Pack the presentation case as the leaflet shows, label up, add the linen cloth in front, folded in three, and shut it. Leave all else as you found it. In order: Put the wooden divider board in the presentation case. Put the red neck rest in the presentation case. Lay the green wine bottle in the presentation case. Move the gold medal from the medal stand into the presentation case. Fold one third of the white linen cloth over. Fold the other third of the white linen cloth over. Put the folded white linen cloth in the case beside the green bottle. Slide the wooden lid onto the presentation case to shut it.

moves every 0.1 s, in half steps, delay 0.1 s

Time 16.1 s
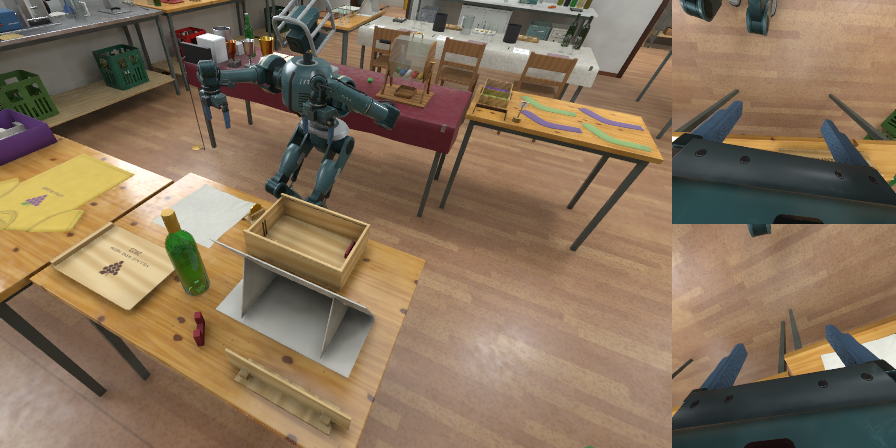C544 R378667573502600503580500440110e357641636 L488658537501600499580499440110e555636548

hold
R500496500 L500496500
R500488500e500488500 L500488500e500488500
R500474500e500474500 L500476500e500474500
R500464500e500462500 L500464500e500462500
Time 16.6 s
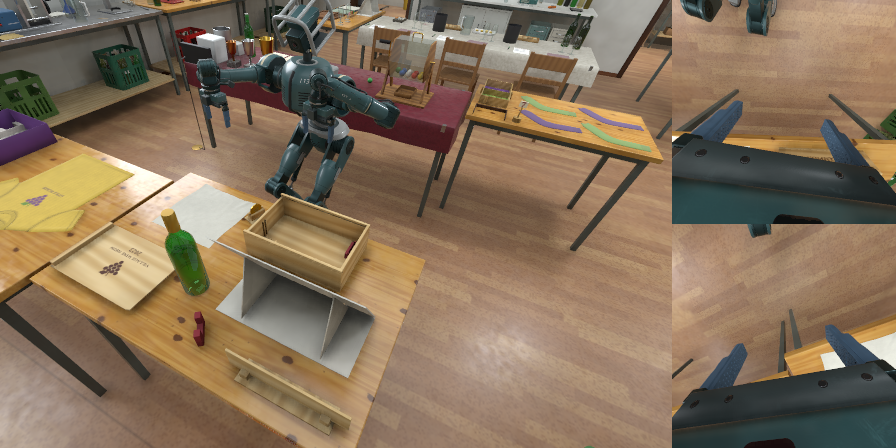C544 R378665573502600503580500440110e357640635 L488657537501600499580499440110e554636548

R500454500e500456500 L500454500e498456499
R500444500e501450498 L500444500e497452498
R500446500e501450498 L500446500e498452499
R500450500e500452500 L500450500e500452500
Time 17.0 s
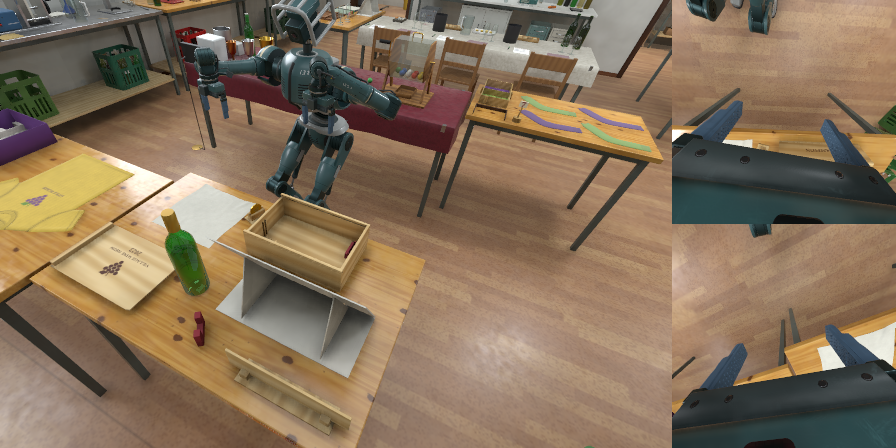C544 R378654573502600503580500440110e357631635 L488646537500600499580499440110e554627548

R500456500e500454500 L500456500e500454500
R500454500e500454500 L500454500e500454500
R500456500e500454500 L500454500e500454500
R500456500e500454500 L500456500e500454500
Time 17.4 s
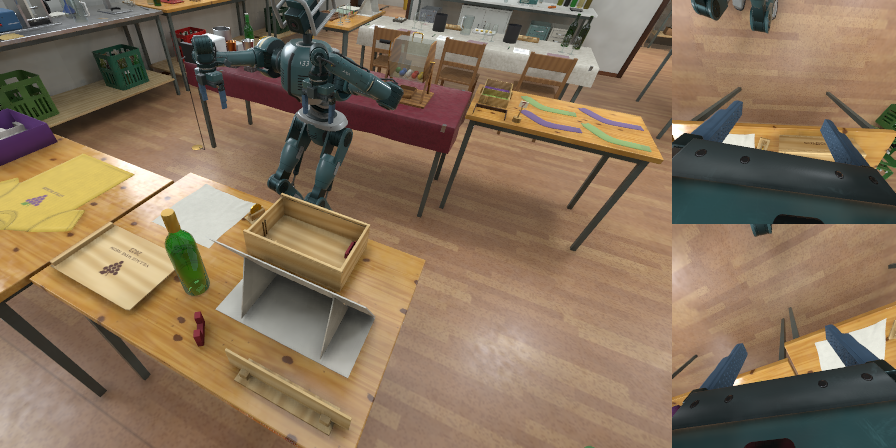C544 R378644573502600503580500440110e357621635 L488636537501600499580499440110e554617548

R500456500e500454500 L500456500e500454500
R500454500e500454500 L500454500e500454500
R500454500e500454500 L500456500e500454500
R500454500e500454500 L500454500e500454500
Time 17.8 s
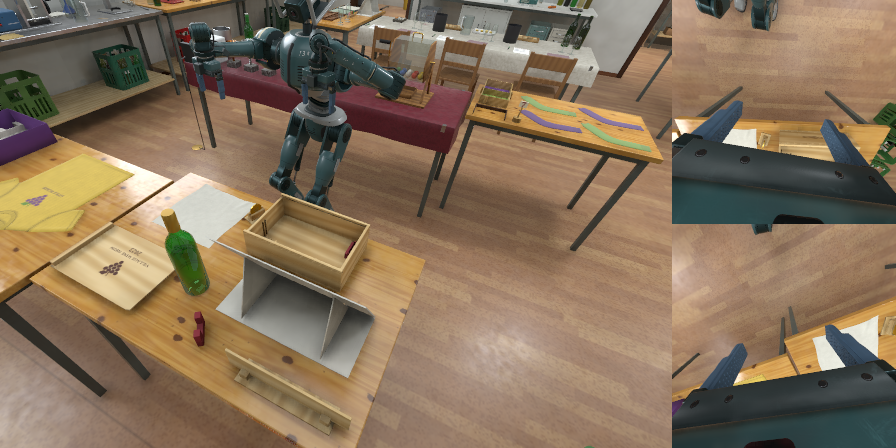C544 R378635573502600503580500440110e357611635 L488626537501600499580499440110e554607548

R500454500e500454500 L500454500e500454500
R500458500e499458502 L500458500e502456501
R500470500e499464502 L500470500e503462502
R500484500e499478502 L500482500e503474502
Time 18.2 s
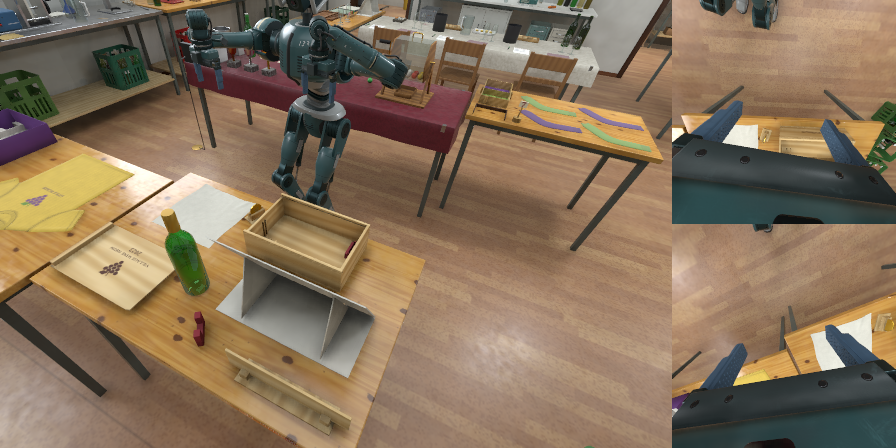C544 R378625573502600503580500440110e357602635 L488617537501600499580499440110e554597548

hold
hold
hold
hold
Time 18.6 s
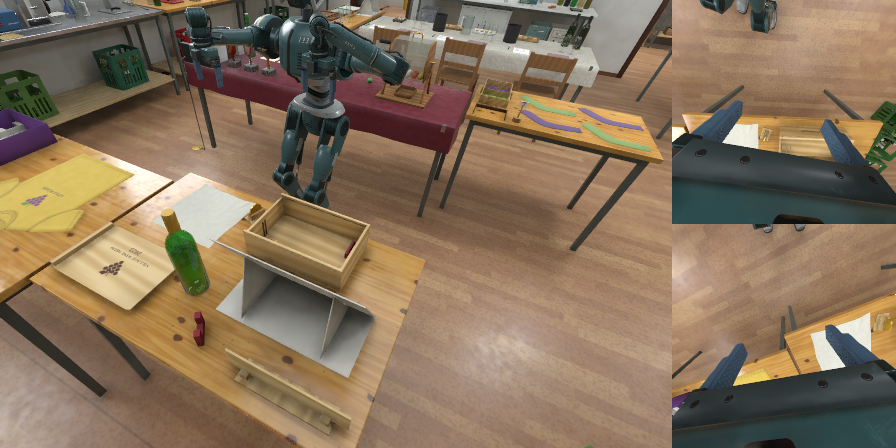C544 R378624573502600503580500440110e357599636 L488616537501600499580499440110e555594548

R500498500
hold
B502503501
B505506502
B509510502
B512514503
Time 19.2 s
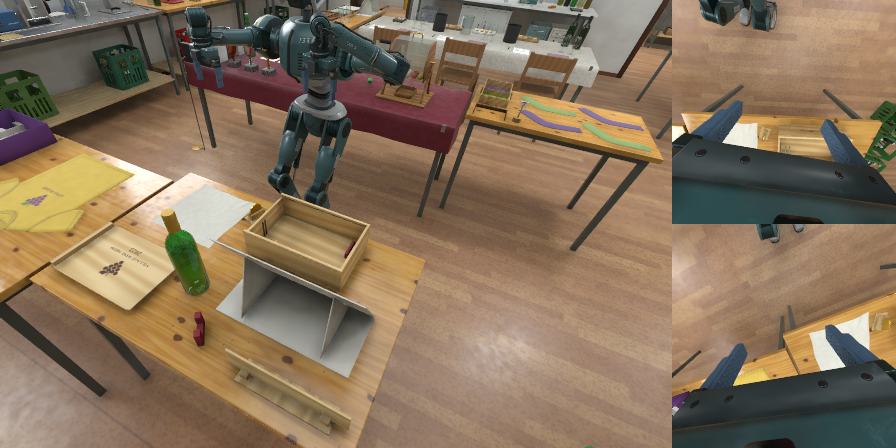C544 R379624570502600503580500440110e357599634 L489616536501600499581499441110e555594547

B514517504
B517520505
B519523506
B522527507
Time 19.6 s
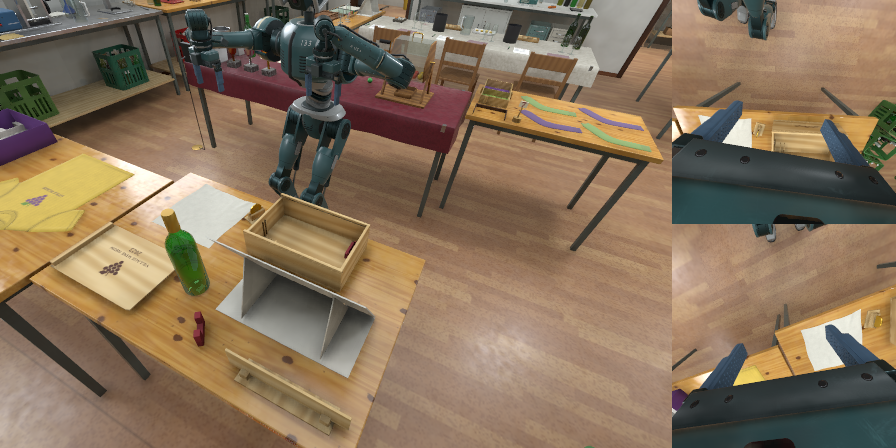C544 R382624560502600503581500441110e360599624 L493616526501600499581499442110e559594540

B524530507
B527532508
B528534509
B529535509
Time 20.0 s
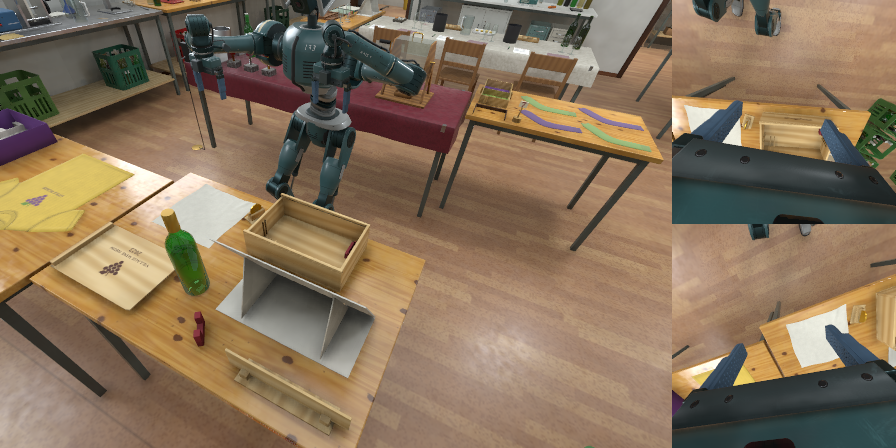C544 R389624541502600503582500443110e365599606 L500616510501600499583499444110e565594526

B531537509
B532538509
B533539510
B533540510
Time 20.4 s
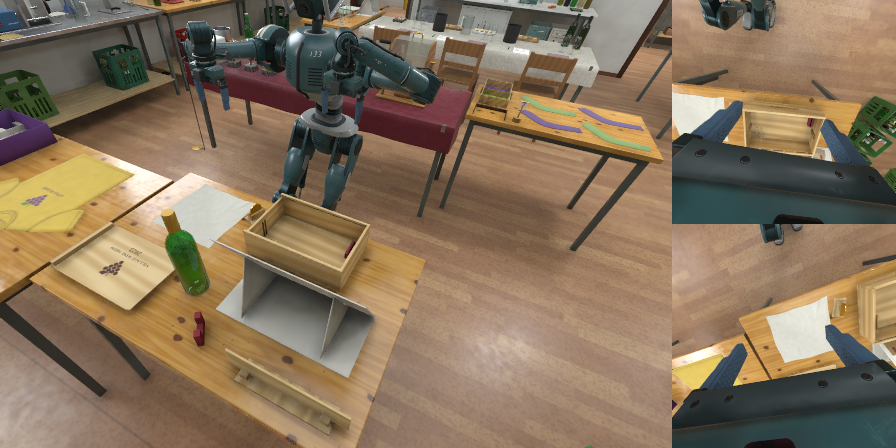C544 R399624516502600503584500446110e373599578 L511616489501600499584499446110e576594504

B533541510
B533541510
B533540510
B532539510
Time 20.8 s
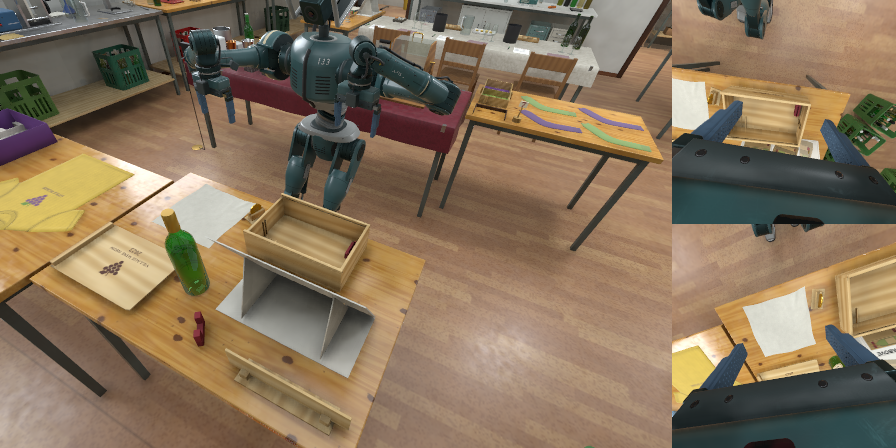C544 R408624496502600503585500448110e379599559 L521616471501600499586499448110e584594491

B531538510
B530537509
B529534508
B527532508
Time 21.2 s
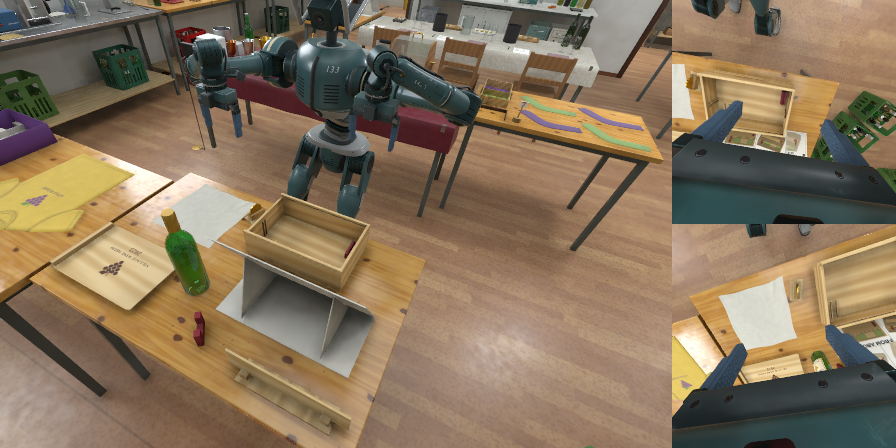C544 R418624474502600503587500450110e388599536 L531616452501600499587499451110e594594474

B525530508
B523528507
B520524506
B518521505
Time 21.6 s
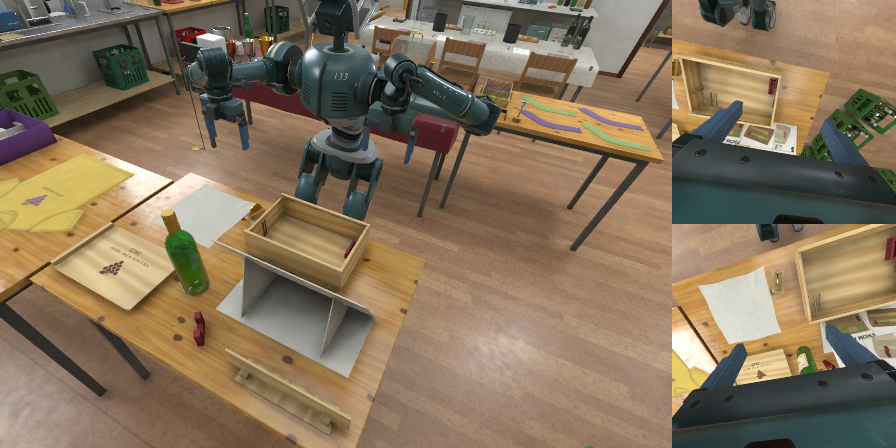C544 R426624457502600503588500452110e395599518 L540616438501600499588499453110e603594460

B515518505
B512515504
B509511503
B507508502
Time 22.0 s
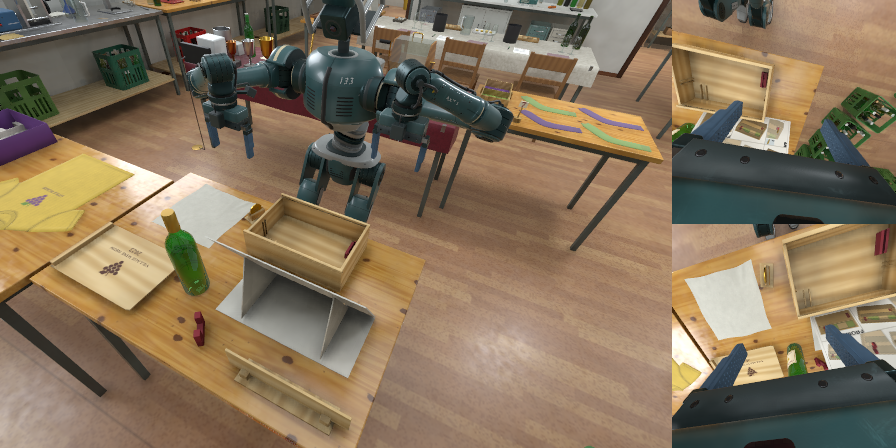C544 R431624447502600503588500453110e399599507 L545616430501600499589499454110e608594452

hold
hold
hold
hold
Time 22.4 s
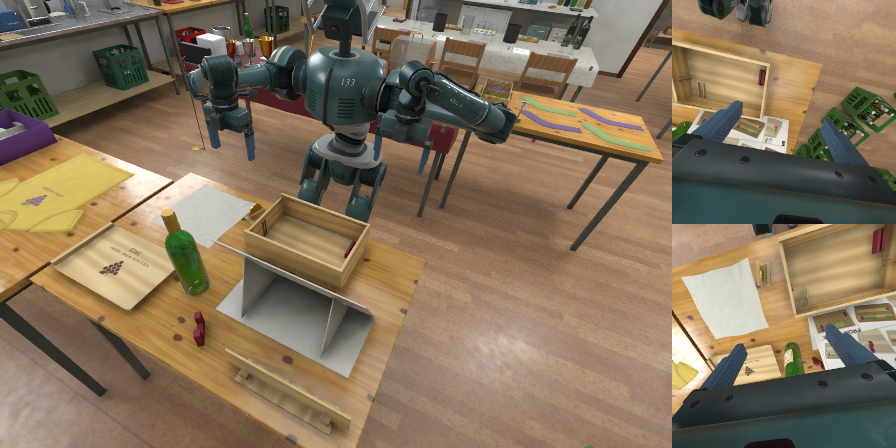C544 R431624445502600503589500454110e400599504 L546616428501600499589499454110e609594450

hold
L498502499
L488504497495502504500
L476510493488502507500
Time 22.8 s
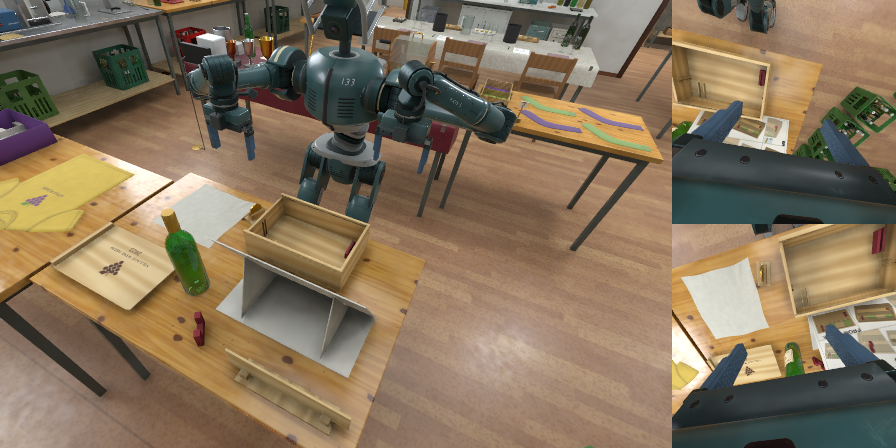C544 R431624445502600503589500454110e400599504 L545616428500600498589499454110e609594450

L461518486481504511500
L449526483477504513500
L443526481473504516500
L441524480473506516500
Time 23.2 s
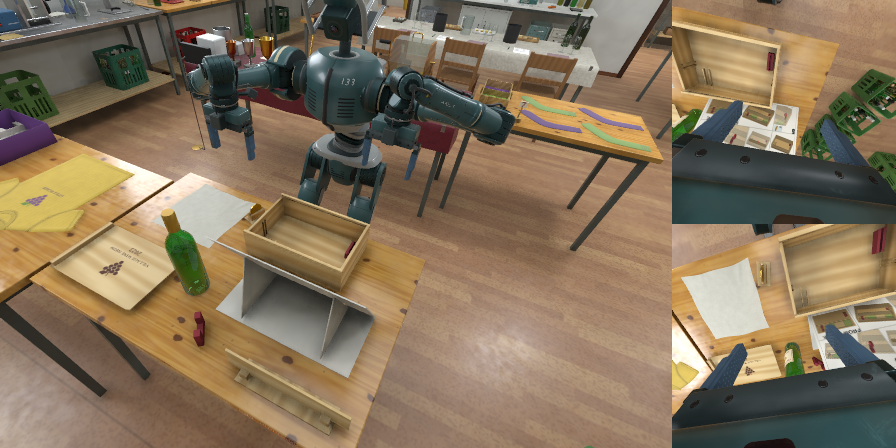C544 R431624445502600503589500454110e400599504 L535621424491598482587499451110e608595448

L441524480473506516500
L442528478475506517500
L442526478475506517500
L441524480472504517500
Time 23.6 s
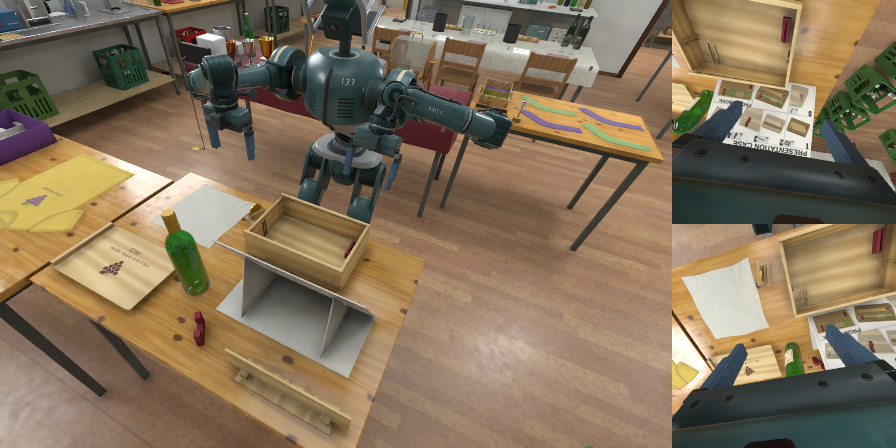C544 R431624445502600503589500454110e400599504 L524626420480592466585499448110e607597447

L442524483472504517500
L445524485475506517500
L454522486477506513500
L462520489481504511500
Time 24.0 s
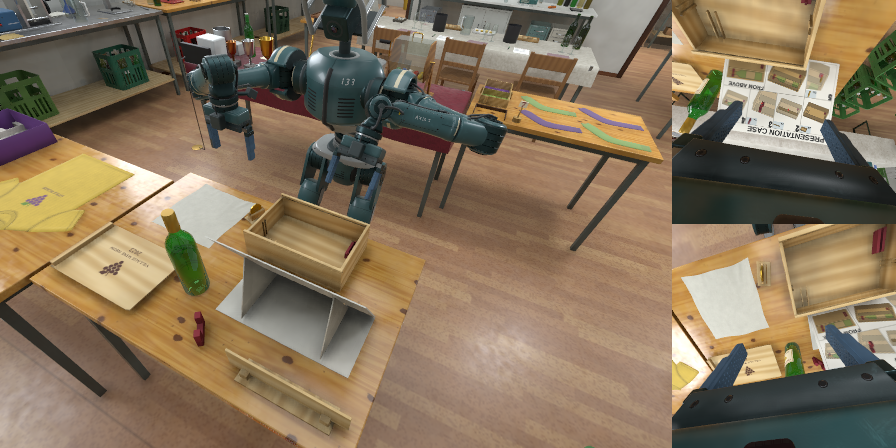C544 R431624445502600503589500454110e400599504 L512631417469581450584499445110e604600444

L471514493487502508500
L482510495491502506500e495502497
L492506497
L498502499
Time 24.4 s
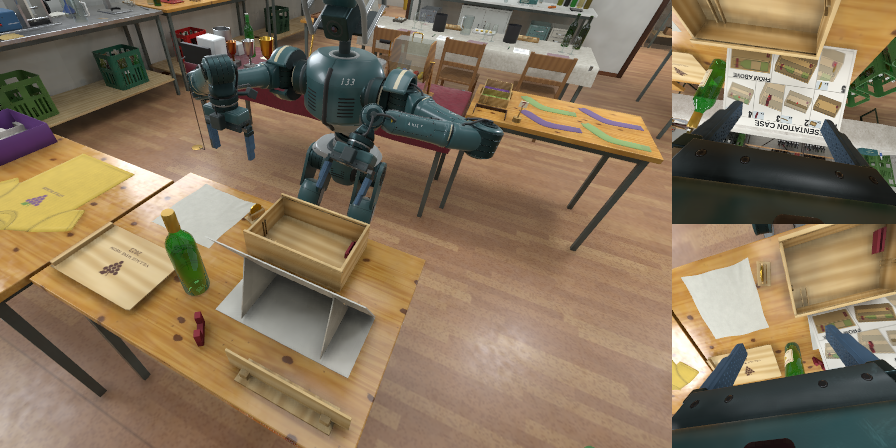C544 R431624445502600503589500454110e400599504 L506634415464574444583498444110e601602443

hold
hold
L517500504504500498497
L538502508510498492491
L560506514518498488500
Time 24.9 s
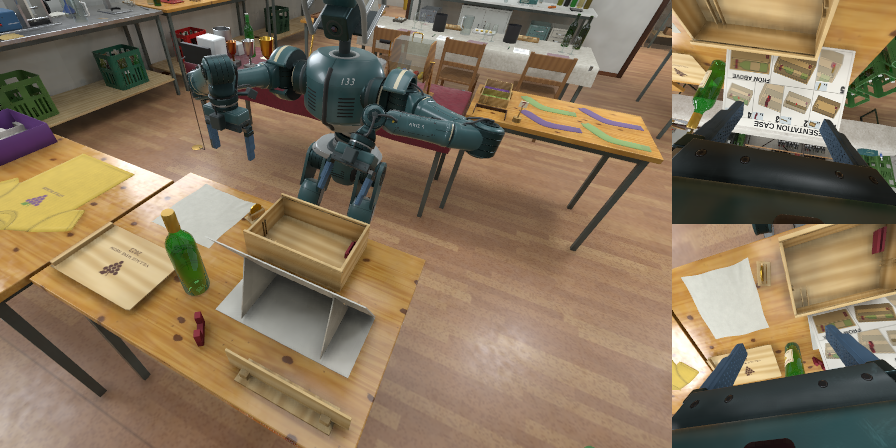C544 R431624445502600503589500454110e400599504 L509634416465576445583498444103e602601443

L574508518524498485494
L581510523527498484500
L583510524525498483493
L584510522525498483500
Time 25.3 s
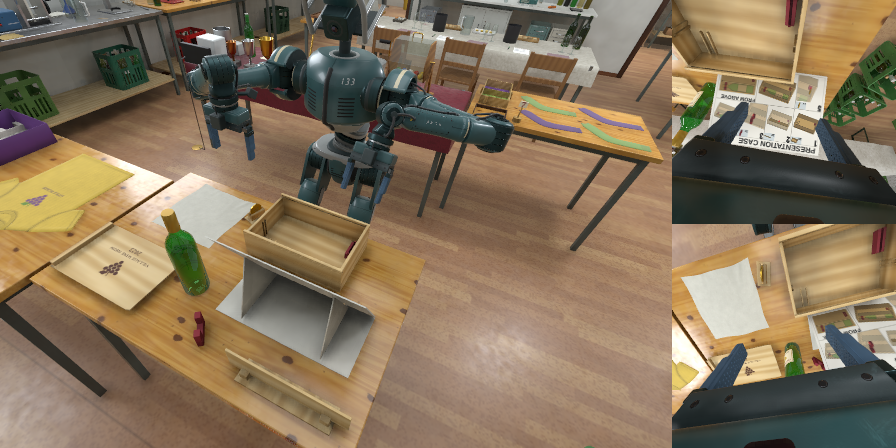C544 R431624445502600503589500454110e400599504 L526636420475588461584499445088e613601453

L587508521527498482494
L588506520527498482500
L586506519525498483494
L585506520525496483500
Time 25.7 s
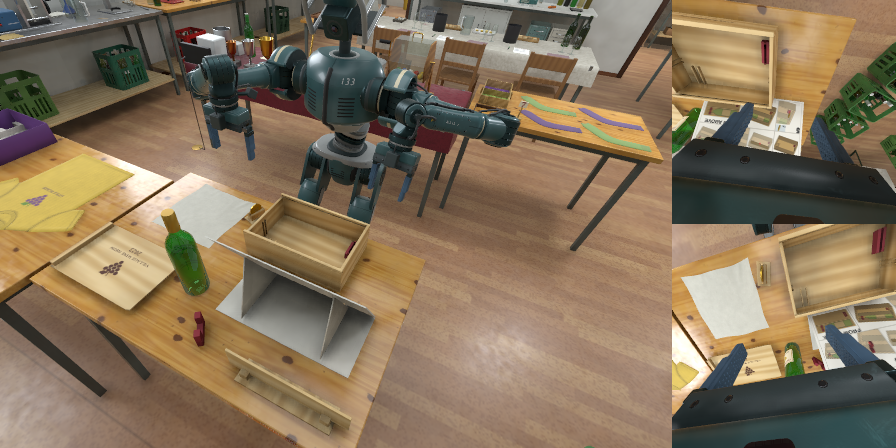C544 R431624445502600503589500454110e400599504 L542637424486596476584499446078e619602459

L581506523525496483496
L570506520523498484500
L558508517519498486500
L543506512514498490500
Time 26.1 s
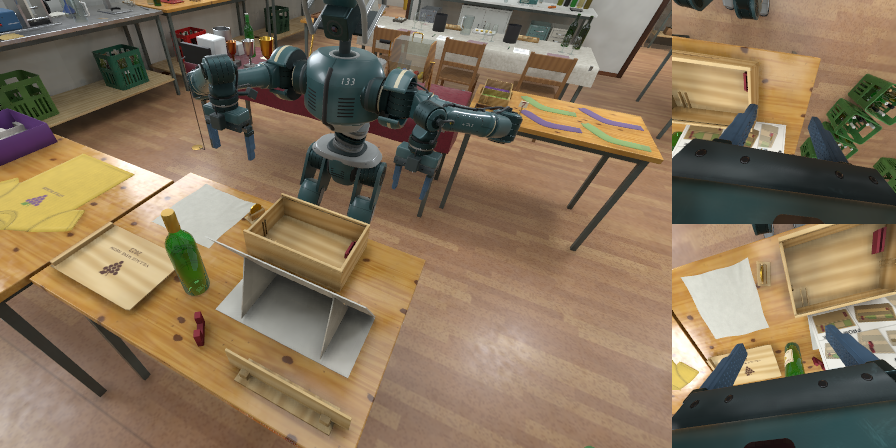C544 R431624445502600503589500454110e400599504 L558639429496600492585499447072e625603467

L532504507509498494500
L517502504505500496500
L506500502503500499503
hold
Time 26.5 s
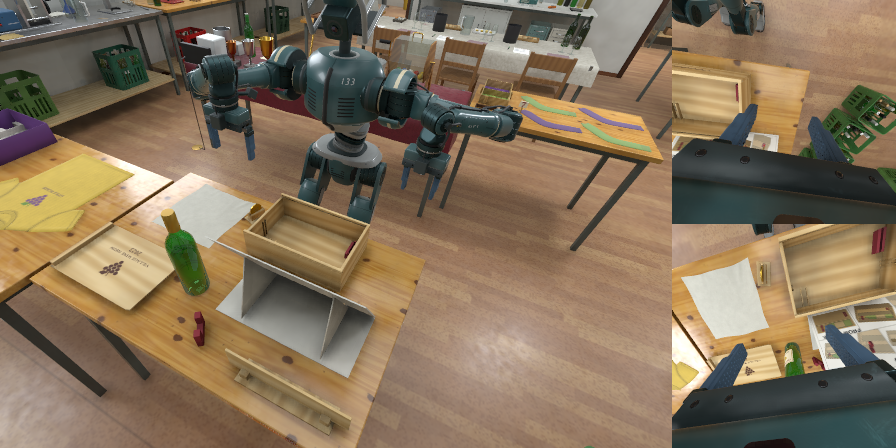C544 R431624445502600503589500454110e400599504 L564639431500600498585499448072e626603469

L500500500500500500496
hold
hold
hold
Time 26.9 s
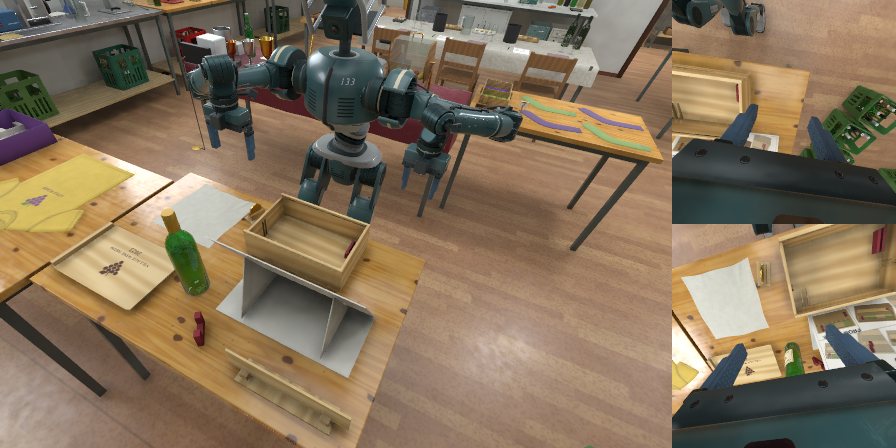C544 R431624445502600503589500454110e400599504 L564639431500600499585499447070e626603469

hold
B499502499
B499505498
B498508497
L501500498 B498510496
B497512494
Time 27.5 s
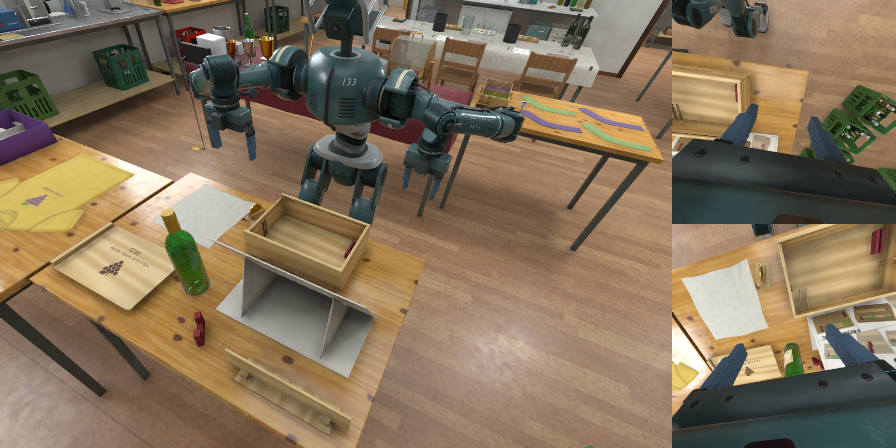C544 R433624445502600503588500453110e402599504 L565639430500600499585499447070e628603468

B497515493
B496517493
B495519492
B495522491
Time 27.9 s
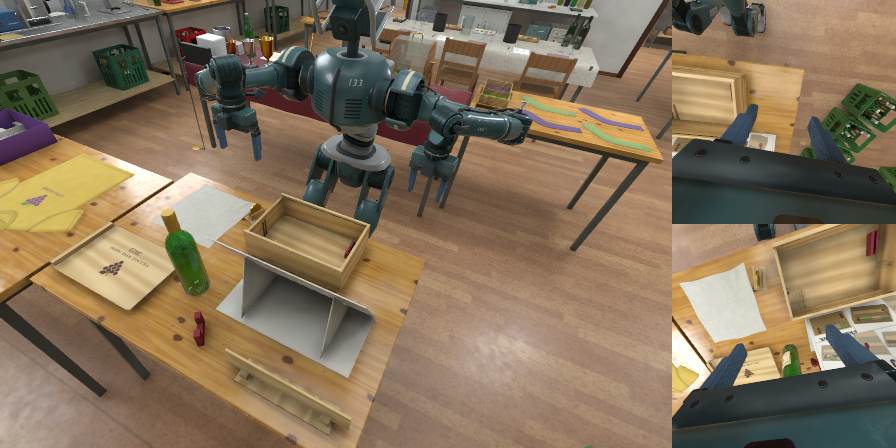C544 R438624445502600503587500451110e409599505 L570639427500600499584499445070e634603464

B495524489
B495526489
B494528488
B493530487
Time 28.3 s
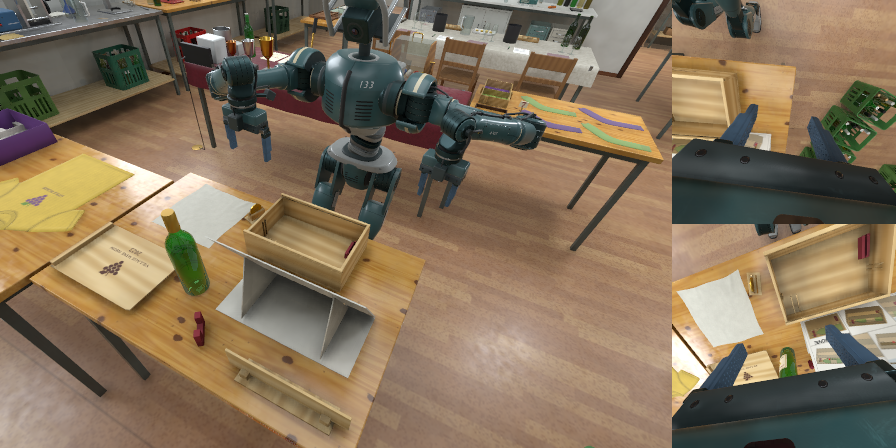C544 R444624445502600503586500449110e416599505 L575639423500600499582499443070e639603459

B493531486
B493533486
B492534485
B492536485
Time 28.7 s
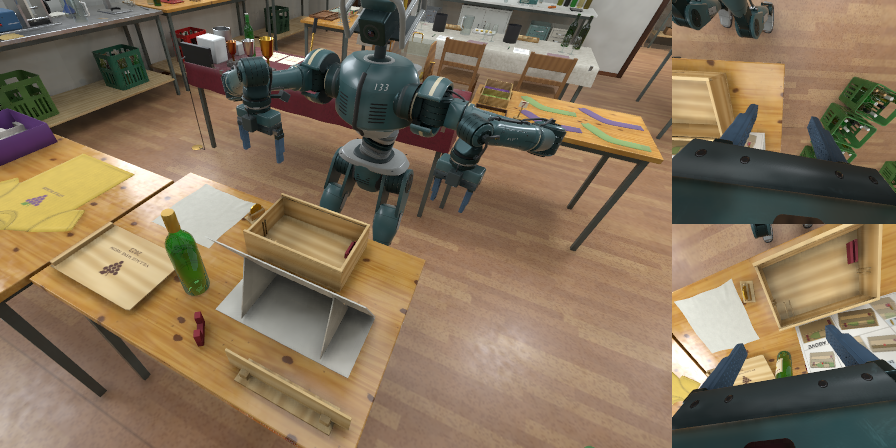C544 R454624444502600503584500445110e431599506 L585639417500600499579499439070e652603448

B492537484
B492539483
B491539483
B491540483
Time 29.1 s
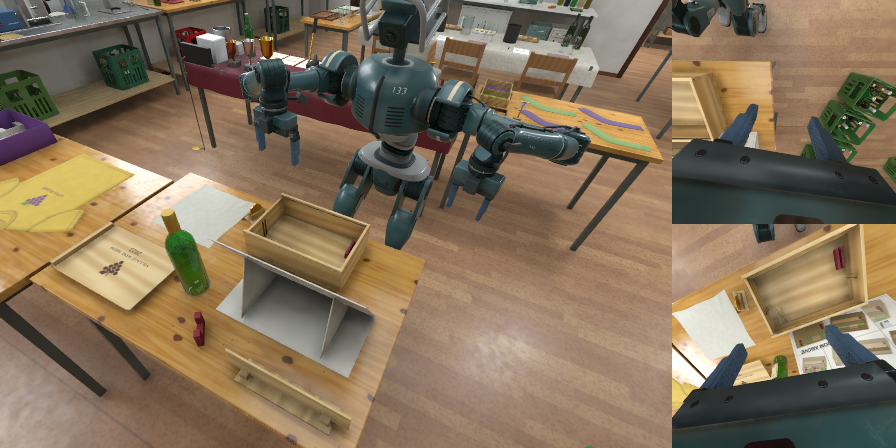C544 R464624443502600503581500442110e441599506 L593639410500600499577499436070e660603440

B491541483
B491541482
B491542482
B491542482
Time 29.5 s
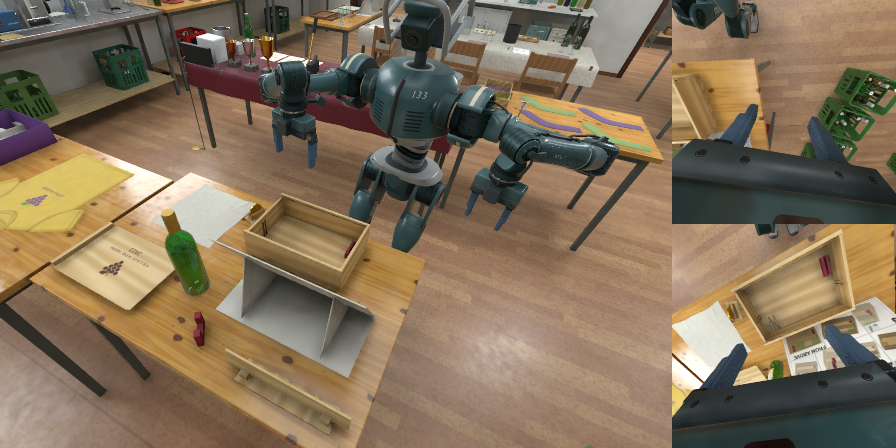C544 R476624442502600503578500438110e457599505 L603639402500600499574499432070e672603428

B491541482
B491541482
B491541483
B492541483
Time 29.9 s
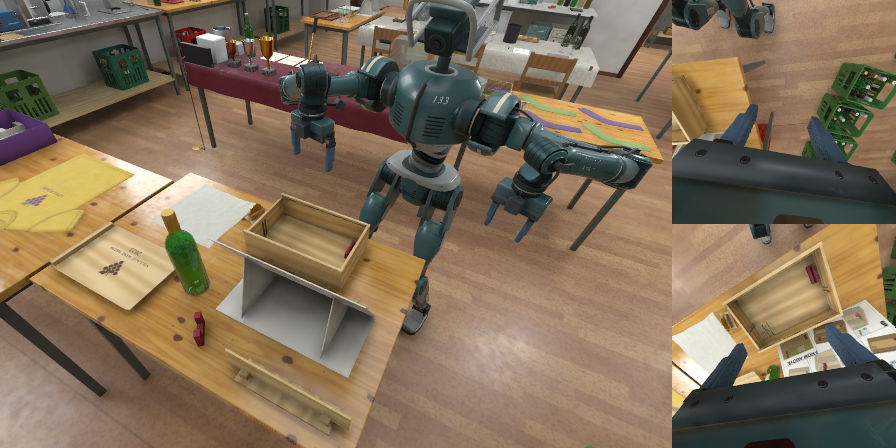C544 R488624439502600503575500433110e472599504 L613639393500600499570499428070e683603415

B492540482
B492539483
B491538484
B492537484
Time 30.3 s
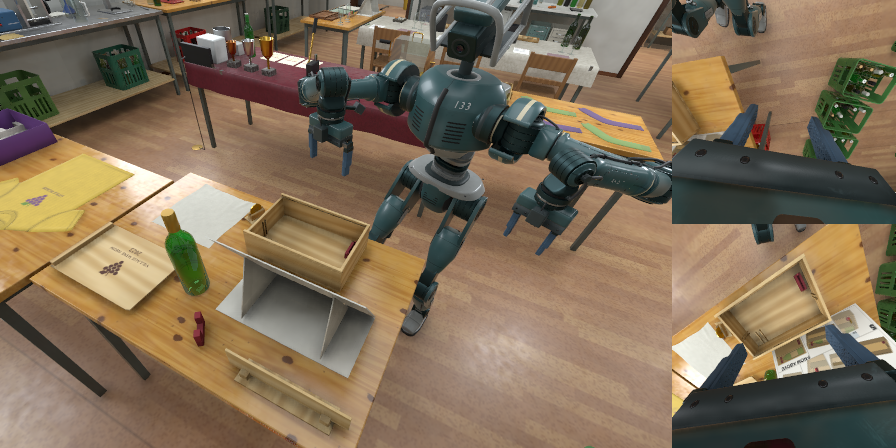C544 R499624436502600503571500430110e487599501 L622639383500600499566499425070e692603402

B492536484
B493534485
B493533486
B493531487
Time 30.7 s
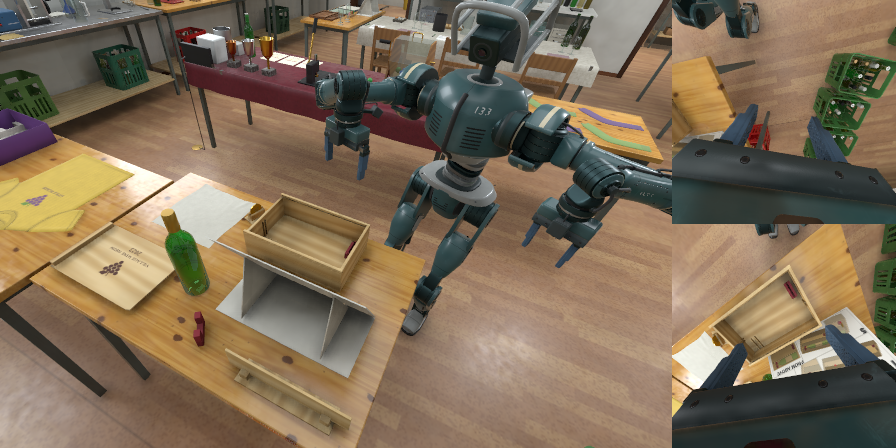C544 R510624433503600503568500427110e500599499 L630639374500600499562499422070e701603390

B493529488
B494527488
B494525489
B495524490
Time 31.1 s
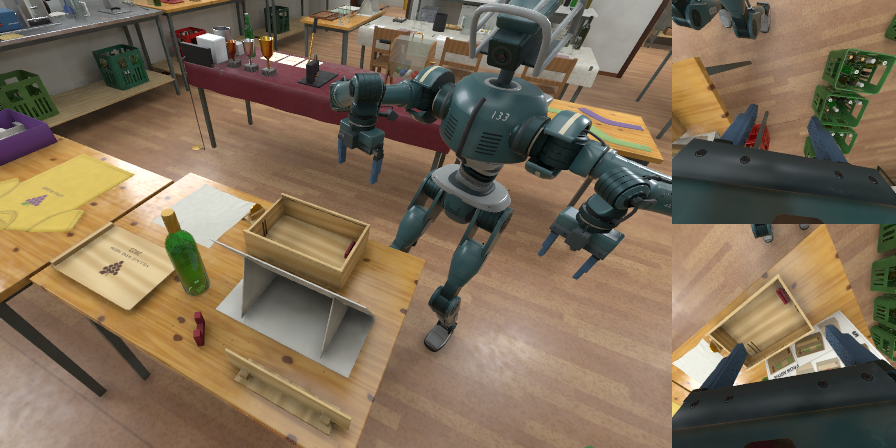C544 R518624430503600502565500424110e511599496 L636639367500600499560499420070e708603380

B495521491
B496519491
B496517492
B497515494
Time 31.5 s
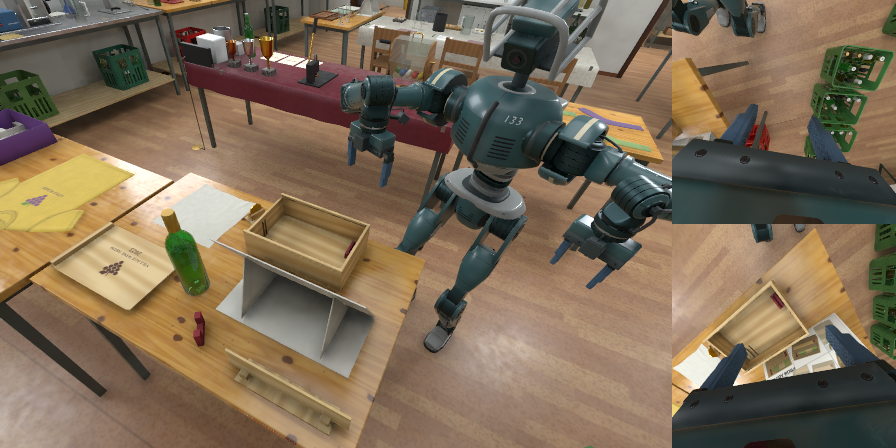C544 R524624427503600502563500422110e519599494 L640639361500600499557499418070e712603372

B497512495
B498509496
B498506497
B499504499
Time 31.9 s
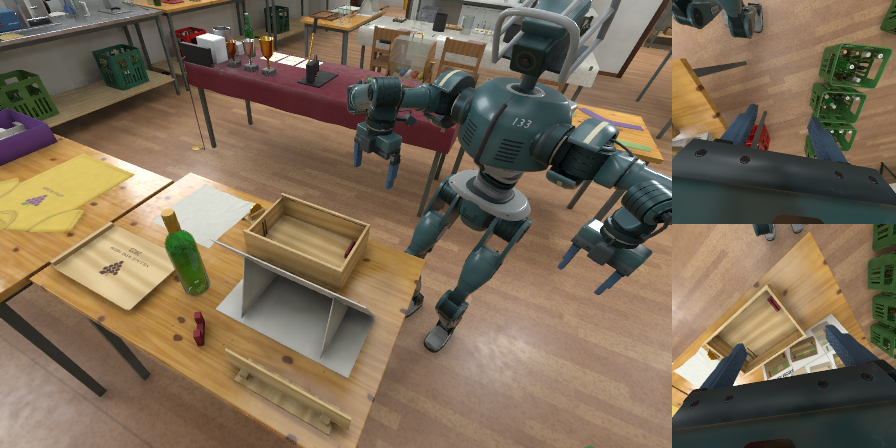C544 R527624426503600502562500421110e523599492 L642639358500600499556499417070e715603368

B500502499
B502506493
B505513483
B508519475
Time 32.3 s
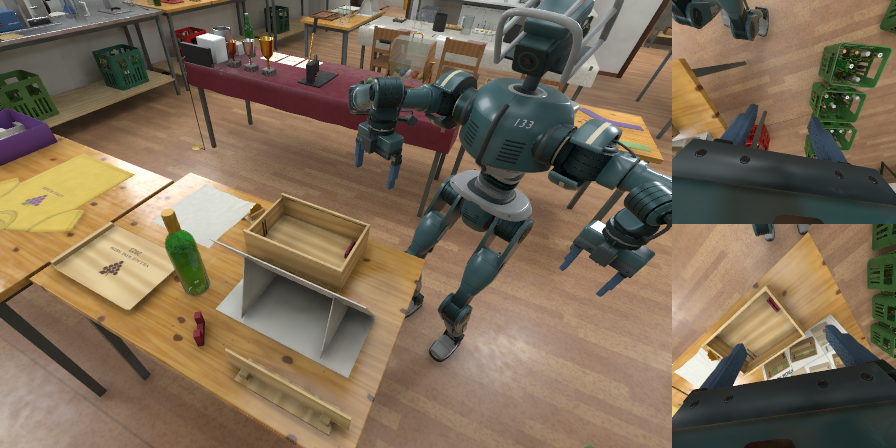C544 R528624426503600502561500421110e524599492 L642639357500600499555499417070e715603366

B509519475
B506514482
hold
B500501498
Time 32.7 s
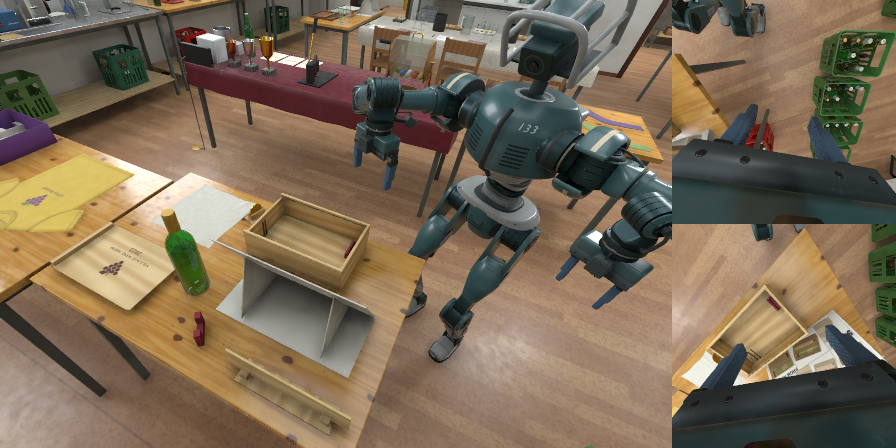C544 R526624425503600502555500417110e527599492 L635640348500600499549499413070e709603353

hold
B501501497
B502503496
B502505494
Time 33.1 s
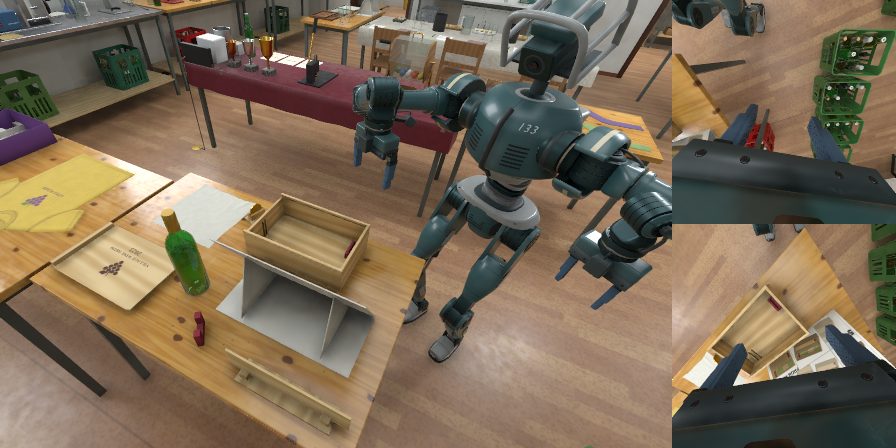C544 R526624426503600502555500417110e527599492 L635639349500600499549499413070e708603353

B502506493
B502506492
B502506492
B503507491
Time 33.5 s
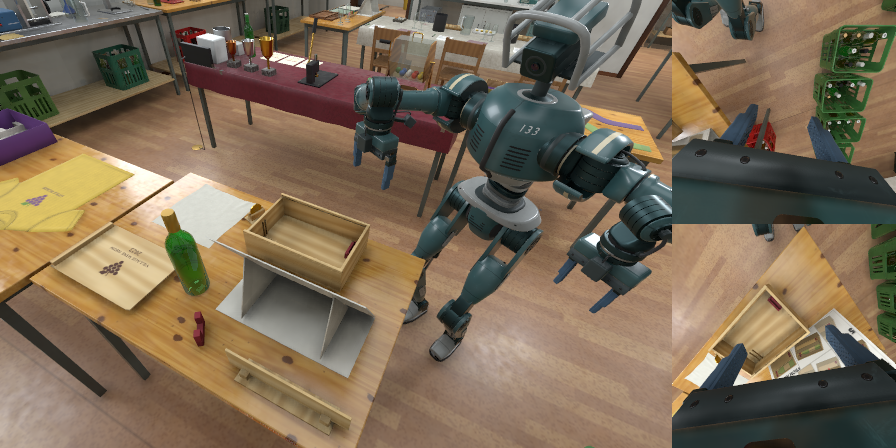C544 R526624426503600502553500415110e528599492 L633639347499600499547499412070e706603349

B503508490
B504508489
B504509488
B504509488
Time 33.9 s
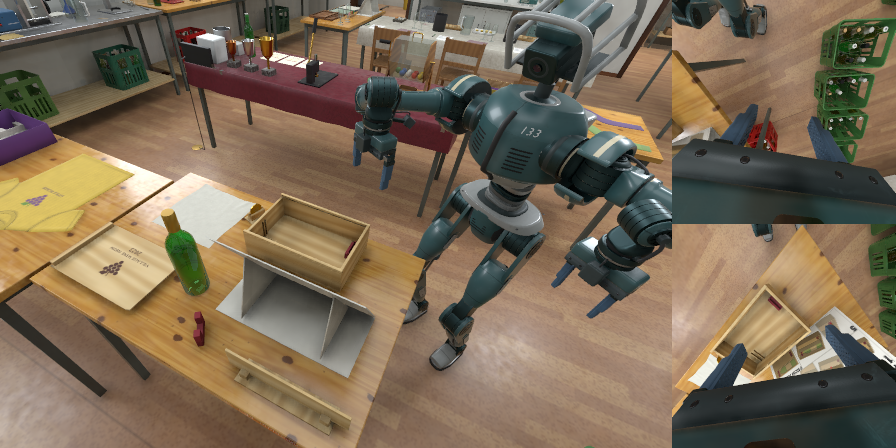C544 R525624426503600502551500414110e530599493 L630639344499600499545499411070e703603344

B504510488
B504510487
B504510486
B504510486
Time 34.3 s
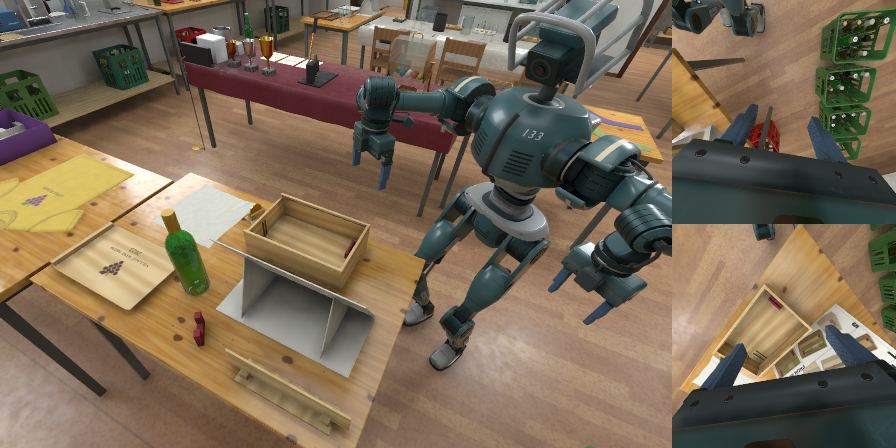C544 R524624426503600502547500412110e532599492 L626639339499600499541499409070e698603336

B504510487
B504510487
B504510487
B504510487
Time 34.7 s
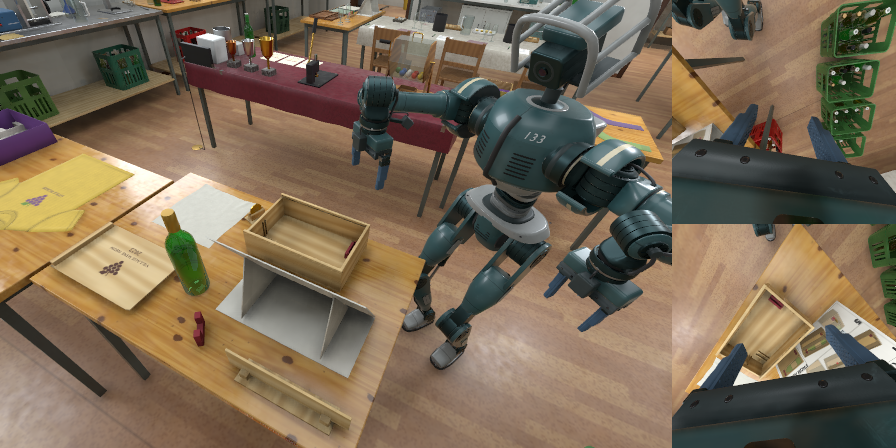C544 R524624427503600502544500410110e533599492 L622639336499600499538499407070e695603331

B504510487
B504509487
B504509488
B504508489
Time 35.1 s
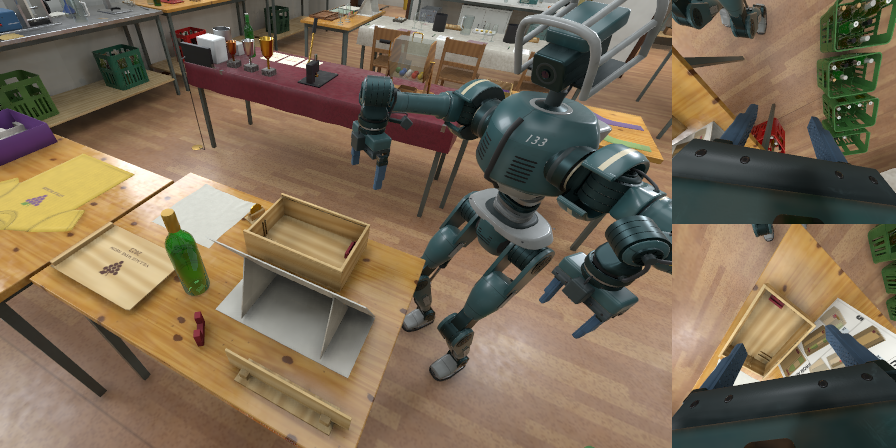C544 R523624427503600502541500409110e535599492 L618639333499600499534499406070e691603325

B503508490
B503507490
B503507491
B503506492
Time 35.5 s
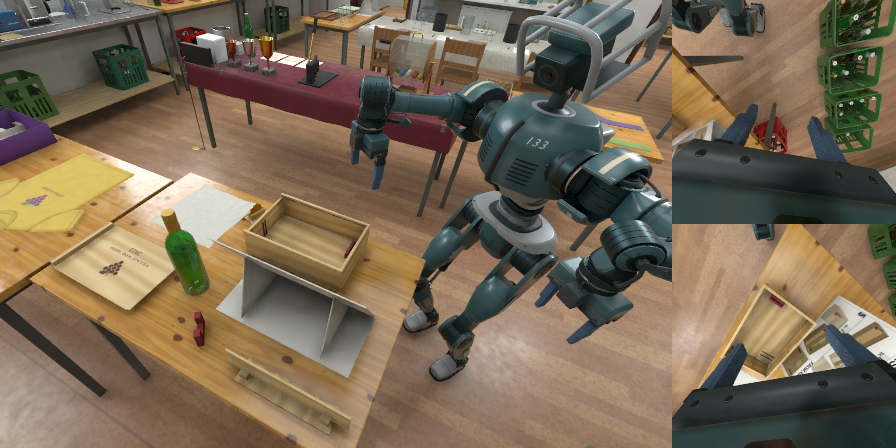C544 R522624427503600502538500407110e536599492 L614639330499600499531499405070e687603320

B502505493
B501504494
B501504496
B501503497
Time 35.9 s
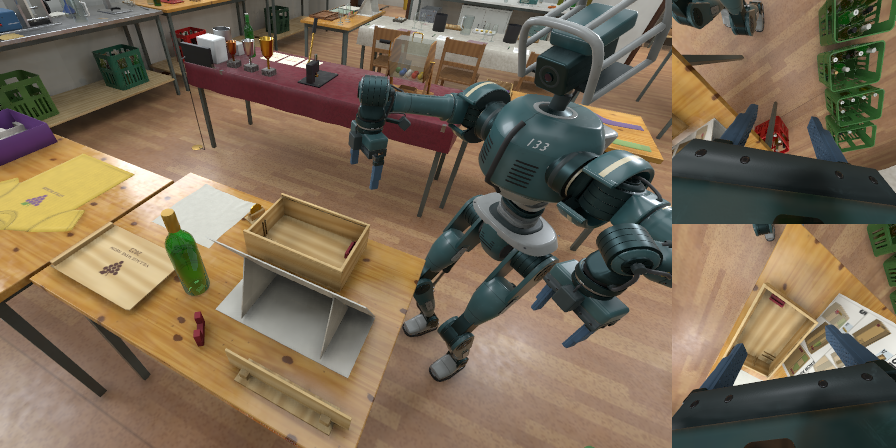C544 R522624427503600501536500407110e537599492 L612639329499600499529499404070e684603317

B501502498
hold
hold
hold
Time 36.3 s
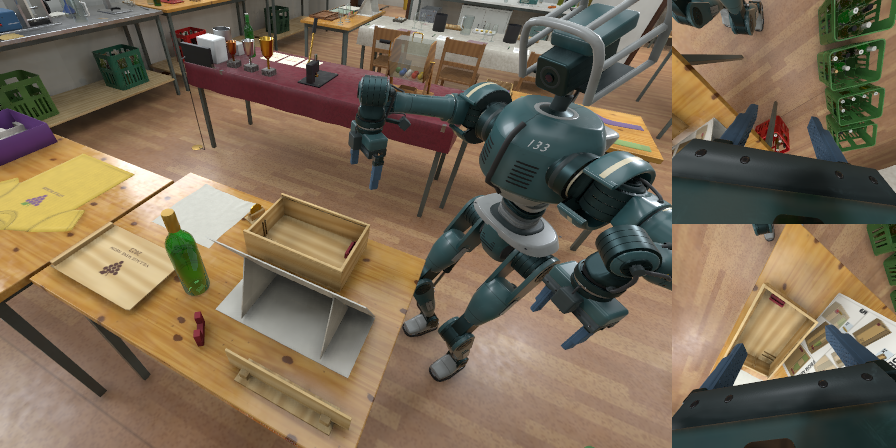C544 R522624427503600501535500406110e538599492 L611639328499600499529499404070e683603316

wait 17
B500504496
B500509489
B500515482
B500521476
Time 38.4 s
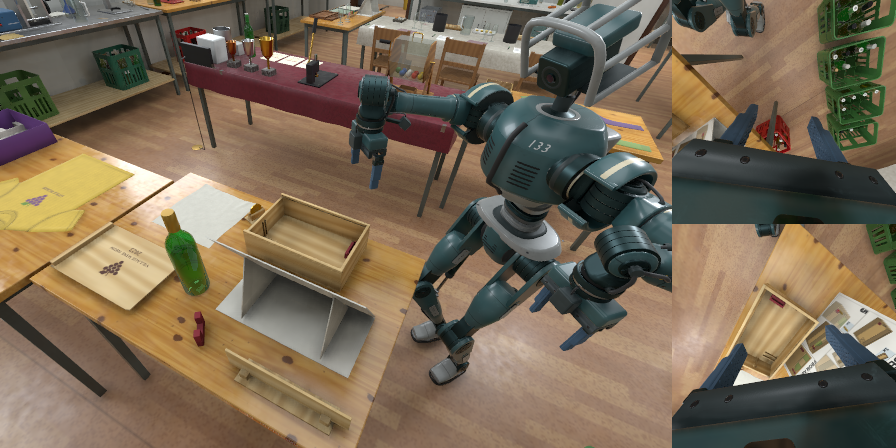C544 R522624428503600501533500406110e539599492 L609639327499600499527499404070e682603314

B500525471
B500529466
B500532462
B500535459
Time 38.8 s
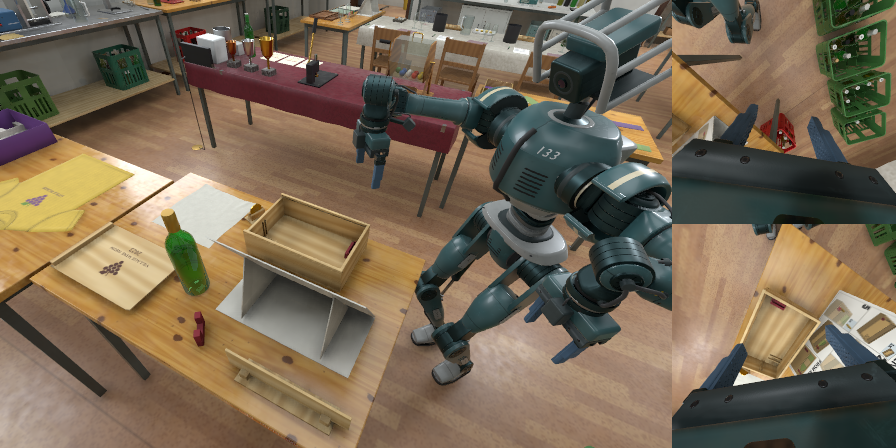C544 R525624429504600501525500403110e546599491 L603639320499600499518499402070e674603302

B500537457
B501537457
B501537457
B501535458
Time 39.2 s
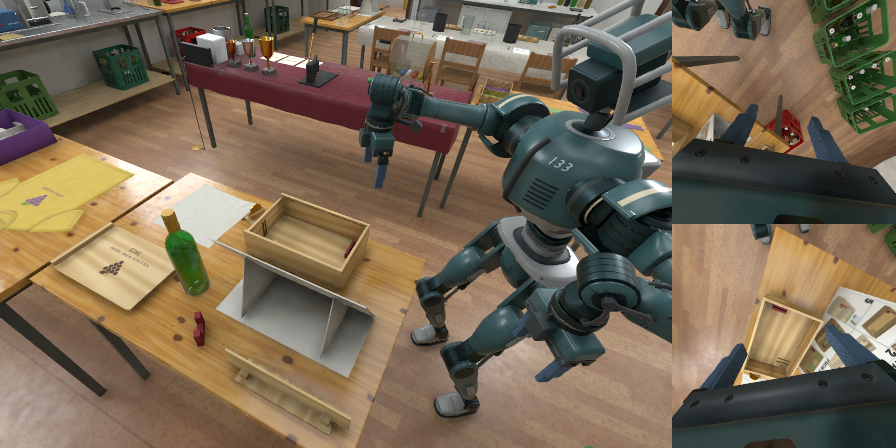C544 R529624430504600500511500401110e561599488 L591639311499600499504499400070e658603281

B500533461
B500530465
B500526469
B500521474
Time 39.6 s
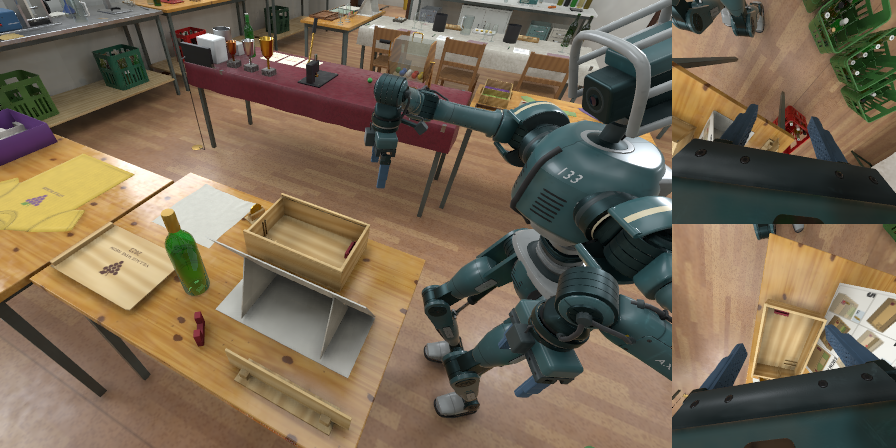C544 R532624430504600500501500400110e568599486 L582639306499600499494499400070e647603272

B500516481
B500511488
B500505494
B501504495
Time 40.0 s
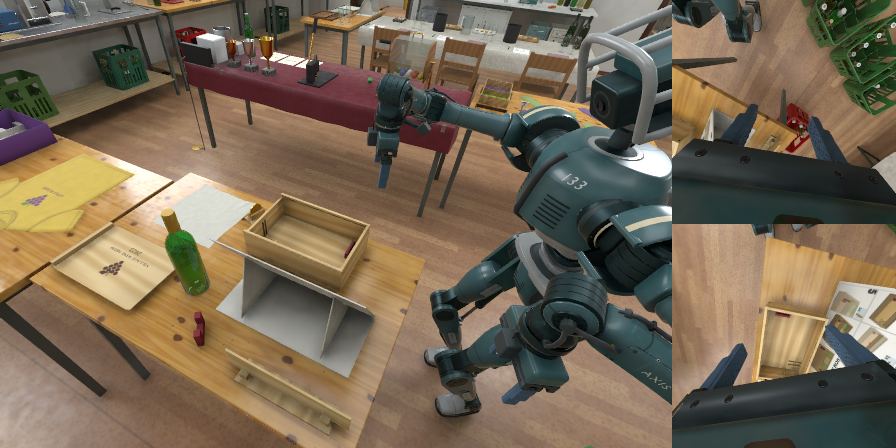C544 R534624430504600500496500400110e573599484 L578639304499600499489499401070e640603265

B503507490
B506514481
B509520472
B512526465
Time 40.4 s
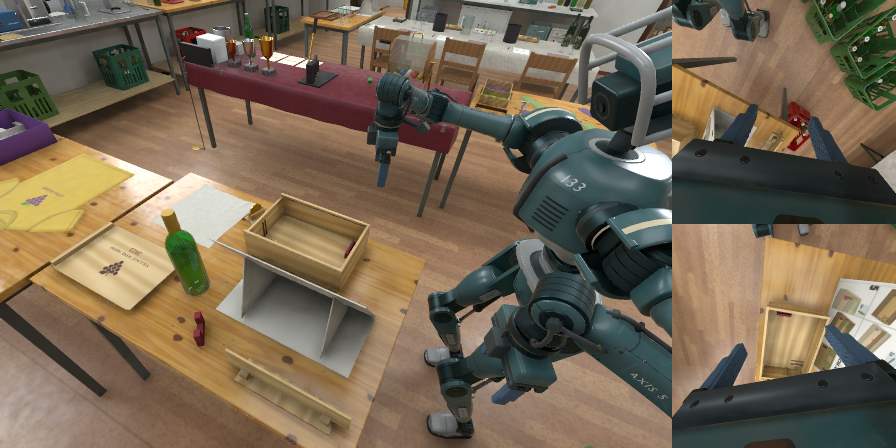C544 R534624432504600500492500400110e575599483 L572639304499600499485499401070e634603263

B514530460
B515533455
B516535452
B516536451
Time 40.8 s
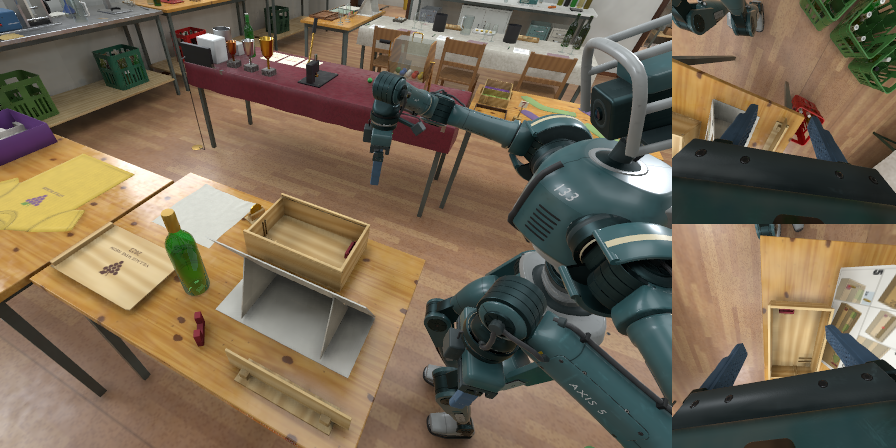C544 R532624434504600499480500402110e579599480 L555639302499600499473499404070e613603254

B516535452
B515532455
B514530458
B512526464
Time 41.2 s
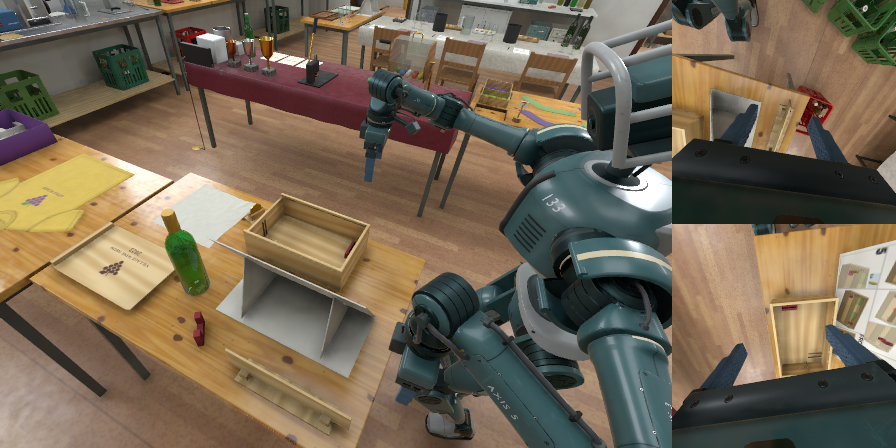C544 R530624437503600499465500406110e585599475 L533639303499600500459499409070e579603247

B510521470
B507516478
B504510487
hold
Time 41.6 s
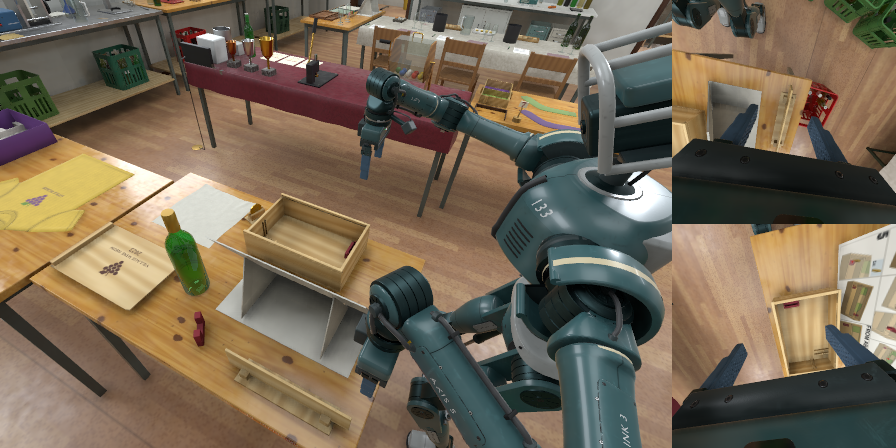C544 R530624438503600499459500409110e587599473 L523639305499600500453499412070e565603246

hold
hold
hold
hold
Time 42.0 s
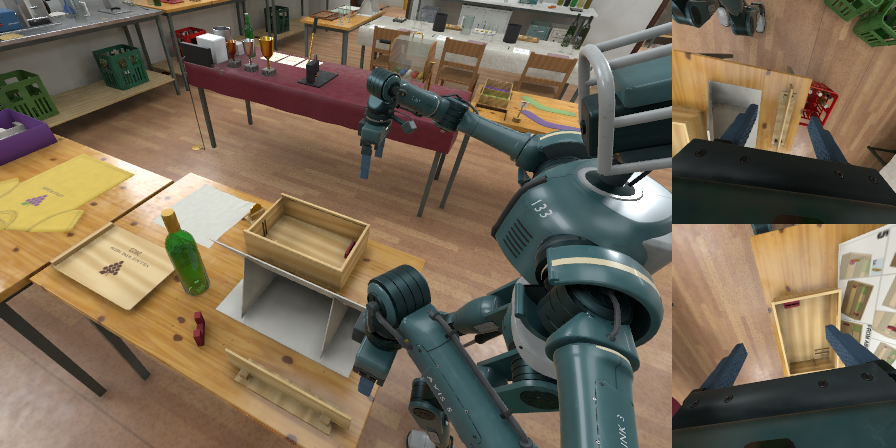C544 R530624439503600499459500409110e587599473 L523639305499600500453499412070e566603246

hold
hold
L487510506500500500497
L469522511500500500491
L451534516
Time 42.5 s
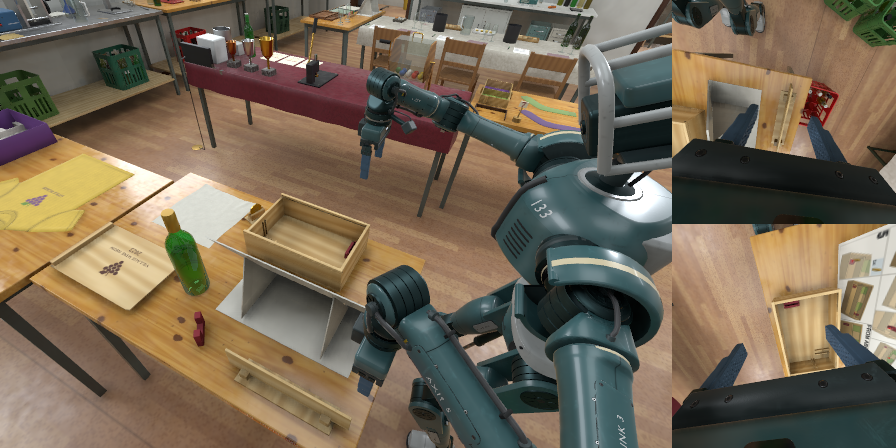C544 R530624438503600499459500409110e587599473 L522640305498600500453499412067e565603246

L440540518500498500495
L437544518
L437544518500498500494
L437544518
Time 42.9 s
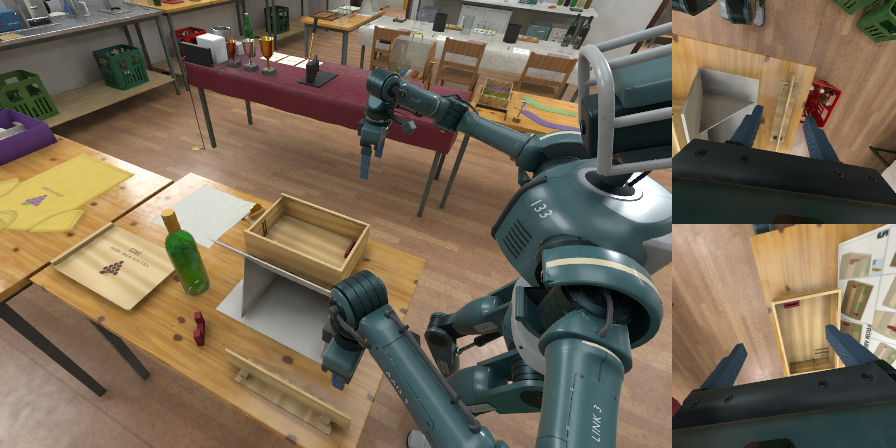C544 R530624438503600499459500409110e587599473 L510648309499600500453499412056e557604250

L436546520499498502495
L435548519
L436546520499498502496
L443540517
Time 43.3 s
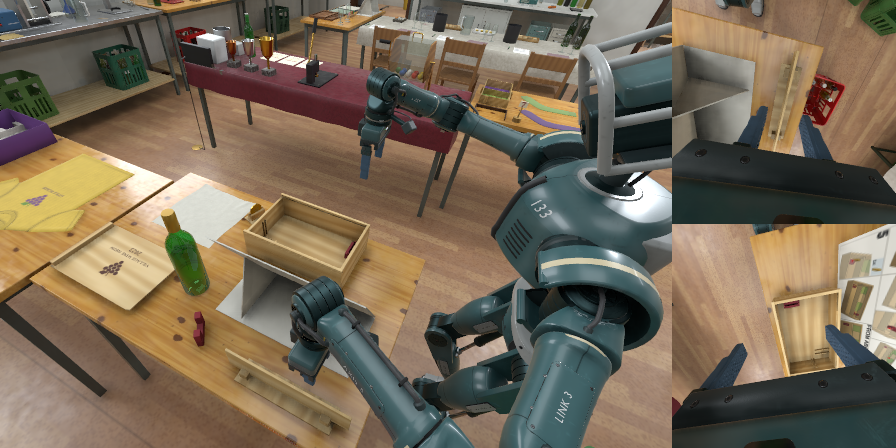C544 R530624438503600499459500409110e587599473 L497658313499600499455499411045e548606257

L452532511
L465524506e482500519
L476514503
L487504501
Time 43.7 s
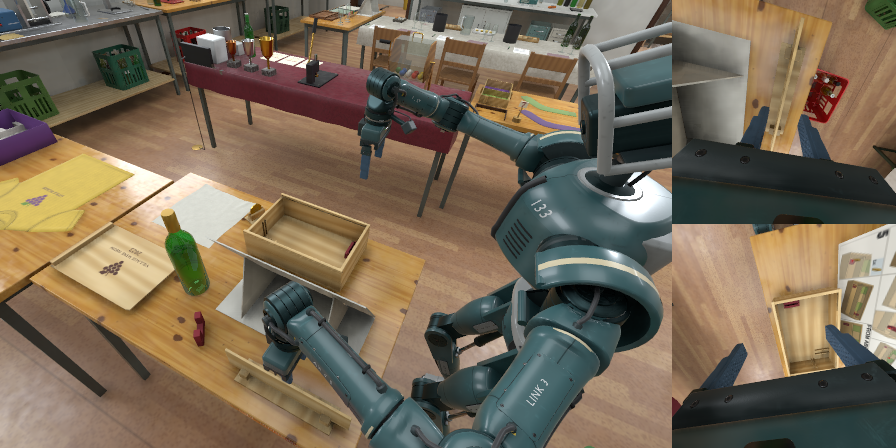C544 R530624438503600499459500409110e587598473 L487665315499600499455499411041e541608264

L496502499500498500503
hold
L500500500
hold
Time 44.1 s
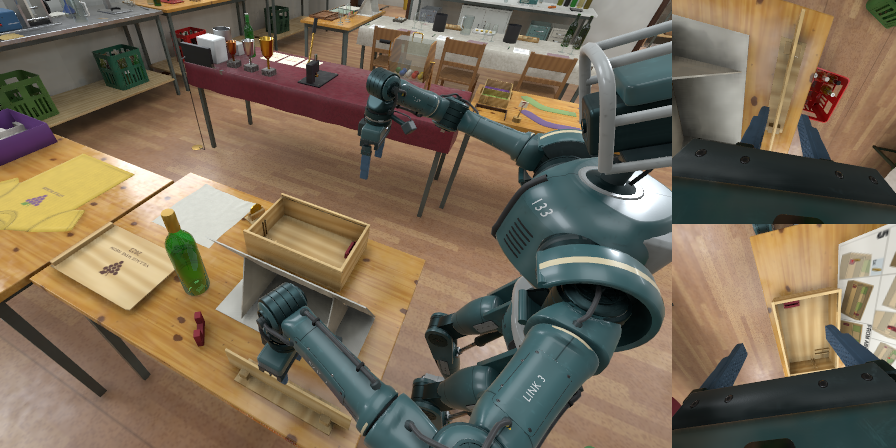C544 R530624438503600499459500409110e587598473 L485666315499600499456499410041e540608265

L500500500500500500503
L500500500500500500496
hold
hold
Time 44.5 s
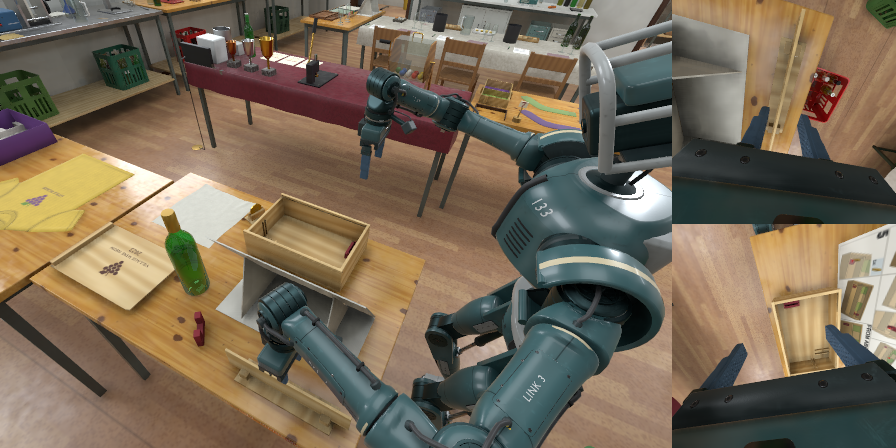C544 R530624438503600499459500409110e587598473 L485666315499600499456499410040e540608265

L497514501502500501497
L492532502502500501492
L486554503
L481566507500500500495
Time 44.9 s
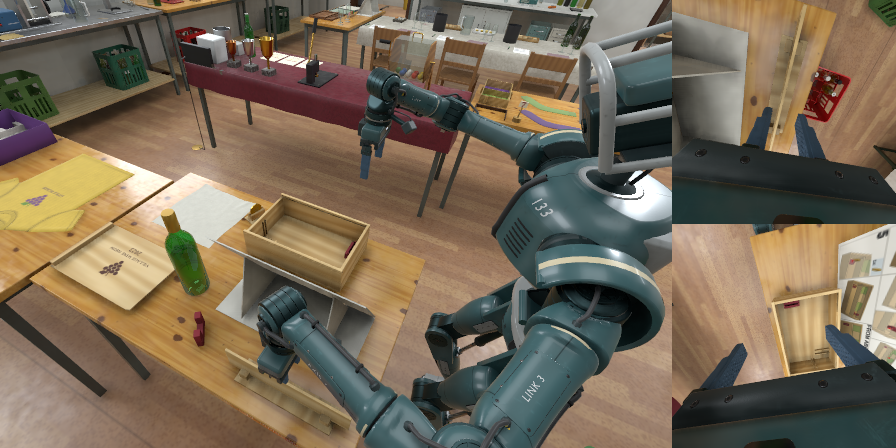C544 R530624438503600499459500409110e587598473 L484669316499600499456499410032e540609265

L480572508
L484570509
L491572506
L497572505500502500497
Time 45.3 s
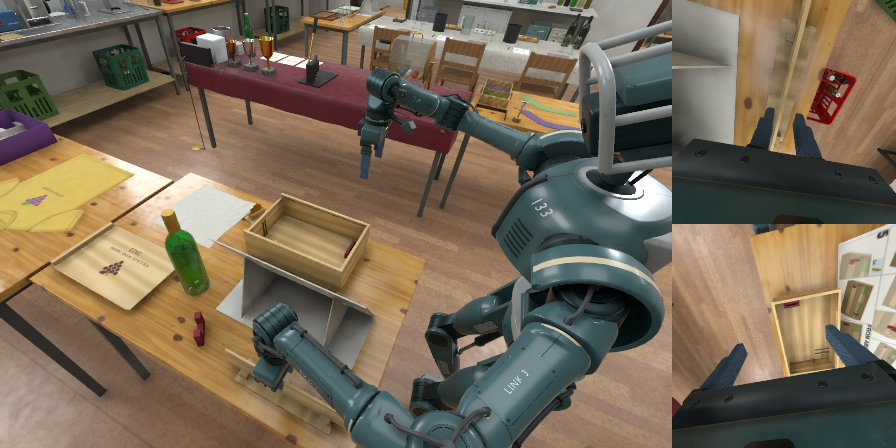C544 R530624438503600499459500409110e587598473 L481684317499600499456499410027e537614270

L501562503500500500507
L502548501e494512508
L502536501e497506505
L500524500
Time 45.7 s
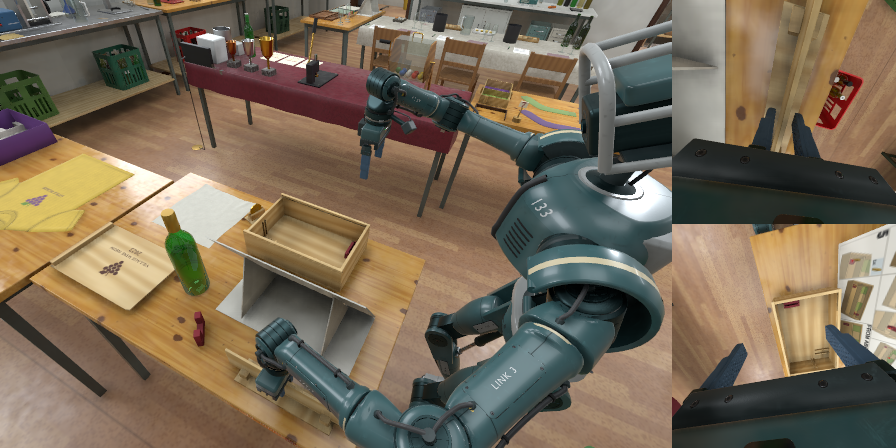C544 R530624438503600499459500409110e587599473 L480697318499600499456499410024e536618273

L500512500
L501504498
hold
hold
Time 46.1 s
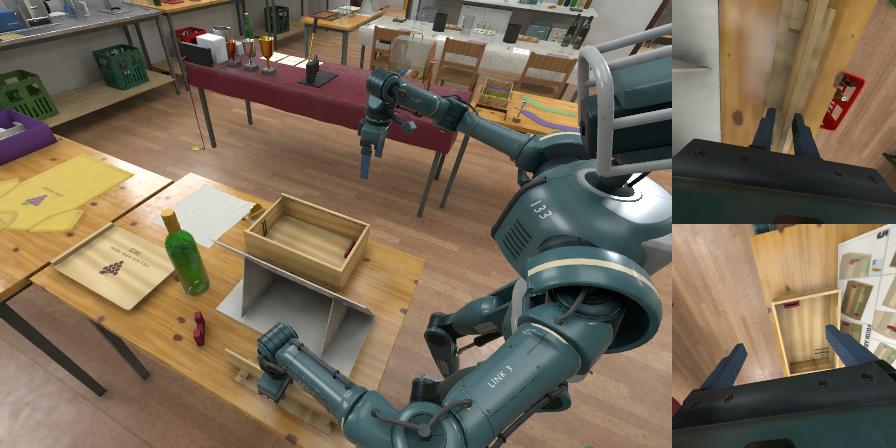C544 R530624438503600499459500409110e587599473 L480700318499600499456499410024e536619273

L500500500500500500476
hold
hold
hold
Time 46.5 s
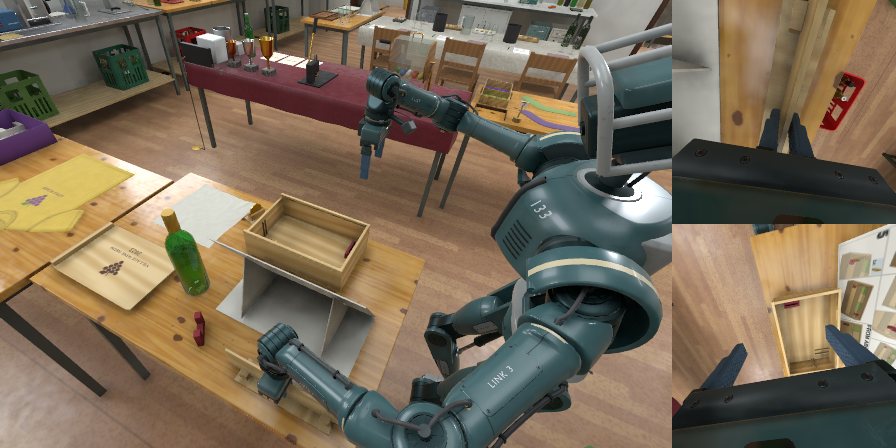C544 R530624438503600499459500409110e587599473 L480700318499600499456499410006e536619273

hold
hold
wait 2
L500482500
L503460499
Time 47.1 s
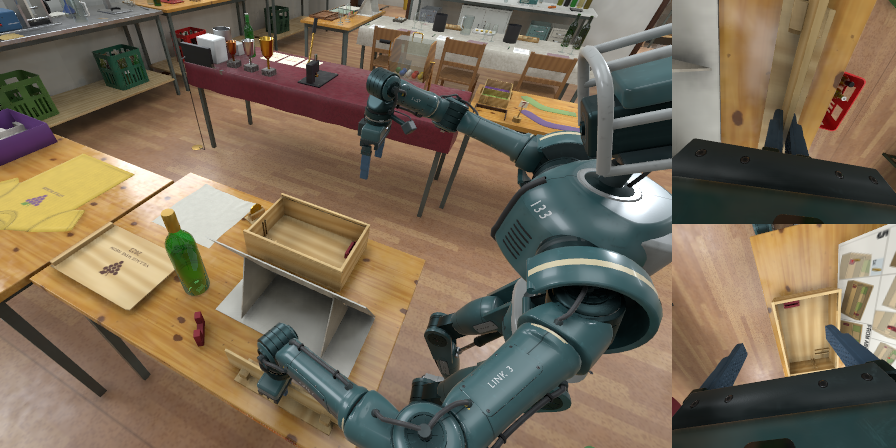C544 R530624438503600499459500409110e587599473 L481700318499600499456499410005e536619273

L509436497
L515422496
L523418491
L528420490
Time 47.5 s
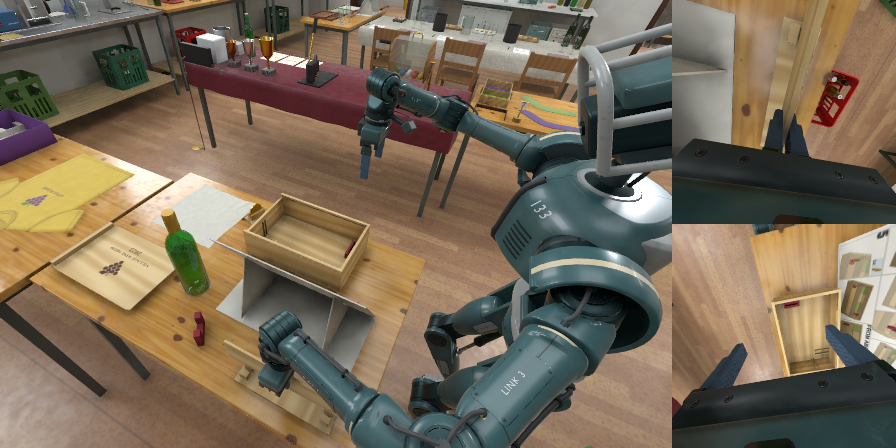C544 R530624438503600499459500409110e587599473 L483686317499600499456499410005e538615269

L535422487
L535422487
L535422487
L537420488e522472474
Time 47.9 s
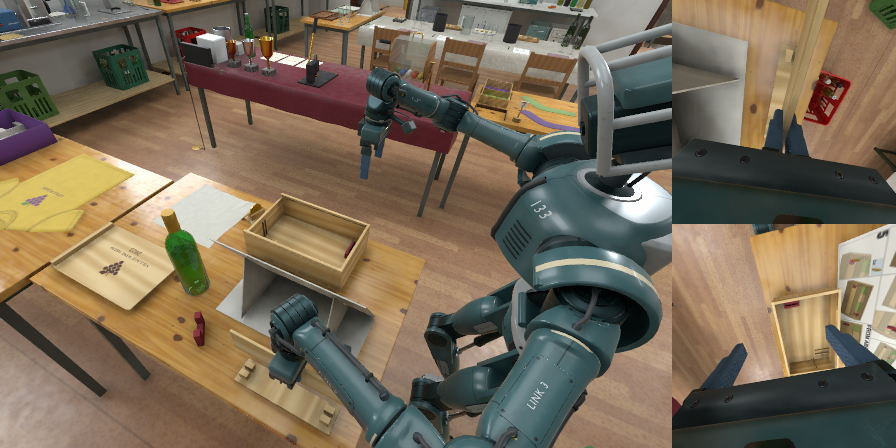C544 R530624438503600499459500409110e587599473 L490669314499600499456499410005e543610262

L542422492
L547422495
L553428497
L557434497
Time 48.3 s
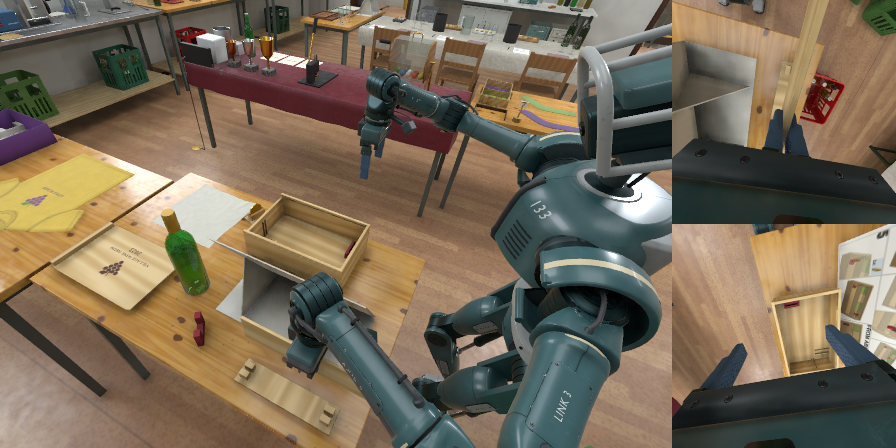C544 R530624438503600499459500409110e587599473 L499653313499600499456499410005e548605257

L560438497
L562440498
L553448499
L543456500
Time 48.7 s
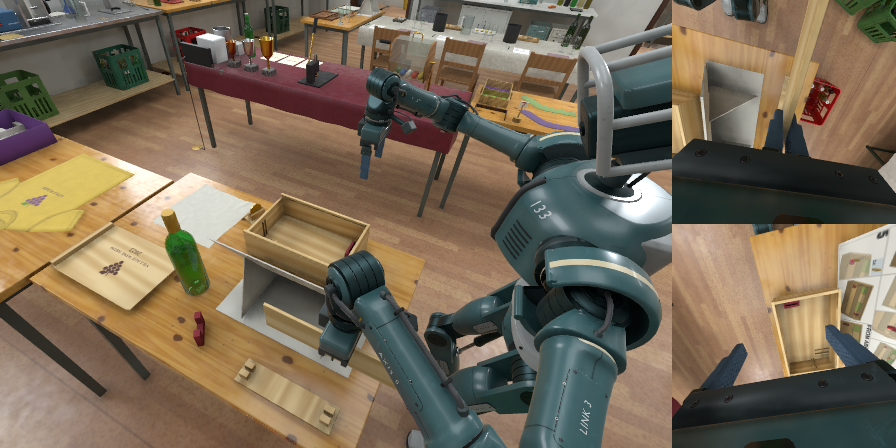C544 R530624438503600499459500409110e587599473 L512640312498600499456499410005e554603253

L531468501
L520480499
L510490499
hold
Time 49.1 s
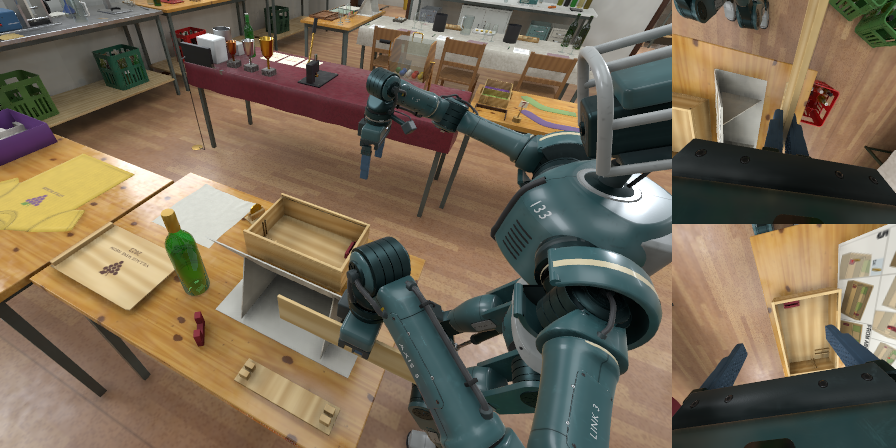C544 R530624438503600499459500409110e587599473 L518634312499600499456499410005e555602251

hold
hold
L500500500 B499498502
B497495508
B495489517
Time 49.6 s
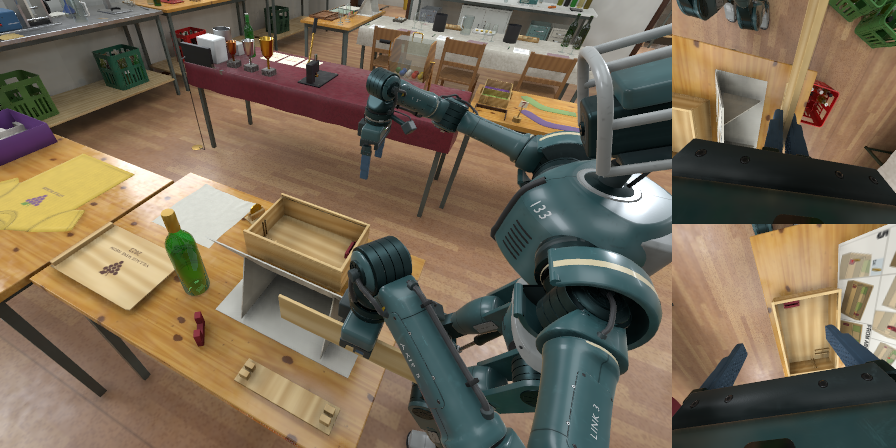C544 R530624438503600499459500409110e586599473 L518634312499600499456499410005e557602251

B492483527
B490478535
B488473542
B486469548
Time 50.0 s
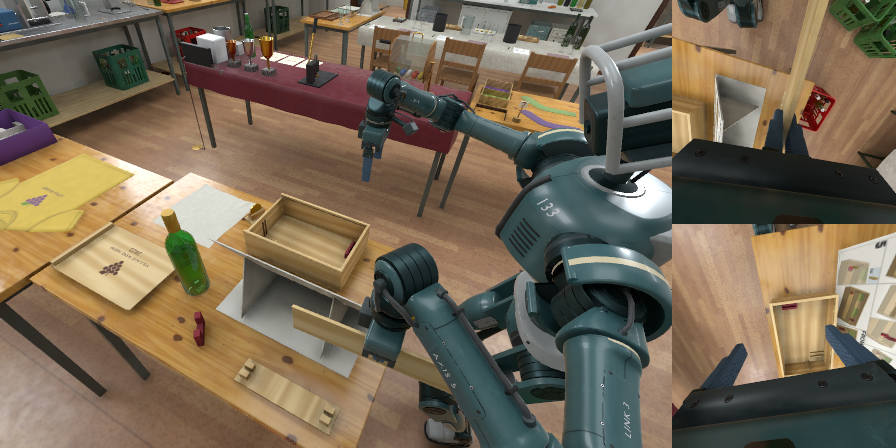C544 R530624436504600499466500406110e584599474 L527634309499600499463499407005e569602251

B485466554
B484464557
B484462559
B484462559
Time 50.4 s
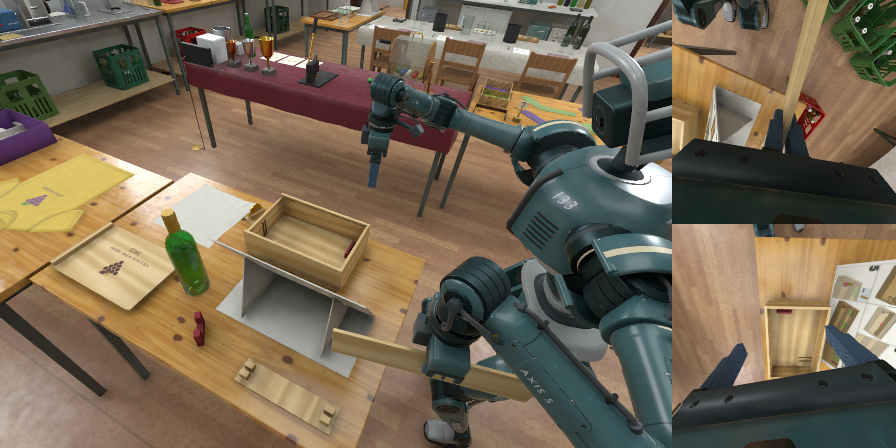C544 R531624430504600500481500402110e579599476 L548634304499600499477499403005e598602253

B484463559
B484465557
B485467553
B487470547
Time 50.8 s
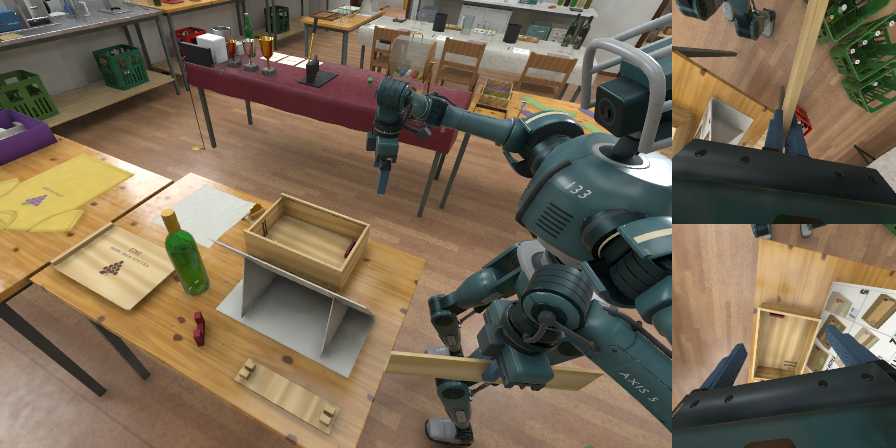C544 R534624423504600500500500400110e571599477 L574634302499600499496499400005e637602264

B488474541
B490479534
B493484525
B495490516
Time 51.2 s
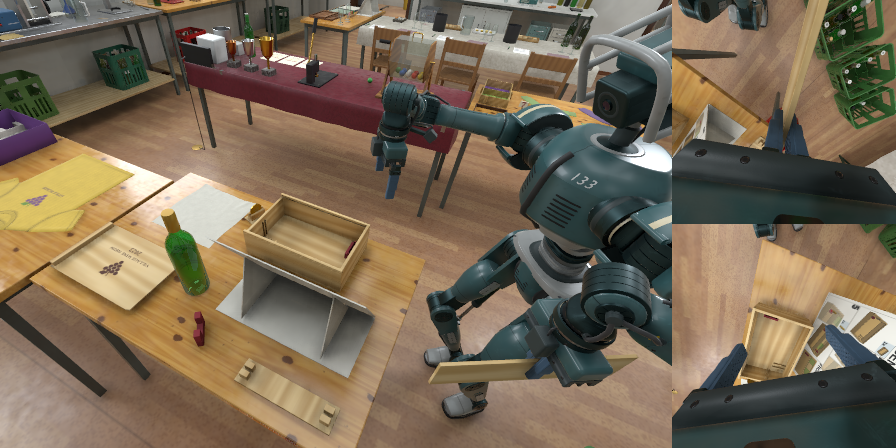C544 R536624419504600501511500401110e567599477 L590634304499600499508499400005e655602272

B498496507
B499498503
B500495505
B499491510
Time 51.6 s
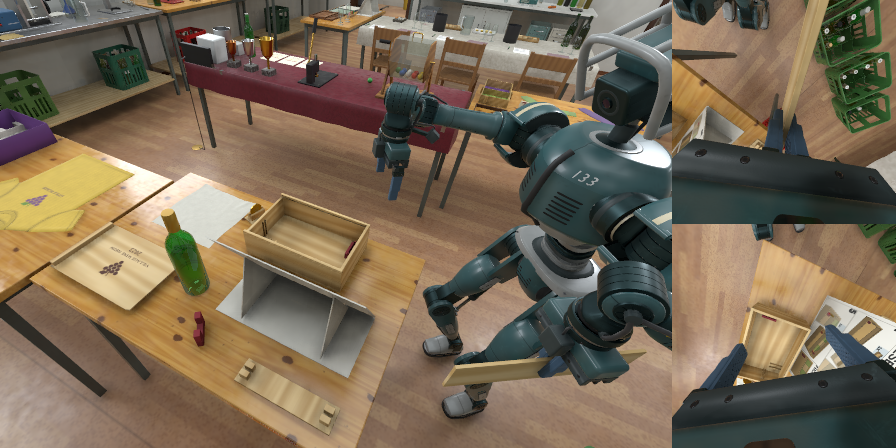C544 R536624418504600501513500401110e566599477 L593634304499600499510499401005e657602273

B498487515
B497483520
B497480524
B497477528
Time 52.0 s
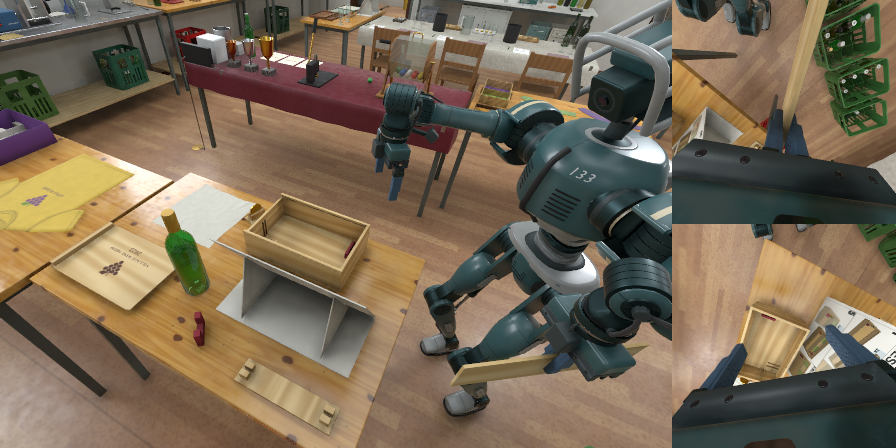C544 R536624418504600501517500402110e563599478 L597634307500600499514499401005e662602278

B497473531
B496470534
B496468537
B496466540
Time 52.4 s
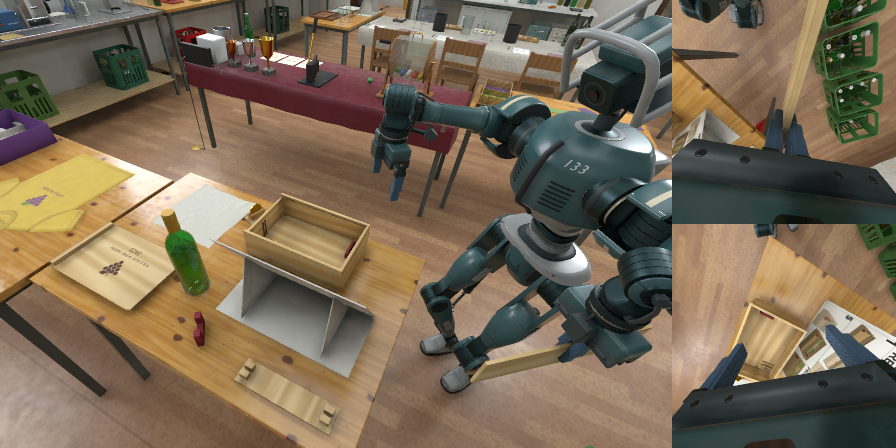C544 R535624418504600501526500404110e557599480 L606634312500600499523499403005e674602289

B496464543
B496463545
B496462546
B496461546
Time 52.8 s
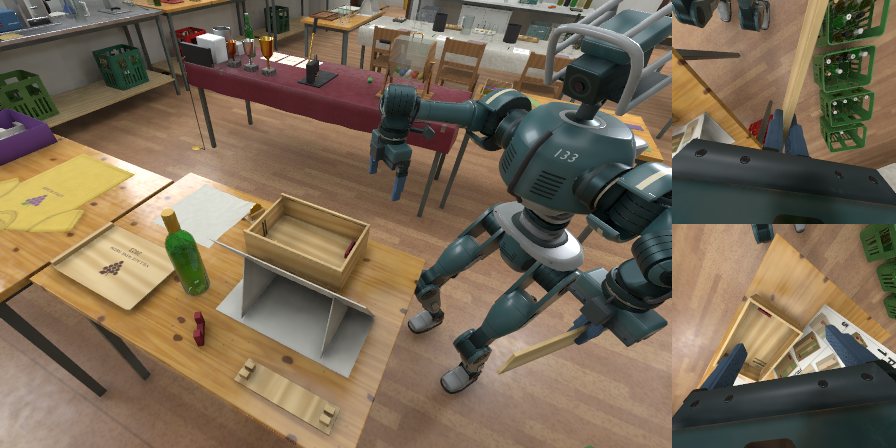C544 R534624417503600502538500408110e548599481 L617634321500600499535499406005e687602307

B496460547
B496460547
B495460546
B495461545
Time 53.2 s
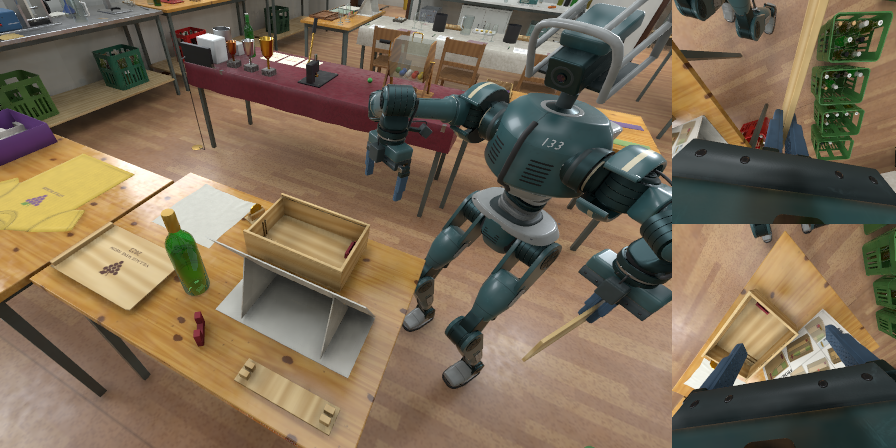C544 R533624415503600502550500414110e538599482 L629634332500600499547499412005e700602328

B496463544
B496464543
B496466541
B496468538
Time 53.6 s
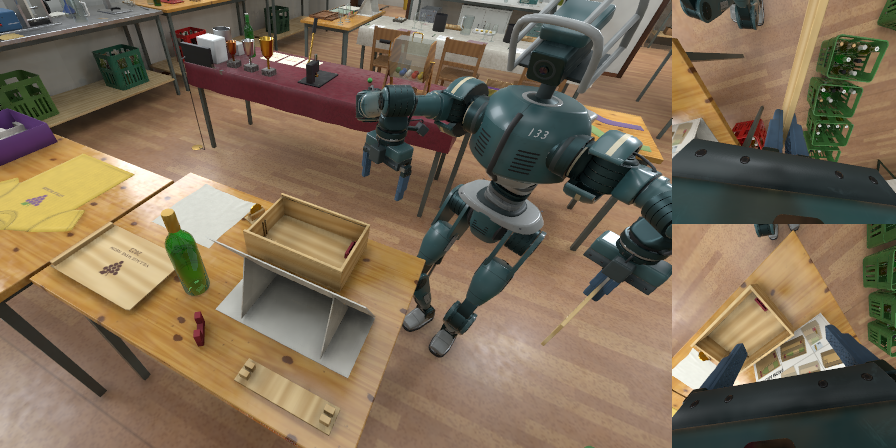C544 R532624414503600503563500422110e526599480 L639634346500600499560499420005e711602354

B497470535
B497473531
B497477527
B497480524
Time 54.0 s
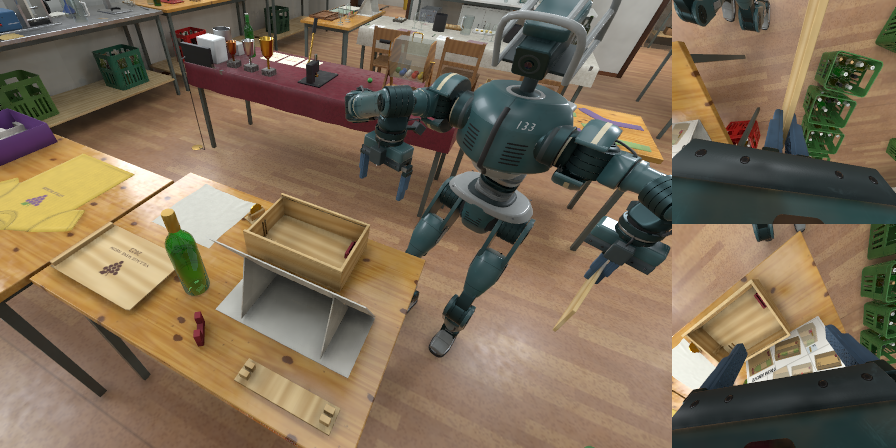C544 R531624414503600503570500429110e519599479 L644634356500600499567499426005e715602371

B498484520
B498487515
B499491511
B499495507
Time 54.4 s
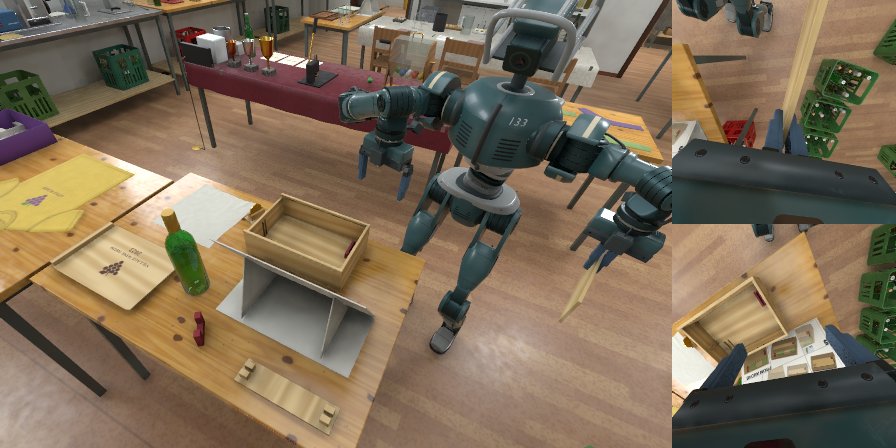C544 R531624413502600503574500432110e516599477 L647634362500600499571499430005e717602379

B500498502
B500497500
B502495502
B503491504
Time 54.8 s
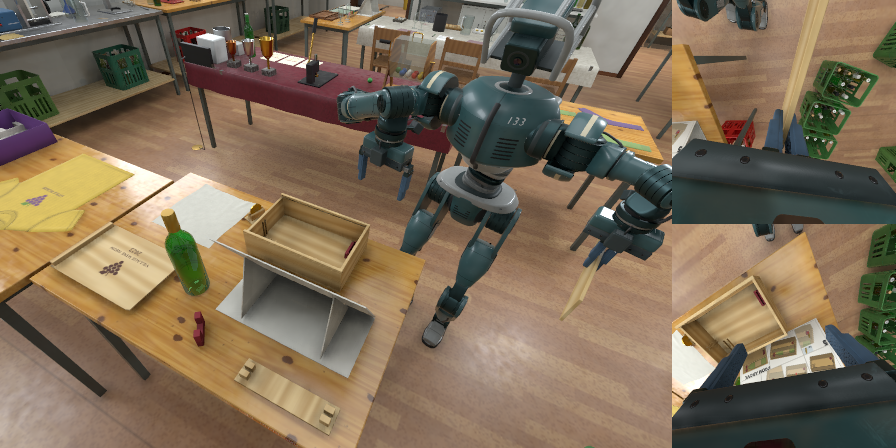C544 R531624413502600503574500433110e515599477 L648634363500600499572499431005e717602380

B503488504
B504485505
B505482506
B506479508
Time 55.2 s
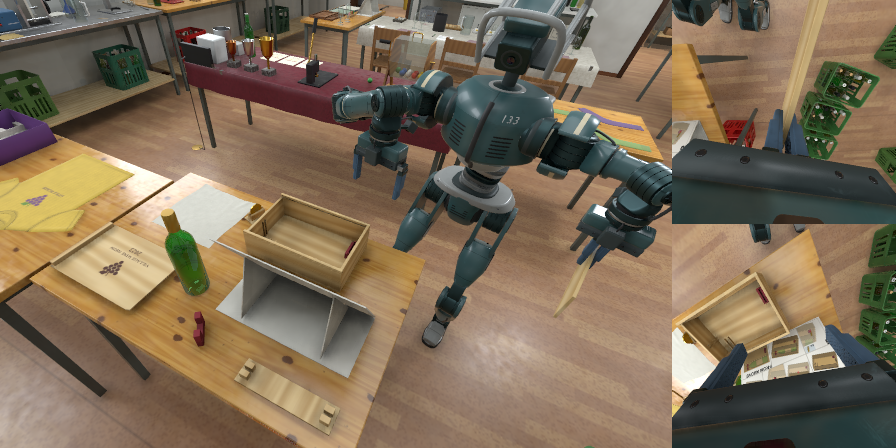C544 R527624414502600503575500434110e511599478 L645634365500600499573499431005e714602383

B507476508
B508474509
B509472510
B509469511
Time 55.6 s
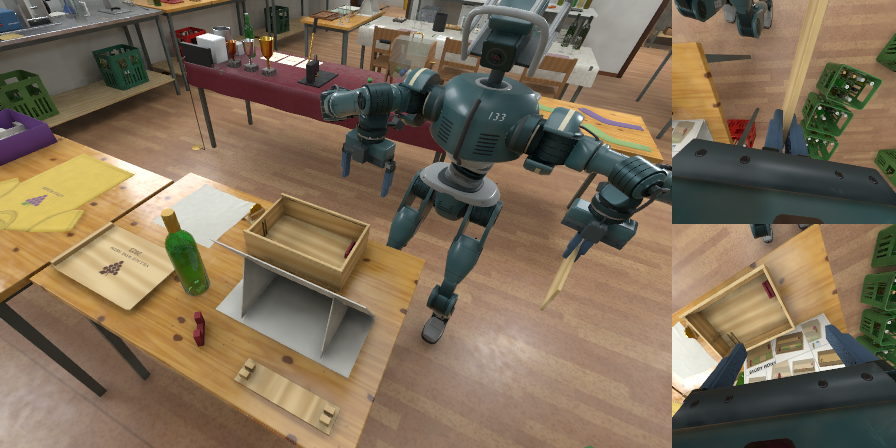C544 R519624415502600503577500436110e499599479 L637634370500600499575499433005e705602391

B510467512
B510466512
B511464513
B511463513
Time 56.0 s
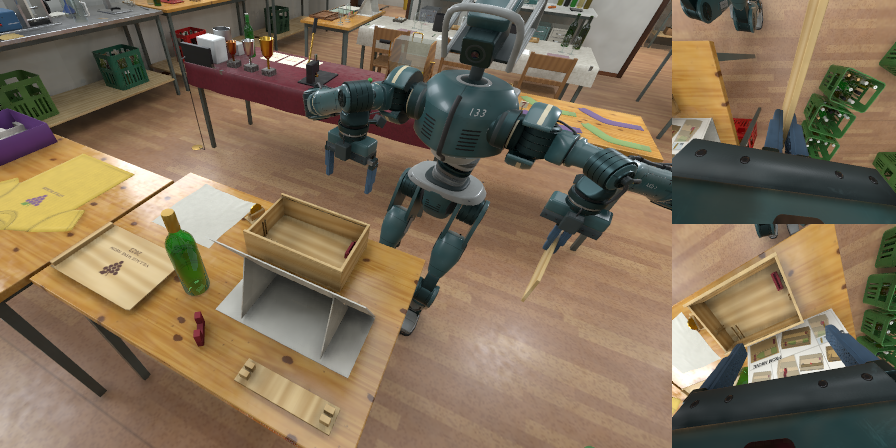C544 R508624417502600503579500439110e486599481 L628634376500600499577499436005e694602400

B511461514
B512460514
B512460514
B512460514
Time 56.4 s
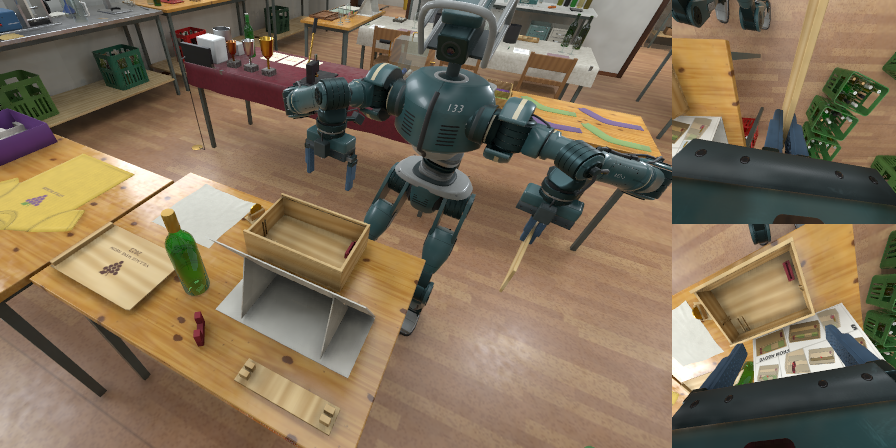C544 R497624419502600503581500442110e474599481 L618634382500600499579499439005e685602407

B512460515
B512460515
B512460514
B512461513
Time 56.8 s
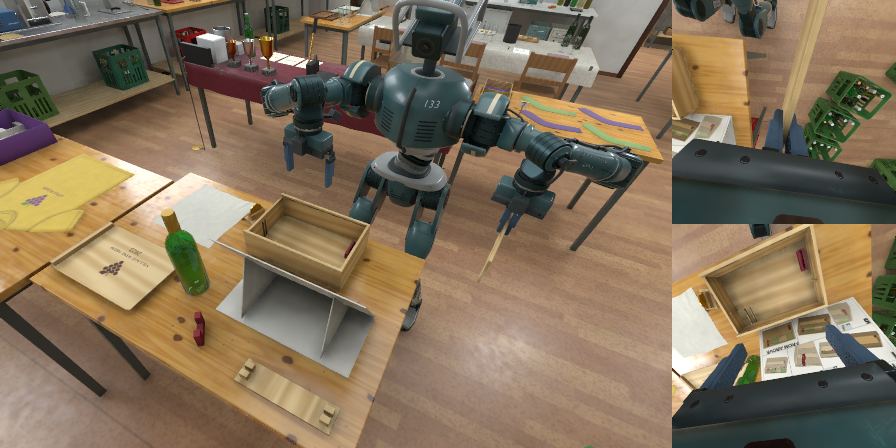C544 R484624420502600503584500445110e458599482 L606634389500600499582499442005e672602416

B512462513
B511463513
B510464513
B510466512
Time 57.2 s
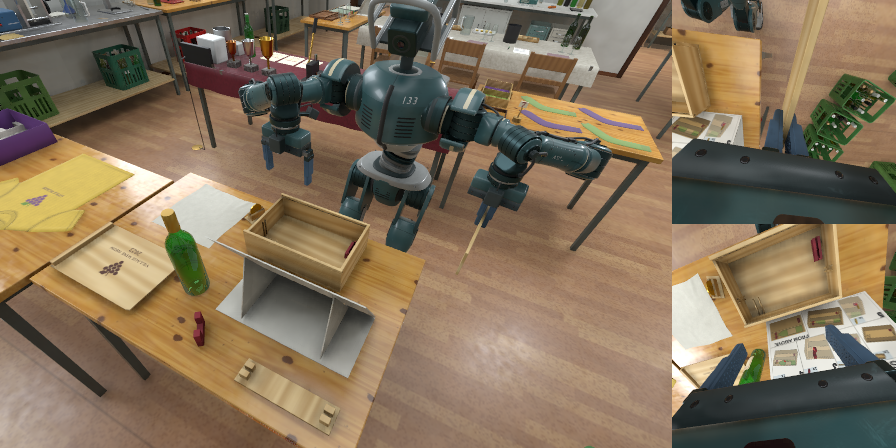C544 R471624421502600503586500448110e443599482 L595634394500600499584499446005e659602425

B510468512
B509470511
B508473510
B507475509
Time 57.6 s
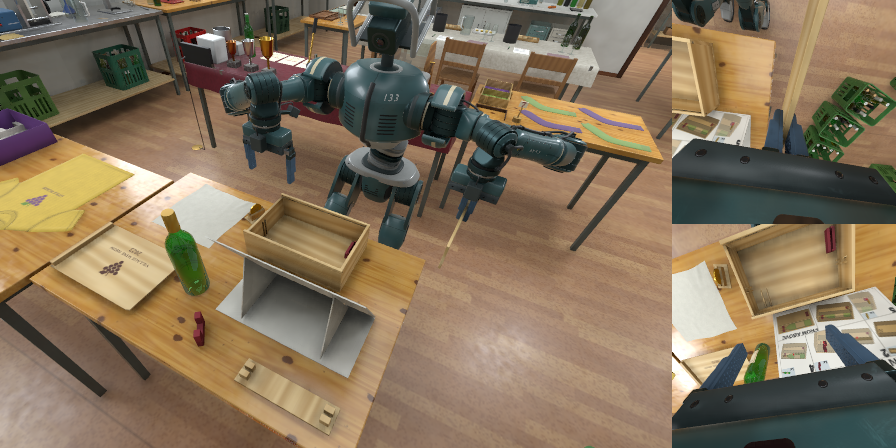C544 R460624421502600503587500452110e430599481 L585634399501600499586499449005e649602431

B507478508
B506481507
B505484505
B504486504
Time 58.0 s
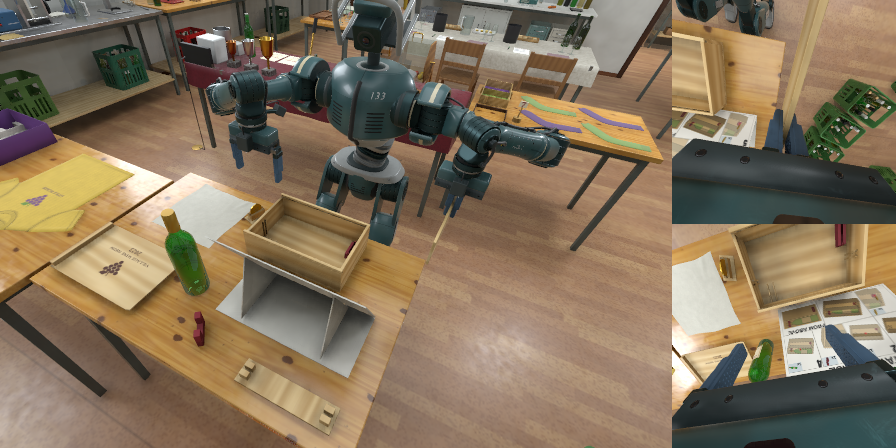C544 R452624421502600503589500454110e420599480 L577634402501600499587499451005e639602437

B503489504
B502493503
B501496501
hold
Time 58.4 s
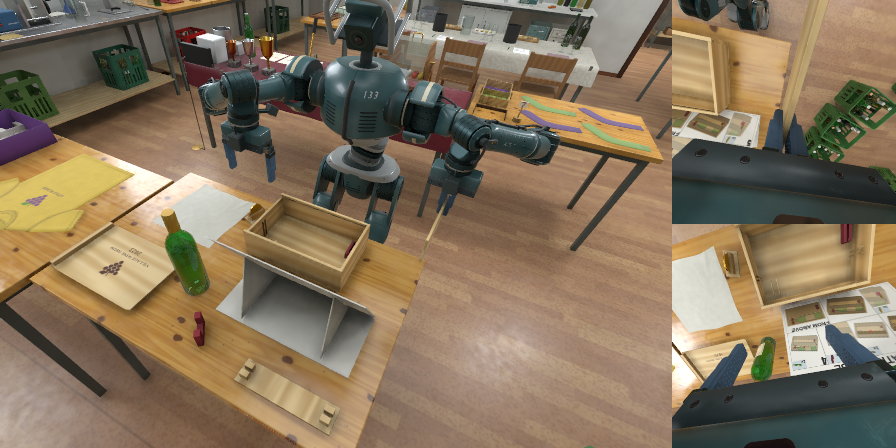C544 R448624421502600503589500455110e417599480 L574634403501600499588499452005e637602438

hold
hold
R501506506 L488504504500506500500
R500512514e487500513 L471508507500514500500
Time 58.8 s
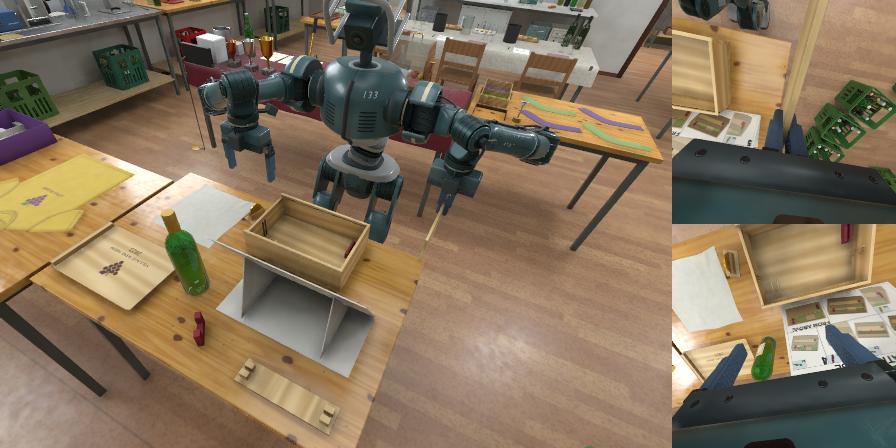C544 R448624421501600503589500455110e417599480 L574634403500600499587499451005e636602438

R499518523e479490524 L453512512500522500500
R499520531e476488529 L443516517500528500500
R502522533e476492529 L439518520500530500500
R502520533e477488531 L439516520500530500500
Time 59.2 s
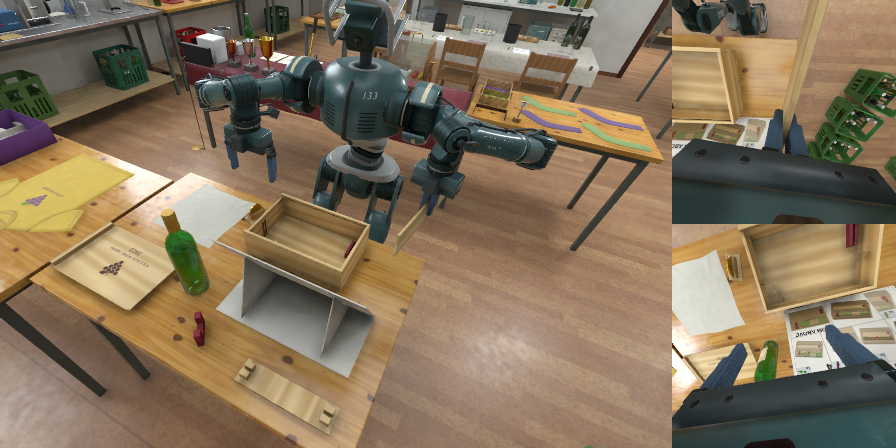C544 R448628427501600503589500455110e413598484 L564637406501600499578499437005e632602433

R504522534e479484532 L436516520500532500500
R505522532e481486528 L435516519500532500500
R507520533e482484527 L435514519500530500500
R506524535e483496525 L435518522502530501500
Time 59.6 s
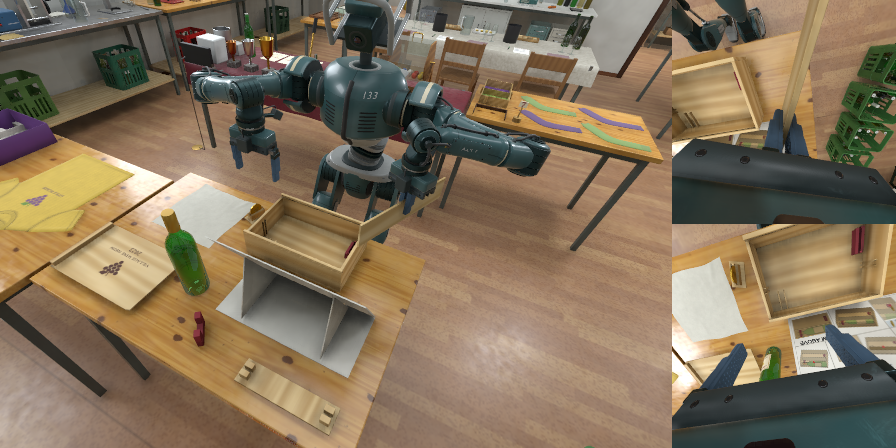C544 R449633435501600503589500455110e407594492 L548640411501600499559498419005e621601422

R506524535e485506523 L438518521501530503500
R505522532 L440516518499530502500
R505522532 L440516518500530500500
R505524532 L437518518500530500500
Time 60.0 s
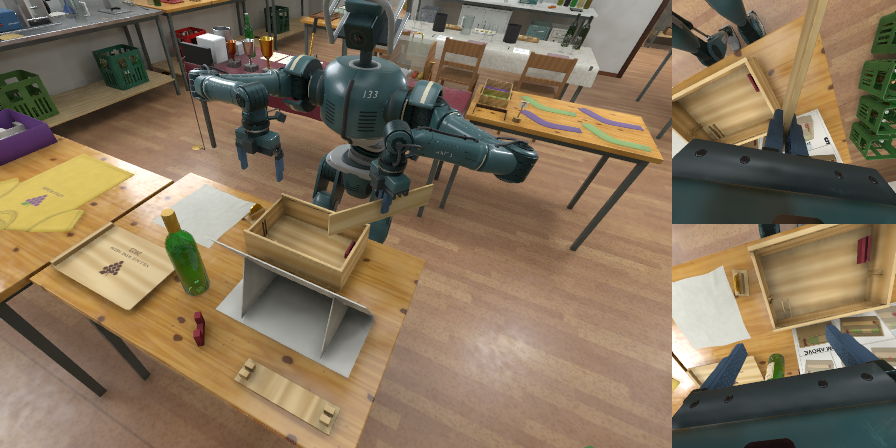C544 R450637441501600503589500455110e405595495 L537644414500600499542499409005e612602417

R505524532 L438520521500530500500
R504524534 L438524521500532500500
R505524532 L436526520499532502500
R503524531 L435528519499530502500
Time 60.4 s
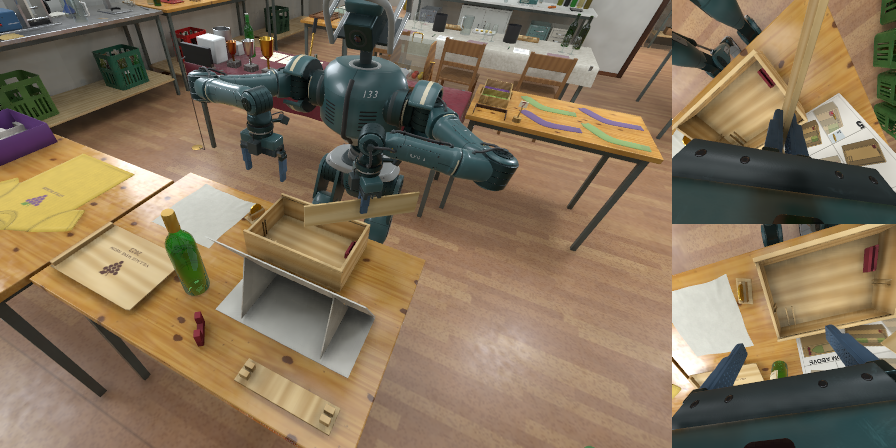C544 R451643448501600503589500455110e402598499 L523649419500600499521499402005e599604411

R503522531 L436532520500530500500
R503522531 L437534523500530500500
R503524531 L438534521499530502500e438510492
R503522531 L441534521499530502500
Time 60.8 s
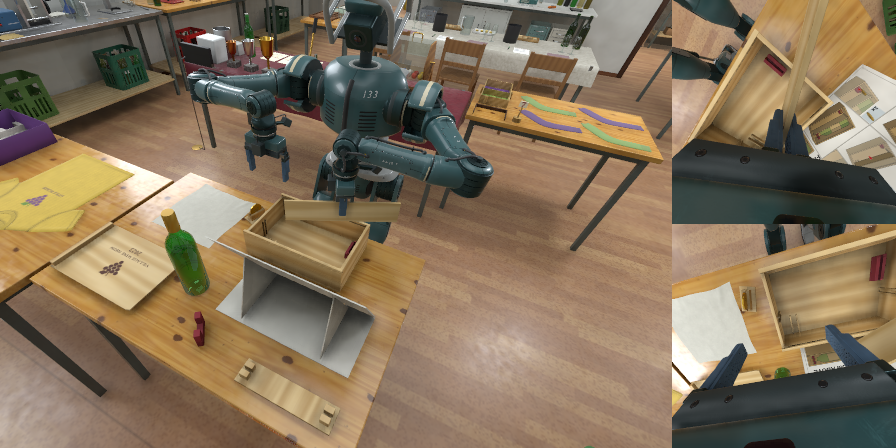C544 R452648454501600503589500455110e400601504 L510655423500600499498499400005e584607408

R505520532 L441536521500530500500
R504522534 L438536524500532500500
R504526534 L437536523502530501500
R505526532 L437536523502530501500
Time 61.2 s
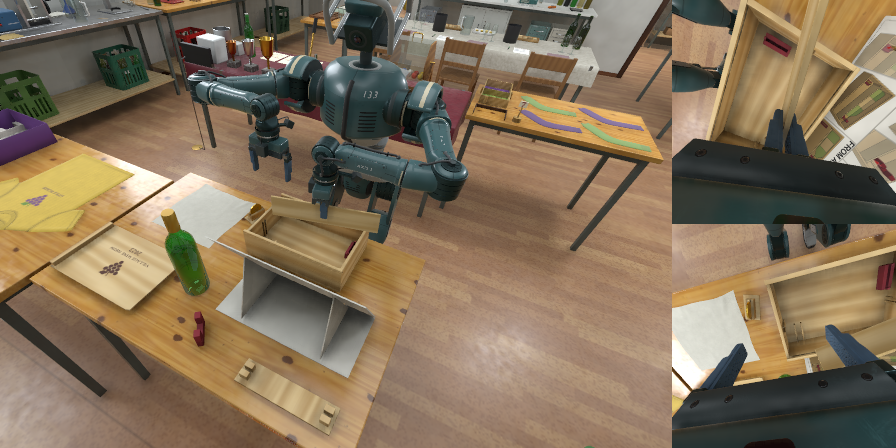C544 R453652461501600503589500455110e398603508 L497663428499600499476499403005e571610407

R503522528 L446534520499526502500
R501516524 L457526514499522502500
R501510517 L469520511500516500500
R502508511 L477514509500510500500
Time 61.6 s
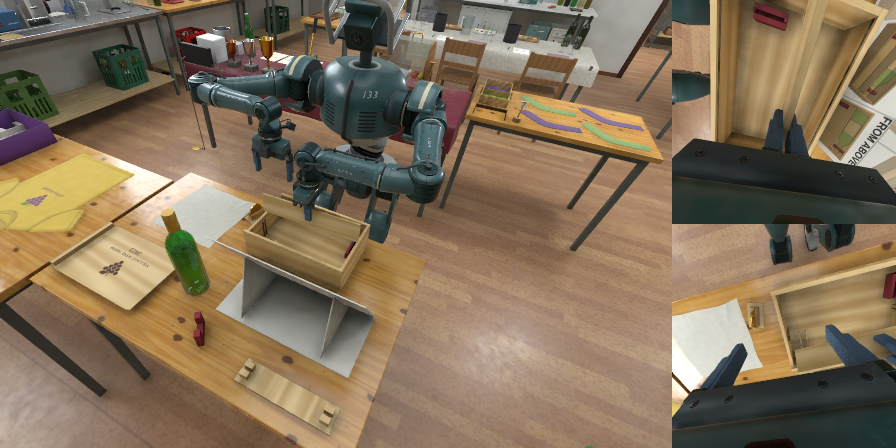C544 R454657467501600503589500455110e397605512 L486670431499600499459499409005e559614409

R501504506 L488508504
L496502502499502502500
hold
L500498500500500500500
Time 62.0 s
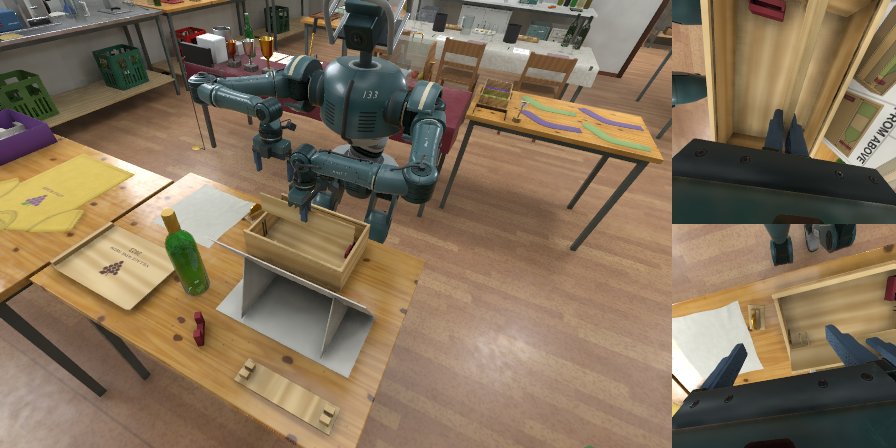C544 R454657468502600503589500455110e397606513 L484671432499600499455499411005e556615410

hold
hold
L500504500
L498508499
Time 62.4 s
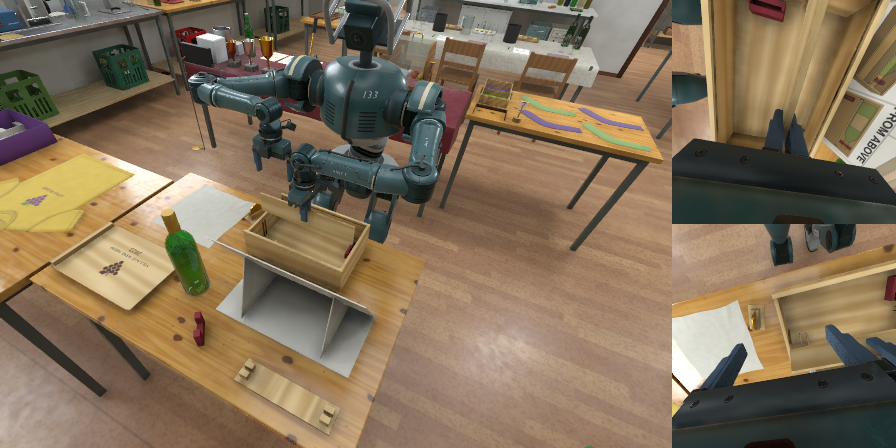C544 R454657468502600503589500455110e397606513 L484671432499600499456499410005e556615410

L497512498
L498514496
L498518496
L498518499
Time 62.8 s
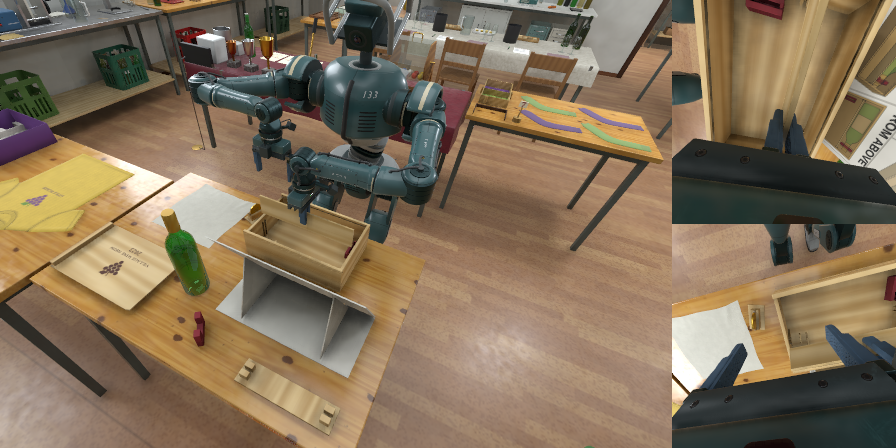C544 R454657468502600503589500455110e397606513 L483674432499600499456499410005e555616410

L499518502
L502516501
L502518501
L503518499
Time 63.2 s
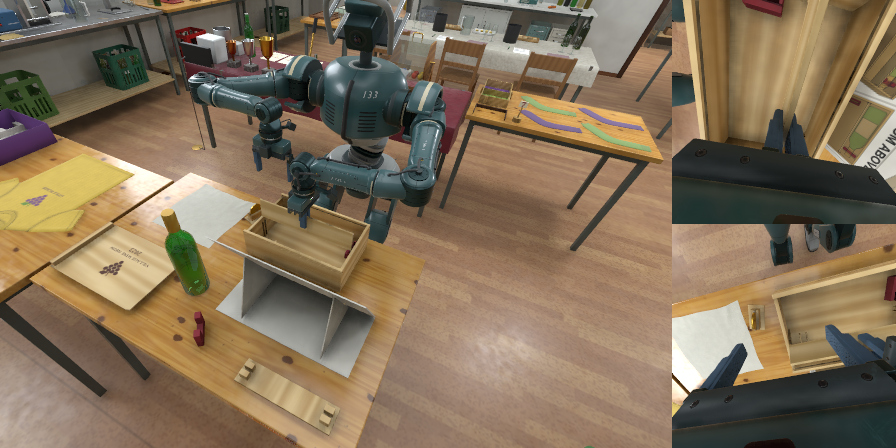C544 R454657468502600503589500455110e397606513 L483678432499600499456499410005e555618411

L501516498
L499512497
L498510499
L499506502e498496499
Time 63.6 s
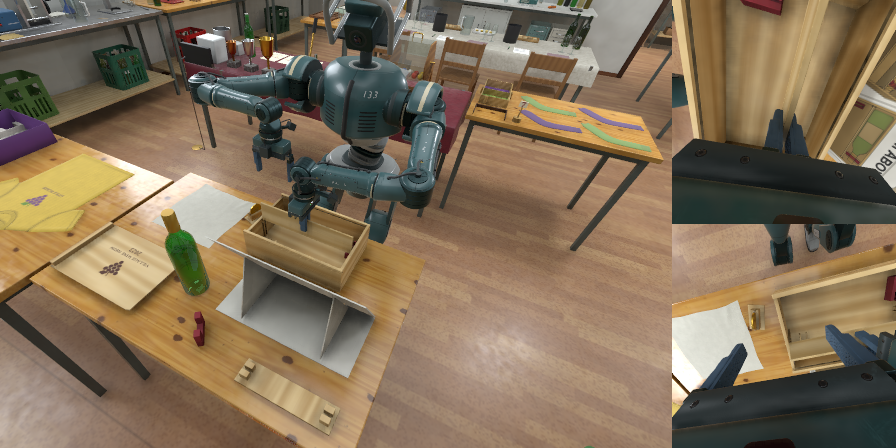C544 R454657468502600503589500455110e397606513 L483681432499600499456499410005e556620411

Re500494500
hold
hold
hold
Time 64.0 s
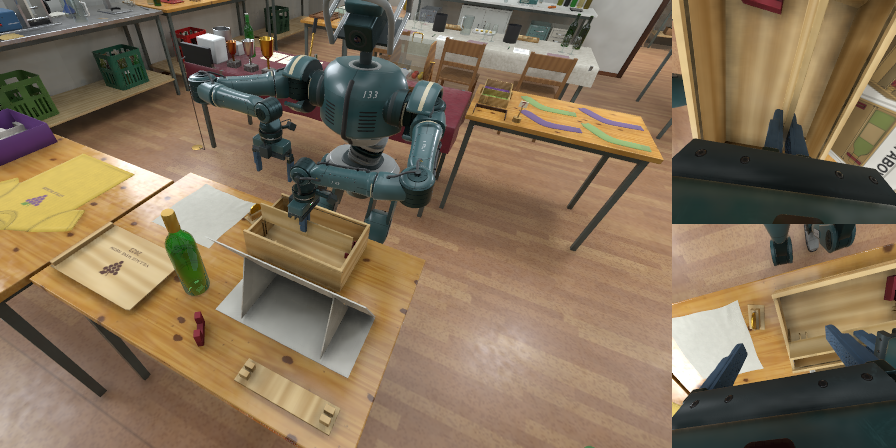C544 R454657468502600503589500455110e397605513 L483682432499600499456499410005e555619411

hold
L500504500
L500508500
L500512500
L500514500
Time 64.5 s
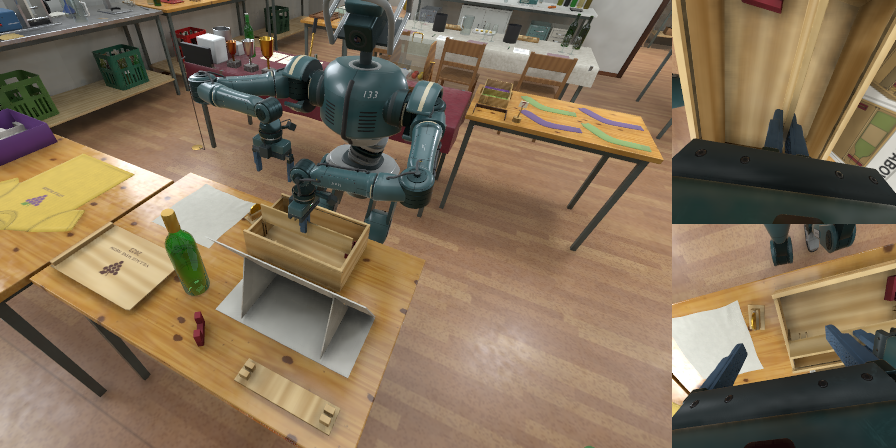C544 R454657468502600503589500455110e397605513 L483683432499600499456499410005e555620411

L502512501
L502510501
L500508500
L500506500
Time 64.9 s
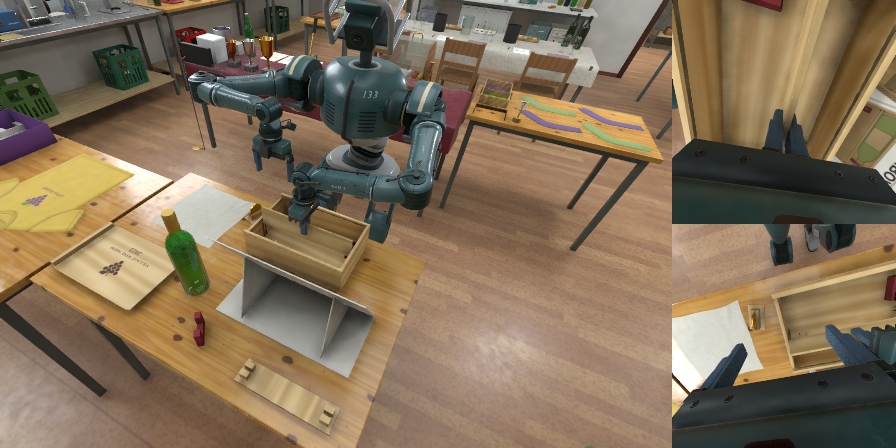C544 R454657468502600503589500455110e397605513 L483686432499600499456499410005e555622411

hold
L500500500
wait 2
L500506500
L500514500
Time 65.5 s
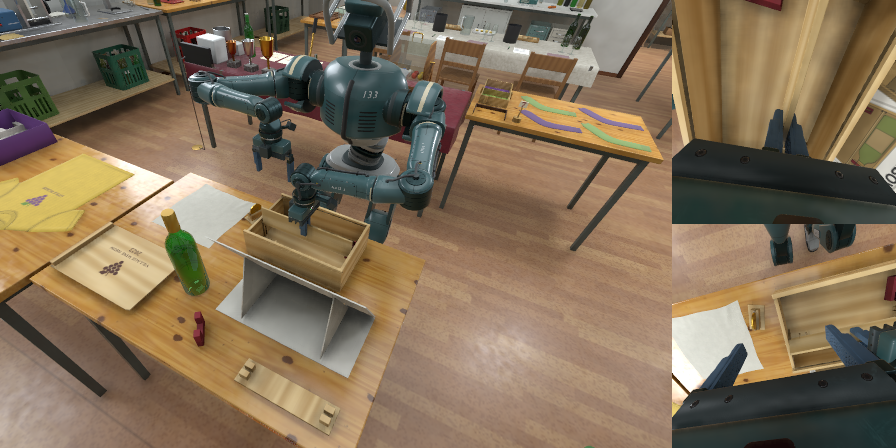C544 R454657468502600503589500455110e397605513 L483686432499600499456499410005e555622411

L500522500
L500528500
L499532502
L499532502
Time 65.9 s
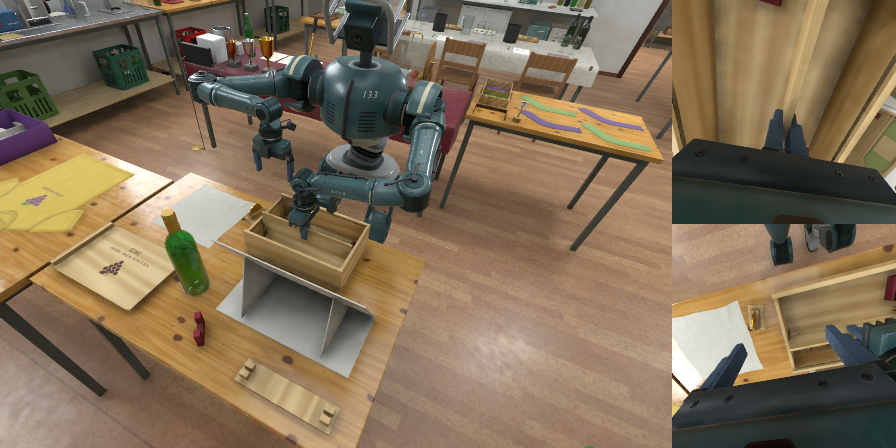C544 R454657468502600503589500455110e397605513 L483691432499600499456499410005e555624412

L499530502
L501528503
L499524502
L502520501
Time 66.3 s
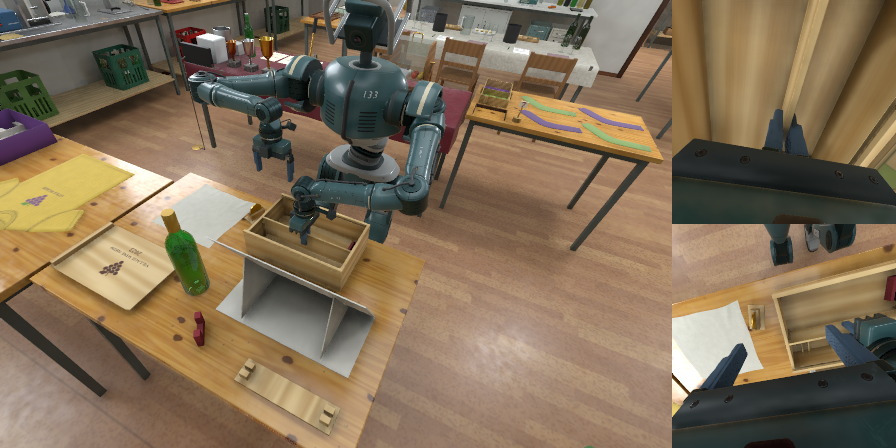C544 R454657468502600503589500455110e397605513 L483698432499600499456499410005e555628413

L502516501
L502512501
hold
hold
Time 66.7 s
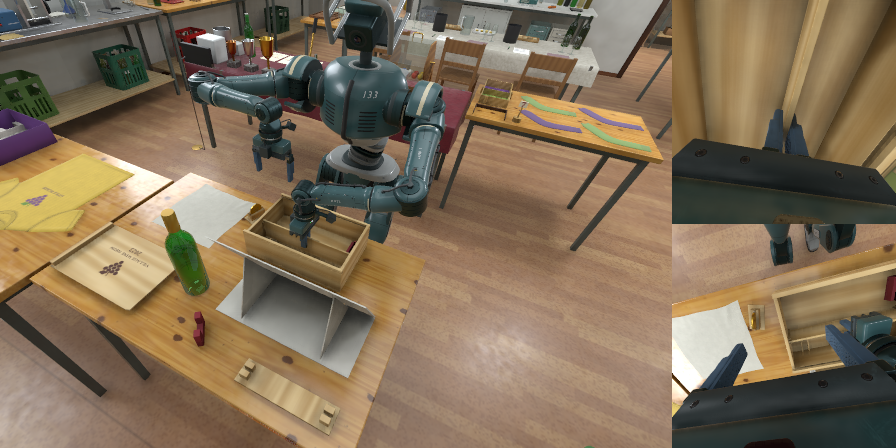C544 R454657468502600503589500455110e397605513 L483700432499600499456499410005e555629414

hold
L500506500
hold
L500510500
L498512499
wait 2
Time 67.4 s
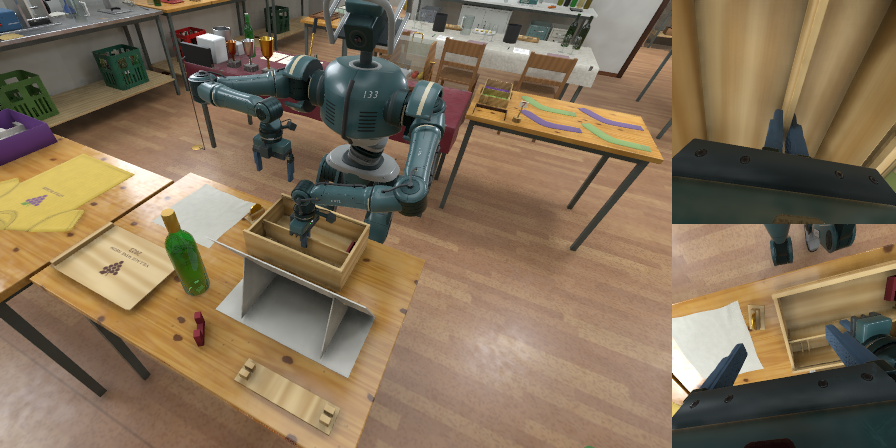C544 R454657468501600503589500455110e397605513 L483700432499600499456499410005e555629414

L498510499
L498506499
L498504499
L498502499
L498498499
L498496499
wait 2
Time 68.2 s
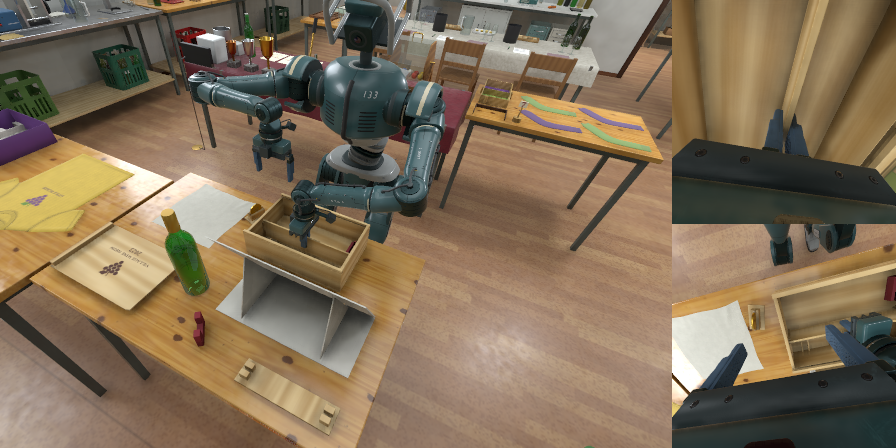C544 R454657468502600503589500455110e397605513 L483700432499600499455499410005e555629414

hold
L500496500
L500494500
hold
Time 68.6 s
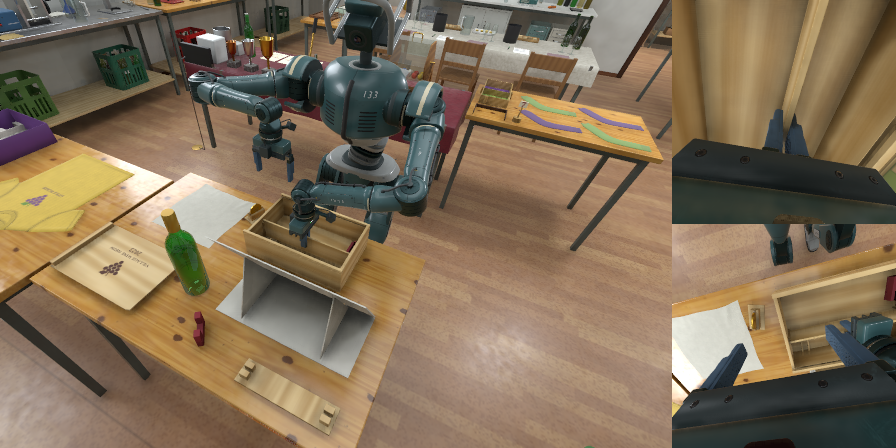C544 R454657468502600503589500455110e397605513 L483699432499600499456499410005e555629414

L500498500
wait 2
L500502500
L500504500
L500508500
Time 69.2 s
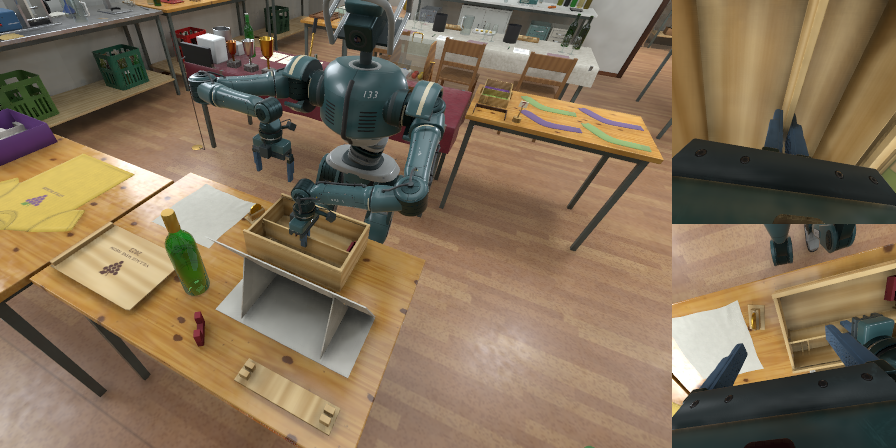C544 R454657468502600503589500455110e397605513 L483699432499600499456499410005e555629414

L498508499
L498508499
L498508499
hold
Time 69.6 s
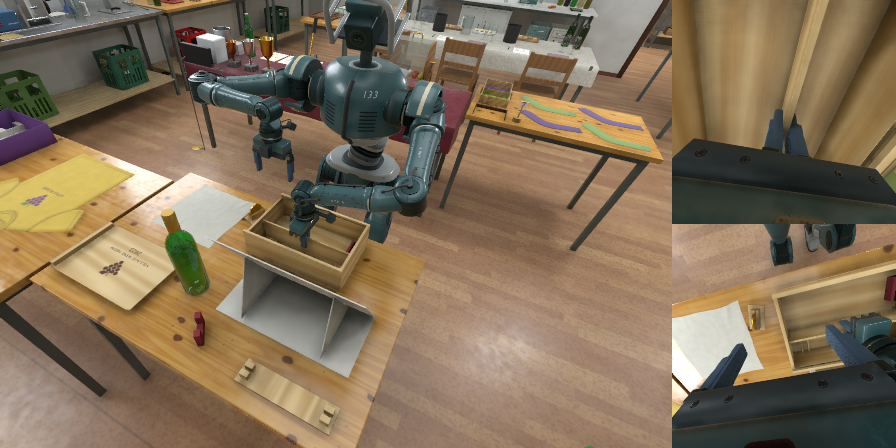C544 R454657468501600503589500455110e397605513 L483700432499600499456499410005e555629414

hold
L498508499500500500521
hold
hold
hold
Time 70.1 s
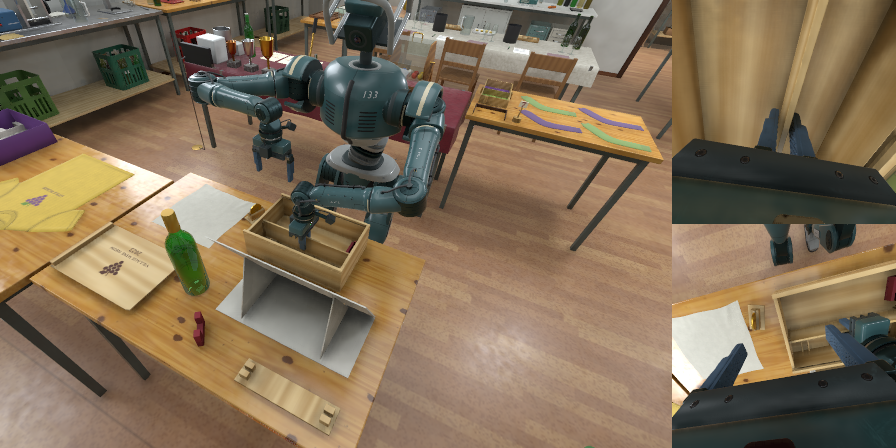C544 R454657468502600503589500455110e397605513 L483701432499600499456499410025e554630414

hold
hold
L500500500
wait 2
L500482500
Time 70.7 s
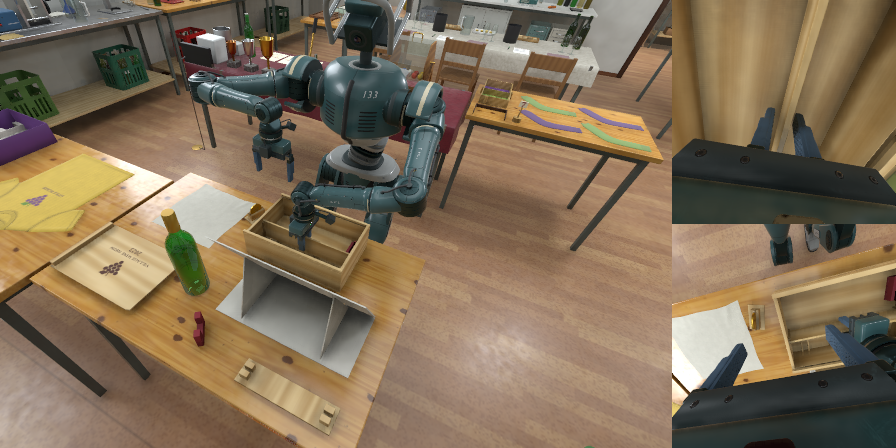C544 R454657468502600503589500455110e397605513 L483701432499600499456499410026e554630414

L501460498500500500503
L502434497e506462487
L509420494e511454483
L518418491500496500500
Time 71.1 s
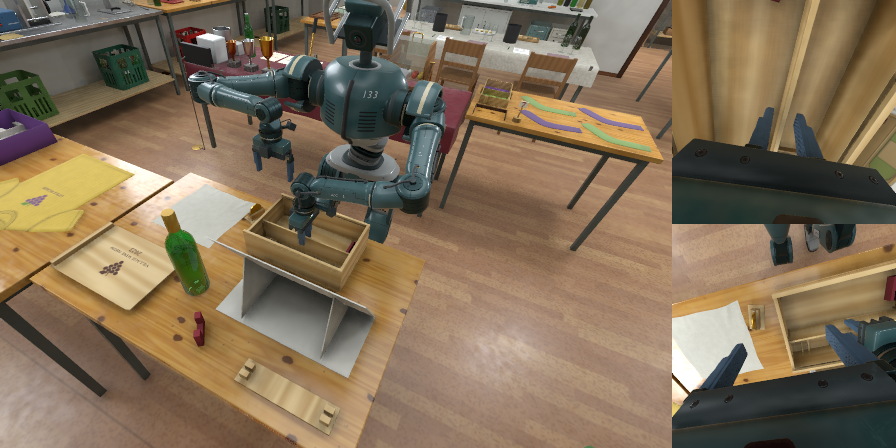C544 R454657468502600503589500455110e397605513 L483691431499600499456499410029e555626413

L529430488500490500504
L540434483500482500500
L548434479501478498500
L555438479501476498500
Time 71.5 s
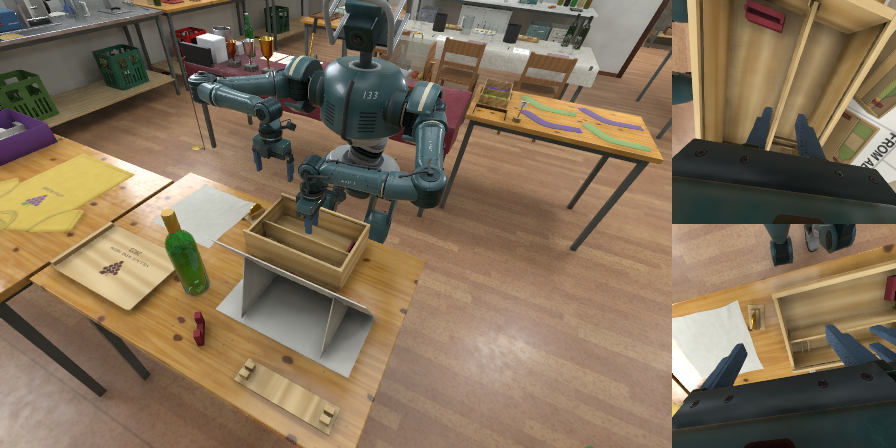C544 R454657468502600503589500455110e397605513 L490676428499600499464498407033e562618409

L559442477500476500504
L560442475500476500500
L560442475501476498500
L561446473501476498500e564468502
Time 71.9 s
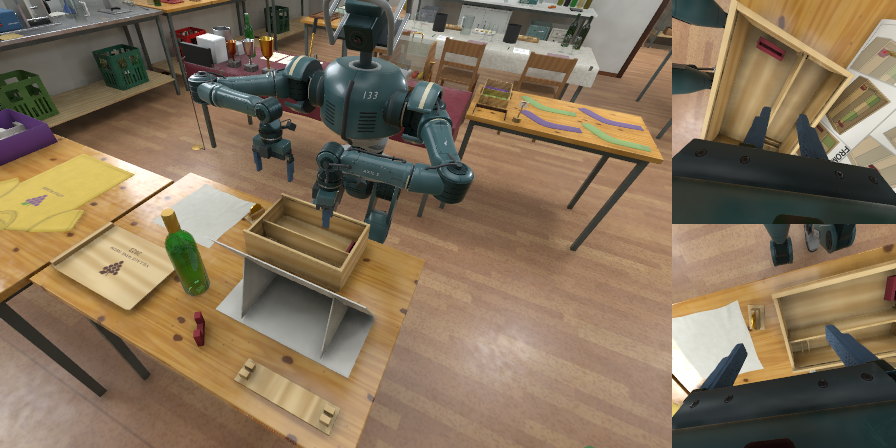C544 R454657468502600503589500455110e397605513 L502663423499600499481498402037e575612407

L563448470501476498503e569470505
L567452468500476500500e571472509
L569460469500476500500
L572466468501476498500
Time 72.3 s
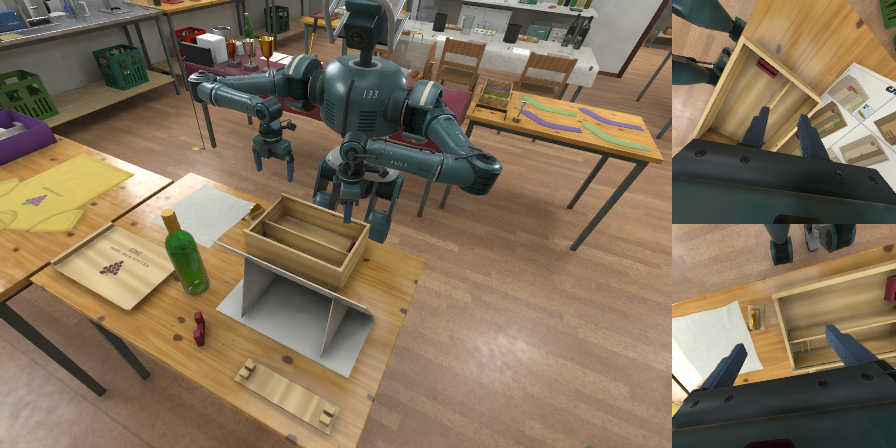C544 R454658468502600503589500455110e397605513 L516652417499600499499499400040e589606408

L575470466501476498500
L578474465500476500500
L580476467498478499505
L579476468499478497500
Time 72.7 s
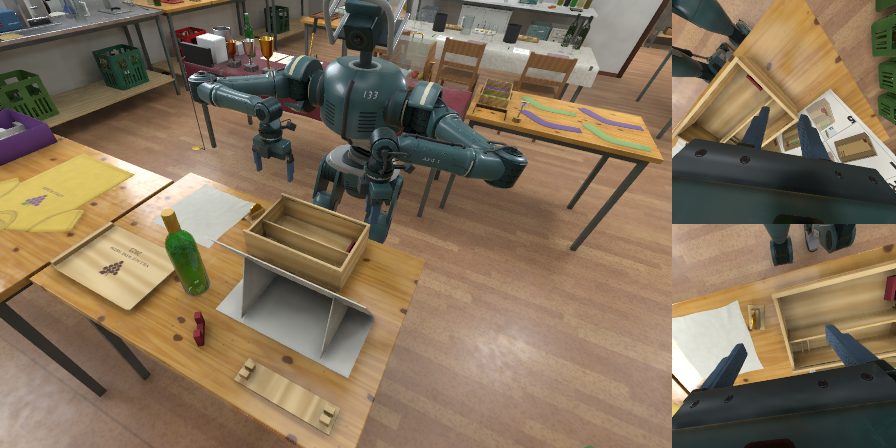C544 R454657468502600503589500455110e397605513 L532646410499600499516499401040e605604413

L578478470501476498500
L577478467500476500500
L577478467500476500500
L576478464500476500500
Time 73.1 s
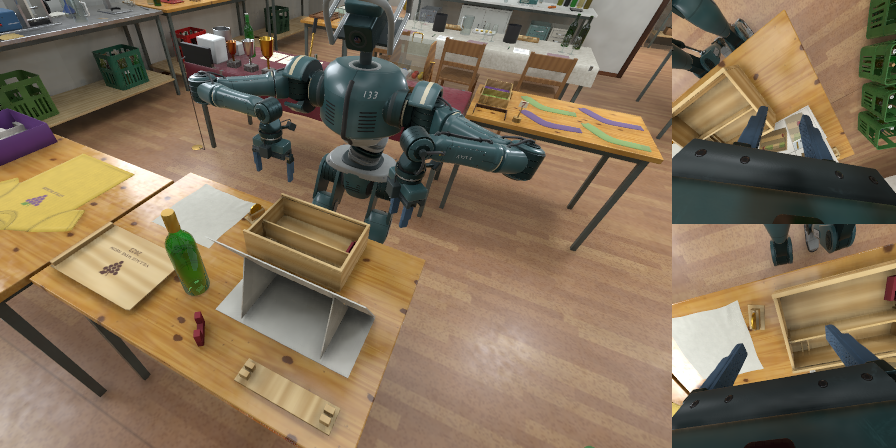C544 R454657468502600503589500455110e397605513 L549641403499600499533499406045e619603421

L574478460500478500500
L565478467501480498503
L554478476499484497500
L539484485498488499497
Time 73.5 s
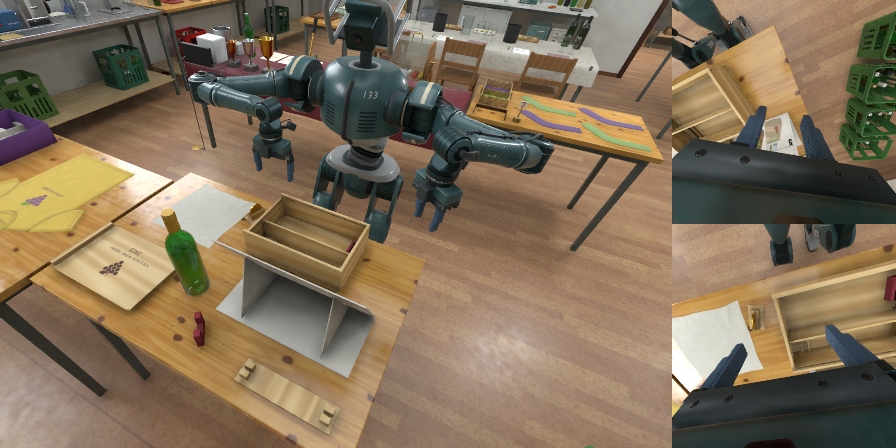C544 R454657468502600503589500455110e397605513 L564636396500600499547500412048e628602428

L526492491500492500500
L515498496
hold
L500500500
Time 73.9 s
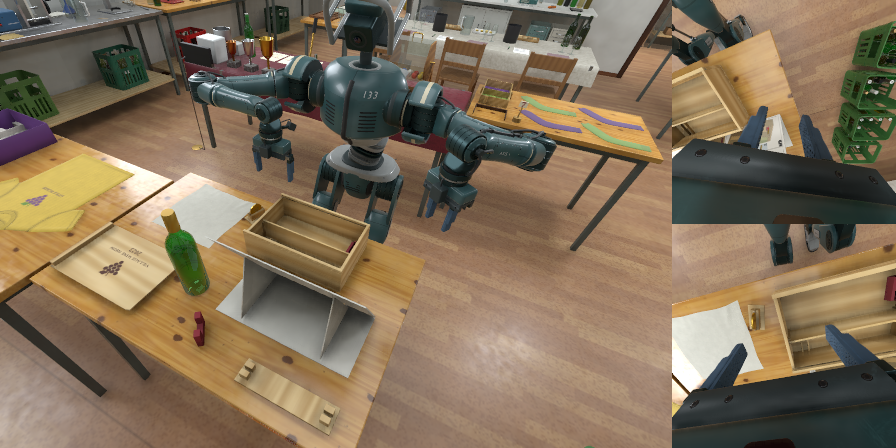C544 R454657468502600503589500455110e397605513 L569635394500600499551499414045e631602431

hold
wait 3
B499503499
B498506498
B497510496
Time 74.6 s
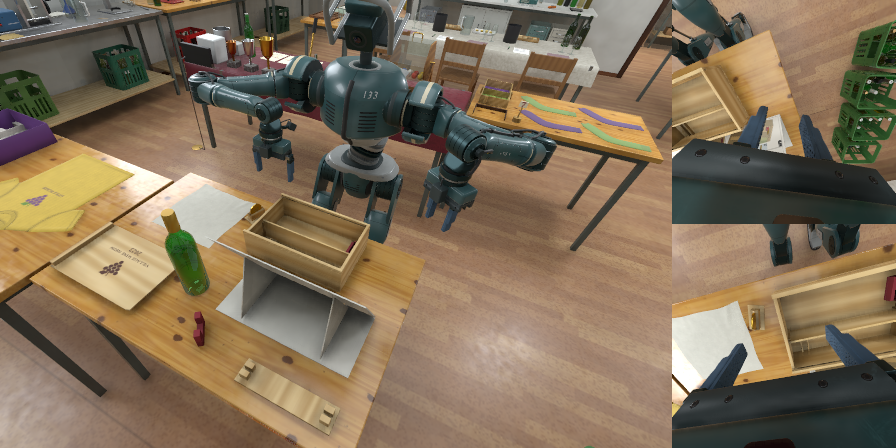C544 R454657468502600503589500454110e397605513 L569635394500600499551499414045e631602431

B496513495
B495516494
B494519493
B493522492
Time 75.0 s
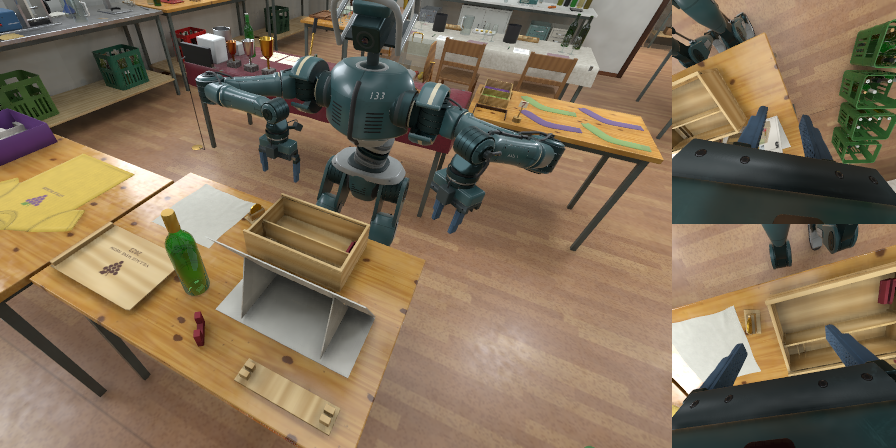C544 R460657468502600503588500453110e404605514 L574635392500600499550499413045e637602428

B493525491
B492527490
B491530489
B490532488
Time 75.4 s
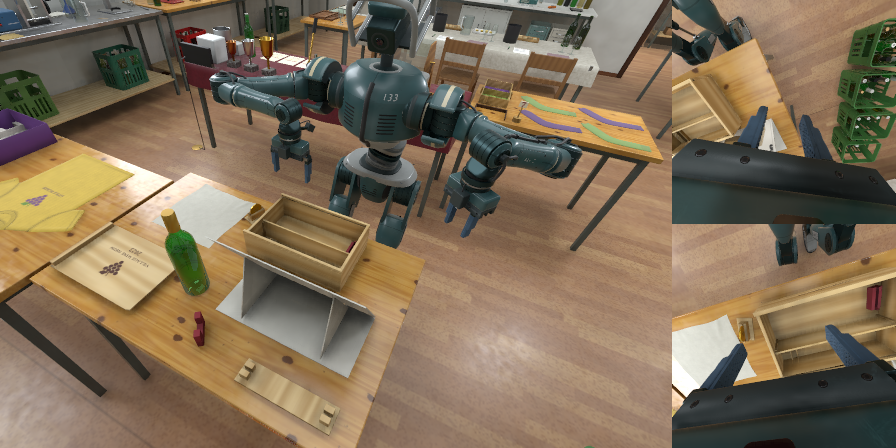C544 R469657468502600503587500451110e413605516 L581635389500600499547499412045e643602424

B490534487
B490536487
B489537486
B489538486
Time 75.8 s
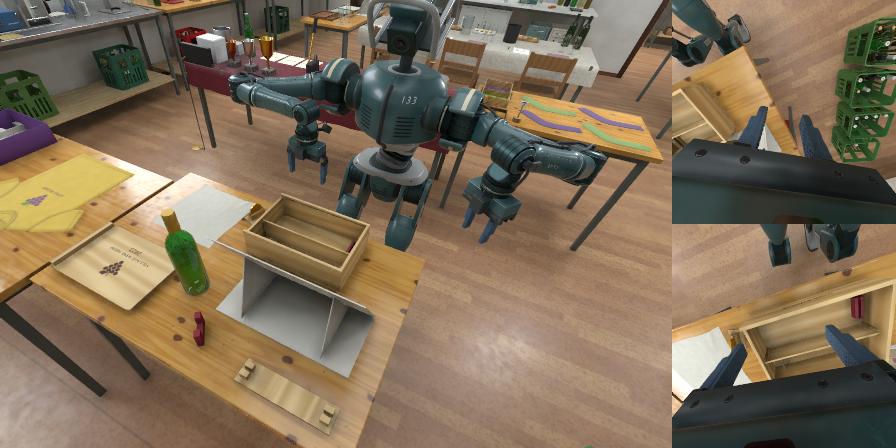C544 R482657468502600503585500447110e427605517 L591635385500600499544499410045e654602418

B488540485
B488540485
B488541485
B488540485
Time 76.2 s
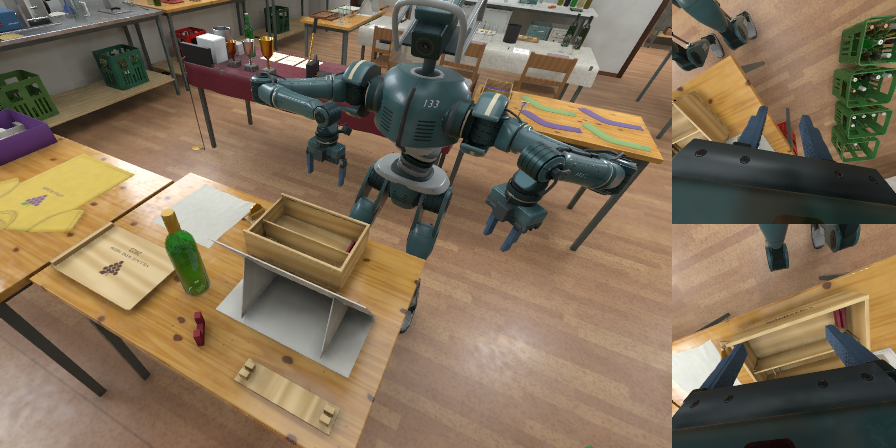C544 R497657467502600503583500444110e444605519 L602635379500600499540499408045e667602409

B488540485
B488540485
B489539486
B489538486
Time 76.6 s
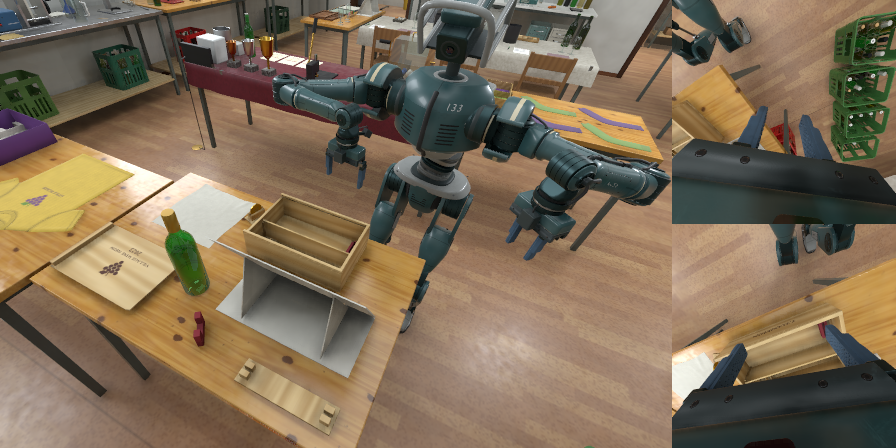C544 R513657466502600503580500440110e462605520 L614635373500600499536499407045e679602400

B489537486
B489536486
B490534487
B491532488
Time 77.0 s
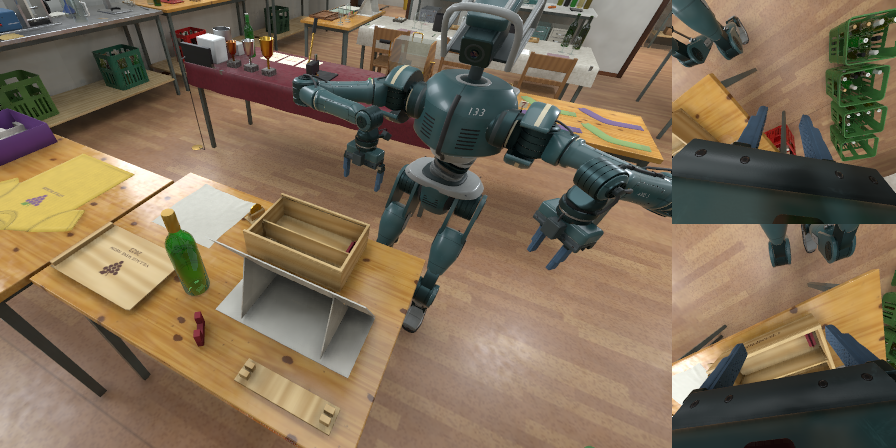C544 R526657464502600503578500437110e478605519 L624635367500600499532499405045e690602391

B491530489
B492527490
B492525491
B493522492
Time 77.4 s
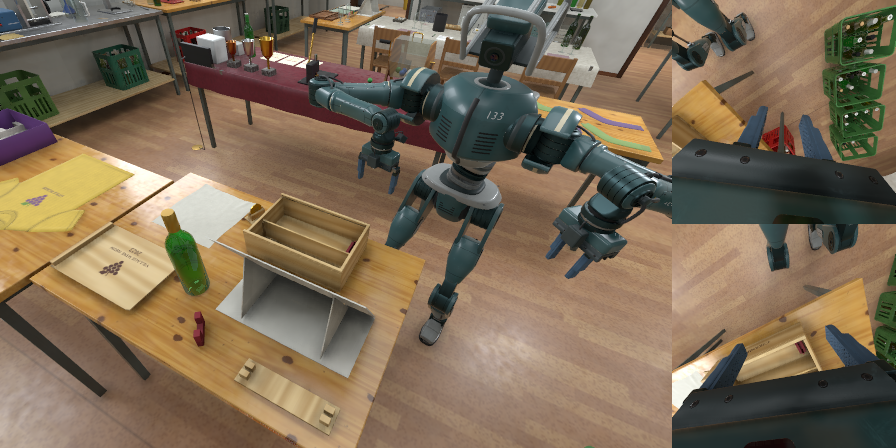C544 R538657461502600503575500434110e494605519 L632635361500600499529499404045e701602382

B494519493
B495516494
B496513495
B497510496
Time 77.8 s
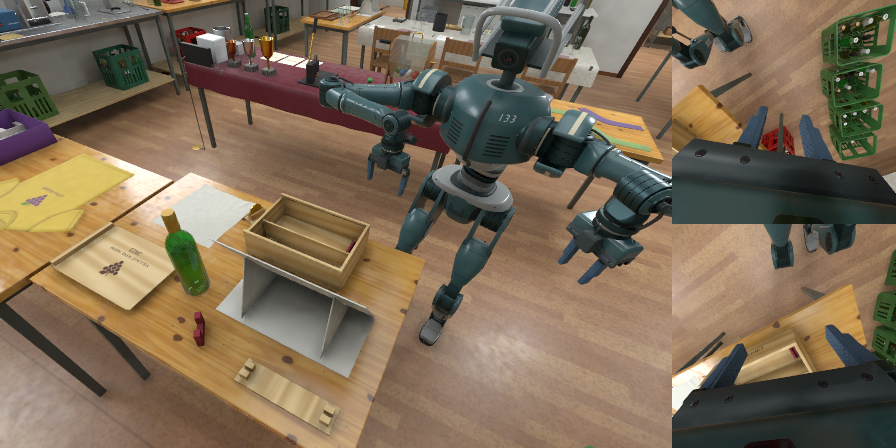C544 R544657460502600503574500433110e500605518 L636635359500600499527499404045e705602379

B498506498
B499503499
B500502499
B501504496
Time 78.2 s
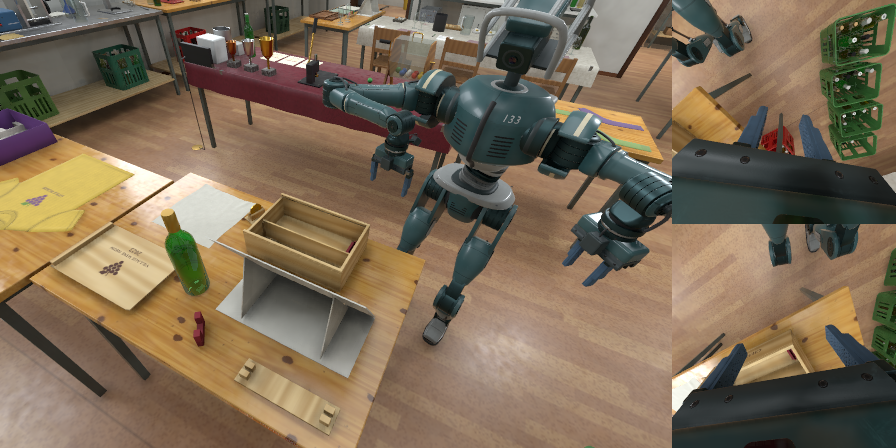C544 R546657460502600503574500432110e503605518 L638635358500600499527499404045e707602377

B501508491
B502512486
B503515482
B503519479
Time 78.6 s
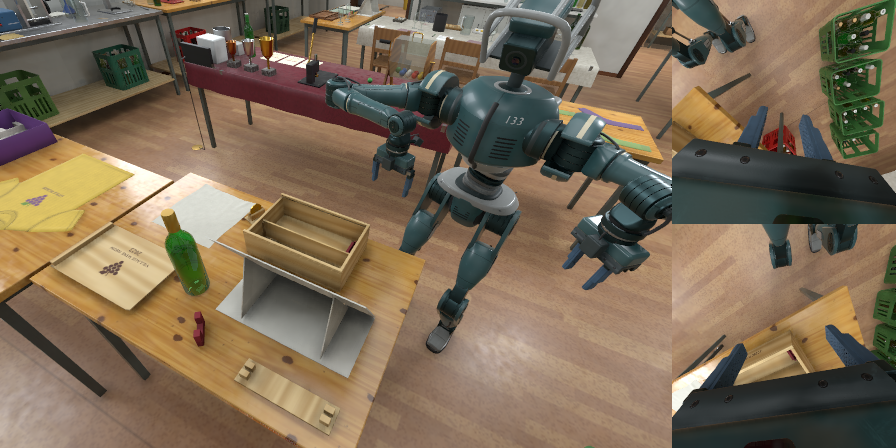C544 R548657459502600503572500430110e506605519 L636635355500600499524499403045e706602373

B503522475
B504525471
B505528468
B506531465
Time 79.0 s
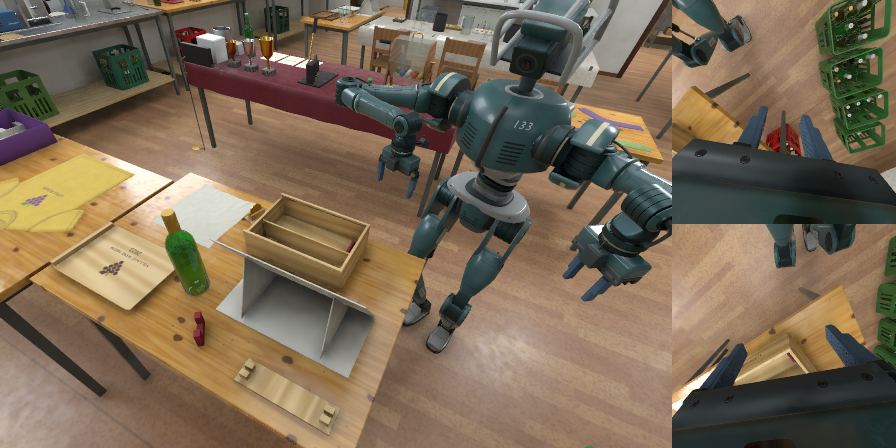C544 R552657458503600502566500425110e514605521 L632635347500600499516499401045e703602361

B506533463
B506534460
B506536458
B507538456
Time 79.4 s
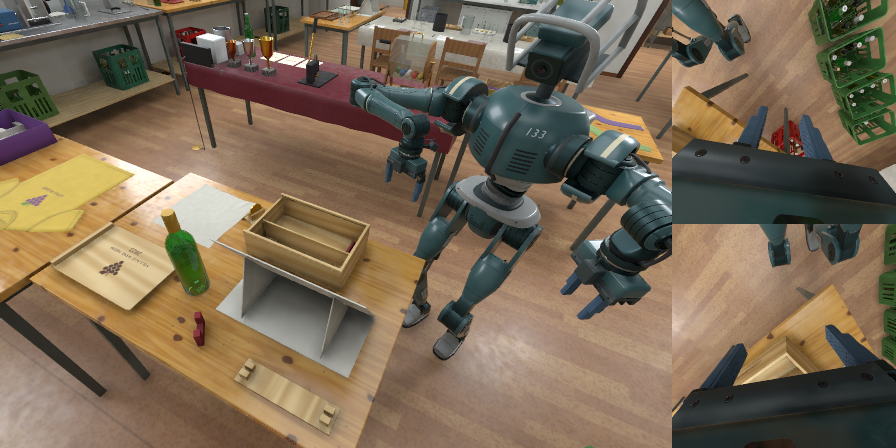C544 R557657456503600502557500418110e526605522 L624635337500600499505499400045e697602343

B508539456
B508539455
B507539455
B507539454
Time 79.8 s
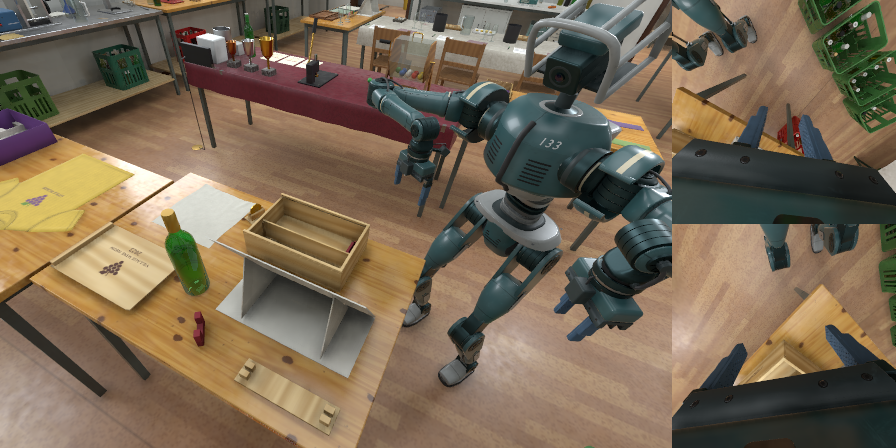C544 R563657453503600502546500411110e541605523 L614635325500600499492499400045e687602322

B507539455
B507539455
B507537457
B507536459
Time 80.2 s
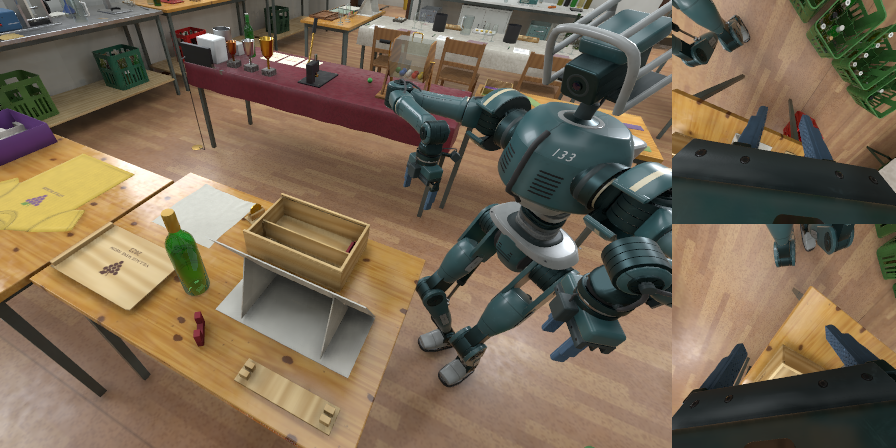C544 R569657449503600501534500406110e557605521 L602635316499600499478499402045e674602303

B507534461
B506531464
B505529466
B504526469
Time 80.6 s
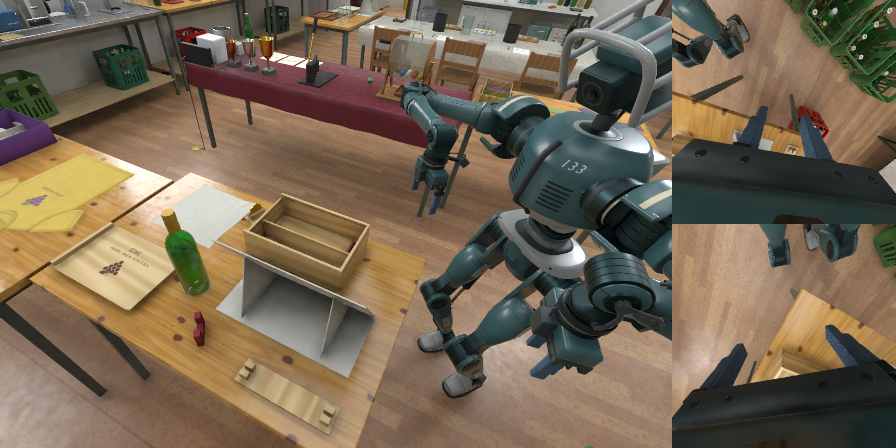C544 R573657445504600501523500403110e569605518 L591635309499600500468499405045e661602287

B504524473
B503520477
B503517481
B502513484
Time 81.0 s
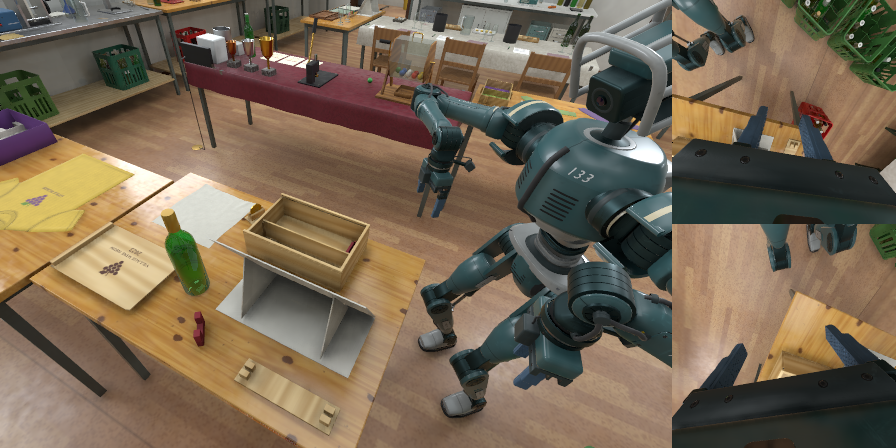C544 R576657442504600501515500401110e578605515 L583635305499600500460499408045e650602278

B502510488
B501506493
B500503497
B501503496
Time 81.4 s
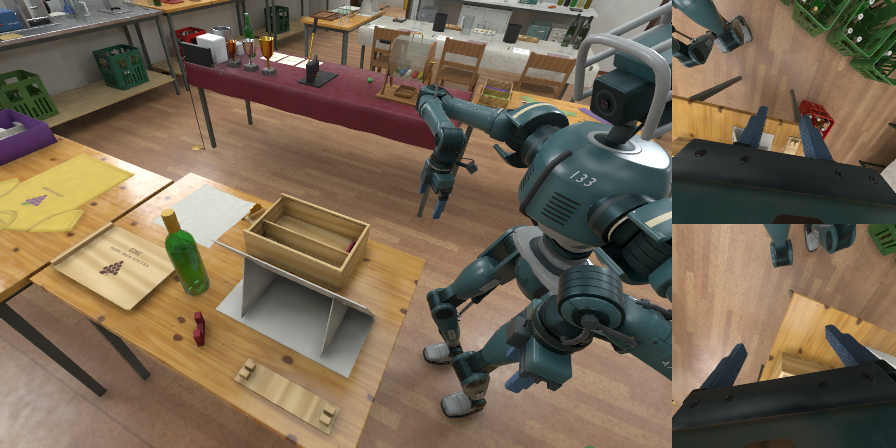C544 R577657441504600501512500401110e582605513 L580635304499600500458499409045e645602273

B504507489
B507513481
B509518474
B511523467
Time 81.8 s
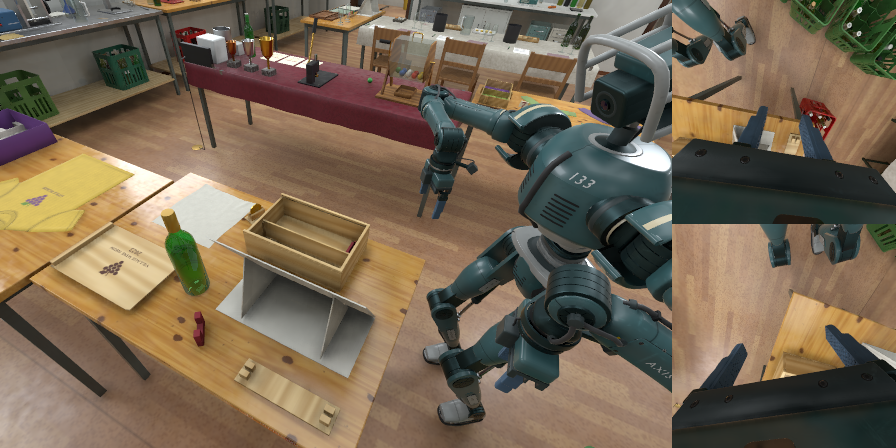C544 R577657440504600500508500400110e584605513 L575635303499600499454499411045e640602271

B514527460
B516530455
B518533451
B519535448
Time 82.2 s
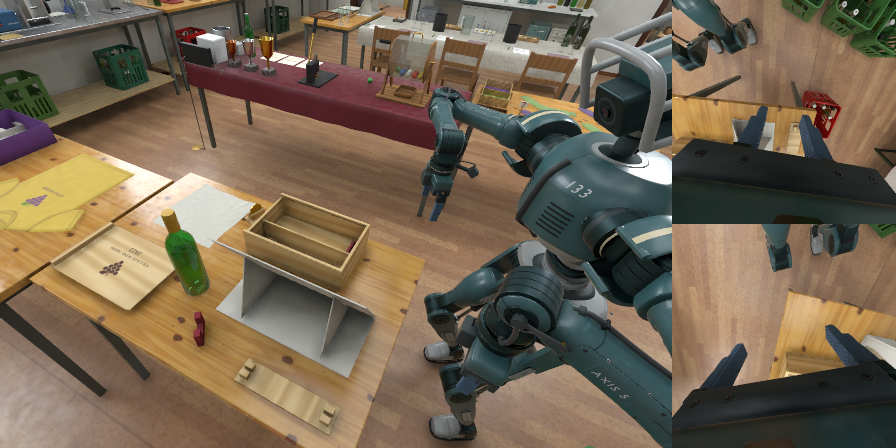C544 R577657438504600500496500400110e592605509 L558635302499600500444499417045e621602263

B520536446
B520536445
B520536445
B519535446
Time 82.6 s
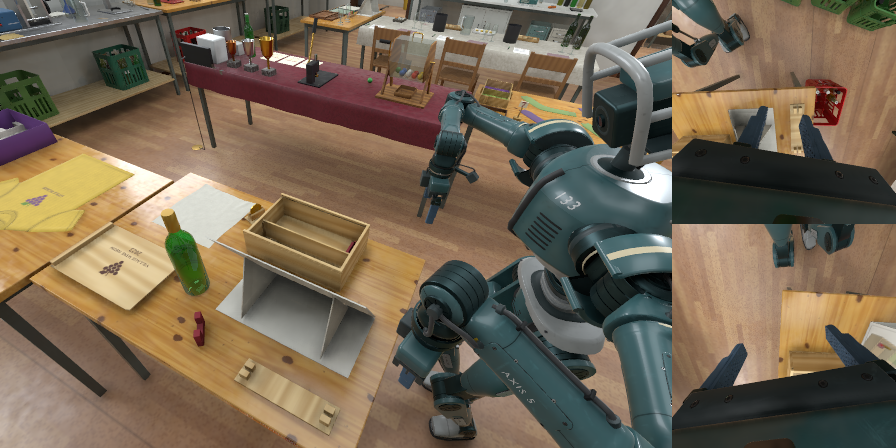C544 R576657435504600499478500402110e605605501 L533635305499600500430499429045e584602254

B519534449
B517531453
B515528458
B513524464
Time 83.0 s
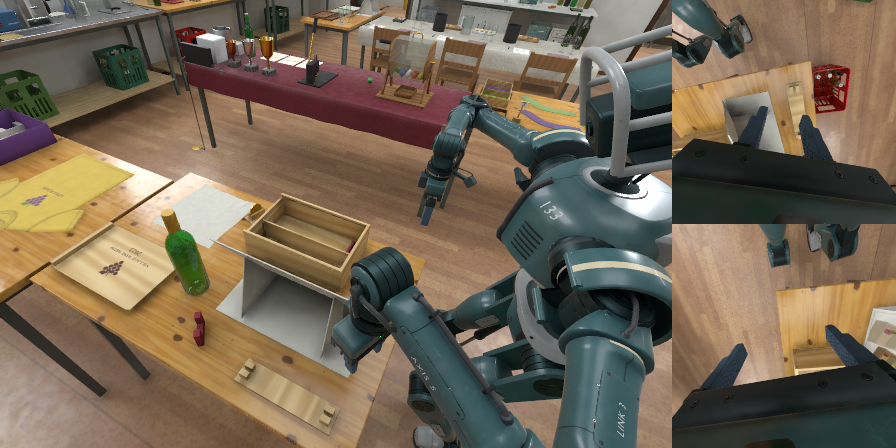C544 R575657433504600499466500406110e611605496 L516635309499600500421499438045e563602253

B511520470
B508516477
B505511484
B502505492
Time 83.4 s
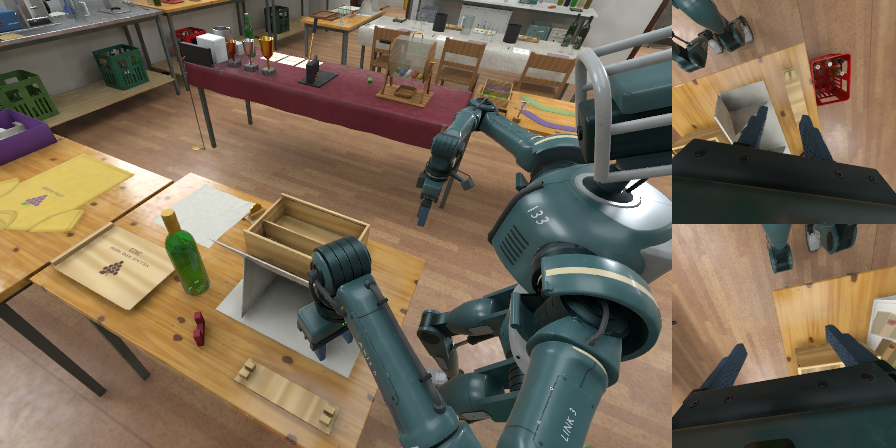C544 R574657431503600499459500409110e616605491 L505635313499600500417499445045e546602253

B501503496
B503507493
B507514485
B511520477
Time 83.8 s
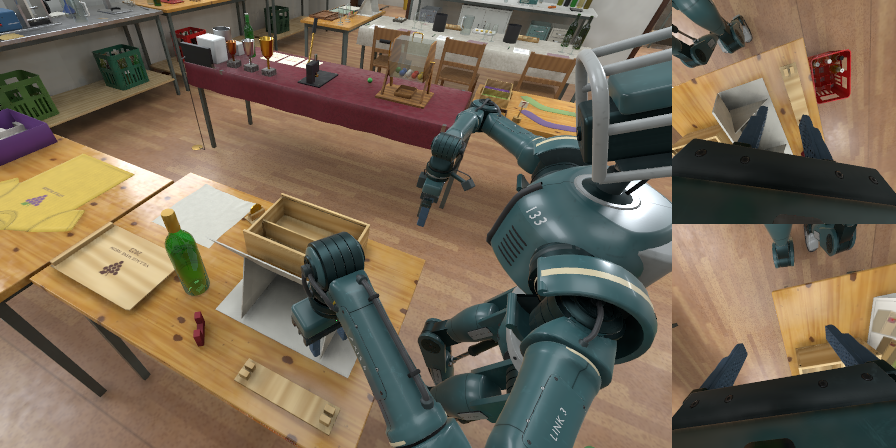C544 R573657431503600498456500410110e617605488 L501635314499600500415499447045e539602253

B514526471
B517530466
B518533463
B519535460
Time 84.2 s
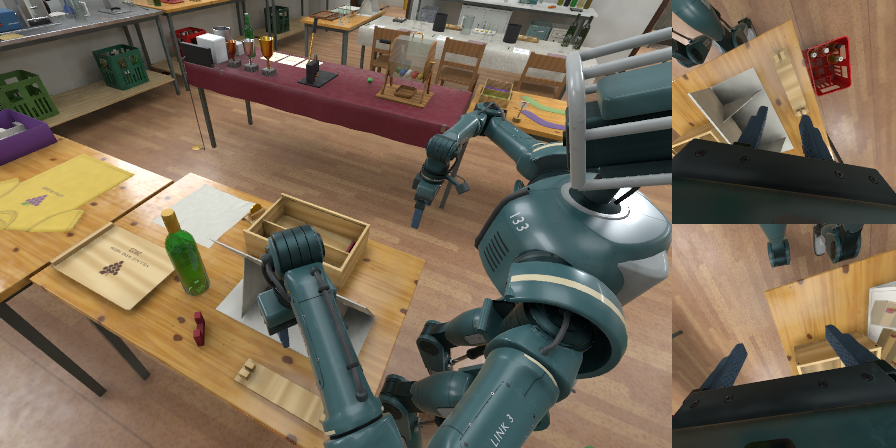C544 R570657428503600498449500414110e618605483 L489635318499600500411499455045e524602254

B519535460
B519533461
B517531464
B515528468
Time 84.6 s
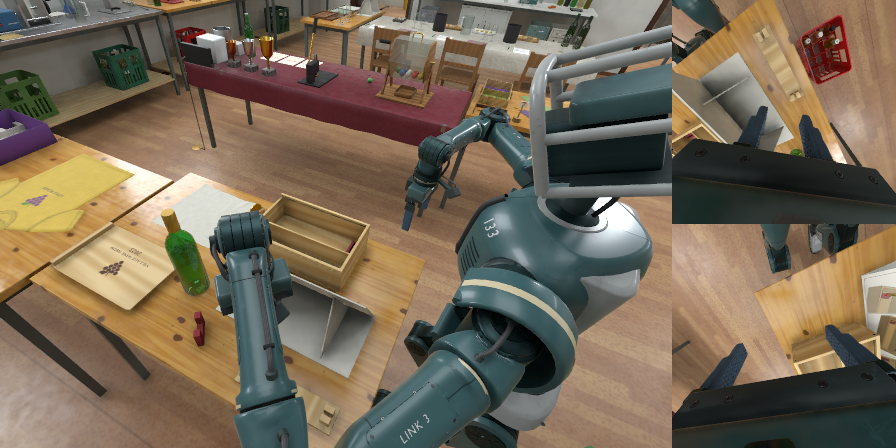C544 R564657424503600498438500421110e620605471 L469635326499600500406499466045e493602258

B512524474
B510518479
B506512486
hold
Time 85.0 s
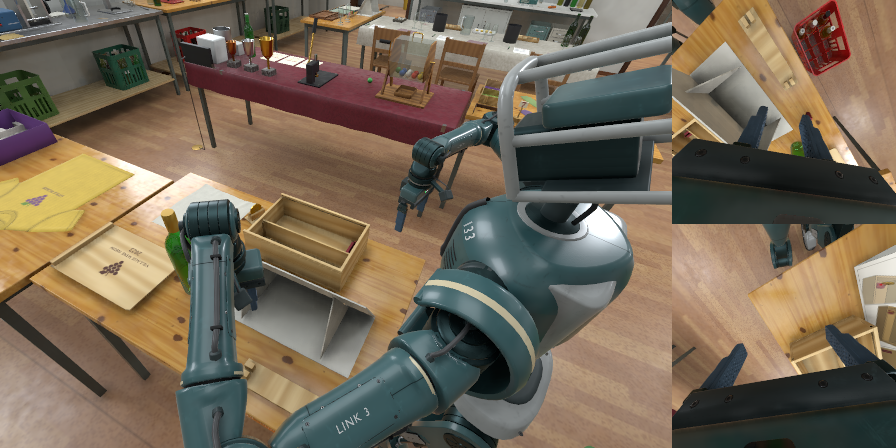C544 R561657423503600498433500426110e619605466 L460635330499600500404499473045e480602261

hold
hold
hold
hold
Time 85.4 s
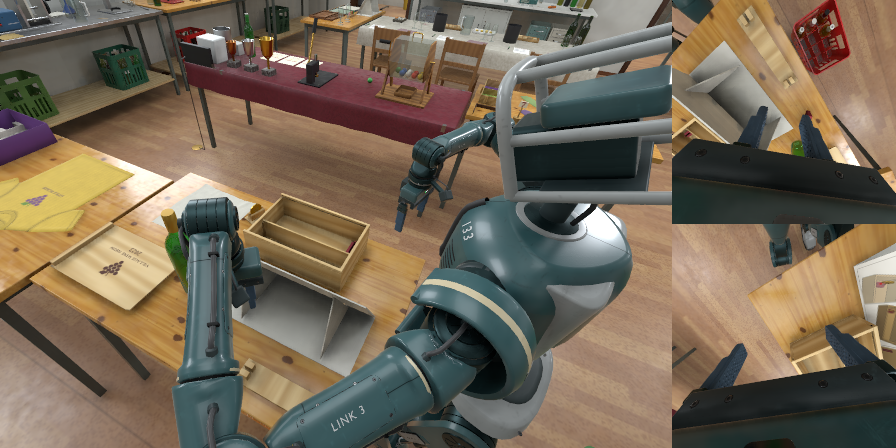C544 R561657423503600498433500426110e620605466 L460635330499600500404499473045e480602261

hold
hold
L488512507
L472526513
L456542519500502500500
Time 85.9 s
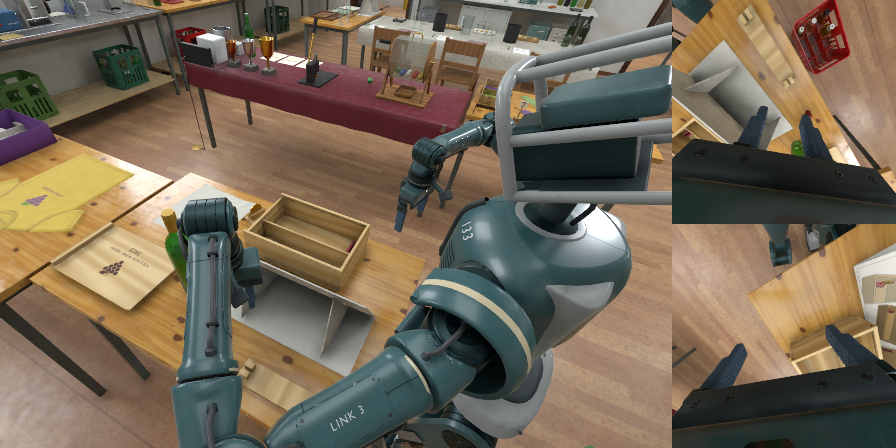C544 R561657422503600498433500426110e619605466 L459635331499600500404499473045e480602261

L446550524
L440556530
L437558530
L435558529500502500500
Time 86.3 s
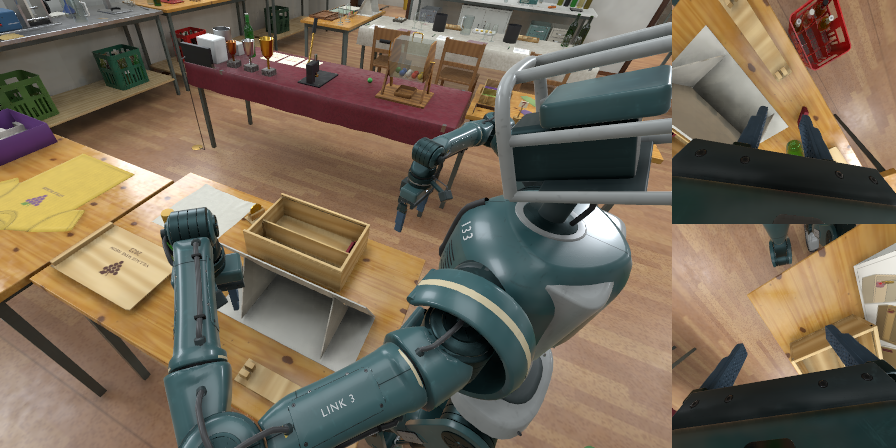C544 R561657422503600498433500426110e619605466 L447647336500600500404500473045e475606269

L436558527
L441558528501502503500
L443558527
L449562526
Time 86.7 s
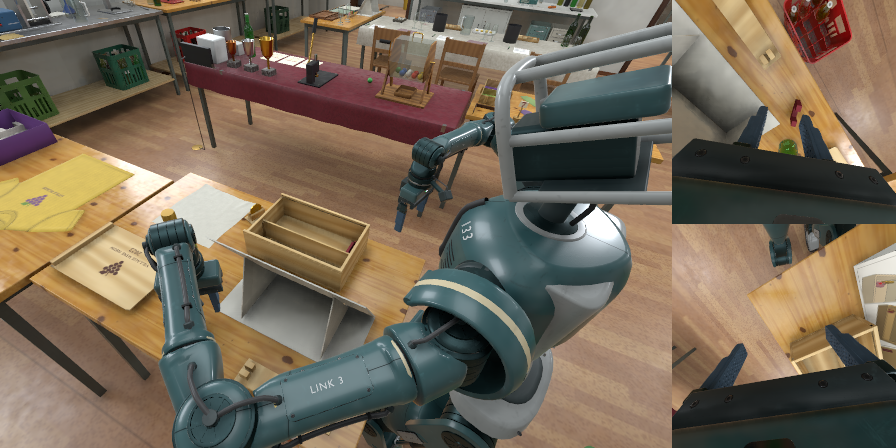C544 R561657422503600498433500426110e619605466 L436658341500600500403500475045e473609276

L455568525e490516544
L464574522
L472574517
L475568512
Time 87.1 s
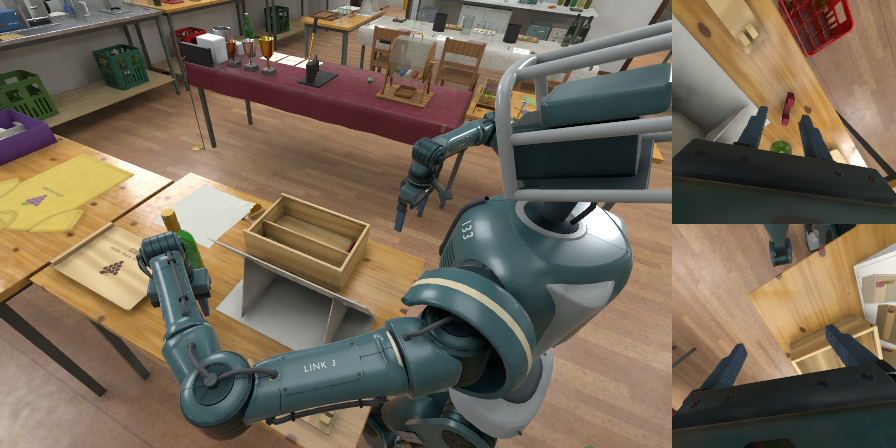C544 R561657423503600498433500426110e619605466 L425674347499600500403499475045e470614288

L477558509
L484542506
L489530505
L495516504
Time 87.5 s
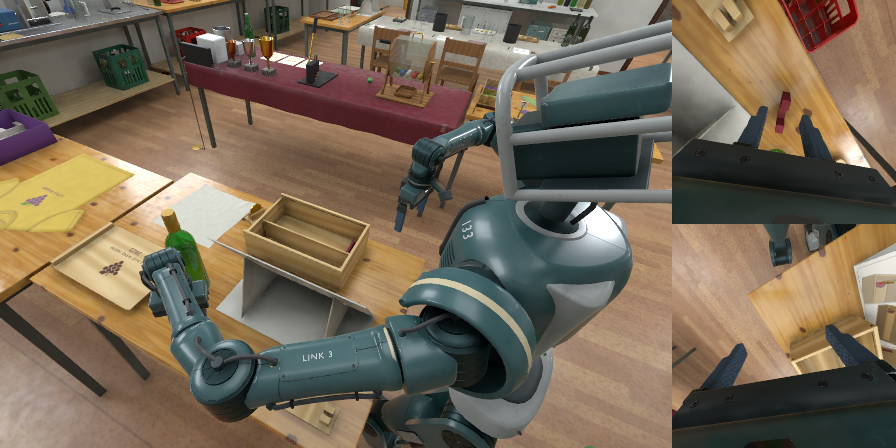C544 R561657422503600498433500426110e619605466 L421685348499600500403499475045e470618292

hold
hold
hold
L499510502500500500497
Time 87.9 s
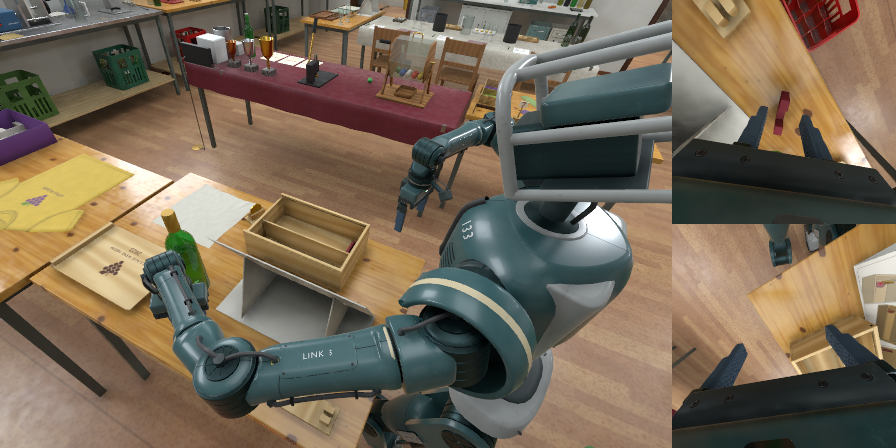C544 R561657422503600498433500426110e620605466 L421687349499600500403499475045e470619293

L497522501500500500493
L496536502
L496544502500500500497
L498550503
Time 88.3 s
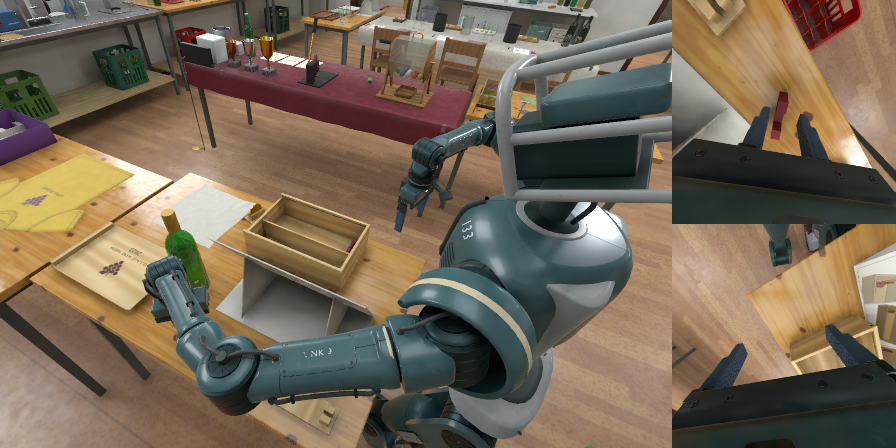C544 R561657422503600498433500426110e620605466 L420692349499600500403499475035e471621295

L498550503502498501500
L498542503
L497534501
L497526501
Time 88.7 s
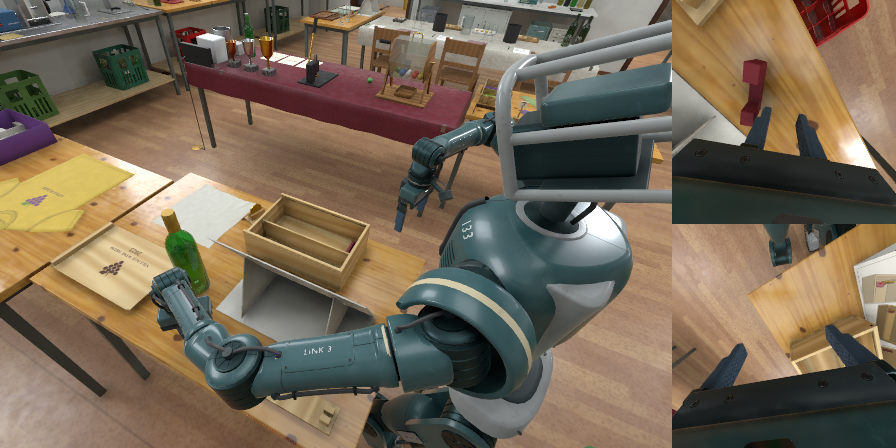C544 R561657422503600498433500426110e620605466 L420702350499600501403499474035e471625298

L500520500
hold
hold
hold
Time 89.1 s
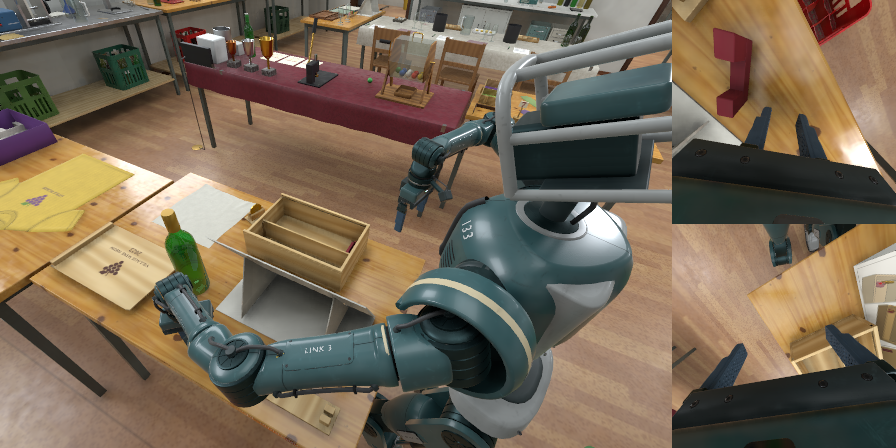C544 R561657422503600498433500426110e620605466 L420705350498600501403499474035e472627299

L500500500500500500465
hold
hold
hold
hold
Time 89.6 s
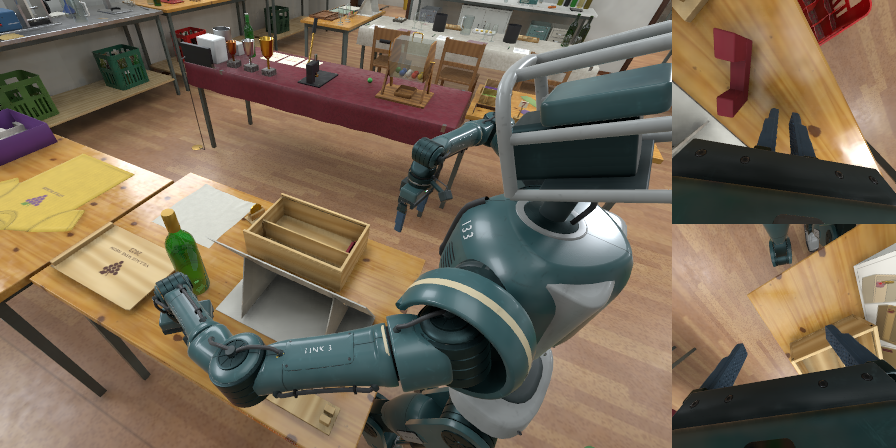C544 R561657422503600498433500426110e619605466 L420705350498600501403499474012e472627299

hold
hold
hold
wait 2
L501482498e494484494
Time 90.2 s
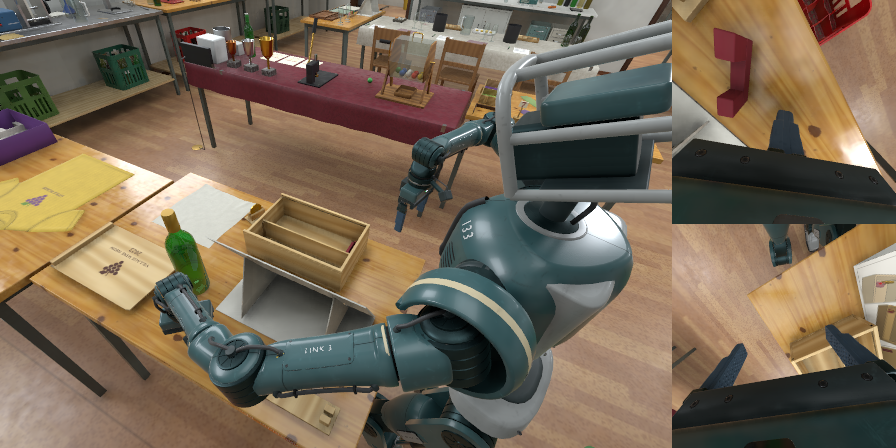C544 R561657422503600498433500426110e619605466 L420705350498600501403499474000e472627299

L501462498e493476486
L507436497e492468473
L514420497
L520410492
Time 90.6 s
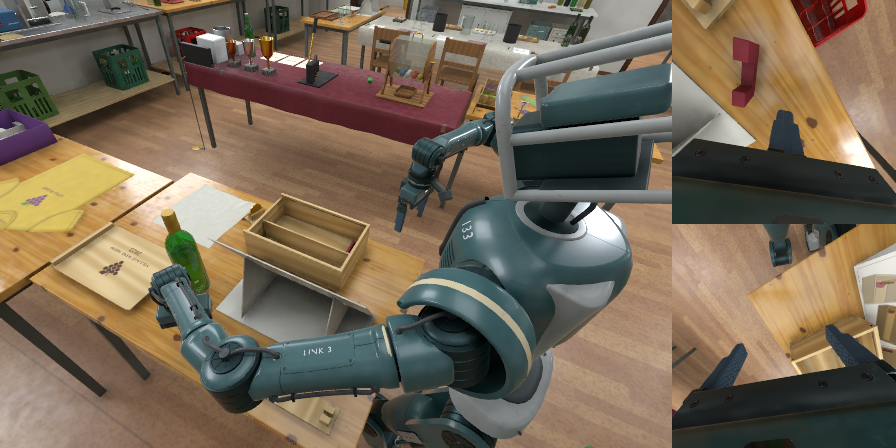C544 R561657422503600498433500426110e619605466 L421693349498600501403498474000e471621294

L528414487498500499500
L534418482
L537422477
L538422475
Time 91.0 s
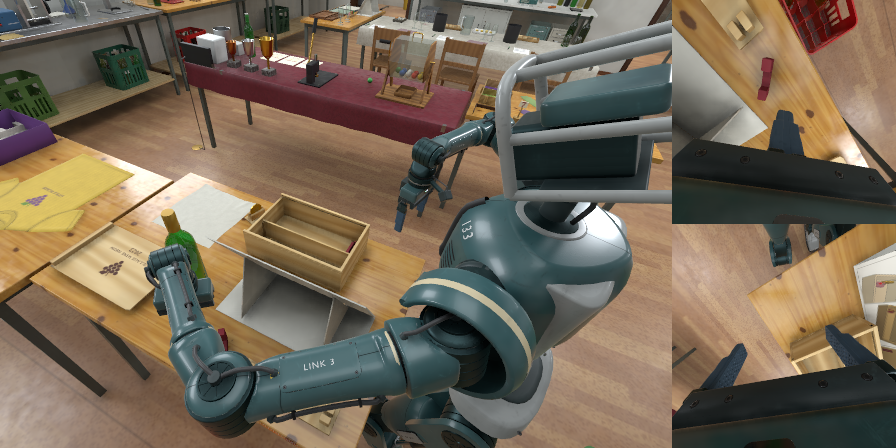C544 R561657423503600498433500426110e620605466 L427677346498600500403498474000e471616286

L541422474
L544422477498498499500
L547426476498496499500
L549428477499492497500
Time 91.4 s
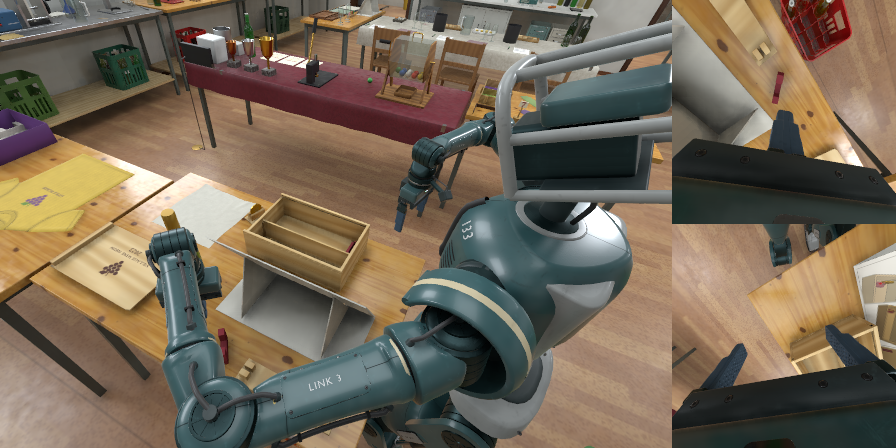C544 R561657422503600498433500426110e619605466 L436661341498600500404498473000e473610276

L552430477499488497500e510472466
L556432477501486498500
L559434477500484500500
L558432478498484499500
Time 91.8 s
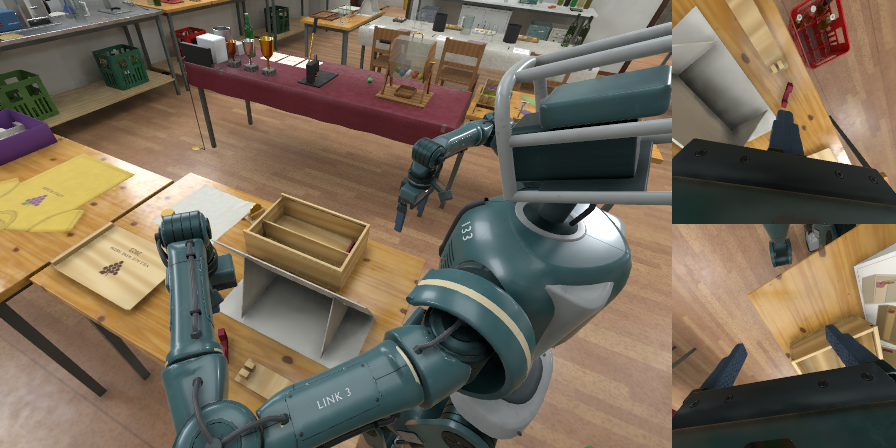C544 R561657423503600498433500426110e619605466 L447646336498600500406498465000e476605269

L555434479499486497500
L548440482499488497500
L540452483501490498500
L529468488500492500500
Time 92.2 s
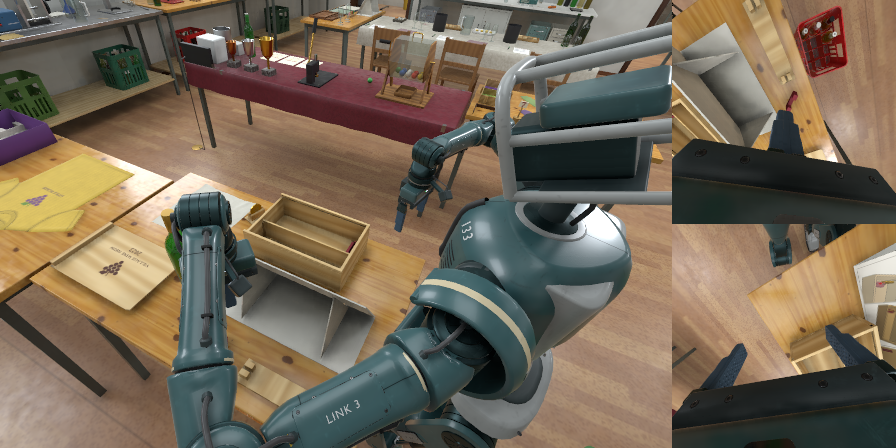C544 R561657422503600498433500426110e619605466 L459632331498600500411499455000e479602263

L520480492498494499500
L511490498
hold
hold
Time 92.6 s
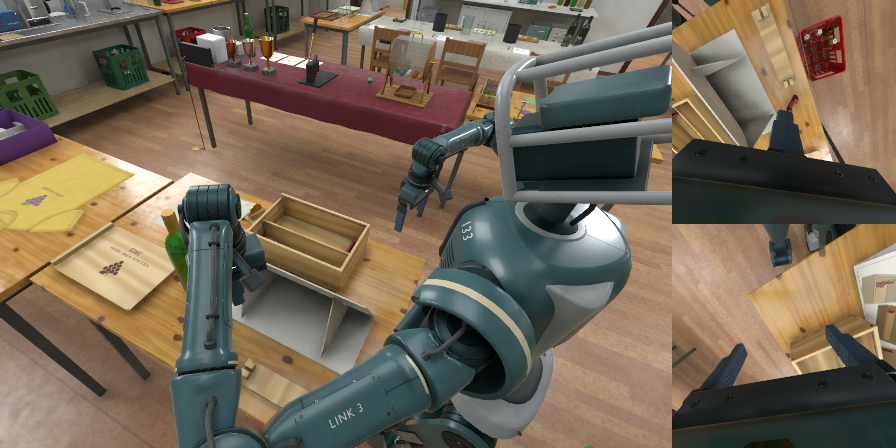C544 R561657422503600498433500426110e619605466 L462629330499600499412499453000e479601263

hold
L493516503500502500514
L487532506502506501500
L478554504500510500500
L472570506501512498512
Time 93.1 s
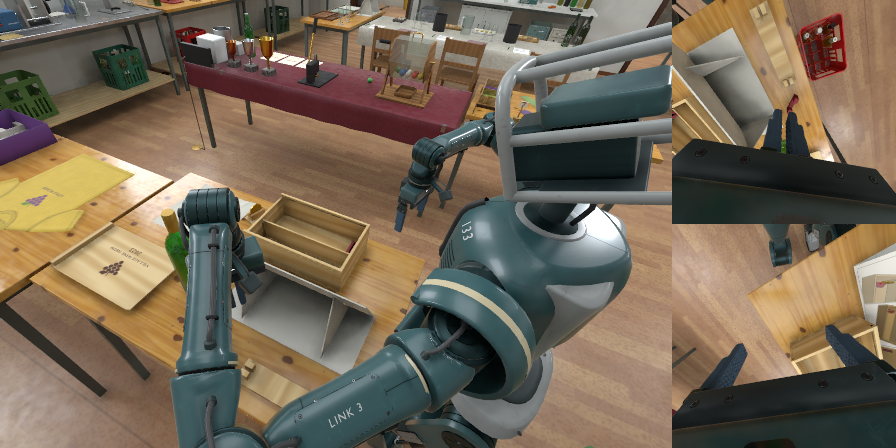C544 R561657422503600498433500426110e619605466 L460632331499600500411499455012e479602263

L467580509501514498500
L465580513502514501511
L467578514502514501500
L470578513502516501511
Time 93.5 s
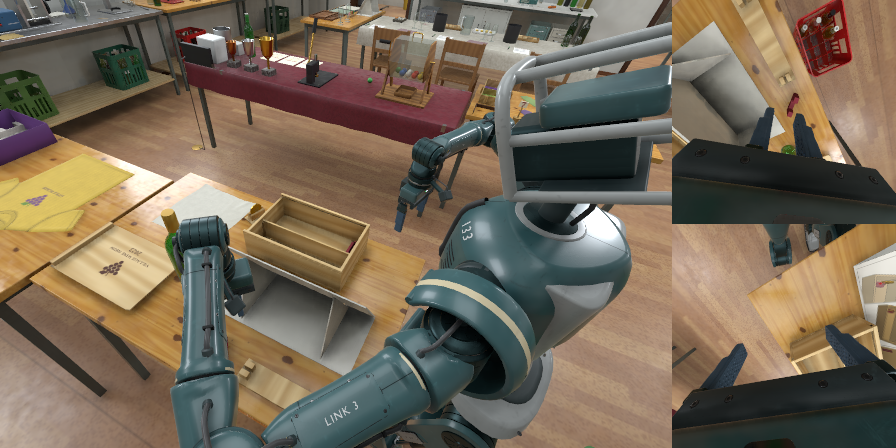C544 R561657422503600498433500426110e619605466 L453650333499600500406499465034e478607264

L468578512502516501500e493512514
L468578512502514501500
L468576512
L471576512499504502500
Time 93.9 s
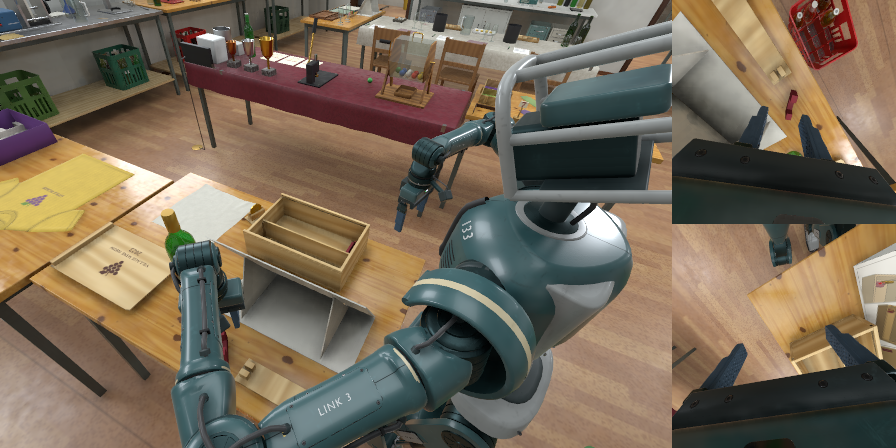C544 R561657422503600498433500426110e619605466 L447665336499600501403500474044e477609266

L475578512
L479580510
L484572509502500501504
L487558508
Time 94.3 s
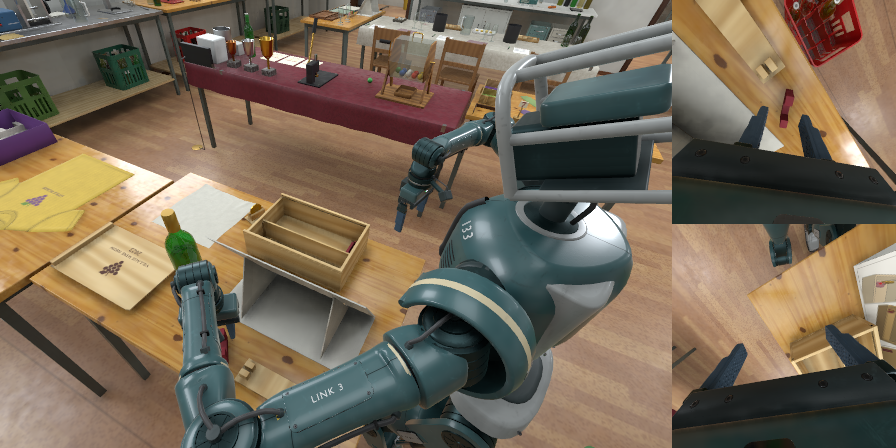C544 R561657422503600498433500426110e620605466 L442682338499600500403499476044e475614271

L491542506
L494528506500500500497
L498514503
hold
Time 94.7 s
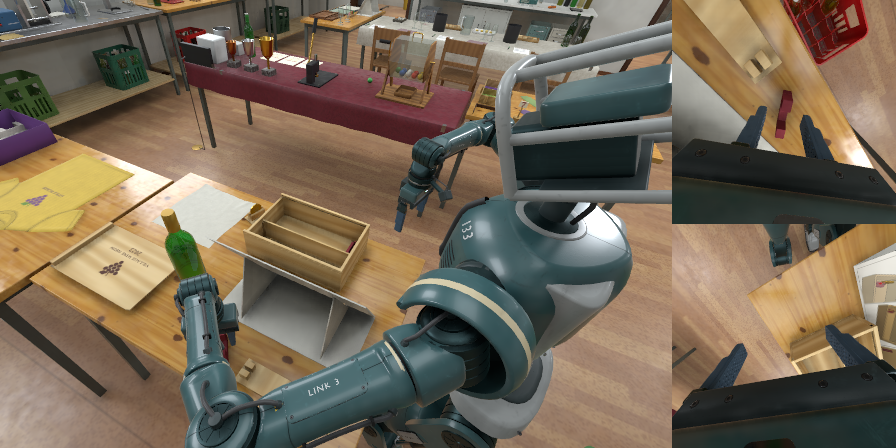C544 R561657422503600498433500426110e620605466 L439692340499600501403499476045e474618275

hold
hold
hold
L498504499500498500500
L499512497499496502500
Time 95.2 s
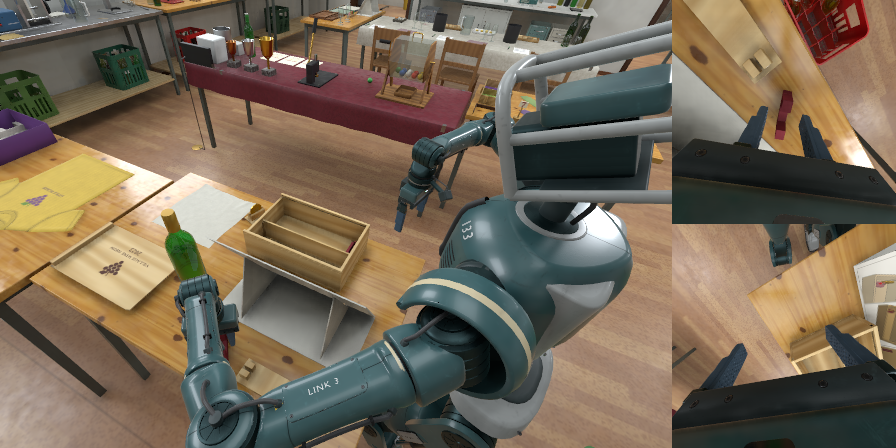C544 R561657422503600498433500426110e620605466 L440692340499600501403499476045e475618275

L499520494499496502500e499498502
L498526492
L497528493500498500500
L501532496
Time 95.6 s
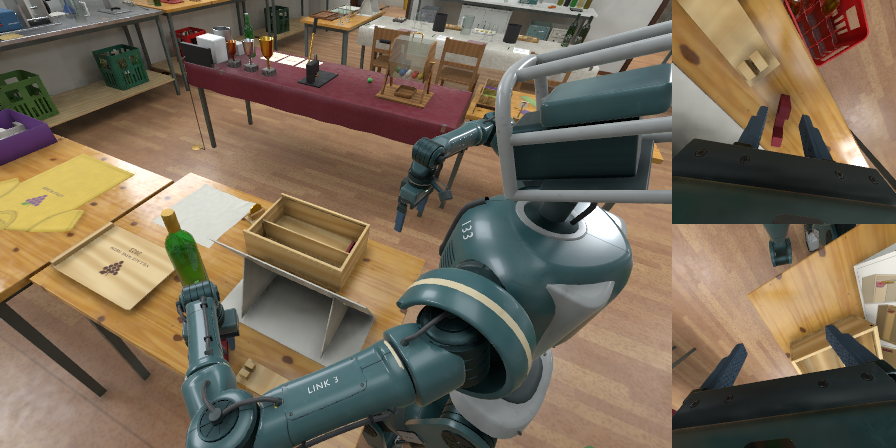C544 R561657422503600498433500426110e619605466 L439697338498600500404499473045e475619275

L499530497
L498528499
L498524499
L499520502
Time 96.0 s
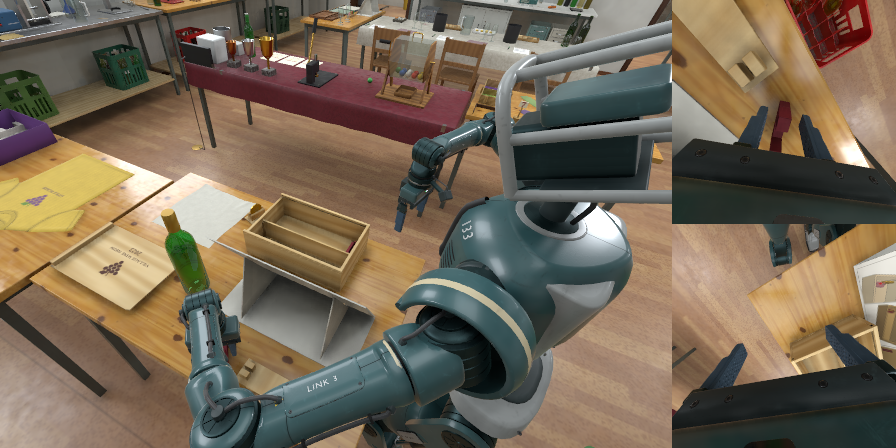C544 R561657422503600498433500426110e619605466 L439703338499600500404499473045e475621277

L499514502
L500510500
hold
hold
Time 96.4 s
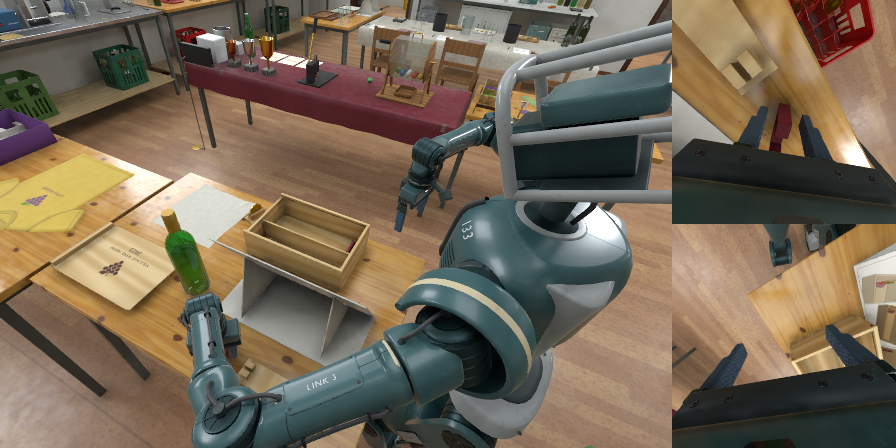C544 R561657422503600498433500426110e619605466 L439706338499600500404499473045e475622277

hold
L502498501500500500493
L502498501500500500486
L502498501
L503498499500500500492
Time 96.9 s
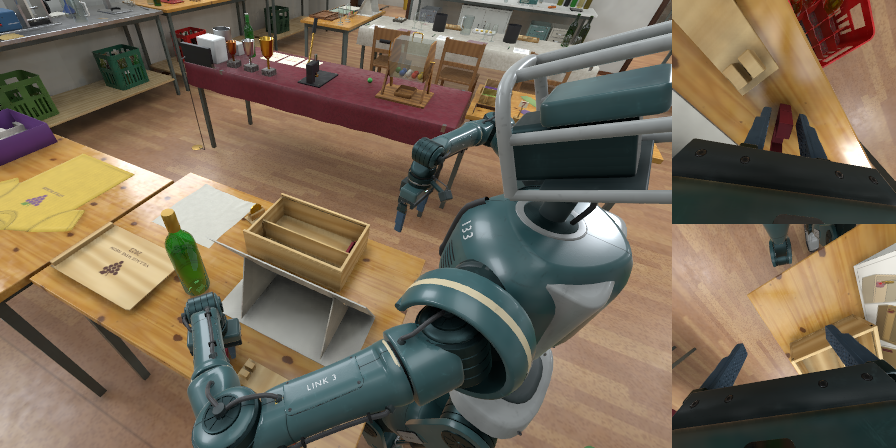C544 R561657422503600498433500426110e619605466 L439705338498600500404499473032e475622277

hold
L504500501
hold
hold
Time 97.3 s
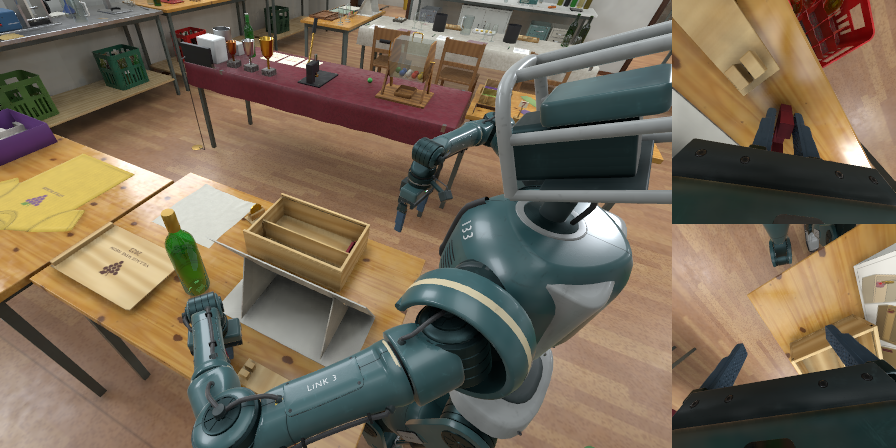C544 R561657422503600498433500426110e619605466 L440705338498600500404499473024e475622277

hold
L500500500500500500497
L500500500500500500508
L500500500500500500497
hold
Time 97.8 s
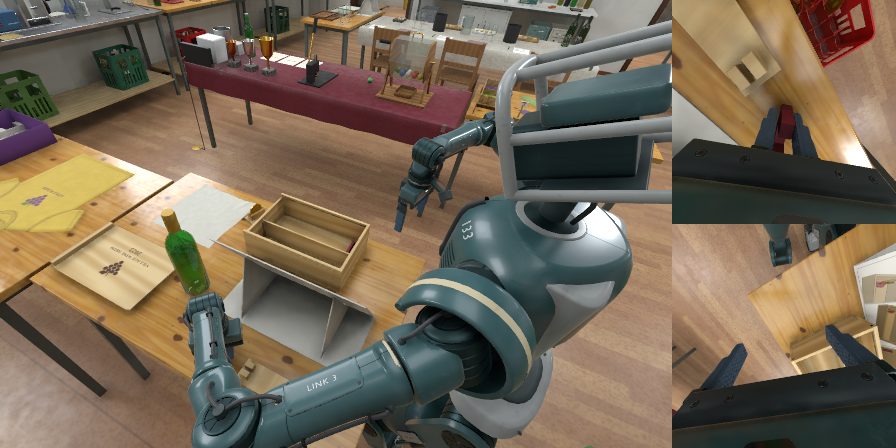C544 R561657422503600498433500426110e619605466 L440705338498600500404499473022e475622277

hold
L500500500500500500497
hold
hold
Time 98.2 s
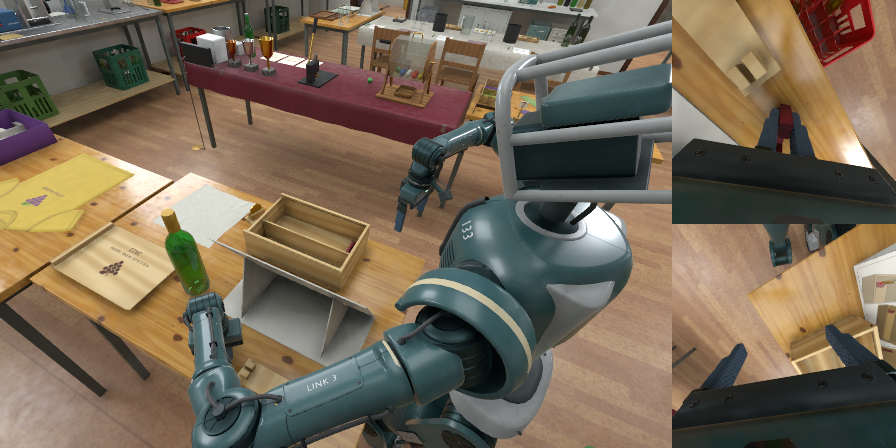C544 R561657422503600498433500426110e619605466 L440705338498600500404499473016e475622277

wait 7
L500490500500500500496
L500478500
L499464502
L500458500
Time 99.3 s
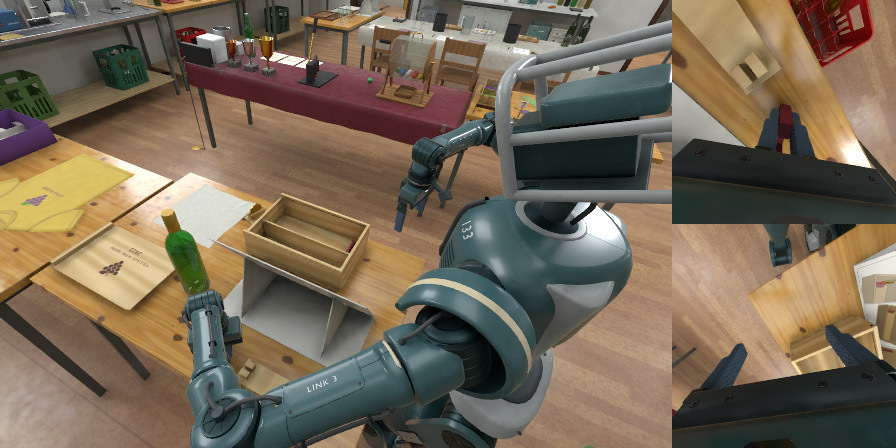C544 R561657422503600498433500426110e619605466 L440702338498600500404498473016e475621276

L501460498
L501466498
L500476500
L498484499
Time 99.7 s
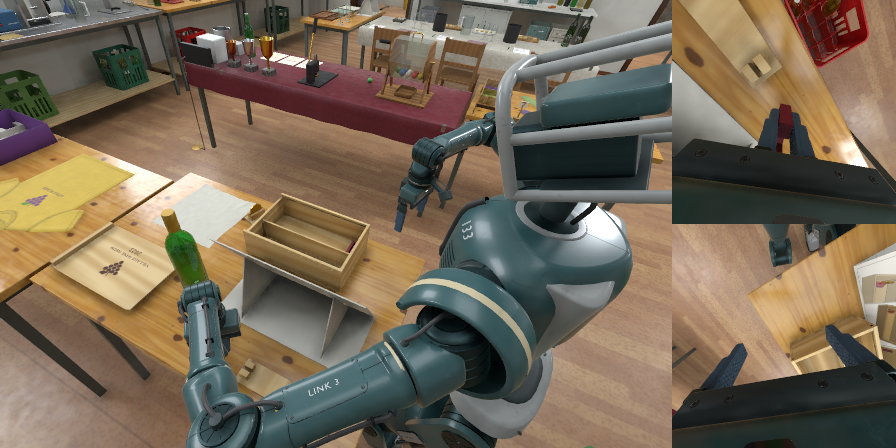C544 R561657422503600498433500426110e619605466 L440694338498600500404498473016e475619274

L498492499
hold
hold
hold
L504484501
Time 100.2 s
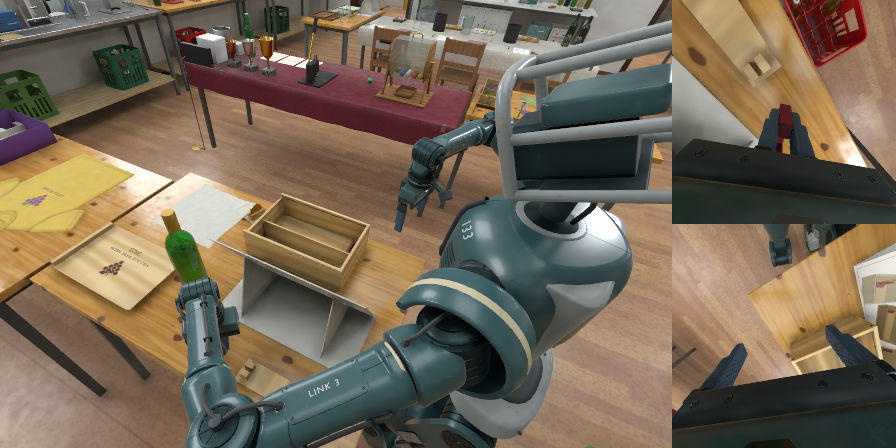C544 R561657422503600498433500426110e619605466 L440693338498600500404499473016e475618274

L508464498
L513440494
L517424492
L519414489
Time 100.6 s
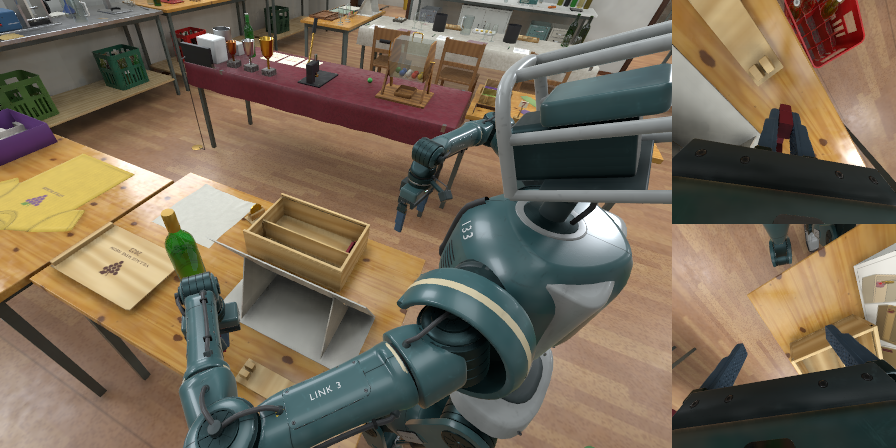C544 R561657422503600498433500426110e619605466 L442684337498600500404498473016e476614270

L521414490
L522414493e505470482
L519416493
L521418490
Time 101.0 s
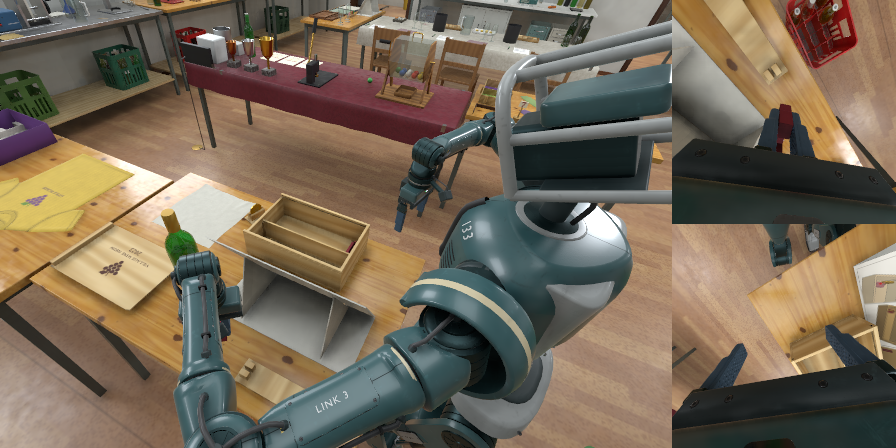C544 R561657422503600498433500426110e619605466 L446668335498600500404498473016e477610267

L528422487
L532424488498492499500
L533424491500484500500
L536424493501480498500
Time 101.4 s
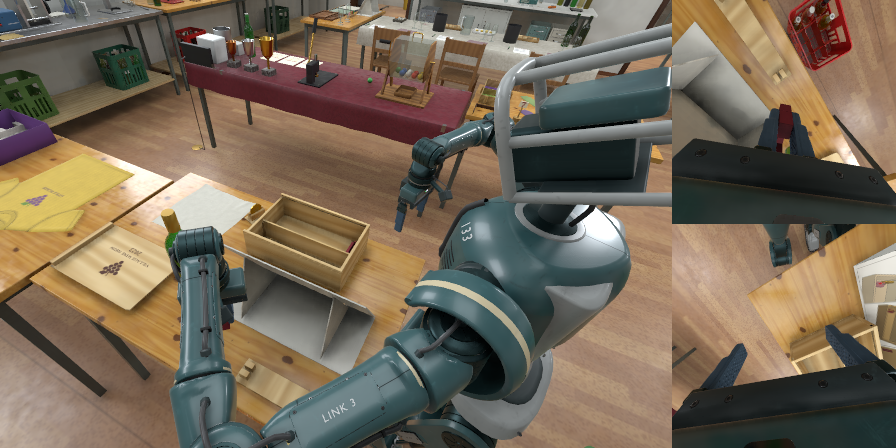C544 R561657422503600498433500426110e619605466 L451651333498600500404498471016e478606263

L539426492499480497500
L533434493498482499500
L528446494500486500500
L521460497500490500500
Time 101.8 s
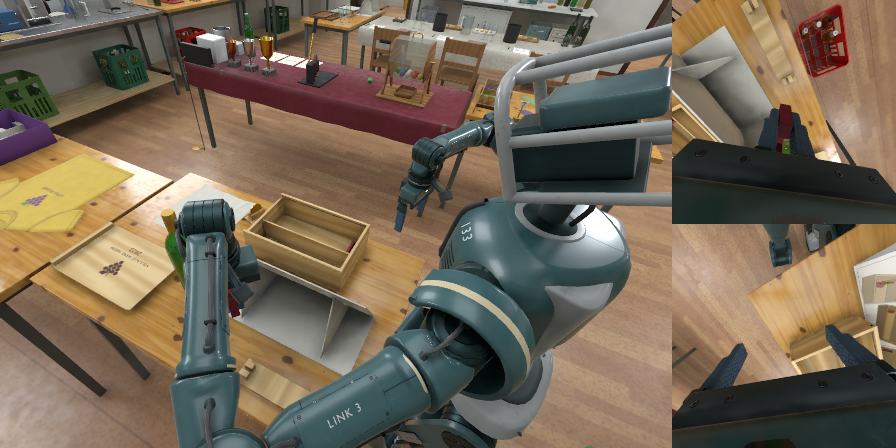C544 R561657422503600498433500426110e619605466 L459635331498600500409499458016e479603263

L514474497500492500500
L508486498
L503496499
hold
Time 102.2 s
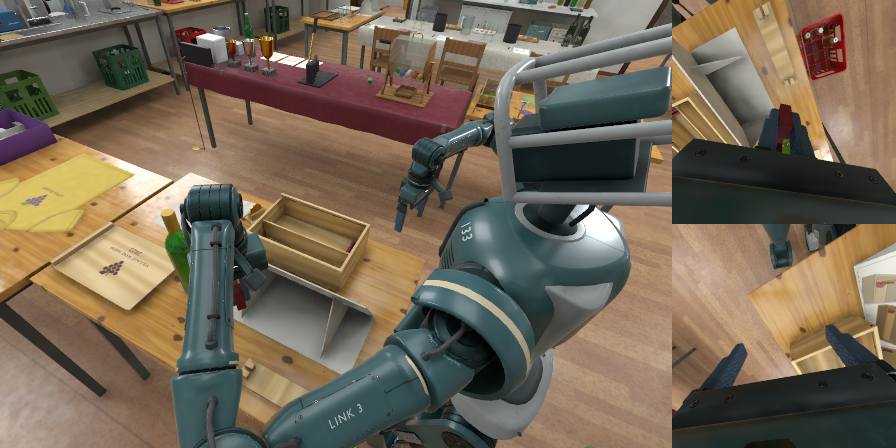C544 R561657422503600498433500426110e619605466 L462629331498600500412498453016e479602263

hold
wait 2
B498496504
B495490511
B492483519
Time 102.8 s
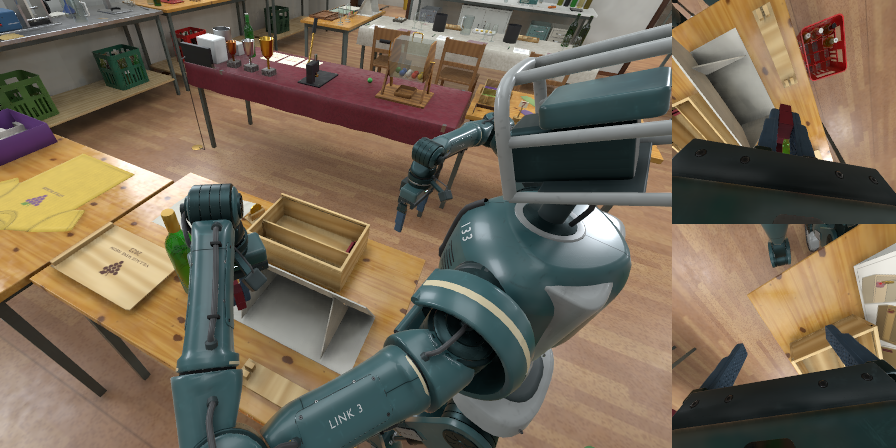C544 R561657423503600498434500425110e619605467 L463629330499600500412499452016e482602262

B489477525
B486472531
B484468535
B483466538
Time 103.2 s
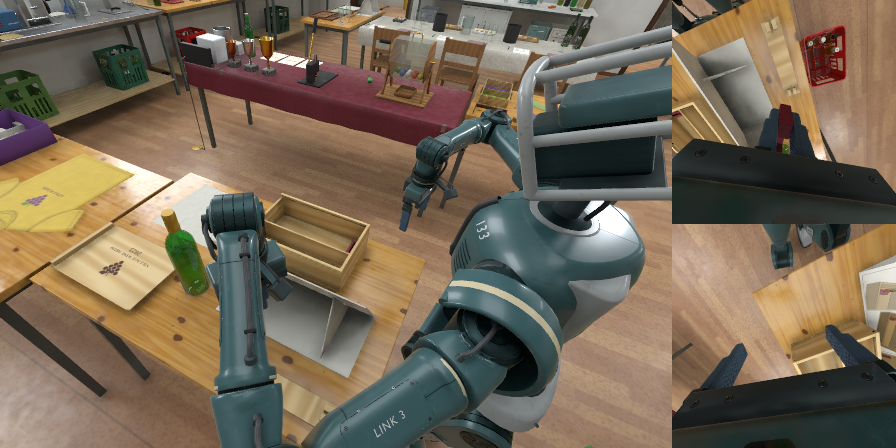C544 R565657424503600498440500420110e620605474 L474629325498600500416499445016e500602258

B483464540
B483464540
B484466538
B485469534
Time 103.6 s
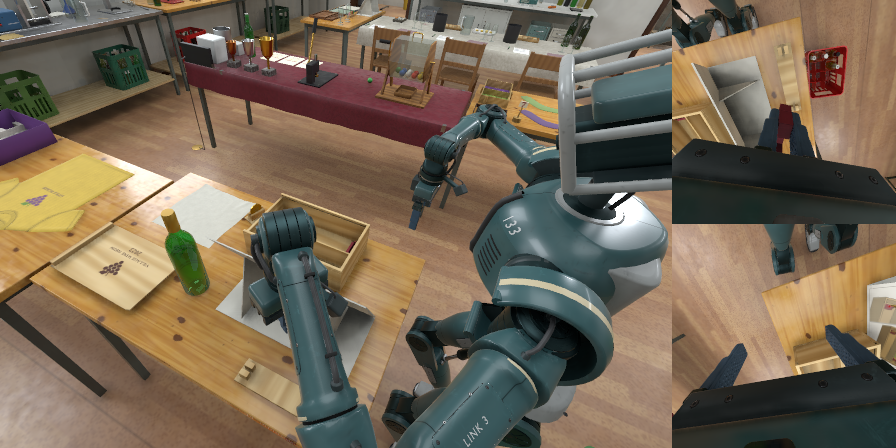C544 R571657428503600498449500414110e619605483 L492629318498600500423498436016e525602254

B487474530
B490479524
B493485517
B496492509
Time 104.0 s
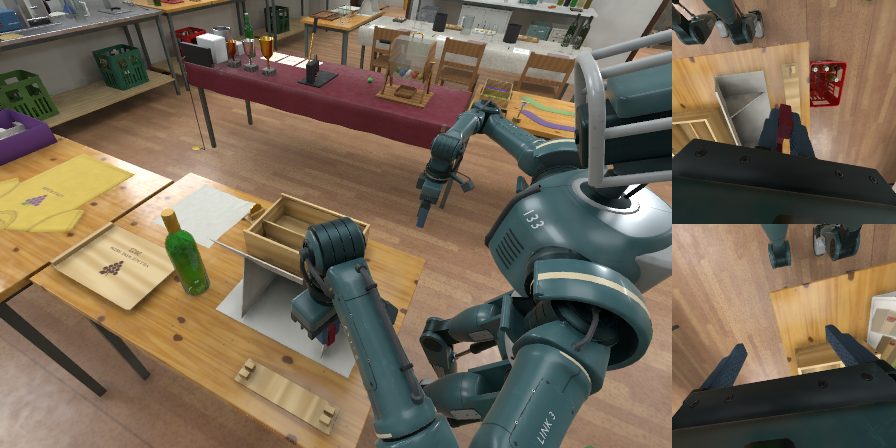C544 R574657430503600498456500410110e617605488 L504629315498600500428498430016e538602254

B498497505
B498496507
B496490515
B493484524
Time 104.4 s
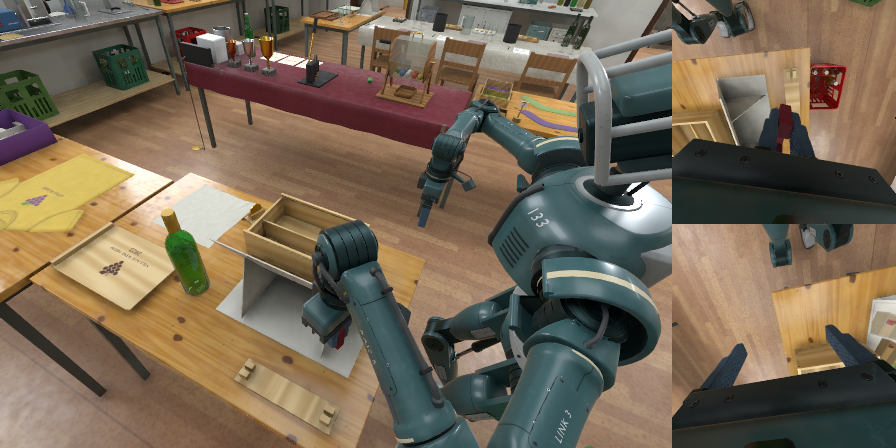C544 R574657430503600499458500409110e617605489 L507629313498600500430499429016e543602254

B490478533
B488474540
B487470546
B487467550
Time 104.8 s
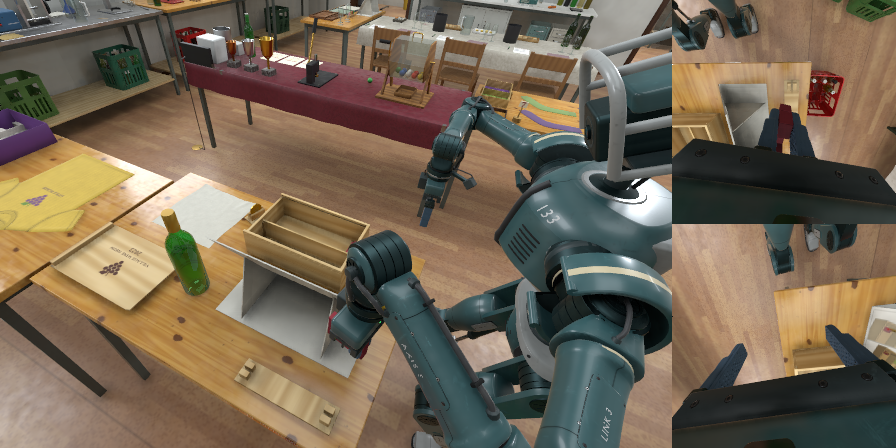C544 R574657432504600499467500406110e612605494 L518629309498600499437499422016e560602253

B485464554
B485463557
B484462559
B484462559
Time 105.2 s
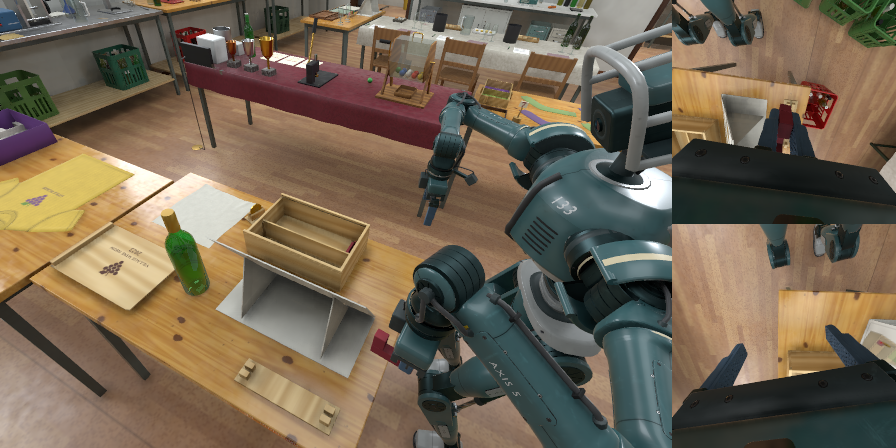C544 R575657434504600500482500402110e602605501 L538629304498600499450499414016e588602254

B485462557
B485464555
B486467551
B487470546
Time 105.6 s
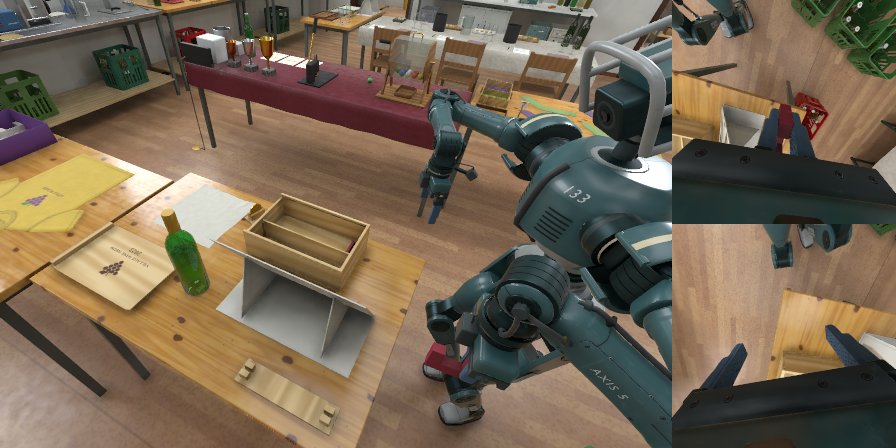C544 R575657436504600500499500400110e590605506 L561629301499600499465498406016e618602261

B489473541
B491478533
B493484525
B495489518
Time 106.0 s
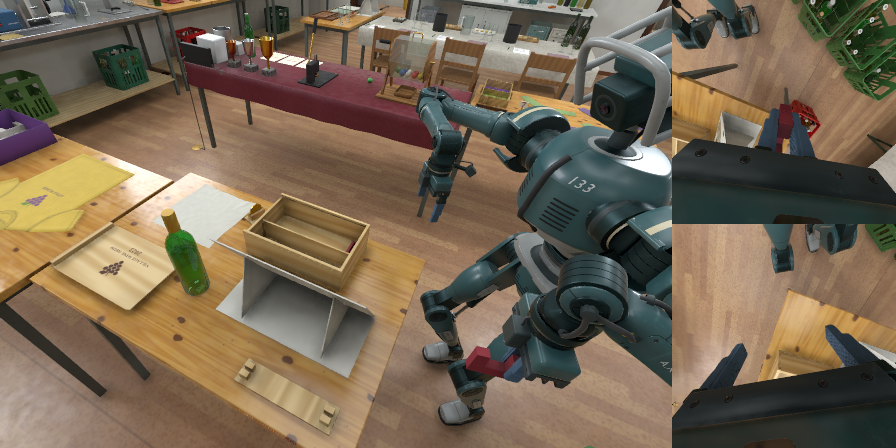C544 R575657437504600501512500401110e580605510 L578629302499600499478498403016e642602271

B497494510
B499497504
B500497503
B499493508
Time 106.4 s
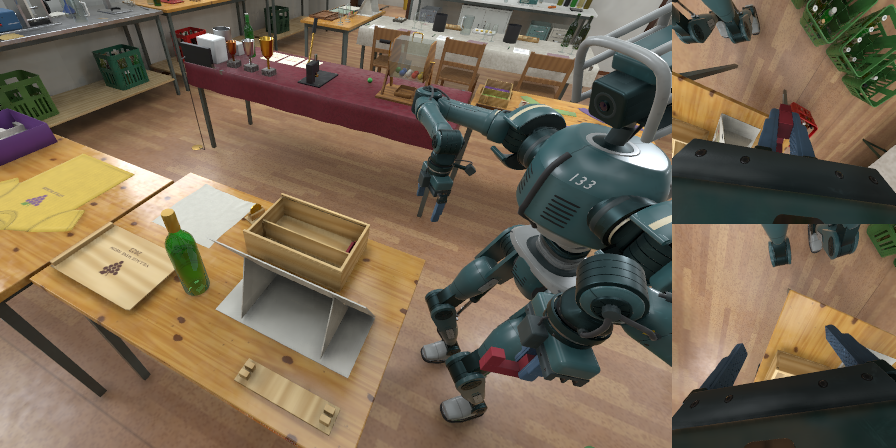C544 R575657437504600501515500401110e578605510 L582629303499600499480498402016e645602272

B498489513
B498485517
B498481520
B497478524
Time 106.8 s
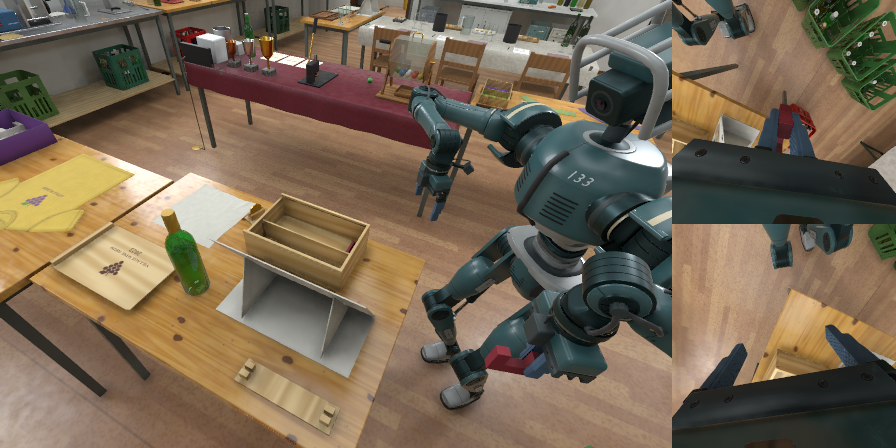C544 R573657439504600501519500402110e573605512 L586629304499600499484499401016e651602278

B497475528
B497472532
B497469535
B496467537
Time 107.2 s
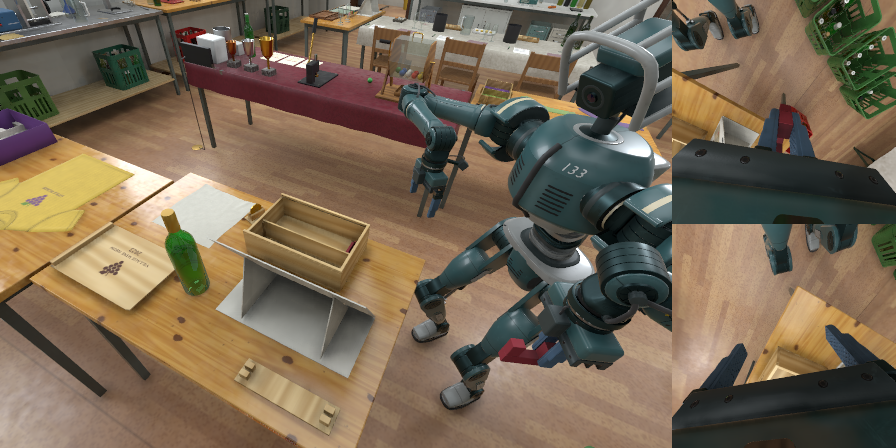C544 R570657442503600501526500403110e566605514 L593629309499600499491499400016e659602286

B496466539
B496464541
B496462543
B496460544
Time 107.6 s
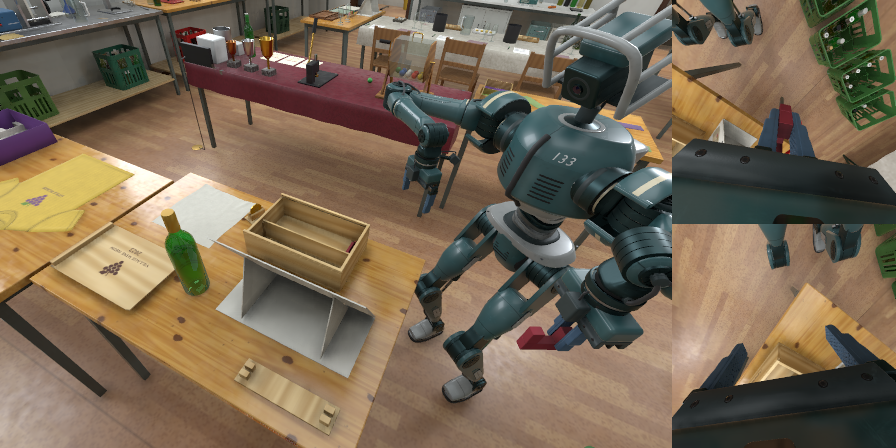C544 R566657446503600502536500407110e553605517 L604629316499600498503499400016e672602301

B496460544
B496460545
B496461545
B496461544
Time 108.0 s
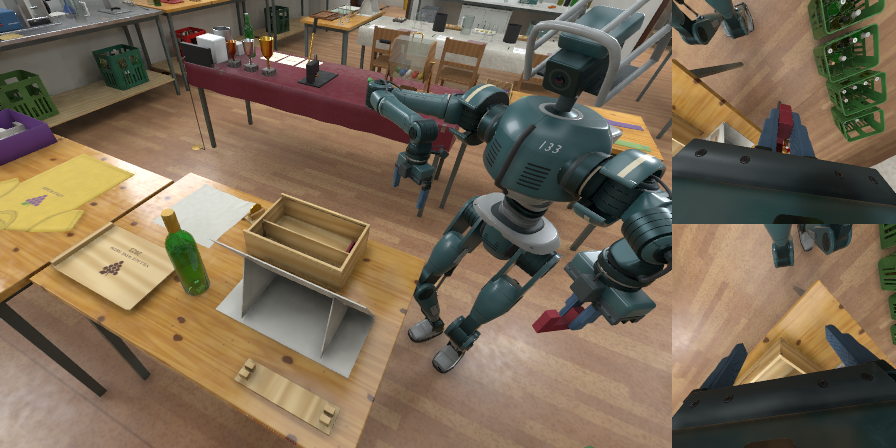C544 R560657450503600502548500413110e538605519 L614629326499600498516498401016e684602320

B496461543
B497462543
B497464541
B496466539
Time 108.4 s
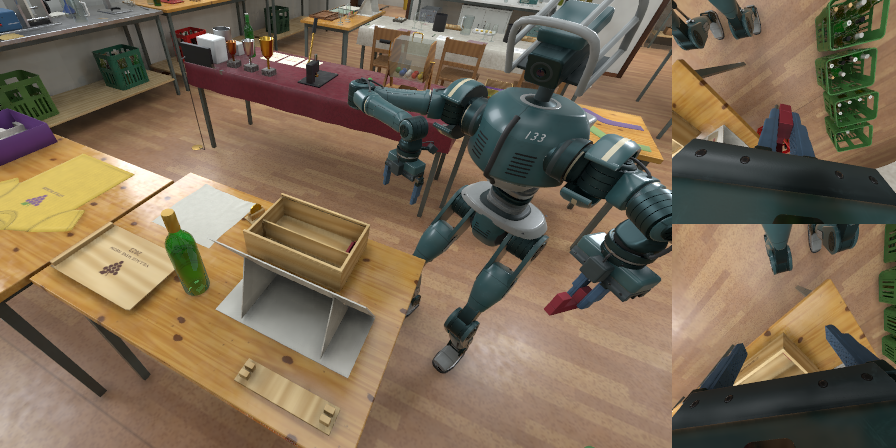C544 R554657453503600502559500420110e523605519 L624629338500600498529498404016e694602340

B496468536
B497470534
B497472531
B497475528
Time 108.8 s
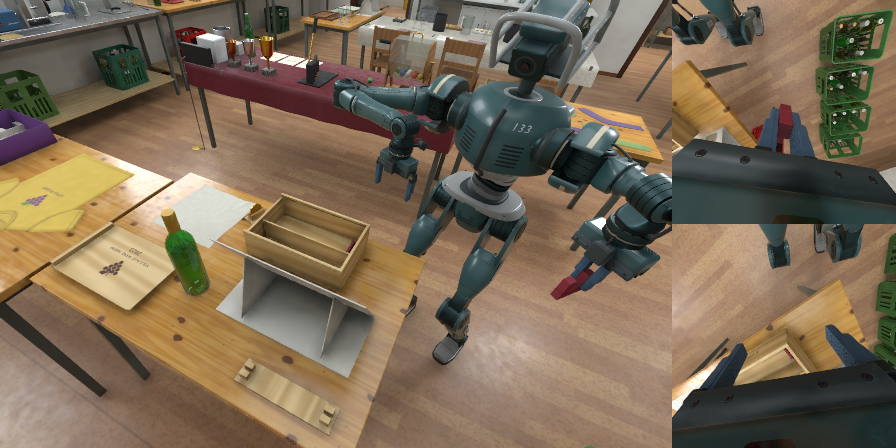C544 R548657455503600503568500426110e511605517 L630629348500600498539498408016e700602358

B497479524
B498483520
B498486516
B499489512
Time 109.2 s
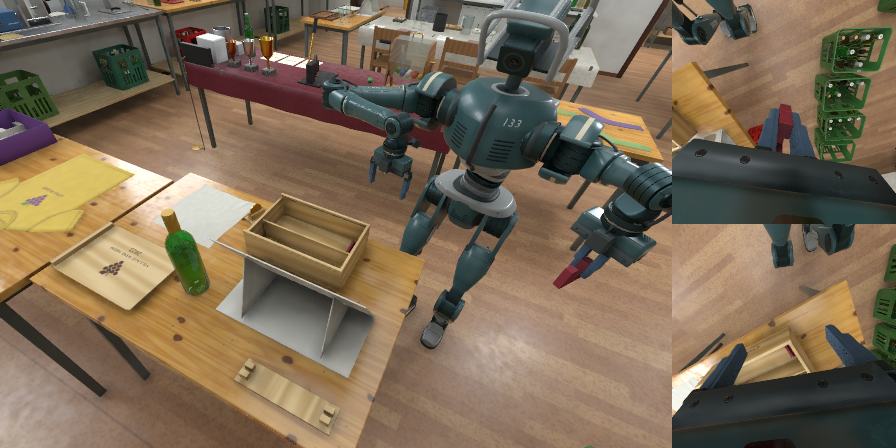C544 R545657456502600503573500432110e502605515 L634629355500600498546498411016e702602370

B499493508
hold
B500499501
B500498500
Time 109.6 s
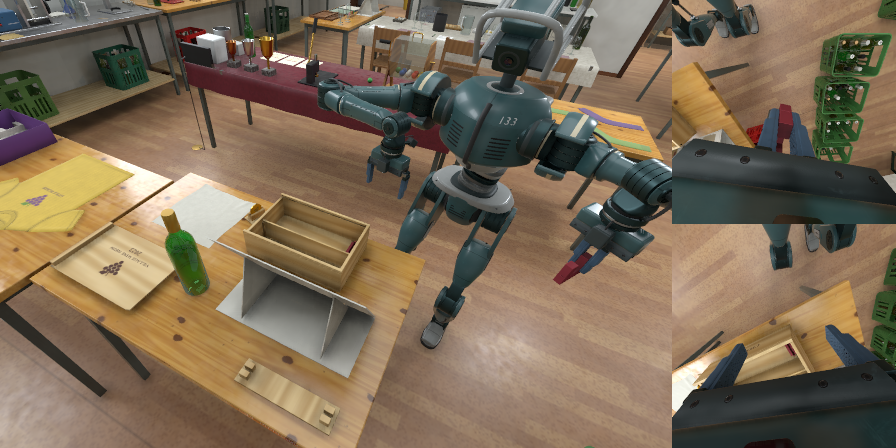C544 R543657456502600503575500434110e499605514 L635629358500600498548498412016e703602375

B501496501
B501494502
B501492503
B501490503
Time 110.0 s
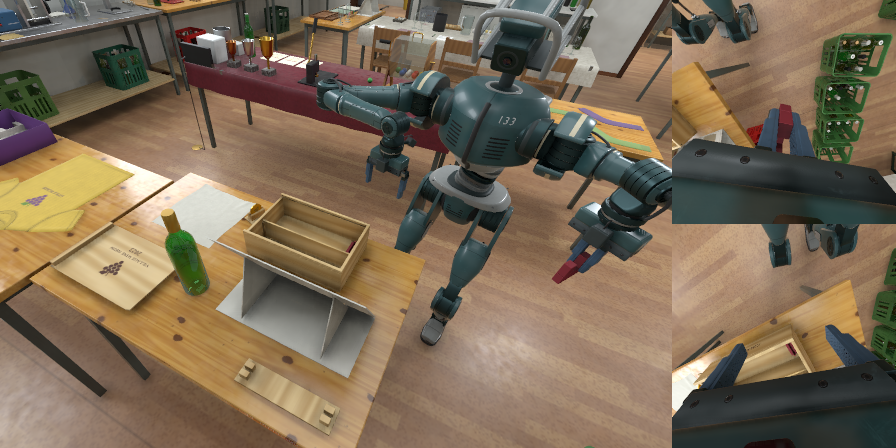C544 R542657457502600503575500434110e498605514 L634629358500600498548498412016e702602376

B502488503
B502486503
B503485504
B503484505
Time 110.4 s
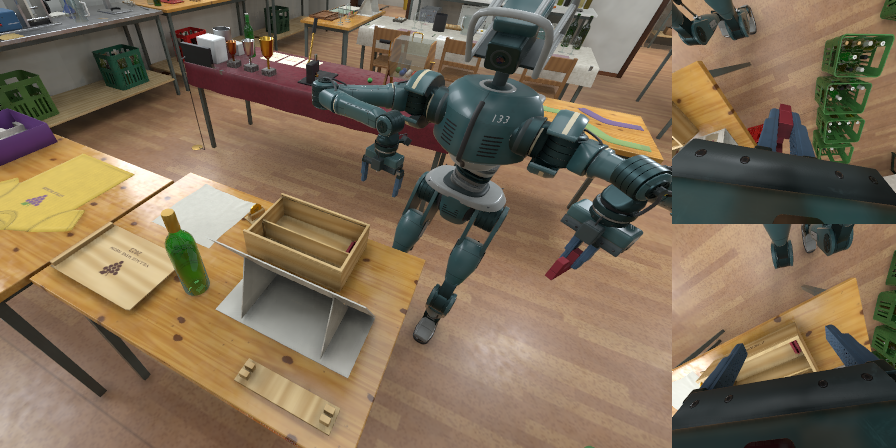C544 R538657459502600503575500434110e494605516 L631629361500600498549499413016e699602379

B503482505
B503480506
B503478506
B504477507
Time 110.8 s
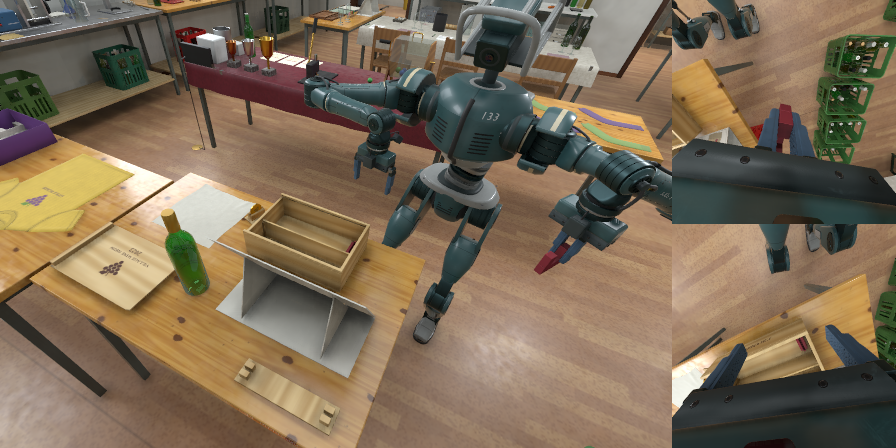C544 R532657461502600503576500436110e487605518 L627629365500600498550499413016e694602384

B504476507
B504474507
B504472508
B505471508
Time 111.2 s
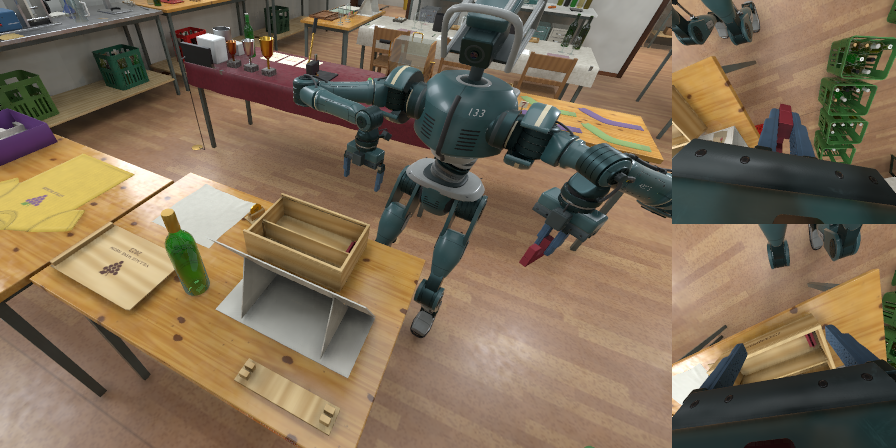C544 R524657464502600503578500437110e477605520 L621629370500600498552499415016e687602391

B506470509
B506469509
B505467510
B505466509
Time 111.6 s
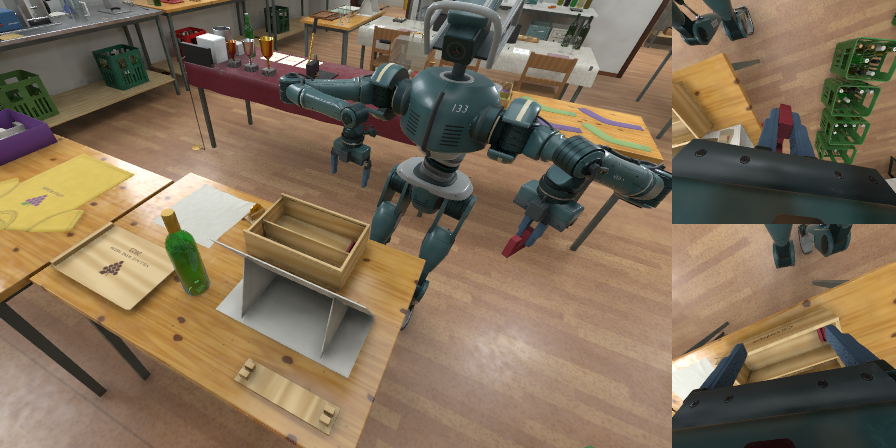C544 R513657468502600503579500439110e465605523 L612629377500600498554499416016e679602399

B506465510
B506464510
B506463510
B506463510
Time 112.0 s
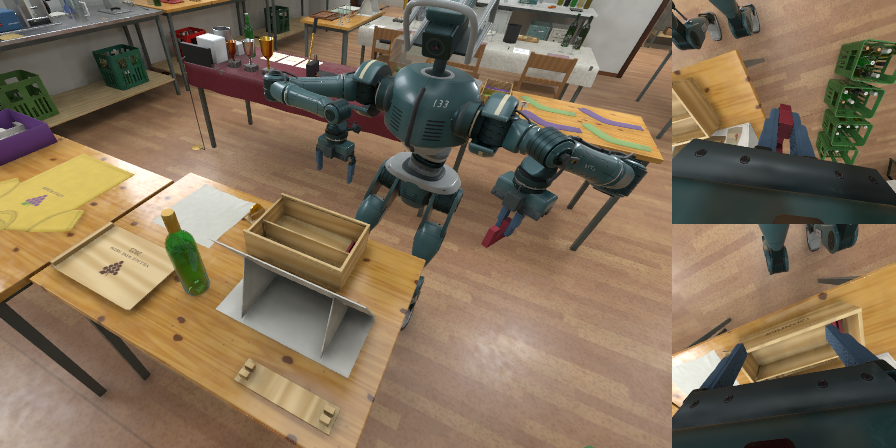C544 R501657473502600503581500442110e452605526 L603629384500600498557499418016e669602408

B507462511
B507461512
B507460512
B506459512
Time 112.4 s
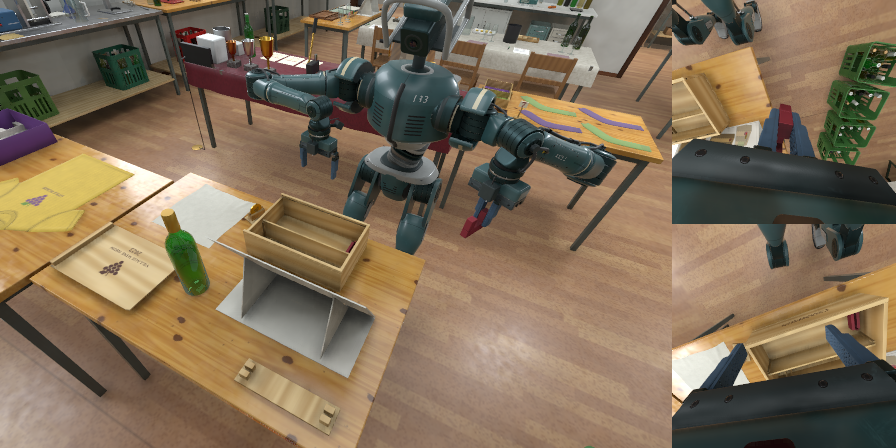C544 R486657477502600503583500445110e432605529 L591629392500600498560499420016e654602420

B507459511
B507459511
B507459512
B507458512
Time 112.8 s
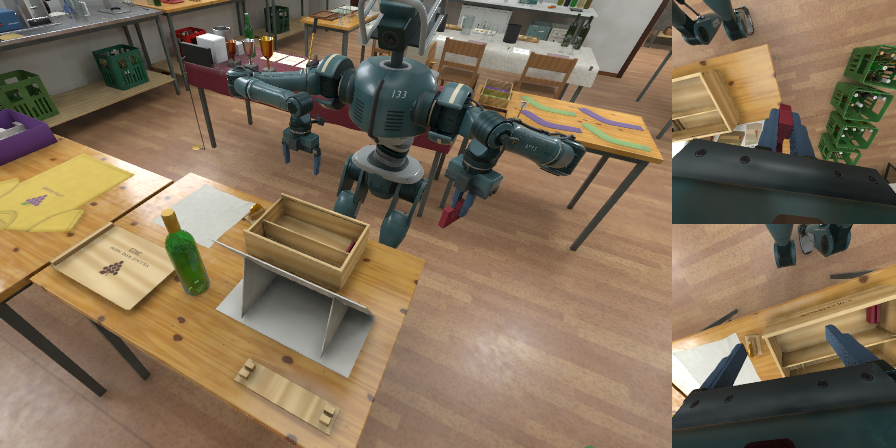C544 R471657481502600503585500447110e416605531 L579629400500600498562498422016e641602430

B507458512
B507458512
B507458512
B507458512
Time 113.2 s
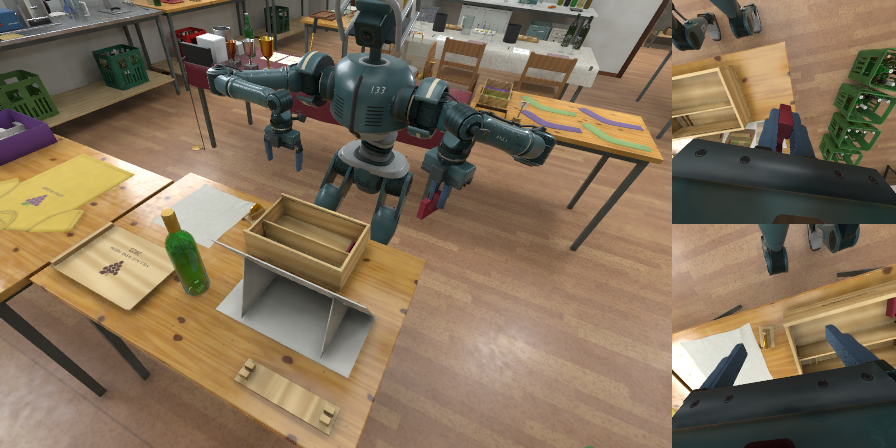C544 R458657485502600503587500450110e403605532 L568629407500600498565498424016e631602437

B507458512
B507458512
B507458512
B507459512
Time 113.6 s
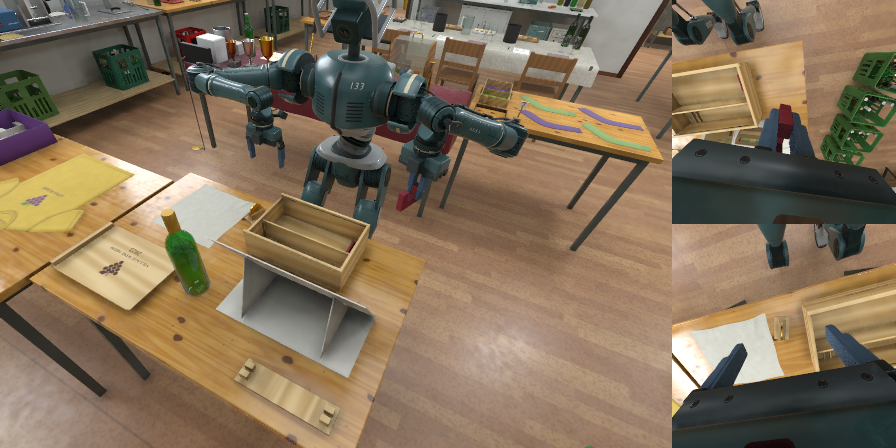C544 R442657488502600503588500453110e386605534 L555629414500600498567498426016e617602447

B507460511
B507460511
B507461511
B506462511
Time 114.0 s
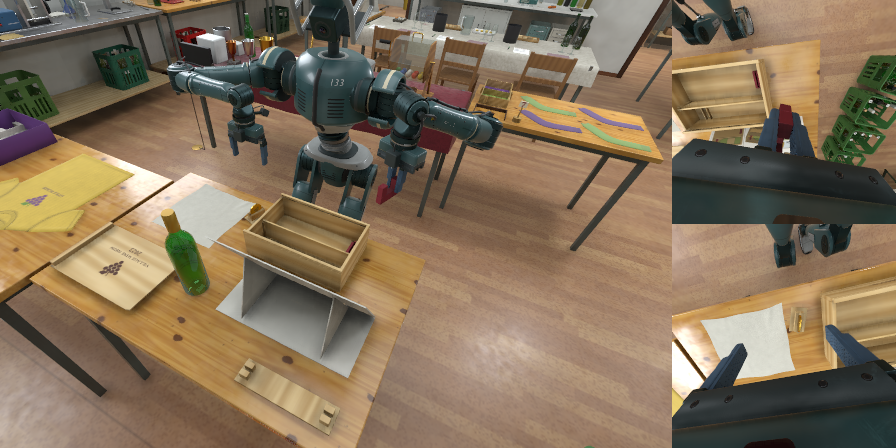C544 R427657490501600503590500456110e370605534 L543629420500600498570499428016e603602455

B506463511
B506463511
B506464510
B506465510
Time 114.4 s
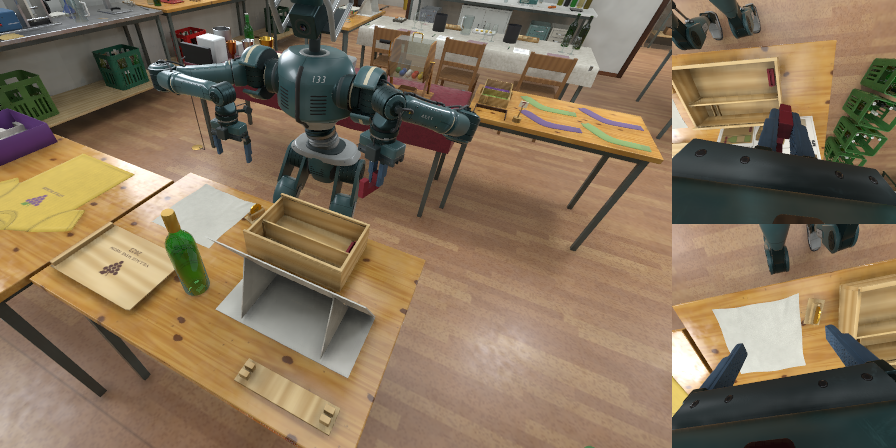C544 R414657492501600503591500459110e354605534 L531629426500600498572498431016e591602463

B506467509
B505468509
B505469509
B505469509
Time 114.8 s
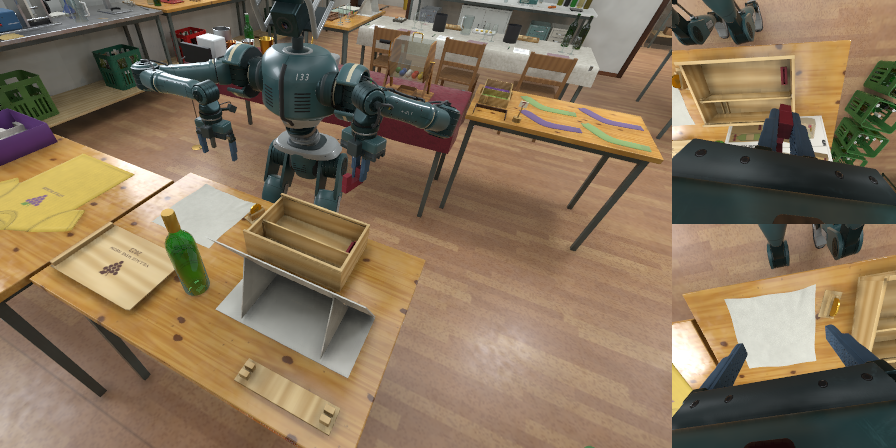C544 R401657493501600503592500462110e341605534 L520629430501600498574498433016e579602469

B505471508
B505473508
B504474507
B504475507
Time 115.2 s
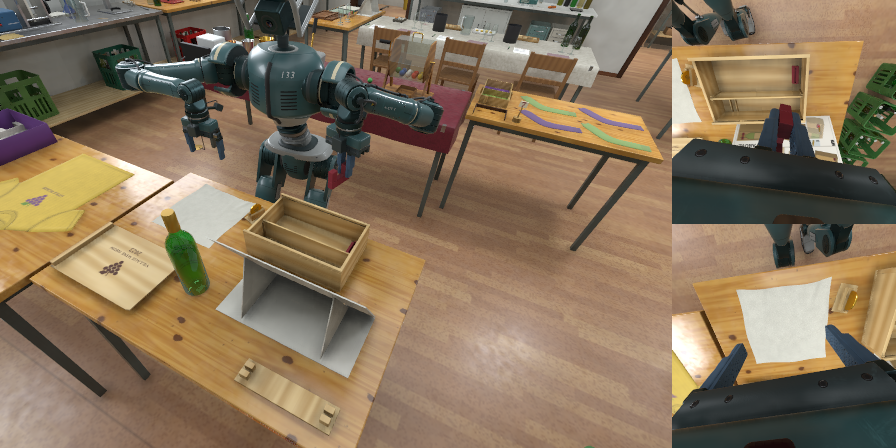C544 R389657494501600503593500464110e326605533 L510629435501600498576498435016e566602475

B504477506
B504479506
B503481506
B503482506
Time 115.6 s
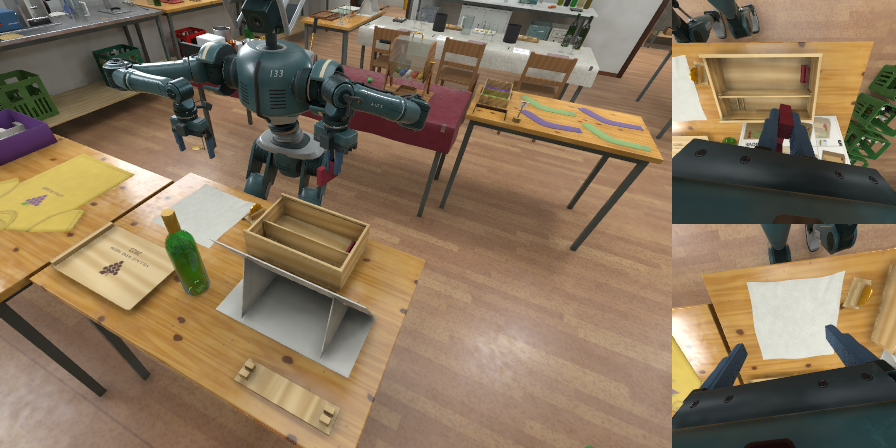C544 R381657495501600503594500466110e319605532 L503629437501600498577498436016e560602478

B502483505
B502485504
B502487503
B502489503
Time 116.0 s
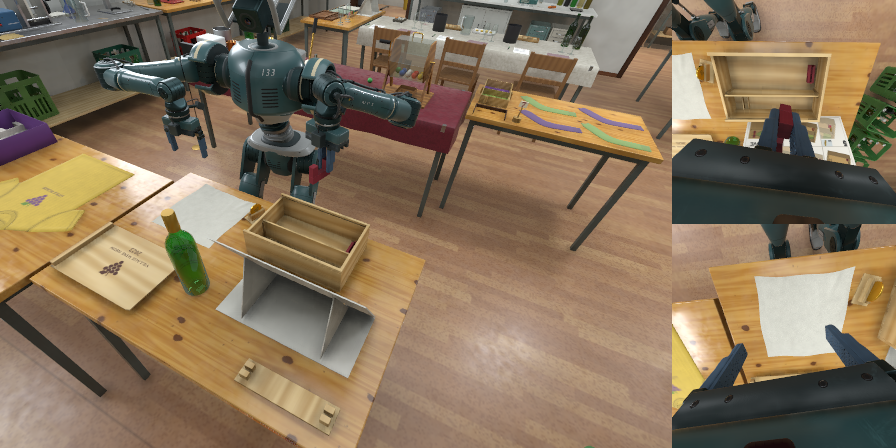C544 R375657495501600504594500467110e313605532 L498629439501600498578498437016e554602481

B502491503
B501493502
B501495501
B500496501
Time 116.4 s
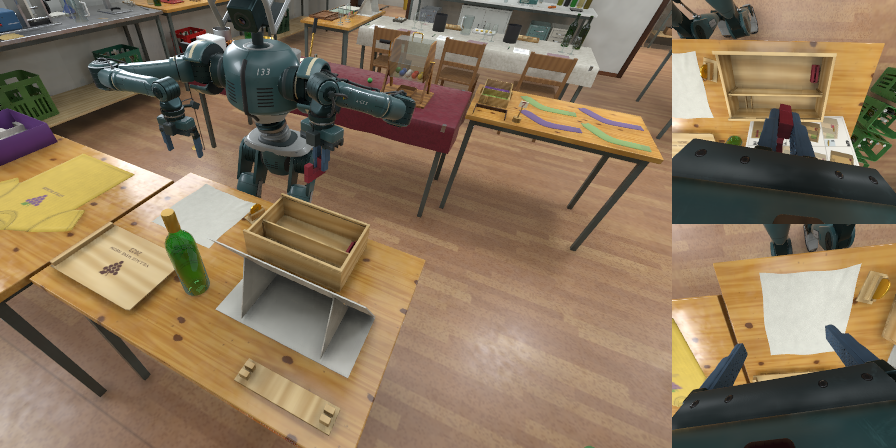C544 R372657495501600504595500468110e309605531 L495629440501600498578498438016e551602482

hold
hold
hold
hold
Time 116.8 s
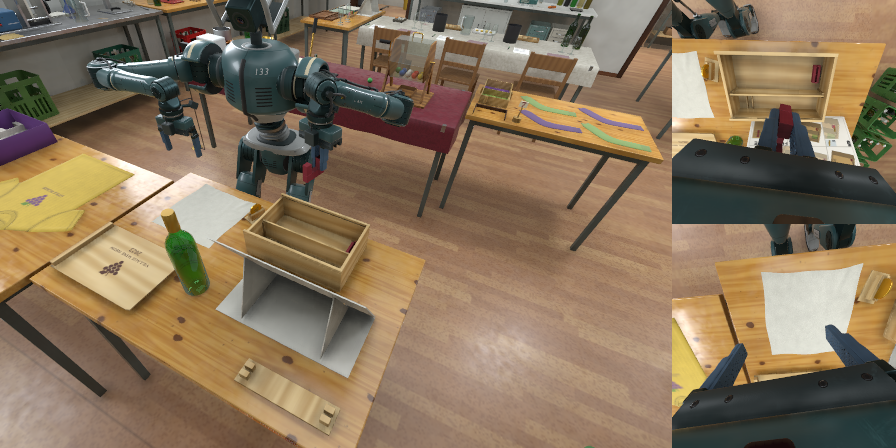C544 R371657495501600503595500468110e308605531 L494629441501600498578498438016e550602483

hold
L497502501
L486514503500498500500
L471528507500494500500
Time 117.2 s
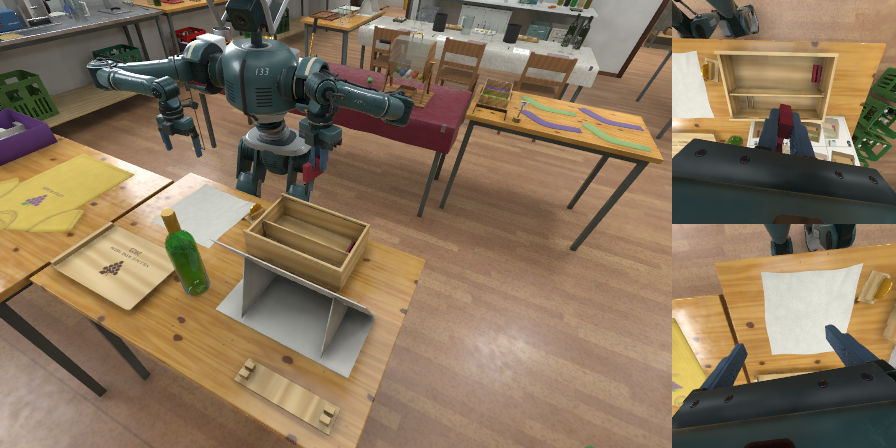C544 R371657495501600504595500468110e308605531 L494629441501600498579498438016e550602483

L455544511500492500500
L443556513500490500500
L435564512500488500500
L431566510499488502500
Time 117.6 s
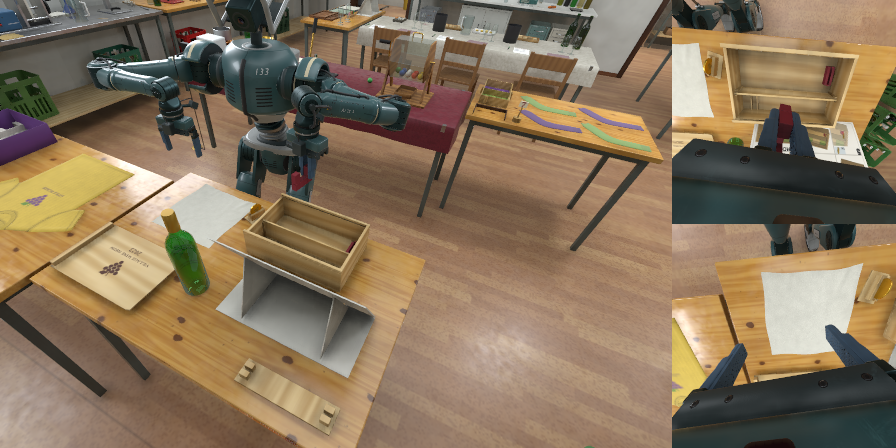C544 R371657495501600504595500468110e308605531 L484639443501600498582498443016e547604479

L433564511499488502500
L437564511501488503500
L441568509501488503500
L447570508500488500500
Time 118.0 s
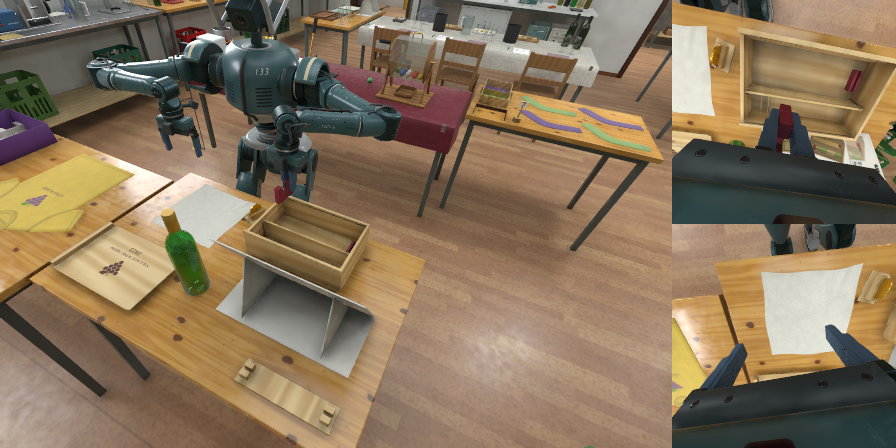C544 R371657495501600504595500468110e308605531 L468655445501600499588499452016e539609471

L452572507500492500500e466522475
L456572505500496500500
L468566501499498502500
L477558499
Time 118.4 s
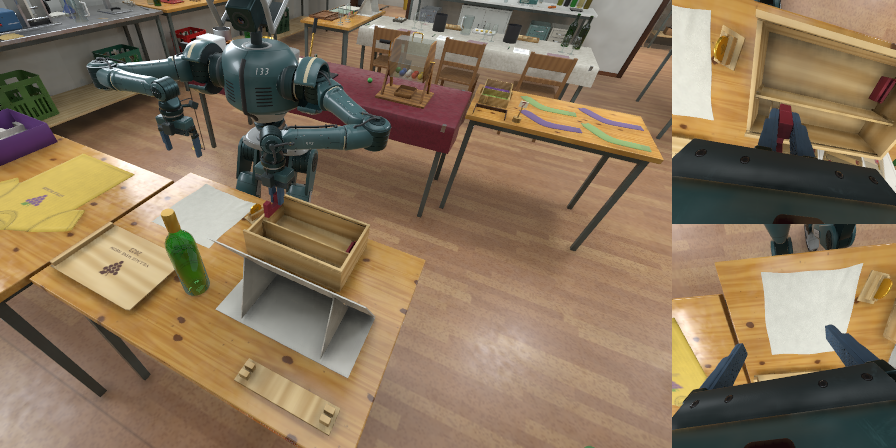C544 R371657495501600503595500468110e308605531 L460669446501600499590498456016e533613467

L487544498
L491532499
L496516499
hold
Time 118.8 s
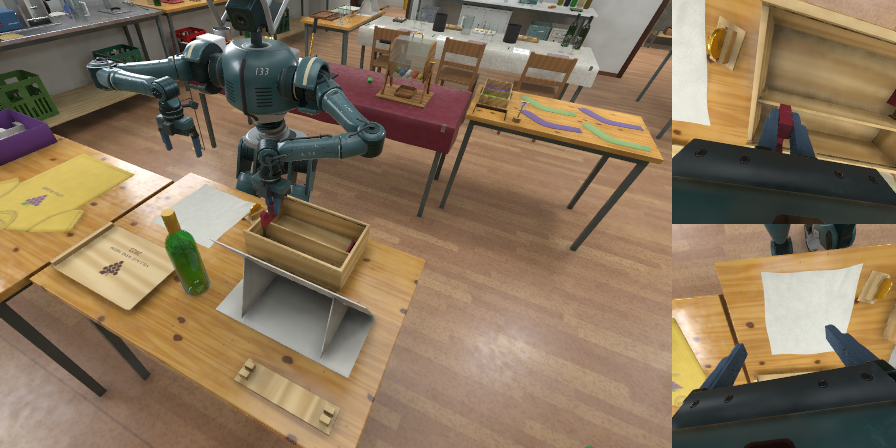C544 R371657495501600504595500468110e308605531 L457678446500600498590499456016e530618465

hold
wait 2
L497500491
L493500481
L488506475
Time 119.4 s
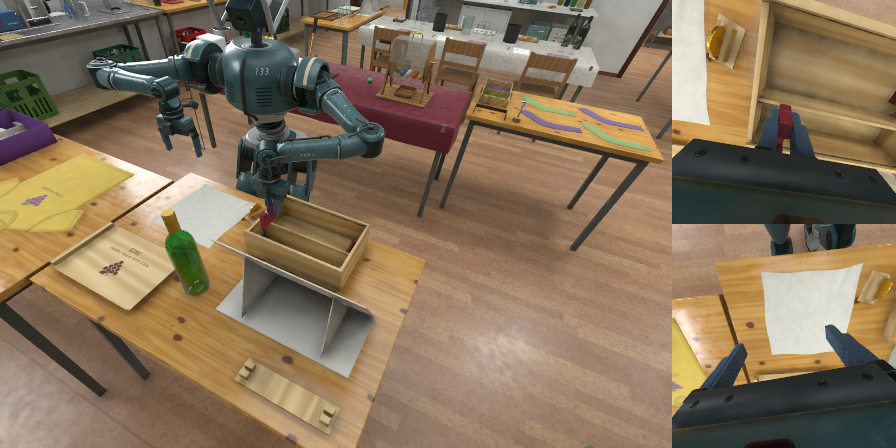C544 R371657495501600503595500468110e308605531 L457678444500600498590499456016e530618465

L488514475
L492526483
L496538492
L497546498
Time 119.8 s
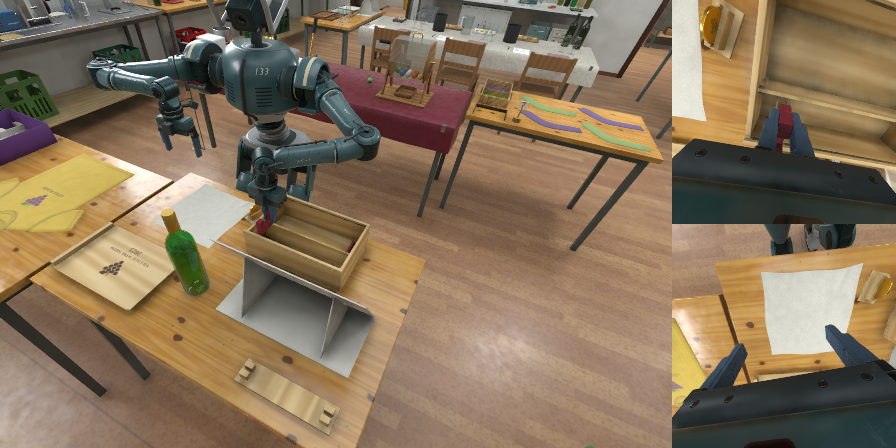C544 R371657495501600504595500468110e308605531 L455683440501600499590499456016e526621463

L499546497
L501546498
L503544499e496510499
L501538503
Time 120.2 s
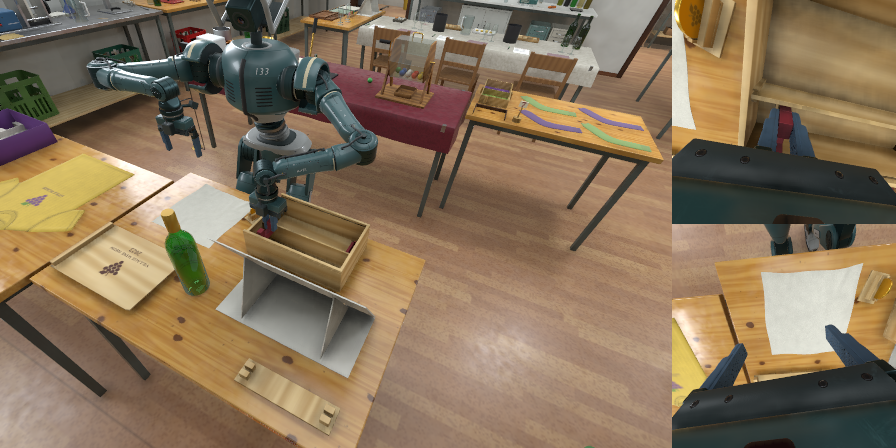C544 R371657495501600504595500468110e308605531 L455692440501600499590499456016e525624464

L499530502
L499524502
L502516501
L502508501
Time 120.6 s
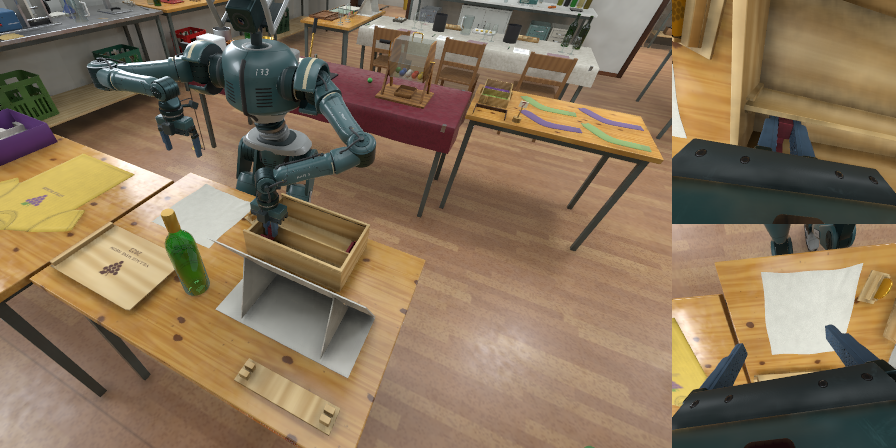C544 R371657495501600503595500468110e308606531 L455698440500600498590499456016e524626464

hold
hold
L500502500
L500506500501500498500
L503510499
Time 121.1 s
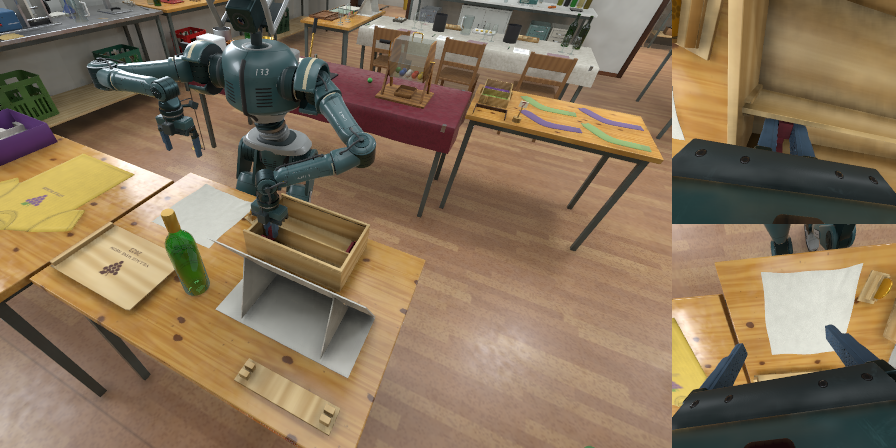C544 R371657495501600503595500468110e308606531 L455699440501600498590499456016e525626464

L503512499
L501512498
L499508502
L499506502
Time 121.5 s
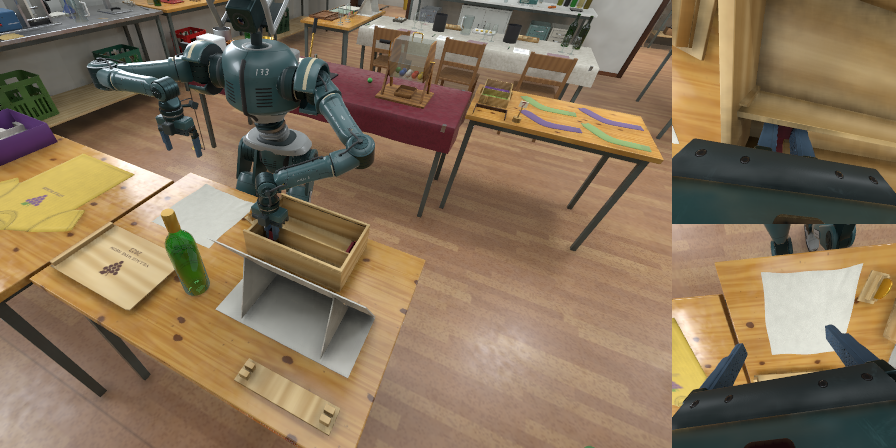C544 R371657495501600504595500468110e308606531 L455701440501600499590498456016e524627464

L499506502
L500504500
hold
hold
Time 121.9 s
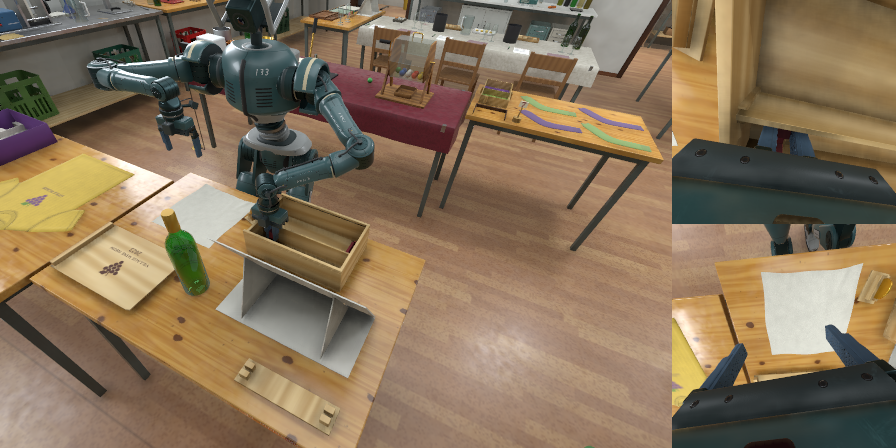C544 R371657495501600504595500468110e308606531 L455702440501600499590498456016e524628464

L500502500
hold
L498506499
L498506499
L500506500
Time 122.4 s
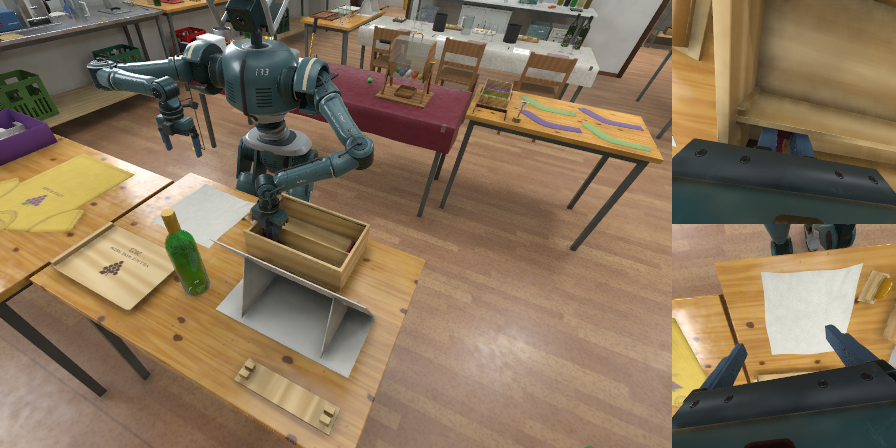C544 R371657495501600504595500468110e308606531 L455703440501600499590498456016e523628464

L500504500
L500504500
L500506500
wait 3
L500506500500500500515
L500506500500500500511
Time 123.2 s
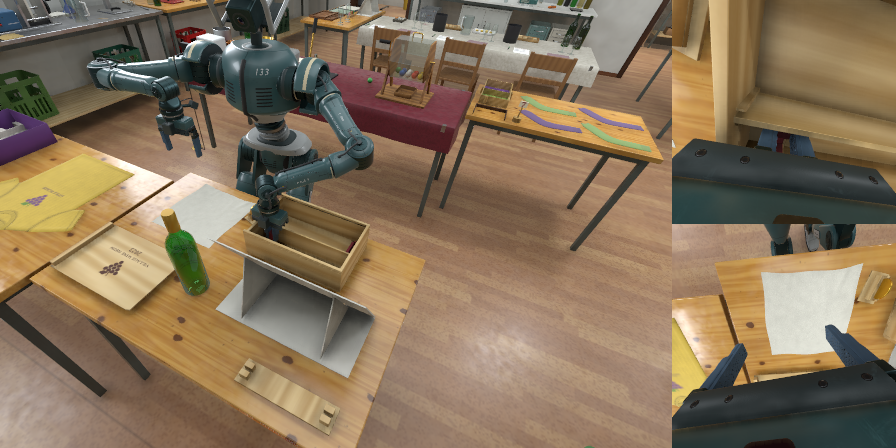C544 R371657495501600503595500468110e308606531 L455703440501600499590498456016e523628464

hold
hold
hold
hold
L500484500e500484500
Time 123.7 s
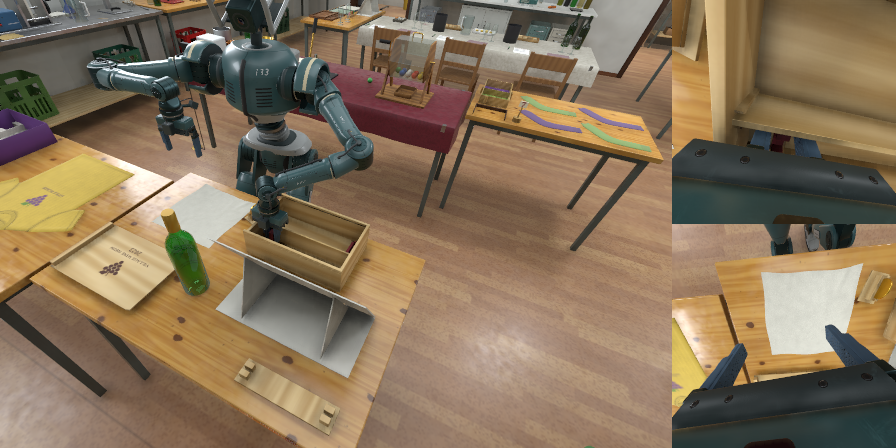C544 R371657495501600504595500468110e308606531 L455704440501600499590498456027e523629464

L500464500500500500505
L500444500
L498434503
L490428501500496500500
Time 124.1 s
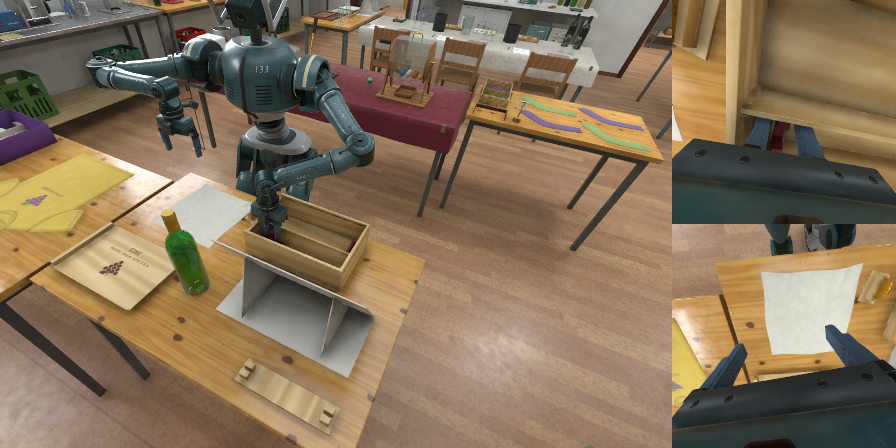C544 R371657495501600504595500468110e308605531 L455697440501600499590498456032e524625464

L481428499497492501507
L471432497493486503500
L463438497491480503506
L459440497489476502500
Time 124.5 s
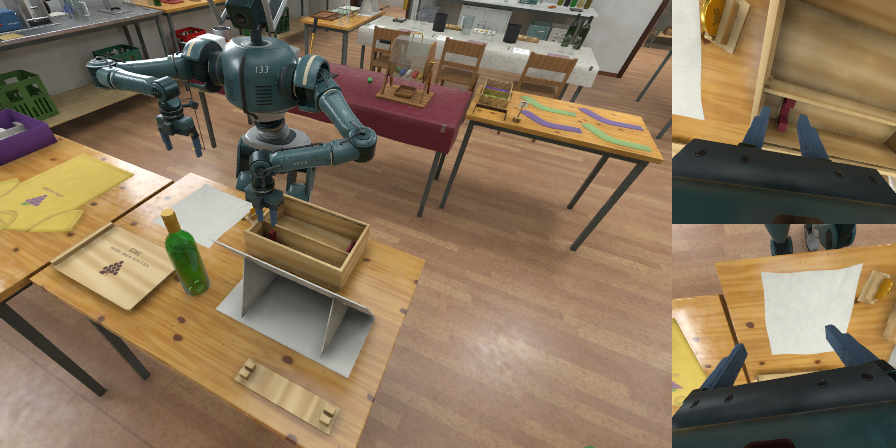C544 R371657495501600504595500468110e308605531 L451682440500600496592498461039e524620462

L458444498489474502503
L462454499491478503500e471480483
L469464499493482503500
L479472498494488501500
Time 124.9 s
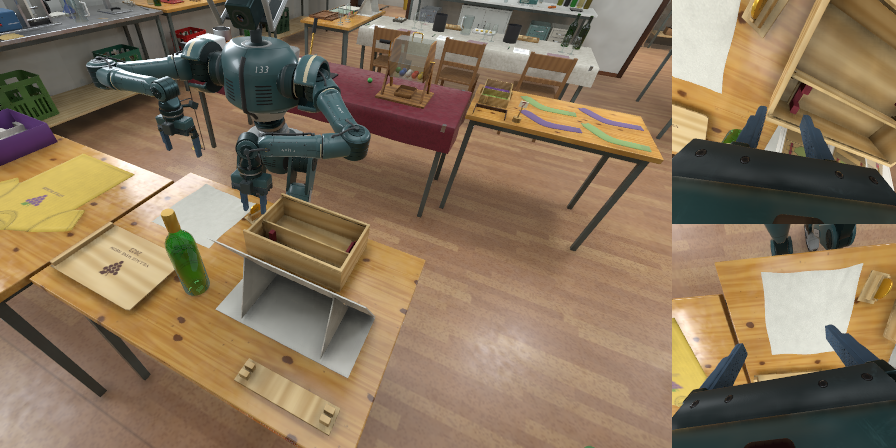C544 R371657495501600504595500468110e308605531 L443671440500599488597498478048e518617459

L485478497496492502500
L494488498
L498496499500498500505
L500500500
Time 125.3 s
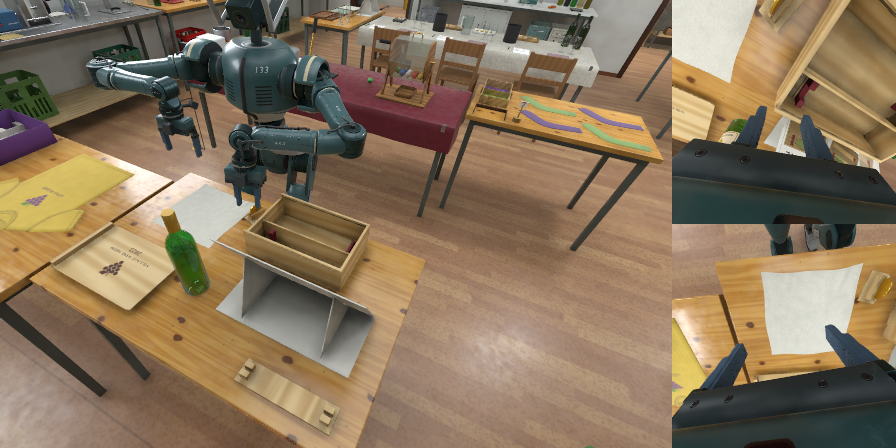C544 R371657495501600503595500468110e308605531 L440666439499599486599499484048e515615457

hold
L500500500500500500497
hold
hold
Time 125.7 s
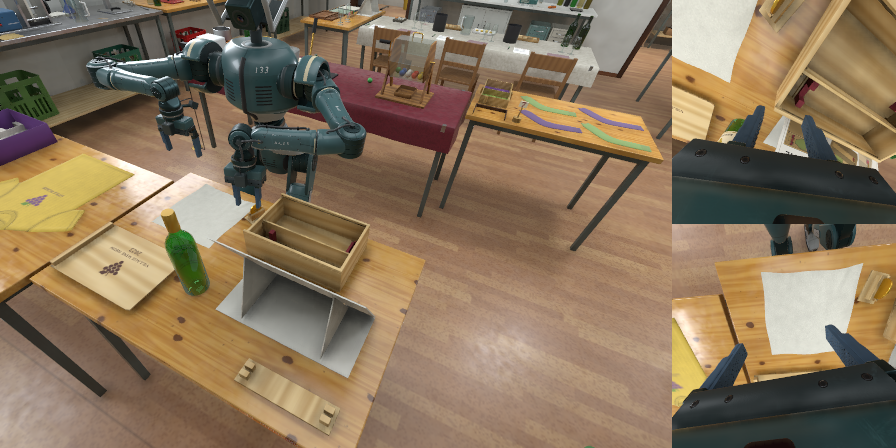C544 R371657495501600503595500468110e308605531 L440666439500599486599498485050e515615457

hold
hold
L494496498493498500500
L486492496488494499505
L475486491481488499500
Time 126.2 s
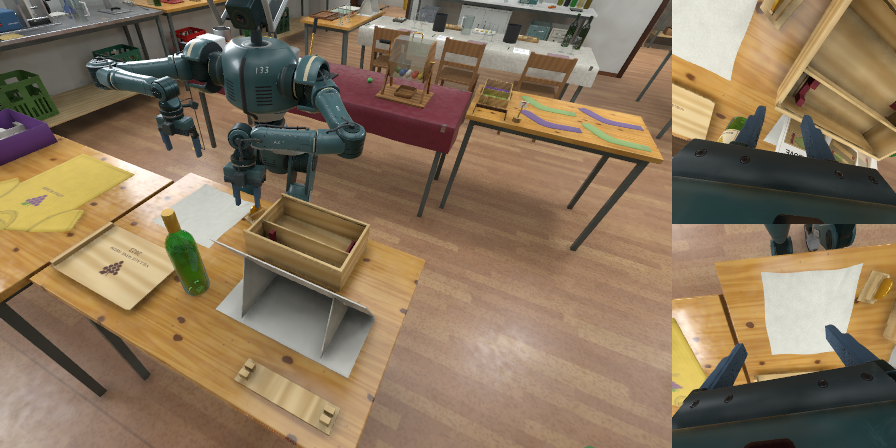C544 R371657495501600504595500468110e308605531 L438665439500598481599498487054e513614457

L468482486475486498500
L463480487471486497500
L463480487471484497500
L463480487472484498500
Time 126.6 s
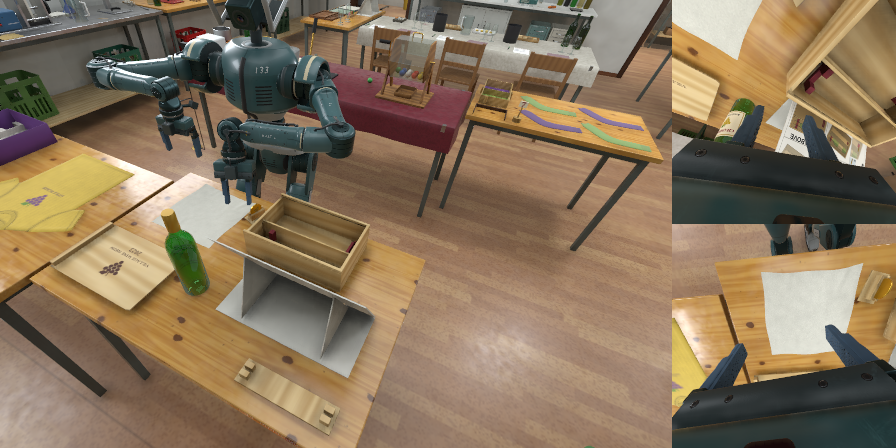C544 R371657495501600504595500468110e308605531 L432662436504594465600495497055e507613454

L466478487472486498500
L467478485471486497500
L466480487471484497504e442484493
L464478488471484500500e441470495
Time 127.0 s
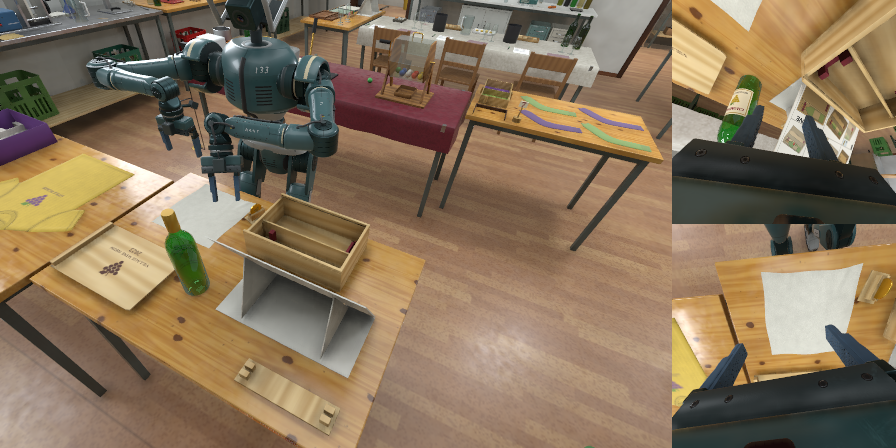C544 R371657495501600504595500468110e308605531 L425657433510584447599494509055e495612452

L464476488471486500500e439462498
L464476488472486498500e437460501
L464476486473486497500e431460507
L466478480472486496500e431462510
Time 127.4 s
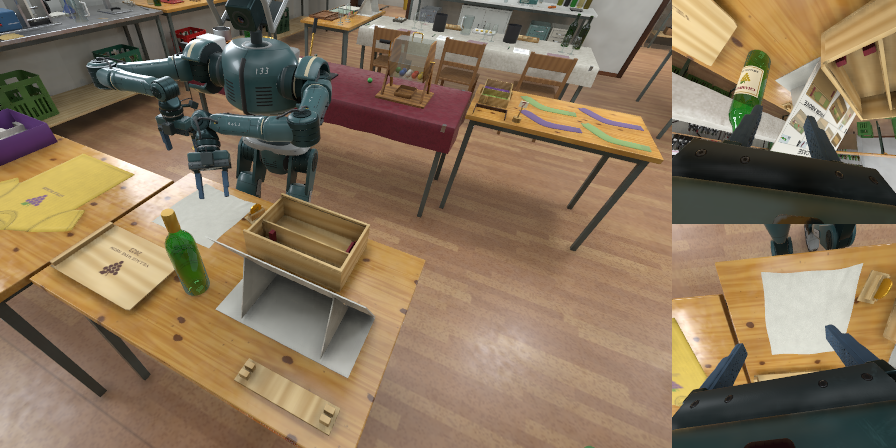C544 R371657495501600504595500468110e308605531 L417652431518572433598496521059e482605452

L469482475473486494500e433464513
L471480468471486493500e433462518
L474484463473488490500e435468522
L476482460474490488500e438472524
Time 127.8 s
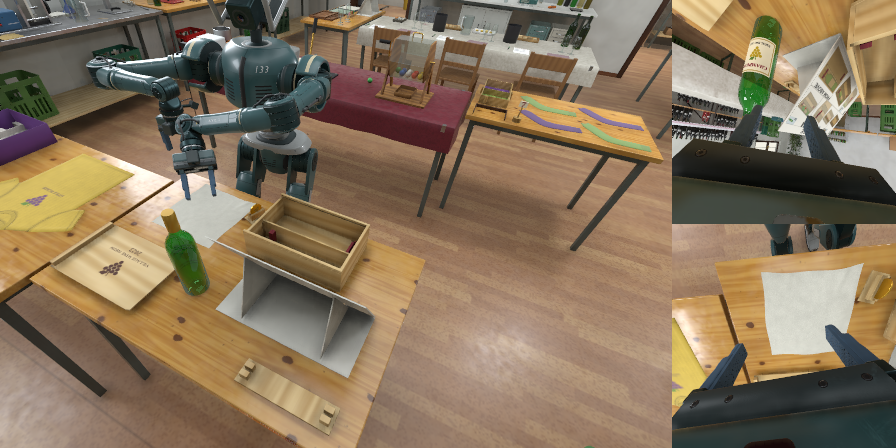C544 R371657495501600504595500468110e308605531 L411648425529555422595496532059e468597455

L479482460473490487500e439480527
L479482460472488488500e439496527
L477482458472488488500e443512527
L477482458474488488500
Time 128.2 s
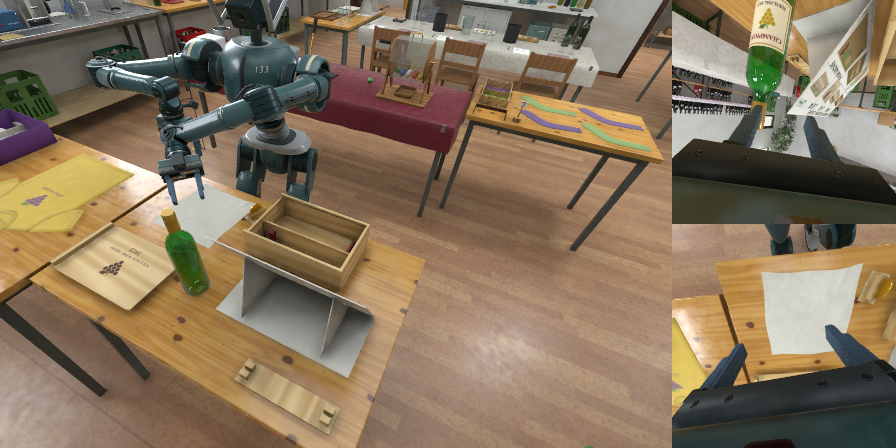C544 R371657495501600503595500468110e308604531 L406644416540536416591495541059e454593460

L477484458474490488500
L476482460472490488500
L474484463472490488500e449556533
L476486467476490489500
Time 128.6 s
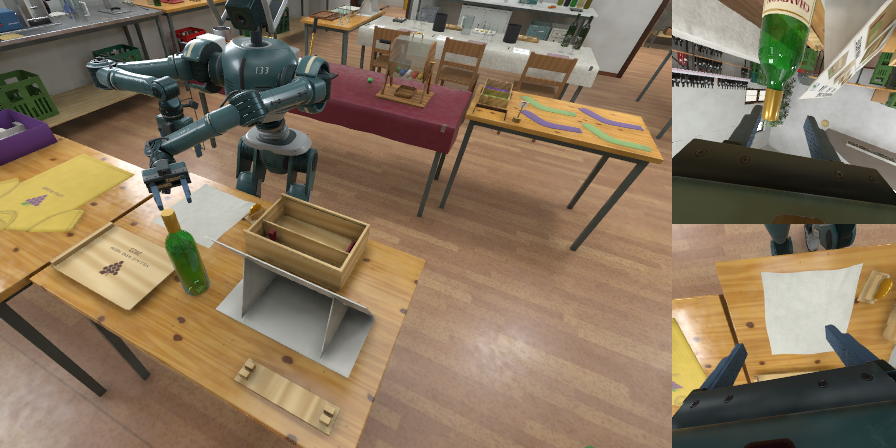C544 R371657495501600503595500468110e308605531 L401640407550514415587497550059e443599466

L482490473482492491500e463558533
L486490481487496494500e479552524
L494496487491498496500e490544515
L501500491495498497500e496526509
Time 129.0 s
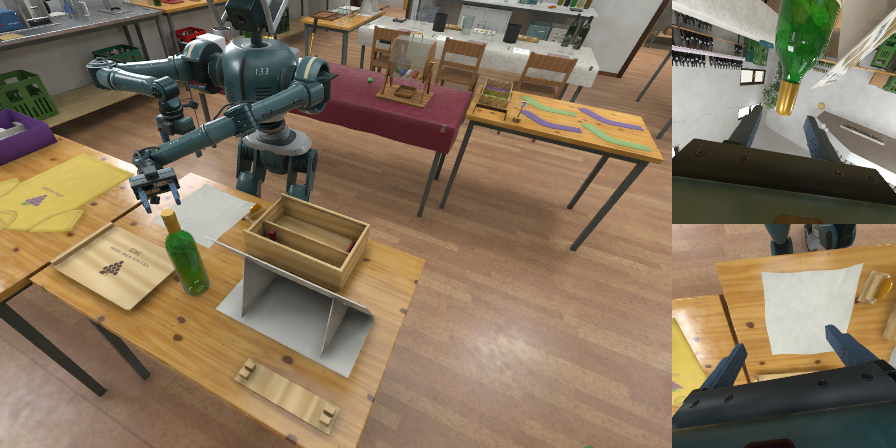C544 R371657495501600503595500468110e308605531 L398637402556500417583499555059e434613474

hold
L500500500
hold
hold
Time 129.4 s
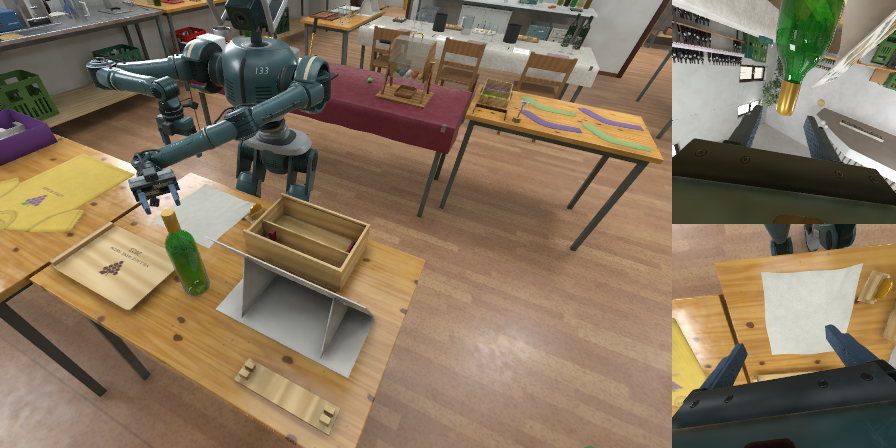C544 R371657495501600504595500468110e308605531 L398637402556499417583498556059e434615474

hold
L504500493500500500497
L511500483500500500490
L518500473
L524500468
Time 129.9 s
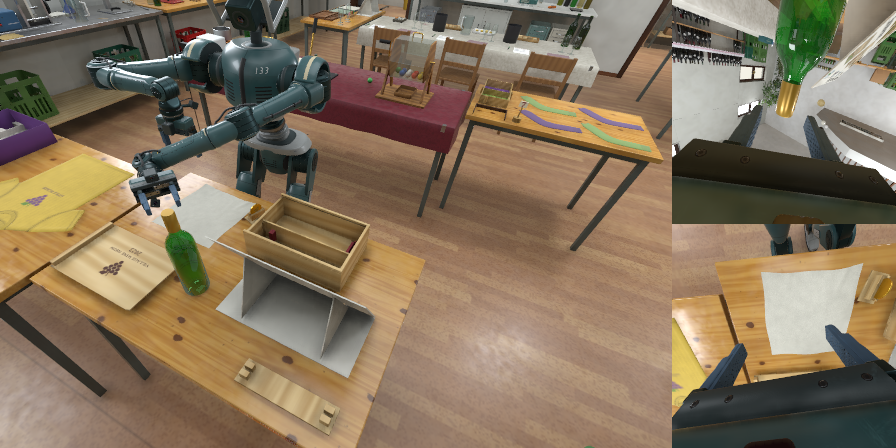C544 R371657495501600503595500468110e308605531 L399637400556499417583498556059e435615473

L528500466
L527500467
L523500469499500502489
L517500475499500502493
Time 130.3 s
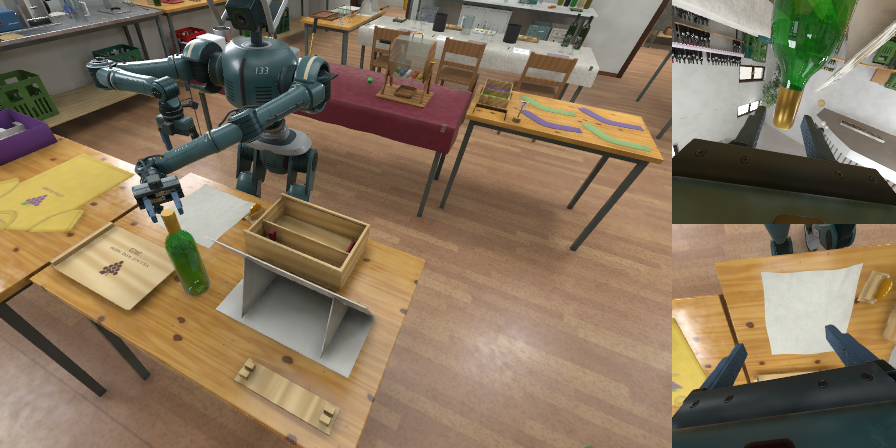C544 R371657495501600503595500468110e308605531 L405637393556499417583498556045e439614470

L514500483
L509498489
L503498495
hold
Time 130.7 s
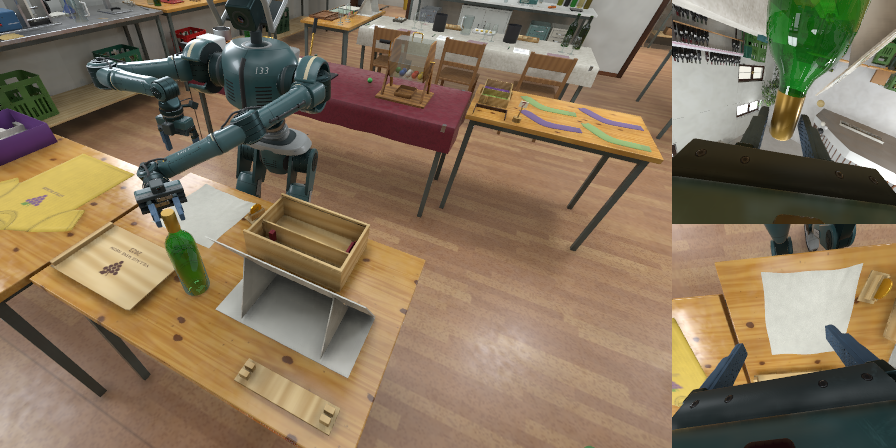C544 R371657495501600504595500468110e308605531 L408637389556499417583499556042e440614469

hold
L500500500500500500460
L500500500500500500460
L500500500500500500461
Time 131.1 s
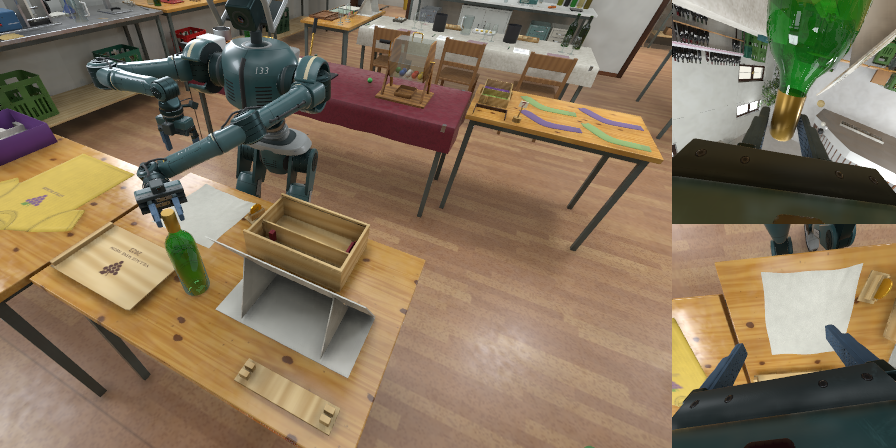C544 R371657495501600504595500468110e308605531 L408637389556499417583499556035e440614469

hold
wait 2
L500494500
L500488500
L500478500
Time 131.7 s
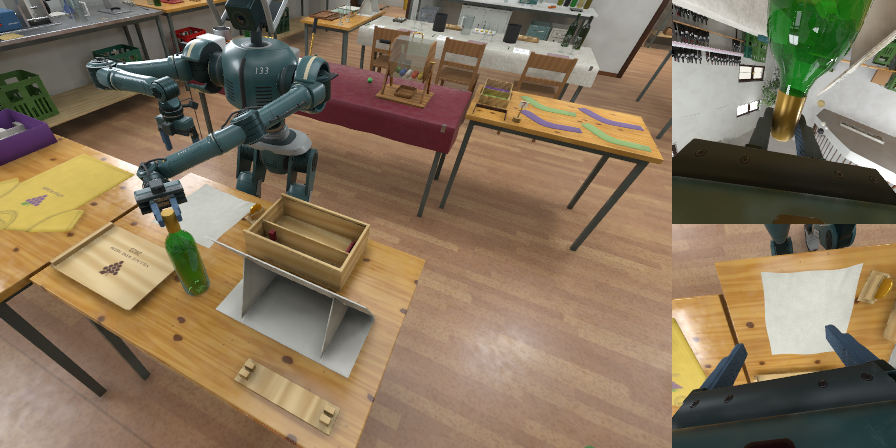C544 R371657495501600504595500468110e308605531 L408637389556499417583499556029e440614469

L500468500
L502464501
L501470503
L500476500
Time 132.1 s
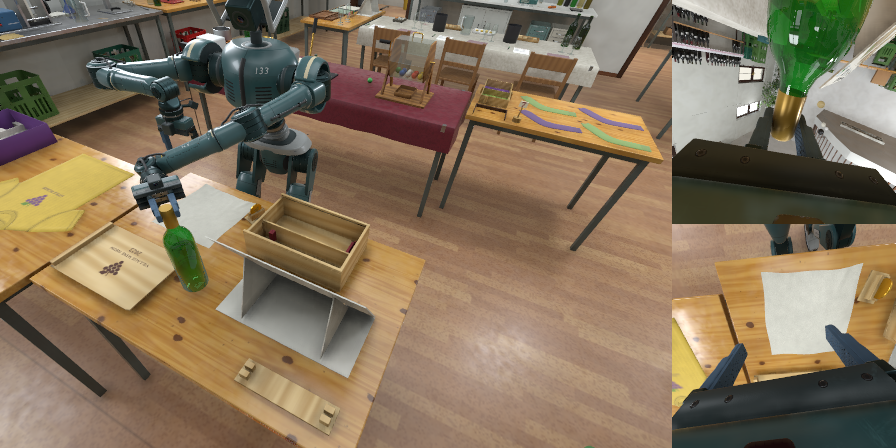C544 R371657495501600504595500468110e308605531 L408633389556500417583498556029e441612467

L500482500
hold
hold
L501494503498500499500
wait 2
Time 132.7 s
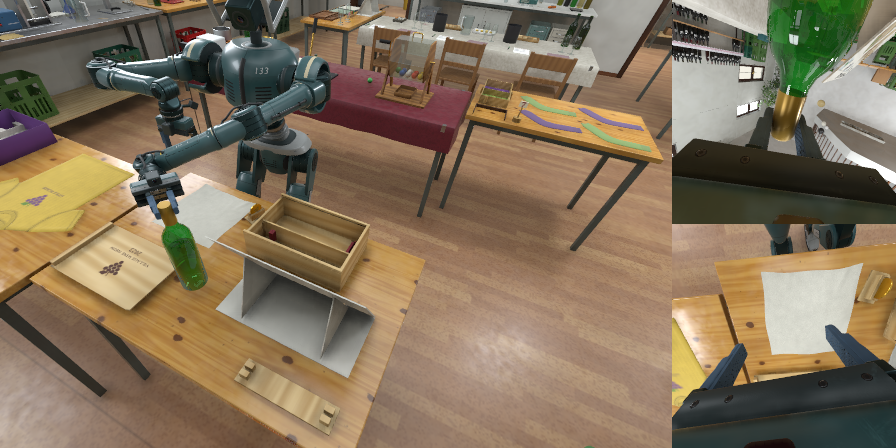C544 R371657495501600504595500468110e308605531 L408631389556500417583498556029e442610467

hold
hold
hold
L501492503
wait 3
L500482507498504499500
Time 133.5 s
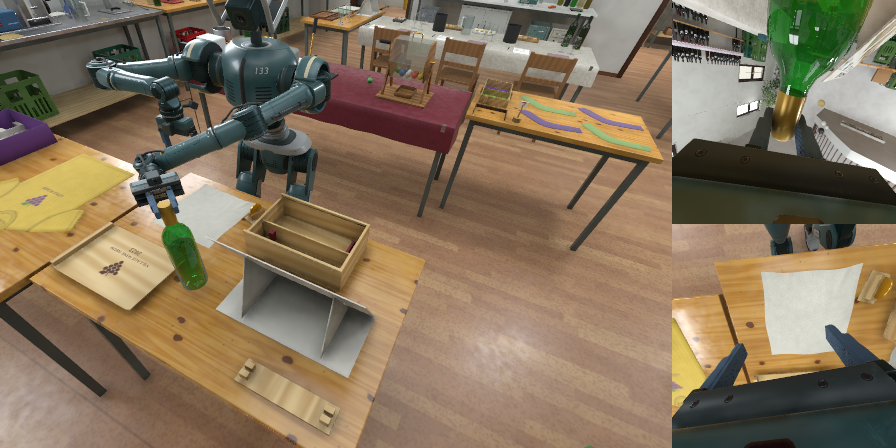C544 R371657495501600504595500468110e308605531 L408631389556500417583498556029e442610467

L499468512498510499500
Re498500499 L498448518498514499500e539444473
L499440523497516501500e543438476
L498440528497518501500e543440478
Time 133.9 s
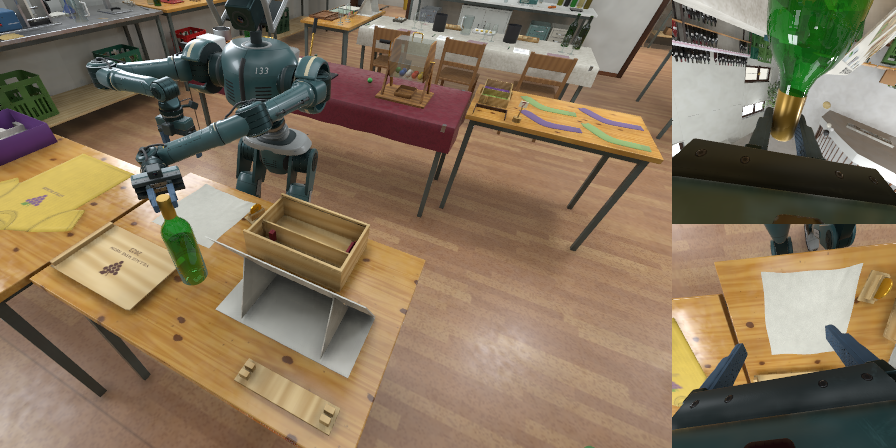C544 R371657495501600504595500468110e308605531 L407624391549500413587498549029e450600462

L499448526498520499500e545450482
L503456528497522498500e549454484
L508460532497524498500e553456485
L508466534497526501500e555460486
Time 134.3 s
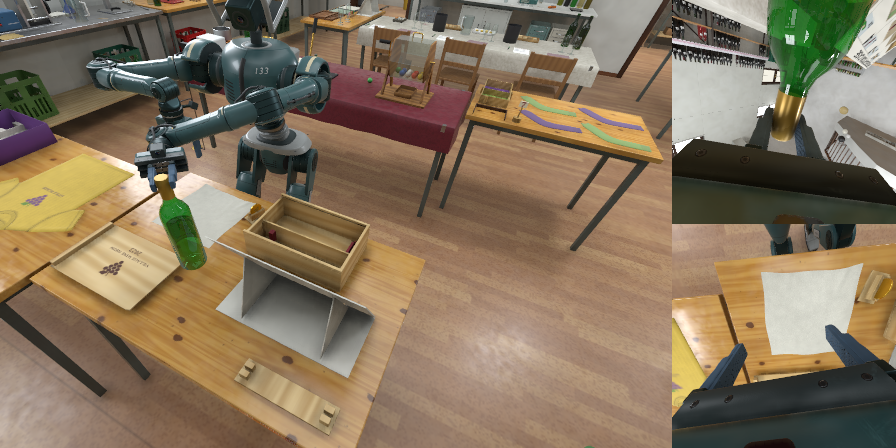C544 R371657495501600504595500468110e308605531 L407615397535499406594498535029e460590458

L508472534498526499500e553466489
L507478536498526499500e552470491
L509480537498526499500e552472494
L513482538499526502500e553474497
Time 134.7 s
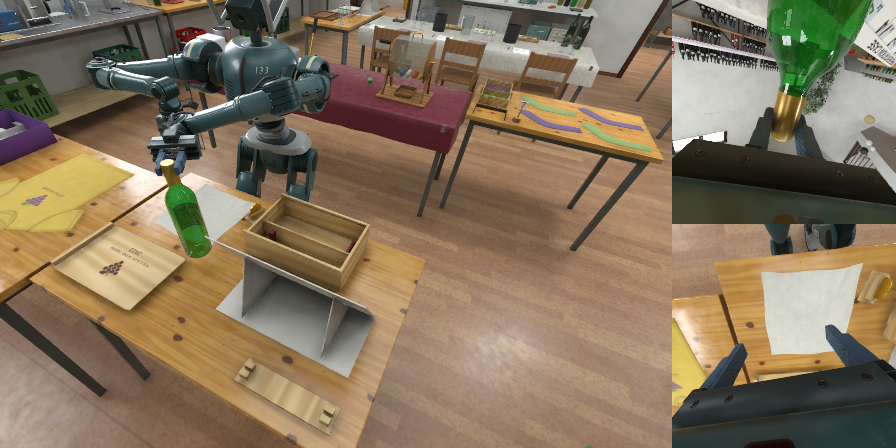C544 R371657495501600504595500468110e308605531 L408611403518499402598498518029e469585456

L516482537497526501500e556474499
L516480534497526501500e558476500
L518482534498526499500e559480501
L522486532498526499500e564482504
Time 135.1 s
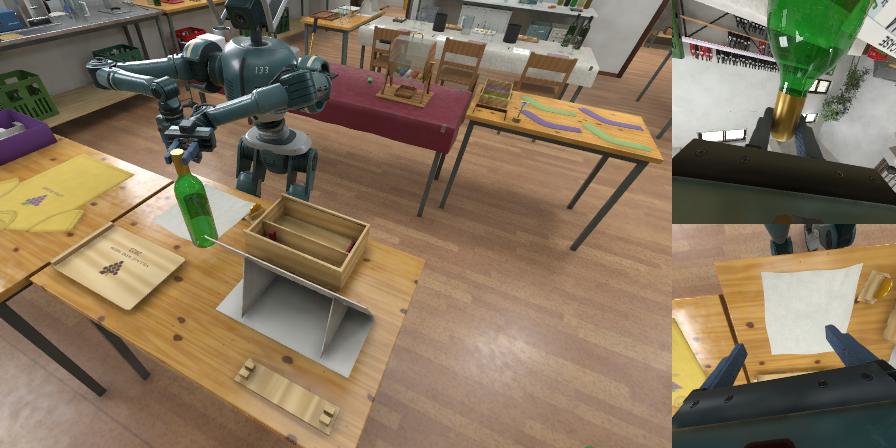C544 R371657495501600504595500468110e308605531 L411608411498499400600498498029e481580456

L529490529497526501500e570484506
L534490525497526501500e580488510
L539490524498526499500e587492514
L545492523498526499500e595496520
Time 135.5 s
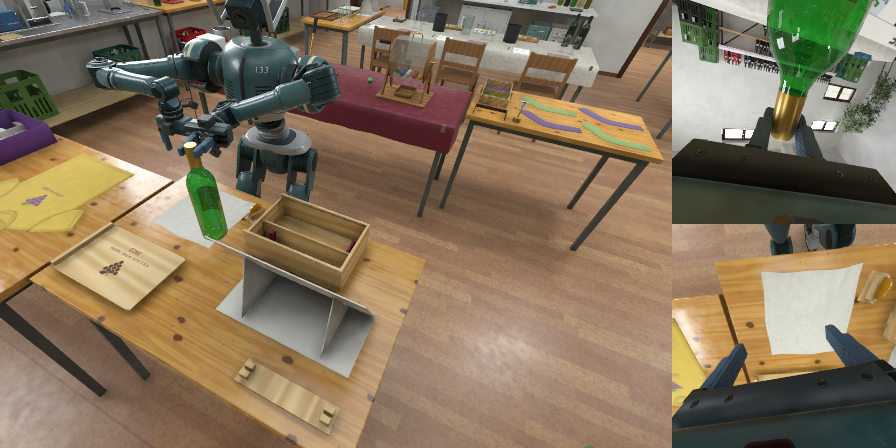C544 R371657495501600504595500468110e308605531 L417607417479499402598499479029e496577457

L547492524497526501500e598500526
L542494520497524501500e589506528
L534492518498520499500e575508528
L523490513498514499500e554506524
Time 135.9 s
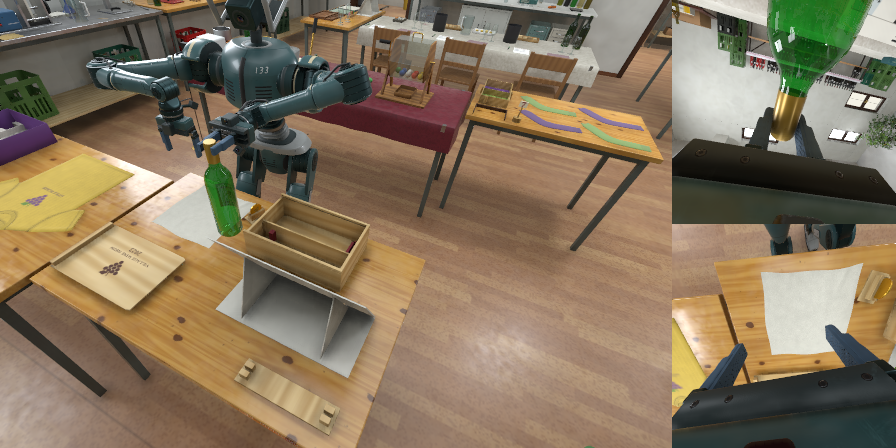C544 R371657495501600504595500468110e308605531 L426607421461500408592498461029e516577462

L513494509497508501500e534506518
L507494504499504502500e516506508
L502494501e506502502
Le500498500
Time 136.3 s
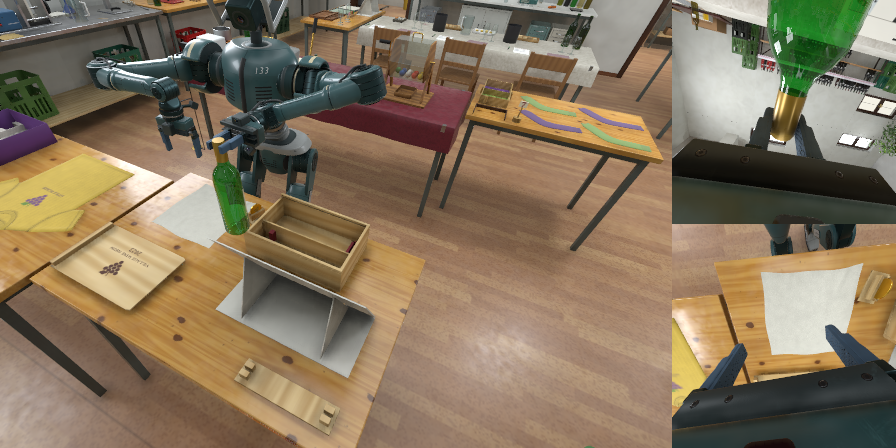C544 R371657495501600504595500468110e308605531 L429606423454500411589498454029e525579466

hold
hold
Le509526497
Le517552492
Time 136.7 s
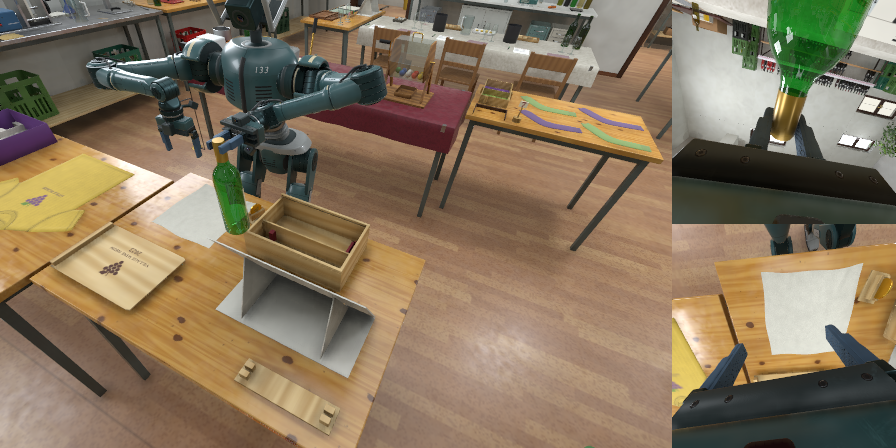C544 R371657495501600504595500468110e308605531 L429606423454500411589498454029e525578466

Le520564492
Le516562494
Le512562496
Le511560498
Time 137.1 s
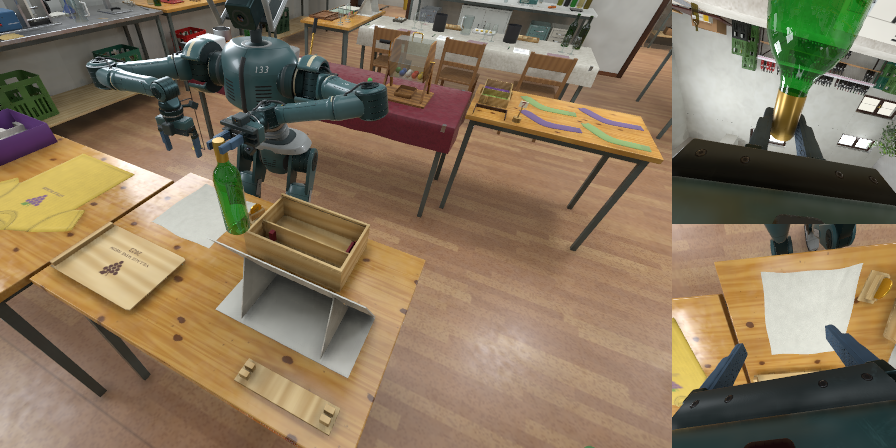C544 R371657495501600504595500468110e308605531 L430606423454500411589498455029e529594464

Le508560498
Le506558499
Le502556501
Le501558503
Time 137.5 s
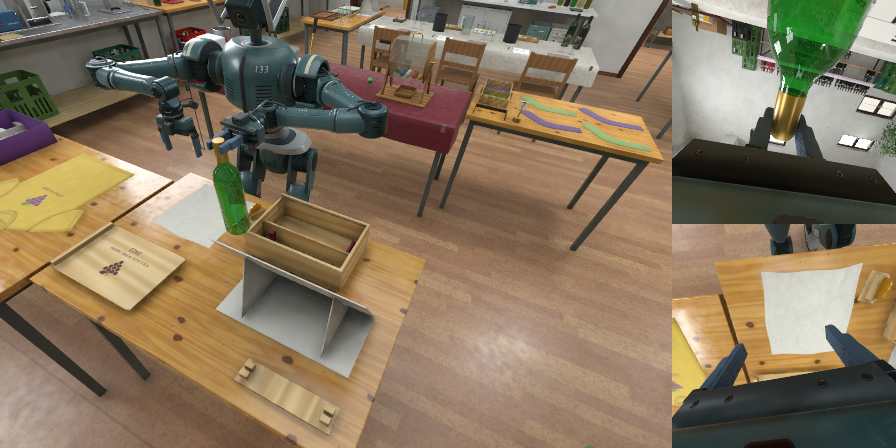C544 R371657495501600504595500468110e308605531 L430606423454500411589498454029e530603464

Le499558504
Le497558505
Le494560506
Le490558508
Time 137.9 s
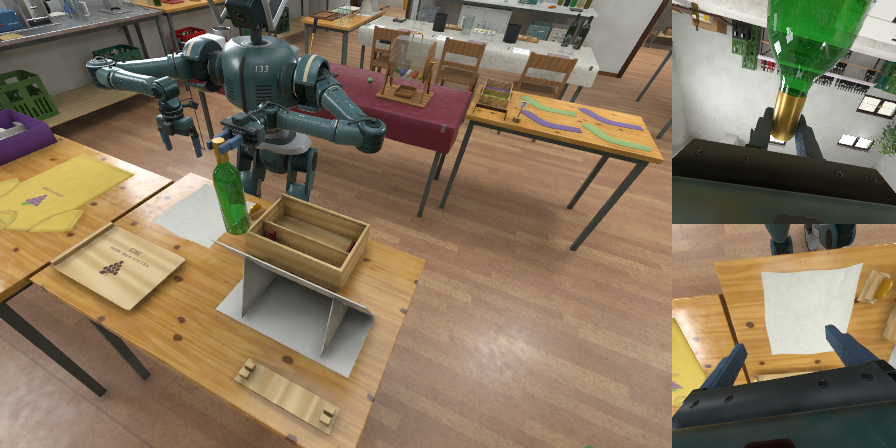C544 R371657495501600504595500468110e308605531 L430607423454500411589498454029e529615465

Le489560509
L499490502498500503500e485564512
Le482564512
L502490501
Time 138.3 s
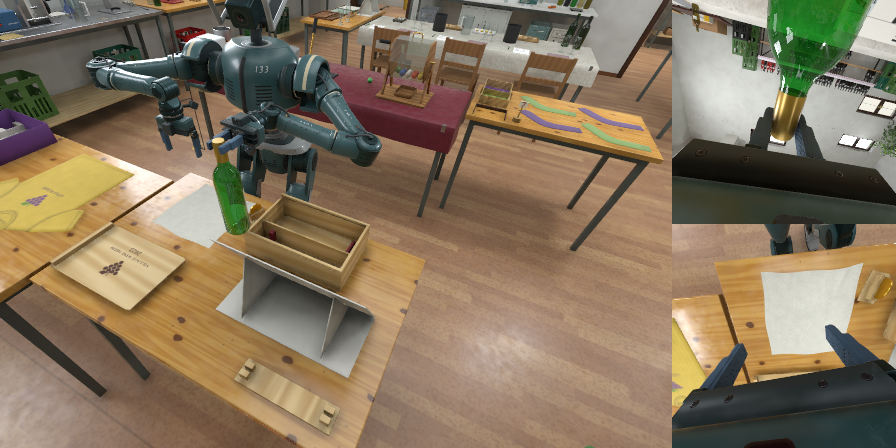C544 R371657495501600504595500468110e308605531 L429606423454500411589498454029e527628467

Le495518504
hold
hold
hold
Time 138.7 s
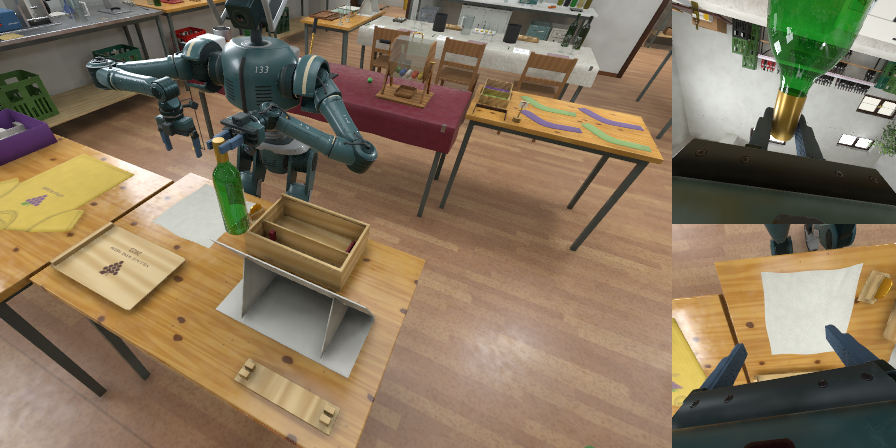C544 R371657495501600504595500468110e308605531 L430606423454500411589498454029e525634468

B500501500
B500504498
B500509496
B499514494
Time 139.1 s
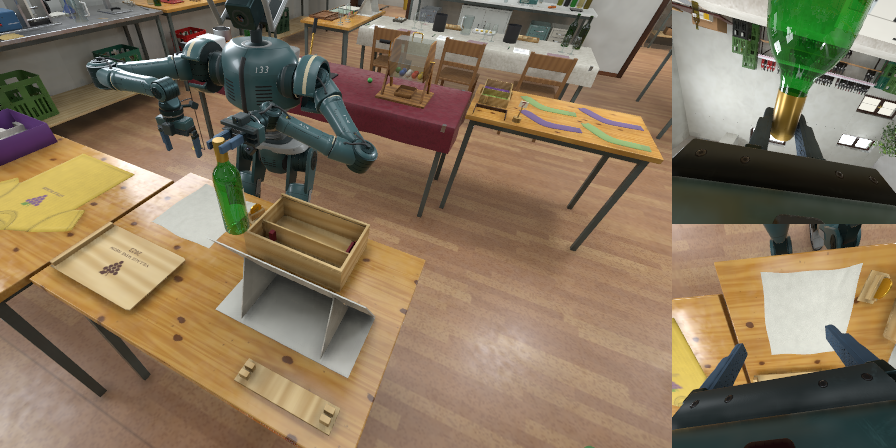C544 R371657495501600504595500468110e308605531 L430606423454499411589498454029e525634468

L502496501 B499518492
B499522490
B499526489
B499529488
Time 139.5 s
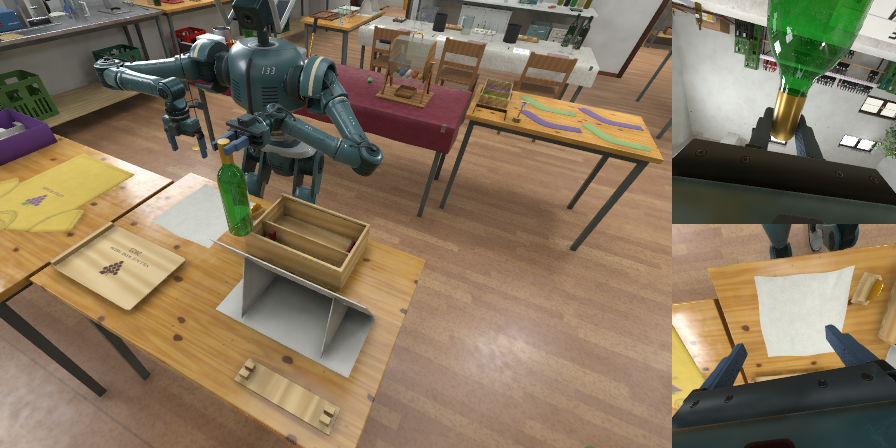C544 R378657494501600504594500465110e317605533 L434606421452499412588498452029e532634462

B499532486
B499535485
B499537484
B499538484
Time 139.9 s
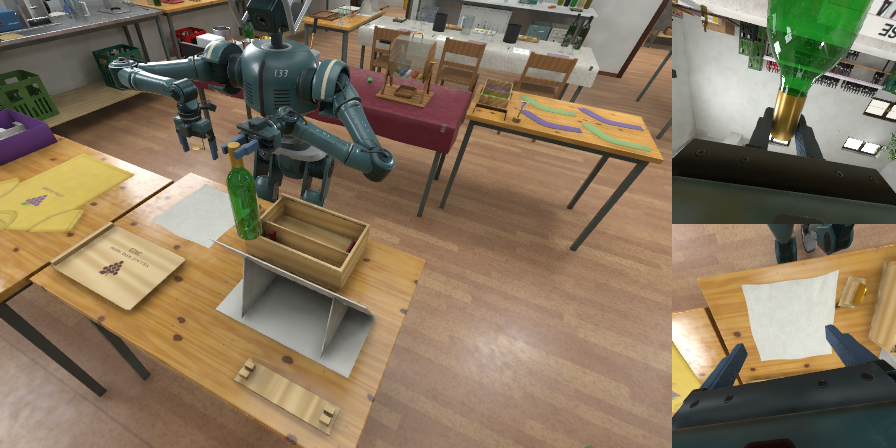C544 R387657493501600503593500462110e327605534 L441606418449499414586498449029e539634457

B499538483
B499538483
B499538483
B499537484
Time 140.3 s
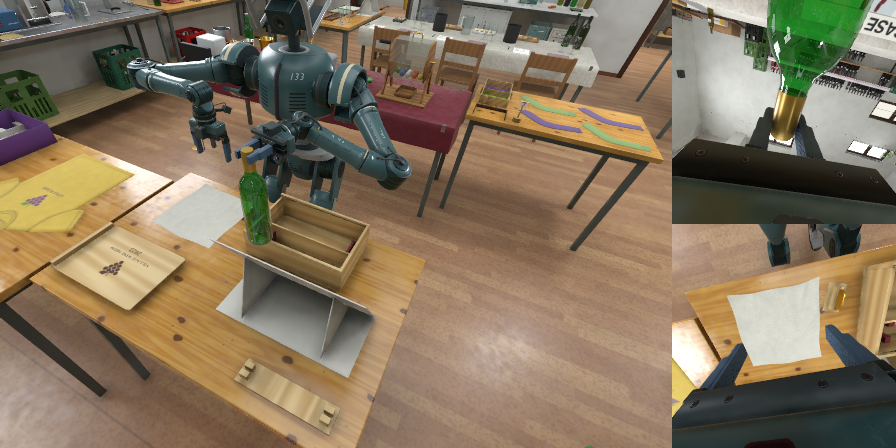C544 R400657491501600503591500458110e341605535 L450606413444499417583498444029e550634447

B499536484
B499534485
B499531486
B499527488
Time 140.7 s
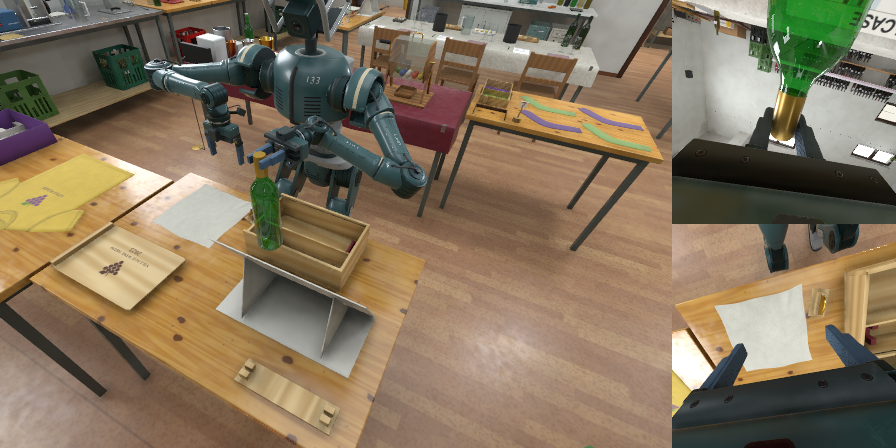C544 R411657489502600503588500453110e355605535 L458606408441499420580499441029e559634438

B499524490
B499520492
B499516493
B499512495
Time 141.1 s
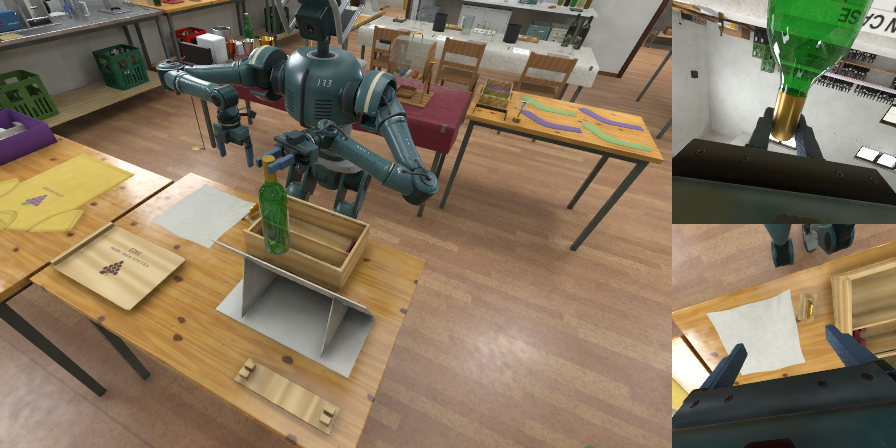C544 R420657487502600503587500450110e366605534 L464606404438499422578499438029e566634430

B500507497
hold
hold
hold
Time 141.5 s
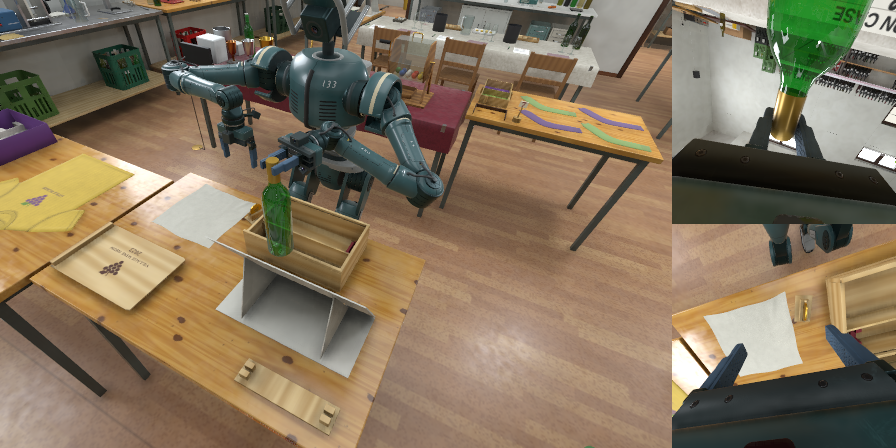C544 R422657486502600503586500450110e367605534 L465606404437500422578498437029e567634429

hold
hold
hold
hold
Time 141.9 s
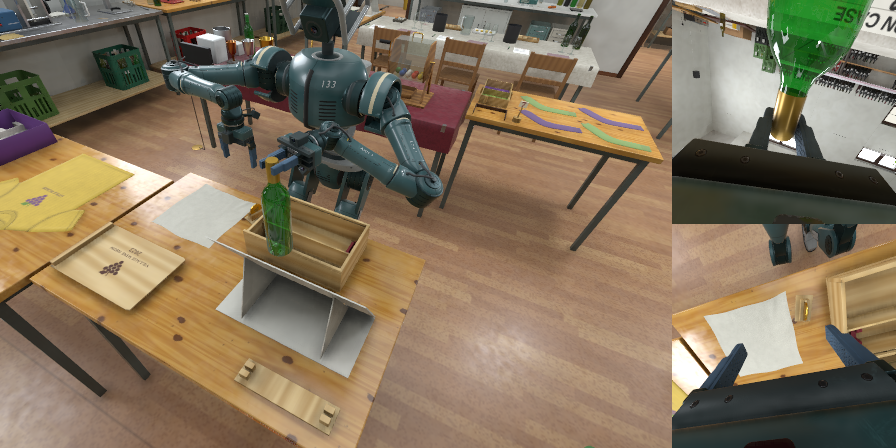C544 R422657486502600503586500450110e367605534 L465606404437500422578499437029e567634429

L503496502499504502500
L506496502500508500500
L511496502498514499500
L513492502498518499500
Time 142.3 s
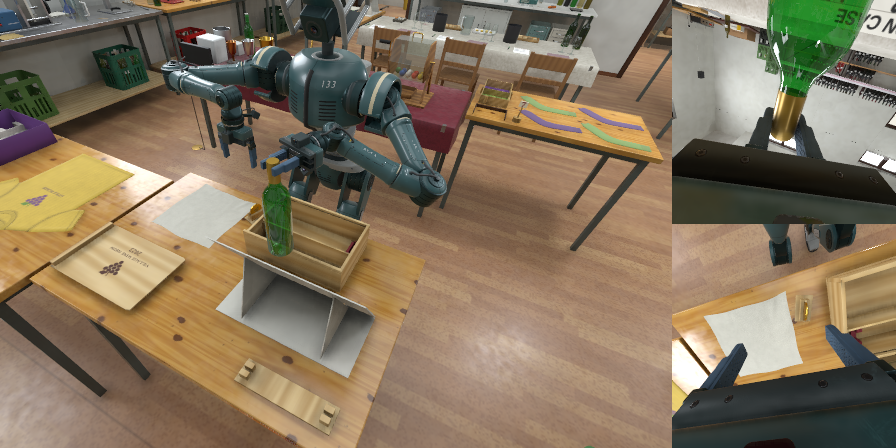C544 R422657486502600503586500450110e367605534 L465607404434500425575499434029e570633429

L515492503497520501500
L515494503498520499500
L515494503498518499500
L518494502498518499500
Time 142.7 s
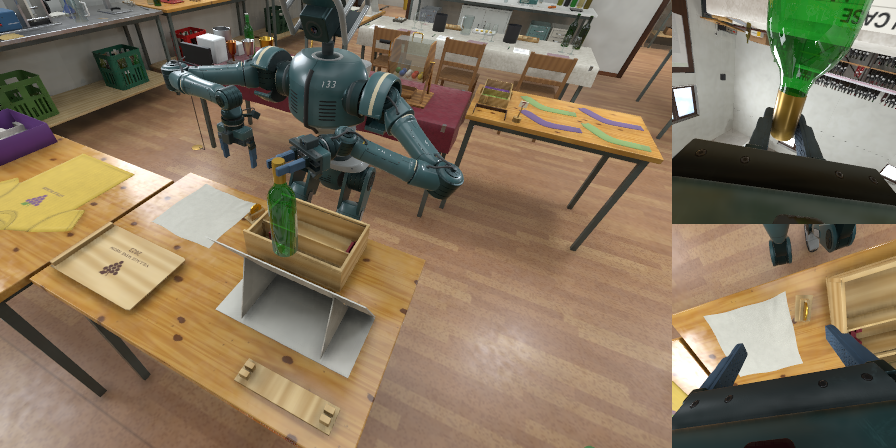C544 R422657486502600503586500450110e367605534 L468606404424500435565499424029e581629433

L518492502497520501500
L516494501497520501500
L516496501500520500500
L515496503500518500500
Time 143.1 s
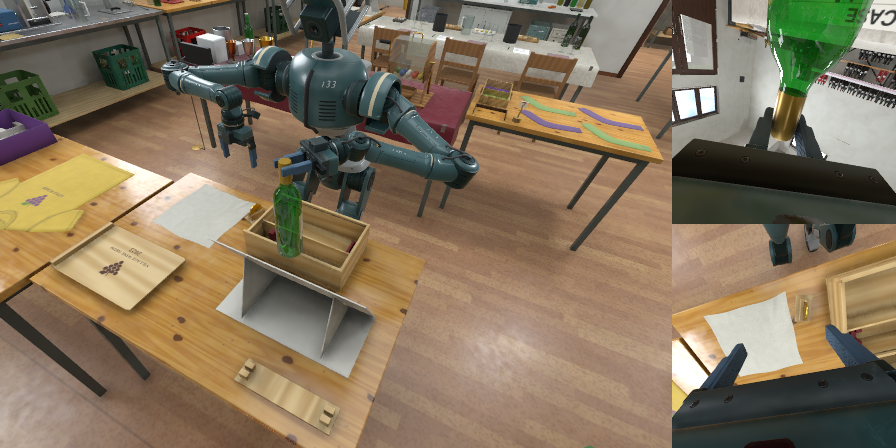C544 R422657486502600503586500450110e367605534 L471606404415499447553498415029e591623438

L517496504498518499500
L517496504498520499500
L515496503498520499500
L513494502497518501500
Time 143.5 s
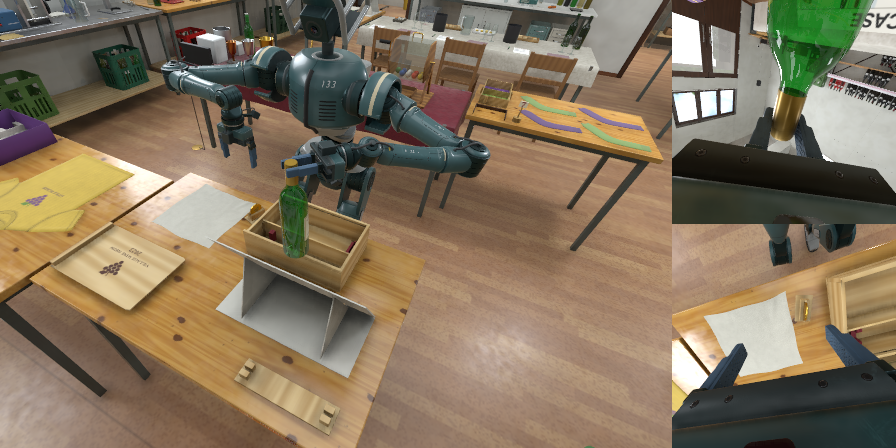C544 R422657486502600503586500450110e367605534 L475606404408500461539498408029e599614443

L509494504497516501500
L508494506500512500500
L508492506500510500500
L509490504499510502500
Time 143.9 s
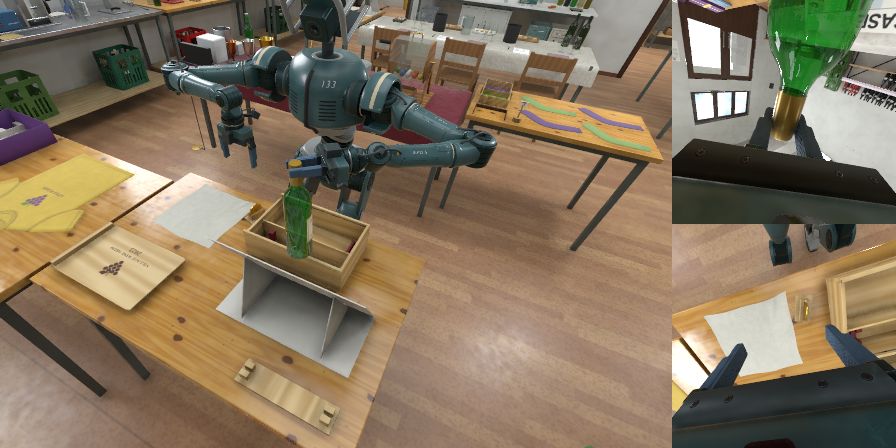C544 R422657486502600503586500450110e367605534 L477607405405501470530499405029e601608445

L509488501496510502500
L508492503497508501500
L509490504500508500500
L508490506499510502500
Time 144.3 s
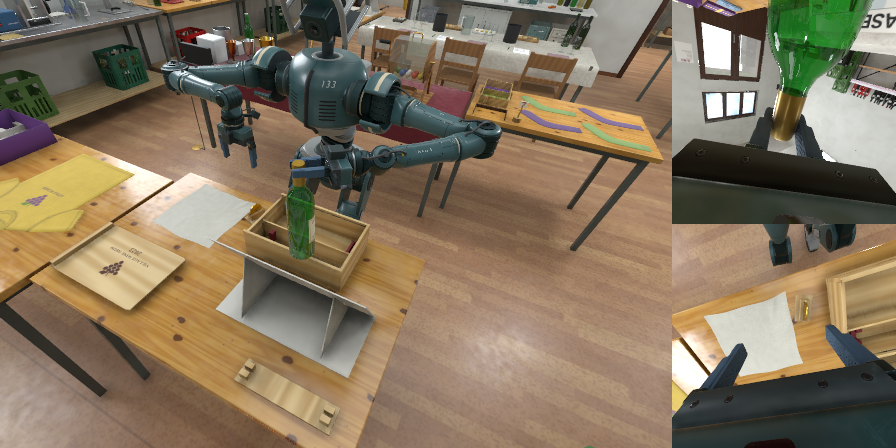C544 R422657486502600503586500450110e367605534 L478607405403500475525498403029e602603446

L512486503498512503500
L517490504499516502500
L522492507500518500500
L523490508499520502500
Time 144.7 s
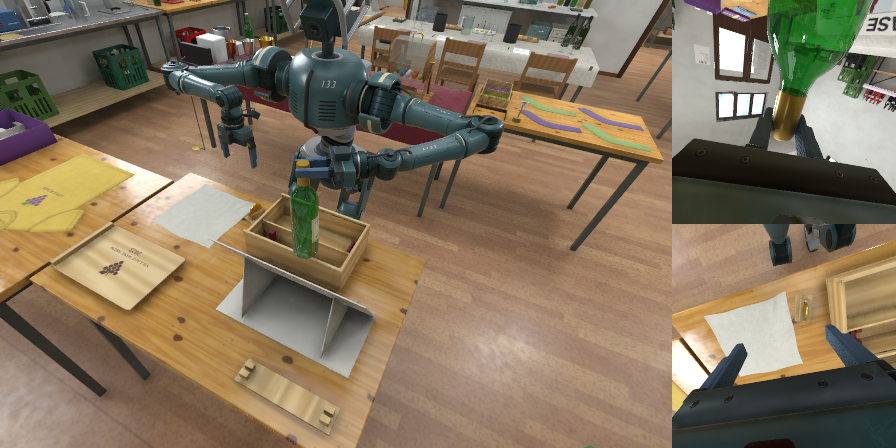C544 R422657486502600503586500450110e367605534 L481607406401501486514499401029e603600447

L522488507498520503500
L520490506498518503500
L522492507498518503500
L523492508498520503500
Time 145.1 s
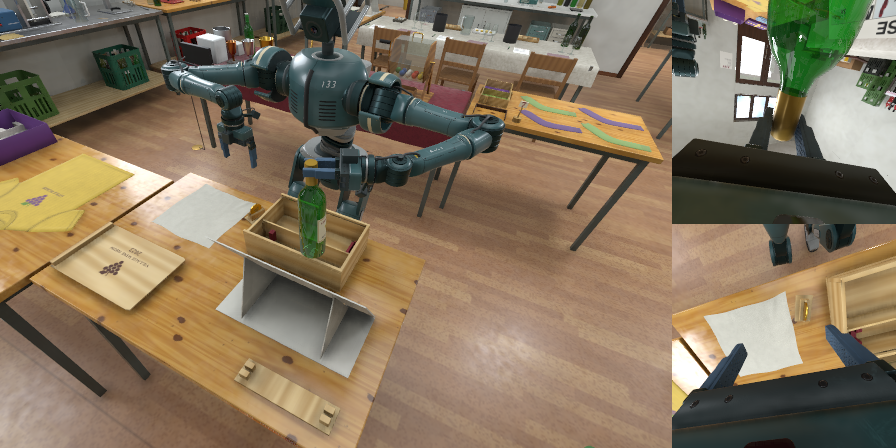C544 R422657486502600503586500450110e367605534 L486606407400501500500498400029e604600448

L523492508501520503500
L521492509499518502500
L521490509498518503500
L521490509499520504500
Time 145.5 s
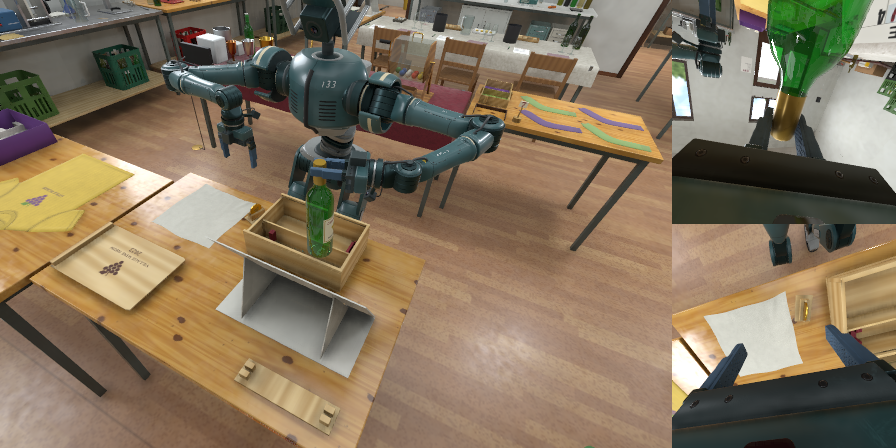C544 R422657486502600503586500450110e367605534 L491606409401501514486499401029e604600448

L521492509501520503500
L520492506499520502500
L520492506498518503500
L522494507499518504500
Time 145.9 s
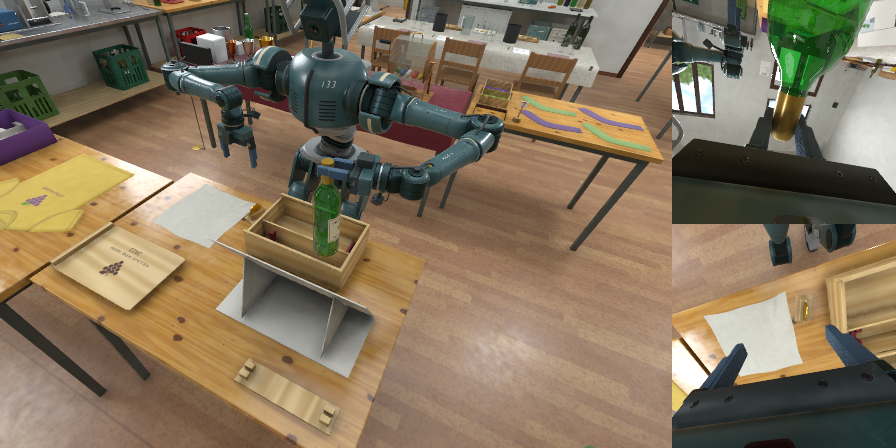C544 R422657486502600503586500450110e367605534 L495606410404501529471498404029e603599447

L521494509501518503500
L517494507500516500500
L511494505499510502500
L507494504501506503500
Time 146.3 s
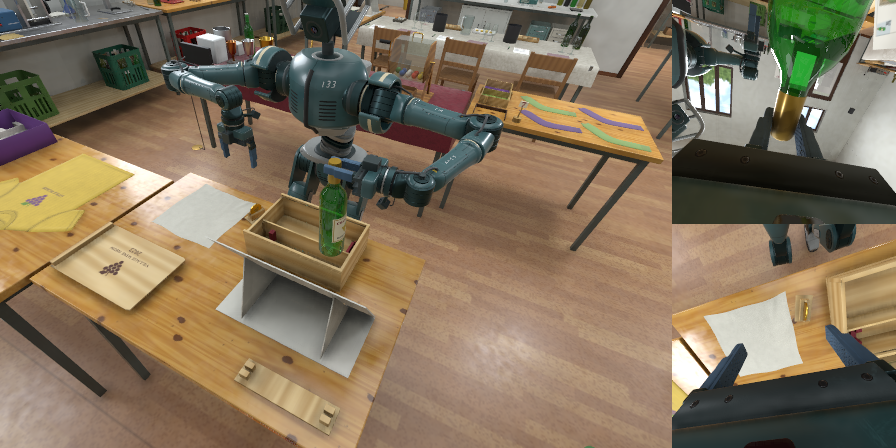C544 R422657486502600503586500450110e367605534 L500606412408501540460499408029e601598445

L503494502501504503500
hold
hold
hold
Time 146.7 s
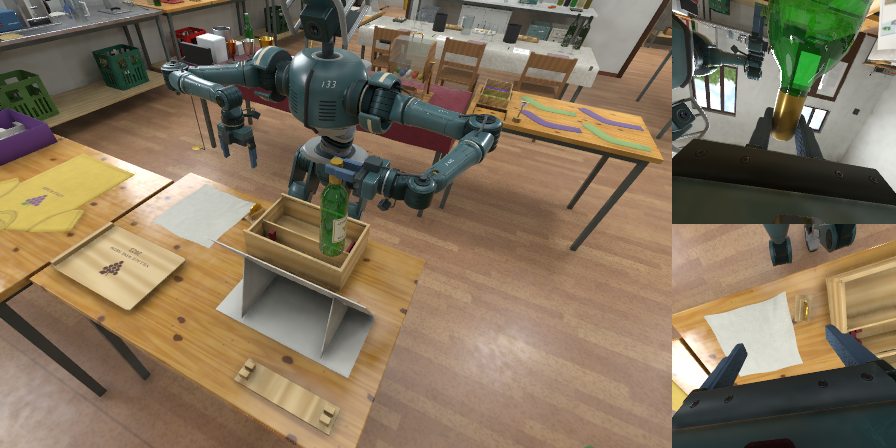C544 R422657486502600503586500450110e367605534 L500606412409500542458498409029e600598444

hold
hold
hold
L498494503
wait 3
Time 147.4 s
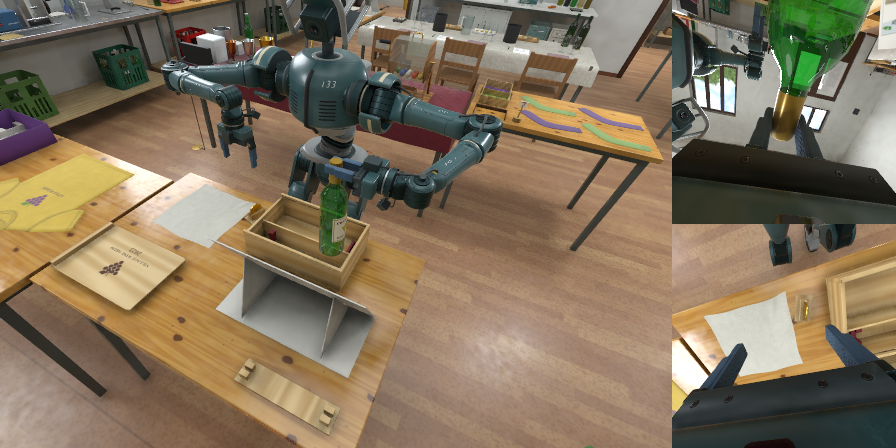C544 R422657486502600503586500450110e367605534 L500606412409500542458498409029e600598444

L500502500
L500508500
L501514498
L503518499
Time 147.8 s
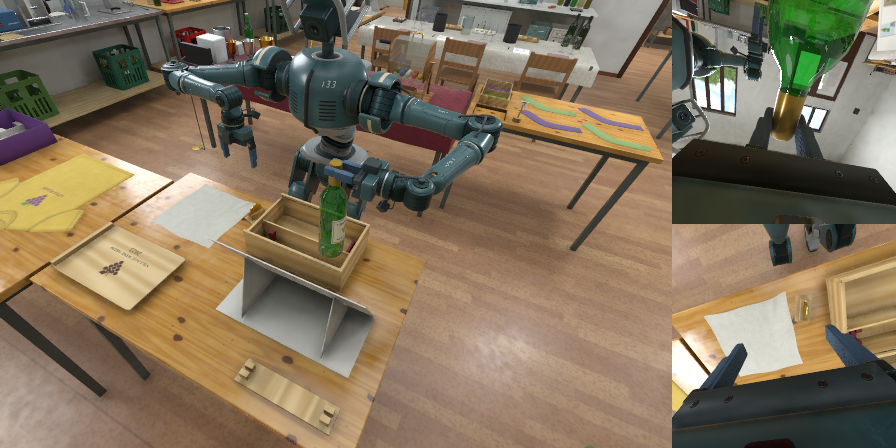C544 R422657486502600503586500450110e367605534 L500608412409500542458498409029e600598444

L502522501
L501522503
L502522501
L502524501
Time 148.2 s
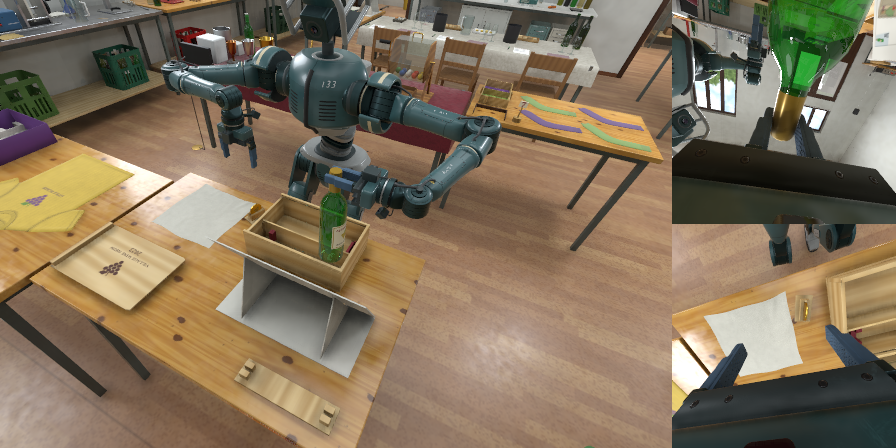C544 R422657486502600503586500450110e367605534 L500614411409500542458498409029e600599443

L502524501
L501522503
L499518502
L498512503
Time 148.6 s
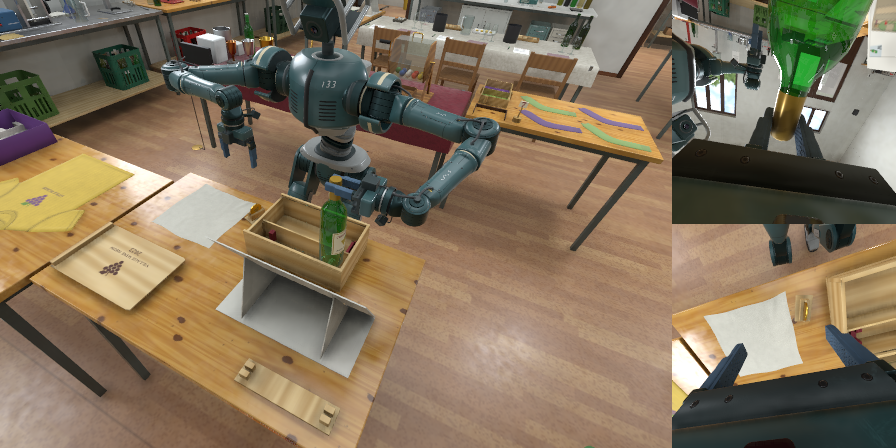C544 R422657486502600503586500450110e367605534 L501619411409500542458498409029e599600443

L498508503
L499504502
hold
L499496502
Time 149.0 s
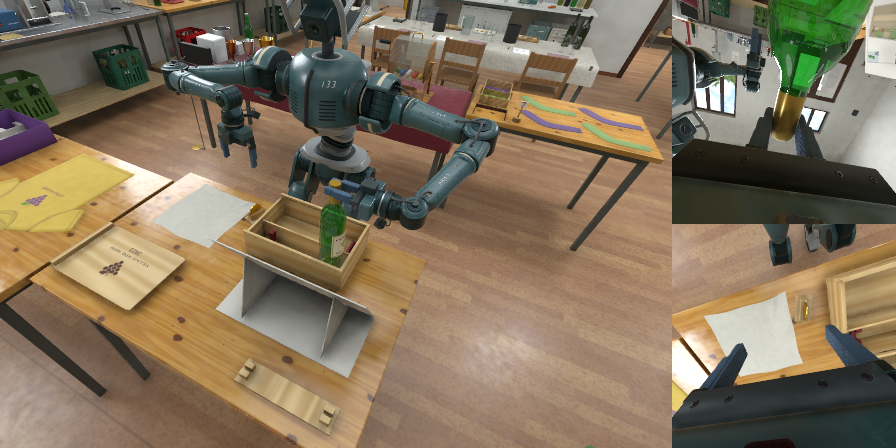C544 R422657486502600503586500450110e367605534 L500622411409500542458498409029e599600442

hold
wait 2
L496502502
L492508504499500497500
L488514507499500494500
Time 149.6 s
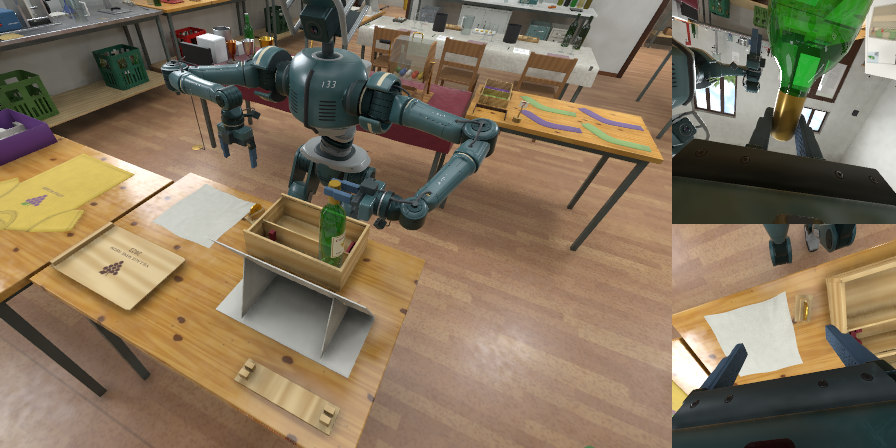C544 R422657486502600503586500450110e367605534 L500622412409500542458498409029e598600442

L486518510497500493500
L482520512496500495500
L481520514496500492500
L481522511497500491500
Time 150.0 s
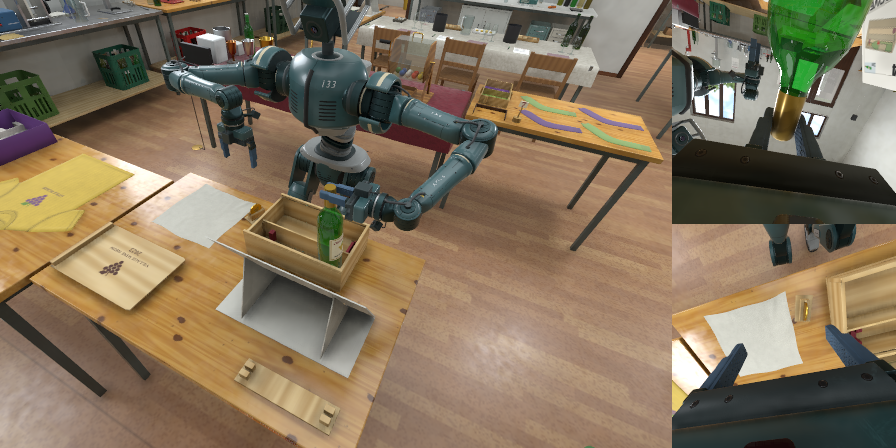C544 R422657486502600503586500450110e367605534 L496627413409505542458498409029e597600440

L482522509497500493500
L484520509497502493500
L488516507497500493500
L491510506e499506497
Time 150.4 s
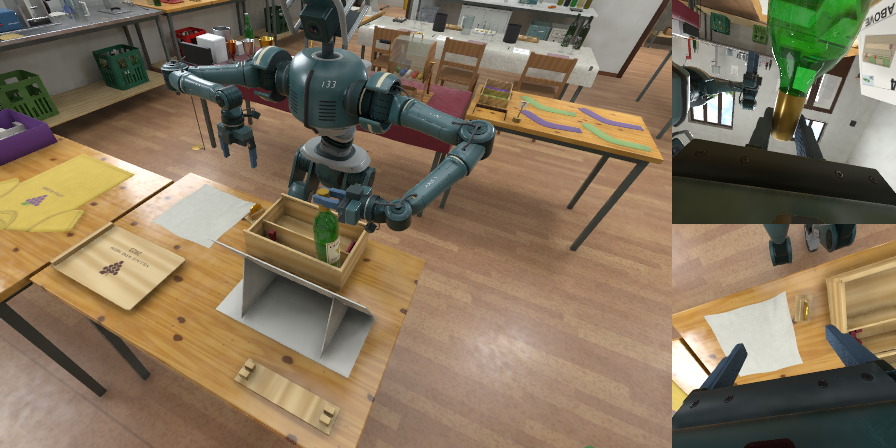C544 R422657486502600503586500450110e367605534 L493632415410510542457498410029e595600439

L494504506497500498500
hold
L499498502499500497500
hold
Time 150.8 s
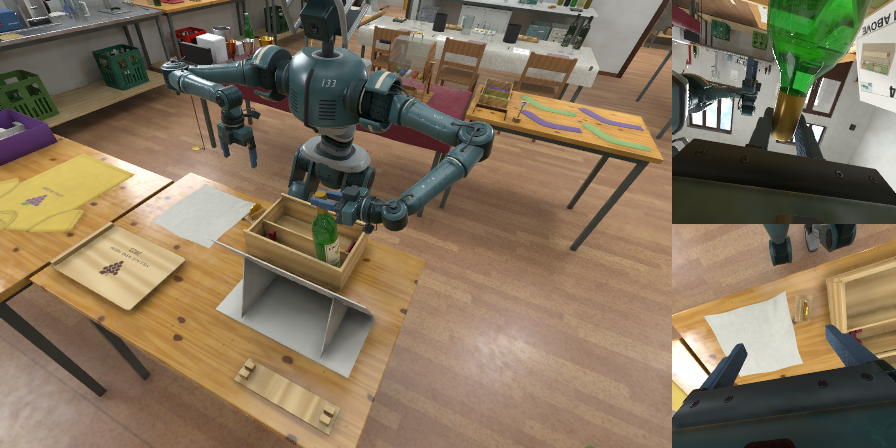C544 R422657486502600503586500450110e367604534 L491635416410513542458498409029e595601438

hold
L500496500
L500498500498500499500
L499500502
L499500502499500497500
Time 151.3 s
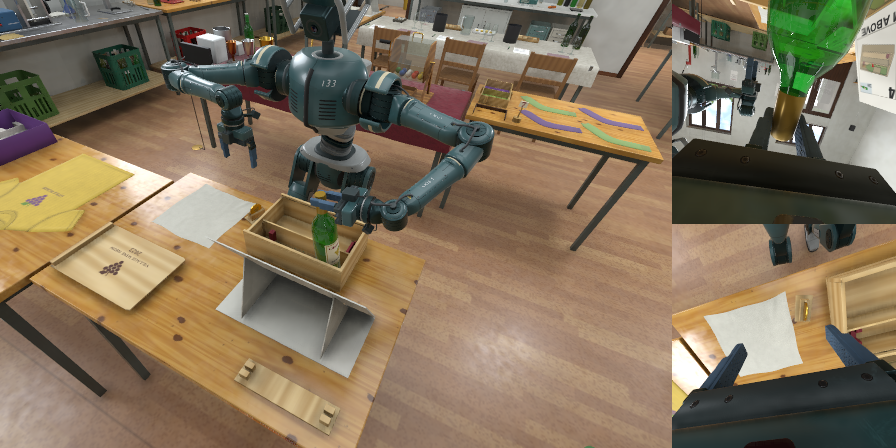C544 R422657486502600503586500450110e367604534 L491635416410513542458498409029e595601438

L499500502
L499502502
hold
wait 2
L493502503498500496500
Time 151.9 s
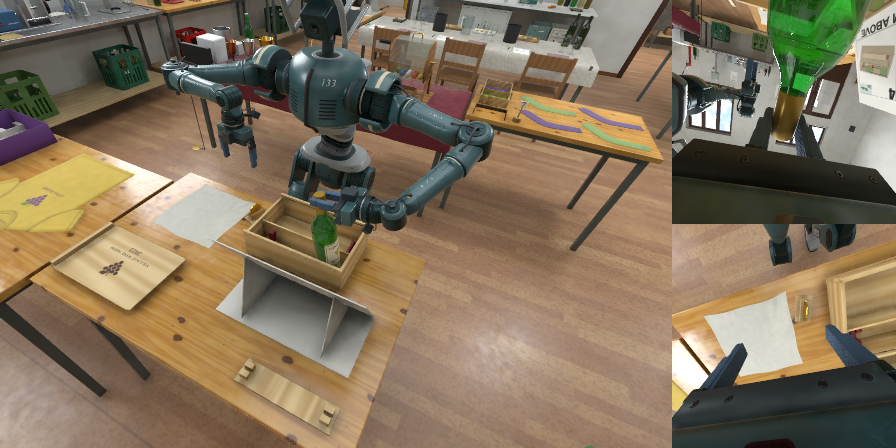C544 R422657486502600503586500450110e367604534 L491635416410514542458498409029e594601438

L484502506496500492500
L472504510494500487500
L466506516491500484500
L462508518491500484500
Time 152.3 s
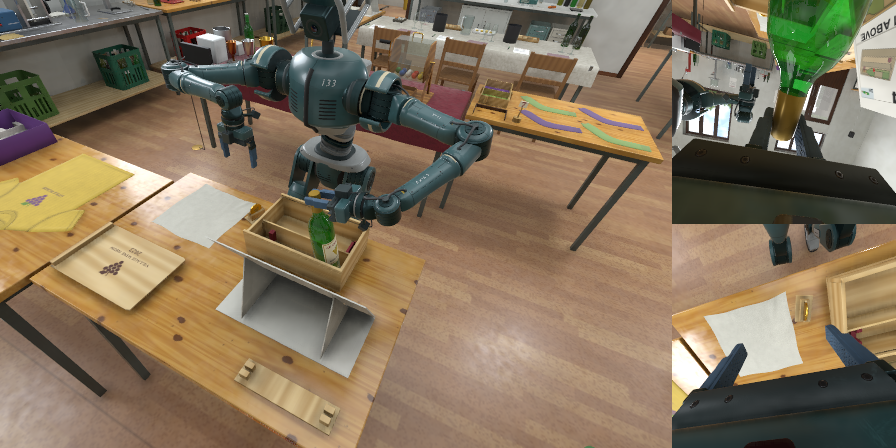C544 R422657486502600503586500450110e367604534 L487636418411521542457499410029e593600437

L459512518491500484500
L460514517491500484500
L460516517491500484500
L462518518491500484500
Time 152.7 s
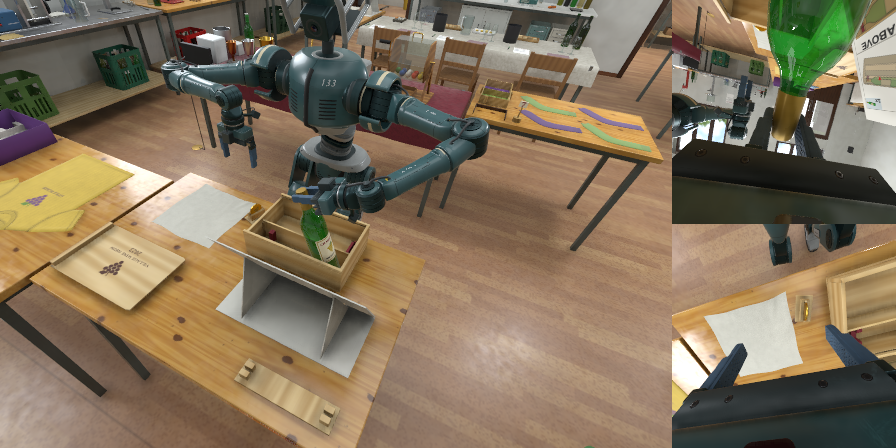C544 R422657486502600503586500450110e367604534 L478638422415534540457499410029e589597434

L462522518491500484500e464474481
L465522517492500487500
L467524517492500487500
L467526517493500486500e463488483
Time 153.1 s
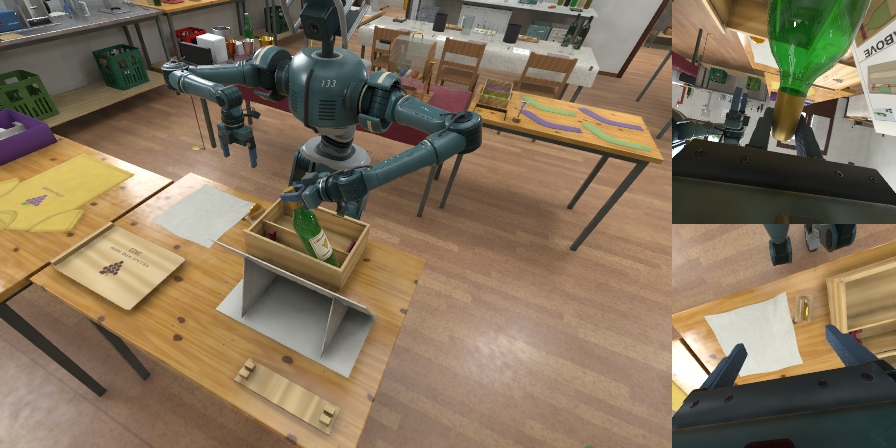C544 R422657486502600503586500450110e367605534 L470641426420547537457498410029e581591430

L466526516491500484500
L465528517493500486500
L467528517493500486500
L467530517493502486500
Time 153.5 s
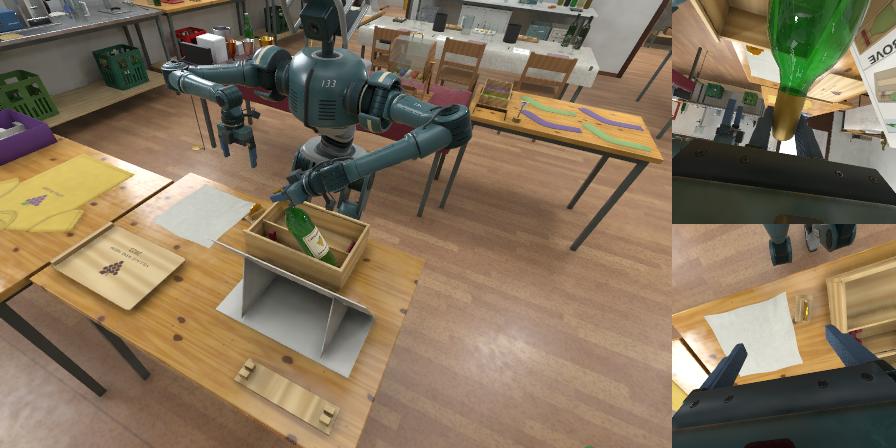C544 R422657486502600503586500450110e367604534 L462646429426558534457498410029e572586426

L470530516493500486500
L471532514493500486500
L473532516493500486500
L474534514493500486500
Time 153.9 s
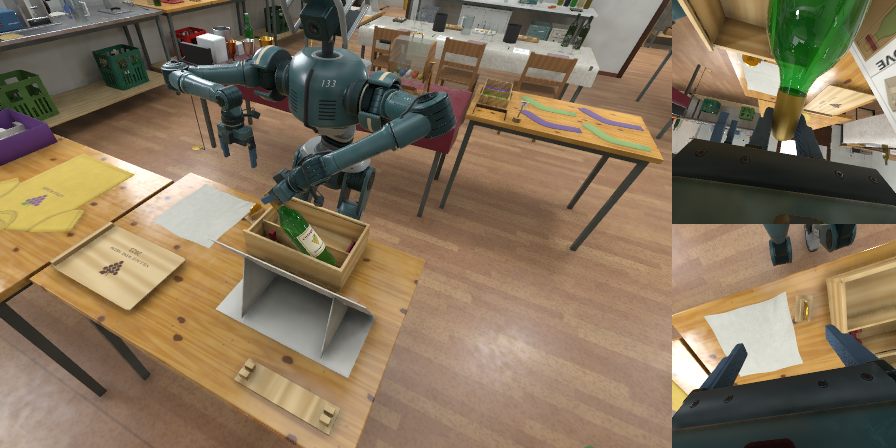C544 R422657486502600503586500450110e367604534 L455652433434568530457498410029e559579424

L474534514493500486500
L478534512494500484500
L483536508494500484500
L489532505494500487500
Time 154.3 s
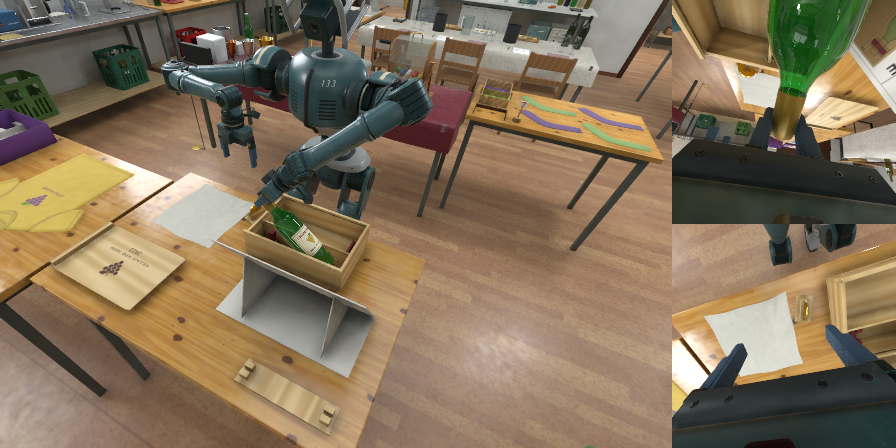C544 R421657486502600503586500450110e367604534 L449658436442577526456498410029e544572425

L495528504495500489500
L495520504497500493500
L499516502499500494500
L503510499499500497500
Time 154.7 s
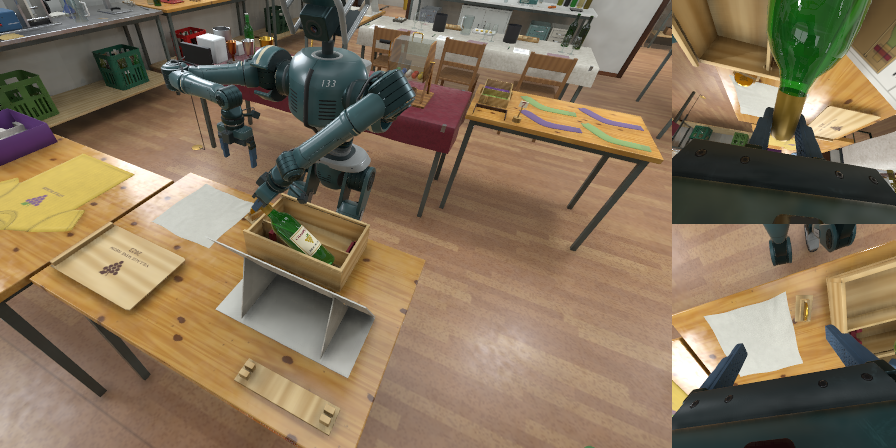C544 R421657486502600503586500450110e367604534 L447663437448582523456498410029e534569427

hold
hold
hold
L501508498499500497500
L500516500499500494500
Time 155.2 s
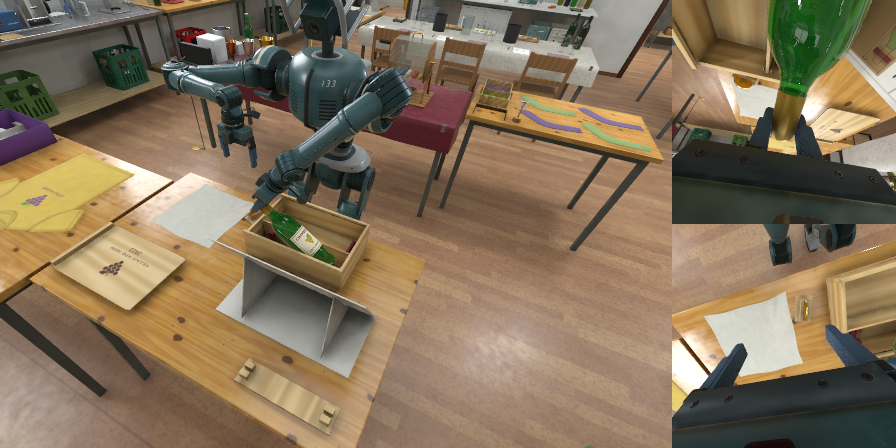C544 R422657486502600503586500450110e367604534 L447664437449583523456498410029e532569427

L497526501497500491500
L497532501495500489500
L497534501493500488500
L500536500494500487500
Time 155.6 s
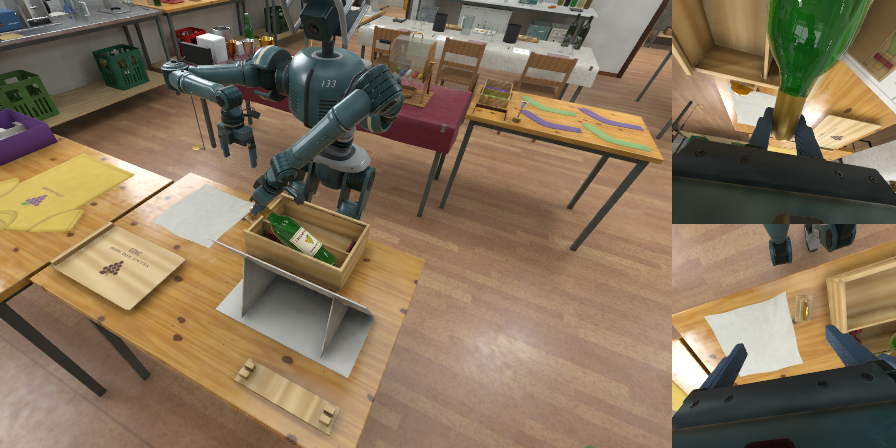C544 R422657486502600503586500450110e367604534 L446668437455587520456498410029e525568430

L498536499494500487500
L498536499494500487500e464516507
L498534499493500488500e471522504
L497532498495500489500e473522504
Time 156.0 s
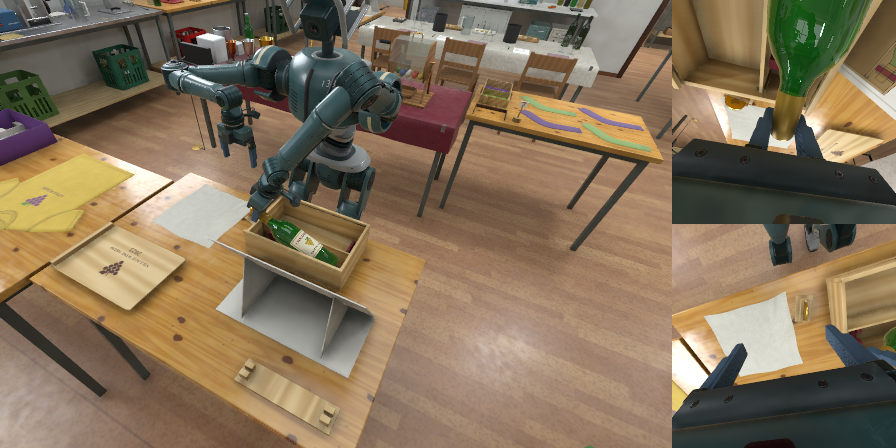C544 R422657486502600503586500450110e367605534 L445676438465592516456498410029e515569433

L500536500495500489500e472524503
L500538500493500488500e474526499
L503540499493500488500e474528499
L500536500495500489500e474528502
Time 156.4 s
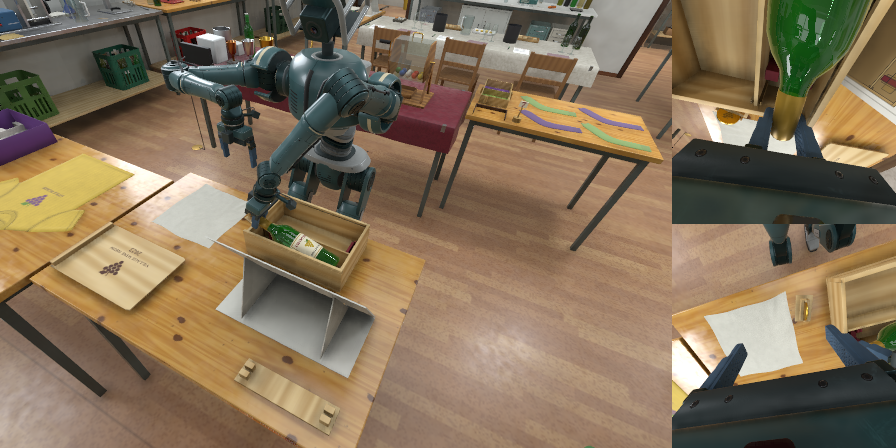C544 R422657486502600503586500450110e367605534 L445685438475596510456498410029e506575434

L503538499494500487500e474530502
L502536501494500487500e477530502
L503530499495500489500e482526502
L504524498497500493500e487522501
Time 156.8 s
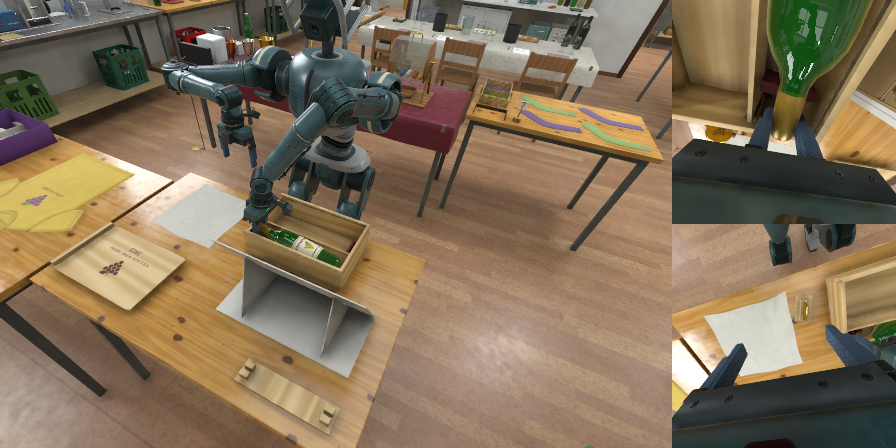C544 R422657486502600503586500450110e367605534 L445692438484599506455499411029e502579435

L506518499498500496500e493516500
L506512499498500496500
L503506499
hold
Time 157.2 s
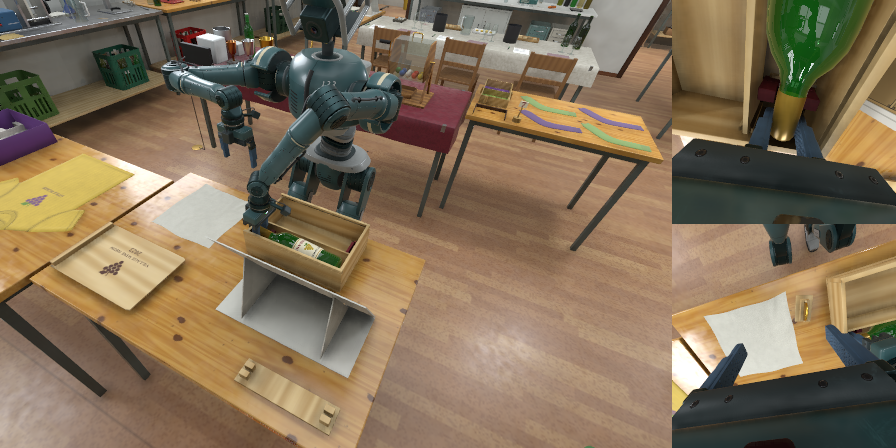C544 R422657486502600503586500450110e367605534 L445696438489599504455498411029e499583436

hold
hold
L504500498
L507504497501500498500
L507510497499500497500e503510492
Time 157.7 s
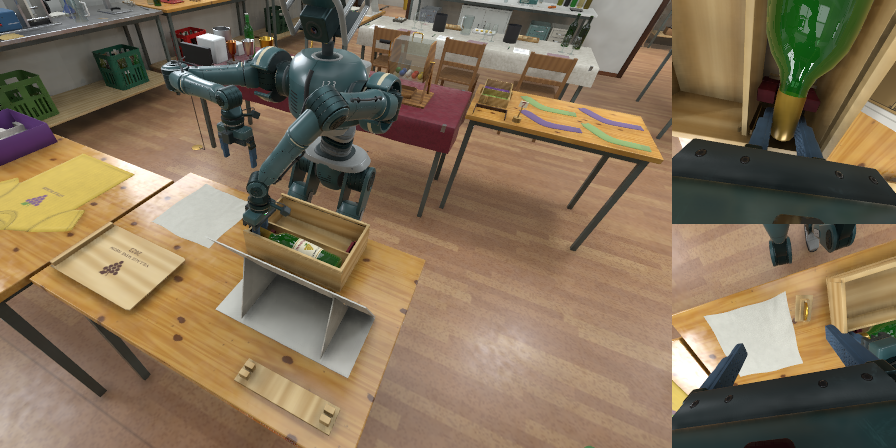C544 R421657486502600503586500450110e367605534 L445697437490599503455498411029e498583436

L506512499499498497500e502512494
L504512501499498497500e498512499
L506514499498498496500e497514501
L503512499498498496500
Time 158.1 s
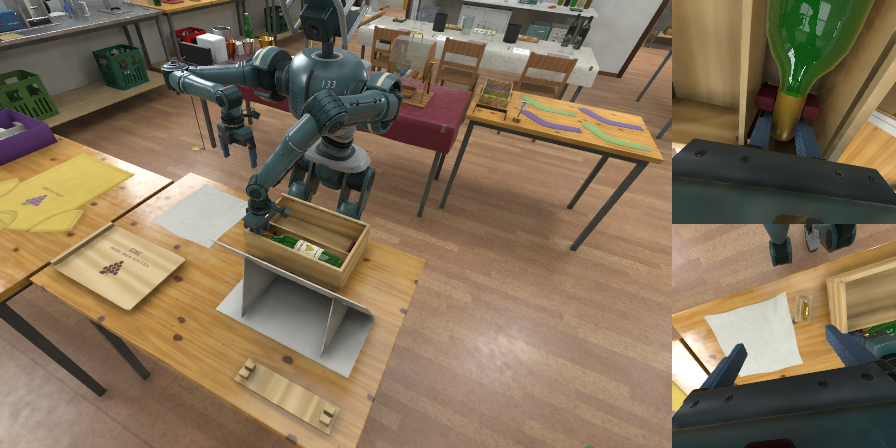C544 R422657486502600503586500450110e367605534 L446700437493600502455499411029e498586436

L506512499499498497500
L506510499499500497500
L504506501499500497500
L503504499
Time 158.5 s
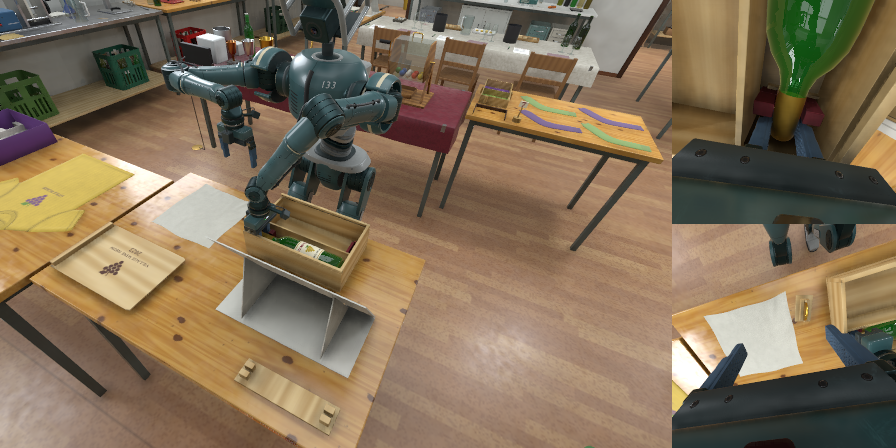C544 R422657486502600503586500450110e367605534 L447702437497600500455499411029e496588436

L503504499
Le504508493
hold
hold
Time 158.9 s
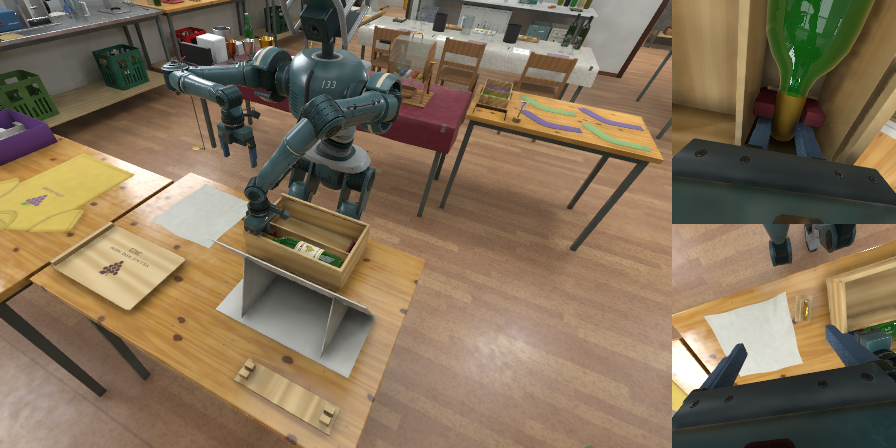C544 R422657486502600503586500450110e367605534 L447703437497600500455499411029e496589436

hold
L503504499500498500515
L503504499500498500508
hold
hold
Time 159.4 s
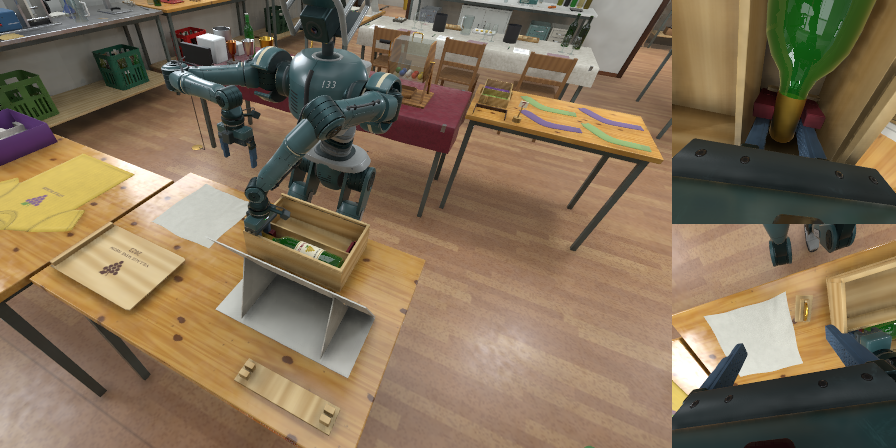C544 R422657486502600503586500450110e367605534 L447703437497600500456499410037e496589436

L500500500
hold
hold
hold
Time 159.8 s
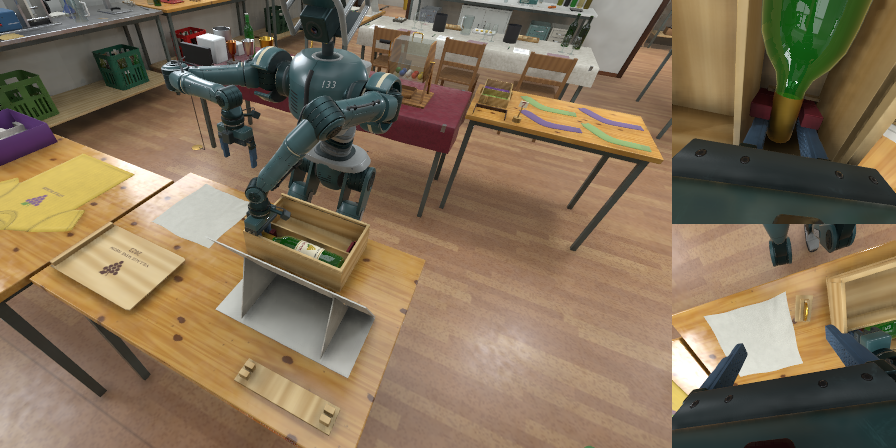C544 R422657486502600503586500450110e367605534 L447703437497600500456499410037e496589436

hold
L499502497
hold
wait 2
L499486497
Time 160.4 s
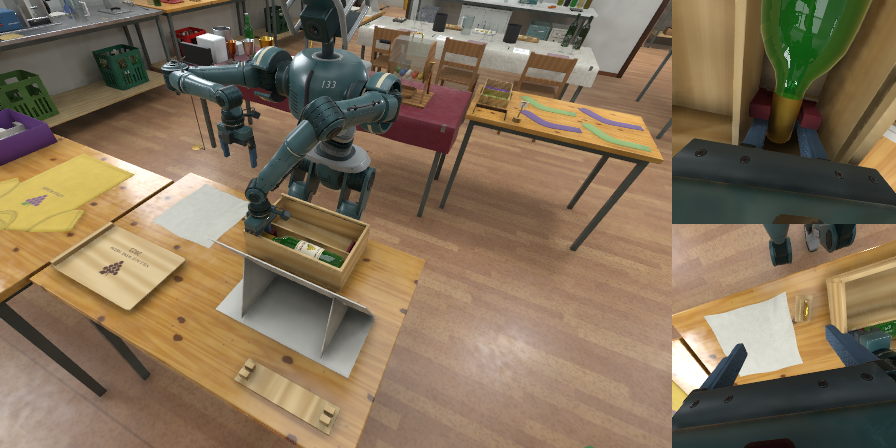C544 R422657486502600503586500450110e367605534 L447703437497600500456499410038e496590436

L499470497
L500454500
L503444502499500497500
L501436503
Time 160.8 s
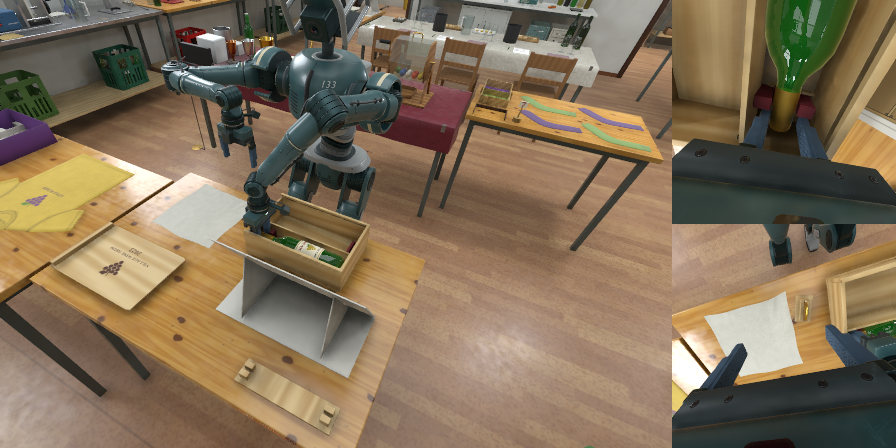C544 R422657486502600503586500450110e367605534 L447696437497600500456499410037e498585436

L499430502
L502432501
L504434501
L504434501
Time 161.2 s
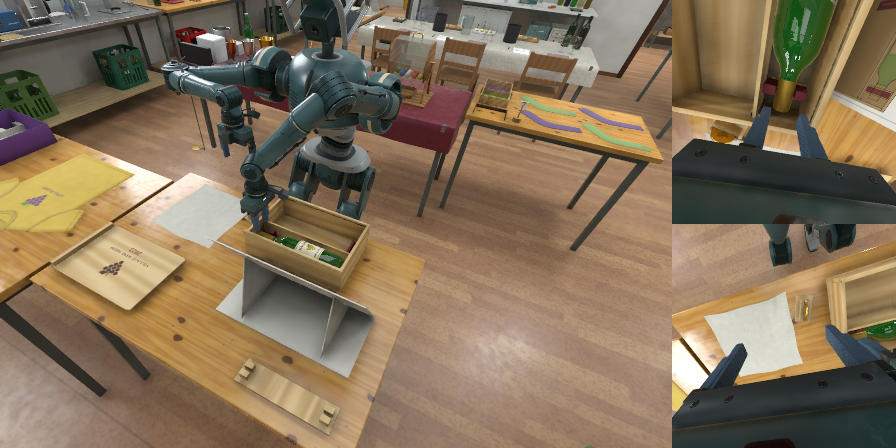C544 R422657486502600503586500450110e367605534 L448682437498600500456499410037e502575437

L504434498
L504444501
L504454501
L505466503
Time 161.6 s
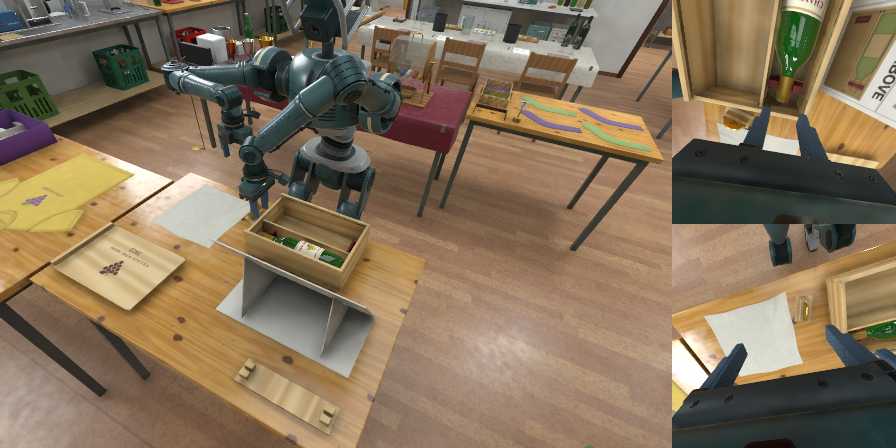C544 R422657486502600503586500450110e367605534 L449669437498600500456499410037e507567438

L503474502
L502486501
hold
hold
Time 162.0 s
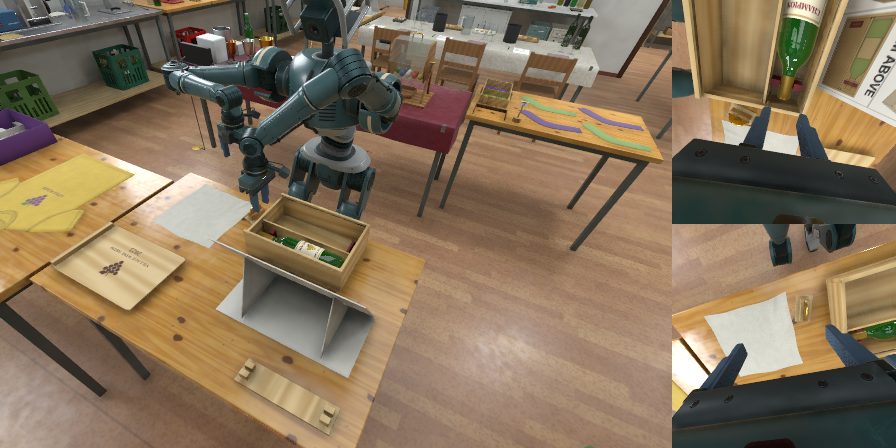C544 R422657486502600503586500450110e367605534 L449664437498600500456499410037e510564439

hold
R496500502 L499500504500508500500
R492502504 L498500511500518500503
R490500508 L493502517500528500500
R487500508500498500500 L491502521500534500494
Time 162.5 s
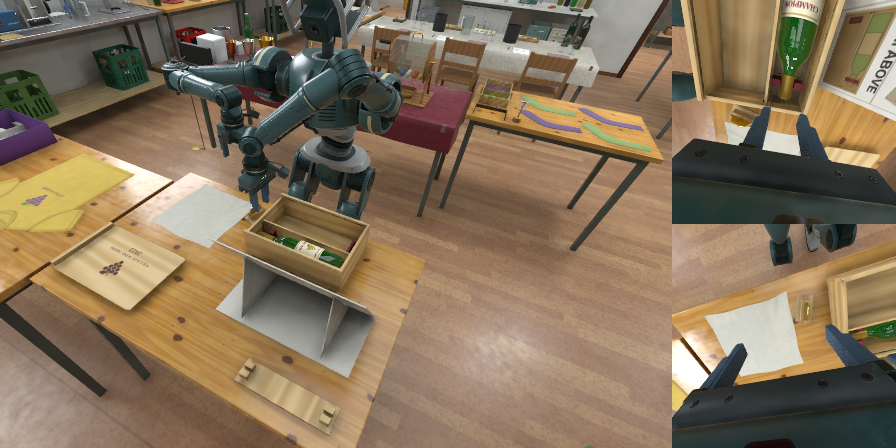C544 R421657487502600503586500450110e367605535 L449664438498600500451499413040e510564439

R484500509 L492504523500536500500
R484500509 L492504526500538500500
R484500509 L491502528500538500500
R484500509 L491500525500538500500
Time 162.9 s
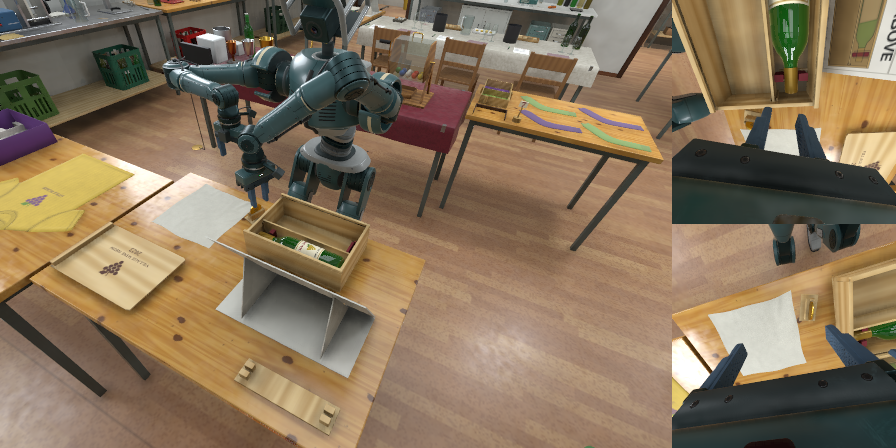C544 R418657488502600503587500450110e366605540 L447665443498600500430499429034e509565439

R484500509500498500500 L490500522500538500500
R484500509 L490502522500536500500
R483500511 L491502525500536500503
R482498509 L492502526500538500497
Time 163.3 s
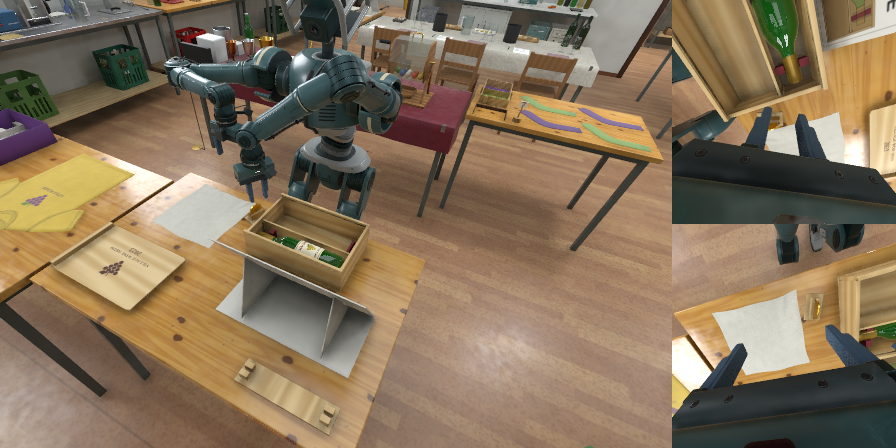C544 R414657491502600503587500451110e366605546 L445665449498600501411499454034e506567439

R483498508 L491502525499538502500
R486498507 L490502522499538502495
R484500509500498500500 L491504525500538500500
R483500511 L490506527500536500500
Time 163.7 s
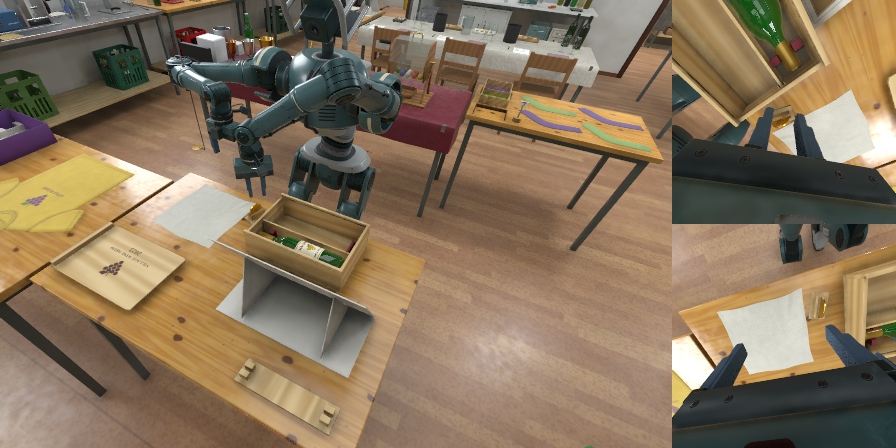C544 R411657492502600503587500451110e365605550 L443666454498600501402498480030e504569439

R483500511 L490512527500536500500
R483500511 L490516527500538500500
R483500508 L488518526500538500500
R483500508500498500500 L485520526500538500497
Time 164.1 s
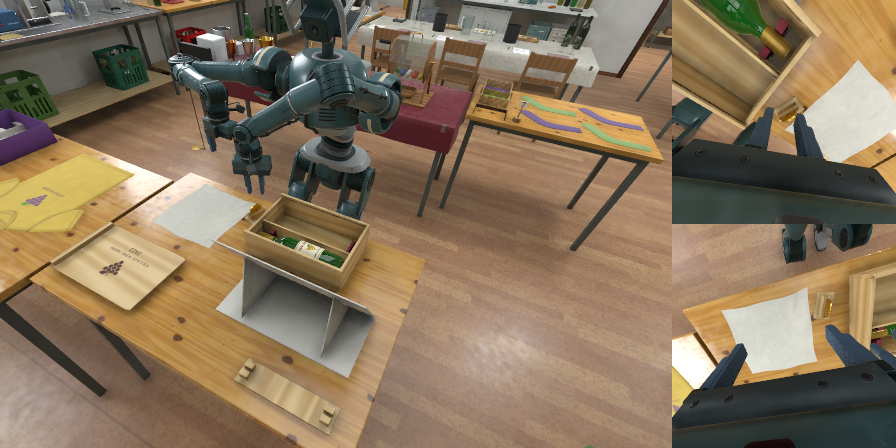C544 R408657494502600503588500452110e365605554 L441668459499600501400498504030e501571439

R483498508 L485522526500536500507
R483498508 L488524528500536500500
R484500509 L488524528499538502500
R483502511 L487526530499538502500
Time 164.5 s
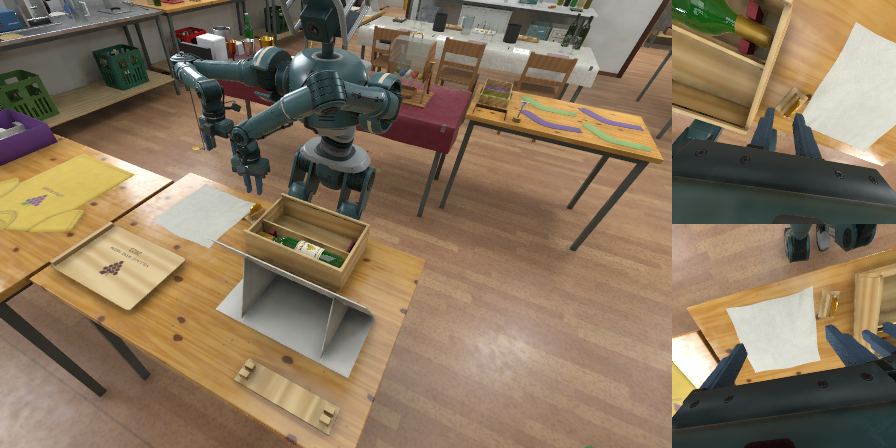C544 R404657496502600503588500453110e366605558 L438672465499600501405499531027e497576441

R483502511 L488524528500538500500
R483502511500498500500 L490526529500538500497
R486500510 L489530524500536500507
R487500508 L488538521500532500500e483540501
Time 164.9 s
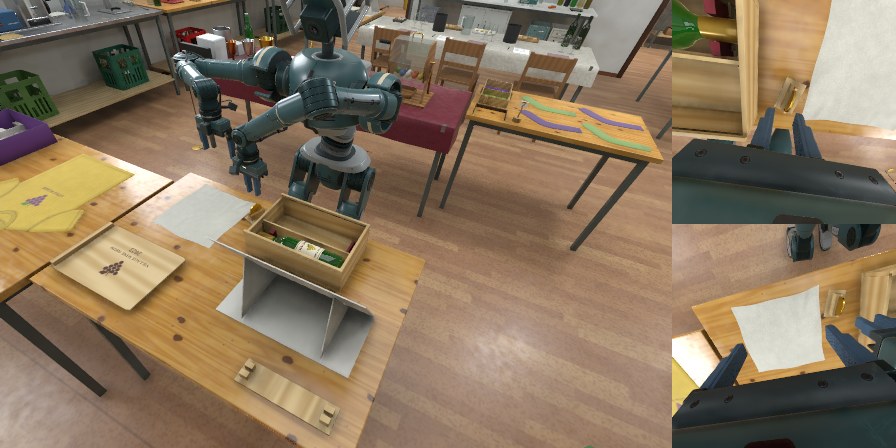C544 R400657498502600503589500453110e366605563 L436678471499600501418499557024e492581443

R488500507 L491542513500520500500e488552492
R489500505 L496544509e494554491
R492500504 L499538504e498544492
R495500504 L501528503e499532494
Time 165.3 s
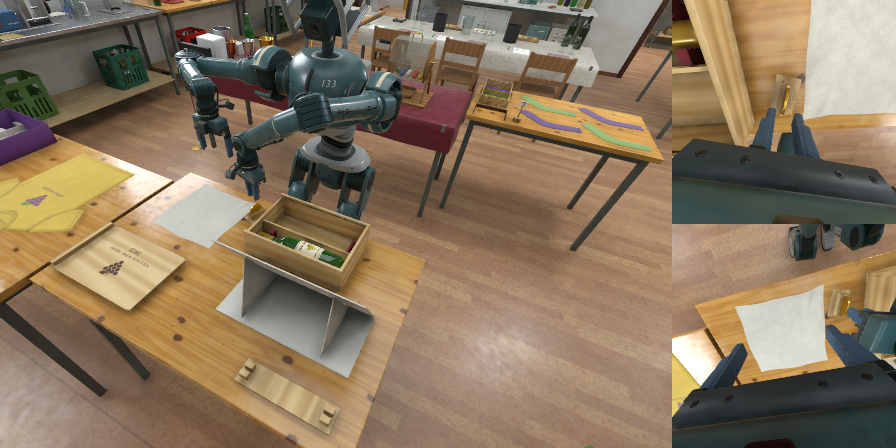C544 R398657500502600503589500454110e367605567 L434688475500600502428499569024e489593442

R496498502 L500514500e501516496
R499500502
hold
hold
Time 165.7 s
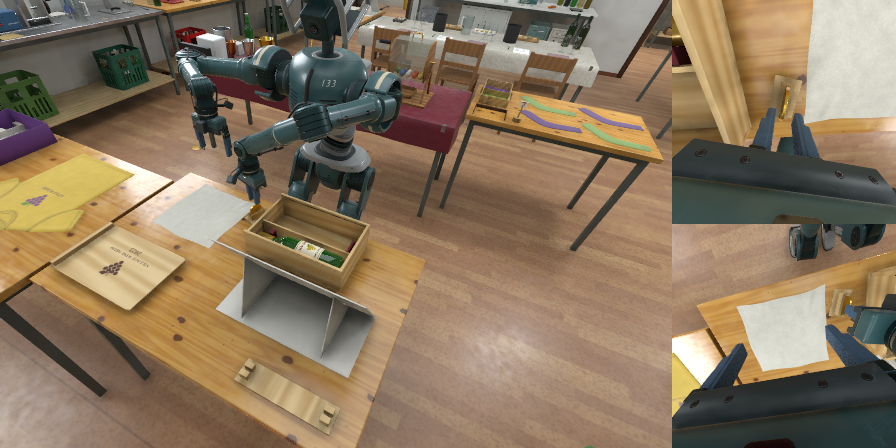C544 R397657500502600503589500454110e367604567 L434690475500600502427499569024e489595441

hold
L500506500500500500503
L500514500500500500496e503520495
L500520500e504530493
L500522500500500500495e504530493
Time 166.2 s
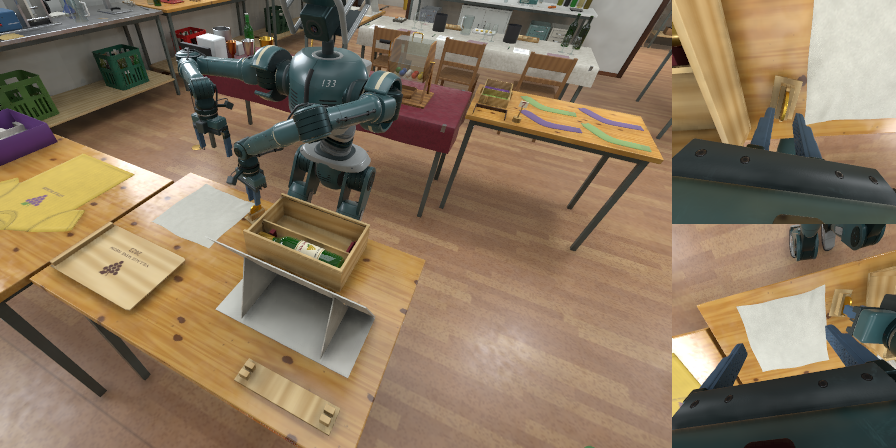C544 R397657500502600503589500454110e367604567 L434692475500600501427499569023e489597441

L500524500
L502526501
L500524500
L498518499e505520496
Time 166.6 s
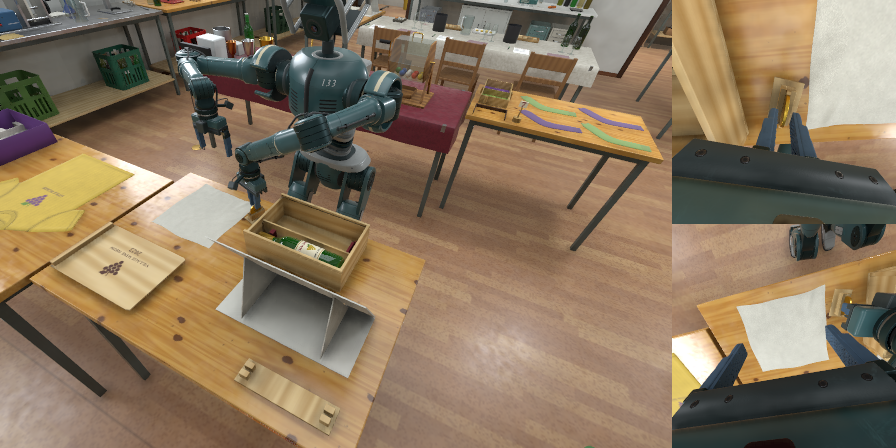C544 R397657500502600503589500454110e367604567 L434697475500600501427499569018e489602440

L500514500e505520496
L500510500500500500503
hold
L500504500500500500495
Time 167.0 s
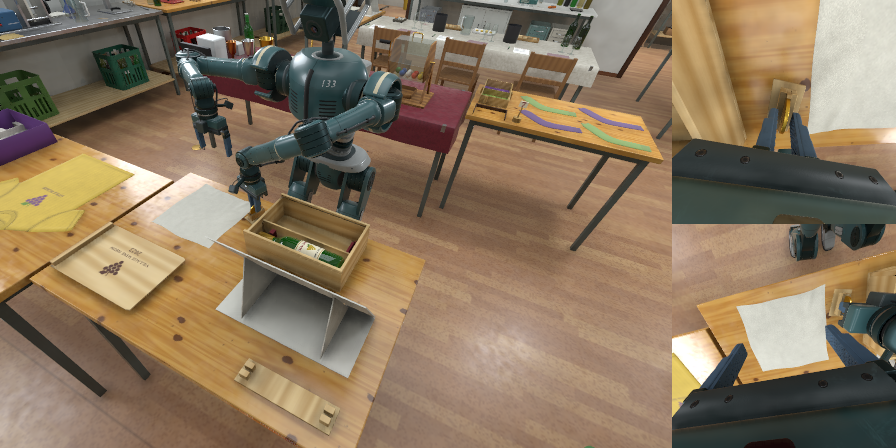C544 R397657500502600503589500454110e367604567 L434700475500600501427499569021e489606440

hold
hold
hold
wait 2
L500498500499500502497
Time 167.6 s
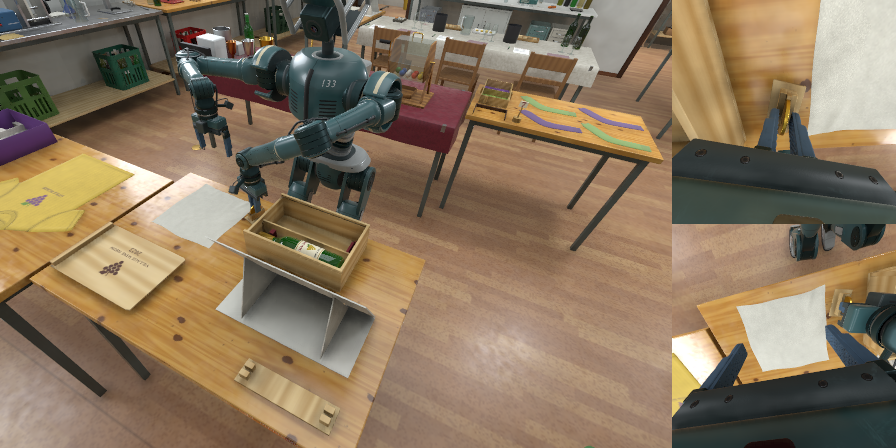C544 R397657500502600503589500454110e367604567 L434700475500600501427499569016e489606440

L500498500499500502496
L500500500500500500497
hold
L500500500500500500497
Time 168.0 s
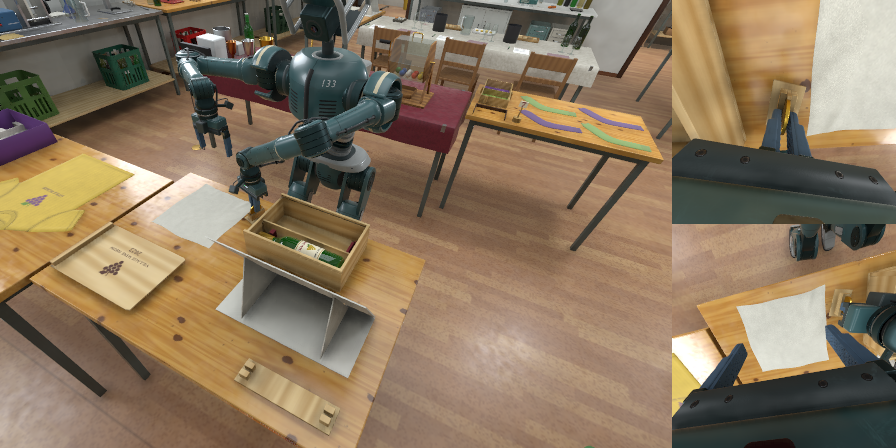C544 R397657500502600503589500454110e367604567 L434700475499600501427499569010e489606440

hold
hold
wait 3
L502494501500500500497
L502486501
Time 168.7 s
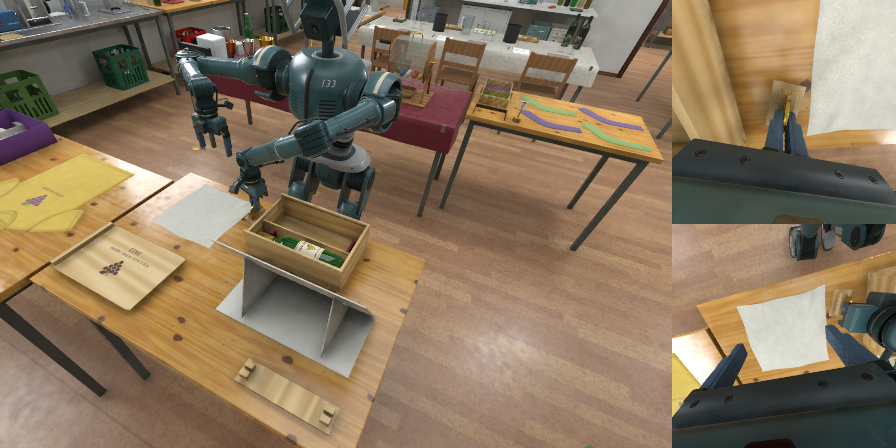C544 R397657500502600503589500454110e367604567 L434700475499600501427499569005e489606440

L500478500
L501472498500500500506
L501468498
L498470499
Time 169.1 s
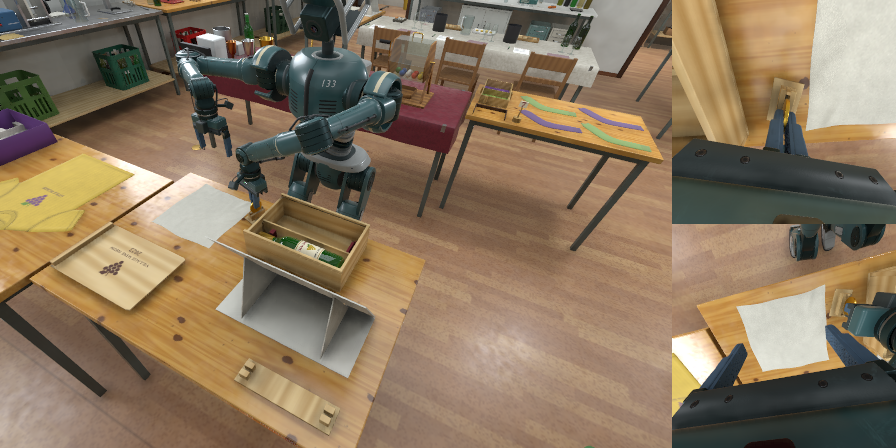C544 R397657500502600503589500454110e367604567 L435695475499600501427499569004e490603439

L499474502
L498478499
L500484500
L501490498
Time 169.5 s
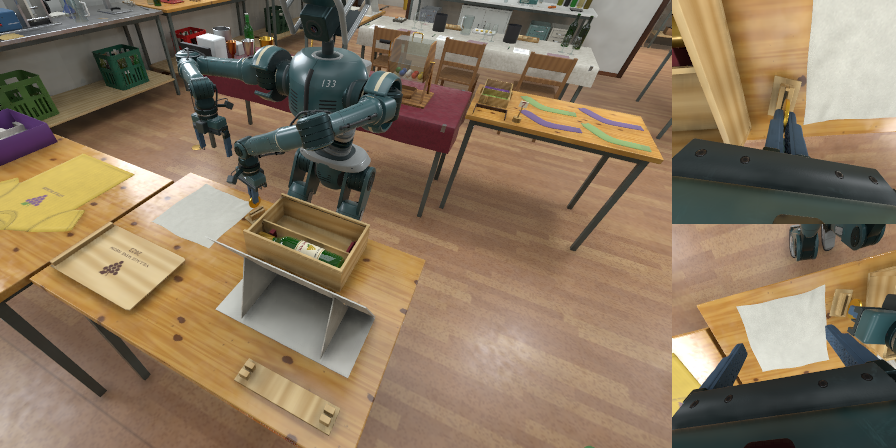C544 R397657500502600503589500454110e367604567 L434690475499600501427499569004e491600439

hold
L500498500
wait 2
L503480499500504500500
L507458497500510500500
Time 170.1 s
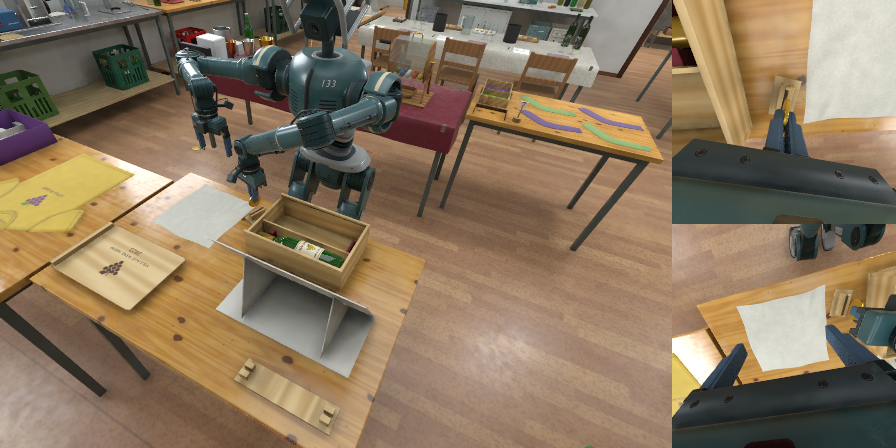C544 R397657500502600503589500454110e367604567 L434689475499600501427499569004e491599439

L512438496500516500500
L518432495501520498500
L523440491501524498500
L530454487500530500500
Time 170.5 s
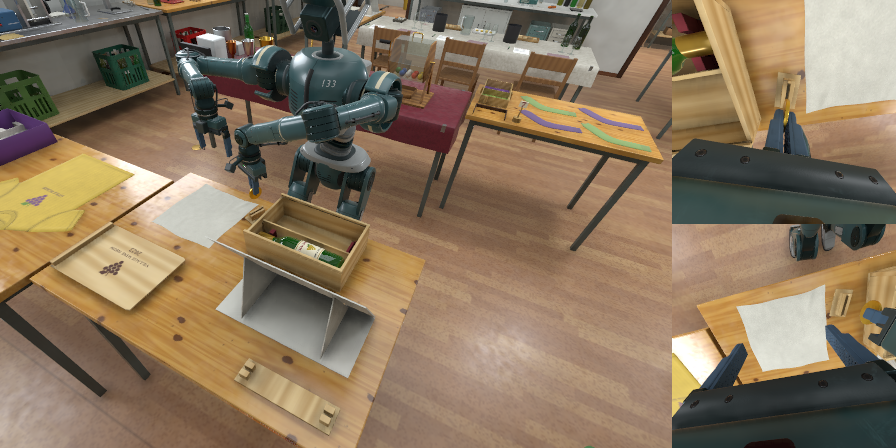C544 R397657500502600503589500454110e367604567 L437678474499600501435498576004e495592436

L535468483500534500500
L539480481500536500500
L542490480501538498500
L545496479500538500500
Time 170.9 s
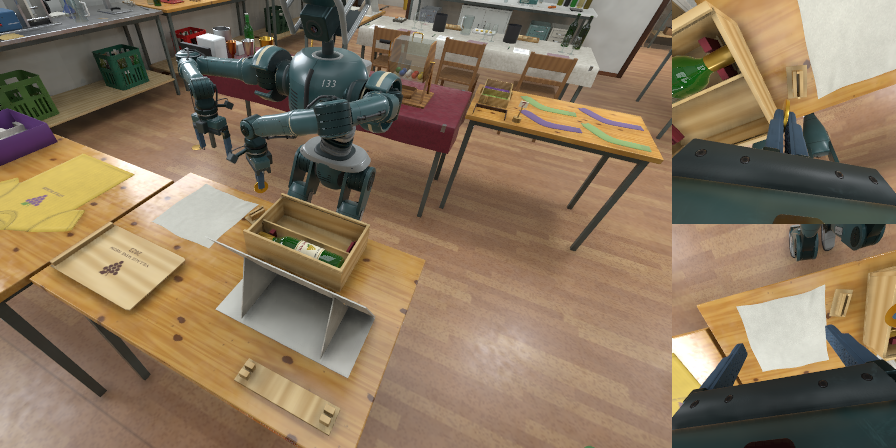C544 R397657500502600503589500454110e367604567 L444670471499600501455498589004e503587432

L543496478500538500500
L542496480498538499500
L540496479498538499500
L540496479500538500500
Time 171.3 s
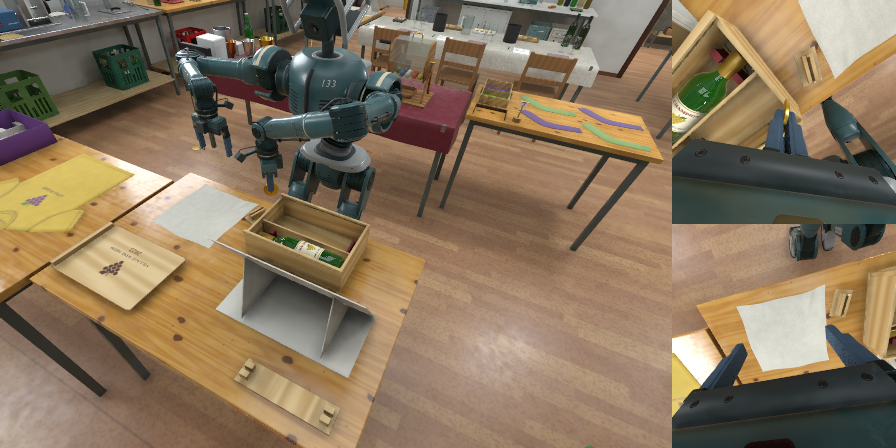C544 R397657500502600503589500454110e367604567 L455669466500600501485499599004e514586426

L540494479500538500500
L543494478500538500500
L542494480501538498500
L540494479501538498500e544492491
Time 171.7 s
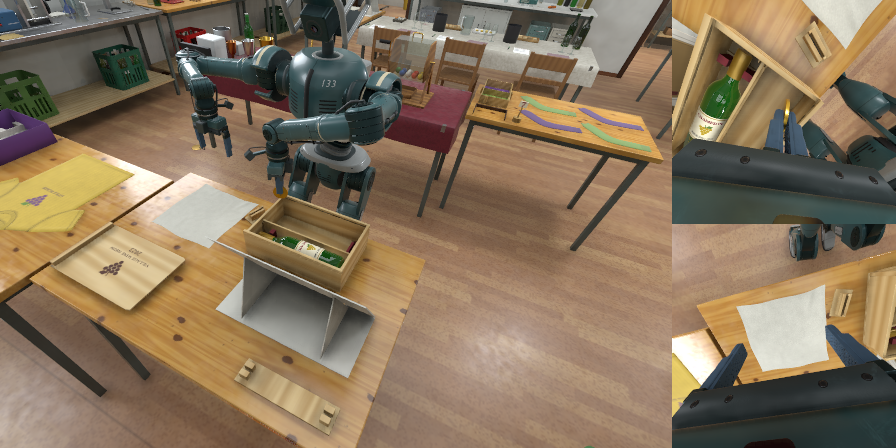C544 R397657500502600503589500454110e367604567 L462668462500600501510499599004e522586424

L542494480498538499500
L545494479498538499500
L545494479500538500500
L543496478500538500500
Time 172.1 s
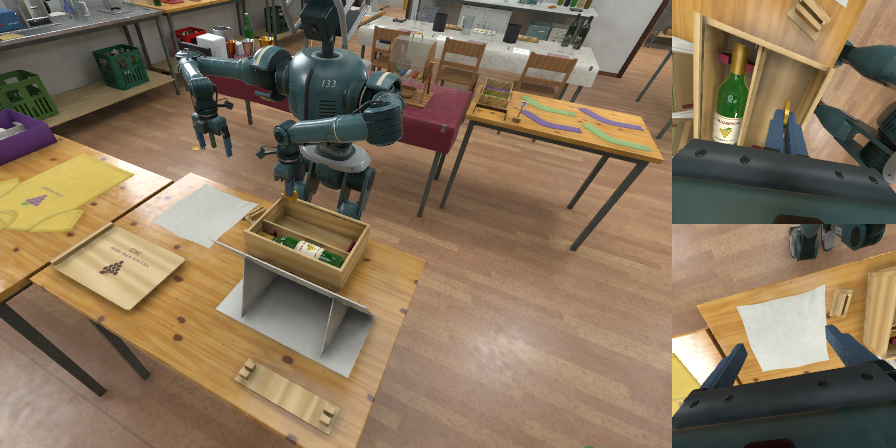C544 R397657500502600503589500454110e367604567 L472667457501600501537499593004e532584422

L540496479500538500500
L540498479500538500500
L542500477500538500500
L543500478500538500500
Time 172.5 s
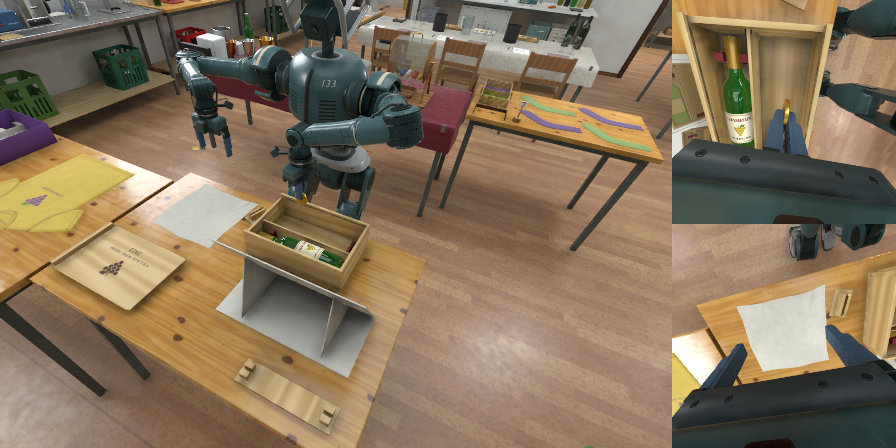C544 R397657500502600503589500454110e367604567 L481666452500600501562499579004e544585421

L543500478500538500500
L544502481498538499500e550500507
L545502479498538499500e551500510
L543502478500538500500e555504510
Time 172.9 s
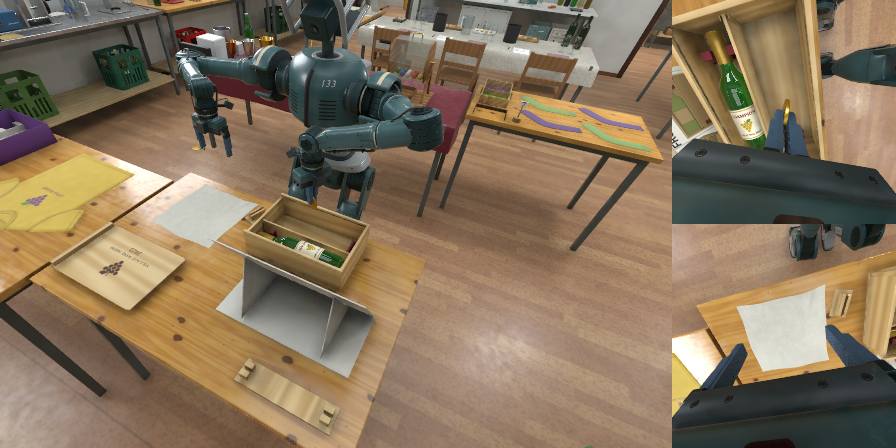C544 R397657500502600503589500454110e367604567 L490667448500600500581499559004e555586422

L546504478501538498500
L546506478501538498500
L544506477498538499500
L543504478498538499500
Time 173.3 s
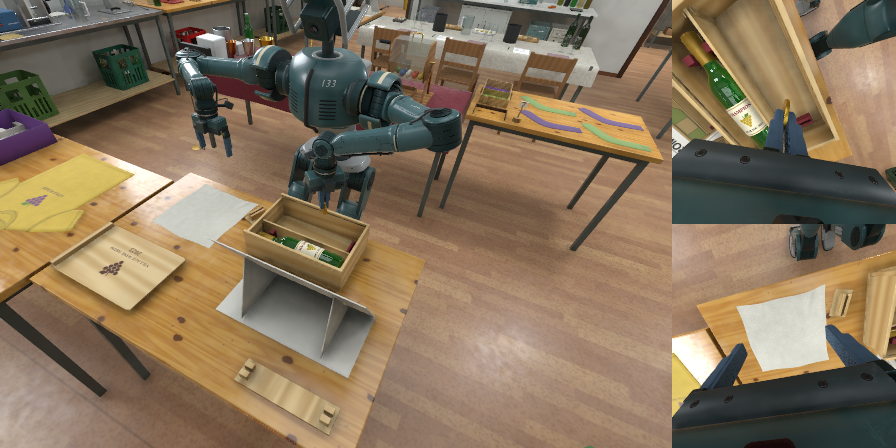C544 R397657500502600503589500454110e367604567 L499667443501600500594499534004e568587424

L543502478500540500500
L543500478500540500500
L545500479500538500500
L544500481500538500500
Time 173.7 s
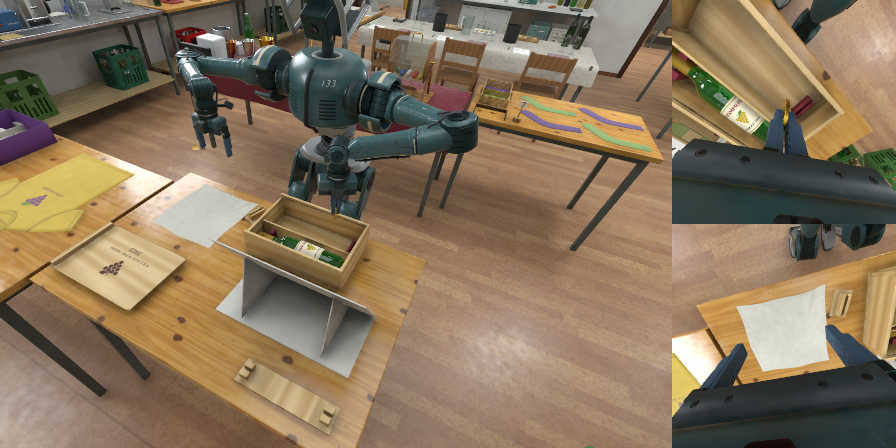C544 R397657500502600503589500454110e367604567 L509668438501600500600499506004e580590429

L543502478500538500500
L542506477498538499500
L538514479498538499500e538526525
L533522483500536500500
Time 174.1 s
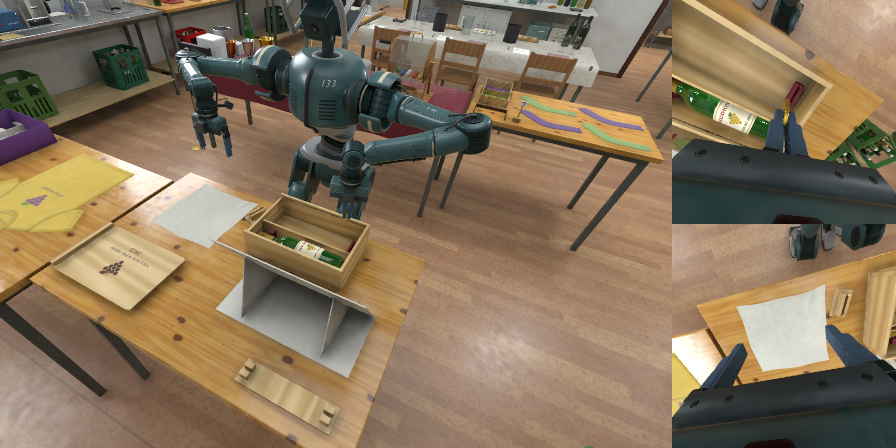C544 R397657500502600503589500454110e367604567 L518669434500600499598500478004e590594435

L523532487500528500500
L514536490498518499500
L507534497498510499500
L502528501500508500500
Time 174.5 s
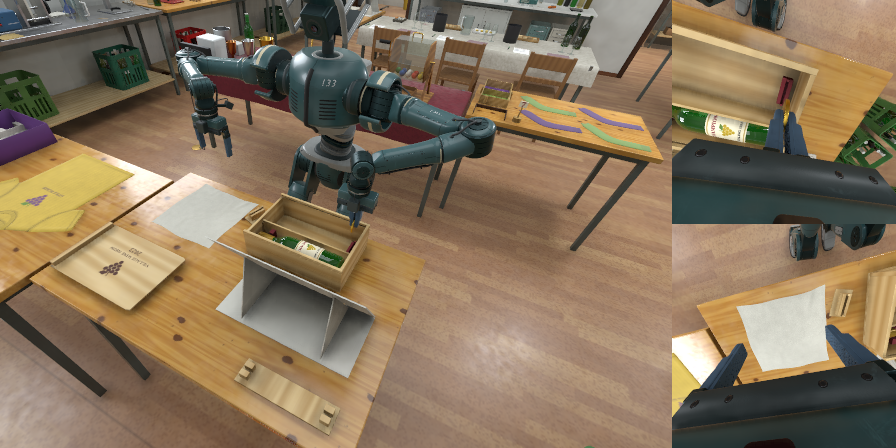C544 R397657500502600503589500454110e367604567 L523675431500600499591499458004e595598438

L500516500
hold
hold
hold
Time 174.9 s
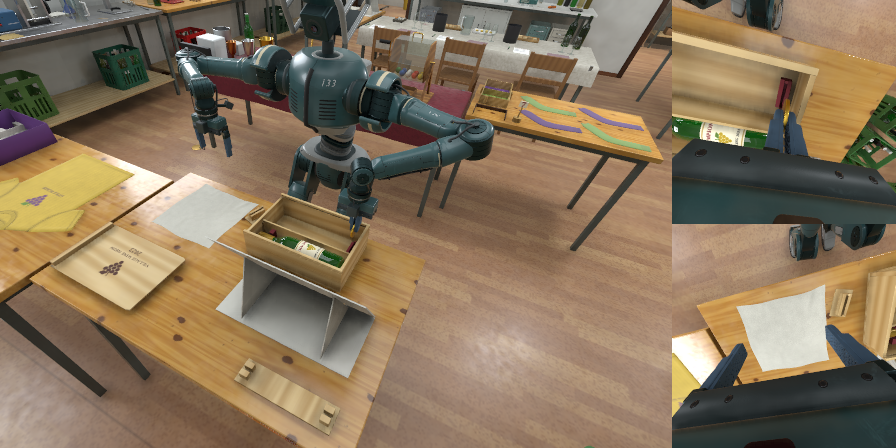C544 R397657500502600503589500454110e367604567 L523679431500600499589499455004e594599438

hold
L499504502
L497512501
L498522499
L500528500e493516496
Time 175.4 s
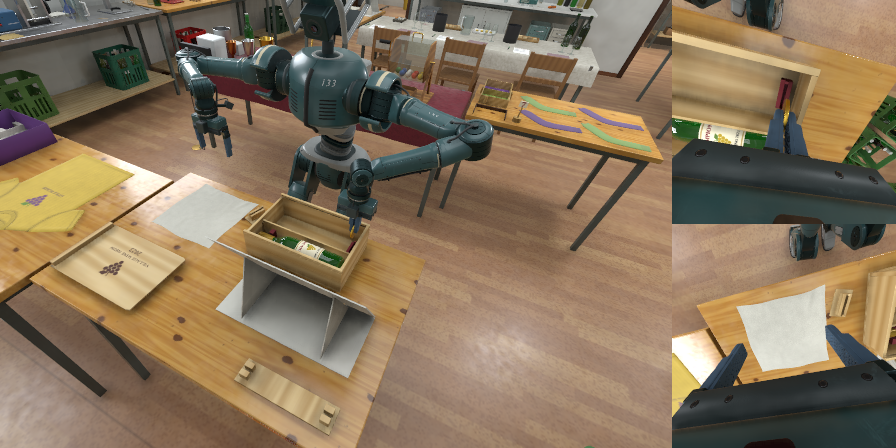C544 R397657500502600503589500454110e367604567 L523681431500600499589499455004e593600437

L501530503e498522496
L499530502e496520495
L500530500500498500500
L500530500
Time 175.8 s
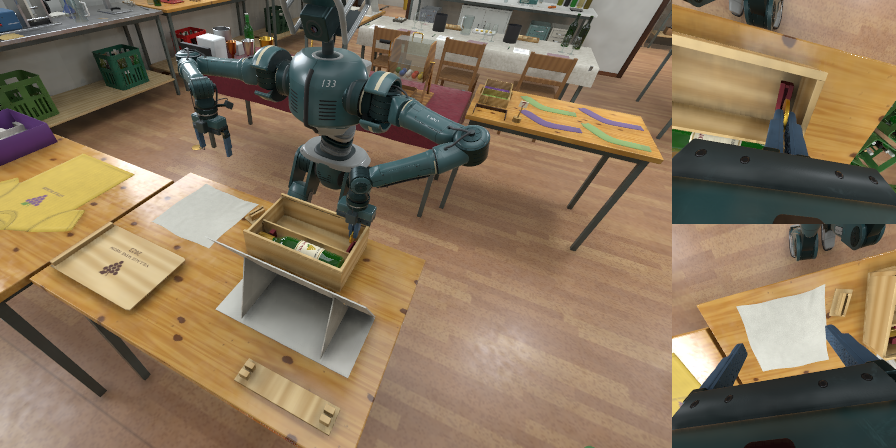C544 R397657500502600503589500454110e367604567 L523687431501600499589499455004e592603436

L500526500
L499522502
L500516500
L500510500
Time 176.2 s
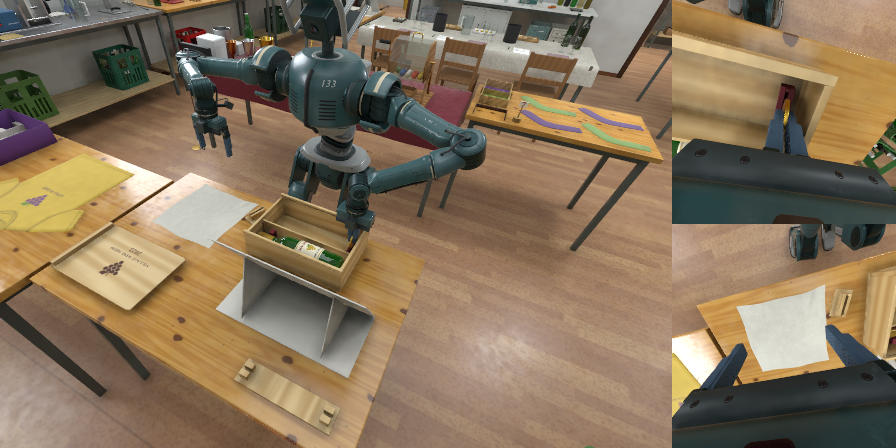C544 R397657500502600503589500454110e367604567 L523693431501600499590499456004e590605435

hold
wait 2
L500502500
L500508500
L500512500
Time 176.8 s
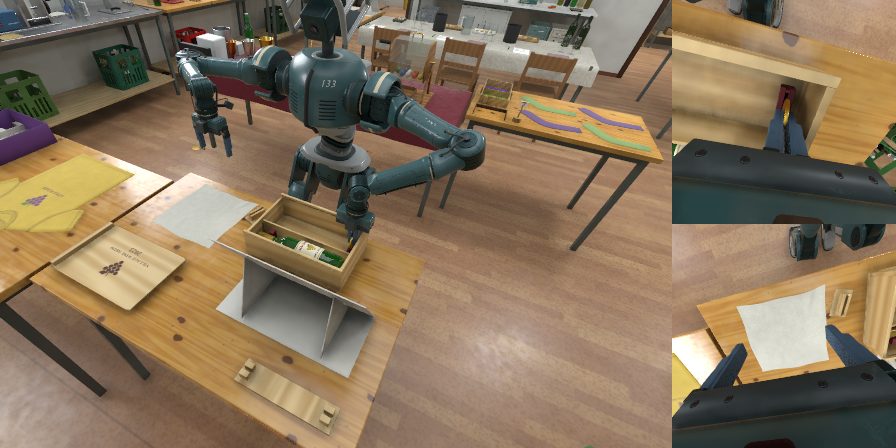C544 R397657500502600503589500454110e367604567 L523694431501600499590499456004e590605434

L500514500
L500516500
L500518500
L500514500
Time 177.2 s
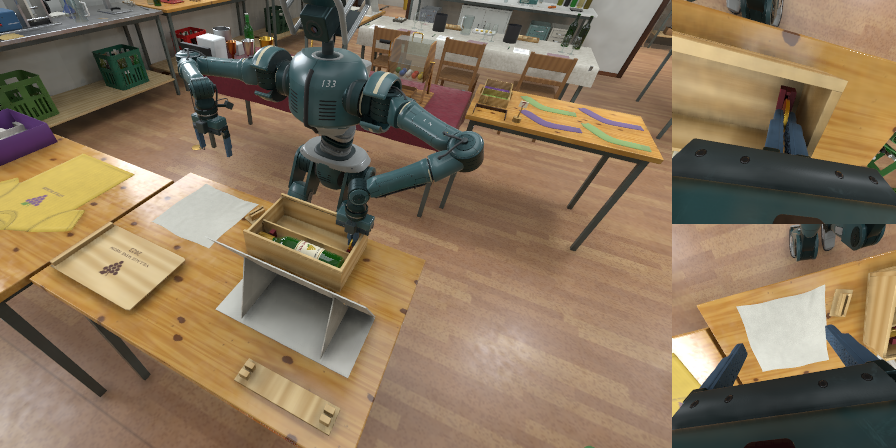C544 R397657500502600503589500454110e367604567 L523697431501600499590499456004e589606434

L500512500
L500508500
L500504500
hold
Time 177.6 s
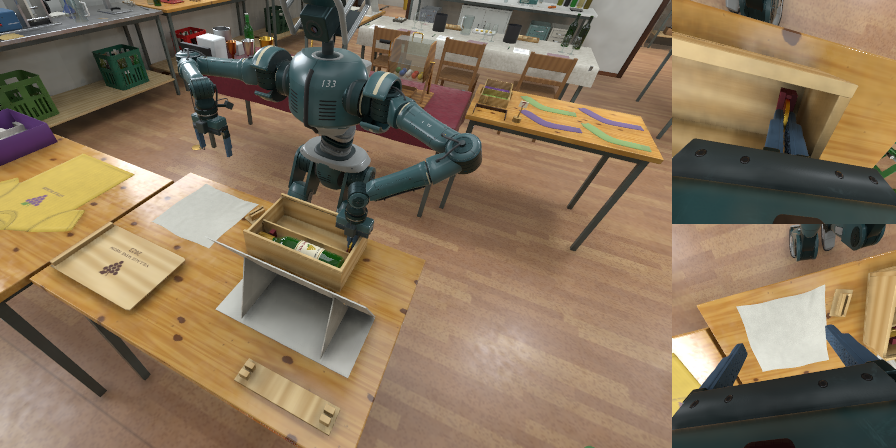C544 R397657500502600503589500454110e367604567 L523699431501600499590499456004e588607433

L500500500
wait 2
L500504500
L500506500
L500510500
L500512500e502512501
Le503512502
hold
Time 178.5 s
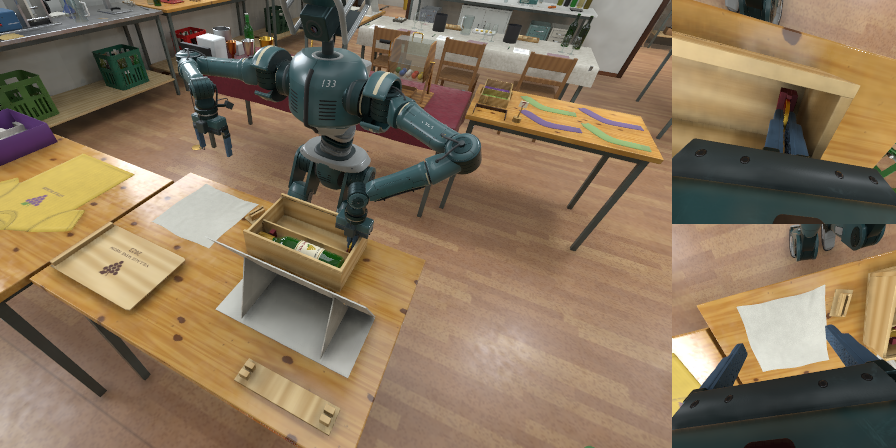C544 R397657500502600503589500454110e367605567 L523700431501600499590499456005e588608433

hold
hold
hold
L502506501
L500502500
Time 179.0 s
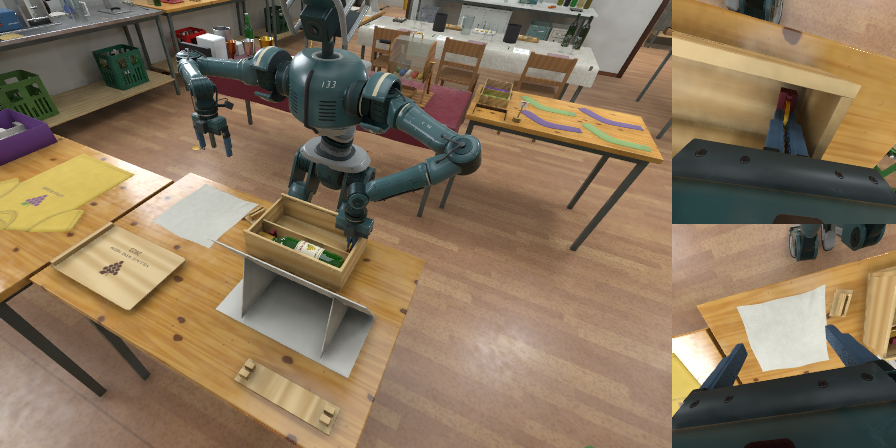C544 R397657500502600503589500454110e367605567 L523700431501600499590499456005e589609433

hold
hold
L500502500500500500514
L500502500500500500507
hold
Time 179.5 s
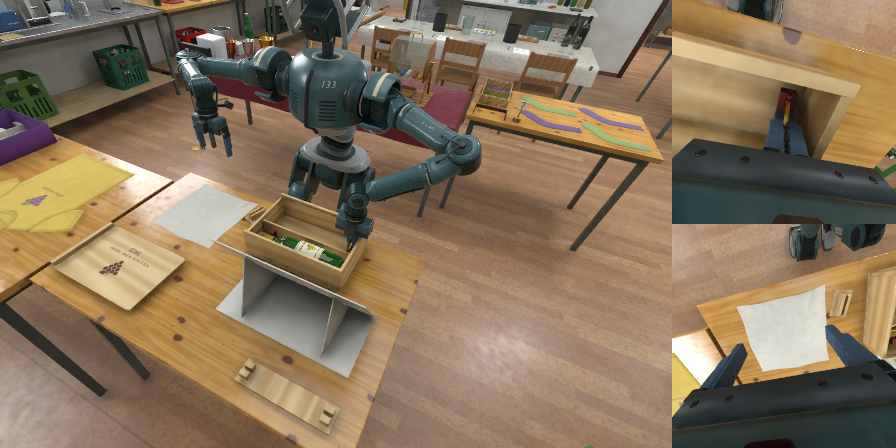C544 R397657500502600503589500454110e367605567 L523700431501600499590499456004e589609433

hold
hold
hold
L500482500
L500460500
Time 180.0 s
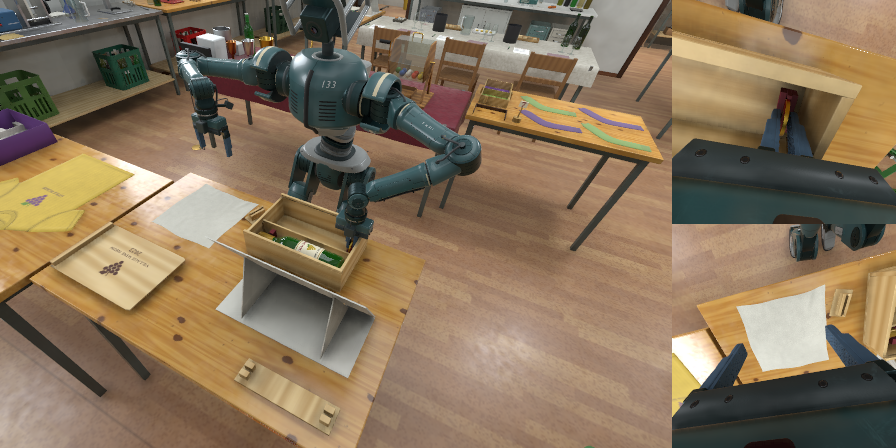C544 R397657500502600503589500454110e367605567 L523700431501600499590499456011e588609433

L500438500
L496426502500500500508
L482422505500494500500
L467426509501484498518
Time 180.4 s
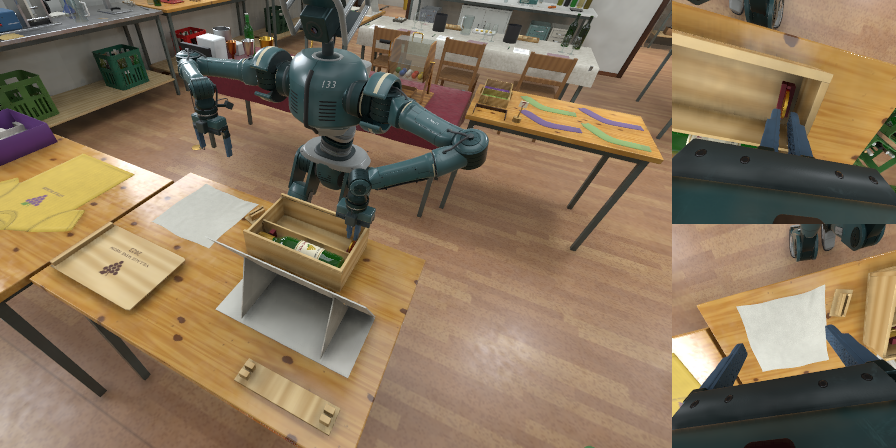C544 R397657500502600503589500454110e367605567 L522686431500600499590499456017e592605436

L454430515501478498500
L446434520500476500509
L452442518500478500500e456472473
L461452512500482500503
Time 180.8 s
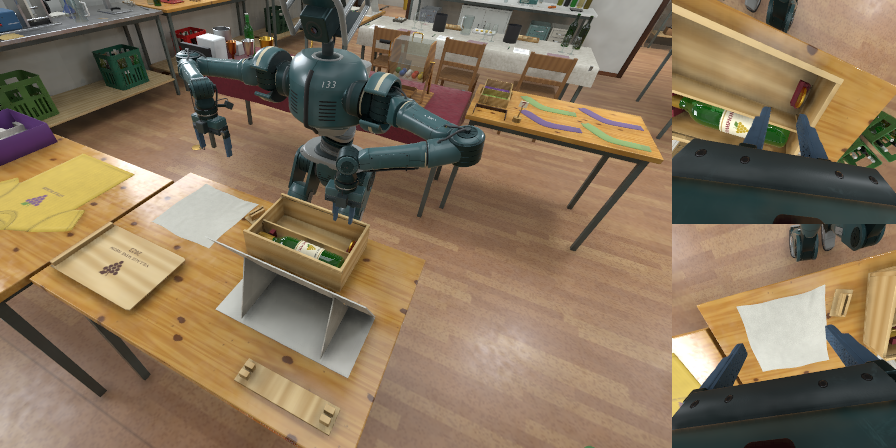C544 R397657500502600503589500454110e367605567 L512671435501600499596499471037e587601432

L470464509500488500500
L478478507502492501500
L488490504
L496496499500498500500
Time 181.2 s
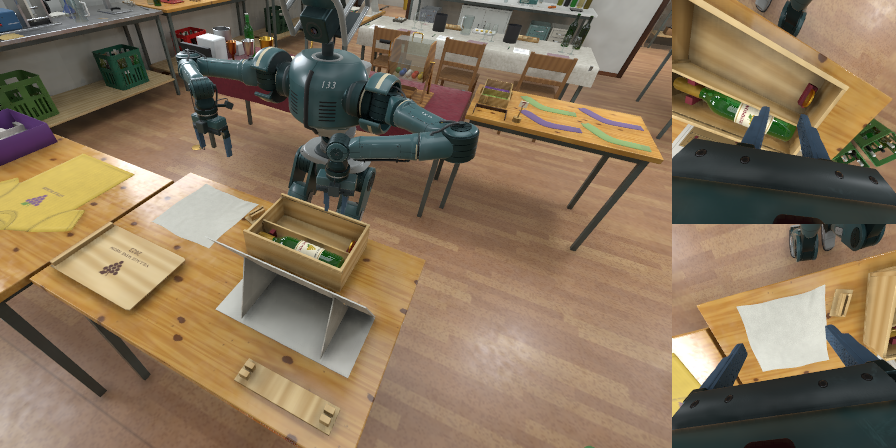C544 R397657500502600503589500454110e367605567 L506665437501600499598499479040e580597428

hold
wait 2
B500499500
B500496500
B500492501
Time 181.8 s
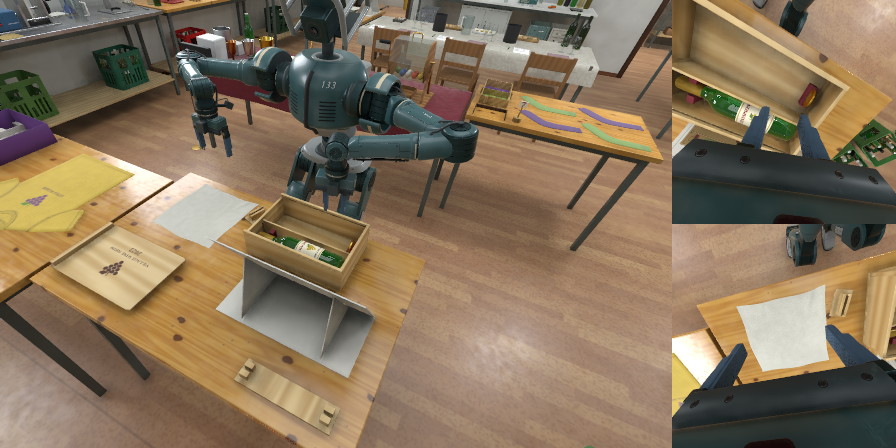C544 R397657500502600503589500454110e367605567 L506664436501600499598499480040e580597428

B500487502
B500483502
B500478502
B500475502
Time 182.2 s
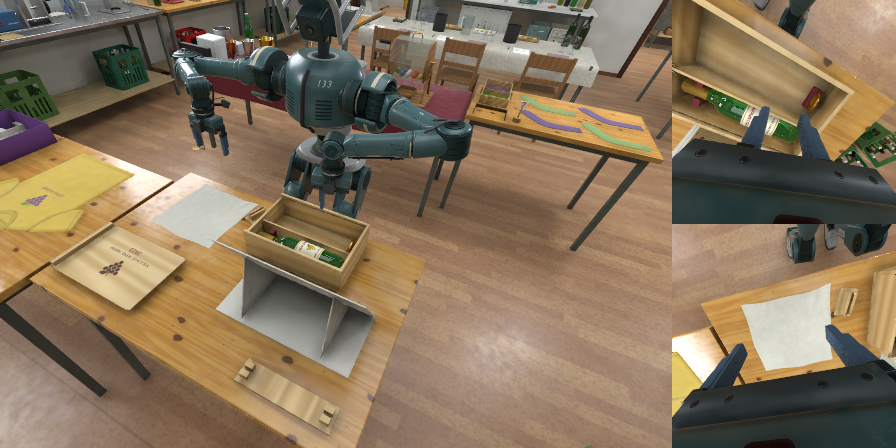C544 R393657502502600503589500454110e362605569 L502664439501600499598499480040e576597431

B500472503
B499469503
B499467503
B500464503
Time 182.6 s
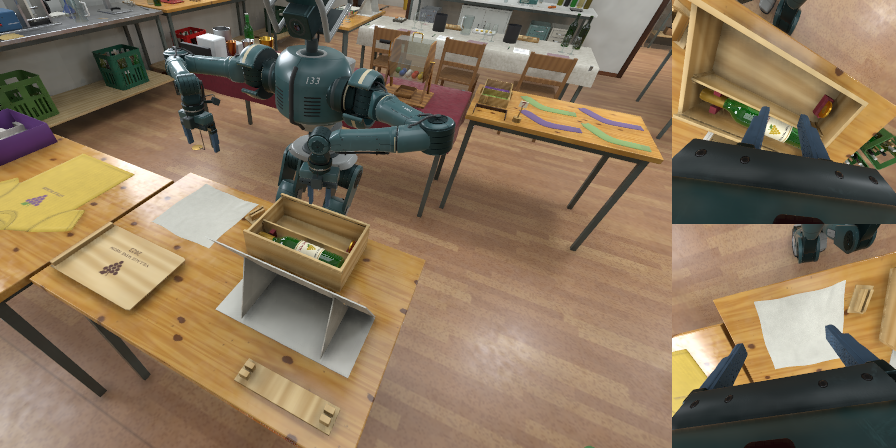C544 R383657507502600503589500455110e352605574 L493664444501600499598499481040e567597437

B500463504
B500462504
B500462504
B500461503
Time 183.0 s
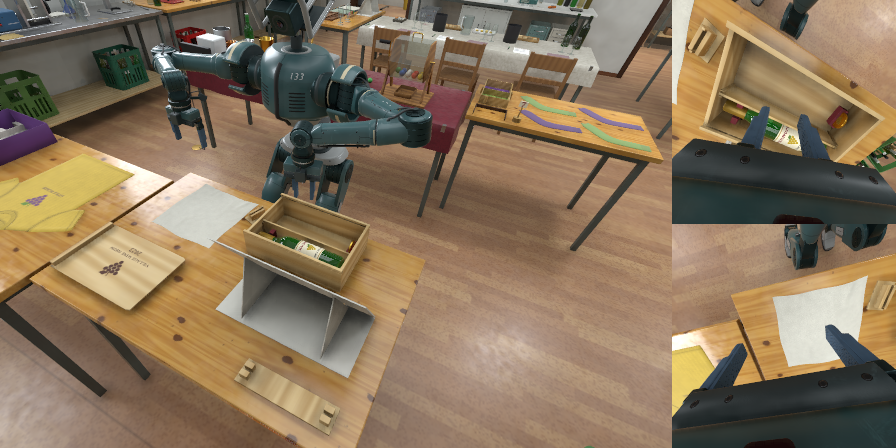C544 R370657513502600503590500456110e338605580 L480664452501600499598499482040e554597446

B500461504
B500462504
B499464504
B499466503
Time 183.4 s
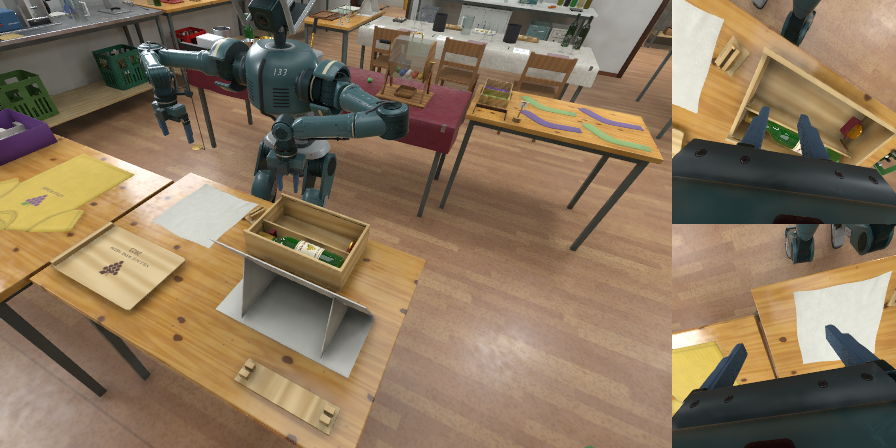C544 R355657520502600503590500457110e323605586 L467664460501600499599499483040e540597454

B500469503
B500471503
B500475502
B500478502
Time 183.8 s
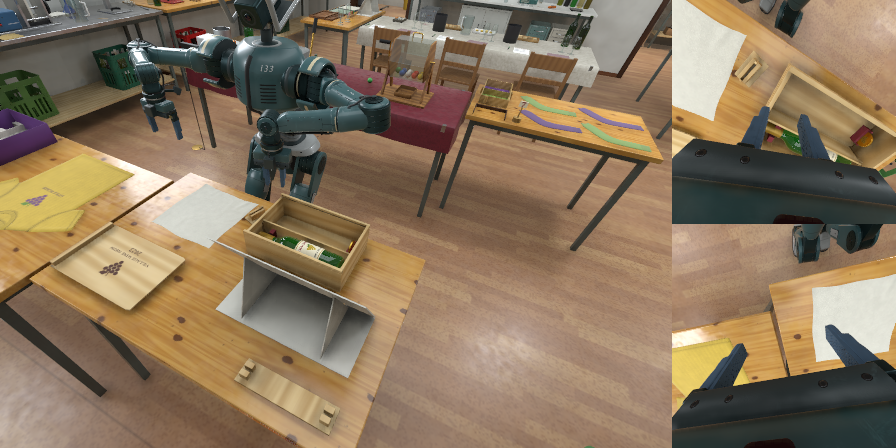C544 R344657525502600503591500458110e311605591 L456664466501600499599499484040e529597461

B500482502
B500486501
B500490501
hold
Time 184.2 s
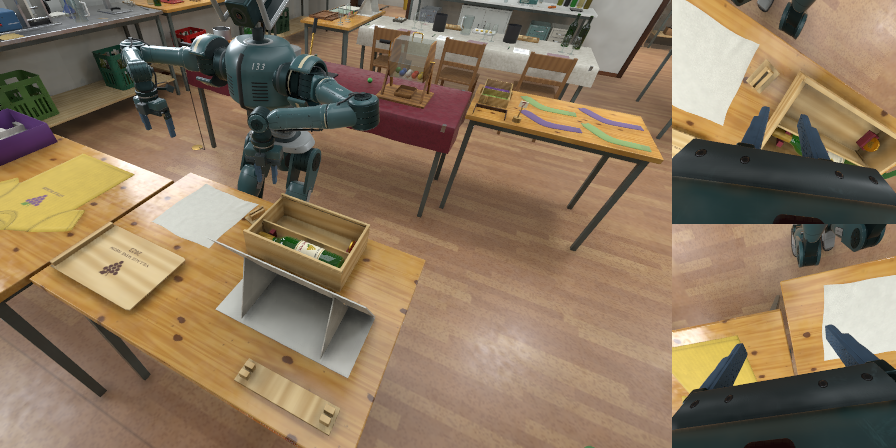C544 R336657529502600503591500458110e303605594 L449664470501600499599499484040e522597466

hold
hold
hold
hold
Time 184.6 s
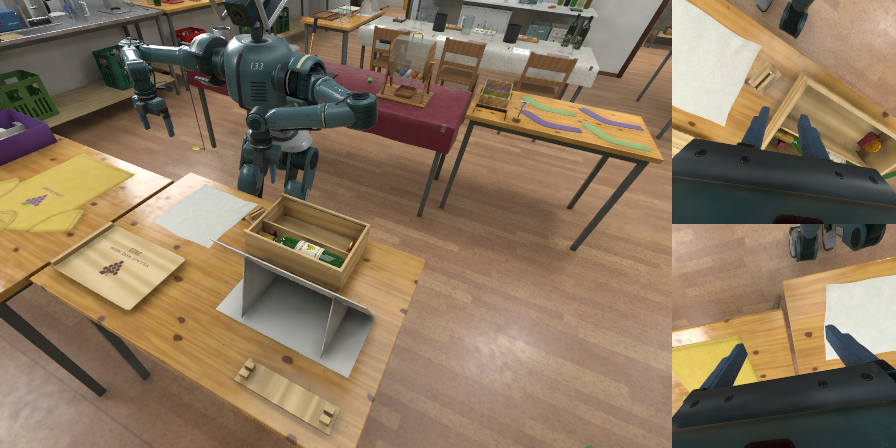C544 R336657529502600503591500458110e302605594 L448664470501600499599499484040e522597466

R507506497500492500496 L495506504500494500500
R515512496500484500487 L492512509500486500503
R523522494500474500500 L487518513500480500500
R528528490500468500488 L482520517500474500497
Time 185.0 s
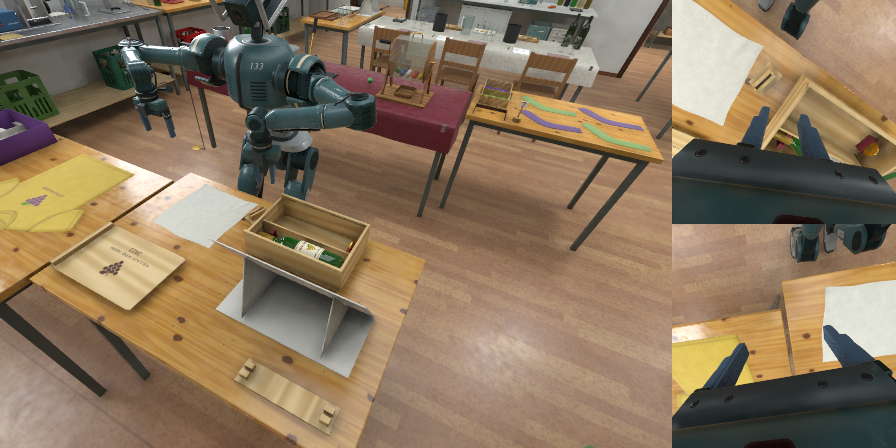C544 R337658528501600503593500463100e302605593 L447666471501600499599499489040e521597465

R531532489500464500500 L481522518500470500500
R531534489500464500491 L479522517500470500496
R530532487498464499500 L481522518500470500500
R530532487498464499491 L479522517500470500500
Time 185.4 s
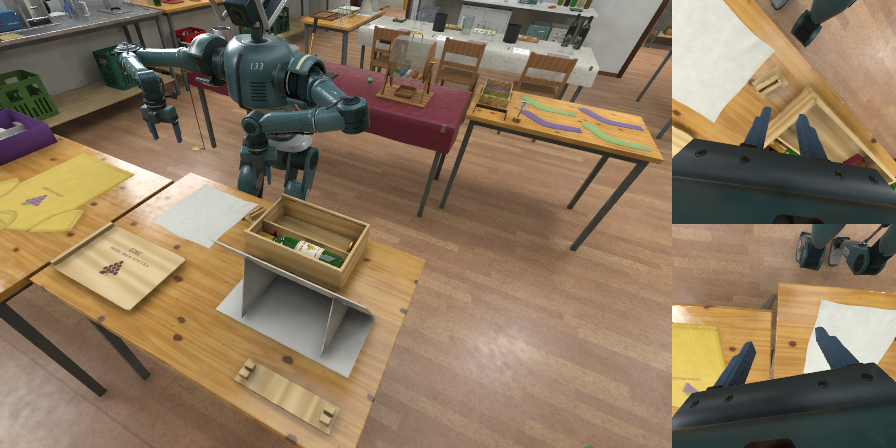C544 R344665525500600504599500488080e302608586 L444670475502600499600499510036e515599462

R529532488500464500500 L480520516500472500500
R532532488500464500491 L481520514500472500500
R529530488500464500500 L481524514500470500500
R528530490500464500491 L481526514499470502496e471510490
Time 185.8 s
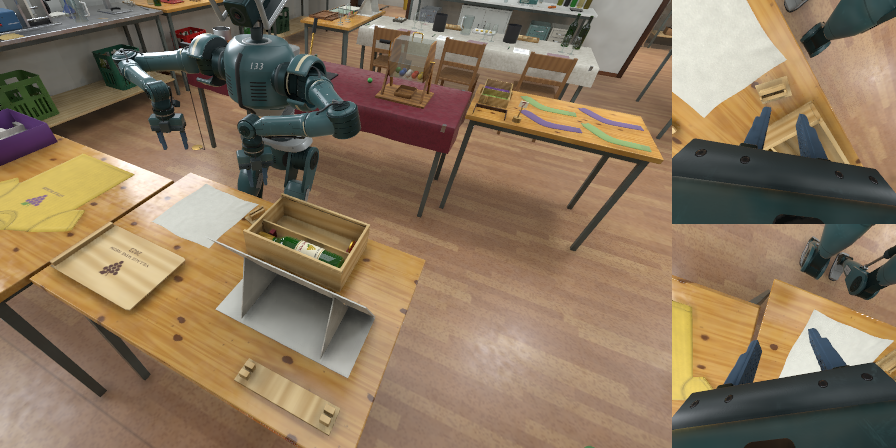C544 R350672522500600504599500514062e302612579 L439675478502600500595498531036e509601459

R528532490500466500500 L482524517499470502500
R531532489500464500491 L481524518500470500500
R530532487498464499500 L481524518500470500500
R530532487498464499491e508512462 L479524517500470500500
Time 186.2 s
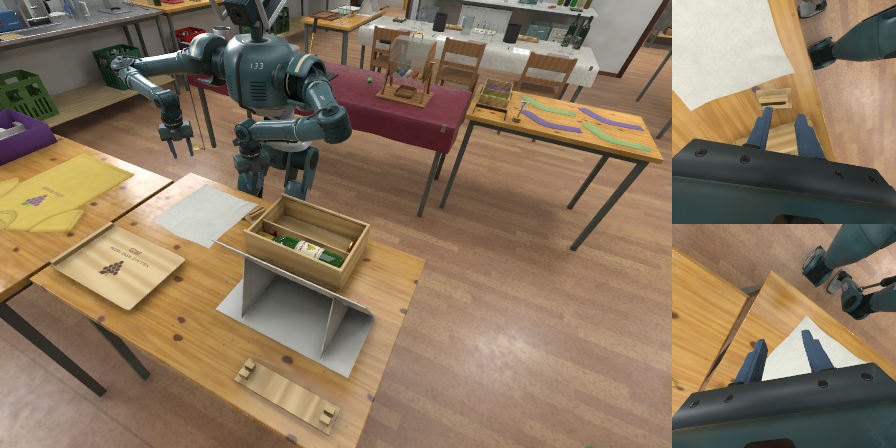C544 R357678519499600503592500540045e303615571 L435680482502600500586499551032e502604457

R530532487500466500500 L479524517500470500500
R530532487500466500494 L480526516500472500497
R527536489500464500500 L483532515500472500500
R524542492500464500500 L484538513500470500500
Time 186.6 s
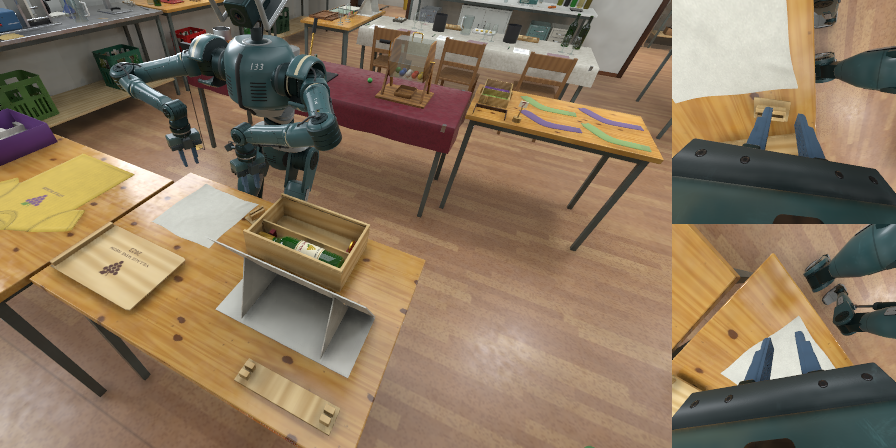C544 R364685516498600503578500562030e305619562 L431685486502600500573498569032e496609456

R522546493498466499500e512508472 L487542513502472501500
R521548494498468499500e512462450 L489544512501474503500
R515546496498470499500e517428432 L491544511499476502500
R511542498500474500503e523428429 L492542509500480500500
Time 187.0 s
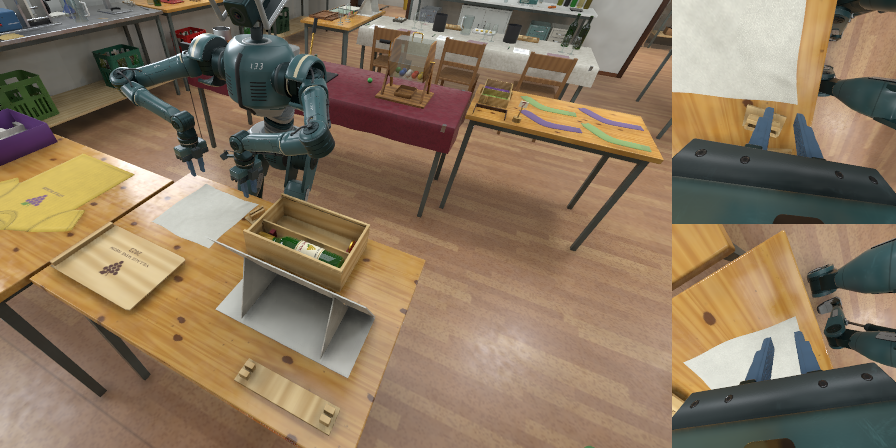C544 R370696514498600502558500582030e309614550 L428695489501600501555499584029e490617456

R507534500500480500500e524446442 L493534507500484500503
R504524501500486500495e520464458 L494524506500488500500e487514501
R502512501e513480477 L497514505500492500496
R501502498500498500500
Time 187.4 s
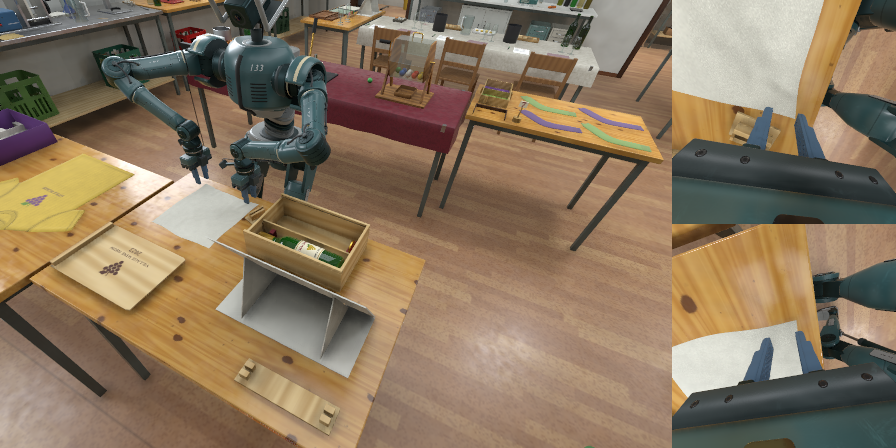C544 R372703514497600502547500588029e313607542 L427702490502600501546498589032e488621456

hold
hold
hold
R501506503 L498504499
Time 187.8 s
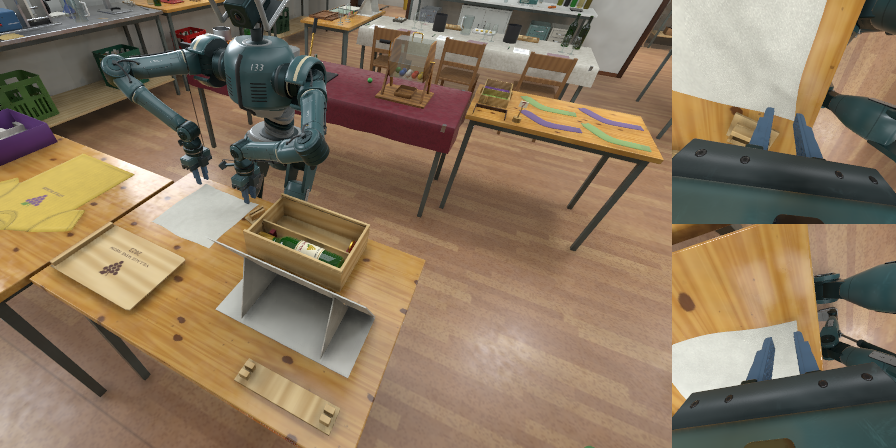C544 R372703513497600501546500589028e314605541 L426702490502600501545498589028e487621456

R501512503 L499510497
R502518504 L500518500
R503522502 L500522500499502502500
R503524499 L500522500
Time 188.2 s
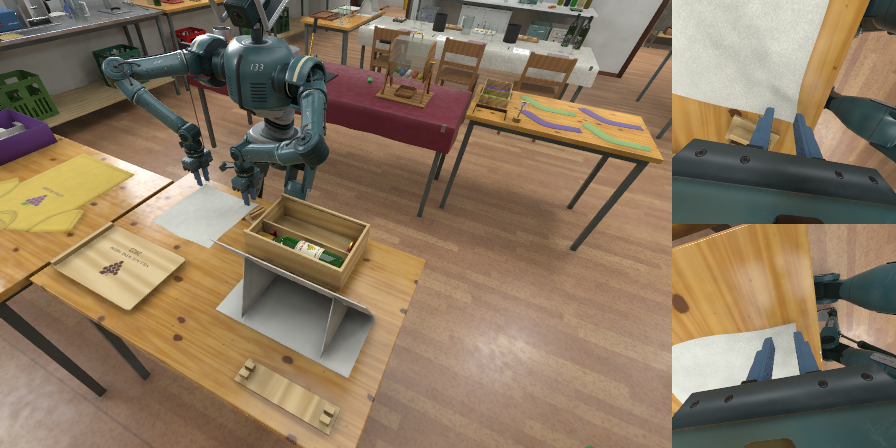C544 R372706514498600502546500589028e314607540 L426705490502600501545498589028e487622456

R501520498 L500518500
R502514501 L500514500
R500510500499500502500 L498510499
L498506499
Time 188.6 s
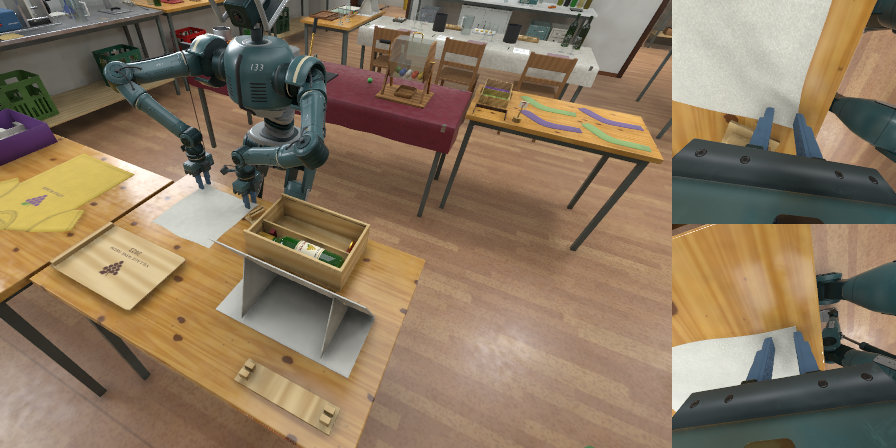C544 R373710514497600501546500589028e315610539 L426708490501600501546499589028e487625457

hold
R501500498
hold
R500500500
hold
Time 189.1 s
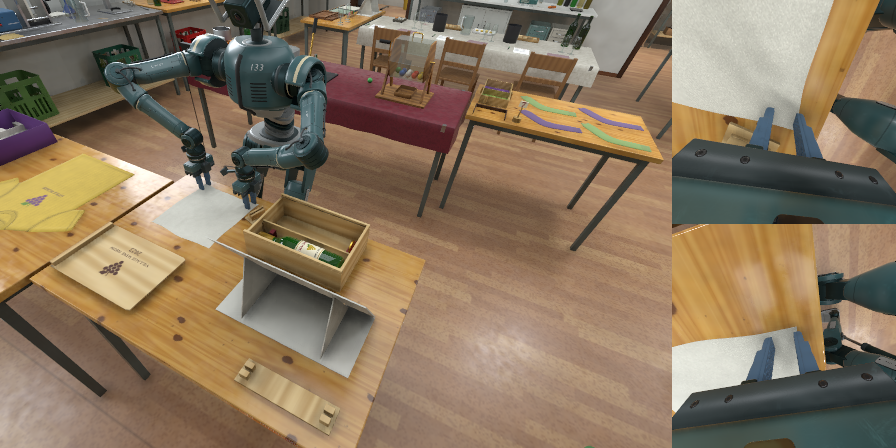C544 R373710514497600501546500589028e315611539 L426709490501600501546499589028e487625457

hold
R500504500 L500502500
R500506500 L500504500
R500508500502498501500 L500506500
R502508501 L502506501501498498500
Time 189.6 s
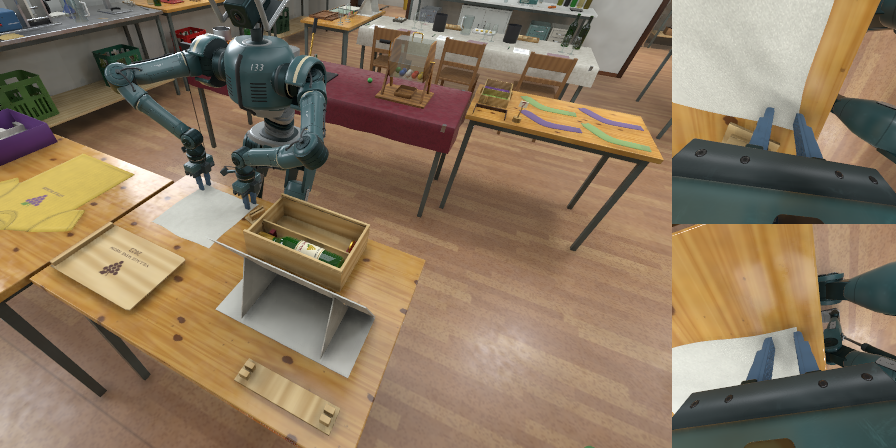C544 R373711514497600501546500589028e315611539 L426709490501600500546499589028e487625457

hold
hold
L502506501500500500500
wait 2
L500504500
R502506501501500498496 L499504502500500500495
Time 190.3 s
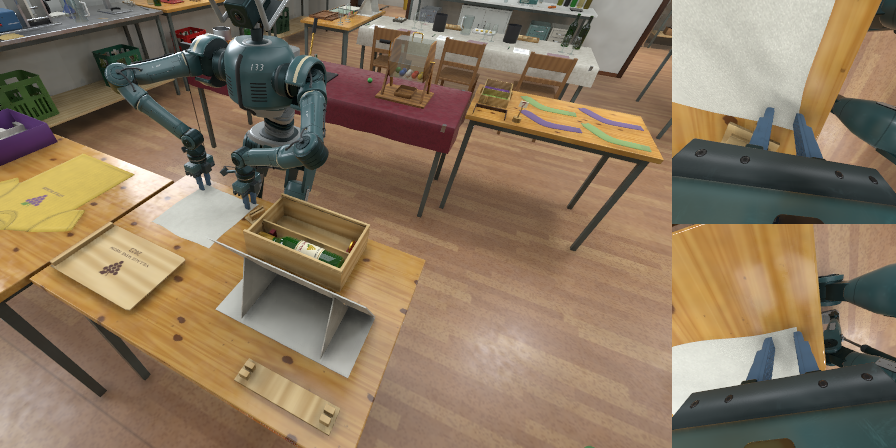C544 R373711514496600502545500589028e316611538 L426709490501600501545499589028e487625457

hold
R500506500
hold
R500506500500500500497 L500504500500500500497
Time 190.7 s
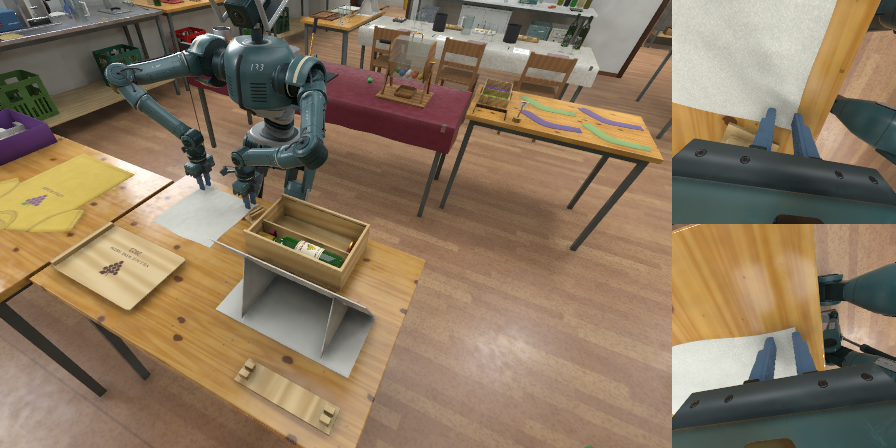C544 R373711514496600502545500589024e316611538 L426709490501600500545499589024e486625457

R500506500500500500497
R500506500500500500496 L501504498500500500496
hold
R499506502501500498496 L501504498500500500497
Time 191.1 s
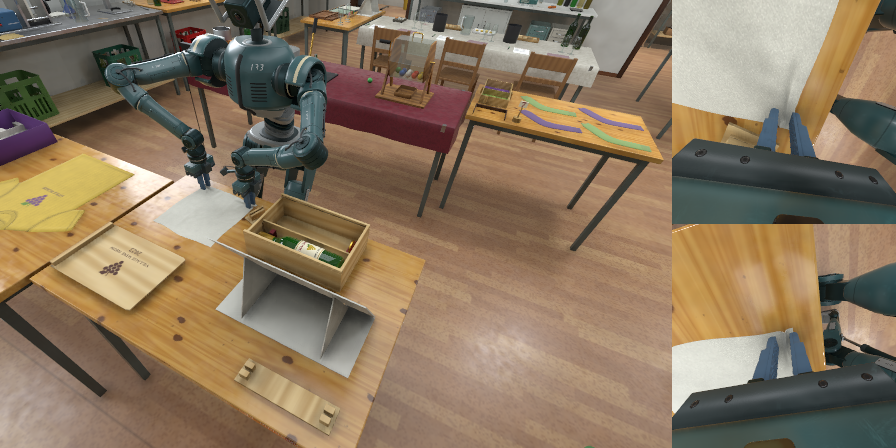C544 R373711514496600502545500589017e316611538 L426709490501600501545499589017e486625457

hold
hold
R499506502500500500496 L500504500500500500496
hold
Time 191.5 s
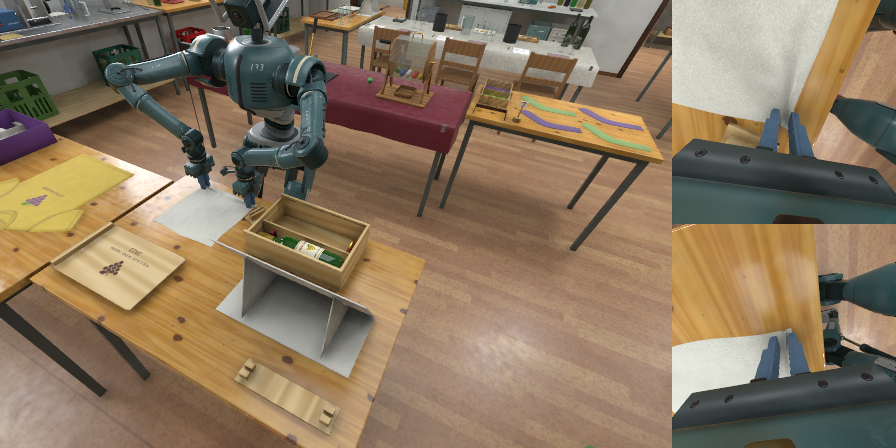C544 R373711514497600502545500589010e316611538 L426709490501600501545499589010e487625457

hold
hold
R499506502502502501497 L500504500500500500497
hold
R498506499500500500500 L501504498500500500497
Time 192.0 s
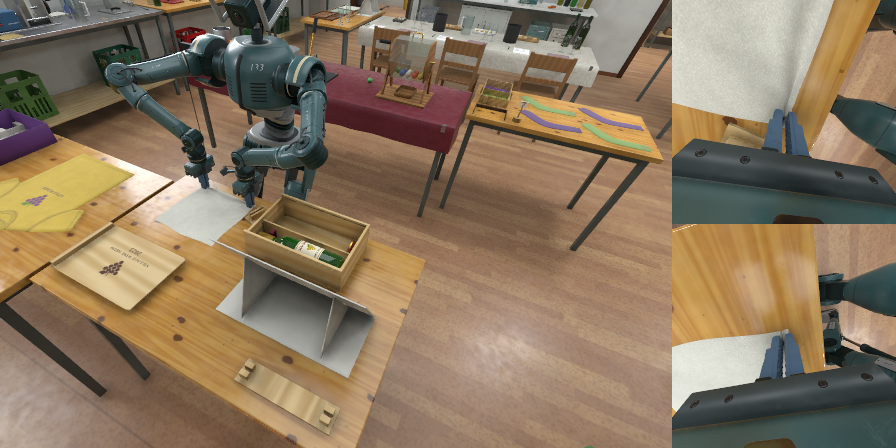C544 R373711514497600502545500589004e316611538 L426709490501600501545499589006e486625457

hold
hold
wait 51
R498500499500502500500 L499498497
R498494496500504500500 L498492496
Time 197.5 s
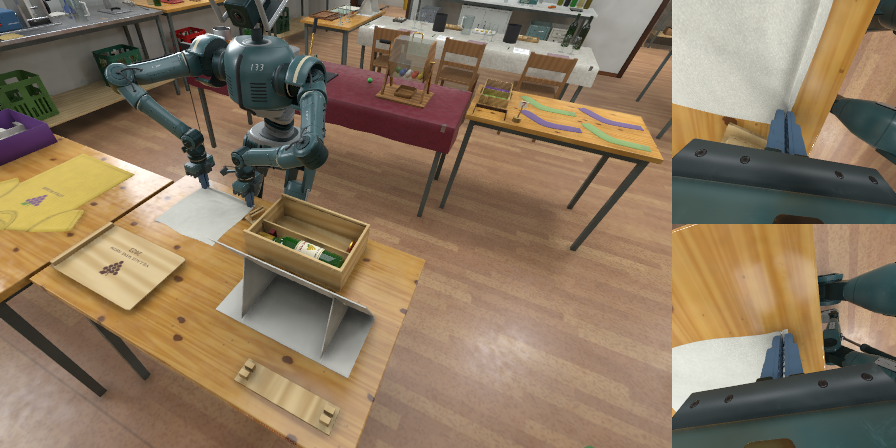C544 R373711514497600502545500589004e316611538 L426709490501600501545499589002e487625457

R497482491500508500495 L496482492
R494472487500512500500 L493474488
R492470483500514500500 L491472482
R490474479500514500500 L489474481
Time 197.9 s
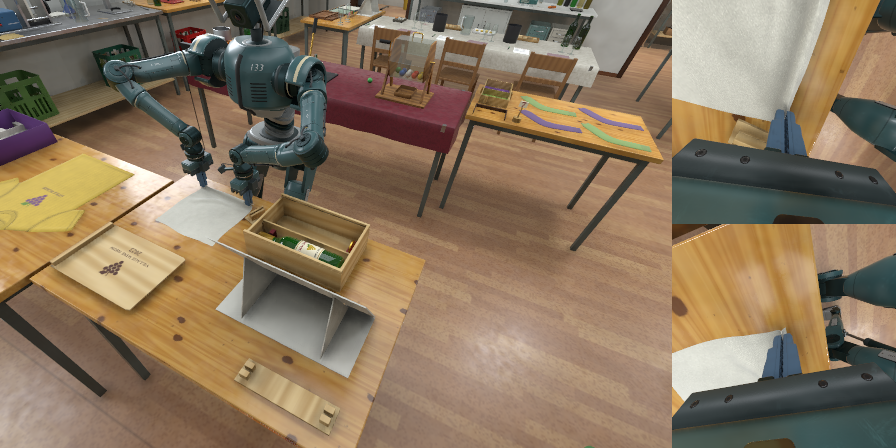C544 R372706512497600502551500586002e315609539 L425705488501600501545499589002e487623457

R487476477500514500500 L488474478
R486478478500514500500 L488476478
R487480477500516500500 L487480477
R487484472500516500500 L486484474e494482498
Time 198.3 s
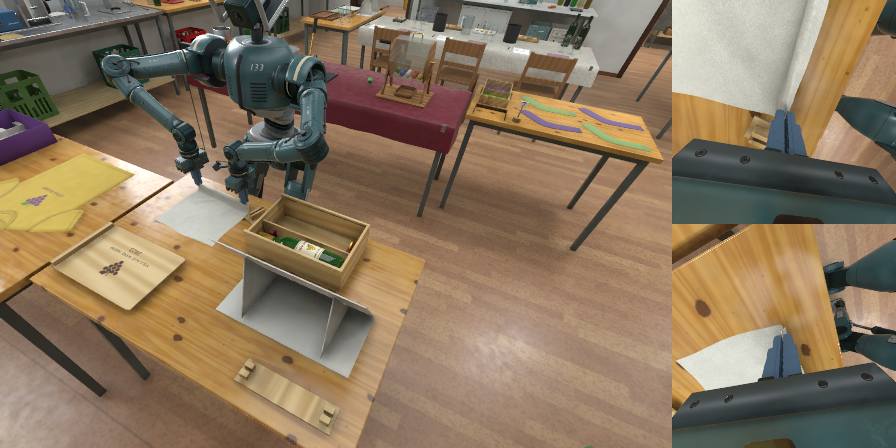C544 R369701507497600502560500580002e314605540 L422700484501600501545499589002e487620456

R488486471500516500500 L487488472
R489490473500516500500 L487490472
R487496472500518500500 L487496472
R486500471500518500500 L486500471
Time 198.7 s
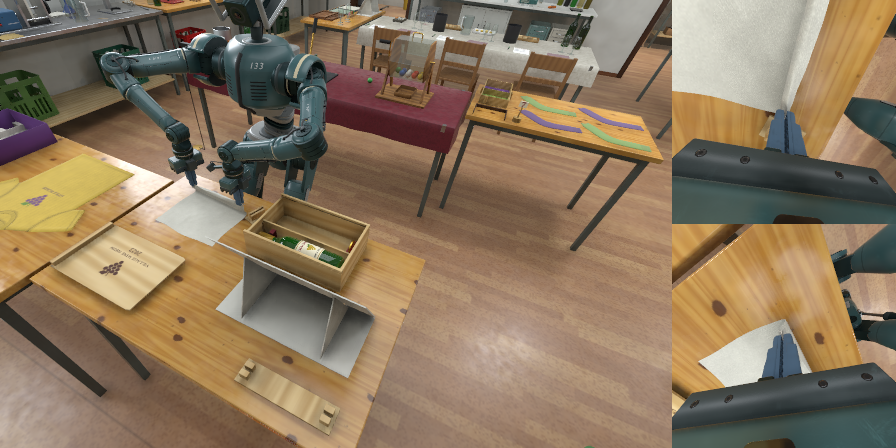C544 R366699502497600503569500572002e314603540 L419697478501600501545499589002e486617455

R485504468500516500500 L486504471
R485506468500516500500 L484504470
R486512471500516500500 L487510472
R485518476500514500500 L489514473
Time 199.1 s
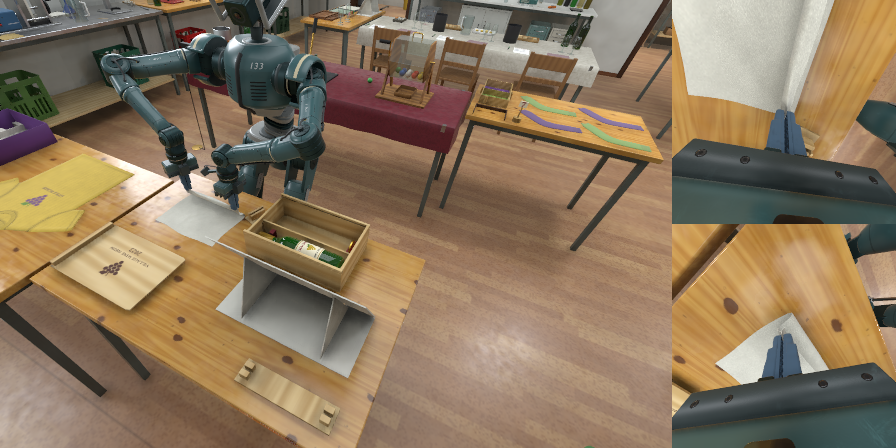C544 R363700495498600503578500563002e315604539 L416698472501600501545499589002e485617455

R488520475499512502500 L489520476
R492520476499512502500 L490522479
R495520482500510500500 L492522483
R494518487498508499500 L494518487
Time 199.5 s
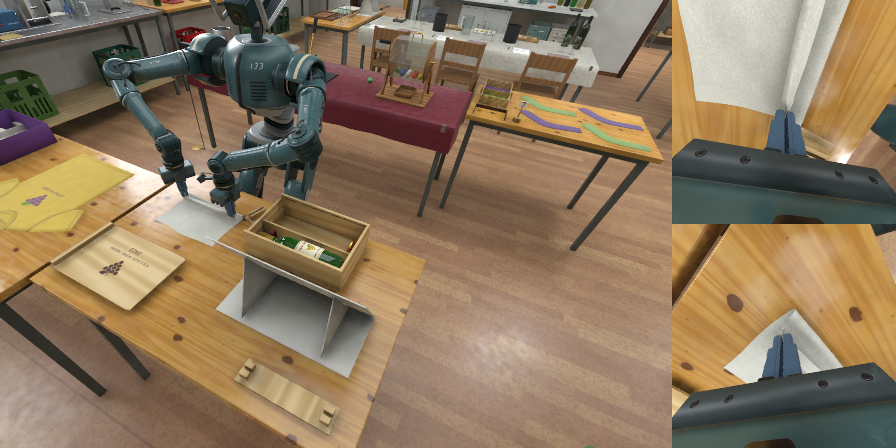C544 R360704490498600504583500555002e317608537 L414702467501600501545499589002e482619456

R497514491 L497514491
R497510493500502500500 L497510493
hold
hold
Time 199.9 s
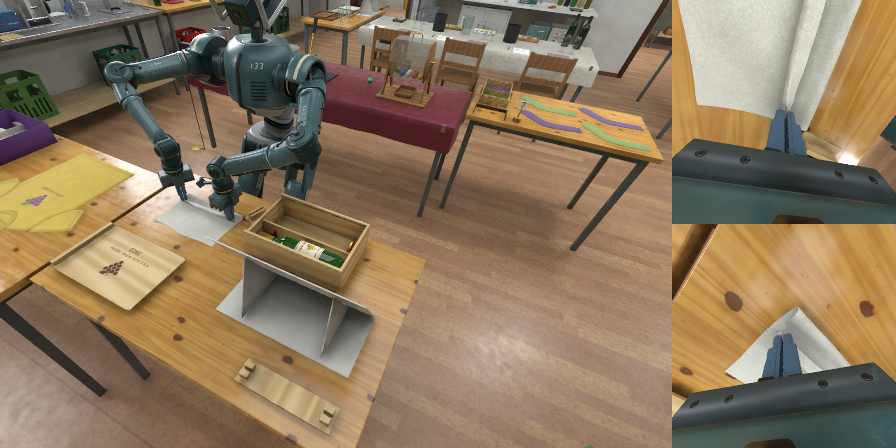C544 R360707488498600503585500553002e317609536 L413705465501600501545499589002e482620456

hold
hold
R501500503 L502500504
R503500507500498500500 L504500508
R506498513500496500500 L506498513
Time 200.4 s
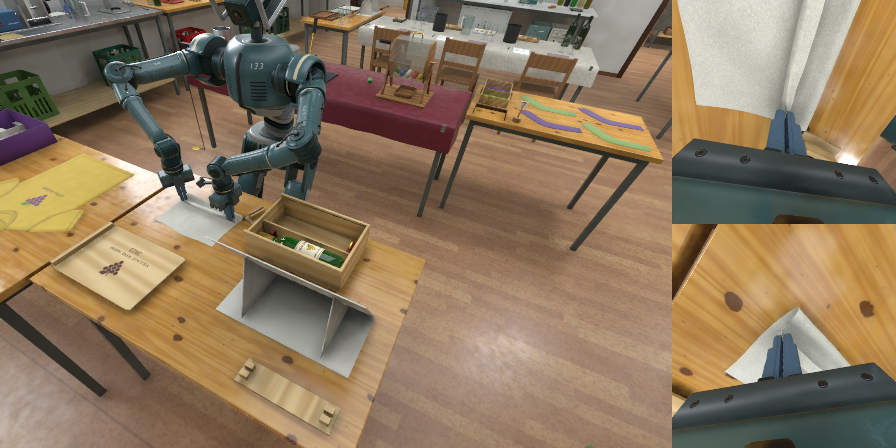C544 R360706489498600503584500554002e317609536 L414705466501600500545499589002e482620456

R508498517500494500500 L509498516
R507502514500494500500 L507502512
R503508507 L503506507
R500510500 L500510500
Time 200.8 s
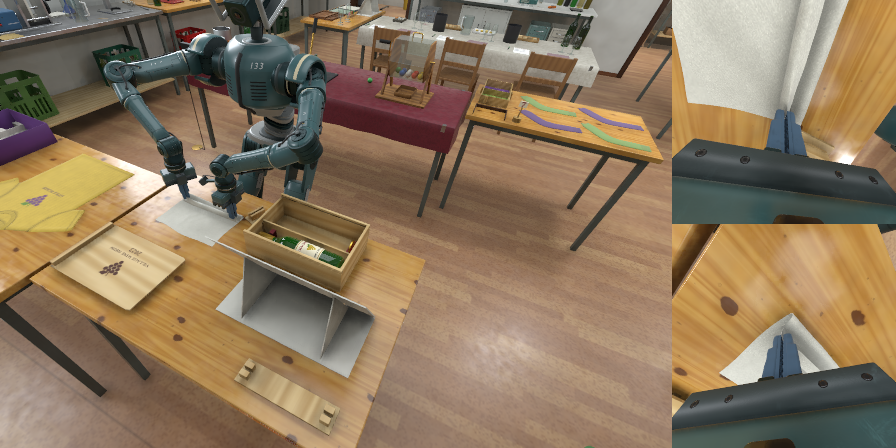C544 R361706492498600503582500557002e316609537 L415705468501600500545499589002e483620456

R496510495 L498512496
R496508495 L498510496
R497508498 L497508498
R498504499
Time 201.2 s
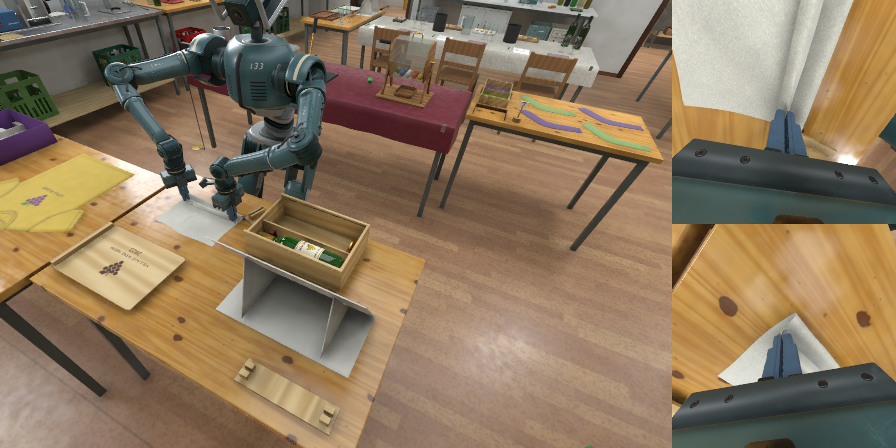C544 R361708491498600503582500557002e317610537 L415707468501600501545499589002e482621456

hold
hold
R496500492500502500500 L497498491
R491500484500504500500 L492498483
R491500482500506500500 L490500479
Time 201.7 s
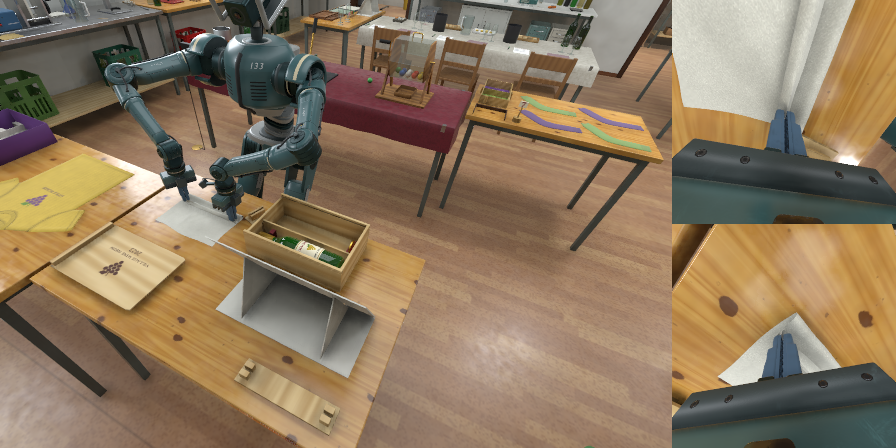C544 R360709490498600503582500557002e317611536 L414707467501600501545499589002e482622456

R494500484500508500500 L491500482
R497500491 L496500488
hold
hold
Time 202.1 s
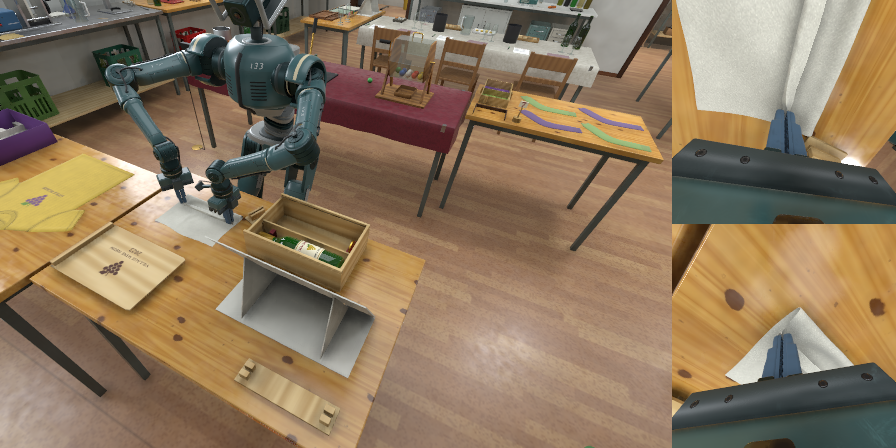C544 R359709487498600503585500553002e318611536 L413707463501600501545499589002e481622456

hold
L500500500
R500500500500500500514 L500500500500500500514
R500500500500500500510 L500500500500500500510
hold
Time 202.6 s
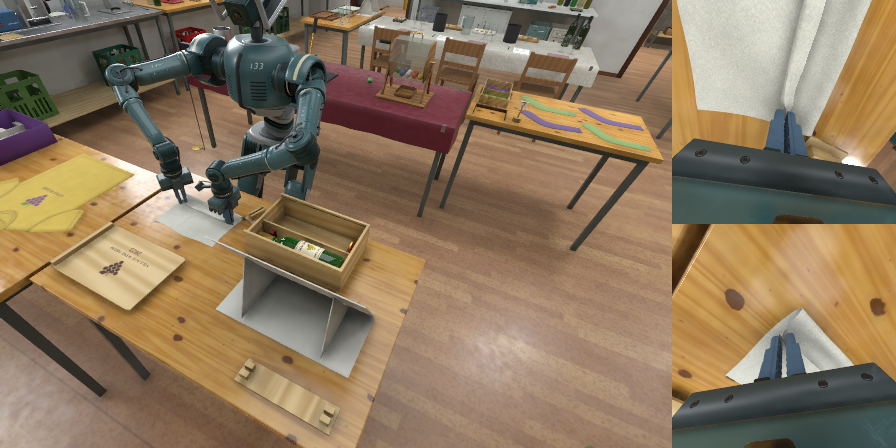C544 R359709487498600503585500553012e318611536 L413707463501600501545499589008e481622456

hold
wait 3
R497500493500502500505 L496502495500500500505
R493500488500506500506 L493502488500500500506
R491500482500510500500 L491502482
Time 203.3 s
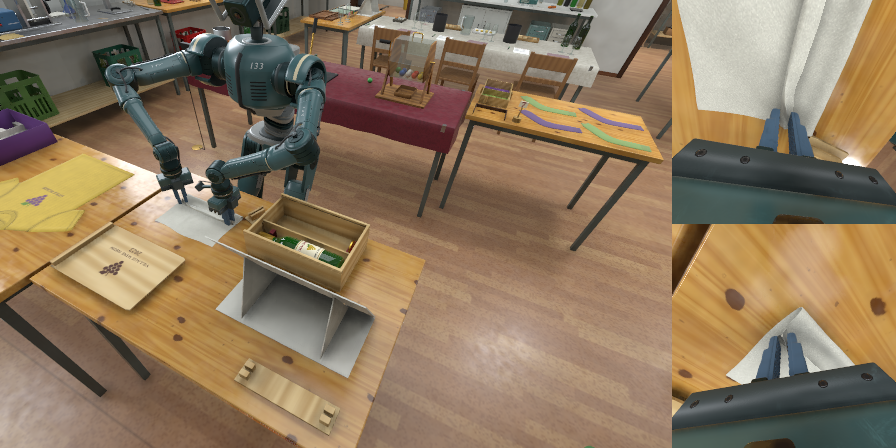C544 R358709487498600503585500553014e318611536 L412707463501600500545499589017e481622456

R488502475500512500503 L488500478500500500503
R487502472500512500500 L487498477
R487502472500514500503 L488498475500500500503
R489498473500514500500 L488500475
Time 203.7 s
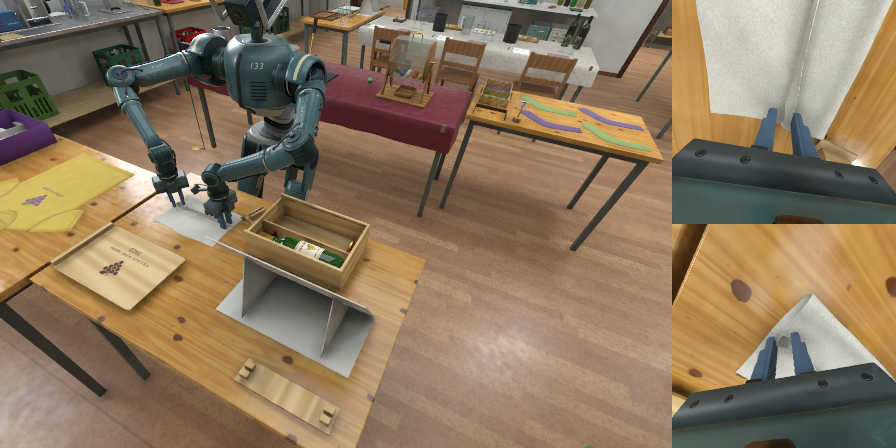C544 R356709482498600503589500546021e319612534 L410707459501600501545499589021e479622456

R491496474500514500504 L488500475500500500503
R489494476500516500500 L488492478
R488490478500520500500 L487484479
R491482482500522500500 L489480481
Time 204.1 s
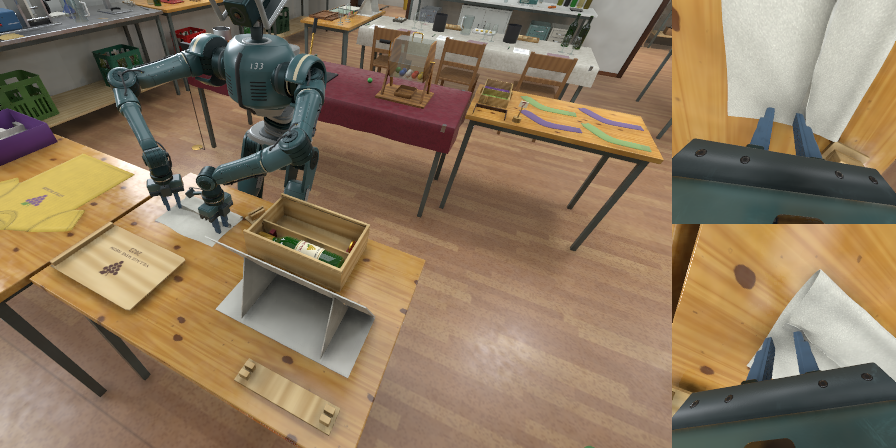C544 R353708477499600504593500536028e320613533 L408707454501600501545499589027e476622457

R494478484499522502500 L492478483
R495480489499520502500 L496480488
R496482492500516500500 L498484492
R494486494500512500500 L499488494
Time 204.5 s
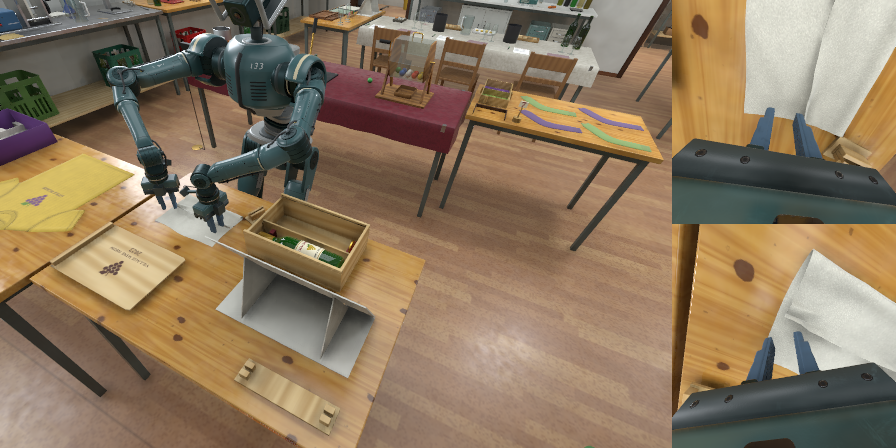C544 R352704474499600504598500521028e321611532 L406702450501600501545499589027e475620456

R495492497500508500500 L499490494
R498496499500504500500
hold
hold
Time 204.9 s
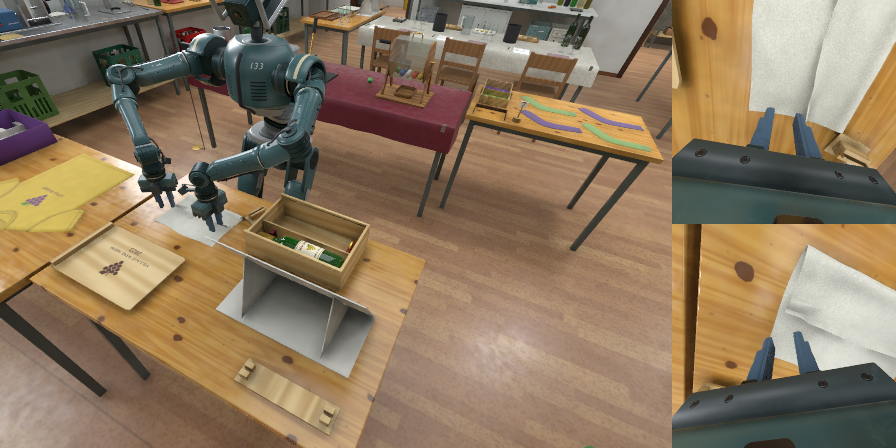C544 R351702473499600504599500514028e320610532 L406700449501600501545499589027e475619456

R500500500
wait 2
R498500499500508500500e502494497 L498500499
R499500497500516500500 L497500498
R498500496500526500500 L498500496
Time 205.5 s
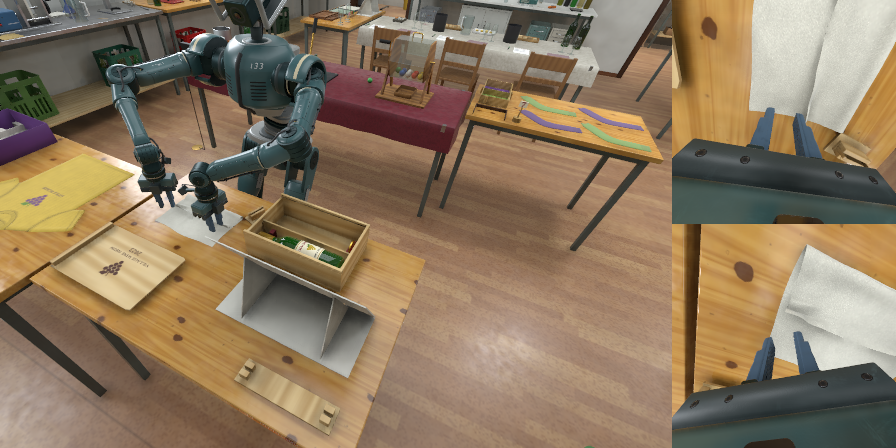C544 R351702473499600504599500512028e320610532 L406700449501600501545499589027e475619456

R498500496500532500500 L497500493
R498500496500536500500 L497500493
R498500496500536500500 L497502493
R498500496500536500500 L497502493
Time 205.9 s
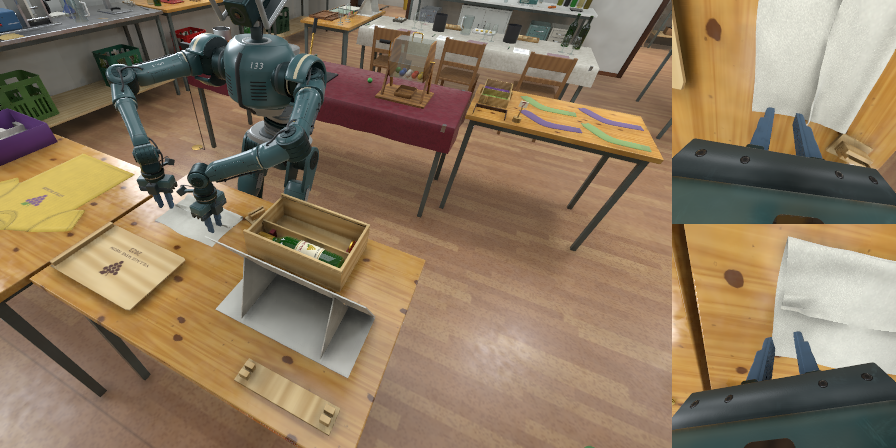C544 R350702473500600504600500490028e321610532 L405700448501600501545499589027e474619456

R497500493500536500500 L496502495
R498500492500536500500 L496500495
R499502494500536500500 L497500493
R499502494500536500500 L498500492
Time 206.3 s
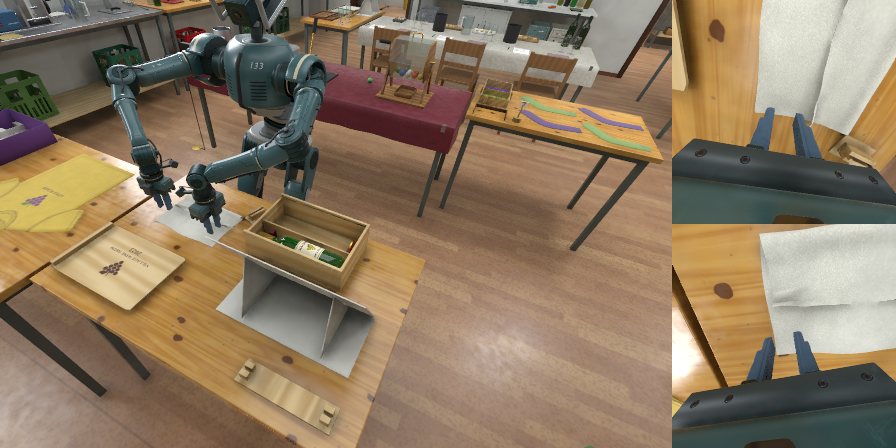C544 R349702472501600504592500461028e321610531 L404701446501600501545499589027e473619456

R498500496500536500500 L496500492
R498500496500534500500 L496502492
R498500496500534500500 L496502492
R498500496500536500500 L496504495
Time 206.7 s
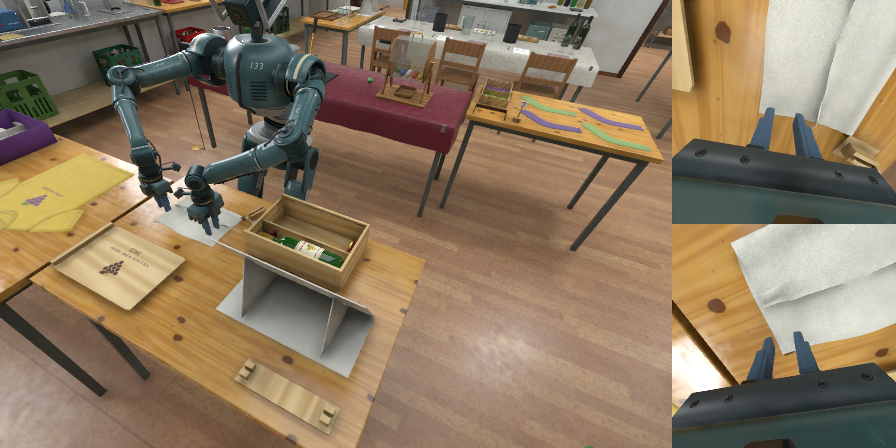C544 R349702472502600503579500439028e322611531 L404701445501600501545499589027e472620457

R498498496500536500500e503494495 L496504495
R498500496500536500500 L496504495
R497500493500536500500 L496504495
R496502495500536500500 L497504493
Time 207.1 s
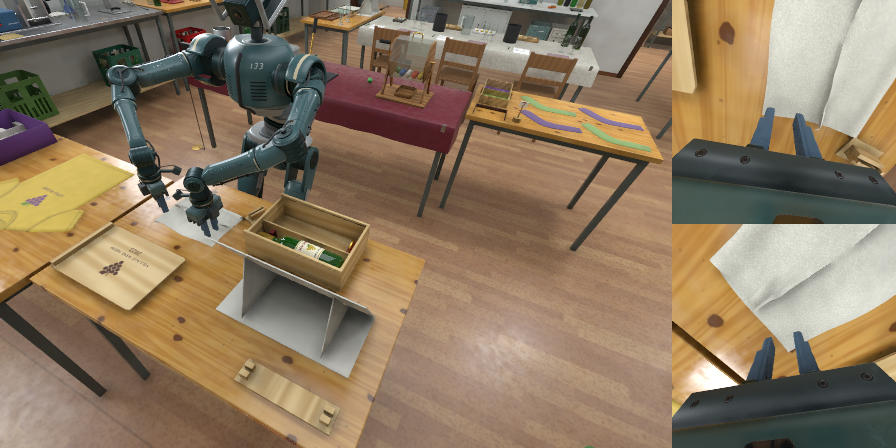C544 R349702472503600503563500422028e322610530 L403702444501600501545499589027e472620457

R498502496500536500500 L497504493
R498504496500534500500 L497506493
R498504496500534500500 L497506493
R498504496499536502500 L499506494
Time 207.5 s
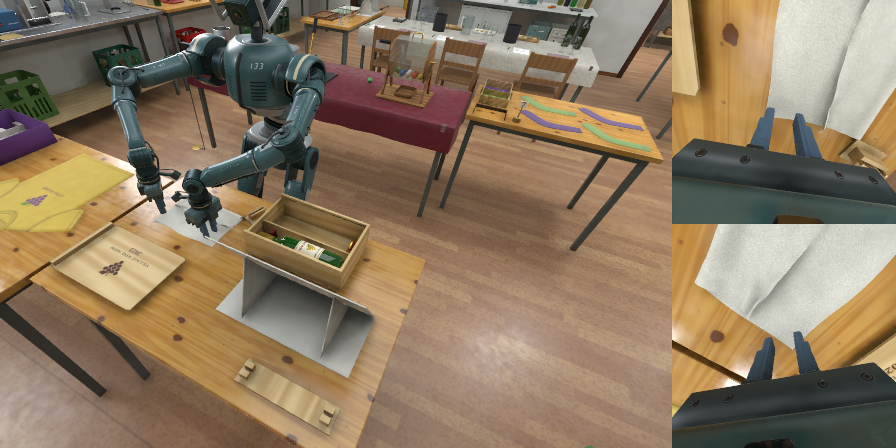C544 R349703472504600502540501408028e323611530 L402703442501600501545499589027e470621457

R498504496499536502500 L499504494
R498504496500536500500 L499506497
R499504494500536500500 L498508499
R499504494500536500500 L498510499
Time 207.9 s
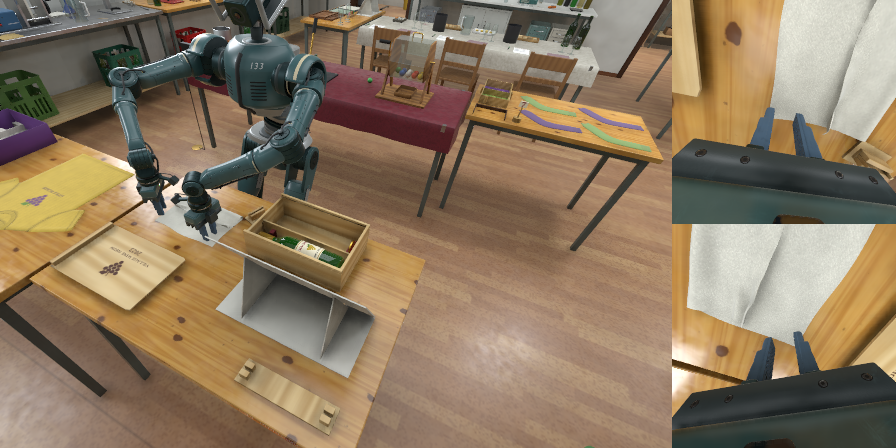C544 R349704471503600501514501401028e323612529 L402704441501600501545499589027e470622457

R498504496500536500500 L498508499
R498502496500534500500 L498508499
R498502496500534500500 L500508500
R499502497500536500500 L501508498
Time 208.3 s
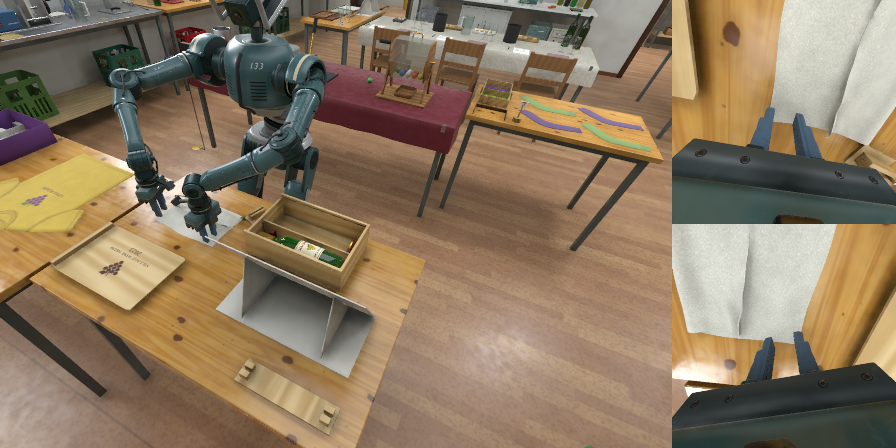C544 R349704471504600500488501401028e324612529 L402706441501600501545499589027e469623458

R498504499500536500500e502496497 L501508498
R499510497500530500500 L501508498e496498499
R498514496500524500500 L502508501
R498518499500516500500 L500504500
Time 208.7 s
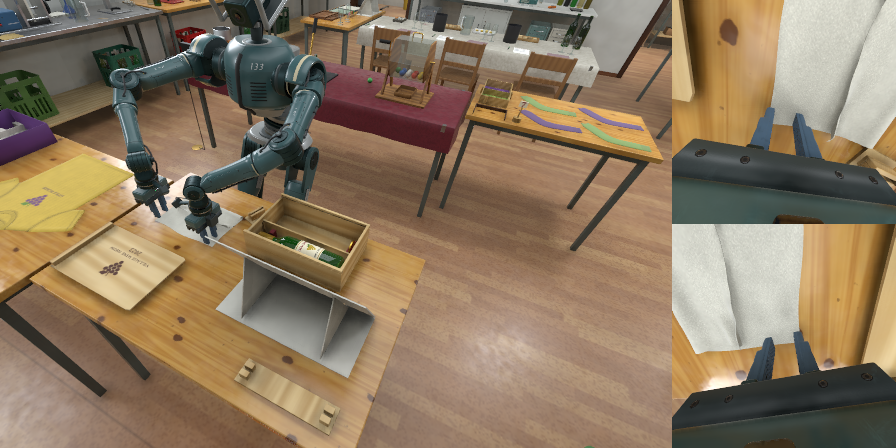C544 R350706470504600499464501407028e325612528 L402707441501600501545499589027e469623458

R500520500499510502500 L499506502
R502516501499506502500 L500504500
R500510500500504500500
R500506500
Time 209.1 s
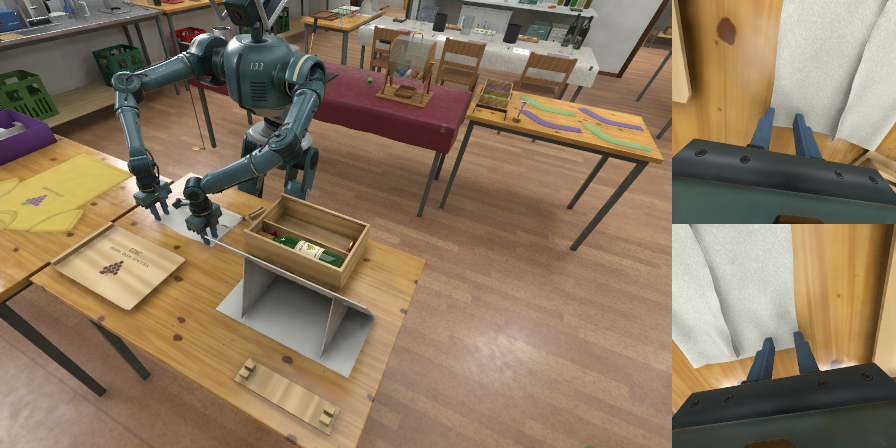C544 R350709470503600499455500410028e326614527 L402708441501600501545499589027e468623458

hold
hold
hold
R498500496498502499500 L499502497
R496502495 L499504494
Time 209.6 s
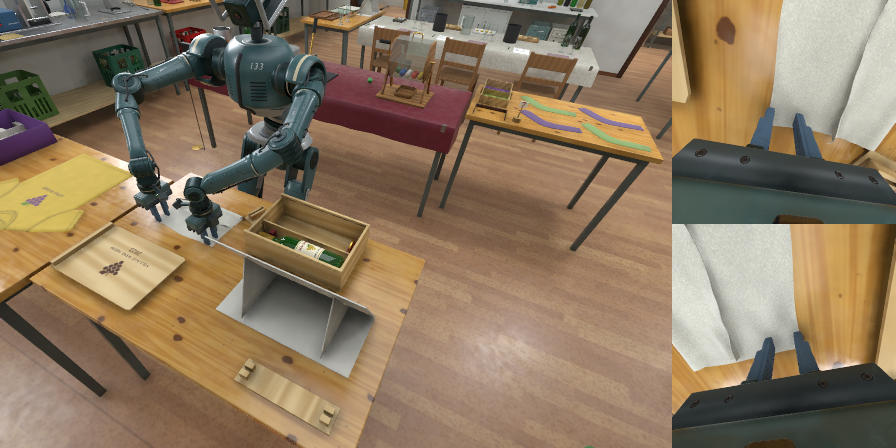C544 R350710470503600499455500411028e326615527 L402709441501600501545499589027e468623458

R497504498 L499508497
R500506500 L499508502
hold
hold
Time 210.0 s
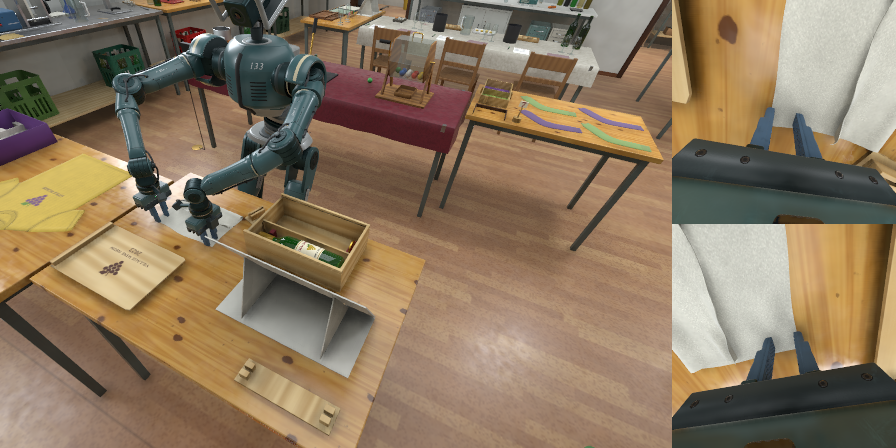C544 R350711469504600498454500411028e326616527 L402709440501600501545499589027e468624458

hold
R499504502
R500506500500500500494 L500506500500500500495
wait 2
R499506502
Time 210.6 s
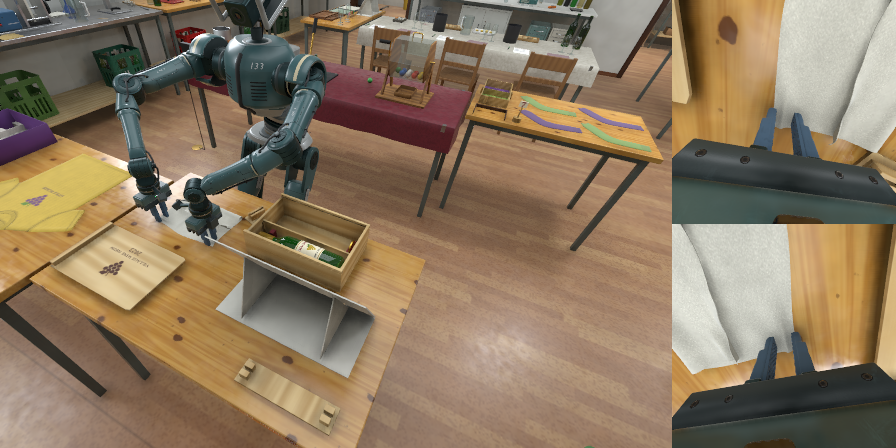C544 R350711469503600498454500411022e326616527 L402709440501600500545499589022e468624458

R499506502500500500495 L500506500500500500495
hold
hold
hold
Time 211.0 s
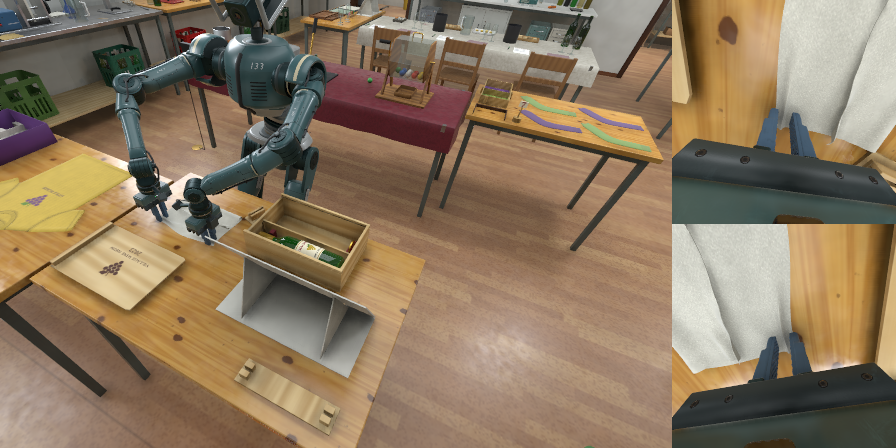C544 R350711469503600498454500411017e326616527 L402709440501600500545499589018e468624458

R499506502500500500495 L500506500500500500494
hold
hold
hold
R500506500500500500497 L502506501501500498497
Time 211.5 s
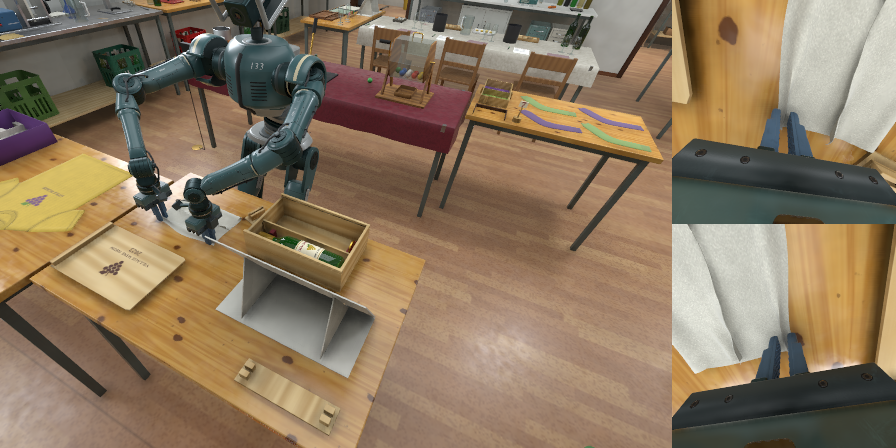C544 R350711469503600498454500411012e326616527 L402709440501600500545499589012e468624458

R500506500500500500497
R498506499500500500497
hold
R499506502500498500507
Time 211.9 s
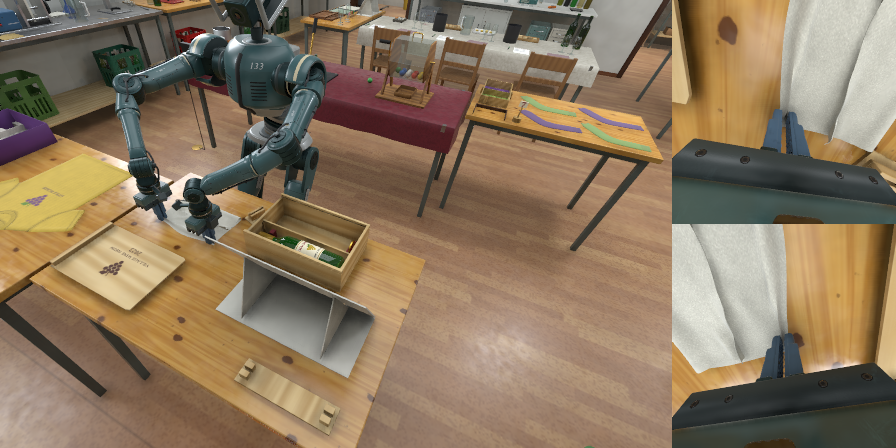C544 R350711469503600498454500411002e326616527 L402709440501600501545499589008e467624458

hold
hold
R499506502503500499497 L500506500500500500497
hold
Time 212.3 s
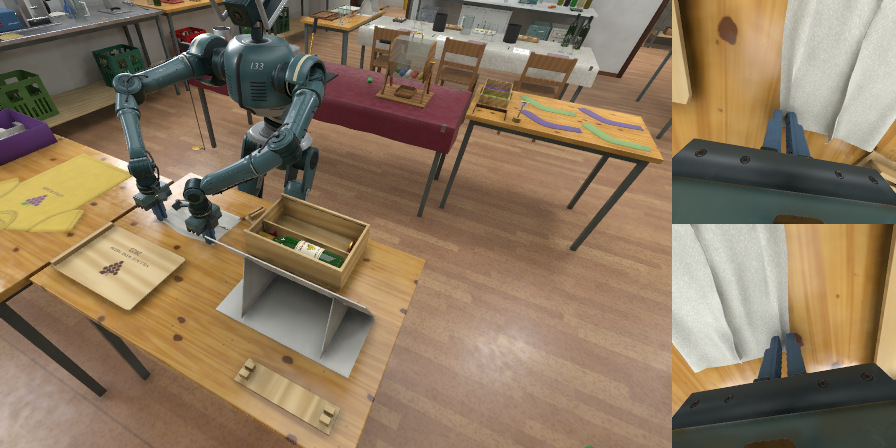C544 R350711469503600498454499411007e326616527 L402709440501600501545499589007e467624458

R500506500500500500500
R499506502500500500505 L502506501500500500505
hold
hold
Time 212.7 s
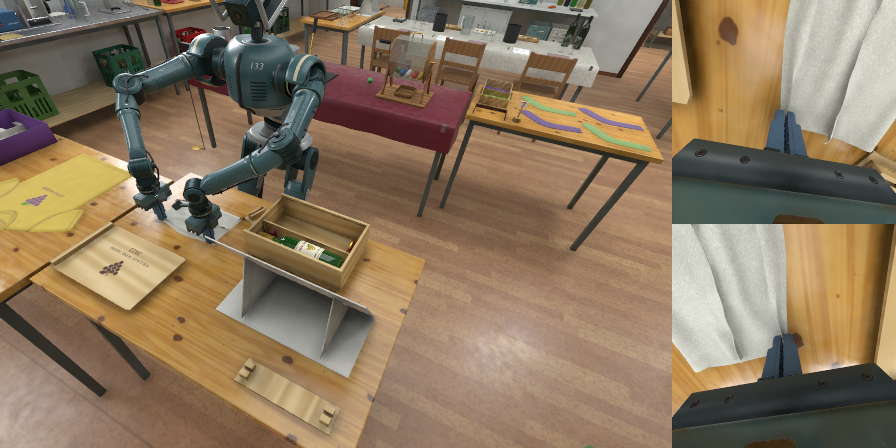C544 R350711469503600498454500411002e326616527 L401709440501600500545499589004e468624458

R499506502500500500495 L502506501501500498495
hold
hold
hold
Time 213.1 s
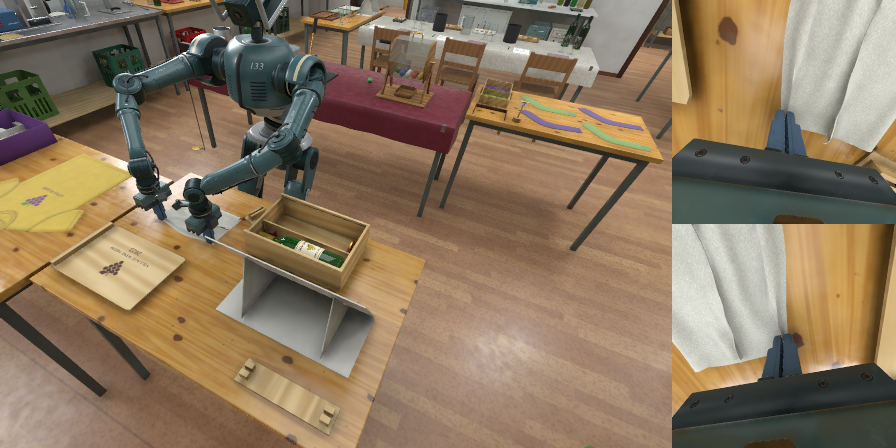C544 R350711469503600498454500411002e326616527 L401709440501600501545499589002e467624458

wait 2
R501500503 L502500504
R502492504 L503492507
R503482509 L505480511
R507472514 L508470517
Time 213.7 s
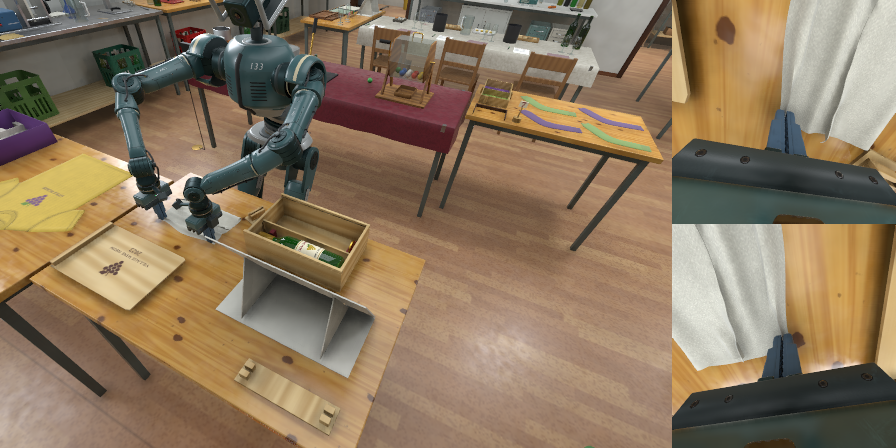C544 R350709470504600498454500411002e325614528 L402707442502600501545499589002e469623458

R511470517 L509468518
R511472519 L511472519
R512476522 L512478522
R512480525 L512480525
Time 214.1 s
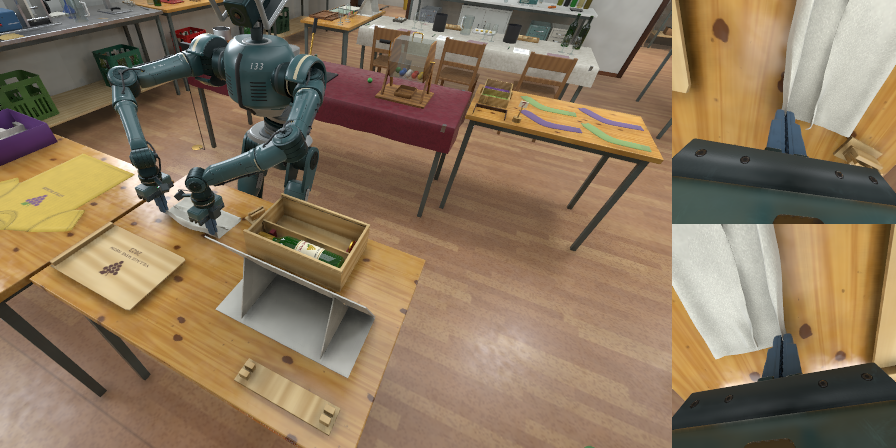C544 R352704474503600498454500411002e323611530 L404702445501600500545499589002e472620456

R513482528 L513482530
R514486529 L513486530
R513494530 L514496533
R513504530 L515506532
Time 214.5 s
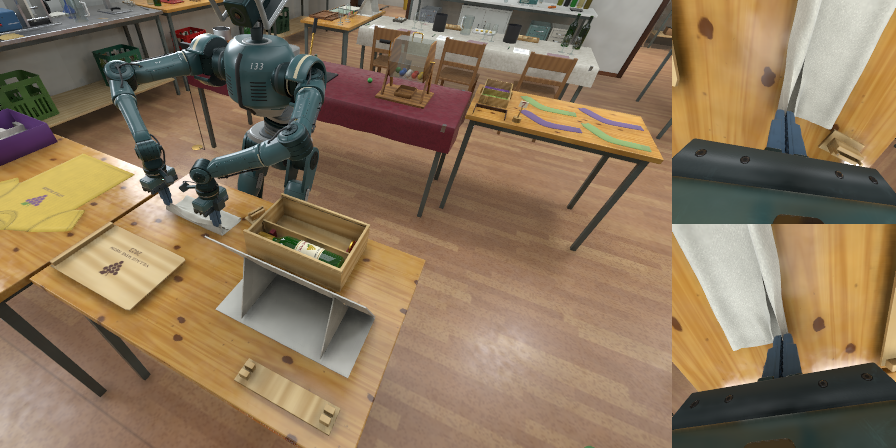C544 R355700480503600498454500411002e320607533 L407698452501600500545499589002e476617456

R513512530 L515514532
R514516529 L514518529
R515520524 L513520528
R513522523 L514520526
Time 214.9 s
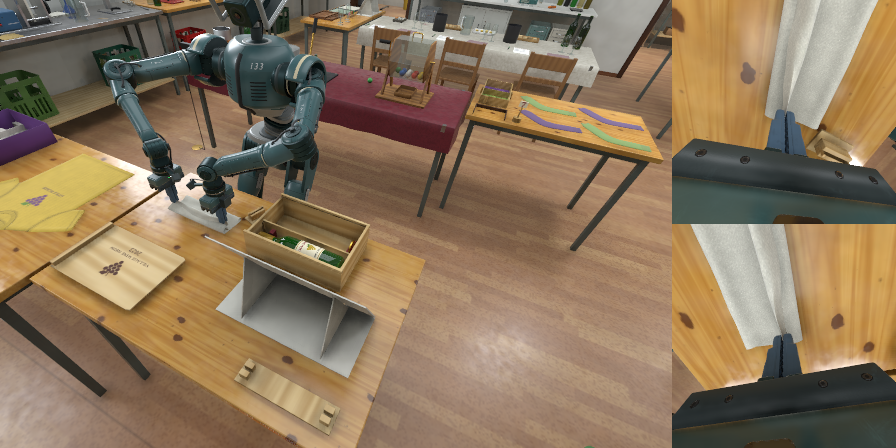C544 R358703486503600498454500411002e318607535 L410701458502600501545499589002e479618456

R510522521 L512520522
R508518517 L508518517
R505514511 L506514513
R504510505 L504510508
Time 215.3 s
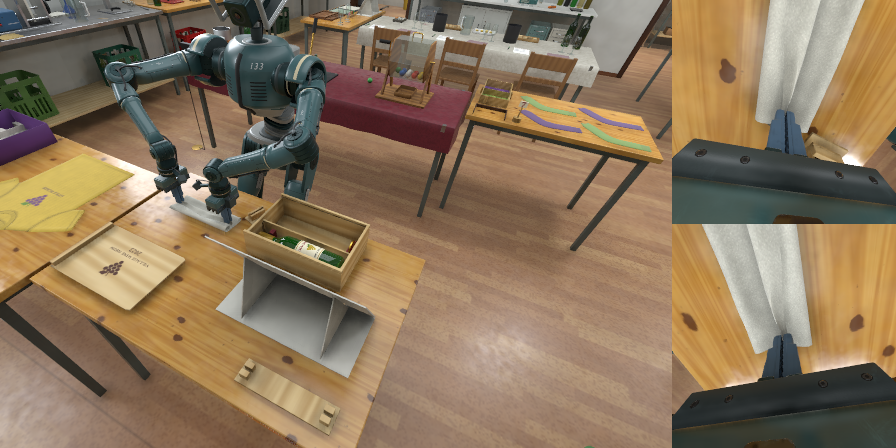C544 R360707490503600498454500411002e318609535 L412705462502600501545499589002e480620456

R501506503 L504506505
R500502500
hold
hold
R500500500500500500514 L498500499500500500514
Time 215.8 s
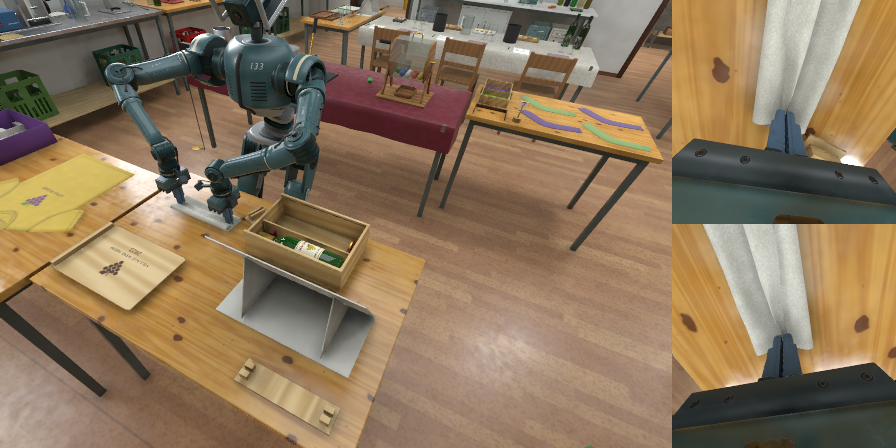C544 R360708490504600498454500411002e318610535 L412706463502600501545499589002e480621456

R500500500500500500510 L498500499500500500510
hold
hold
hold
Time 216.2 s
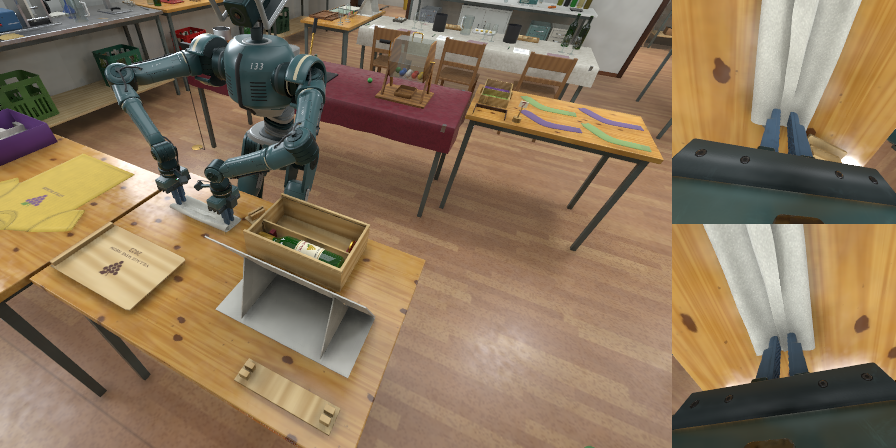C544 R360708490504600498454500411012e318610535 L412706463502600501545499589012e480621456

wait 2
R501500506500500500504 L504500505500500500504
R504500512500500500503e501492498 L508502510
R508500517 L511502517
R512500522 L510502521
R512502525 L509502523501500503500
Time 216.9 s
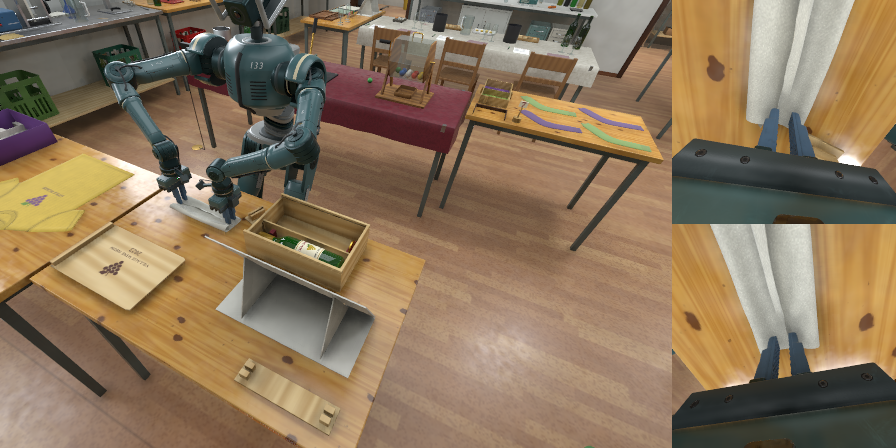C544 R361708492503600498454500411015e318609535 L413706465502600501545499589016e481621456

R512500525500500500503 L509500523
R512500522 L511500524500500500500
R512498522500500500505 L512498525500502500504
R510492521500498500500 L510492521500504500500
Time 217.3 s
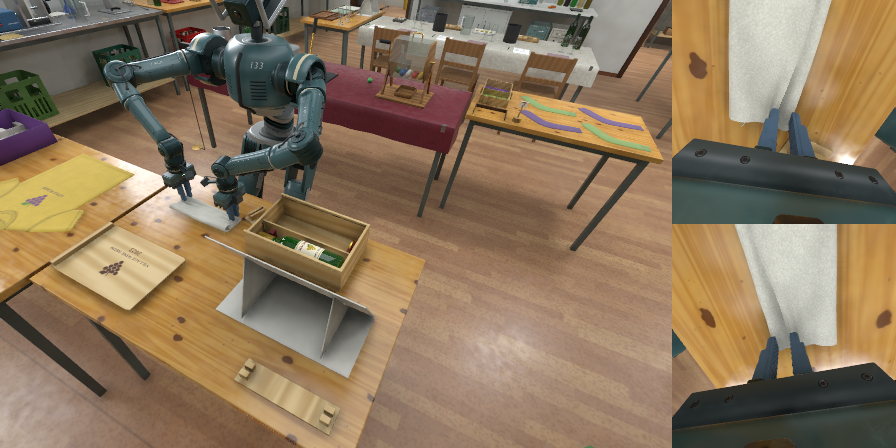C544 R363708497503600498454500411018e317609537 L415707470501600501545499589016e483621456

R508484517500492500500 L506486516500508500505
R503480509500482500500 L500480507500518500500
R501480503502474501504 L499478502501526498500
R501482498502474501500 L499480497501526498500
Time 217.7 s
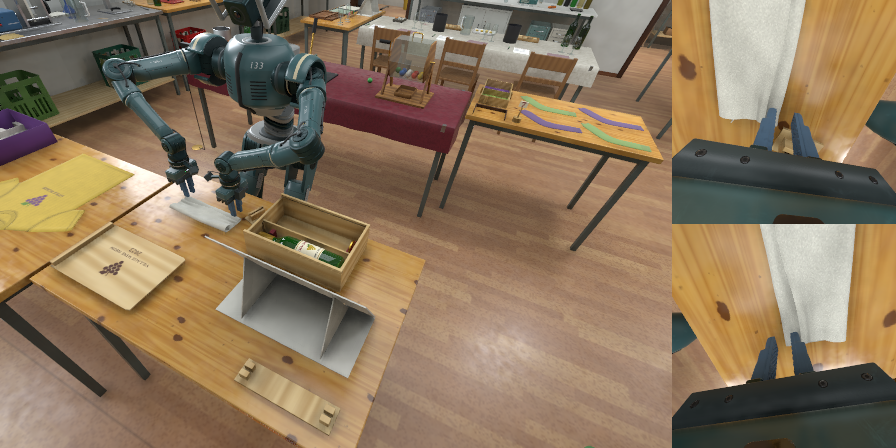C544 R365705501504600498460500408020e316607538 L417704474500600501551499586022e484620456

R503484499500476500500 L499482497500522500500
R501488498500482500500 L500488500500518500500
R499492497500488500500 L502492501500512500505
R501496498 L502496501500506500500
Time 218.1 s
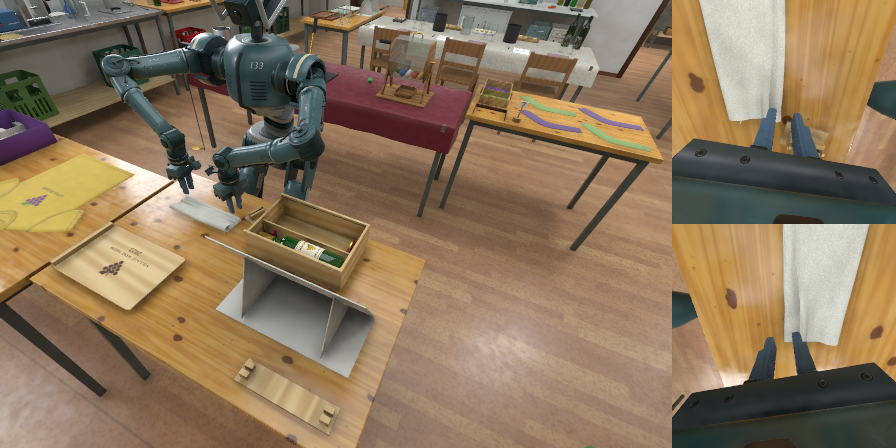C544 R365702501503600499476500403024e316604538 L417700473501600501565499576022e484617455

L500498500500502500497
hold
hold
hold
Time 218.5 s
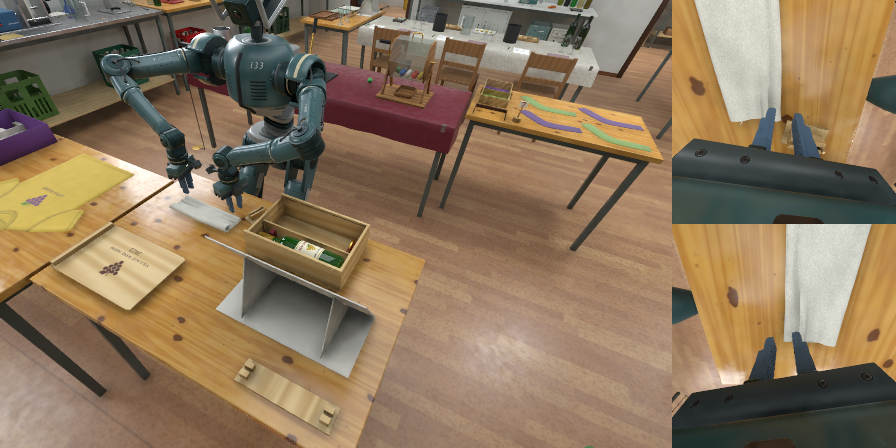C544 R365701501503600499479500402024e316604538 L417700473501600501567499574024e484617455

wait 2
R498500499498492499504 L501500498499506502500
R496500495498484499503 L501502496499514502503
R494500494497476501500 L500502493498524503500
R494500491496470499500 L497500491498530503500e499488497
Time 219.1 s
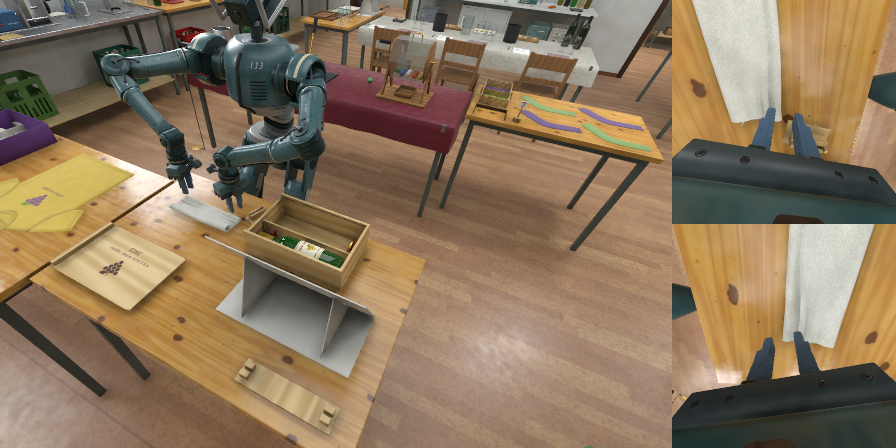C544 R364701500504600499484499401027e315604538 L417700473500600500570500571027e485617455

R496500492494468498500e498492503 L498498489497534505500
R496500492496466499504 L495500489497534505503
R497498491496466499500 L498500489498534503500
R494498491496466499500 L498502489498534503500
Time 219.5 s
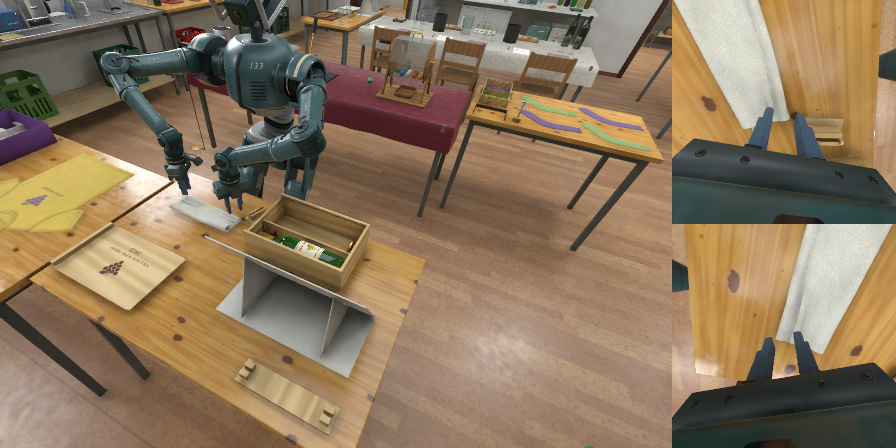C544 R362701498505600496510495401031e315603539 L416700470497600498587504550030e485614455

R493498493494466498500 L499500490497534505500
R493500493494466498503 L498498492497532505504
R494500491496466499500 L498498492499534504500
R494500491496468499500 L497498491499534504500
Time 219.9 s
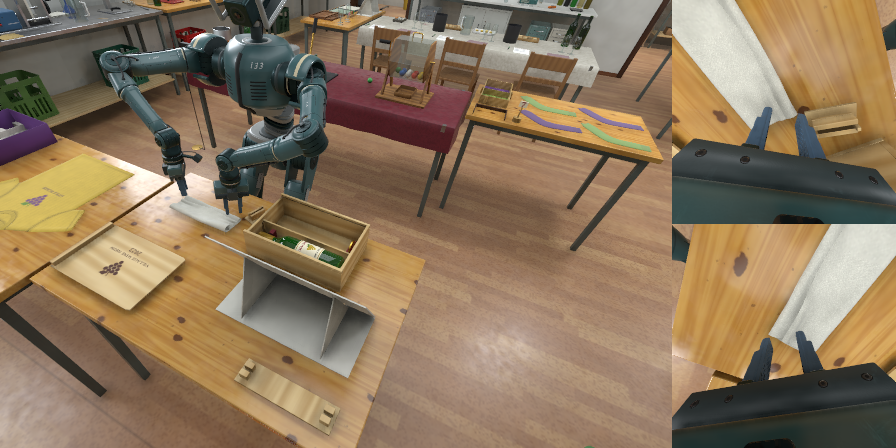C544 R361701496507600494532492406034e314602540 L416700468493600497595507530034e487613455

R494504491497468498500e493508510 L497502491498534506500
R493508493495466497503 L498506489499534504500
R494512491495466497500 L498510489499534504500
R492512490497466498500 L496510488499532504504
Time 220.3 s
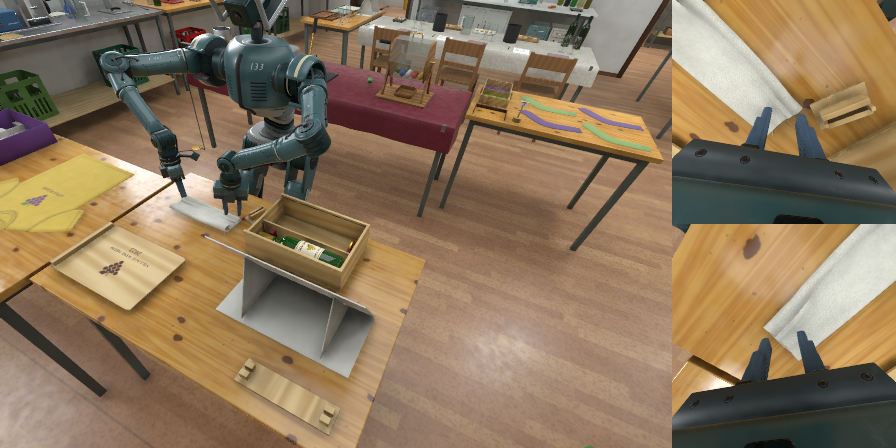C544 R359702493511599492556488418037e313604542 L415700466489599500599511502034e489613455

R492510490498466496500 L497512491501532506500
R492508490496466495500 L497512491501534506500
R494510491496466495500 L497512491501534506500
R494510494497466498503 L497510491501532503500
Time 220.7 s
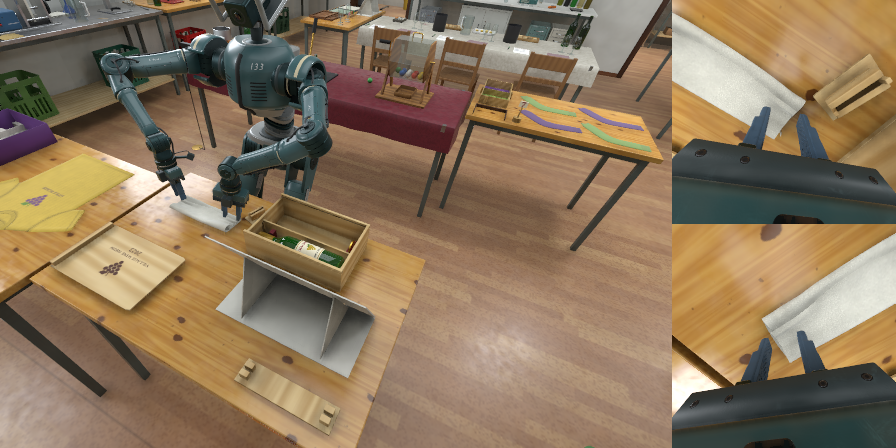C544 R357704491515599493574484435037e312606543 L414703464485599503596515477038e490615455

R494508494497472498500 L497508491501528503500e496498499
R496506492497476498500 L498506492501524503500e500498500
R498504496498482499500 L500506493501518503505e502500501
R499504497498488499500 L502506497501512503500
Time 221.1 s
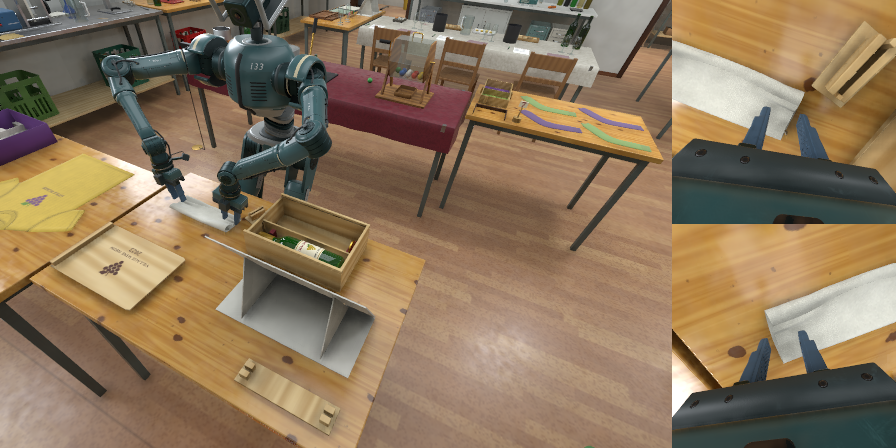C544 R356706489518598494585482450040e312607543 L414704462484599506590517461038e489614455

L501502498499506502497
L500500500500502500500
R498498499500500500500
hold
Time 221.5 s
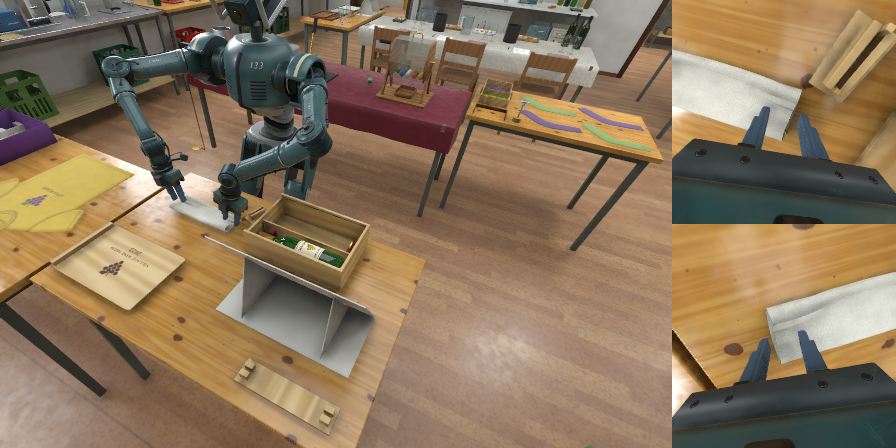C544 R356707489519598495587481455040e312607543 L414705461484598507588518456039e489615455

hold
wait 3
R500504500502500501504 L498502499498500499504
R503508499 L494504498
R504512498502500504500 L492510497498500496500
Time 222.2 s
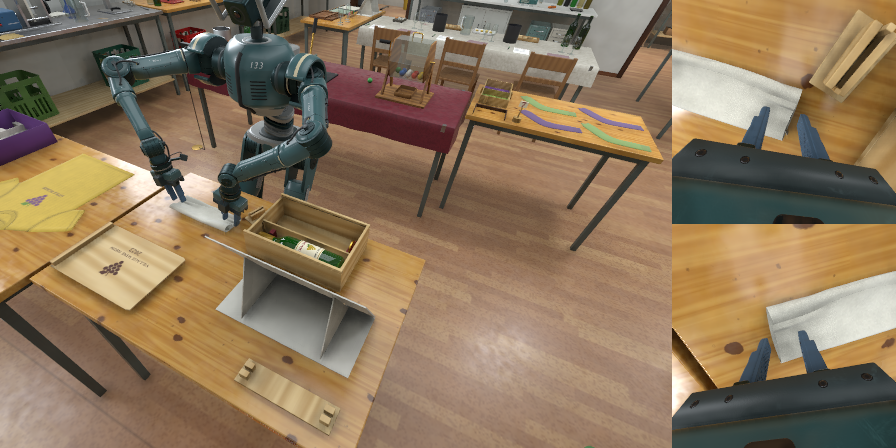C544 R356707488519598495587481455043e313607543 L414705461484598507588518456043e489615455

R505514496503500507500 L493514500499500494500
R502514497 L496514499
R500512500 L498512499
R499510502500500500503 L501510498498500499503
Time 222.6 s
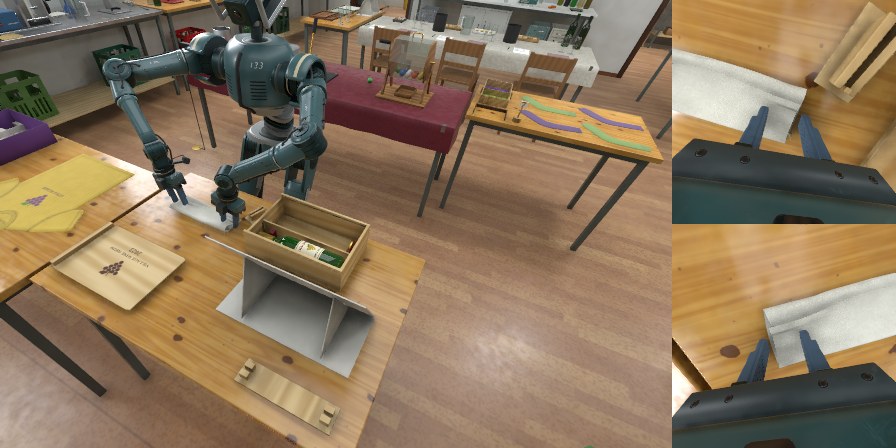C544 R356709488516599497588485455044e315608540 L412707461487599506588515455043e486616455

R499506502
L503504499500500500496
R497506501500500500496
L500504500
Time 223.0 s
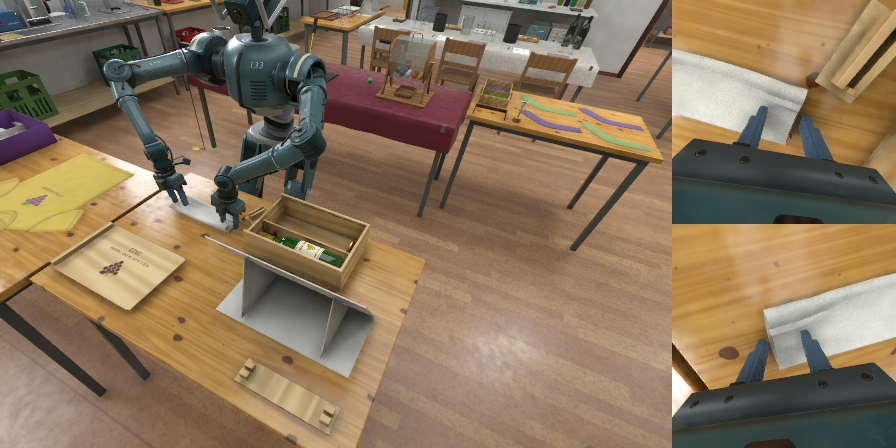C544 R356710488516599497588485455046e315609540 L412708461487599505588514455043e485616455

hold
hold
hold
hold
R500506500497500493500 L500504500503498507500
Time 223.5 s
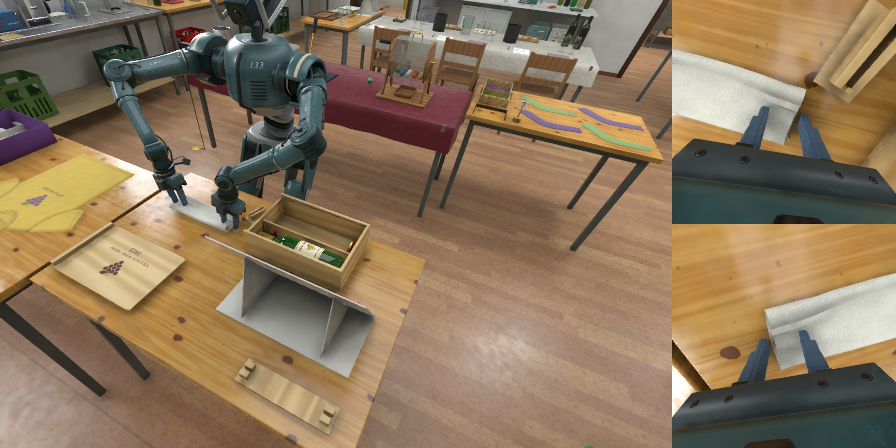C544 R356710488515599497588485455042e315609540 L412708461487599505588514455042e485616455

R501506498495500489496 L500504500505498511496
R503506499495500489500 L497506501505500511500
R507506497495500489496 L492506504504502508496
R508508496 L489508505504500508500
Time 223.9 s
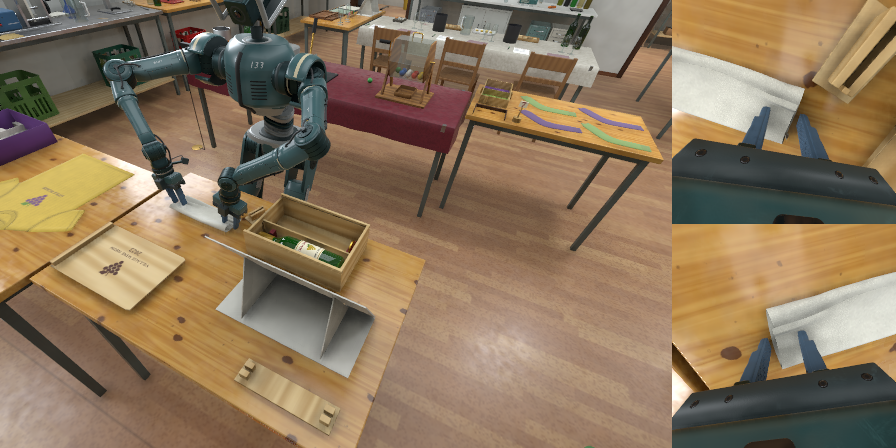C544 R356710488519598495587481455039e313609542 L413708461483598507588519456039e488617456

R509508494496500492496 L487508506504500508495
R512508493497500491500 L487508506505500511500
R511508495497498491495 L488508504505500511495
R512508493495498489500 L488508504505500511500
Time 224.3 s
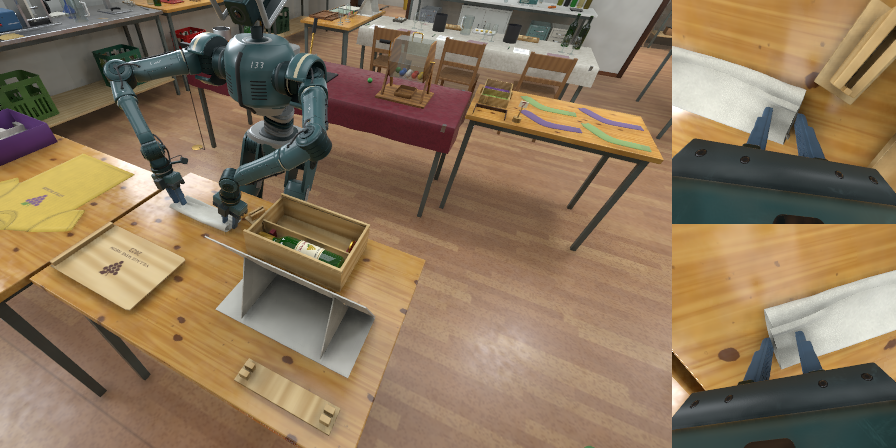C544 R356710488523597493586476455028e312611544 L412708461479597509587523457028e490618456

R509508494495500489496 L488508504505500511496
R511508495493500488500 L485508504505502511500
R509510497493500488496 L488508504505502511495
R511510495494500487500 L488508504506500513500
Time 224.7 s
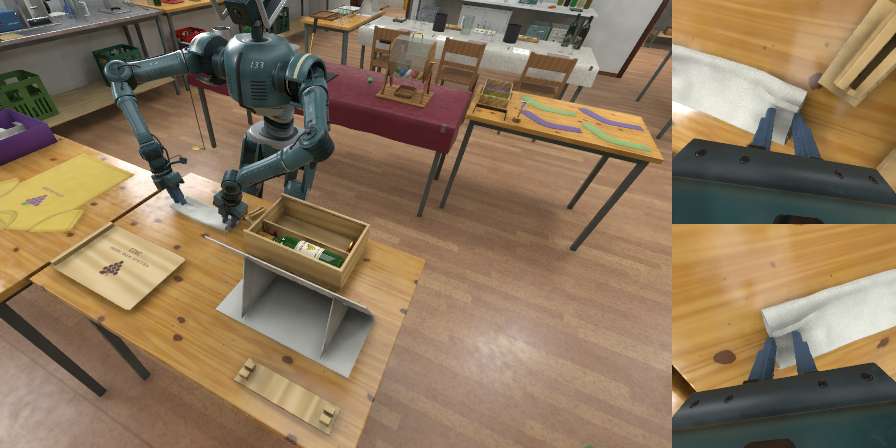C544 R357710487527596491585471456025e311612545 L411708461475596511586527457025e491619456

R508510496494500487495 L491508503506500513496
R511510495 L489508505505500511500
R516510494497498493496 L491508503504500508496
R516508494 L489508505
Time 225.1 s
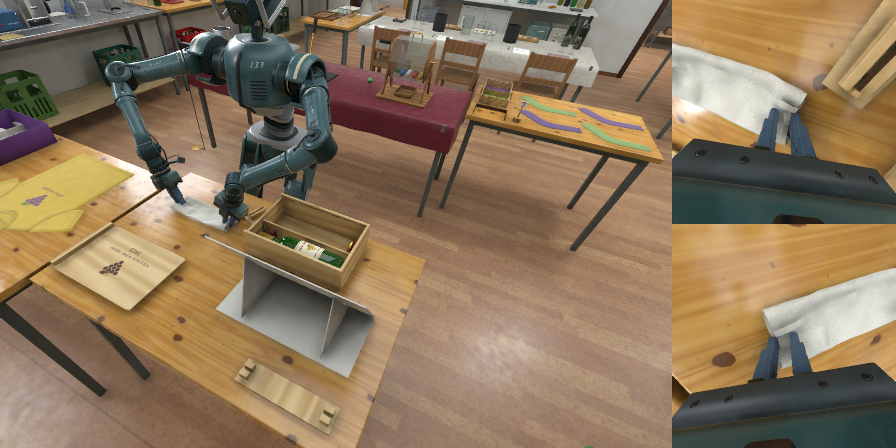C544 R358710487533593488583465457014e310614548 L410708462469594514584534458014e493620457

R511508495498500496495 L492506502501500503495
hold
hold
hold
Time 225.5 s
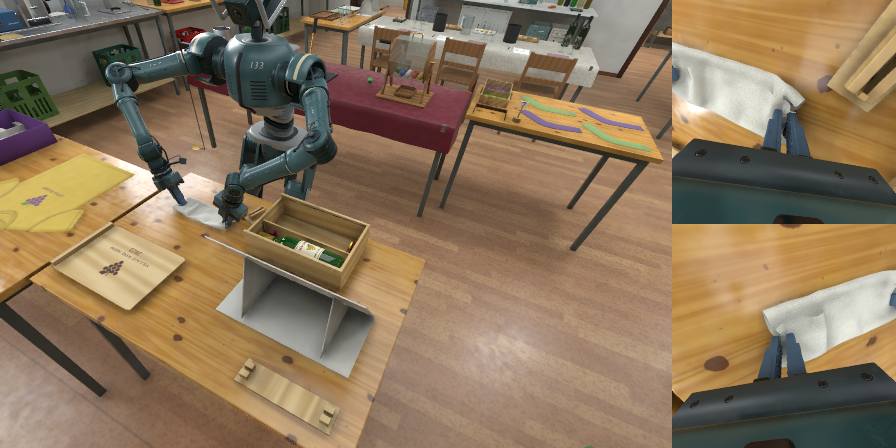C544 R359710486534593487583463457009e310614548 L409708462468593515583535458008e493621457

R504506498499500497495 L498504499502500501495
hold
hold
L500504500
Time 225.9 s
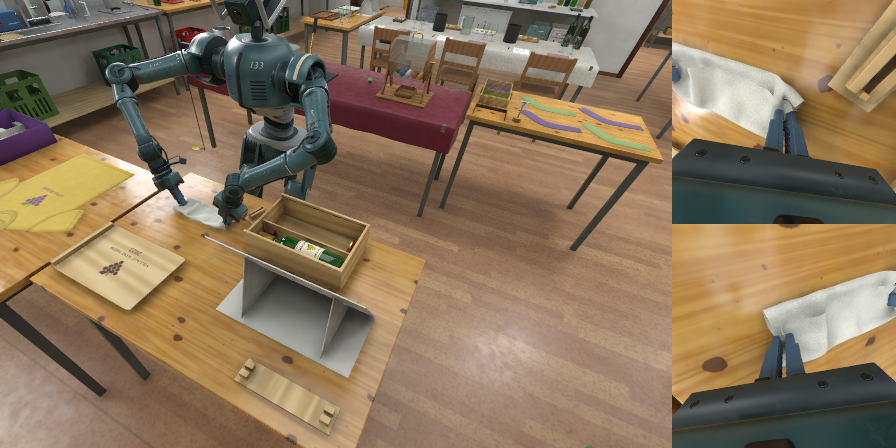C544 R360711486535593487582463457007e310614548 L409708462467593515583536458005e493621457

hold
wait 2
R500500500 L500498500
R499492502 L500490500
R496482502 L499480497
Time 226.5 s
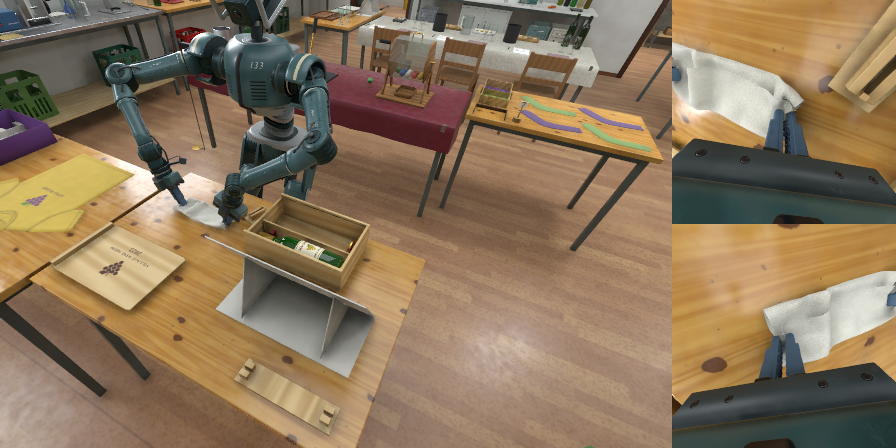C544 R360710486536593487582462457007e310614548 L409708462467593515583536458005e493621457

R496474502501500503500 L501472498
R497472501502500504500 L502470501497500498500
R497472501504500505500 L502472501496500495500
R497474501503500507500 L501476498497500493500
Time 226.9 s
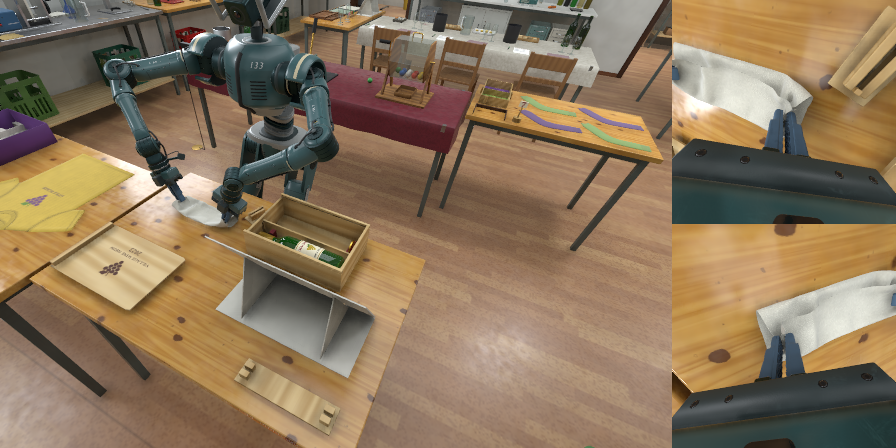C544 R359705487534593488583464457007e310611549 L409702462468594514584535458005e494618457

R497474501503500507500e500472493 L500478500497500493500
R500474500503500507500 L500476500497500493500e492478494
R500474500503500507500 L503474499497500493500
R500476500504500505500 L499474497497500493500
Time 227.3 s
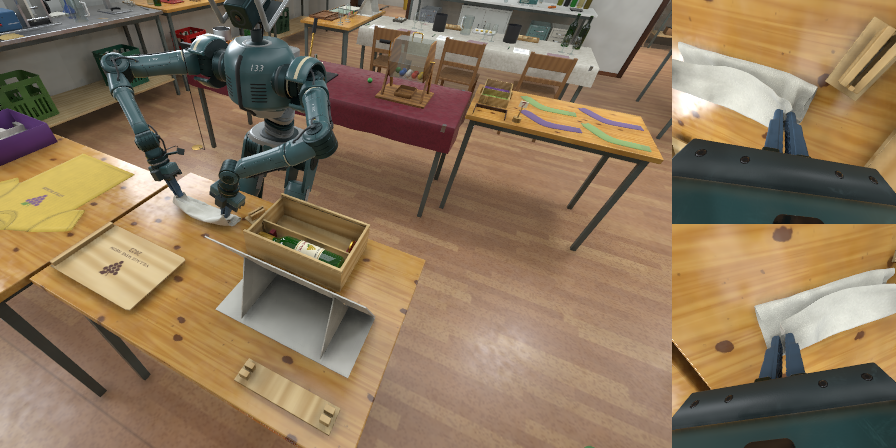C544 R359699487529595489584469456007e310606548 L409697462472595512585530457005e494615456

R499484502502500504500 L502484501
R500486500501500503500 L500486500499500497500
R499492502 L503490499
R500496500502500501500 L500496500
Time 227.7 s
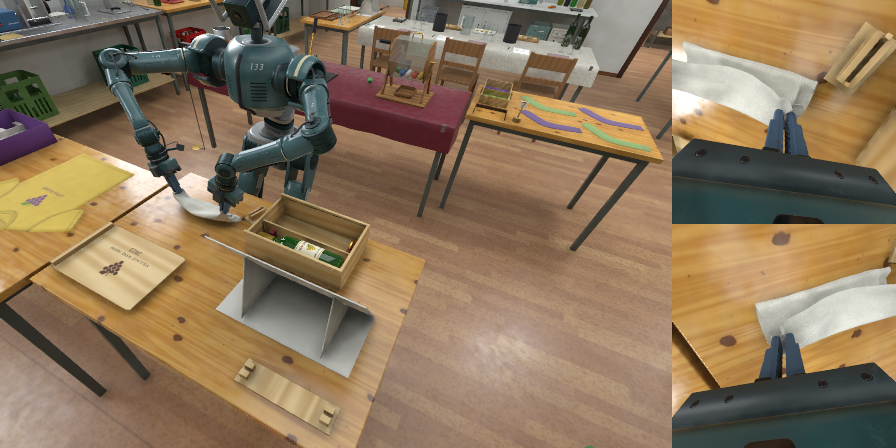C544 R358695487527596491585472456007e310602547 L410693462476596511586527457005e493611455

hold
hold
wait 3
R498506499501500503500 L499506497498500496500
R498510496503500507500 L499510494497500493500
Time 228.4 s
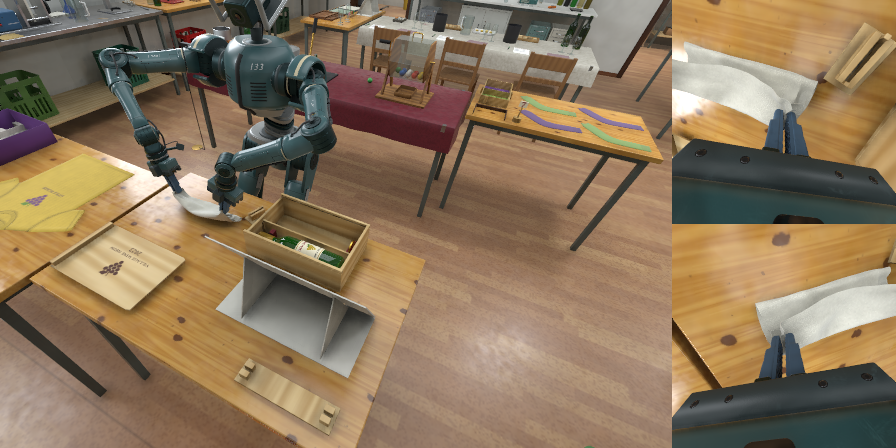C544 R358695487526596491585473456007e310602547 L409693462476596511586527457005e492611455

R496518492504500508500 L497516491496500492500
R493522488505500511500 L498520489495500489500
R494522491505500511500 L497522491493500488500
R496518492503500509500 L496518492494500491500
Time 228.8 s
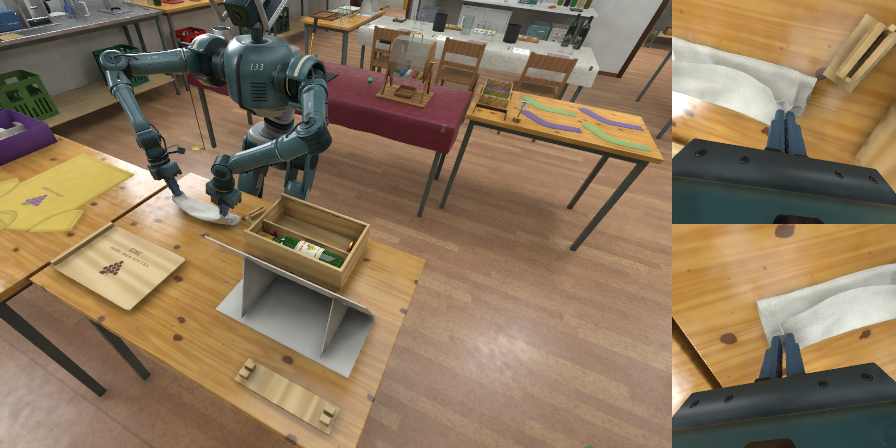C544 R357698486521598494587479455007e312603543 L409696460481598509588520456002e488611455

R496514495503500507500 L499512494496500495500
R498510496502500504500 L501508496498500496500
hold
hold
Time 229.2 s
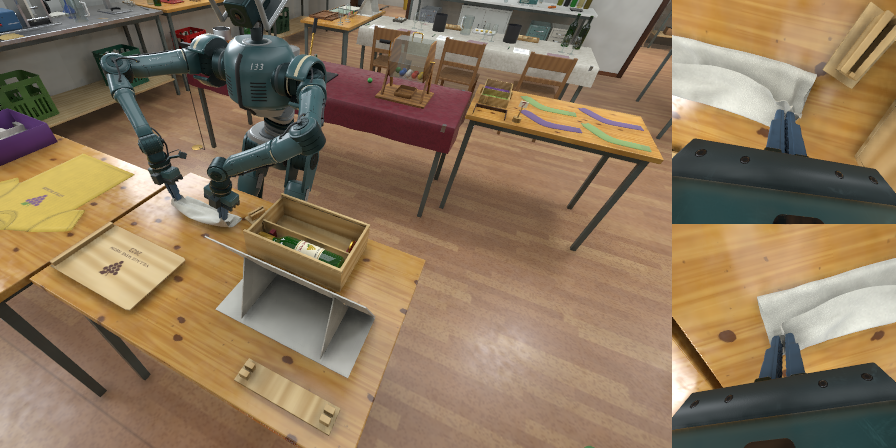C544 R357702484516599496588484455007e315604539 L409699459486599505588515456002e484612455

hold
hold
R501502503502500504500 L501504503499500497500
R504506505503500507500 L502510504497500493500
R504512508504500508500 L503514507496500492500
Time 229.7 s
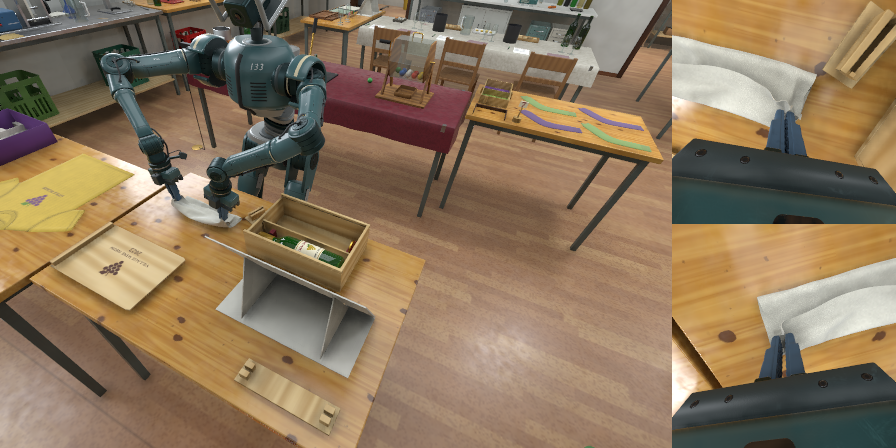C544 R357702485515599497588485454007e315604539 L409700459487599505589514456002e484612455

R506518509505500511500 L504516508495500489500
R507520512505500511500 L507518512495500489500
R507520512505500511500 L507518512493500488500
R505516511505500511500e511512488 L505514511495500489500e487502501
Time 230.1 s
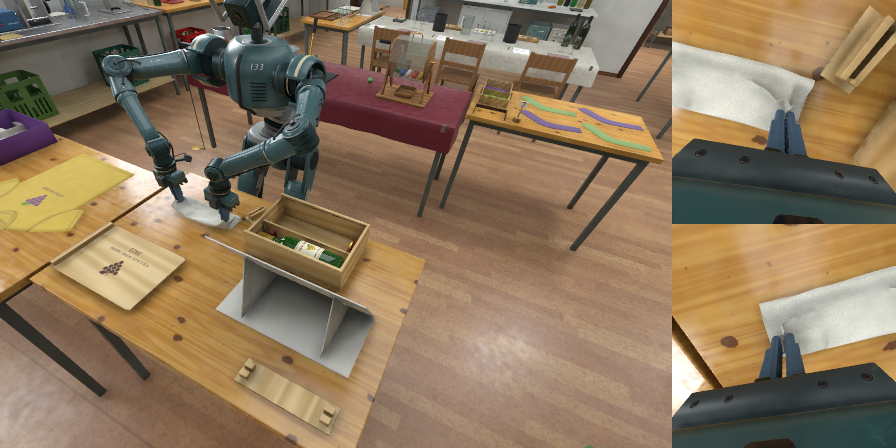C544 R358705487507600501589494454007e318604534 L410703461495600501589505455002e478613455

R506512509504500508500e507516493 L502510511496500492500e480500501
R504508508504500505500e501516498 L502508508499500494500e484498502
R502504504e499512502 L501506506
Re499506502 L501502503499500497500
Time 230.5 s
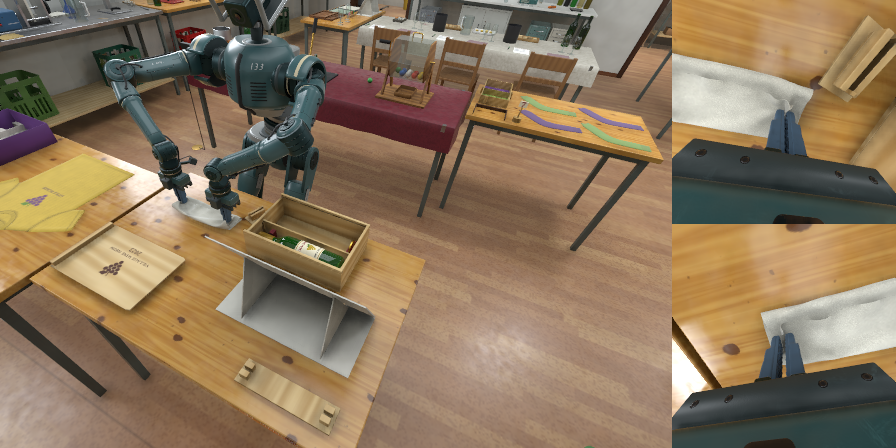C544 R359707489502600504589500454007e319607533 L410705463500600499589500455002e476613455

R502500501499500502500 L502502501
hold
hold
hold
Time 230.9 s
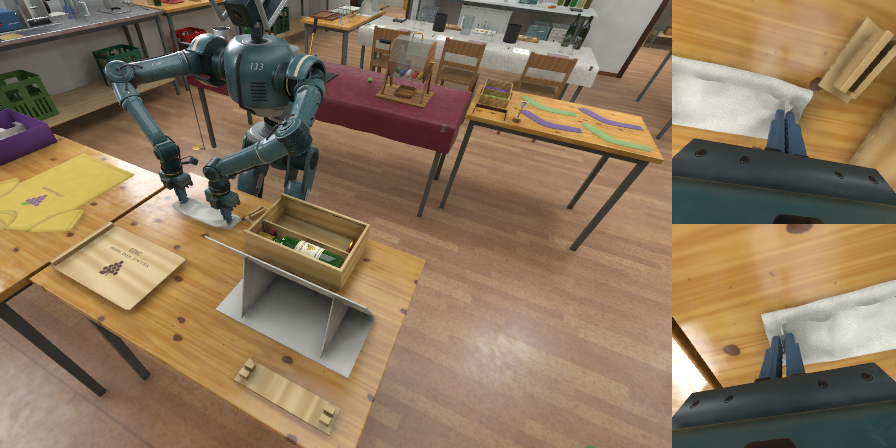C544 R359707489501600503589500454007e319608533 L411706463501600499589498455002e475613455

R498500503 L503498502
R496498507 L507498504
R493496510501500498500 L507498504
R493496510 L507498504
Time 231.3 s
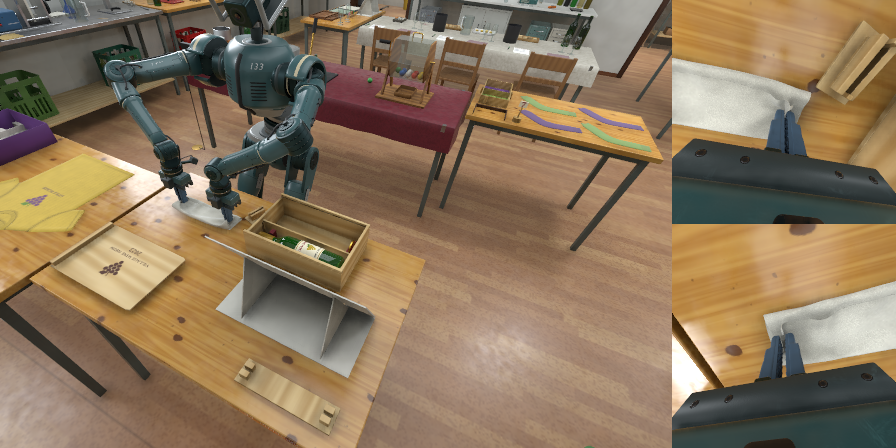C544 R358707490501600503589500454007e319607534 L411705464501600499589498455002e476613455

hold
hold
hold
hold
R499500502500500500515 L500500500499500502520
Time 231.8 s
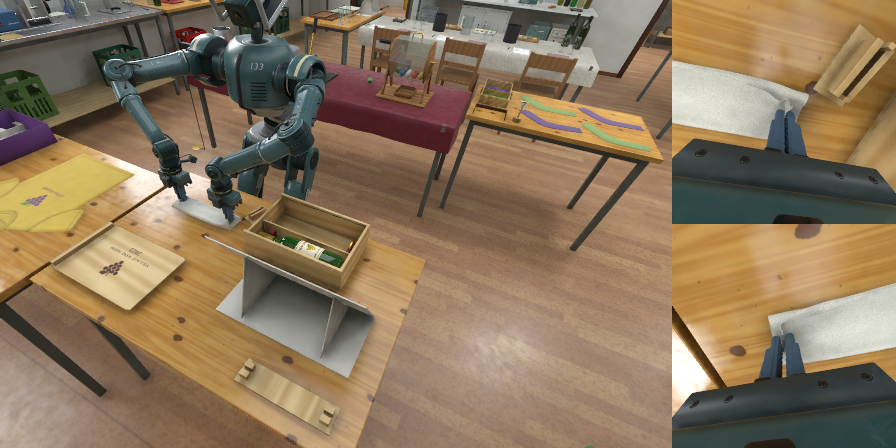C544 R358707491502600504589500454007e318607535 L412705464501600499589498455002e476613455

hold
hold
L500500500
hold
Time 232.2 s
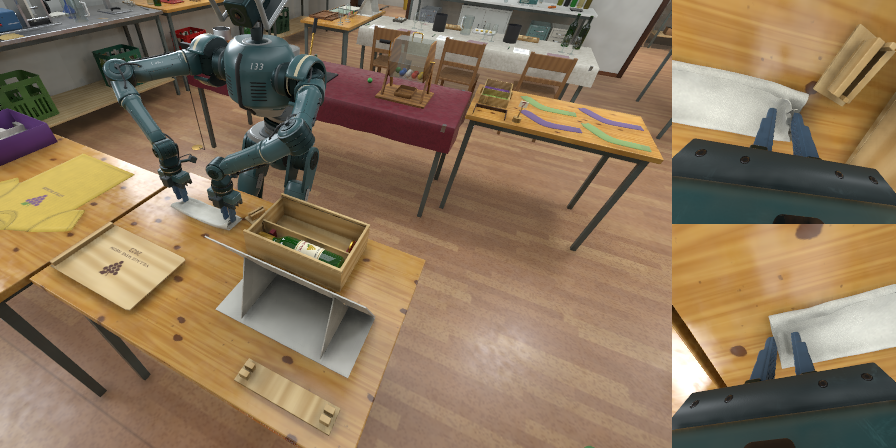C544 R358707491502600504589500454022e318607535 L412705464500600498589499455022e477613455

hold
R501494498500500500504 L498494499500500500503
R501486496500500500509 L499488497500500500509
R498480492 L497480493
R497478486500500500503 L496478492500500500503
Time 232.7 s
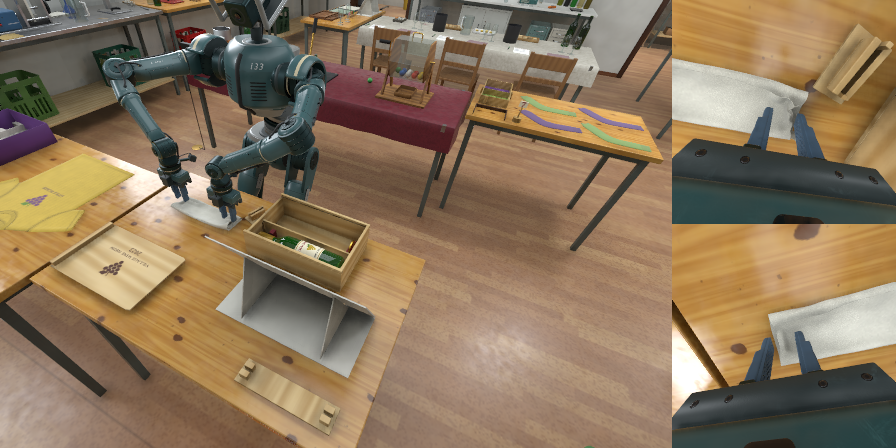C544 R358705490502600504589500454031e318606535 L412704464500600498589499455031e477612455

R499480480 L490480486
R499484476 L485486483
R499490473 L483490479
R496494473 L483494479
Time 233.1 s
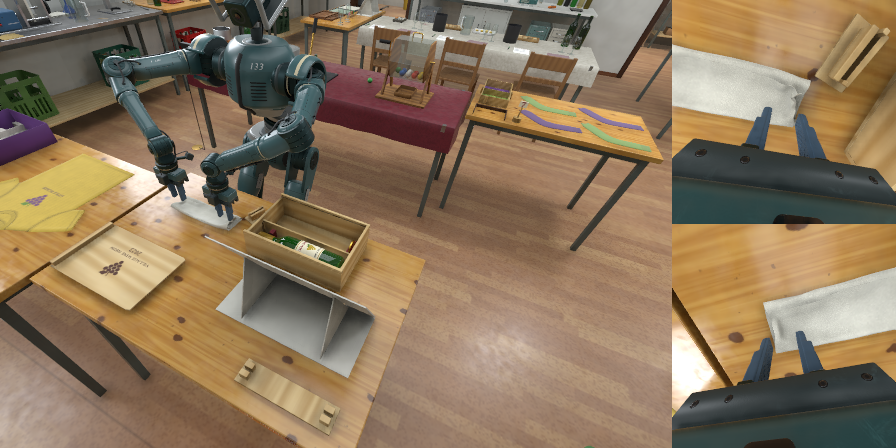C544 R357701485502600504589500454034e319604534 L409700460500600498589499455034e476610455

R497500476 L487498479
R497504479500500500505 L491502484500500500505
R498506484 L492504490
R499504490 L494504494
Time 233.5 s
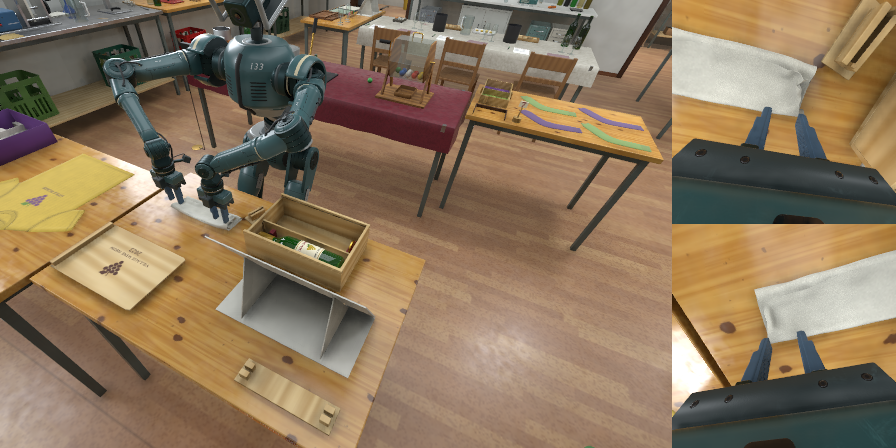C544 R357701481502600504589500454039e320605532 L407699457500600498589499455039e475611455

R501502496500500500497 L498502496500500500497
hold
hold
hold
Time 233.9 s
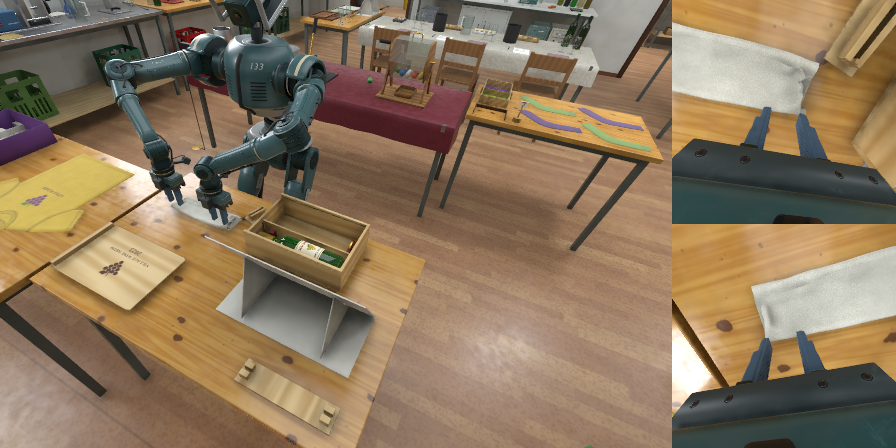C544 R357702480502600504589500454036e321606531 L407700456501600498589499455036e474611455

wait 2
R501504498499500502504 L499502502500500500503
R505506496499500502510 L495506504500500500509
R509510497 L491512506
R511512495 L491516506503502499503
R509516497 L492518504
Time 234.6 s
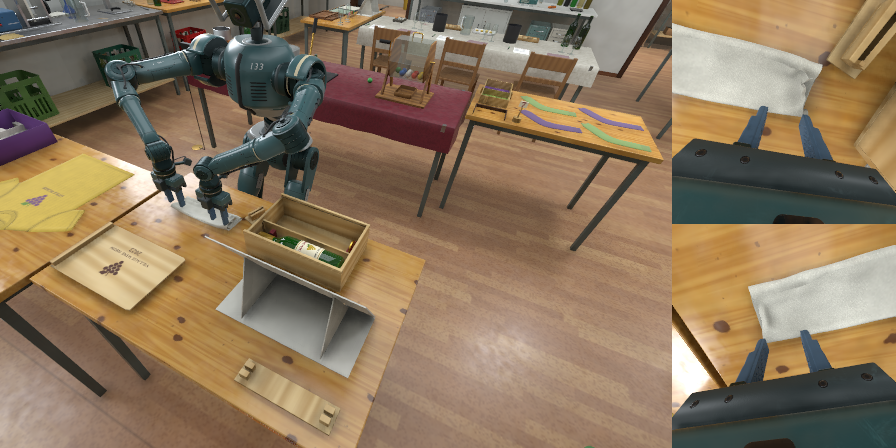C544 R358703480501600503589500454046e322607530 L405702457501600499589499455048e472613455

R507518497 L493518503500500500500
R501518498 L499518502
R499518497500500500505 L502518501
R500518500 L502516501
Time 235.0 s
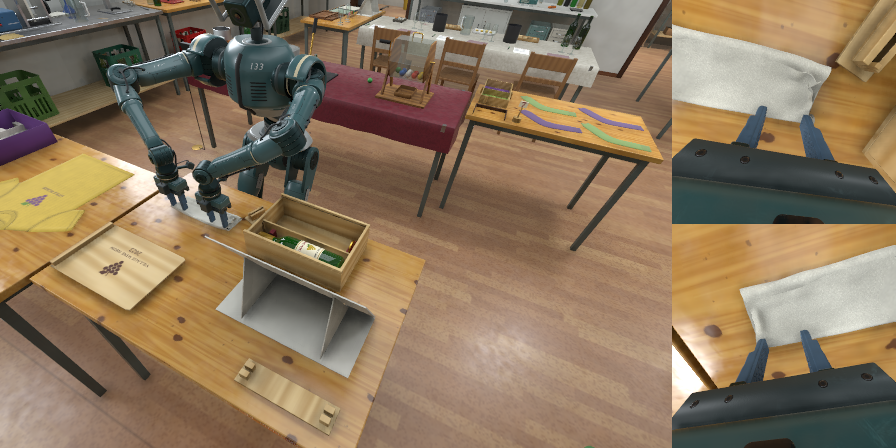C544 R359706479501600503589500454046e323609529 L404705458501600499589499455048e471614456

R500514500 L499514502
R498510499500500500497 L500510500
R498508499 L500508500
hold
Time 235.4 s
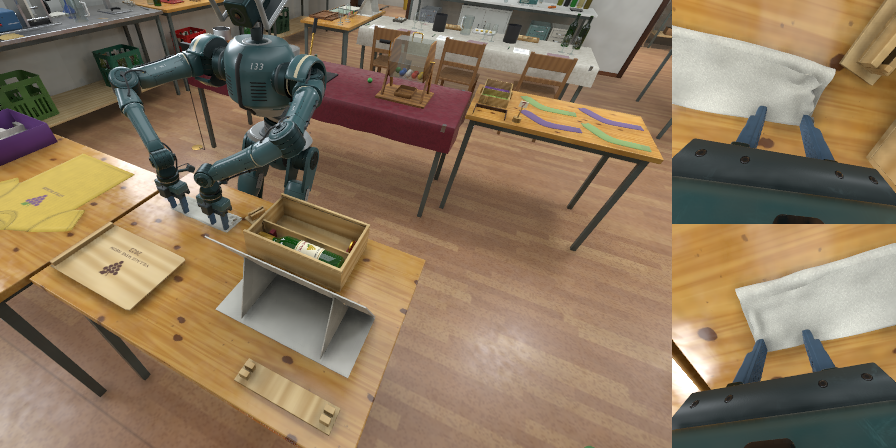C544 R359709479502600504589500454051e324611528 L404708458501600499589499455048e470616456

hold
hold
hold
hold
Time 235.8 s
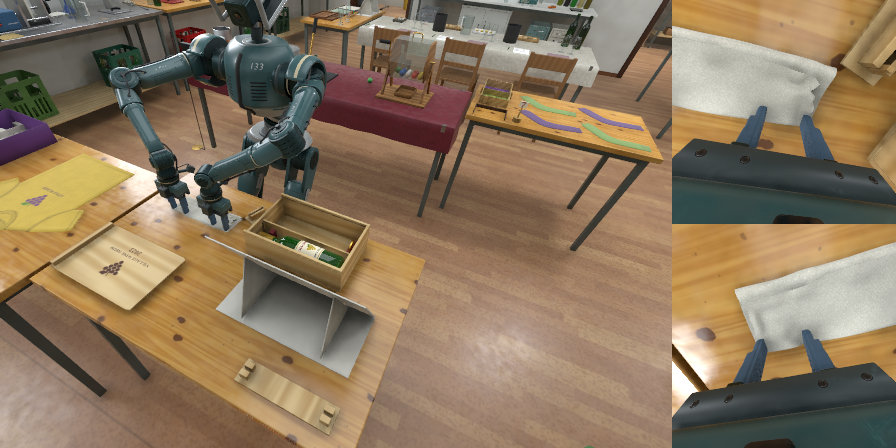C544 R359710479502600503589500454048e324611528 L405708458501600499589499455048e470617456

hold
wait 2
R500504500 L498504499
R503508499 L497506501
L499506502
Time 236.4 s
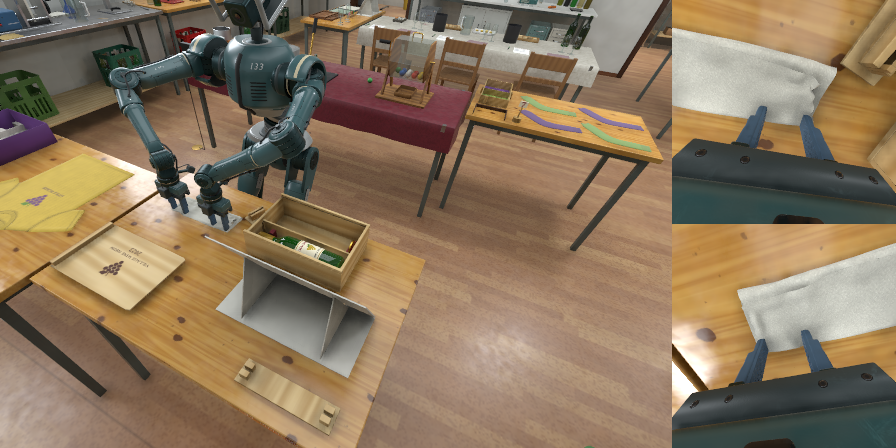C544 R359710479501600504589500454048e324612528 L404709458501600499589499455048e470617456

hold
hold
L500506500
R500506500500500500496 L500506500500500500496
R503506499
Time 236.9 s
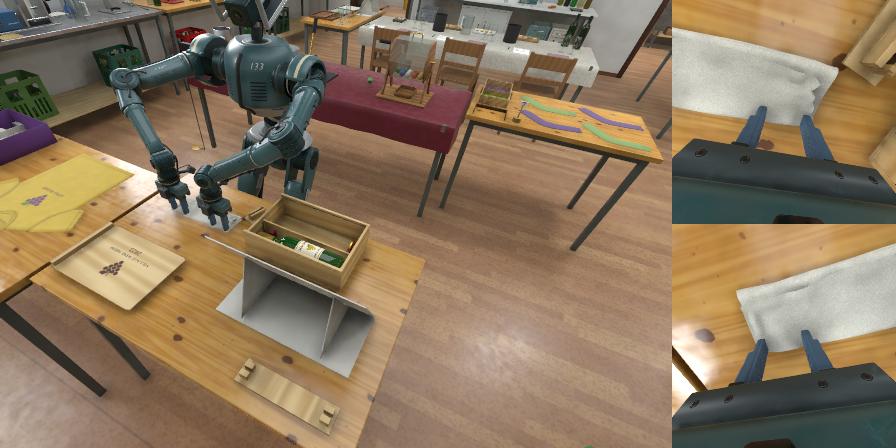C544 R359710479501600504589501454048e324612528 L404709458501600499589499455048e470617456

R504506498500500500494 L497508501502500501491
R506506499 L496506502
R506506499500500500496 L496506502500500500497
R507506497 L493506503
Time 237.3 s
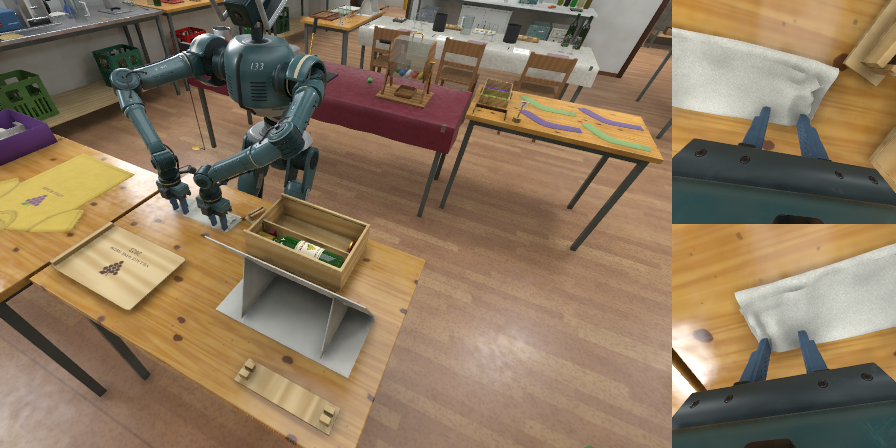C544 R360710478501600503589501454036e325612527 L404709458501600499589499455036e469617456

R507506497501500498496 L493506503502500501496
R506504499 L495506504
R506504499500500500496 L496504502500500500497
R507504497 L495504504
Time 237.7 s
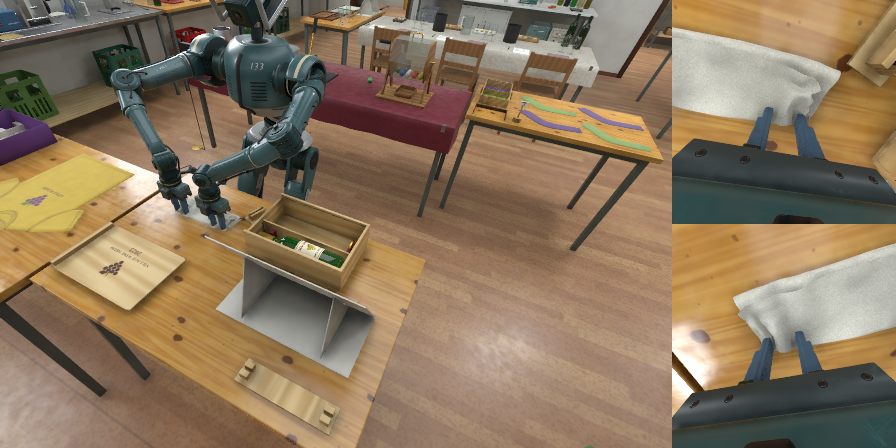C544 R361710478501600504589501454029e325612527 L403709459501600499589499455029e468617457

R507504497500500500496 L495506504499500502495
L495506504
R504504498499500497497 L495506504502500501497
R504504498
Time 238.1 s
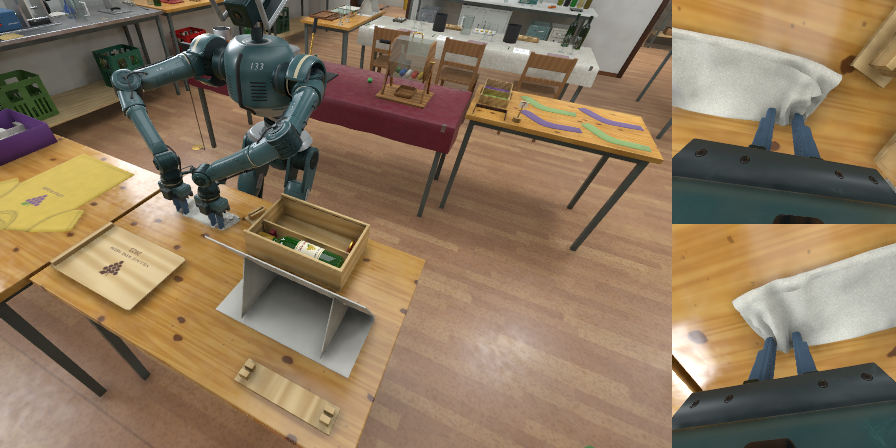C544 R362710477500600503589501454022e326612526 L402709459501600498589499455022e468617457

R503504499500500500495 L496506502502500501495
R504504501 L495506504
R506504499500500500496 L495506504500500500496
L495506504
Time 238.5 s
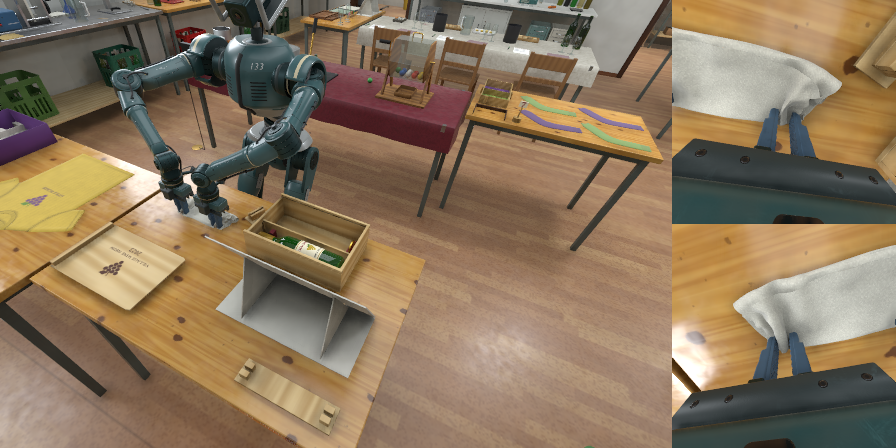C544 R363710477501600503589501455013e327612526 L401709459501600498589499455013e467617457

R504504498501500498497 L496506502500500500497
R504504498 L496506502
R504504498500500500497 L496506502502500501497
R504504498 L496506502
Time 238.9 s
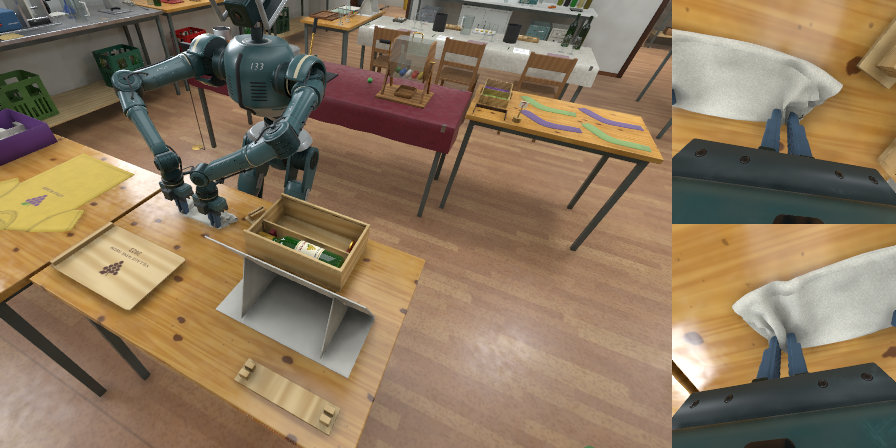C544 R363710477501600503589500454008e327612526 L400709460501600498589499455008e466617457

L498506503
hold
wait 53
R502498501499500497500 L499500502502500501500
R503490502499500494500 L499490502503500502500
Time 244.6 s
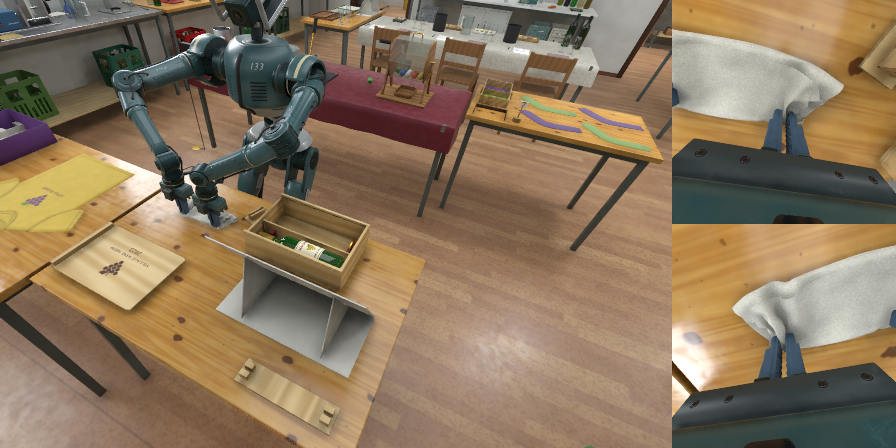C544 R363710477501600503589501454008e327612525 L400709460500600498589499455007e466618457

R504480505499500494500 L501480503504500505495e511482495
R503470507496500495500 L502470504503500507500e516478494
R506466509496500495500 L504466505
R507466507 L504466508502500504500
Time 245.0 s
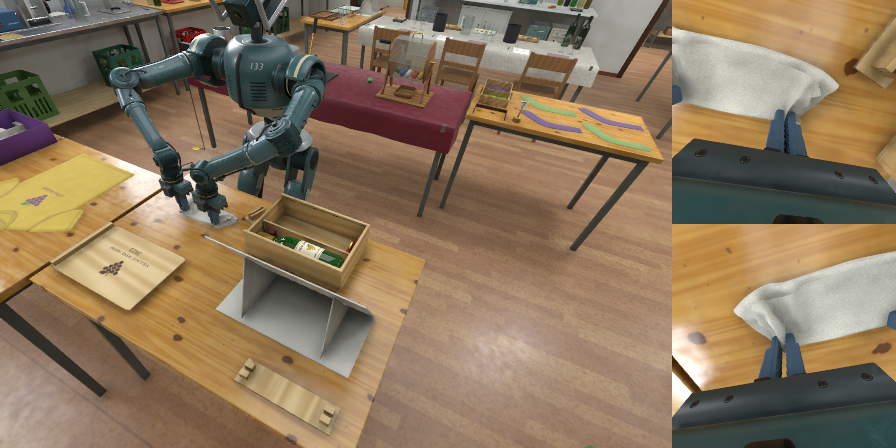C544 R364705478505600501589496455007e324609528 L400704461497600501589503455003e469614456

R506466509499500497500 L504468508502500504500
R502466511499500497500 L506468509502500504500
R503468514499500497500 L507470512
R506470516 L506470516
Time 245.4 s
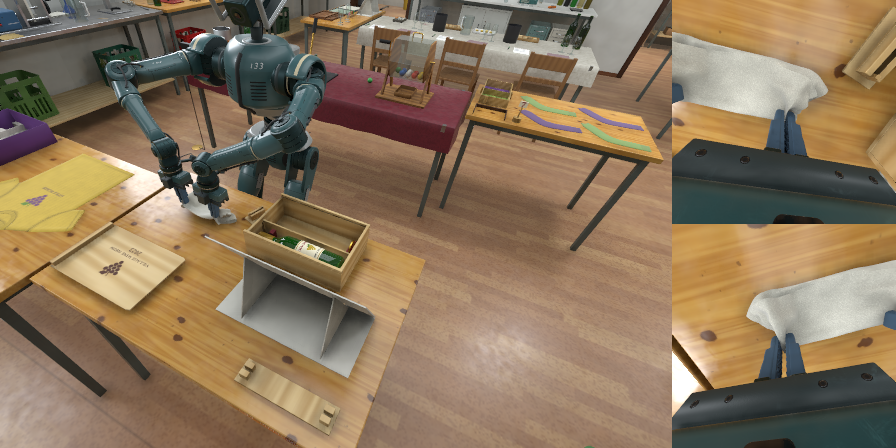C544 R365698480507600500589494455007e321605531 L401697462494600502589506455002e473610455

R509470516 L508472517
R508472517 L506472516
R509472516e496476507 L506472516
R509472516 L507470519
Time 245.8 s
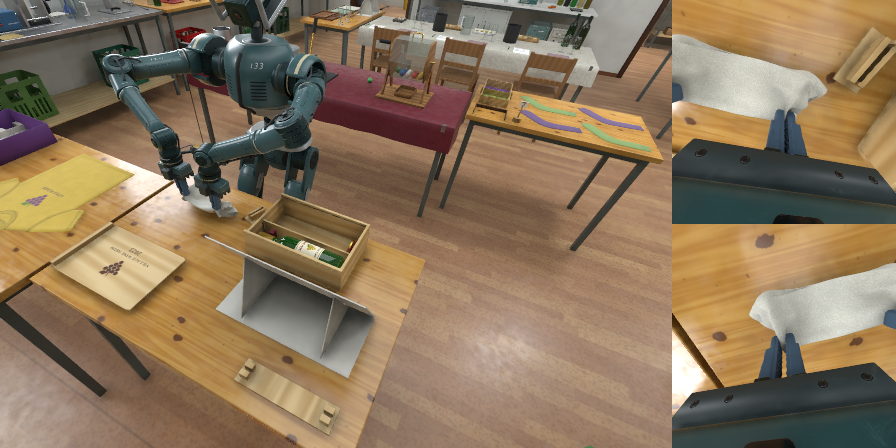C544 R367693483507600500589494455007e320602533 L402692465494600502589506455003e475607455

R510472514 L508468517
R508472513 L506470516
R507476512 L504474512
R505480511 L502480508
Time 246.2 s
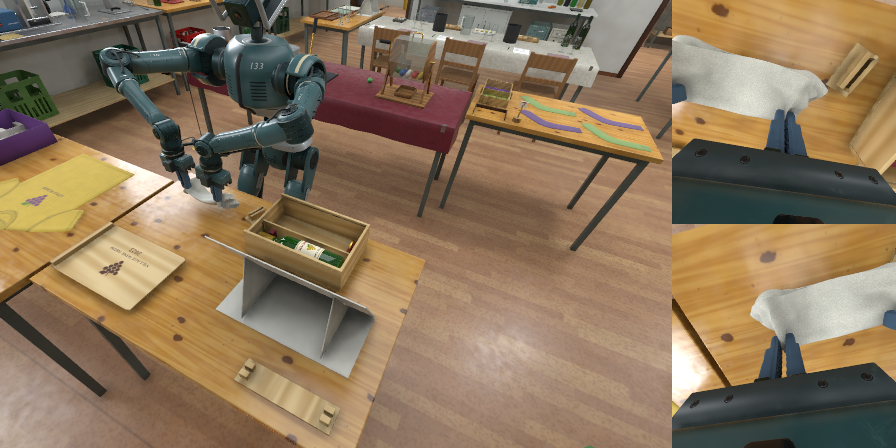C544 R369687486507600500589494455007e319597534 L404685469494600502589506455003e477604455

R503484507 L503486507
R502486504 L502490504
L501494503
hold
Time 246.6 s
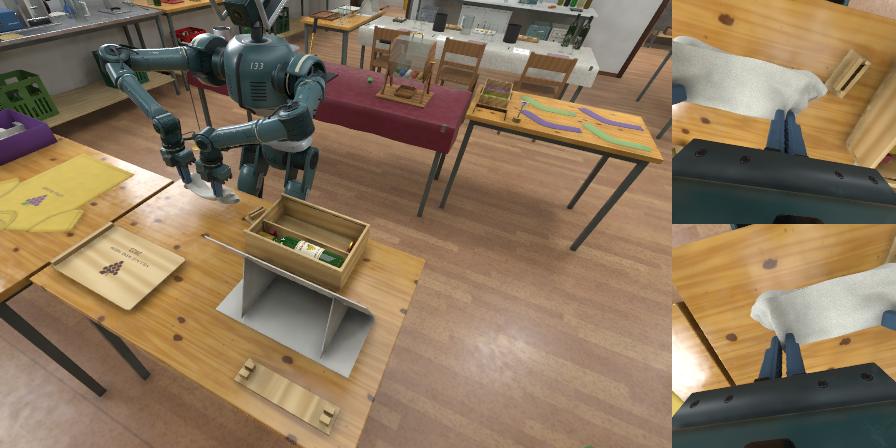C544 R370683488507600500589494455007e318595535 L404682471494600502589506455003e477602455

hold
hold
hold
R502492501 L503492499
R502482504 L506480502
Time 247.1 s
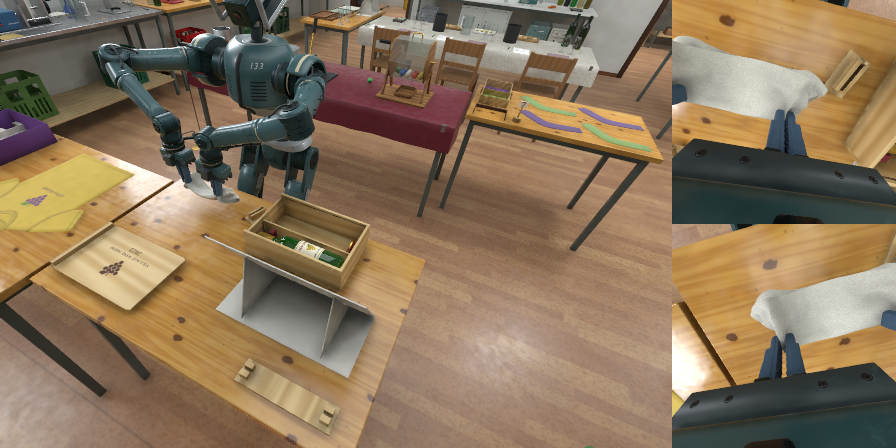C544 R369683488507600500589494455007e318595535 L404681471494600502589506455003e477602455

R502468504 L507468504
R505460503 L507462504
R506456502 L505456503
R507460504 L507456504e508470503
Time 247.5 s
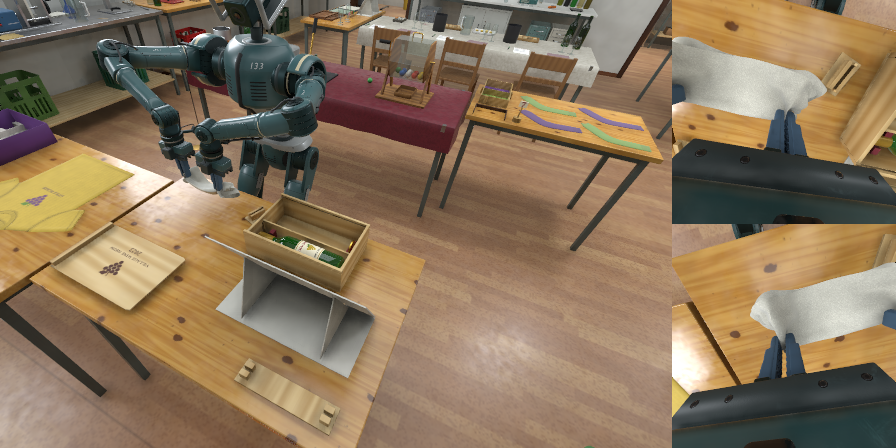C544 R370676488507600500589493455007e318592537 L406674471494600502589506455003e479599455

R508464503 L508462503
R507470504 L508470503
R505478503 L505480503
R502484501 L503486502
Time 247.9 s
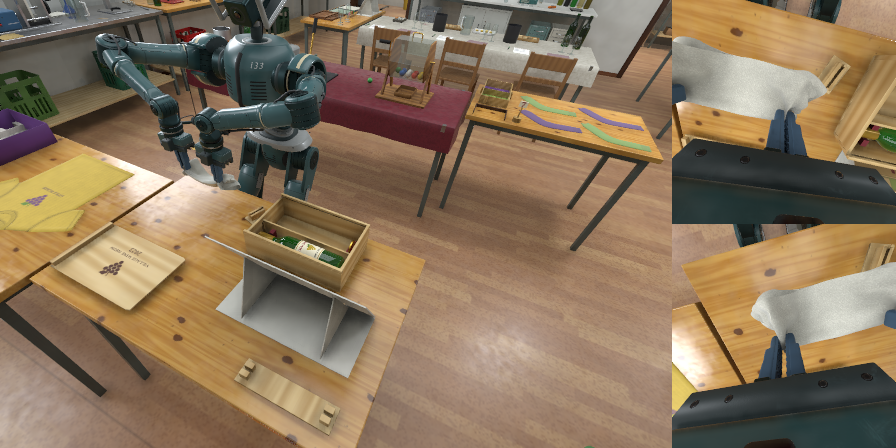C544 R372668489507600500589494455007e318588538 L407667472494600502589506455003e482594455

R500490500
L500498500
hold
hold
hold
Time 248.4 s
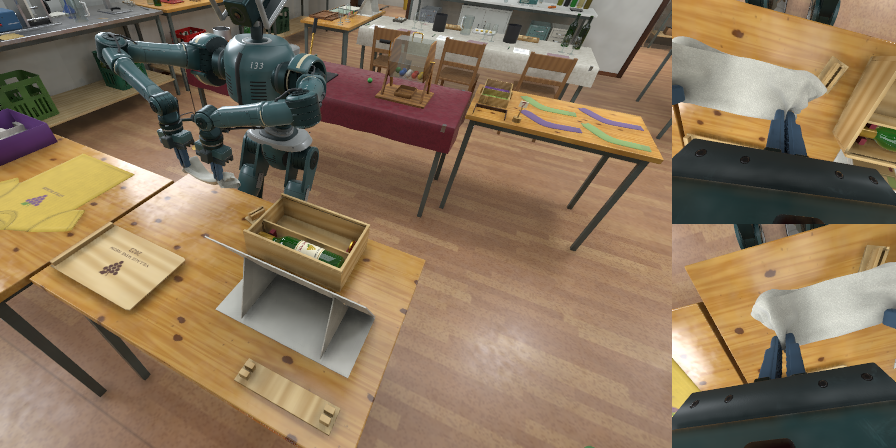C544 R372667489507600500589494455007e318587538 L407666472494600502589506455003e482593455

hold
B500501501
B501501503
B502501505
hold
L500500500 B501501502
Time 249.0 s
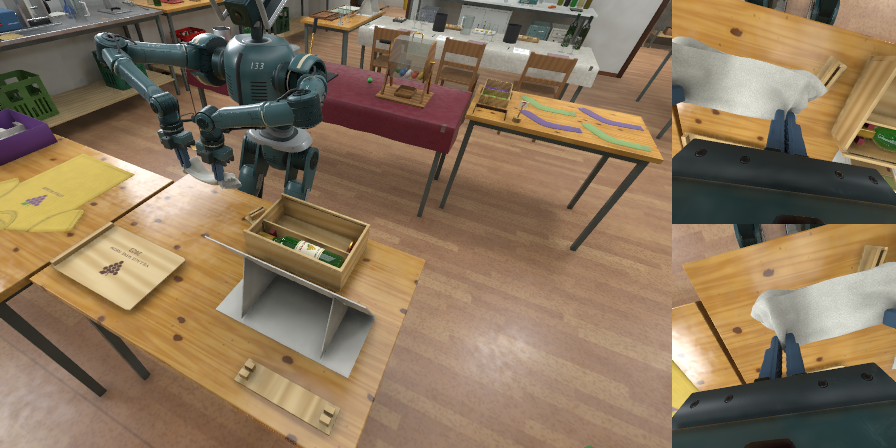C544 R373667488507600500589494456007e318587536 L408666471494600502590506456003e483593455

B501501502
B502501504
B502502505
B503502507
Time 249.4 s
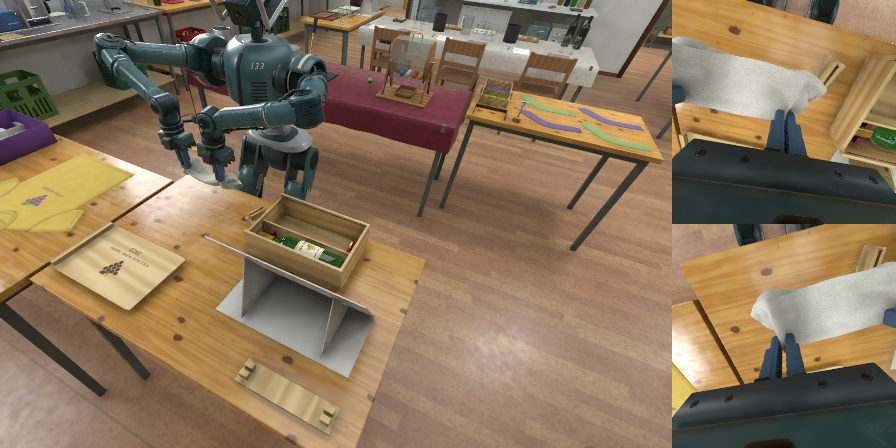C544 R373667487507600500590494456007e318587535 L409666471494600502590506457003e484593455

B503503509
B504503510
B504504511
B505504512
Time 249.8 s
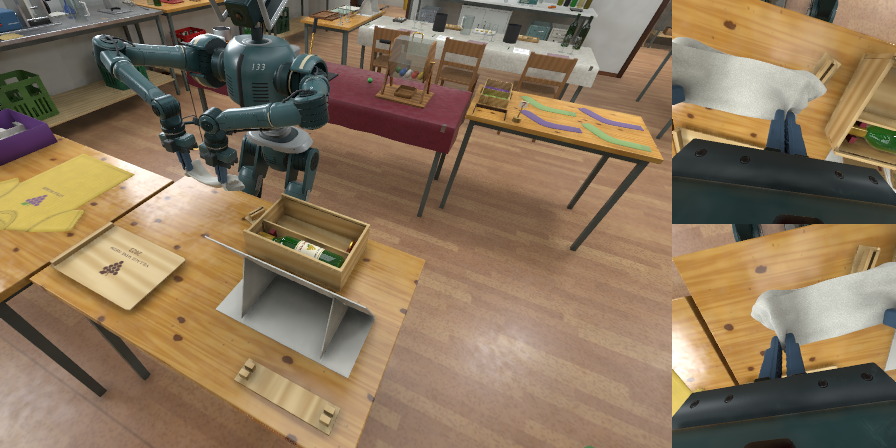C544 R377667483507600501591494459007e320587529 L413666468494600502591506459003e488593454

B506504514
B506504515
B506505516
B506505516
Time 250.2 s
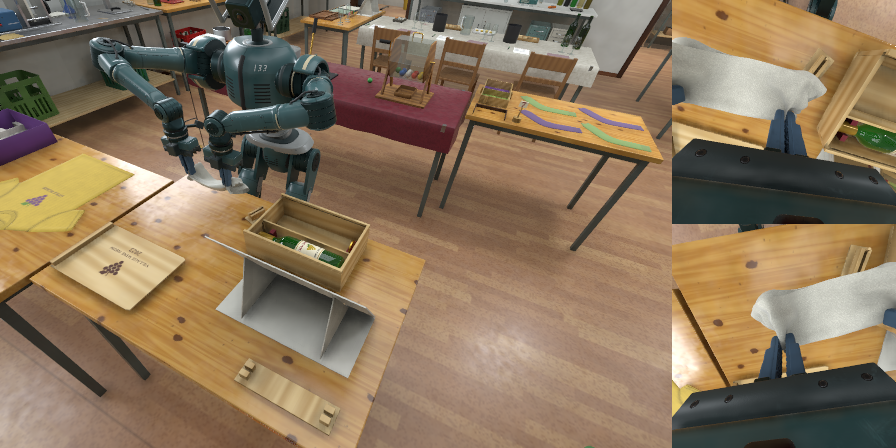C544 R380667478507600501592494462007e322587523 L417666464494600502593506463003e492593454

B507505516
B507505517
B507506518
B507506518
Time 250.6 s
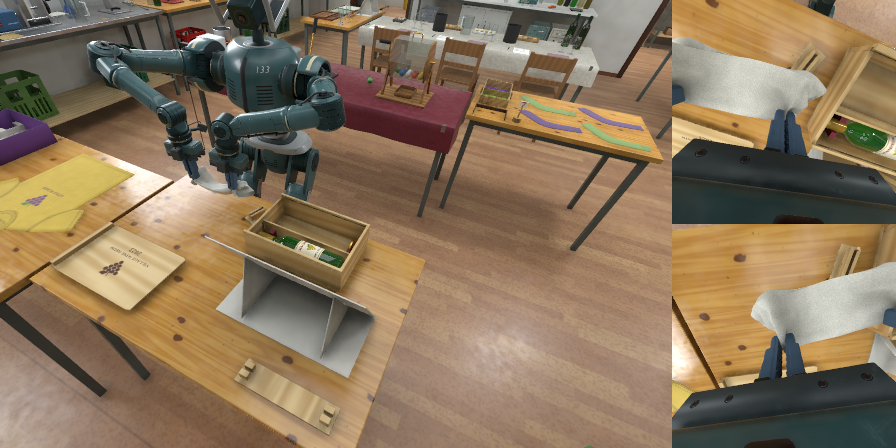C544 R386667471507600501594494468007e326587512 L424666459494600501595506468003e500593453

B507506518
B507506518
B507506518
B507505518
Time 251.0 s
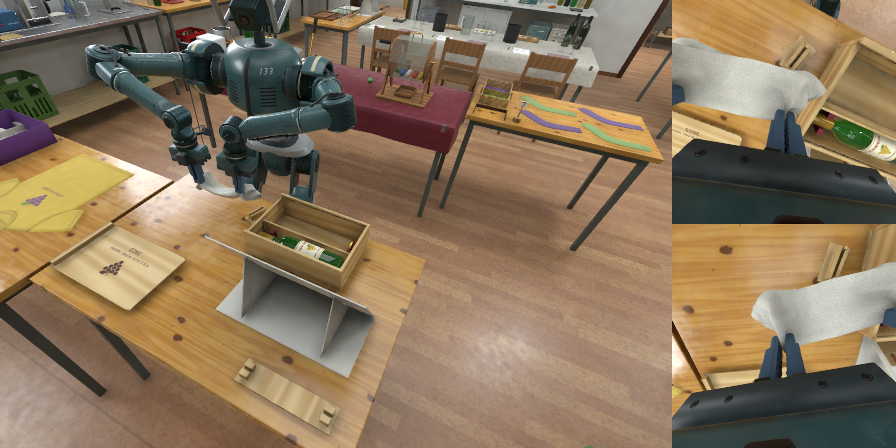C544 R392667465507600502596494472007e329587505 L430666456494600501596506472003e506593453

B507505517
R500500500 B507505517
hold
L499502497 B496497489
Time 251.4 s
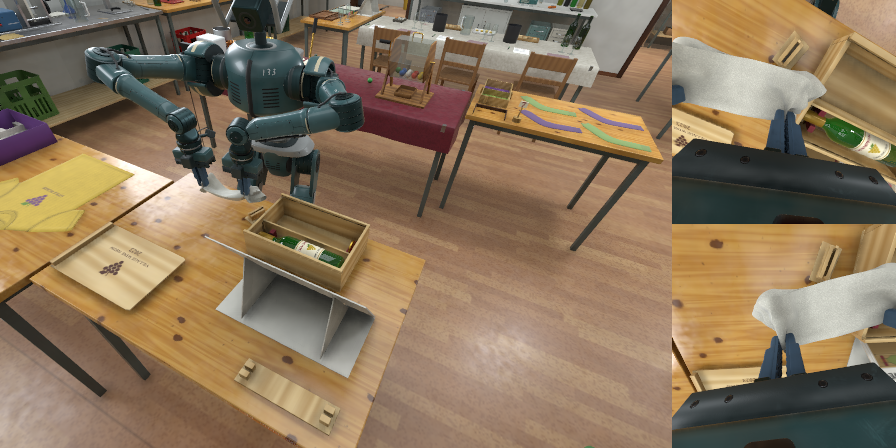C544 R396667462507600502597494475007e332587498 L434666453494600501597506475003e511593453

B492495481
hold
hold
hold
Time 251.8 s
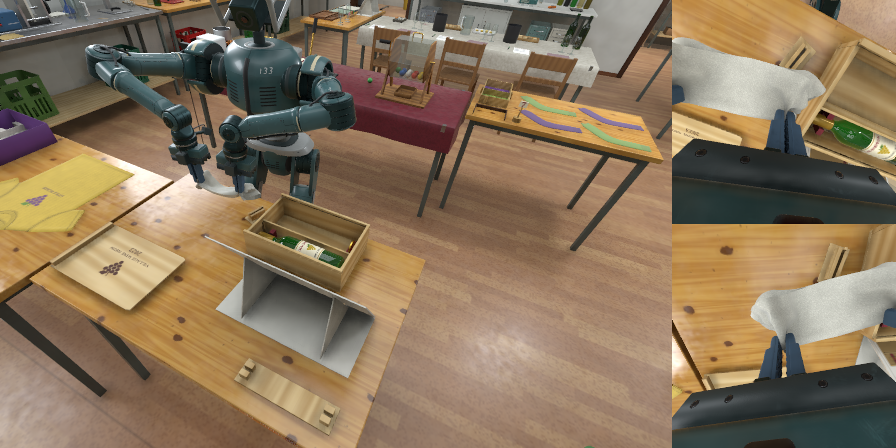C544 R391667467507600501596493472007e329587504 L429665457494600500596506472003e506593453

hold
hold
hold
hold
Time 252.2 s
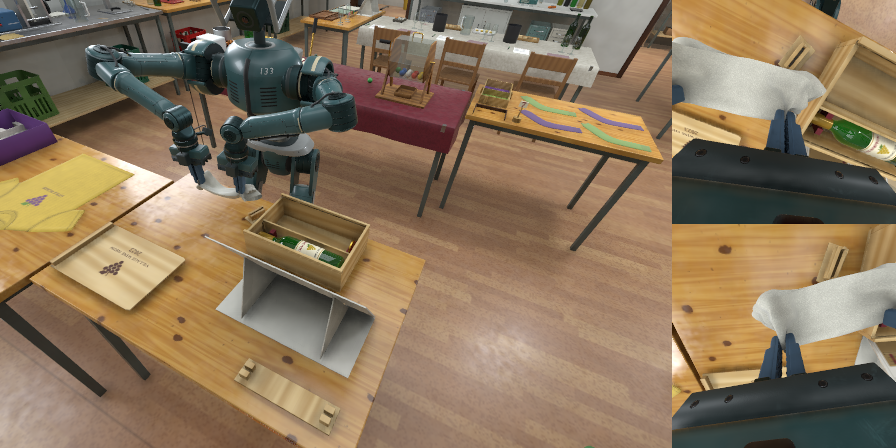C544 R392667466507600501596494472007e329587504 L430666456494600501596506472003e506593453

hold
R500500500
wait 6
R511500498 L509500497
R522500496500502500500 L522502493500502500500
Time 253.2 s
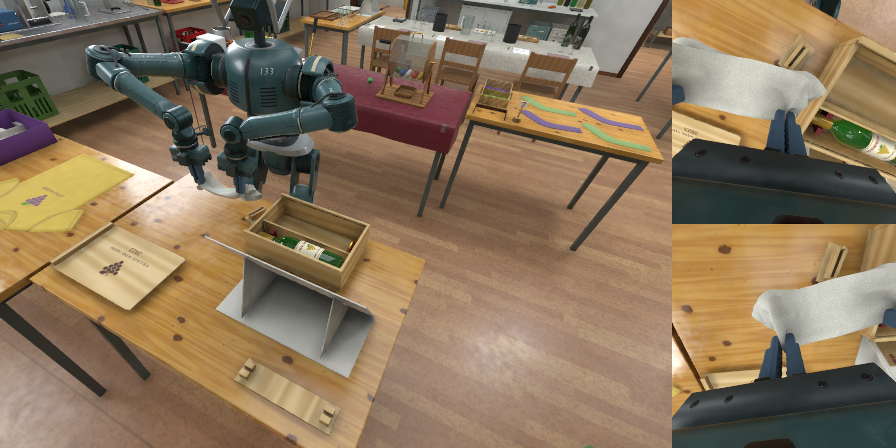C544 R392667466507600502596494472007e329587504 L430666456494600501596506472003e506593453

R538500494498504499500 L538502489500504500500
R549500492499504497500 L549502487500504500500
R557500490499504497500 L553500485500504500500
R559500491499504497500 L550500485500504500500
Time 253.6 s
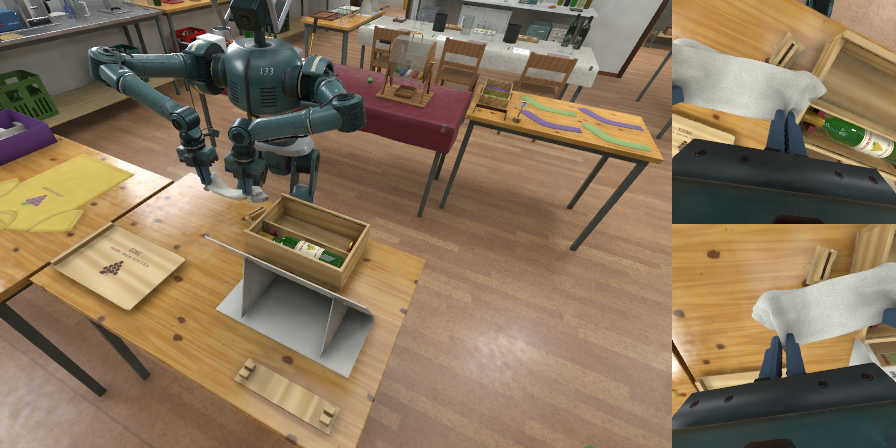C544 R399667465508600501595493470007e334587500 L437666454494600501595506470003e514593454

R556500492499504497500 L550502485500504500500
R553500492499506497500 L552502487501504498500
R550502490 L552502487501504498500
R550504490498504499500e544498477 L550502485500504500500
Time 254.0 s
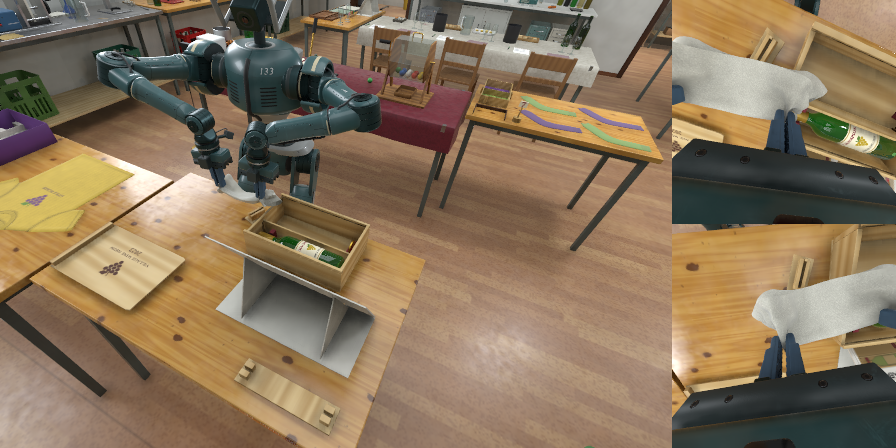C544 R411667463510600501594491467007e343588493 L448666451494600501594506467003e524594458

R553504492499504497500 L550502483500506500500
R556502492499506497500 L552500484e539498524
R553504492 L550500485498504499500
R552504491498504499500 L550500485498504499500
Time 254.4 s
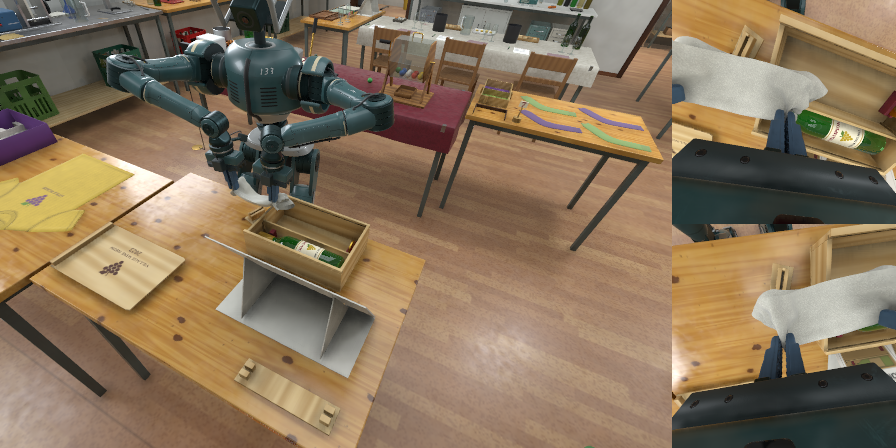C544 R422668461511599500593490464007e352589489 L459666447494600502593506464003e534595463

R552502491499504497500 L552500487501504498500
R554500488499504497500 L552498487500504500500
R555500489499504497500 L550498485500504500500
R555500489499504497500 L550500483500504500500
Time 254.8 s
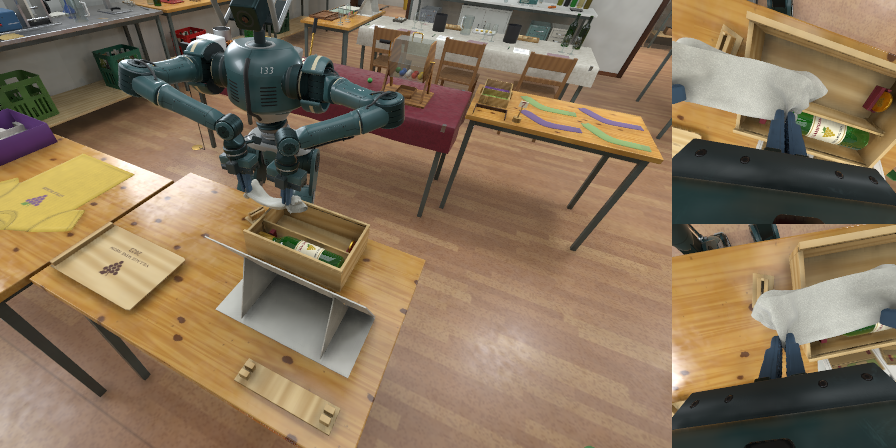C544 R435668459512599499591489461007e364591484 L471666444494600501592506461003e544596471

R554502488498504496500 L550502483501504498500
R550502485497504498500 L550504485
R550502485497504498500 L550504485498502499500
R549502487499502497500 L553506485498504499500
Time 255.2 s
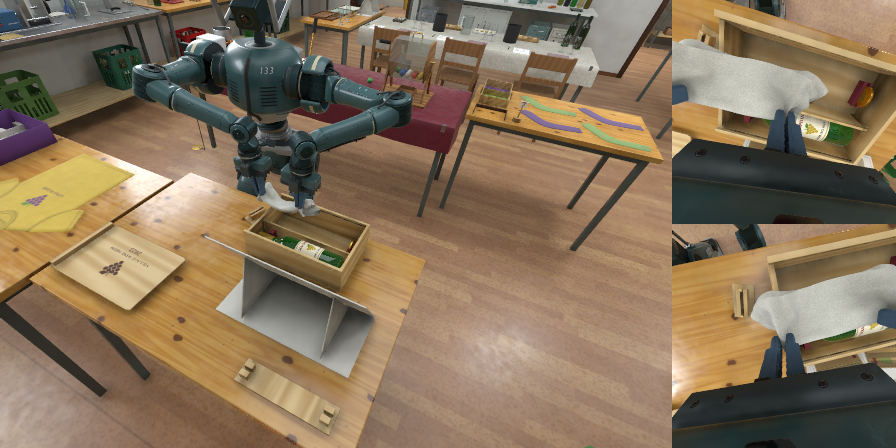C544 R445669456514599498590487458007e372592483 L480667441494600502591506459003e549598475

R551504488499502497500 L552506484500504500500
R553506489498504496500 L549504484
R552506487 L547504483500502500500
R546506485499502497500 L544508484
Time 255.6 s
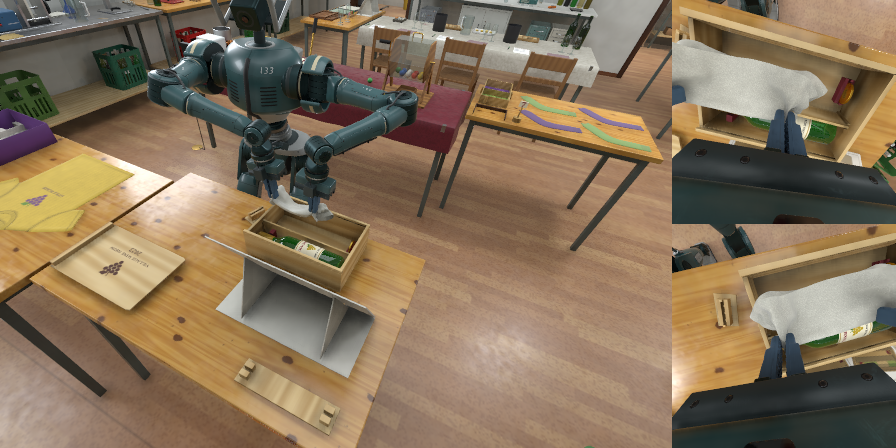C544 R456670454515599497589485456007e382595482 L491668438494600502590506457003e554600481

R538514489499502497500 L536516486500502500500
R529524493 L527526489
R517538497 L517536492498502499500
R508546498 L509544497
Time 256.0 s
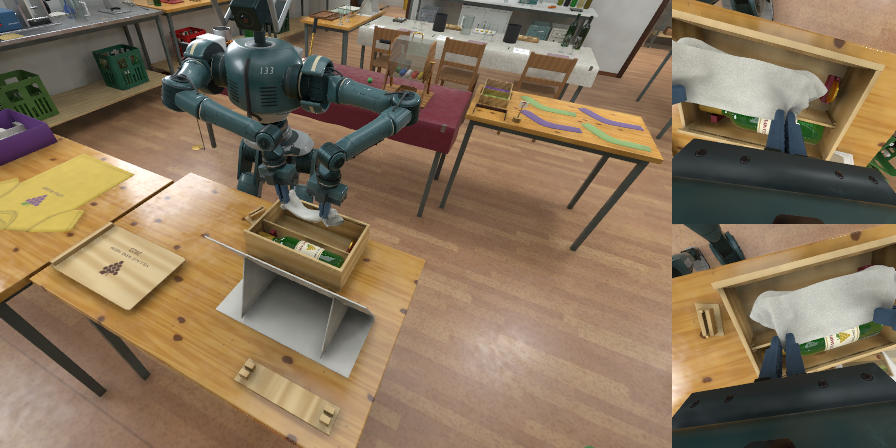C544 R464673452517598496588483455007e390598482 L499671435494600502589506456003e556601484

R503550499 L503548499e491504492
R500550500e507522500 L500550500500500500500e492502487
R500544500 L498544499
R502536501 L500536500
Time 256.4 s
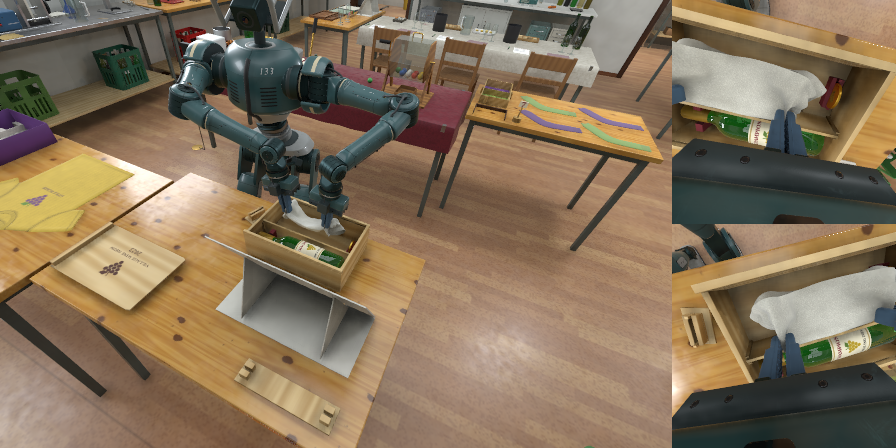C544 R465683451517598496588483455007e392604482 L500681435495600502589506455003e555602483

R502528501 L500526500
R501520498 L502518501
hold
hold
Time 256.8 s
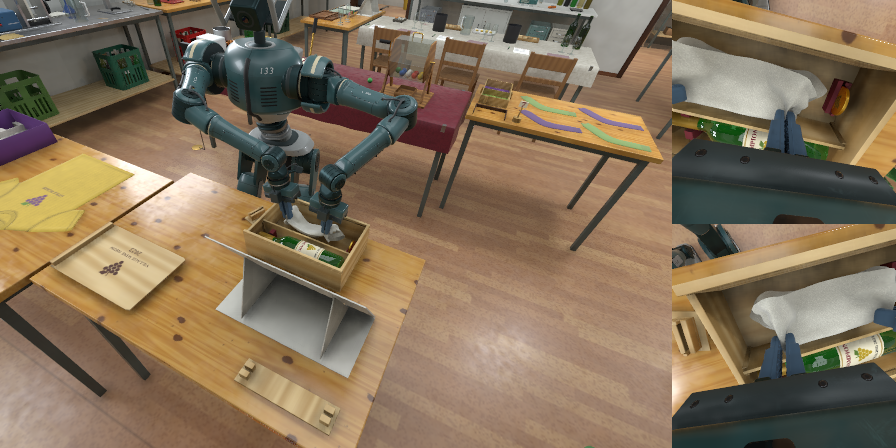C544 R465689451517598496588483455007e394607482 L500687435494600502589506455003e554604482

L499500502
hold
hold
L500500500
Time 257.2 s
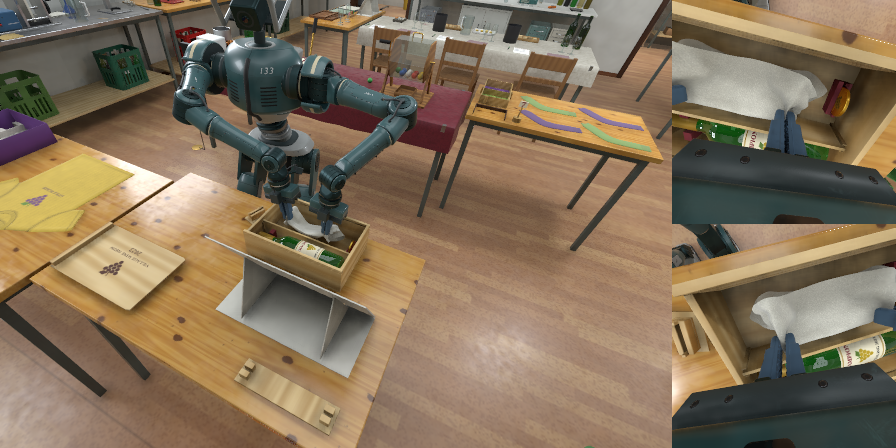C544 R466689451517598496588483455007e394608482 L500687435494600502589506455003e554604482

R500502500
R500506500 L500506500
R500512500 L501514498
R498520499 L501522498499500497500
R498528499 L503526499
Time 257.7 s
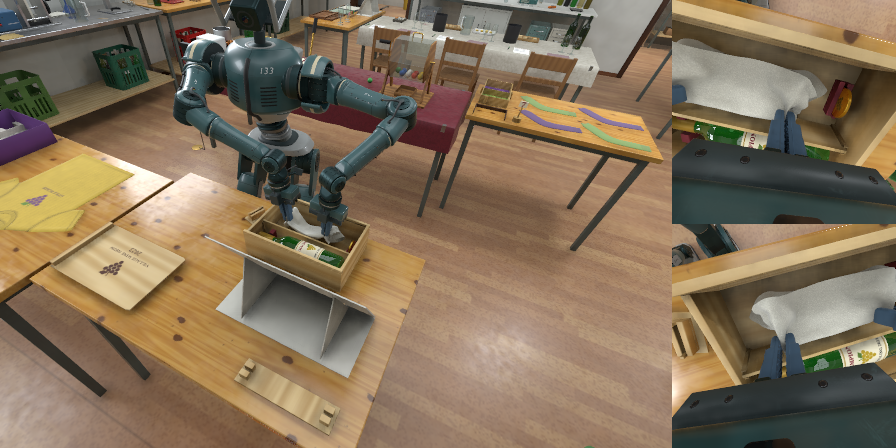C544 R465691451517598496588483455007e394609482 L500689435495600502589506455003e554604481

R500530500498502499500 L503526499498500496500
R499528502e499526502 L503526499
R497526498e499530502 L499528497499500497500
R494528494e498530503 L499528494498500496500
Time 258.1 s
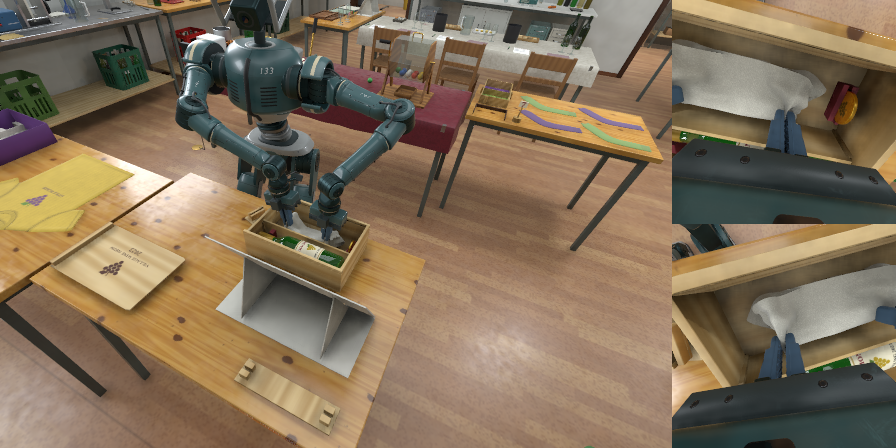C544 R465697451517598495587482455007e395613483 L501695435497600501589503455003e552605479

R494528491 L498528492498500496500
R493526493 L497526491498500496500
R494524494 L497522491
R497520493 L496520495
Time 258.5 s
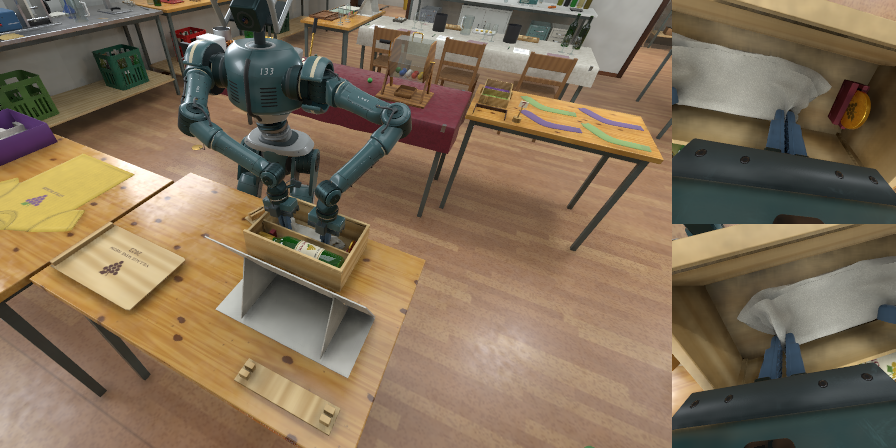C544 R464703450517598495587482455007e394618483 L500701433500600500589500455003e550607476

R499512494 L497516498498500499500
R499506497 L499512497
Le493496493
hold
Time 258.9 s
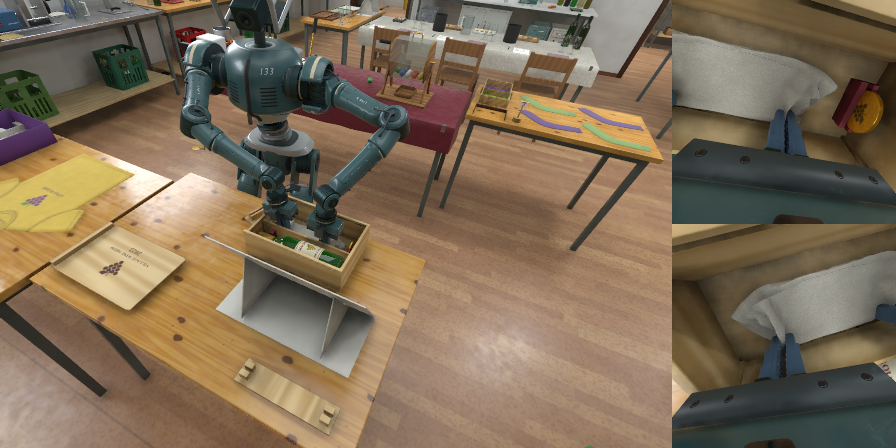C544 R464705449517598495587482455007e395620484 L500704432501600499589499455003e548609475

hold
hold
hold
R497500501502500501506 L503498499500500500515
R496500502502500501514 L506498499500500500517
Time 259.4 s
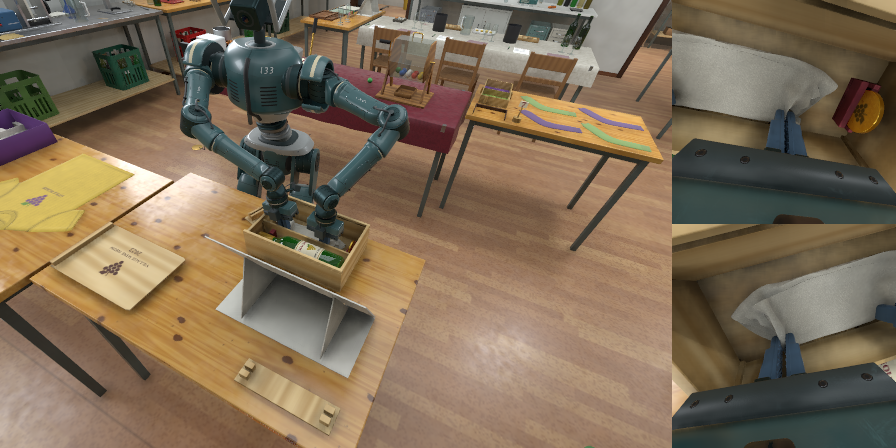C544 R464705449517598495587482455007e395620484 L500704432501600499589499455003e547608474

R496498502 L507498497
R495498504501500503511 L508498496500500500511
R491498506 L509498494
R490498508501500503511 L511498495500500500511
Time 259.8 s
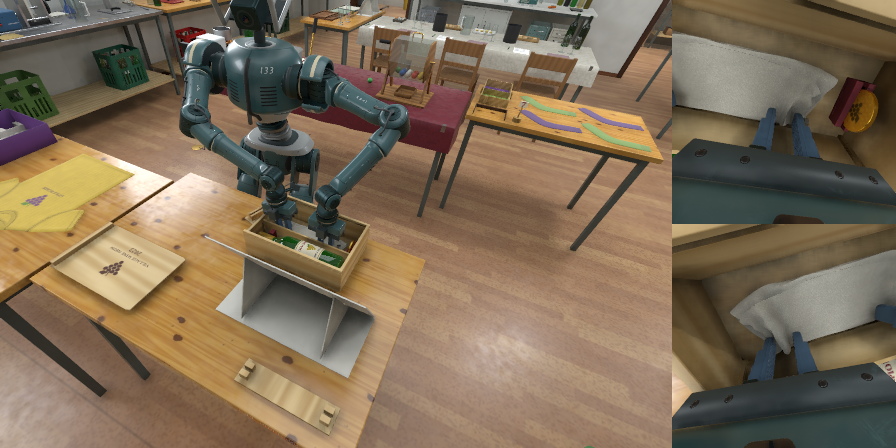C544 R463705449516599496587484454030e395620484 L501703432501600499589499455028e548608475

R488498504501500503500 L511498495
R489498505501500503506 L511496495500500500507
R491498506502500501500 L509496494
R493500503502500501500 L506498494
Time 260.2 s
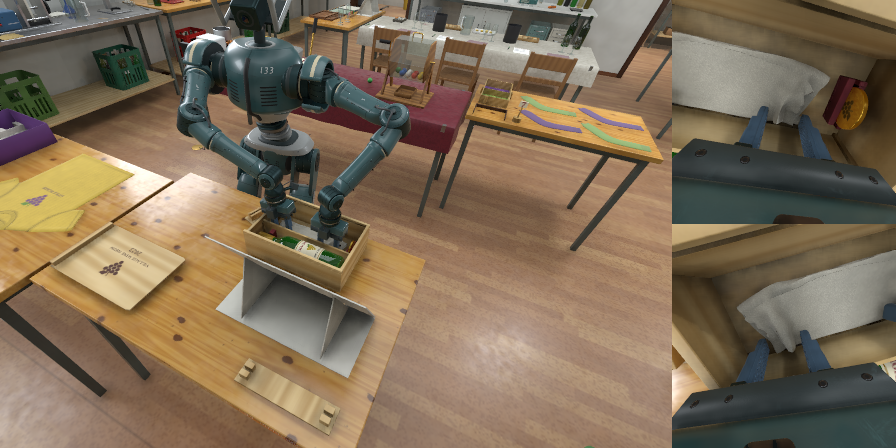C544 R460705451514599496588486454045e393618483 L504703430500600499589499455045e549608476

R497500501
hold
hold
hold
R500490500 L502490501
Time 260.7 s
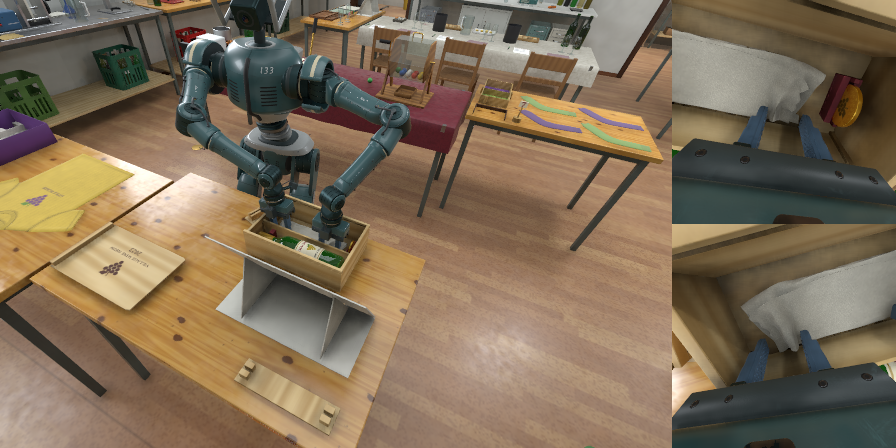C544 R460705451514599497588486454045e393618483 L504703430500600499589499455045e549608476

R499478502 L502478501
R499462502 L500464500
R502454501 L499458502
R502452501 L502454504
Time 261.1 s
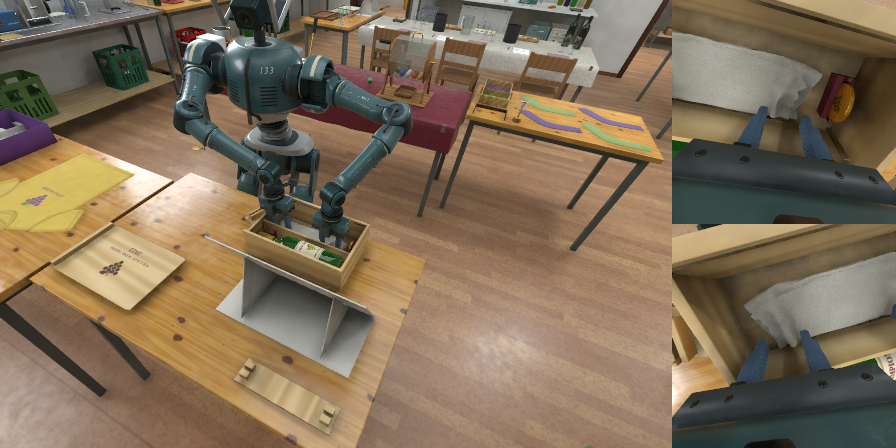C544 R459700451514599497588486454045e391615483 L504698430500600499589499455045e550606477

R502454504 L506450506
R502454508501500503500 L505450511
R501452513502500504500 L505454511
R499458512 L505460511
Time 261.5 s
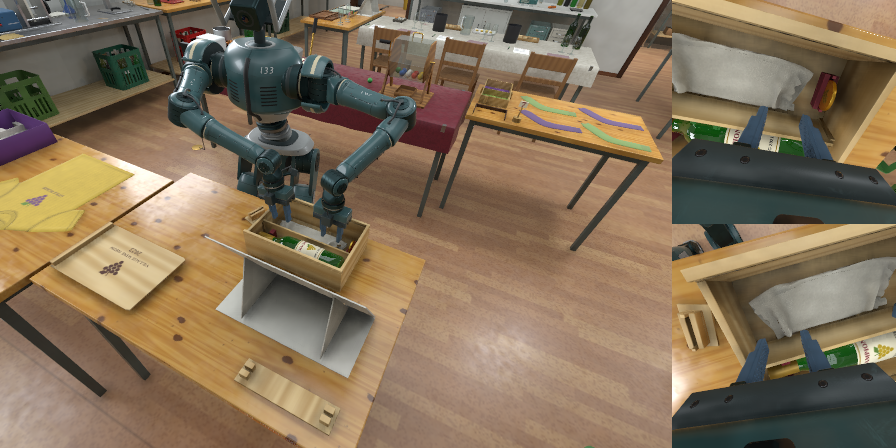C544 R460689453513599497588487454045e390607482 L505687432500600499589499455045e555603482

R499464509503500502500 L503466509
R501476506 L503476507
R501484503501500503500 L502482504
R501492503 L502490504
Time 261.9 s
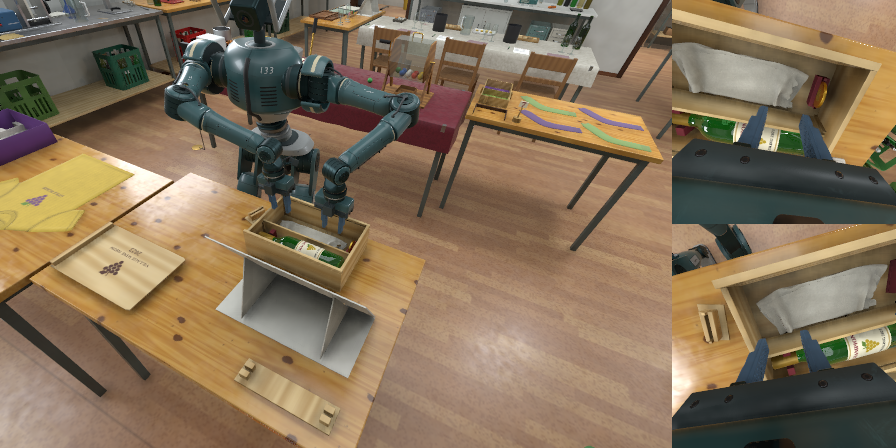C544 R460682454512599499588489454045e389604482 L506681433500600499589499455045e556602484

hold
L500500500
hold
hold
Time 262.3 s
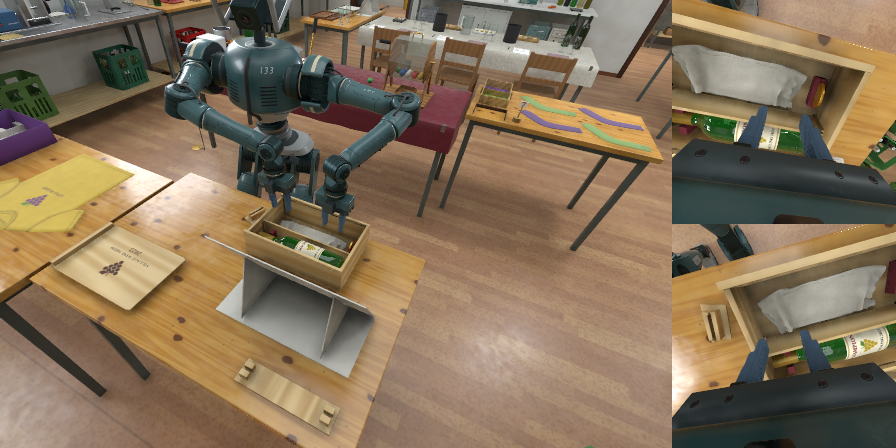C544 R460681455511599499588490454045e389604482 L506679434500600499589499455045e557602485

hold
L497508498500500500497
L493516496500500500490
L490526493
L488534492500500500493
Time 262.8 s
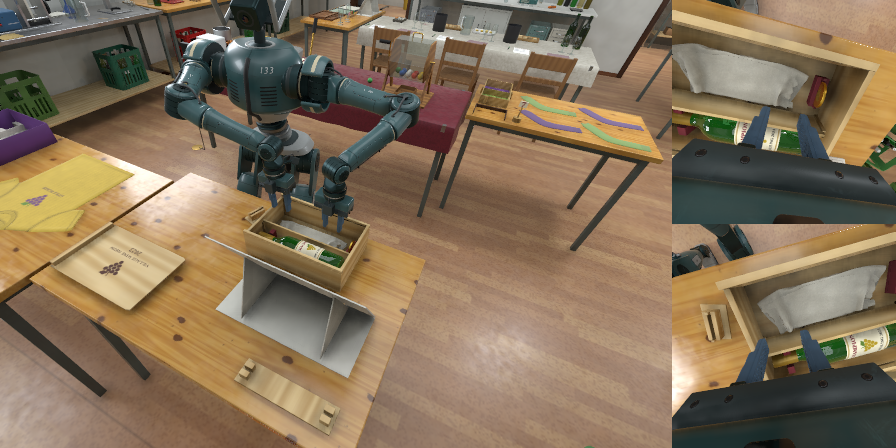C544 R460681455511599499588490454045e389604482 L505681433500600499589499455035e556603484

L486538493
Re498500499 L486538493498500499496e481502475
L486538493
L488536492
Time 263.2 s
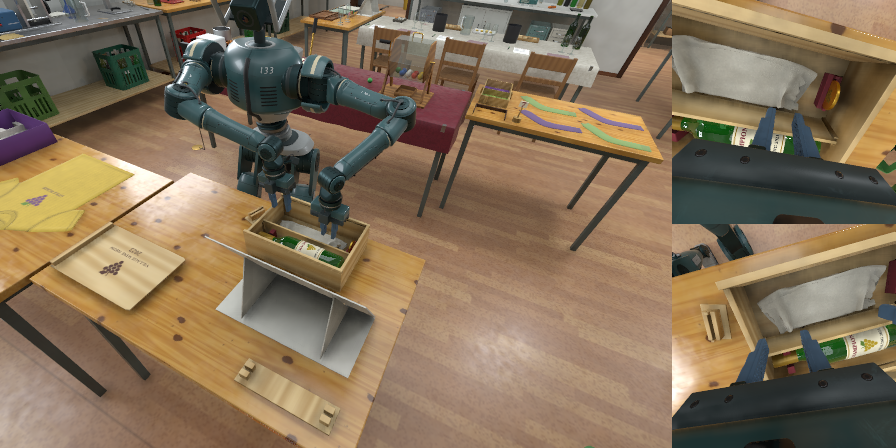C544 R460681455511599499588490454045e389604482 L502690431501600499589499455024e551604478

L493538496
L497538498
L499538497
L501538496500500500503
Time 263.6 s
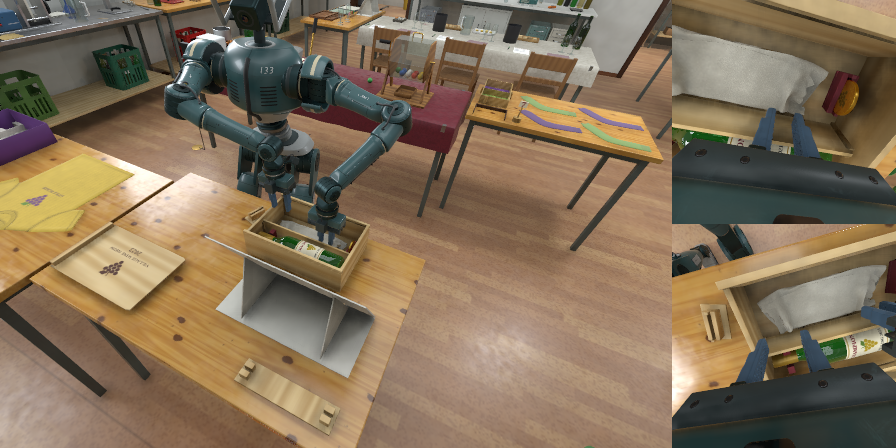C544 R460681455511599499588490454045e389604482 L501697430501600499589499455024e549606476

L501532496
L498526499500500500497
L499520502
L497514501
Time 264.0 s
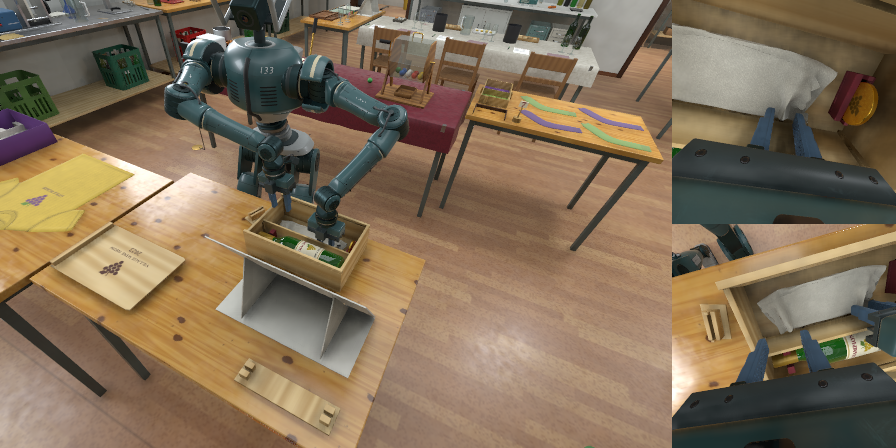C544 R460681455511599499588490454045e389604482 L501704430501600499589498455023e547608474

L498508499
hold
hold
hold
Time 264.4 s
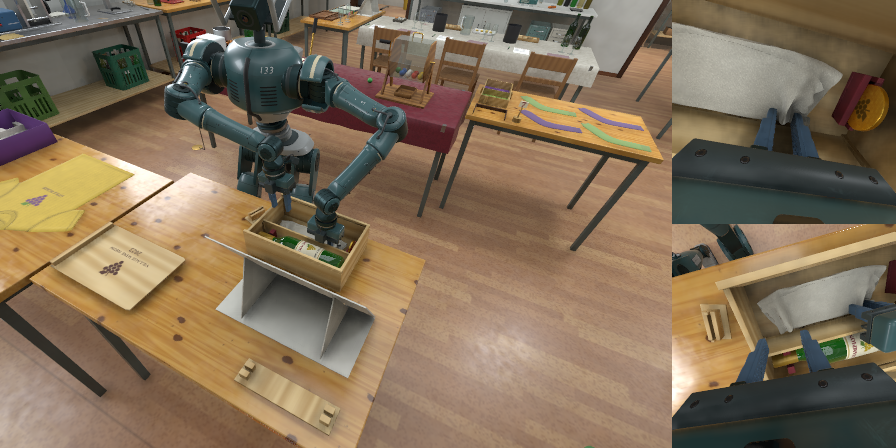C544 R460681455511599499588490454045e389604482 L500706430501600499589498455022e546609473

L499504502
L499506502
L502508501
L502508501
L500506500
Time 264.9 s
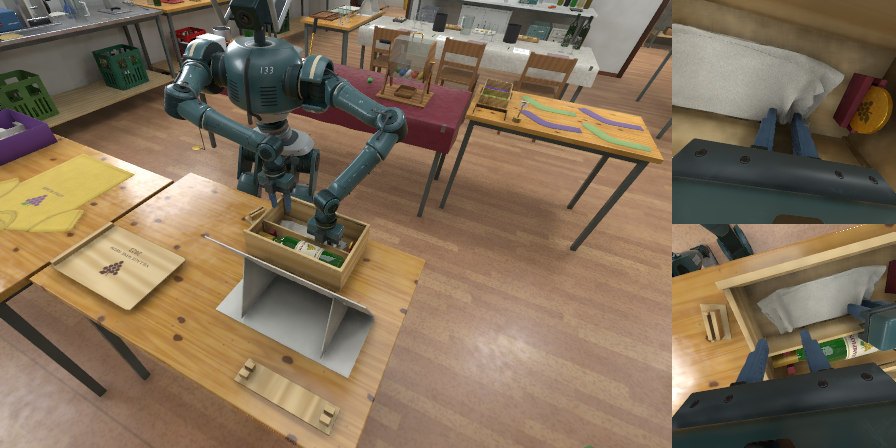C544 R460681455511599499588490454045e389604482 L500707430501600499589498455022e546610473

hold
hold
L503504499502500501505
L506504499501500503510
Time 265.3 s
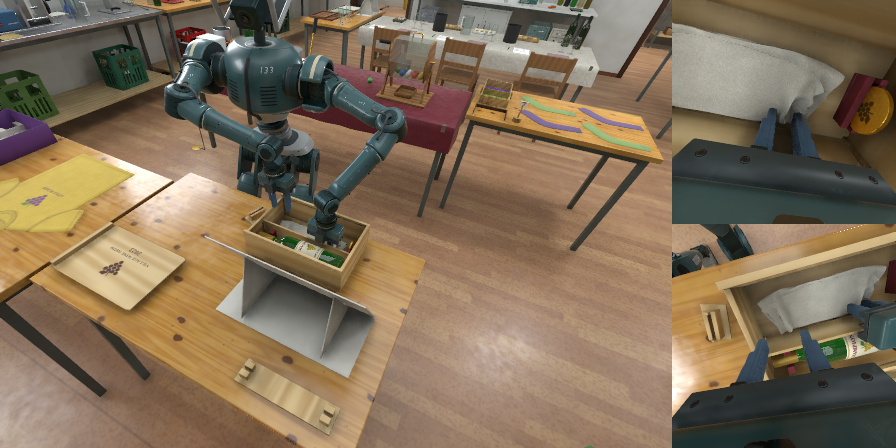C544 R460681455511599498588490454045e389604482 L500707430501600499589498455022e546610473

L506504499
L507504500500500500507
L507504500
L508504498500500500505
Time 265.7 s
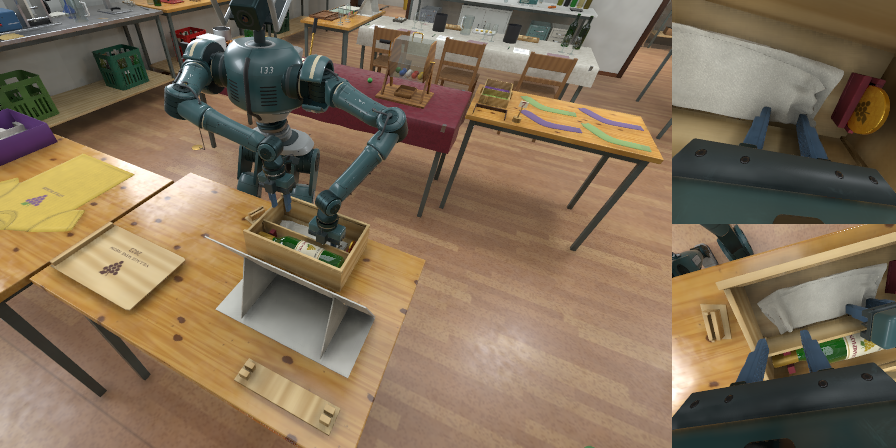C544 R460681455511599499588490454045e389604482 L501707430501600499589499455037e546610473

L507504497
L505504496500500500505
L505504496
L506504499
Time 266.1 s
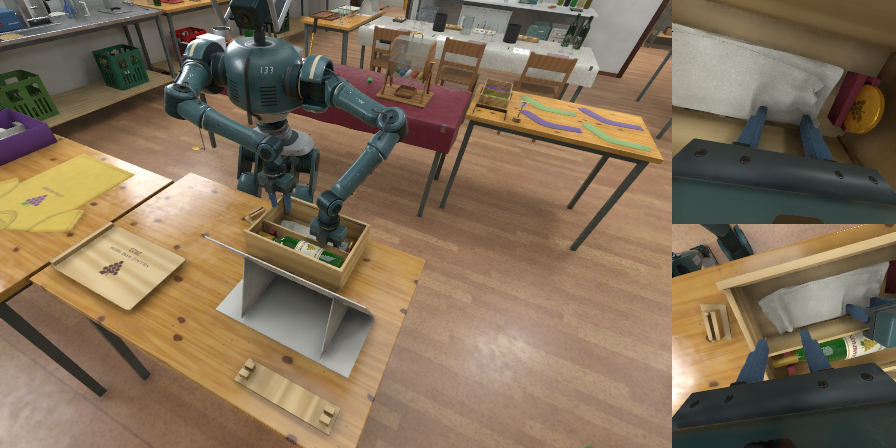C544 R460681455511599498588490454045e389604482 L503707429501600498589499455047e547610474

hold
hold
hold
L503494499
L503484499502498501497
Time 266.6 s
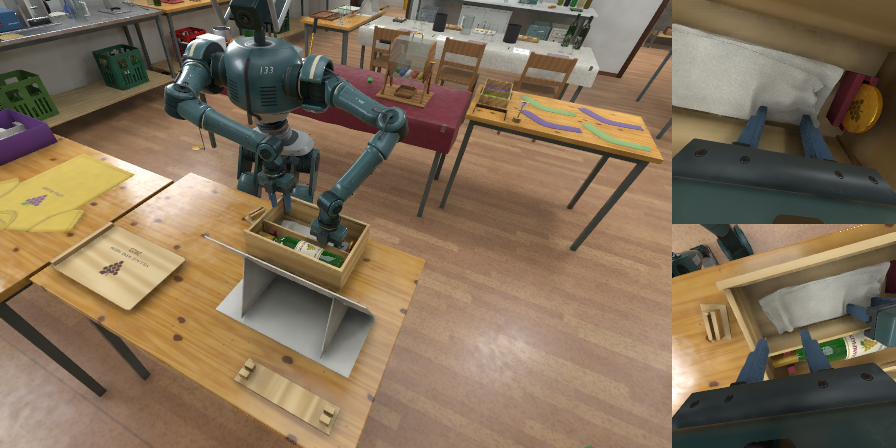C544 R460681455511599498588490454045e389604482 L503707429501600498589499455047e547610474

L498472499
L497462501500500500494
L493458503
L491458506500500500497
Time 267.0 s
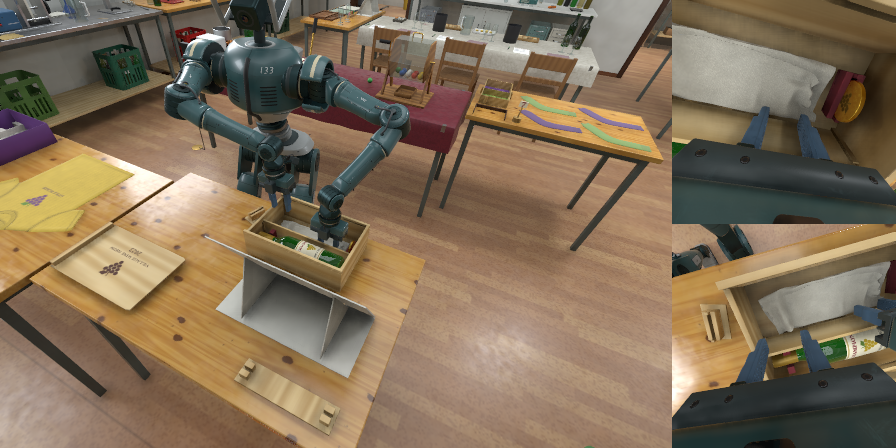C544 R460681455511599499588490454045e389604482 L503700429500600499589499455040e549608475

L490466508
L491470506e503486502
L492480504
L496486502
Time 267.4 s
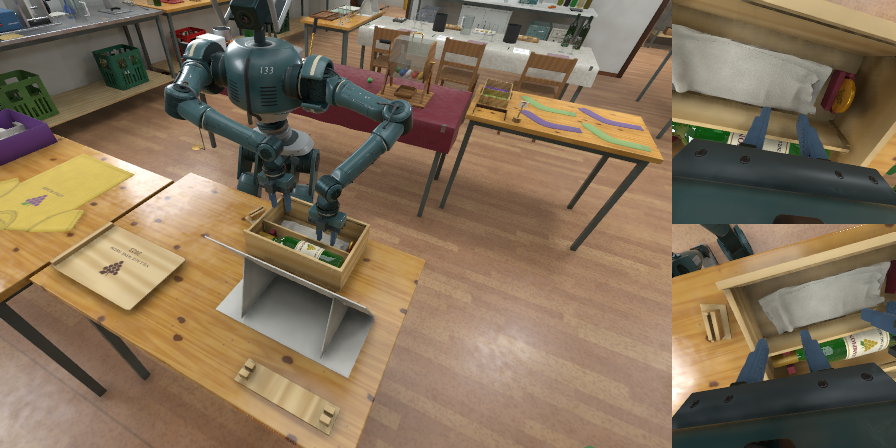C544 R460681455511599499588490454045e389604482 L501693430500600499589499455037e550605477

L499494502
L500498500500500500503
hold
L500500500500500500496
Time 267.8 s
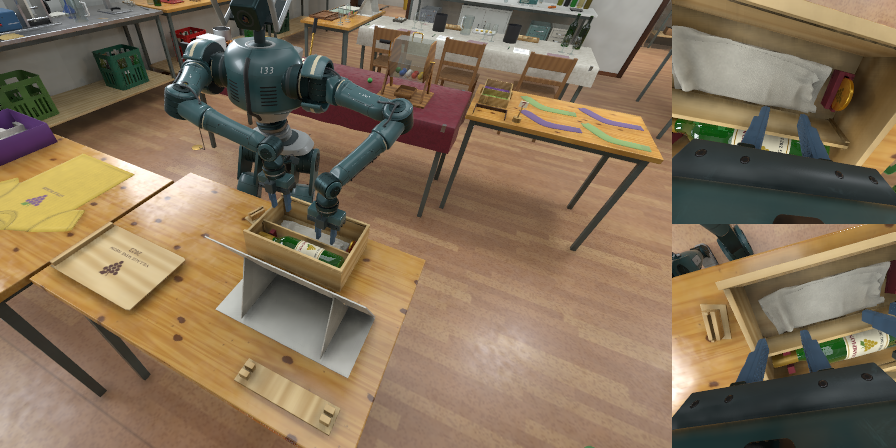C544 R460681455511599499588490454045e389604482 L500692430500600499589499455040e550604477

hold
hold
hold
hold
R478498500 L495498504
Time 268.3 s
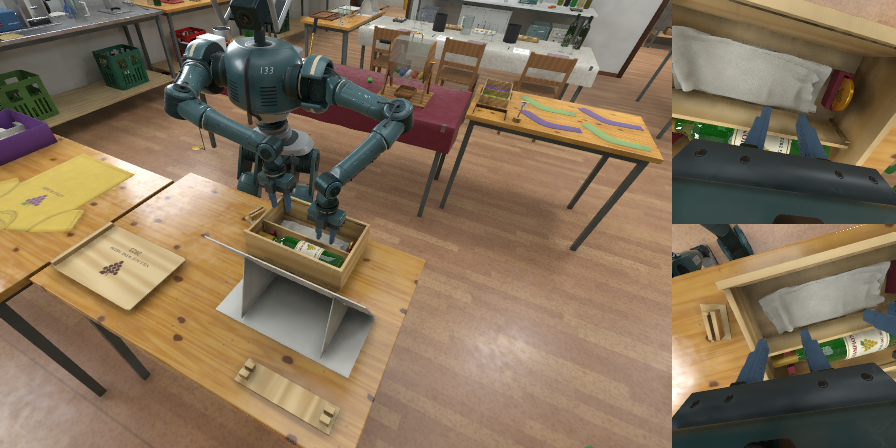C544 R460681455511599499588490454045e389604482 L500692430500600499589499455036e550604477

R456496502499500502500 L490496508
R428492503497500505500 L483494511501502498503
R412488506497500505500 L479494510
R401486508498500506500 L476496511500500500495
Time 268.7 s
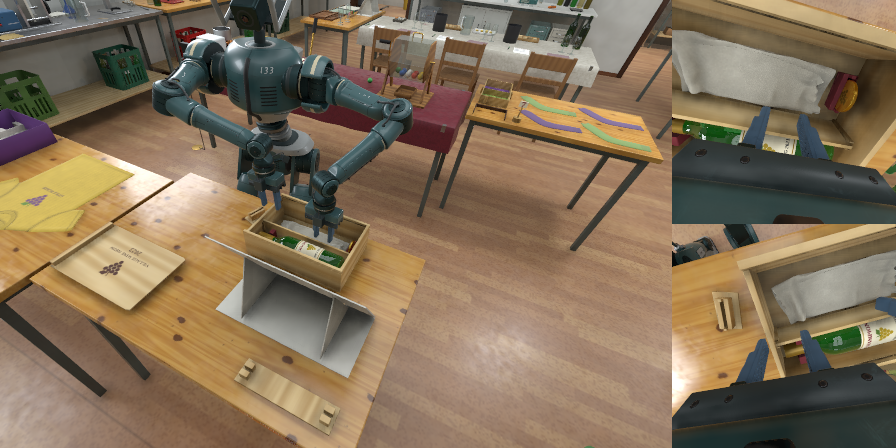C544 R449680455509600497589491454045e382601481 L498691432501600499589499455039e550604477

R396488508497500508500 L476498511500500500494
R396488505497500508500 L476500511
R398490502498500506500 L476500511
R401496494498500506500 L475500512
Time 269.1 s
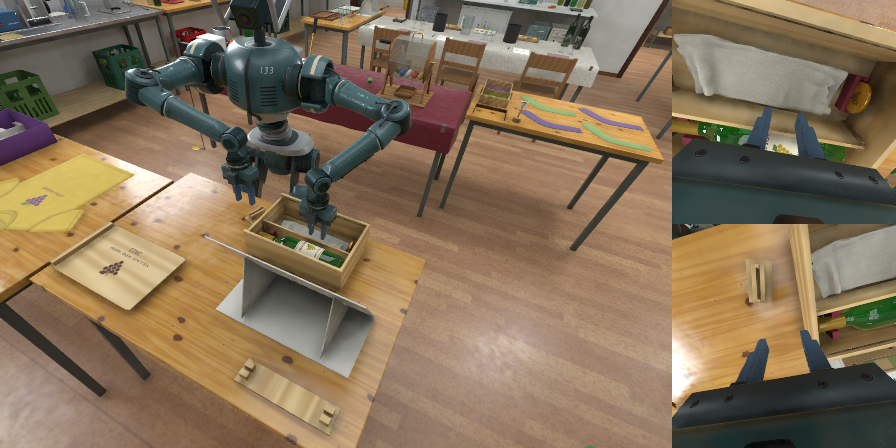C544 R427677456504600495589494454045e364596484 L493691434501600499589499455033e548604475

R401504487497500505500 L475500512
R401508480 L476498511
R397508475498500503503 L478496512500500500503
R397508475497500505500 L476498511
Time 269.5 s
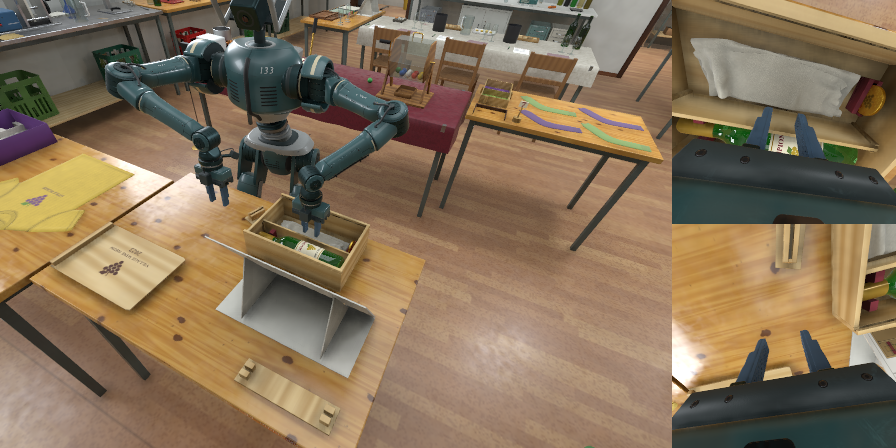C544 R406678453502600493589495455045e348594490 L488690437501600499589499455035e546604473

R399508479e445494536 L476500511500500500494e487494487
R401508480498500503496 L476502511
R403508479497500505495 L474502509500500500494
R405508480497500505500 L474502509
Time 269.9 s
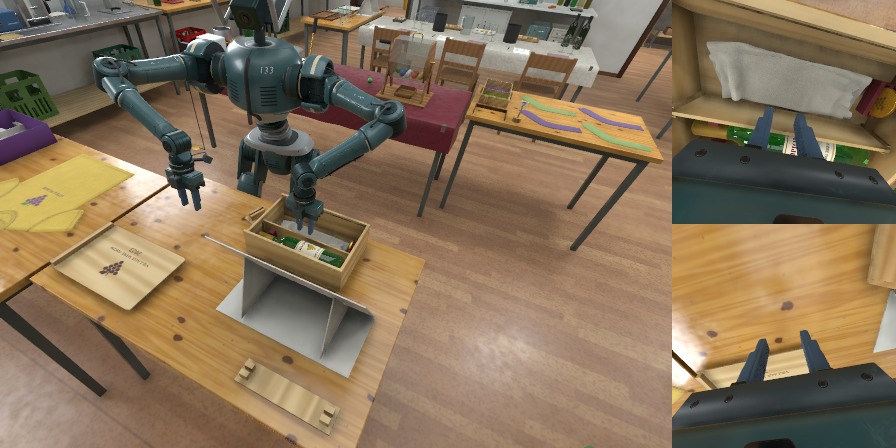C544 R384679448499600490589496455043e335593497 L483690439501600499589499455029e544604470

R404508482496502502500 L474500509
R401508482496502502500 L475500512
R401510480497500505500 L475500512
R402510478497500505500 L473502511500500500503
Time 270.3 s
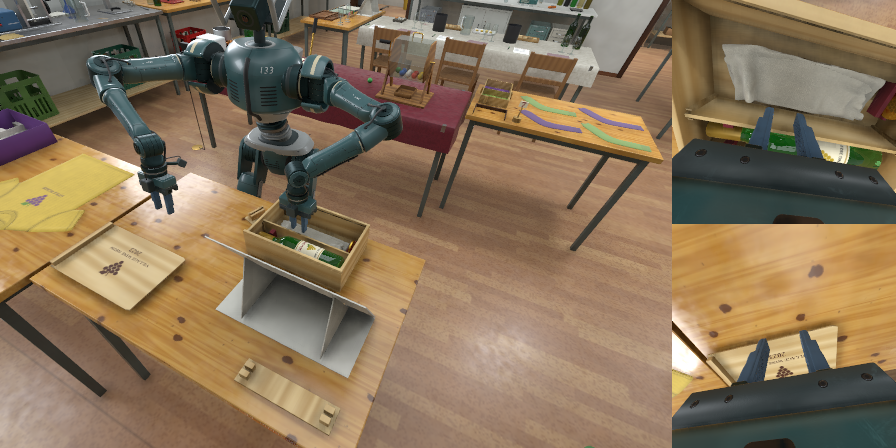C544 R364681444497599488589497454043e326595505 L477691441501600499589498455029e541604468

R399510479 L474502509
R399508479496500502500 L477502509500500500496
R399508479495500504503 L479502510
R402510478e489508517 L479506510
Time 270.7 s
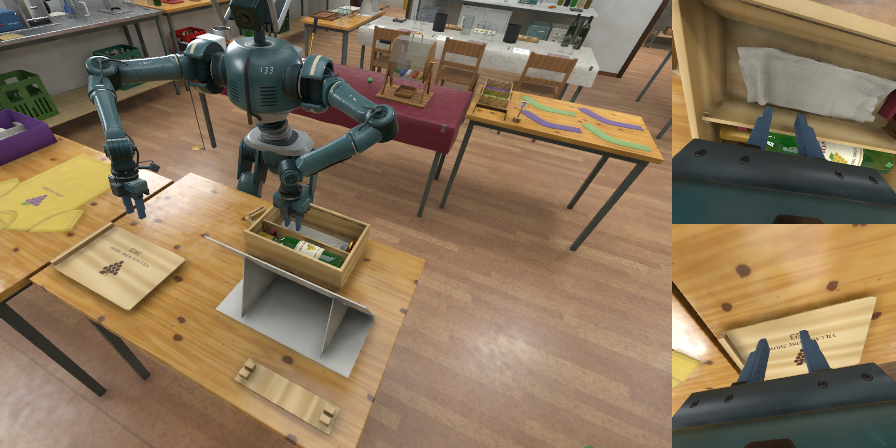C544 R342683439495599486589498455043e320598511 L472691443501600499589498455028e537605465

R403510479497500505500 L480508508e483500489
R403508479497500505496e492514509 L482508509e484494487
R403508479495502504495e493522507 L480506508
R408524482e500530500 L481514511
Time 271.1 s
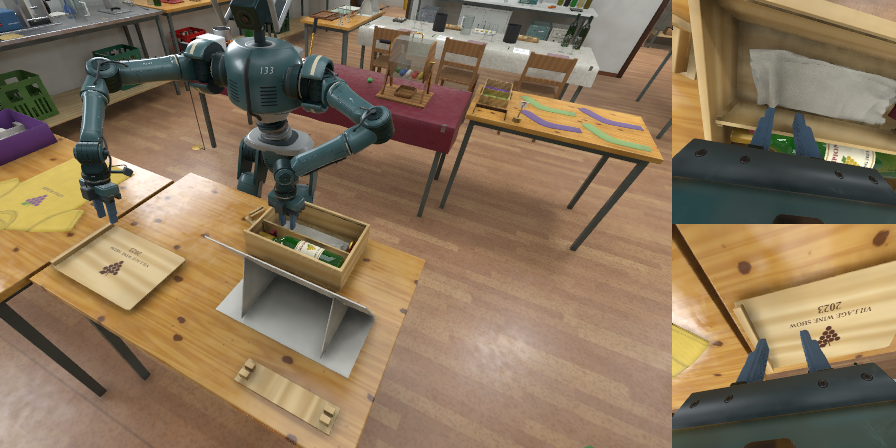C544 R322685435492598483589499455041e318600514 L468692445501600499589498455027e534605463

R416528478496500502500 L483514508
R433536482 L489516505
R448536485 L492514502
R464534488 L493512503
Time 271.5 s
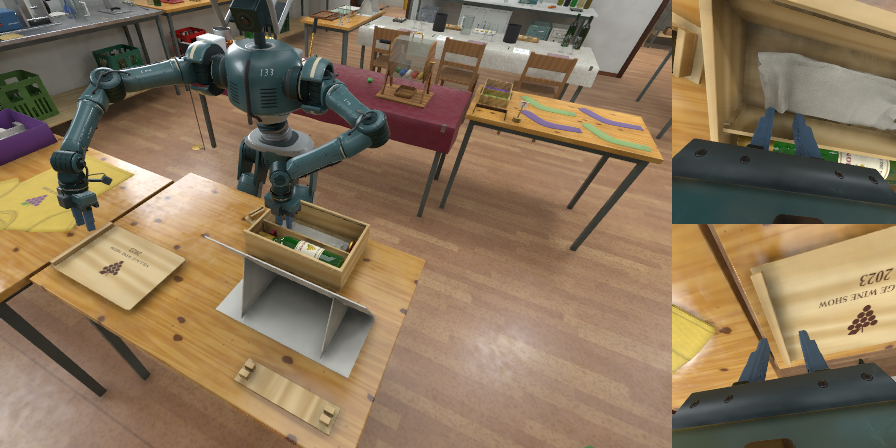C544 R305691431492598482589499454041e319607512 L465695447501600499589498455027e531607461

R476524493499500502503 L494508501
R488512497
R496504499500500500496
hold
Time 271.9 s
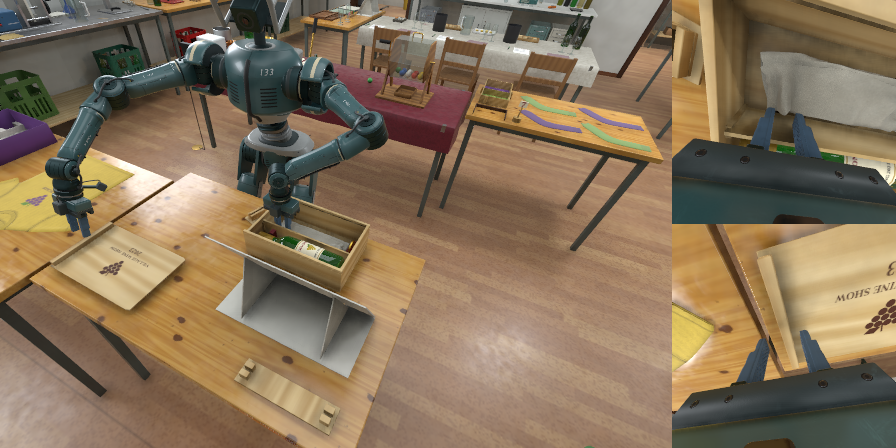C544 R301696429491598481589499455044e322612510 L464697447501600499589498455027e529608460

hold
hold
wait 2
L500508500
L500516500
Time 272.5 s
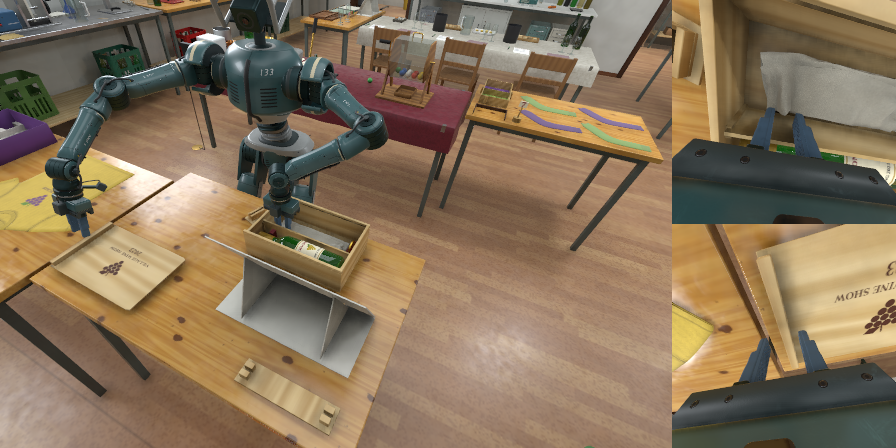C544 R301696429491598481589499455040e322612510 L464697447501600499589498455027e530608460

L500524500e495506497
L500528500499500502500e492508497
L498528499
L500526500
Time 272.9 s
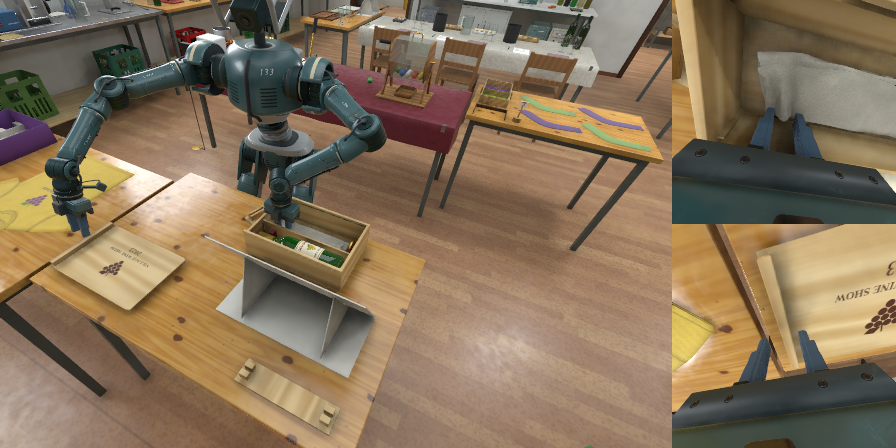C544 R301695429491598481589499454040e322612510 L464702447501600499589499455027e528610460

L502520501
L502514501
hold
hold
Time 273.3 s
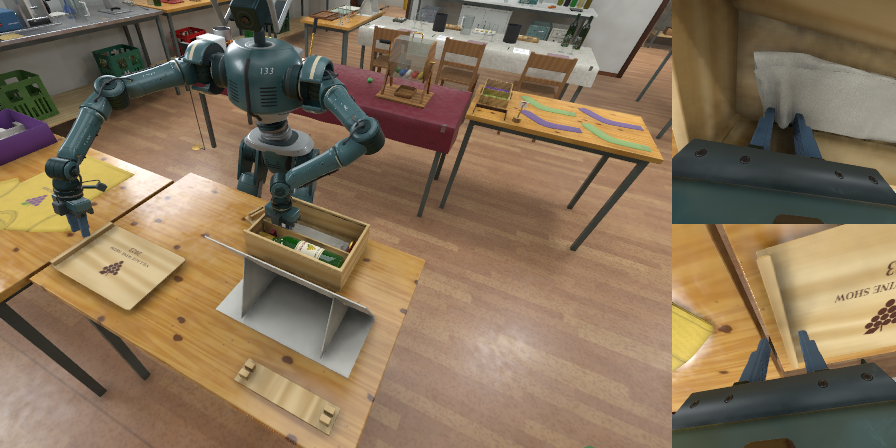C544 R301696429491598481589499454040e322611510 L464706447501600499589499455027e527612460

L498500499500500500497
hold
hold
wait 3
L501502498500500500505
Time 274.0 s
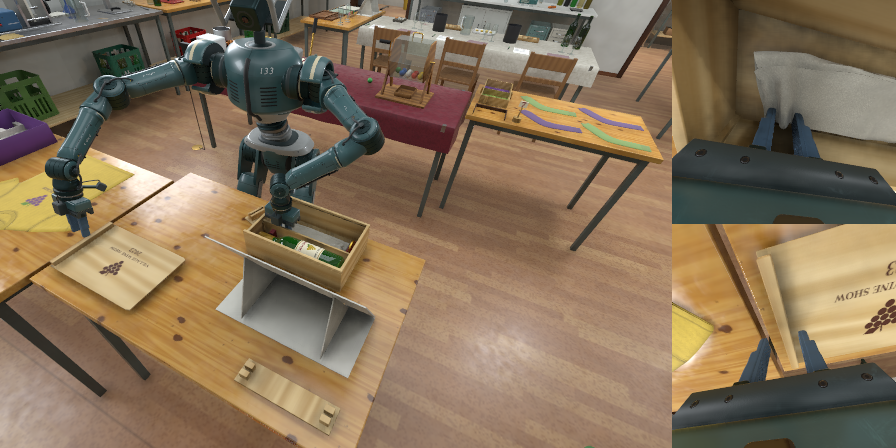C544 R301696429491598481589499454040e322611510 L464706447501600499589499455024e527612459

L501506498
L503508499
L503506499500500500497
hold
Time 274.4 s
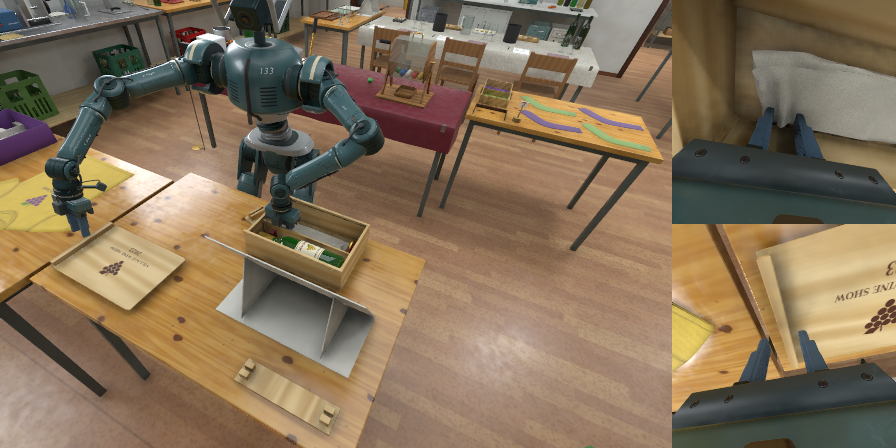C544 R301695429491598481589499454040e322611510 L464707447501600499589499455029e527612460

hold
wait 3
L500504500500498500505
L497504501500498500510
L496504502
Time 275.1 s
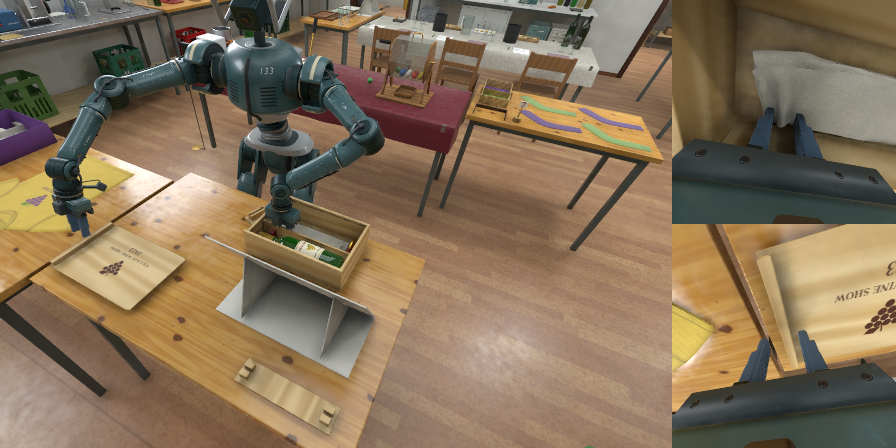C544 R301696429491598481589499455040e322611510 L464707447500600499589500455036e527613460

L495504504501500498505
L495504504
L496504502500500500505
L496504502
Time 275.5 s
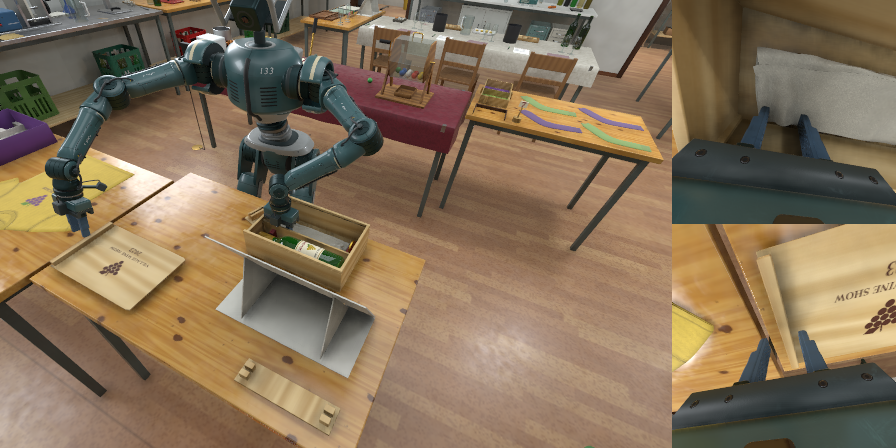C544 R301696429491598481589499455040e322611510 L463707447500600499589499455045e526613459

L495506504500500500504
L493506503
L496506502
hold
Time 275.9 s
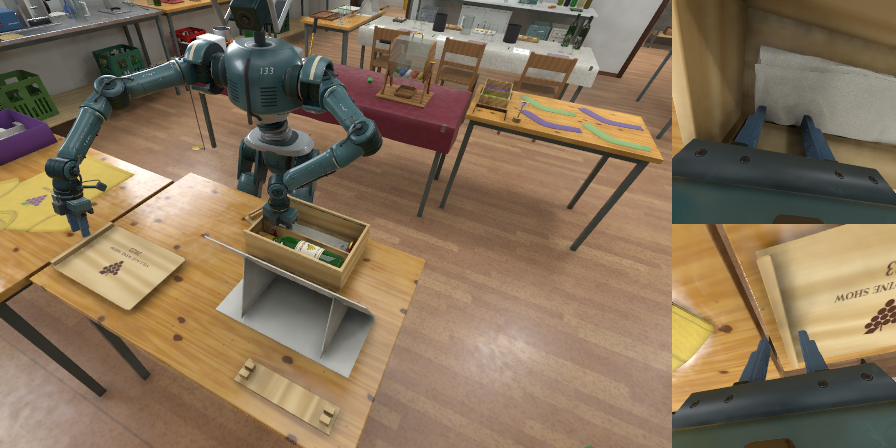C544 R301695429491598481589499455040e322611510 L462707447500600499589499455050e526613459

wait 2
L501496503
L502484501
L503468499
L506454499
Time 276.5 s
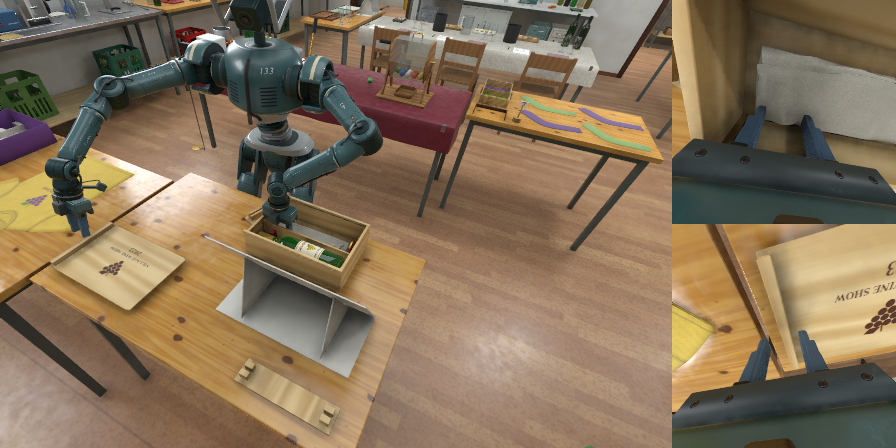C544 R301696429491598481589499454040e322612510 L462705448500600499589499455050e526612459

L507450500
L511450502
L512452503
L514454500
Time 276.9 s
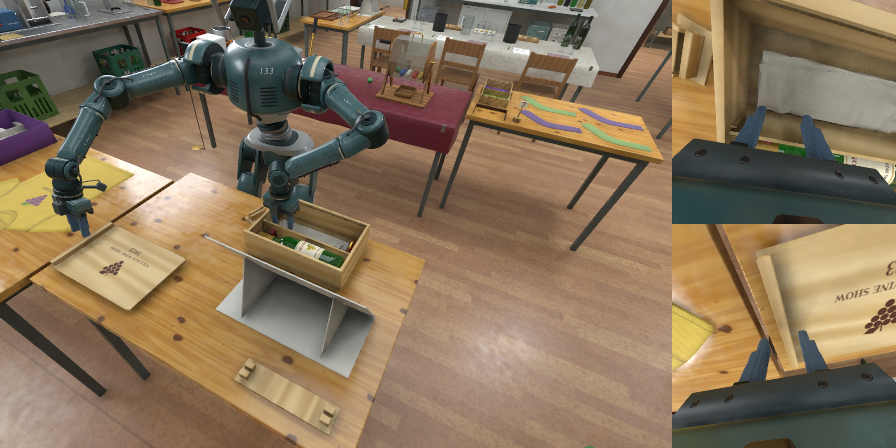C544 R301696429491598481589499455040e322611510 L464694448500600499589499455050e530608461

L510460499
L507468500
Re500498500 L504476501e505482503
L503484499
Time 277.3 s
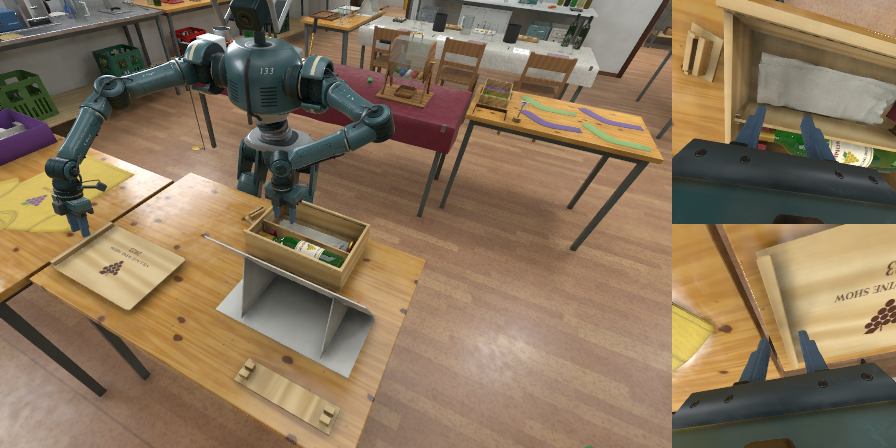C544 R301696429491598481589499454040e322611510 L466686448500600499589499455050e534604463

L501490498
hold
hold
hold
R499504497500500500503
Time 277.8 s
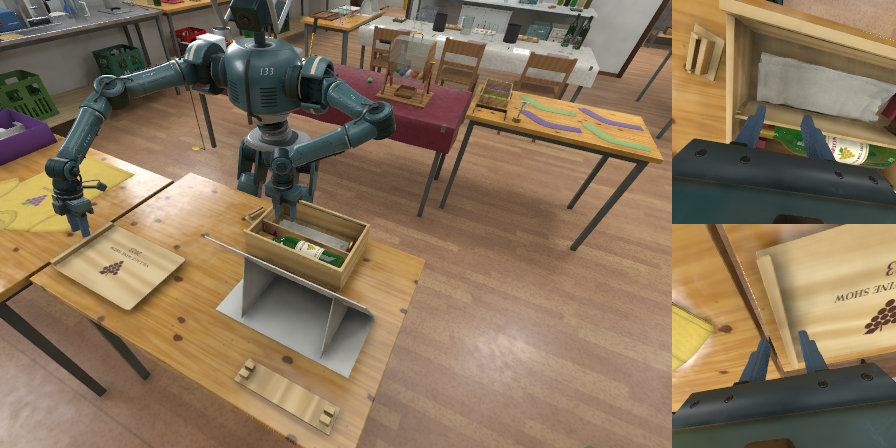C544 R301696429491598481589499454040e322611509 L466684448500600499589499455050e534602463

R501510496500500500494
R501516496
R501522496501500503488
R498524496
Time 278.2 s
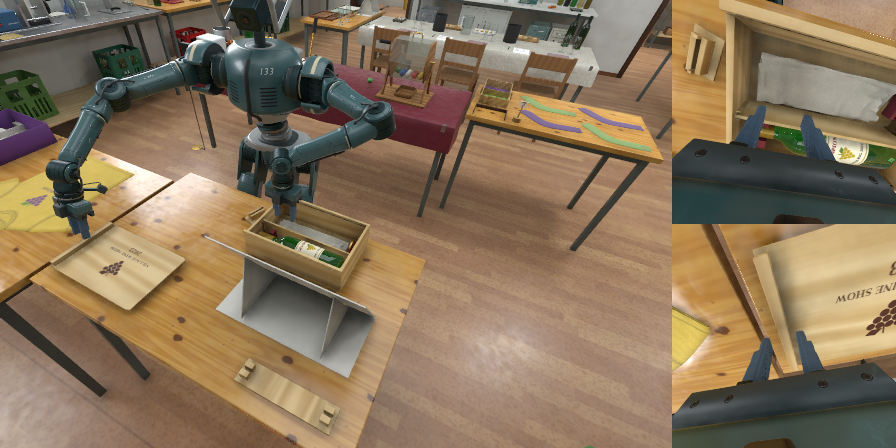C544 R301698429491598481589499455031e323613508 L466685448500600499589499455050e534602463

R498524496500500500500
R498520496
R498516496500500500497
R499510497
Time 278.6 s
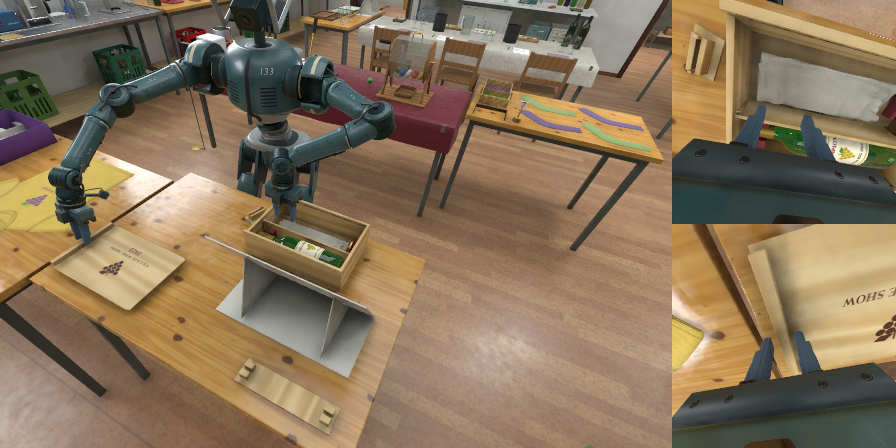C544 R300702428491598482589500454028e326616506 L466685448500600499589499455050e534602463

R501508498
hold
hold
hold
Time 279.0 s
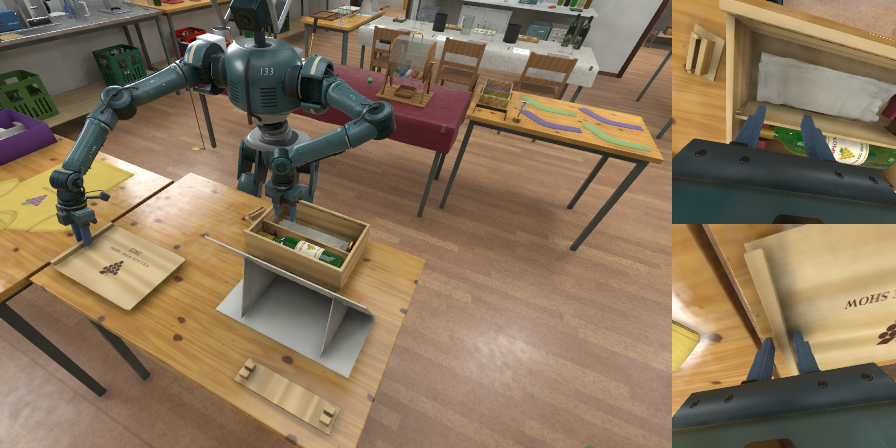C544 R301704427491598482589500455028e327618506 L466685448500600499589499455050e534602463

R500504500
R500506500500498500500
R502506501
hold
hold
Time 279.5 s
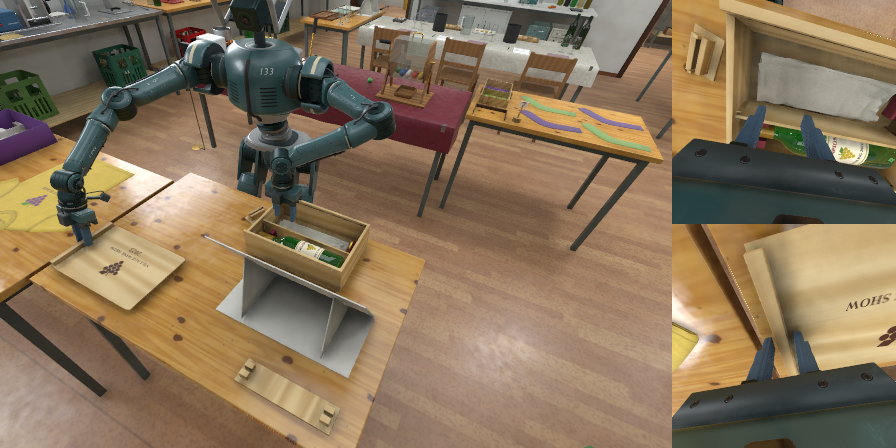C544 R301705427491598482589500455028e327619505 L466685448500600499589499455050e534602463

hold
R497500501
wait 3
R500500500500500500497
hold
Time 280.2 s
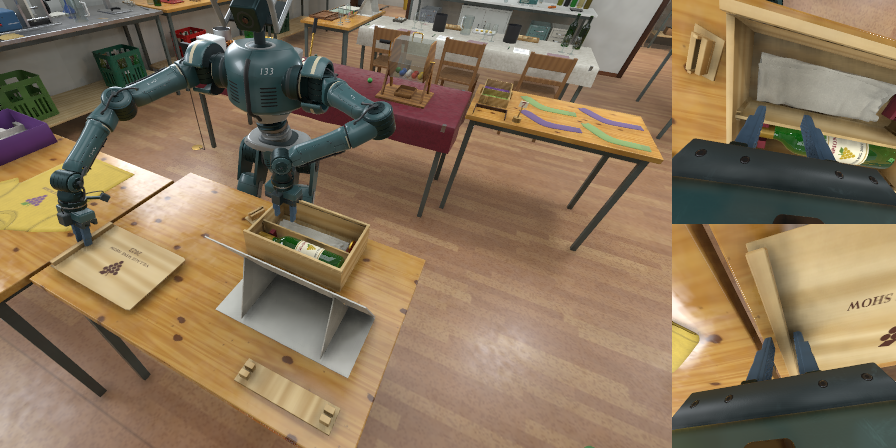C544 R300705428491598482589500455028e327619506 L466685448500600499589499455050e534602463

hold
R500498500500500500497
hold
R500500500500500500497
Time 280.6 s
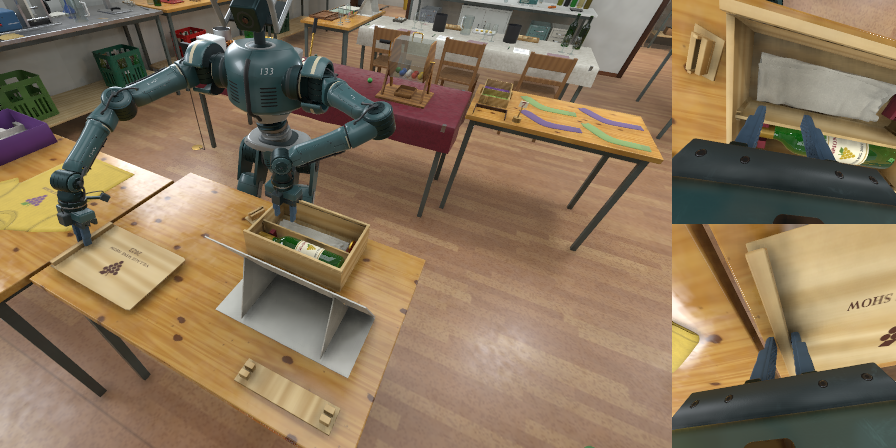C544 R300705428491598482589500455022e327618506 L466685448500600499589499455050e534602463

hold
R500500500500500500497
hold
R500500500500500500497
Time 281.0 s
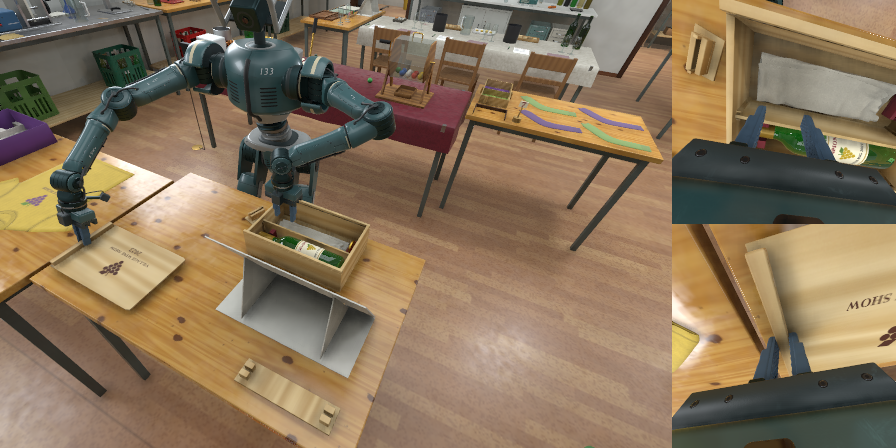C544 R300705428491598482589500455016e327619506 L466685448500600499589499455050e534602463

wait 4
R500500500500500500492
R500500500500500500492
R500500500500500500492
hold
hold
L499498502498494499500
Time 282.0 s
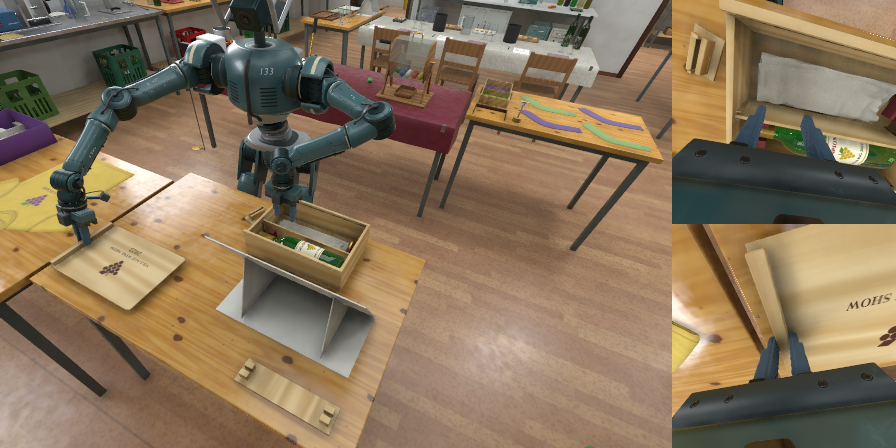C544 R300705428491598482589500455015e327619506 L466685448500600499589499455050e534602463

R500498500 L498494503496486499503
R500494500 L496490502494476501500
R500492500 L496486502493468503495
R500492500 L495484504492464502500
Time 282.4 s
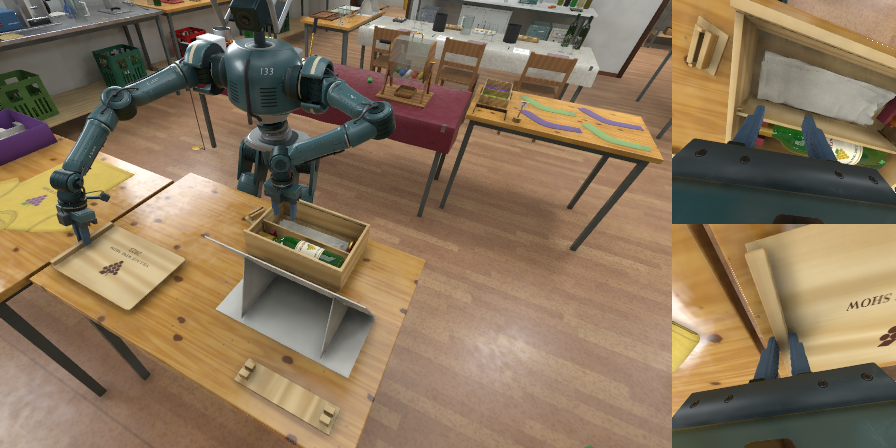C544 R300704428491598482589500455015e327618506 L465683448500600497593498464053e535601463

R500492500 L495482504492464502500
R500490500 L493482503492466502500
R500490500 L494484501492466502500
R500490500 L492492504489466498500
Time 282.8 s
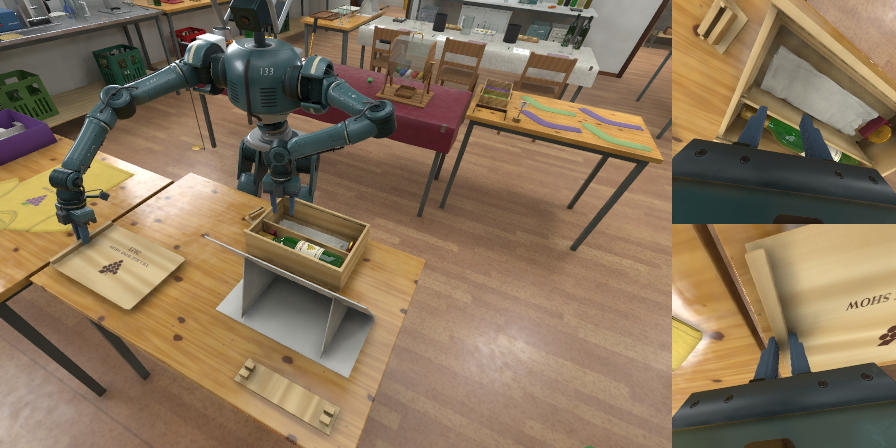C544 R300703428490598482589501455015e326617506 L465680449501600491599498490046e535601464

R503492499498500496500 L492498504489466495500
R503492499 L492502504490468493503
R502492501 L492500504490468493497
R500490500 L492500504488466492500e463496480
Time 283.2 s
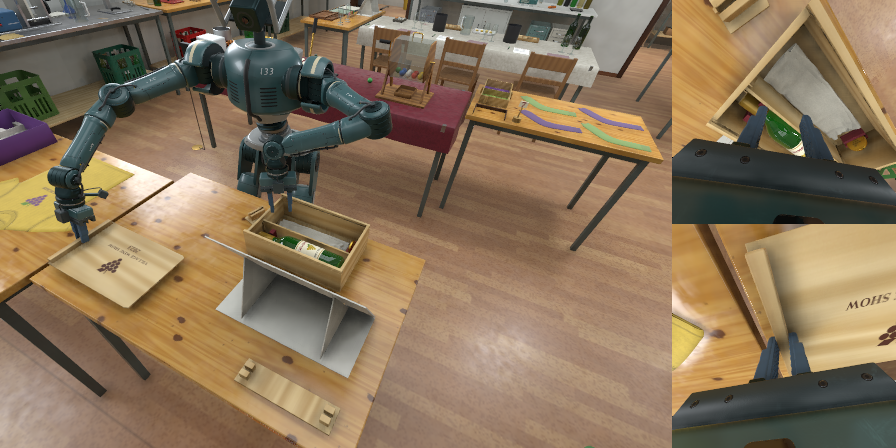C544 R300701428491598481589500455015e326616507 L463679450507599484599496515049e531601461

R500492500 L493502507488466492500e460496481
R502492501 L494502506488468492500
R501492503 L494502506490466493500
R502490501 L494500506489466495500
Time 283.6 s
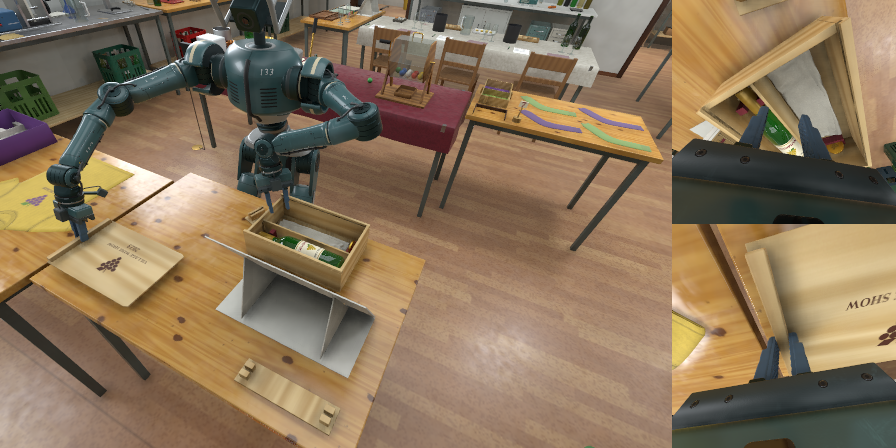C544 R300700428491598482589500455015e325615507 L462679451517596479592493538043e523601457

R502492501 L493502507487466494500
R501492498 L493500507488468492503
R500492500 L491500506488468492500
R500492500 L493500507490466493497
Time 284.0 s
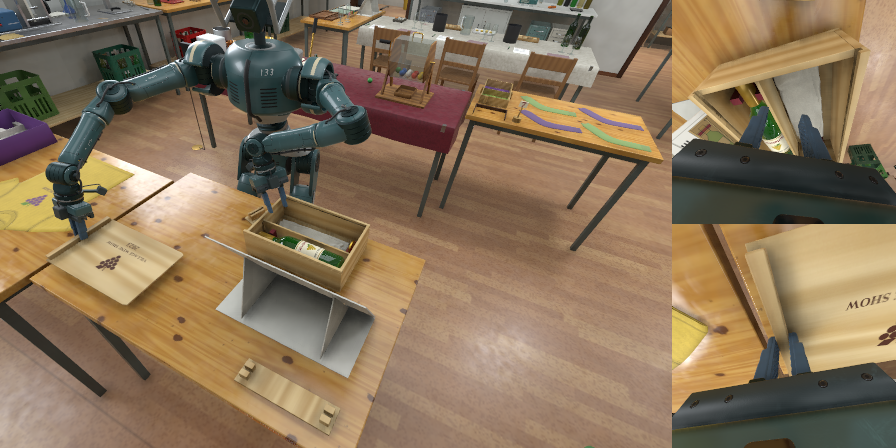C544 R300698428491598482589500455015e324614508 L460679452527593476579493560044e515602454

R499492502 L492500509490466493500
R501492503 L492500509488466492500
R502494501 L493500507488468492500
R502494501 L496500507490472493500
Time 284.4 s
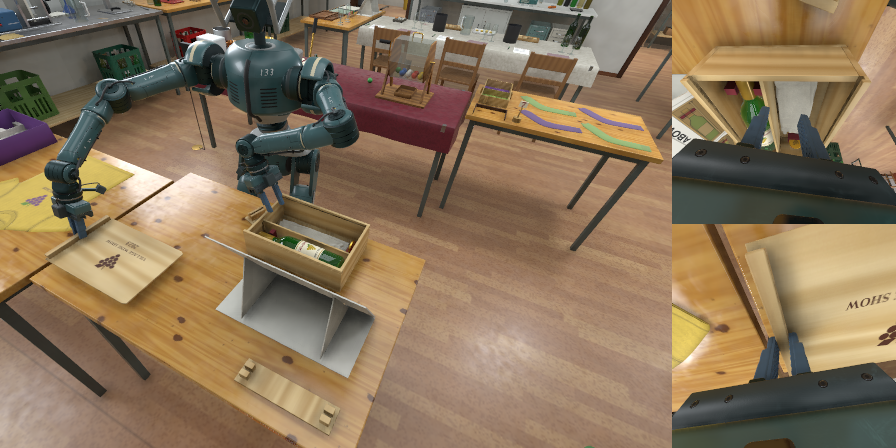C544 R300697428491598481589500455015e323613508 L458679454538590477561495579041e507604452

L497502505493478496500
R500496500 L498502503495484497500
L501500503497488498500
hold
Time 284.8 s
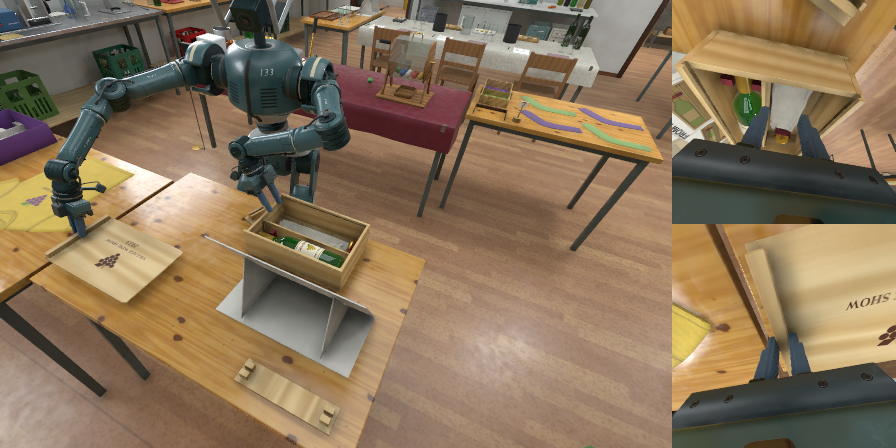C544 R300696428491598481589500455015e323613509 L458679455545587479547497588041e502605451

hold
hold
R507488507
R512476515
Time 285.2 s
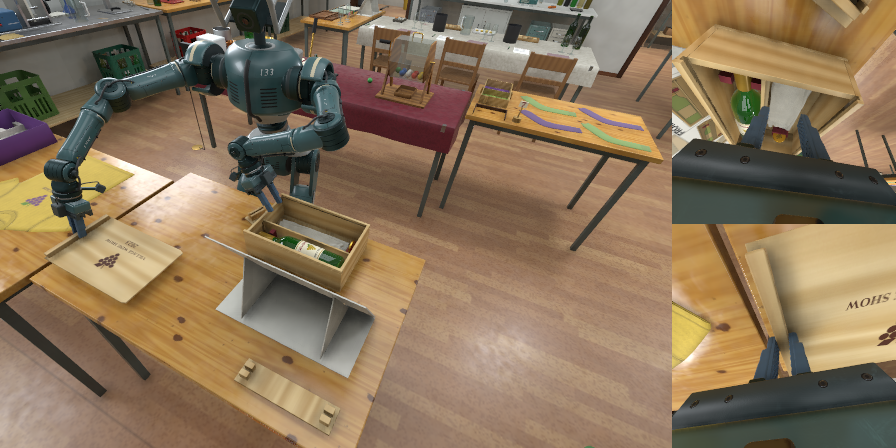C544 R300696428491598481589500455015e323613508 L458679455546586479544498590041e501606451

R517462528
R523458537
R530462542498500496500
R532472543
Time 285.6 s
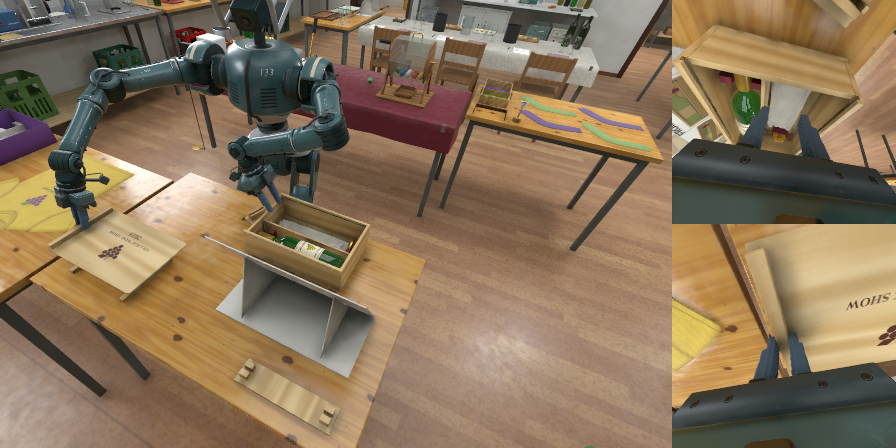C544 R304690433491598481589500455015e318606515 L458679455546587479545498590041e501606451

R538484544
R543492543
R546496547
R544496549
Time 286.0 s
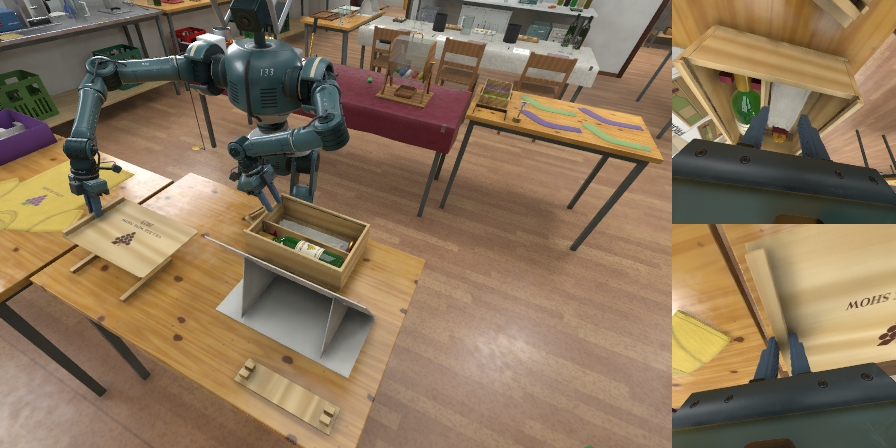C544 R312686443491598481589499455015e312601524 L458679455546587479545498590041e501606451

R542498552e486486532
R541498554
R543496550
R545498552 L499502502
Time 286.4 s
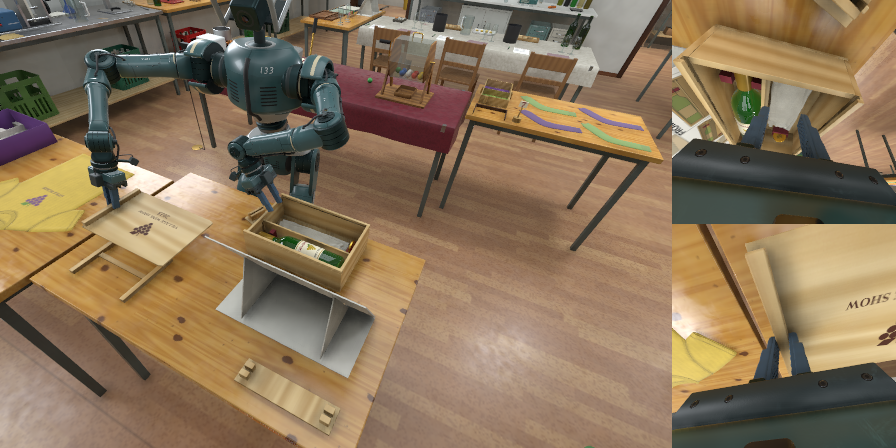C544 R322685455491598480589499455015e309598533 L458679455546586479545498590041e501605451

R544498549
R543498550
R543496550e492510531
R543494550e494514527
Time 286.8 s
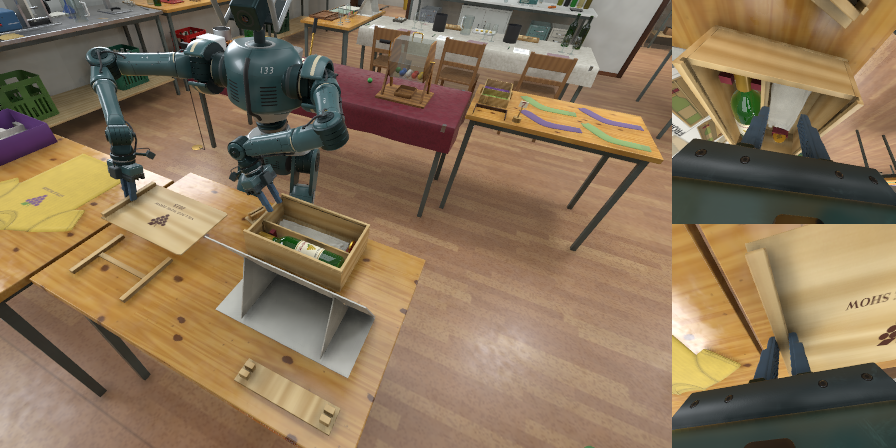C544 R331685466491598481589499455015e307599539 L457679455546587479545498590041e501605451

R543496550e495512526
R543498550
R545496552
R545494552
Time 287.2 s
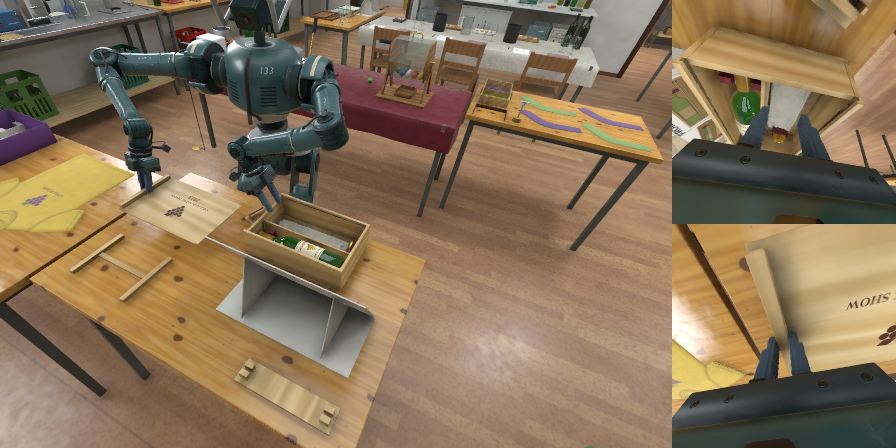C544 R340684476491598480589499455015e305601544 L457679455546587479545498589041e501605451

R547496548
R548500544
R550502540
R553502540
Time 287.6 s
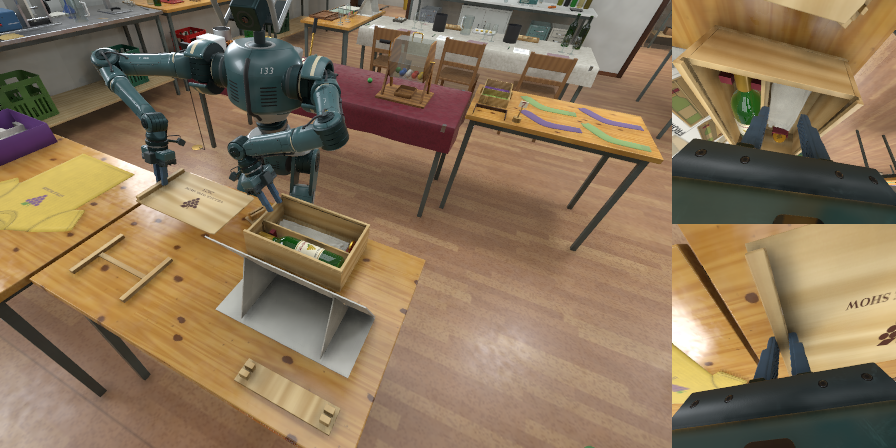C544 R348684485491598481589499455015e305602545 L457679455546587479545498589041e501605451

R555502537
R553500528
R547502517e511502454
R539502507
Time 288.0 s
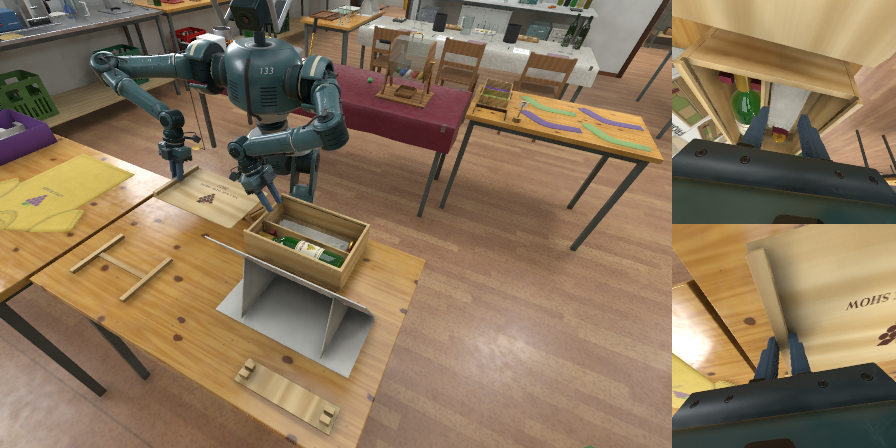C544 R359684493491598481589499455015e306604540 L457679455546587479545498590041e501605451

R528504497
R520504492
R510500492
hold
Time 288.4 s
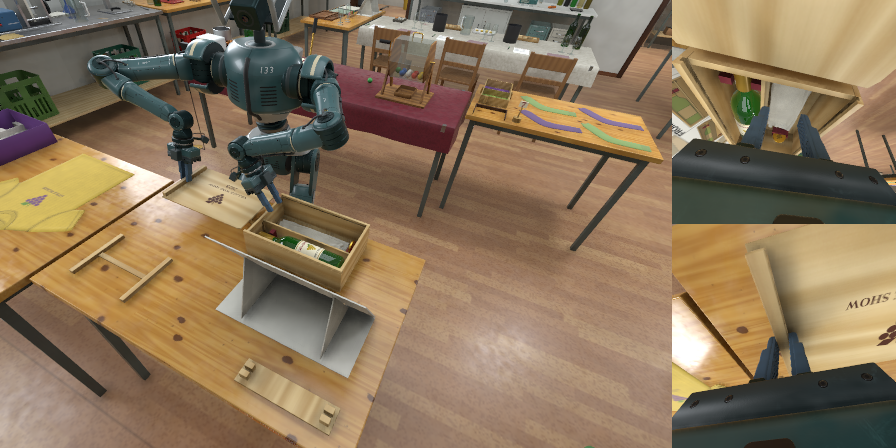C544 R366685493491598481589499455015e309604532 L458679455546586479545498590041e501605451

hold
hold
R503500499
hold
hold
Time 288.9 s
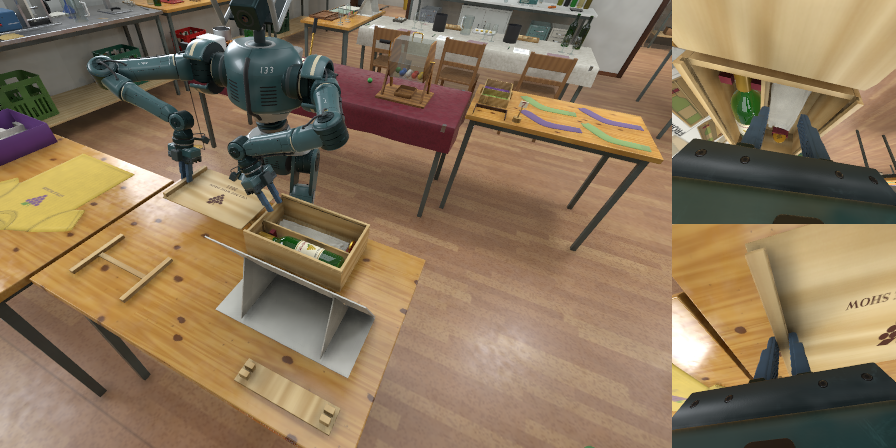C544 R366685493492598481589499455015e309604531 L457679455546587479545498589041e501605451

R500498500
hold
R501498498
R505500496
R512500496
R518500495
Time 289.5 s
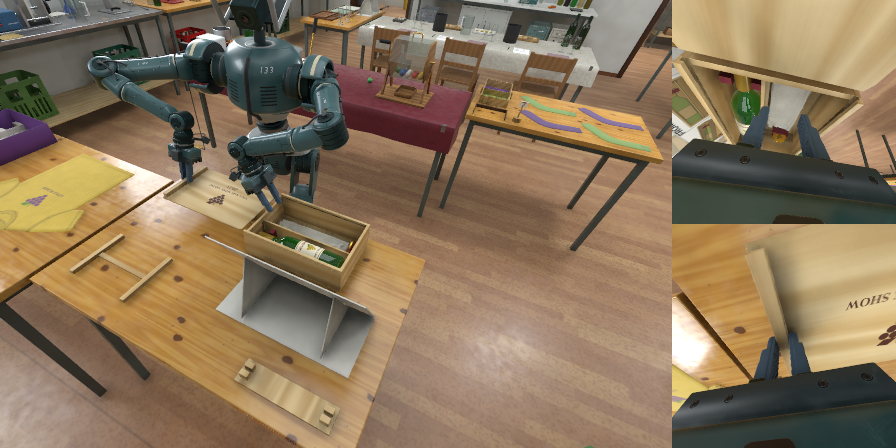C544 R366685492492598481589499455015e309604530 L457679455546587479545498589041e501605451

R516498494
R512498493501500498500
R509500494
R508502496
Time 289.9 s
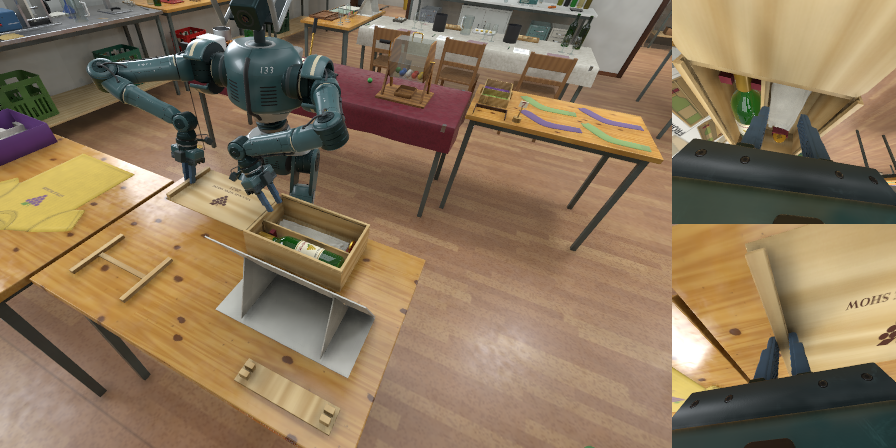C544 R369685491491598481589499455015e311604526 L457679455546587479545498589041e501605451

hold
hold
hold
hold
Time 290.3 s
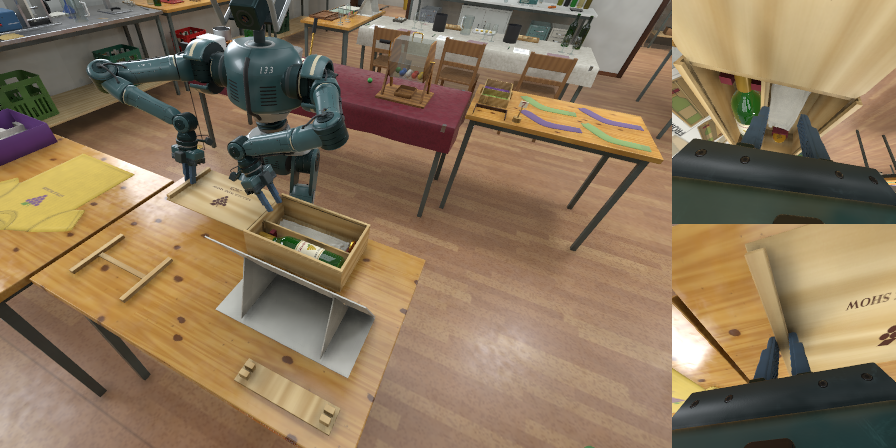C544 R370686491492598482589499455015e311605526 L457679456546586479545498589041e501605451

hold
R501498498
R497498501
R496494499
R496492499
hold
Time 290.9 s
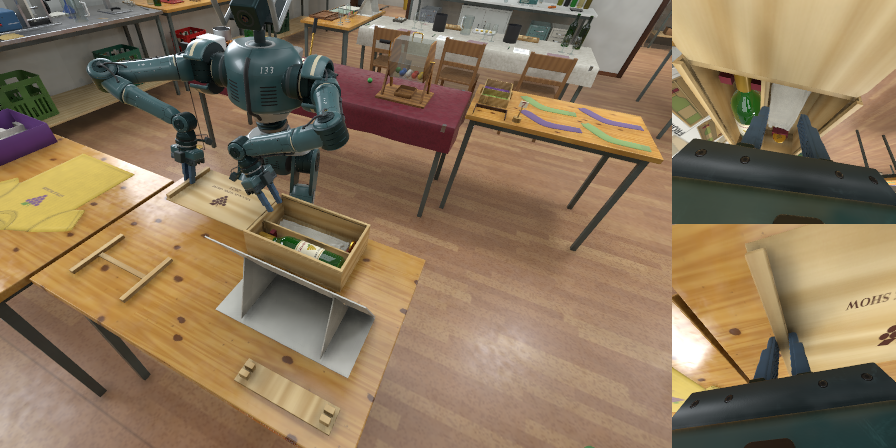C544 R369685491492598482589499455015e311604527 L458679455546587479545498590041e501605451

hold
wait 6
R503498499
R507498497
R508500496
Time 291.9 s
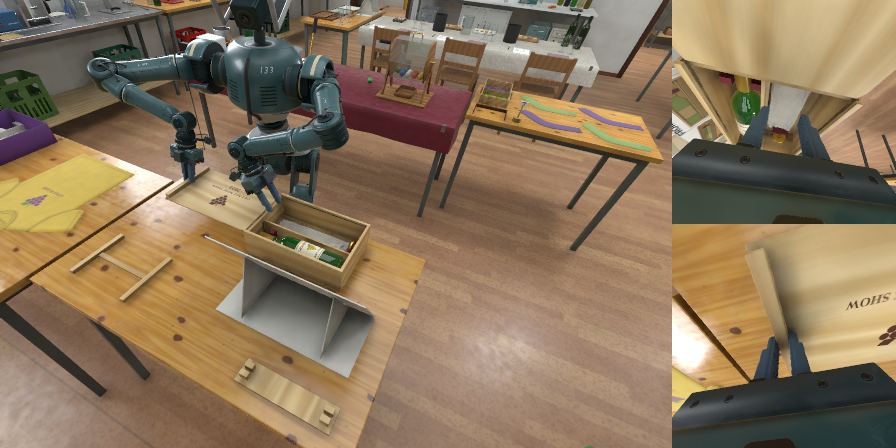C544 R369685491492598482589499455015e311604527 L457679455546587479545498589041e501605451

R505500496
R504500498
hold
R501500498
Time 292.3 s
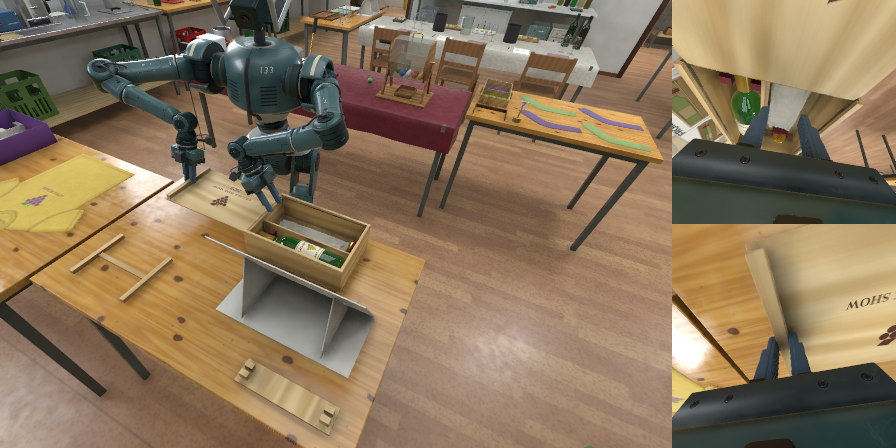C544 R370685490492598482589499455015e312604525 L457679455546587479545498589041e501605451

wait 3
R503500499
R504498498
R507498497
R508498496
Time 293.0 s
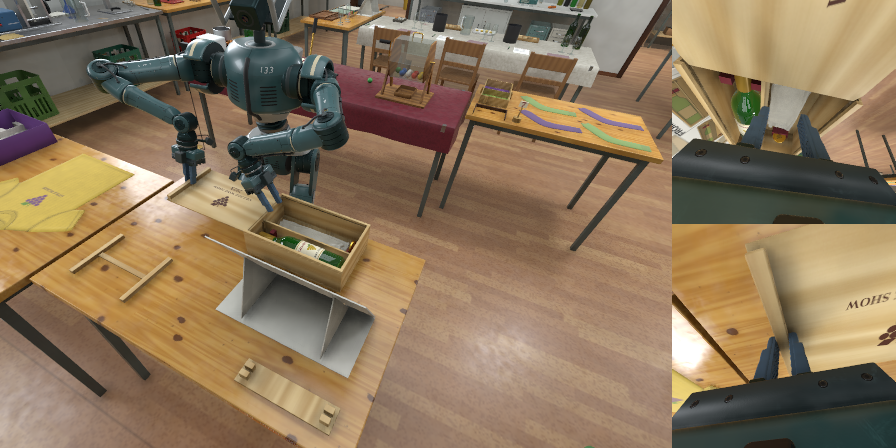C544 R370685490492598482590499456015e312604524 L457679455546587479545498589041e501605451

R508498496
R506498494
R508498496
R511498495
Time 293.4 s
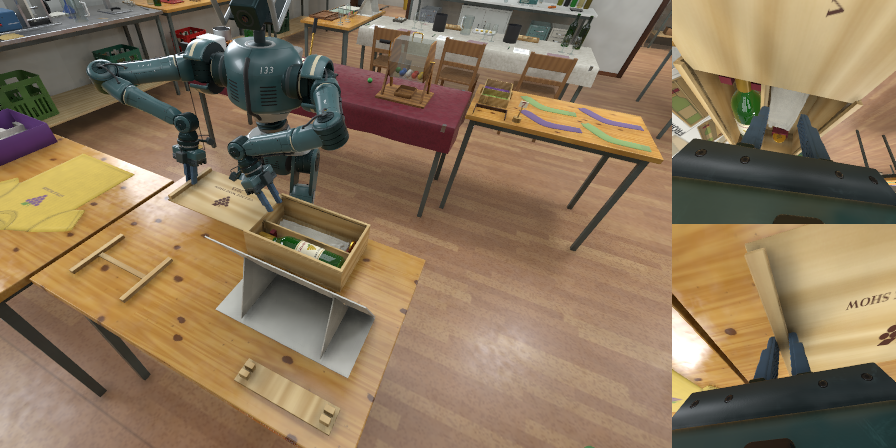C544 R371685490492598482590499456015e313604523 L457679456546586479545498589041e501605451

R512498493
R513498492
R512498493
hold
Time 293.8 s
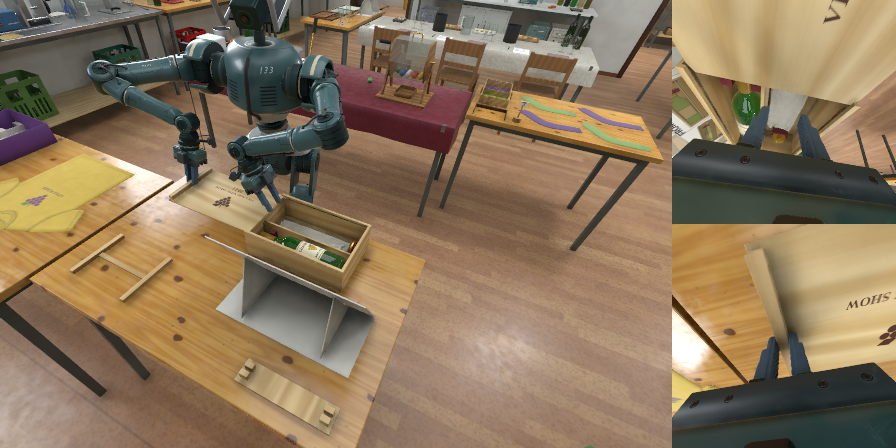C544 R372685489491598482590500455016e313605522 L457679456546586479545498589041e501605451

R507498497
R507498497
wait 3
R504498498
R500498500
R497498501
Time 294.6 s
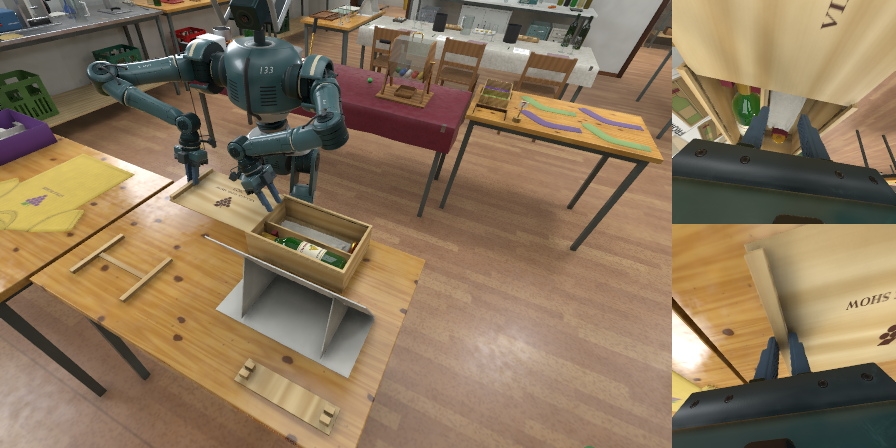C544 R373685489491598482590500455015e314605521 L457679455546586479545498589041e501605451

R496498502
R496498502
hold
R499498502
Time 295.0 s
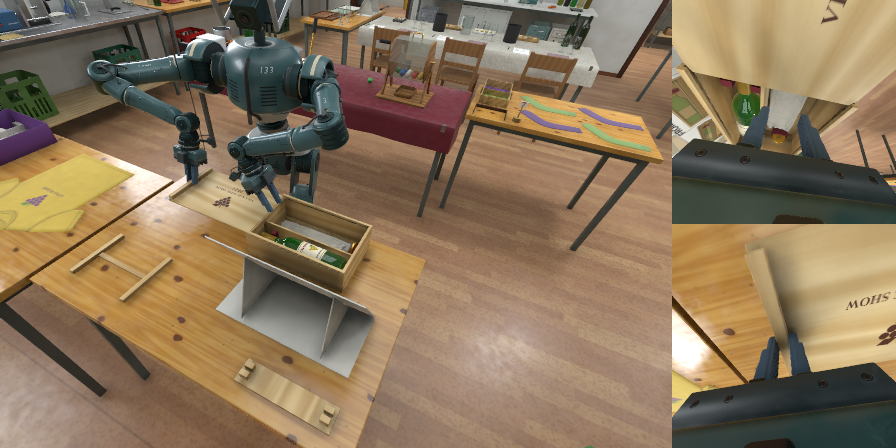C544 R372685489492598482589499455015e313605522 L458679455546587479545498589041e501605451

hold
hold
hold
R507498497
R509498497e507494486
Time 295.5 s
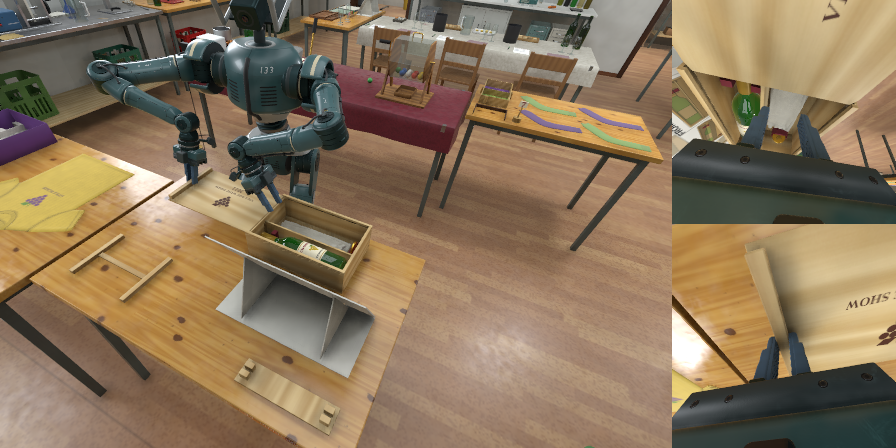C544 R372685489492598482589499455015e313605522 L457679455546587479545498589041e501605451

R508498498
hold
hold
hold
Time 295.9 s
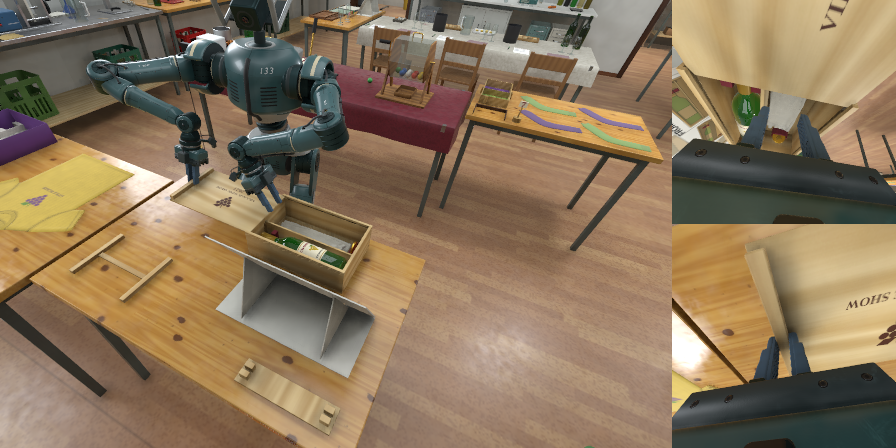C544 R373684489492598482589499455015e314604521 L457679455546587479545498589041e501605451

R504500498
R505500496
R507500497
R507500497
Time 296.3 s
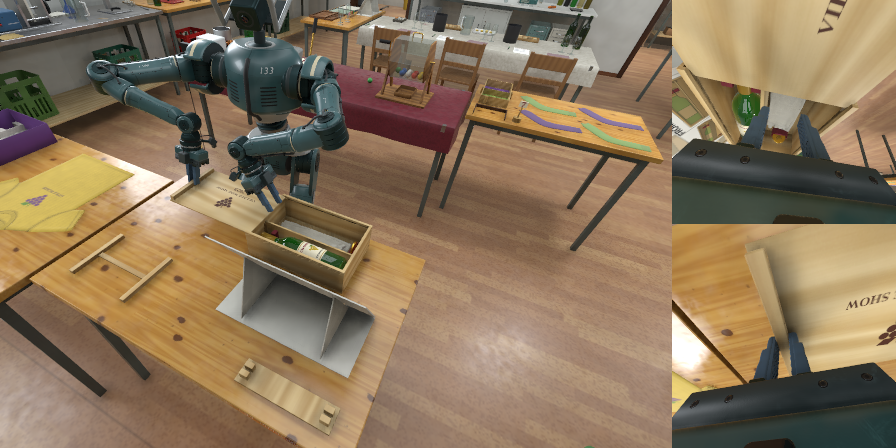C544 R374685489492598482589499455015e314604520 L457679455546587479545498589041e501605451

hold
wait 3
R503498499
R505498496
R506498494
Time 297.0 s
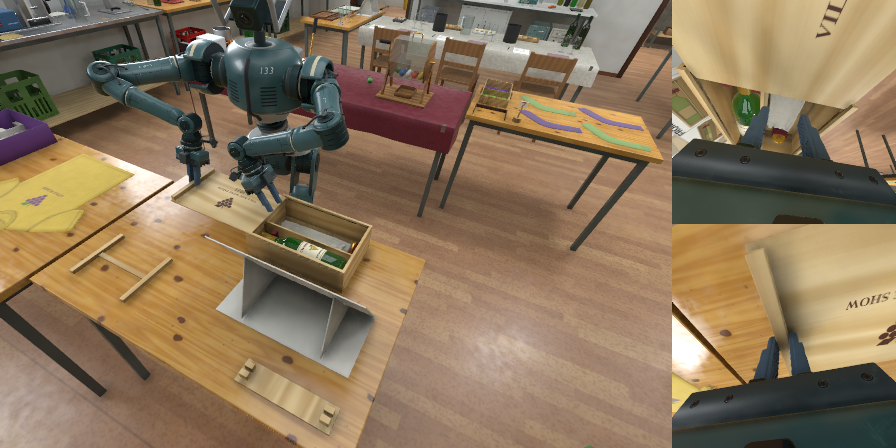C544 R375685488492598482589499455015e315604519 L457679455546587479545498589041e501605451

R507500497
R507500497
hold
R504498498
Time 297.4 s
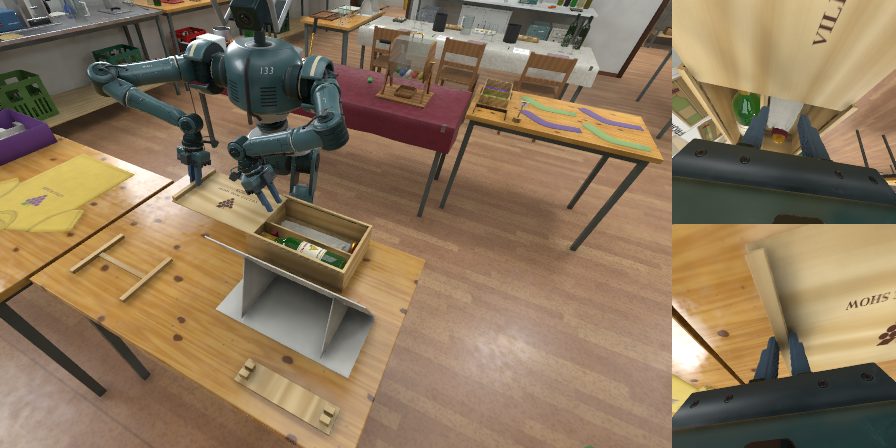C544 R376685487492598482589499455015e316604517 L457679455546587479545498589041e501605451

hold
R503500499
R503500499
hold
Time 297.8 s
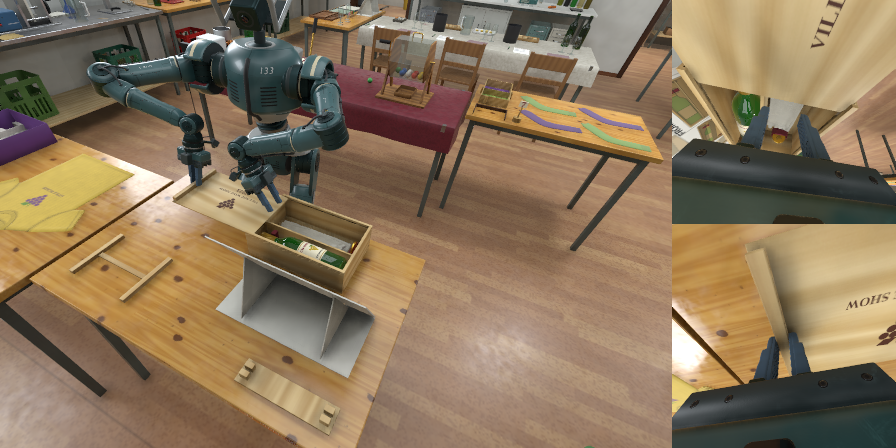C544 R377685487492598482589499455015e316604517 L457679455546587479545498589041e501605451

hold
hold
R501498498 L509488497
L521474494499500502500
R505498496 L534458492501498503500
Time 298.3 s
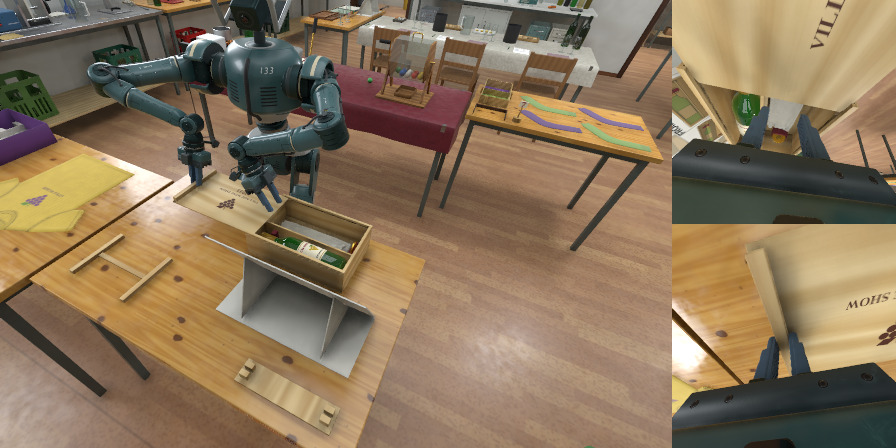C544 R377685487492598482589499455015e317604517 L458678455546586479545498589041e502605451

R508498496 L543450490502498504500
R509498497 L550454485502500504500
R509498497 L556464484501500506500
R509500497 L558476481503500507500
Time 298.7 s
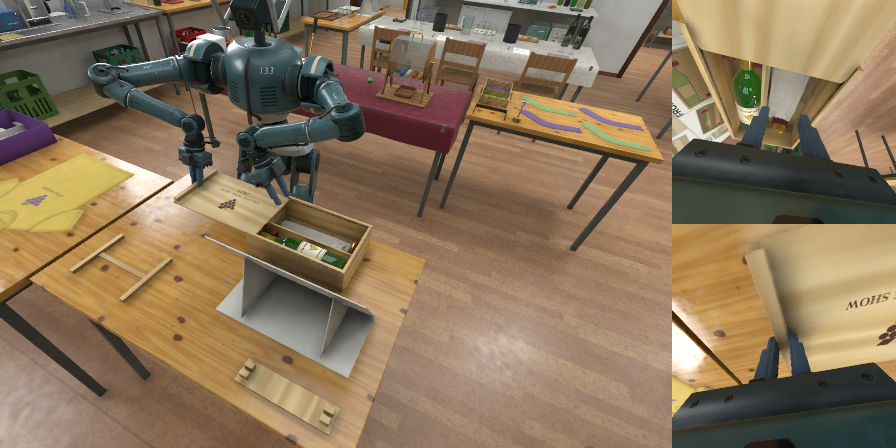C544 R378685486492598482589499455015e318604515 L467669453543588480544498590041e514599454

R508500496 L559484479504500508500
R508500496 L562488479504500508500
R509500497 L565486478505500511500
R511500498 L562486476505500511500
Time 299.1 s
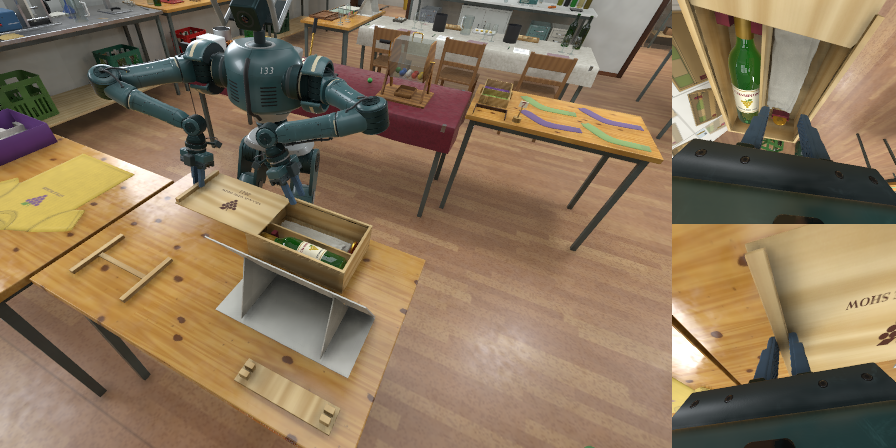C544 R380685485492598482589499455015e319605513 L481665448537591483544499590041e536597465

R509500497 L557488475505500511500
R508500496 L557482475506500509500
R508500496 L559476479506500509500
R511498495 L564478480505500511500
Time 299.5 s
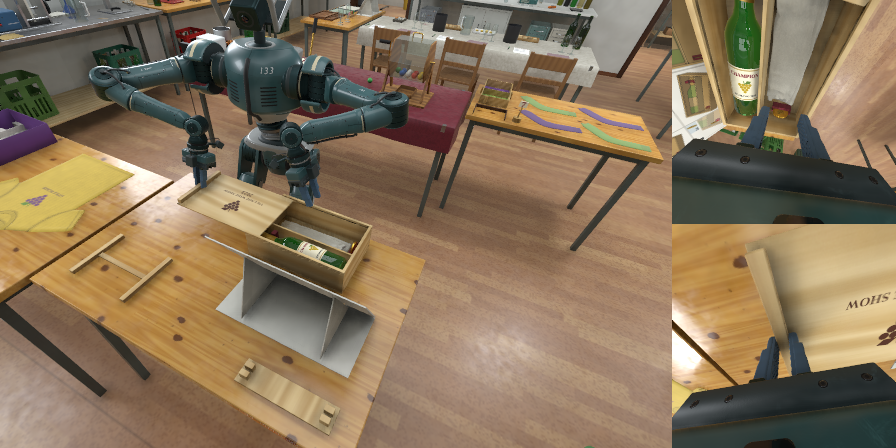C544 R381685485492598482589499455015e320605511 L492662444531594486545498589041e546597473

R511500495 L567484479503500509500
R509500494 L568492480505500511500
R507500497 L568496480505500511500
R507498497 L567494479505500511500
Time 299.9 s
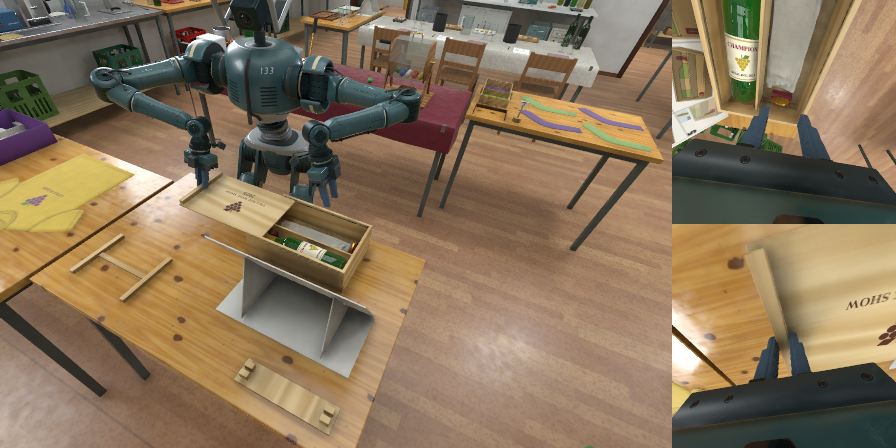C544 R384685483492598482589499455015e322606509 L508658439522597490545499589041e559600488

R507498497 L565490478504500508500
R507498497 L555490482504500508500
R507498497 L544494484503500507500
R507498497 L532496488501498506500
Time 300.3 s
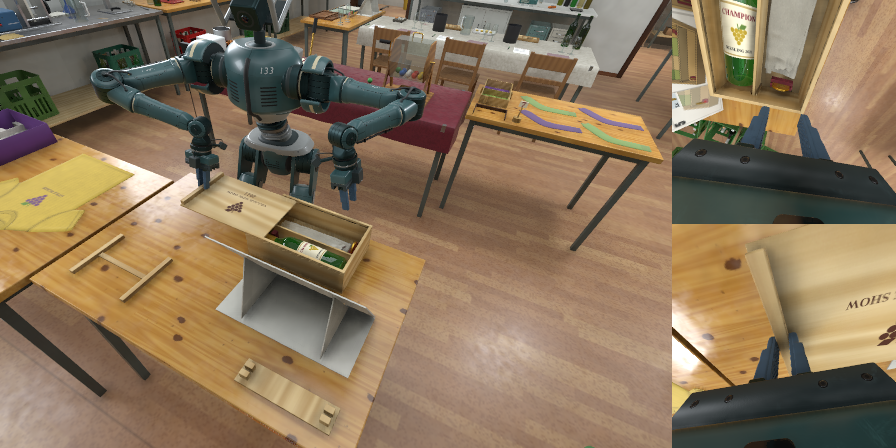C544 R385685483492598482589499455015e323606508 L519657436516598494545498589041e562601494

R506500499 L522498493502498504500
L511498498502500501500
L503500499
hold
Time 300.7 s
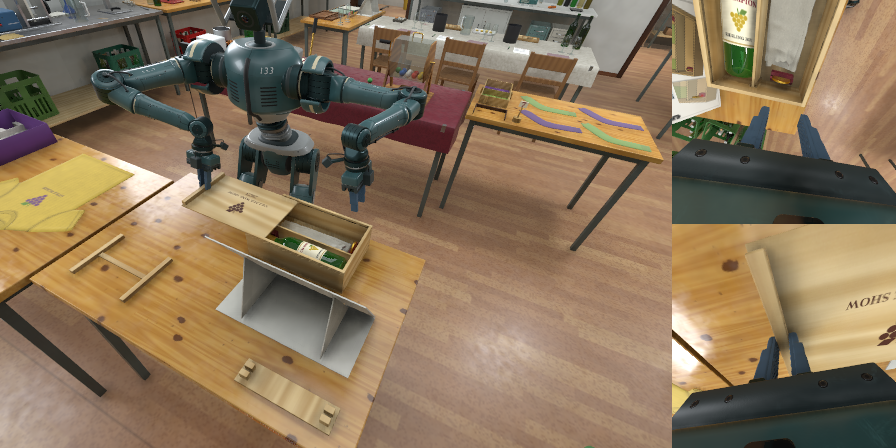C544 R386685483492598482589499455015e324606507 L524656434513599495545499589041e563602497

hold
R507498497
R514498493
R524498489
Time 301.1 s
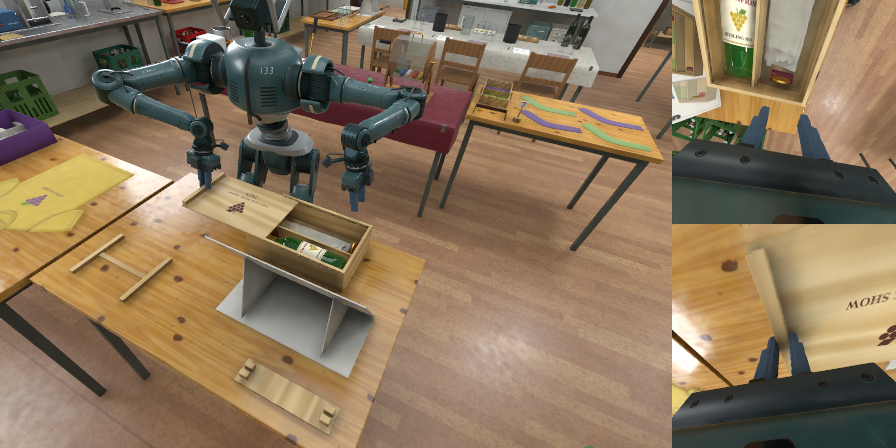C544 R387685483492598482589499455015e324606507 L524656434513599495545499589041e563602497

R530498487
R533500486
R530500484
R529500486
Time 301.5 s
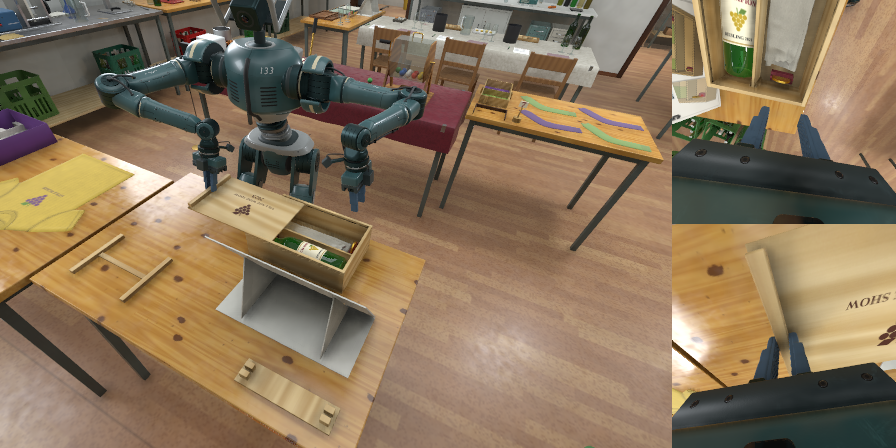C544 R393685480492598482589499455015e329607502 L524656434513599495545499589041e563602496

R529500486
R530500484
R530500484
R530498484
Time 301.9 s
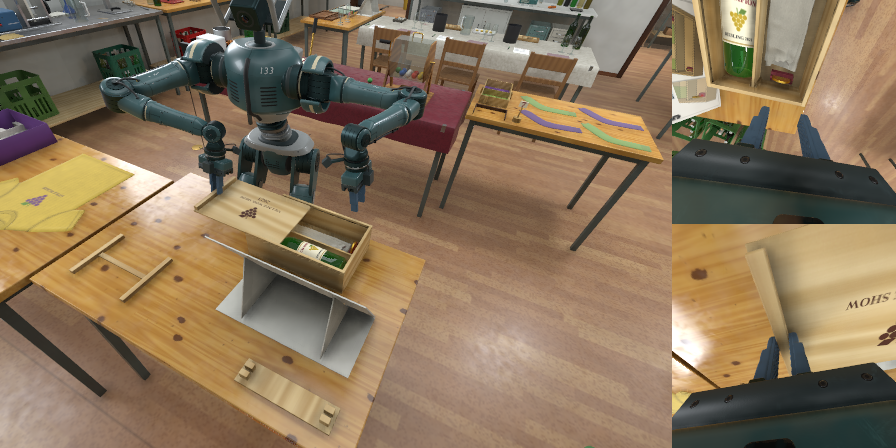C544 R399685476492598482589499455015e335608497 L524656434513599495545499589041e563602496

R529496486
R529496486
R529498486
R530498484
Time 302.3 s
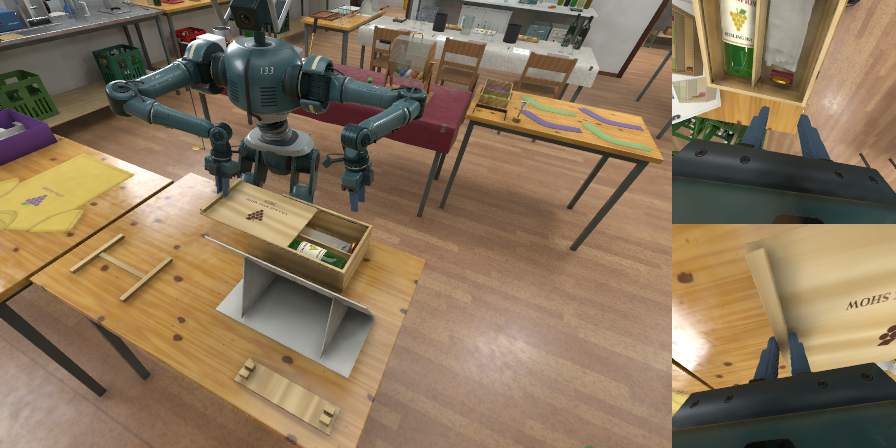C544 R405685473491598482589499455015e341609493 L524656434513599495545499589041e563602496

R530498487
R528498487
R522500488
R516500491
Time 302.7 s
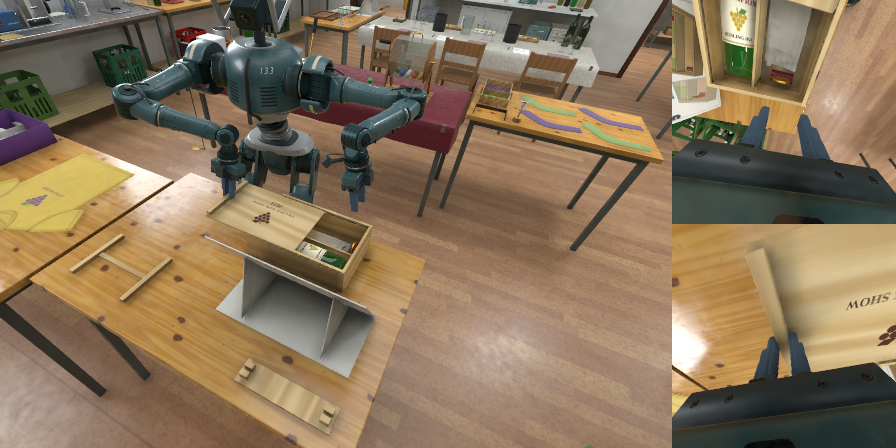C544 R411685471491598482589500455015e347609490 L524656434513599495545499589041e563602496

R511498495
R507498497
hold
hold
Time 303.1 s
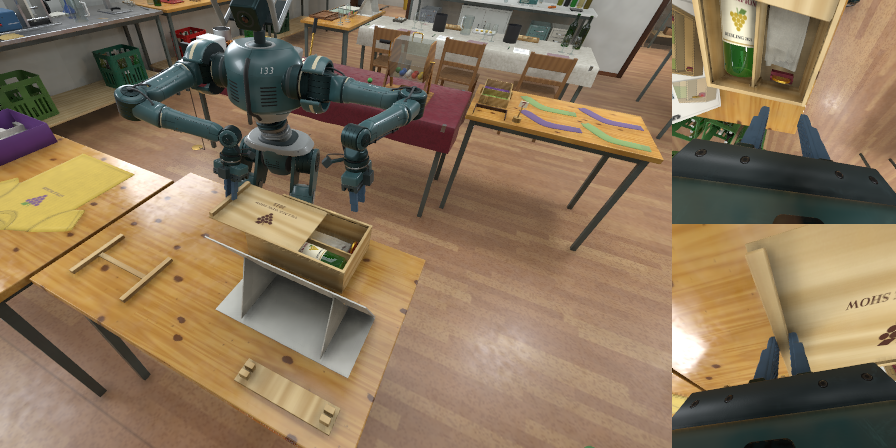C544 R413685470492598482589499455015e349610489 L524656434513599495545499589041e563602496

hold
R507498497
R515498496
R523500491
R529500488
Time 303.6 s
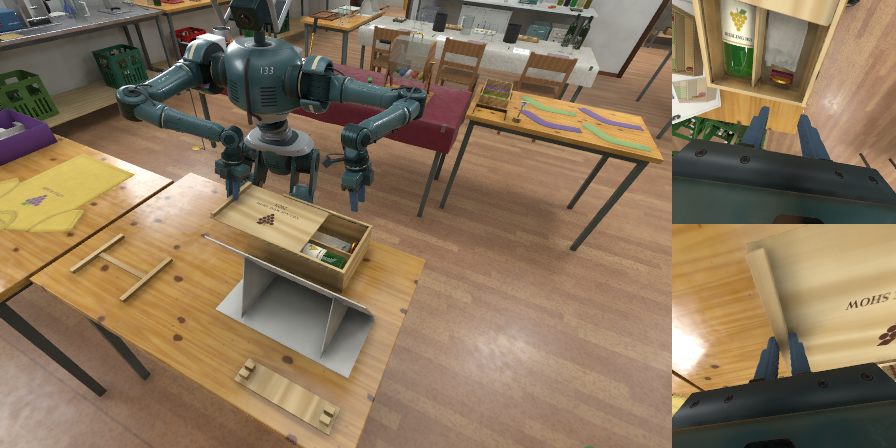C544 R415685469492598482589499455015e350610488 L524656434513599495545499589041e563602496

R530500487
R532498485
R530500484
R531502482
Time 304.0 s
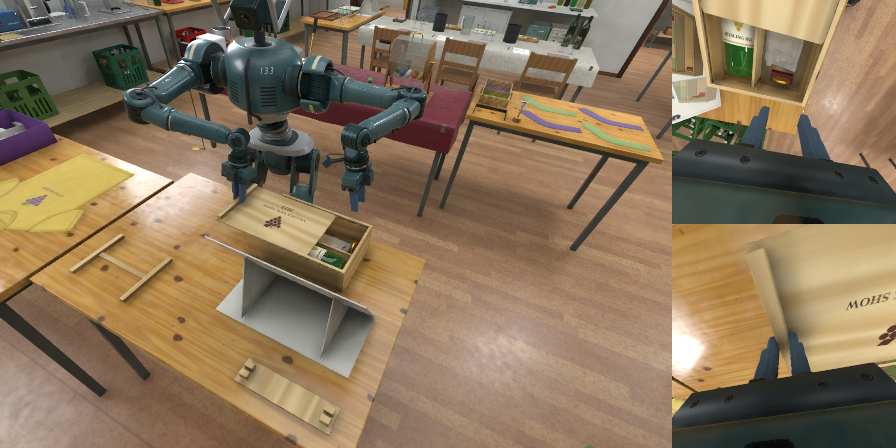C544 R421685466492598482589499455015e356611486 L524656434513599495545499589041e563602496

R530502484
R529500486
R530498487
R530498487
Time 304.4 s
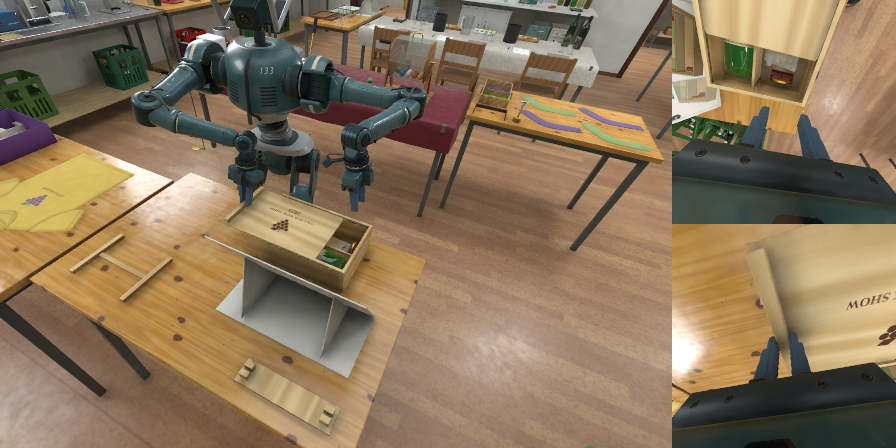C544 R428685462492598482589499455015e364612484 L524656434513599495545499589041e563602496

R533498483
R533500483
R531500482
R530498484
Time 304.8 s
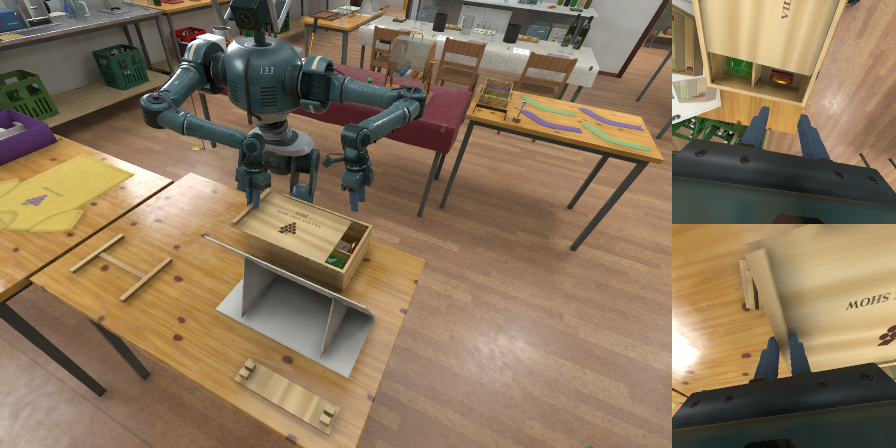C544 R434685460492598482589499455015e369612483 L524656434513599495545499589041e563602496

R528498483
R529498481
R527498484
R523500487
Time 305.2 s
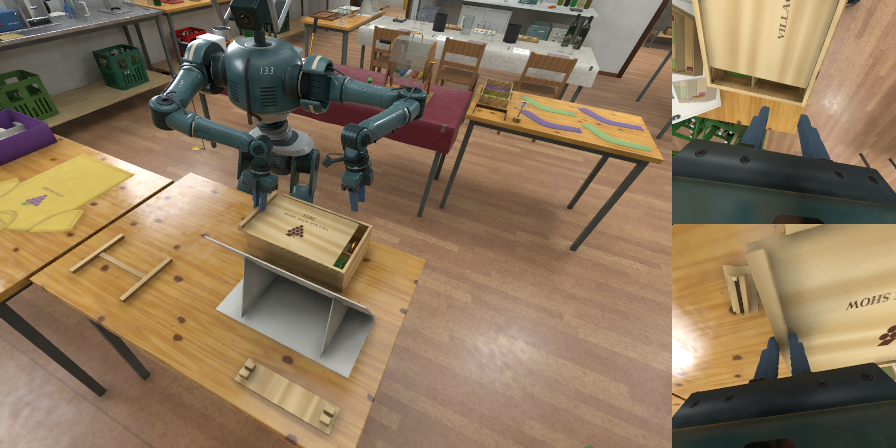C544 R440685457492598482589499455015e376613482 L524656434513599495545499589041e563602496

R517500489
R512500493
hold
hold
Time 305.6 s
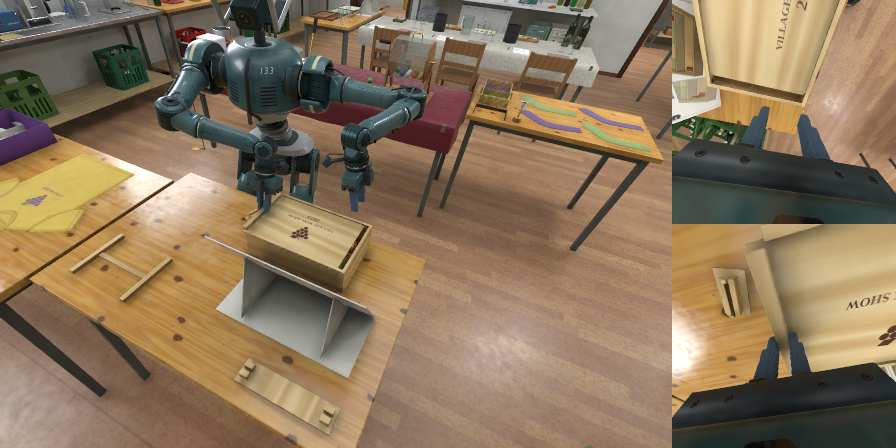C544 R444685455492598482589499455015e380613482 L524656434513599495545499589041e563602496

R501498498
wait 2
R501500498
R504500498
R506500494
R509500494
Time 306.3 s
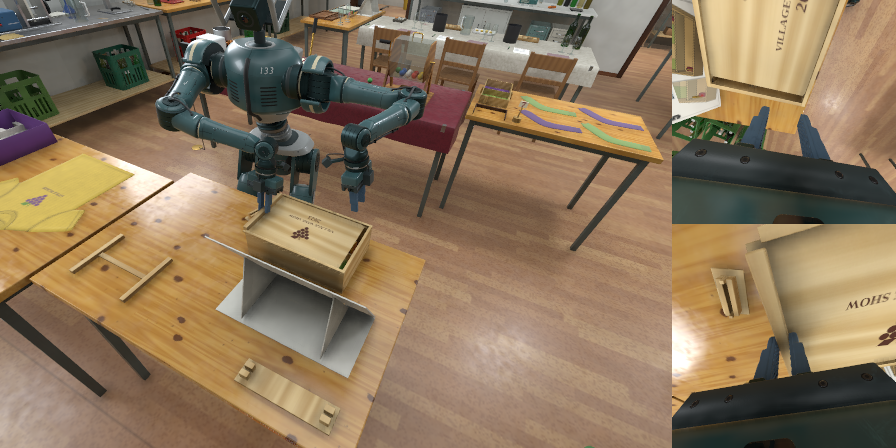C544 R444685455492598482589499455015e381613482 L524656434513599495545499589041e563602496

R509498494
R507498493
R507500493
R509500494
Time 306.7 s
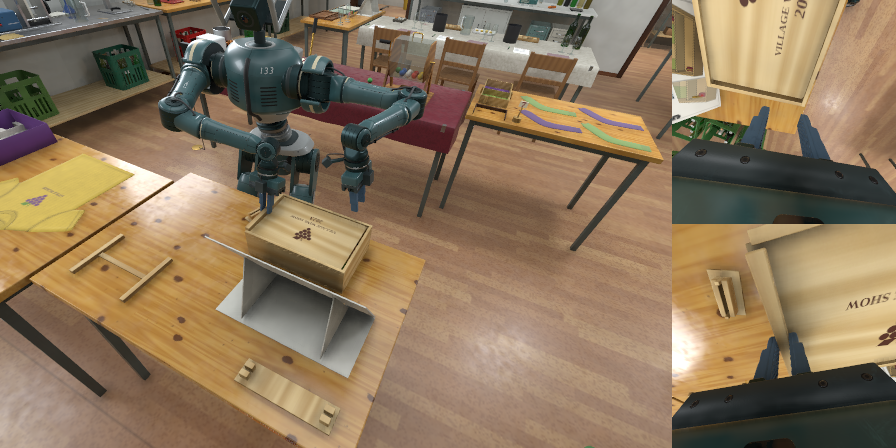C544 R446685454492598482589499455015e383613482 L524656434513599495545499589041e563602497

R509500494
R506500494
R504500498
R504500498
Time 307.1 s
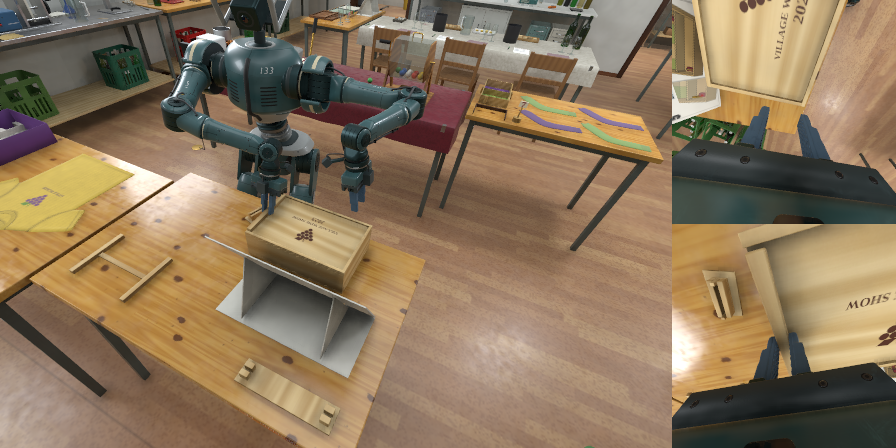C544 R447685453492598482589499455015e384614482 L524656434513599495545499589041e563602496

hold
hold
R504502498500500500529
hold
hold
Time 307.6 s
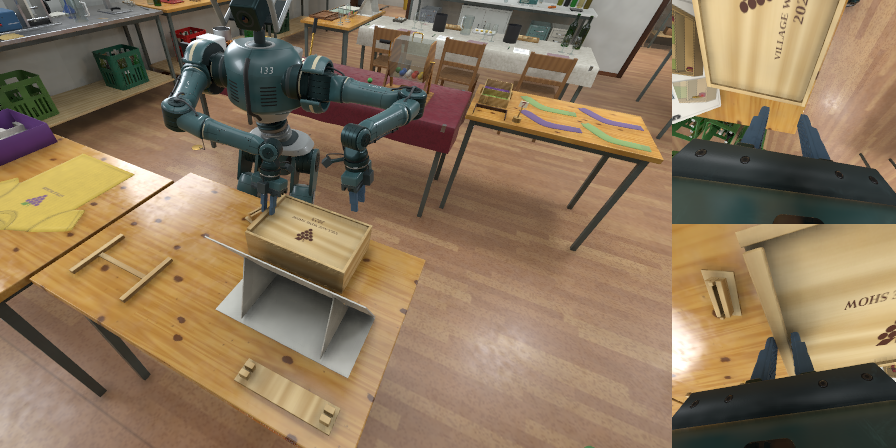C544 R448685453492598482589499455025e385614482 L524656434513599495545499589041e563602496

R499500502
hold
hold
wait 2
R502486501
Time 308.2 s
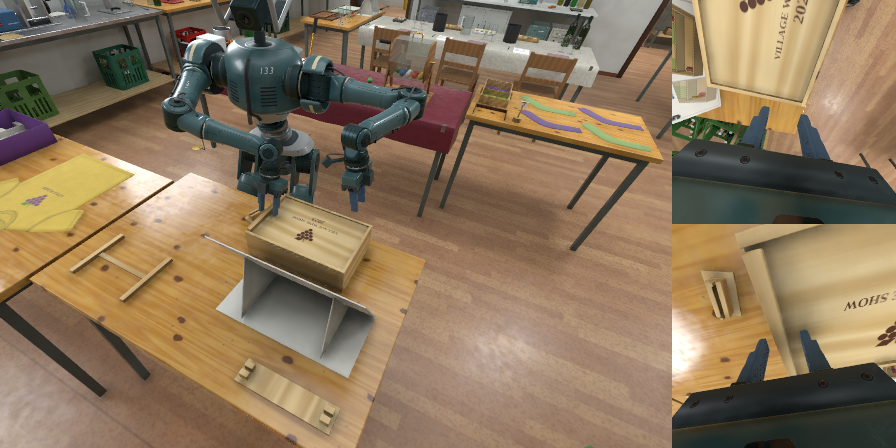C544 R448685453492598482589499455044e385614482 L524656434513599495545499589041e563602496

R502470504
R499454509
R493446514
R483450525
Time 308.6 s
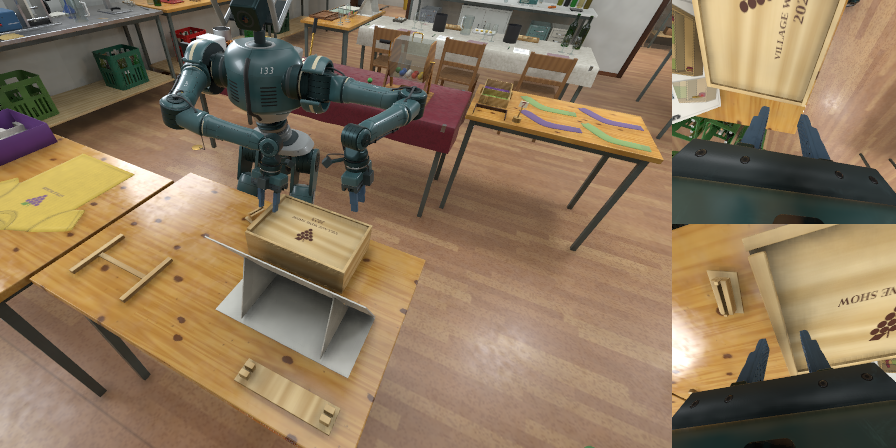C544 R448680454492598482589499455044e384611482 L524656434513599495545499589041e563602496

R477458535
R471462541503500499500
R471464543506500499500
R473464540506500499500
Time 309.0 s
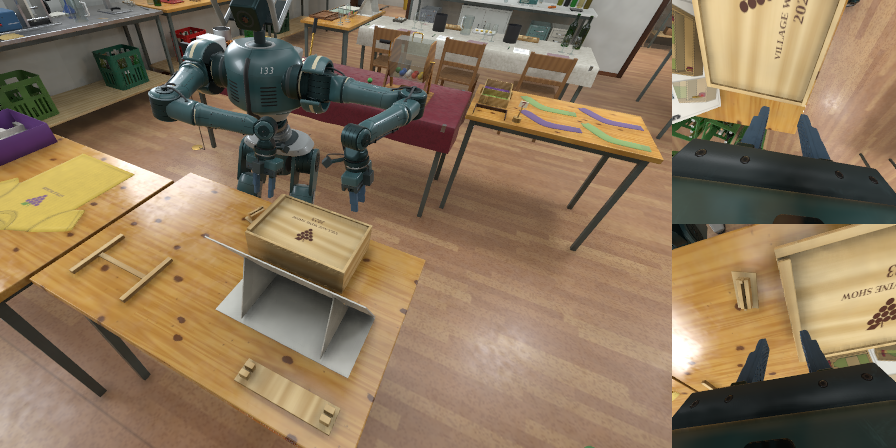C544 R443670461492598482589499455044e377605481 L524656434513599495545499589041e563602496

R477462538506500499500
R475464541506502499500
R470466545506502499500
R466468547507500497500
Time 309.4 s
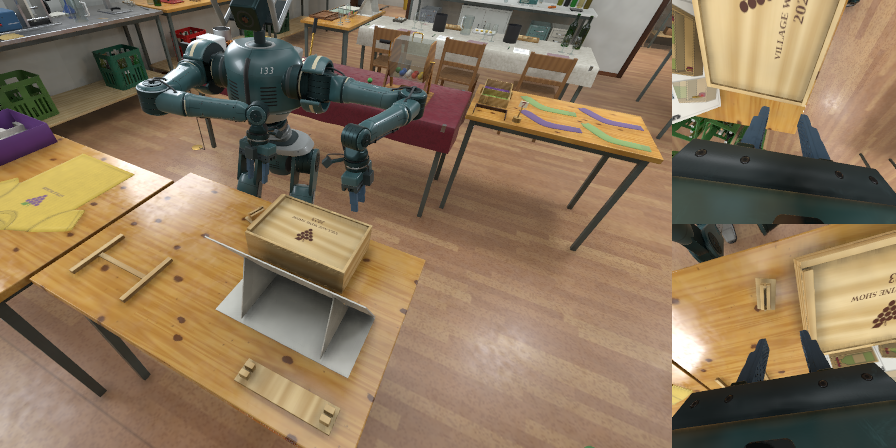C544 R438662469493599486589499455044e370601482 L524656434513599495545499589041e563602497

R467470546
R471474541506500499500
R476480532
R480484523
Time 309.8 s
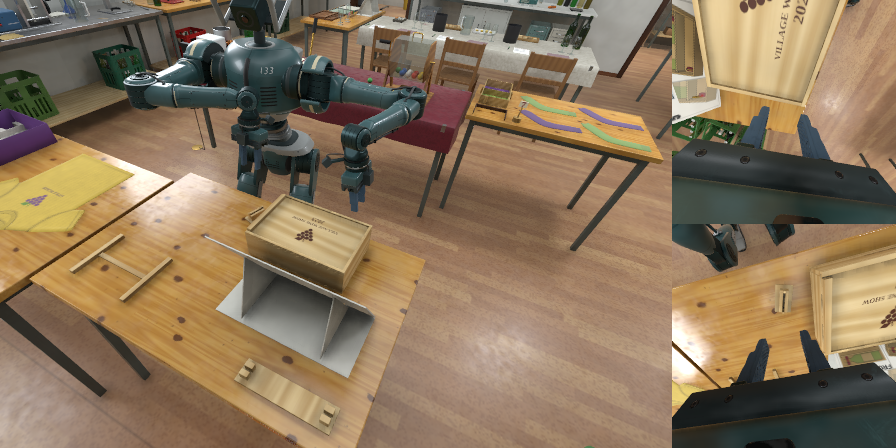C544 R431656479495599489589499455044e363599484 L524656434513599495545499589041e563602497

R486488514503502499500
R493494507
hold
hold
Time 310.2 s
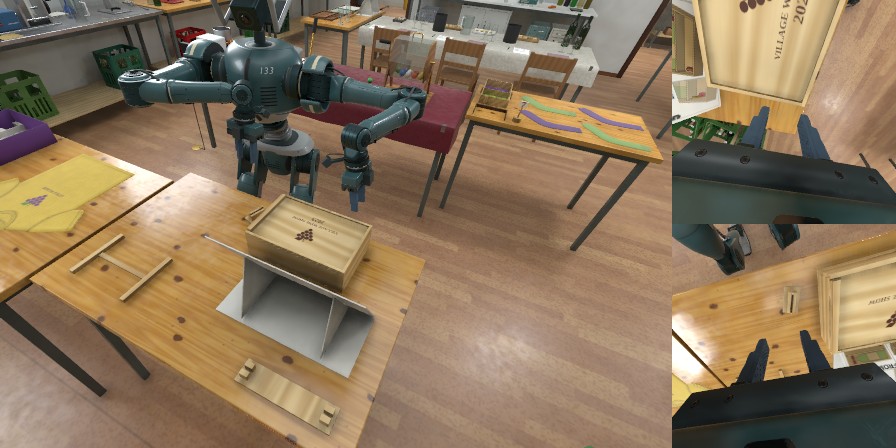C544 R428653482496599491589500454044e359597485 L524656434513599495545499589041e563602497

hold
hold
hold
hold
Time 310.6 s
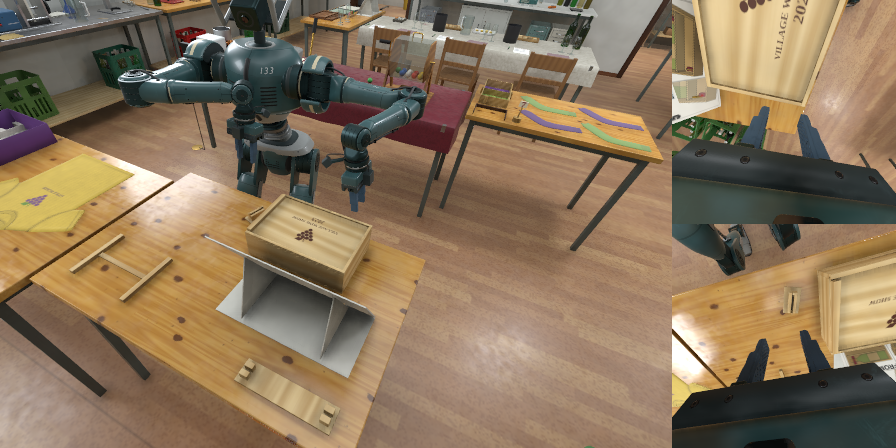C544 R428653482495599491589500454044e359598485 L524656434513599495545499589041e563602496

hold
hold
hold
hold
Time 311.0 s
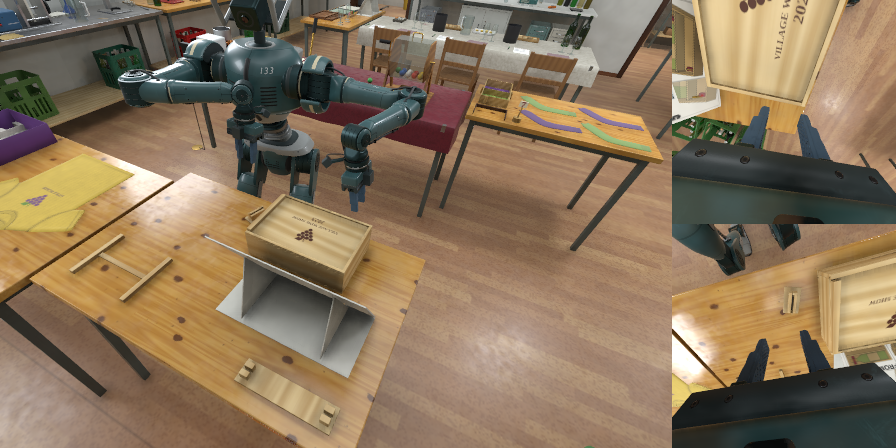C544 R428653482495599491589500454044e359598485 L524656434513599495545499589041e563602496

done
